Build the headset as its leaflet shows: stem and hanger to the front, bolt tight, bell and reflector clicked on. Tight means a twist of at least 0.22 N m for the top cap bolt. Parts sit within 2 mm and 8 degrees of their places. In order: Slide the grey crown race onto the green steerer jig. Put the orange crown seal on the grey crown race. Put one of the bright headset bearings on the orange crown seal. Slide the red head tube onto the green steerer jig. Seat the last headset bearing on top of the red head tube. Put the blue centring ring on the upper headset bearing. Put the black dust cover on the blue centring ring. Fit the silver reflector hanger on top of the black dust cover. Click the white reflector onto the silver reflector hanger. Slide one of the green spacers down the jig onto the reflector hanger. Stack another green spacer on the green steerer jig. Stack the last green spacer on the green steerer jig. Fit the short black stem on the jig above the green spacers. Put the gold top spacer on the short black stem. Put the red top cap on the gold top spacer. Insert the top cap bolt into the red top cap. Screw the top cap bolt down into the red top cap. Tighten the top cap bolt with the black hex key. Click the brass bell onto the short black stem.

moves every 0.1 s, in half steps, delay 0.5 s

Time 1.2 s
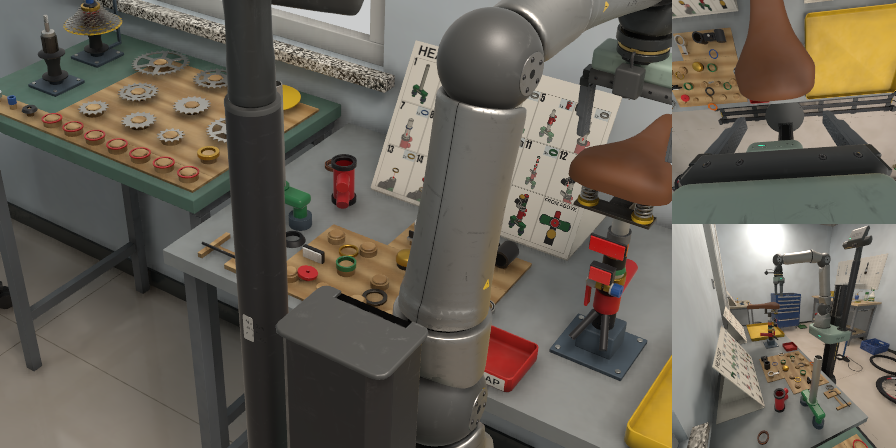C534 R592669539500600500581500442110e534607470

hold
B500503500
B500510500
B500519500
B500529500
B500538500
B500545500
B500551500
B500557500
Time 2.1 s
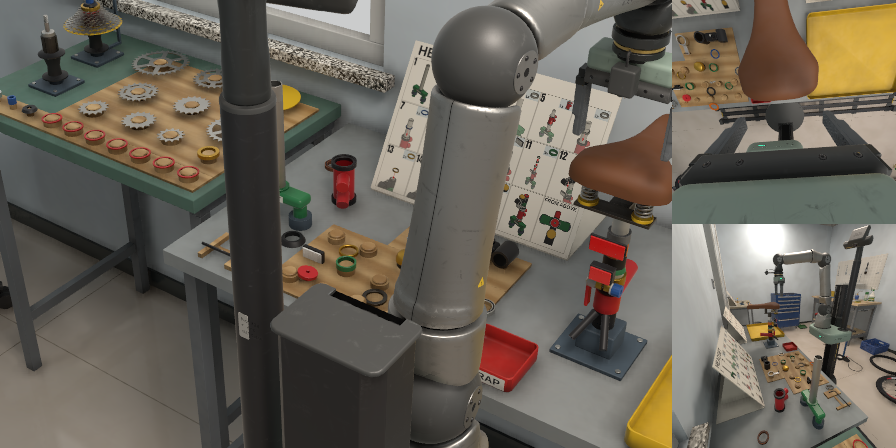C534 R590669541500600500581500442110e532607471

B500562500
B500564500
B500566500
B500566500
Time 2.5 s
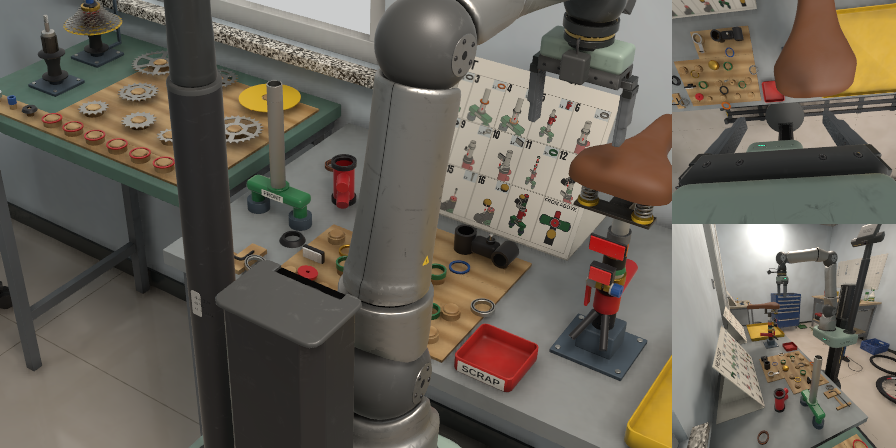C534 R576669551500600500581500442110e519607481

B500565500
B500563500
B500559500
B500553500
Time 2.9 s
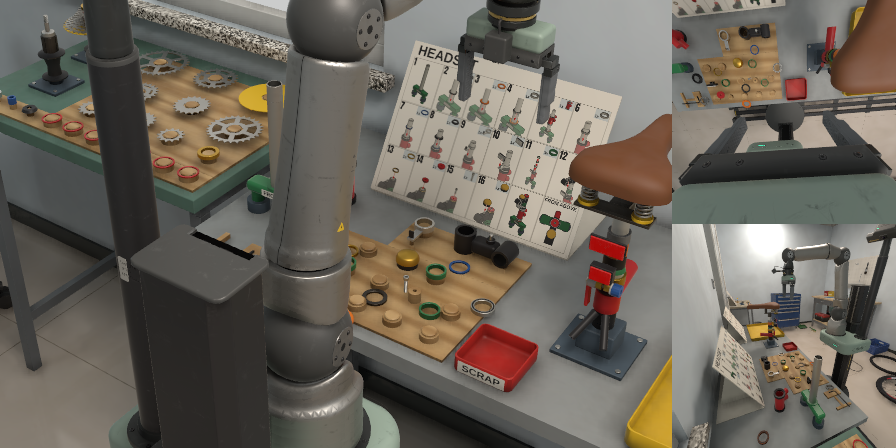C534 R553669567500600500581500442110e497607497

B500546500
B500539500
B500531500
B500522500
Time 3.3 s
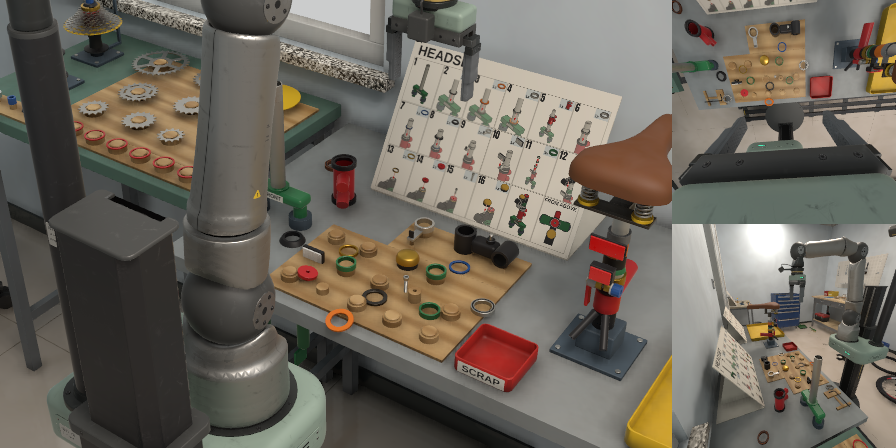C534 R529669584500600500581500442110e473607514

B500513500
hold
hold
hold
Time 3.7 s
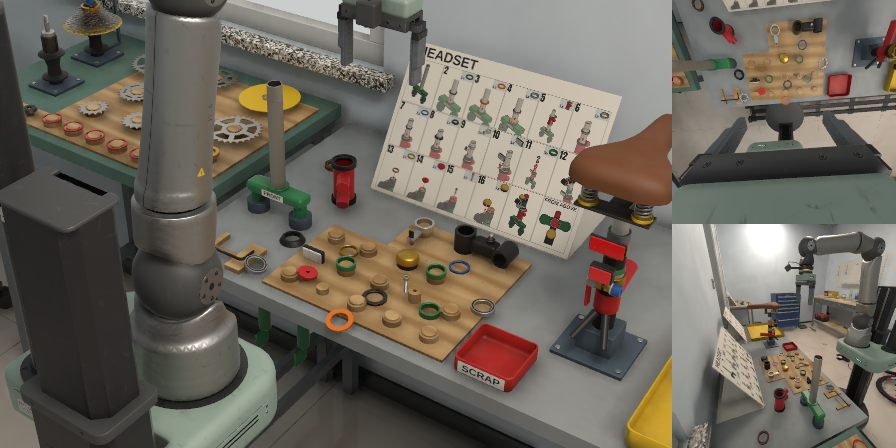C534 R513669596500600500581500442110e456607526

hold
hold
hold
R500516498496500502500
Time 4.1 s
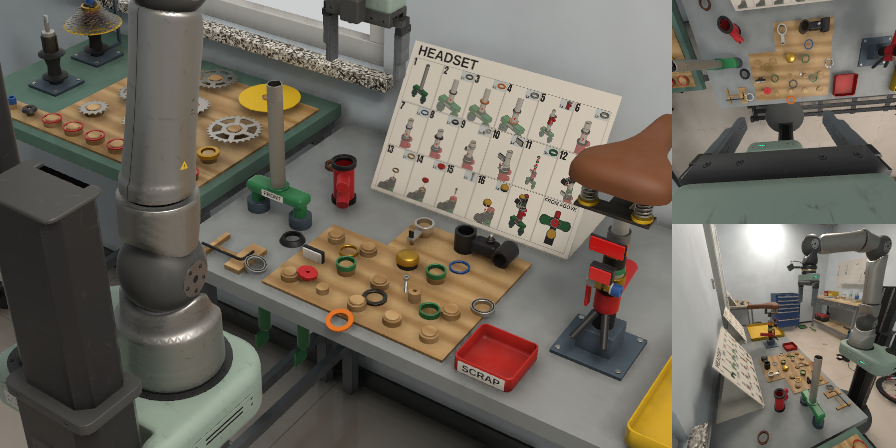C534 R509669599500600500581500442110e450607530

R502536496492500505500
R503564492487500509500
R503588488483500513460
R503600488479500516460
R503600486479500516460
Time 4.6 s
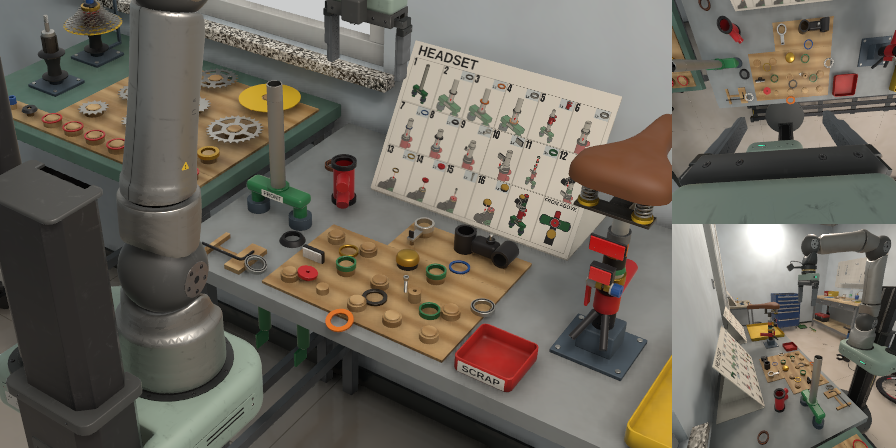C534 R509669598500600500581500442110e450607530

R505600486479500514480
R505600486479500514500
R505600488479500516500
R503600488479500516500
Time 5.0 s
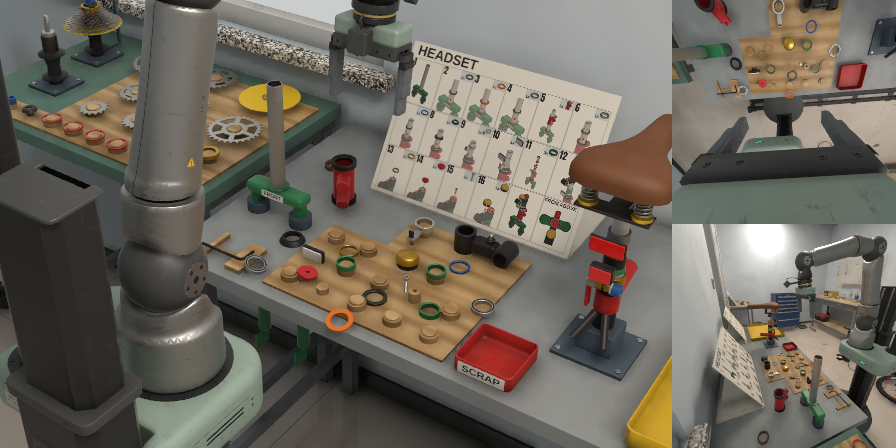C534 R510685596492599489581500442090e454608536

R503600488479500514500
R503598488479500514500
R505598488479500514500
R505596488479500514500
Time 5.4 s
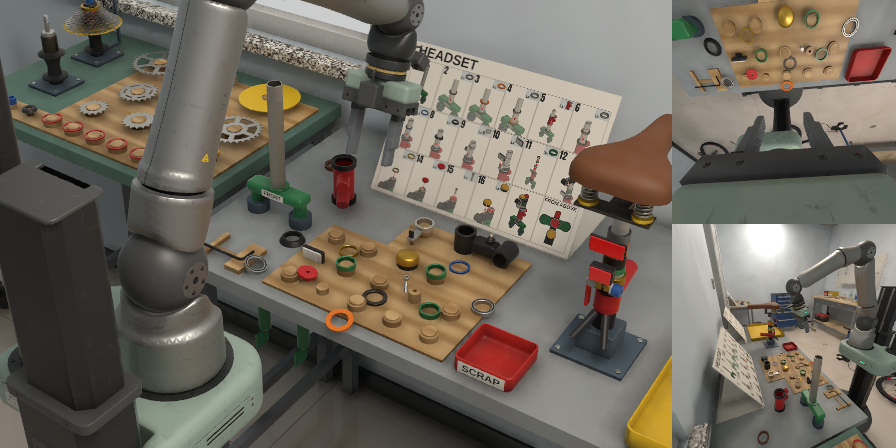C534 R511708593480594472581500442055e463614549

R505596488479502516500
R505592488481502514500
R503578490485500509500
R502558494490500507500
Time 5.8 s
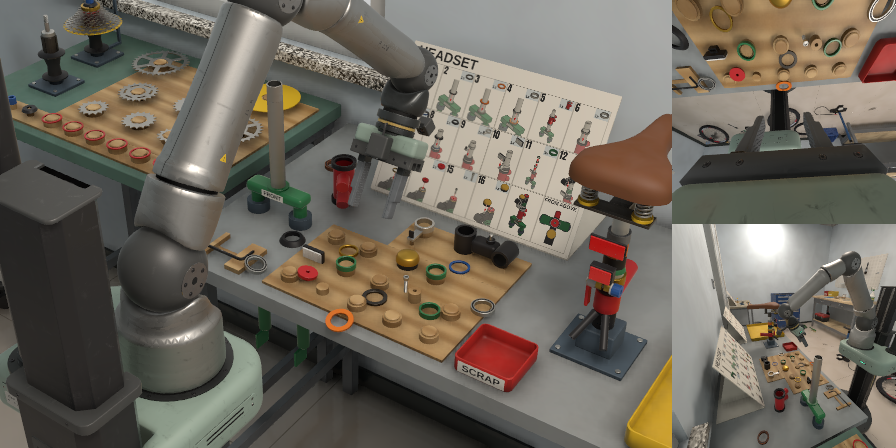C534 R511731590469585457581500442055e475625564

R502536496
R500518498
R498506498500500500500
R500502500
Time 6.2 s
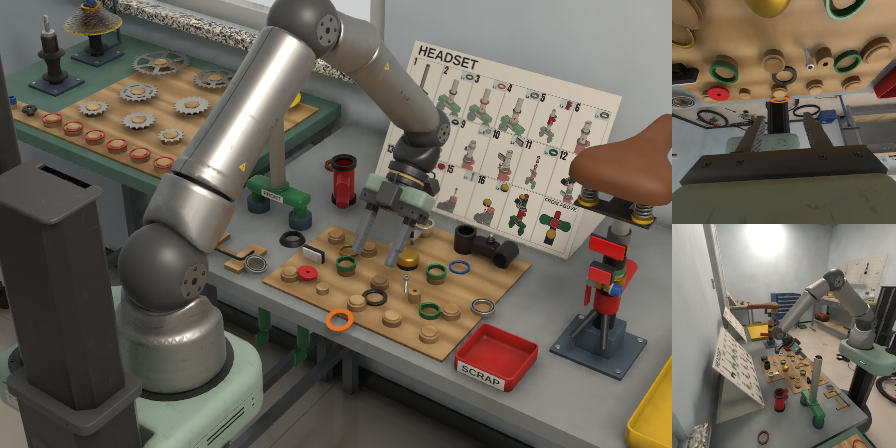C534 R512752588460573445581500441055e486642577

hold
hold
R500508500
R502518498500498498500
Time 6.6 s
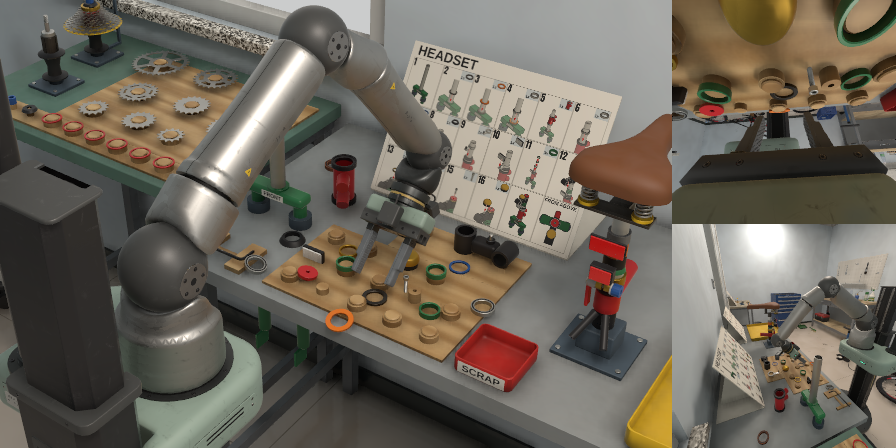C534 R512759587458571443581500441055e490650581

R502526496
R502532496
R502530498
R502524500
R502516500
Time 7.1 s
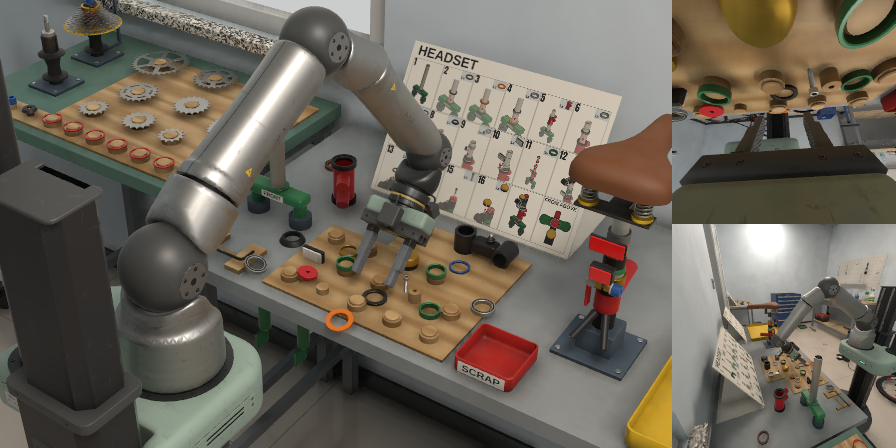C534 R513759587458571443581500441055e490651582

R502508500
R500504500
hold
R500502500500500500474
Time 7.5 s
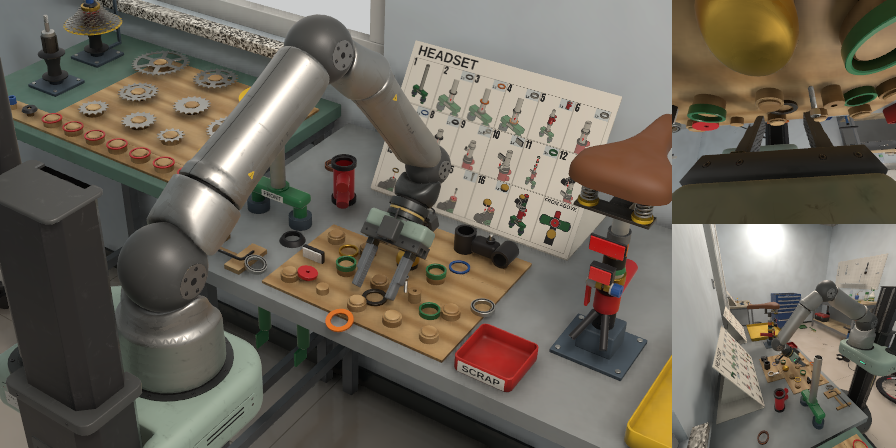C534 R513766586459571442581499442055e492655583

hold
hold
hold
hold
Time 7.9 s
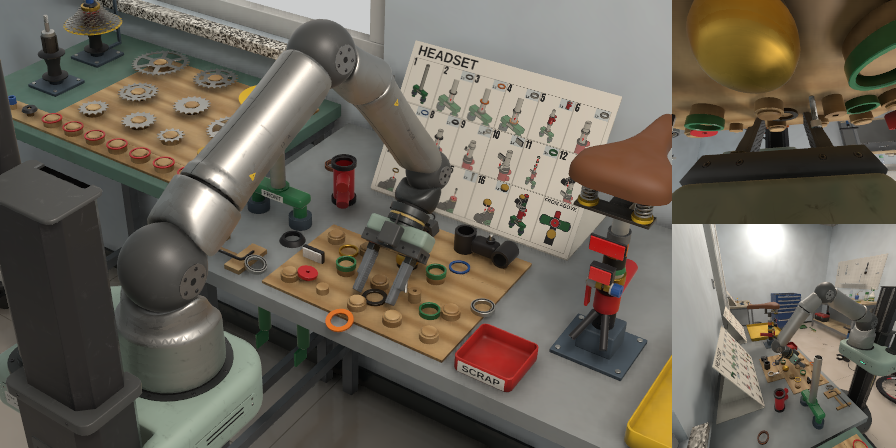C534 R513768586459571442581500442055e492656584

hold
R500496500
R498488502
R496470504
R493456513502502500500
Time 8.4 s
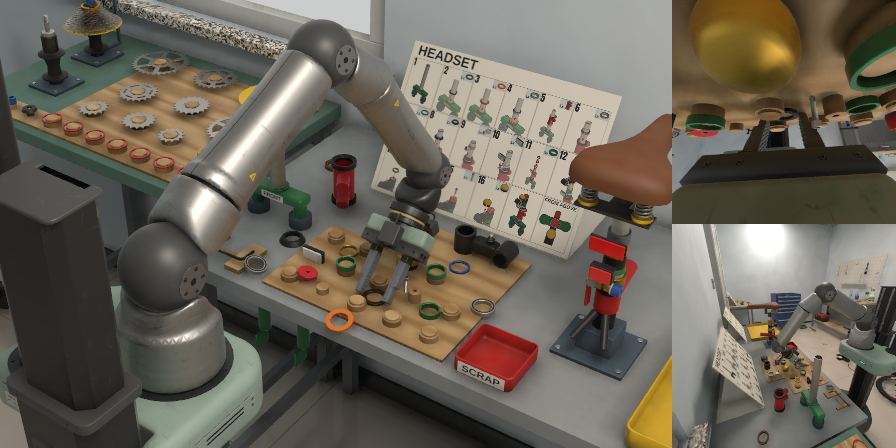C534 R513768586459571443581500442042e493656584

R480440530504508498500
R467430543504514498500
R460428553506516498500
R460426559506518496500
R458424559506520496500
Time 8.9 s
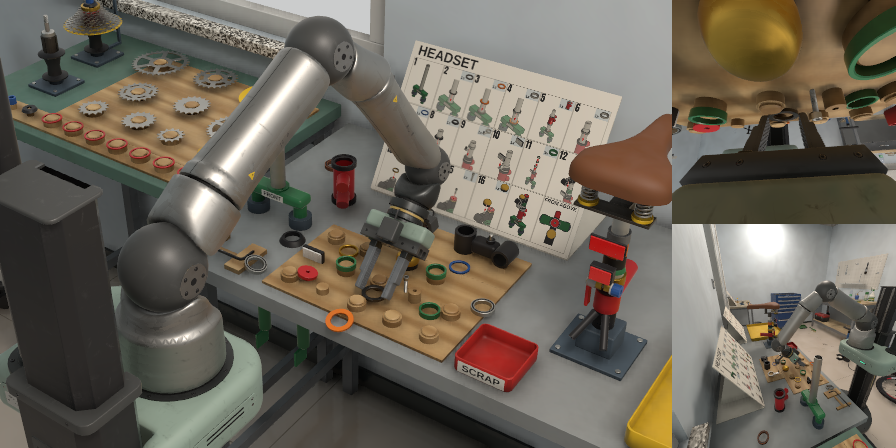C534 R513765586459571442581499442042e491654583

R458426559506518496500
R458428559504518496500
R457428562504518496500
R459426561506518494500
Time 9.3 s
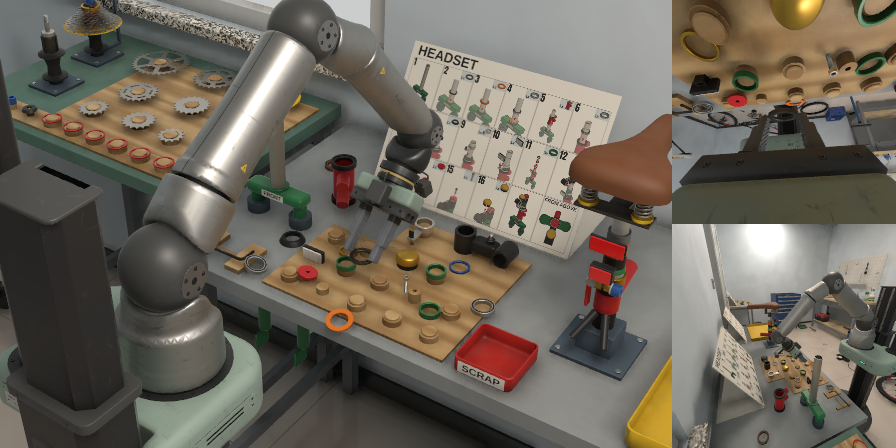C534 R507750596456574449576500435042e485644580

R459424561506520494500
R459426561504520496500
R461428561504518494500
R461430561506518494500
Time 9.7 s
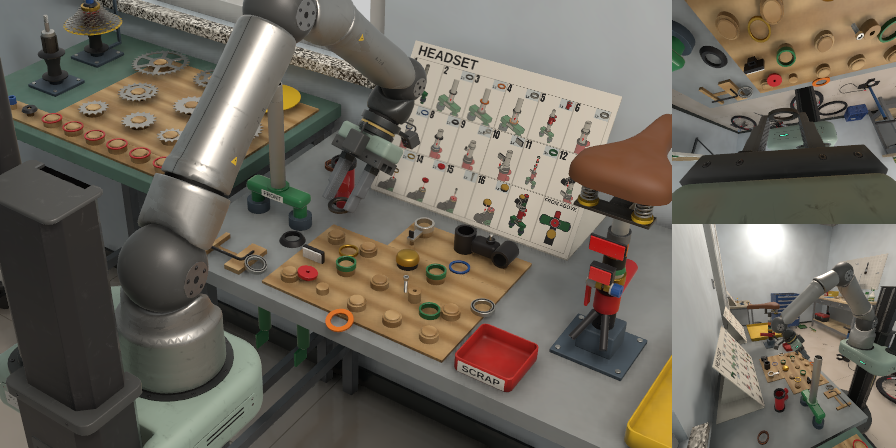C534 R497733609453578459566500425042e478636577

R459432561506518494500
R455440568504518494500
R452450574504518494500
R452466574504518494500
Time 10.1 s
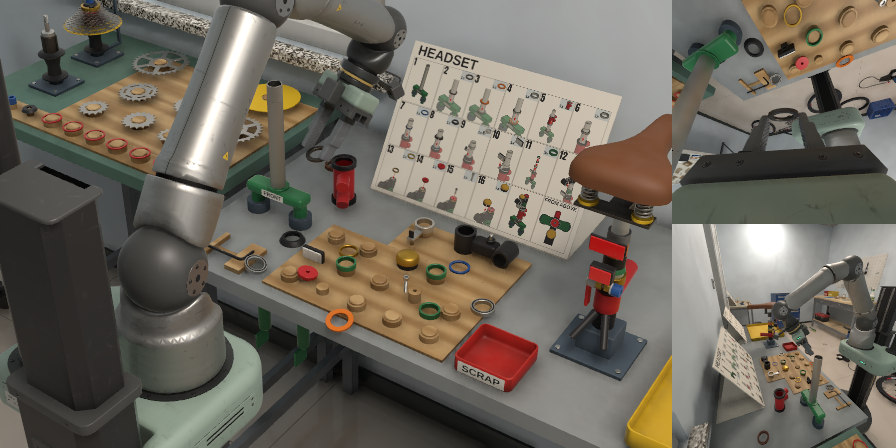C534 R488716623451581468554500416042e471630574

R455480568504516496500
R468494549502510496500
R482506527502506498500
R493510513
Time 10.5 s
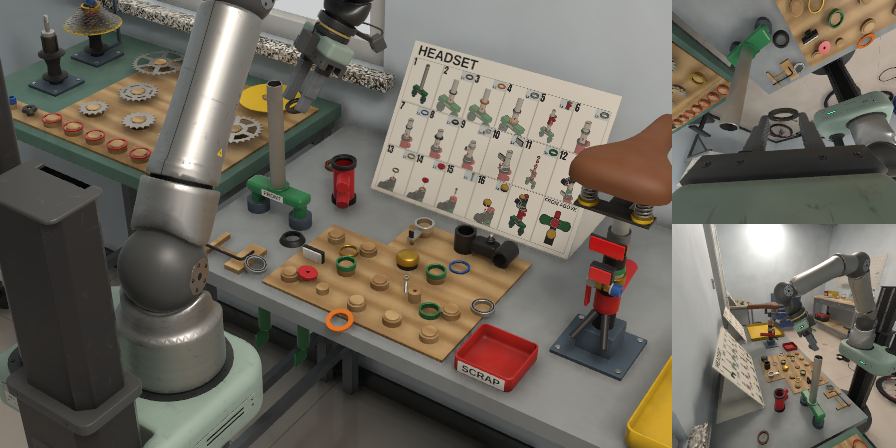C534 R479701638452585478542500409042e465628574

R498508502500502500500
R500506500
hold
R502500500
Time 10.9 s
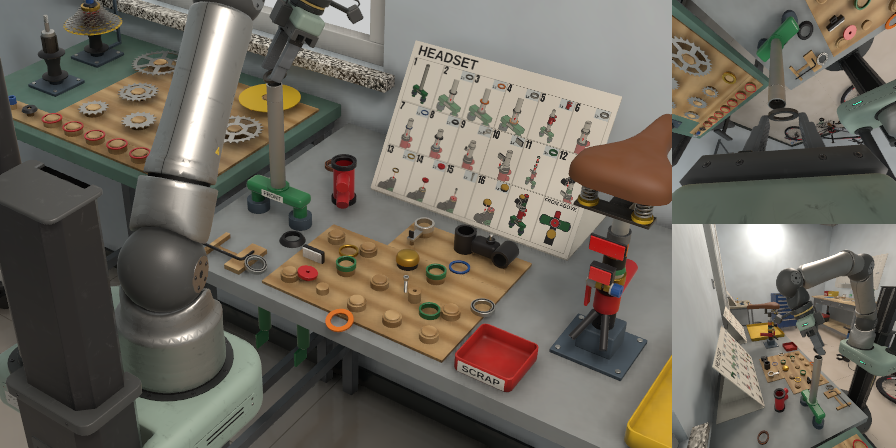C534 R469696652454587484531499405042e461631579

hold
hold
hold
R500502500
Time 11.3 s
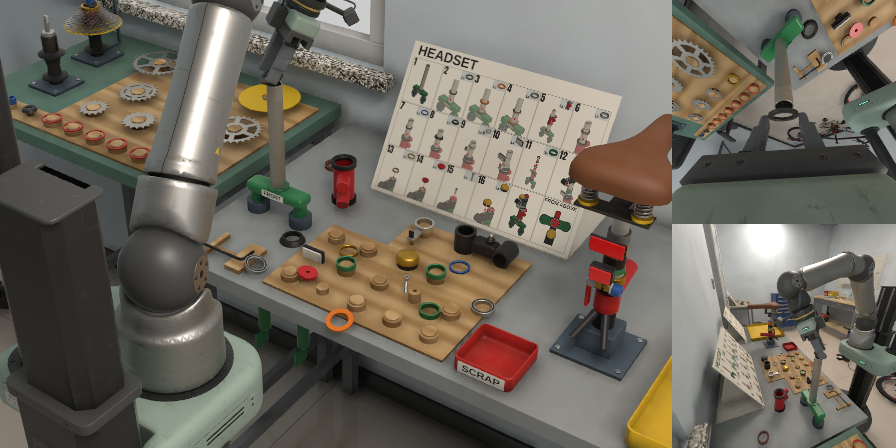C534 R468698653454588486529500404042e461631580

R502506498e492500503
R504508498
R502510498
R502508500
R504504500500500502500
R504502502497500510500
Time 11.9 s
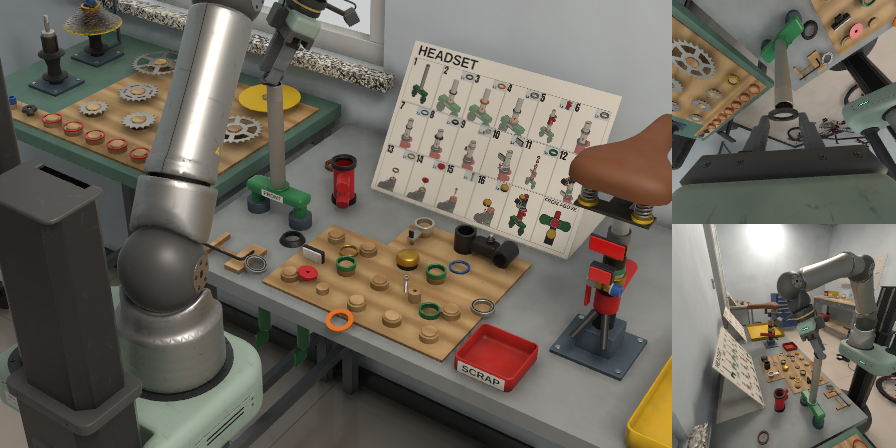C534 R468698653454588486529500404042e461632580

R504502502494500521500
R504504502492500527500
R504502502492500529500
R504502502492500527500
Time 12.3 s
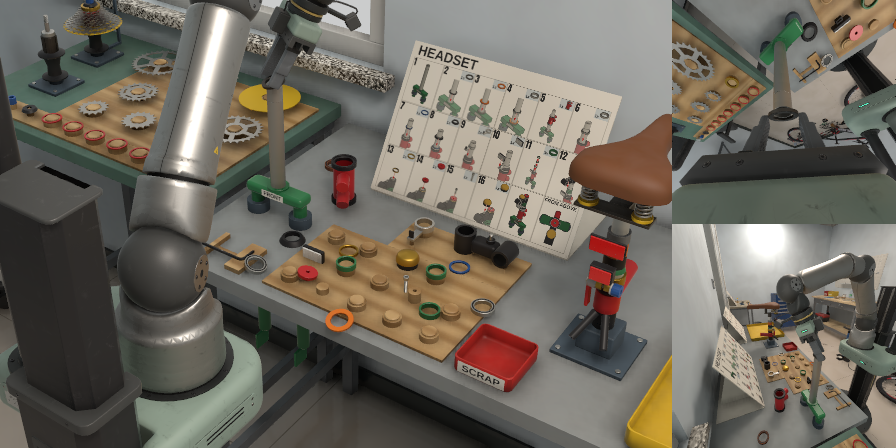C534 R469700653454588486529500404042e460632580

R500504500495500516500
R496506498
R498508498
R498508498
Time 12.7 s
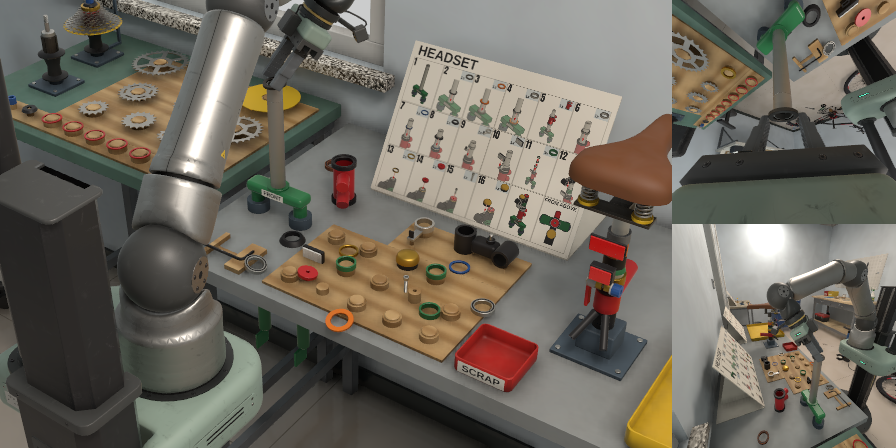C534 R470701653440578482529500404042e465637583

hold
hold
R500506500
R500514500
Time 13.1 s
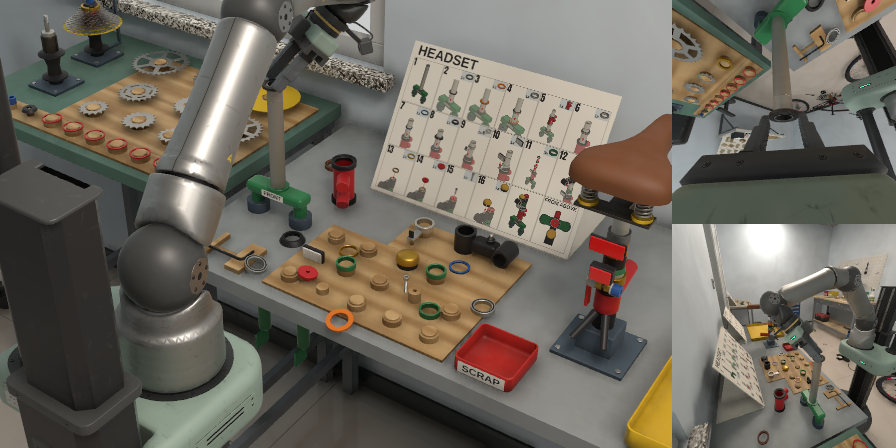C534 R470702653433571480529501404041e470641586

R500530500498500500500
R500544500
R500558500
R500566500
R500568500
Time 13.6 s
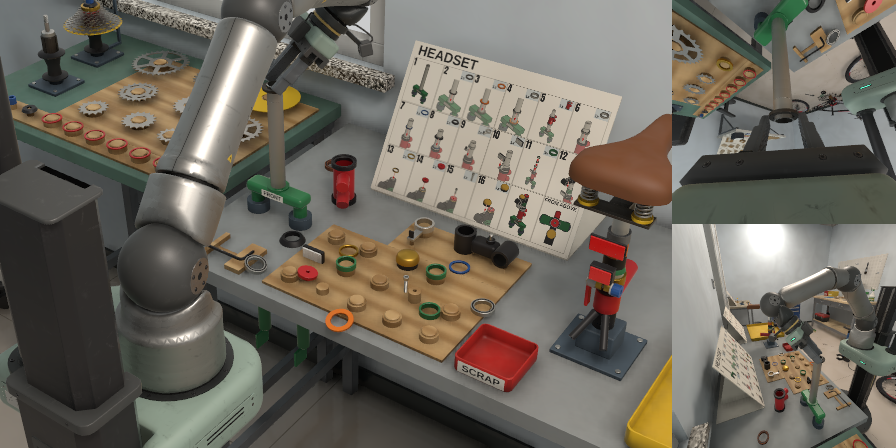C534 R470703653433571480529500404041e470642586

R502568500
R500570500
R500570500
R500568500
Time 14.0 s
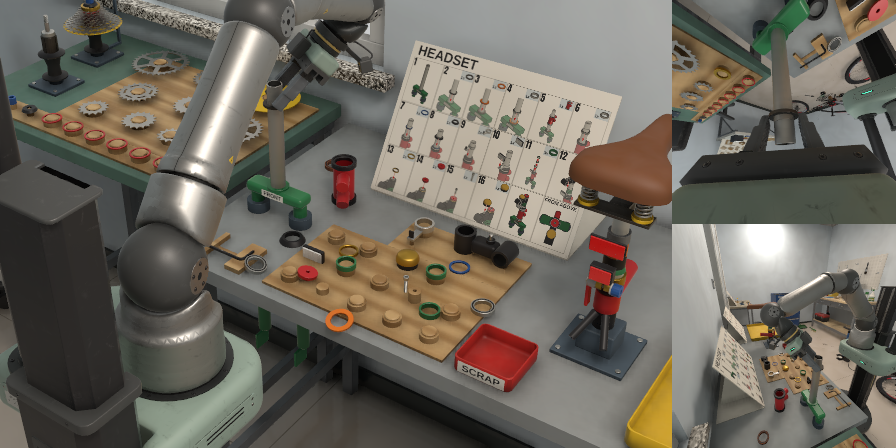C534 R470712653433571479530500404041e471645588

R500568500
R500566500
R500562500
R500550500
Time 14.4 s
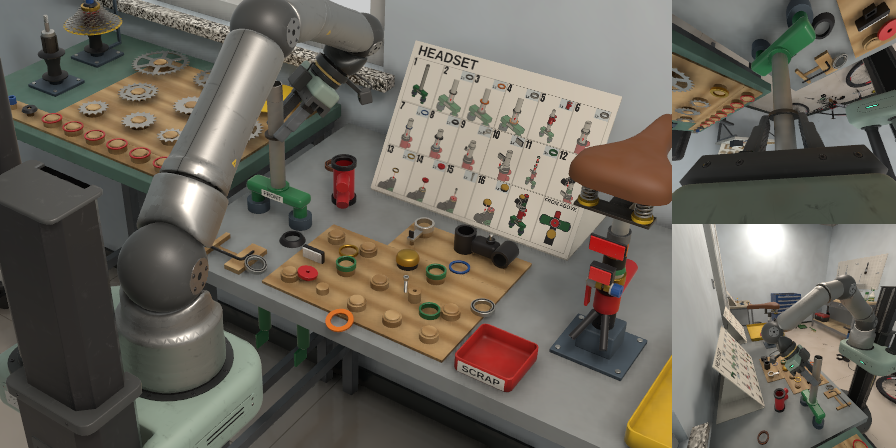C534 R470728653433571479530500404041e472650592

R500536500
R500520500
R500508500502500498514
R500502500500500500509
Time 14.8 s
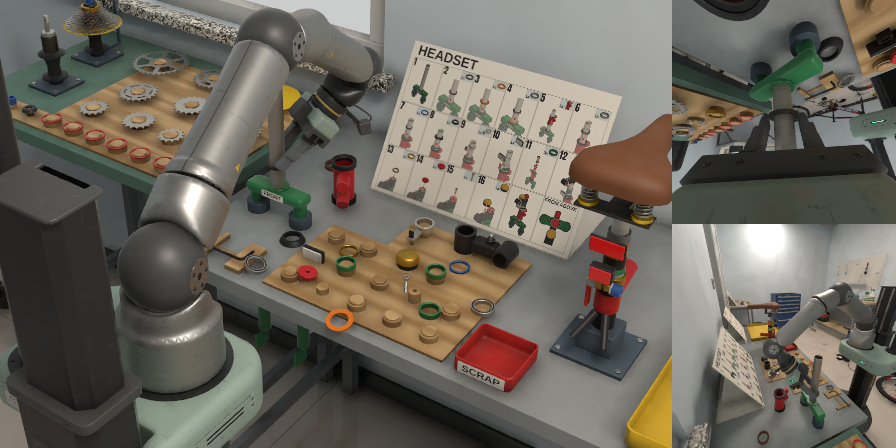C534 R470743653433571479530500404041e474657595

R500502500500500500500
hold
hold
hold
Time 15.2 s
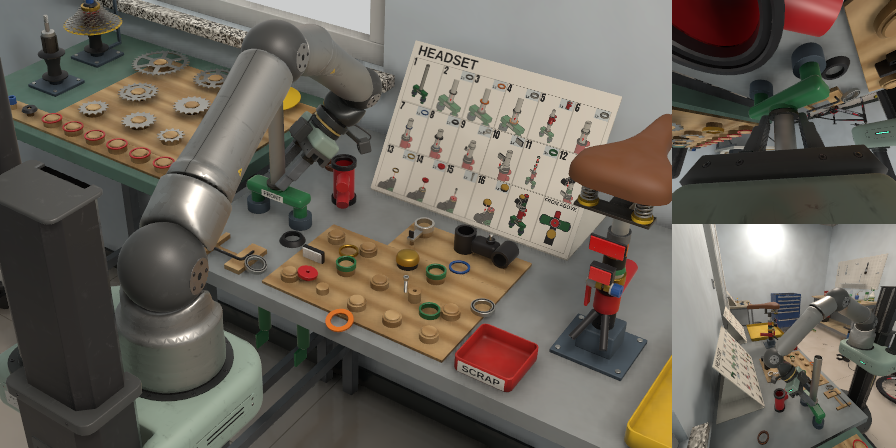C534 R470752653433571479529500404041e475662597

hold
hold
R504496502
R512488505
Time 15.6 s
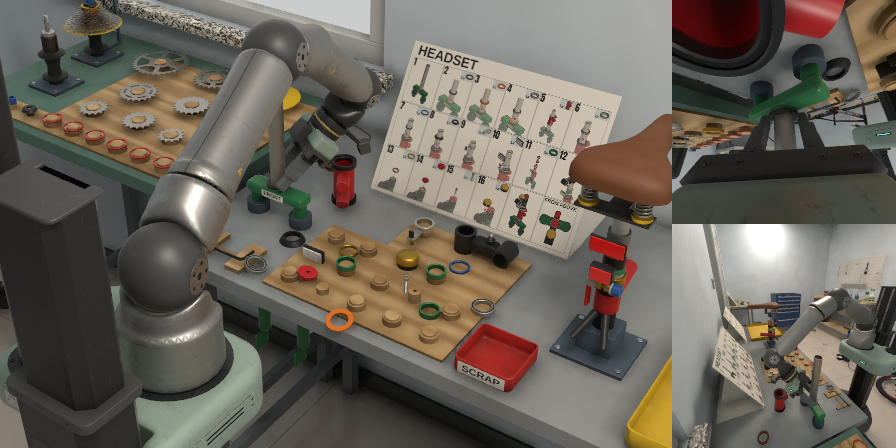C534 R470752653433572480529500404041e475662597

R529476508
R541464509
R546460498500496500500
R544466478500492498500
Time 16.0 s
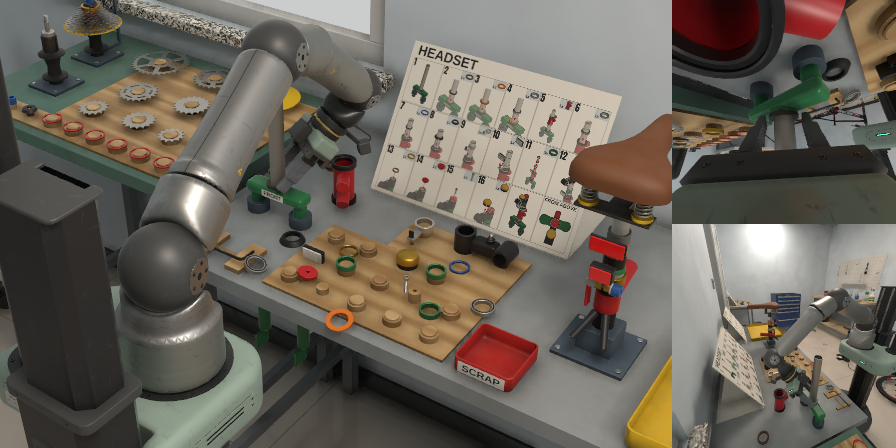C534 R470752653433572479530500404050e475662597

R534486449502488496500
R526506420504482494500
R521514406504478494500e490446473
R520518402504478494509e488450473
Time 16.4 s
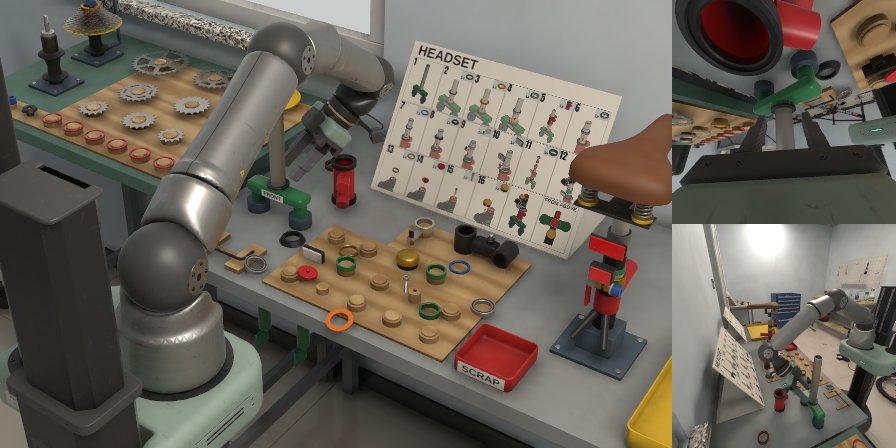C534 R477746655433572479530500405050e477663597

R520518400504478494500
R522518398506478494500
R520518400506478494500
R518518402504478494500
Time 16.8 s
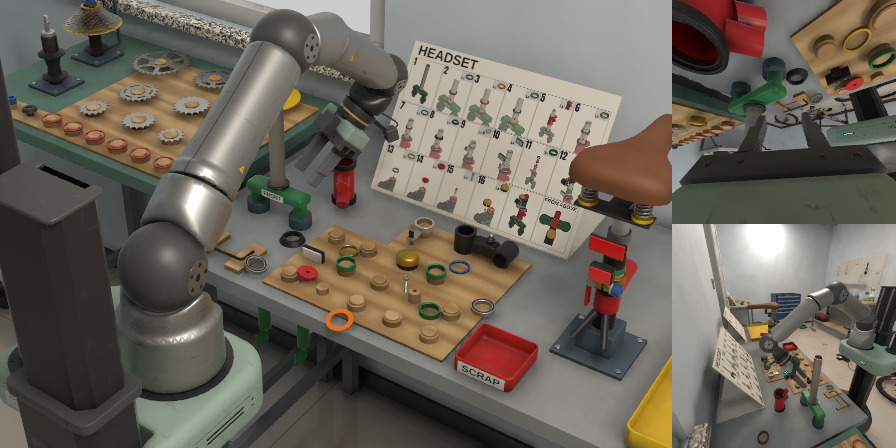C534 R484744641439574473540501409050e479656592

R518520402504478494500
R518520400506478494500
R518518402506476496500
R521518404506478496500
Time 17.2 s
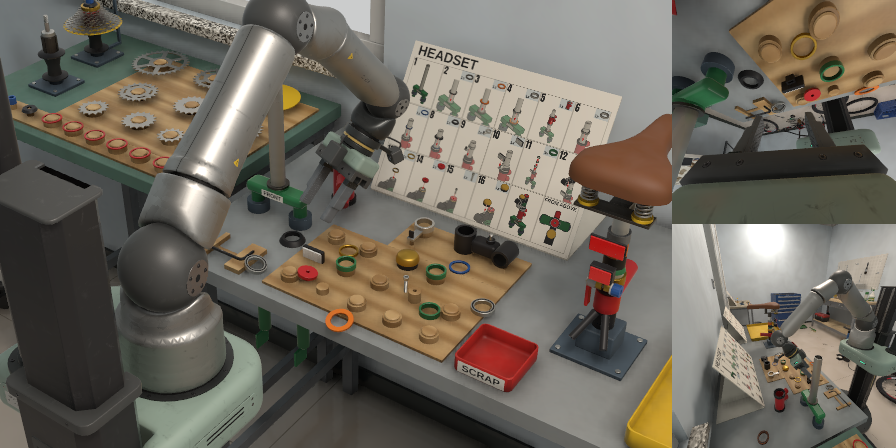C534 R489748619447578467555502417059e477645585

R521518406506478496500
R519518410506480496500
R515520433504486496500
R511520455502490498500
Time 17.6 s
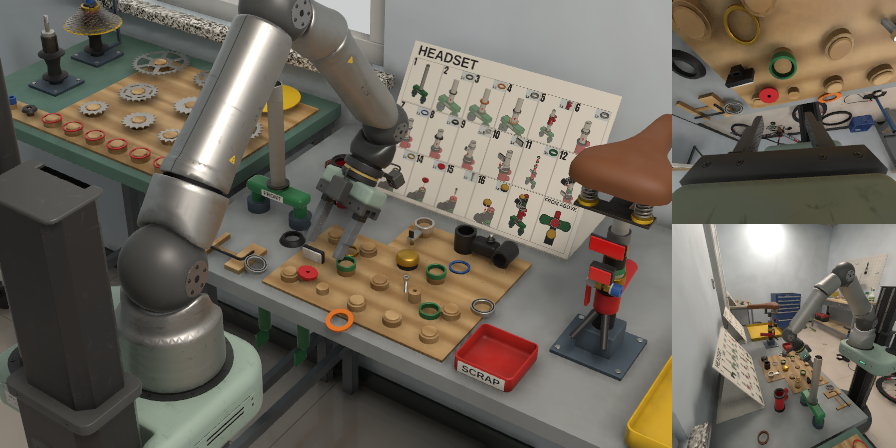C534 R493753596457582462569503427059e477637578

R504516478
R502512494500498498500
R500506500
hold
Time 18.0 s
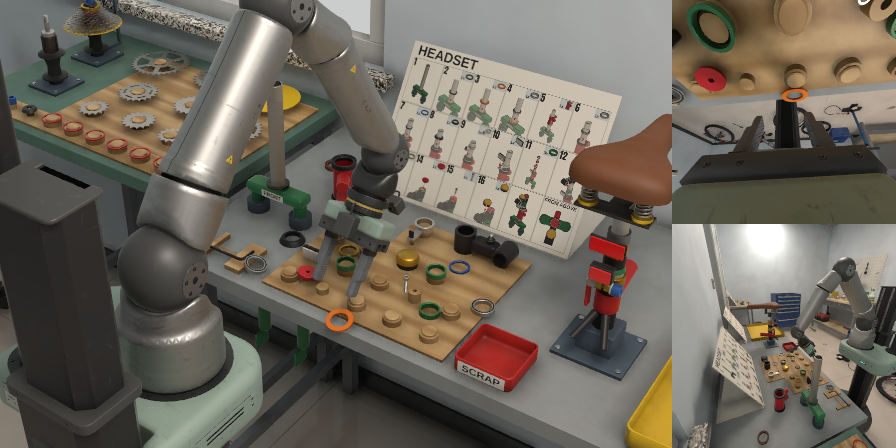C534 R497757576465585460579504439059e478631571

hold
R500508500
R500518500498500500500
R500526502
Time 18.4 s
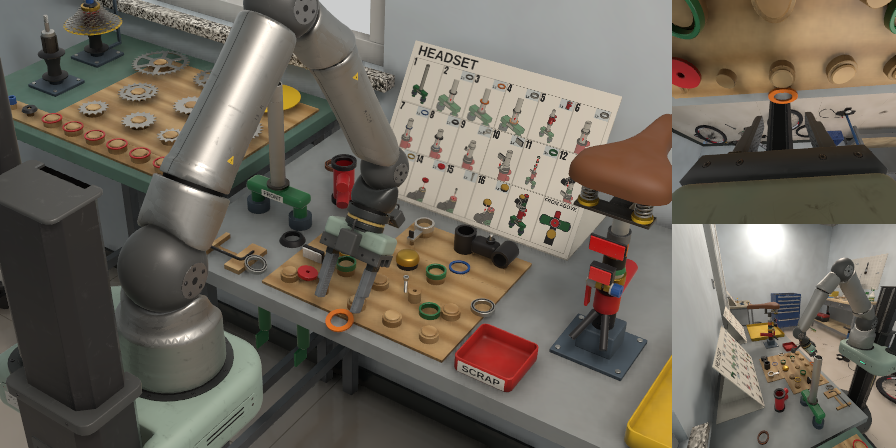C534 R498760572468585459581503442059e479632570

R500532502498500500500
R500530500
R500524500
R500516500
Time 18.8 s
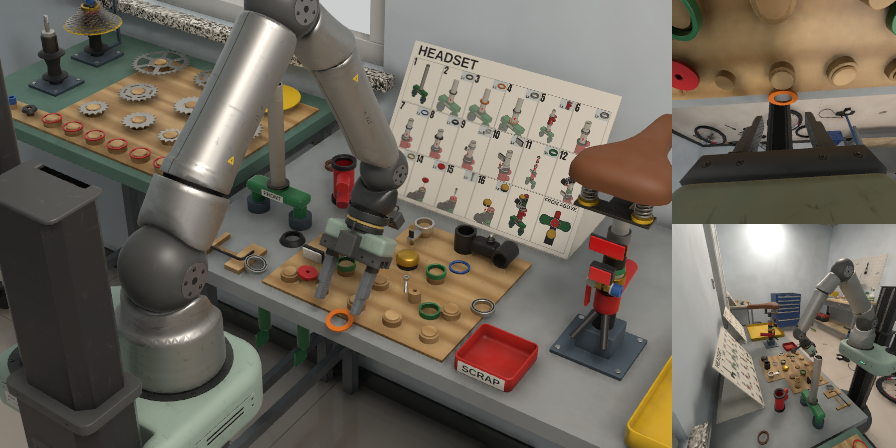C534 R498762572468585459581503442059e480632571

R500508502
R500504500
R500502500
R500502500500500500474
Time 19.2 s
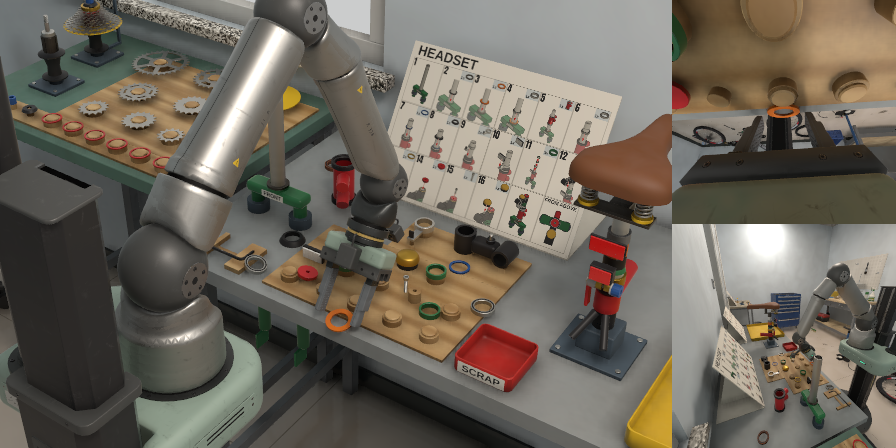C534 R498768572468585458581502442059e482637575

hold
hold
hold
hold
hold
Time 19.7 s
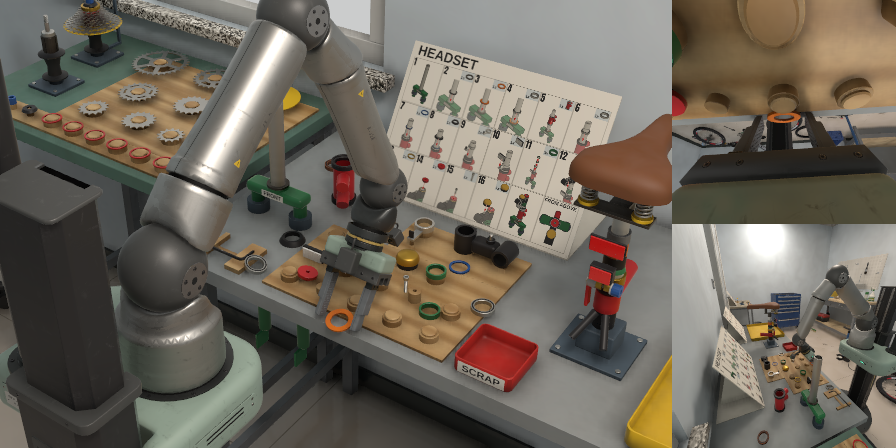C534 R498770572468585458581502442059e483639576

R500496500
R500488500
R498474504500502500500
R497458512500504500500
R494444533500508500500
R492436553500512500500
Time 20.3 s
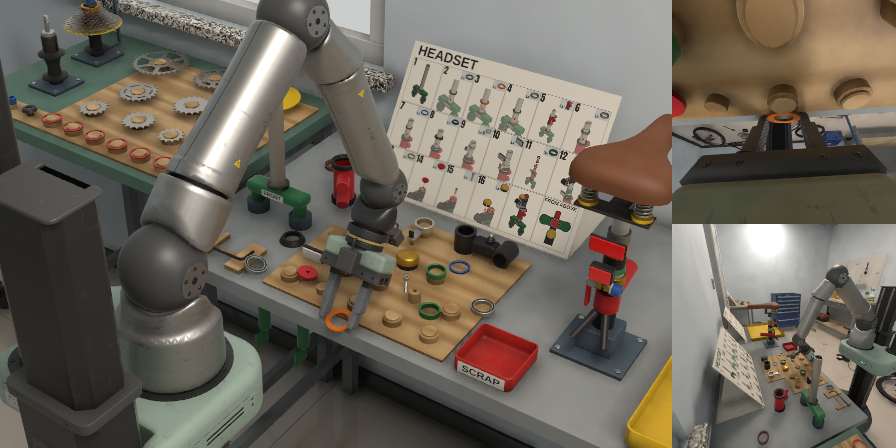C534 R498770572468585458581502442045e483639576

R489432567500514500500
R487430571500516500500
R486430573500516498500
R488430573500516498500
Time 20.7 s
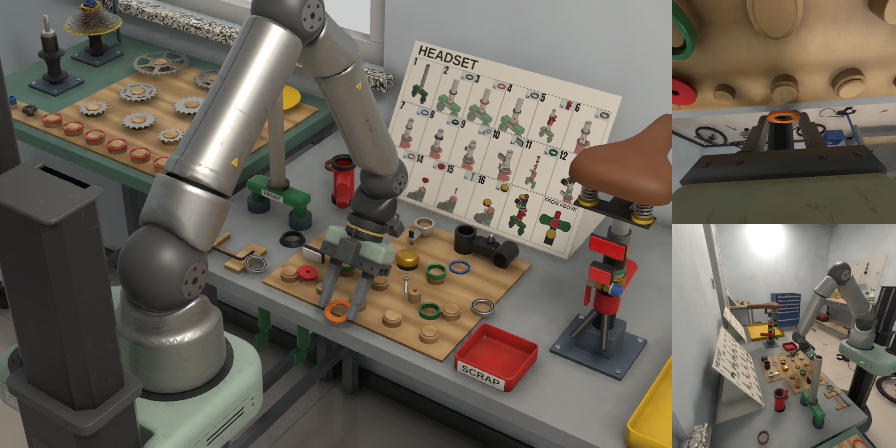C534 R498764574467585459580502441045e481635573

R488428573500518500500
R488428573502518500500
R486430575502516500500
R488432575500516500500
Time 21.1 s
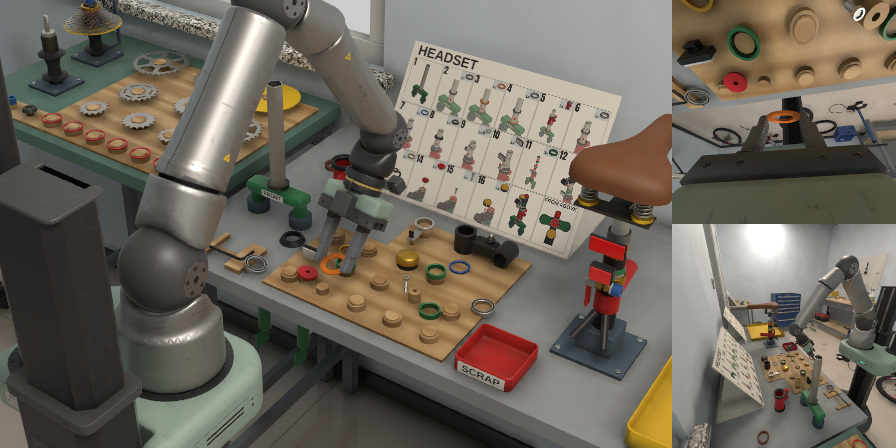C534 R496749587464585462574502432045e475629570

R488432575500518500500
R486432573502518498500
R488430573500516498500
R486430573500516500500
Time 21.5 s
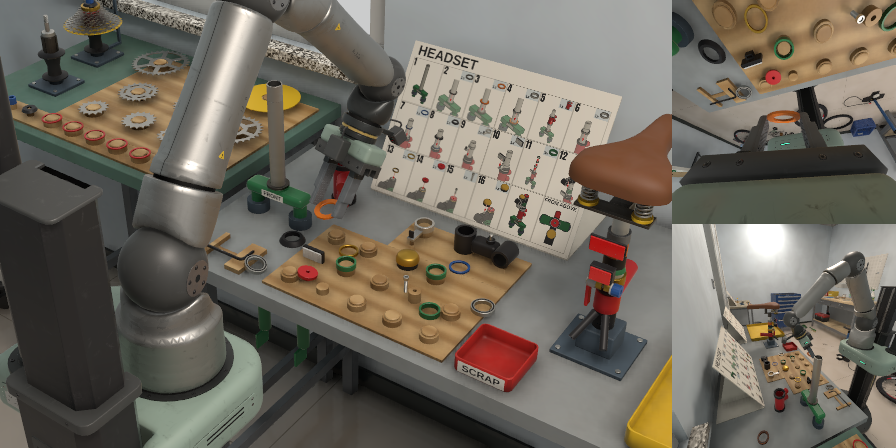C534 R493732604460586468564501423045e470626569

R480438574500518500500
R469444571502518500500
R453458568502516500500e478510522
R439472565500516498500
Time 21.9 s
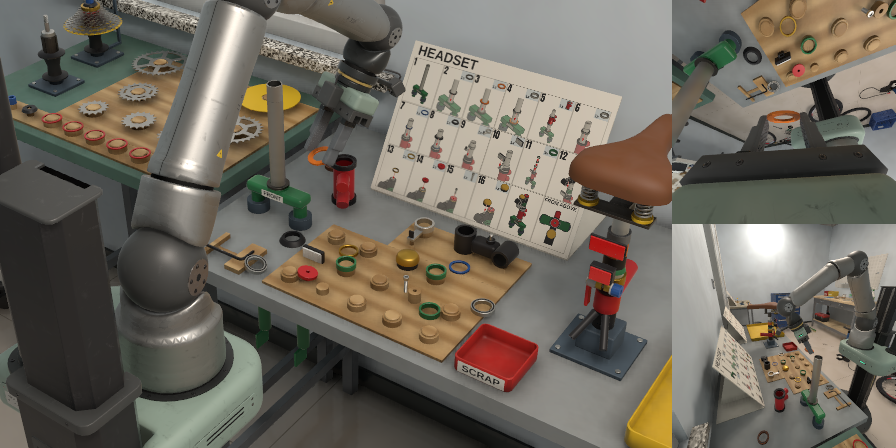C534 R490717621458587474554501416045e467626570

R433482561500516498500
R442488553500514500500
R459498535502510500500
R475508520
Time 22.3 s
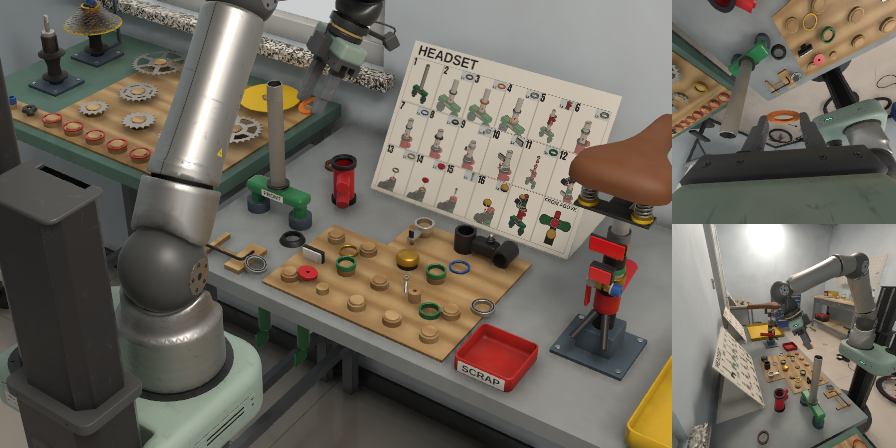C534 R485702637455587480542500409045e466629574

R490508507500502500500
R498510502
R500506500
hold
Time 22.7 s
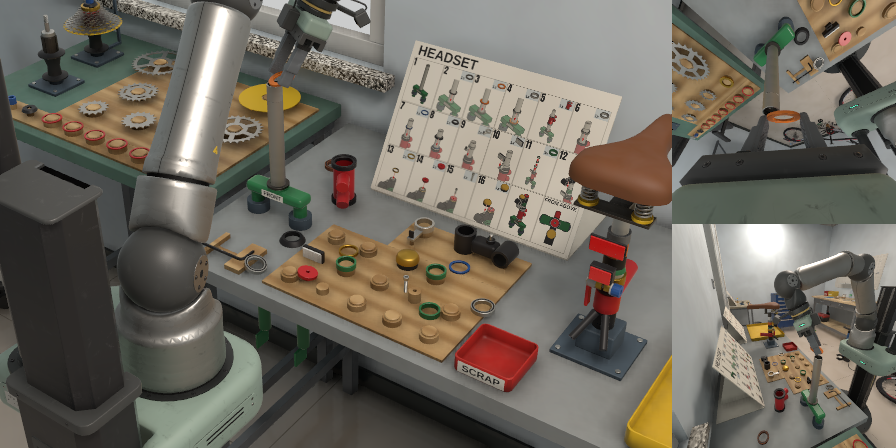C534 R472697651454587484531499405045e460631579

hold
hold
hold
R502500500
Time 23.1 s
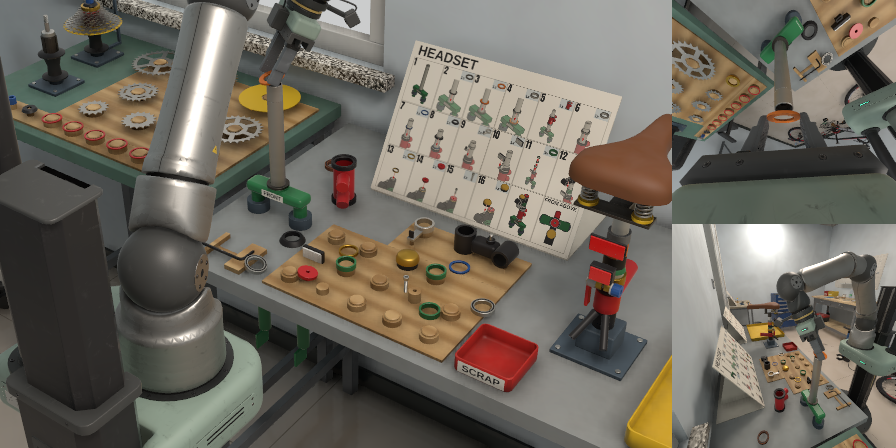C534 R468699653454588486529500404045e459632580

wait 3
R502502500
R504506498502500498500
R504510498
R500510500
R502508502
R504504502500500502500
R504502502499500510500
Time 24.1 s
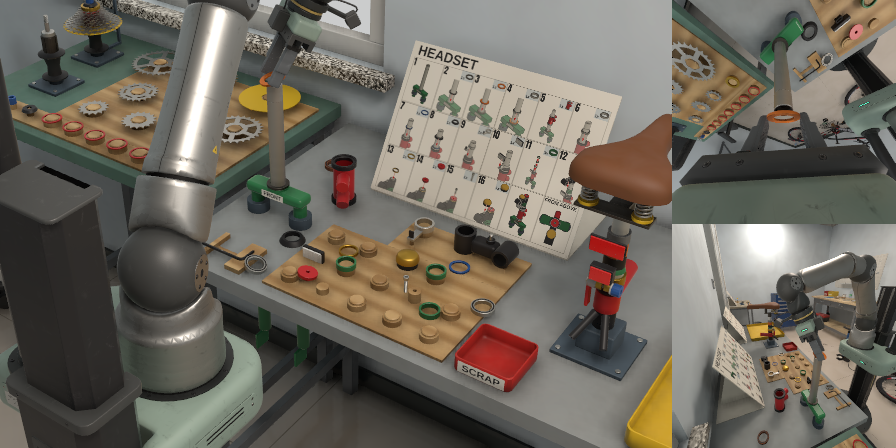C534 R469700653454588486529500404045e459632580

R504502502494500521500
R504504500490500529500
R504504500490500531500
R504504500492500525500
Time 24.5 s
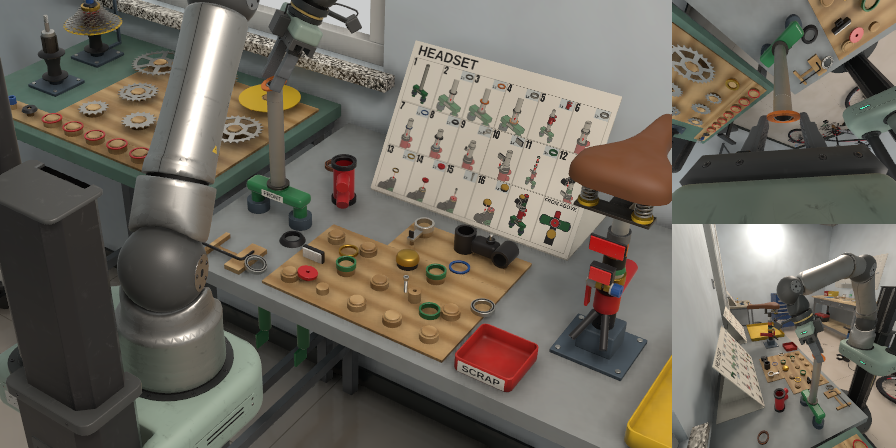C534 R469701653455588486529500404045e459632580

R502506500
R500508498
R500508498
hold
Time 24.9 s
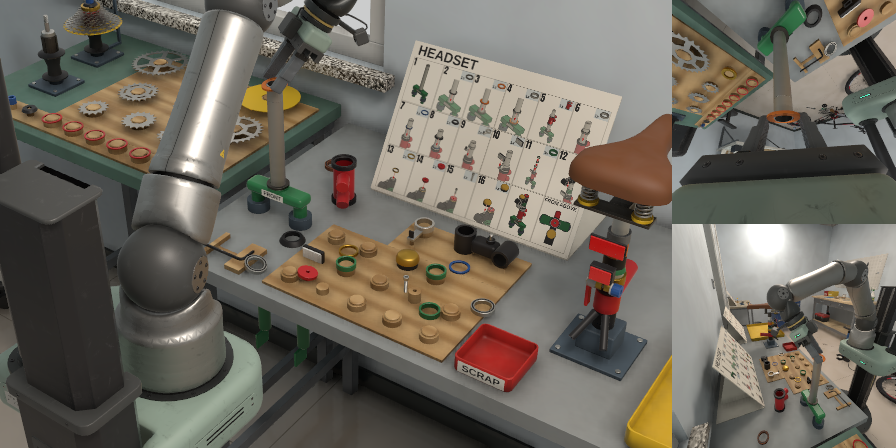C534 R470702653440578482529501404045e465637584

hold
hold
R500506500
R500514500
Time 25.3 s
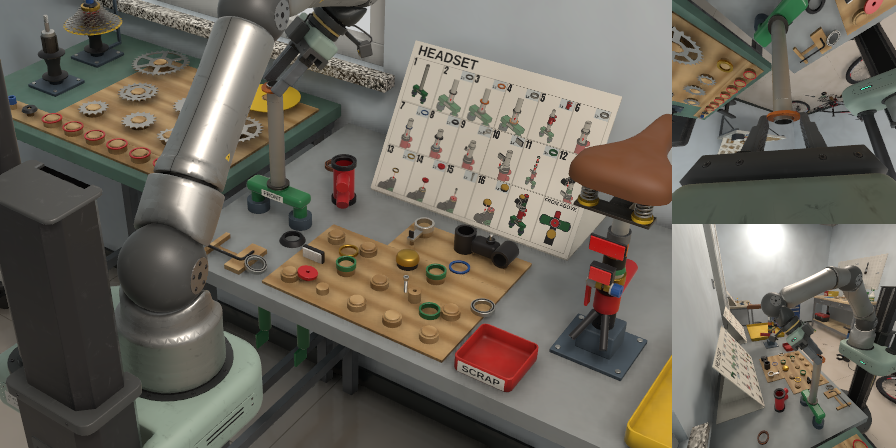C534 R470703653434572481529501404045e469641586

R500528500500500498500
R500542500502500498500
R500556500
R502564500
R502568500
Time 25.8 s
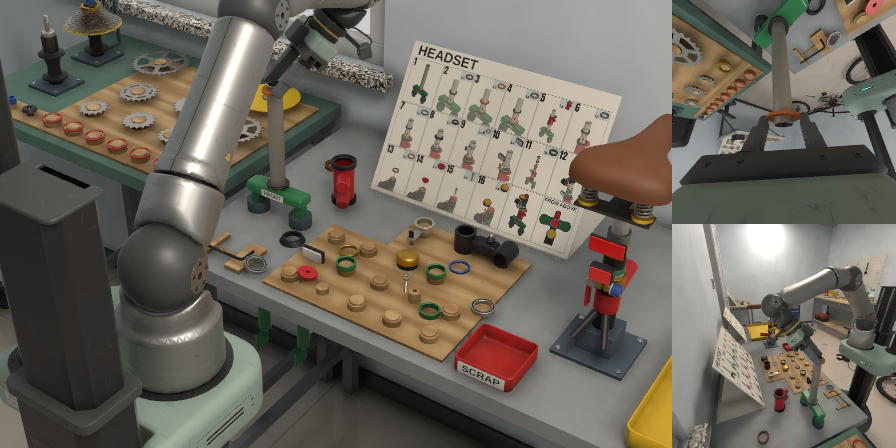C534 R470705653434572480529501404045e469641586

R502570500
R500568500500500498500
R500568500
R500568502
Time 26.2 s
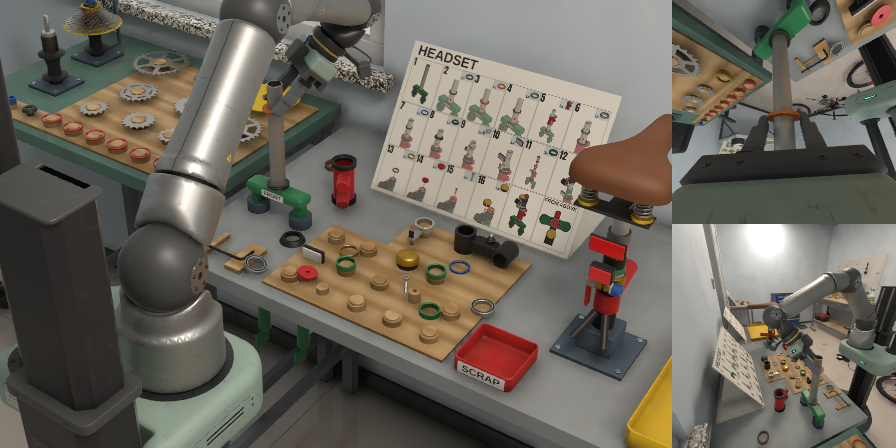C534 R470715653434573481529501404045e469643588

R500568502
R500566500
R500560500
R500546500
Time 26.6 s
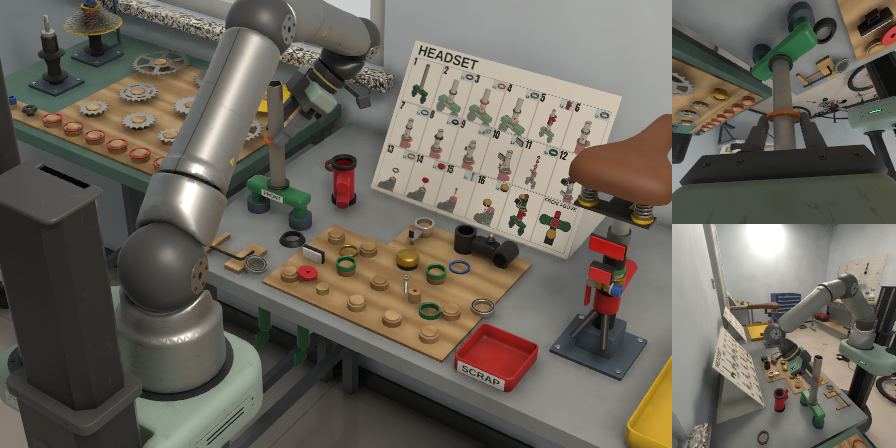C534 R470730653434573481529501404045e471649591

R500532500
R500518500
R500508500500500500515
R500504500500500498509
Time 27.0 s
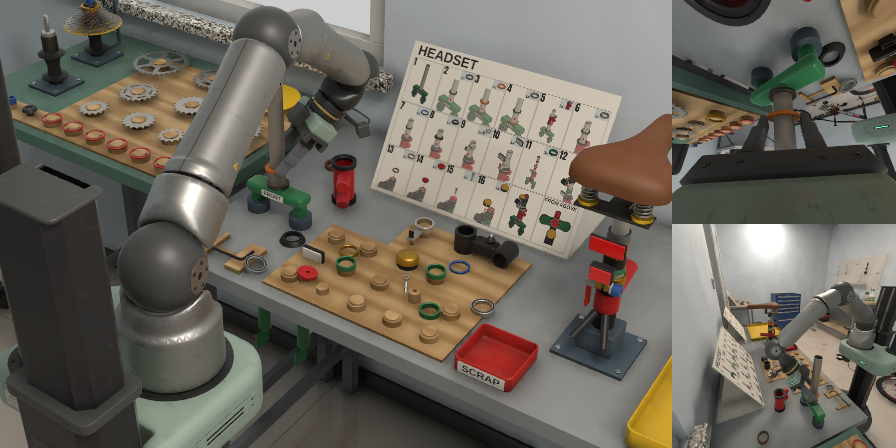C534 R470745653435573481529501404045e472656595

hold
hold
hold
hold
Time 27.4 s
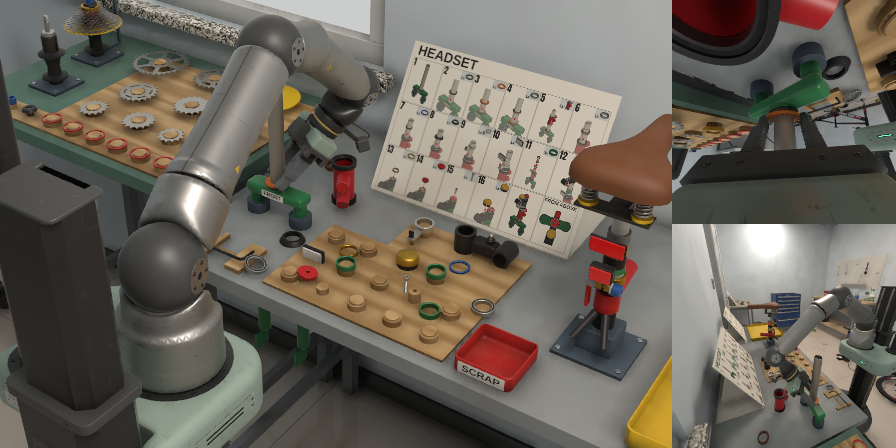C534 R470751653434573481529501404047e474660597

R506496502
R514490503
R527476506
R541462509
R552456504500494500500
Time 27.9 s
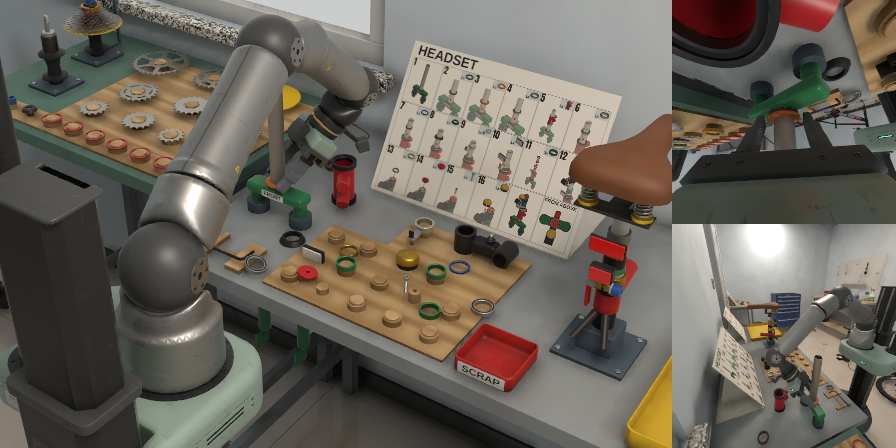C534 R470752653435573481529501404054e473660597

R558460494502488500500
R558472477502480498500
R557484461502472498500e510506497
R557494455504468498500
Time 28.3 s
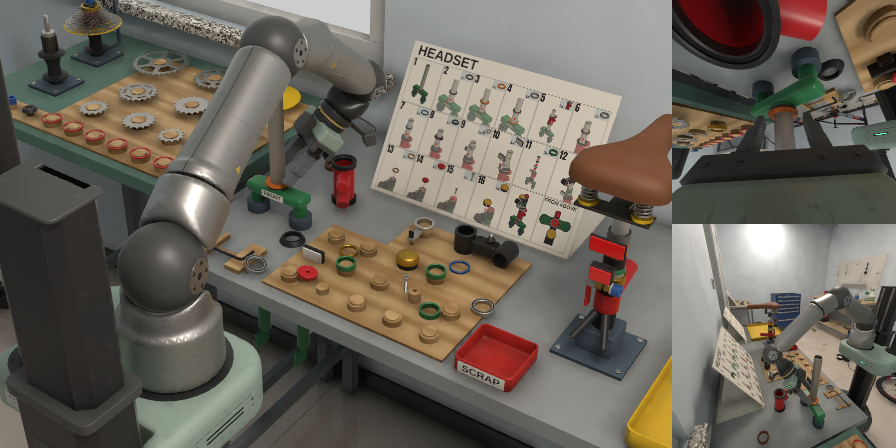C534 R474748654435574481529500404054e475660597

R557496453504466498500
R558496451504466498500
R556494451504466496500
R552496452504466496500
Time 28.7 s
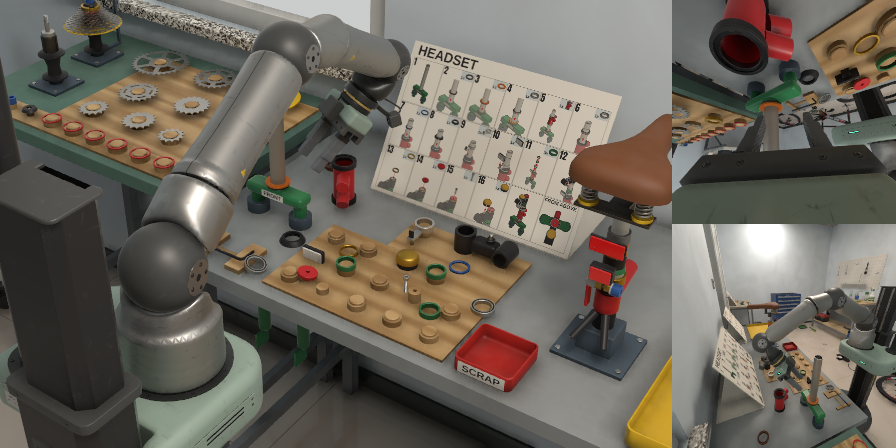C534 R487740651439575474540501409054e479662595

R546500450504466498500
R530504448506466498500
R508508443506466498500
R487514441504466500500
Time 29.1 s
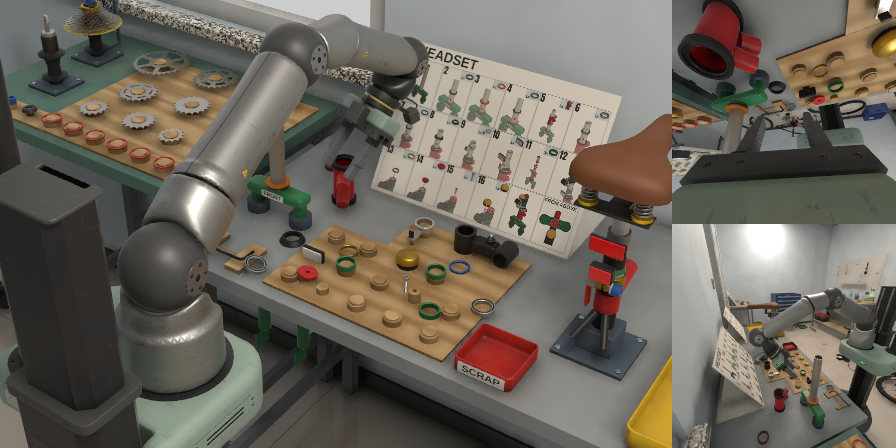C534 R500739640448577462563503422054e482662594

R477518440504466500500
R475518438506466500500
R473518438506466500500
R473520440504466500500
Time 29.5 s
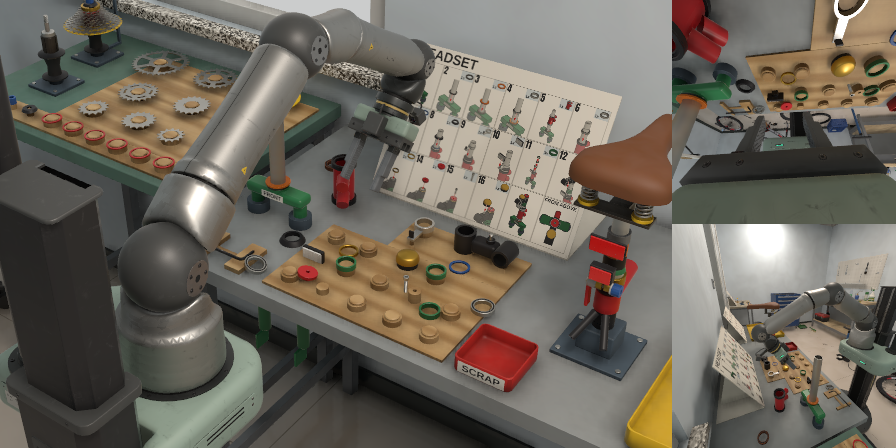C534 R508739629461579453581505441054e482656591

R473520442504466500500
R470518450506466500500
R463518463506466502500
R453518484504466502500
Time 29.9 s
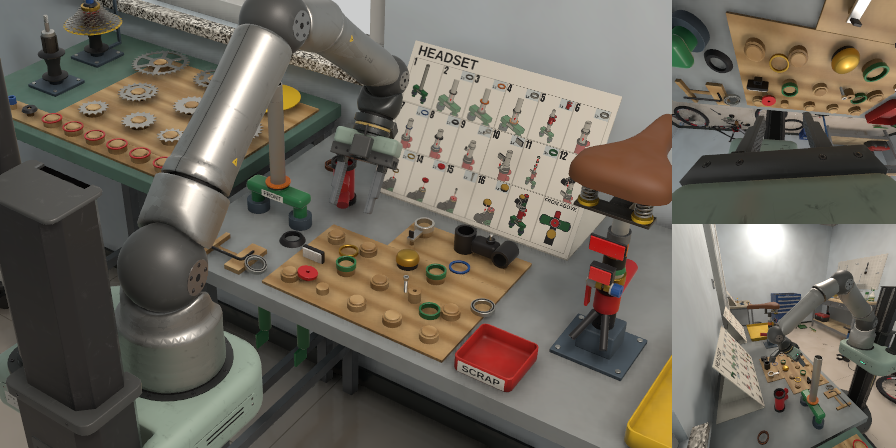C534 R503744615474582448593507465054e476645586

R442518502504466502500
R437516515504466502500
R437516519504466504500
R437516521504466504500
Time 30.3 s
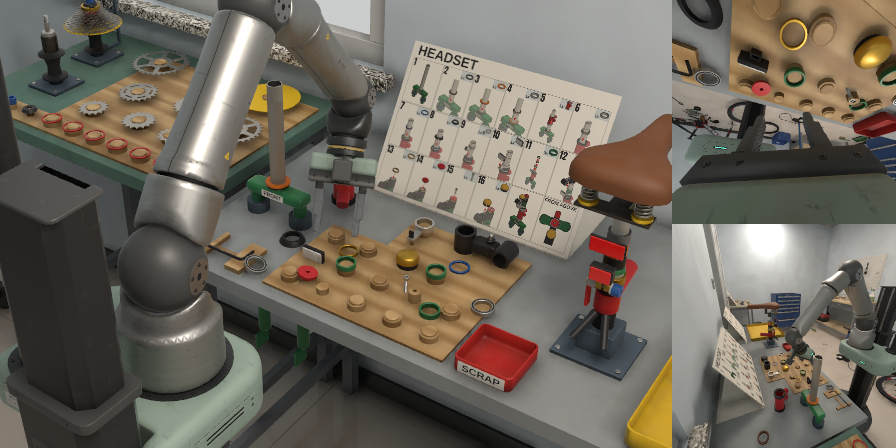C534 R497748603489584447599508491054e470636581

R435514519504466504500
R435514519504468504500
R441516517502470504500
R455518514502476502500
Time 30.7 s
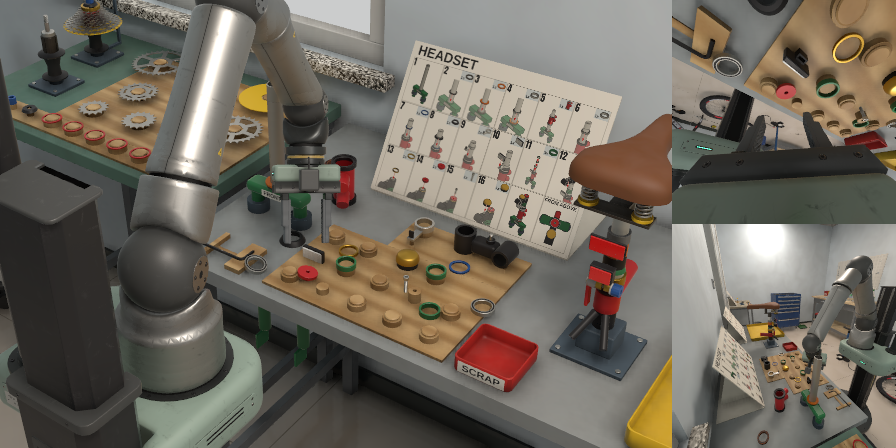C534 R484752604502585448598509518054e462632580

R471518508502484502500
R486516503
R496512500
R500504500500500500500
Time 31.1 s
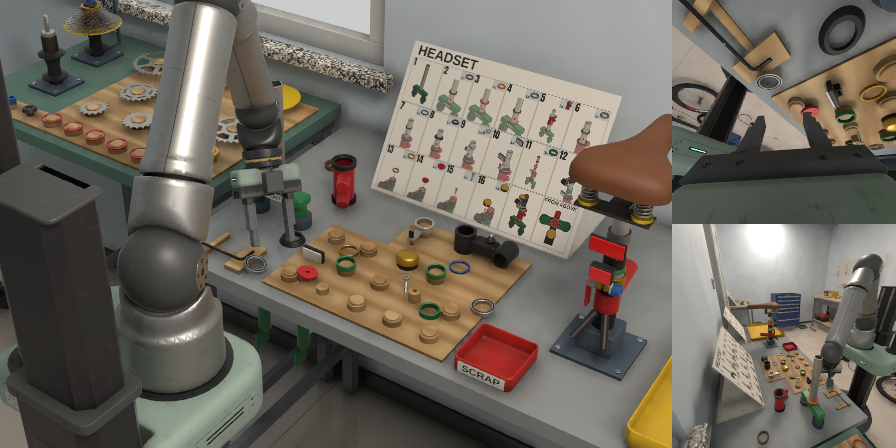C534 R469755608512587453590511543054e454632582

R500500500
hold
hold
R500508500
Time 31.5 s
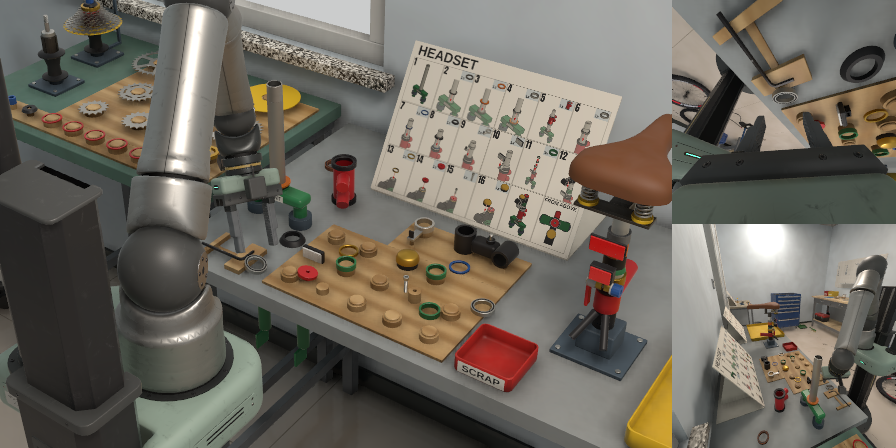C534 R464759609516588455585512552054e451633584

R500516500498498500500
R500524500
R498530502498500498500
R498526502e491520519
R500520500e493514513
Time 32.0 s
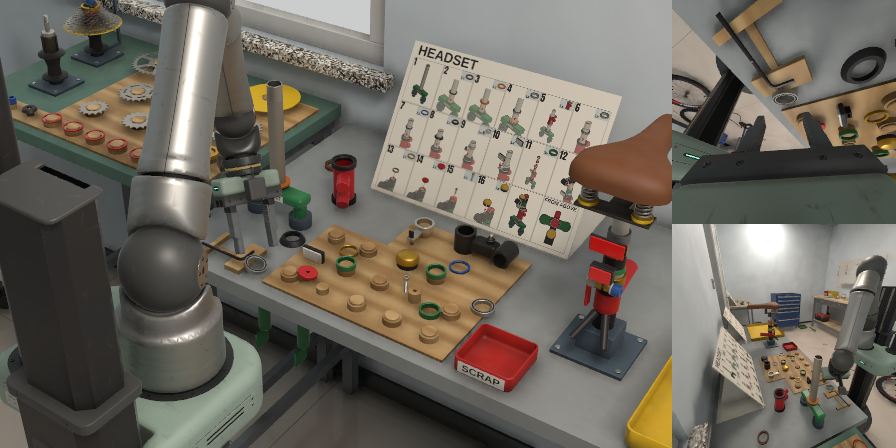C534 R464760609516588455585512552054e451634584

R502514500
R500510500
hold
hold
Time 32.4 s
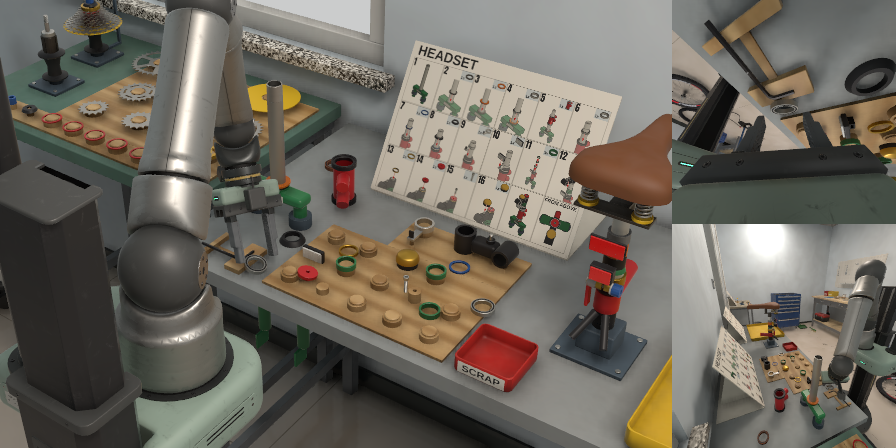C534 R464765610517587453584512552054e451637588

R500500500500500500473
hold
hold
hold
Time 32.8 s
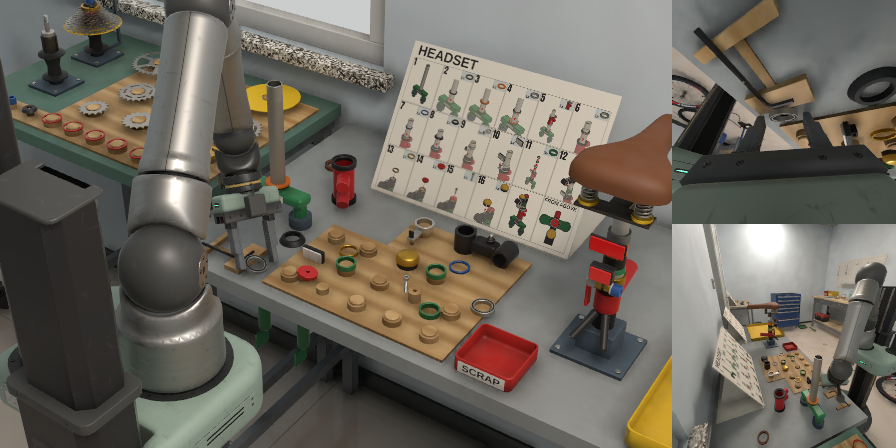C534 R464768610517587453584512552054e450640590

hold
hold
R500496500
R500488500
R500474500
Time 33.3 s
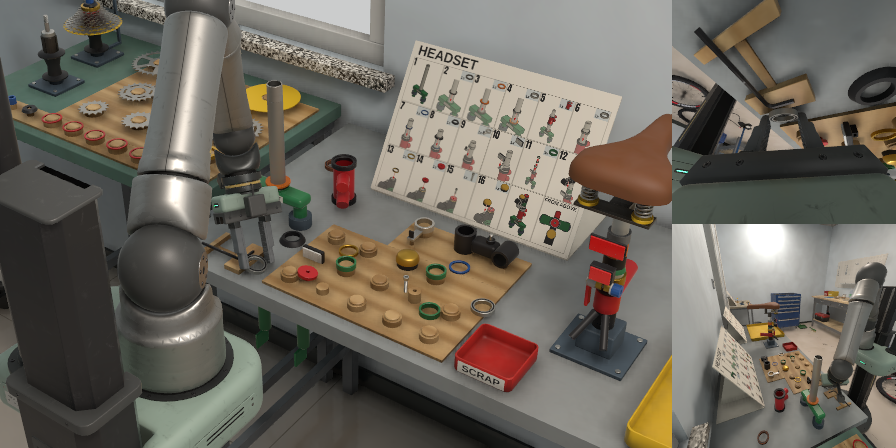C534 R464768610517587453584512552040e450640590

R502458504500498500500
R503438514502494500500
R504422524502492498500
R506410530500490496500
R508406531500486496500
R506406532502486498500
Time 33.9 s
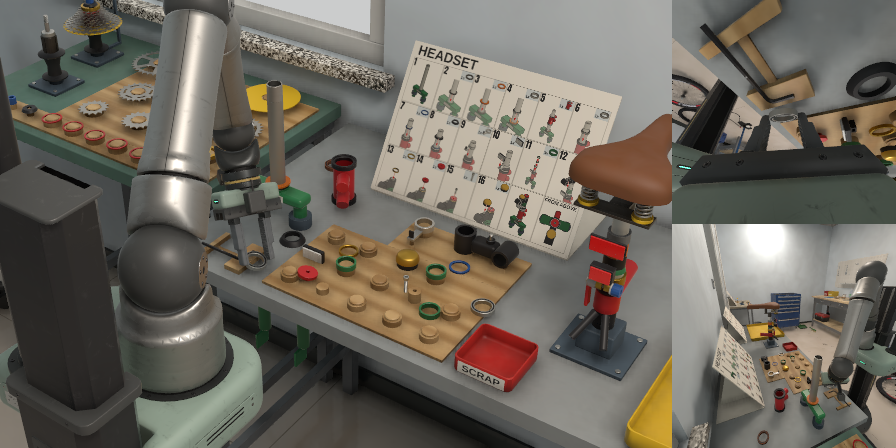C534 R464765610517587453584512552040e450638588

R507406534502488498500
R508408531502488496500
R510408529502488496500
R510406531502488496500
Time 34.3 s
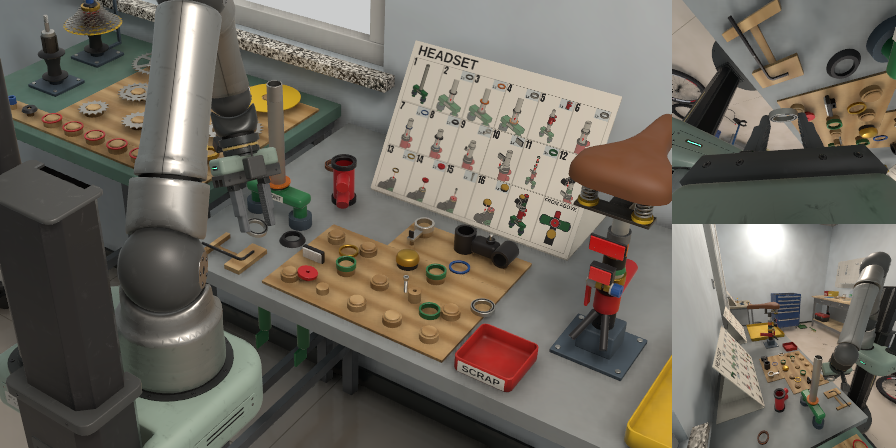C534 R465748615521587456581510557040e448630580

R509406535502486498500
R509412537502486498500
R511422543504488496500
R515442559504488496500
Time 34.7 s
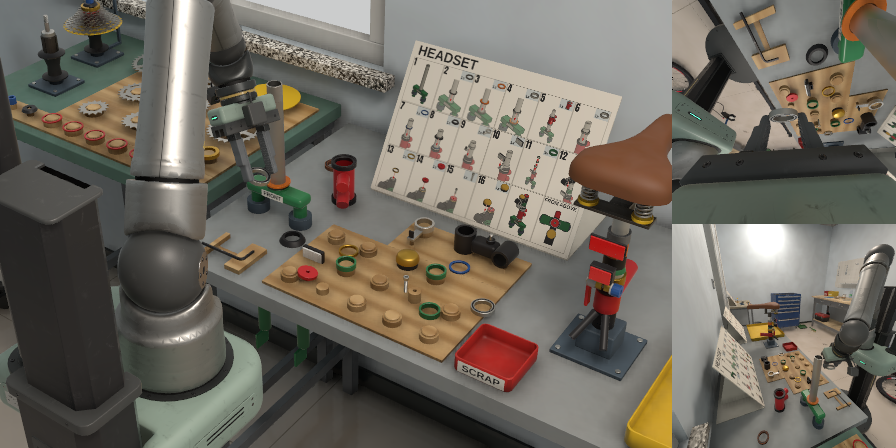C534 R466727622527587460575507566040e447623572

R516460575502486498500
R516478581502488498500
R516492575502490498500
R512504553502492498500
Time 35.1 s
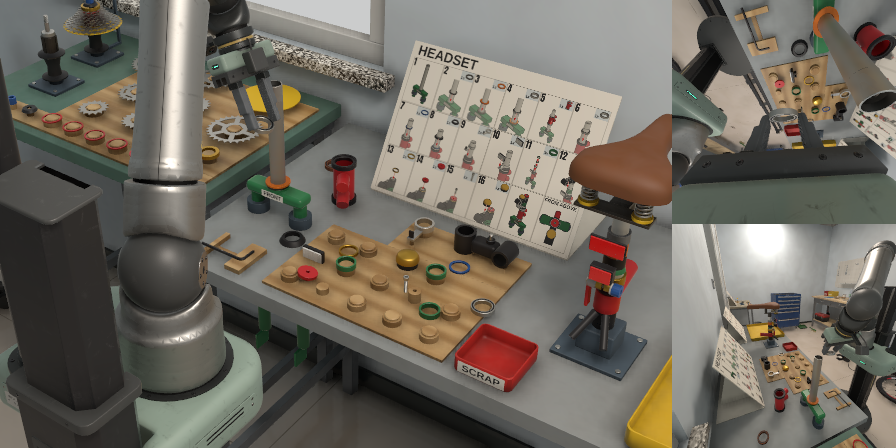C534 R469706629532588464568505573040e446620567

R506512528
R503510510
R502508504
R500506500
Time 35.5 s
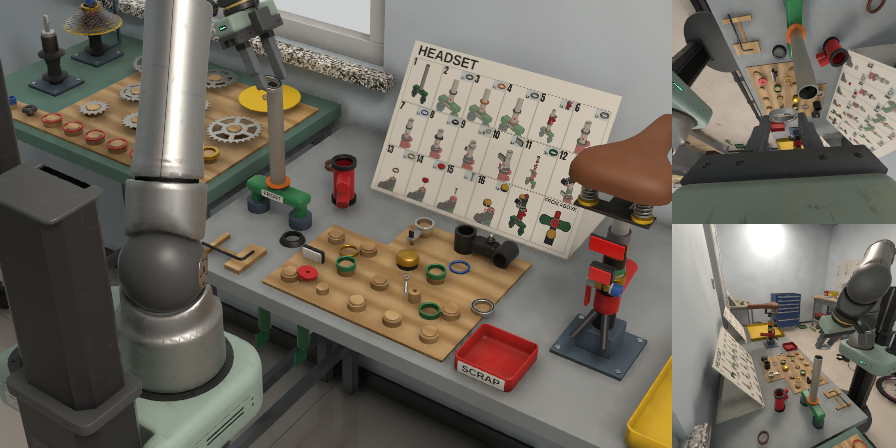C534 R472696645537588469561502579040e447625574

hold
hold
hold
R500502500
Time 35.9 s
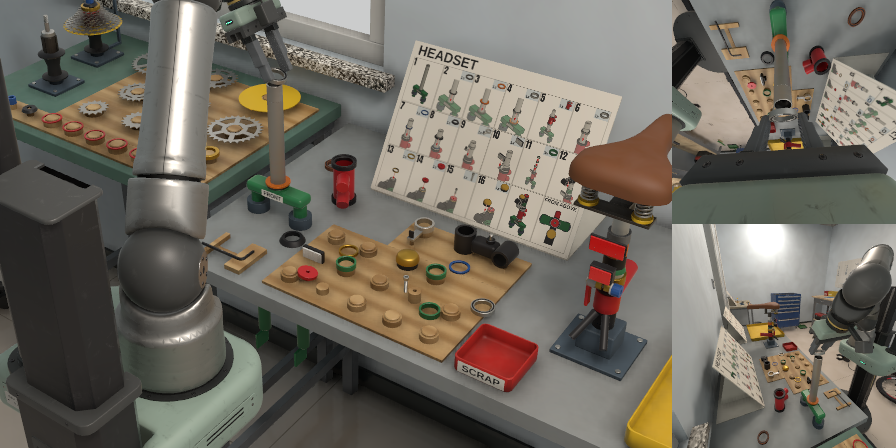C534 R474697652539587471558501581040e447630580

R498506500502498498500
R498510498
R498510498500500500500
R498508502
R496504504498500498500
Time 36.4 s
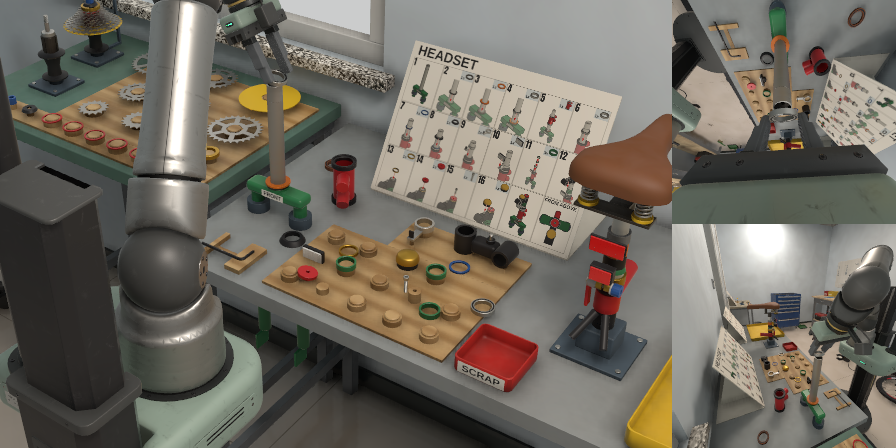C534 R474698653539587471558501581040e447630580

R496502502493500490500
R496502502489500483500
R496502502484500477500
R496502502482500473500
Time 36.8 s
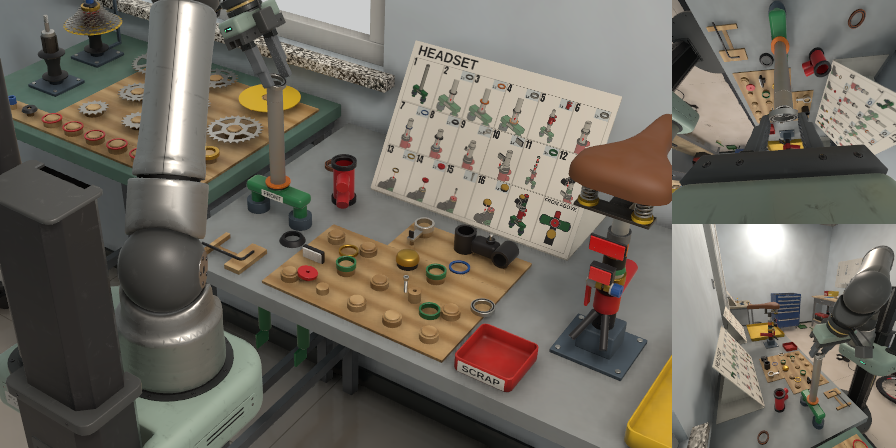C534 R473700652540587472558500582040e447629580

R496504502484500477500
R498506500491500489500
R500506498
R500506498
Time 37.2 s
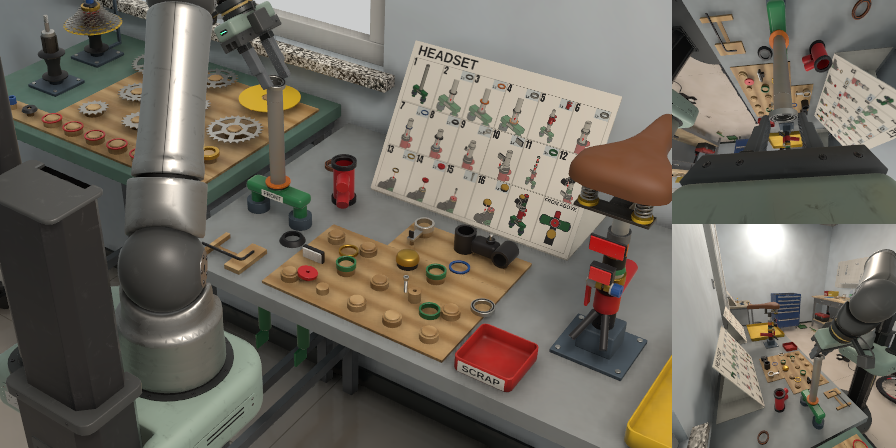C534 R473701653548581466558500582040e445632583

R500506500
hold
hold
R500506500
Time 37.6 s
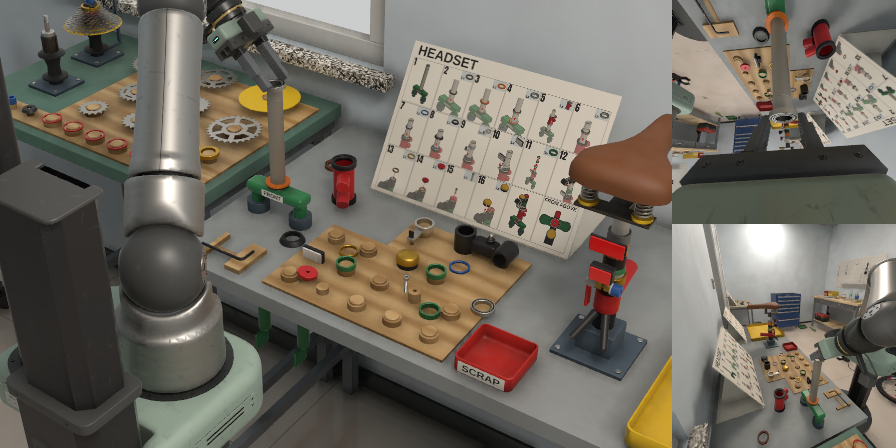C534 R472702653558570459558500582040e440638589

R500514500502500502500
R500528500502500504500
R500540500502500506500
R500554500
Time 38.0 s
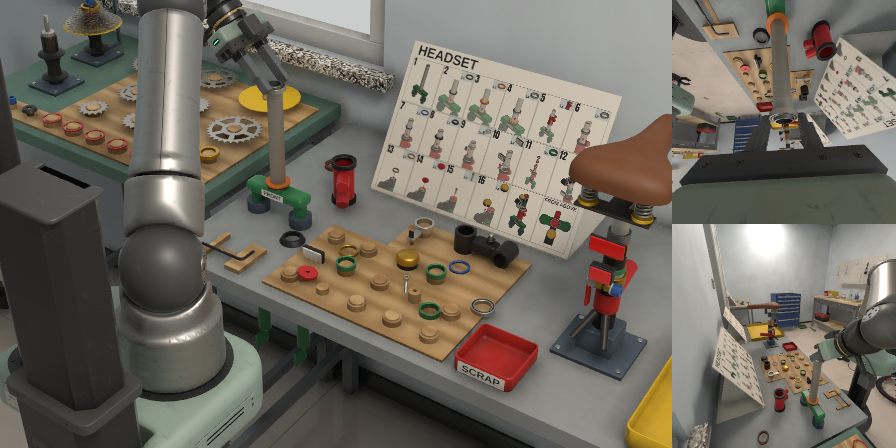C534 R472703653558571459558500582040e440638589

R500564500
R500568500
R502568500
R500566500
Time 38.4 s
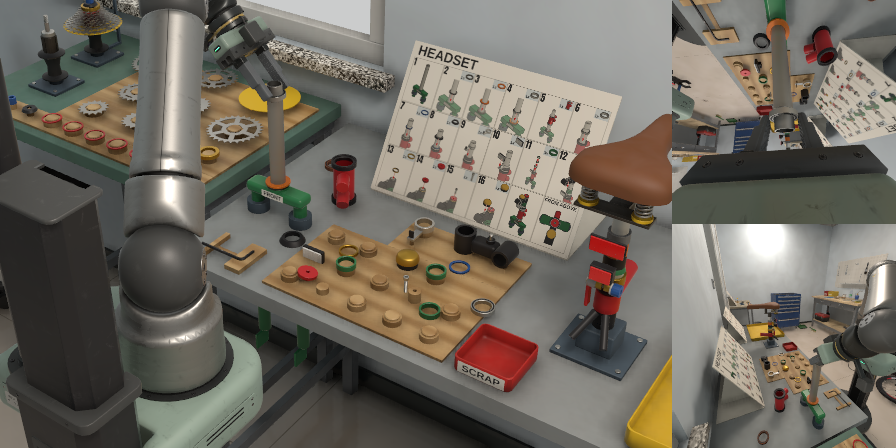C534 R472707653556572460558500582040e441639590

R500566500
R500568500
R502568500
R500562500
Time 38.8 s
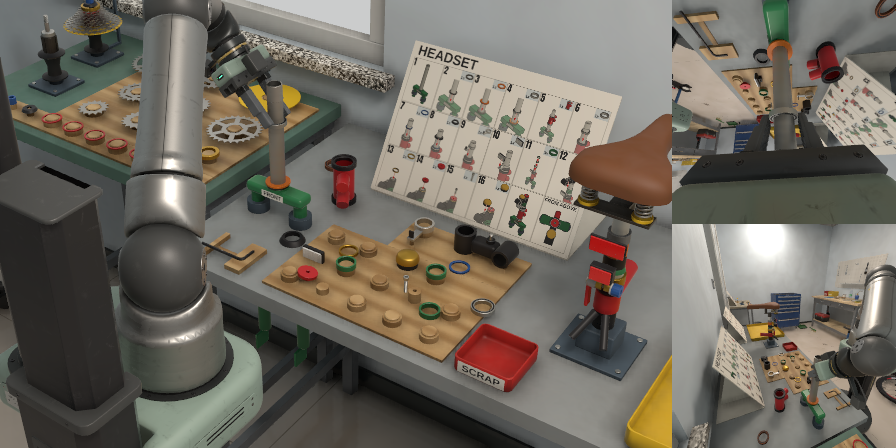C534 R472722653556573460558500581040e441642593

R500556500
R500544500
R500530500
R500516500
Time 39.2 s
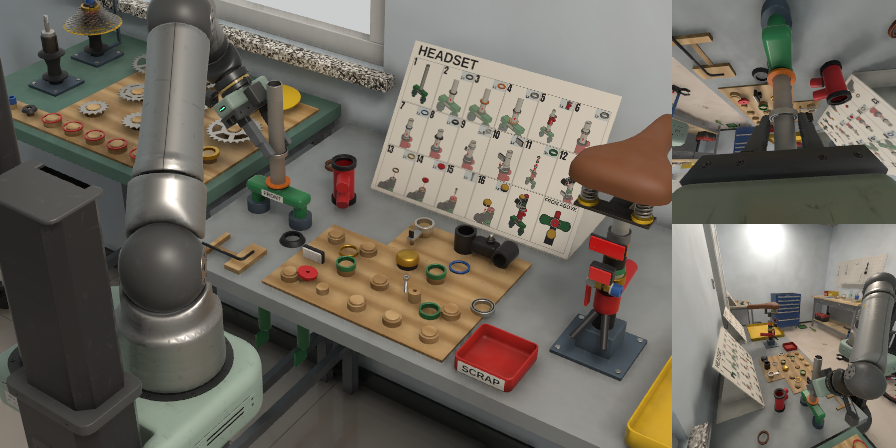C534 R473737653556573460558500581040e441649597

R500506500500500500514
R500504500500500500509
R500502500
hold
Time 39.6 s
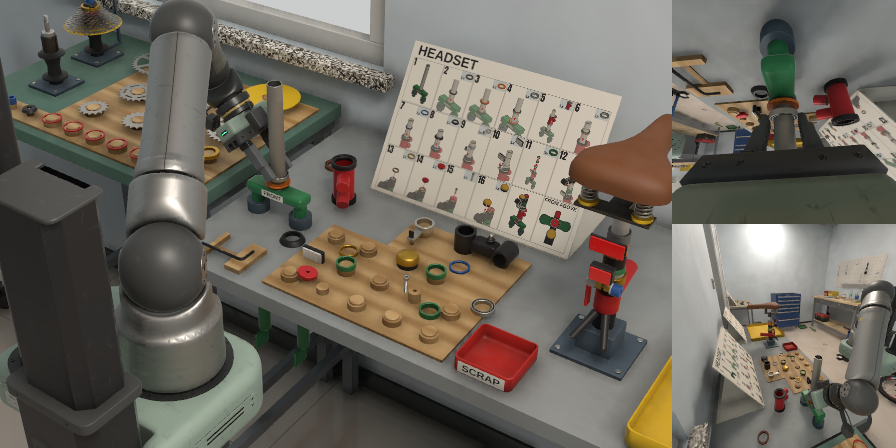C534 R473748653556573460558500582040e441655601

hold
hold
R494496502
R489490509
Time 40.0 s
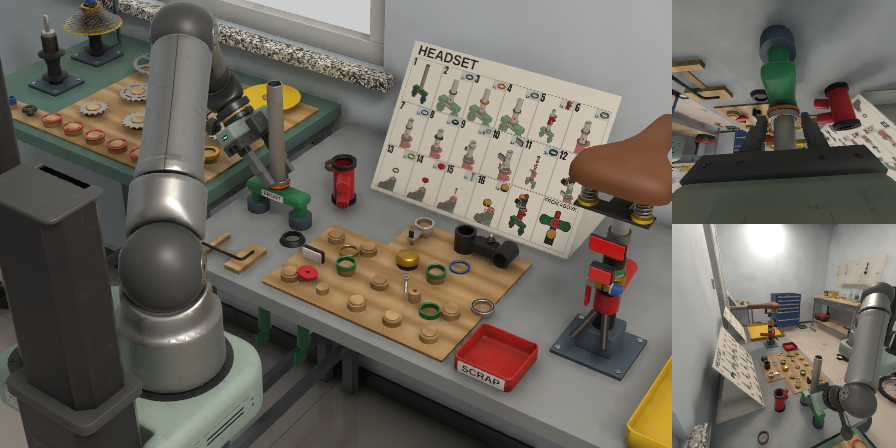C534 R473750653556573460558500582049e441656601

R475474518
R462458523500502500500
R451444516500506500500
R450436500500512500500
R450430474500522500500
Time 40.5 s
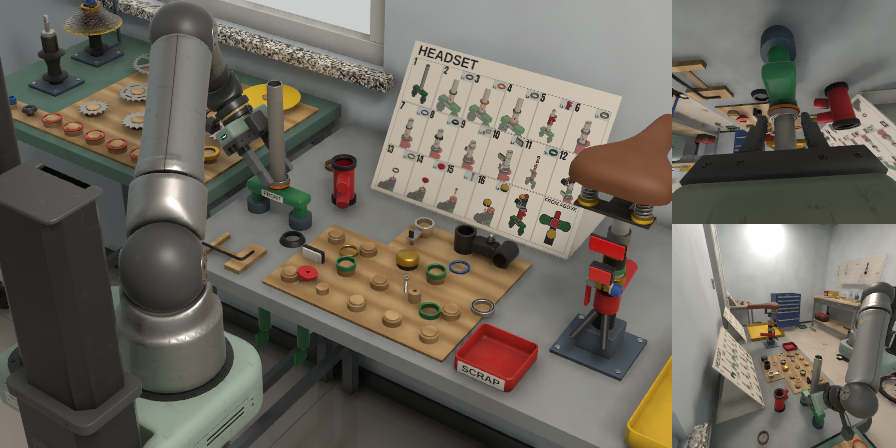C534 R472749653556573460558500581049e441656601

R450430454500532502500
R456434445500534502500
R459438443500536500513
R472448448500536500500
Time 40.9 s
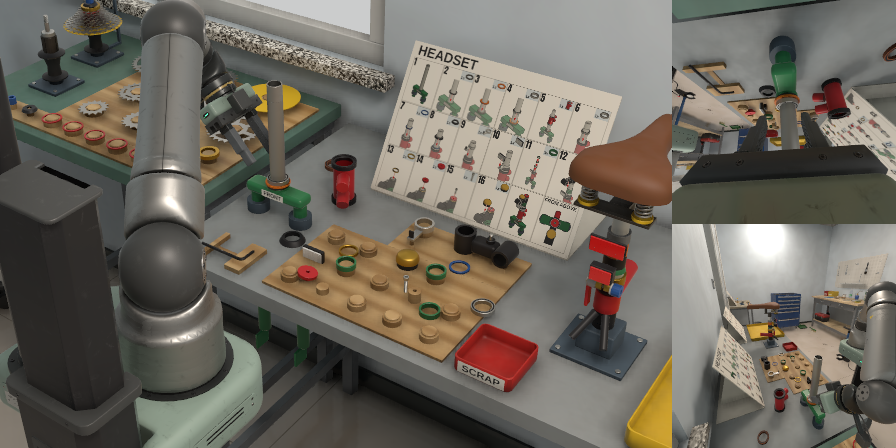C534 R463739657554573458561500579049e438656601

R488462453500536502500
R507474459500538502500
R515482465500538500500
R517486467500536500500
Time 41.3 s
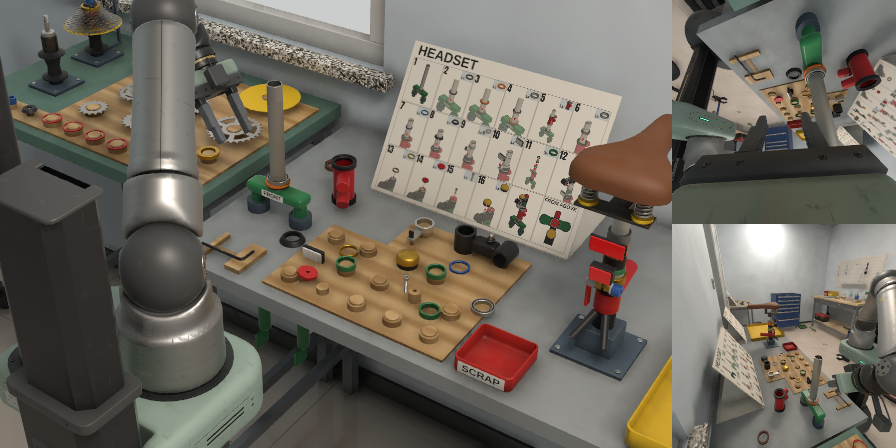C534 R452724647543574448577500564049e436647595

R517486467502536500500
R518486469502536502500
R518486471500536502500
R518486469500536500500
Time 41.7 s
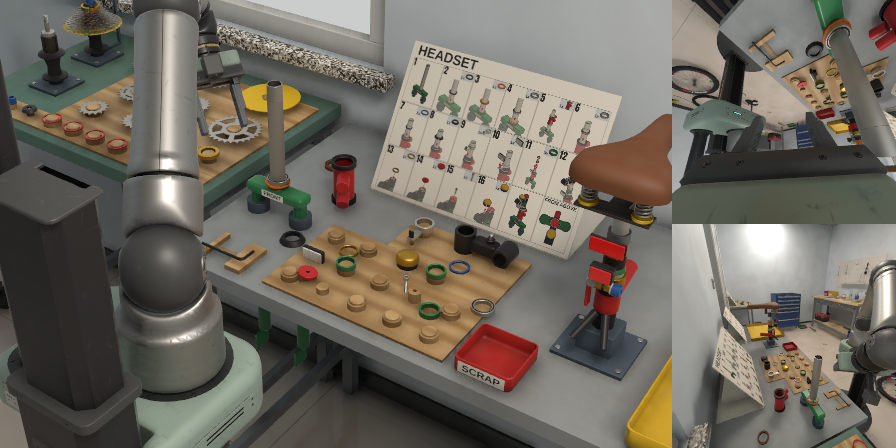C534 R451716637526575439592500539062e438639590

R518486469502536500500
R518488471502536500500
R522490476500536500500
R527496482500534500500
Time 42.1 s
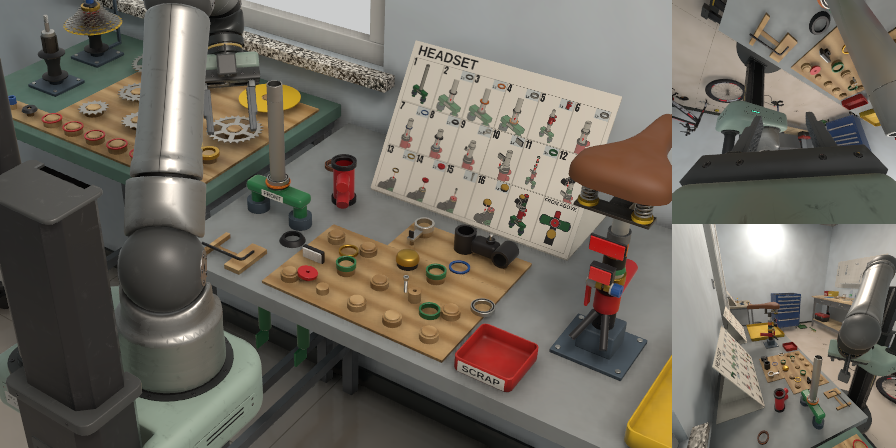C534 R455713630508575435599500512062e444634585

R533502487502534500500
R536506493502536500500
R540508497502536500500
R540512503500534500500e520508504
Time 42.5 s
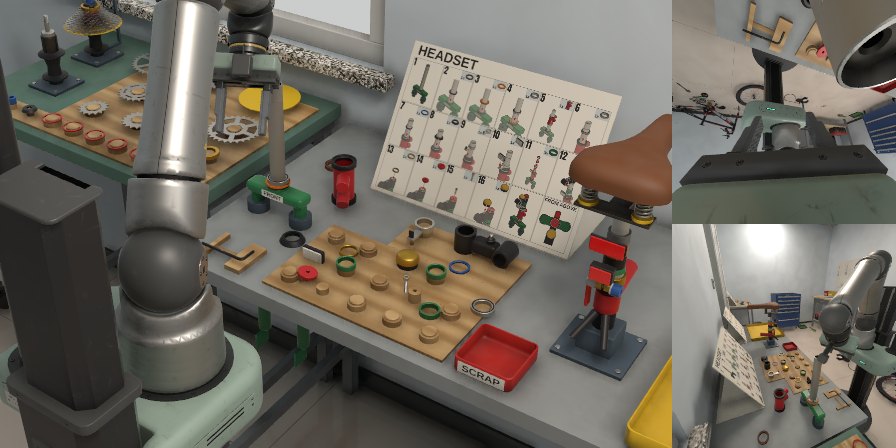C534 R459710623490576436599500484062e448629580

R541516515500534500500
R541526537502536498500
R545536557502536498500
R543540569502534500500
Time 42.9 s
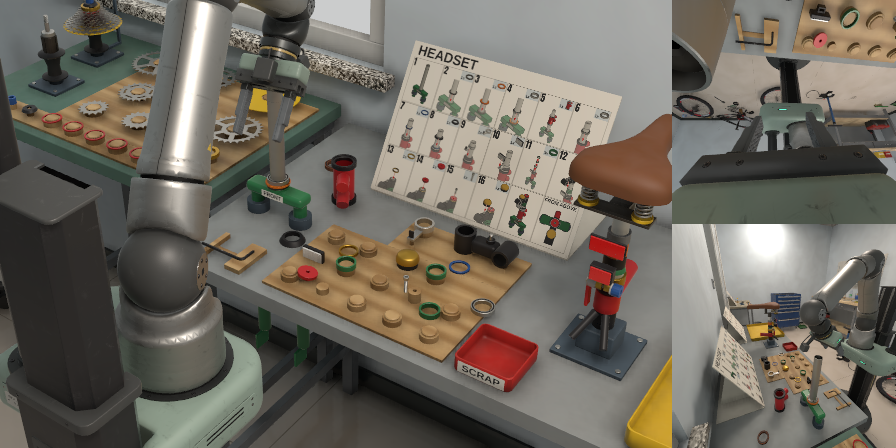C534 R466710620473577442591500458062e454628577

R544540575502534500500
R544540575502536498500
R544544577502536498500
R544544579502536500500
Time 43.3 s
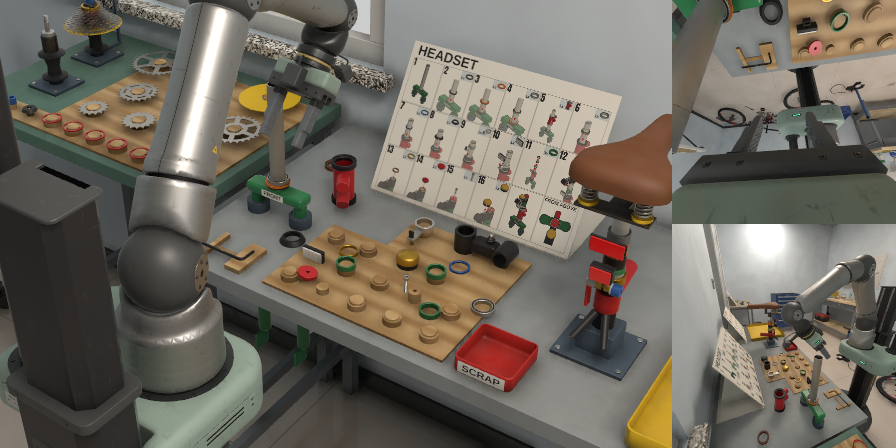C534 R476715626459577452576500435062e460632580

R546542579502536500500
R548542577502536498500
R544540573502534498500
R533538560502526500500
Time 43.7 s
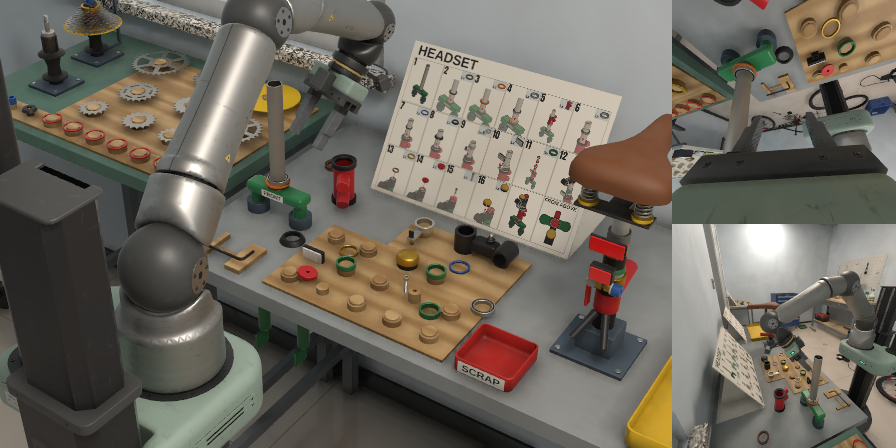C534 R486724643448578465555500417062e470646590

R521534540502518500500
R510524521
R502514506
R498508502
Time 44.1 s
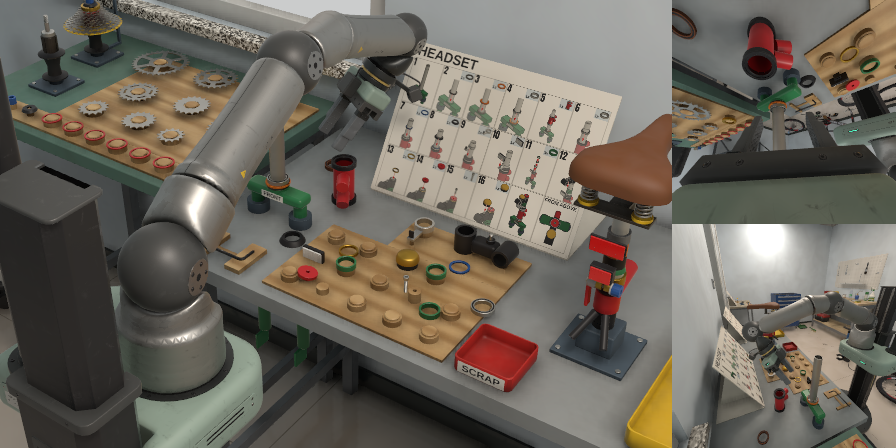C534 R496733660442579481531499405062e481666597

hold
R500500500
hold
hold
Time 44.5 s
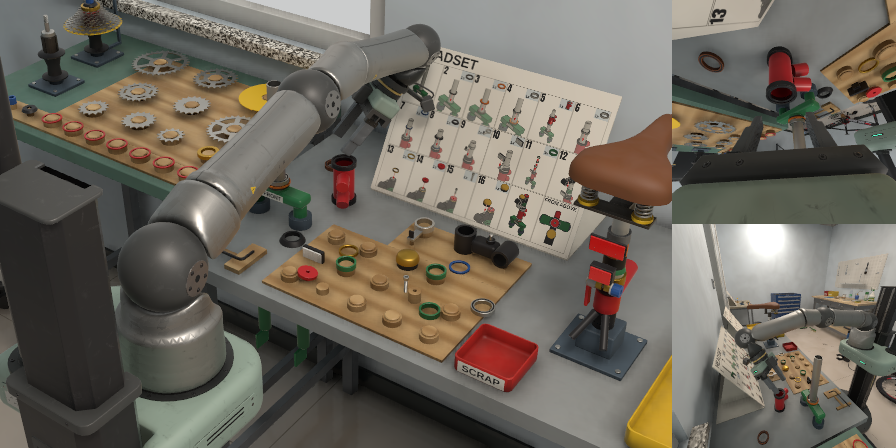C534 R500740667440579488520500402062e487683599

hold
R500508500500502500500
R500516500
R500524500
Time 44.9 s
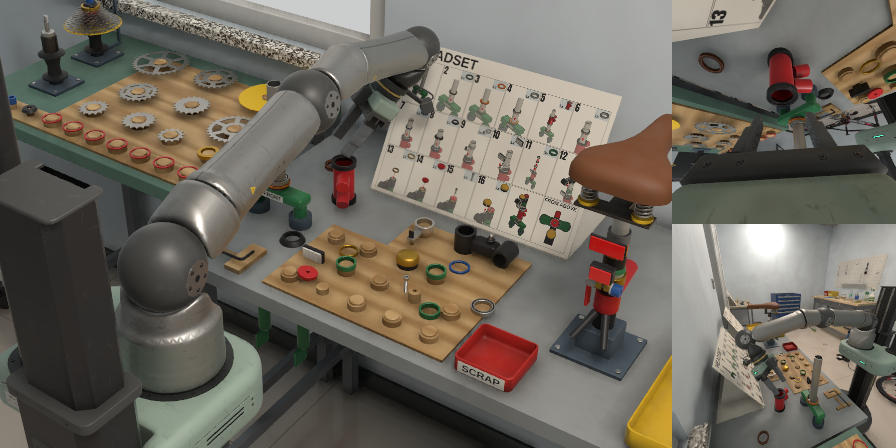C534 R500740667440579488520500402062e487683599

R500530502
R500528502
R500524500
R500516498
R500508500
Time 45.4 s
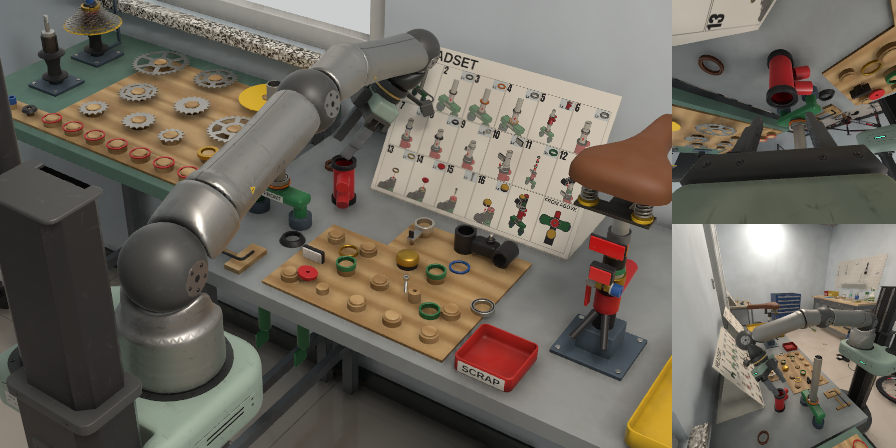C534 R500742667440579489519500402062e487683599

hold
R500502500
R500502500498500500474
R500500500
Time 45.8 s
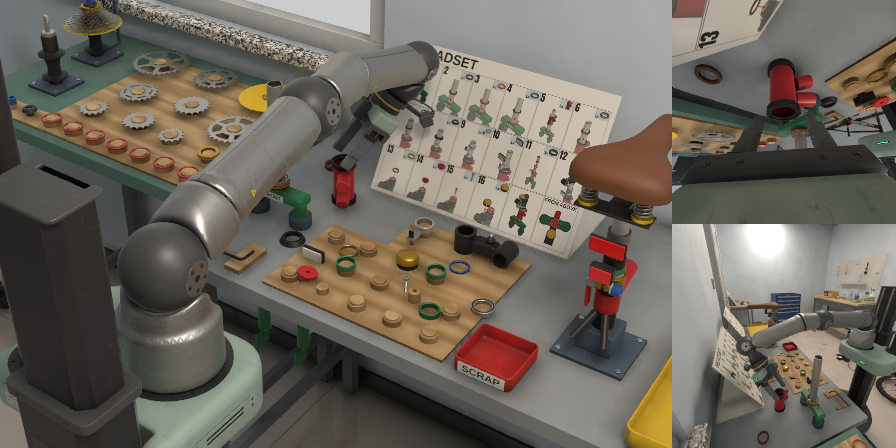C534 R500748667440579489519500402062e487686599

hold
hold
hold
hold
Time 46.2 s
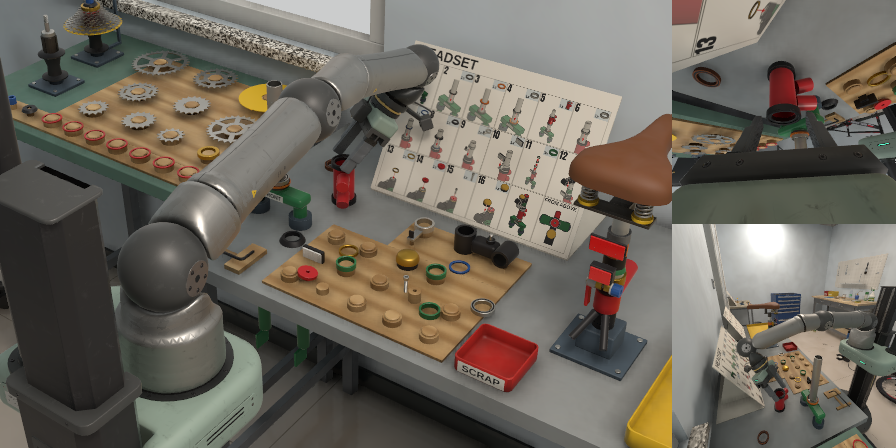C534 R500749667440579489519500402062e487687599

R500496500
R500488500
R500474496500498500500
R497466490502494498500
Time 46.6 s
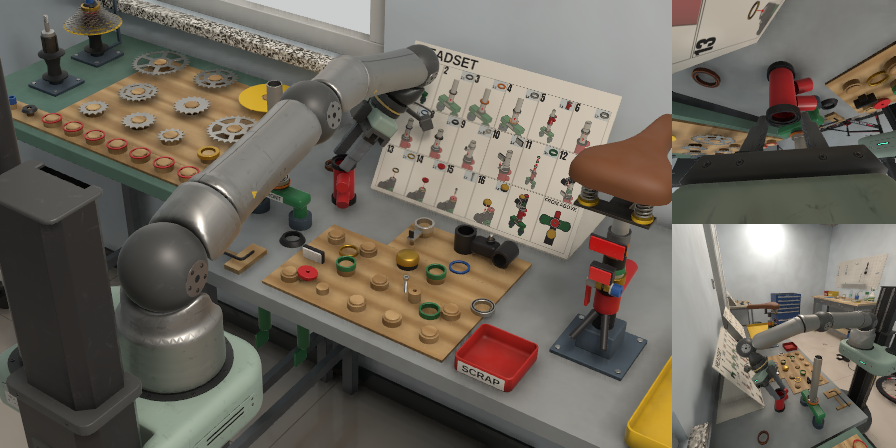C534 R500749667440579488519500402047e487688599

R496464478502486496500
R497468464500476496500
R497474456502470494500
R494478452504466494500
R494478450502466494500
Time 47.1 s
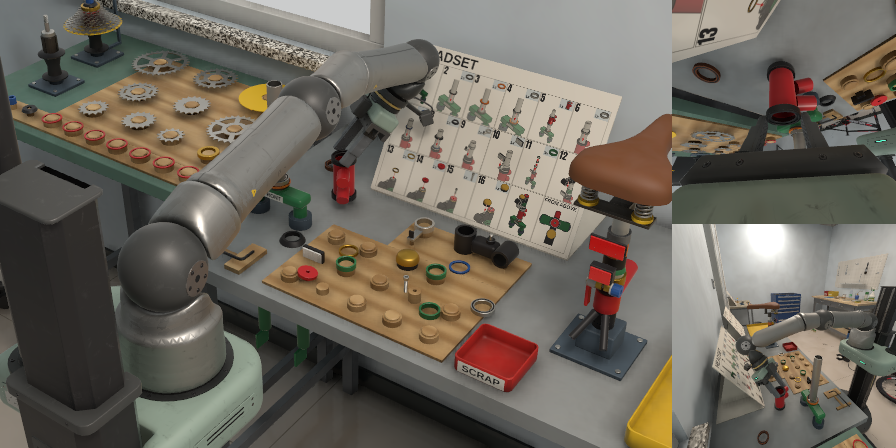C534 R500746666440579487520500402048e487686599

R498478452502466494500e463446493
R496478452504466494500
R496478452504466494500
R498478454504464494500
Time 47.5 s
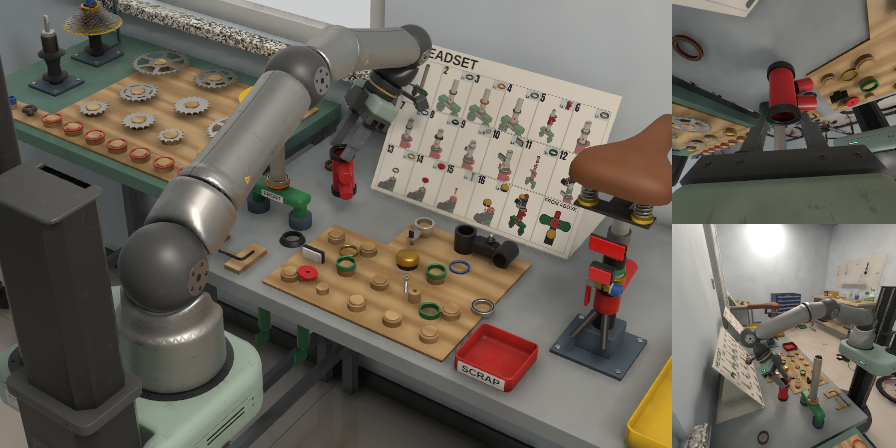C534 R499739658447582478539500408048e483673598

R497476460504464496500
R496470470502466498500
R496464480500466498500
R495460488500464500500
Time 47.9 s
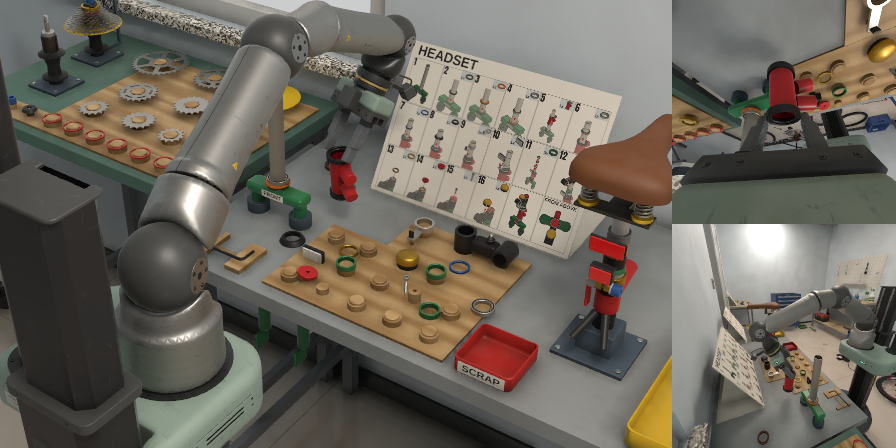C534 R498735647458585468561500421048e475659596

R496456494500464500500
R496456496498466500500
R496456496498466500500
R496456496498464500500
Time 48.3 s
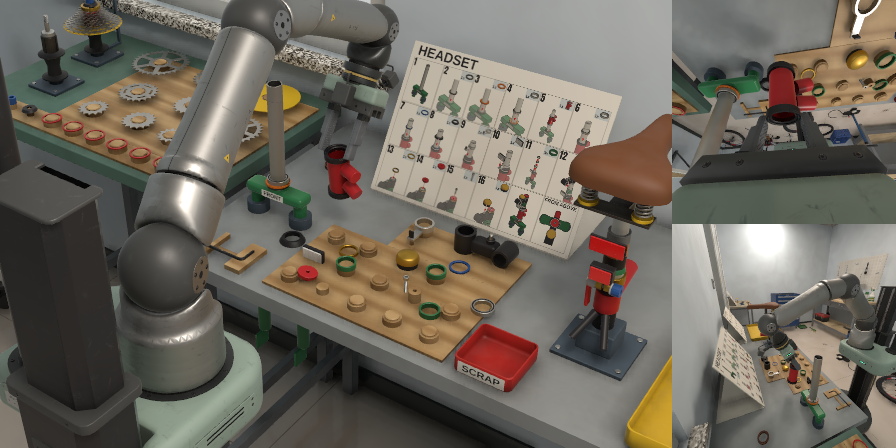C534 R498729639470587460580500441048e469649592

R494454496498464500500
R494456498498466500500
R496456498498466500500
R496456498498466500500
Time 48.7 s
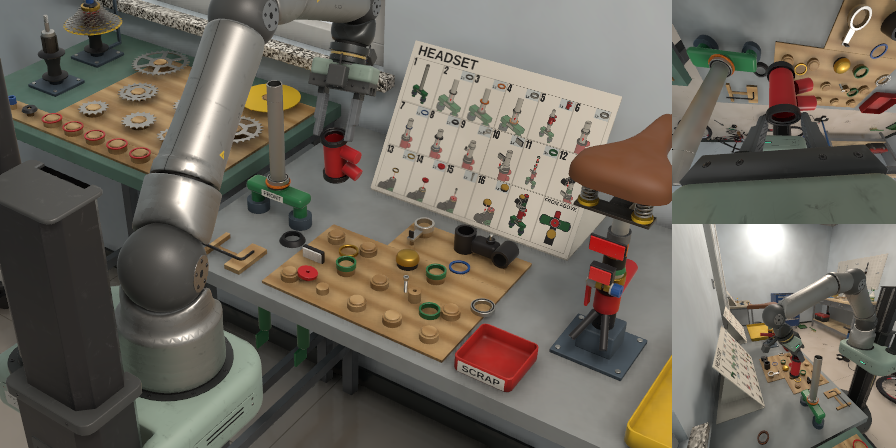C534 R497719638482586453594500465048e465644590

R496456498498464500500
R496456498498464500500
R494456498498466500500
R496456498498466498500
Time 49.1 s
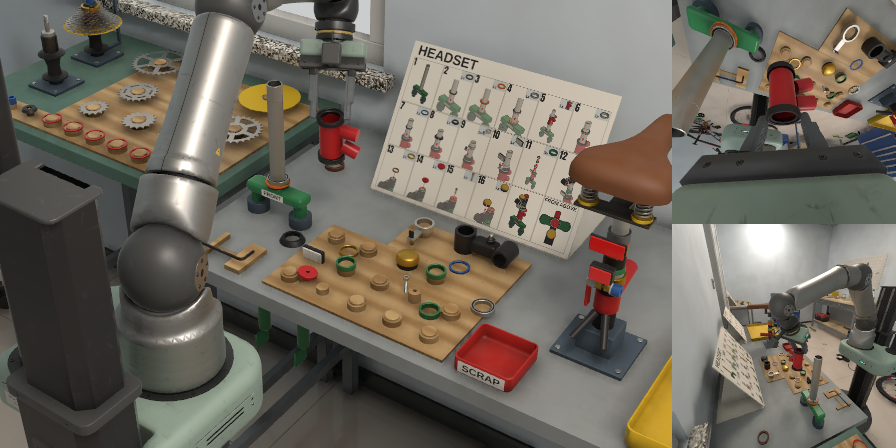C534 R496709637496586449600500492048e461640588

R496456498498464498500
R494456500498464500500
R494456500500466500500
R496456500500466498500
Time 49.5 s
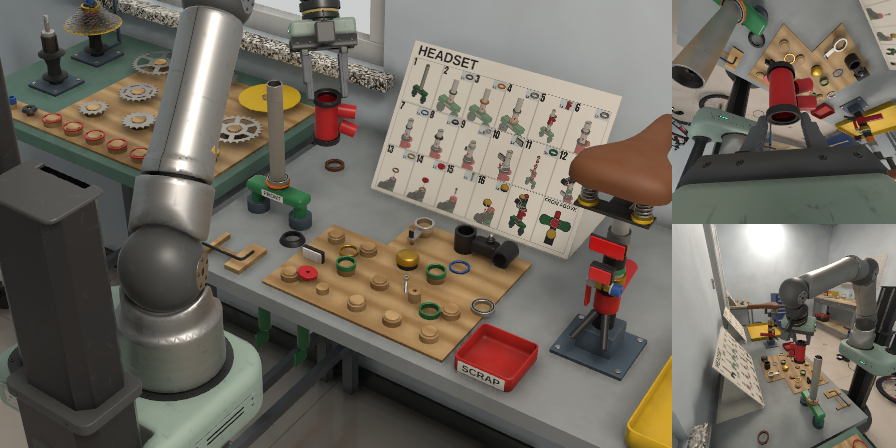C534 R495699637510585449598500519048e457635585

R494454500498464498500
R494454502498464498500
R494456504498466498500
R485462509498466498500
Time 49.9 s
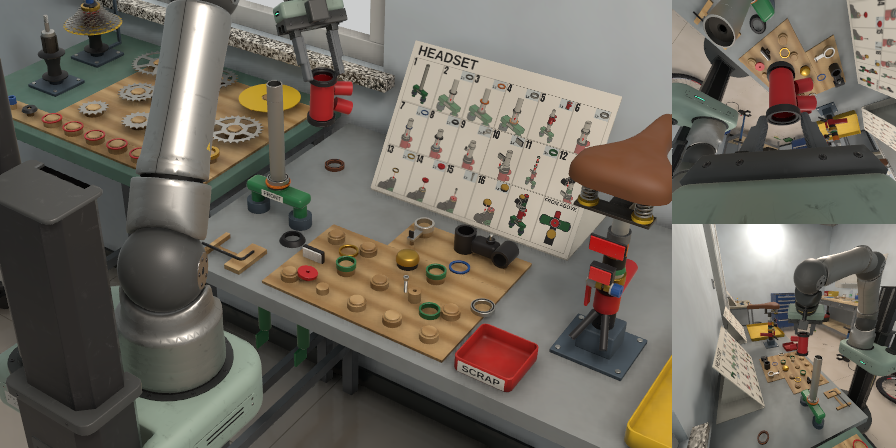C534 R493690637524585452589500545048e453630580

R473470520498466498500
R455482536498466496500
R442492549497466492500
R434500553495468492500
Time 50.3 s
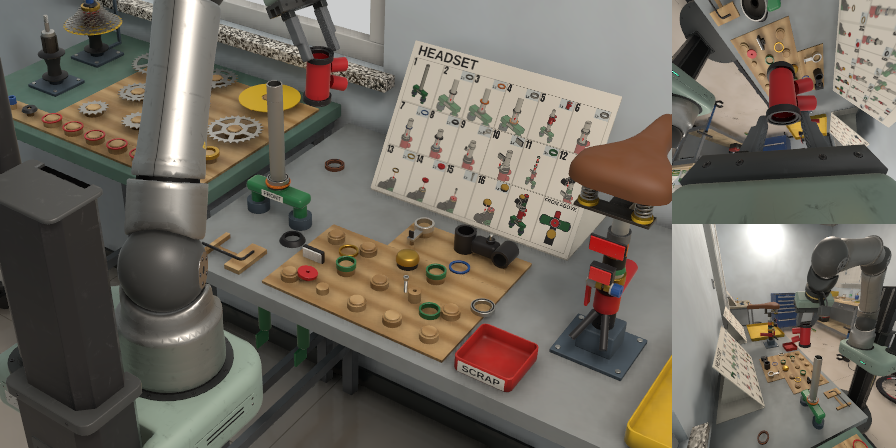C534 R492680637537584460573500568048e450624574

R438506549496472494500
R458512533498482496500
R477514518500490496500
R491514509
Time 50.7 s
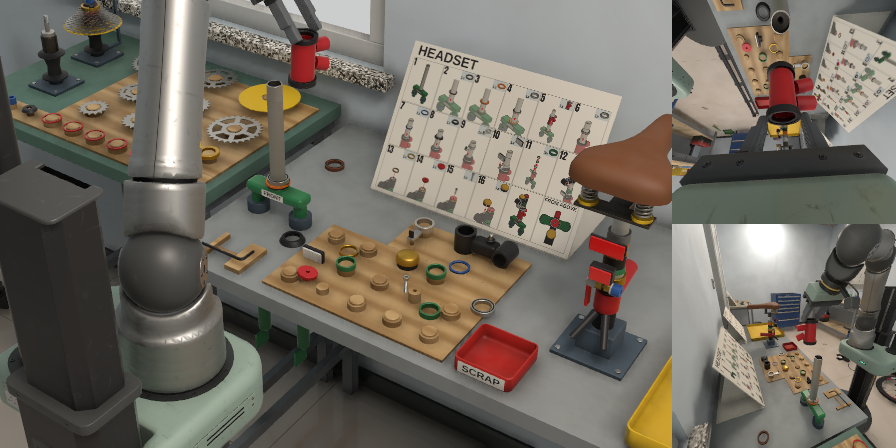C534 R485674643549582470553500585048e446622571

R496510502
R500504500
hold
hold
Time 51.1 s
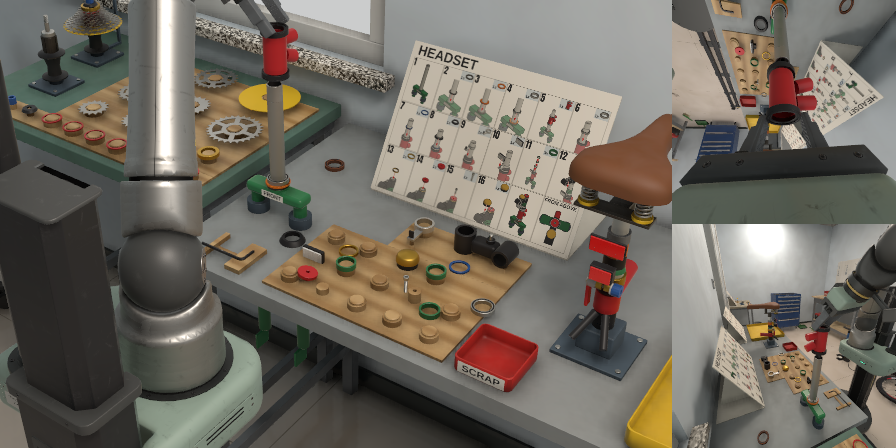C534 R473676652557579477537500593048e440625575

R500504500
R500510500
R502518500
R502524500
R500538500500500502500
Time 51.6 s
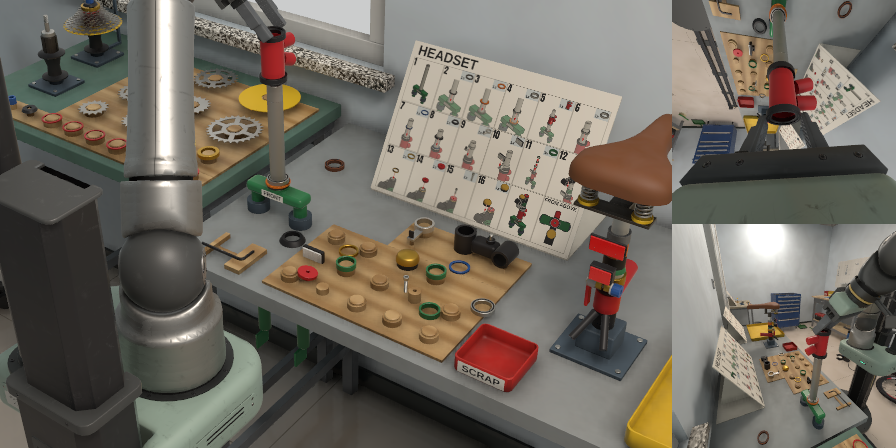C534 R473678653558579478536500593048e439626576

R500550500
R500562500
R498568500
R498570500
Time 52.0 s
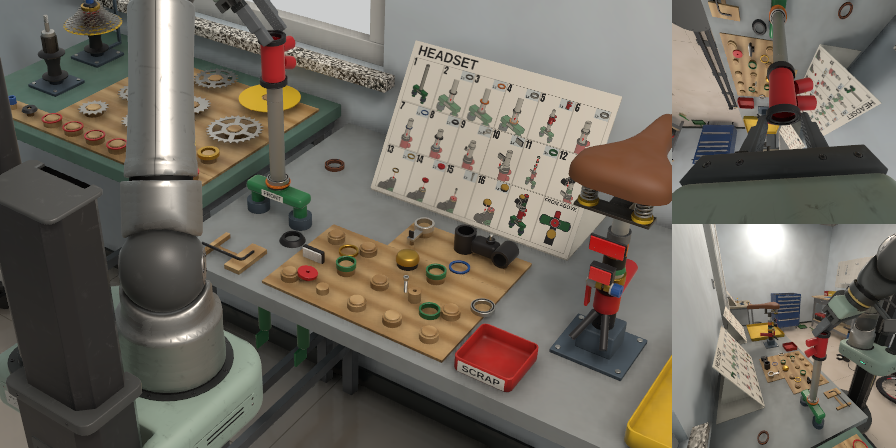C534 R473680653558579478536500593048e440626576

R500568500e491514517
R500570500
R500572500
R502572500
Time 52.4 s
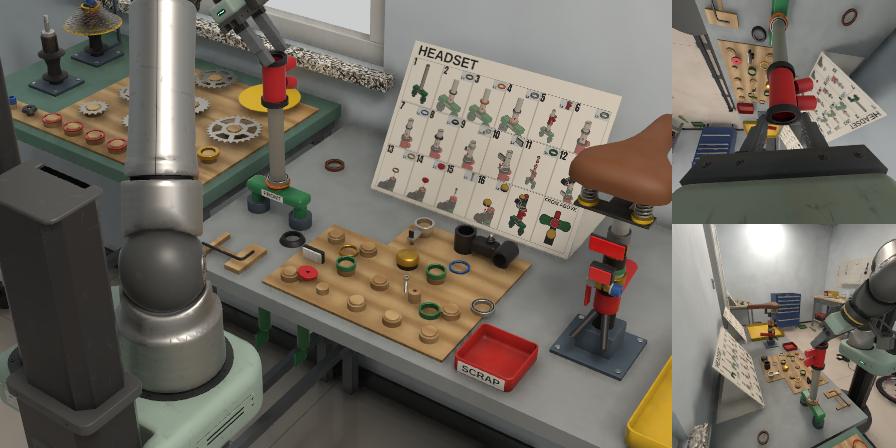C534 R473691653557579478536500593048e440627578

R500570500
R500562500
R500552500
R500536500
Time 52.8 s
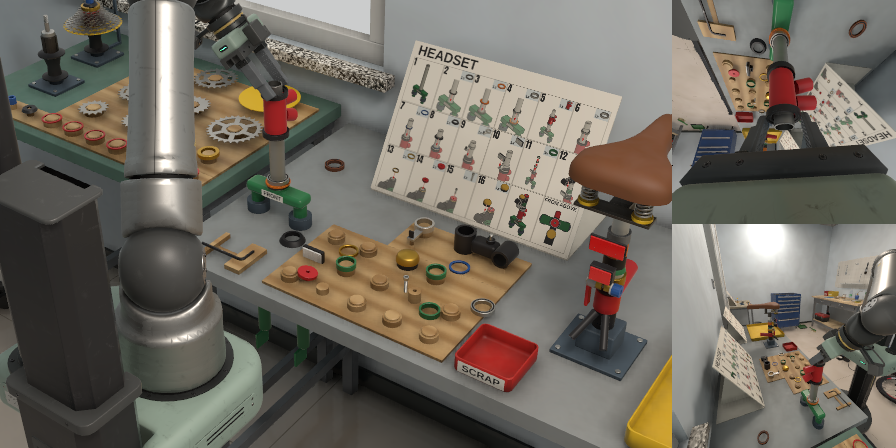C534 R473707653557579478536501593048e439630581

R498520500
R498508500
R500504500
R500504500500500500500
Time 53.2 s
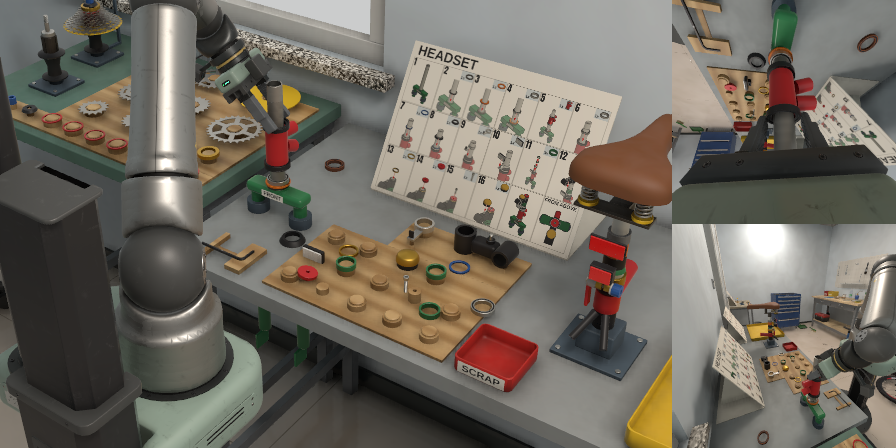C534 R473723653557579478536500593048e438635586

hold
hold
R500500500
hold
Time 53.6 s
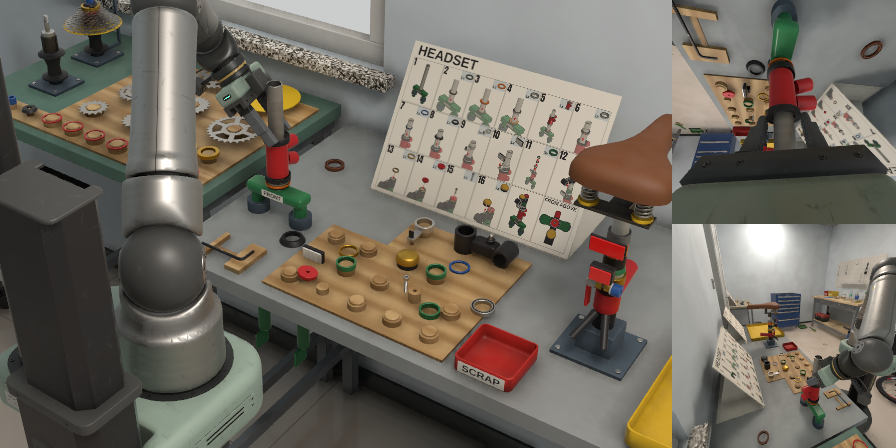C534 R473728653557579478536500593048e438637588

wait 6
R500500500500500500514
R500500500500500500509
hold
R498498500
R492494503
R481482508
R465468513
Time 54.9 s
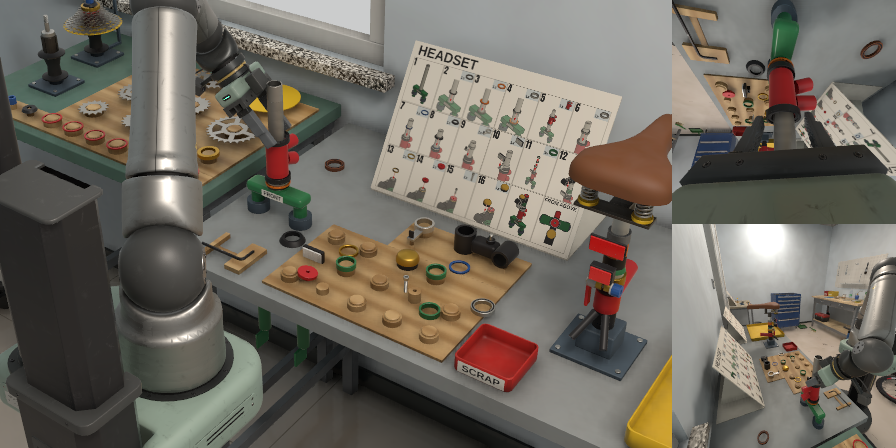C534 R473728653557579478536500593062e438637588

R454462506500502500500
R449464492500506500500
R459480467500508500500
R477502442500510502500
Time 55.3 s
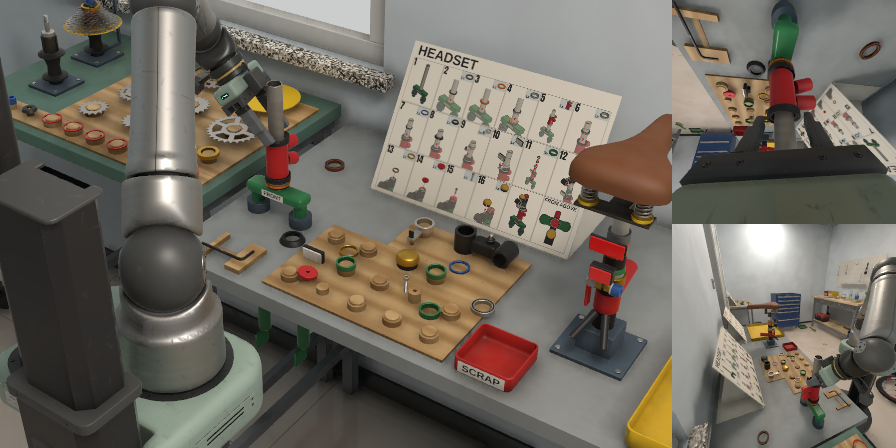C534 R471727654557579478536500593057e438637588

R504516425500510502500
R532522425
R552524426500498500500
R561526427500496500500
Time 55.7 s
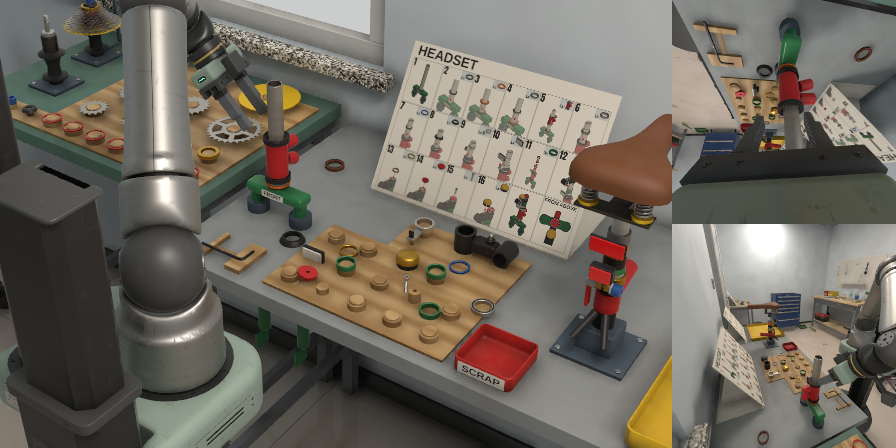C534 R461719653557579476539500592057e434635586

R567526431
R571524436498500500497
R576524442498502500500
R580526450500504500500
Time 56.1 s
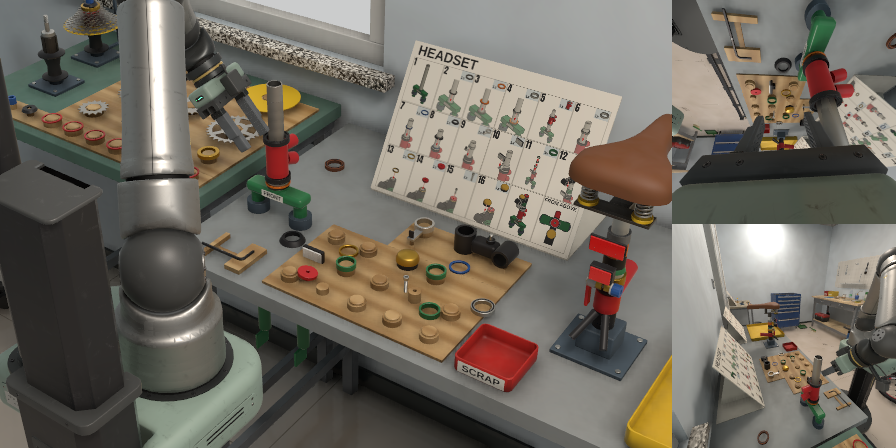C534 R465723637555579474543500590057e435628578

R583526453500506502500
R583524453500506502500
R582526451500506500500
R584526451500506500500
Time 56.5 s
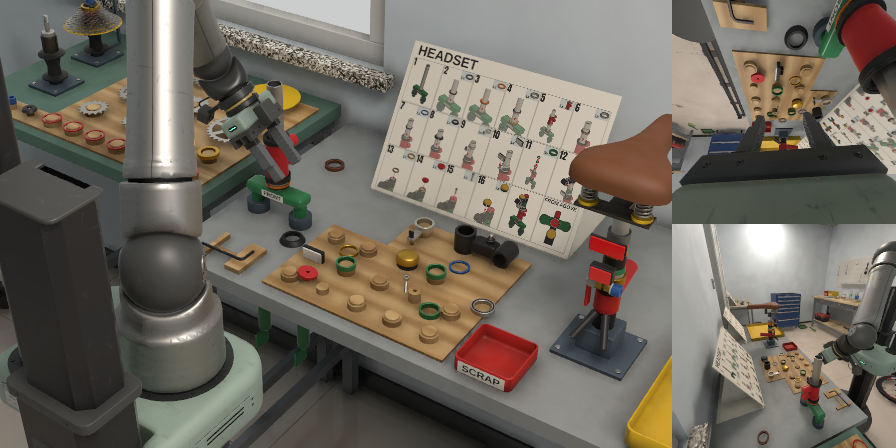C534 R480729622556579474542500591053e440622571

R583526453502506500500
R582526451502506500500
R583526453500506500500
R585526455500506502500
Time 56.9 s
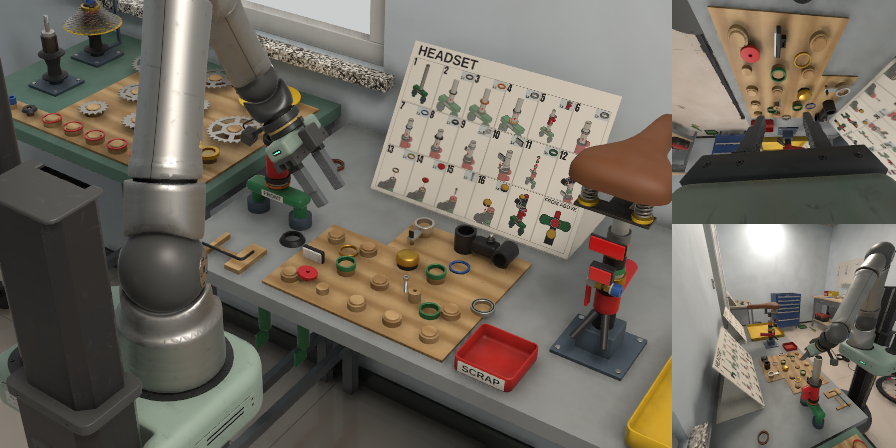C534 R499735611554580472545500589054e447621569

R587526455500506502500
R587528457500506500500
R585530459502506500500e541526517
R585532459502504500500e545530515
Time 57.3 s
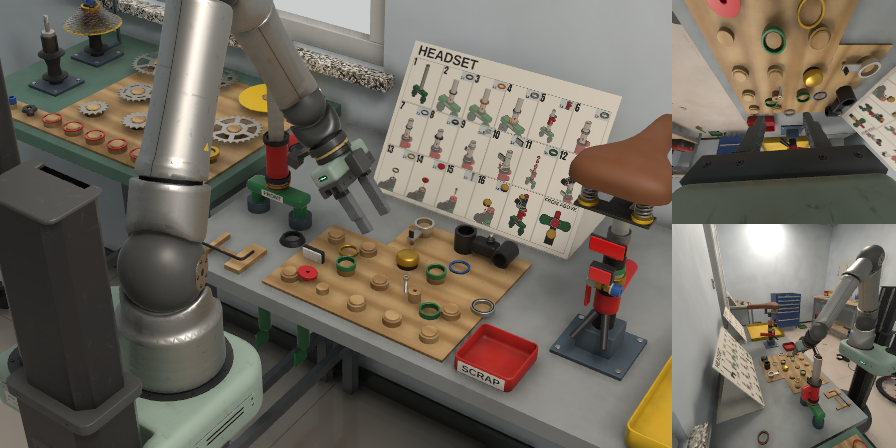C534 R517741600552580470550500587054e455623570

R583530461500504500500
R581530462500506500500
R566528469
R546528478502502500500
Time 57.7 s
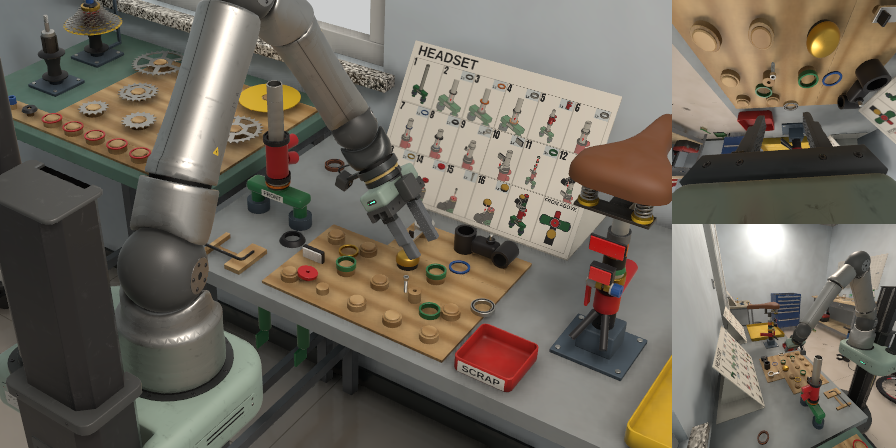C534 R537747590549581467554501584054e465627572

R527522488
R510514495
R502506500
hold
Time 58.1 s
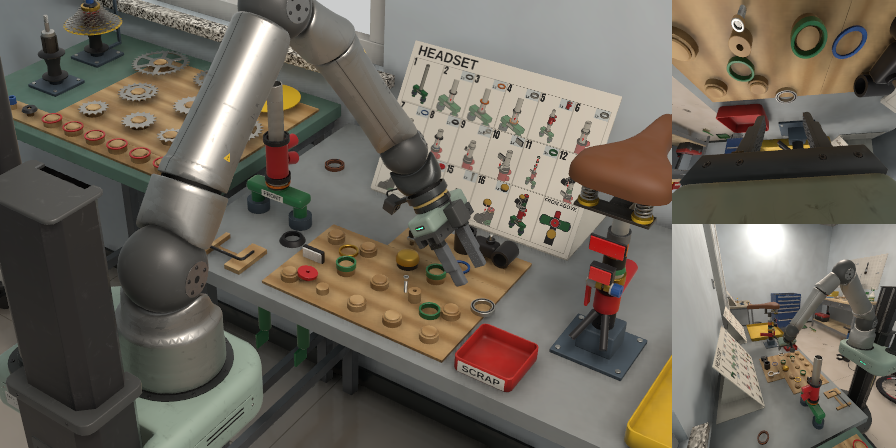C534 R555754581548581466557501582054e477634575

hold
hold
hold
hold
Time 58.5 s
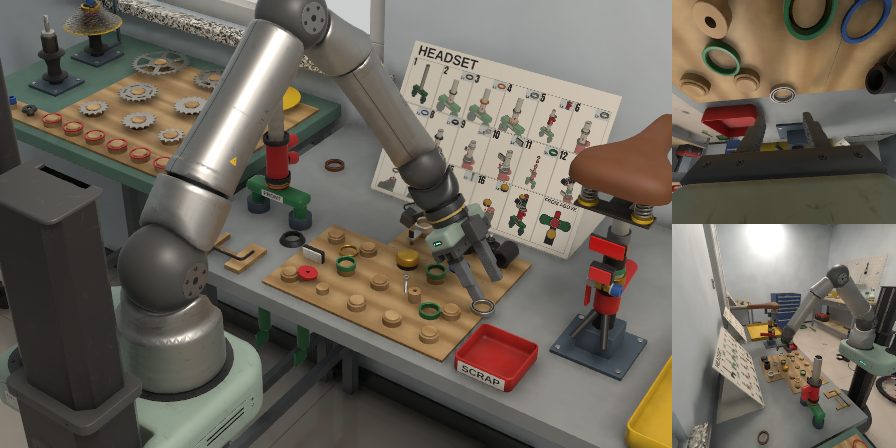C534 R560758579548581466558500582054e483638576

hold
R498500502
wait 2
R500502500
R500508500498502500500
R500514502
R500524502
R500530500
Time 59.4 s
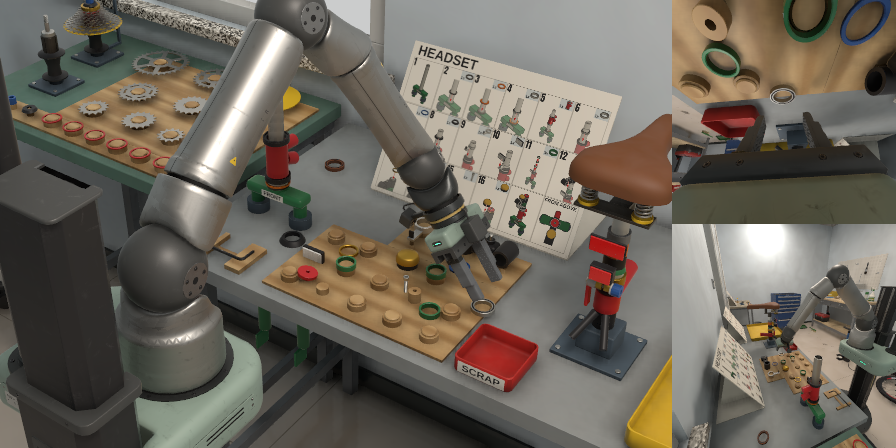C534 R560759579548581466558500582054e482638576

R500528500
R500520500
R500514500
R500508500
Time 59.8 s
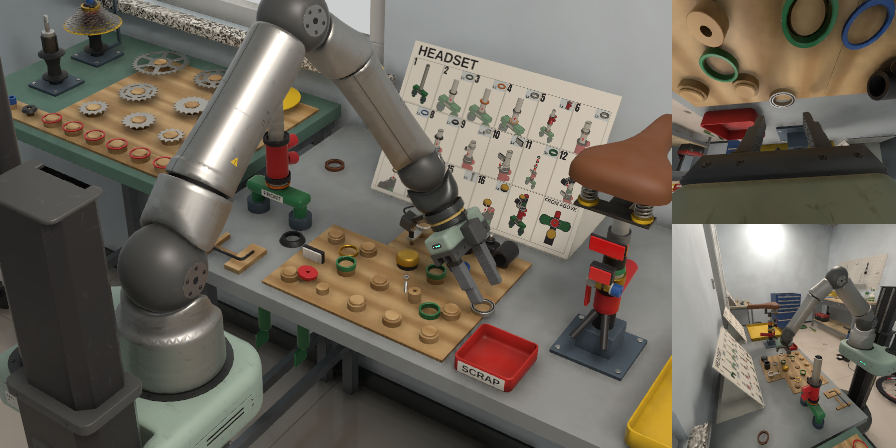C534 R560761580547581465559501581054e483640577

R500504500
hold
hold
R500498500500500500474
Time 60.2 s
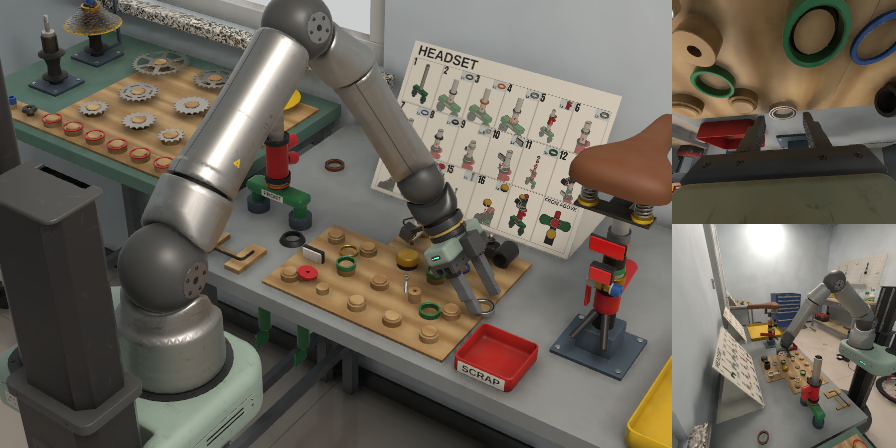C534 R560766579547581465559501581054e484644580

hold
hold
hold
hold
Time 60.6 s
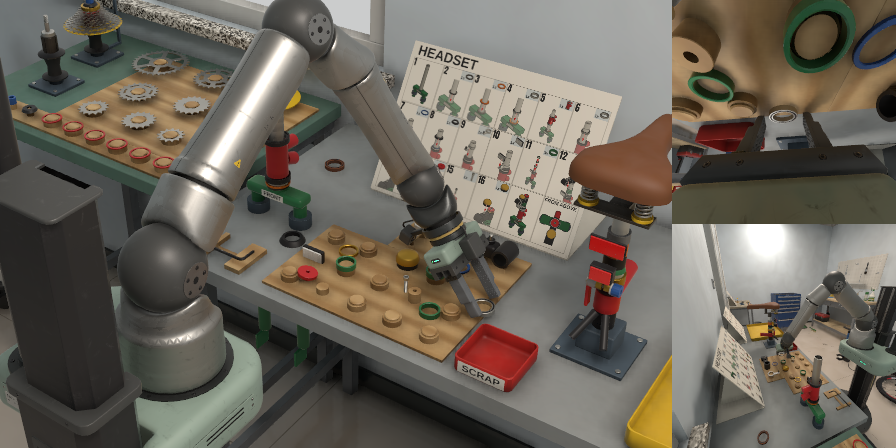C534 R560767580547581465558501581054e484645581

hold
R500496500
R498488502
R494472504
R487458509
R470450524502500502500
R453444540502500504500
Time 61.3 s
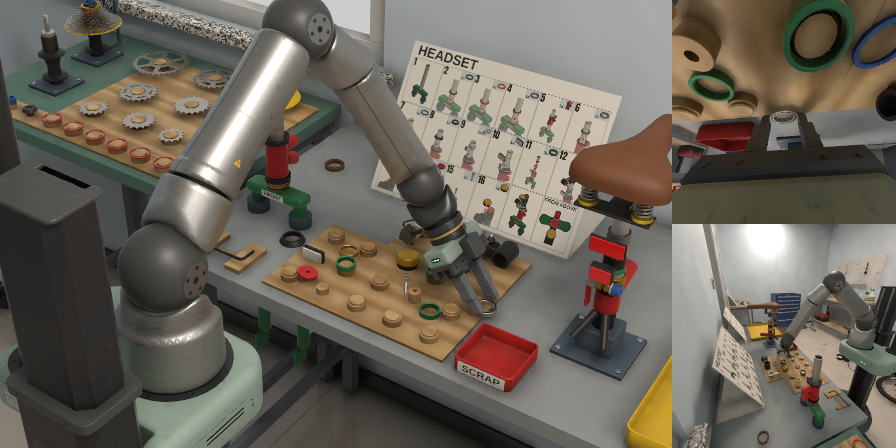C534 R560767580547581465559501581039e484645581

R442440549502502506500
R434440553502502506500
R432440555504500506500
R432440555504500506500
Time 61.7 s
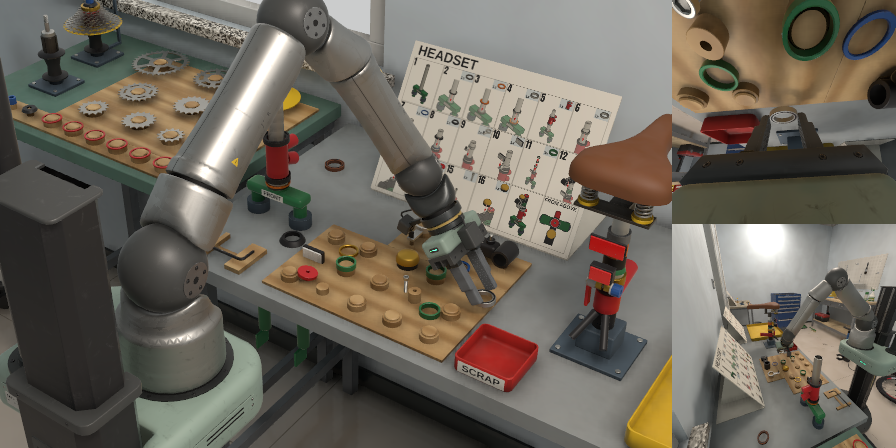C534 R558761581547581465558500581039e482640578

R434442555502500506500
R434444557502500506500
R434442557504500506500
R434442557504500506500
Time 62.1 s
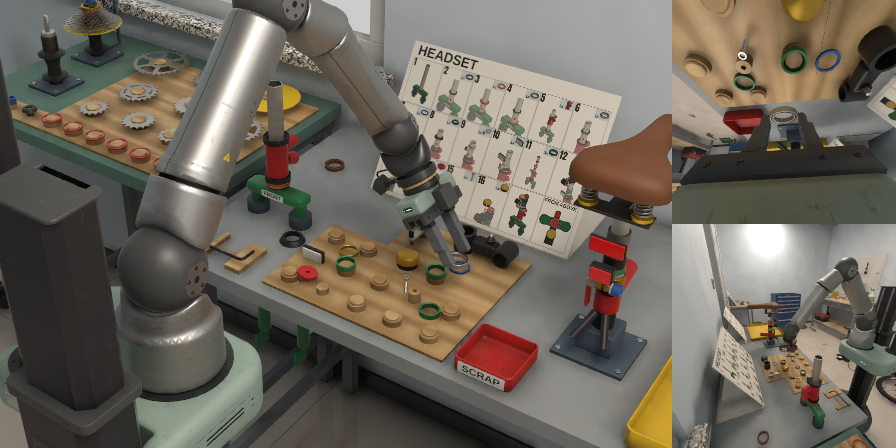C534 R546748591545583467559500581039e474631572

R432444557504500506500
R432446557502500506500
R430448558502500506500
R429450562504500506500
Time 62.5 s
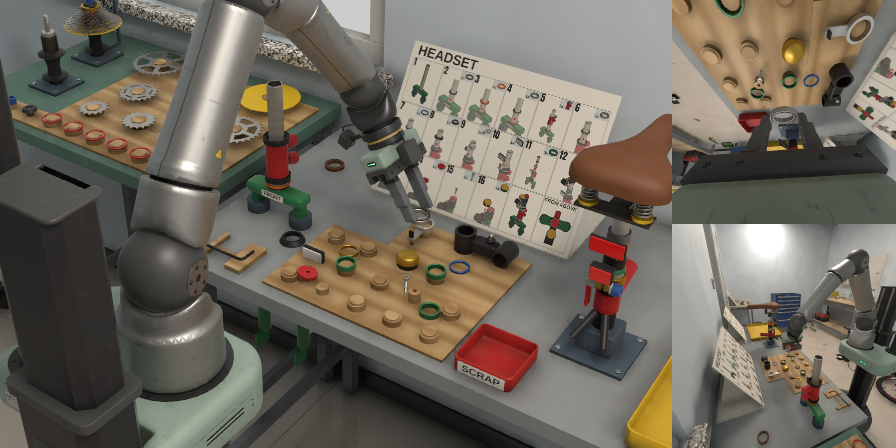C534 R531735604541586470559501581039e466624567

R429452562504500506500
R430454560502500506500
R430454560502500506500
R428454560504502506500
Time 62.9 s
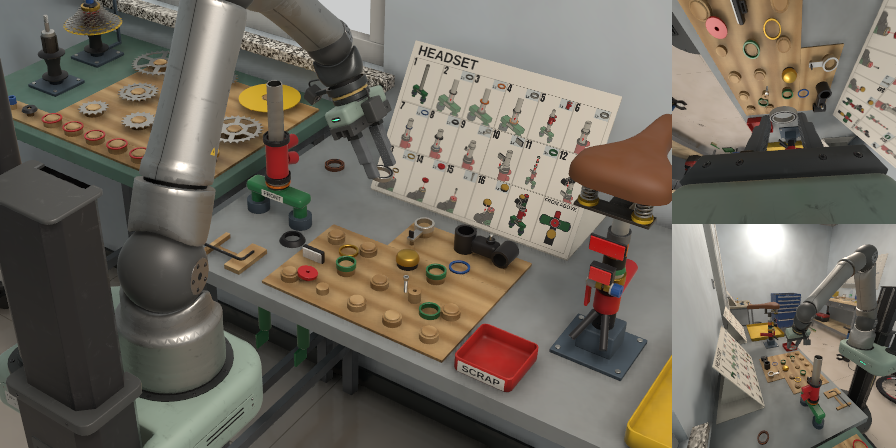C534 R516722617538589473558500581039e460620565

R428454560504500506500
R430456558504500504500
R434460555504500504500
R440466551502500506500
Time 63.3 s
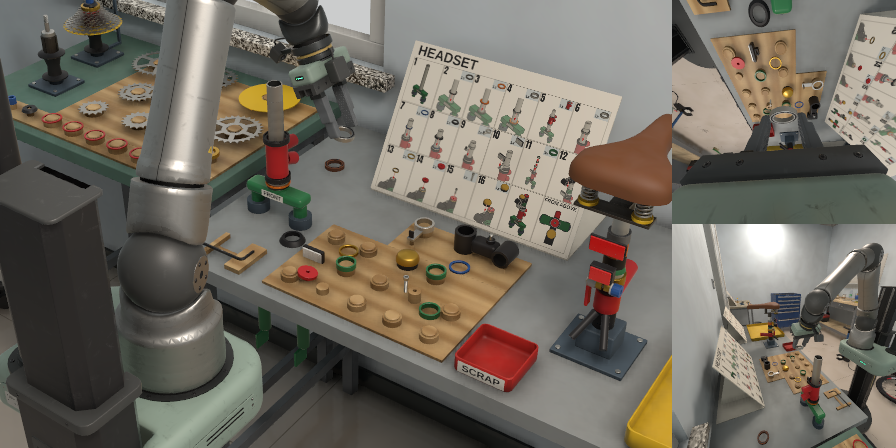C534 R500711630534591475558501581039e456620566

R459484535502500504500
R475502520
R489508507
R498508502
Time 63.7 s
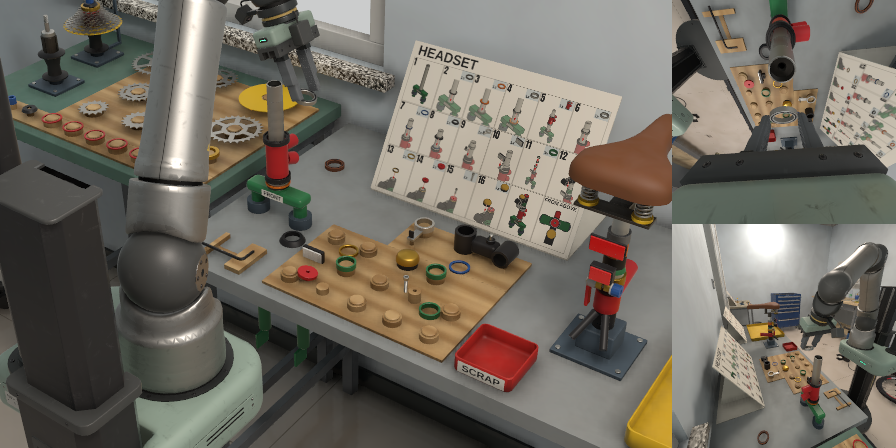C534 R484700644530593478559500581039e452622570

R500504500
R500502500
hold
hold
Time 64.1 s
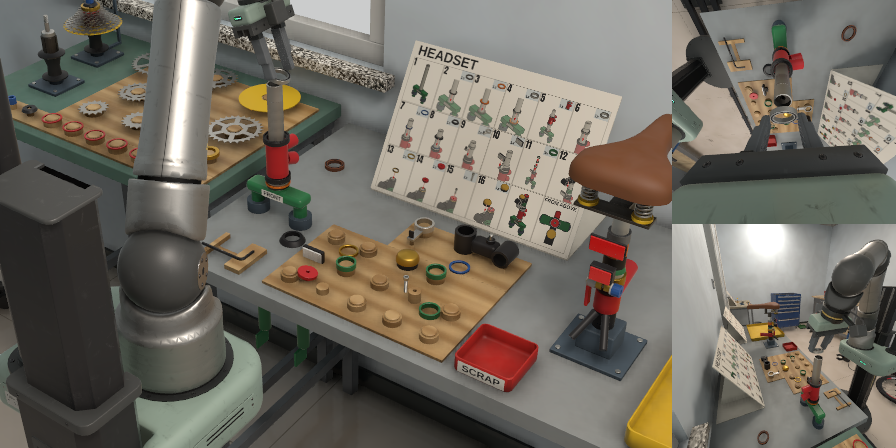C534 R474696652528594480559500581039e449626575

hold
R498504502500500502500
R494506506
R494508506502500502500
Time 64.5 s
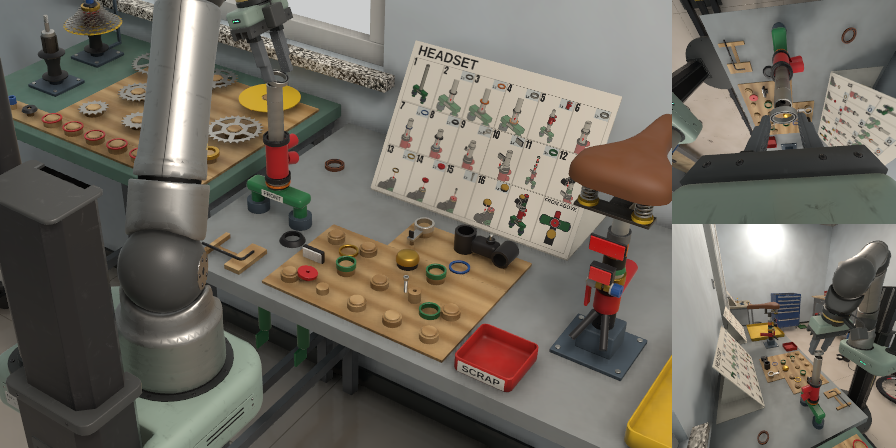C534 R473697652528594480559500581039e449626575

R496510502
R498508500500500498500
R496504502498500496500
R494502502493500492500
R496502502489500485500
R496504504486500481500
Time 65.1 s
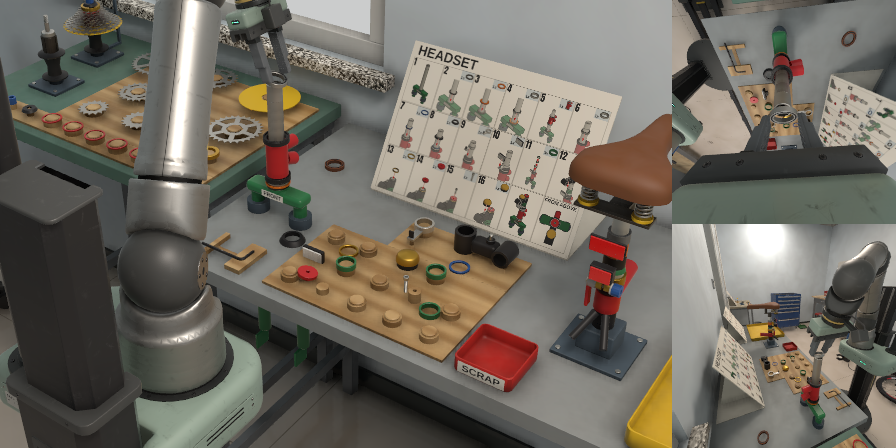C534 R472699653527594480559500581039e450626576

R494504502484500479500
R496502502484500477500
R498504502489500483500
R500506500
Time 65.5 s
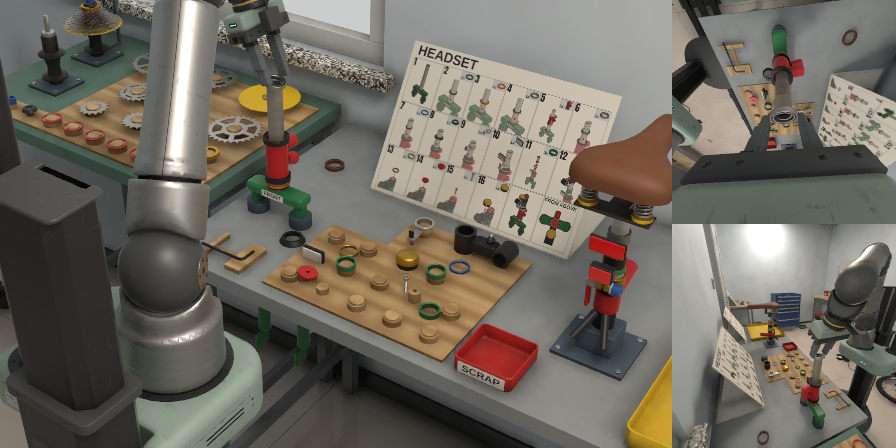C534 R472700653530593478559500581039e448627578

R500508500
R500506500
R500506500
hold
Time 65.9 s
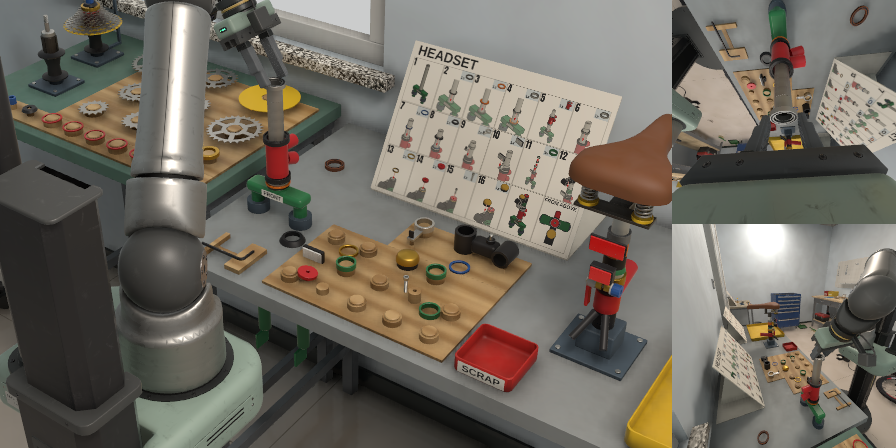C534 R471701654545583467559500581039e444633584

hold
R498506500
R498514502
R498532502
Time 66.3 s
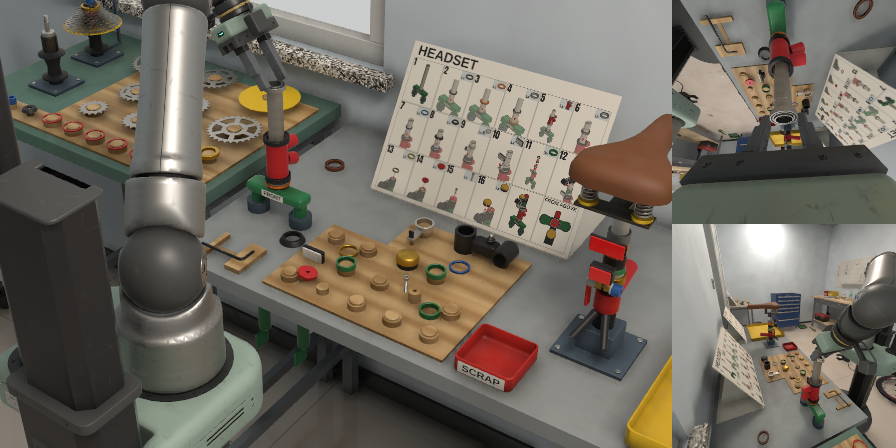C534 R472702654547582466559500581039e443634585

R498550502500498502500
R498562502
R498566500
R498564500
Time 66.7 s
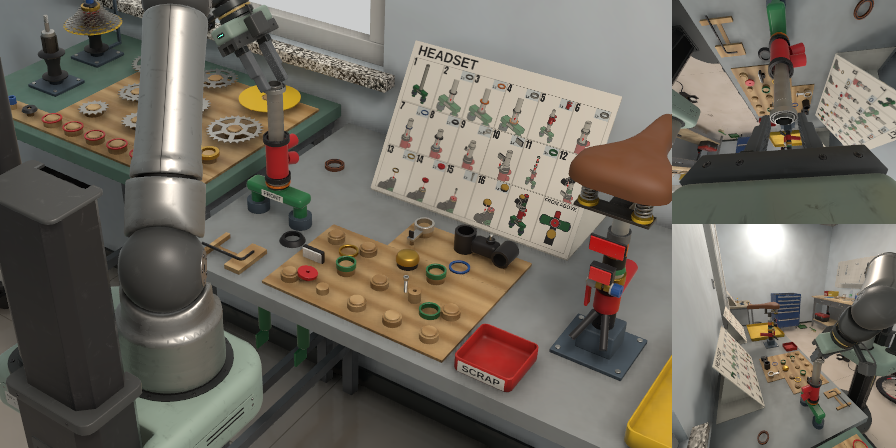C534 R471703654547581466559500581039e443634586

R500556502
R500538502
R498520502
R498508502
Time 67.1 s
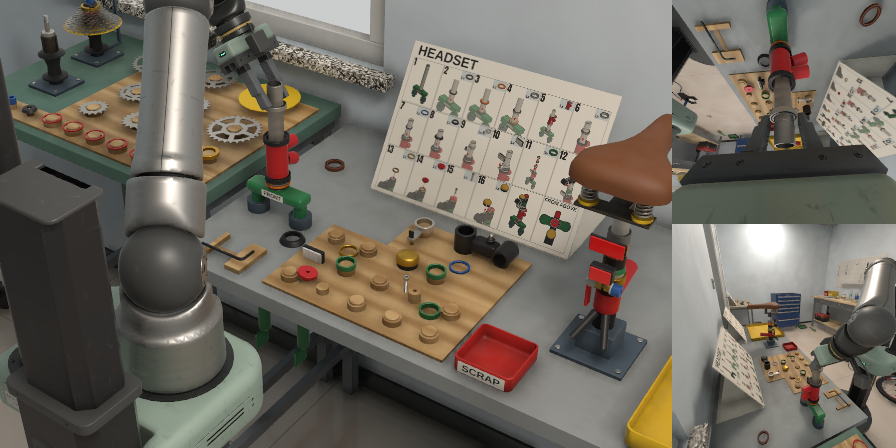C534 R472713654547582466558501581039e443637588

R498506502
hold
hold
hold
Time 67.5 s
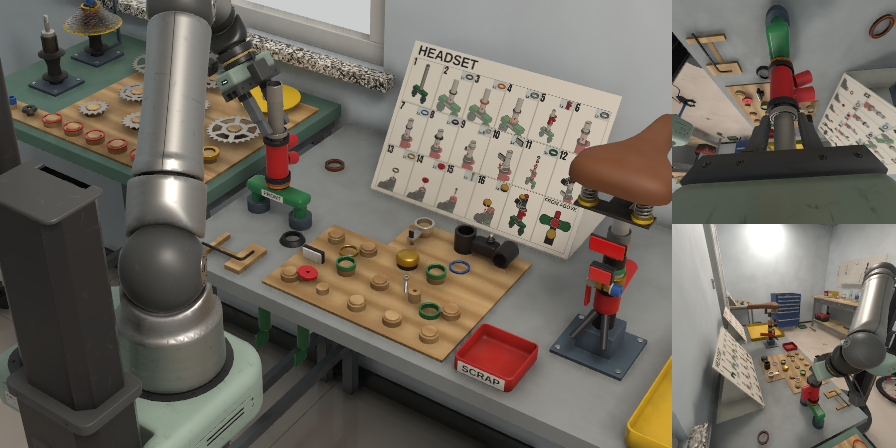C534 R472725654547582466558501581039e443640591

R500500500500500500500
hold
hold
hold
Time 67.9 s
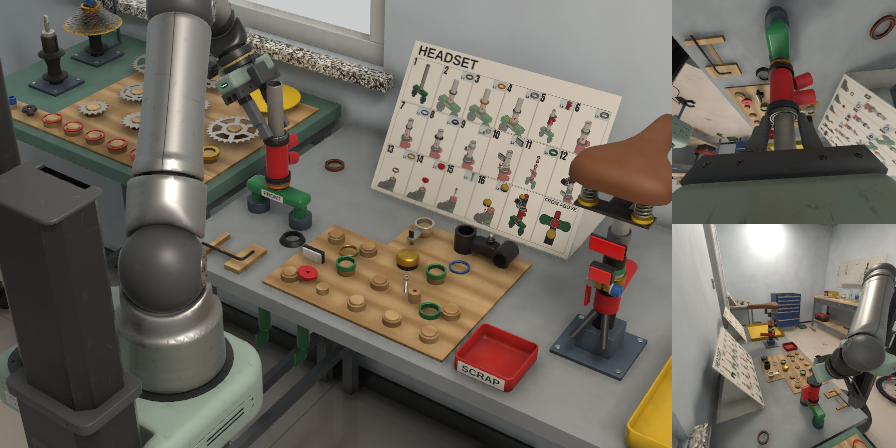C534 R472726654547581466558500581039e443641591

R500500502500500500515
R500500502500500500509
R500500500
hold
R498498502
R492494507
R483486511
R471472520
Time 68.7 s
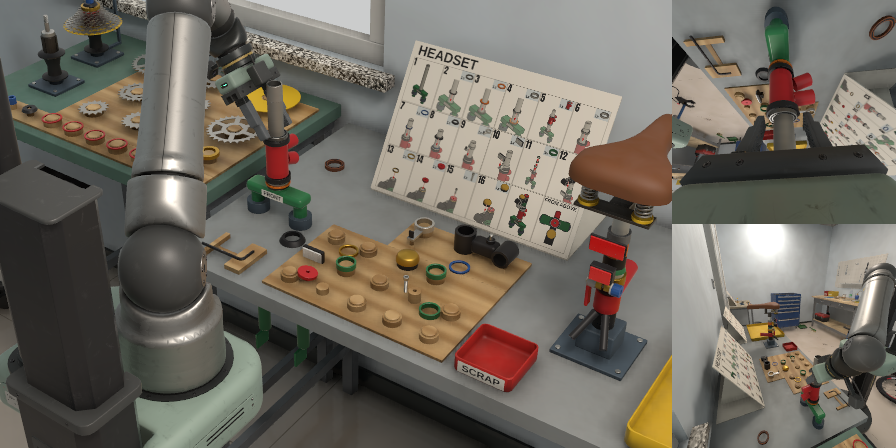C534 R472726654547581466558500581053e443641591

R462460521500502500505
R454452508500506500500
R453452484500510500500
R454460455500516500497
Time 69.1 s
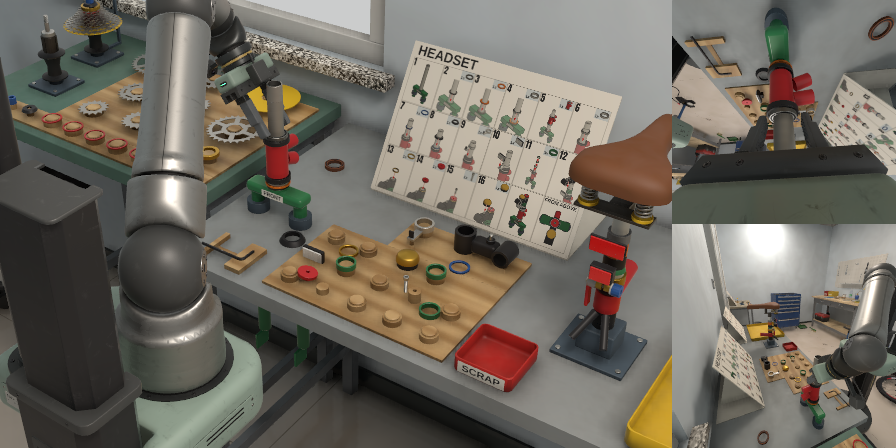C534 R471725655547582466558500581048e443641591

R469474432500520500500
R496486422498524500500
R524496420498528500500
R550504422500530500500
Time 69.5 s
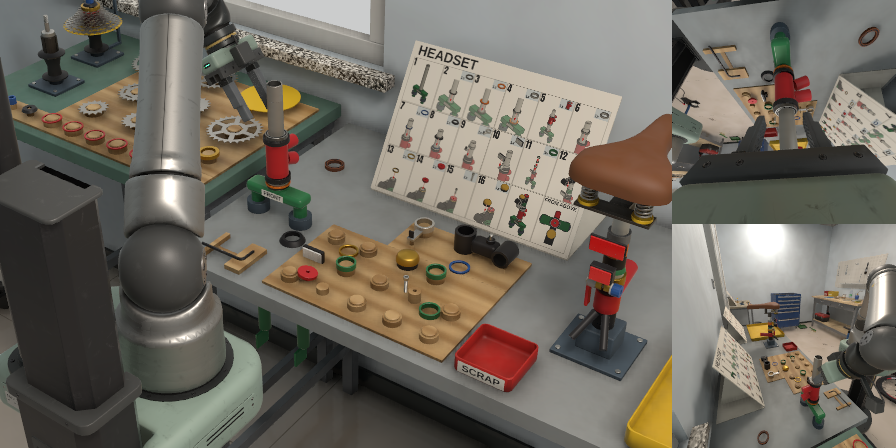C534 R463717658546582465560500580053e439642592

R564510423500530500500
R570512424498530500500
R571516430498532500500
R572524444500532500500
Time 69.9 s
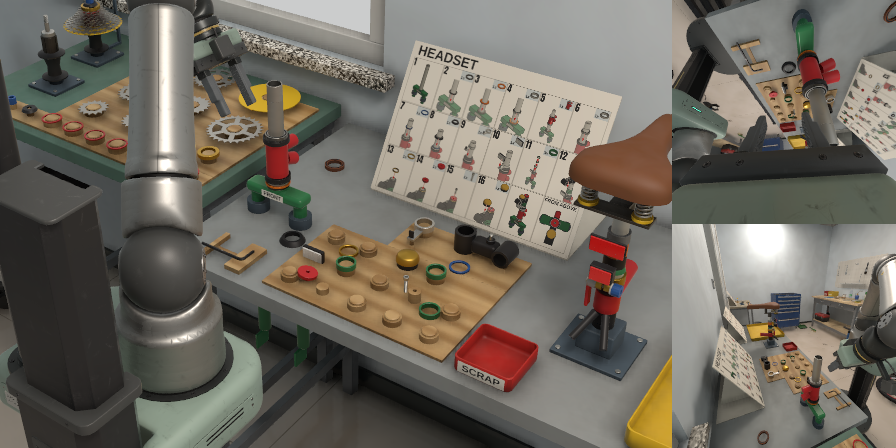C534 R456711645541581459571500570050e438633584

R577532456500530500500
R580540470500530500500
R581546478500530500500
R581548480500530500500
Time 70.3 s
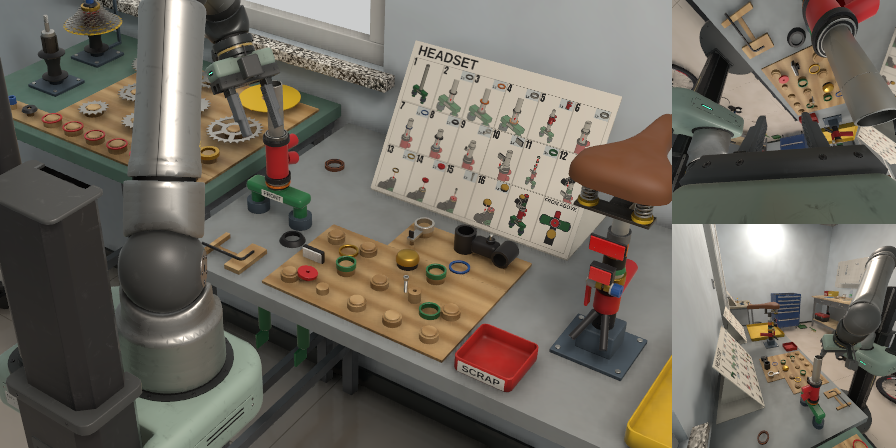C534 R469712627531581450585500552050e445625575

R581548478500530500500
R581548484500530500500
R583548488500530500500
R583548490500530500500
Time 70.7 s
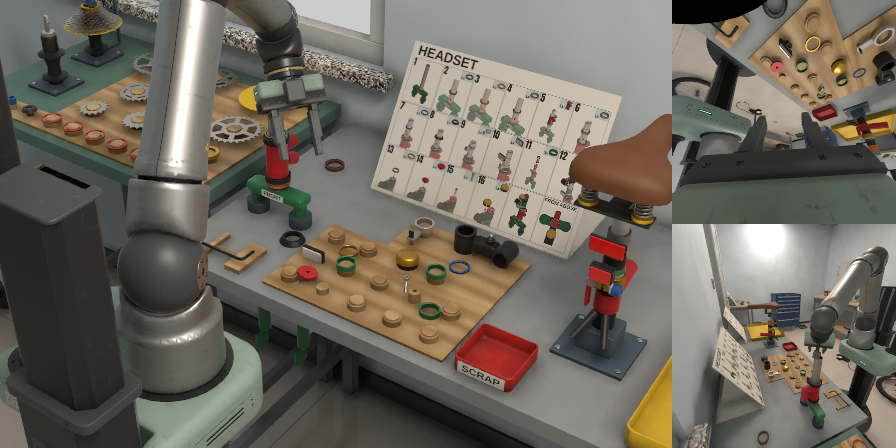C534 R486719617518581445595500530050e453626575

R585548489500530500500
R586548491500528500500
R586548491500528498500
R586548491500528498500
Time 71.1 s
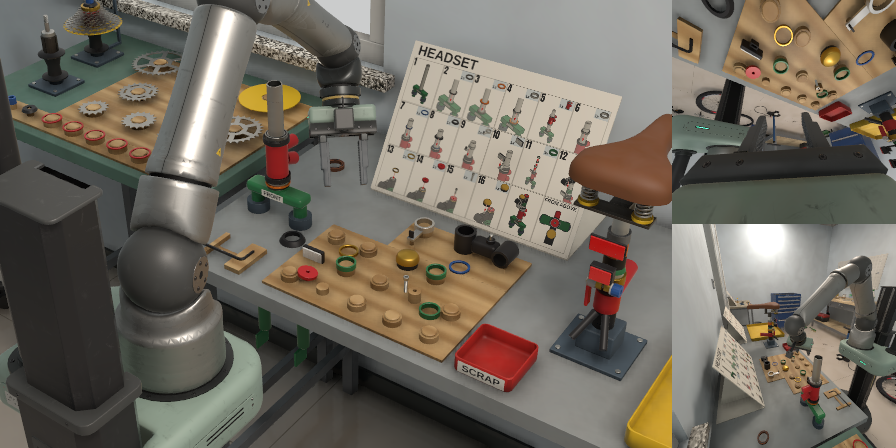C534 R505730612504581442600500507050e464634581

R586548491502528500500
R584548494502528500500
R574544494500526500500
R554540496500518500500
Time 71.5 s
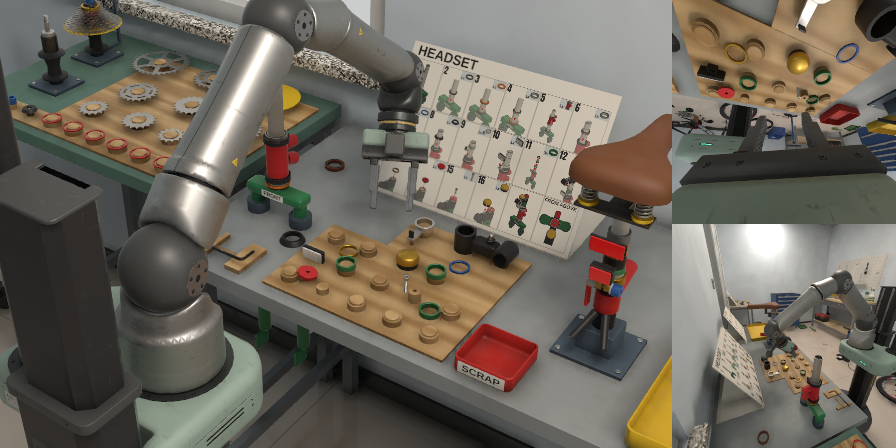C534 R524741610490581442599501483050e479647586

R534532497500512498500
R514520499
R504510500
R500504500
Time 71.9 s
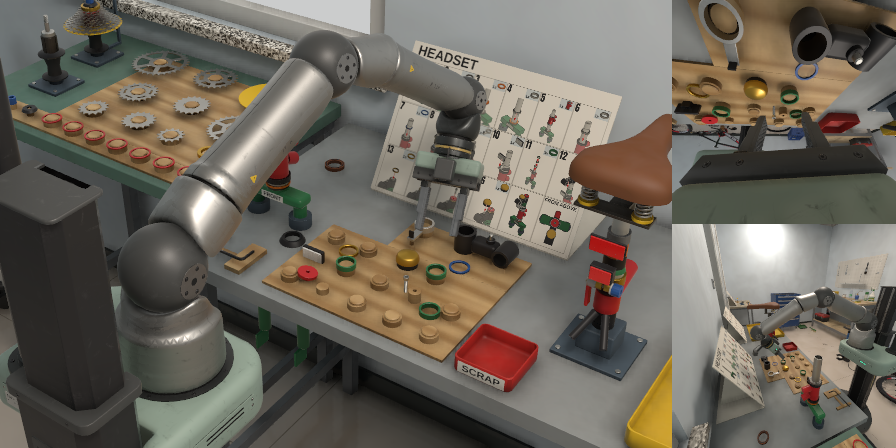C534 R543752608477581446592500462050e495664586

hold
hold
R500508502
R500518502
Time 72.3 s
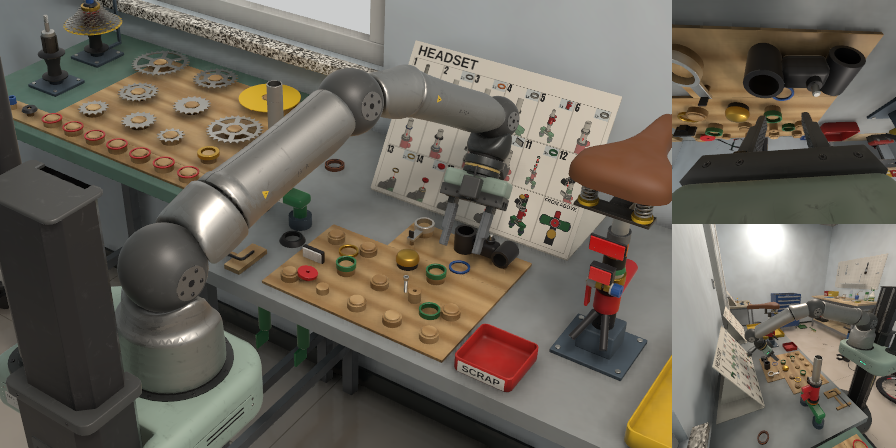C534 R551759607472581448588500453050e503676585

R500526502
R500528502502498500500
R500528500
R500522500
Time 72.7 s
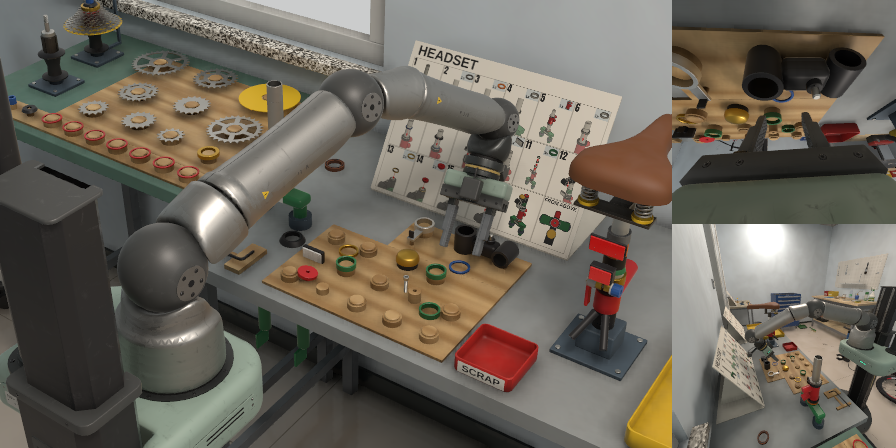C534 R551759607472581448588500453050e503676585

R500514500
R500510500
hold
hold
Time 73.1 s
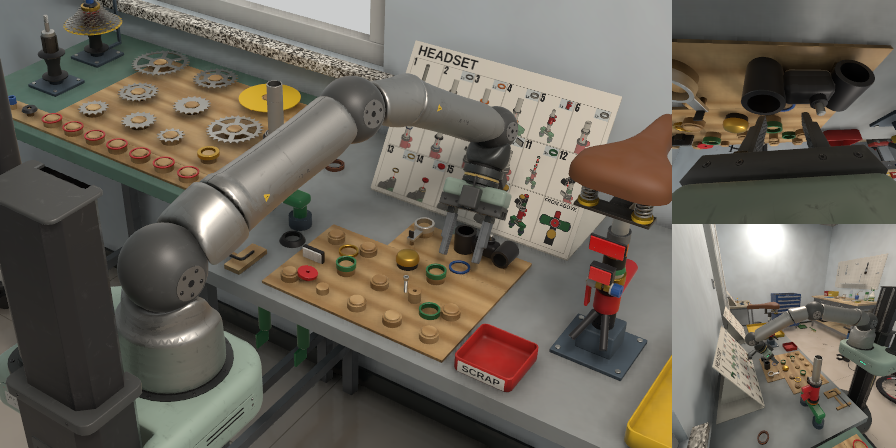C534 R551764608473581448588500453050e503680586

R500500500500500500474
hold
hold
hold
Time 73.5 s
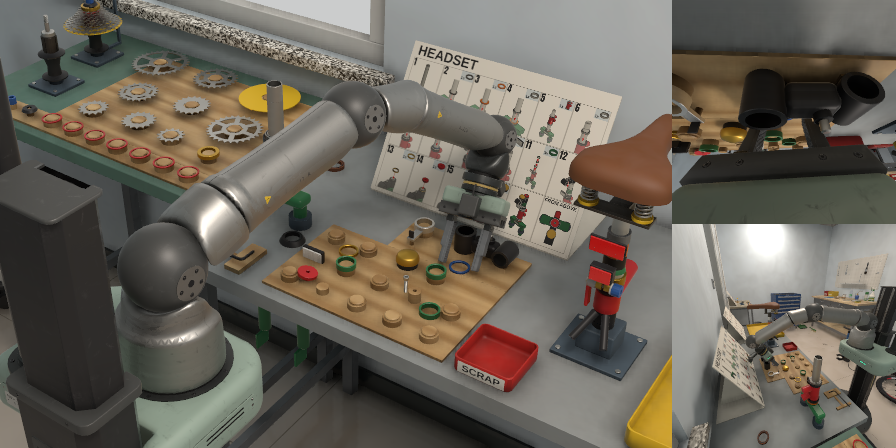C534 R551768608473581448589500454050e504682586

hold
hold
R498496502
R496488502
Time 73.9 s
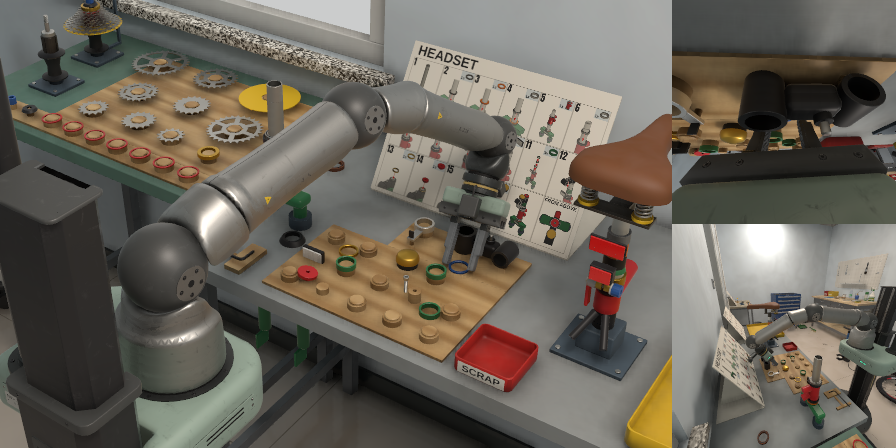C534 R551768608473581448589500454036e504682586

R492474505500502500500
R487458507502504500500
R469444516504508500500
R452436528504512498500
R441434535504514496500
R433434537506516498500
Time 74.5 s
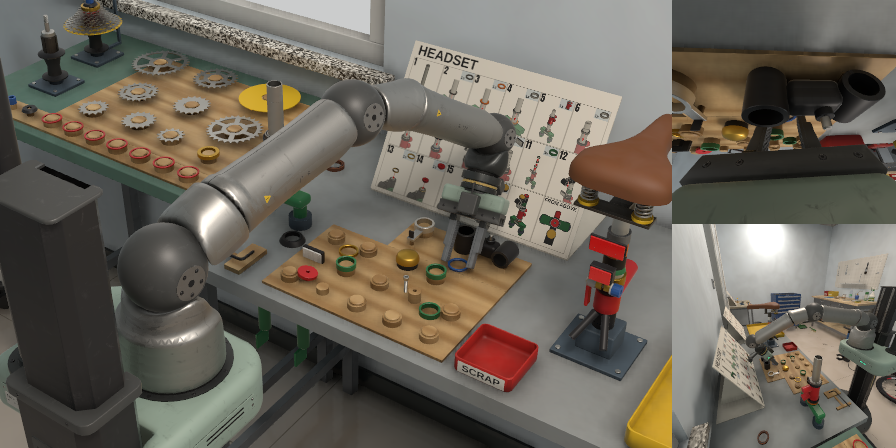C534 R551766608473581448588500453036e504681586

R431432535506516498500e452434500
R431432535506516498500
R431430537506518496500
R433430535504518496500
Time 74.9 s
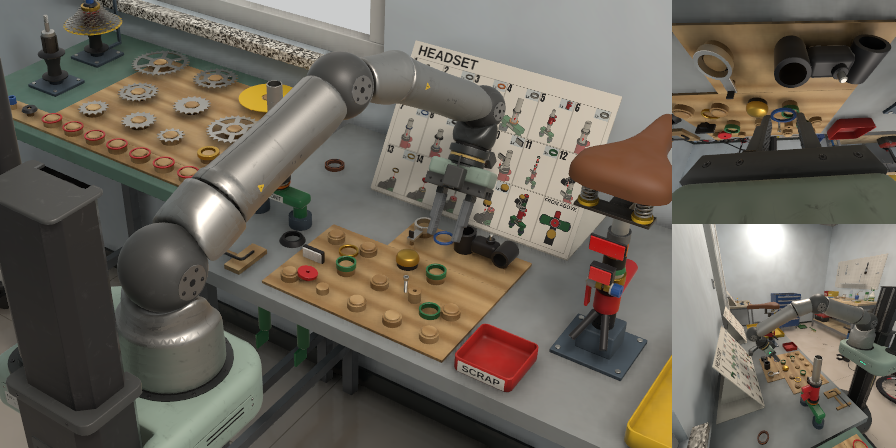C534 R542754613471583453585500447036e499670586

R433430537504516496500
R435432537506516496500
R433432537506516496500
R433432537504516496500
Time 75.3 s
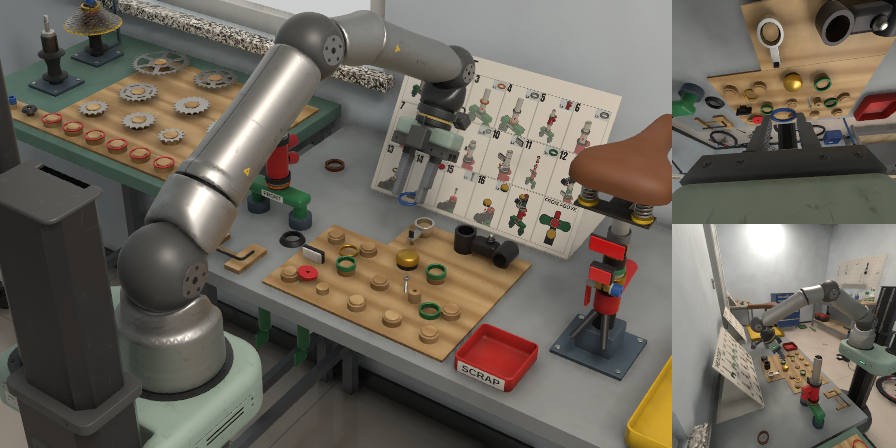C534 R527738621468586461578500437036e488654586

R431434537504518496500
R431434535506518496500
R431436537504516496500
R429440540504516496500
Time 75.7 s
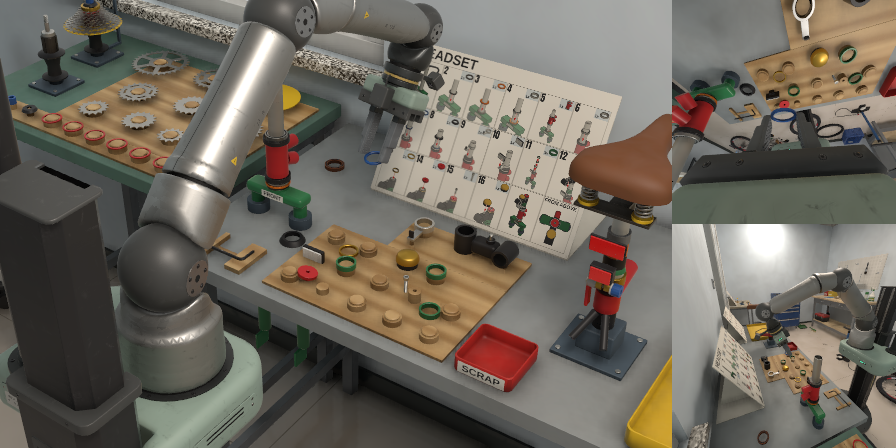C534 R512723629467589468569500427036e478642583

R423452542504516496500
R417462543504516494500
R419474544504516494500
R427484540504514496500
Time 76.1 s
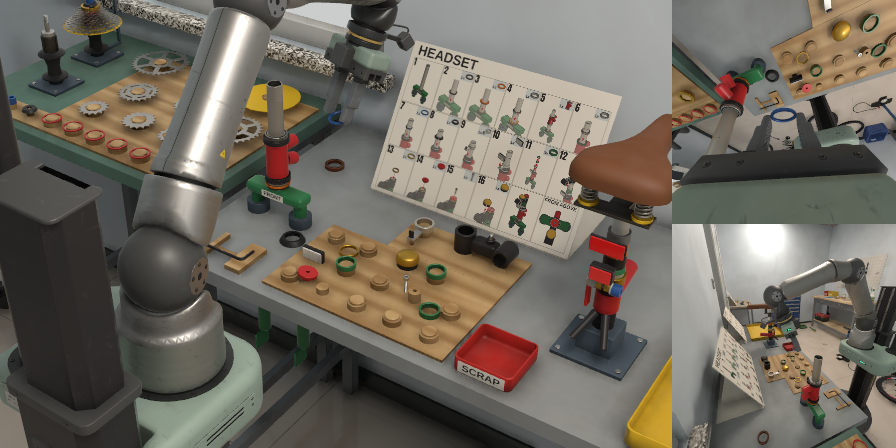C534 R496708638467591476558500419036e468634579

R450496528504510498500
R473508516
R489512507500502500500
R496510502
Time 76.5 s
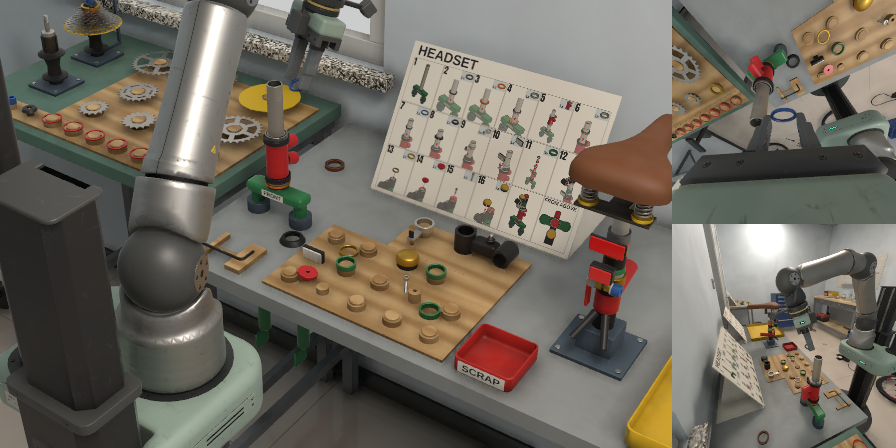C534 R479698647468593482548499412036e460629577

R500506500
hold
hold
hold
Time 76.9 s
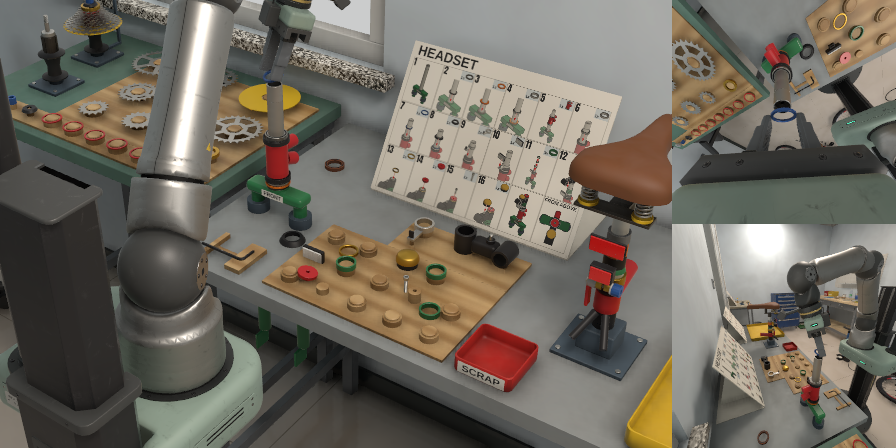C534 R469697653469594486542500409036e454629578

R500502500
R502506500
R502508500
R500510500
R500508500
R504504502500500502500
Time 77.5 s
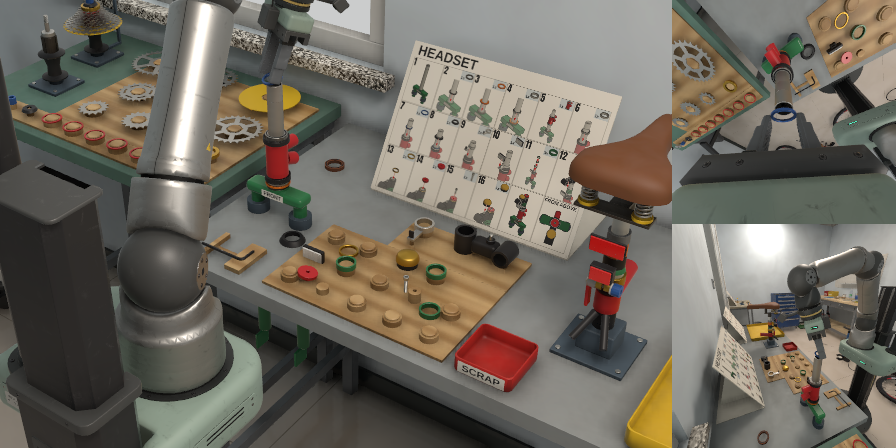C534 R469699653469594486542500409036e454629578

R506502502497500508500
R504502502491500519500
R502502502488500527500
R502504502486500529500
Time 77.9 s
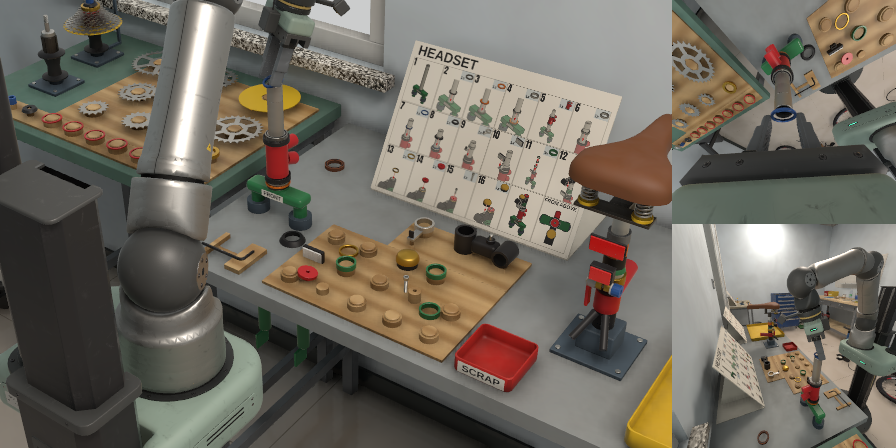C534 R469700653469594486542500409036e454629579

R502504502488500525500
R502504500493500515500
R500506500
R498508500
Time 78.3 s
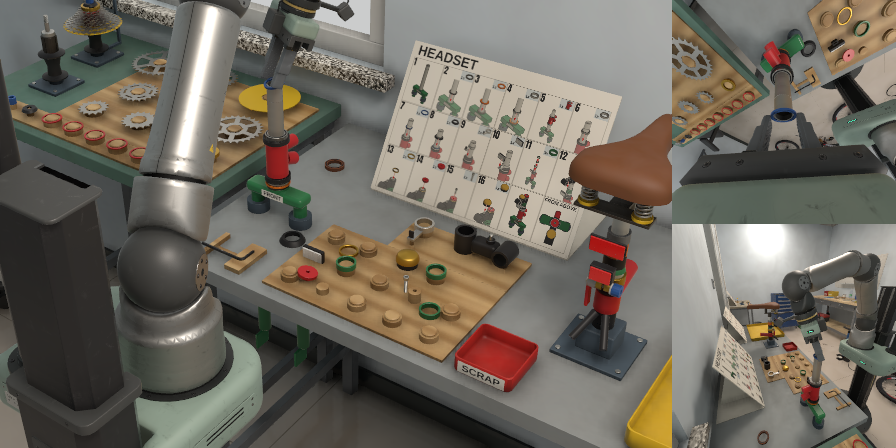C534 R470701653462591483542500409036e458632581

R498506500
R500502500
hold
hold
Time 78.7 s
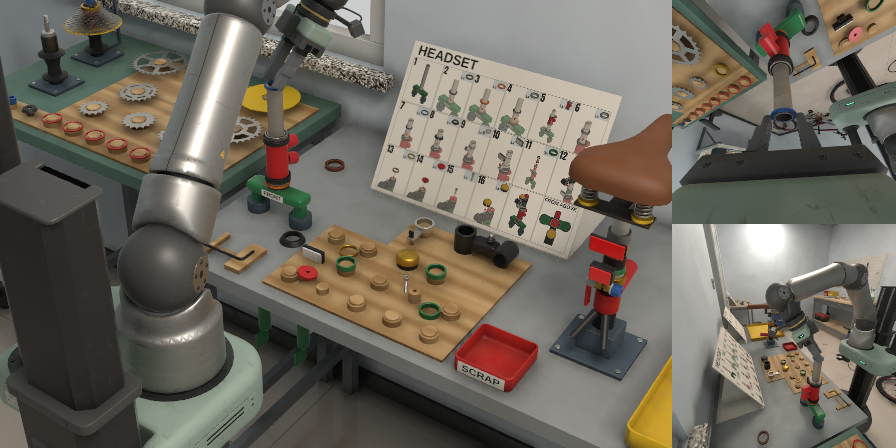C534 R470702653447581475542500409036e464640587

R500504500
R500510500
R498524500
R498538500
R500552500
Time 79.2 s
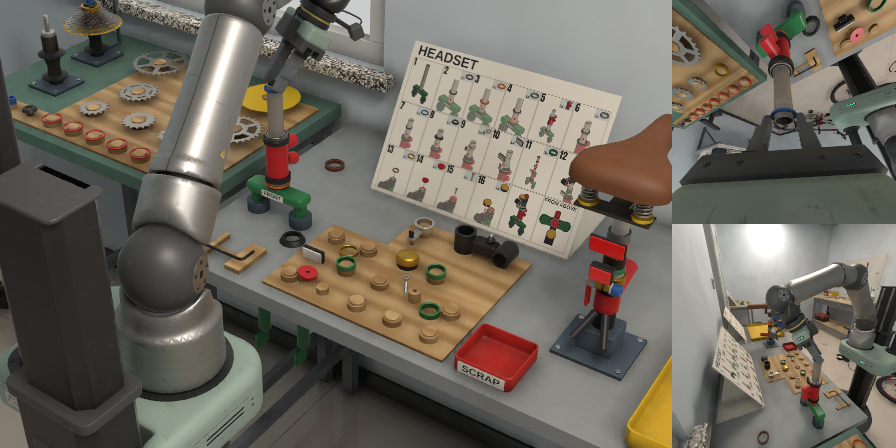C534 R470703653447581475542500409036e464640587

R500560500e495514512
R500560500
R500554500
R500540500
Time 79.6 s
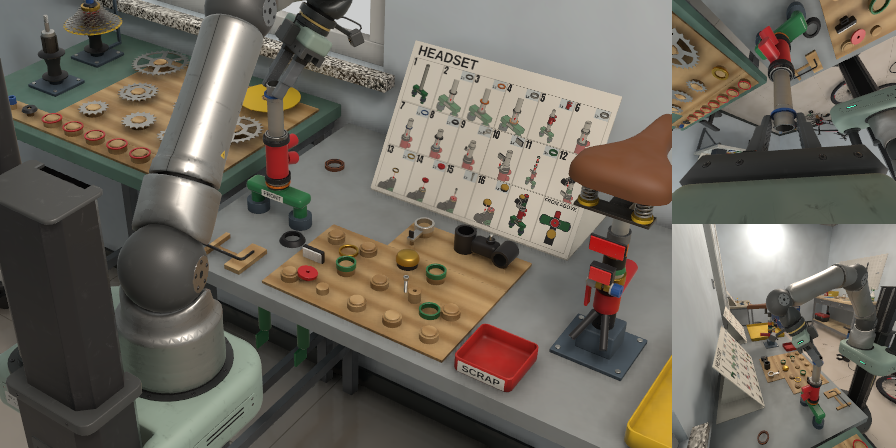C534 R470707653447581475542500409036e464640587

R500528500
R500514500
R500506500500500500514
R500502500500500500510
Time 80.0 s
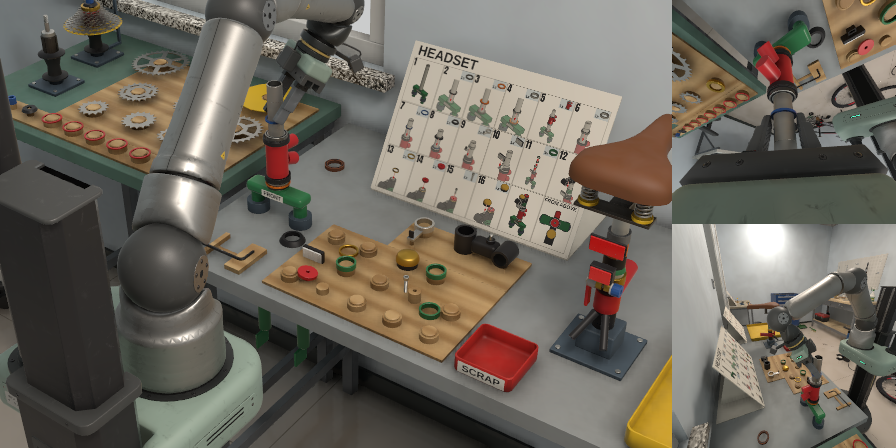C534 R470719653447581475542500409036e464643590

hold
hold
hold
hold
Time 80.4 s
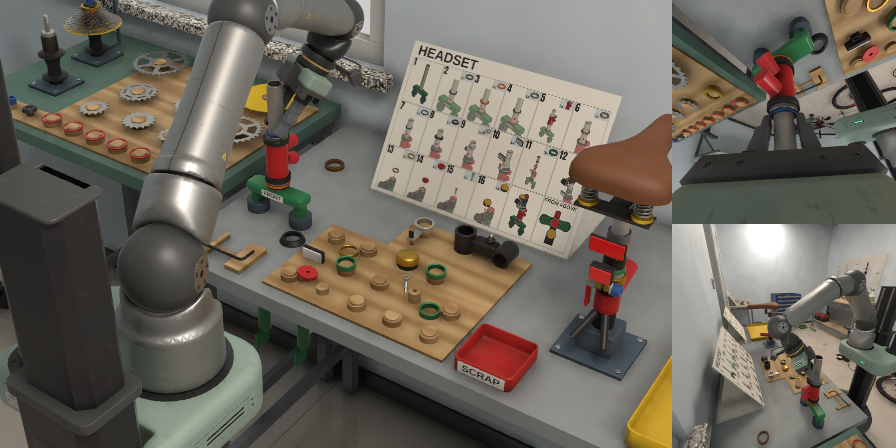C534 R470725653447581475542500409036e465645591

R500500500500500500506
hold
hold
hold
hold
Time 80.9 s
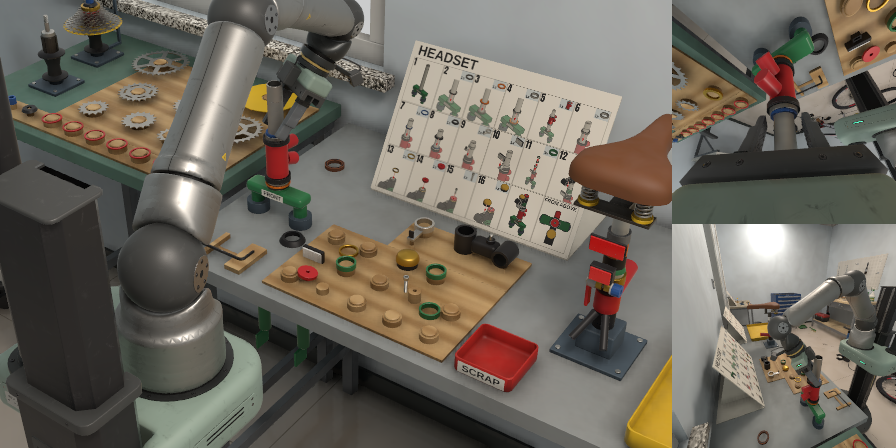C534 R470725653447581475542500409046e465646591

hold
R504496504
R513490507
R525478510
R535466513
R541466513502504498500
R544478505504508494500
R543506485503514490500
R538532469505520486500
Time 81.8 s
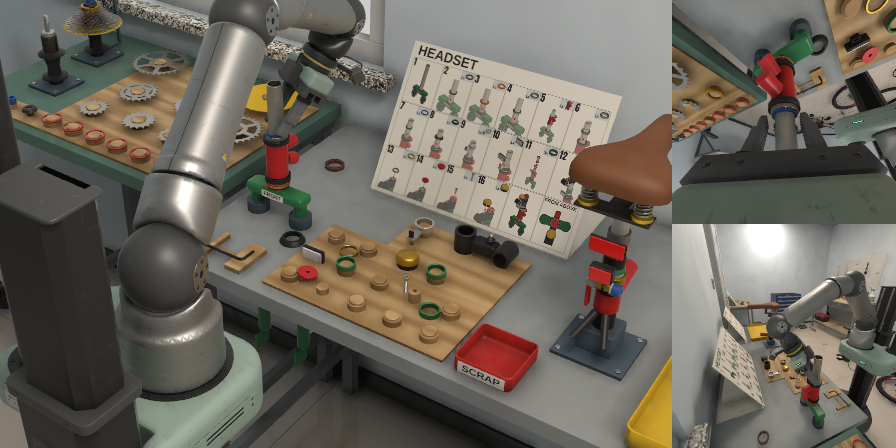C534 R471724654447581475542500409046e465646592

R535548459507524481500
R531554455506526479500
R521558458504526480500
R507560463504526480460
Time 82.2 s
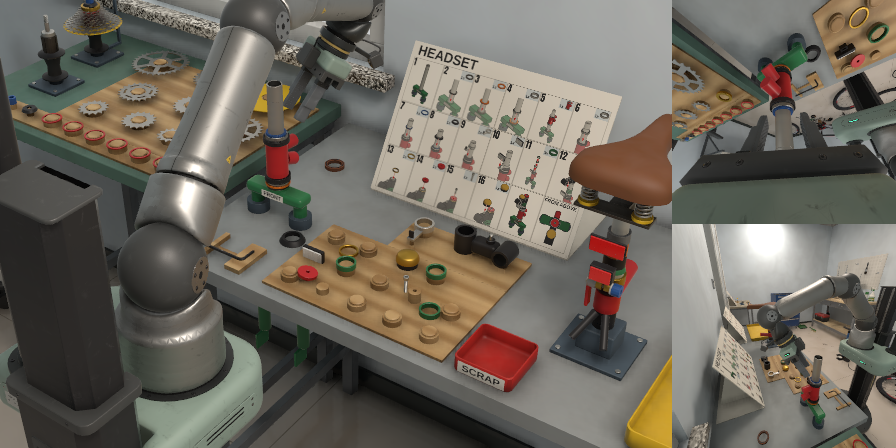C534 R480717656448583478539500408046e469648591

R492564469502526478460
R478564474500526478472
R470566476500526478500
R468566476500526478500
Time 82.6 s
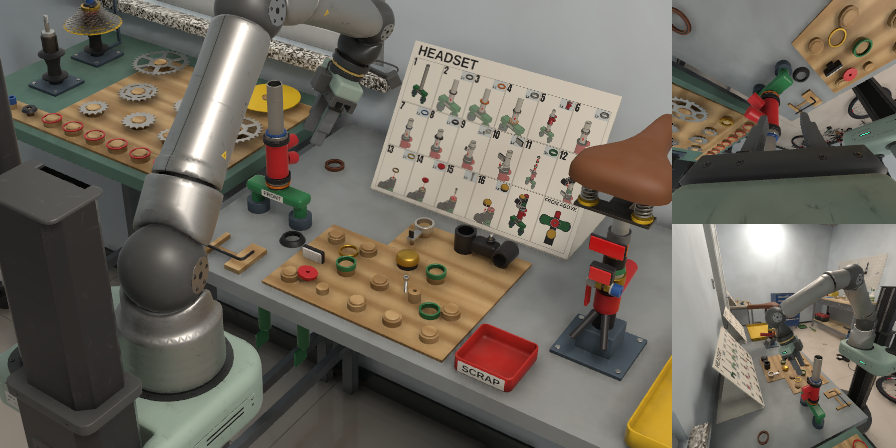C534 R488727648457590490522500402046e467639585

R470564476498524480500
R474560476497522482500
R481552481497518486500
R487540489499512490500
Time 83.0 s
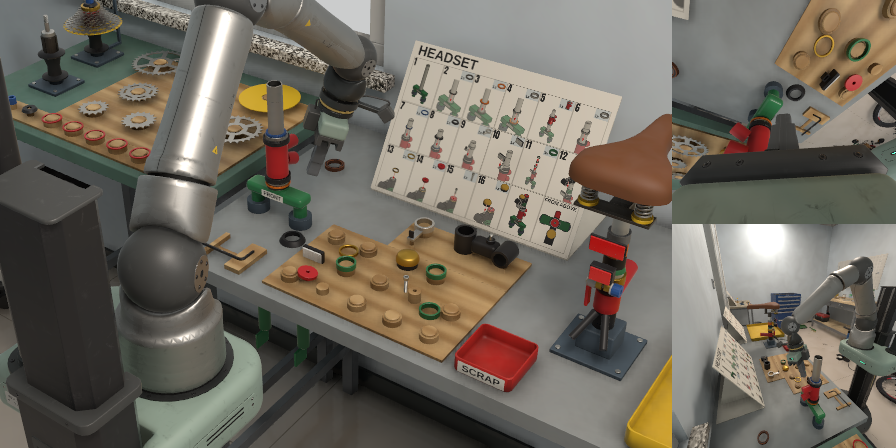C534 R486742640470596499502500400000e461633581

R494526494e485510511
R496514498
hold
hold
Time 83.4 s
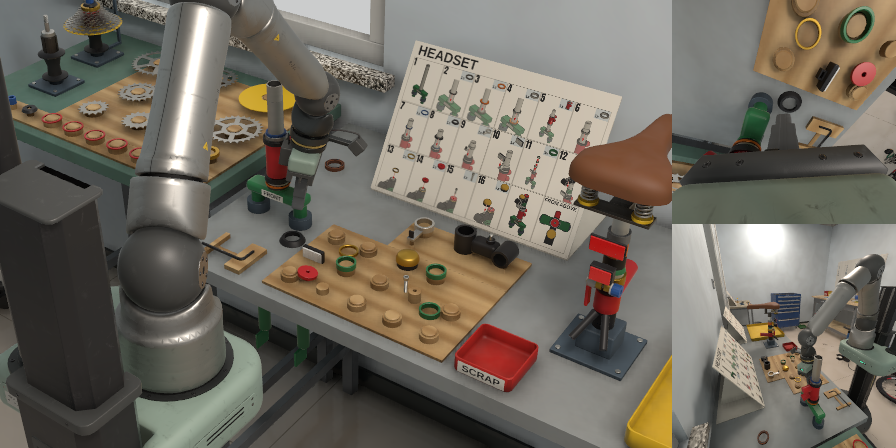C534 R480756635486599502483500402000e452632583

hold
R500506500
R500512500
R500520498
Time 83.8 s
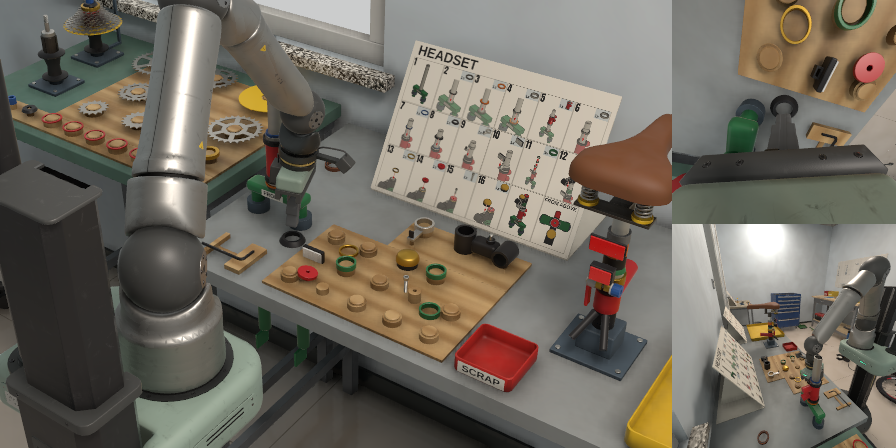C534 R478763633490599503477500403000e449635585

R500524498
R500522500
R500516500
R500510500
R500508500
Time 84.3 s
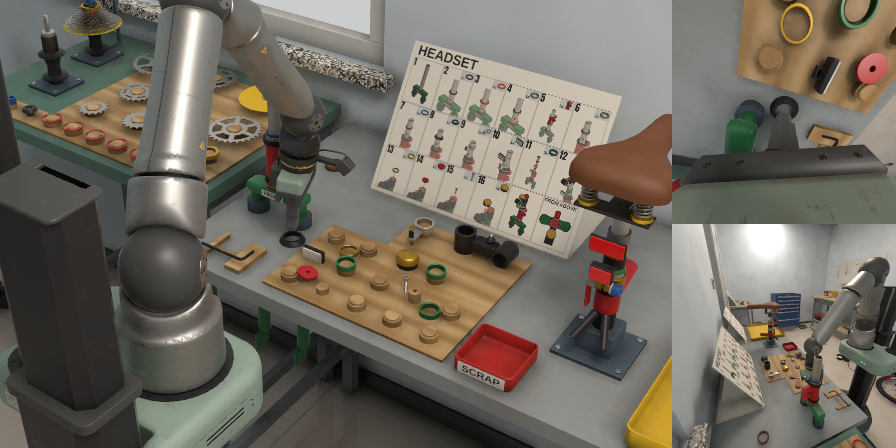C534 R478764633490599502477500403000e449636586

R500508500
hold
R500502500
R500500500498500500514
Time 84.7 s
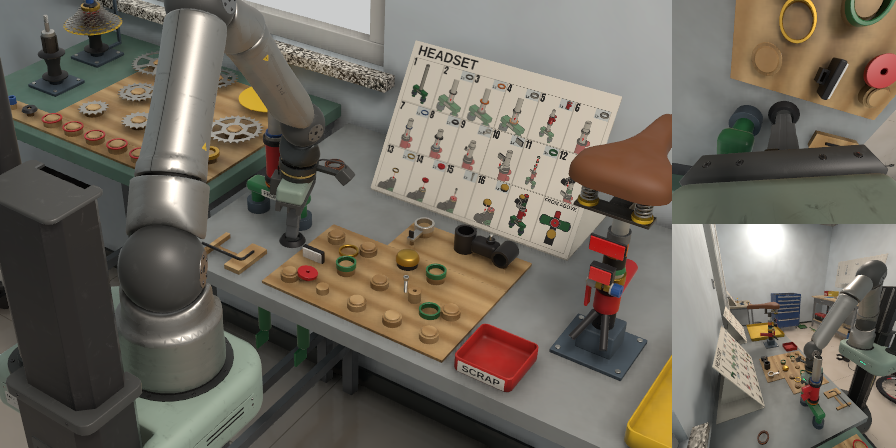C534 R478769633490599502477500403000e450638588

hold
hold
hold
hold
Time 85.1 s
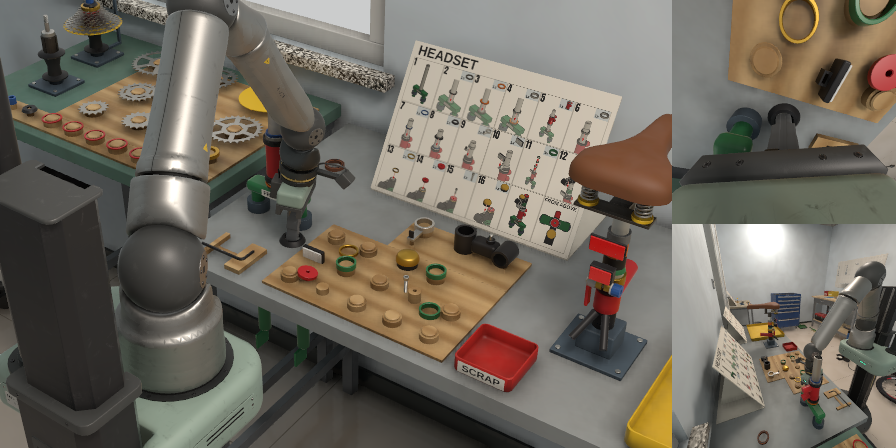C534 R478770633490599503477500403000e451639589

hold
hold
hold
hold
hold
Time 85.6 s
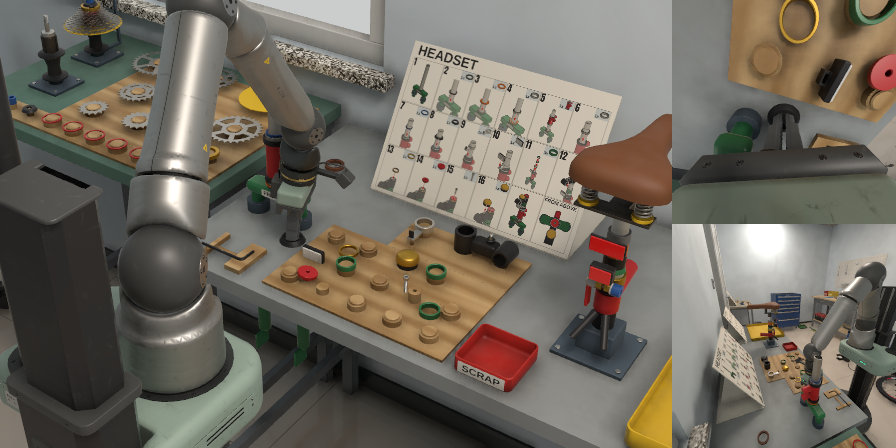C534 R478770633490599502477499403005e451639589

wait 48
R500496500
R502490500
R504478496
R511468489
R528460476
R545462460
R556470448
R565482439
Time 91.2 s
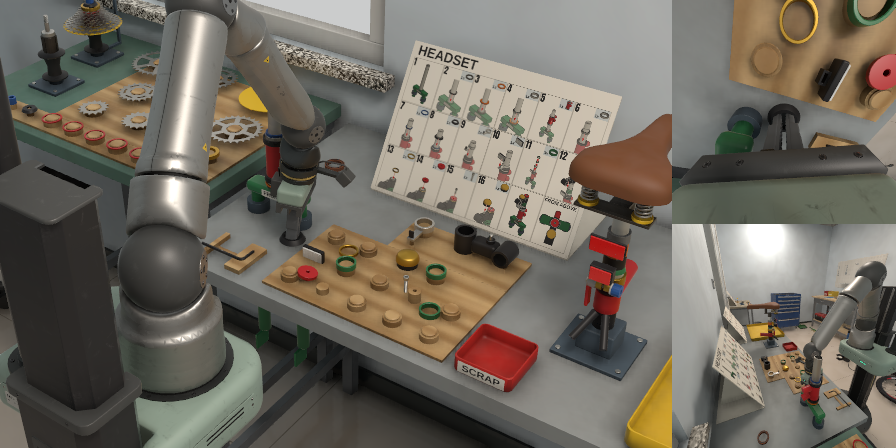C534 R478769633490599502477499403006e450639589

R571494434500500500500
R573500432
R573504430
R571504430
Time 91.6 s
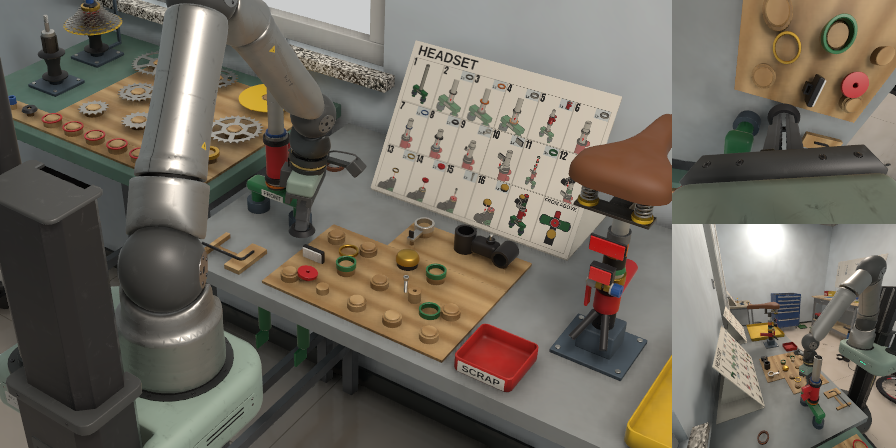C534 R484761628490599502477500403006e452633583

R565506437
R556510448
R539514465
R521518480
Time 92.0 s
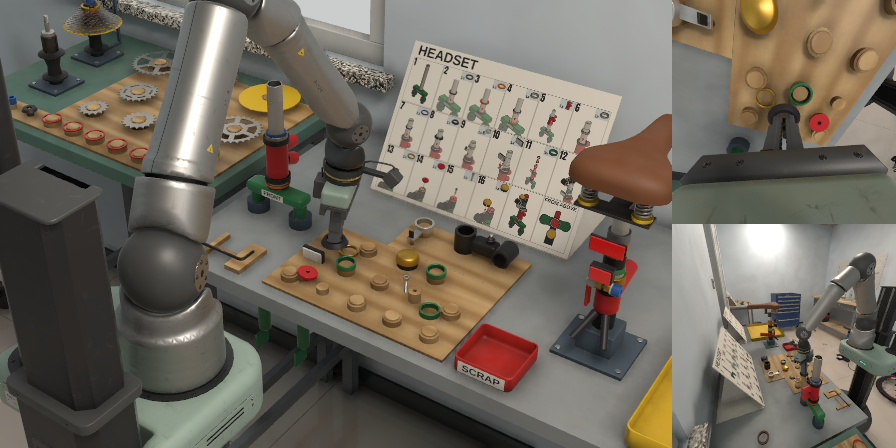C534 R499759613490599502478500403006e462629577

R508518493
R502516498
R500510502
R500506502
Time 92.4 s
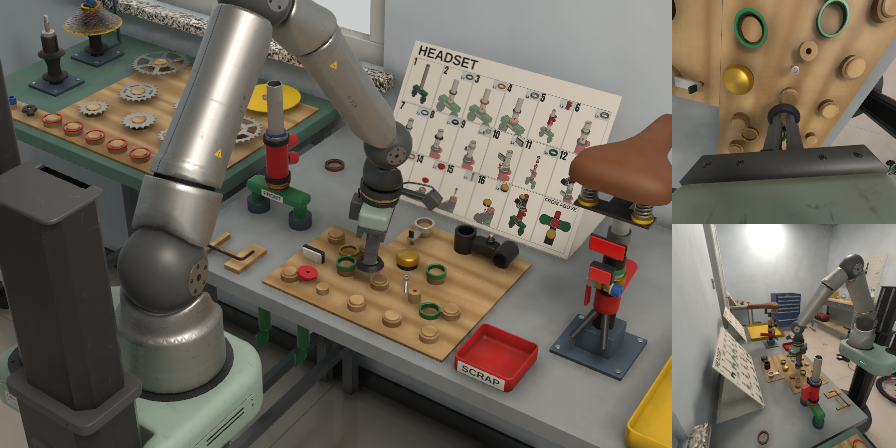C534 R514760599490599502478500403006e472630572

hold
hold
hold
hold
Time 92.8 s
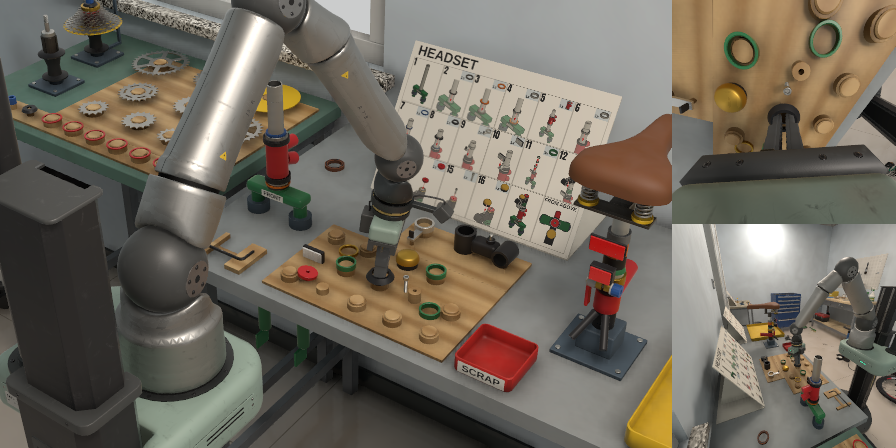C534 R516764597490599502478500403006e475632573

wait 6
R500500500500500500495
hold
hold
hold
hold
R500498500
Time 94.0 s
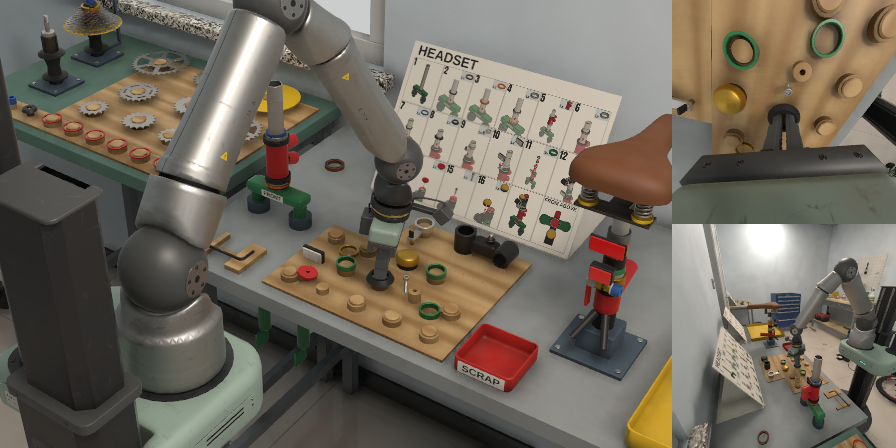C534 R516765597490599502477500403006e476632573

R500494500
R500486500
R500478500502500504500
R498476500503500512500
R498480500503500518540
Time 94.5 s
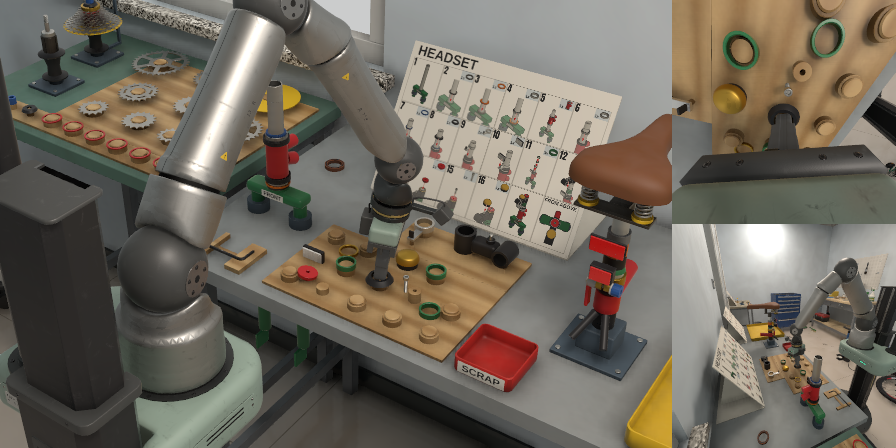C534 R516765597490599502477500403000e476632573

R496486500506500526540
R496488500508500529540
R498488500508500531522
R496486500506500532500
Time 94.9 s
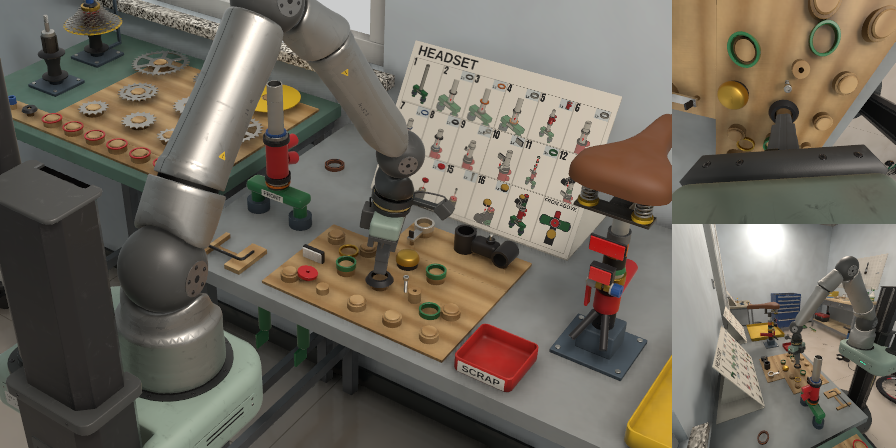C534 R516761597488599503477500403000e475631572

R496490500506500532500
R496492500508500529500e538526499
R498498500506500524500
R498504500503500516500
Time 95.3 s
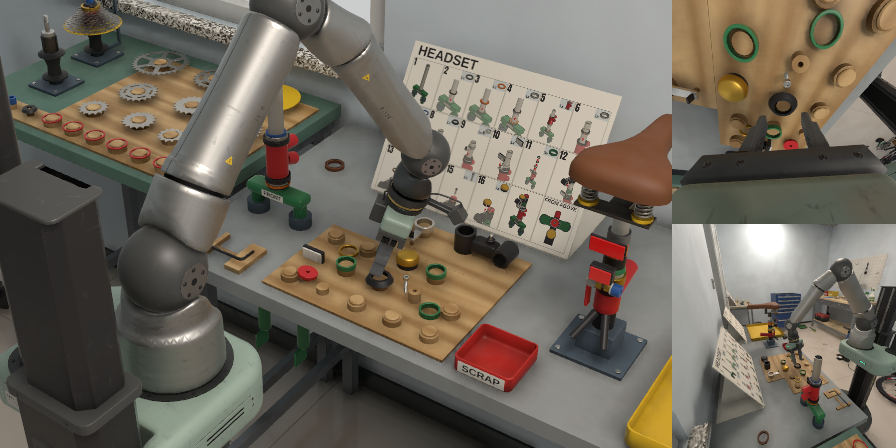C534 R516758597469595508478501403060e481631568

R498510502
R500510500500500504500
R500506500500500502500
hold
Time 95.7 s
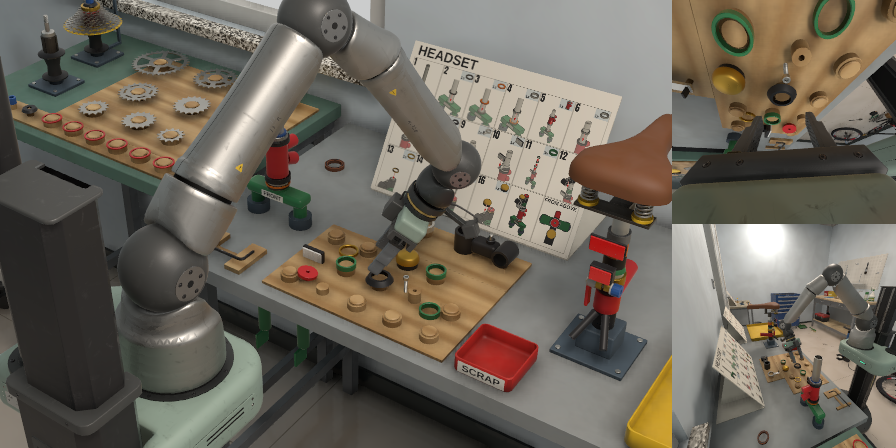C534 R515756597448584513478501403061e490636567

hold
R500508500498500498500
R500516500496500498500
R500526502496502498500
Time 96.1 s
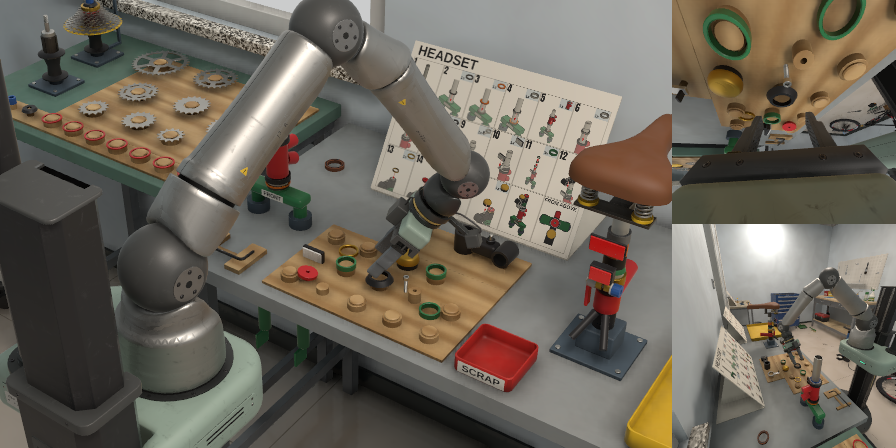C534 R515757597443581513478500403061e494640568

R502532502496502498500
R502528500
R500522500
R500516500
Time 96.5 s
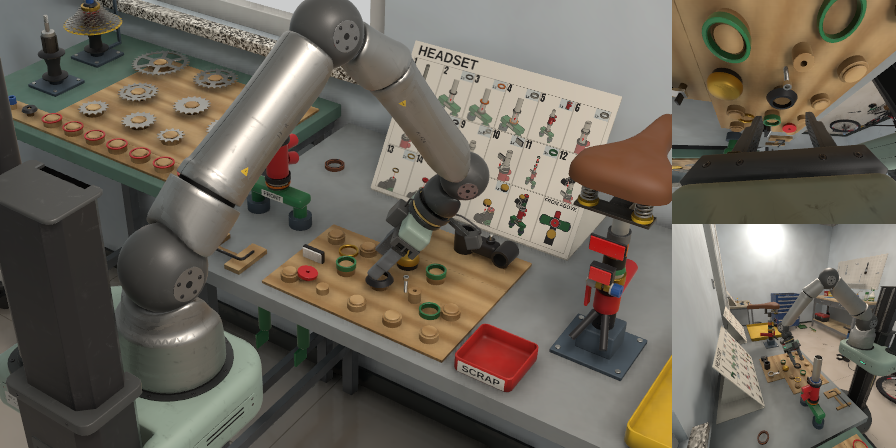C534 R514759597444582513478499403061e495640568

R500508500
R500504500
hold
R500500500
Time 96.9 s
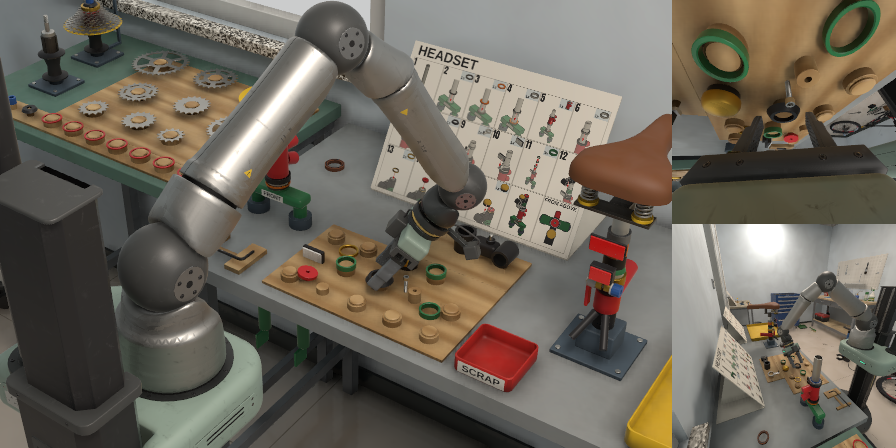C534 R515765597444582511477497403061e496644571

R500498500500500500474
R500500500
hold
hold
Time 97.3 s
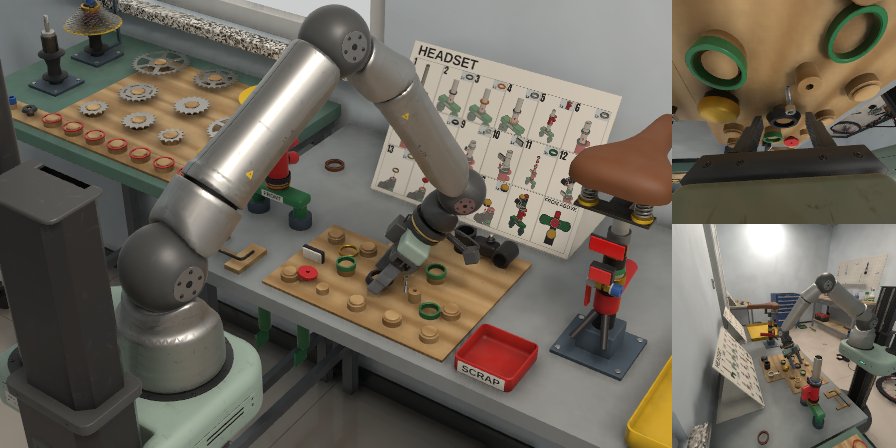C534 R515767597444582511477497403061e497646571

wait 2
R500496500
R500488500
R494470506500498500500
R487452515500496498500
R476438526500494496500
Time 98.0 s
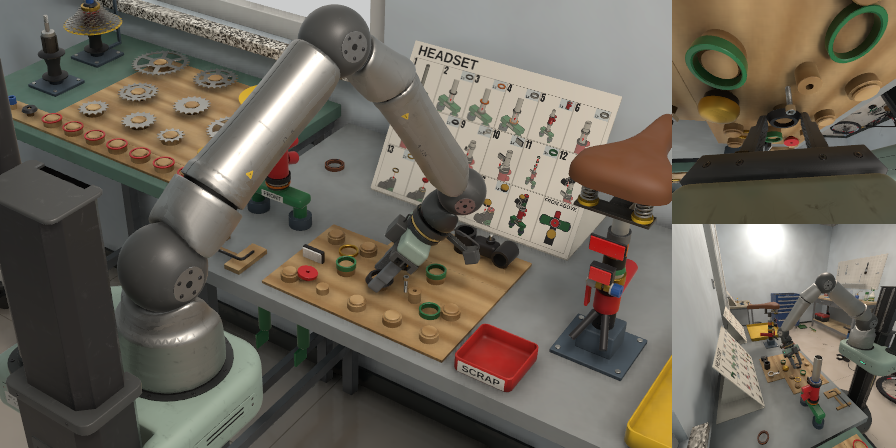C534 R515766597444582511477497403047e497646571

R467428537500492494500
R463422545500490494500
R462420547500488494500
R462420549500488494500
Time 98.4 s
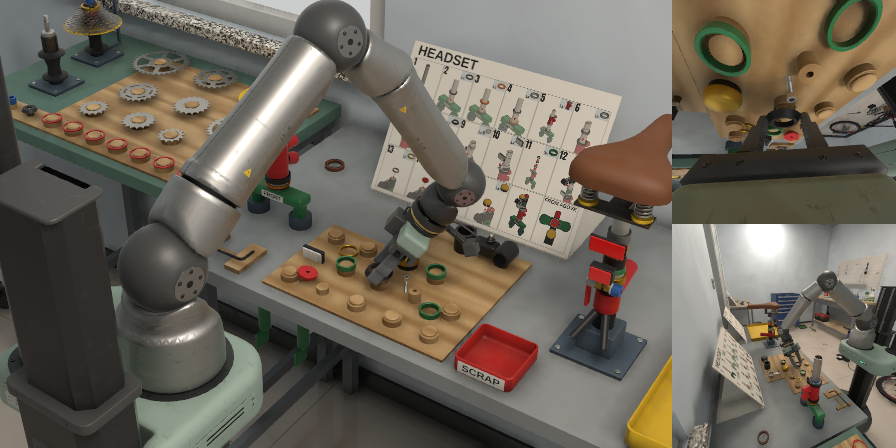C534 R514762598444582511478498403047e496644570

R462420549500490494500
R462420549499490492500
R462420549500490494500
R460422549500488494500
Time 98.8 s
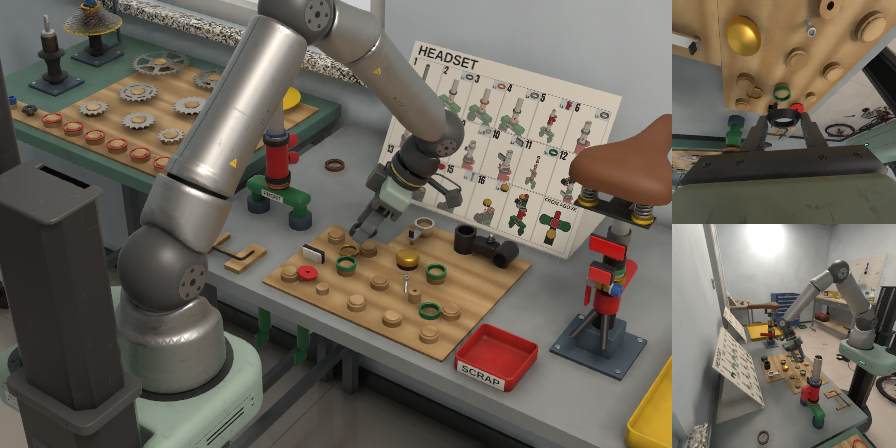C534 R507745607448585507484498401047e484633569

R460424549502488494500
R460422549502490494500
R460422547501490492500
R458422549501488492500
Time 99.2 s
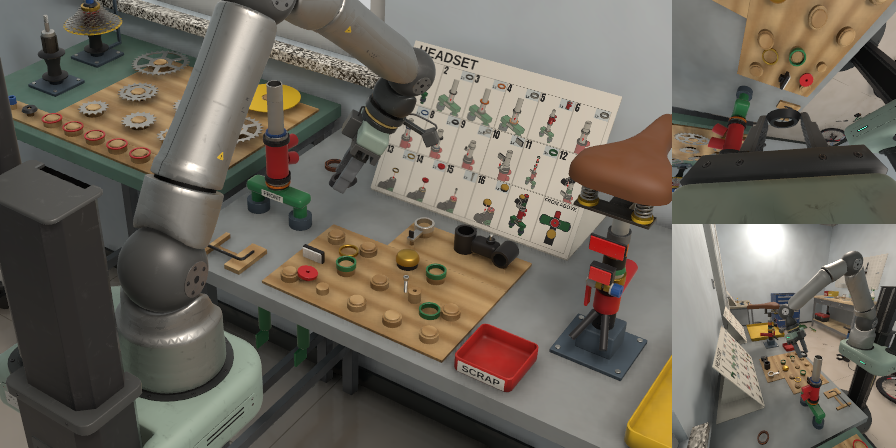C534 R498727618453588502492498400047e473625566

R458426549500488494500
R454444556500490494500
R448468560502490494500
R447494564504490494500
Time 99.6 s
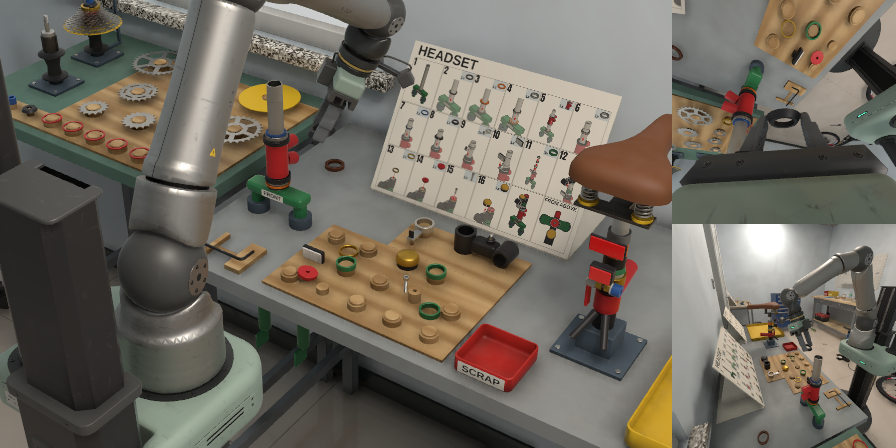C534 R489709629457590499501499400047e464621564

R451512564502490494500
R464520547
R478522526502498498500
R491516509
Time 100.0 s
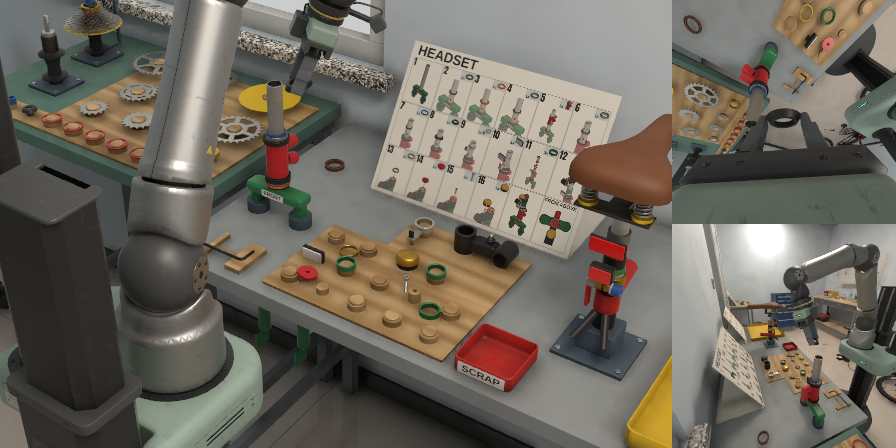C534 R479695641463593496509499400047e459621566

R498510502
hold
R500502500
hold
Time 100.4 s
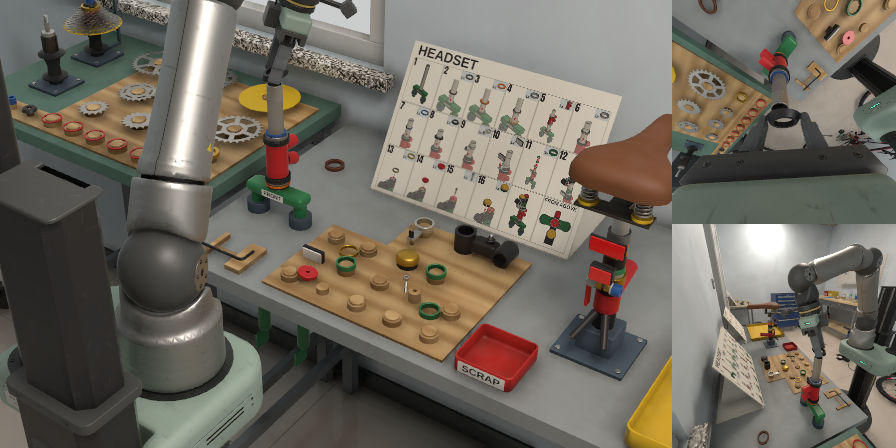C534 R470698653467594494515499401047e456625574

hold
hold
R502502500500498500500
R502506500500498502500
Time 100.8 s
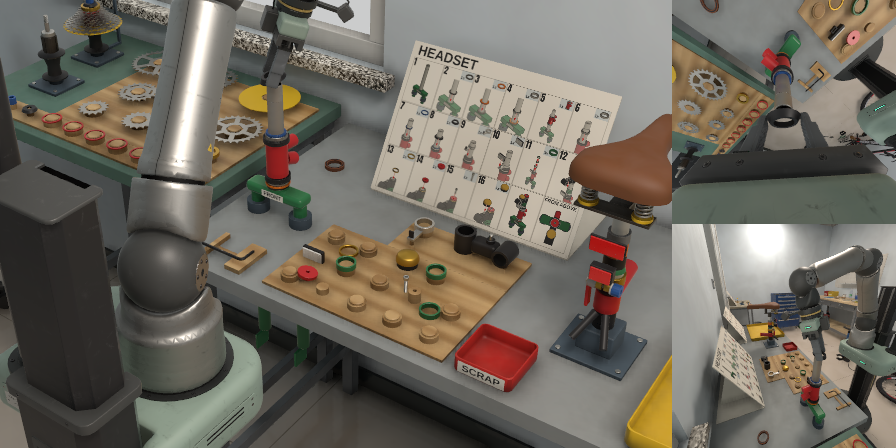C534 R469700654467594495515500401047e456626574

R500508500
R500510498
R500508500
R504506502500500504500
R504504500499500512500
R504502500496500522500
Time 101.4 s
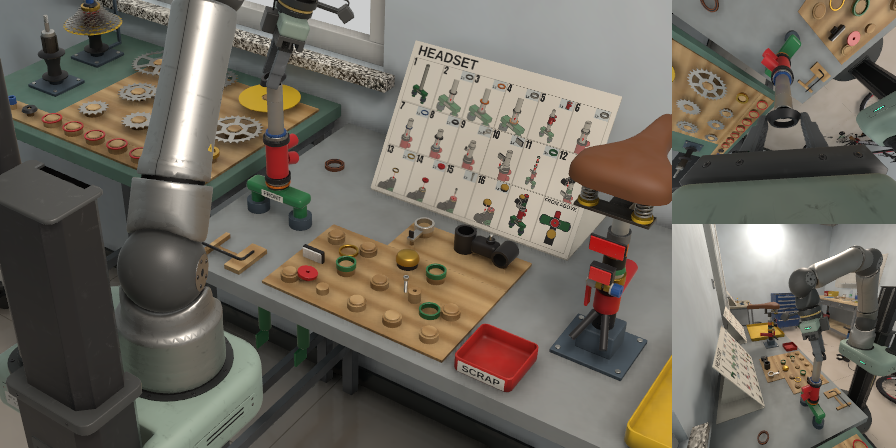C534 R469700654466594495516500401047e456626575

R502502502494500531500
R502502500495500535500
R500502500496500526500
R498506500
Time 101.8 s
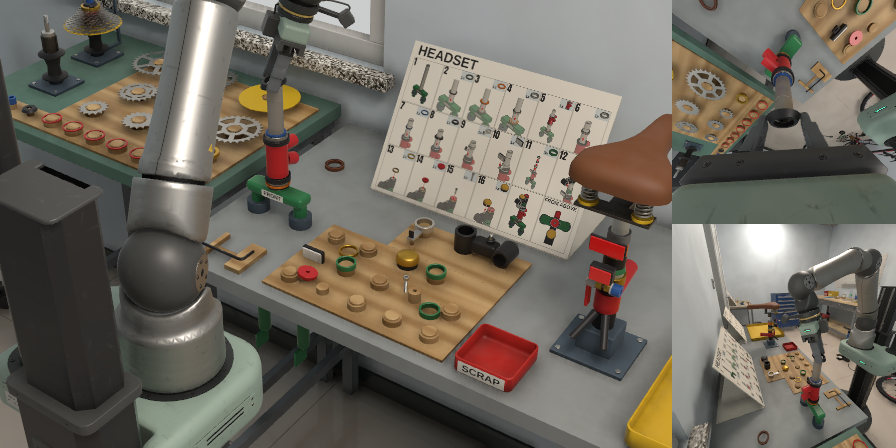C534 R469702654465594495516500401047e457627575

R498508500
R498506500
R500504500
hold
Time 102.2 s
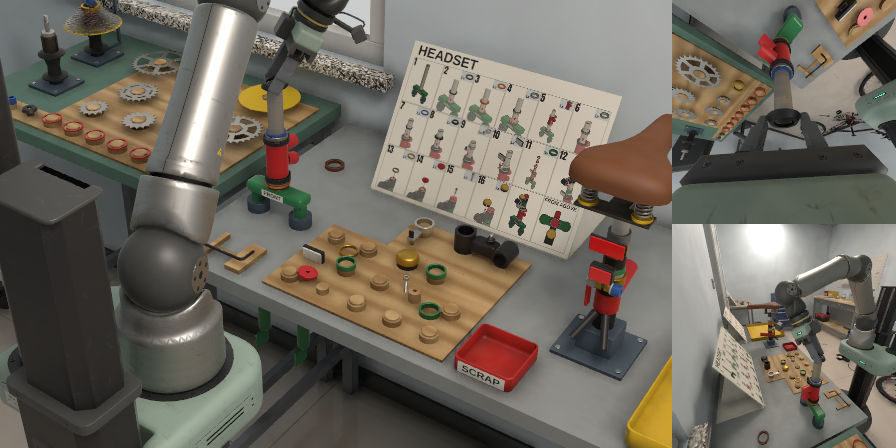C534 R470702653446584491516500401047e464632579

hold
R500504500
R500510500e492502505
R500522500
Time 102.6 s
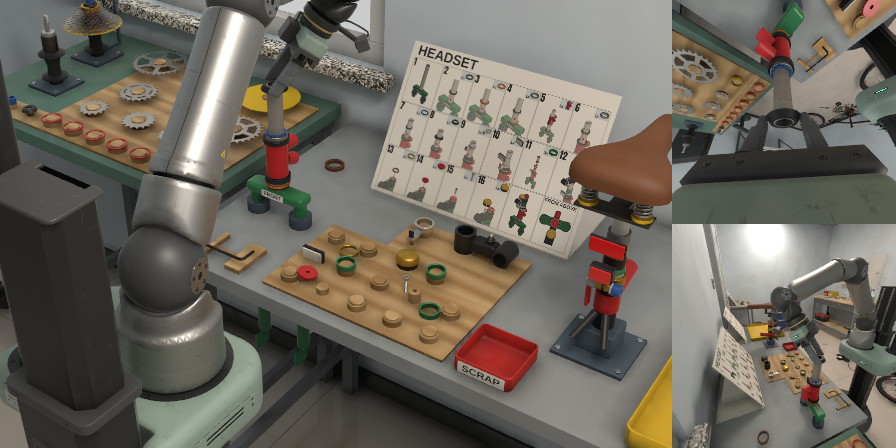C534 R469704653442581491516500401047e466634580

R500536500500500498500
R502550500
R500558500
R500558500
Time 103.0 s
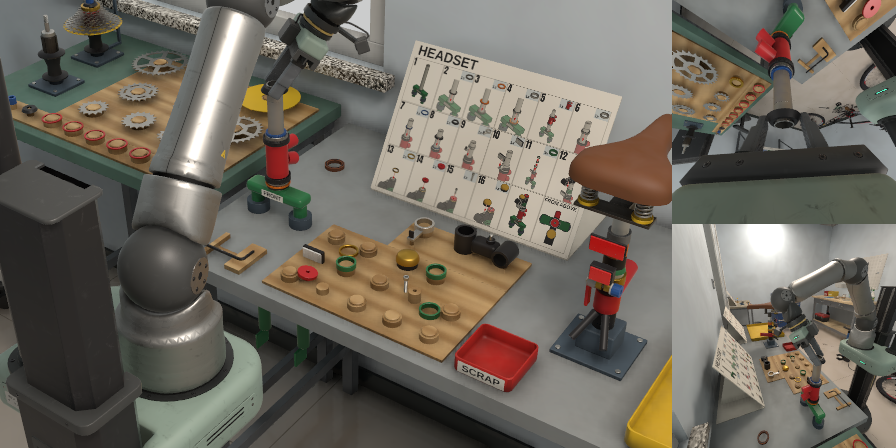C534 R470705653442581491516500401047e466634580

R500550498
R500538500
R500526500
R500514500
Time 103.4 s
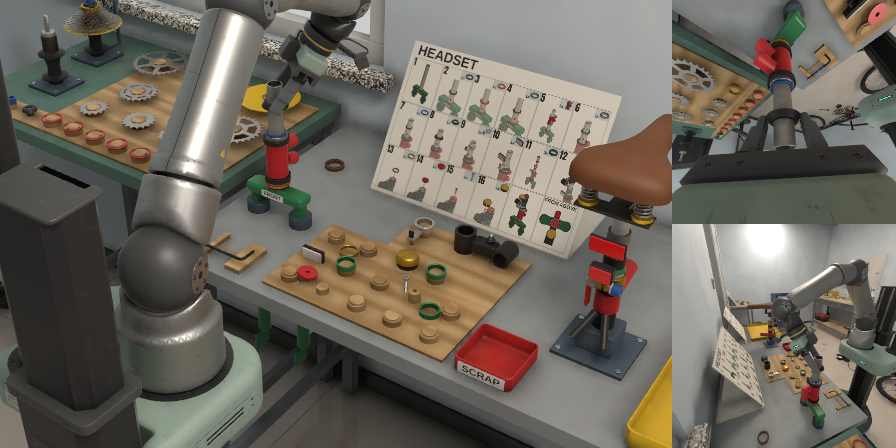C534 R470714653443581491516500401047e465635582

R500506500500500500514
R500502500500500500509
hold
hold
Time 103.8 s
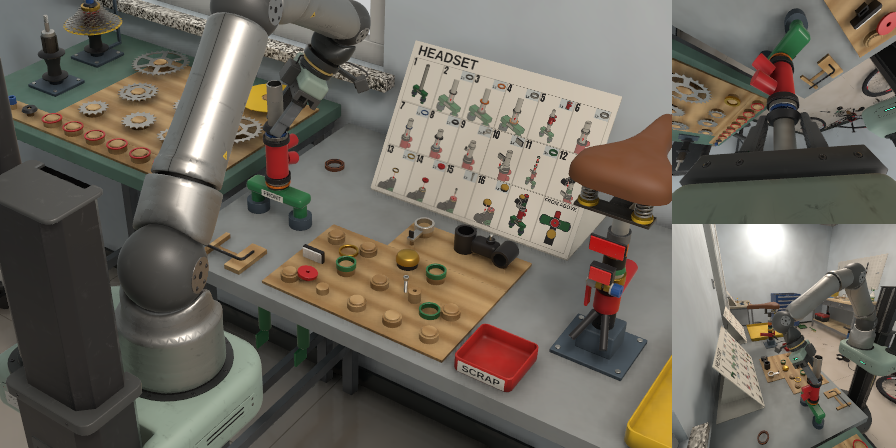C534 R470724653443581491516500401047e467639585

R500502500
hold
hold
hold
R506496502
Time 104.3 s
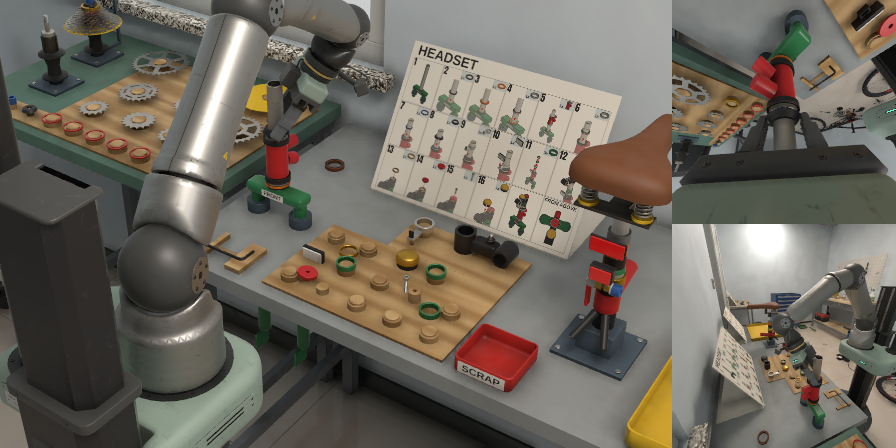C534 R470725653443581491516500401054e467639585

R512490501
R526476504
R540464505
R554466502
R562476497
R569504491500498500500
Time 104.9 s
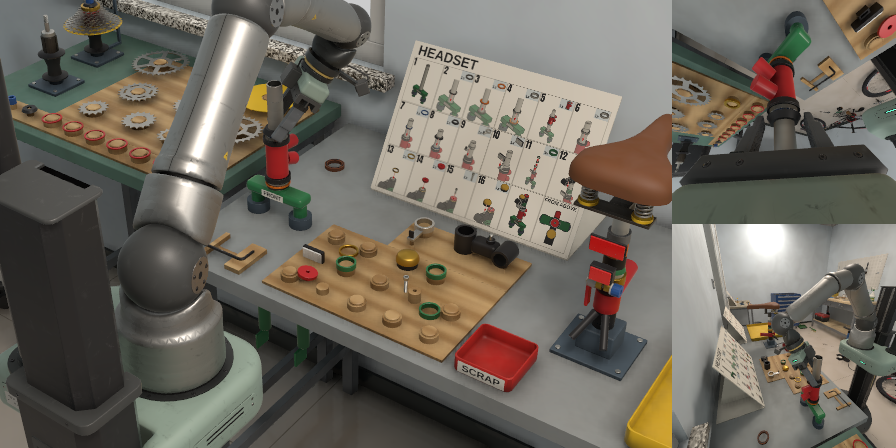C534 R470725654443581491516500401056e467640586

R573532482500496500500
R574546476500494500500
R576550474500494500492
R576554474500494500500
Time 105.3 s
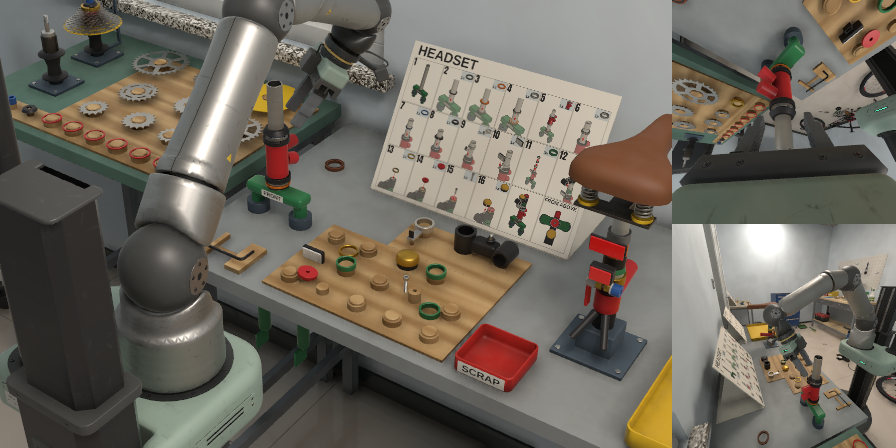C534 R480718654443581491516500401056e471641585

R576556472500494500500
R576554472500496500500
R576554474500496500500
R574554474500494500500
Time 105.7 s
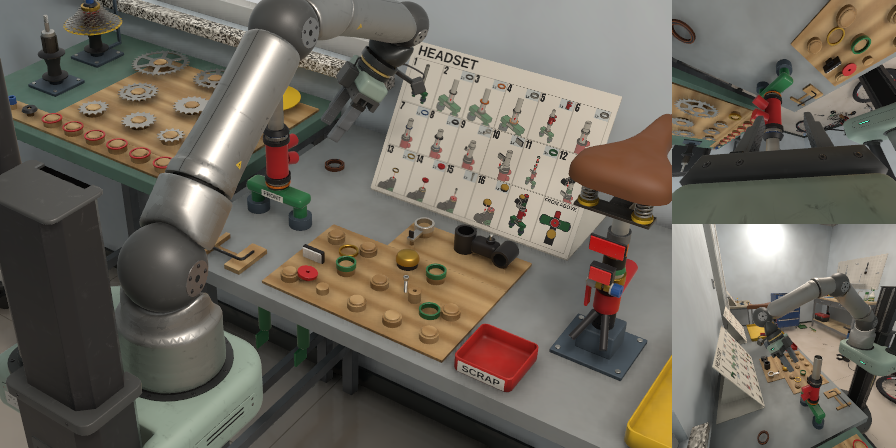C534 R497725650443581489519500402056e479647586

R572554474500494500500
R570552476500494500500
R567550479500496500500
R551546484500498500500
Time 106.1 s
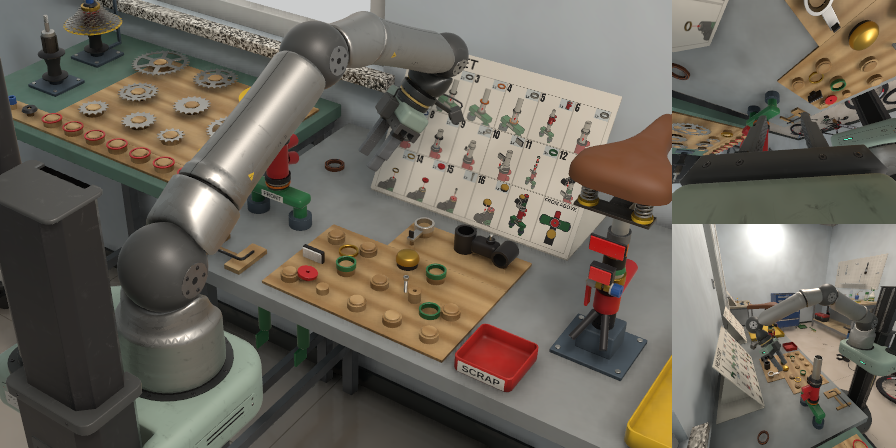C534 R514737643443581486523500403048e490658587

R533538489500498500500
R516524495
R506514498
hold
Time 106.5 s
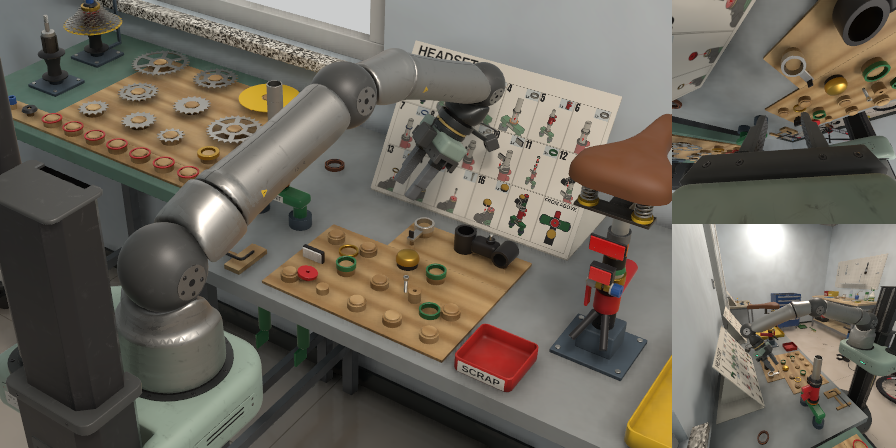C534 R530749638444581484528500404048e500674587

hold
hold
R500508500
R500516500500500498500
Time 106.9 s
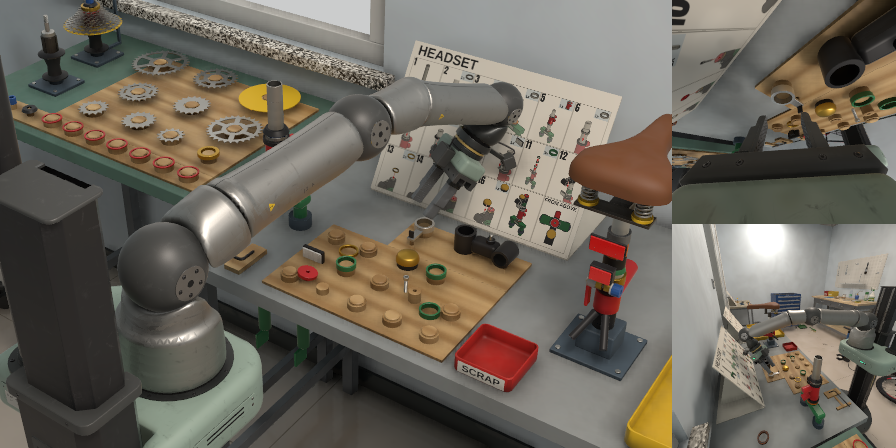C534 R537756636443581483529500404048e506687586

R500526500
R500530502
R502528502
R500520500
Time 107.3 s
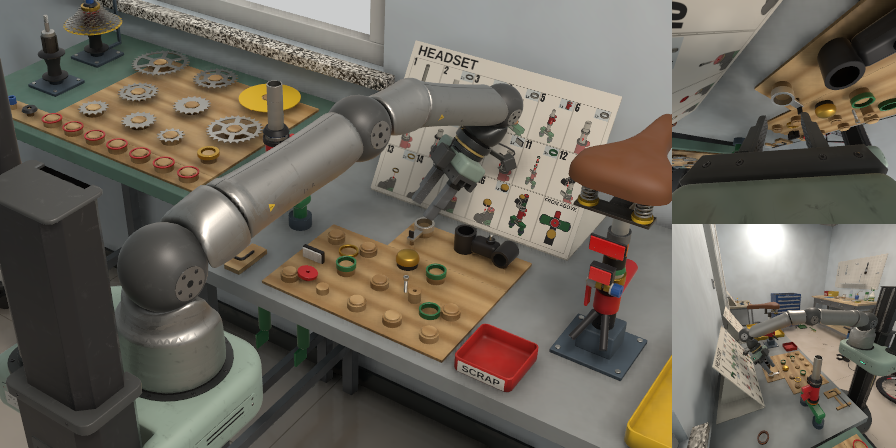C534 R537756636444581483529500404048e506687586

R500514500
R500510500
hold
R500500500
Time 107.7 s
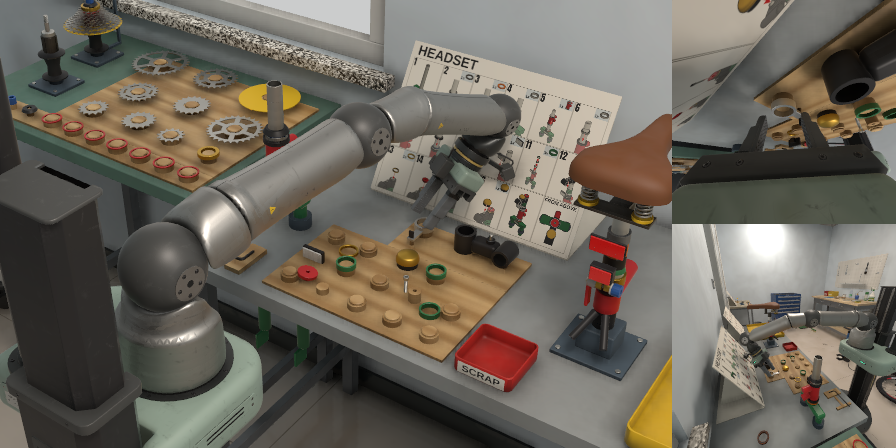C534 R537762636444581483529500404048e506690586

hold
R500500500500498500474
hold
R500500500500500500500
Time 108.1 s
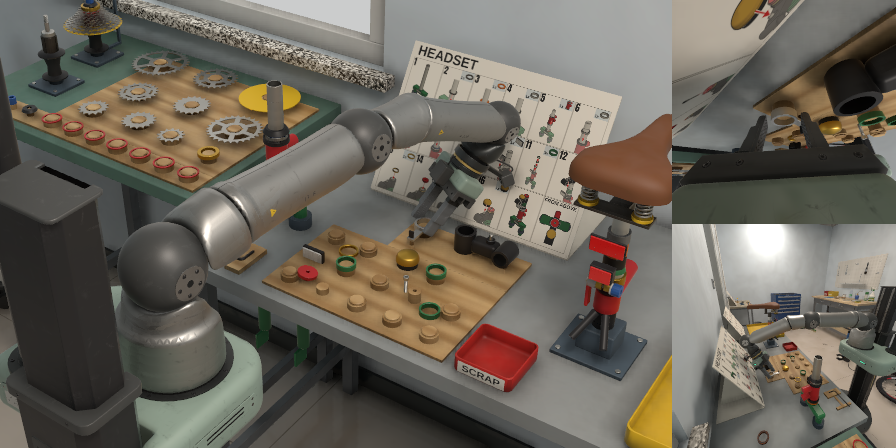C534 R537765636444581483529500404048e506693586

hold
hold
hold
R500496500
R498488500
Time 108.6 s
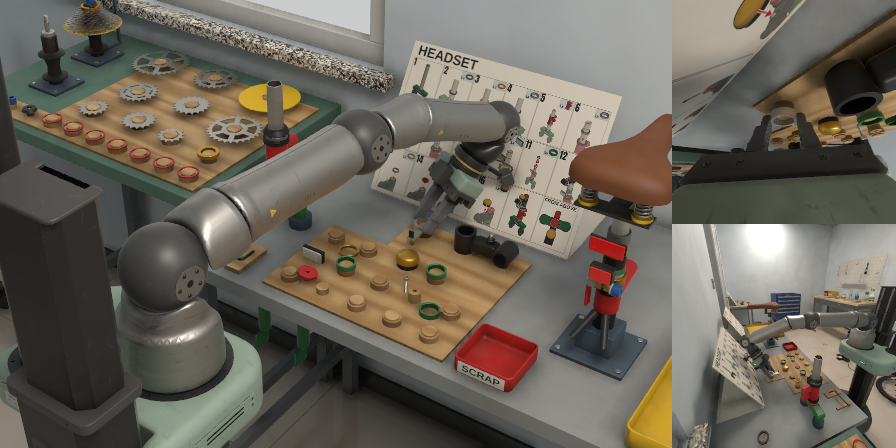C534 R537765636444581483529500404036e506693586

R492472501
R482458501502500498500
R464442503502500496500
R448432502502500494500
R438426501501500492500e440384501
R434424499502500494500
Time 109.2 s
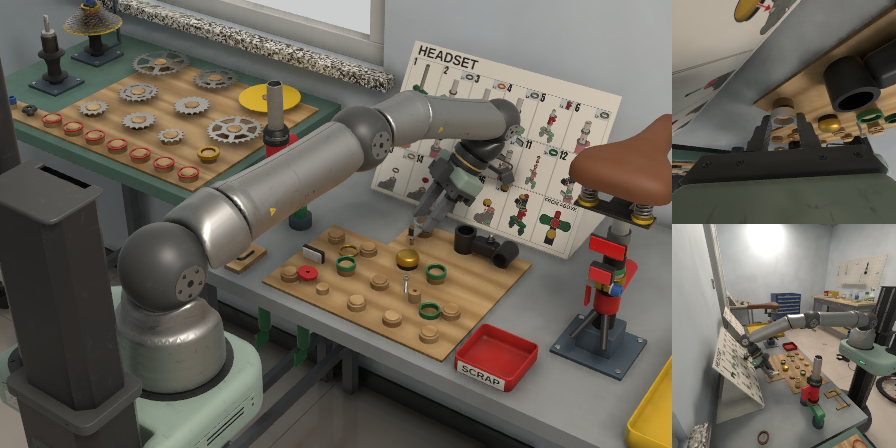C534 R537763636444581483529500404036e506692586

R434424499502500494500
R436426499501500492500
R436426499501500492500
R434426501502498494500
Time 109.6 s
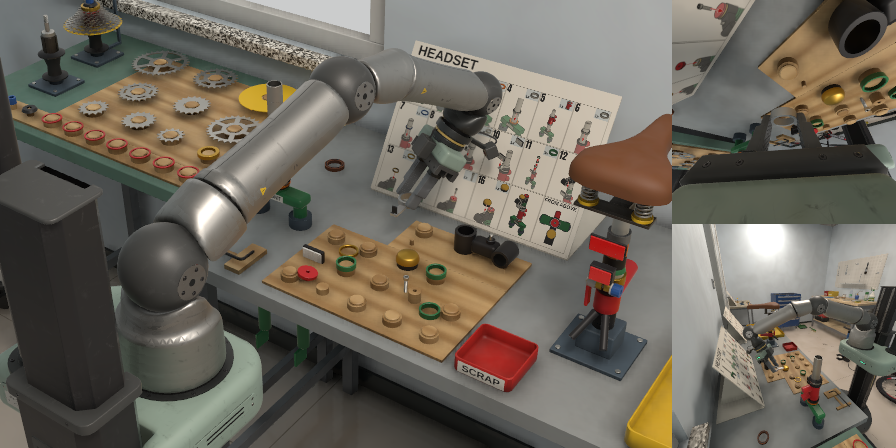C534 R527750636448584484529500404036e500672586

R436426501502500494500
R436426501502500494500
R434424501502500494500
R436426501502500494500
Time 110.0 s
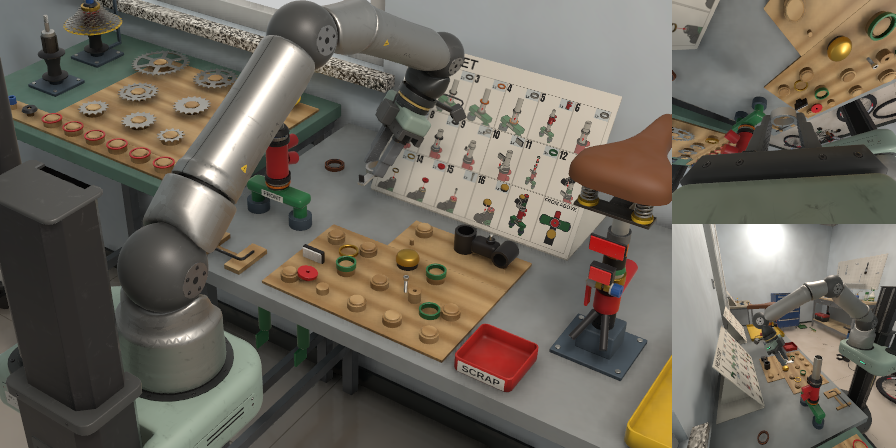C534 R512733636453587486529500404036e486649584

R436428505501500492500
R435434513501500492500
R434446531502500494500
R436460549502500494500
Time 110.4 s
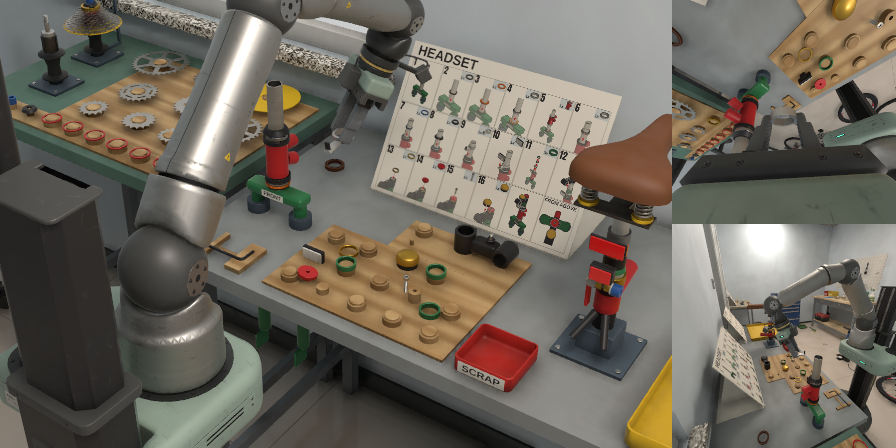C534 R498716636458590487529500404036e473634577

R439474561502500494500
R444486558504498494500
R463500541
R480508522
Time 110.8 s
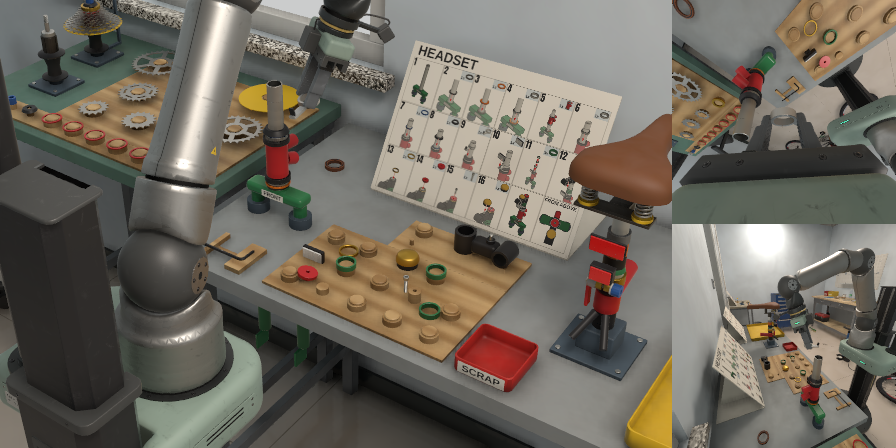C534 R483701639463592489529500404036e462624570

R493510509
R498510502
R500506500
hold
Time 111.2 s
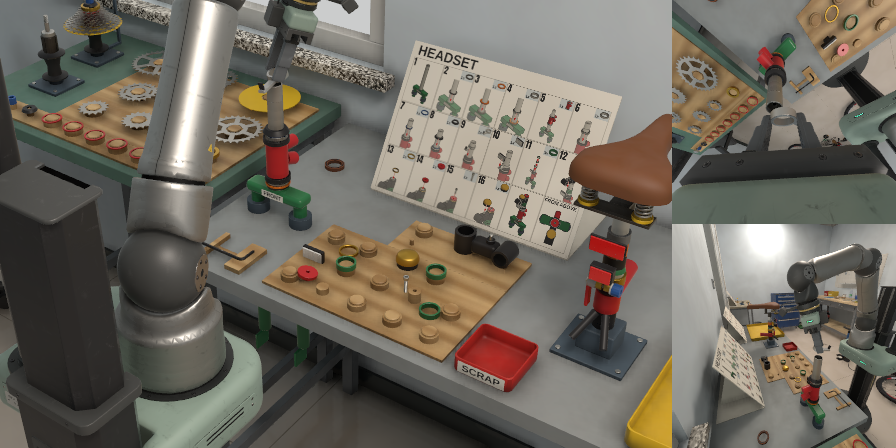C534 R470696651468594490530500405036e456626574

hold
R500502500500502498500
R500506500
R500510500
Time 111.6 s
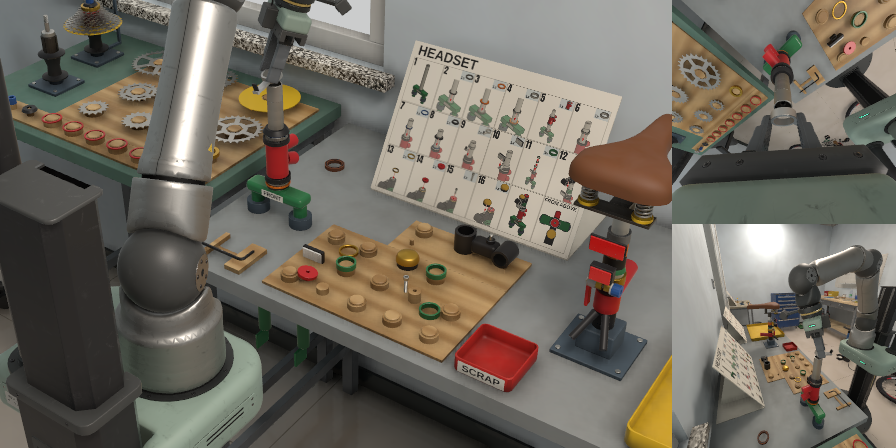C534 R469698653468594490530500405036e456627576

R500510502
R502508502
R504504502498502502500
R504502502497502510500
R504502502494500521500
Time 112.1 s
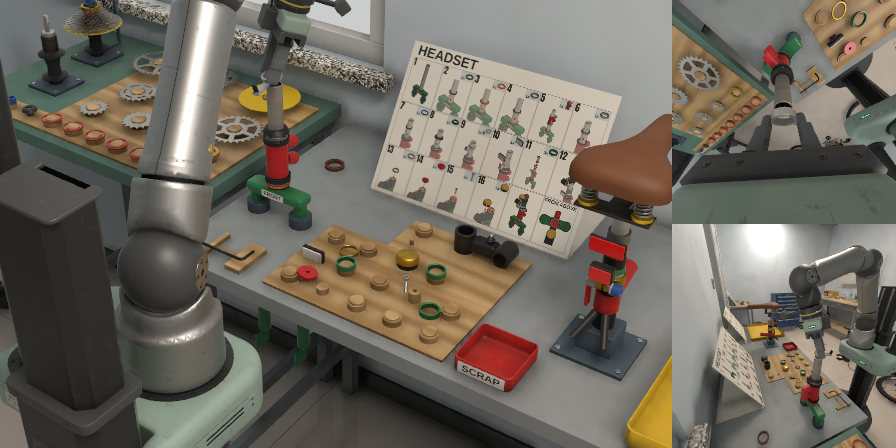C534 R469699653468594490529500404036e456627576

R504504502492500529500
R504504502492500531500
R502504502494500527500
R500506500497500514500
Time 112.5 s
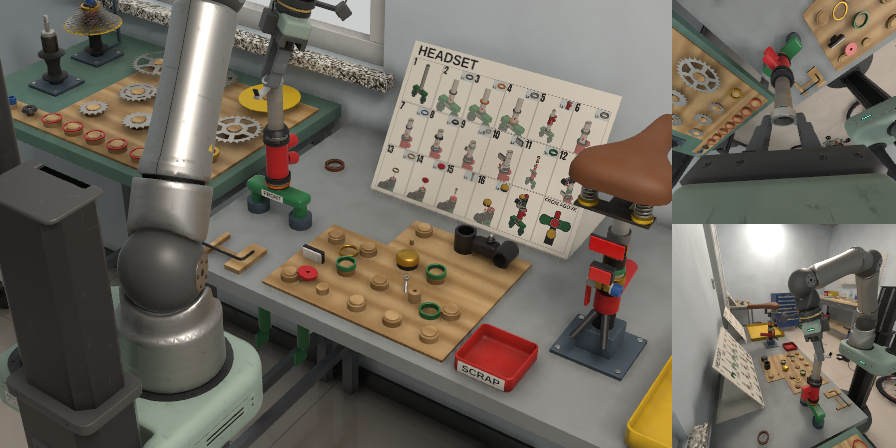C534 R469701653468594490528499404036e456628577

R498508500
R498506500
R500506500
hold
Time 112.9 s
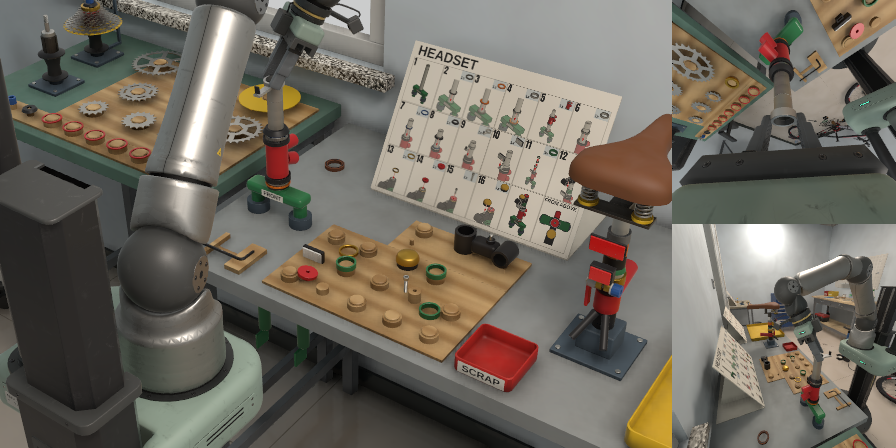C534 R470701653450585485528499404036e463634581

hold
R500504500
R500512500
R498530498498500502500
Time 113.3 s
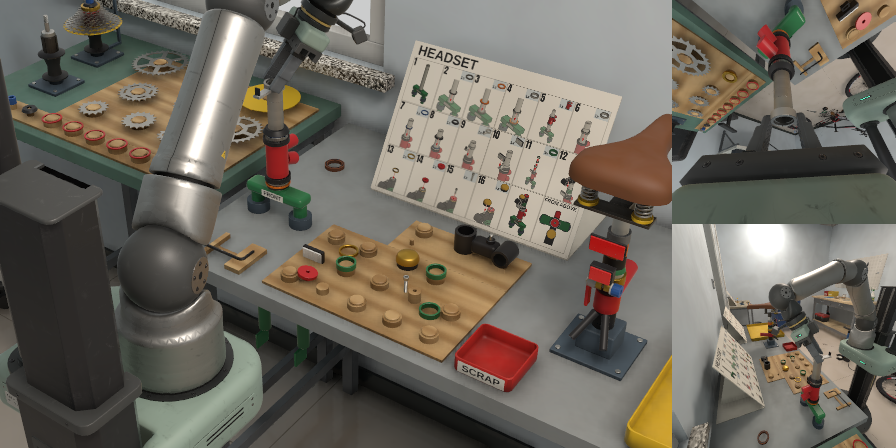C534 R469702653445582484528500404036e465636583

R498546498
R500558500
R498562500
R498550500
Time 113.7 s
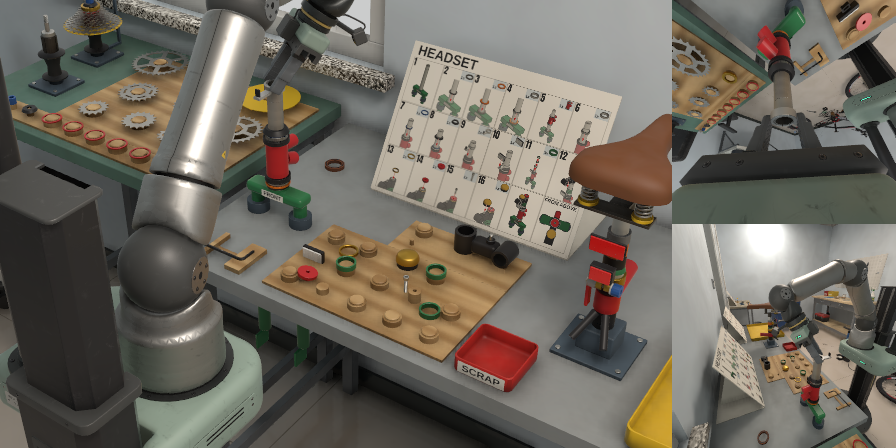C534 R470703653445582484528500404036e466636583

R498536500e495510510
R500520500
R500508500500498500514
R500502500500500500507
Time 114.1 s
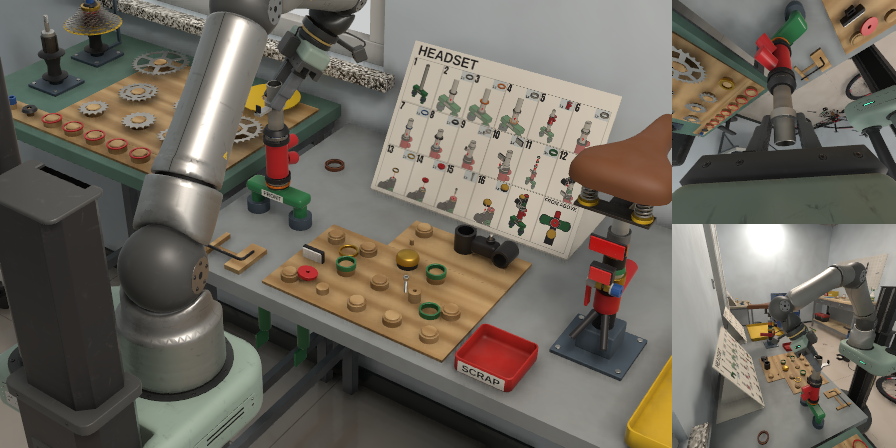C534 R469713653444581483528500404036e467639585

hold
R500500500
hold
hold
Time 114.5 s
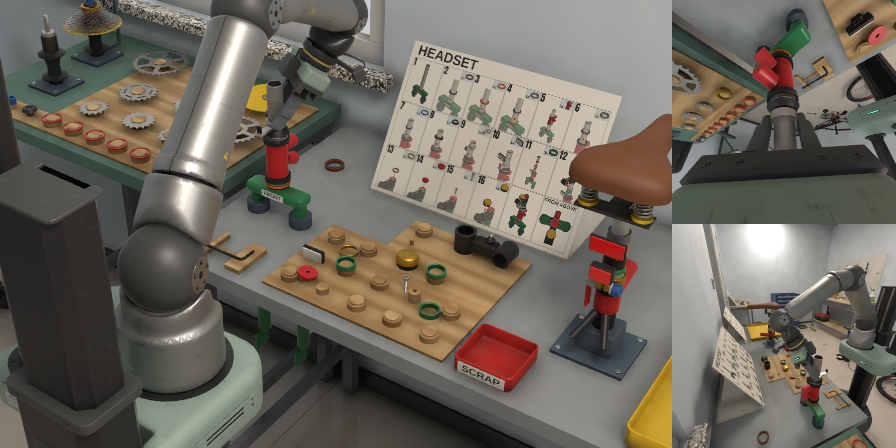C534 R469721653444581483528499404036e466641587

R506494502
R514488505
R529474510
R541462511
R544468503502506498500
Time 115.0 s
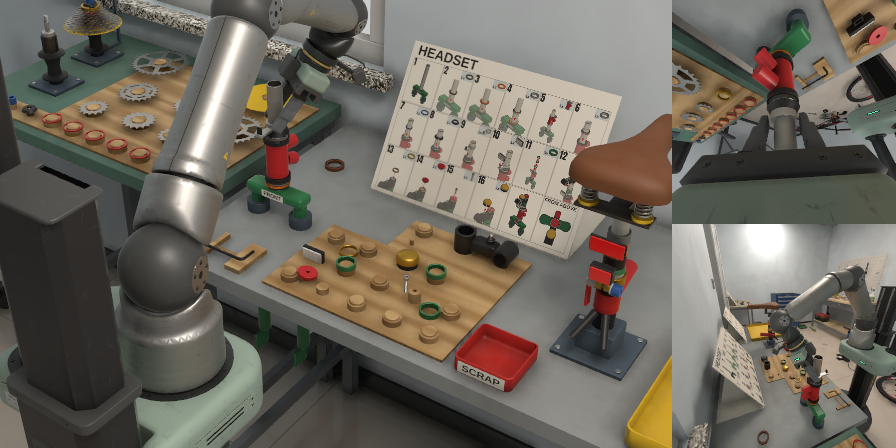C534 R469721653444581483528499404043e466641587

R539486491502514496500
R526516474502522494500
R517544459501530490500
R510554451501534490500
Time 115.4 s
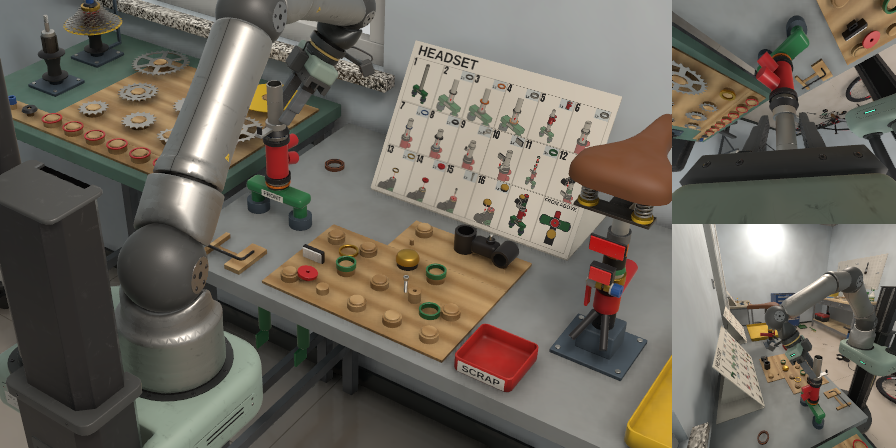C534 R474717655444581483529499404043e468642588

R508556449501536490500
R510558449499536488500
R508558447499534488500
R508560449499534488500
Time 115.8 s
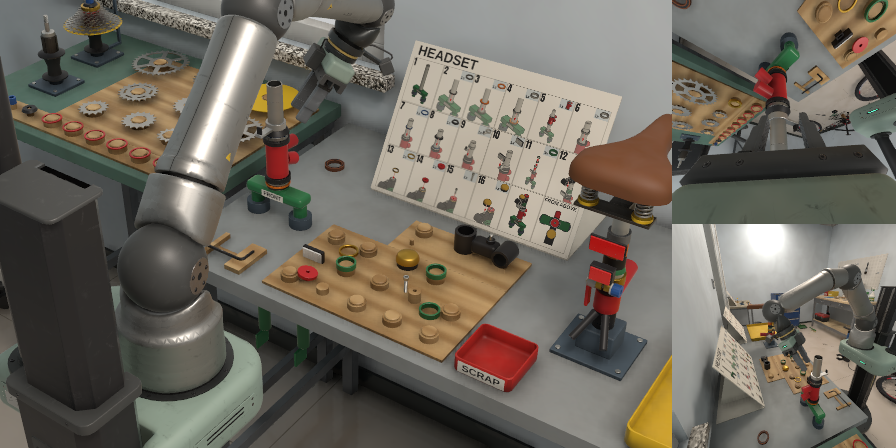C534 R481717651446583491515500401043e470640584

R510560449497534488489
R510558449497534490500
R510556449497536490500
R510556449495534490500
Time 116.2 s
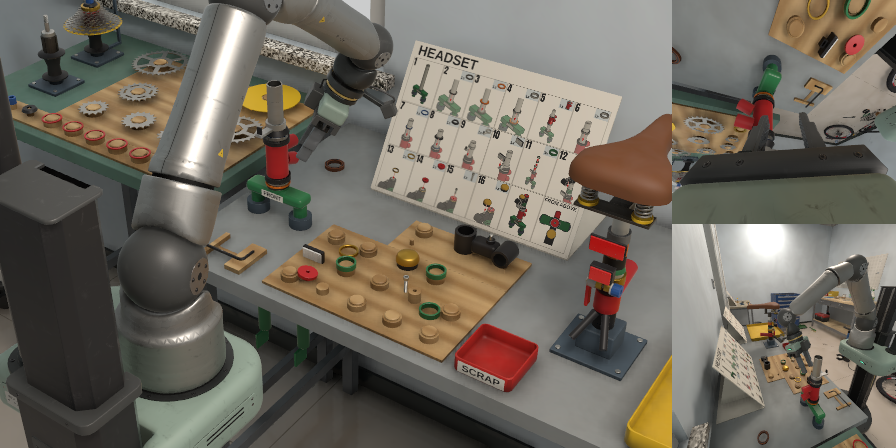C534 R483730640452588506488500401043e467630576

R508556451495532490500
R509550461495526492500
R506540473498516494500
R503528488500508498500
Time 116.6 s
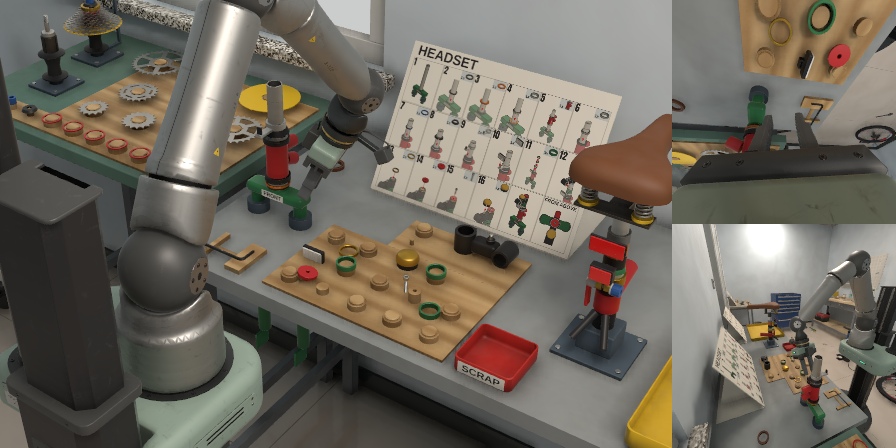C534 R485744628462591516462500408032e466626571

R500516496
hold
hold
hold
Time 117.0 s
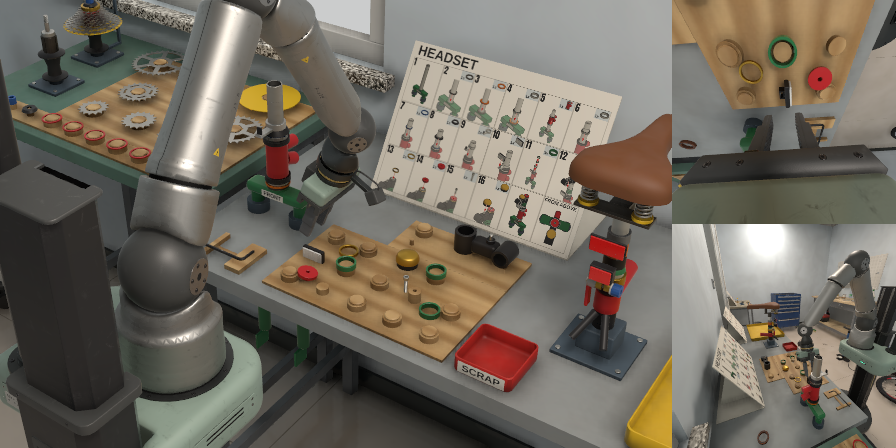C534 R487755618472594520442500418032e466626571

R500508502498498498500
R500518500
R500526500500498500500
R500532500500498500500
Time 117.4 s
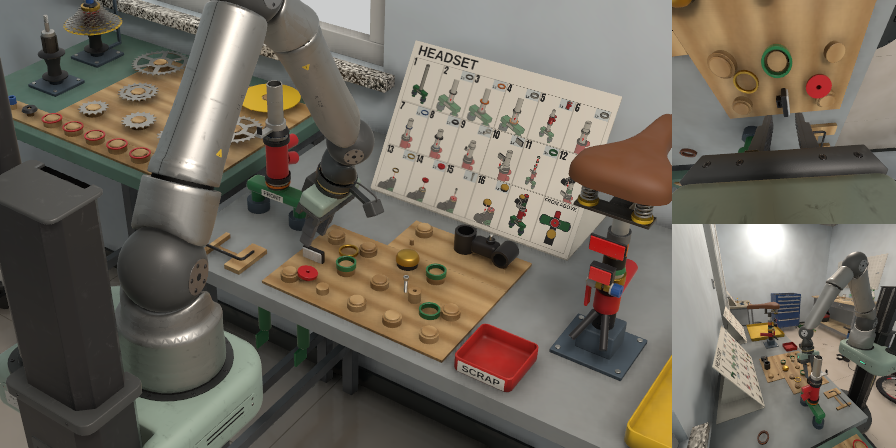C534 R487759617473594521440500420032e468627572

R498530502
R498522502
R502512500e501510510
R502508500
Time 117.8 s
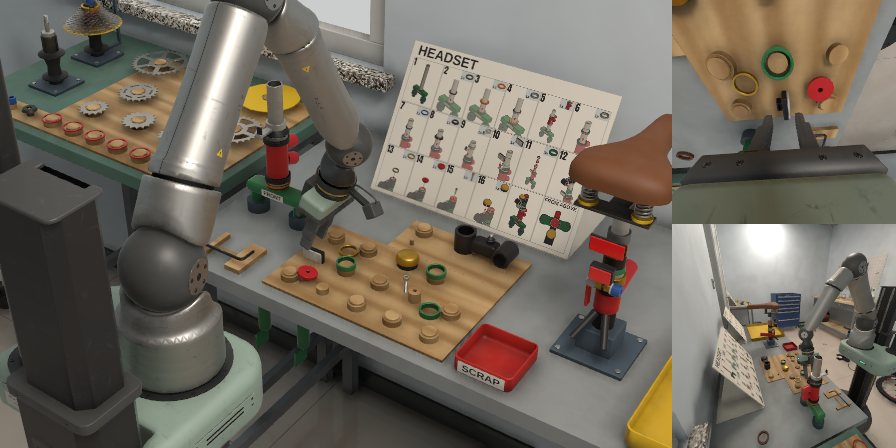C534 R487761617473594520441500419032e468628573

hold
hold
R498500500500500500476
hold
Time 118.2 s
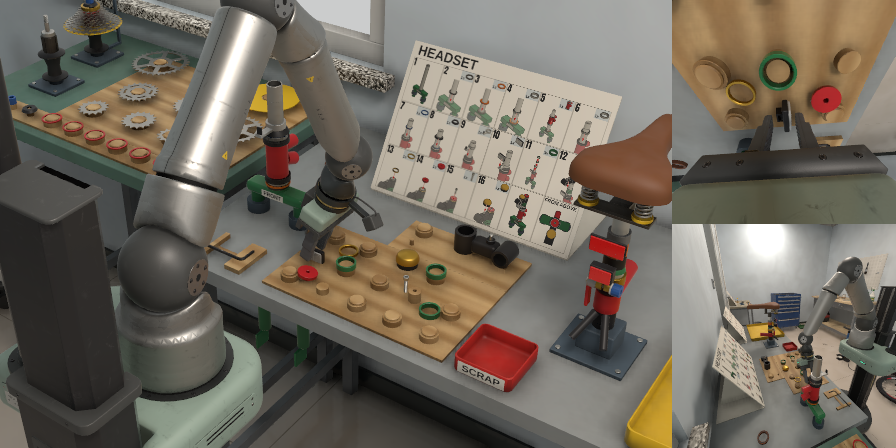C534 R487767618473594519442500419032e471632576

hold
hold
hold
hold
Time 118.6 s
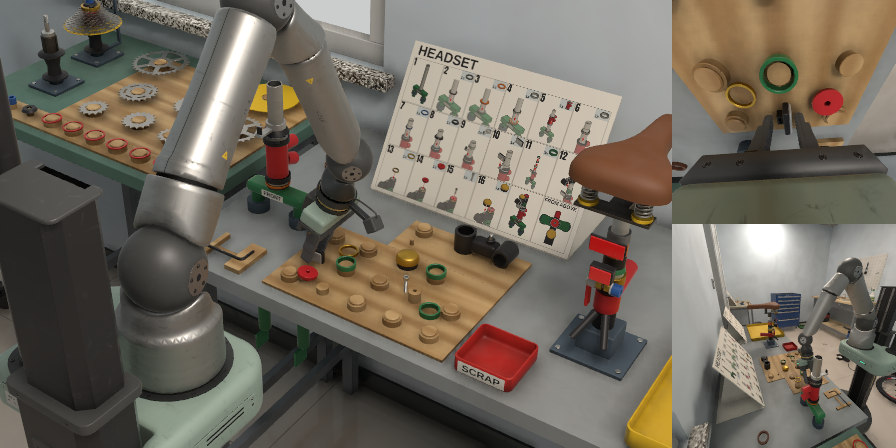C534 R487768618473594519442500419032e471633577

R500494500
R500488500
R498474502
R494458506
R487438513
R480426522
R472418530
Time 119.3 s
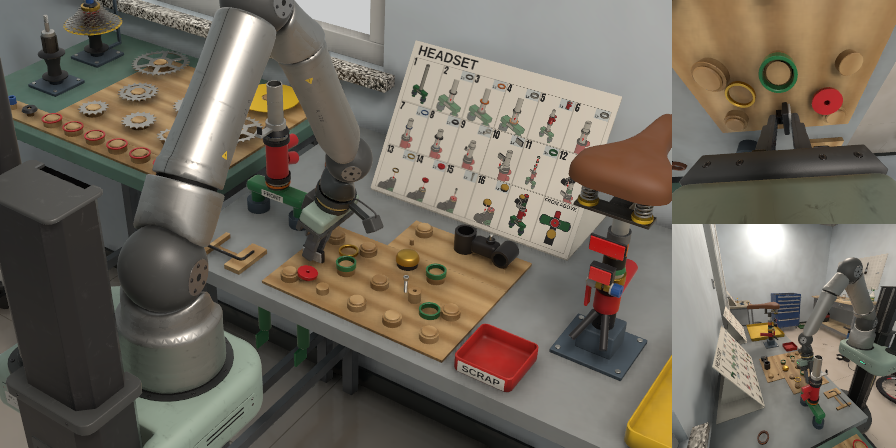C534 R487767618473594519442500419020e471633577

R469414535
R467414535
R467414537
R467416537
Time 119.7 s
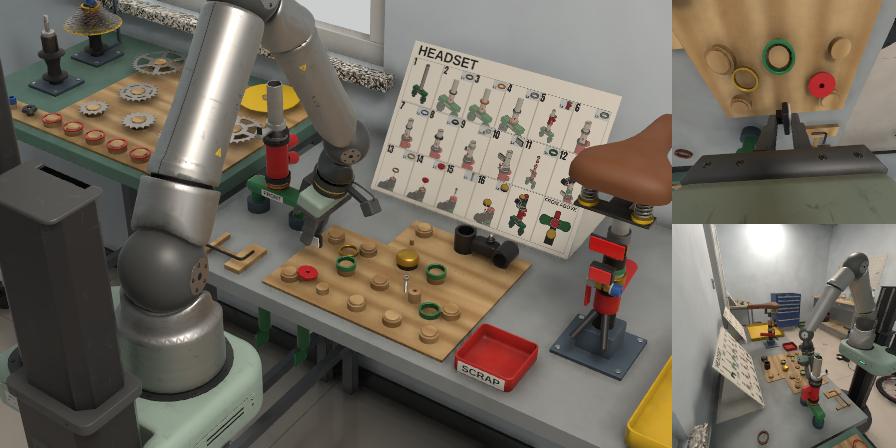C534 R486758619473594520442500419020e465627573

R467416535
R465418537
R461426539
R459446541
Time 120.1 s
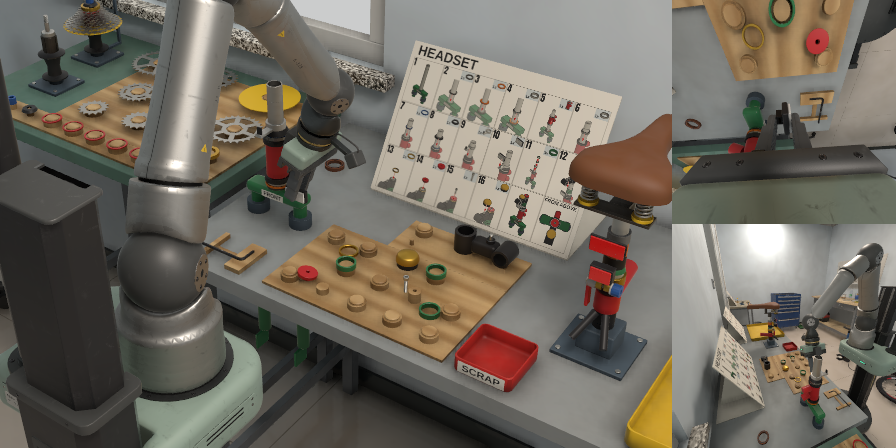C534 R479739627473594519442500419020e455619565

R459468541
R470492530
R483508517
R493512509
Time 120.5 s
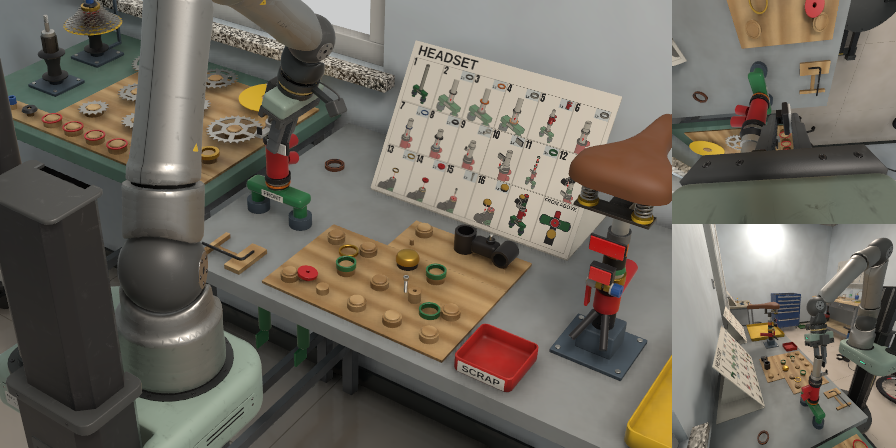C534 R471720635473594519442500419020e449615558

R498510504
R500504500
hold
hold
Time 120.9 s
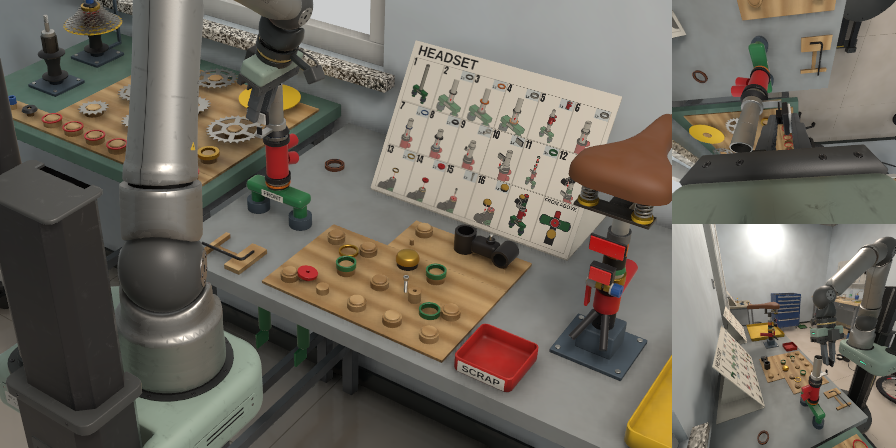C534 R463712643473594519442500419020e446615558

R500502500
R500508500
R500512500502502502500
R500510500
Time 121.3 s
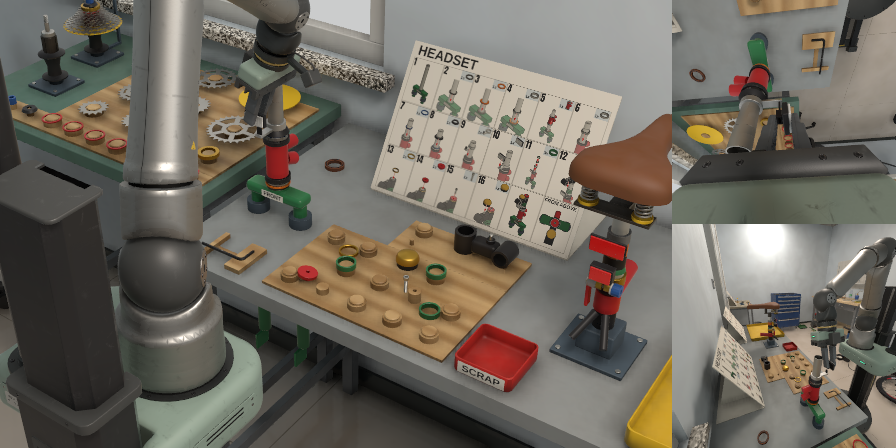C534 R462714644473594519442500419020e446616560

R502508500500500500500
R500510500
R500510500
R500510500
R500510500
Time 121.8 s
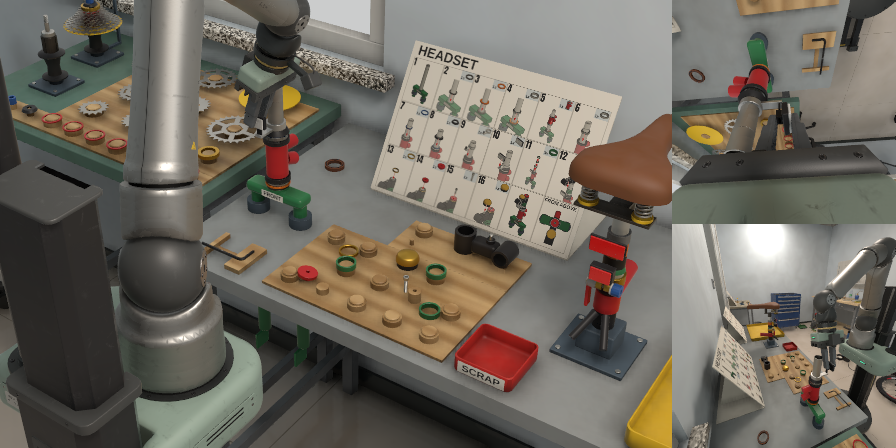C534 R462715644473594520441500419020e446616560

R500510500
R500510500
R500510500
R500510500
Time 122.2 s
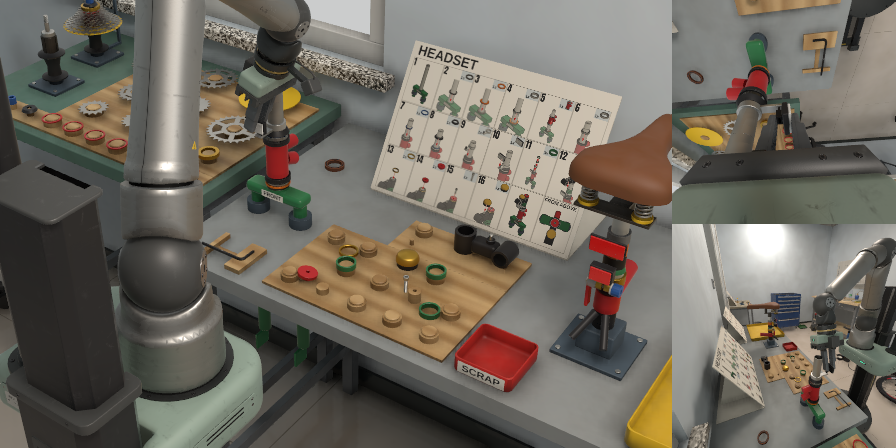C534 R462717644473594520441500419020e446616561

R500512500
R500514500
R500500502500500500500
R500500500
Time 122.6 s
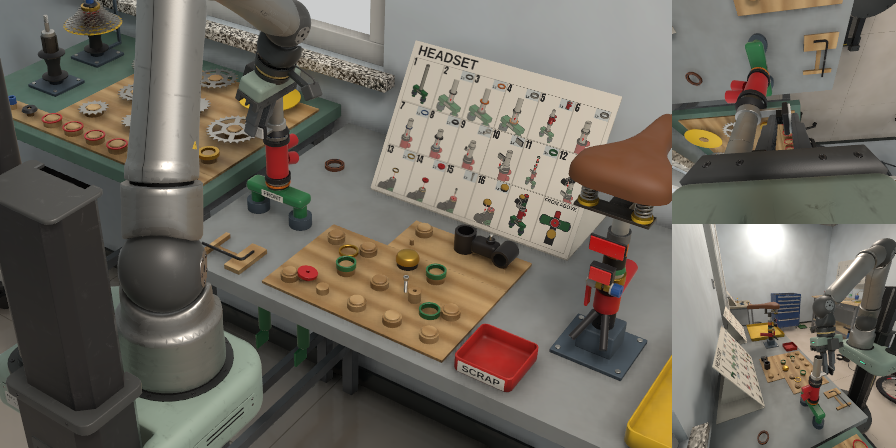C534 R462720644473594520441500419020e446617562

hold
hold
hold
hold
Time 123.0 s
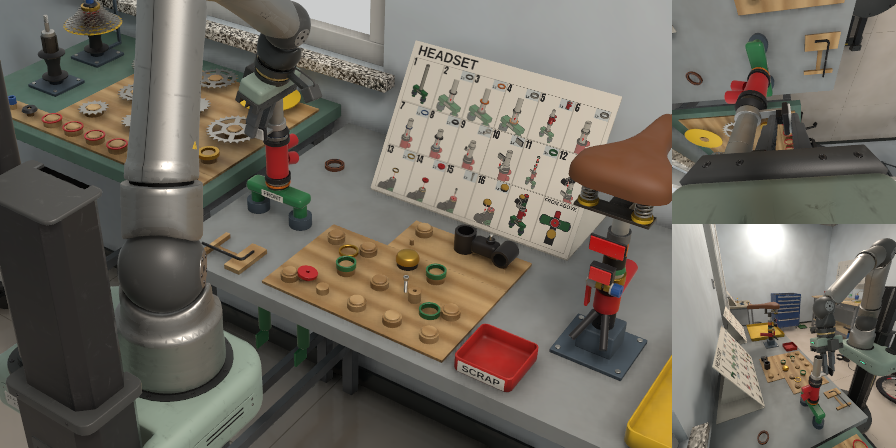C534 R462720644473594521441501419020e447617562

R500502500496500500500
R500500500496500500515
R500500500498500500508
hold
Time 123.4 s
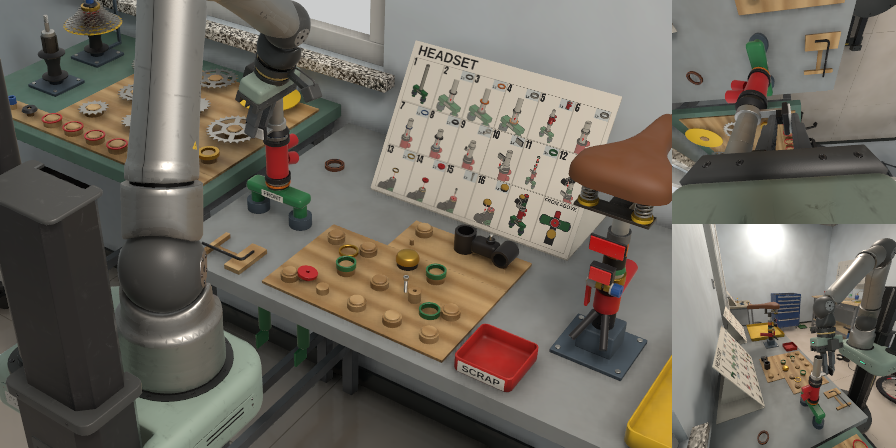C534 R462720644473594521442502419020e446617562

R500500500
hold
R500492500
R500482500
R502466498
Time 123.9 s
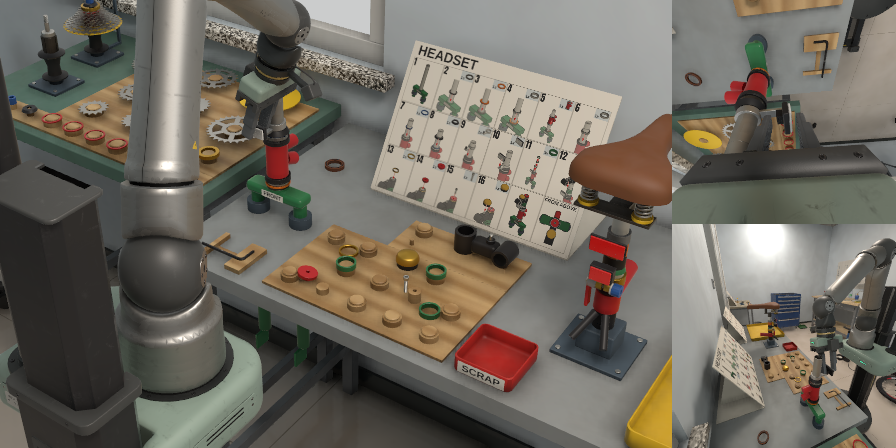C534 R462720644473594520442500419027e446617562

R504458496500498502500
R515466487500490502500
R528484474500482504521
R541512461502476506500
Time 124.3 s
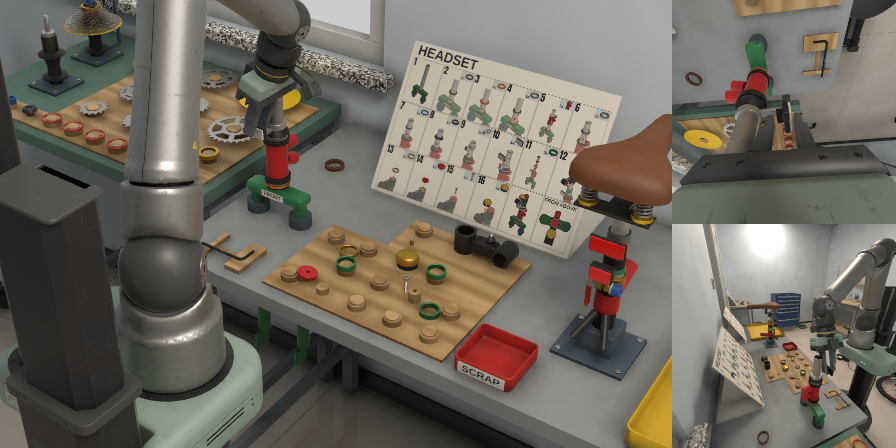C534 R462719644473594520442500419028e446617562

R548536452502470506500
R550552452502466506500
R549558454502466506500
R546560452500466506500
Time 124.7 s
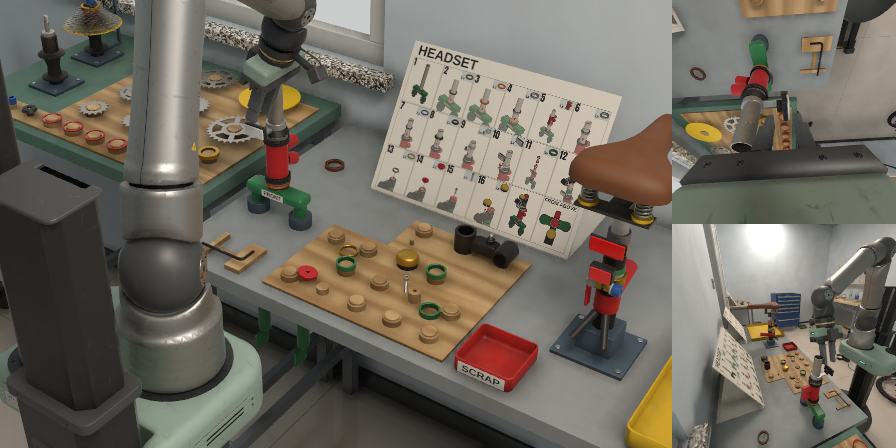C534 R465711642471594518446500416028e447615559

R547562454500466506500
R547564454500466506500
R546564452501466508500
R546564452501466508500
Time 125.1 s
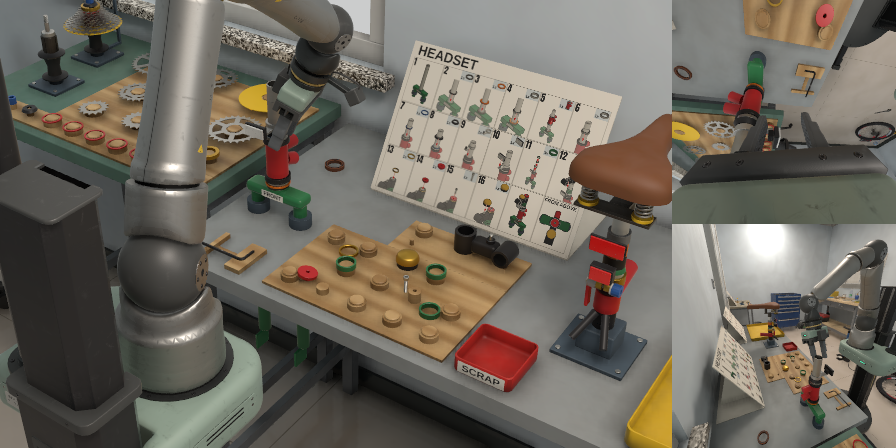C534 R475720631463592513467500405049e454617560

R546564452498468506500
R547564454498468504500
R545562458498468504500
R536552467498476504500
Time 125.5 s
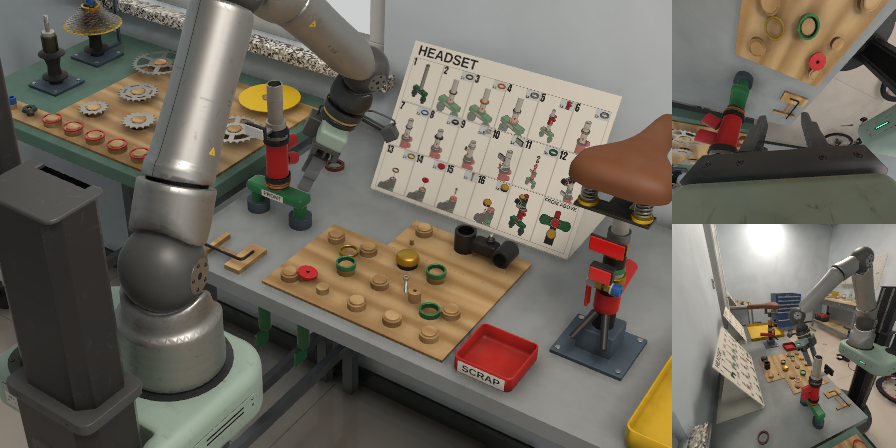C534 R486734621456590502494499400049e463622567

R522540476498486504500
R511526487500492502500
R504514498
R500504500500500498500
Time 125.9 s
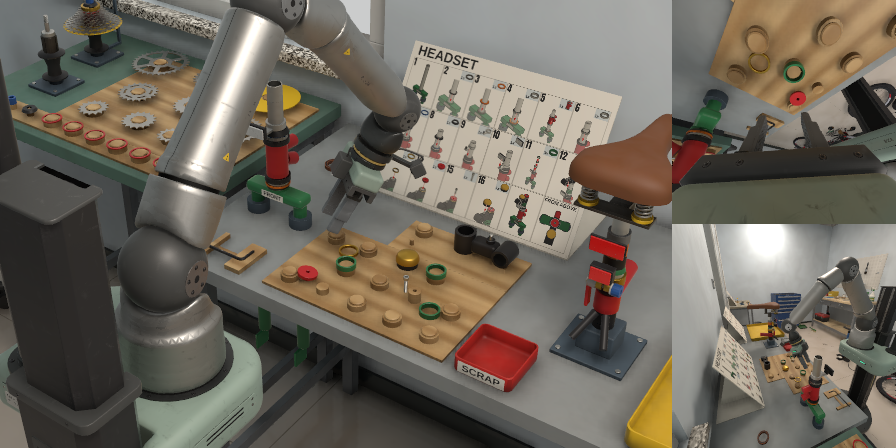C534 R496748610453588490519499402049e475631573

R498502500
hold
hold
hold
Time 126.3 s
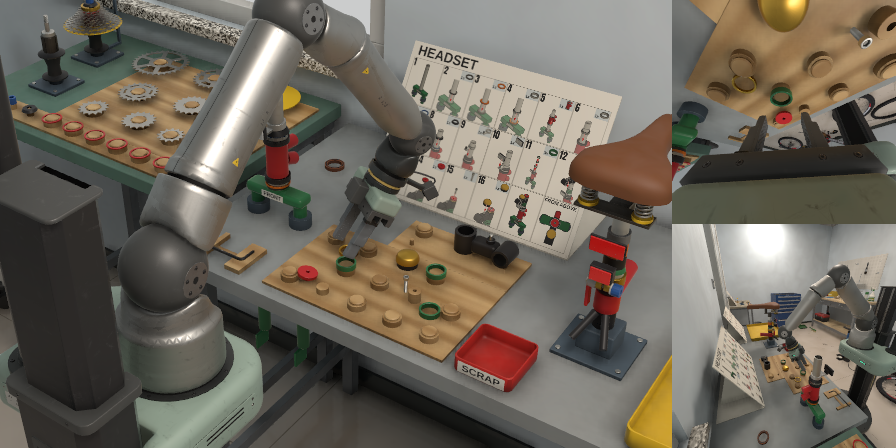C534 R501756606452586485529500404049e481638577

R502508502
R502518502
R500526502
R500530502502502500500
R500528502
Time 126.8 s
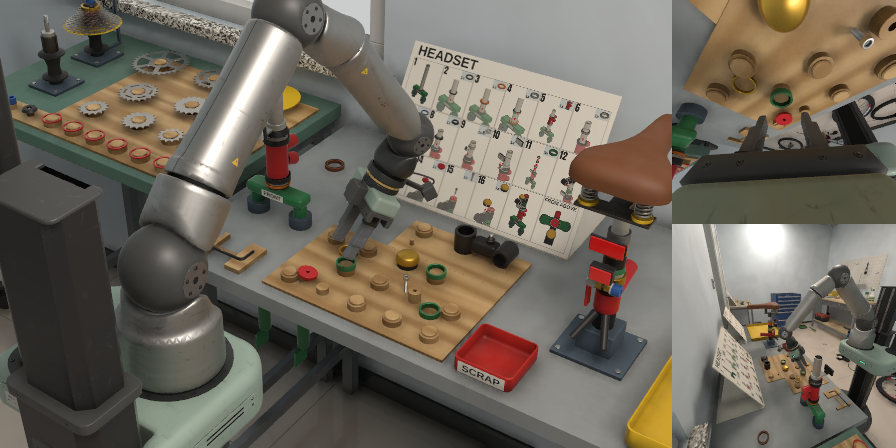C534 R500757606452587485529499404049e481639577

R500522500500500500500
R500514500
hold
R500502500
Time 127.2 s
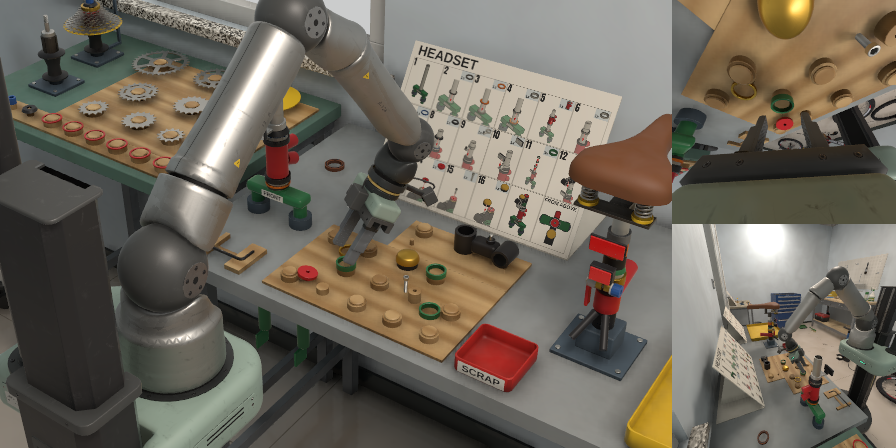C534 R501760606452587485529499404049e483641578

R500502500500500500474
hold
hold
hold
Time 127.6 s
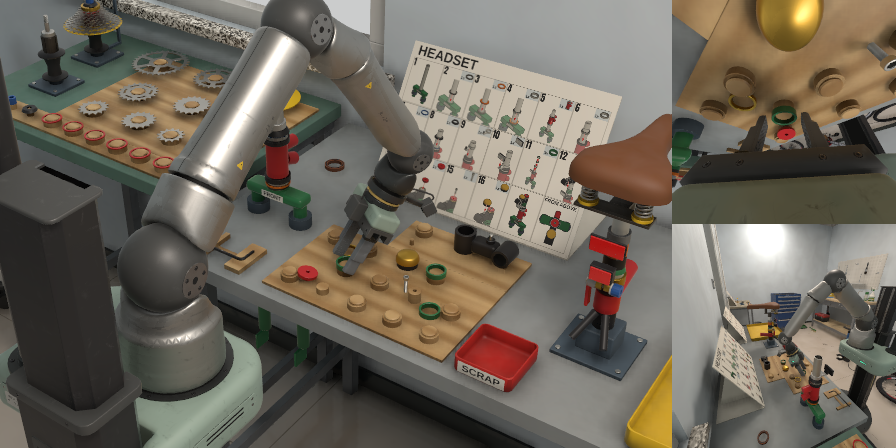C534 R501765607452587485529500404049e484644580

hold
hold
R502494500
R502488500
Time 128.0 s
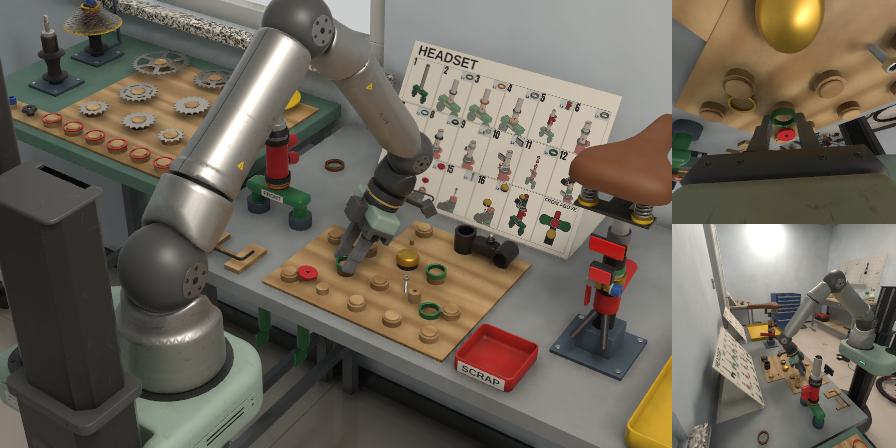C534 R501766607452587485529500404035e484644580

R498472506500500498500
R493454517
R489438533502500496500e463468493
R485428545504500494500
R482420554501500492500
R482416558501500492500
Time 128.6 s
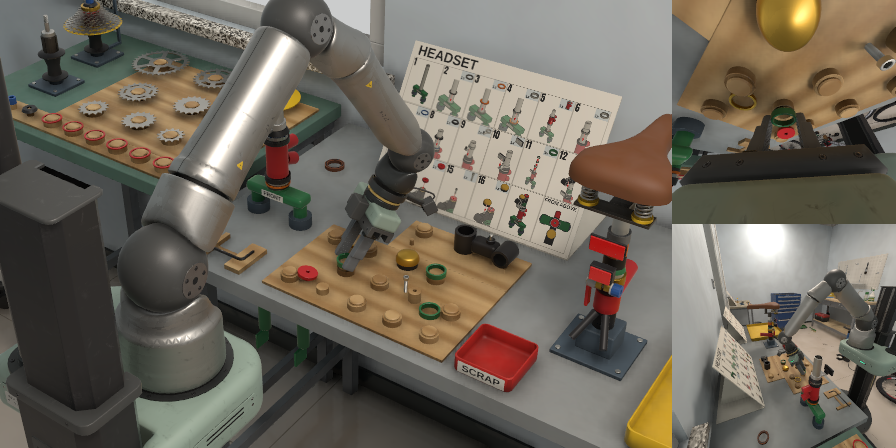C534 R501764607452587485529500404035e484643580

R480418558503500492500
R480420556504500494500
R480418556502500494500
R480420558501500492500
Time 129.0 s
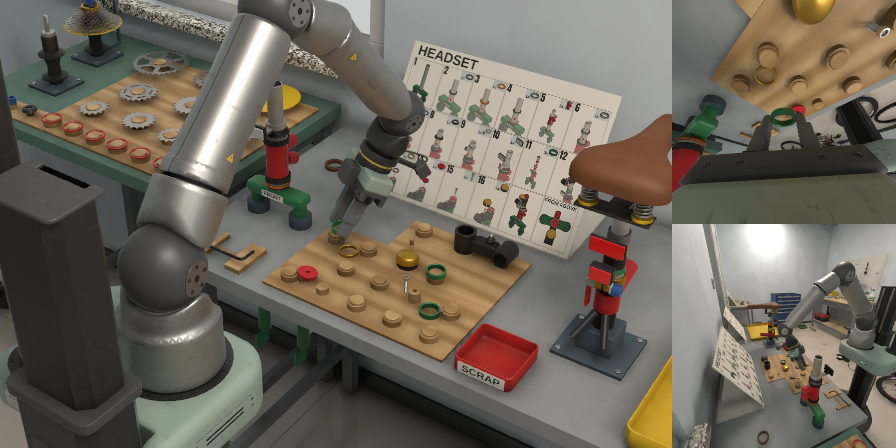C534 R498749615456589487528500404035e477636578

R480420558503500492500
R480420558503498492500
R480420558503500492500
R474424556501500492500
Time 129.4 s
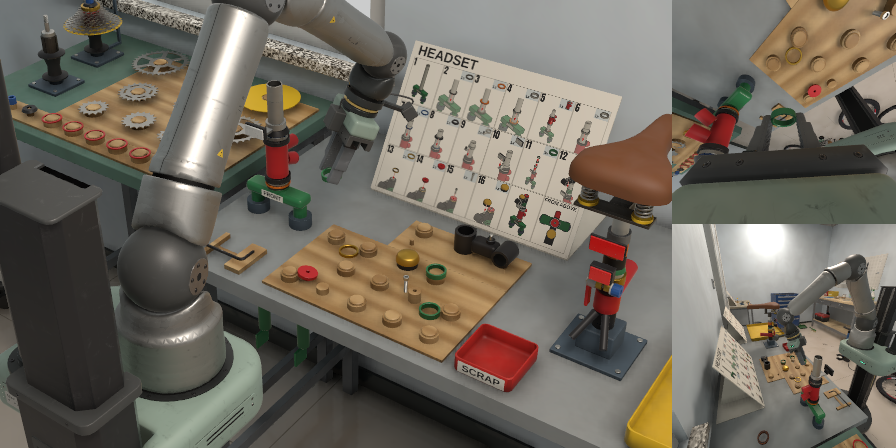C534 R494730628462592488528500404035e468630575

R460436549501500492500
R441450541504500494500
R428464530504500494500
R429478520504500494500
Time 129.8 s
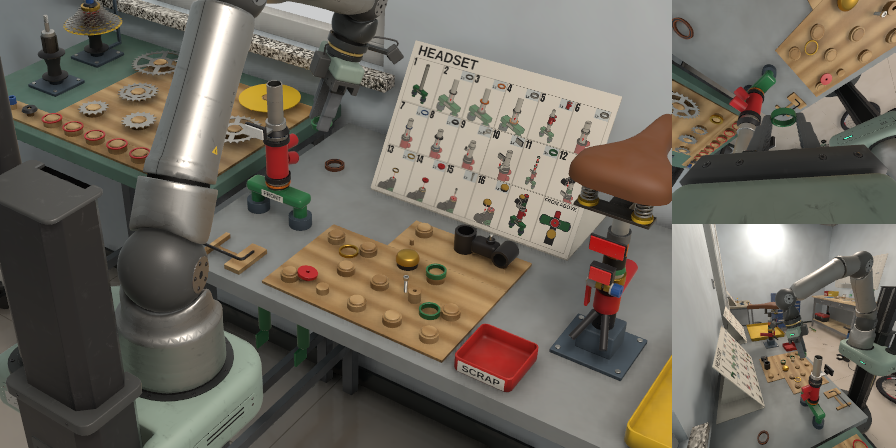C534 R490712641468594490529500404035e463628574

R447496512502500496500
R470508506
R488512503500500500500
R496510500
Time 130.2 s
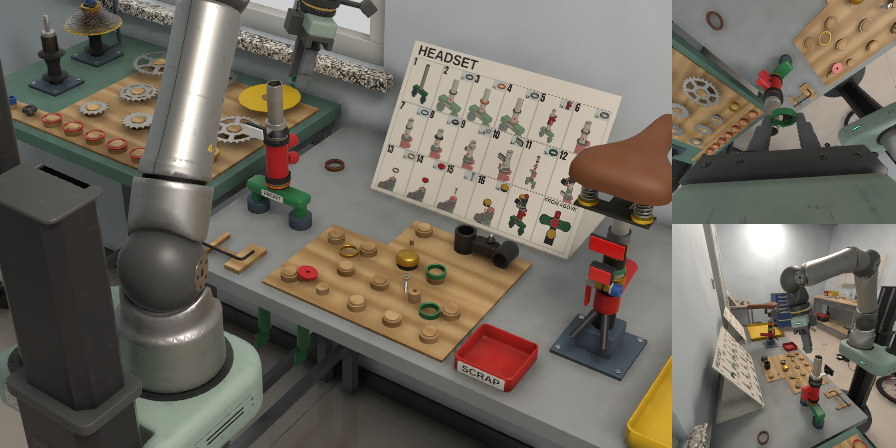C534 R479698651474596492529500404035e457627575

hold
hold
hold
R500500500
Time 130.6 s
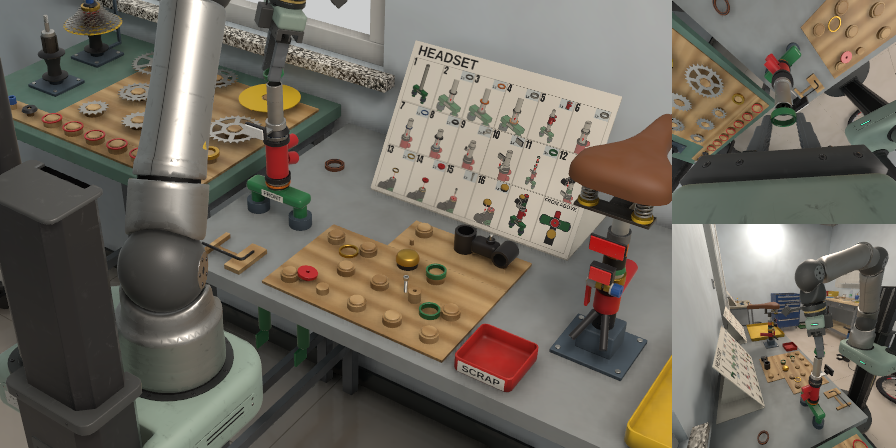C534 R469698653476597492529500404035e452625574

R500504500
R500508498500500498500
R500512498
R500510500
R502508502500500502500
R504504502498500506500
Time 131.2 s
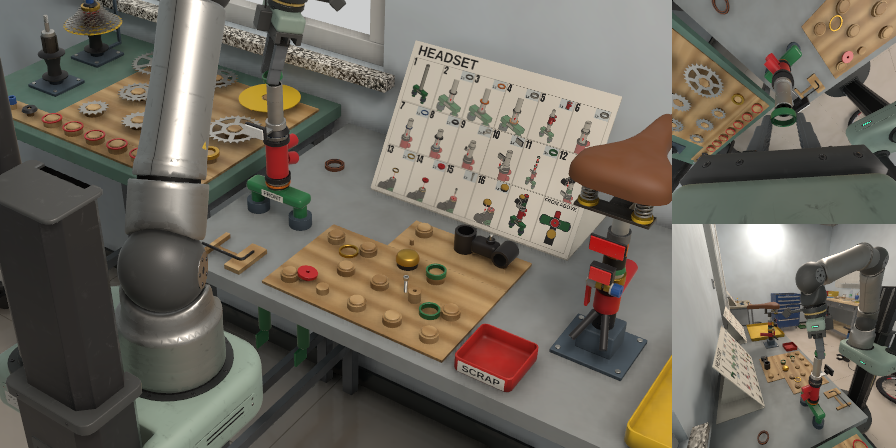C534 R469699653476597493529500404035e452625575

R506502502495500516500
R504502502492500527500
R502502502492500531500
R502504502492500529500
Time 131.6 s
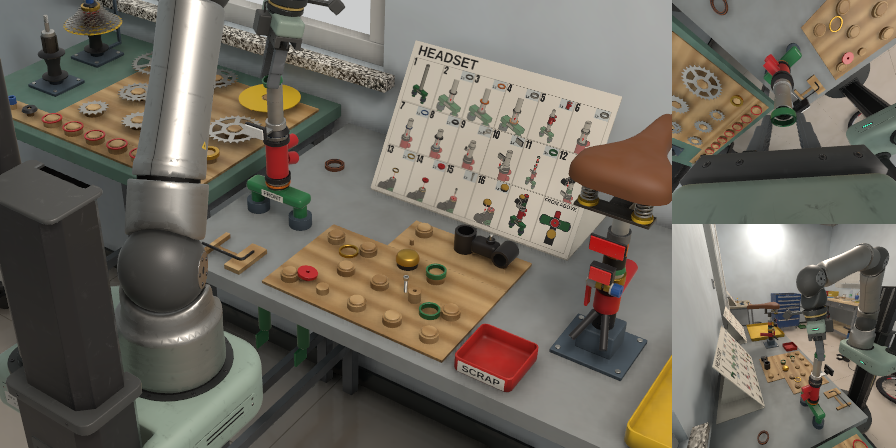C534 R469701653477597493529499404035e451625575

R502504500495500518500
R500506500498500506500
R498508500
R498508500500500500500
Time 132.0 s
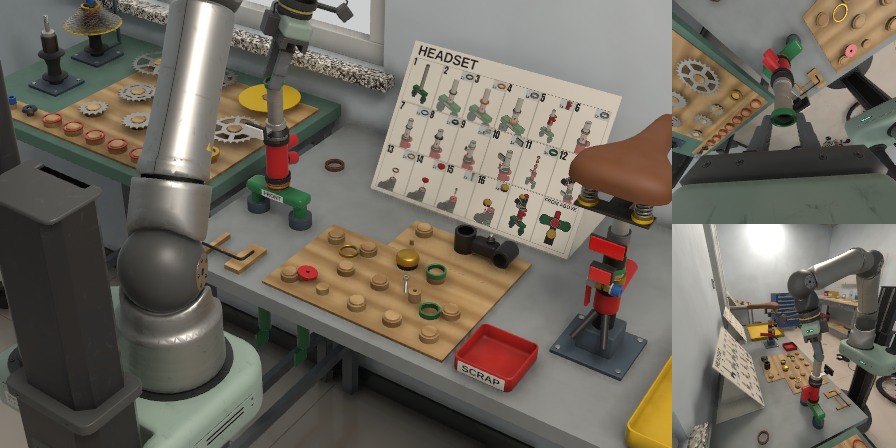C534 R470701653465593489529499404035e456629578

R500504500
hold
hold
hold
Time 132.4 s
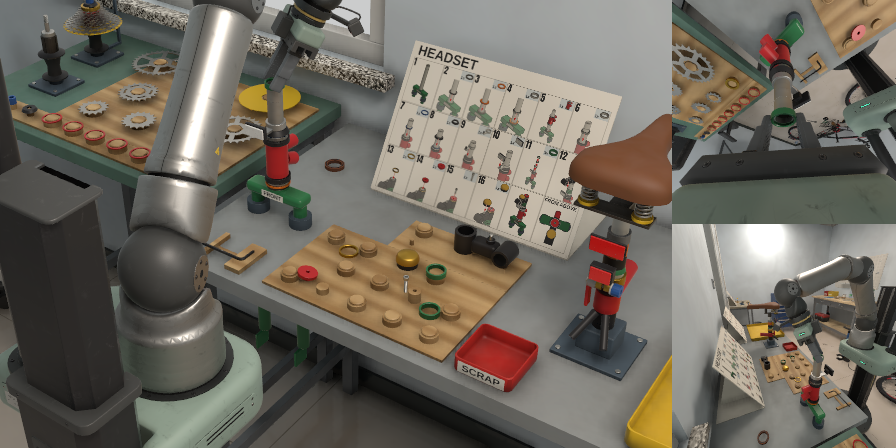C534 R470702653452587486529500404035e461633581

R500504500
R500512500
R500526500
R498538500
R500548500
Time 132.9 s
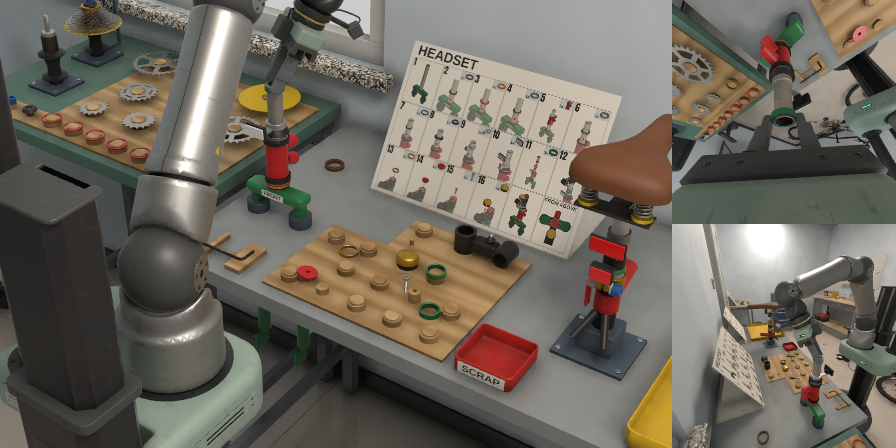C534 R470703653452587486529500404035e461633581

R500550502
R500542502
R500528500e495508508
R500516500
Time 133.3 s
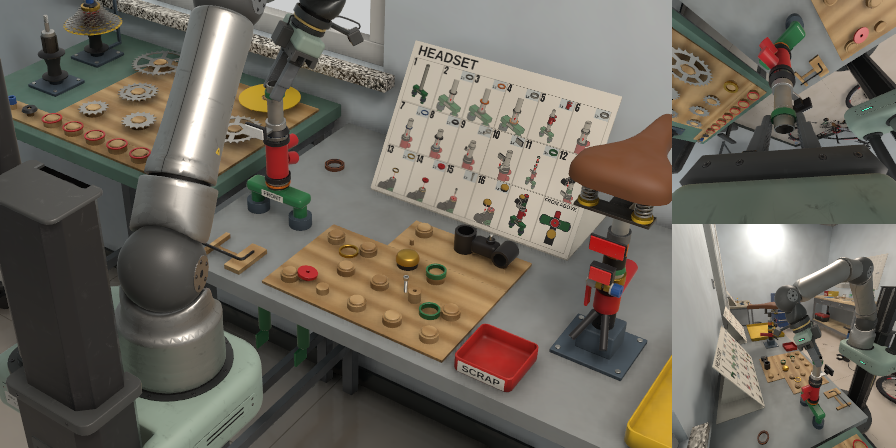C534 R470708653452587486529500404035e461634582

R500508500500500500514
R500502500500500500509
hold
R500500500
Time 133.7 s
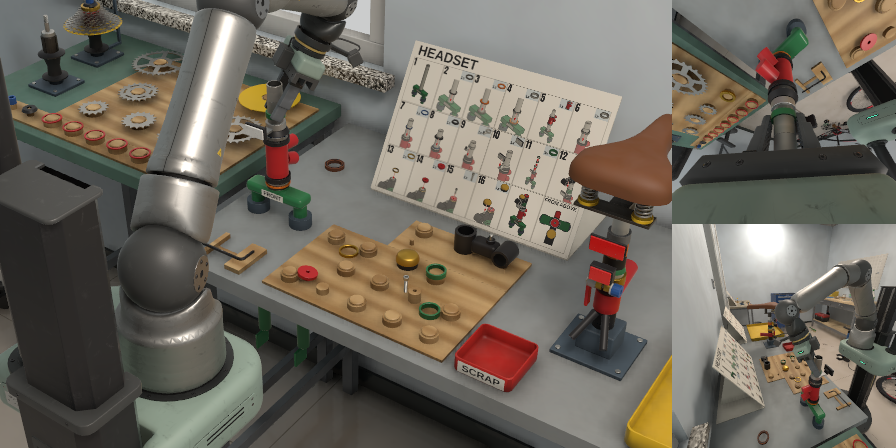C534 R470717653452587486529500404035e462636584

hold
hold
R506496502
R512490505
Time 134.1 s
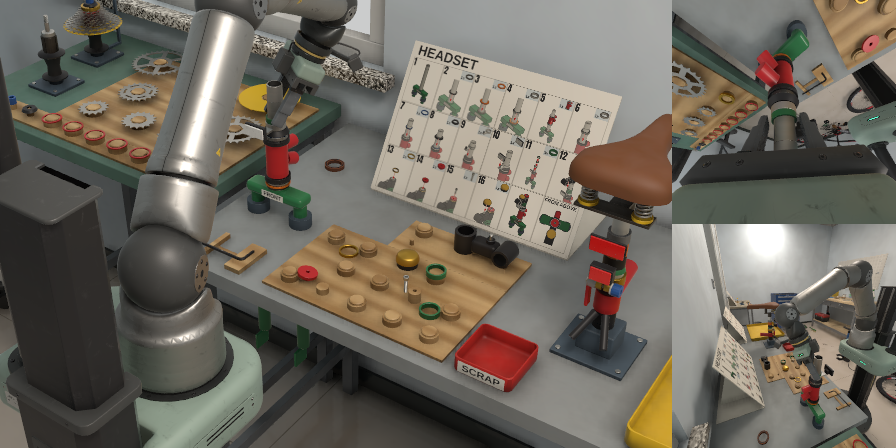C534 R470719653452587485529500404044e461637585

R525478508
R537466509
R550466504
R558474496
R560500475
R561524457
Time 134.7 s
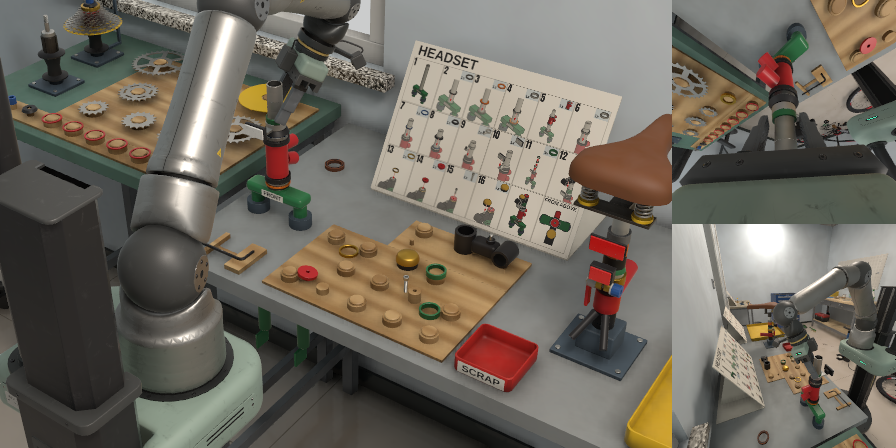C534 R472717654452587485529500404044e462638585

R562538447
R560544443500500500504
R562546441
R562548441
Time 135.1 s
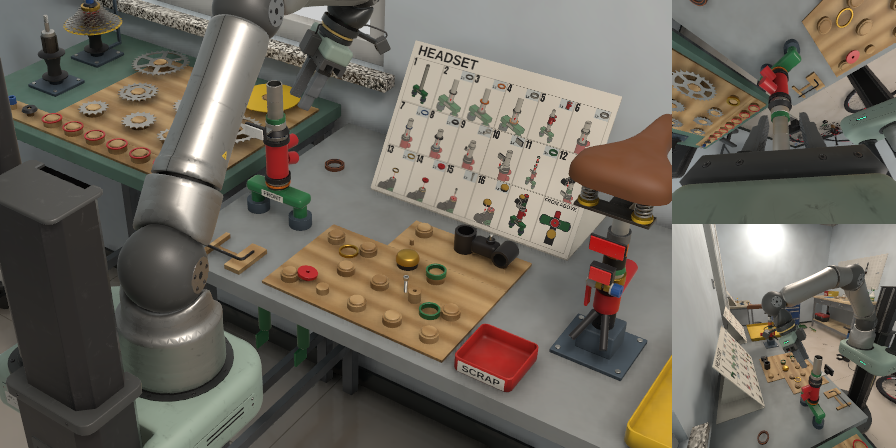C534 R483711654452587486529500404044e467640586

R562548441
R560548443
R562548441
R562548441
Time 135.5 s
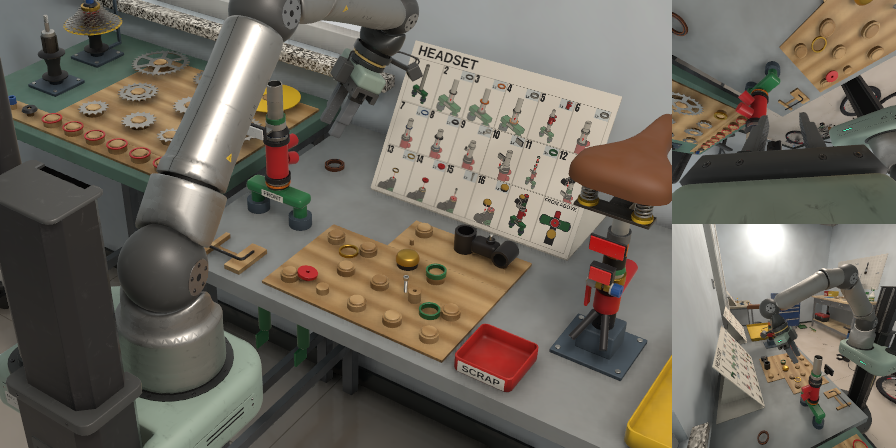C534 R497720642452587486529500404048e473639582

R564548441
R564550441
R562548441
R560548441e536526495
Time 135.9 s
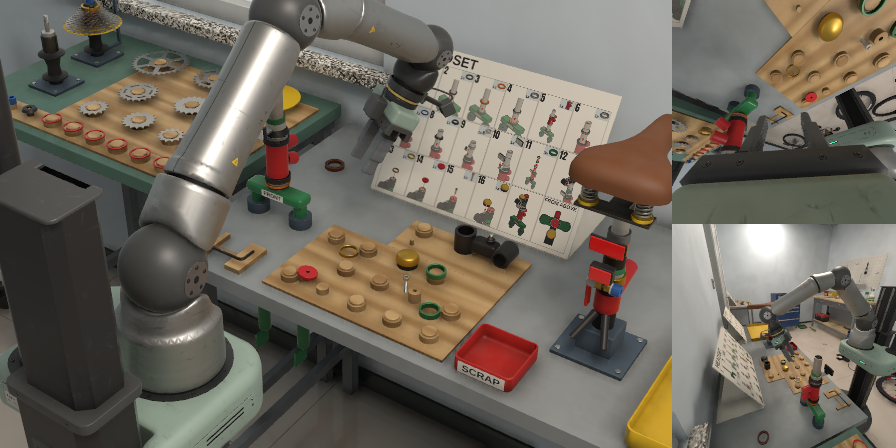C534 R510731629452587486529500404048e480640580

R558546443
R554546448
R543540459
R526532474
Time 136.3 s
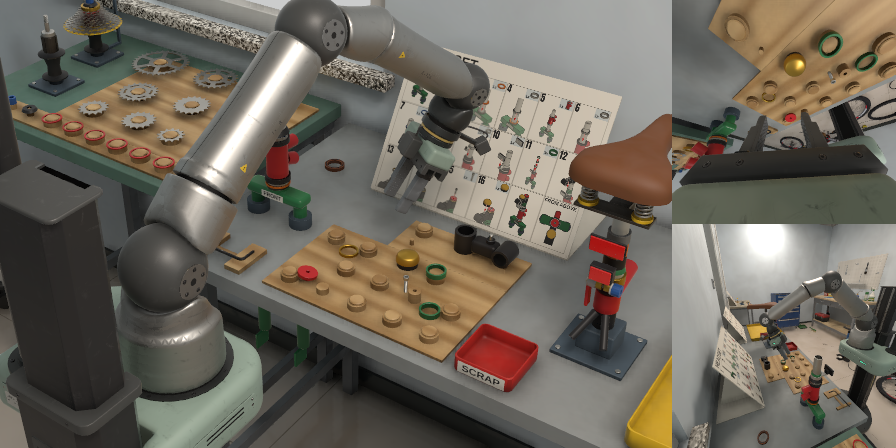C534 R525742615452587486529500404048e489644577

R511522489
R504514496
hold
hold
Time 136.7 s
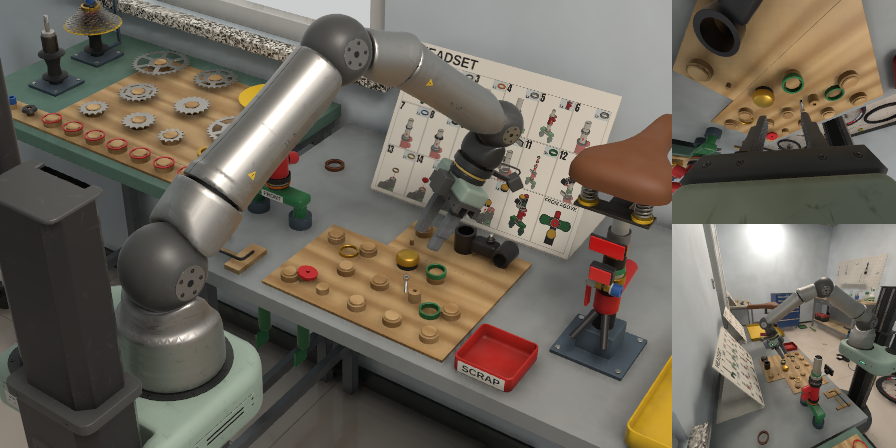C534 R537752603452587486529500404048e498651575

hold
R500508502
R500516502
R500526500
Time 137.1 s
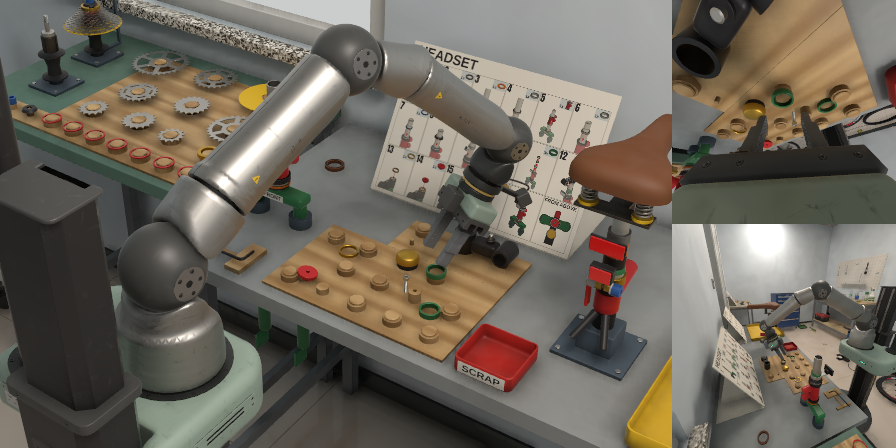C534 R539756600452587486529500404048e501654575

R500530498
R500530500
R500524502
R500514500
R500508500
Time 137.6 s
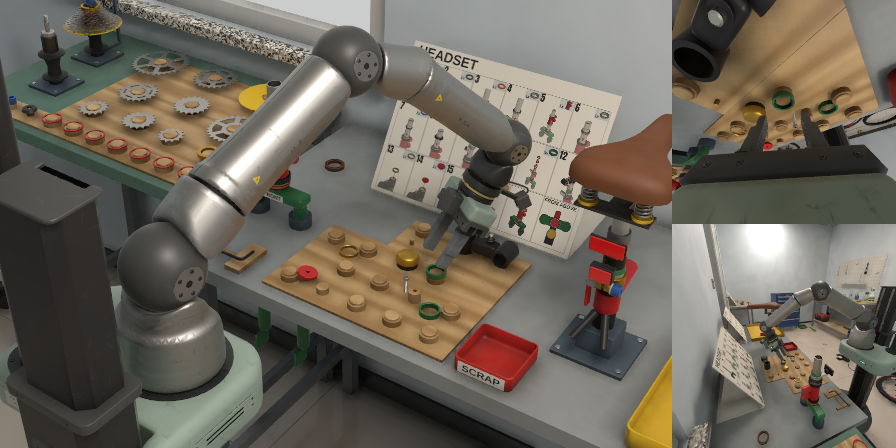C534 R539758601452587485529500404048e501655575

hold
hold
R498500500500500498475
hold
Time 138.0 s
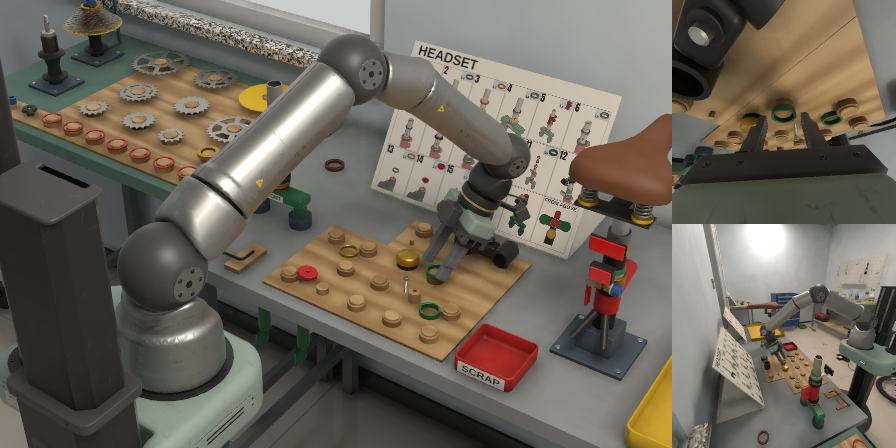C534 R539764600452587486529500404048e503659576

R500500500
hold
hold
hold
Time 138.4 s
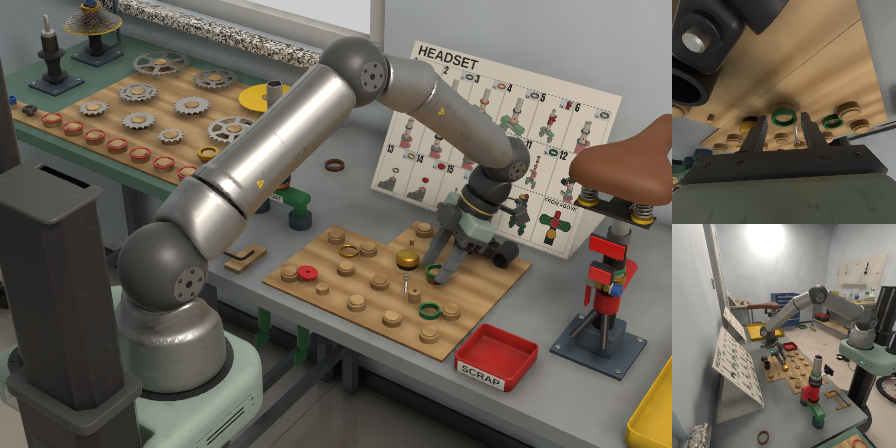C534 R539765600452587486529500404048e503660576

R500494500
R498488502
R492476505
R485462509502500500500
R471448520502500498500
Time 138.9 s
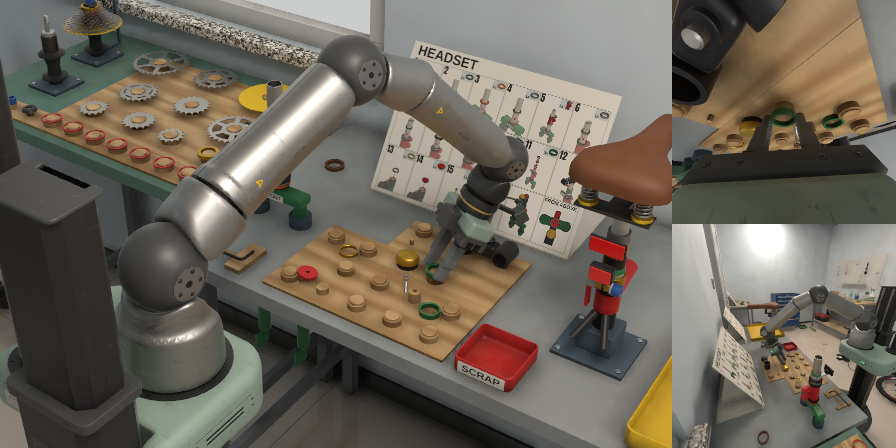C534 R539766600453587485529499404035e503659577

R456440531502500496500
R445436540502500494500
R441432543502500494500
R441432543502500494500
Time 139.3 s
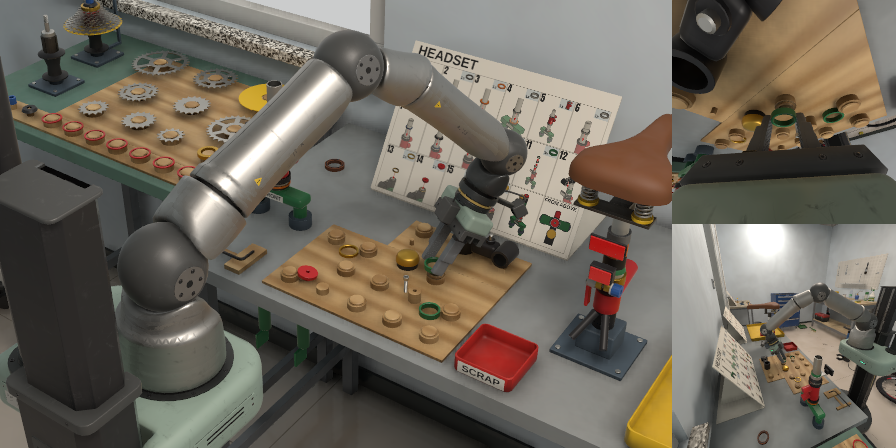C534 R538761601453587486529500404035e502657576

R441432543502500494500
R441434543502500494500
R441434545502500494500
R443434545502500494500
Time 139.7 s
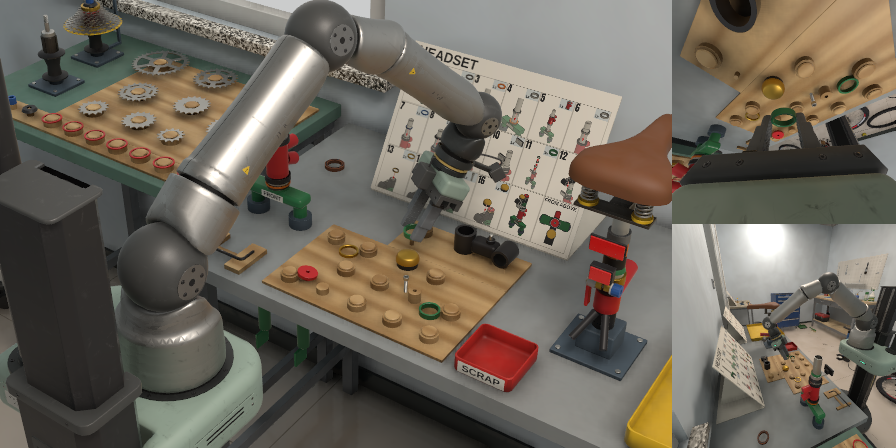C534 R528748609457589487529500404035e492646576

R445434542502500494500
R443434543502500494500
R441434543502500494500
R441434545502500494500
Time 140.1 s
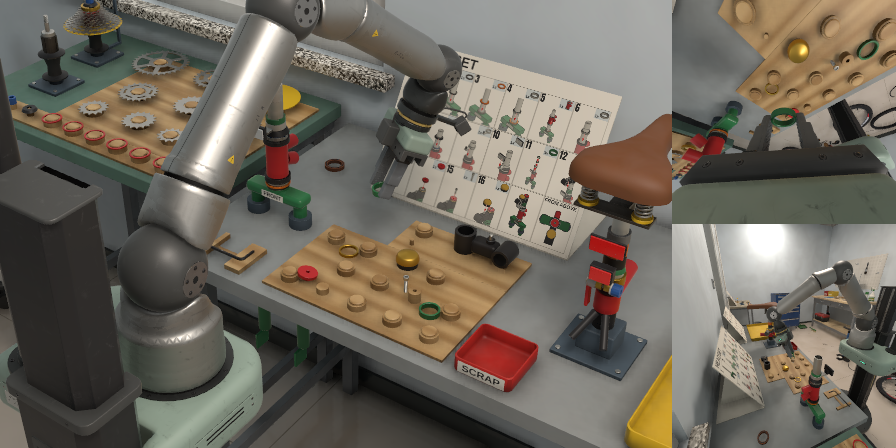C534 R515733619462592488529500404035e480635574

R439434545502500494500
R439440547504500494500
R436446549504500494500
R432456551502500494500e461498509
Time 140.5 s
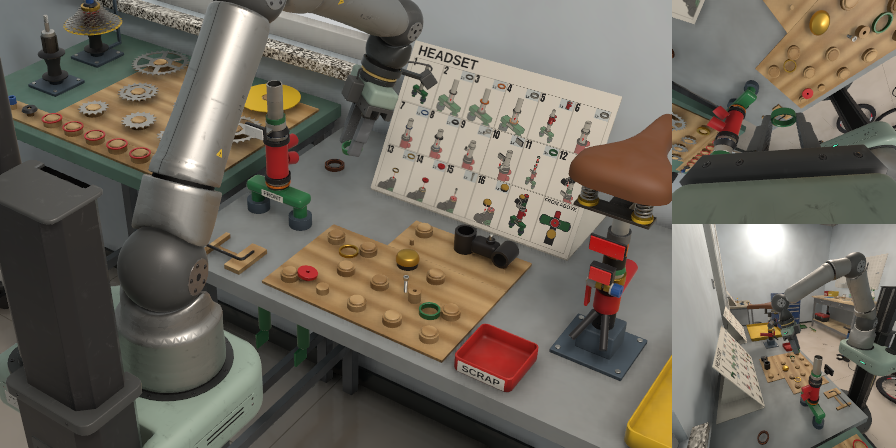C534 R502718628467594490529500404035e469627571

R428468552502500494500
R432480549502500494500
R443488545502500496500
R460500531502500498500
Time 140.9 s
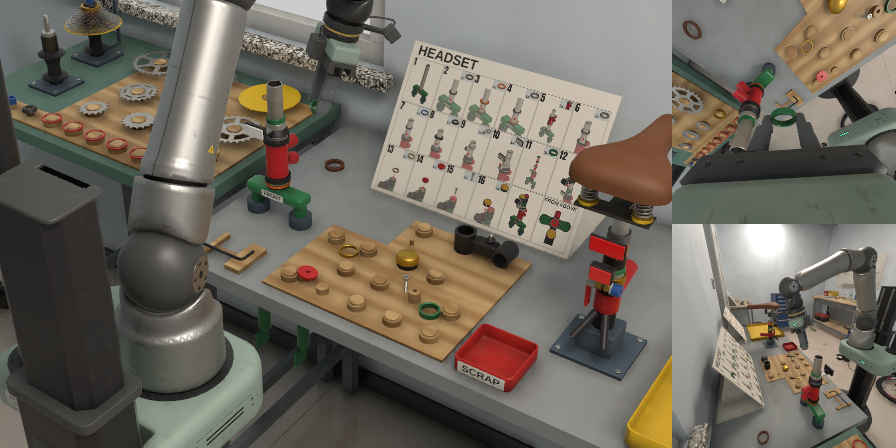C534 R488704639472596491528500404035e461623570

R479510516502500498500
R492510505
R498508502
R500504500
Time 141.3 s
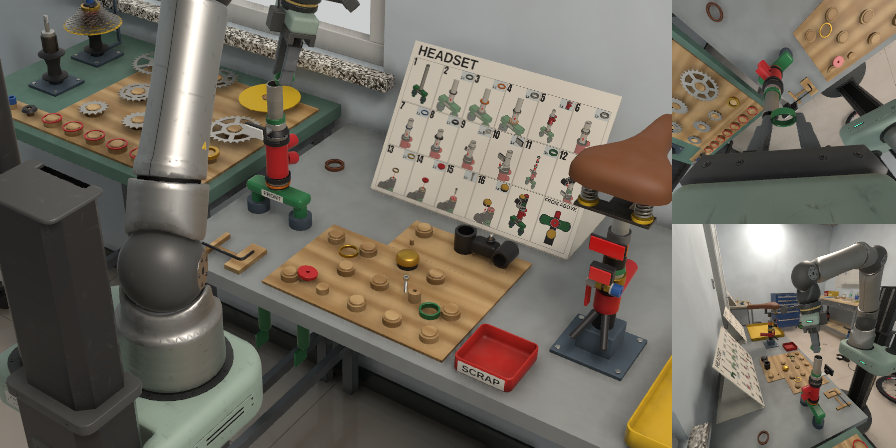C534 R473697650476597492528499404035e453624572

hold
hold
hold
hold
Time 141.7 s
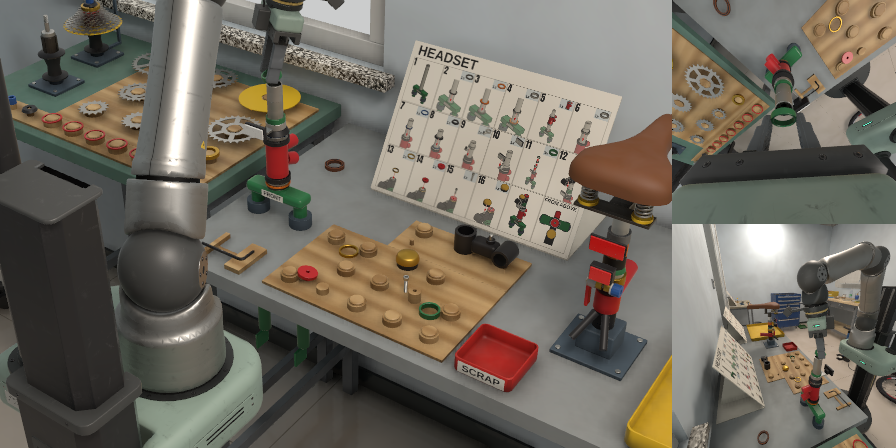C534 R469699653478597493528500404035e451625574

R500504500500498500500
R502508498
R502510498
R502510500500500502500
R502506502
R504502502498500506500
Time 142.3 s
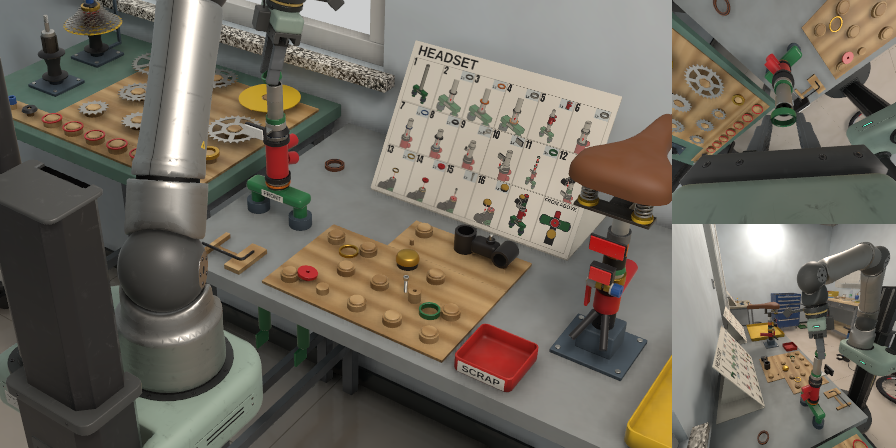C534 R469699653478597493529500404035e451625574

R504502500495500516500
R504504502492500527500
R504502502490500531500
R502502500490500529500
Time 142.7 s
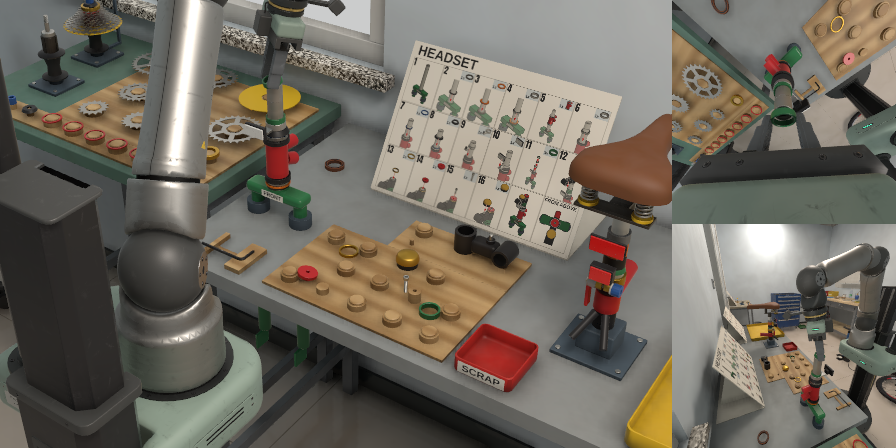C534 R469701653477597493529500404035e451625575

R502504500493500519500
R500506500
R498508498
R498506500
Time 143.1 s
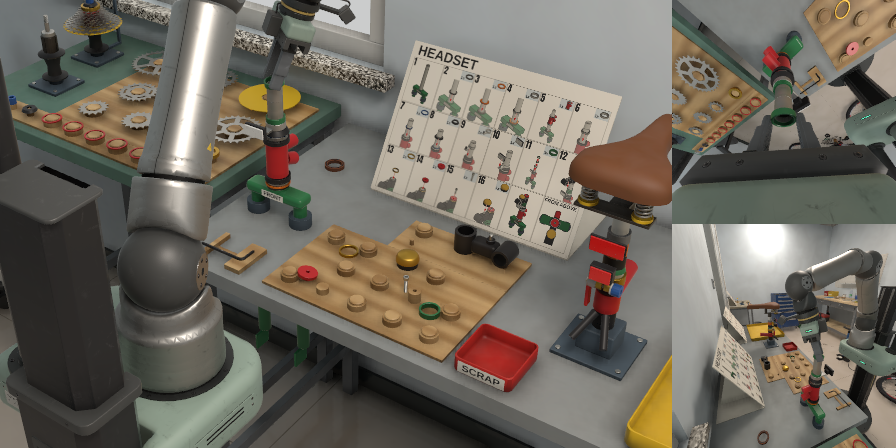C534 R470701653463592489529500404035e455629578

R500504500
hold
hold
hold
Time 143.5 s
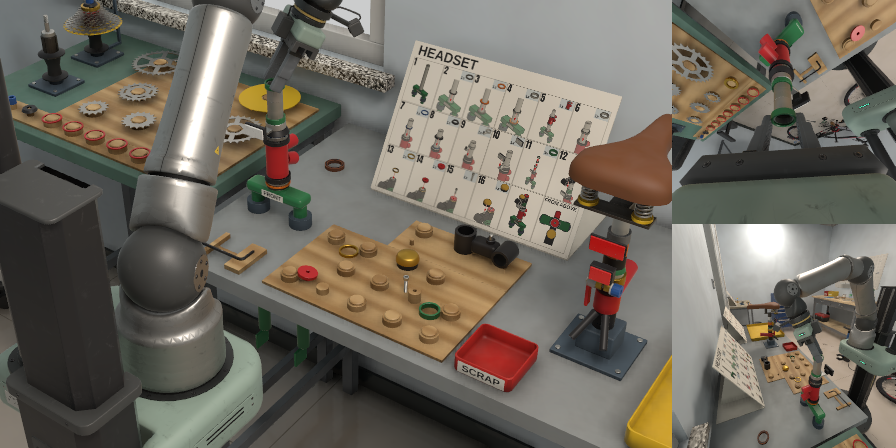C534 R470703653452587485529500404035e461633582

R500504500
R500510500
R500522500500502502500
R500532500
R500540500
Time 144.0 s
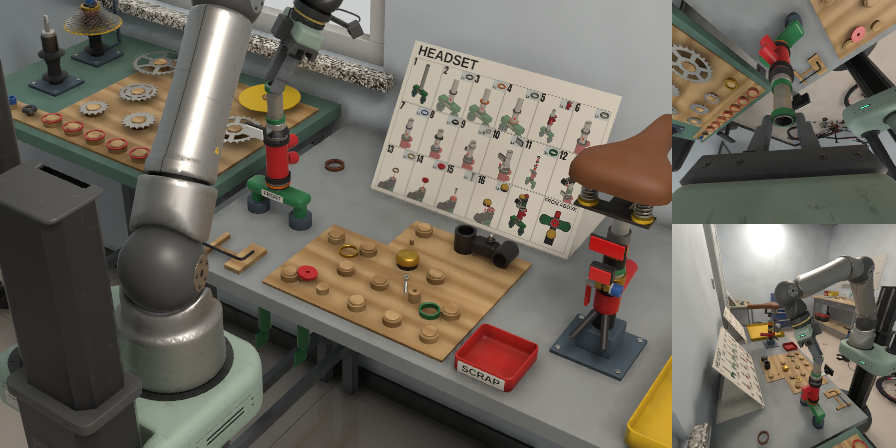C534 R470703653453587485529500404035e461633582

R500542500
R500534500
R500524500
R500514500
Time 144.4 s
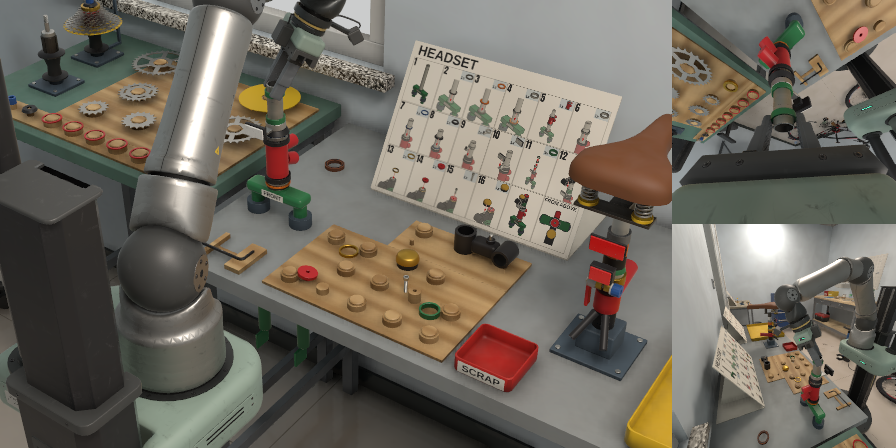C534 R470707653452586486529500404035e461634582

R500506500500500500514
R500502500502500500509
hold
R500500500500500500500
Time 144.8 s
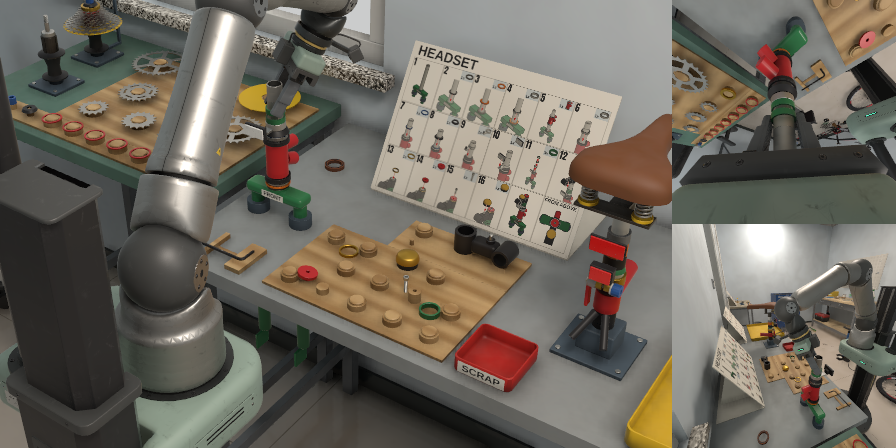C534 R470715653452586486529500404035e462636584

hold
hold
R506496502
R514490505
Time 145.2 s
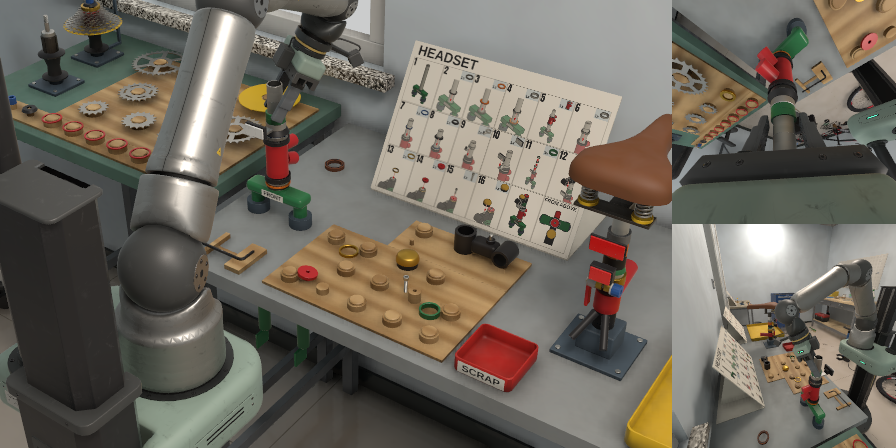C534 R470716653452587486529501404044e462636584

R529476510
R541464509
R550466500500504500500
R553478486500506500500
R553502464500510500500
R552526444500514500500
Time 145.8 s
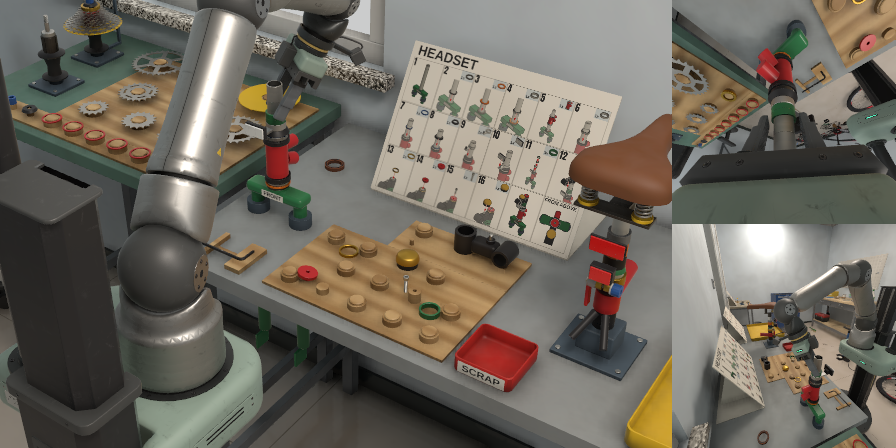C534 R471715654452587486529501404044e463637584

R549540434500516500500
R549546432500516500505
R549546430500518500500
R551546428500518498500
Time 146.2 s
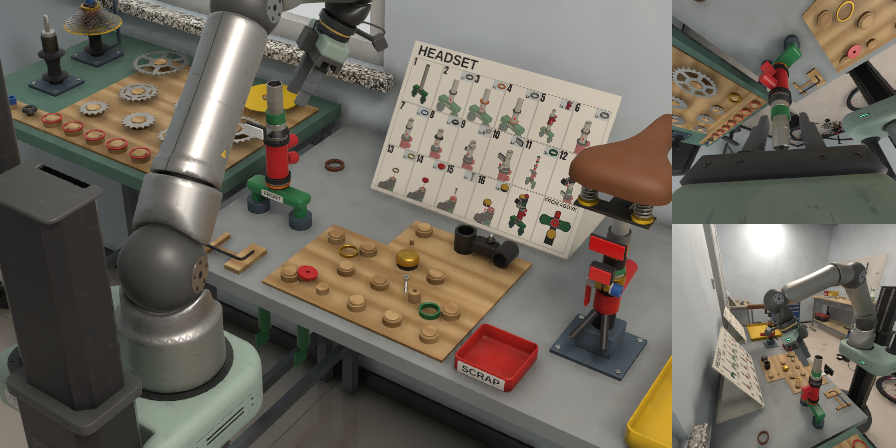C534 R482709653452587487526500404044e467638584

R550548426500516498500e515492481
R550548426498516500500
R551548428498518500500
R553548428500518500500
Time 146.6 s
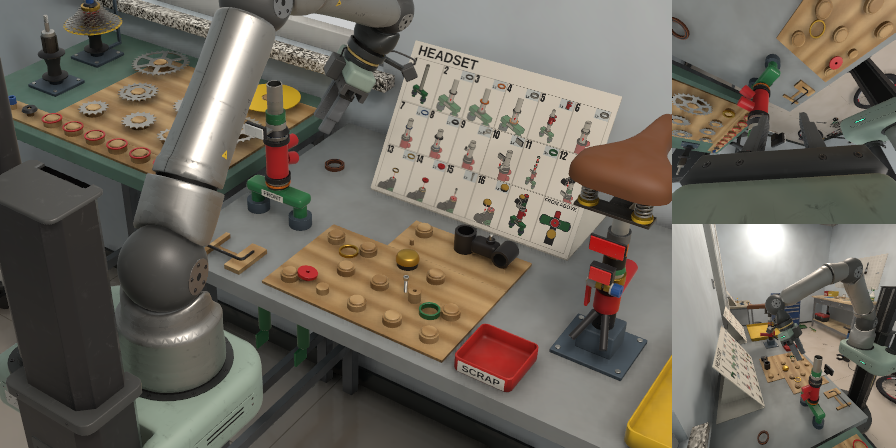C534 R493717640450586493515501401047e471633577

R551546428500516498500
R549546428500516498500
R551546428500516500500
R552546426500518500500
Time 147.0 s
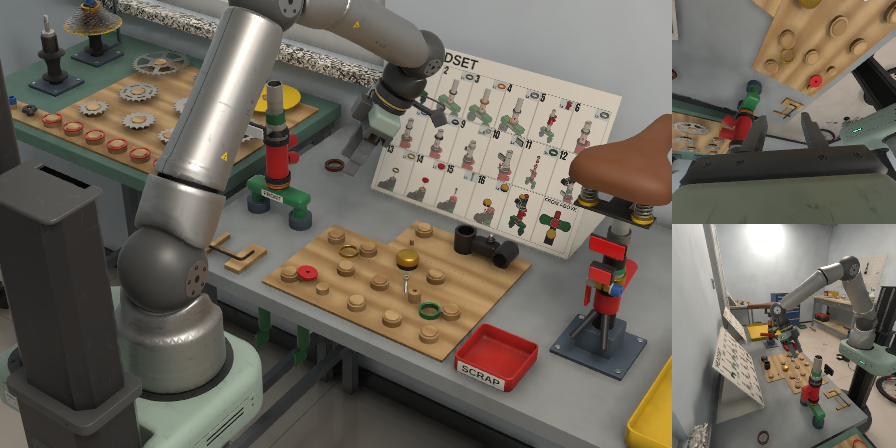C534 R504727623450587500501500400049e475630572

R550546426498518500500
R551546428500516500500
R551548432500516498500
R549546434500516498500
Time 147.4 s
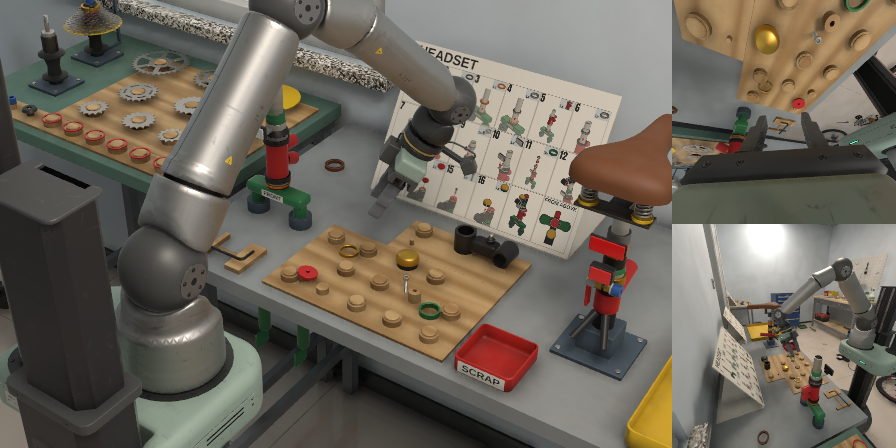C534 R515738607451587507488500401049e482631568

R536540449500512500500
R523534466498508500500
R509522485
R502512496
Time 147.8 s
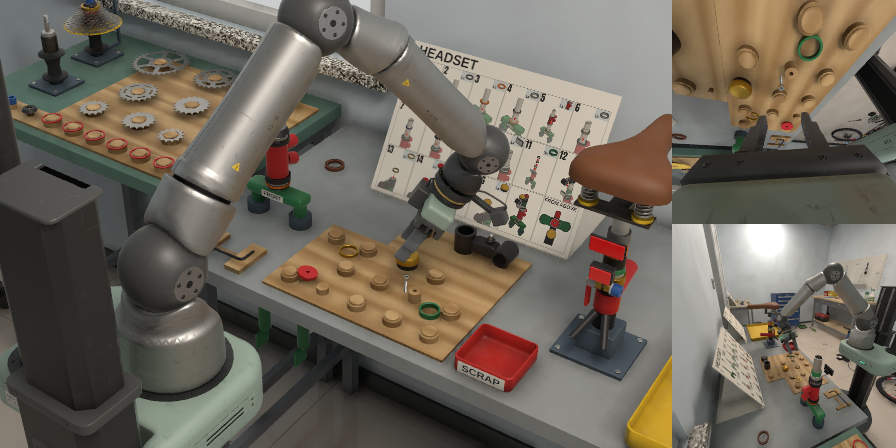C534 R527748590451586513475500403049e492635564

hold
hold
hold
R500508500
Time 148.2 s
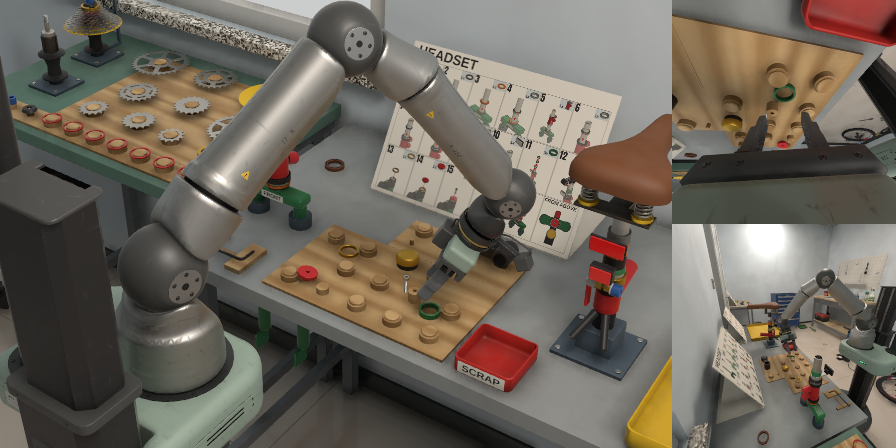C534 R535758579453587517465500406049e501641561

R500518500502500500500
R498526500
R498530500
R498530500
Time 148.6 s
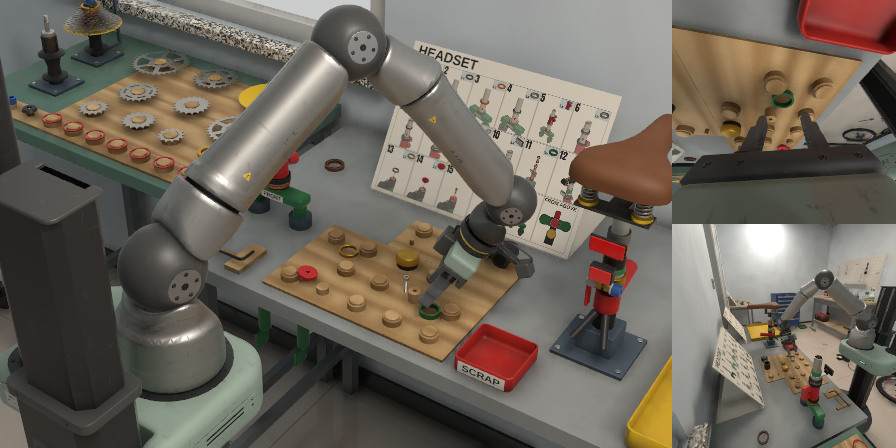C534 R535759578453587517465500406049e502642561

R500524500500502498500
R500514500
R500508500500500500500
R500504500
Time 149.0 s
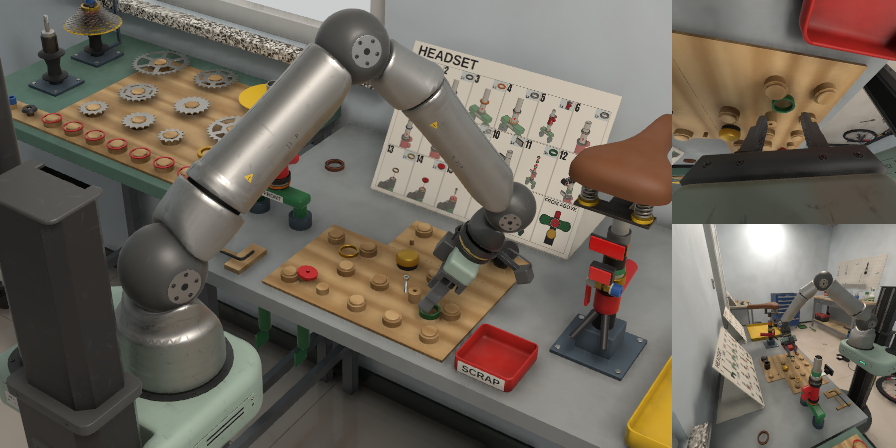C534 R535763578453587518465501406049e503644561

hold
R500500500500500500474
hold
hold
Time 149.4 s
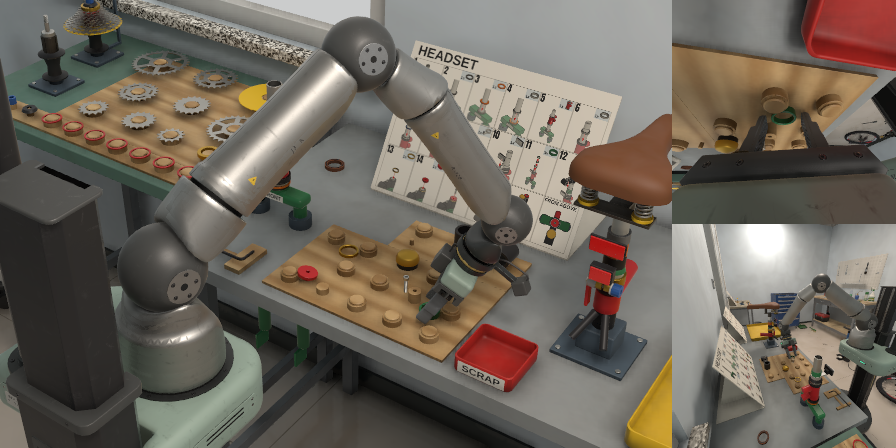C534 R535768578454587518465501407049e505646562

hold
hold
hold
R500496500
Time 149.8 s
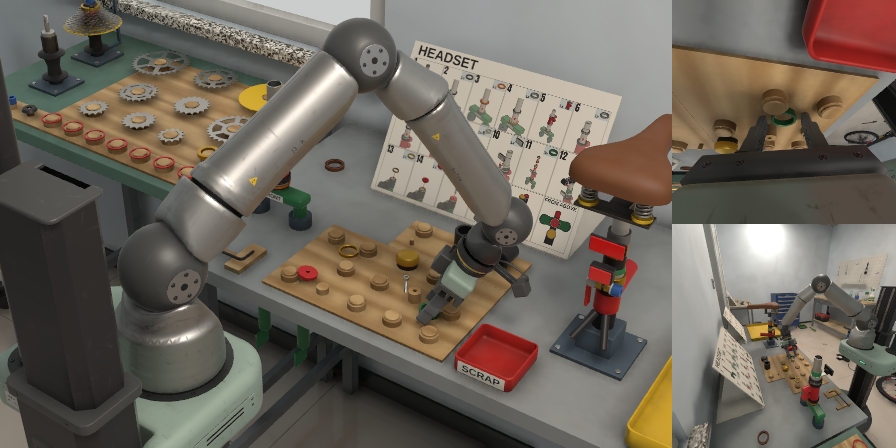C534 R535768578454587518465500406047e505647562

R500488500
R496474502
R491462509500498498500
R476448524500494496500e457462509
R463440541498490496500
R454438552498488496500
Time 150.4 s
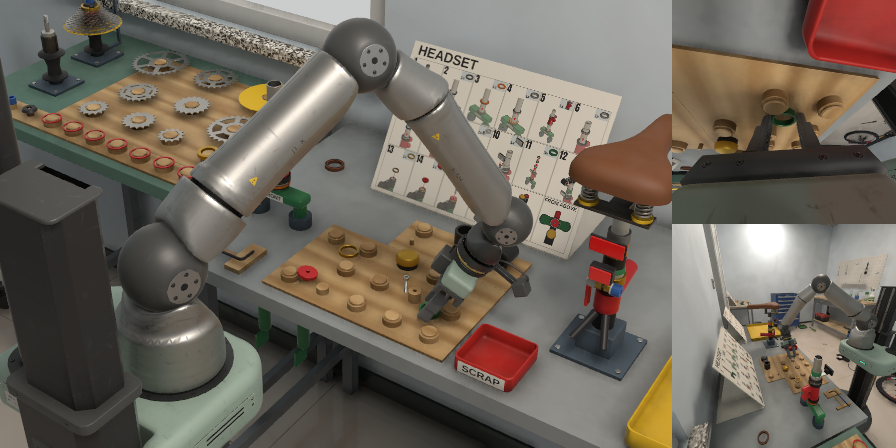C534 R535768578454587518465500406035e505647562

R450436556498488496500
R448436556498488494500
R448436556498488494500
R450436556498488494500
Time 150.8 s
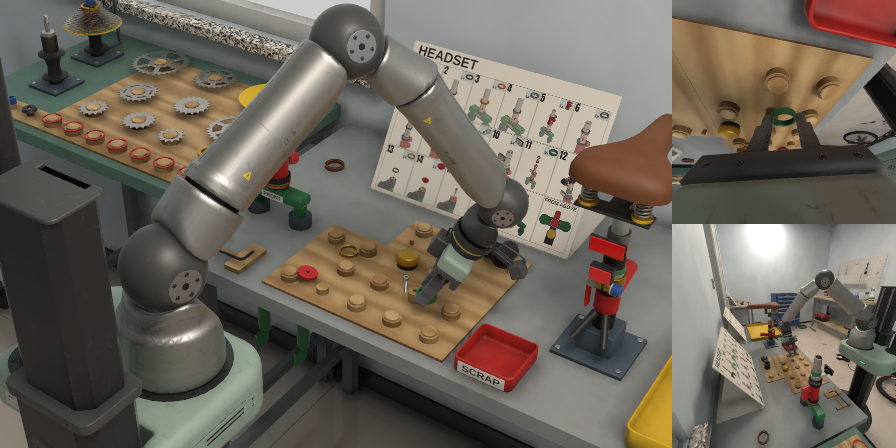C534 R532760581455588517467501406035e499640562

R450438558500488494500
R450438558500488494500
R450438558500488494500
R448438558500488494500
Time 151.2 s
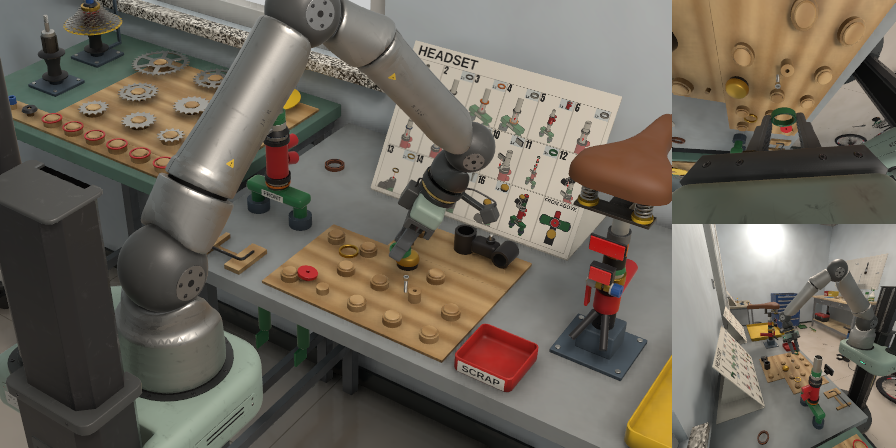C534 R521745593457590511475500403035e485630564

R450438558500488494500
R450436556500488494500
R450436558500488494500
R448438558500488494500
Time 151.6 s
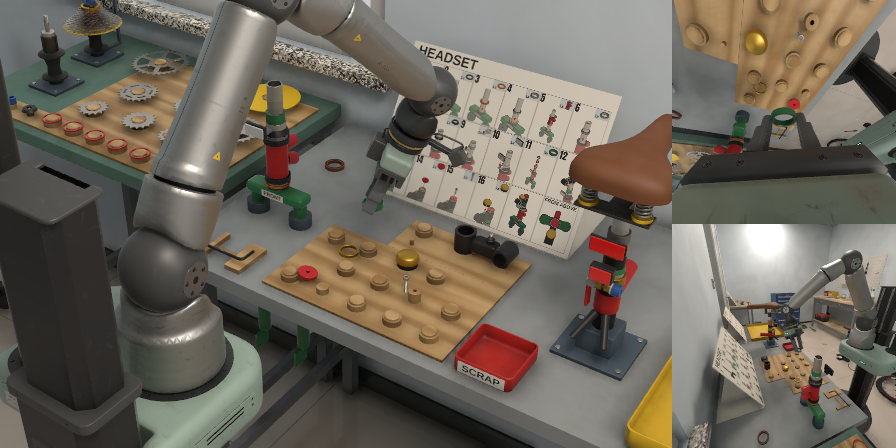C534 R510731606461592506485500401035e472623563

R446440558500488494500
R447444560500488494500
R445452564500488494500
R441464567502488496500
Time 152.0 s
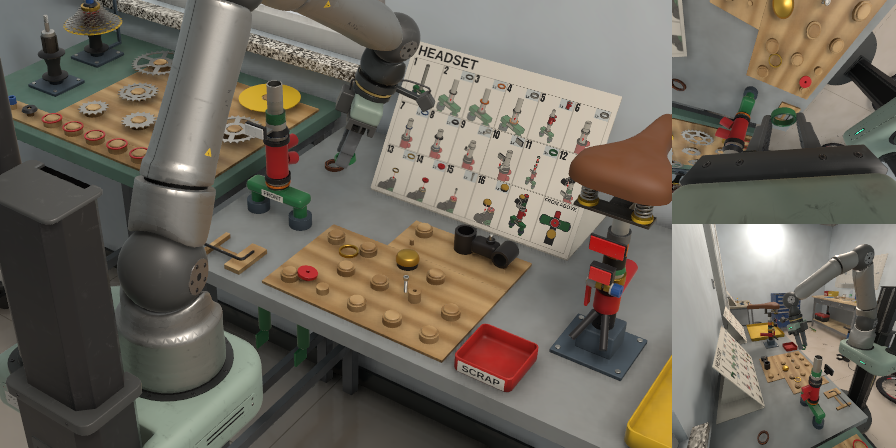C534 R499717619466594502494500400035e463619561

R439472567502488496500
R441480565502488494500
R448490560502490494500
R465500541
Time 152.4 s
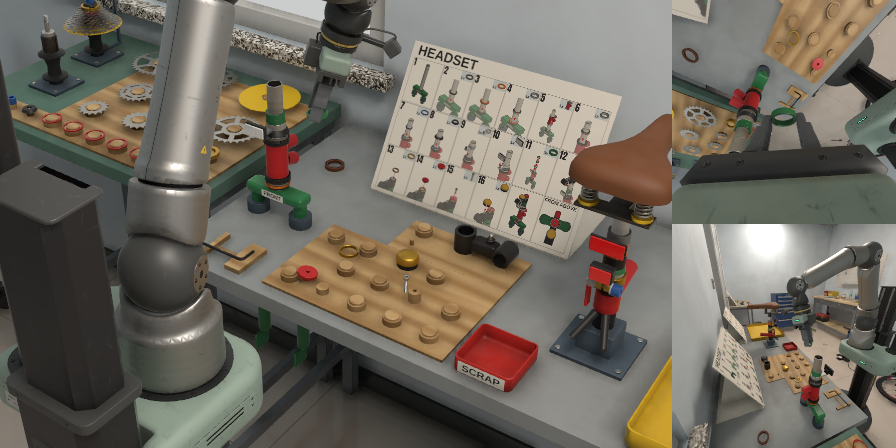C534 R487703632470596499503500400035e457618562

R482510521500498500500
R493512509500498500500
R498508502
R502504500
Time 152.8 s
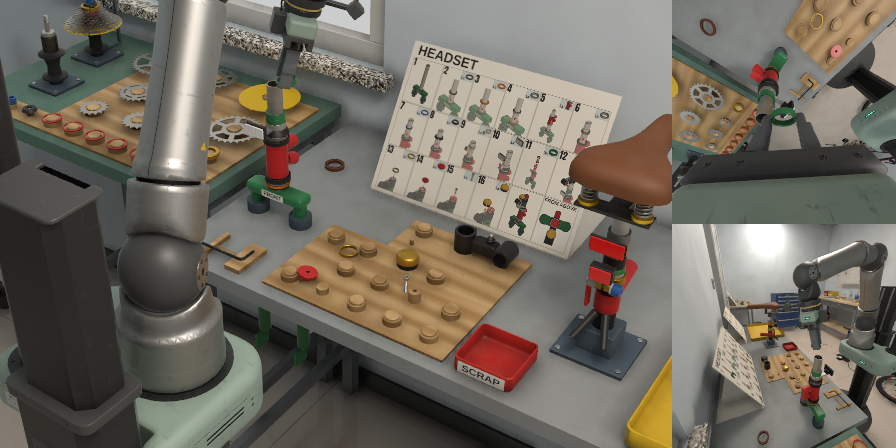C534 R474696647475597497513500401035e452621568

hold
hold
hold
hold
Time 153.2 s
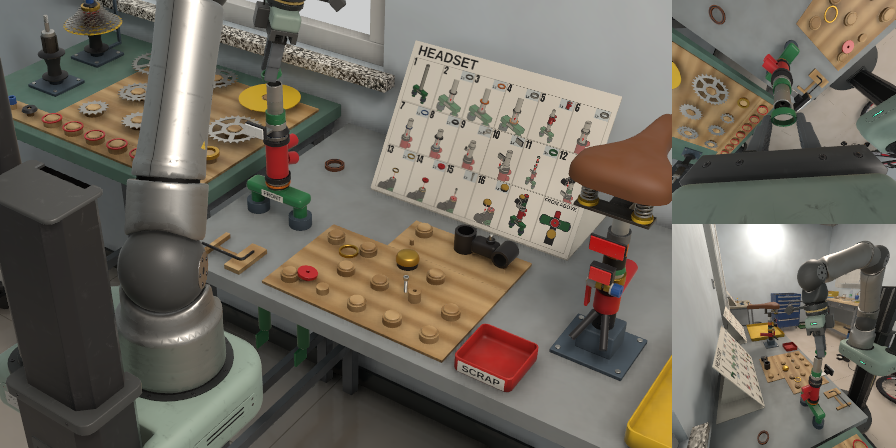C534 R469698653476597496516500401035e451624573

R500504500
R500508500
R500512500
R500510502
R502506502500500502500
R506504502500500506500
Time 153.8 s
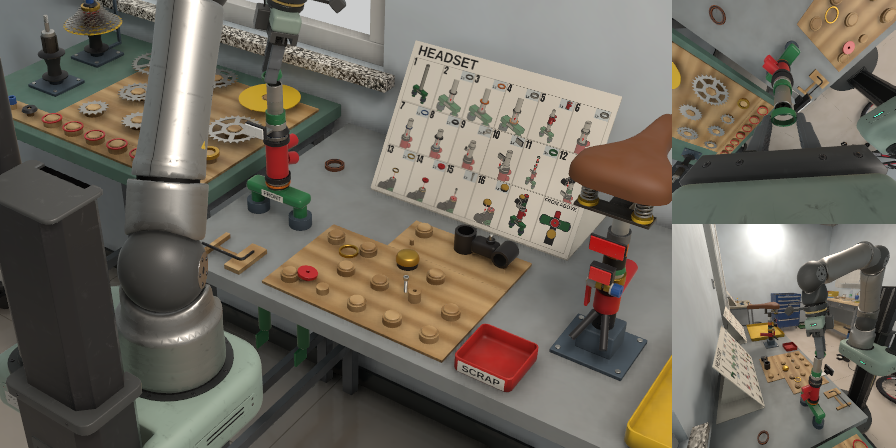C534 R469698653476597496516500401035e451624573

R506504500499500516500
R502502500496500524500
R502502502494500531500
R502502502494500531500
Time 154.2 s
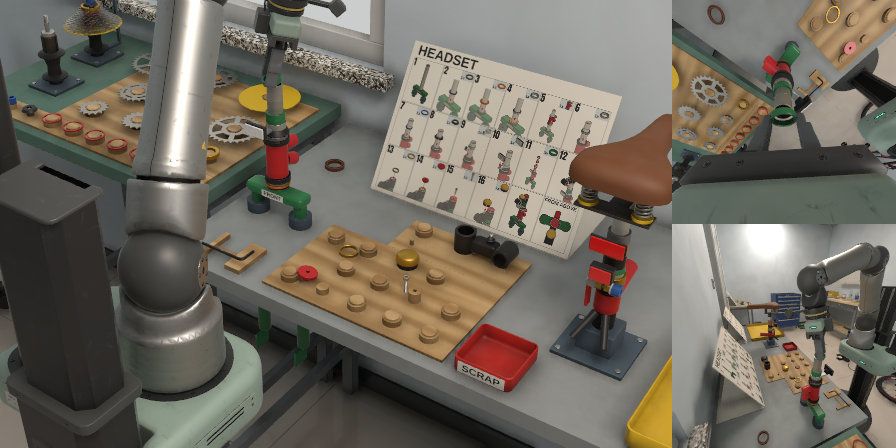C534 R469700653476597496516500401035e451624573

R502504500498500522500
R500506500
R498508500500500500500
R498508500
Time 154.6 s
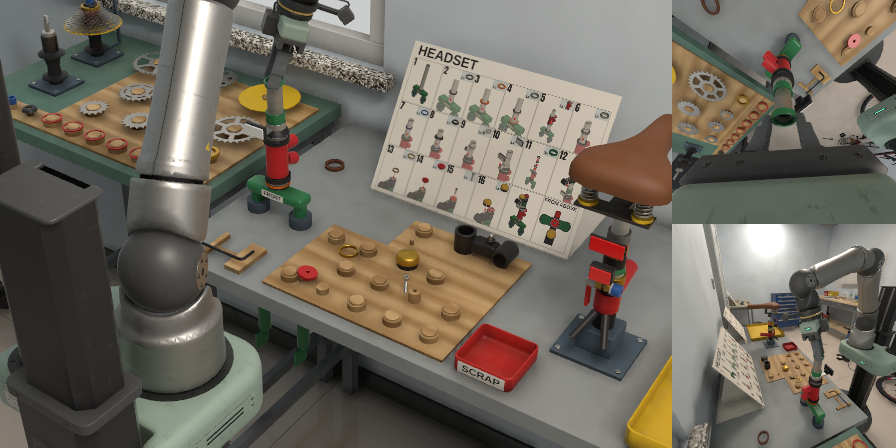C534 R470701653466594495516500401035e455627575

hold
hold
R500506500
R500514500
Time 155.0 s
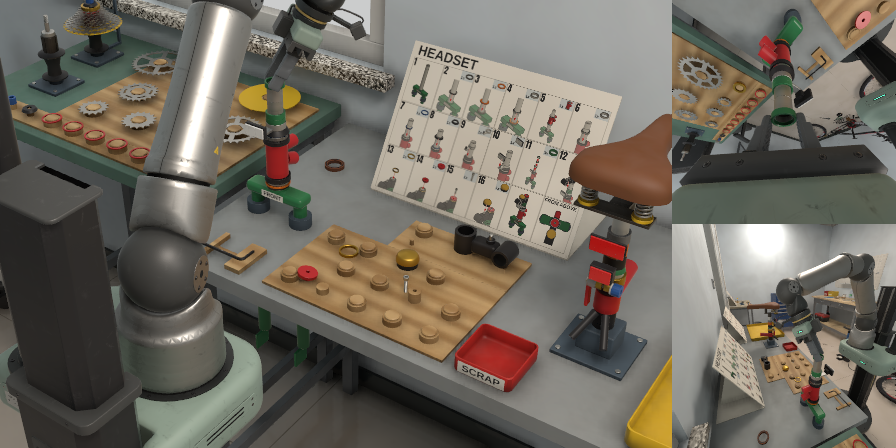C534 R470702654451587493516501401035e461630578

R500528500e495508508
R500538500e497510512
R500540500e501510512
R500532500
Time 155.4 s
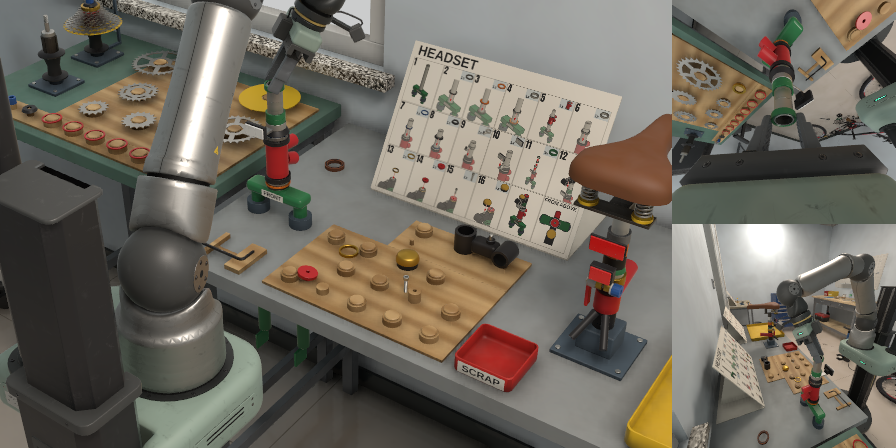C534 R470703654451587492516500401035e461631579

R500520502
R500510500500500500515
R500504500500500500508
hold
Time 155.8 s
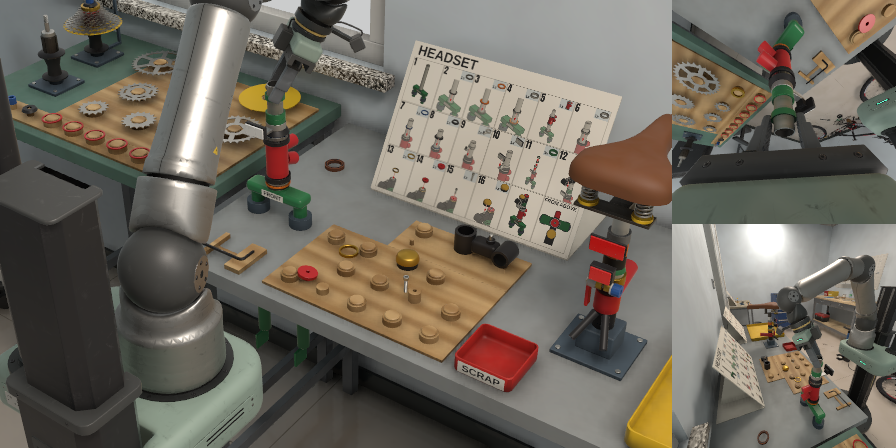C534 R470709654451587492516500401035e460632580

hold
hold
hold
R506496502
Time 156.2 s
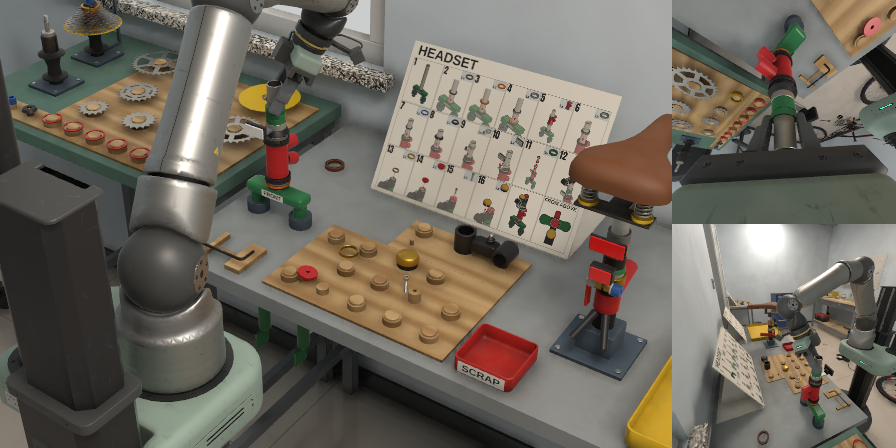C534 R470714654451587492516500401046e461633582

R514488503
R530474504
R547462506
R554464502500494500500
R554474498500486500500
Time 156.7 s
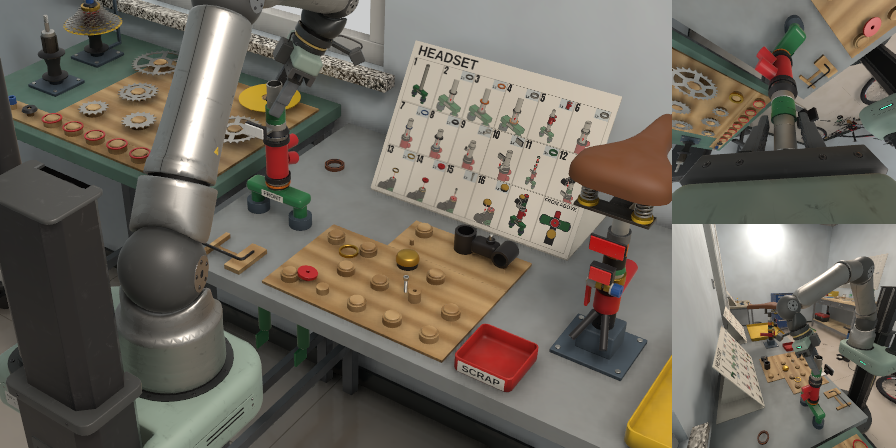C534 R470714654451587492516500401043e461633582

R549496490500476500500
R543516483500468498500
R540526479500466498500
R540530479502464498500
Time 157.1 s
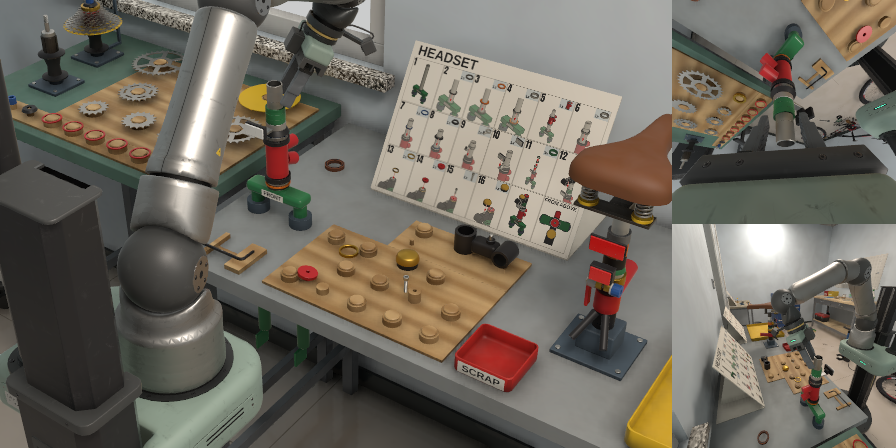C534 R476708654451587492516500401043e464635582

R543530481502464498500
R540528479500464498500
R542528479502464498500
R543530481502464498507
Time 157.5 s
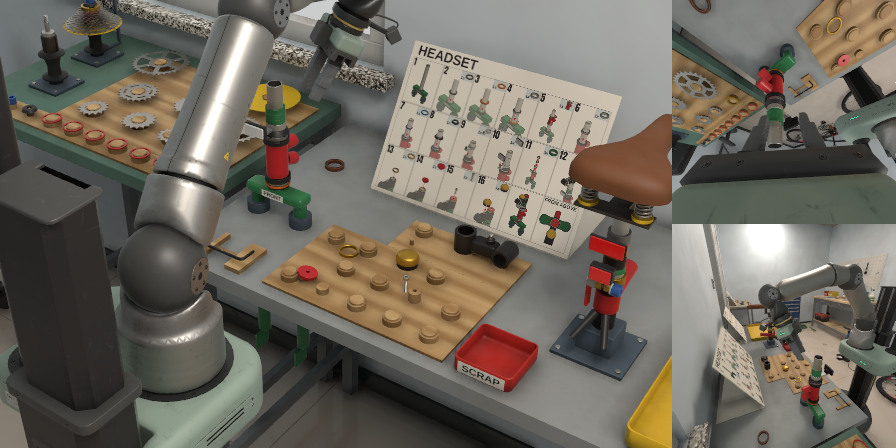C534 R487707652454587484533500406043e470640585

R543530481502464498500
R543528481502464498500
R542526479502464498500
R543528481502464498500
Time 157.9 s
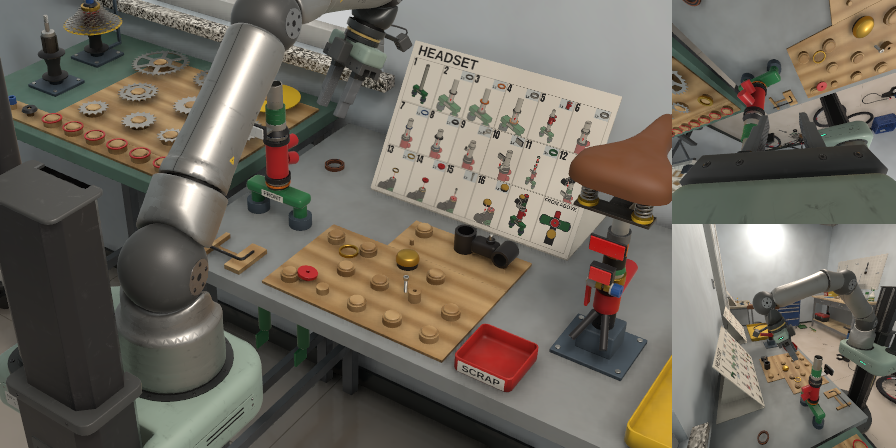C534 R497713648461588473558500418043e474645588

R543530481502464498500
R543528483502464498500
R543528483502464498500
R543528483502464498500
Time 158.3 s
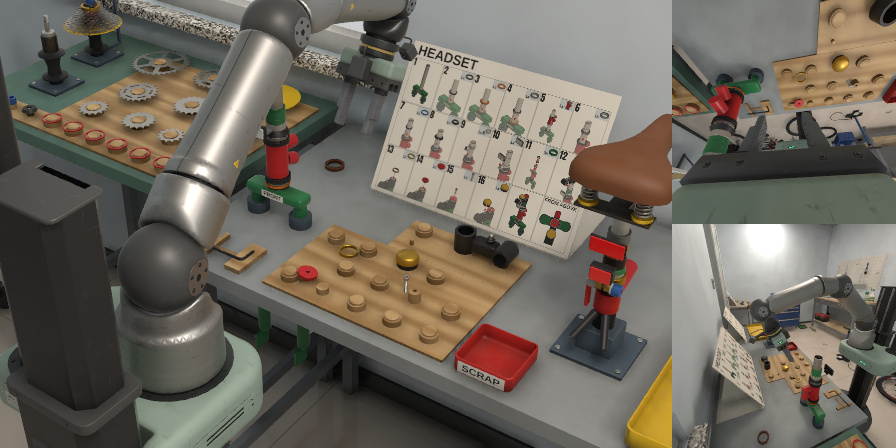C534 R506719643471589465578501438050e476649589

R543528483502464498500
R545528482502464500500
R545528482502464500500
R543528485502464500500
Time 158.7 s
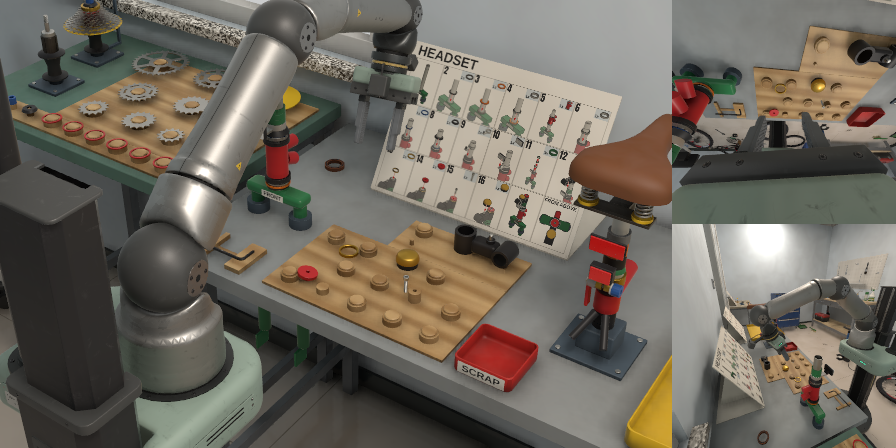C534 R516726639483590459593501462050e478651589

R541530485504464500500
R543530485504464500500
R543528483502464500500
R541528485502466500500
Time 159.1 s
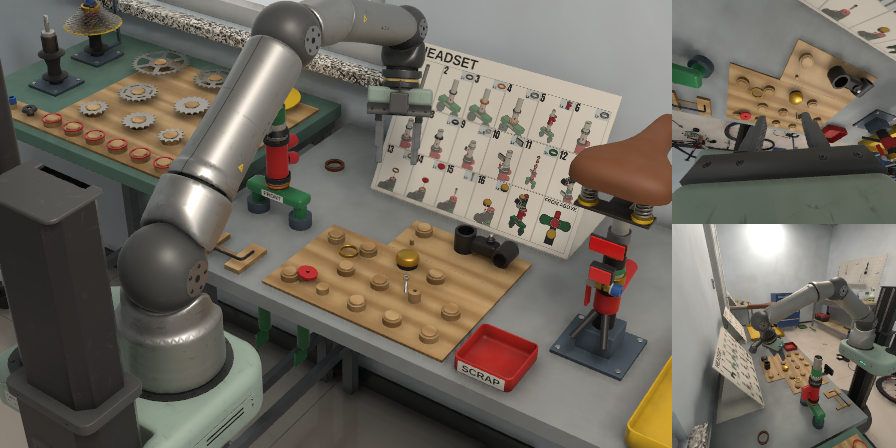C534 R526732635495590457599500490050e480651588

R543528485502466500500
R543528485502464500500
R541528485504464500500
R541528485504464500500
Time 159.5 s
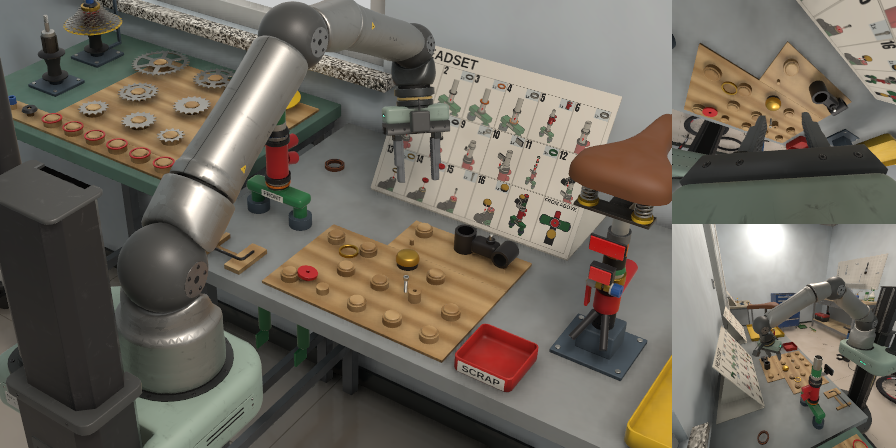C534 R536739631507591460598501518050e483651587

R541528487502464502500
R537528487502466502500
R529528490502474500500
R519524492502484500500
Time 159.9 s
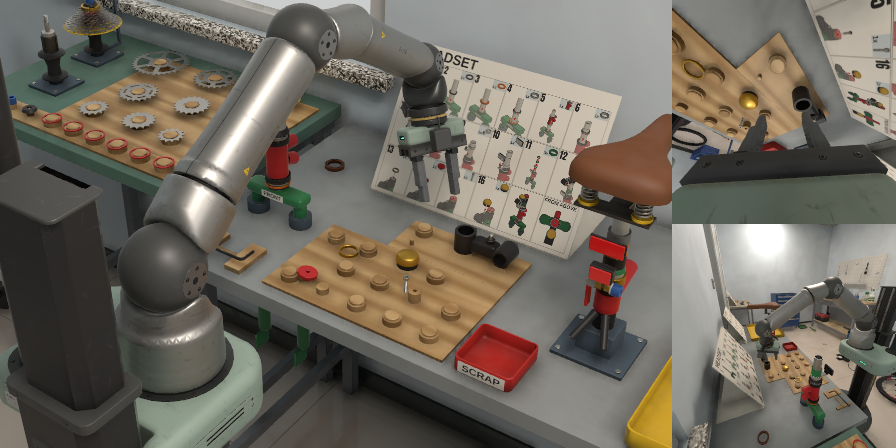C534 R545746627517592464590501544050e486651585

R510520497500492500500
R504512498
R500506500
R500502500500500500500
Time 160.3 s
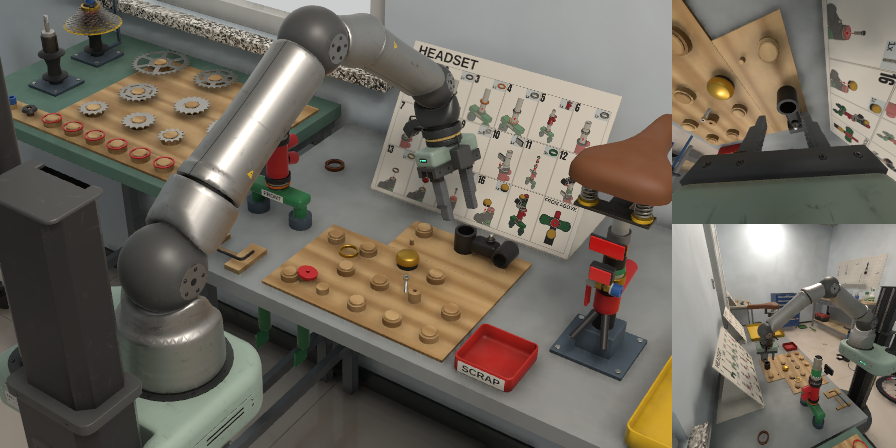C534 R554752624525593472574501567050e490650581

hold
hold
hold
R500508500
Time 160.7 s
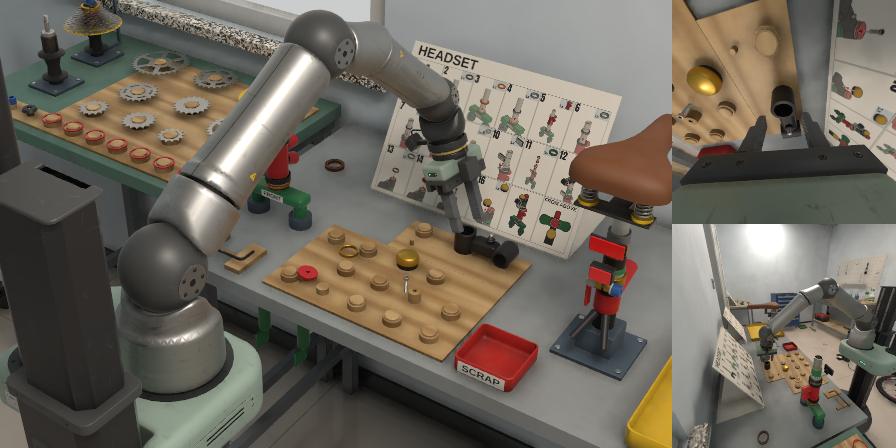C534 R557756623527593474569500573050e492652581

R500518500
R500526500502498500500
R500530500
R502530498
R502524500
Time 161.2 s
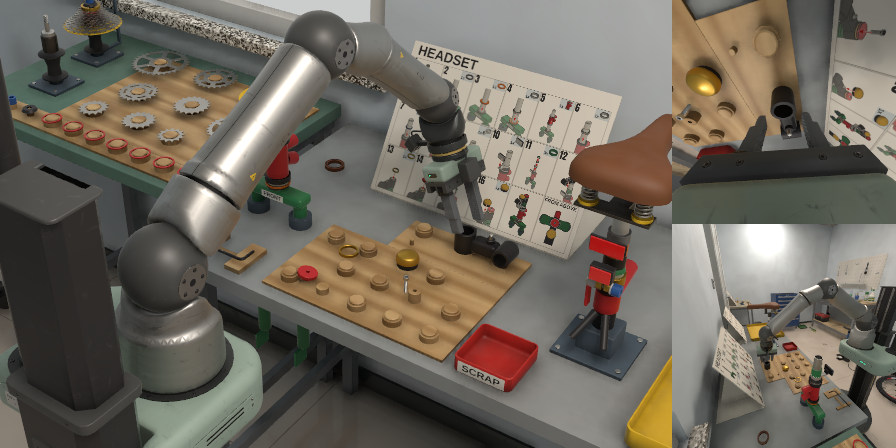C534 R557757623527593474569500573050e492652581

R500512500
R500506500
R500504500
hold
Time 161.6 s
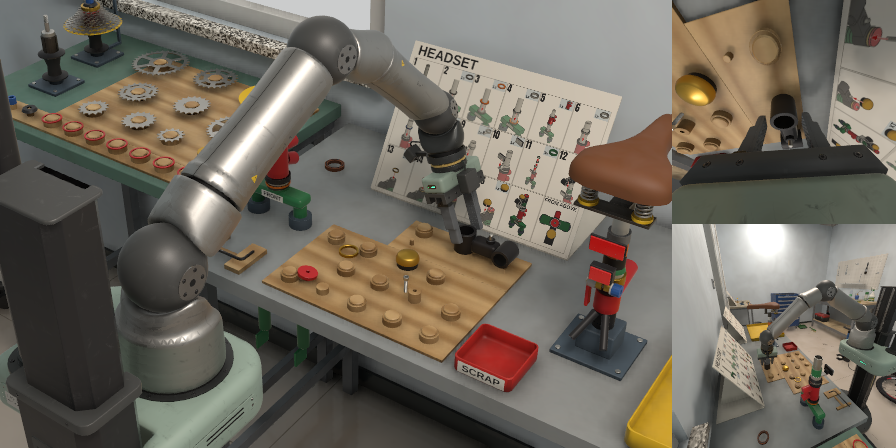C534 R557763623527593475568500573050e493654582

R500500500500500500474
hold
hold
hold
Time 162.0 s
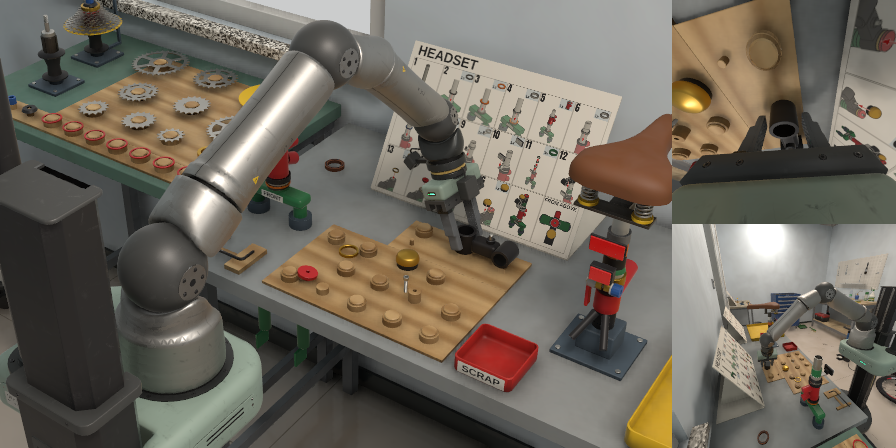C534 R557766623527593475568500573050e493656583

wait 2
R500496500
R500490500
R496474500500502500500
R490462503500506500500
R475450508500514500500
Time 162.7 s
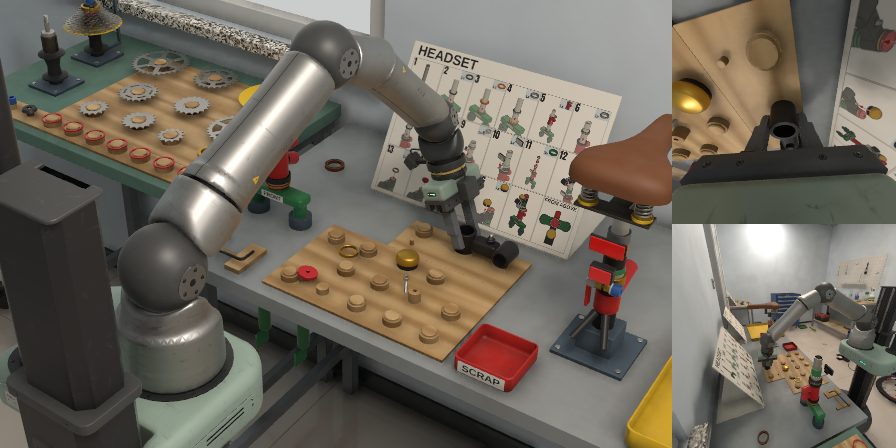C534 R557766623527593475568500573039e493656583

R459446513502522502500
R445440516502528502500
R439440517502532502500
R437442519502534504500
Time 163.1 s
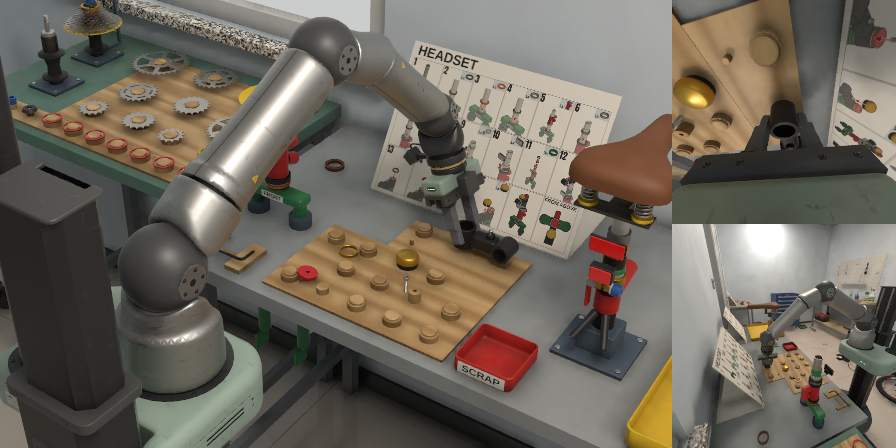C534 R556762623527593475569500573039e493655582

R437442519502534504500
R437442519502534502500
R437442519504534502500
R437442519504534502500
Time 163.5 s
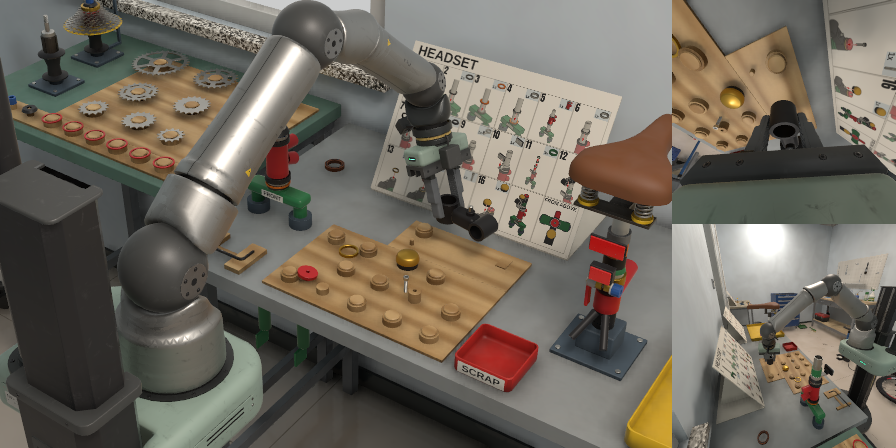C534 R546750626521594472581499559039e488648581

R437442519502534502500
R437442521502534502500
R439442521504534502500
R437442521504534500500
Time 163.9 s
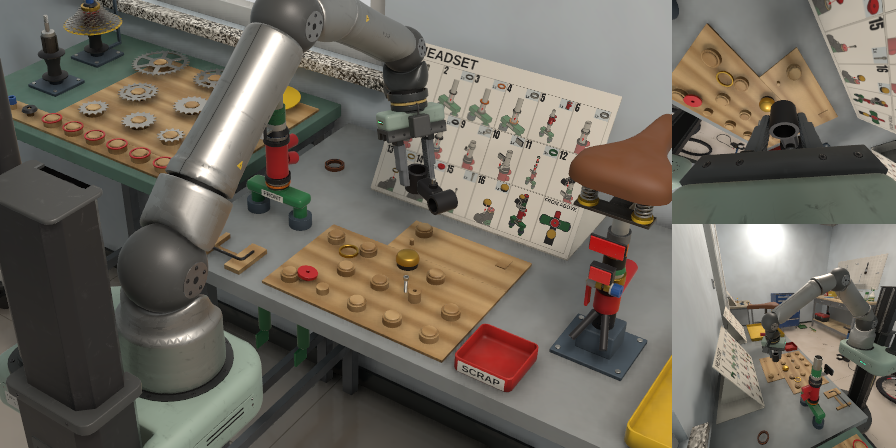C534 R532736631512595470594499535039e481642581

R440442523504534500500
R440442523504534500500
R441442519504534500500
R439442519504534500500
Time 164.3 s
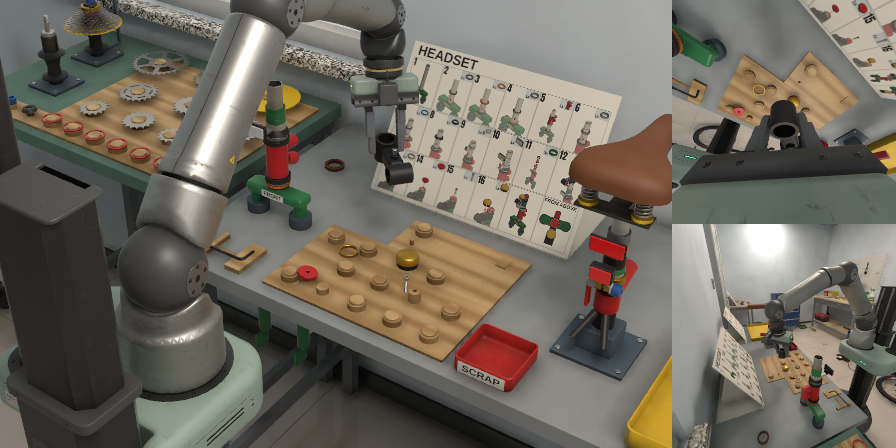C534 R518724635503596472600500509039e474636579

R438446523504532500500
R436452525502532500500
R434460523502534500500
R428468526504534500500e464488497
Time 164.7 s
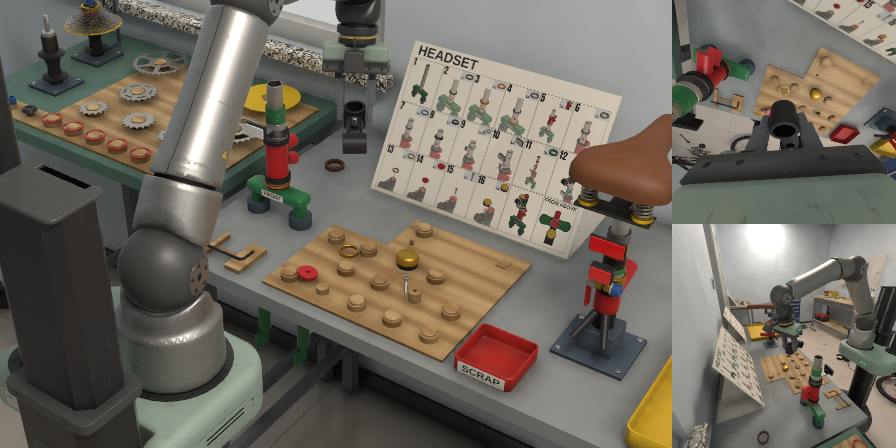C534 R504711640496597475598499482039e468631577

R424474524504532498500
R430484524502530498500
R441488521502526500500
R459498515502516500500
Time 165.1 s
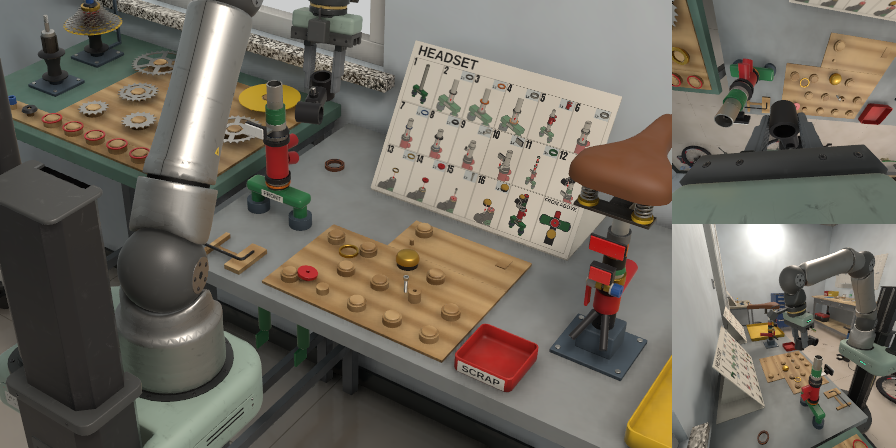C534 R490699645491597480590499457039e462628575

R477508508502508500500
R490512503500504500500
R498508500
hold
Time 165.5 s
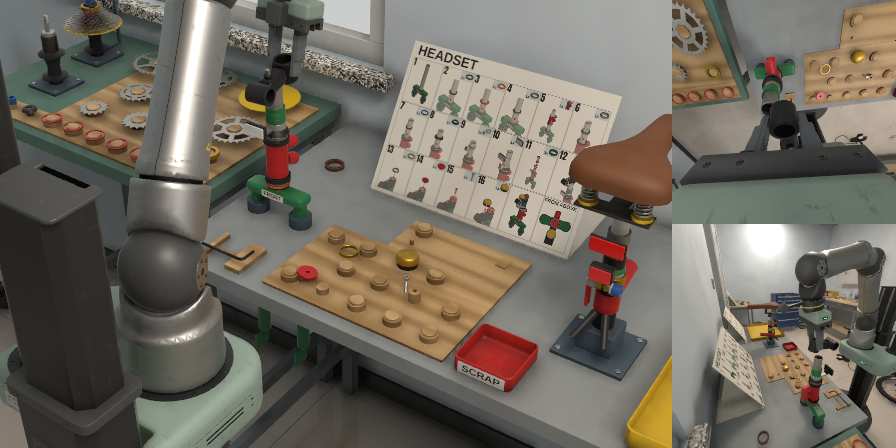C534 R474694650488598485577499436039e454625574

hold
R500500500
hold
hold
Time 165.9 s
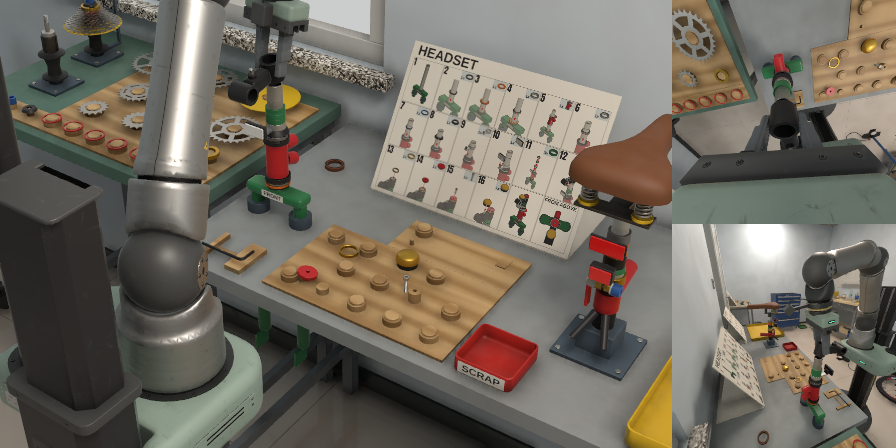C534 R470696652488598486573500432039e451625574

hold
R500502500
R500506498498498502500
R498508498
R500508500
R500508502500500502500
R502504504498500502500
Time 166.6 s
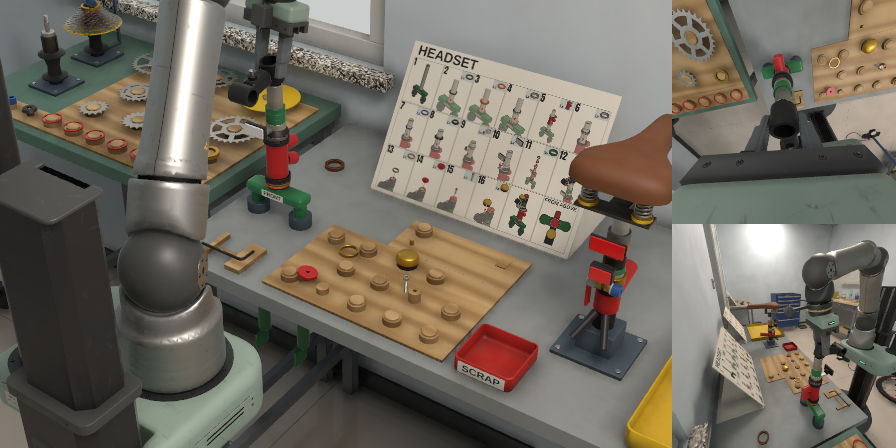C534 R470696652488598486573500432039e451625575

R504502504494500504500
R504502504489500511500
R504502504485500515500
R502502504483500515500
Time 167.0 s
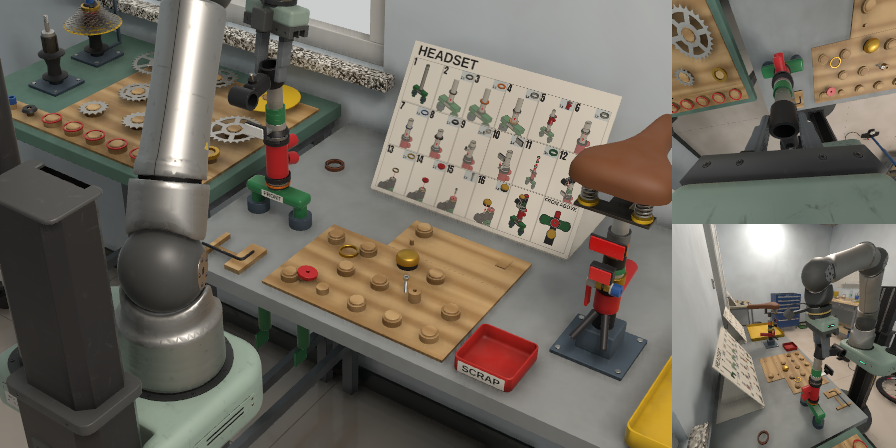C534 R470698652487598485574500432039e452626575

R502504502487500511500
R500506500
R498506500
R498506500
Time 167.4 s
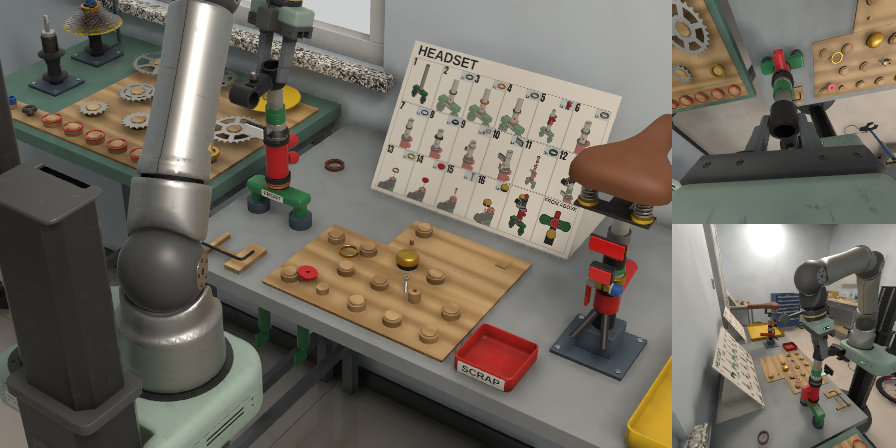C534 R470699653480596479574500432039e454629579

R500504500
hold
hold
R500508500
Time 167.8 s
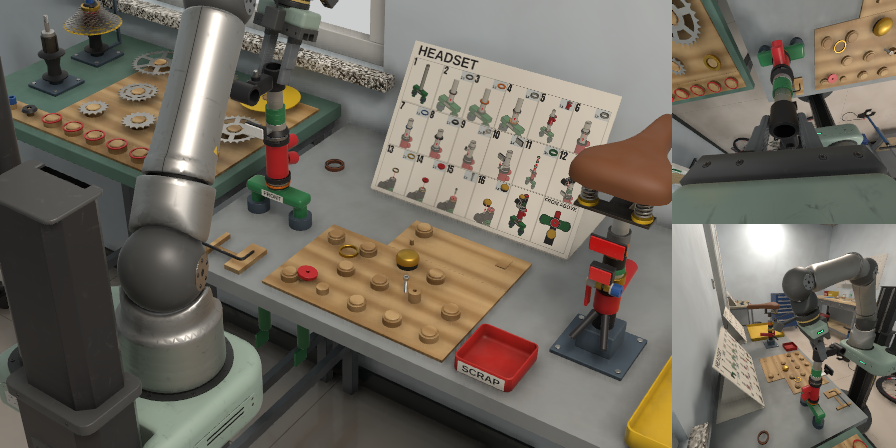C534 R470700653474592472574500432039e457635584

R500516500
R500524500498500502500
R502530500
R502528500
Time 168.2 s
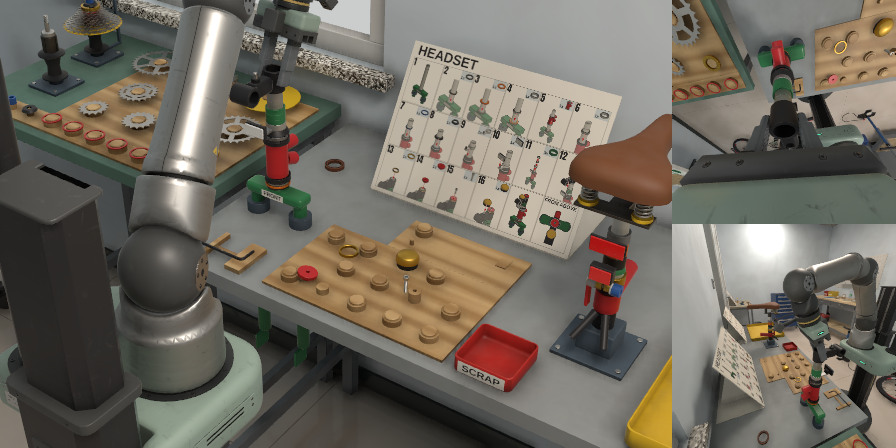C534 R470701653474592472574500432039e457635584

R500518500
R500510500
R500506500500500500515
R500502500500500500507
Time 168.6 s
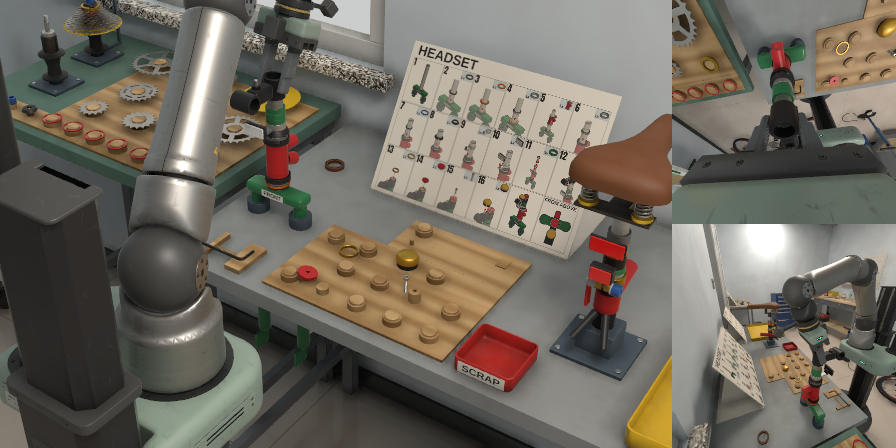C534 R470705653474592471574500432039e458636585

hold
R500500500
hold
hold
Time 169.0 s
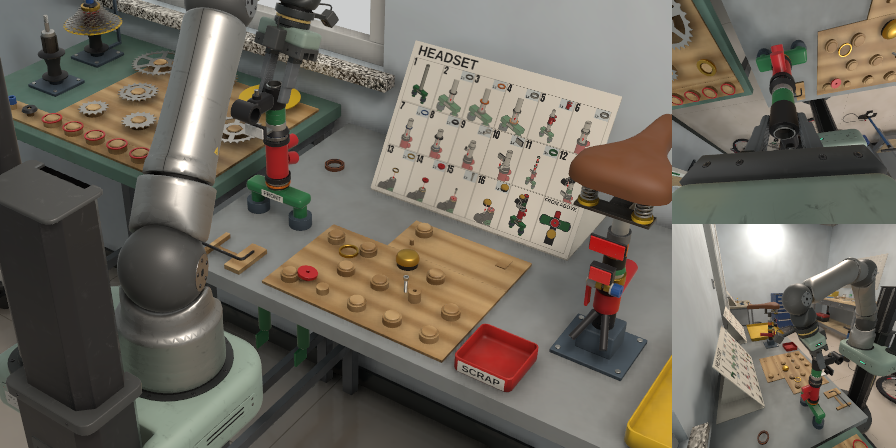C534 R470709653474592472574500432039e458636586

R500492500
R500482500
R500468500
R502456498500502500503
R509452491500506500500
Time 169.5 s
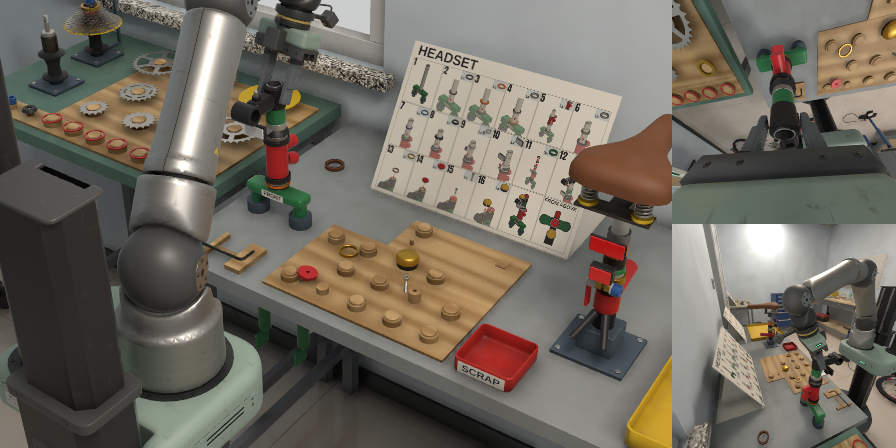C534 R470709653474592472574500432046e458637586

R517458483498512502500
R528470472498520502500
R535482463498528502500
R535506461498534502500
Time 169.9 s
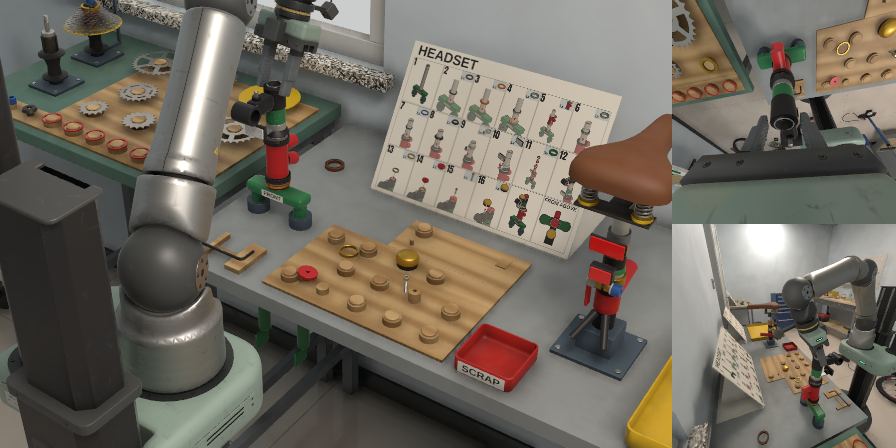C534 R470704653474592472574500432047e458636585

R532534467498534502500
R528554472498534502500
R526564474498534504500
R526568474498536504500
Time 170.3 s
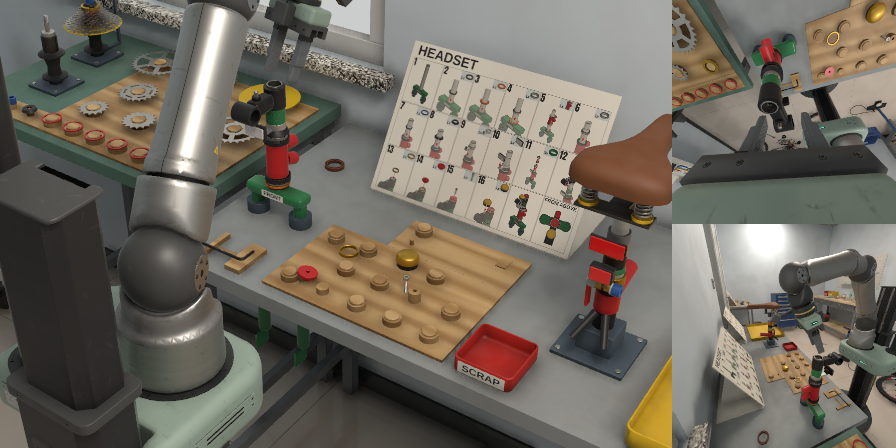C534 R475695648469592474565500424049e459632581

R526568474498536502500
R524568474500534502500
R526568476500534502500
R526568478500534502500
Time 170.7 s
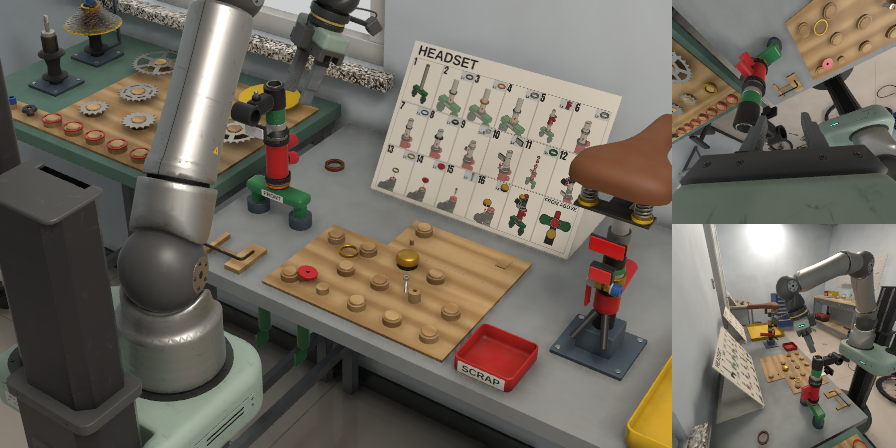C534 R482704641462591482542500409049e462628575

R524570478500534502500
R524568478500534504500
R528568476500536504500e519514509
R528570476500536502500e521516508
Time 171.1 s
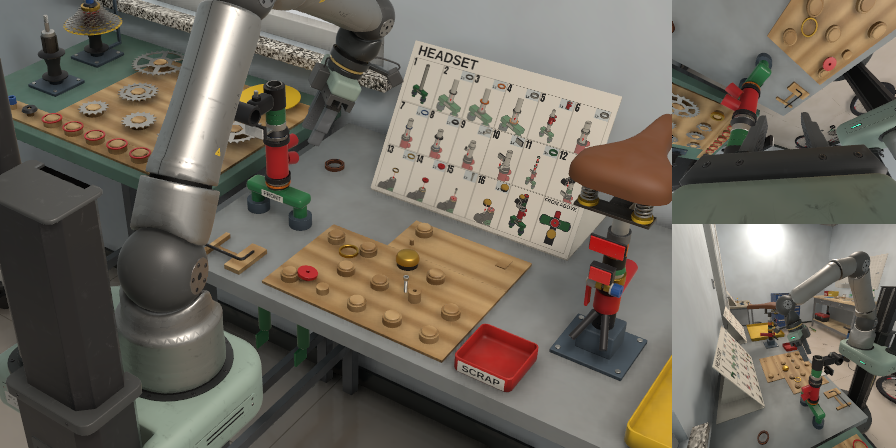C534 R487720635456589493516500401049e466627573

R526570478500534502500
R528568478500534502500
R526564478502532502500
R521556482502524502500
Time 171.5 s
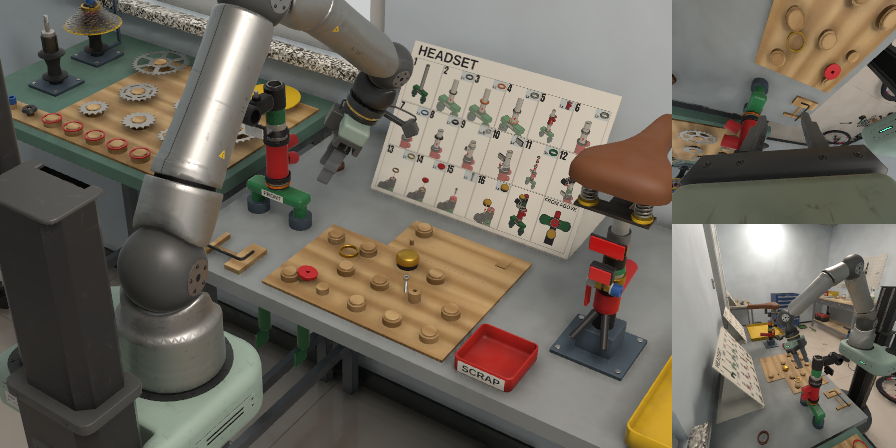C534 R493735630453588505489500401049e471629573

R513544487500514502500
R506528494500508500500
R502514500
hold
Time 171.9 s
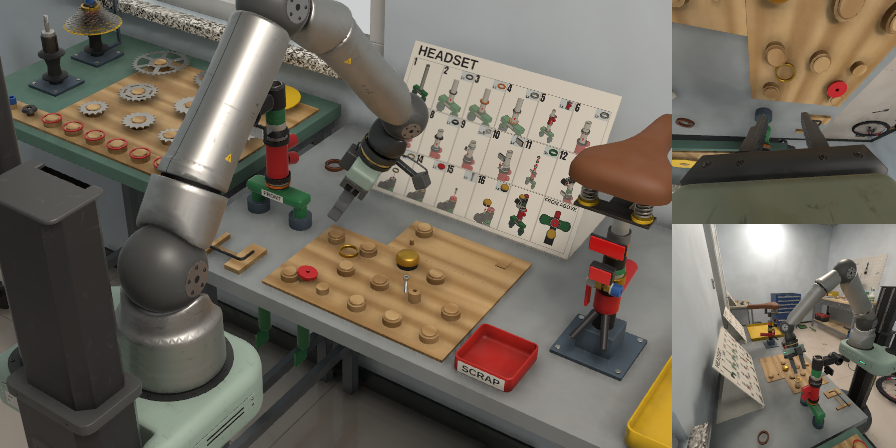C534 R499751625455587518463500407049e476634575

hold
hold
hold
R500508500
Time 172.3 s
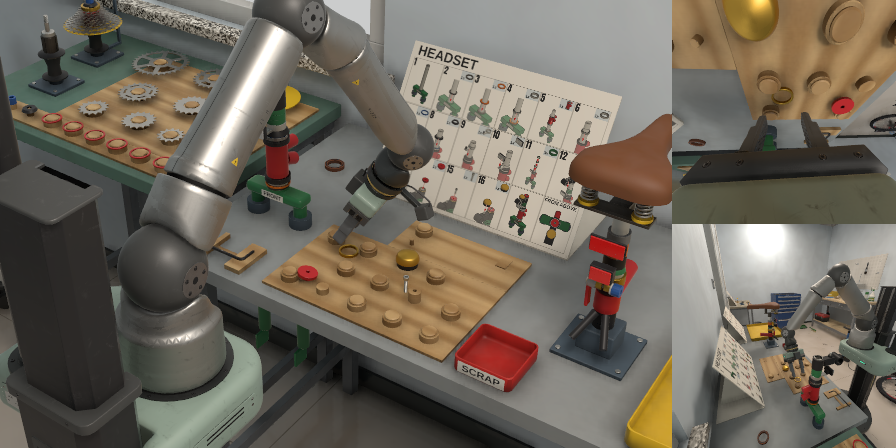C534 R502759622456587523453500412049e482637576

R500516498
R500524498
R500530498
R502528500
R502522500
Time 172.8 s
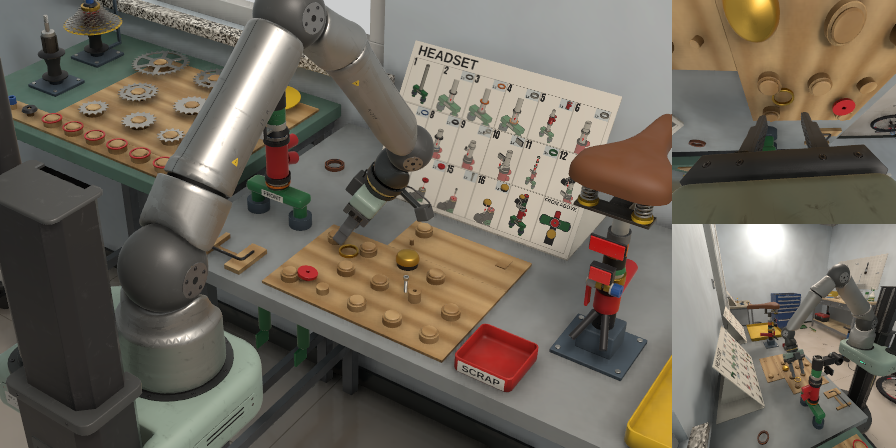C534 R502759622456587523453500412049e482638576

R500516500
R500510500
hold
R500500500
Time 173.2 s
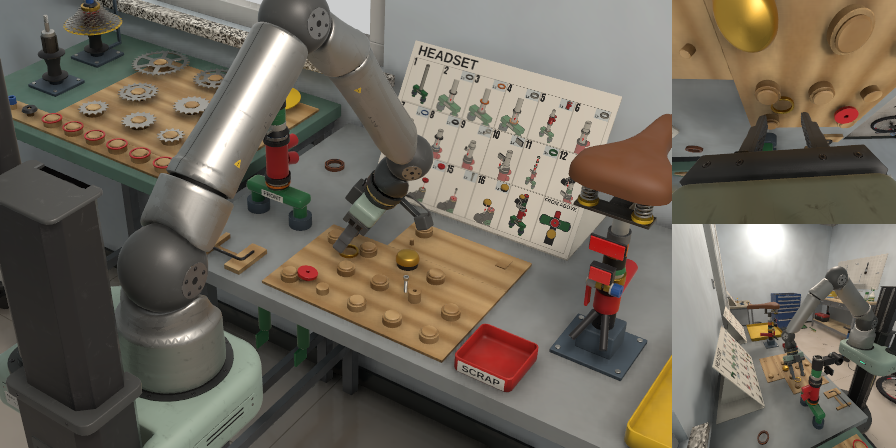C534 R502765622456587523453500412049e484641577

R500500500500500500474
hold
hold
hold
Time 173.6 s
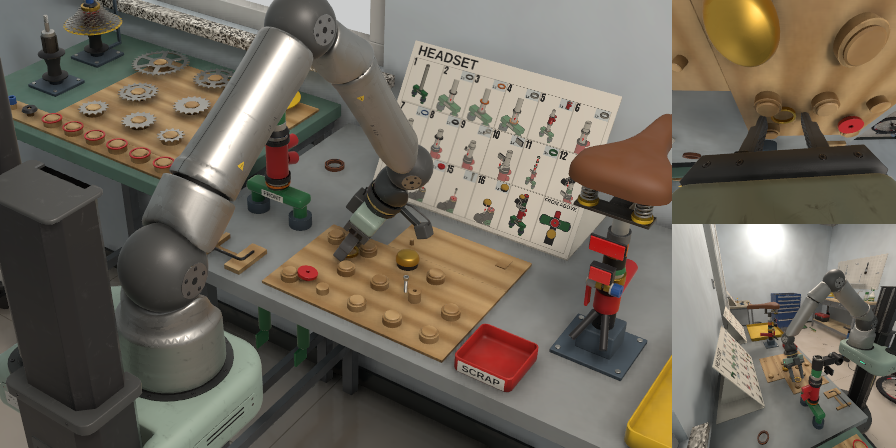C534 R502768622456587523453500412049e486643579

hold
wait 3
R500494500
R500488500
R498472502500498500500
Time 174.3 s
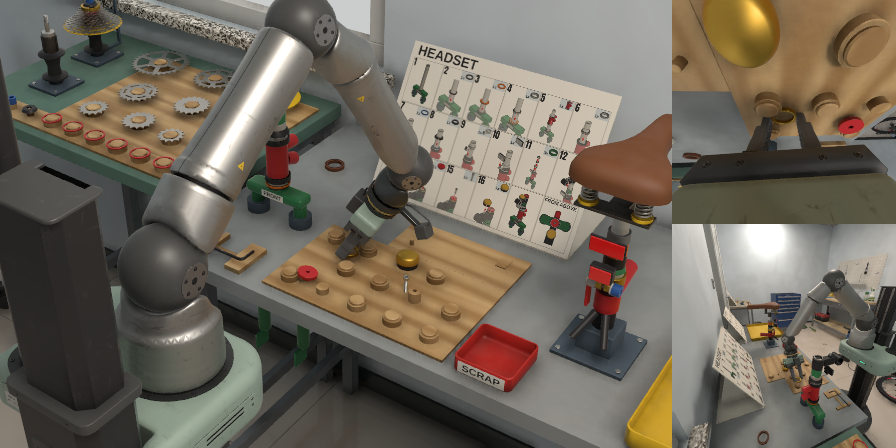C534 R502768622456587523453500412035e486643579

R494454504500496498500
R483434511498492496500
R475422520498486494500
R472414526497480492500
R468412529495480492500
R466412529495480492500
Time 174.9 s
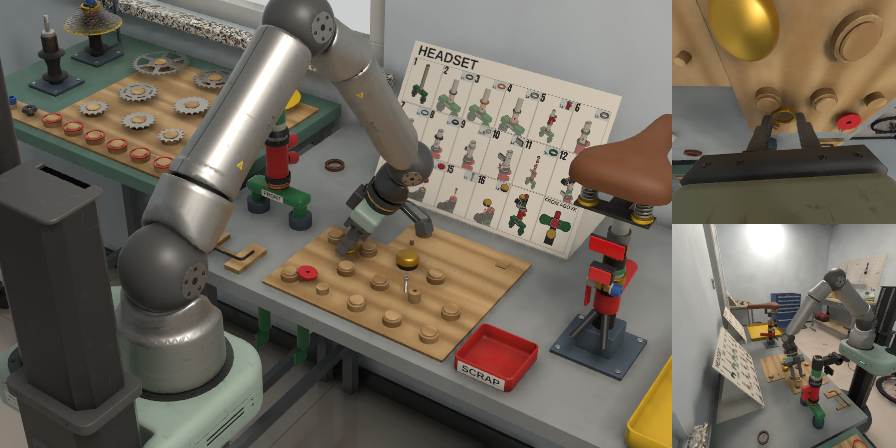C534 R502765622456587523454500411035e484641578

R466412529497478492500
R466410531497478492500
R466410533497480492500
R468410531497480492500
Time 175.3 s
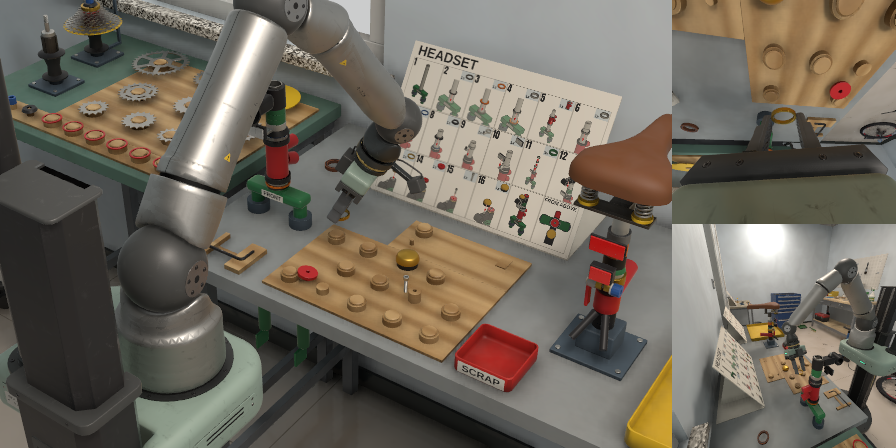C534 R497748626458589517463501407035e474632574

R468410529499478492500
R468410531499478492500
R468412533499480492500e472492498
R465424535499480492500
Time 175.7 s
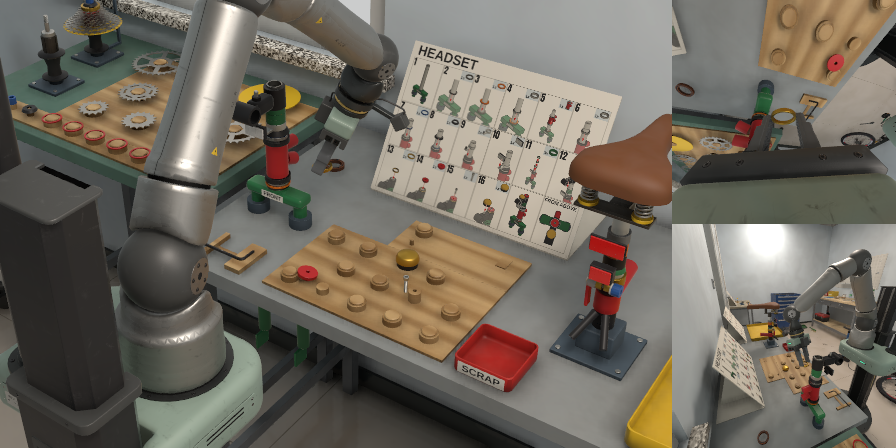C534 R490728633462592509479500402035e464624570

R461438537501478492500
R457468543501480492500
R455496546499484492500
R465516535500490496500
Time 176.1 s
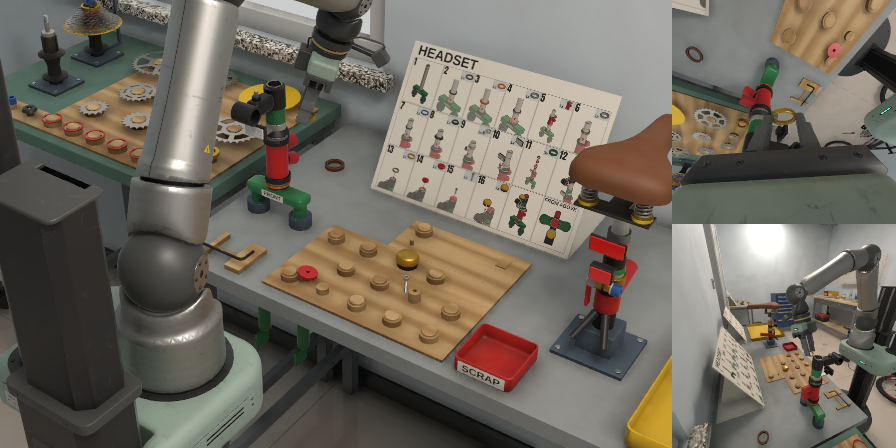C534 R483707640467595502495500400035e457621566

R479522520502494498500
R493518509
R496512504
hold
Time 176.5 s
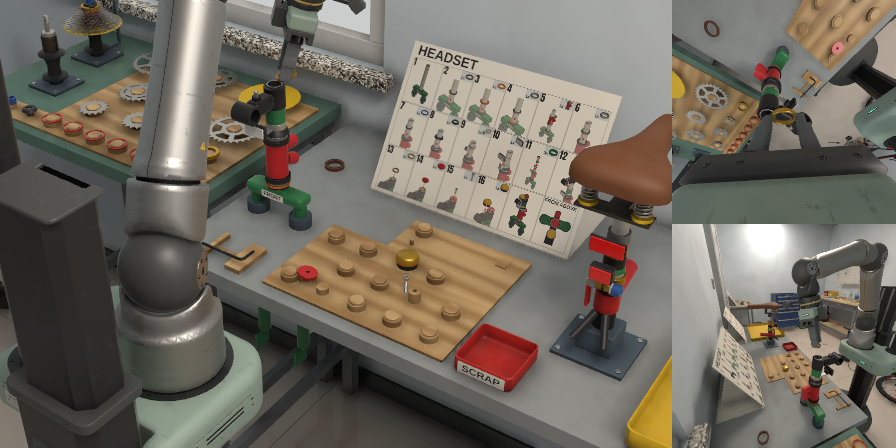C534 R474694648474596498511500401035e452621569

hold
hold
R502502500
R502506500
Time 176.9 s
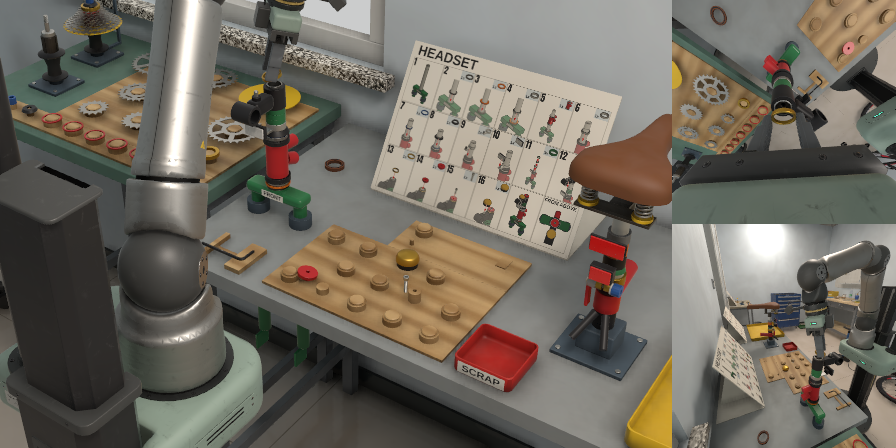C534 R469698653477597496516500401035e451624573

R502510500
R502510500
R502508500498500502500
R504506502498500504500
R506504502499500510500
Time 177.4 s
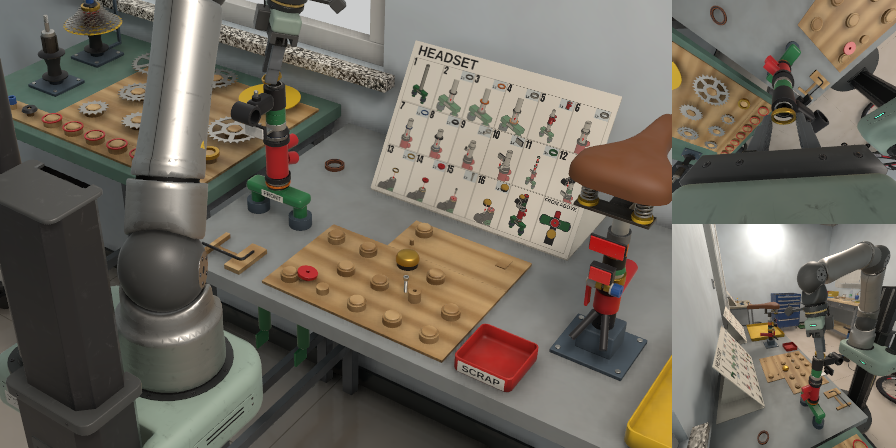C534 R469699654477597496516500401035e451624573

R504504500498500520500
R504504500494500529500
R504504500494500531500
R502504502496500528500
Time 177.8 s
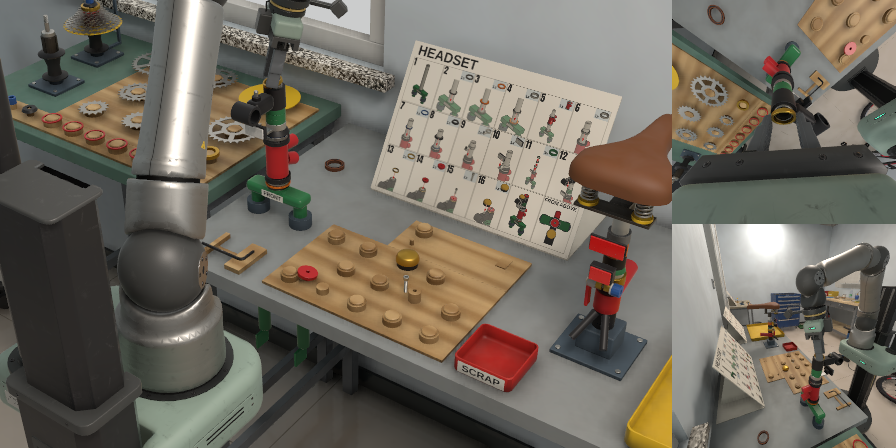C534 R469701654475597496516500401035e451625574

R500502500497500514500
R498502500
hold
hold
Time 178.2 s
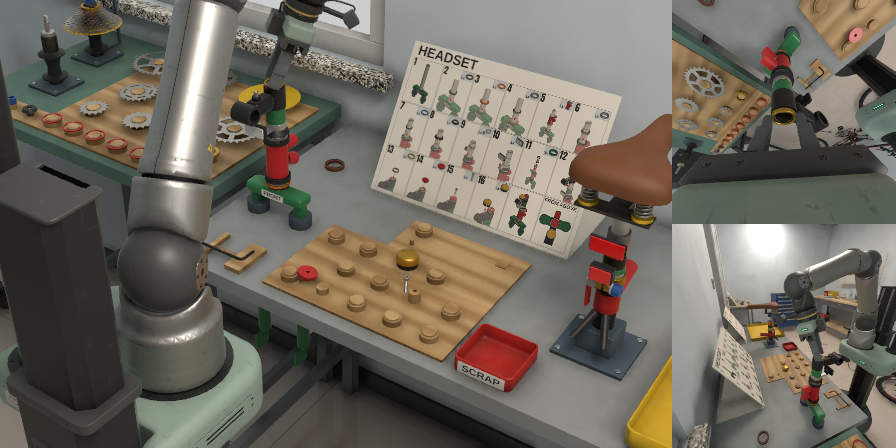C534 R470701654459591493516500401035e456628577

hold
hold
R498504500
R498504500500500502514
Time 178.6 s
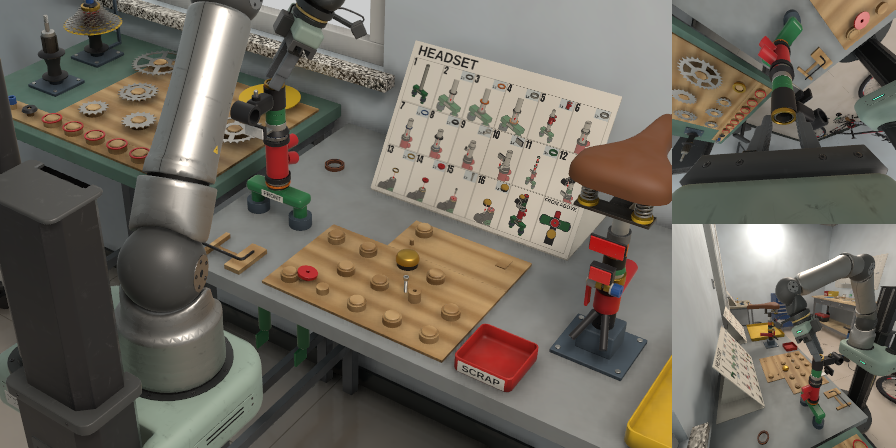C534 R470701654451587492516500401034e461631579

R498504498498498502509
hold
R498500500500500500500
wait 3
R500492500
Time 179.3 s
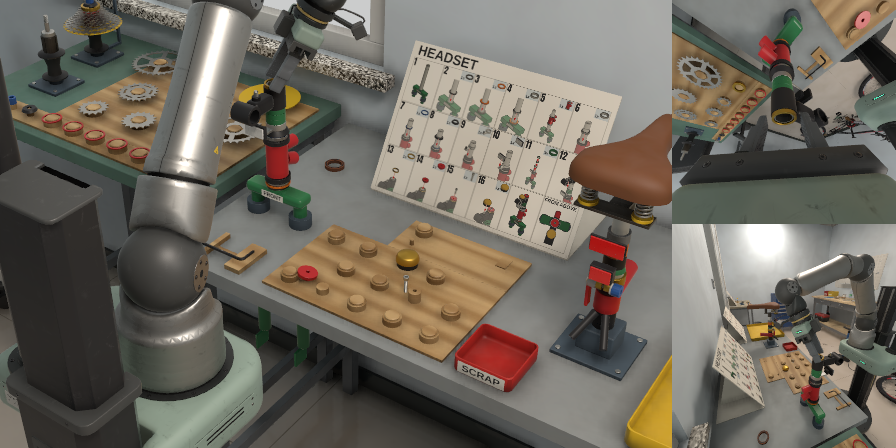C534 R470702653450586491517500401043e461631579

R502484500
R515478491500502498500
R533480479500504496500
R552494466501506492500
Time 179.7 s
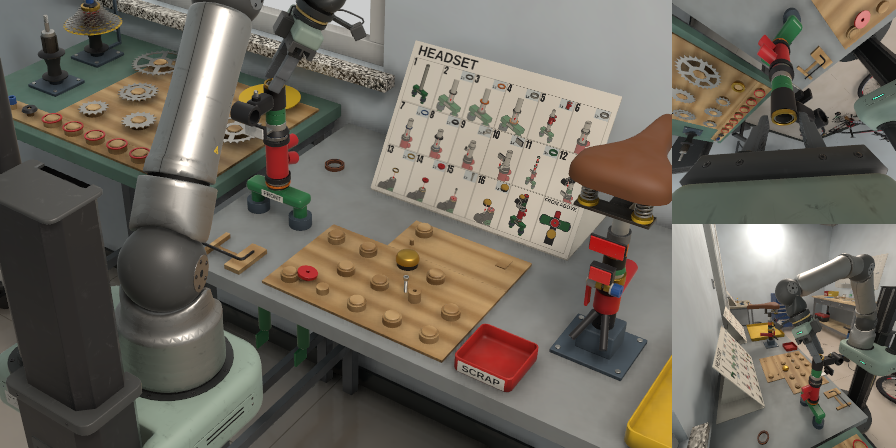C534 R470702654450586491517500401044e461631579

R565514455501506490505
R556536446501508490500
R538554443501508490500
R518568442501508488500
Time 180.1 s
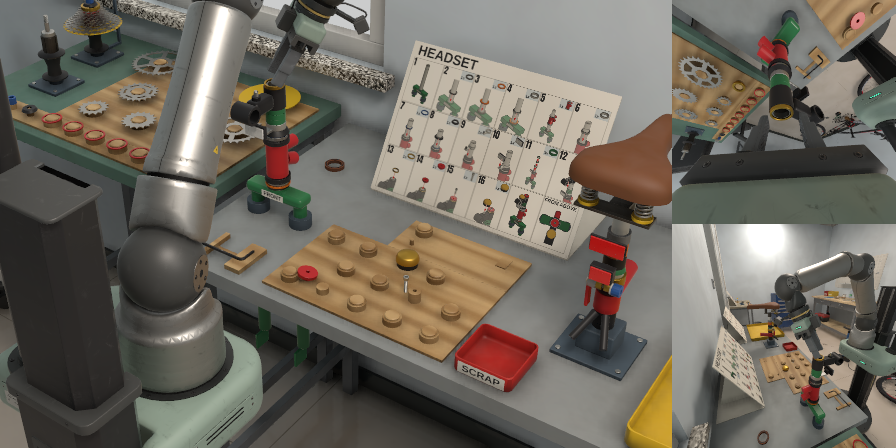C534 R472698652451587492516499401044e461630578

R505578441499510488500
R499580440499508488500
R499582440501508488500
R499582438501508488500
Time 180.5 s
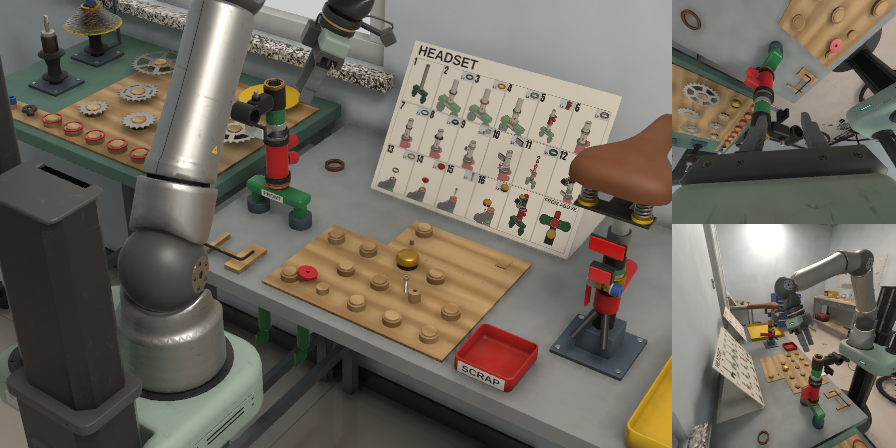C534 R484703641457590495510500401049e463626572

R499580438499508488500
R501580440499508488500
R501580440499510490500
R501580440499510490500e501508512
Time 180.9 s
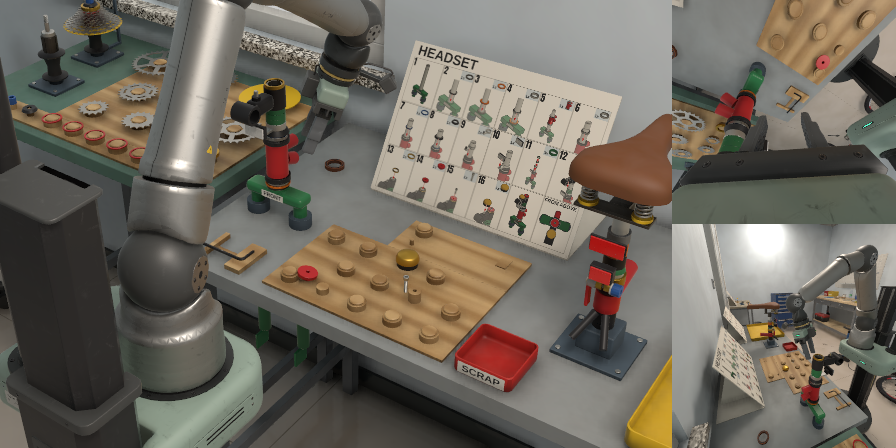C534 R485721628465594498503499400049e460621566

R500578444499508488500
R499566458499506490500
R502550470500504494500
R501530486
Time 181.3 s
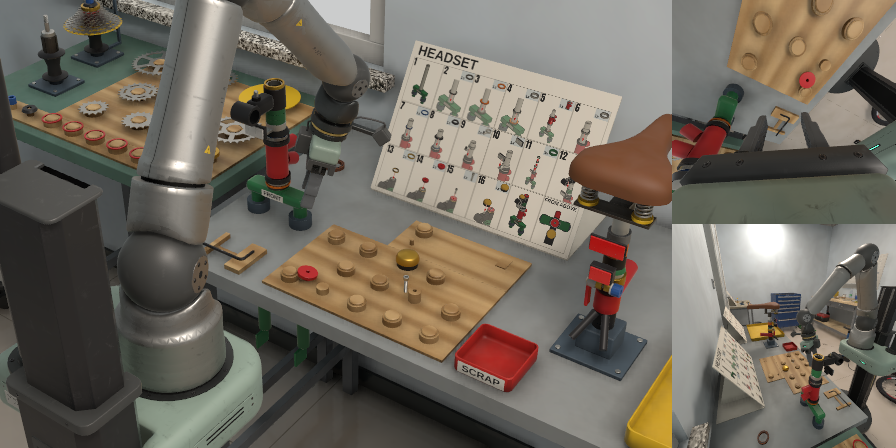C534 R485739614473596500497499400049e460620564

R500516496
hold
hold
hold
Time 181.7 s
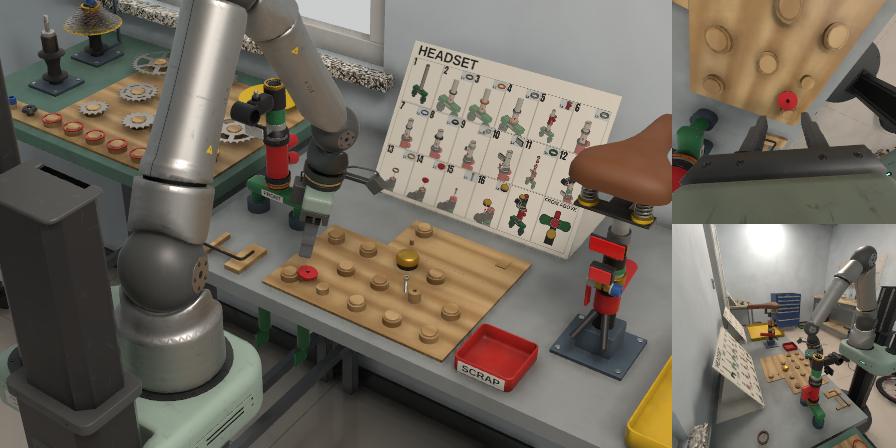C534 R485755603480598501491499400049e461622567

R500508500
R500518500
R500526500498500500500
R500530500
R500528500
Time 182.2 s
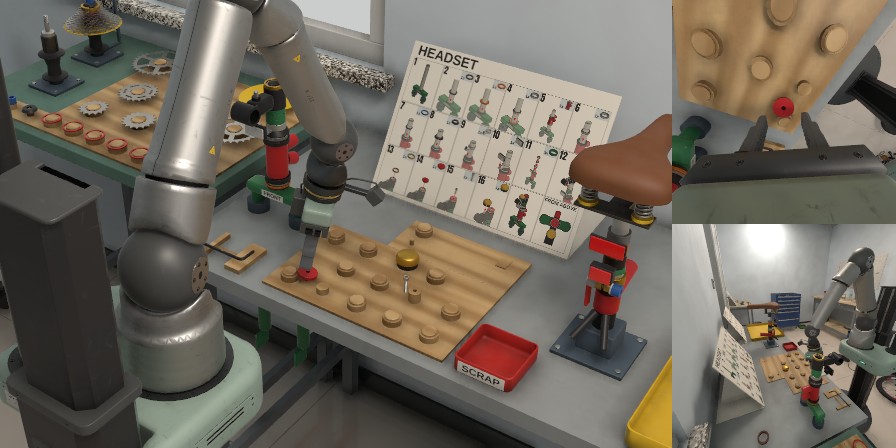C534 R485759602480598501490499400049e463624569

R498522500
R498514500
R500508500
hold
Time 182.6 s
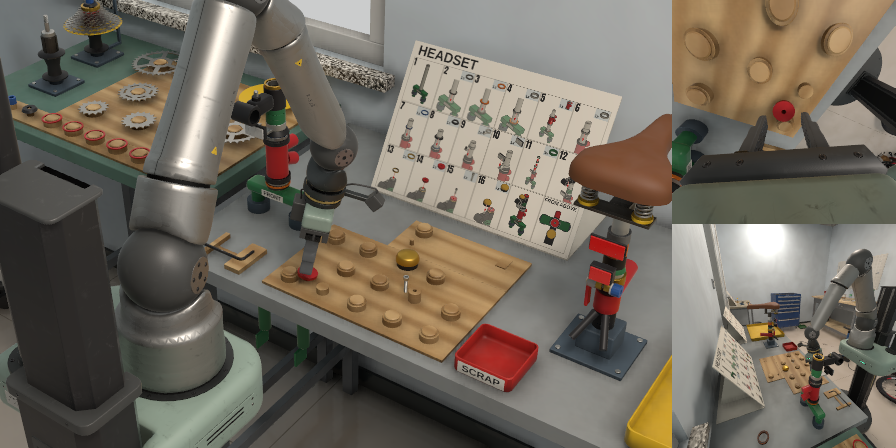C534 R485762602480598501490499400049e464626571

hold
R500500500500500500474
hold
hold
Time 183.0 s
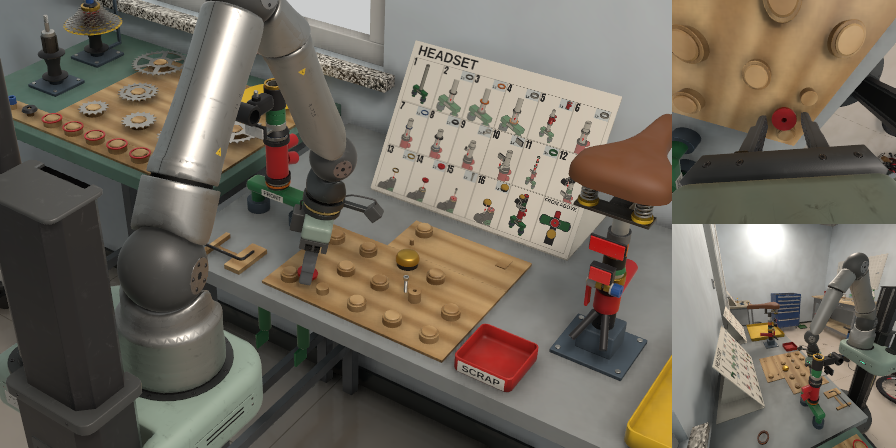C534 R485767602480598500490498400049e467629574

hold
hold
hold
R500494500
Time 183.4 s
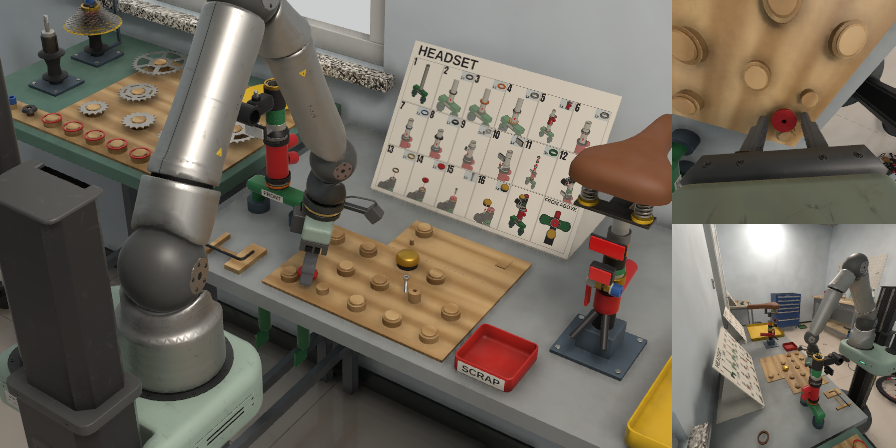C534 R485767602480598500490498400036e467629575

R500486500
R498472504
R499456512500498498500
R500436528500496496500
R501424542500494496500
R500420552500492496500
R500418556500492494500
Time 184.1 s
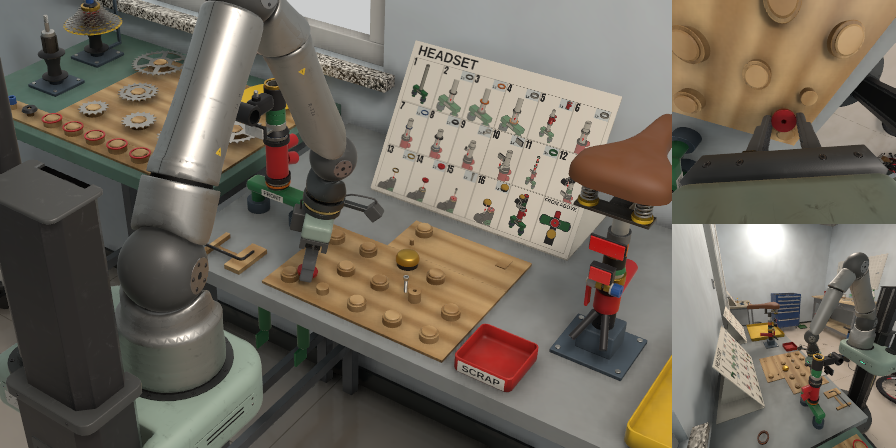C534 R485766602481598500490499400035e466628574

R502416558500492494500
R503414560500492494500
R503414560500492494500
R503414562502492494500
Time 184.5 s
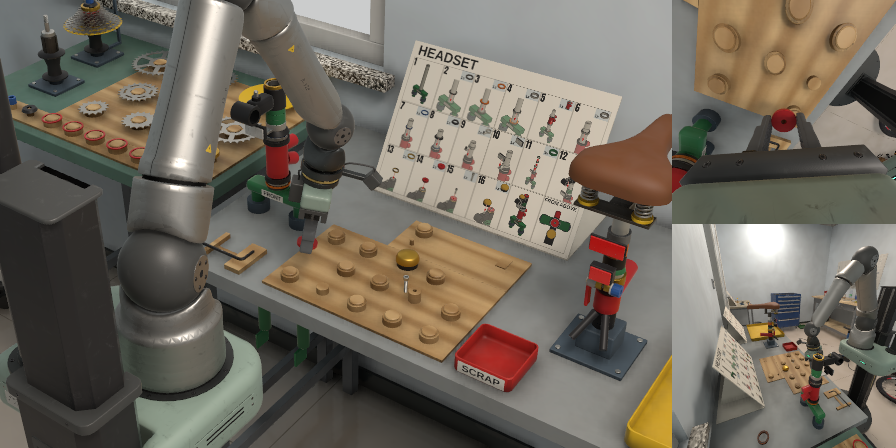C534 R485753608483599500493499400035e459622568

R501414560502492494500
R500416558502492494500
R499418558502492494500
R495420559502492494500
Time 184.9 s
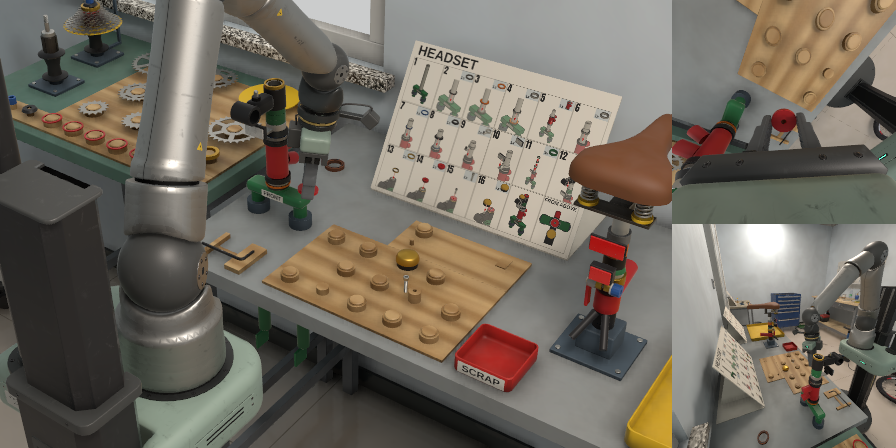C534 R486733621487599499500499400035e452619564

R478432556502492494500
R458444553502492494500
R443462547500492494500
R439478541500494496500
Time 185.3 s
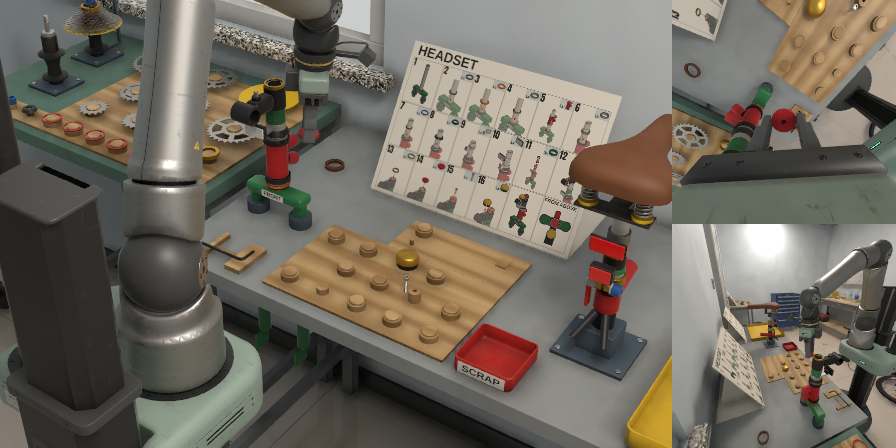C534 R486714634492600499506499400035e449618564

R454494528502496498500
R475504516502496498500
R490510507
R496510502
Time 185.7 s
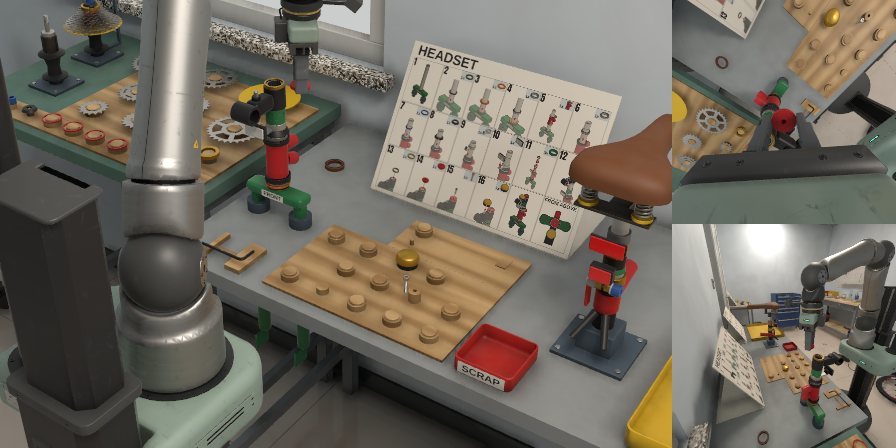C534 R481698647497600500512500401035e447619567

R500506498
hold
R500500500
hold
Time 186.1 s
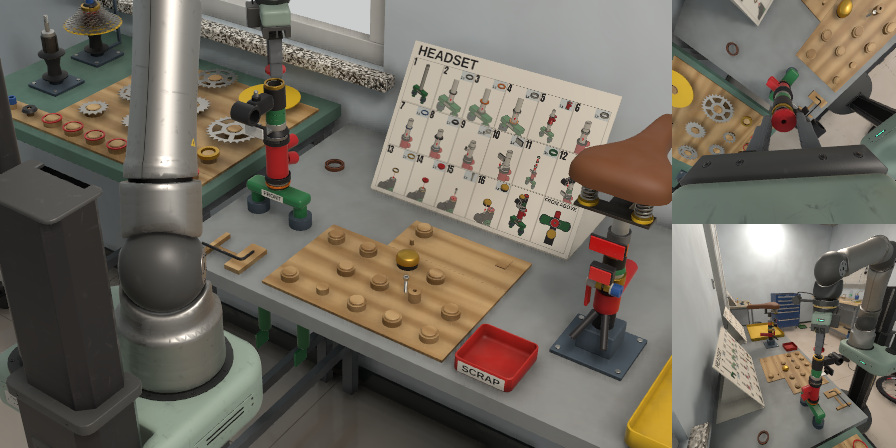C534 R471696654500600500516500401035e443621569

hold
R500504500
R500508500500502498500
R500512500
R500514500500500498500
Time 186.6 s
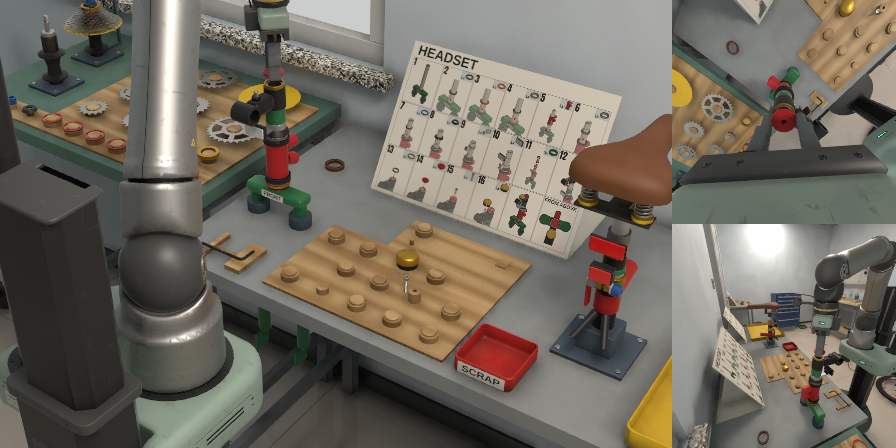C534 R471697654500600500516500401035e443621570

R500514500500500498500
R498510500
R500506500
R500504500
hold
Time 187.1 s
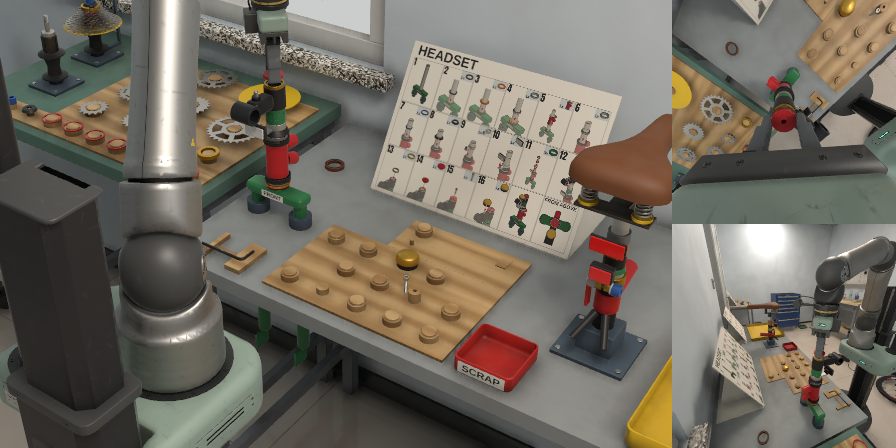C534 R471699654501600500515500401035e443621570

hold
hold
R500504500500500500514
R500504500500500500508
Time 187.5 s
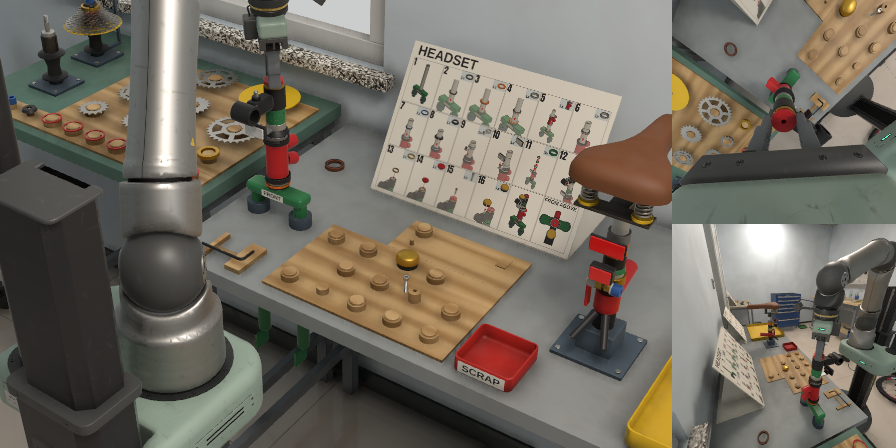C534 R471701654502600500515499401035e443621570

hold
R500498500
hold
R500500500500500500504
hold
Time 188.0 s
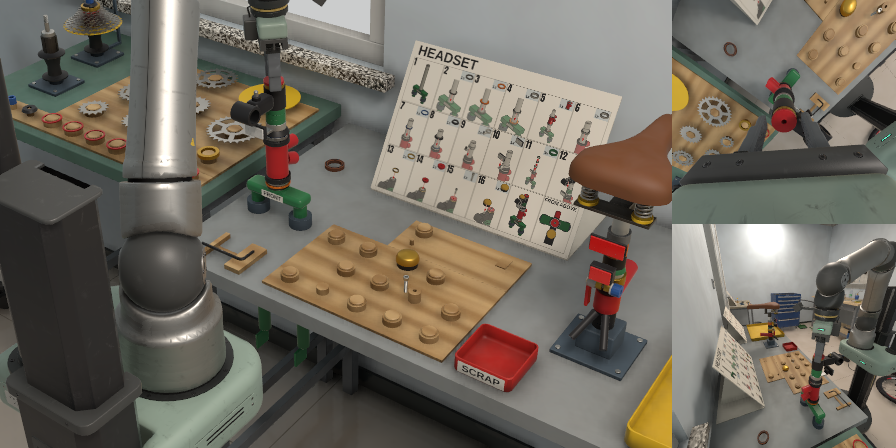C534 R471702654502600500515499401049e443621570

hold
R500494500
R500486500
R506480494500496500500
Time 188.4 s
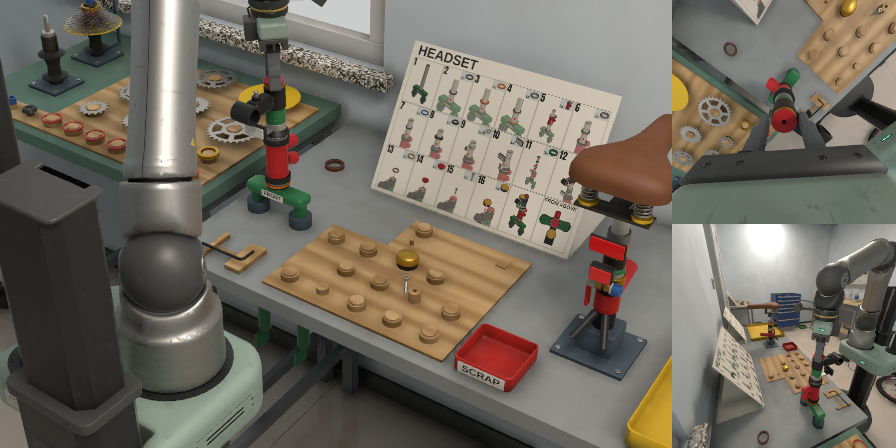C534 R471702654502600500515499401043e443621570

R515476485500492500500
R528482470500484500500
R543494455500474500500
R552508444500468500500
R553518440500466500500
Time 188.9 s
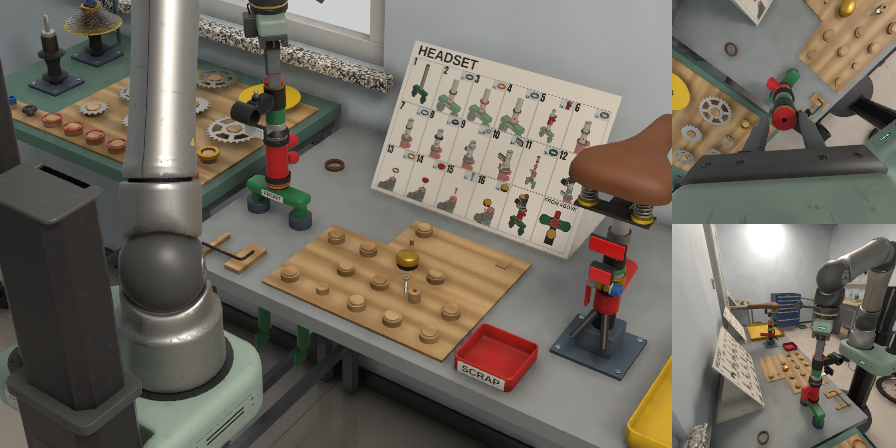C534 R471700654502600500516499401043e443621570

R552528442498466500479
R550540446498466500500
R546550450500466502500
R544554450500466502500
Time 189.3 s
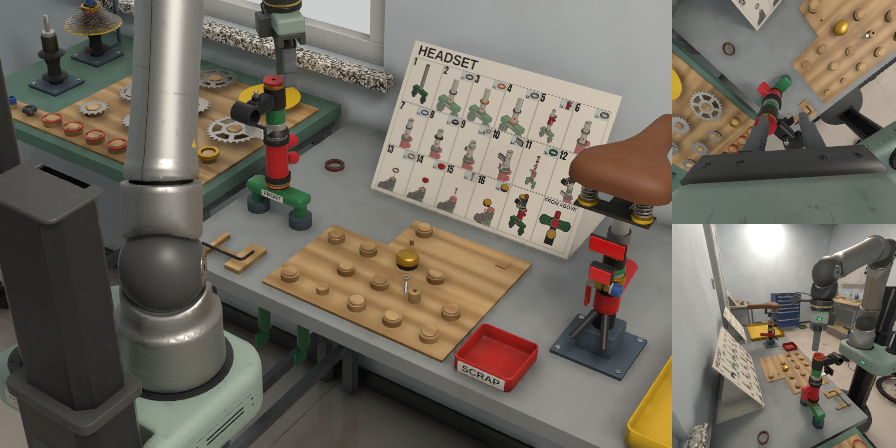C534 R478697646502600500531500405043e445618565

R544556450500466500500
R544556452500466500500
R544554452500464500500e516504503
R544556450500464500500e518506505
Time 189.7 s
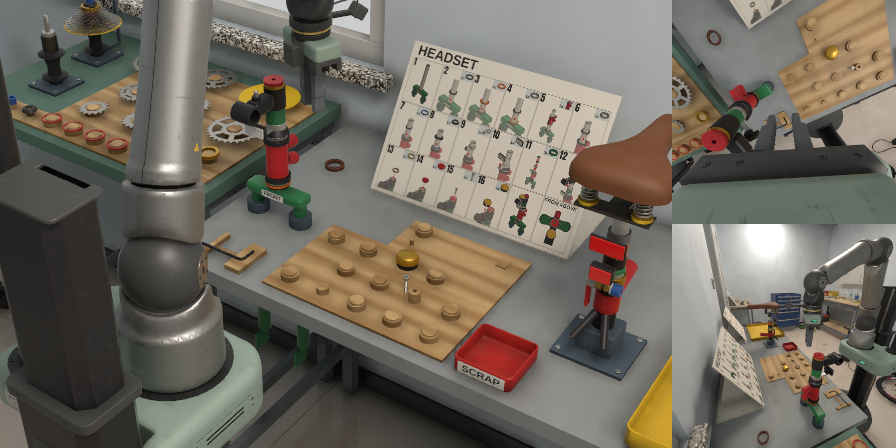C534 R490705633501600500555499417022e449615558

R544556450498466500500e526508504
R546556450498466500500
R546554452500466500500
R545554454500466500500
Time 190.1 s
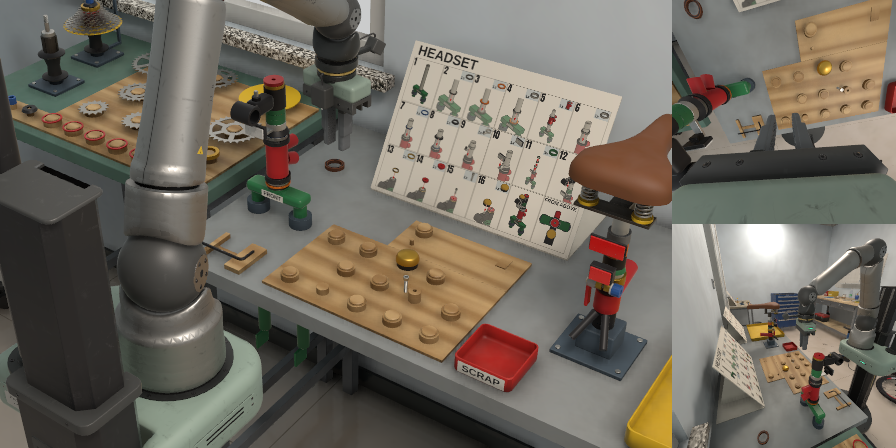C534 R500717622500600501576500434022e454615556

R547556454500466498500
R545556454500464498500
R542556453500466500500
R542556453500468500500
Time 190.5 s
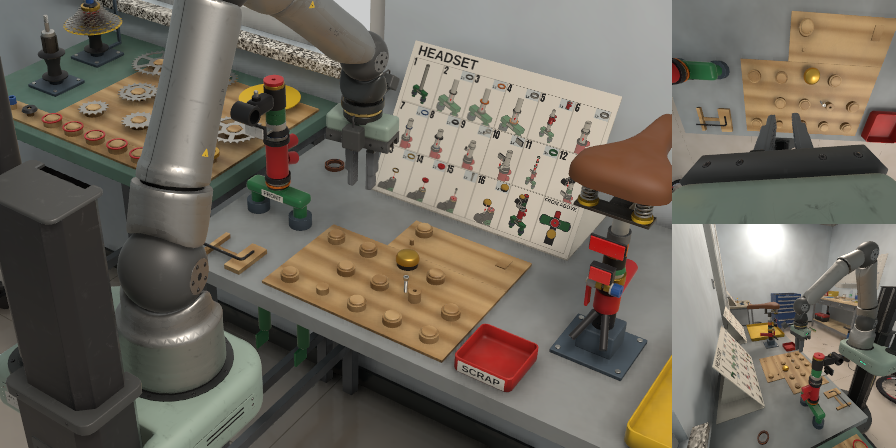C534 R510730611500600500590500457022e460616557

R537550461500472500500
R526540472500480500500
R515530483500488500500
R504518494
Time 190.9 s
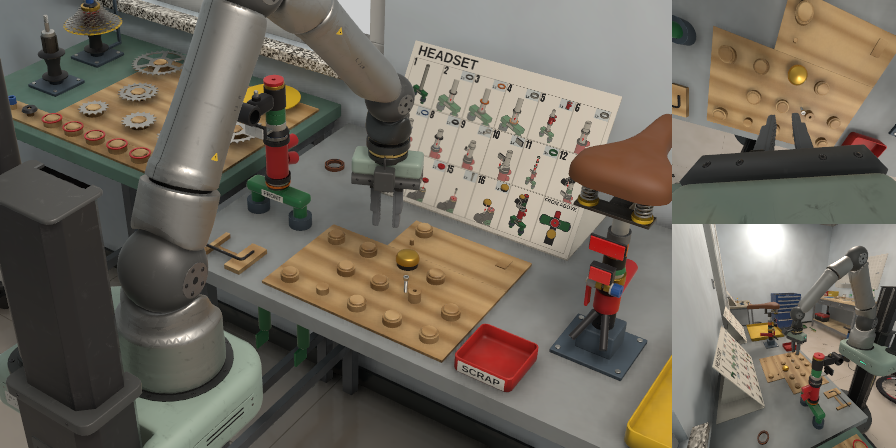C534 R520742600500600500599500483022e470620558

R500510498
hold
hold
hold
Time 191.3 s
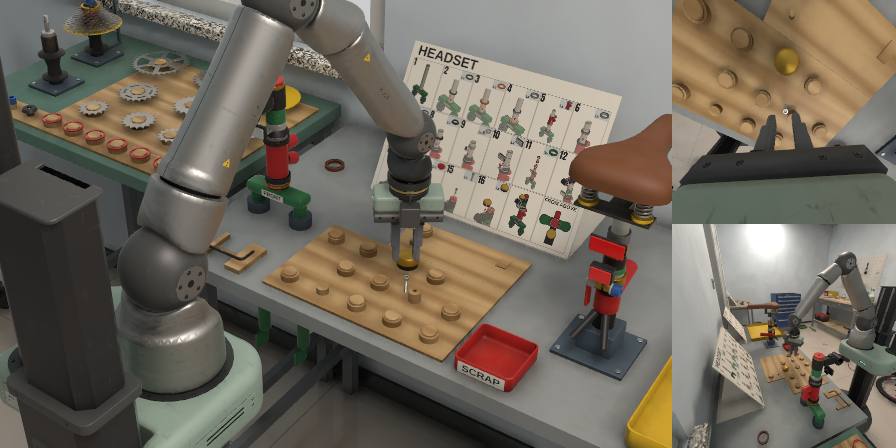C534 R527753593500600500600500502022e480624558

R500506500
R500516500
R500526500
R500532500
R500528500
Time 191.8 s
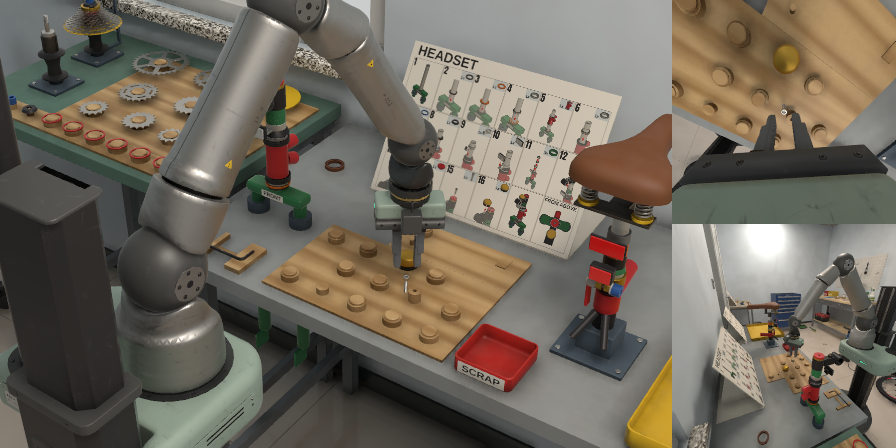C534 R527755592500600500600500503022e482625559

R500522500
R500514500
R500508500
hold
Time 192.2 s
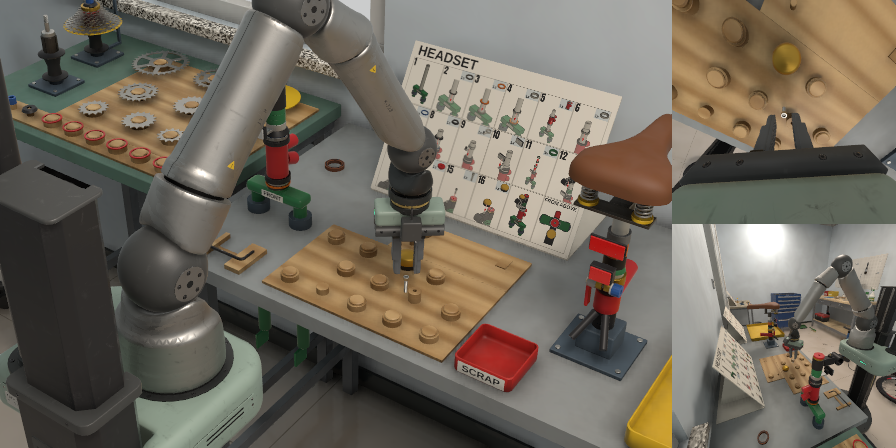C534 R527759592500600500600500503022e483627560

hold
R500500500500500500478
hold
hold
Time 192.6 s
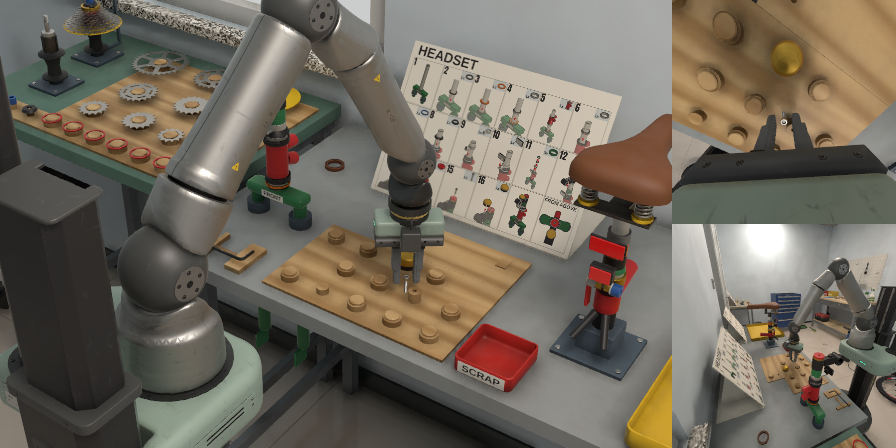C534 R527763592500600500600500503022e486630562

hold
hold
hold
R500496500
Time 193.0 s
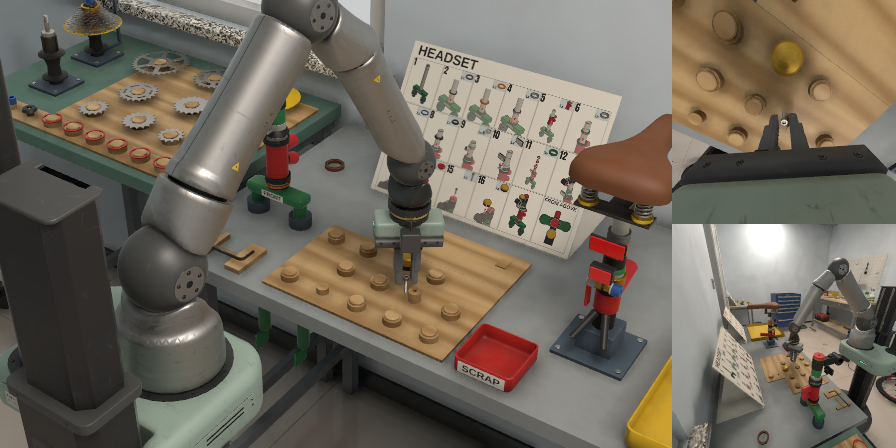C534 R527764592500600500600500503009e486630562

R500488500
R500478500
R498466502
R491454509500496500500
R483444517498494500500
R470438532498490500500
R459432545500484500500
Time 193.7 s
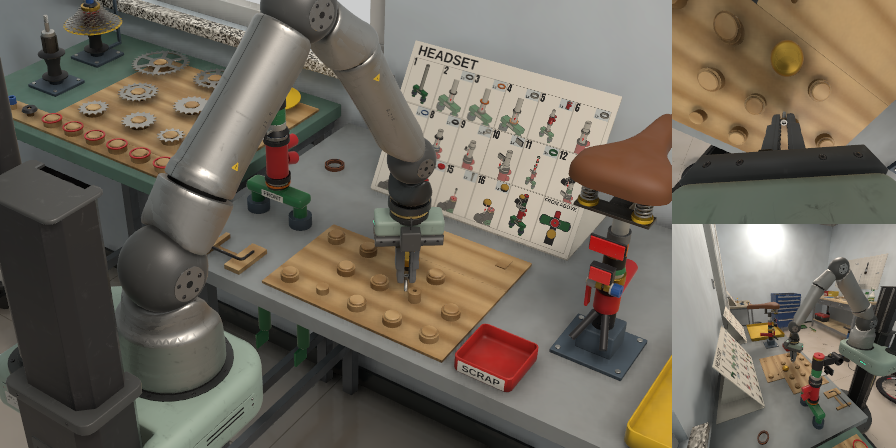C534 R527762592500600500600500503009e485629562

R452428554500482500500
R450428556500482500500
R448428556500482500500
R448428556500482502500
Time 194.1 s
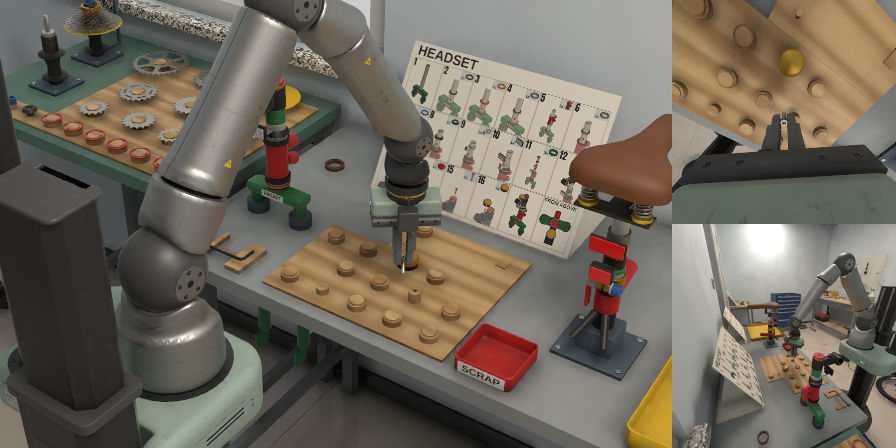C534 R525753594500600500600500505009e479624559

R450430556500482502500
R452432556500482500500
R448430556500482500500
R448428556500482500500
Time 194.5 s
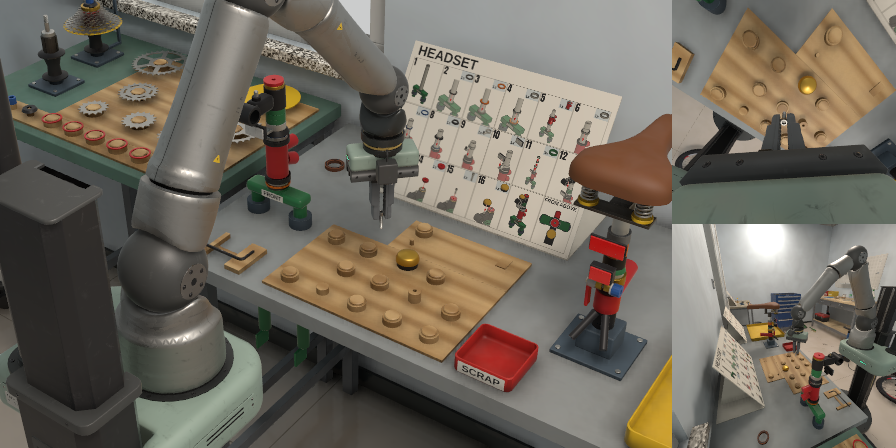C534 R515737606500600500598500518009e469618555

R450428556500482500500
R450430554500484500500
R448432556500482502500
R448434556500482502500
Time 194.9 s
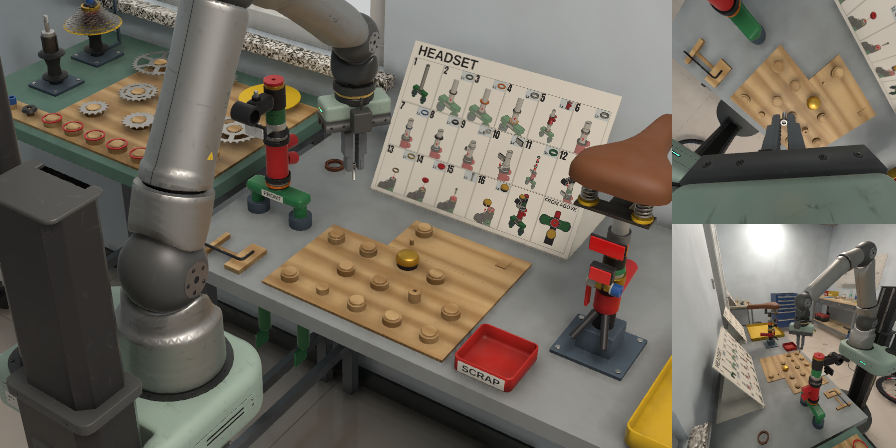C534 R504721618500600500595500532009e462615553

R445446560500482500500
R441458567500482500500
R443472567500484500500
R446484558500486500500
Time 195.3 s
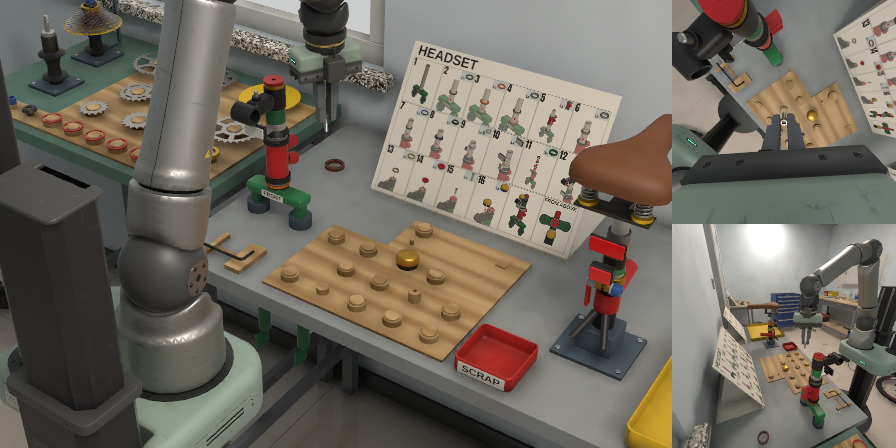C534 R493704631501600500590500545009e458614553

R461496541502490500500
R478508524502494500500
R491512509
R498510502
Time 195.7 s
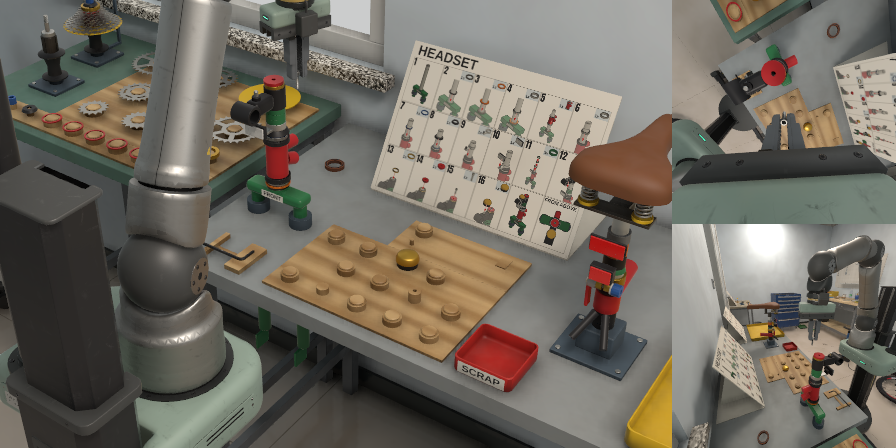C534 R480692644500600500582500557009e456616559

hold
R502502500
hold
hold
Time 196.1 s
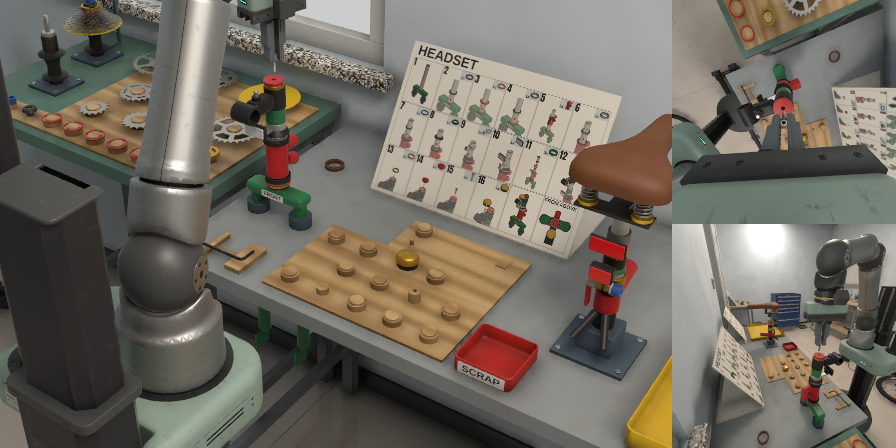C534 R471690654500600500577500563009e454620566

hold
R500502498498500500500
R500506496496500502500
R500510498496500502500
R502508498
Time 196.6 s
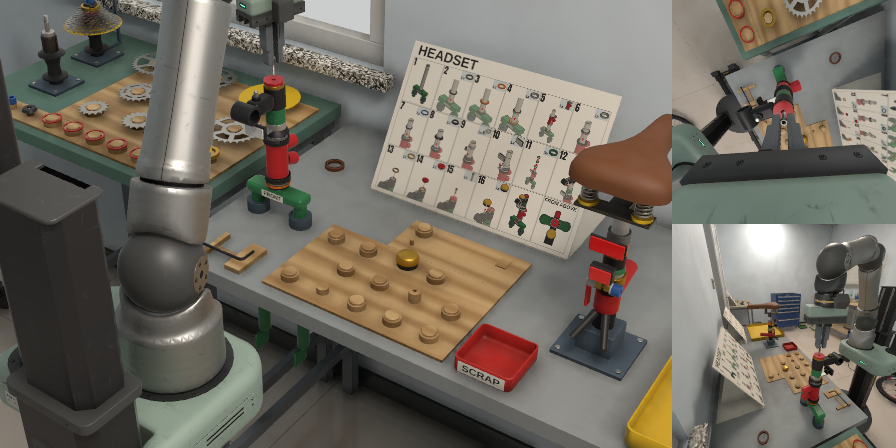C534 R471692654500600500577500564009e455620566

R500506500e492500503
R500506500
R500508500
R502510500
R500510500
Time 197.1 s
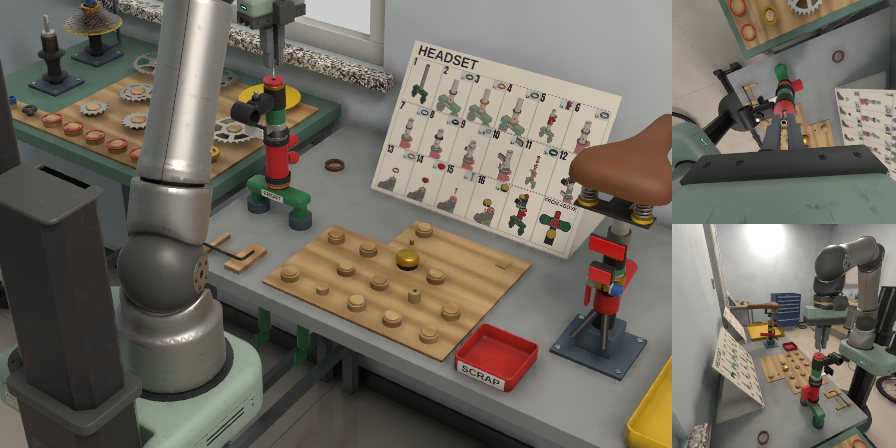C534 R471693654499600498577502563009e455621567

R498510500
R500510500
R500512500
R500510500
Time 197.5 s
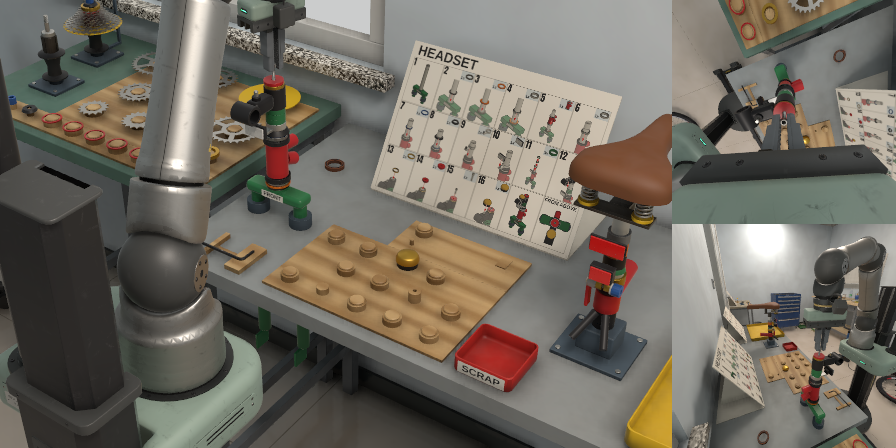C534 R471695654499600498577502564009e454621567

R500508500
R500508500
R500506500
R500506498
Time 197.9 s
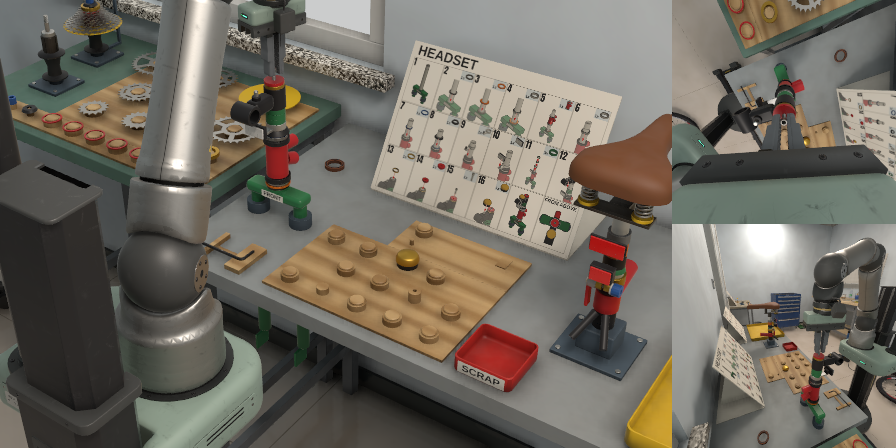C534 R471697654499600498577502564009e454621568

R500508498
R500500500
hold
hold
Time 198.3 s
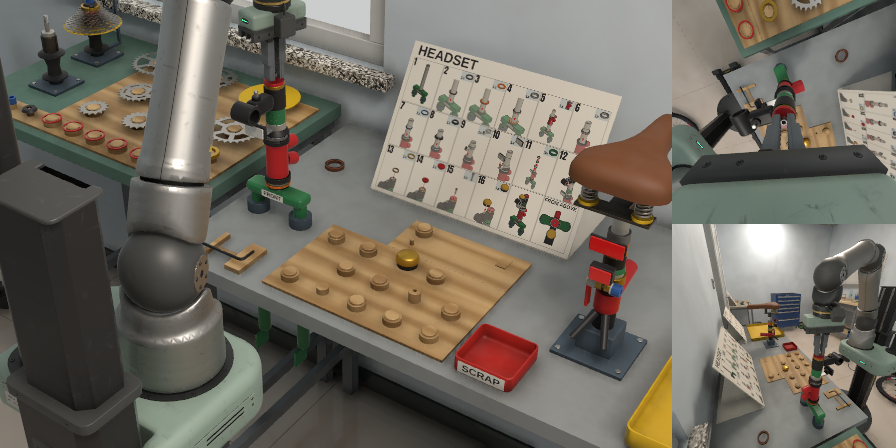C534 R471699654499600498577502564009e454621568

hold
hold
hold
R498500498502500500500
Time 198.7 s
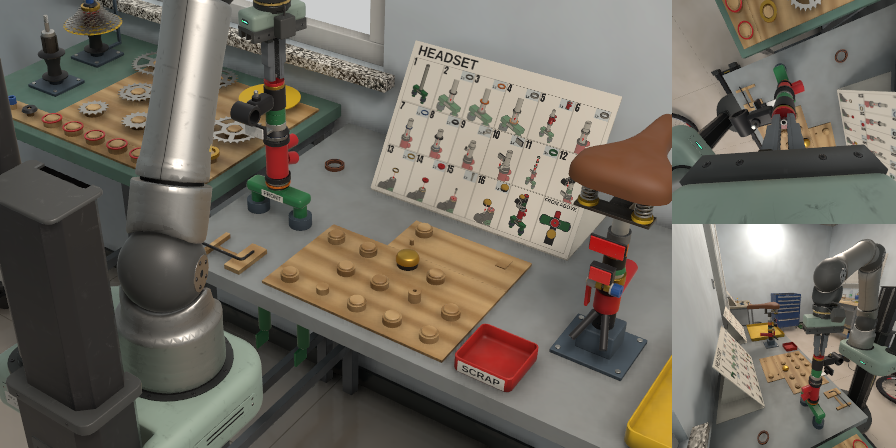C534 R471699654499600498577502564009e454621568

R498502500504506498500
R498502500502530498500
R498502500500558500500
R498502500500582500500
R498502500500598500500
R498502500500604500500
R498502500500604500500
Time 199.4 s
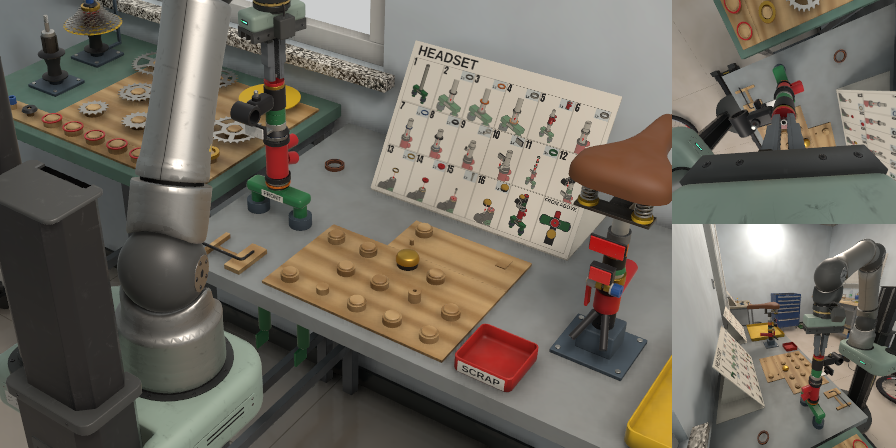C534 R471699654500600500578500562009e454621567

R498502500500604500500
R500502500500604500500
R500500500500604500500
R500500500500604500500
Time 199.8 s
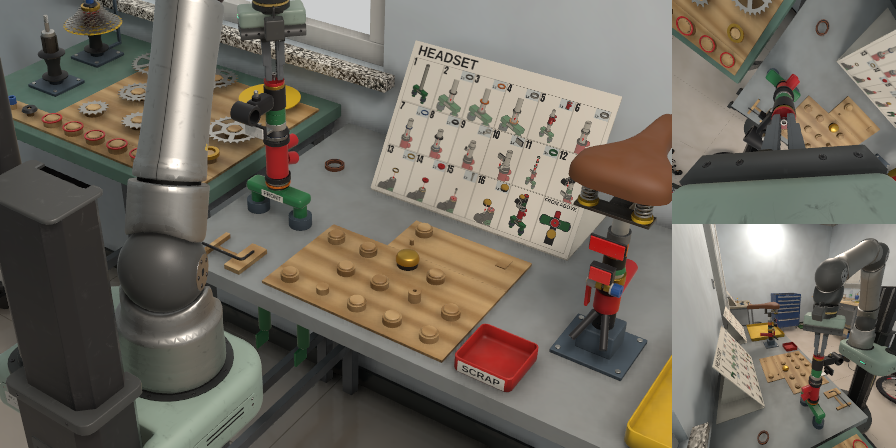C534 R471699654500600500600500508009e451621568

R500500500500604500500
R500500500500606498500
R500500498500604498500
R500500498500604500500
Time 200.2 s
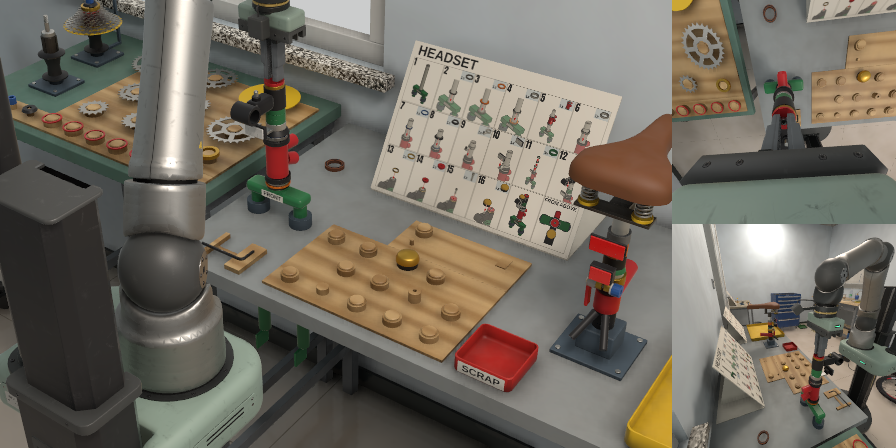C534 R471699654500600500574500433009e447621569

R500500498500604500500
R500500498500604500500e473506508
R500500498500604500500
R500500498500602498500
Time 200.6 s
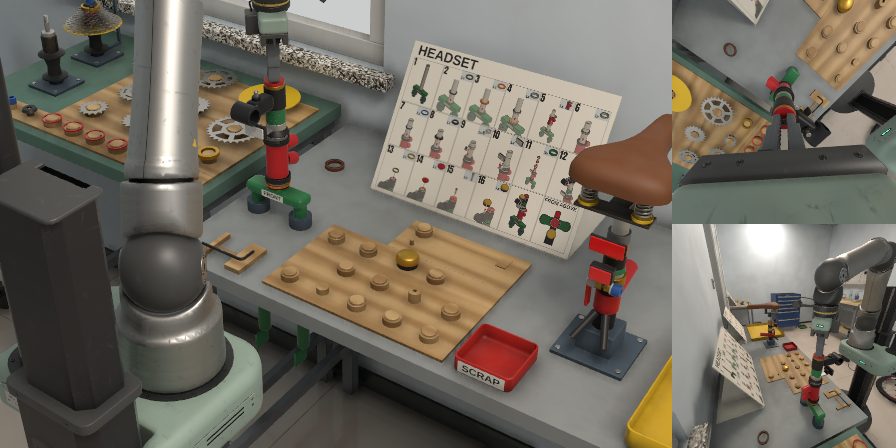C534 R471699654500600499502499400009e443621570

R500500498498590498500
R500500498498570500514
R500500498500540500508
hold
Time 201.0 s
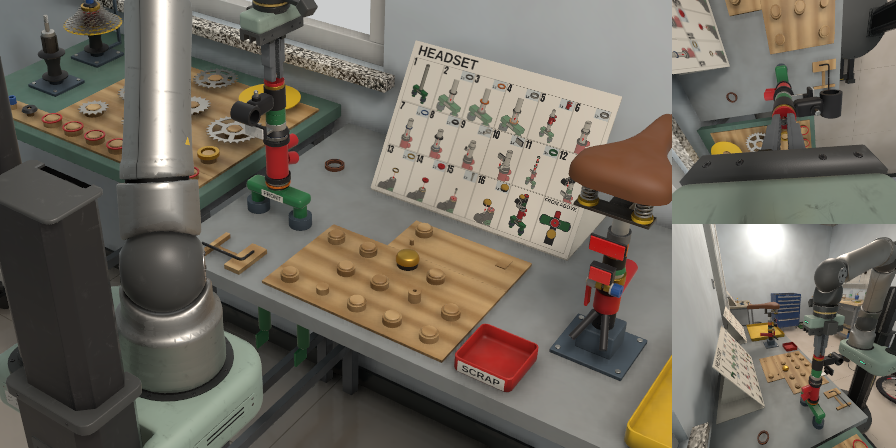C534 R471699654500600500429500430009e439622571

hold
R500500500500494500500
R500500500500470500500
R500500500500442500500
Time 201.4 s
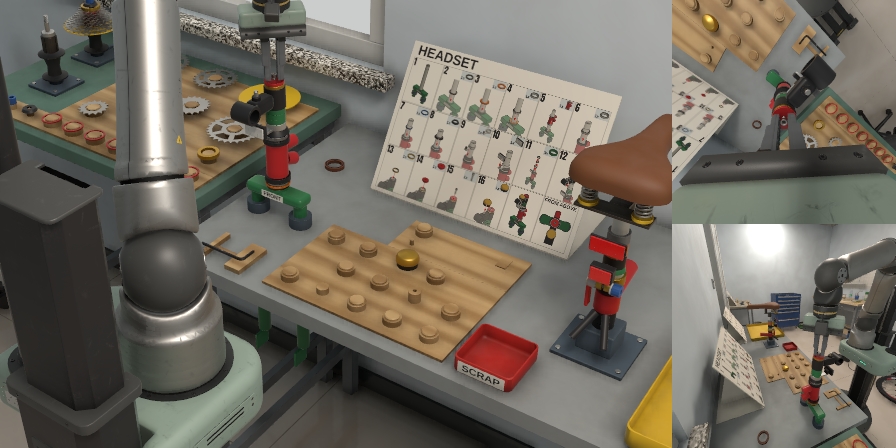C534 R471699654500600499401500490023e434624573

R500500500500418500500
R500500500500404500500
R500500500500398500500
R500500500500396500500
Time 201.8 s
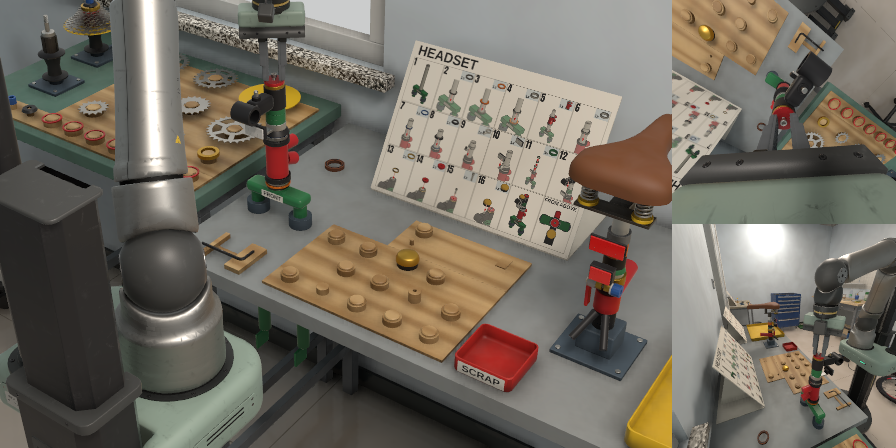C534 R471699654500600499400500494017e434624573

R500500500500396502500
R500500500498398502500
R500500500500398500500
R498500500500396500500
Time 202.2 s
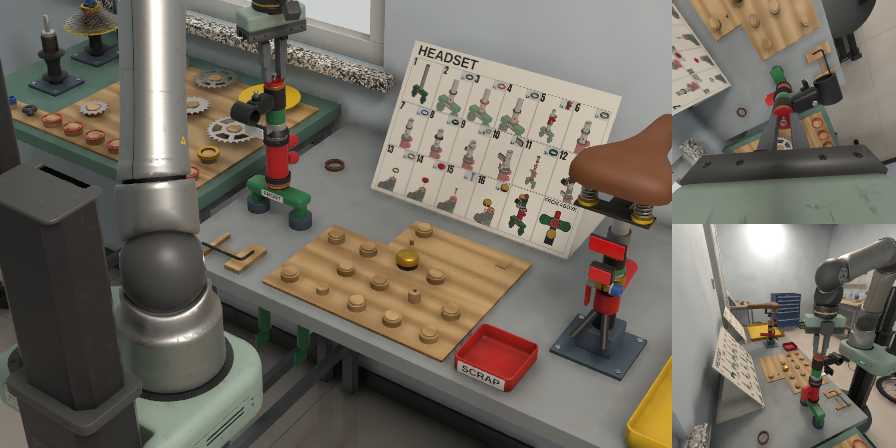C534 R471699654500600500421500439017e438623572

R500498498500396500500
R502500500500396500500
R500500500500396500500
R500500500500398502500
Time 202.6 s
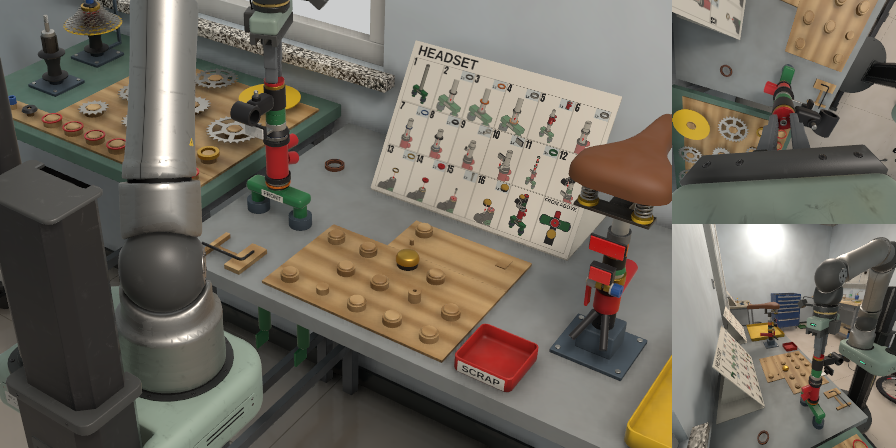C534 R471699654500600499488499401017e443622570

R500500500498398500500
R500500500500396500500
R498500500500396500500
R502500500500398500500
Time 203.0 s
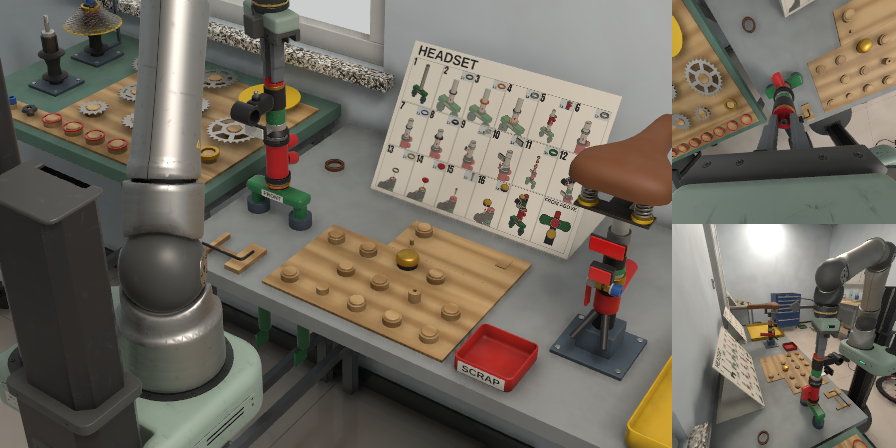C534 R471699654501600500564500423017e447621569

R500500500500396500500
R500500500500396500500e512500499
R500500500500396500500
R500500500500396500500
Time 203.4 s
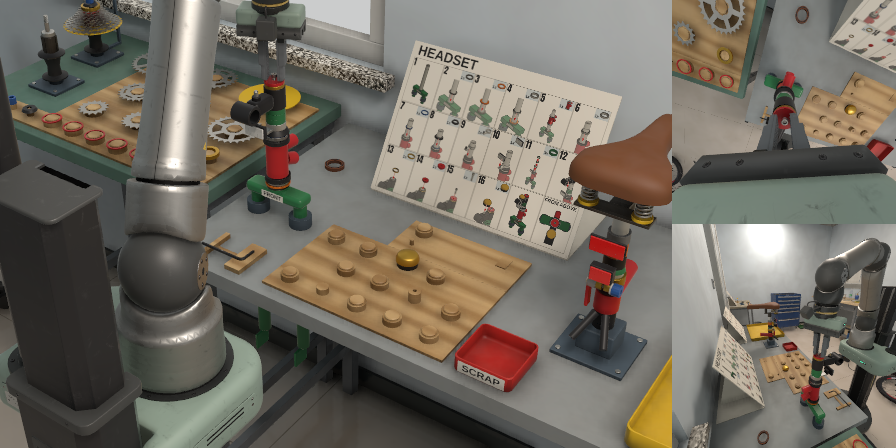C534 R471699654500600500600500493017e451621568

R502500500500398500500
R500500500498398500500
R500500500498396500500
R500500500500396502500
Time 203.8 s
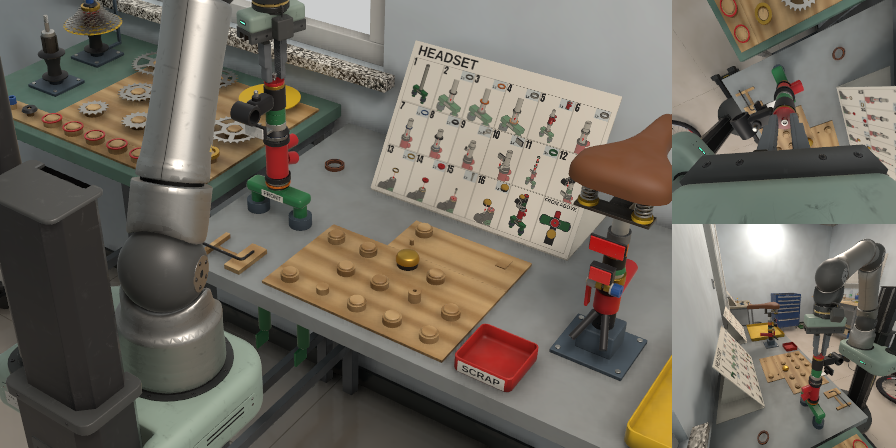C534 R471699654500600500574500567017e455621567

R500500500500396502500
R500502500500398500500
R498500500500414500500
R500500500500432500500
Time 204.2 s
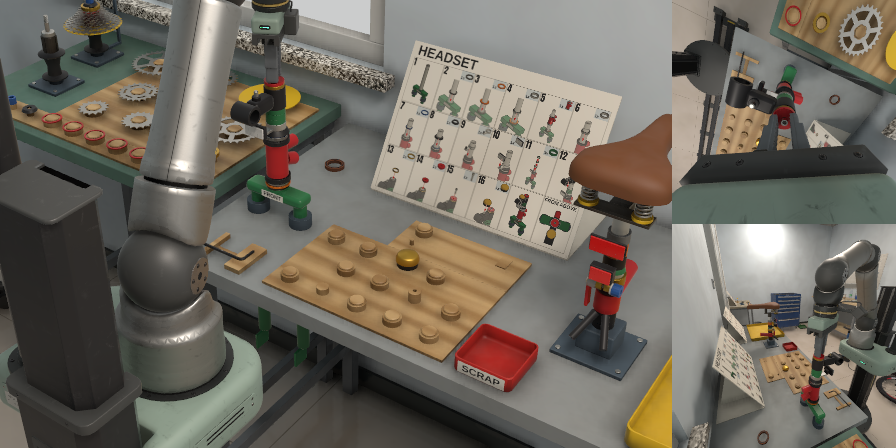C534 R471699654500600499504501600017e459621566

R500500500500460502500
hold
R500500500
hold
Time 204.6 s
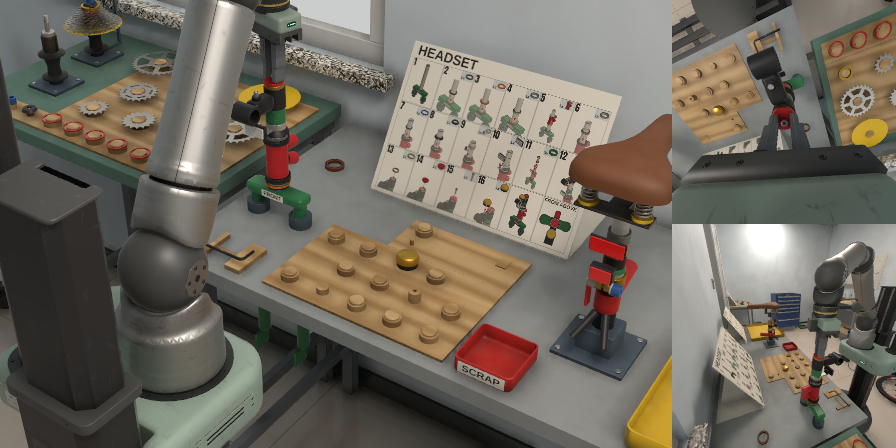C534 R471699654500600499430501572017e463622566

R500500500500500500483
R500500500
hold
hold
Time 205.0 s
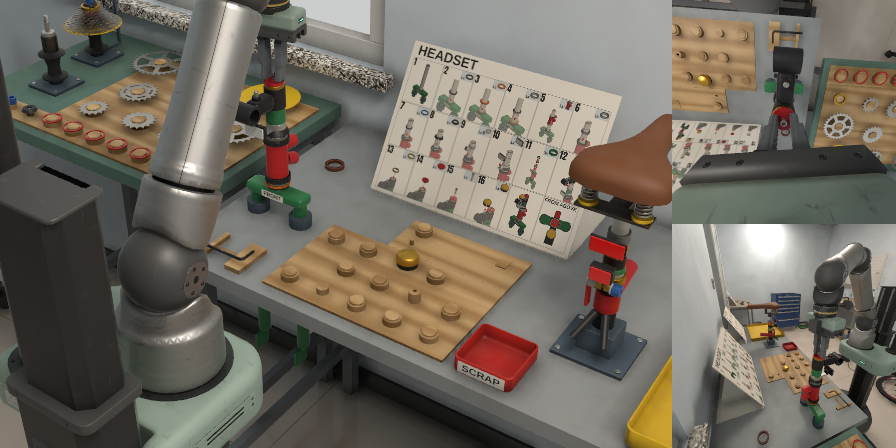C534 R471699654500600499411500545017e465622566

R500500500500506500500
R500500500500530500500
R500500500500558500500
R500500500500580498500
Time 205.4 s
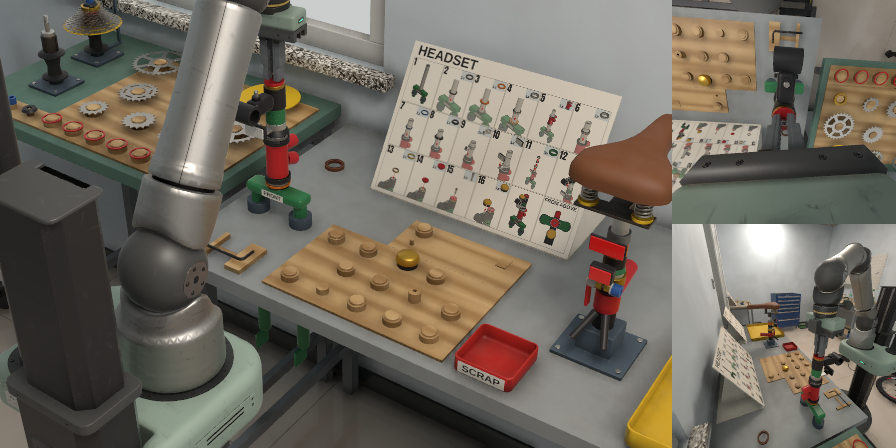C534 R471699654500600499411500545009e465622566

R500500500500596498500
R500500500500602498500
R500500500500604500500
R500500500500604500500
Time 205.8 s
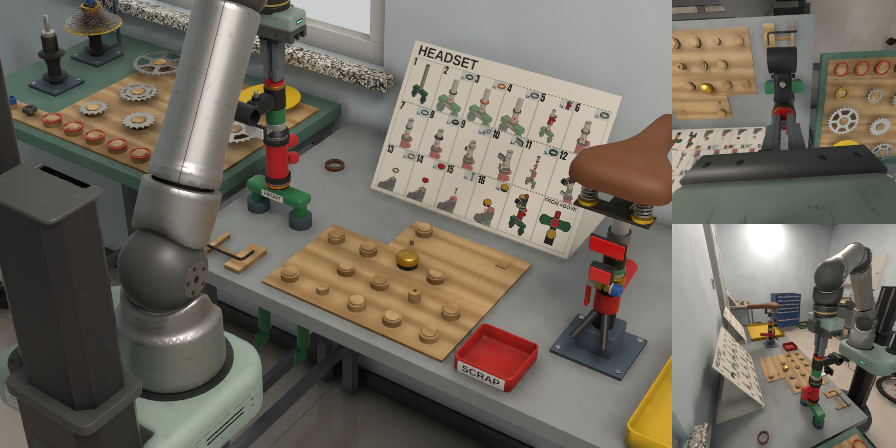C534 R471699654499600499420500559009e465622566

R500500498500602498500
R500500498500602498500e474498504
R500500498500604500500
R500500498498604500500
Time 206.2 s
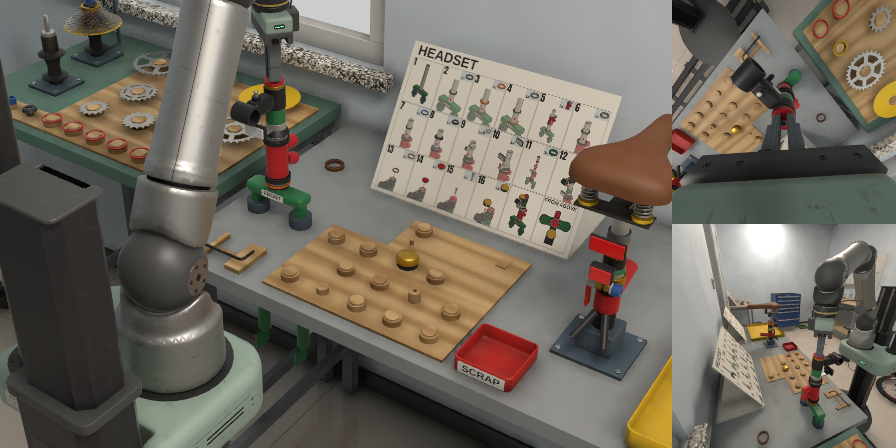C534 R471699654500600500481500598009e461621566

R500500498498602500500
R500500496500604500500
R500498496500604500500
R500500496498604500500
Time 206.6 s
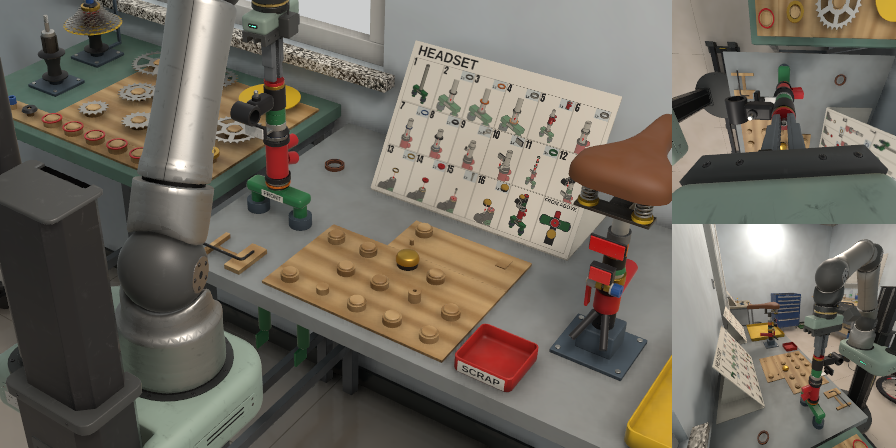C534 R471699654500600500558500582009e456621567

R498500496498602500500
R498500496498604500500
R498498496500604500500
R498498498500604500500
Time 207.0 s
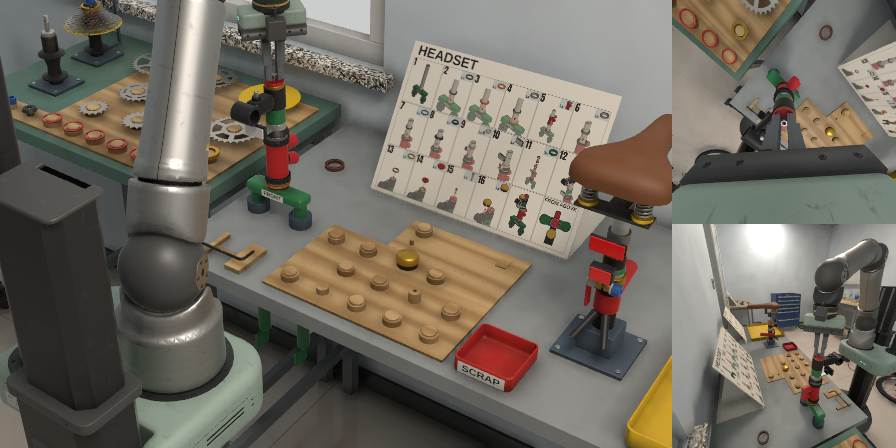C534 R471699654500600501599500515009e452621567

R498498498498604500500
R498498498498604500500
R498498498500602500500
R498498498500602500500e474502506
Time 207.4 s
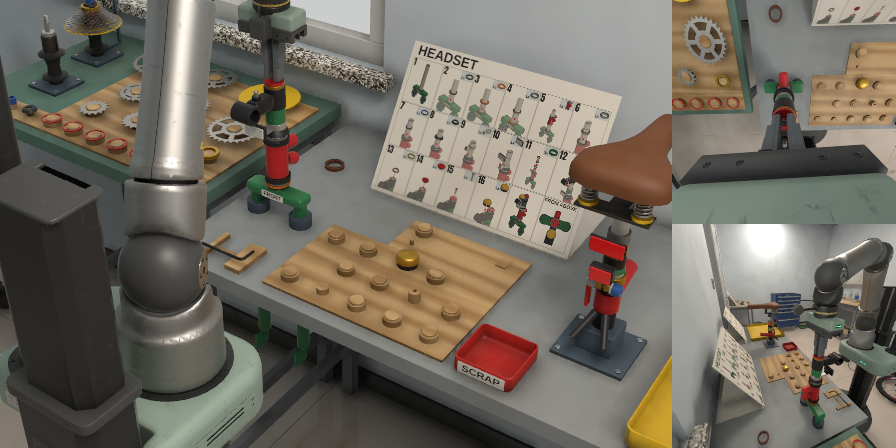C534 R471699654500600500579500439009e448621569

R498498498500602500500
R496498500500604500500
R496498500500604500500
R498498500500604498500
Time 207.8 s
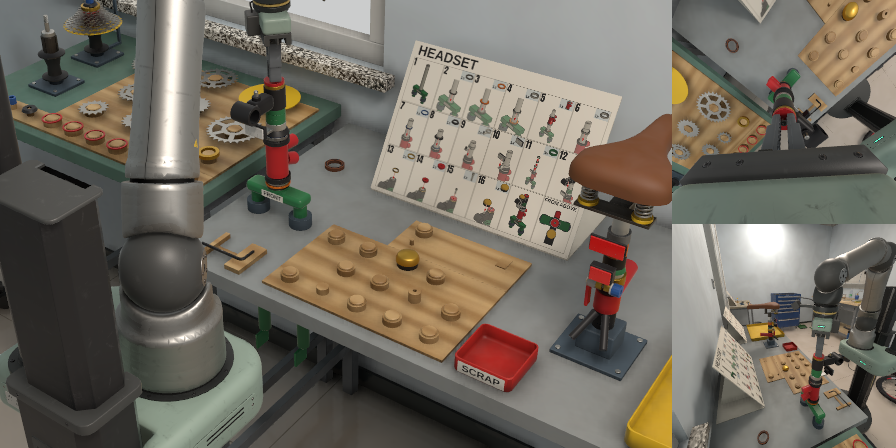C534 R471699654500600499511499401009e445621570

R498498500500600500500
R498498500500586500500
R498498500500570500515
R498498500500540500508
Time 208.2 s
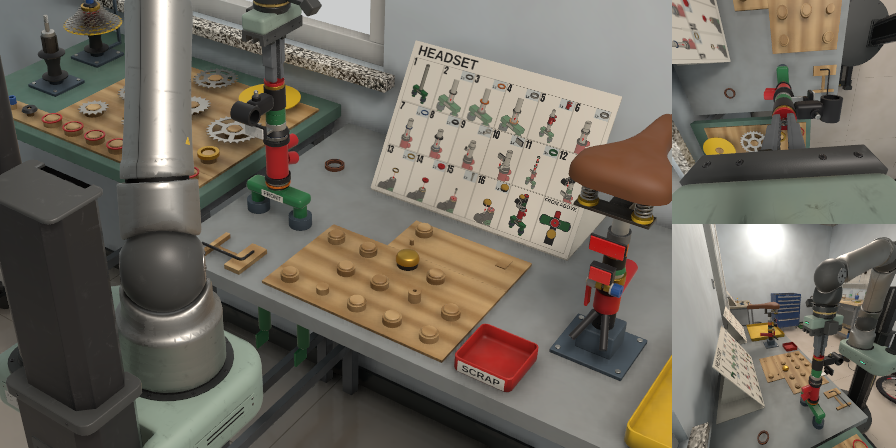C534 R471699654500600499436499423009e440622571

hold
hold
R500502500500494498500
R500500500500470500500
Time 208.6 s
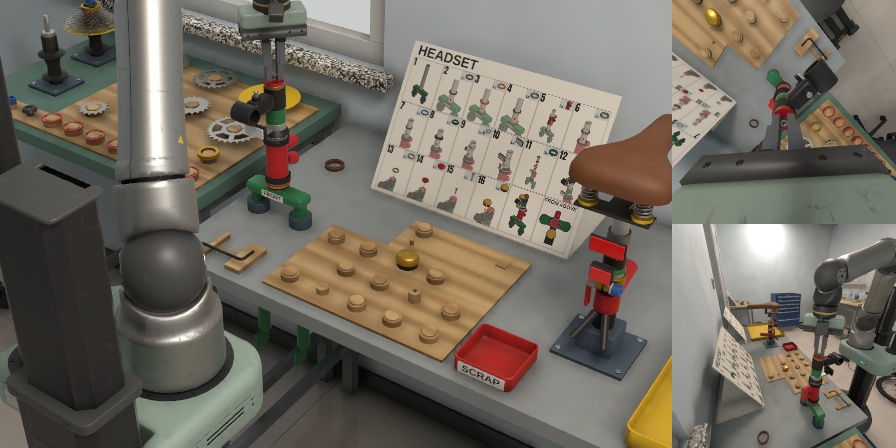C534 R471699654500600499401500484009e436623573

R500500500500442500500
R502500500500420500500
R500500500500404500500
R502500500500398502500
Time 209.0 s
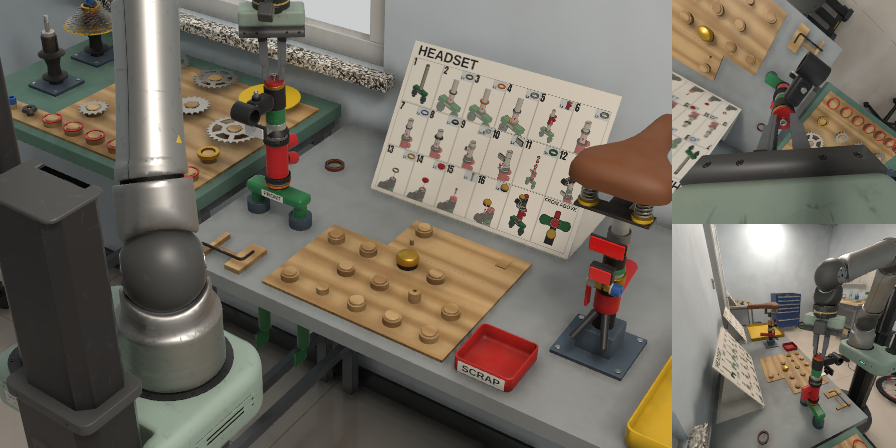C534 R471699654500600499400500495017e434624573

R500500500500396502500
R500500500500398500500
R500500500500398500500
R500500500500396502500
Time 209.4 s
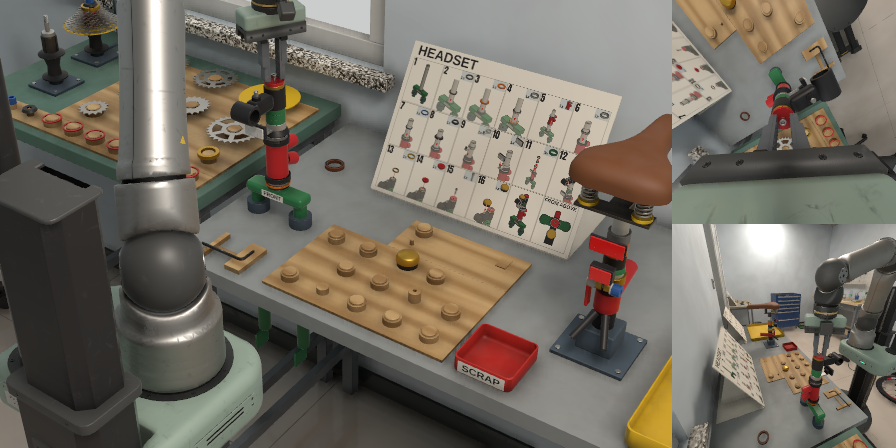C534 R471699654500600499415500447017e437623572

R500500500500396502500
R500500500500398500500
R500500500500396500500
R500500500500396500500
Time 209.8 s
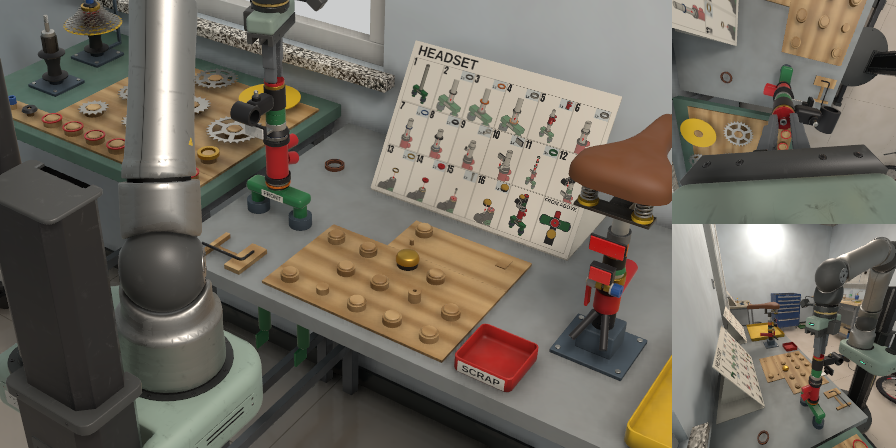C534 R471699654501600499478500402017e442622570

R500500500500398500500e510500497
R500500500500396500500
R500500500500396500500
R502500500500398500500
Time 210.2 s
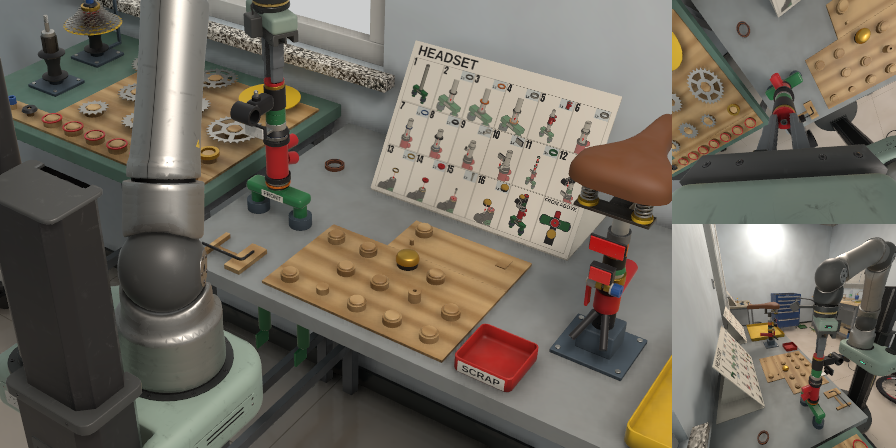C534 R471699654500600500556500417017e446621569

R500500500500396500500
R500500500500396500500
R500498500498398500500
R498500500498396500500
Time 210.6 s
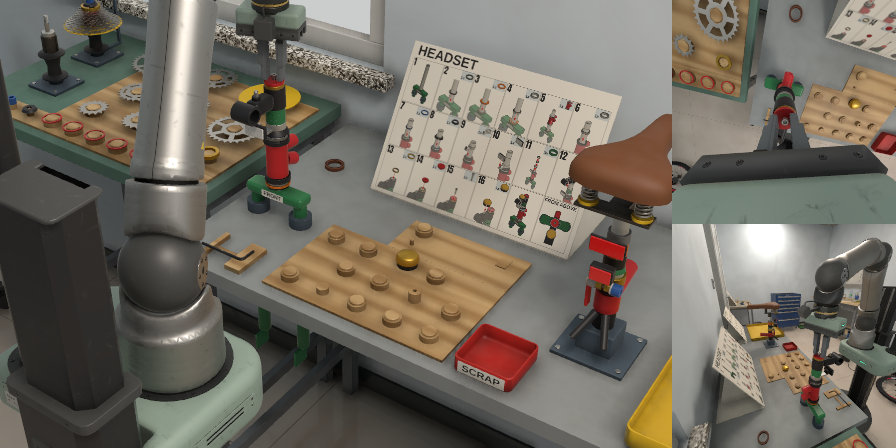C534 R471699654500600500599500483017e449621568

R500500500500396502500
R500500498500398502500
R500500500500396500500
R500502500500396500500
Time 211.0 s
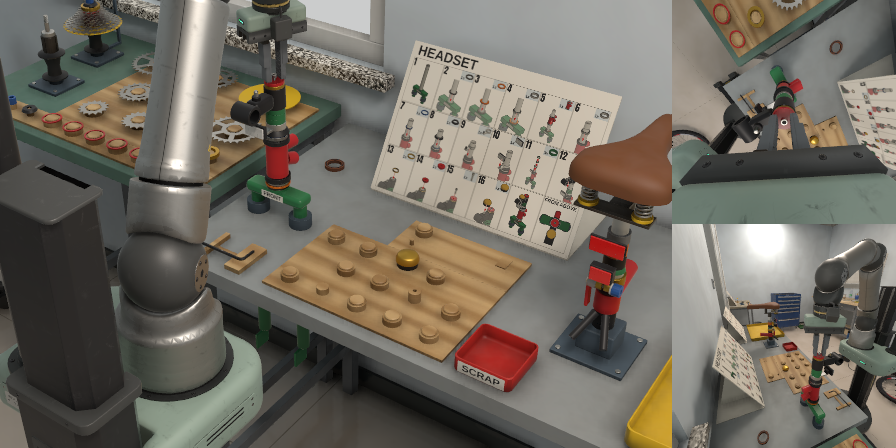C534 R471699654500600500581500559017e454621567

R500500500500396500500
R500500500500396500500
R500500500500400502500
R500500500500412502500
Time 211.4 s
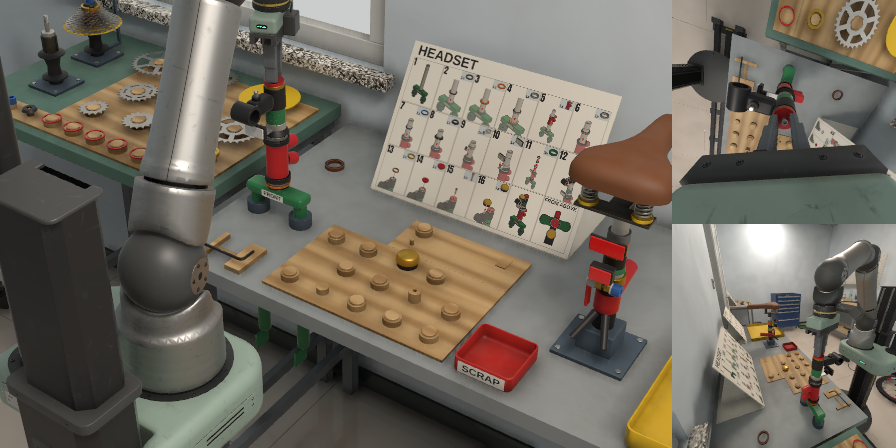C534 R471699654500600499514501599017e458621567

R500500500500432500500
R500500500500462500500
hold
R500500500500498500500
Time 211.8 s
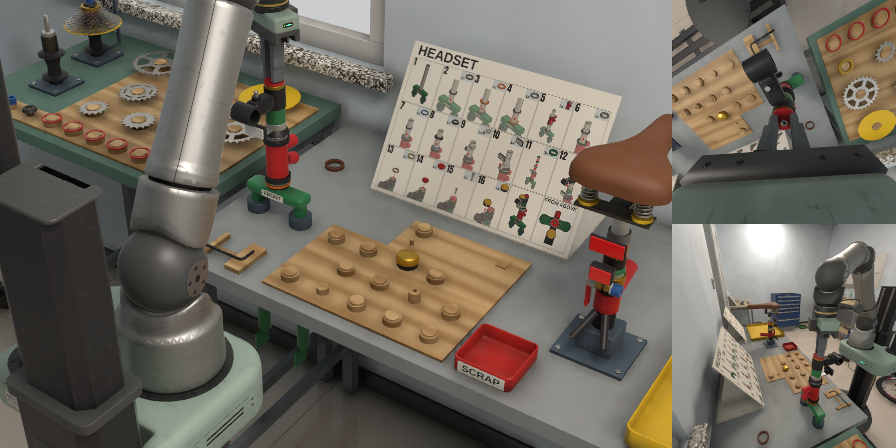C534 R471699654500600499438501578017e462622566

hold
R500500500500500500483
hold
hold
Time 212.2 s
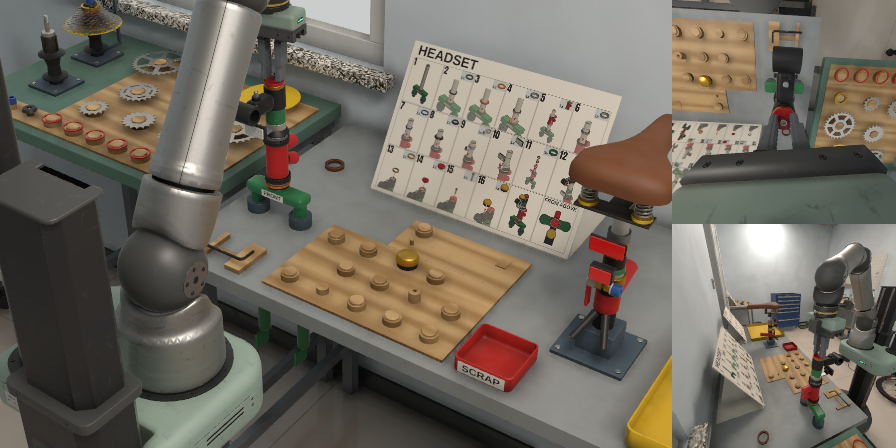C534 R471699654500600499411500546017e465622566

hold
R500500500500506500500
R500500500500530500500
R500500500500558500500
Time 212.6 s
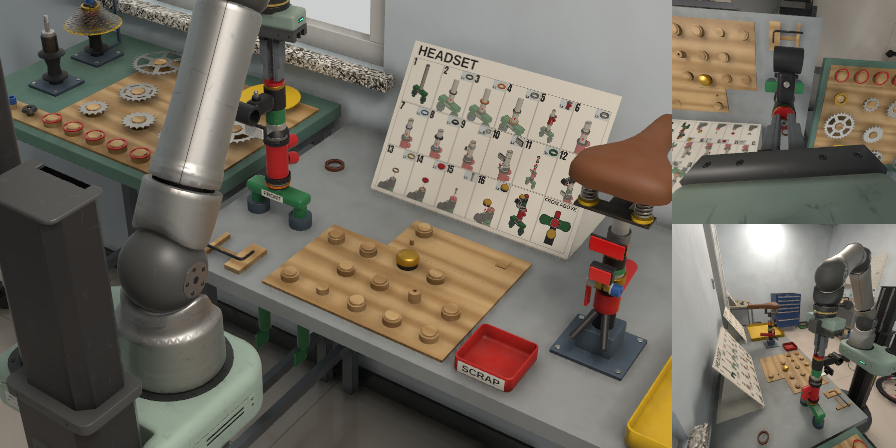C534 R471699654500600499411501545009e465622566

R500500500500580500500e476494502
R500500500500596500500
R500500500500602498500
R500500500500604498500
R500500500500604500500
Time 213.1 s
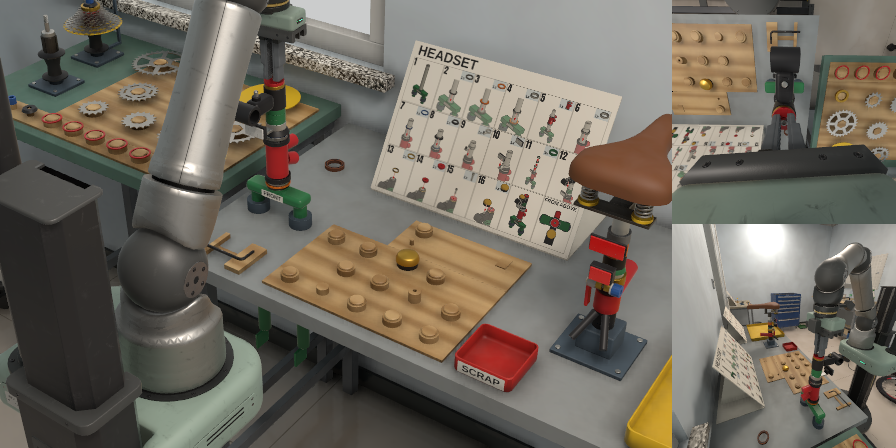C534 R471699654500600499416500554009e465622566

R500500498500602500500
R500500498500604498500
R500500498498604498500
R500500498498602500500
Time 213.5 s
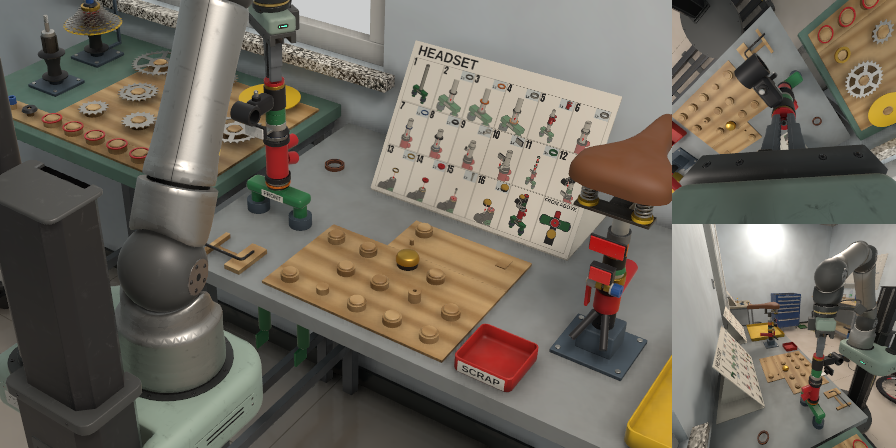C534 R471699654500600499471500596009e460621566

R500500498500604500500
R500500498500604500500
R500500498500604500500
R500500498498604500500
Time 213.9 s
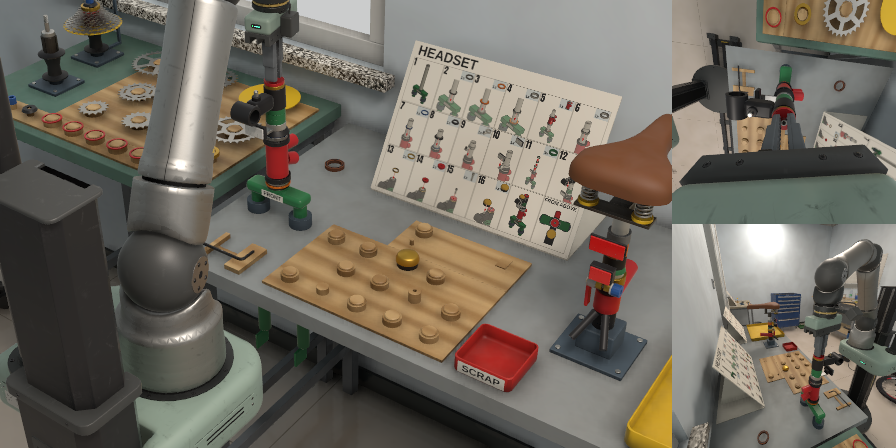C534 R471699654500600500549500587009e456621567

R498500498498604500500
R498500498500604500500
R498500498500602500500
R498500498500602500500
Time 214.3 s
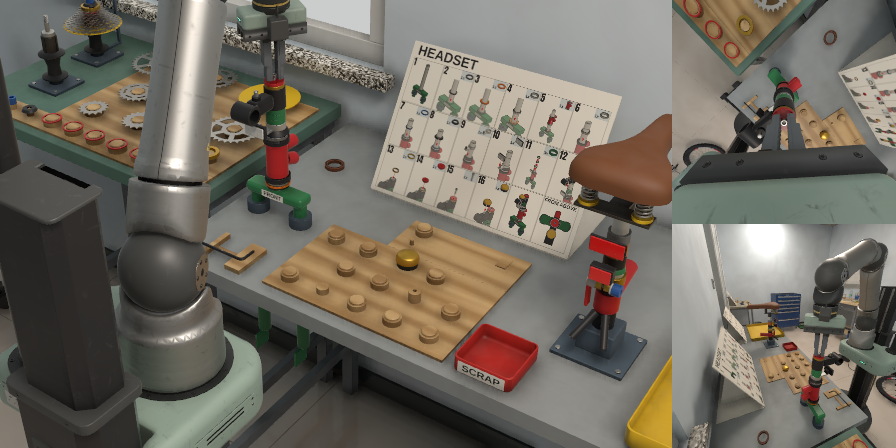C534 R471699654500600500597500525009e452621568

R498500498500604500500
R498500498500604500500
R498500498498604500500
R496500498500602500500e475506508
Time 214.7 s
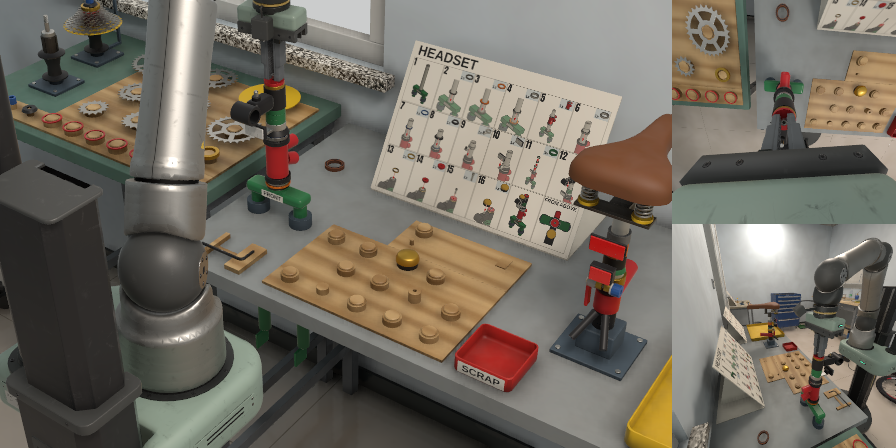C534 R471699654500600500585500447009e449621569

R496500498500602500500
R496500498500604500500
R498500500500604500500
R498500500500602500500
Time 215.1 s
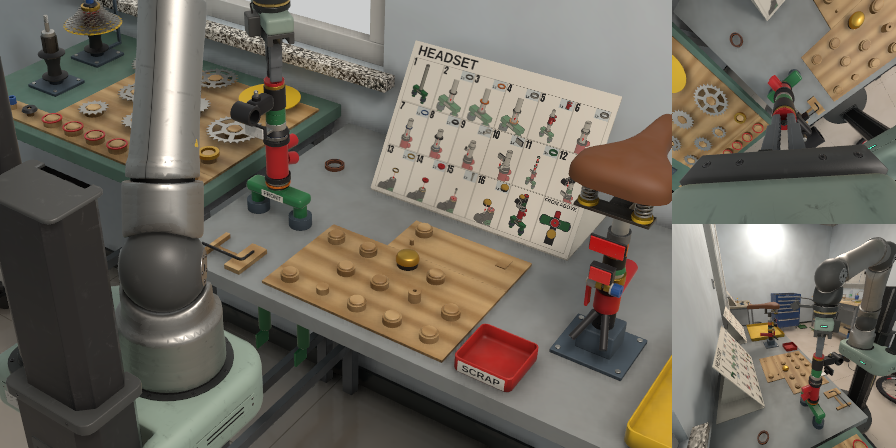C534 R471699654501600500521500402009e445621569

R498500500500600500500
R498500500500588500500
R498498500500568500514
R498498500500540500508
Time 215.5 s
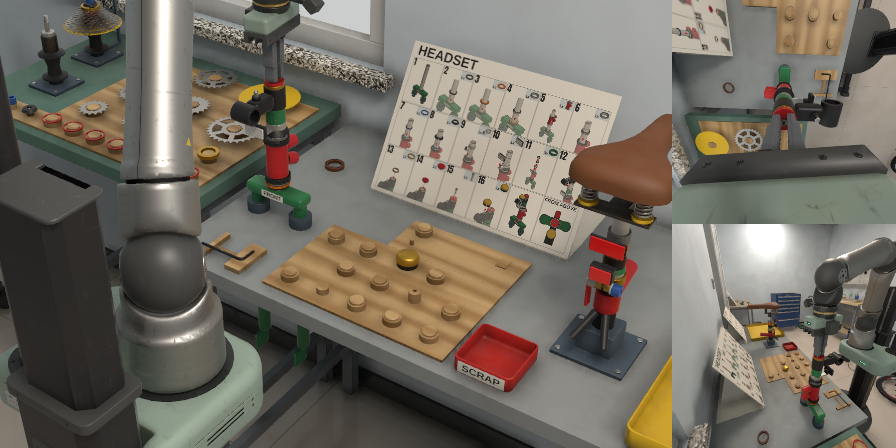C534 R471699654501600500444500417009e440622571

hold
hold
R500502500500494500500
R500502500500470500500
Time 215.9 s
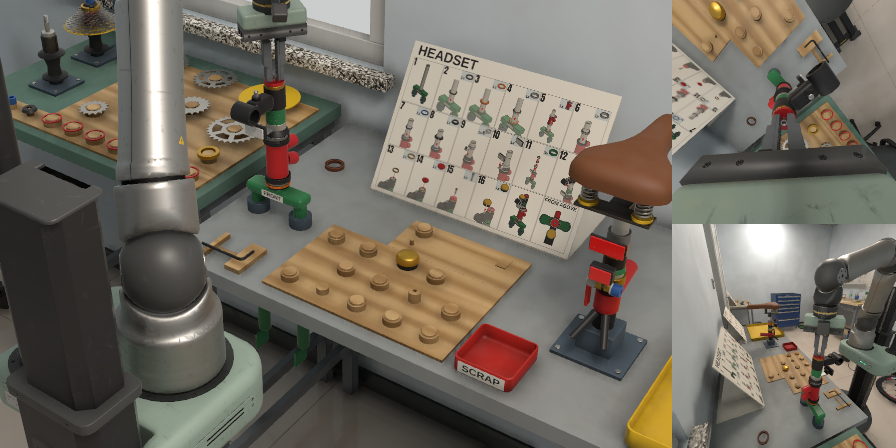C534 R471699654500600499403500478009e435623572

R502500500500442500500
R502500500500420500500
R500500500500404500500
R500500500500398500500
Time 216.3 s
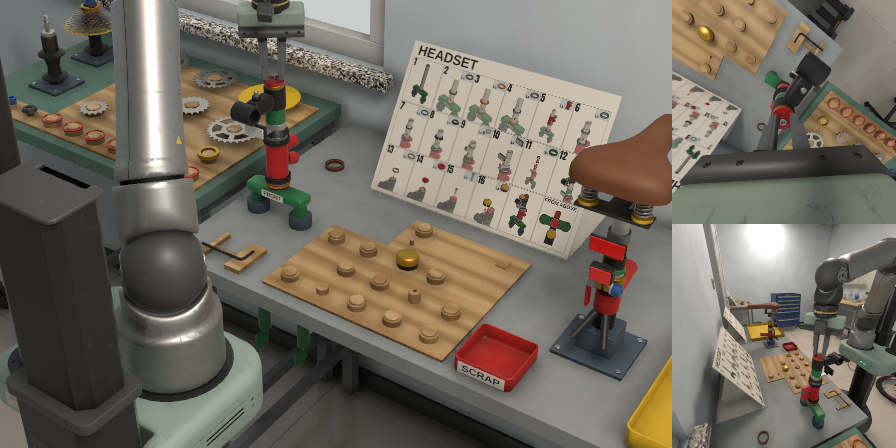C534 R471699654500600499400500495017e434624573

R500498500500396500500
R500498500500396502500
R500500500500396502500
R500500500500398500500
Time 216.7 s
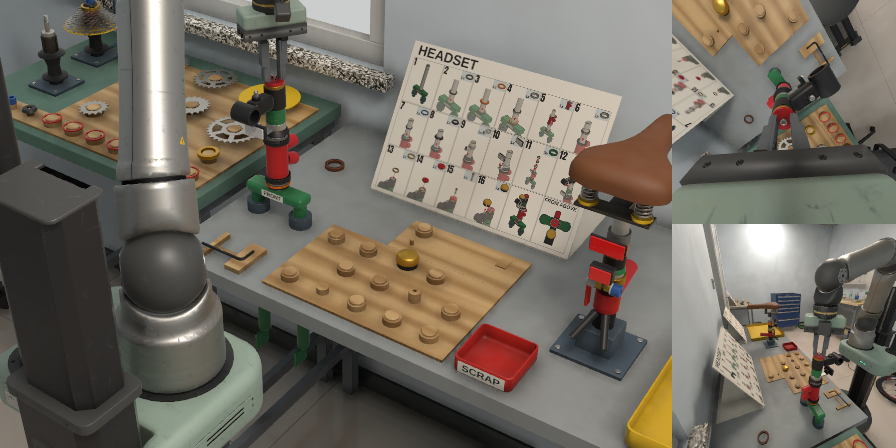C534 R471699654500600499410500456017e437623572

R500500500500396500500
R500500500500396500500
R500500500500398500500
R500500500498396500500
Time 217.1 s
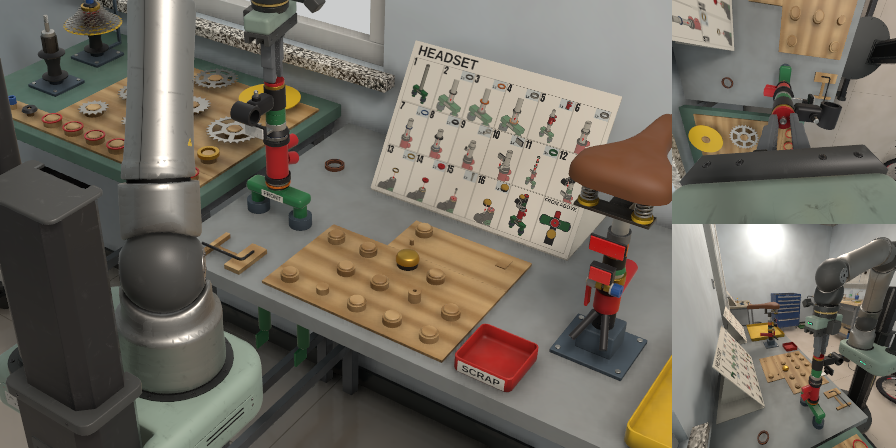C534 R471699654500600500469500405017e442622570

R500500500498396500500e512500499
R500500500500398500500
R500500498500396502500
R502500500500396502500
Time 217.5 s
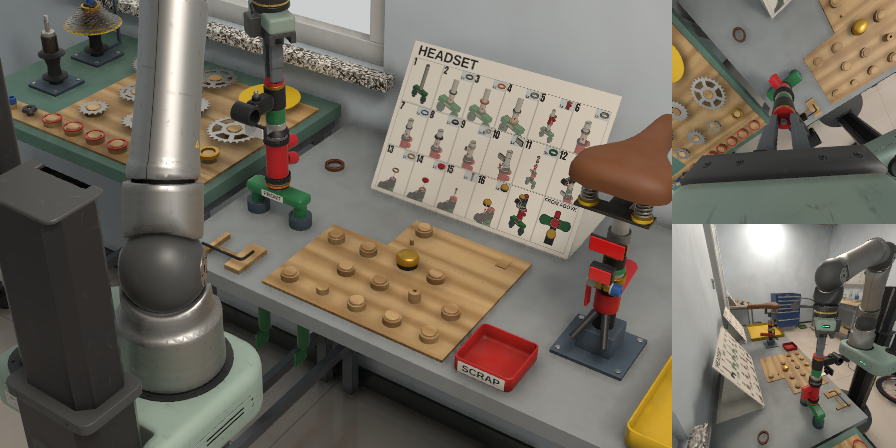C534 R471699654500600500547500412017e446621569

R500500502500396500500
R498500500500398500500
R500500500500398500500
R500500500500396500500
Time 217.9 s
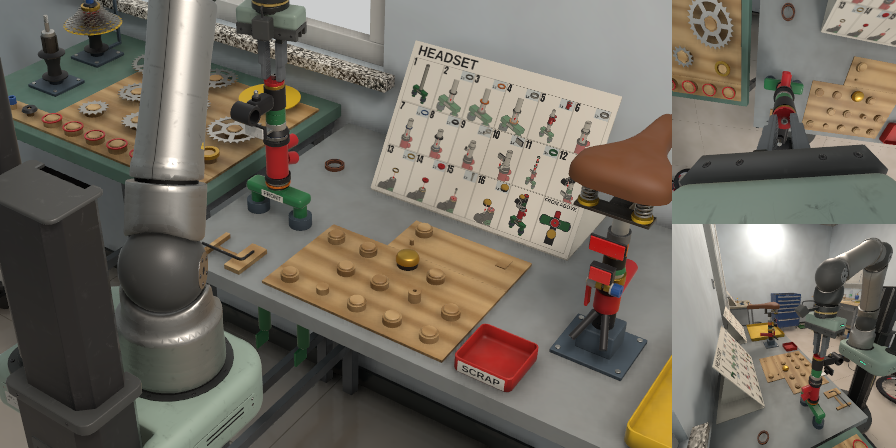C534 R471699654500600500596500473017e449621568

R500500500500396500500
R500500500500398500500
R500500498500398500500
R500502500500396500500
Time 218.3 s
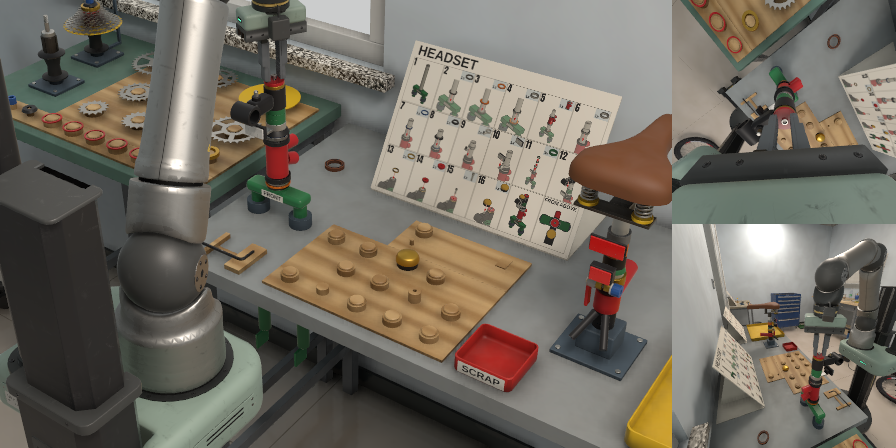C534 R471699654500600500586500551017e454621567

R500502500500396502500
R500500500500396502500
R502498500500400500500e512502499
R500500500500412500500
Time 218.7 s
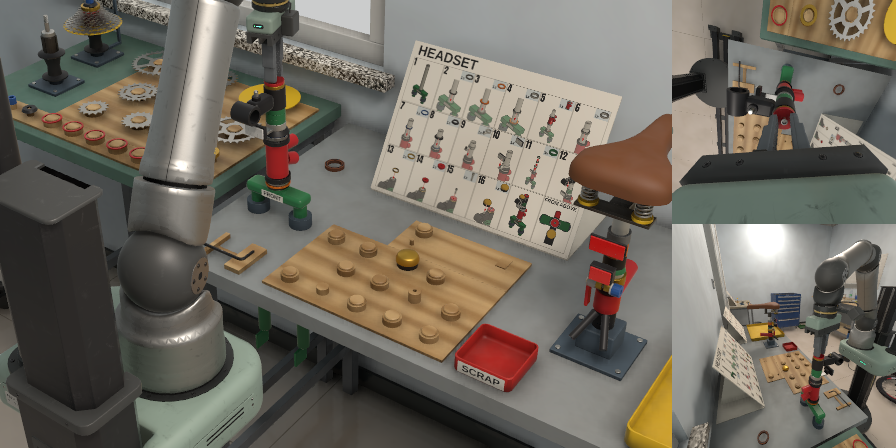C534 R471699654500600500523500597017e458621566

R498500502500430500500
R500500500500462500500
R500500500500488500500
hold
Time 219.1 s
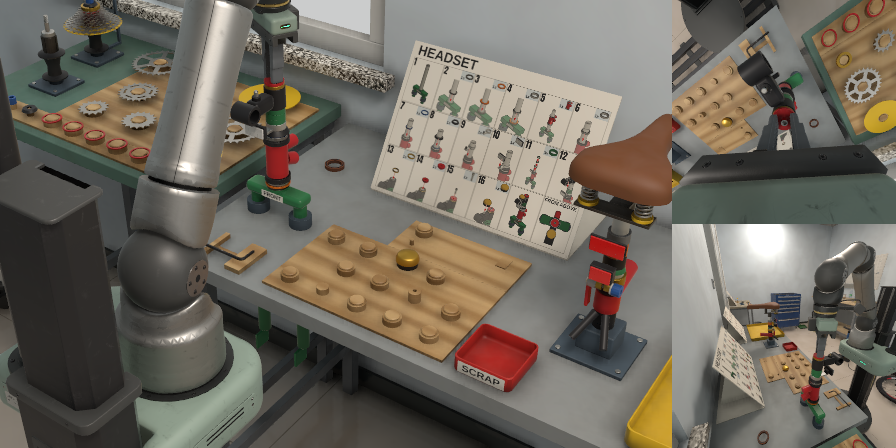C534 R471699654500600499446500584017e463622566

hold
R500500500500502500483
hold
hold
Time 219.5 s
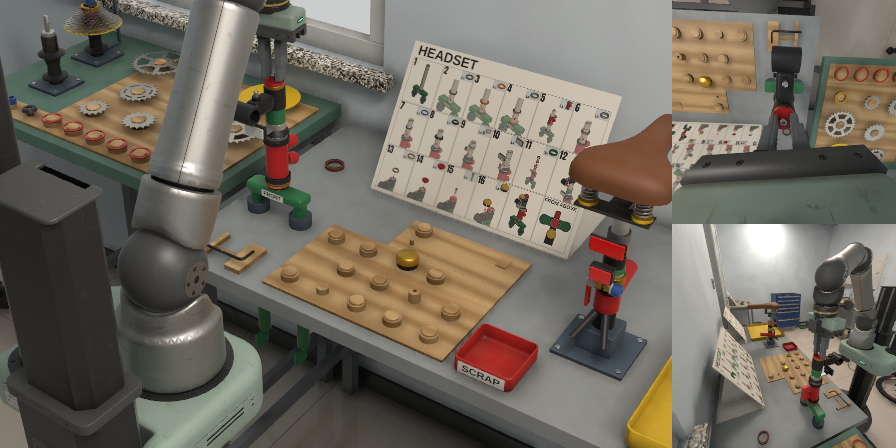C534 R471699654500600499411500546017e465622566

hold
R500500500500504500500
R500500500500528500500
R500500500500558500500
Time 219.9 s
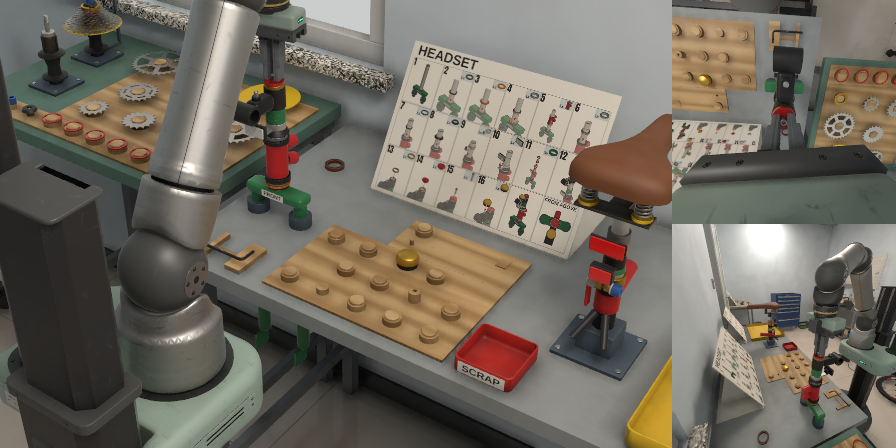C534 R471699654500600499411501546009e465622566

R500500500500582500500
R500500500500596500500
R500500500500602500500
R500500500500602498500
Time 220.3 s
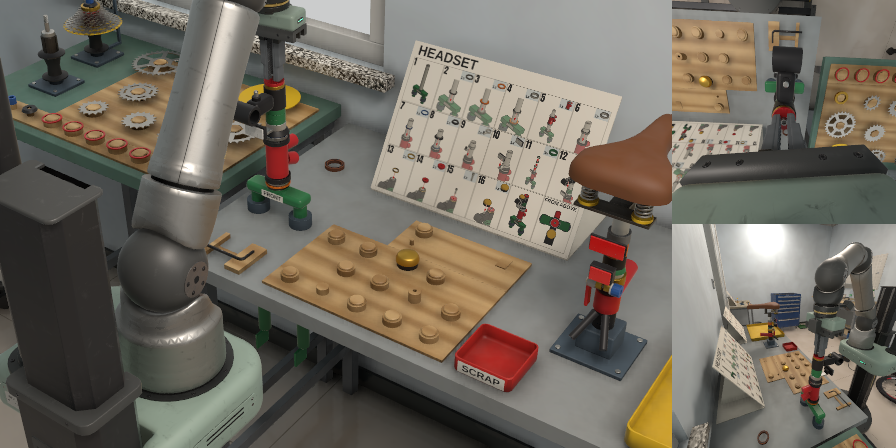C534 R471699654500600499413501550009e465622566

R500500500500604498500
R500500498500604500500
R500500498500604500500
R500500498500604500500
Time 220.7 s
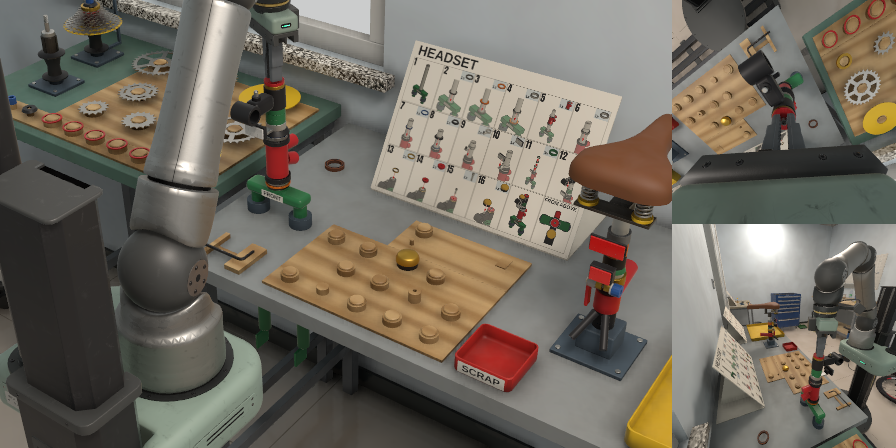C534 R471699654500600499462500592009e461622566

R500500498498602500500
R500500498498604500500
R500500498498604498500
R500500498500602500500
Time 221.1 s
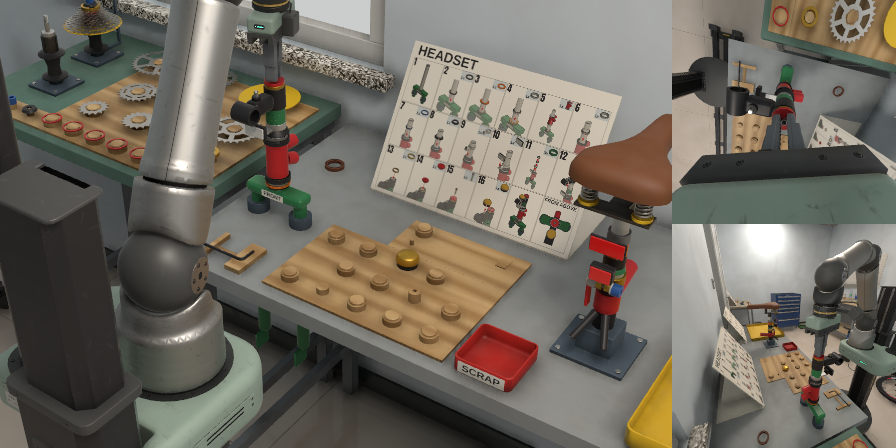C534 R471699654500600500540500592009e457621567

R500500496500604500500
R500500496498604500500
R498500496498604500500
R498500498500604500500
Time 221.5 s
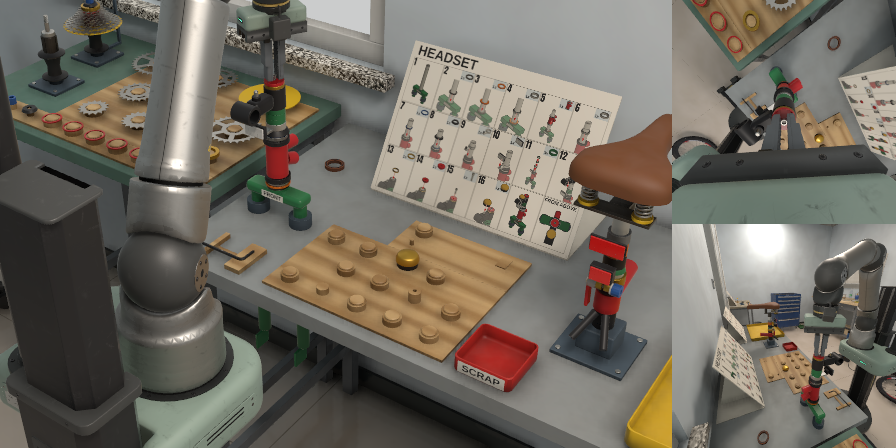C534 R471699654500600500594500534009e454621567

R498500498500602500500e474502506
R498500498498602500500
R498500498498604500500
R498500498500604500500
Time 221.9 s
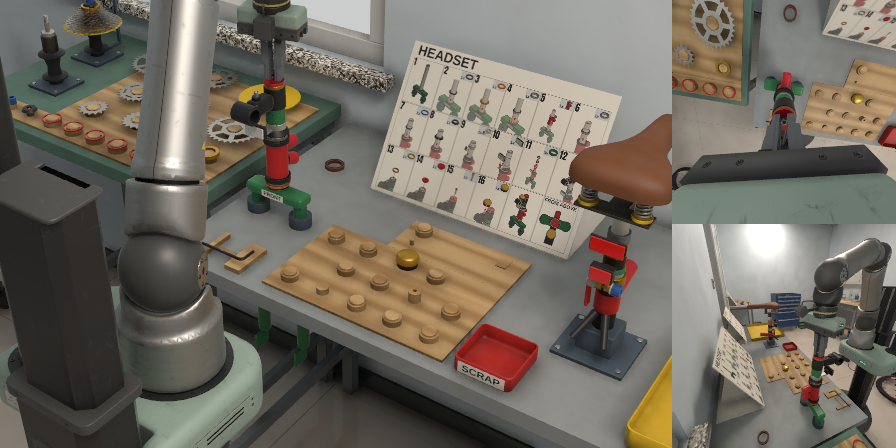C534 R471699654500600500590500456009e450621568

R498500498500604500500
R498500498500604500500
R498500498500602500500
R498500500500602500500
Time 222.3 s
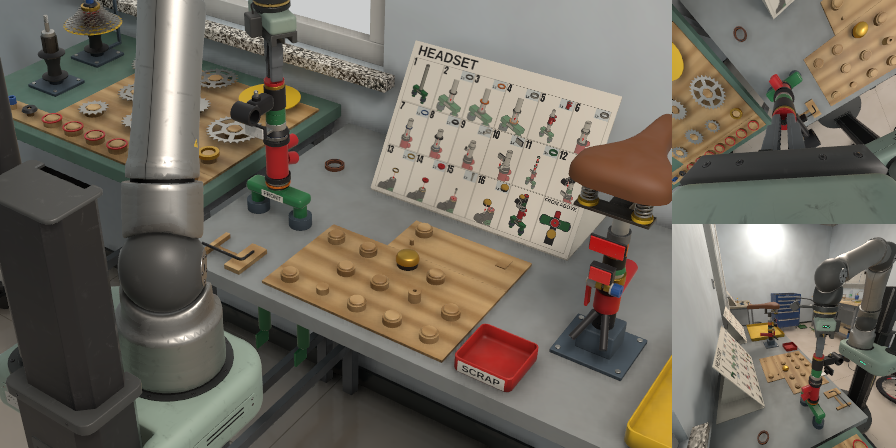C534 R471699654500600500531500405009e445621570

R498500500500604500500
R498498500500602500500
R498498500500588500500
R498498500500568500514
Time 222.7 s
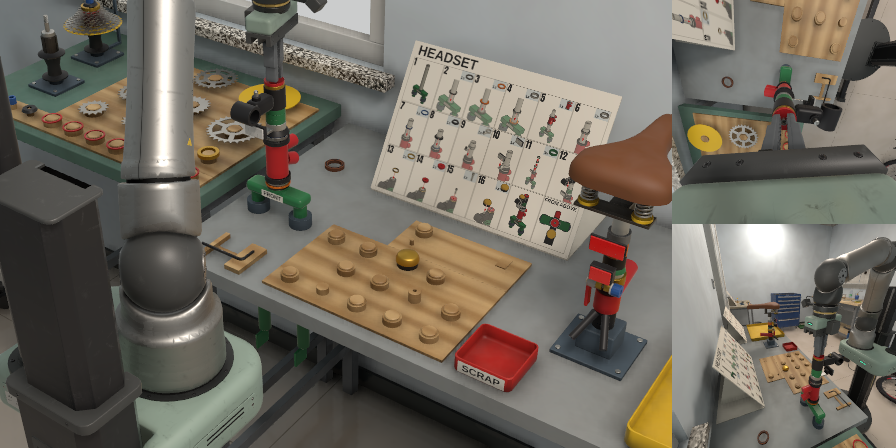C534 R471699654500600500453500412009e441622571

R498498500500538500508
R500500500500512500500
hold
R502502500500494500500
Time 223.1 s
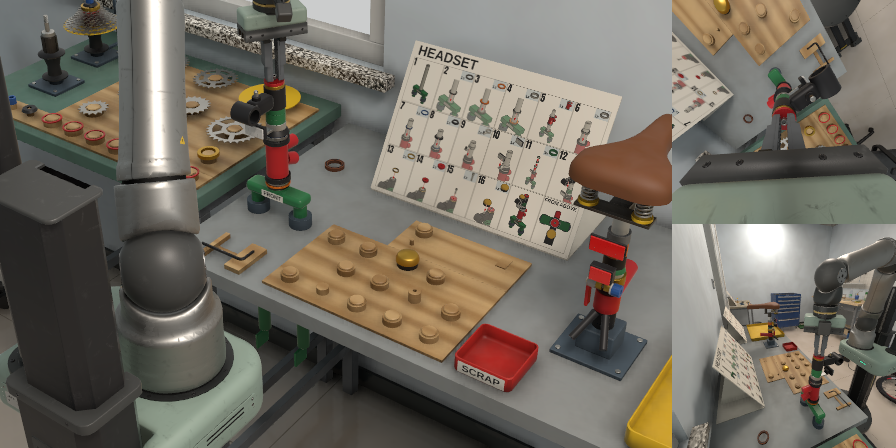C534 R471699654500600499404500471009e437623572

R500500500500470500500
R500500500500444500500
R500500500500420500500
R500500500500402500500
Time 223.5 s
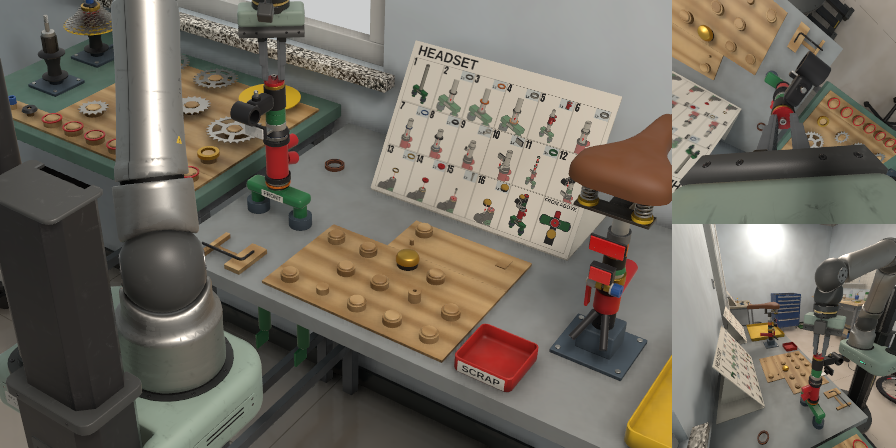C534 R471699654500600500400500495017e435623573

R500498500500398500500
R500500500500396500500
R500500500500396500500
R500500500500396500500
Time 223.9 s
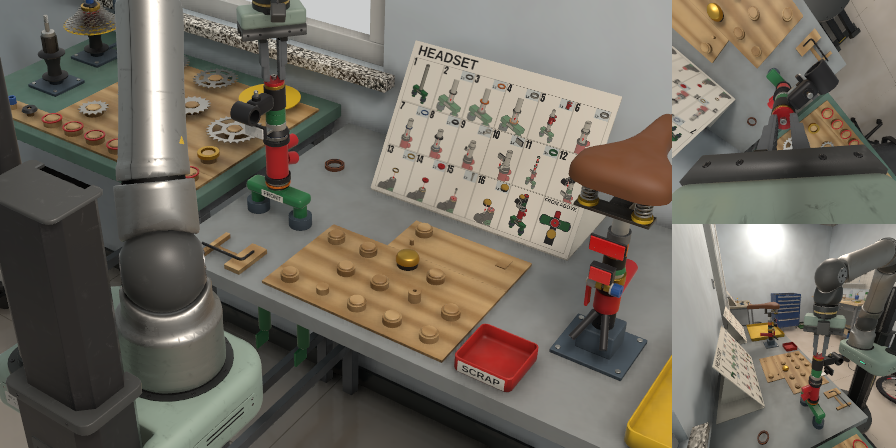C534 R471699654500600500406500465017e436623572

R500500500500398502500
R500500500500398502500
R500500500500396500500e512498497
R500500500500396500500
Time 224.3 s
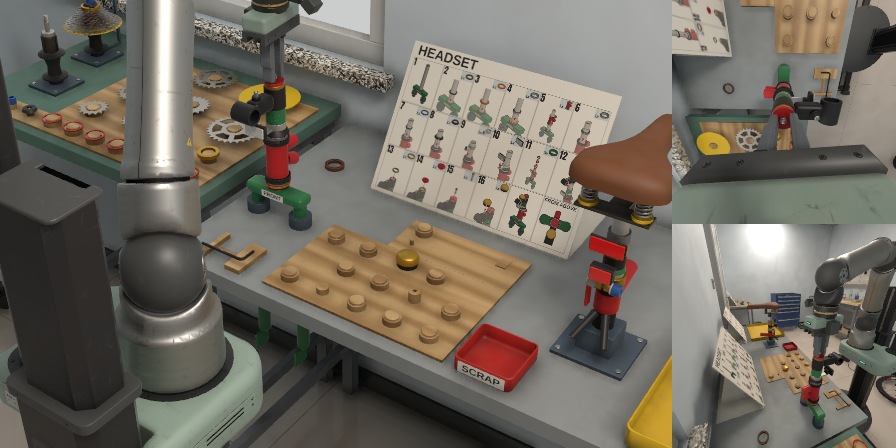C534 R471699654500600500460500408017e441622571

R500500500500396500500
R502500500500396500500
R500500500500396500500
R500500500500396500500
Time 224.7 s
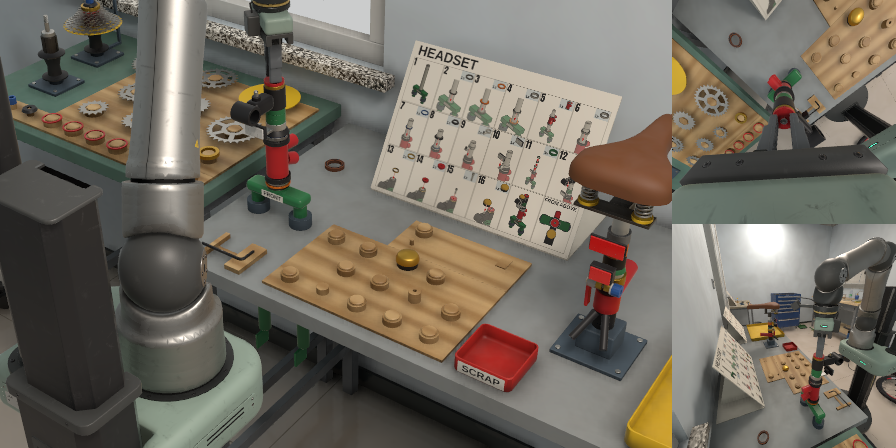C534 R471699654500600500538500407017e445621569

R500500498500398500500
R500500500500398500500
R500500500500396500500
R500500500500396500500
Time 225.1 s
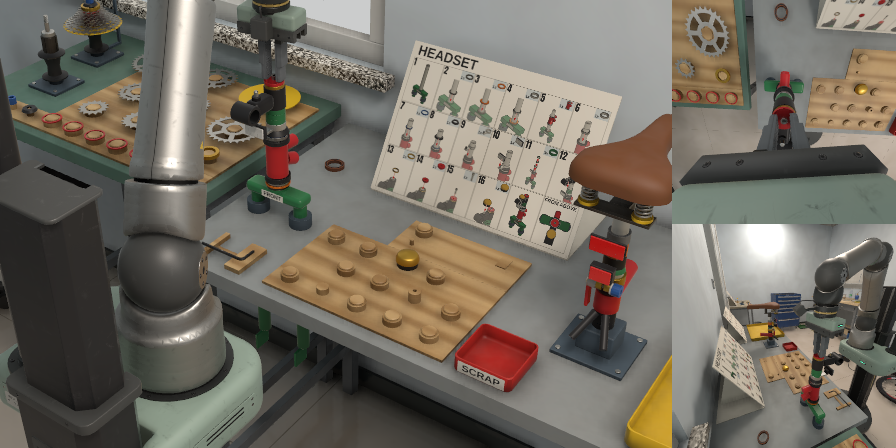C534 R471699654500600500593500464017e449621568

R500500500500396500500
R500500500500396500500
R500500500500398500500
R500500500500398500500
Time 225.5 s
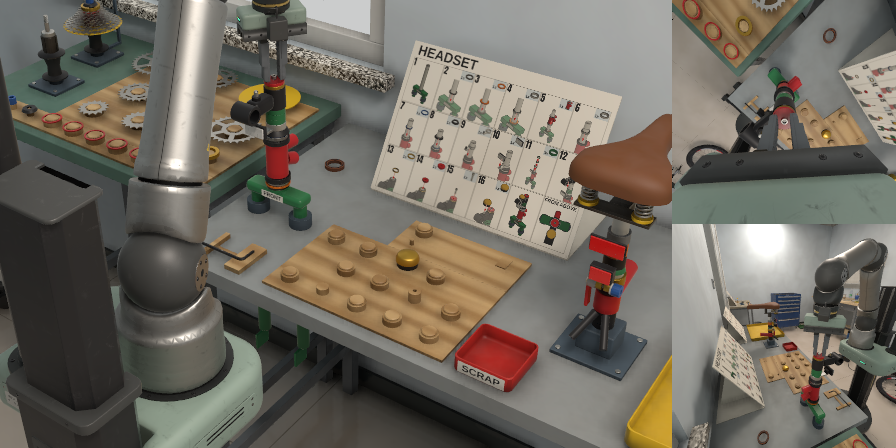C534 R471699654500600500591500542017e453621567

R500500500500396500500
R500500500500396500500
R500500500500396500500e512502499
R500500500500400500500
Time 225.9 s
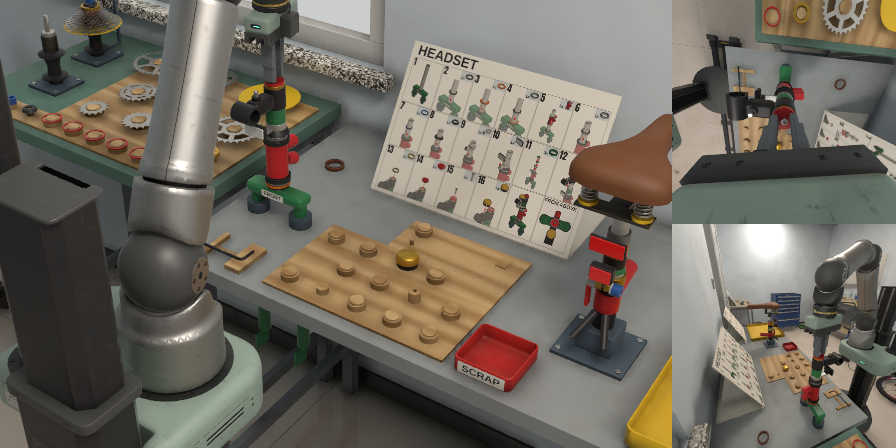C534 R471699654500600500532500595017e457621566

R500500500500412500500
R502500500500430500500
R500500500500462500500
hold
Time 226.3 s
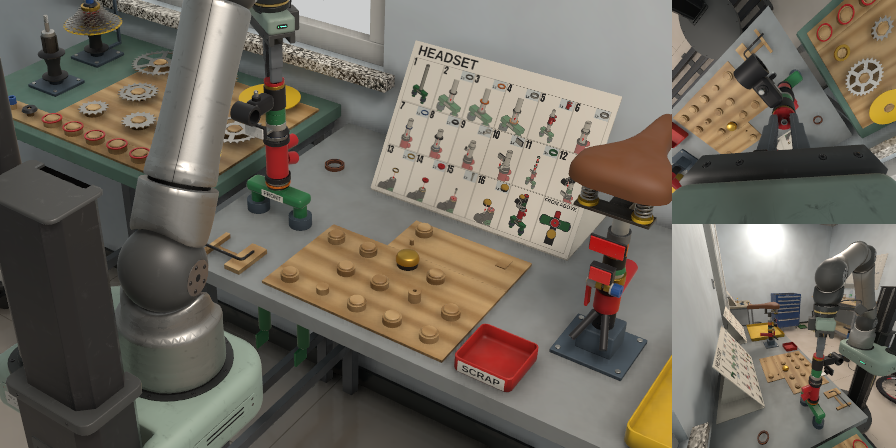C534 R471699654500600500455500589017e461621566

hold
R500500500500500500483
hold
R500500500
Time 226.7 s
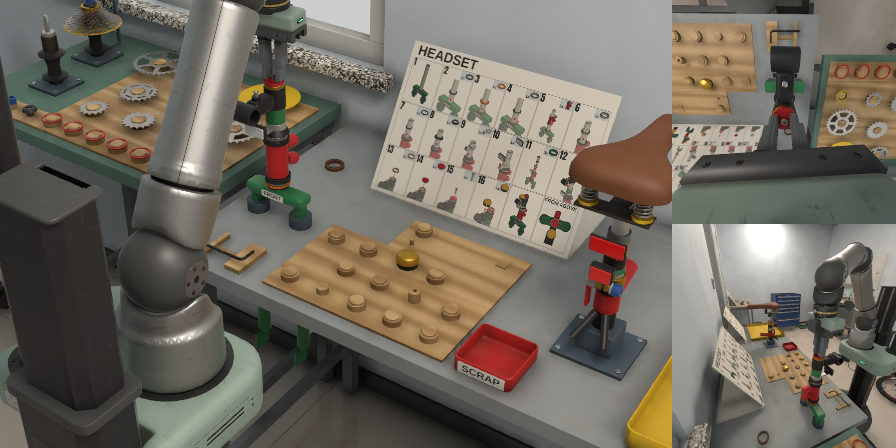C534 R471699654500600500412500547017e464622565

hold
R500500500500506500500
R500500500500530500500
R500500500500556500500
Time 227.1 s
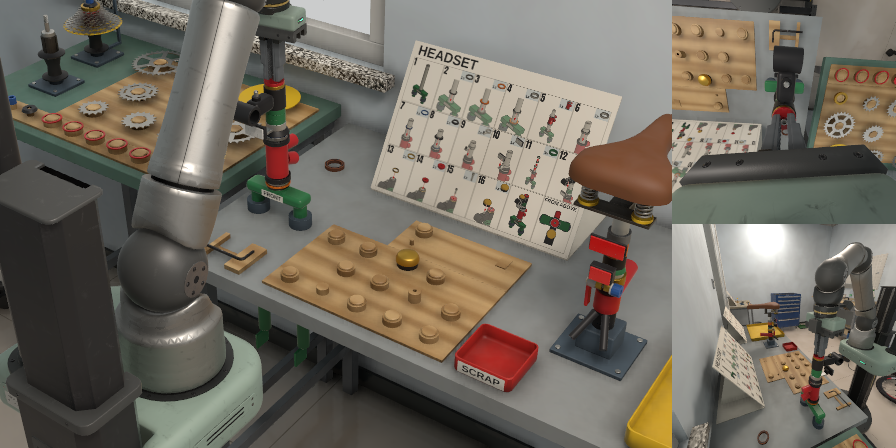C534 R471699654500600500411500545009e465622565

R500500500500580500500
R500500500500596500500
R500500500500602500500
R500500500500604500500
R500500500500604500500
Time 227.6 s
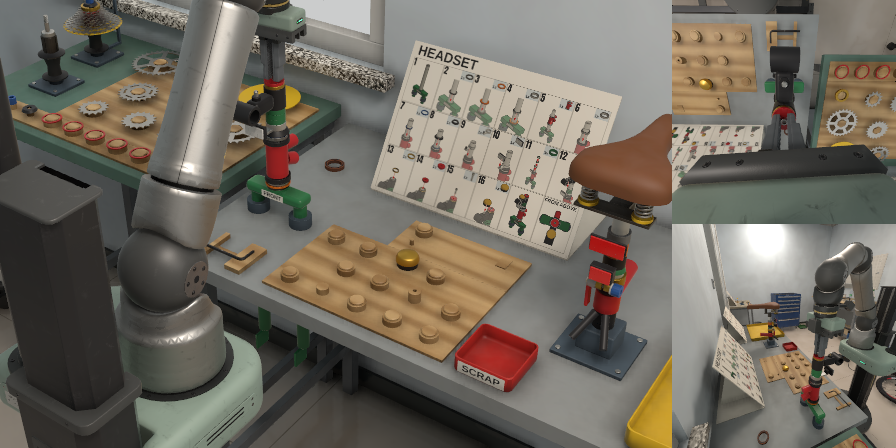C534 R471699654500600500416500555009e464622565

R500500498500602500500
R500500498500604500500
R500500498498604500500
R500500498498604500500
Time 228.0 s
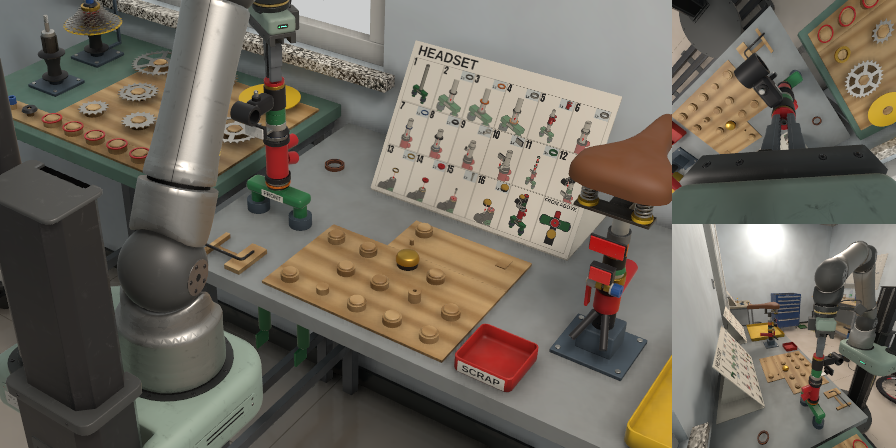C534 R471699654500600500471500596009e460621566

R500500498498604498500
R500500498498604498500
R500500498500602500500
R500500498500602500500
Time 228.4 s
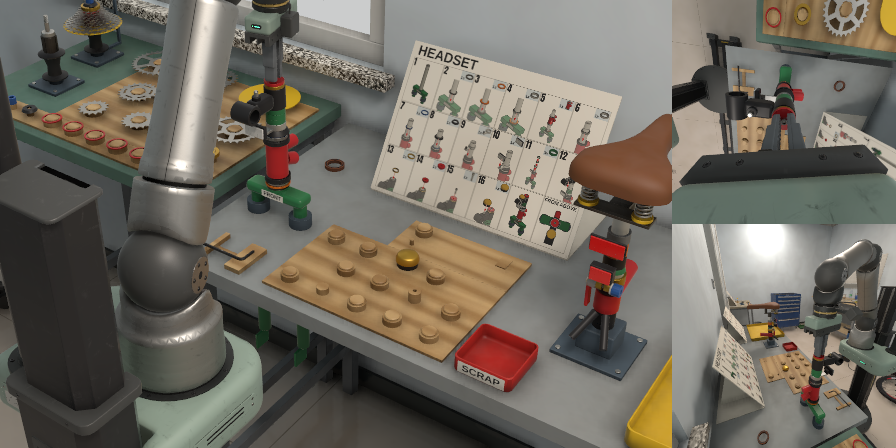C534 R471699654500600500549500587009e456621567

R498500498500604500500
R498500498500604500500
R498500498500604500500
R498498498498604500500e476502506
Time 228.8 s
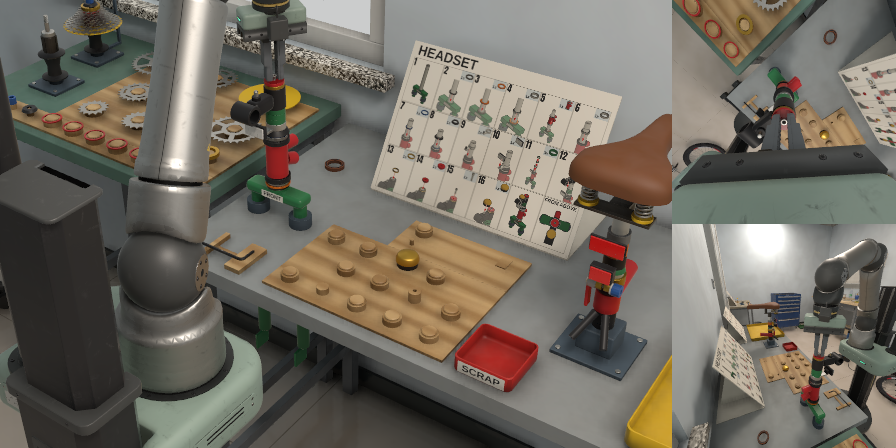C534 R471699654500600500597500525009e453621568

R498498498498604500500
R498498498500602500500
R498498498500602500500
R498498498500604500500
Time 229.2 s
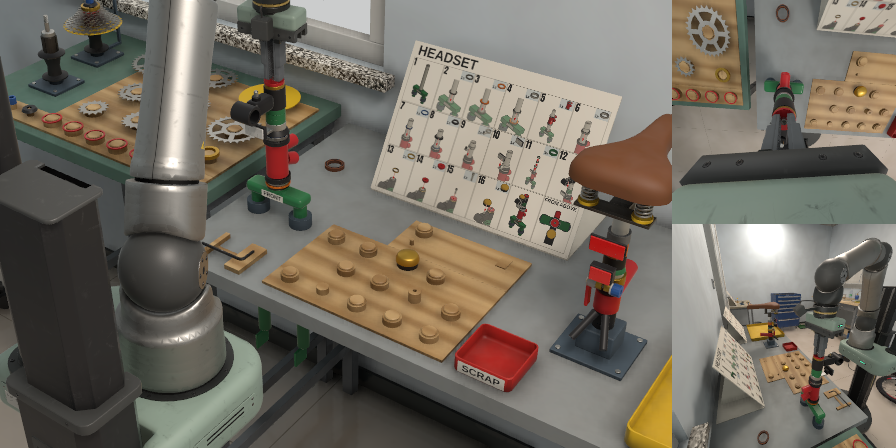C534 R471699654500600500585500447009e449621568

R500500500500604500500
R500500500500602500500
R500500500500472500500
hold
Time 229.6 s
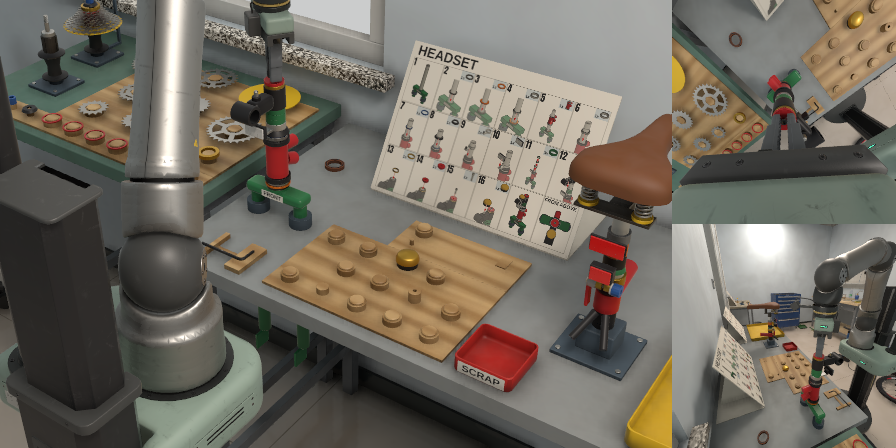C534 R471699654500600500521500402009e444621570

hold
hold
hold
R500500500500500500514
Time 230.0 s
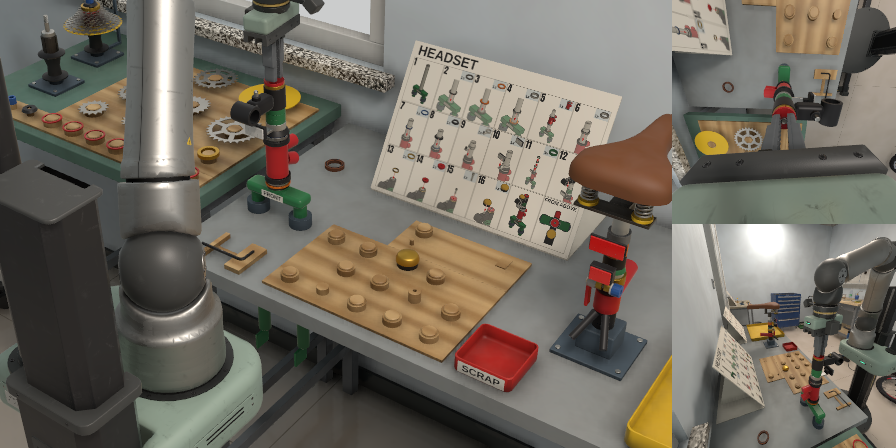C534 R471699654500600499444499417010e440622571

R500500500500500500508
hold
hold
hold
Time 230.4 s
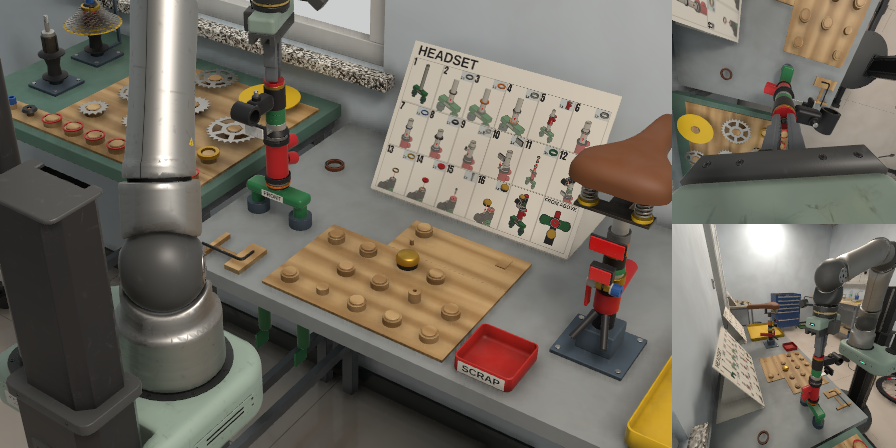C534 R471699654500600500473500404009e442622570

hold
R500500500500492500500
R500500500500468500500
R500500500500440500500
R500500500500418500500
R500500500500408500500
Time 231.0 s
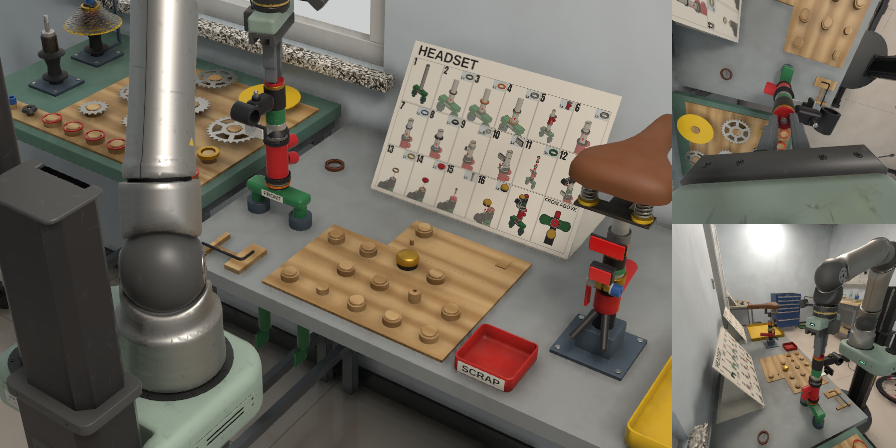C534 R471699654500600500473500404017e442622570

R500500500500404500500
R500500500500402500500
R500500500500402500500
R500500500500402500500
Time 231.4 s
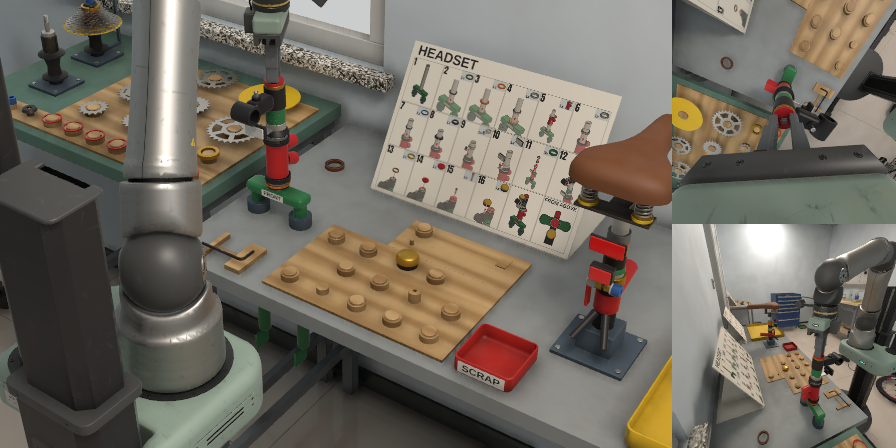C534 R471699654500600500498500400017e443621570

R500500500500402500500
R500500500500402500500
R500500500500400500500
R500500500498400500500
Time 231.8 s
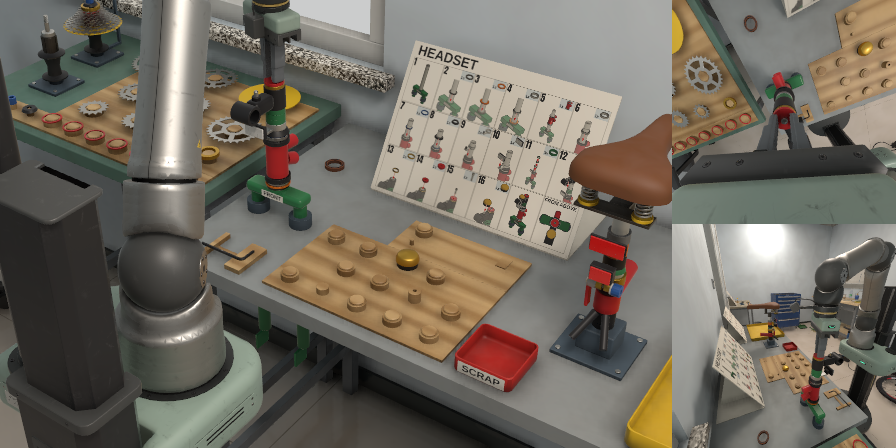C534 R471699654500600500566500425017e447621569

R500500500498402500500
R500500500500406502500
R500500498500420502500
R500500498500440500500
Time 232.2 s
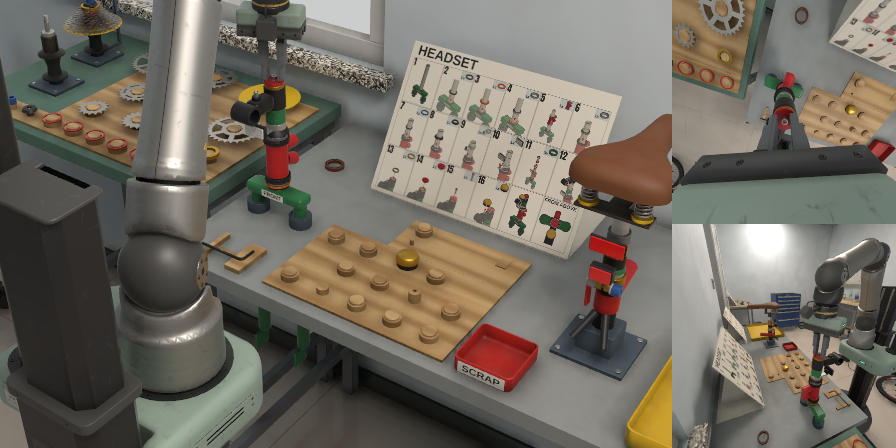C534 R471699654500600500600500491017e451620568

R500500500500470500500
R500500500500492500500
hold
hold
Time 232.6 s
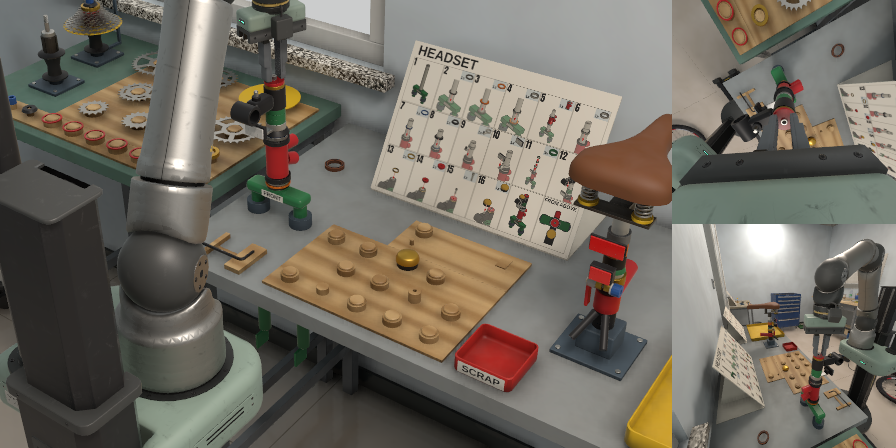C534 R471699654500600500578500562017e455621567

hold
R500494500
R498486498
R496478494502500500500
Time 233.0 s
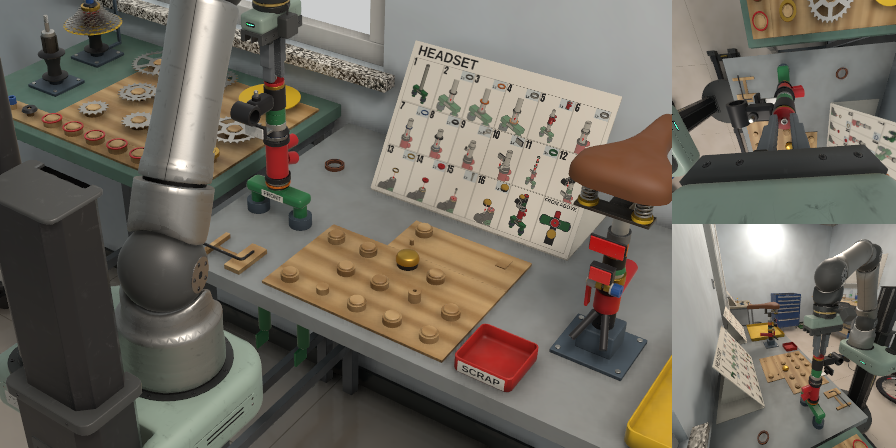C534 R471699654500600500558501582017e457621567

R489478487504500498500
R475490466506500496500
R462504447510500493500
R451510432511500491500
R446514424511500491497
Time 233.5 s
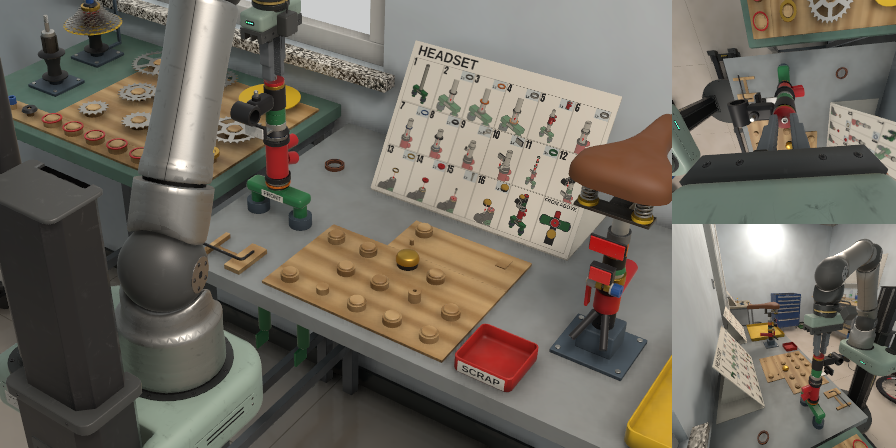C534 R471698654500600499558501581017e457621566

R446520426511500491500
R450526430513500491500
R464544445513500491500
R475566462511500491500
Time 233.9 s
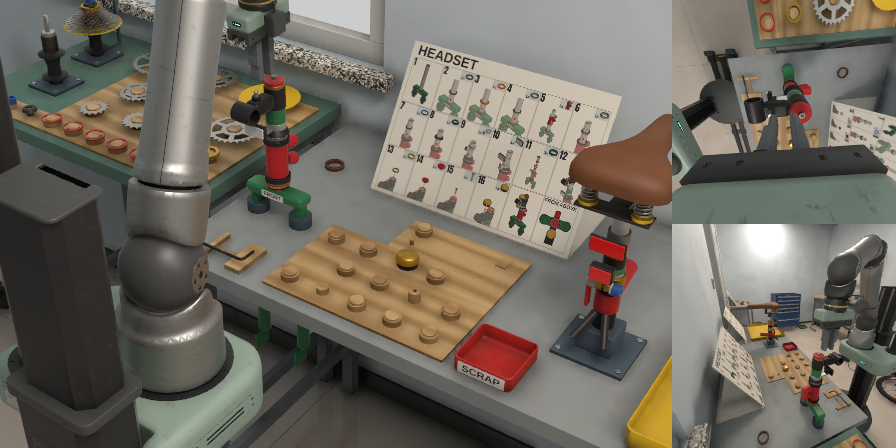C534 R465696647503600505558495581017e452615557

R482586477511500491500
R487594483513500491500
R491598487513500491500
R491598489513500491500
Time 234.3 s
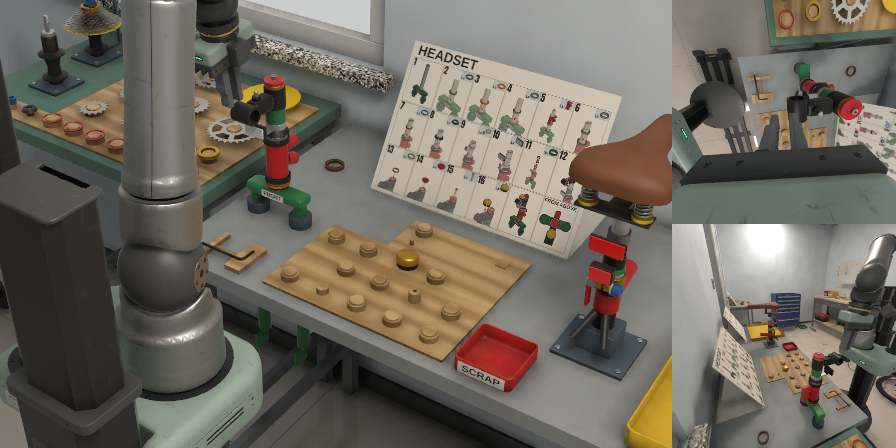C534 R454700630510598515557482580014e444608538

R491590489511500491500
R491580489511500491500e462520555
R493570490510500493500e448522552
R493558492508500495500e443522545
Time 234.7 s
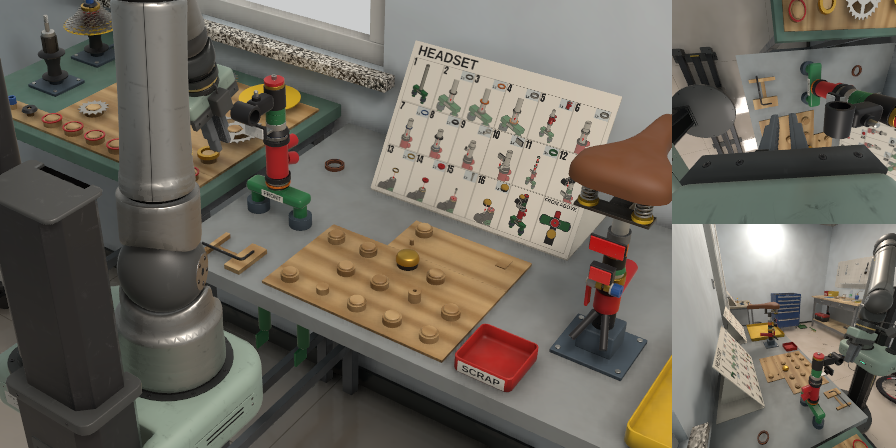C534 R449718624517595524556470578014e443607537

R497550492508500495500e447522540
R497546492508500495500e469524543
R498548494506502496500e498526550
R498552498506502496500
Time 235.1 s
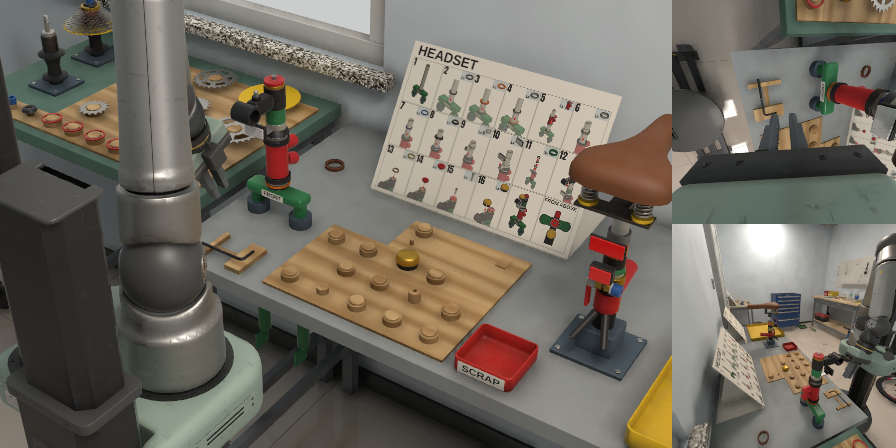C534 R447739621524591533553459574014e438611550

R498542500506500498500
R498524502
R500510502
hold
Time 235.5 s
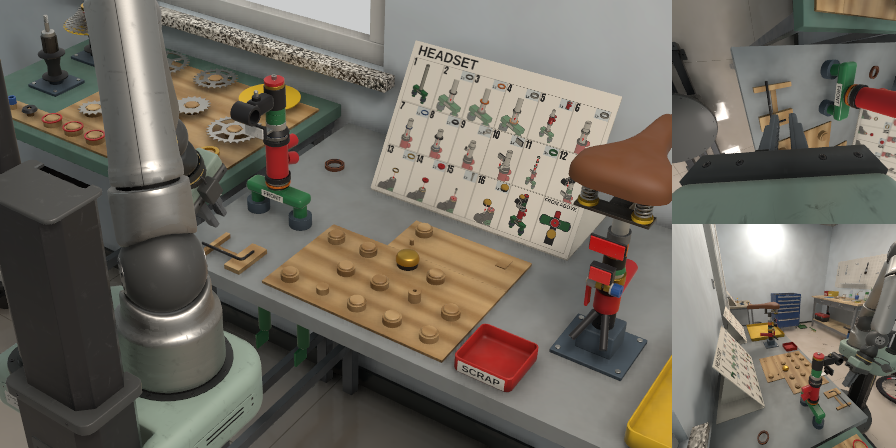C534 R446751619527589538551454572014e428616560

hold
R500500500500500500503
R502510502
R502520504500500500495
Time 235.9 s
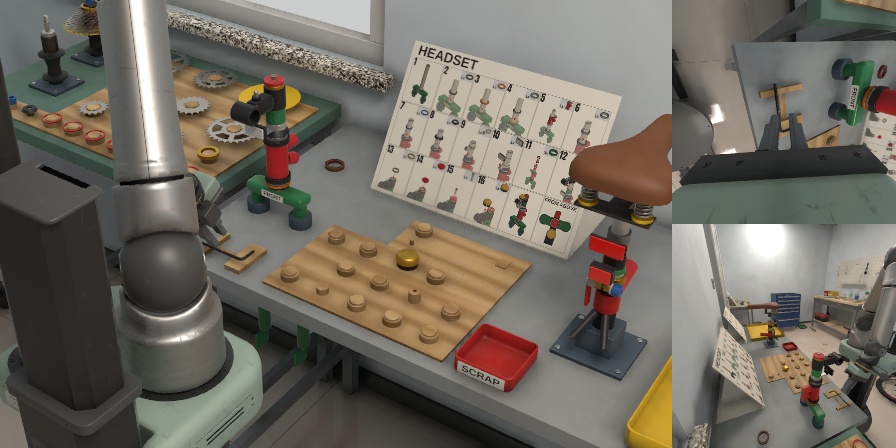C534 R446760619529587540550450571014e430622570

R502528504
R502530504
R504526506
R504520506
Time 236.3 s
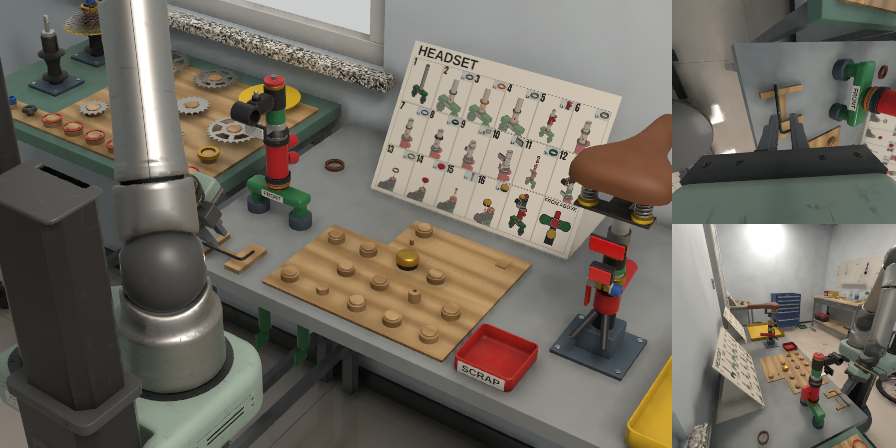C534 R446760619529587540550450571017e430622570

R504512504
R502506502
hold
hold
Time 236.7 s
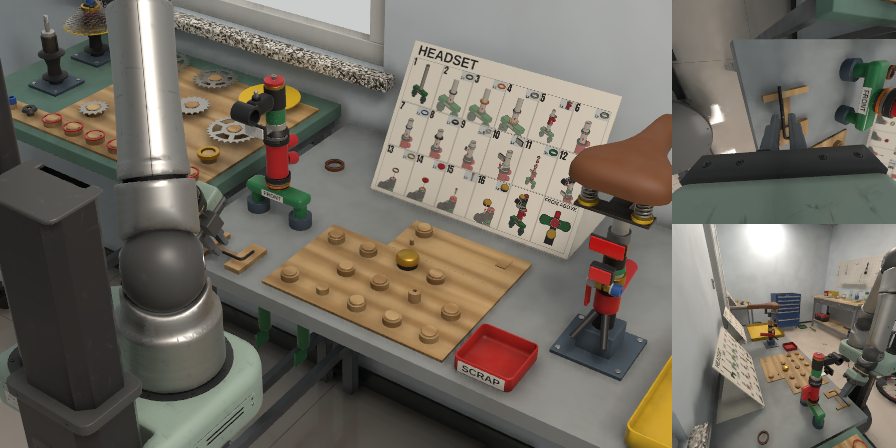C534 R446766620529587540550450571012e432627577

R500500500500500500488
hold
hold
hold
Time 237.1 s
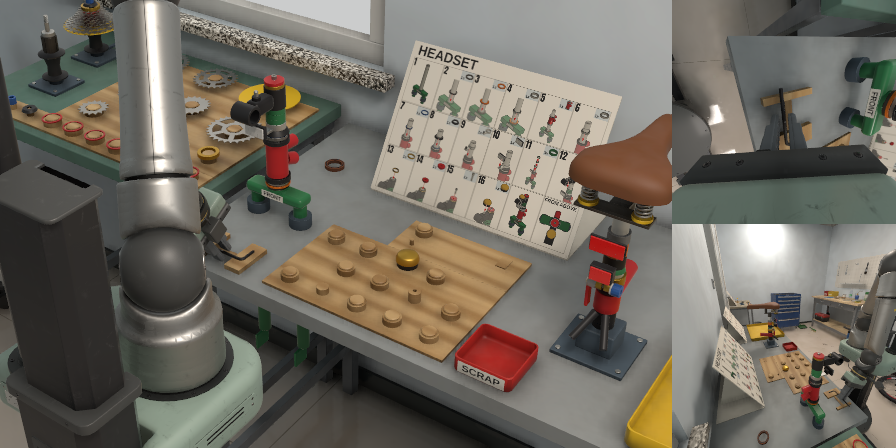C534 R447769621529587540550450571012e433629580

hold
hold
R500496500
R500488500
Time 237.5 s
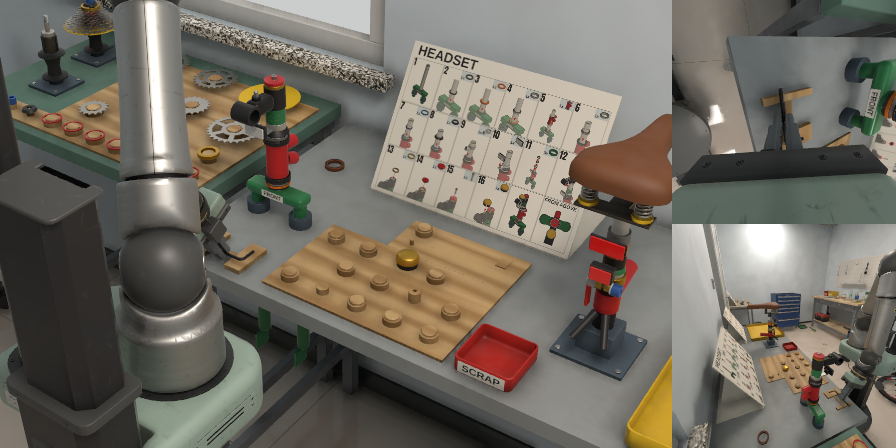C534 R447769621529587541550450571005e433629580

R502476498500502502500
R508466495496506502500
R521460490490514505500e476468454
R527462486487520509500e466470452
R523470488489518511500e475478462
R518476495493514509500e506484475
R518480495493514509500e541484483
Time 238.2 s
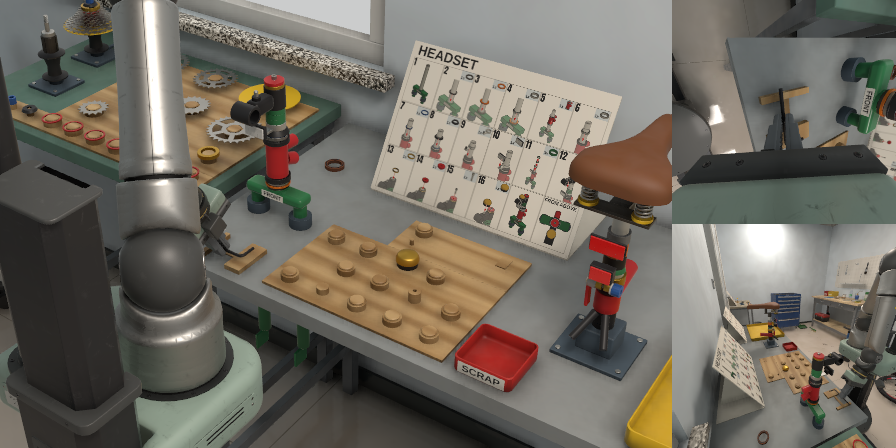C534 R447766621529587540551450570005e433627577

R521480490491516511500e565484483
R527474486487520513500e580482476
R533468483485524515500e584484467
R535464481485526519500e575486464
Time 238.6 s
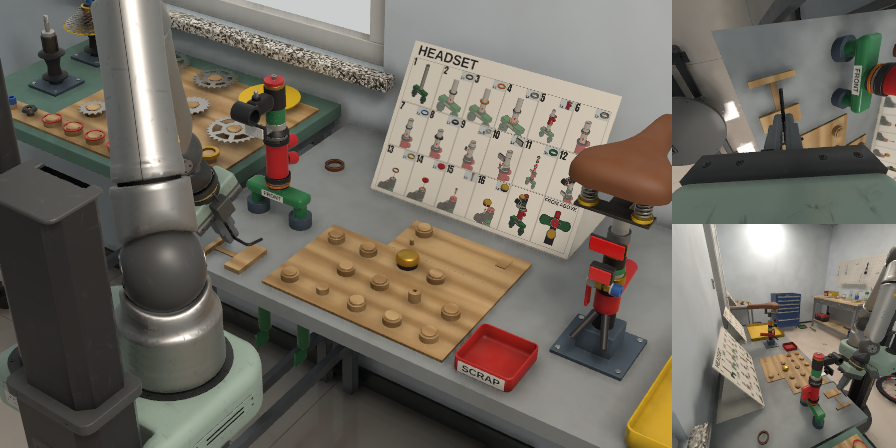C534 R452758618527591530562460567005e428621567

R533462481486526521500
R533462483488526521500
R533462483490526521500
R533462483490526523500
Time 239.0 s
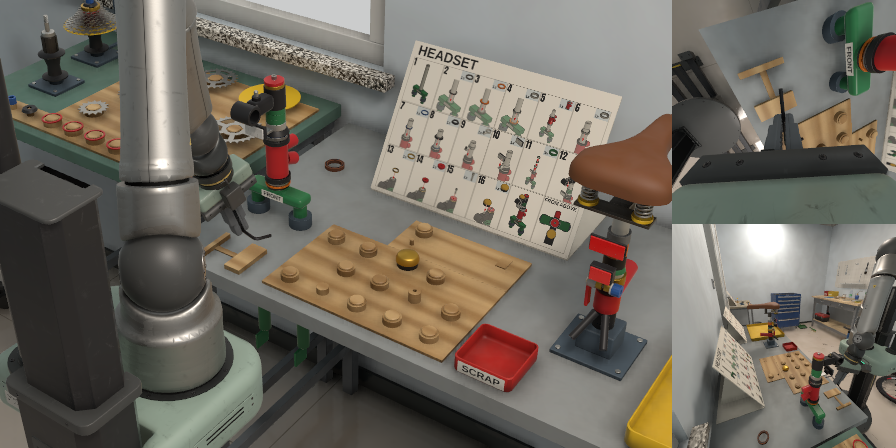C534 R457753616524595520573469560005e441617562

R531460488490528523500
R528460496492528523500
R520460504494526523500
R514462519496526522500
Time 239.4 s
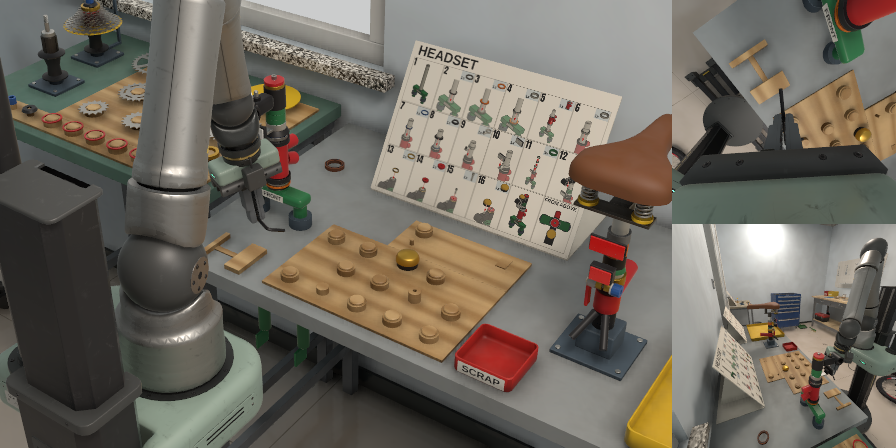C534 R465744612511599506588487546005e454614554

R507462534496528522500
R505462542496528524500
R503460542498526524500
R501460544500526524500
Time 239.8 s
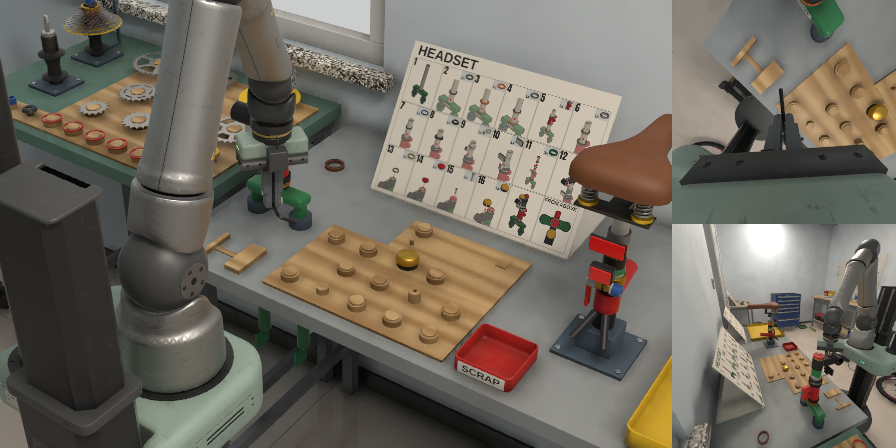C534 R472735610494600499596506527005e461612548

R502460546502528524500
R503460544504528524500
R503460544506528524500
R502460546506528524500
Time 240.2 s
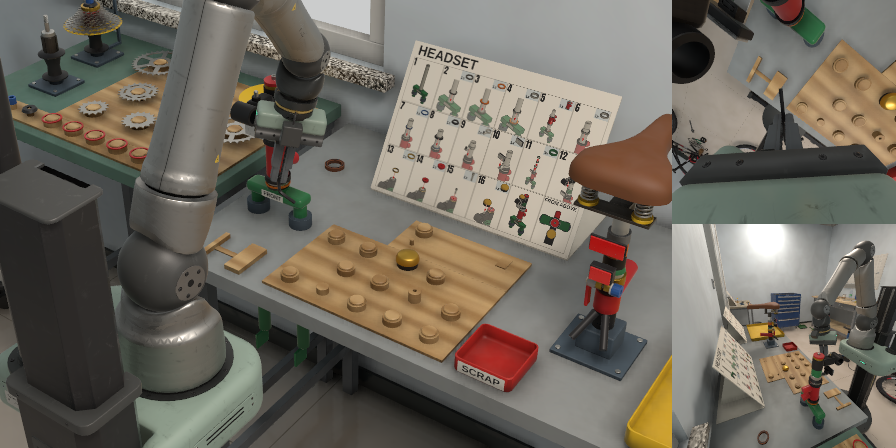C534 R474726616476597499597524506005e465614549

R504460546506526522500
R504458546508526521500
R504460548510528523500
R506460548510528523500
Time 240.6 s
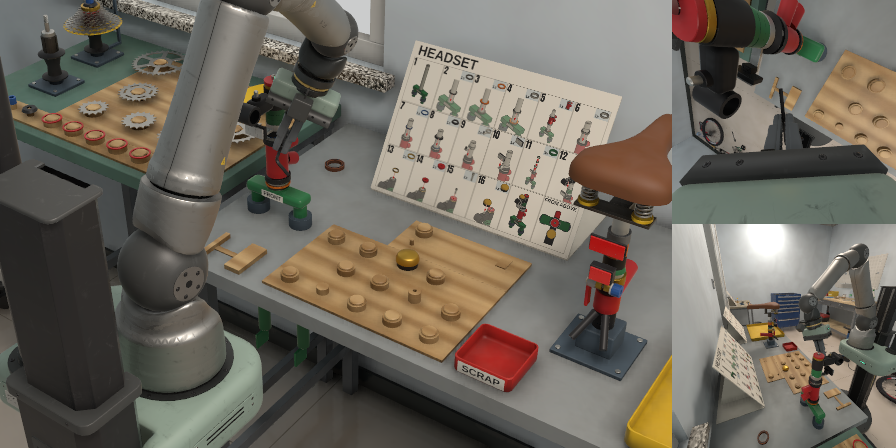C534 R474717626459591507590541486005e470616550

R506458548512526521500
R506456548514528519500
R506456548514528519500
R508456548514528519500
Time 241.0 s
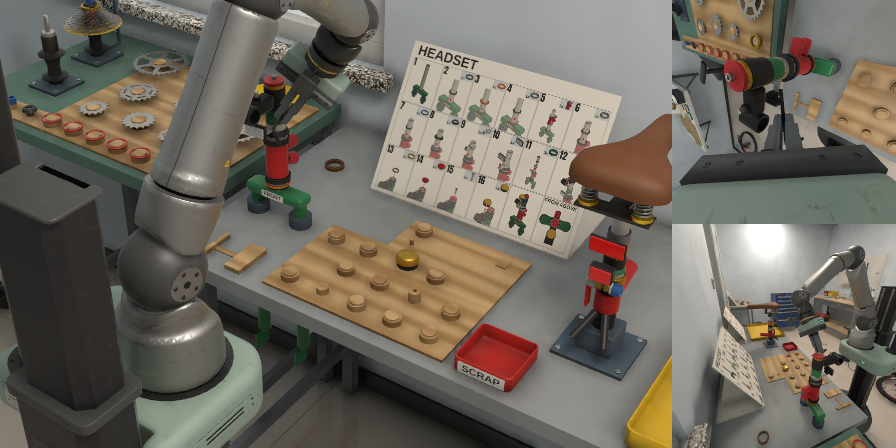C534 R475708636447582521577557471005e474618551

R510456547516526519500
R507460544517524517500
R507468540515524513500
R506484528511518509500
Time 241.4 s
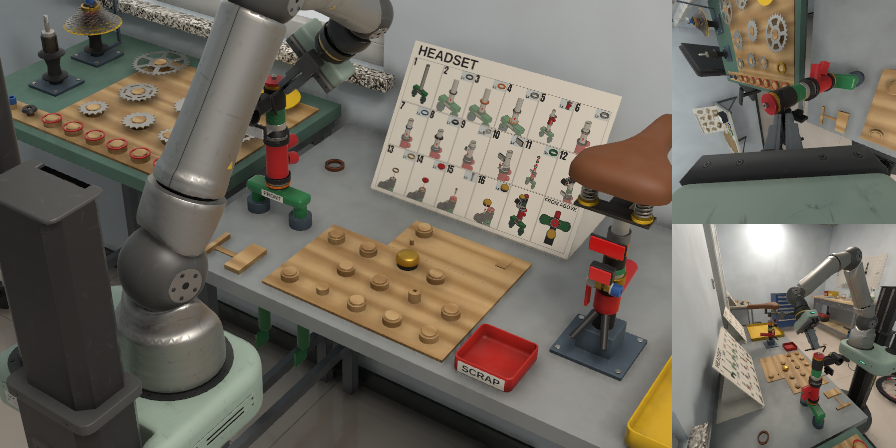C534 R476698647441570540559571462005e476618550

R503502516506508506500
R503510508
R500510502
R500504498500502500500
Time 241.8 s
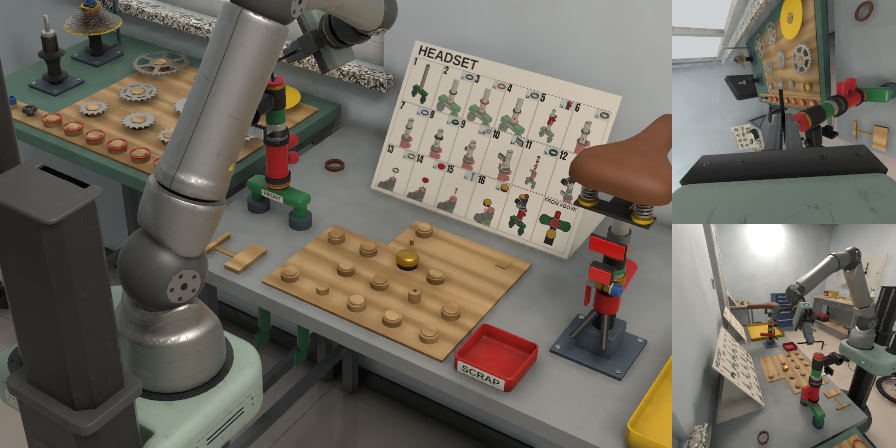C534 R478689658442556559540583461005e477618549

R500502498
R500500500500500500500
hold
hold
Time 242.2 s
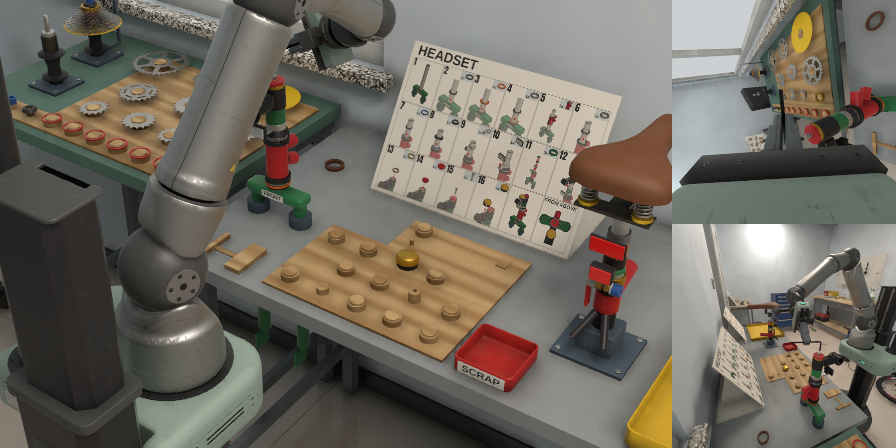C534 R479688662444550566533587462005e478619549

hold
R502502500500498502500
R504504500500496504500
R504506500500496504500
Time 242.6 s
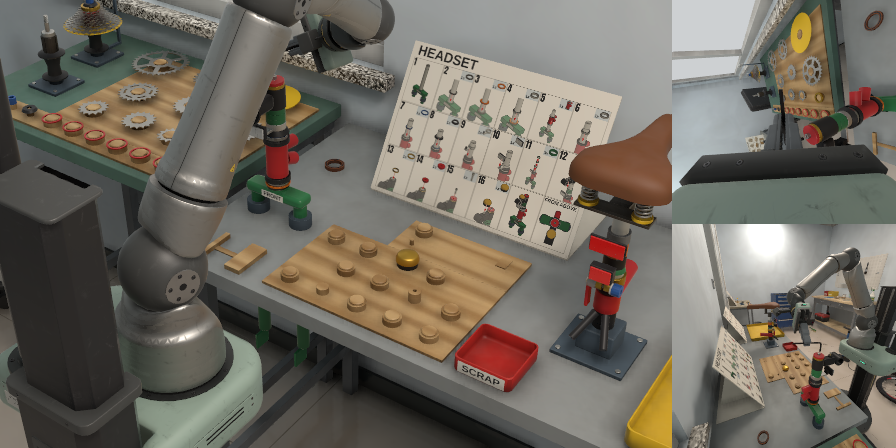C534 R479688662445550567532587462005e478619549

R502506500
R500504502
R500504502
R500504500
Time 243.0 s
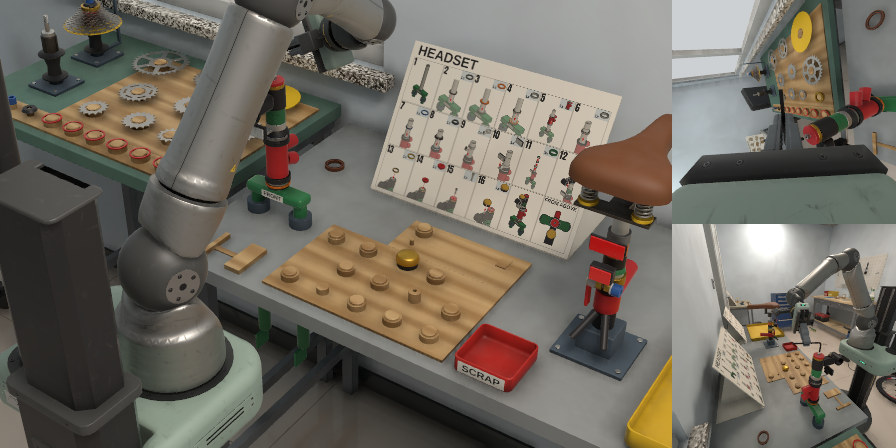C534 R479689662444549566532587462005e478619549

R500504498
R500504500
R500506500
R500506500
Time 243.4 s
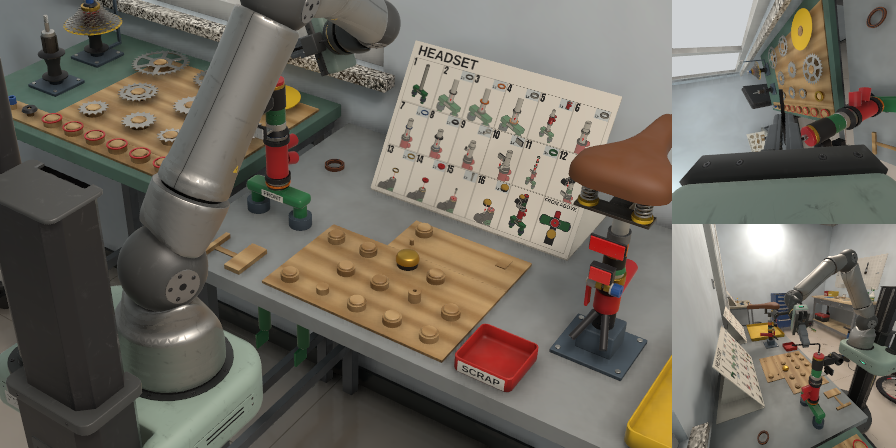C534 R479690662442549565531587463005e480620550

hold
hold
R504502498500508500500
R506502494500518498500
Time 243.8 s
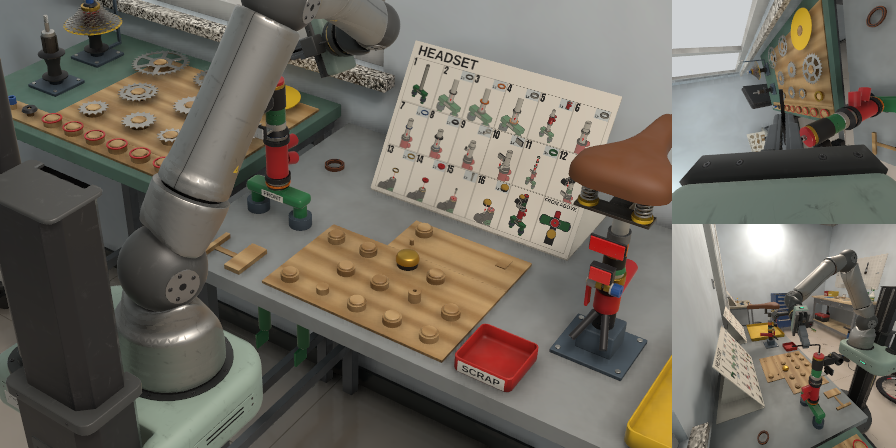C534 R479691662442548565531588463005e481620550

R505500492500522498500
R506502494500520498500
R506502494500518500500
R505502492500520500500
R505502492498520498500
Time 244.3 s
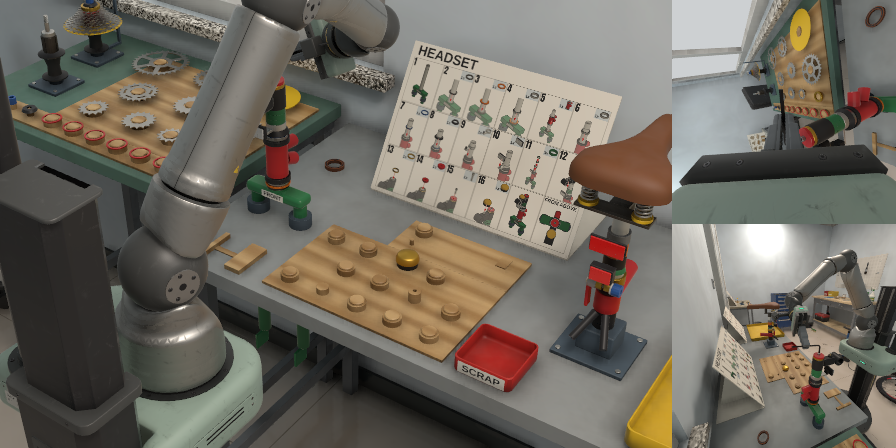C534 R480691662443548567530588462005e480620550

R503502492498518498500
R504502494498512500500
hold
hold
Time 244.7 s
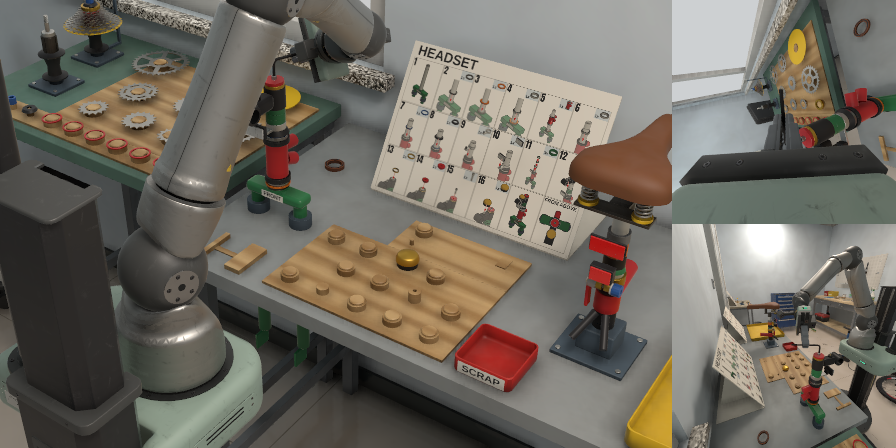C534 R481691660455548575524588458005e476616545

R502502494500506500500
R503502492500514500500
R503502492498516500500
R503502492498514500500
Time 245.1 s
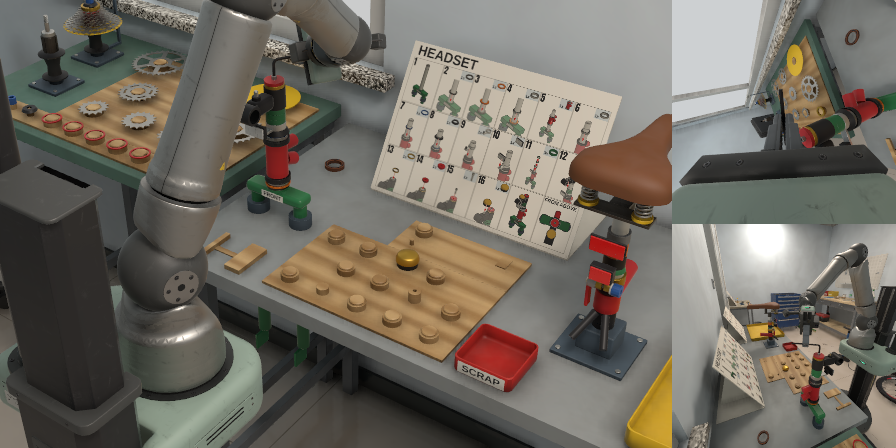C534 R481691659465548581518588455005e471614542

R502502494498510500500
hold
hold
R500502498500498500500
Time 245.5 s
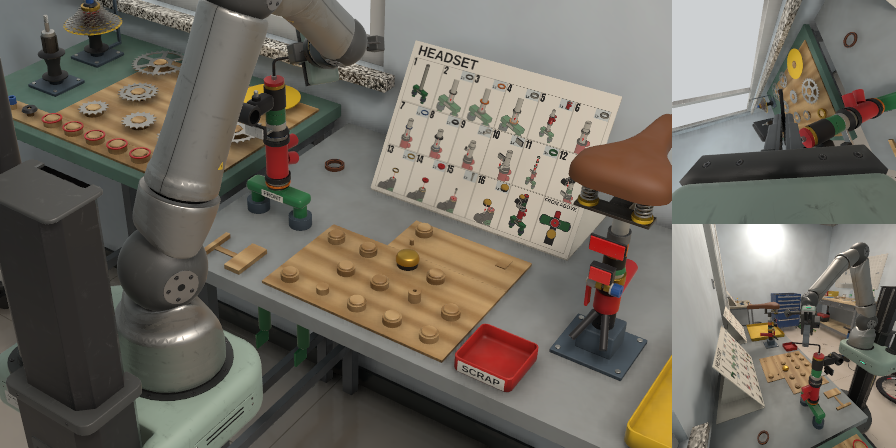C534 R482691659470548583516588455005e470613541

R498500500500496500500
R498500502500492500500
R496500504500488500500
R498496504500490500500
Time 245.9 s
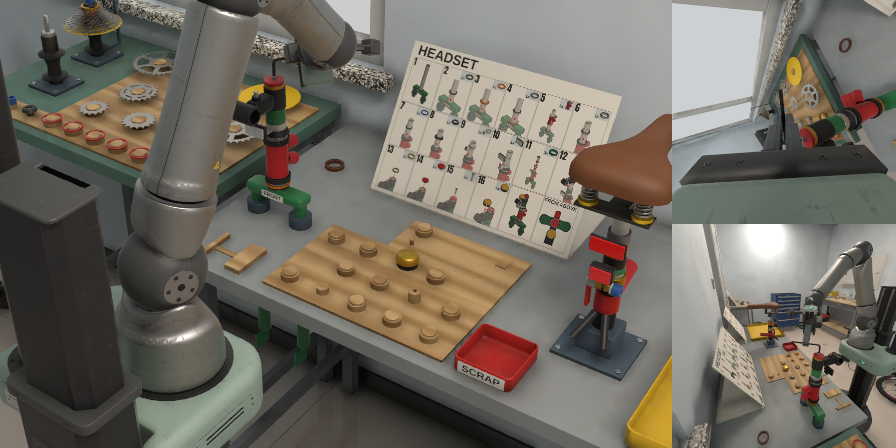C534 R482691658476548584513588454005e467612540

R498490502500492500500
R498484498498494500500
R501484490496494498500
R504492478492488495500
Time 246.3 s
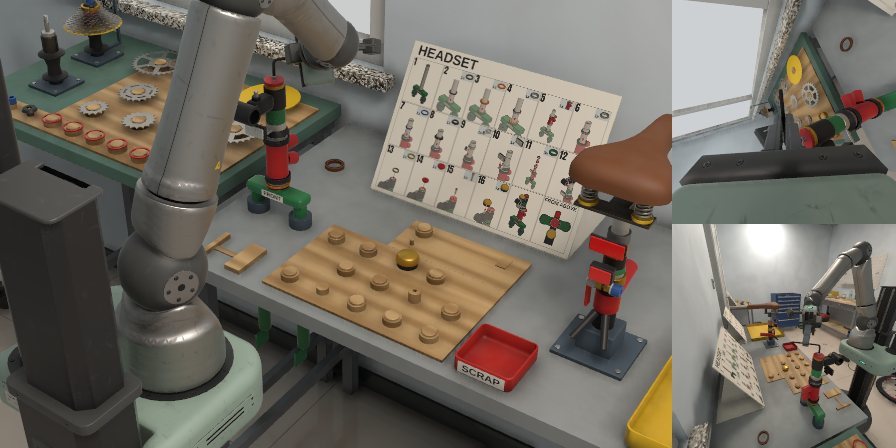C534 R482691658473548584514588454005e468612540

R507504465487480493500
R509512455483474491500
R512518449483472491500
R512520449483472489500
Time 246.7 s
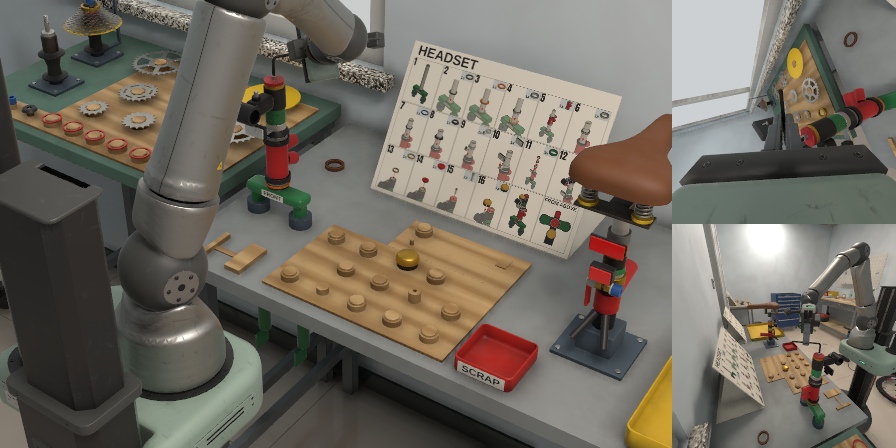C534 R481689659468549581517587454005e469613541

R512522451483470487500
R504526454483470485500
R499530460483472485500
R489536467485472485500
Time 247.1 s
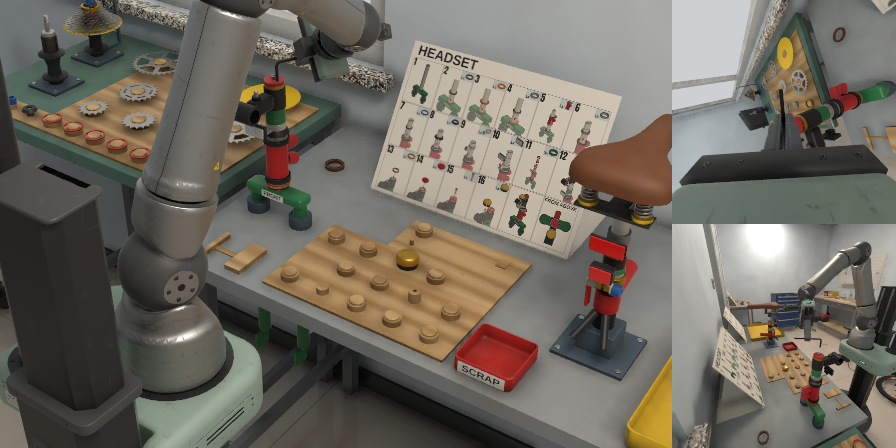C534 R483689651460558571529582450005e468612540

R484542471487470485500
R480544473487470483500
R480542475488472481500
R480542475488472481500
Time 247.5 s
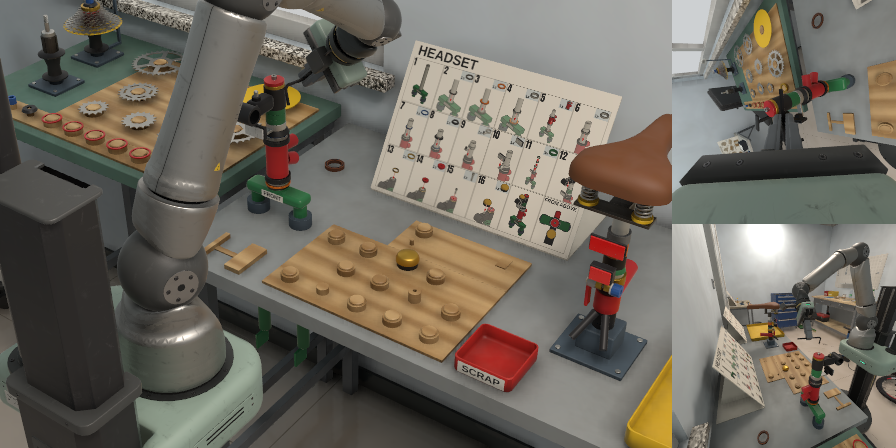C534 R485694640452570553547572449005e470613540

R482544475490472481500
R482544475490472481500
R480542475492472481500
R482542477494470480500
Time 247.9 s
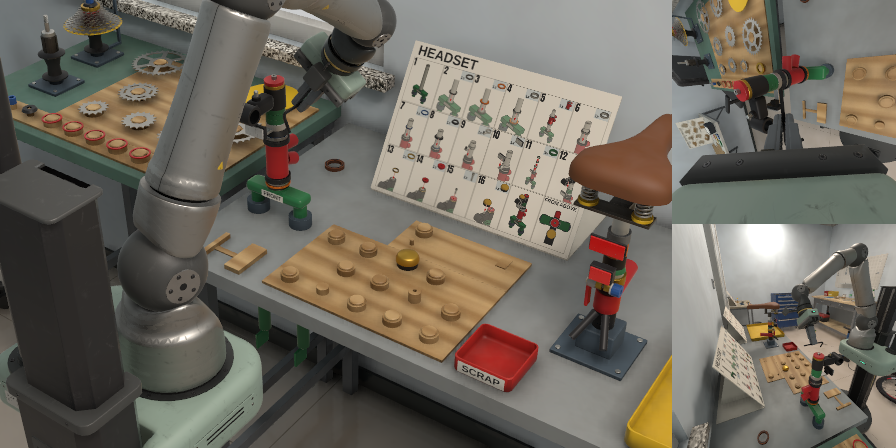C534 R482703633451580534566559454005e471614544

R482542477494472480500
R482542477494472478500
R482542477496472478500
R484542477498472480500
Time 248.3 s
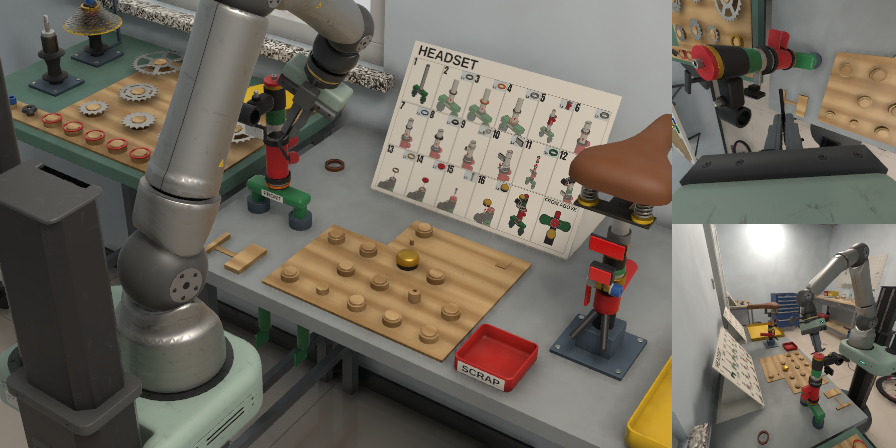C534 R478713628458589517583545467005e470614547

R484542477500472480500
R484540479500472478500
R484540481502470478500
R483540481504470480500
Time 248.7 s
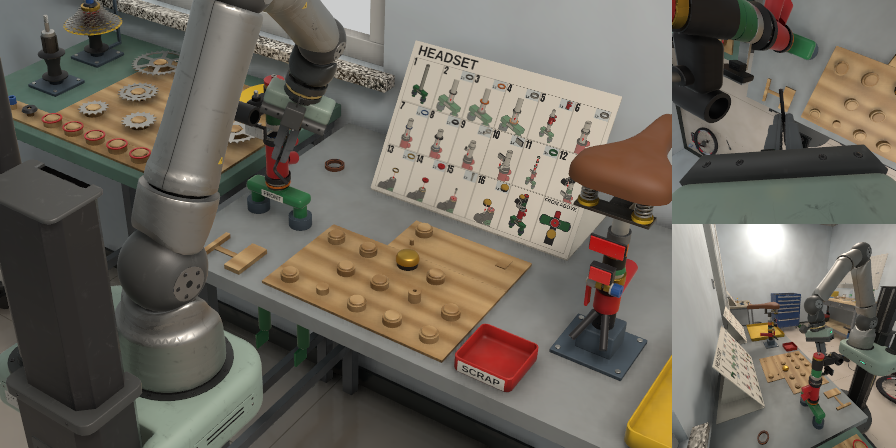C534 R473723622471595505594530486005e467615549

R482540479504472480500
R484540481504472480500
R485540483506472479500
R481538489508472479500
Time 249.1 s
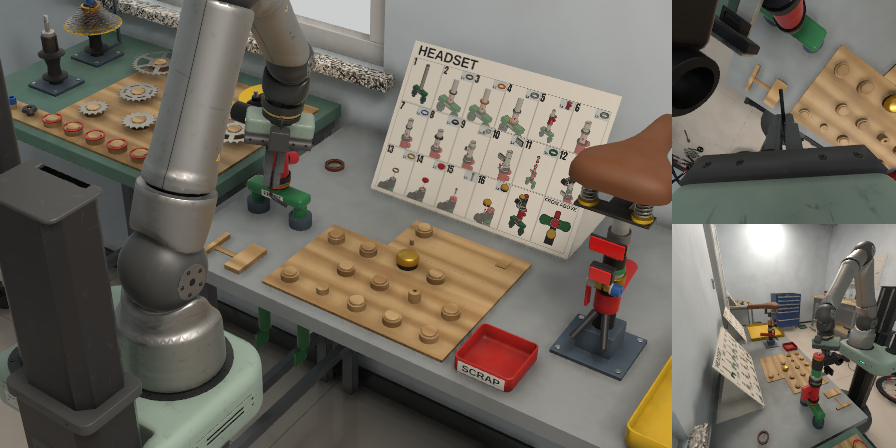C534 R470732618486599500599514507005e463614551

R478536496509472481500
R474534504509472481500
R471532512511472481500
R467530519513472483500
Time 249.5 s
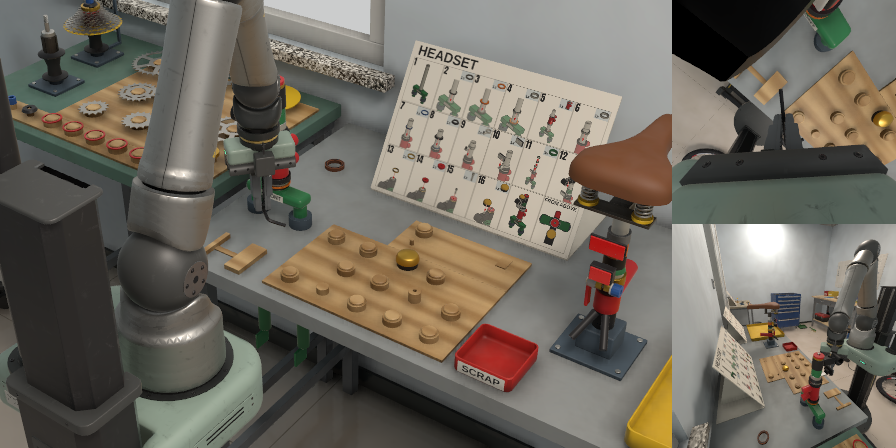C534 R466742613502600502596498530005e459614554

R469528520513472483500e424516530
R475522516511478487500e430516524
R481514512509486491500e439512515
R487510509508488493500e443512510
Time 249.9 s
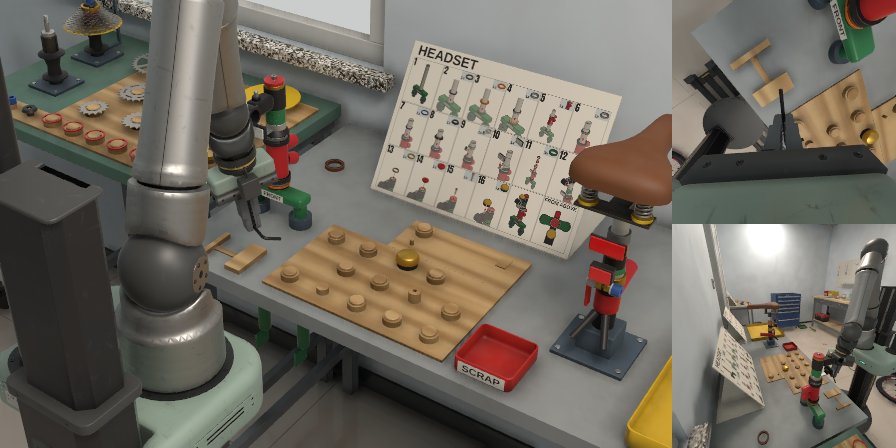C534 R461750612515598510585482549005e451615559

R487512511508488493500e438516509
R487514507506488494500e453516512
R483518507505486492500e512510519
R479522514509482491500e550510530
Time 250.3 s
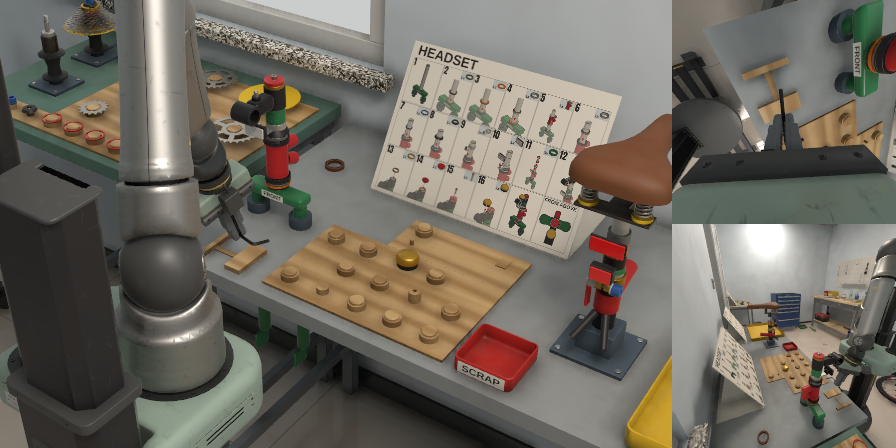C534 R455756617524595523571467563005e436619565

R481524516511482493500e545516533
R481526512510488495500e529522534
R490526505504494498500e516522531
R498522502e510518523
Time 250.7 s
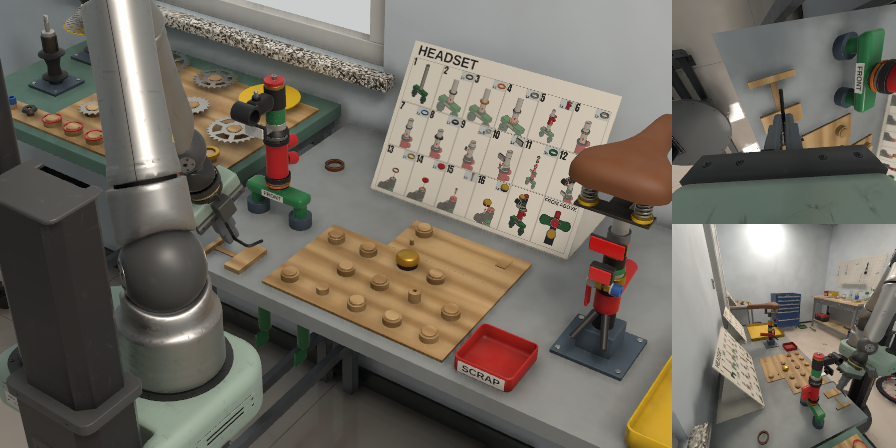C534 R452759618526592530563461567005e424622568

R500516500e507512515
R500510500e503508510
Re500504504
hold
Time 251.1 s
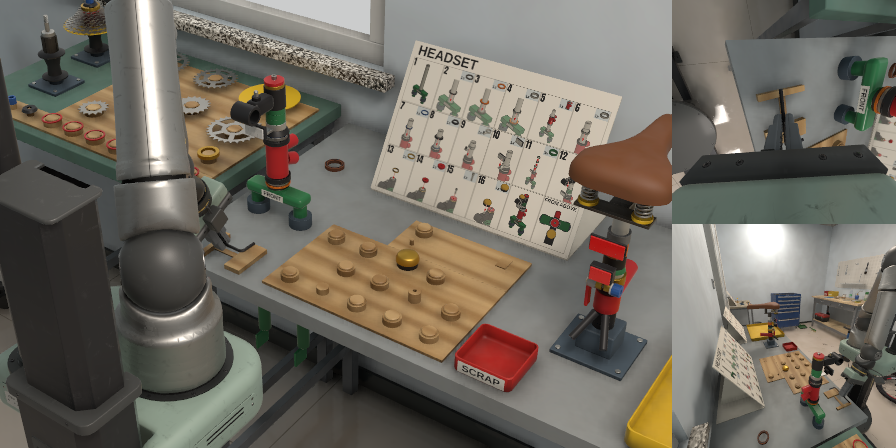C534 R447765621527588539552453571005e432625575

R500500500
hold
hold
R500500500500500500515
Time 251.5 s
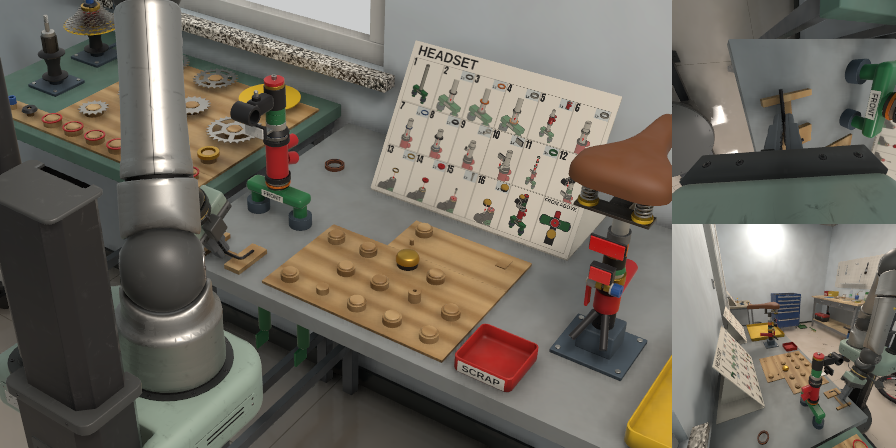C534 R447768621527588539551452571005e434628579

R500500500500500500508
hold
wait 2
R498496498
R498490496
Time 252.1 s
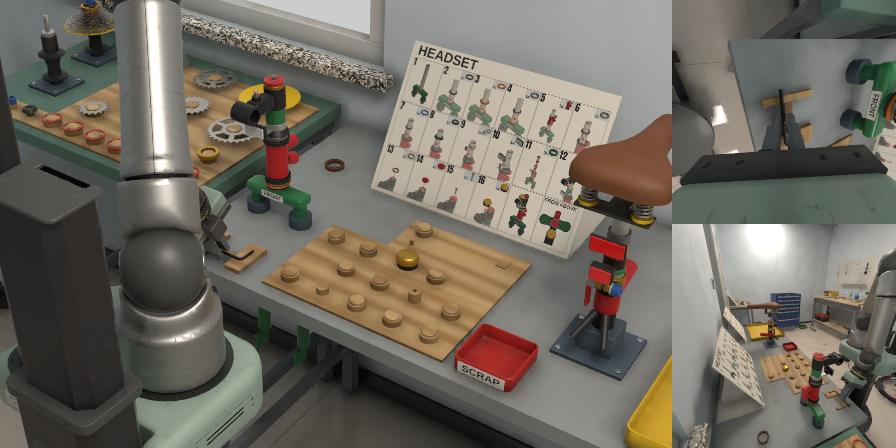C534 R447769621527588539551452571018e434629579

R500480494
R505474492500502502500
R525472490496508504500
R550476492492514505500e504478472
R572484492490520507500e507488483
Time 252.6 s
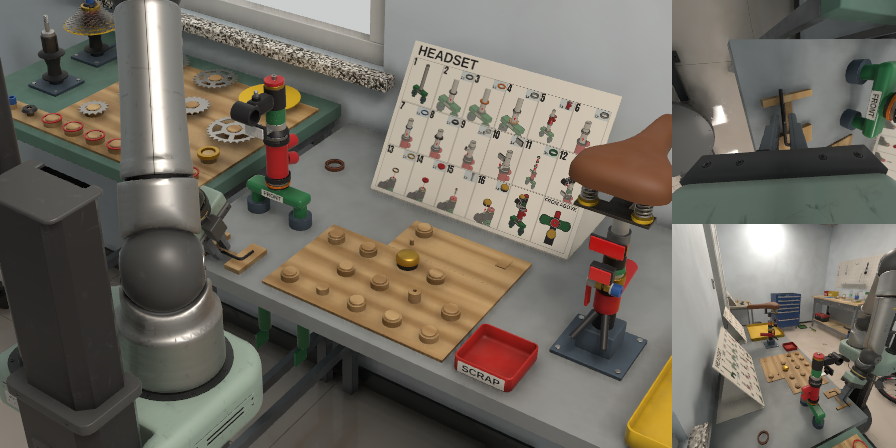C534 R447768621527588539551452571013e434628579

R588492493489524509540e502498496
R596496493489526511540
R594496493489526513525e454524526
R594494491489524513500
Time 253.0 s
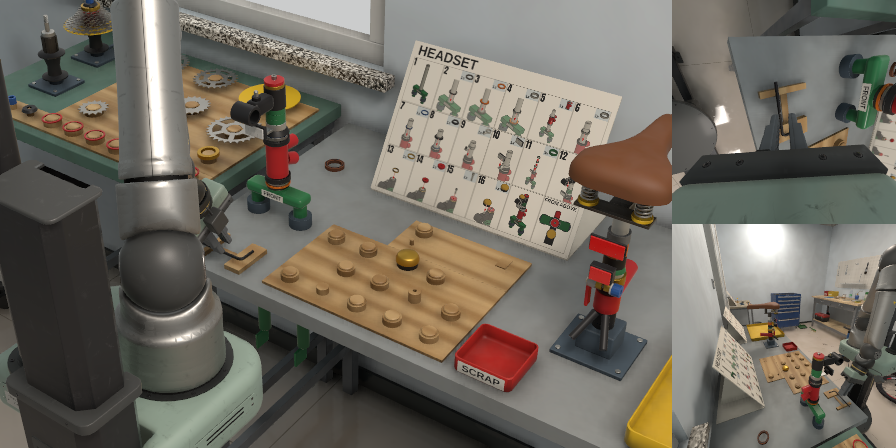C534 R449763619527589538554454570013e434624573

R595492489489526511500
R597494488491526511500
R594494491491526513500
R594494491491526513500
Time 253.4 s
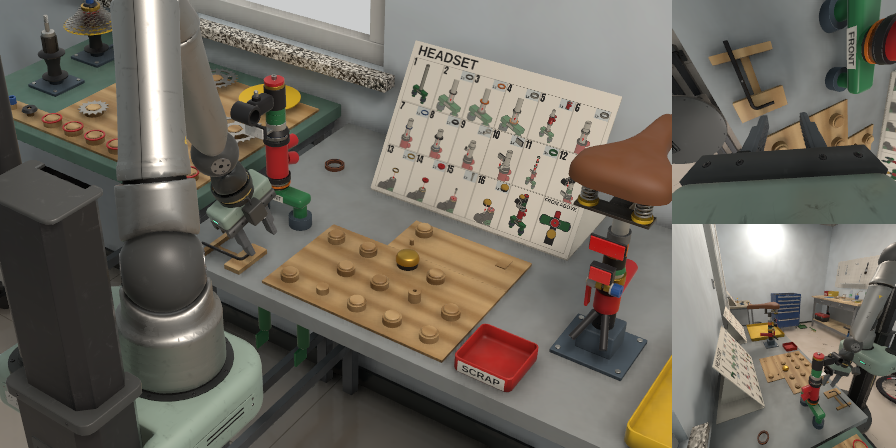C534 R468761618526593526569464563053e434623572

R594494493493526513500
R594492493493526515500
R594494493495524514500e571534531
R590494495497524514500e574534524
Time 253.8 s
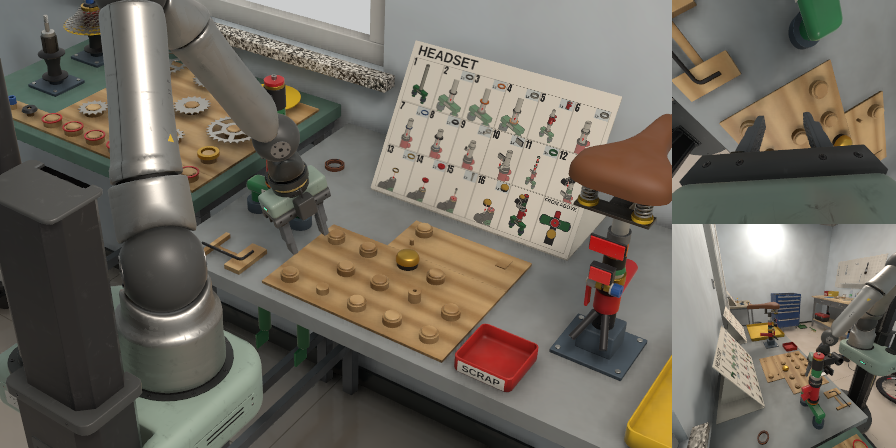C534 R489759615520597514583476551055e429630580

R582496496497522514500e570536521
R558502498497516510500e553530516
R536510497498510506500e535522509
R516512499500506502500e518512505
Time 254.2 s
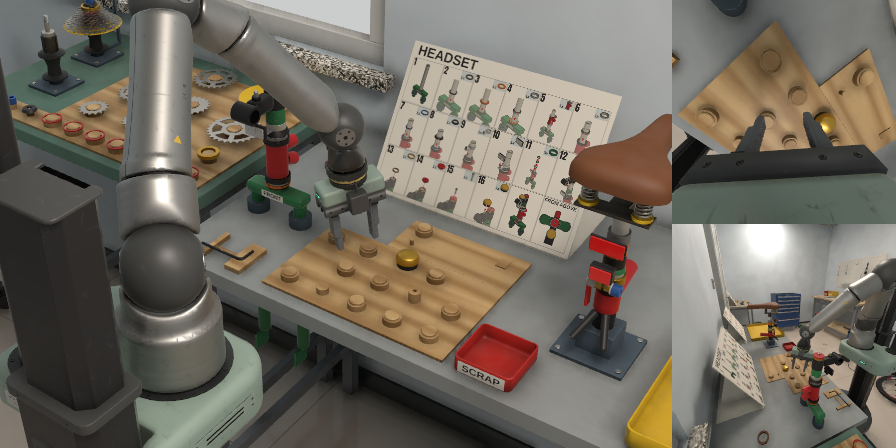C534 R510758613511599504593489534055e439639590

R504508500
R500504500
hold
hold
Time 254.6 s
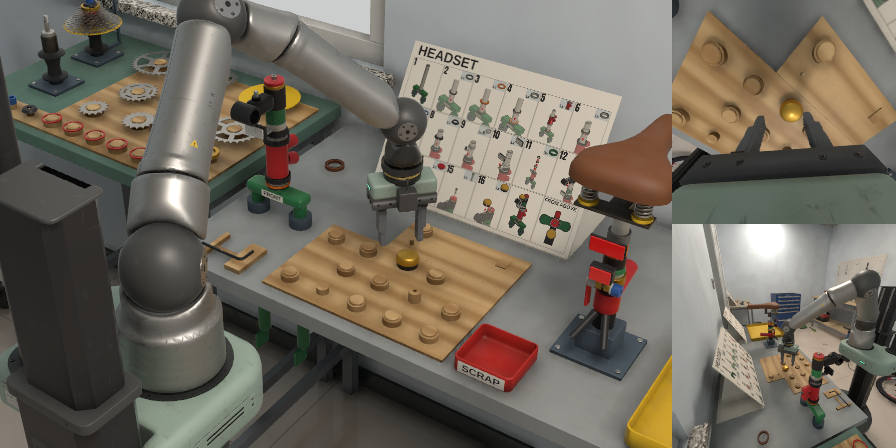C534 R527757612501600500598499518055e454646594

R500502500
R500508500
R500516500
R502526500
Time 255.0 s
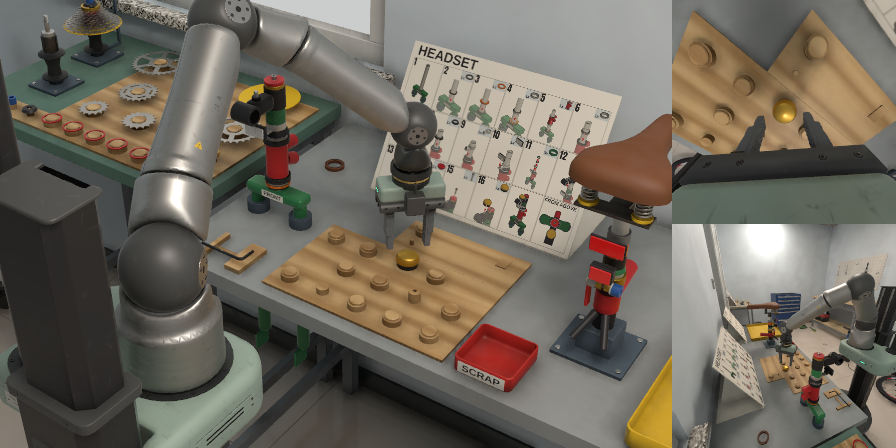C534 R529759612500600500599500516055e457648595

R502532500500500498500
R500528500
R500522500
R502514500
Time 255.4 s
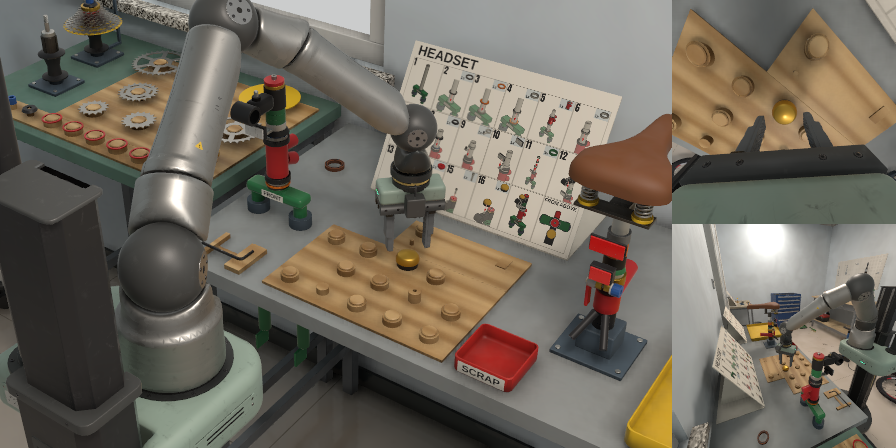C534 R529760612500600500599500516055e457649595

R500508500
hold
hold
R500500500500500500474
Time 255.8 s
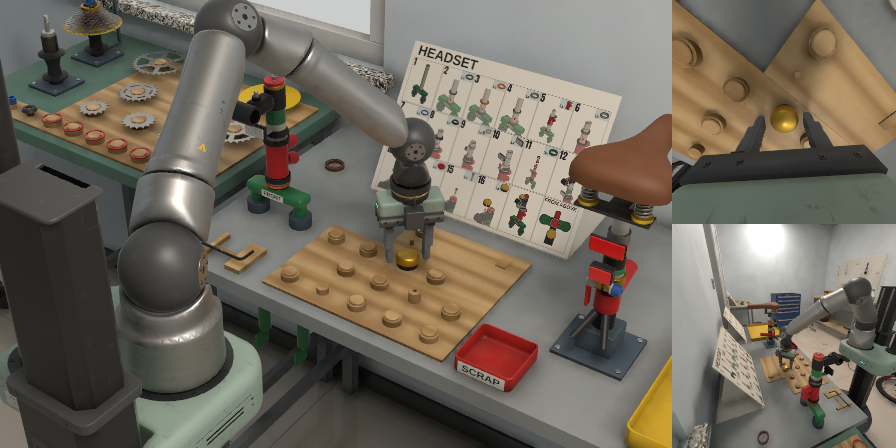C534 R529767612501600500599499516055e459652597

hold
hold
hold
hold
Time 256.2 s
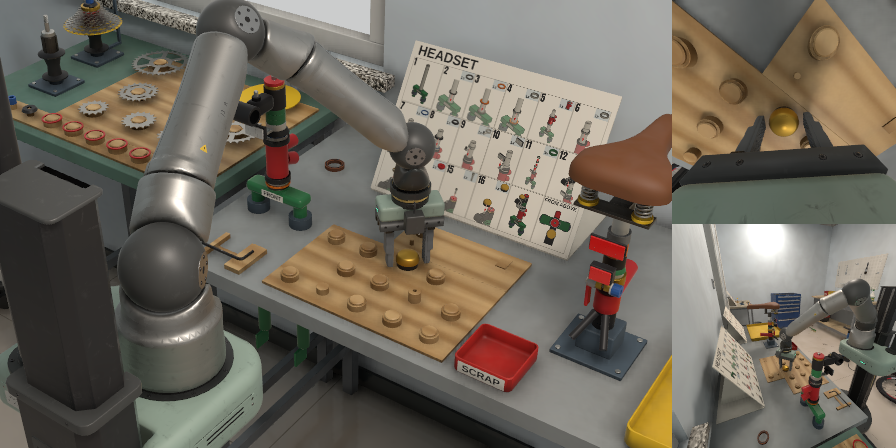C534 R529768612501600500599499516055e459653598

hold
R500496500
R498488500
R496474502
R490458505
R475444512
R457436519
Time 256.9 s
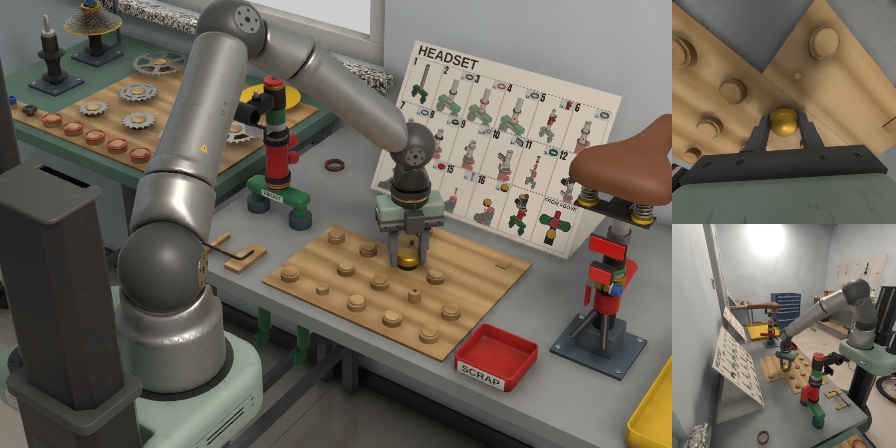C534 R529768612501600500599499516041e459653598

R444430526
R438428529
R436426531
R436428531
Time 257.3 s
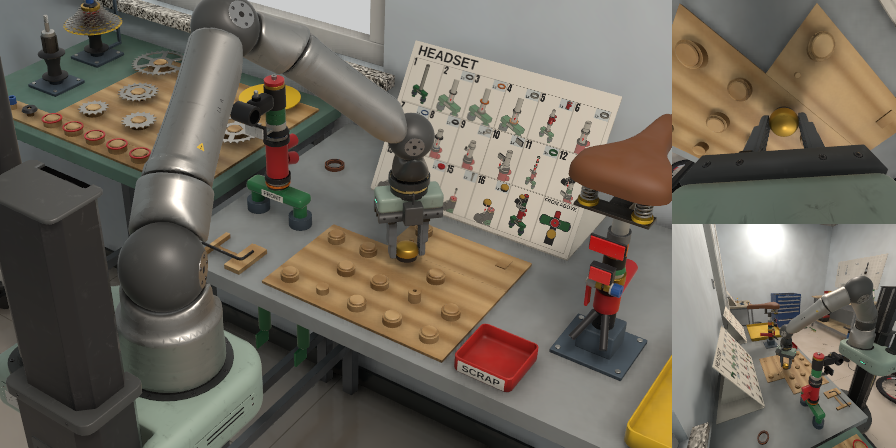C534 R528763613501600501599499516041e457650596

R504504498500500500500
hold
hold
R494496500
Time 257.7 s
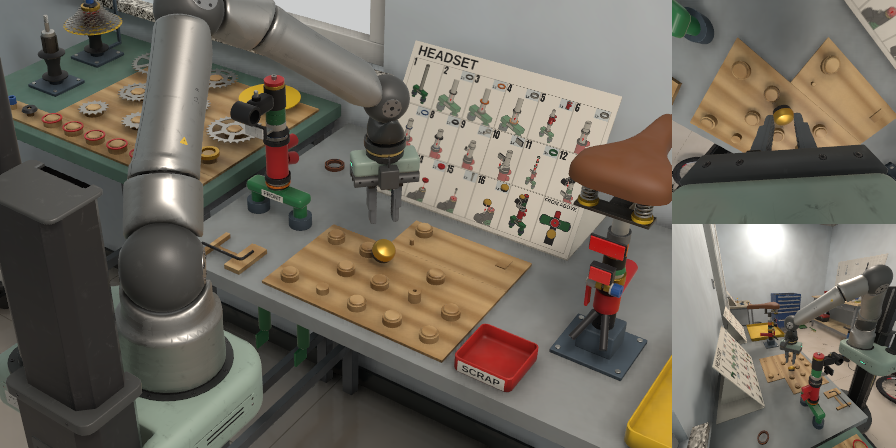C534 R517747618501600501599499516029e444641591

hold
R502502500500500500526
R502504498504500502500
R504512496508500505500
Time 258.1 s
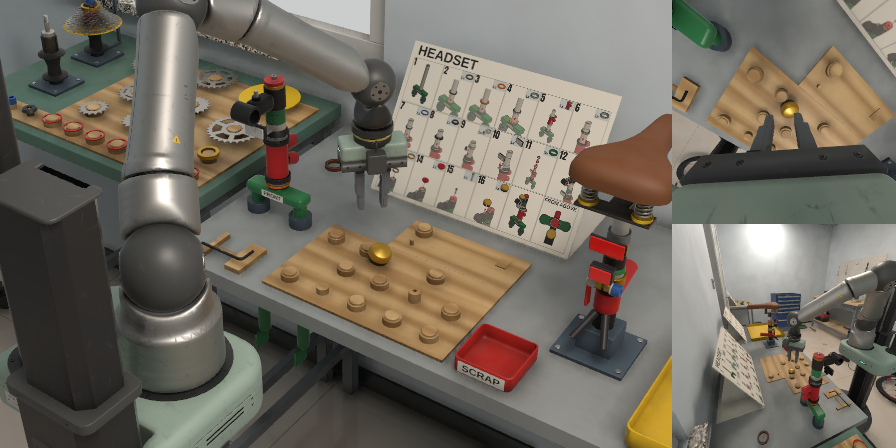C534 R514744620501600500599499516029e440639590

R507522491513500513500
R509530487521498518500
R513534485526498520500
R513534483526498520500
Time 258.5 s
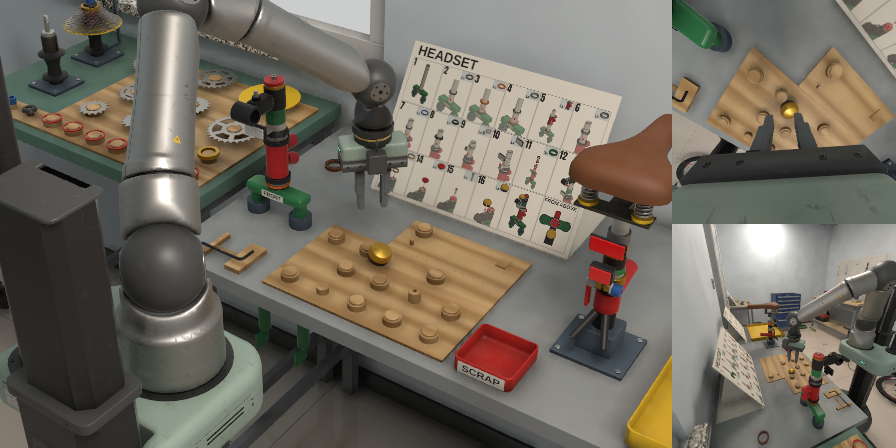C534 R514743620501600501599499516042e440639590

R509534487521498518500
R507532491517500513500
R504524496511500507500
R502516498
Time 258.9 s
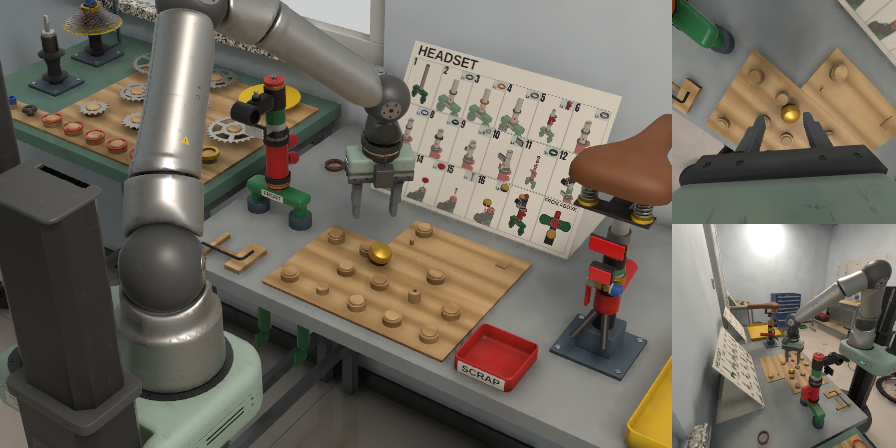C534 R515748618492599511598506517055e449637588

R500508500
hold
hold
R500508500
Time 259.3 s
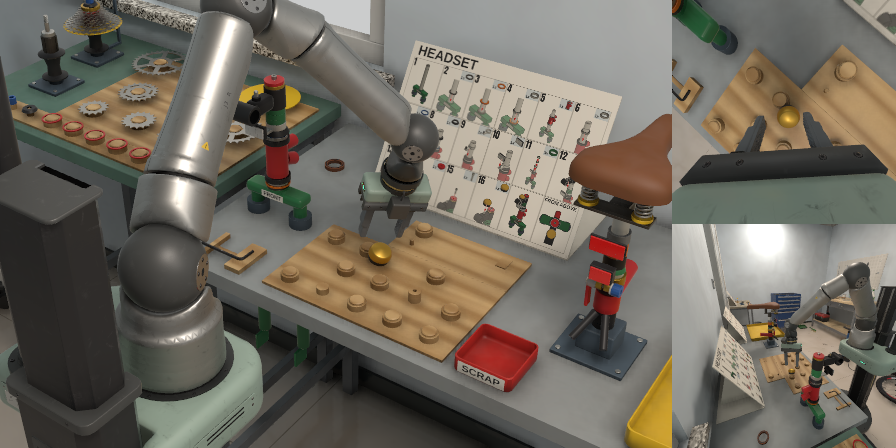C534 R517756615479594527597516519055e464639586

R500518500
R498526498
R498530498
R498528500
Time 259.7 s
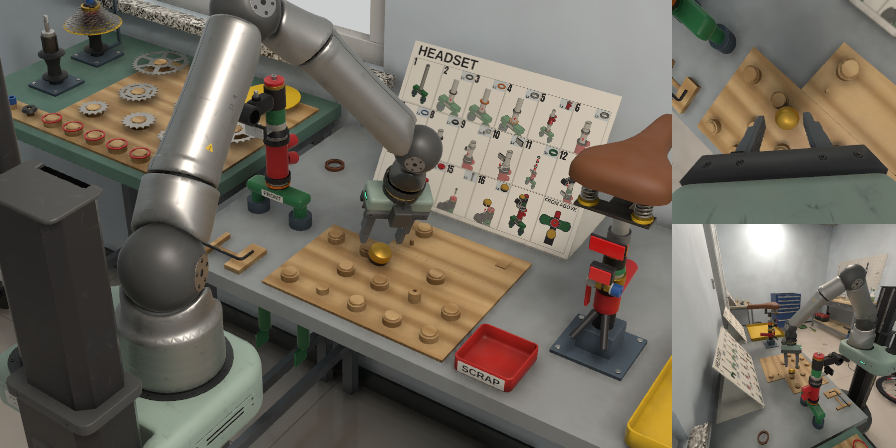C534 R517758615478593529597517520055e466640586

R500524502
R500514500
R500508500
R500504500
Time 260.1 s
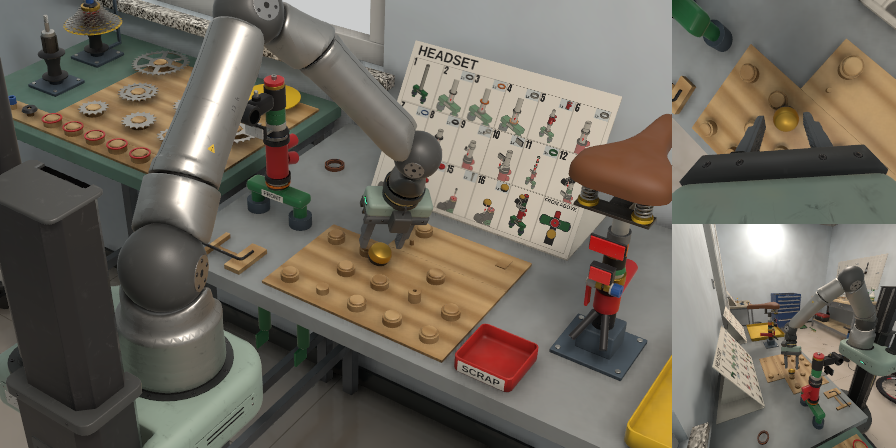C534 R517761615478593529597517520055e467642588

hold
hold
R500500500502500500474
hold
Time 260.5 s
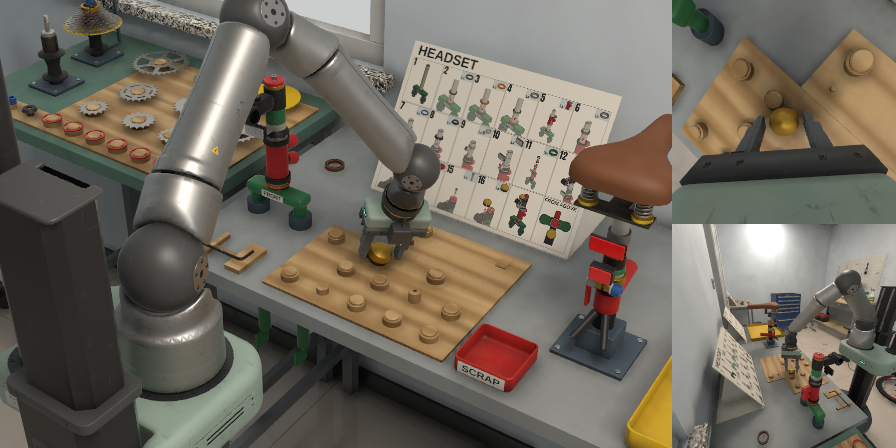C534 R517767615478593529597517520055e469645589

hold
hold
hold
hold
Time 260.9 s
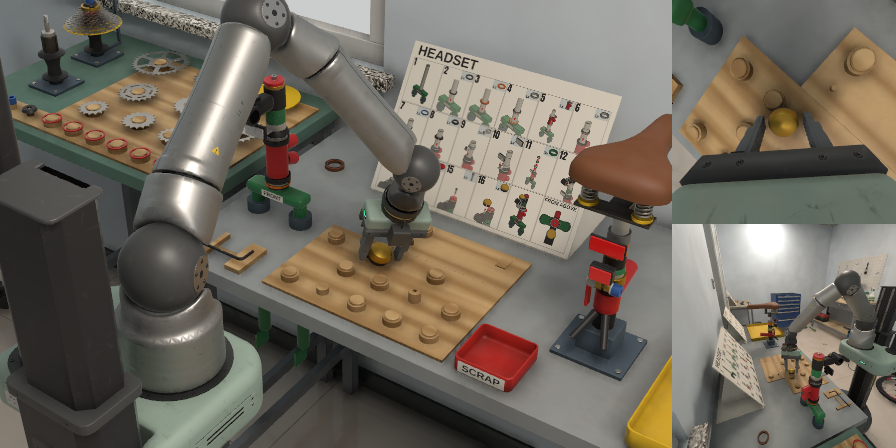C534 R517767615478593529597517520055e469645589

R500494500
R500488500
R496474500498500500500
R488458505498500498500
R475440514496500496500
R462430521494500494500
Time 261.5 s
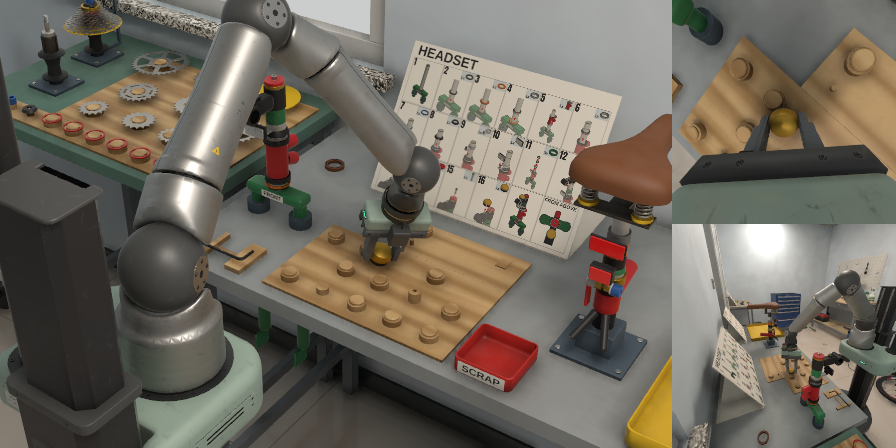C534 R517767615478593530597516520040e470645589

R450424526491500493500
R446420530491500493500
R444420532491500493500
R444422532489502493500
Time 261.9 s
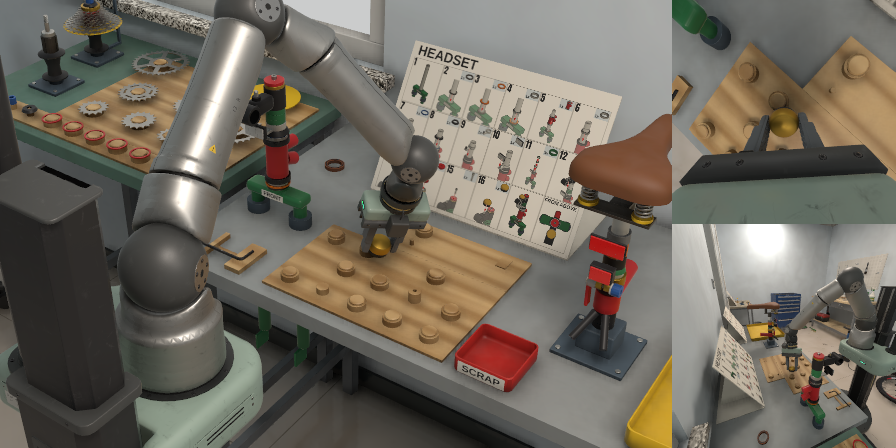C534 R516761615479593529597516520040e466641587

R442420533489502493500
R442420533492500495500
R444422530492500495500
R446424530491500493500
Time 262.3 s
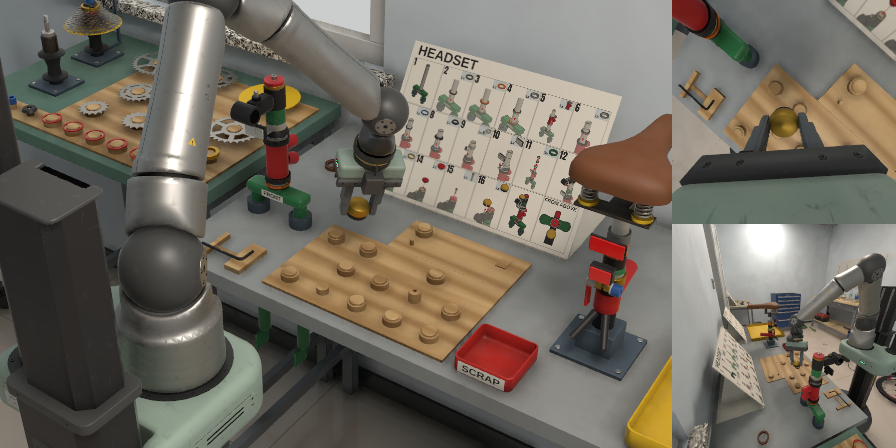C534 R506744621484596524597512519040e450630581

R444422530491500493500
R442424531489500493500
R438428533489500493500
R436434533491500493500
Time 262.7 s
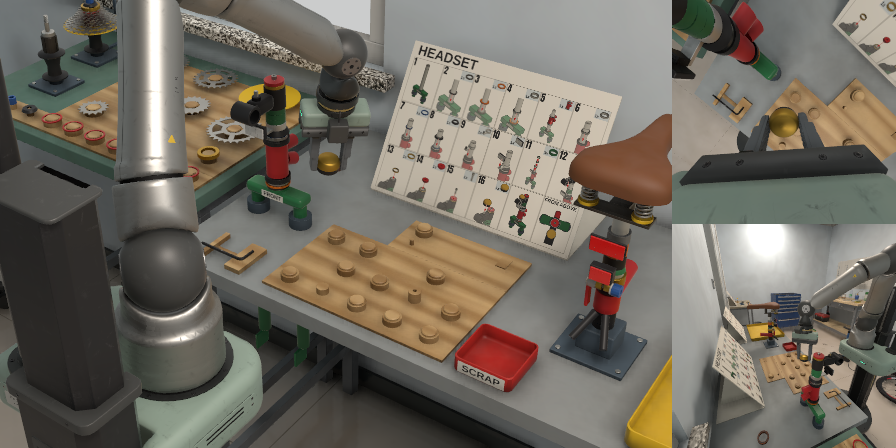C534 R493726628489598517598508517040e435624573

R440442531492500495500
R446454530492500495500
R462476523
R477496512498500498500e479514512
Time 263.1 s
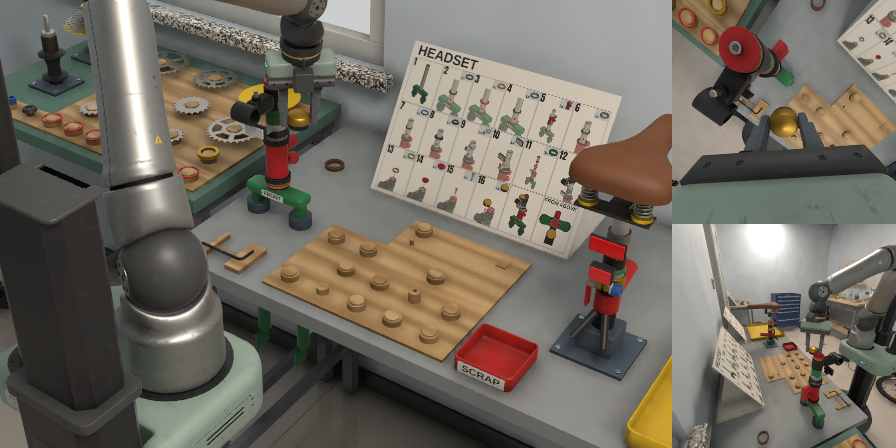C534 R480709635495599510599503517040e424621567

R490506505e481514512
R496508502e487512509
R502504500
hold
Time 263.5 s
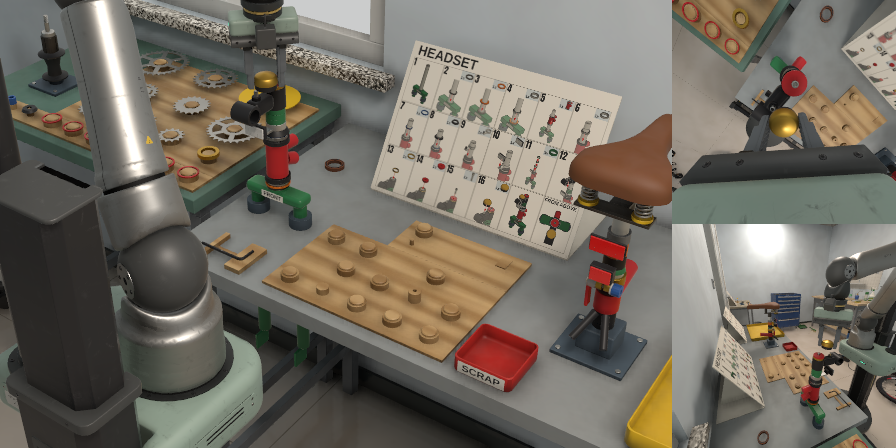C534 R467695642501600503599499516040e417622566

hold
hold
R500502500
R500508500498500502500
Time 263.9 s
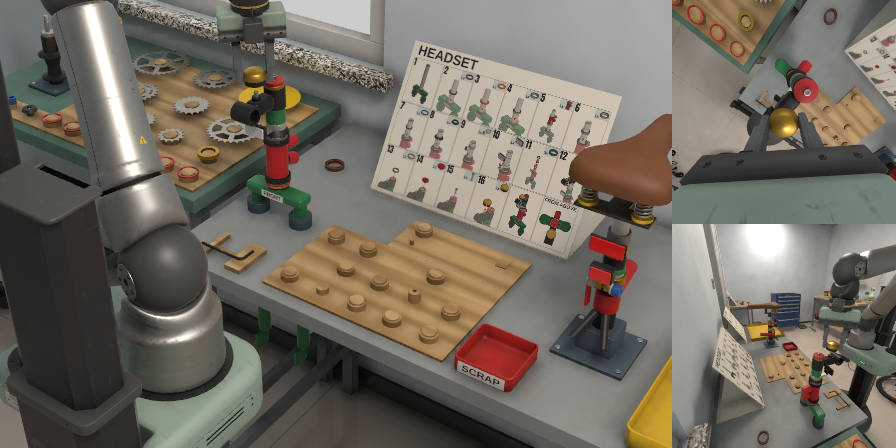C534 R464696644501600502599498516040e413625568

R500510500
R500510500
R500508498
R500508500
R500508500
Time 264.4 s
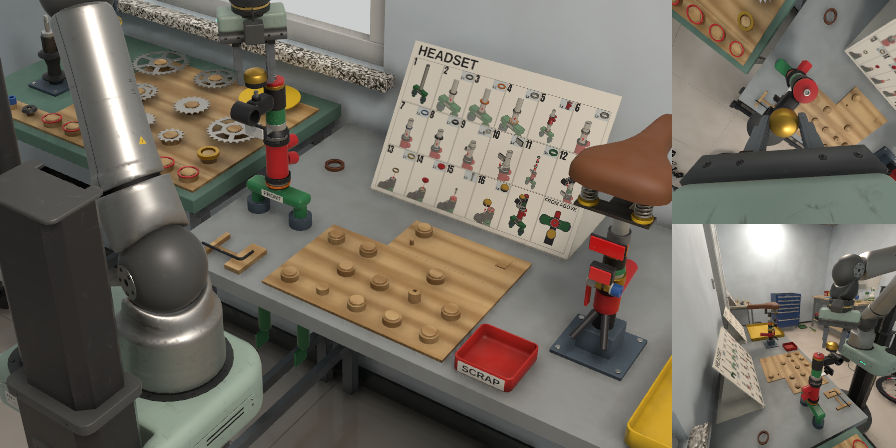C534 R464696644501600502599499516040e413625568

R500506500
R500506500
R500508500
R500510500
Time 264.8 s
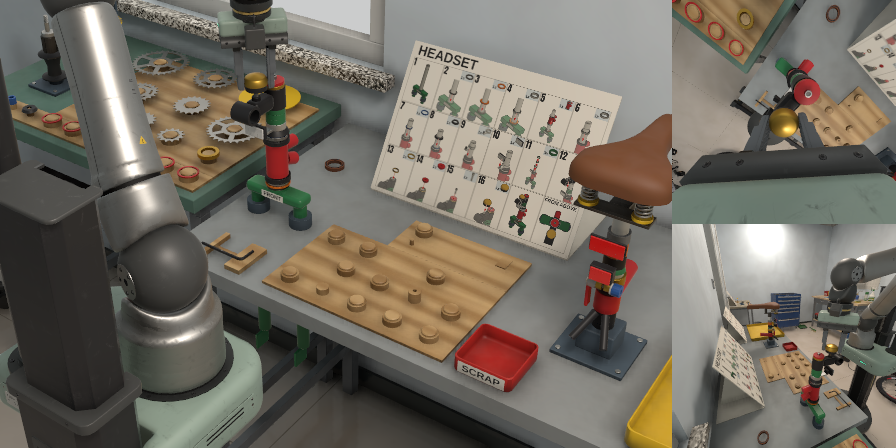C534 R464698644500600501599499516040e413626569

R500510500
R500508500
R500510502
R500512502
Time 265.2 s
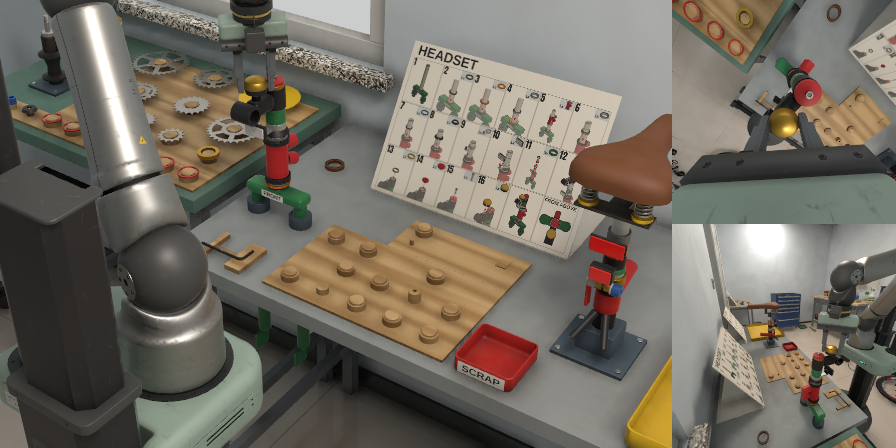C534 R464700644500600501599500516040e413626570

R502516502
R500500502
hold
hold
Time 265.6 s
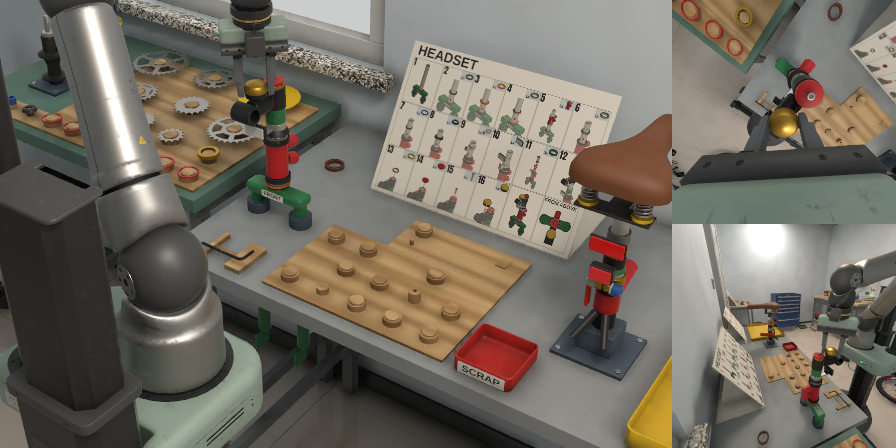C534 R464702644500600501599500516040e412627570

hold
hold
hold
R502502500500500500515
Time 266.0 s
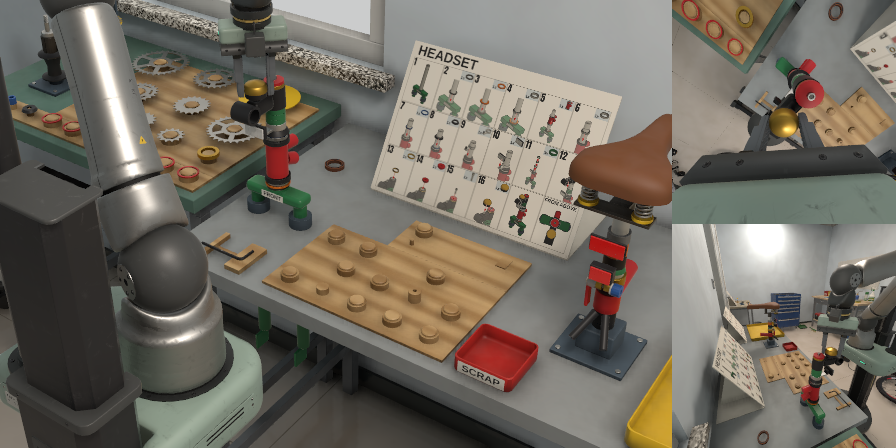C534 R464702644500600501599500516040e413627570

R502502500500502500509
hold
hold
R500498500
R500492500
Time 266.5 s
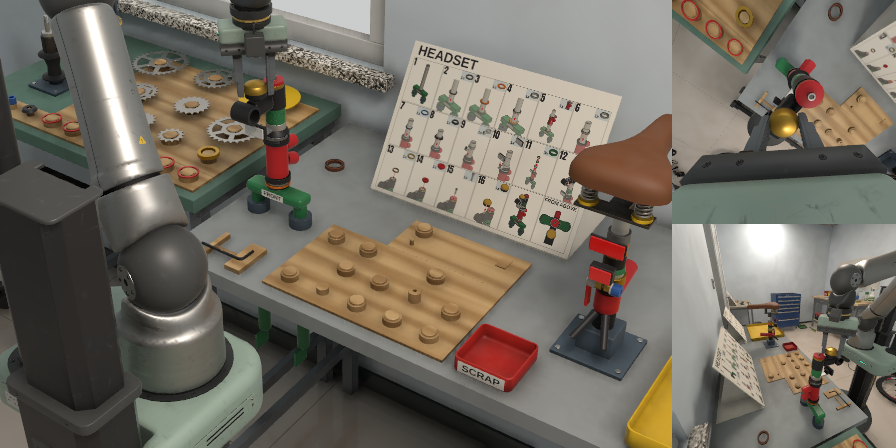C534 R464702644500600501599500516040e412627570

R500484498
R497472490
R496460478500498500511
R493454462e491476459
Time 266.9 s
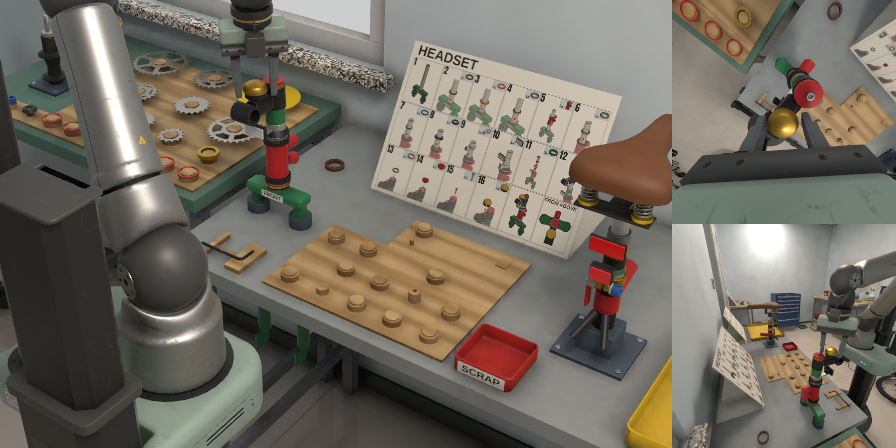C534 R464702644500600501599500515049e412627570

R488454451500500500500e478480454
R488458445e472484452
R490466447e471490458
R493476460e479494467
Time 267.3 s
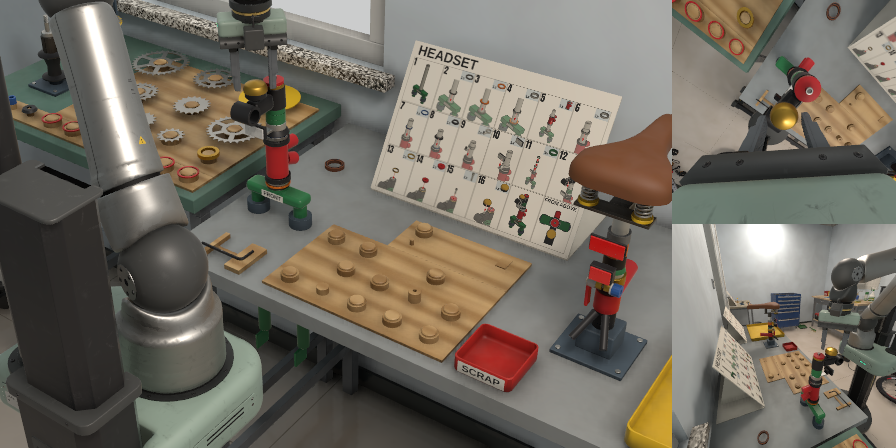C534 R464697642500600501599500515049e412626569

R494486476e492494479
R497494490
hold
hold
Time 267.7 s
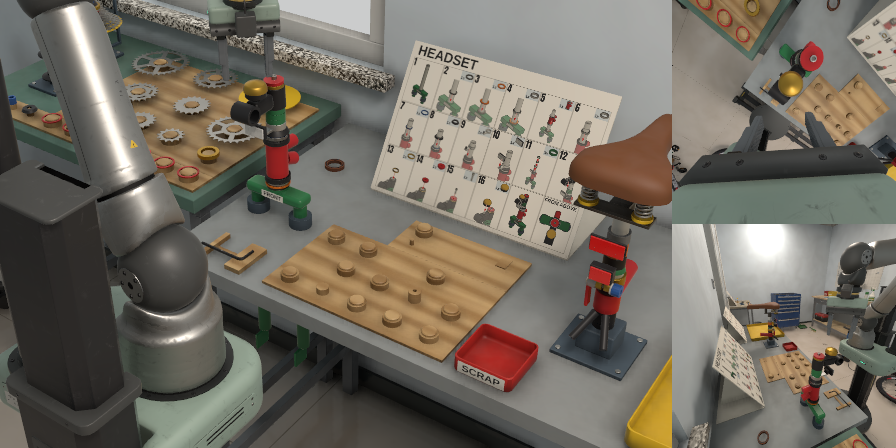C534 R461687631500600502599499516060e409621558

hold
hold
hold
hold
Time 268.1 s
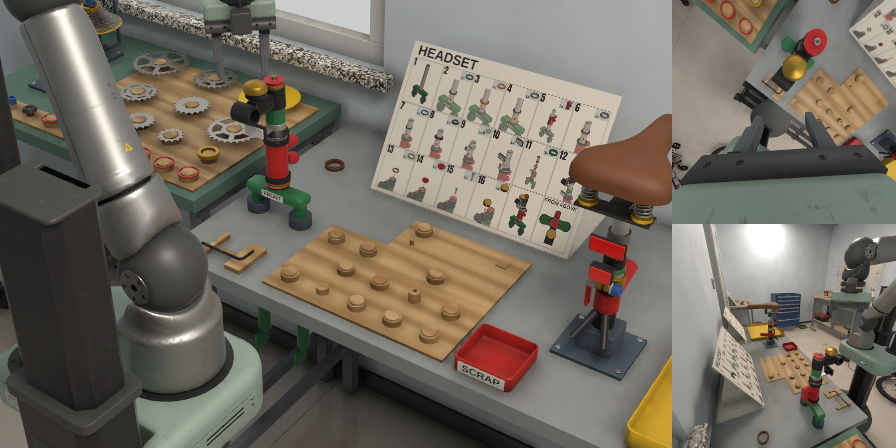C534 R460684627500600502599499516060e406620553

hold
hold
hold
hold
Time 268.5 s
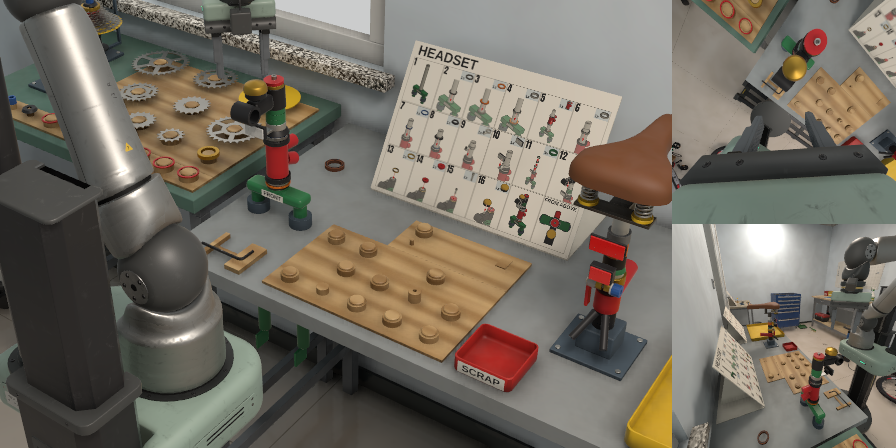C534 R460684627500600501599499516060e406620553

hold
hold
hold
hold
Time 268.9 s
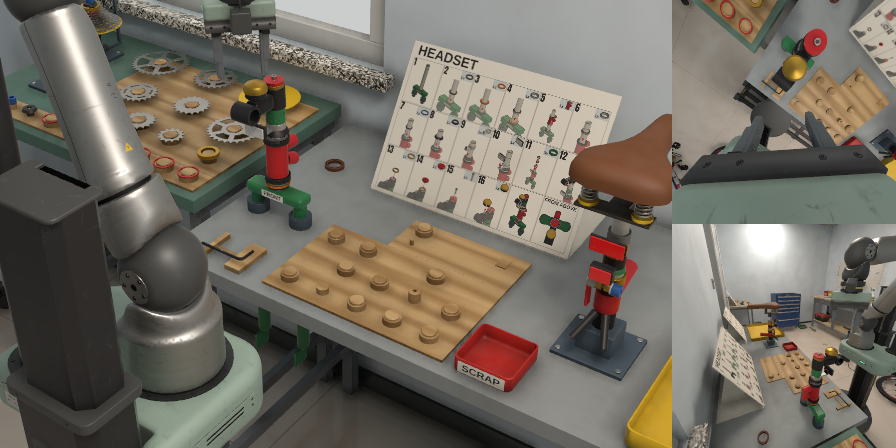C534 R460684627500600501599499516060e406620553

done
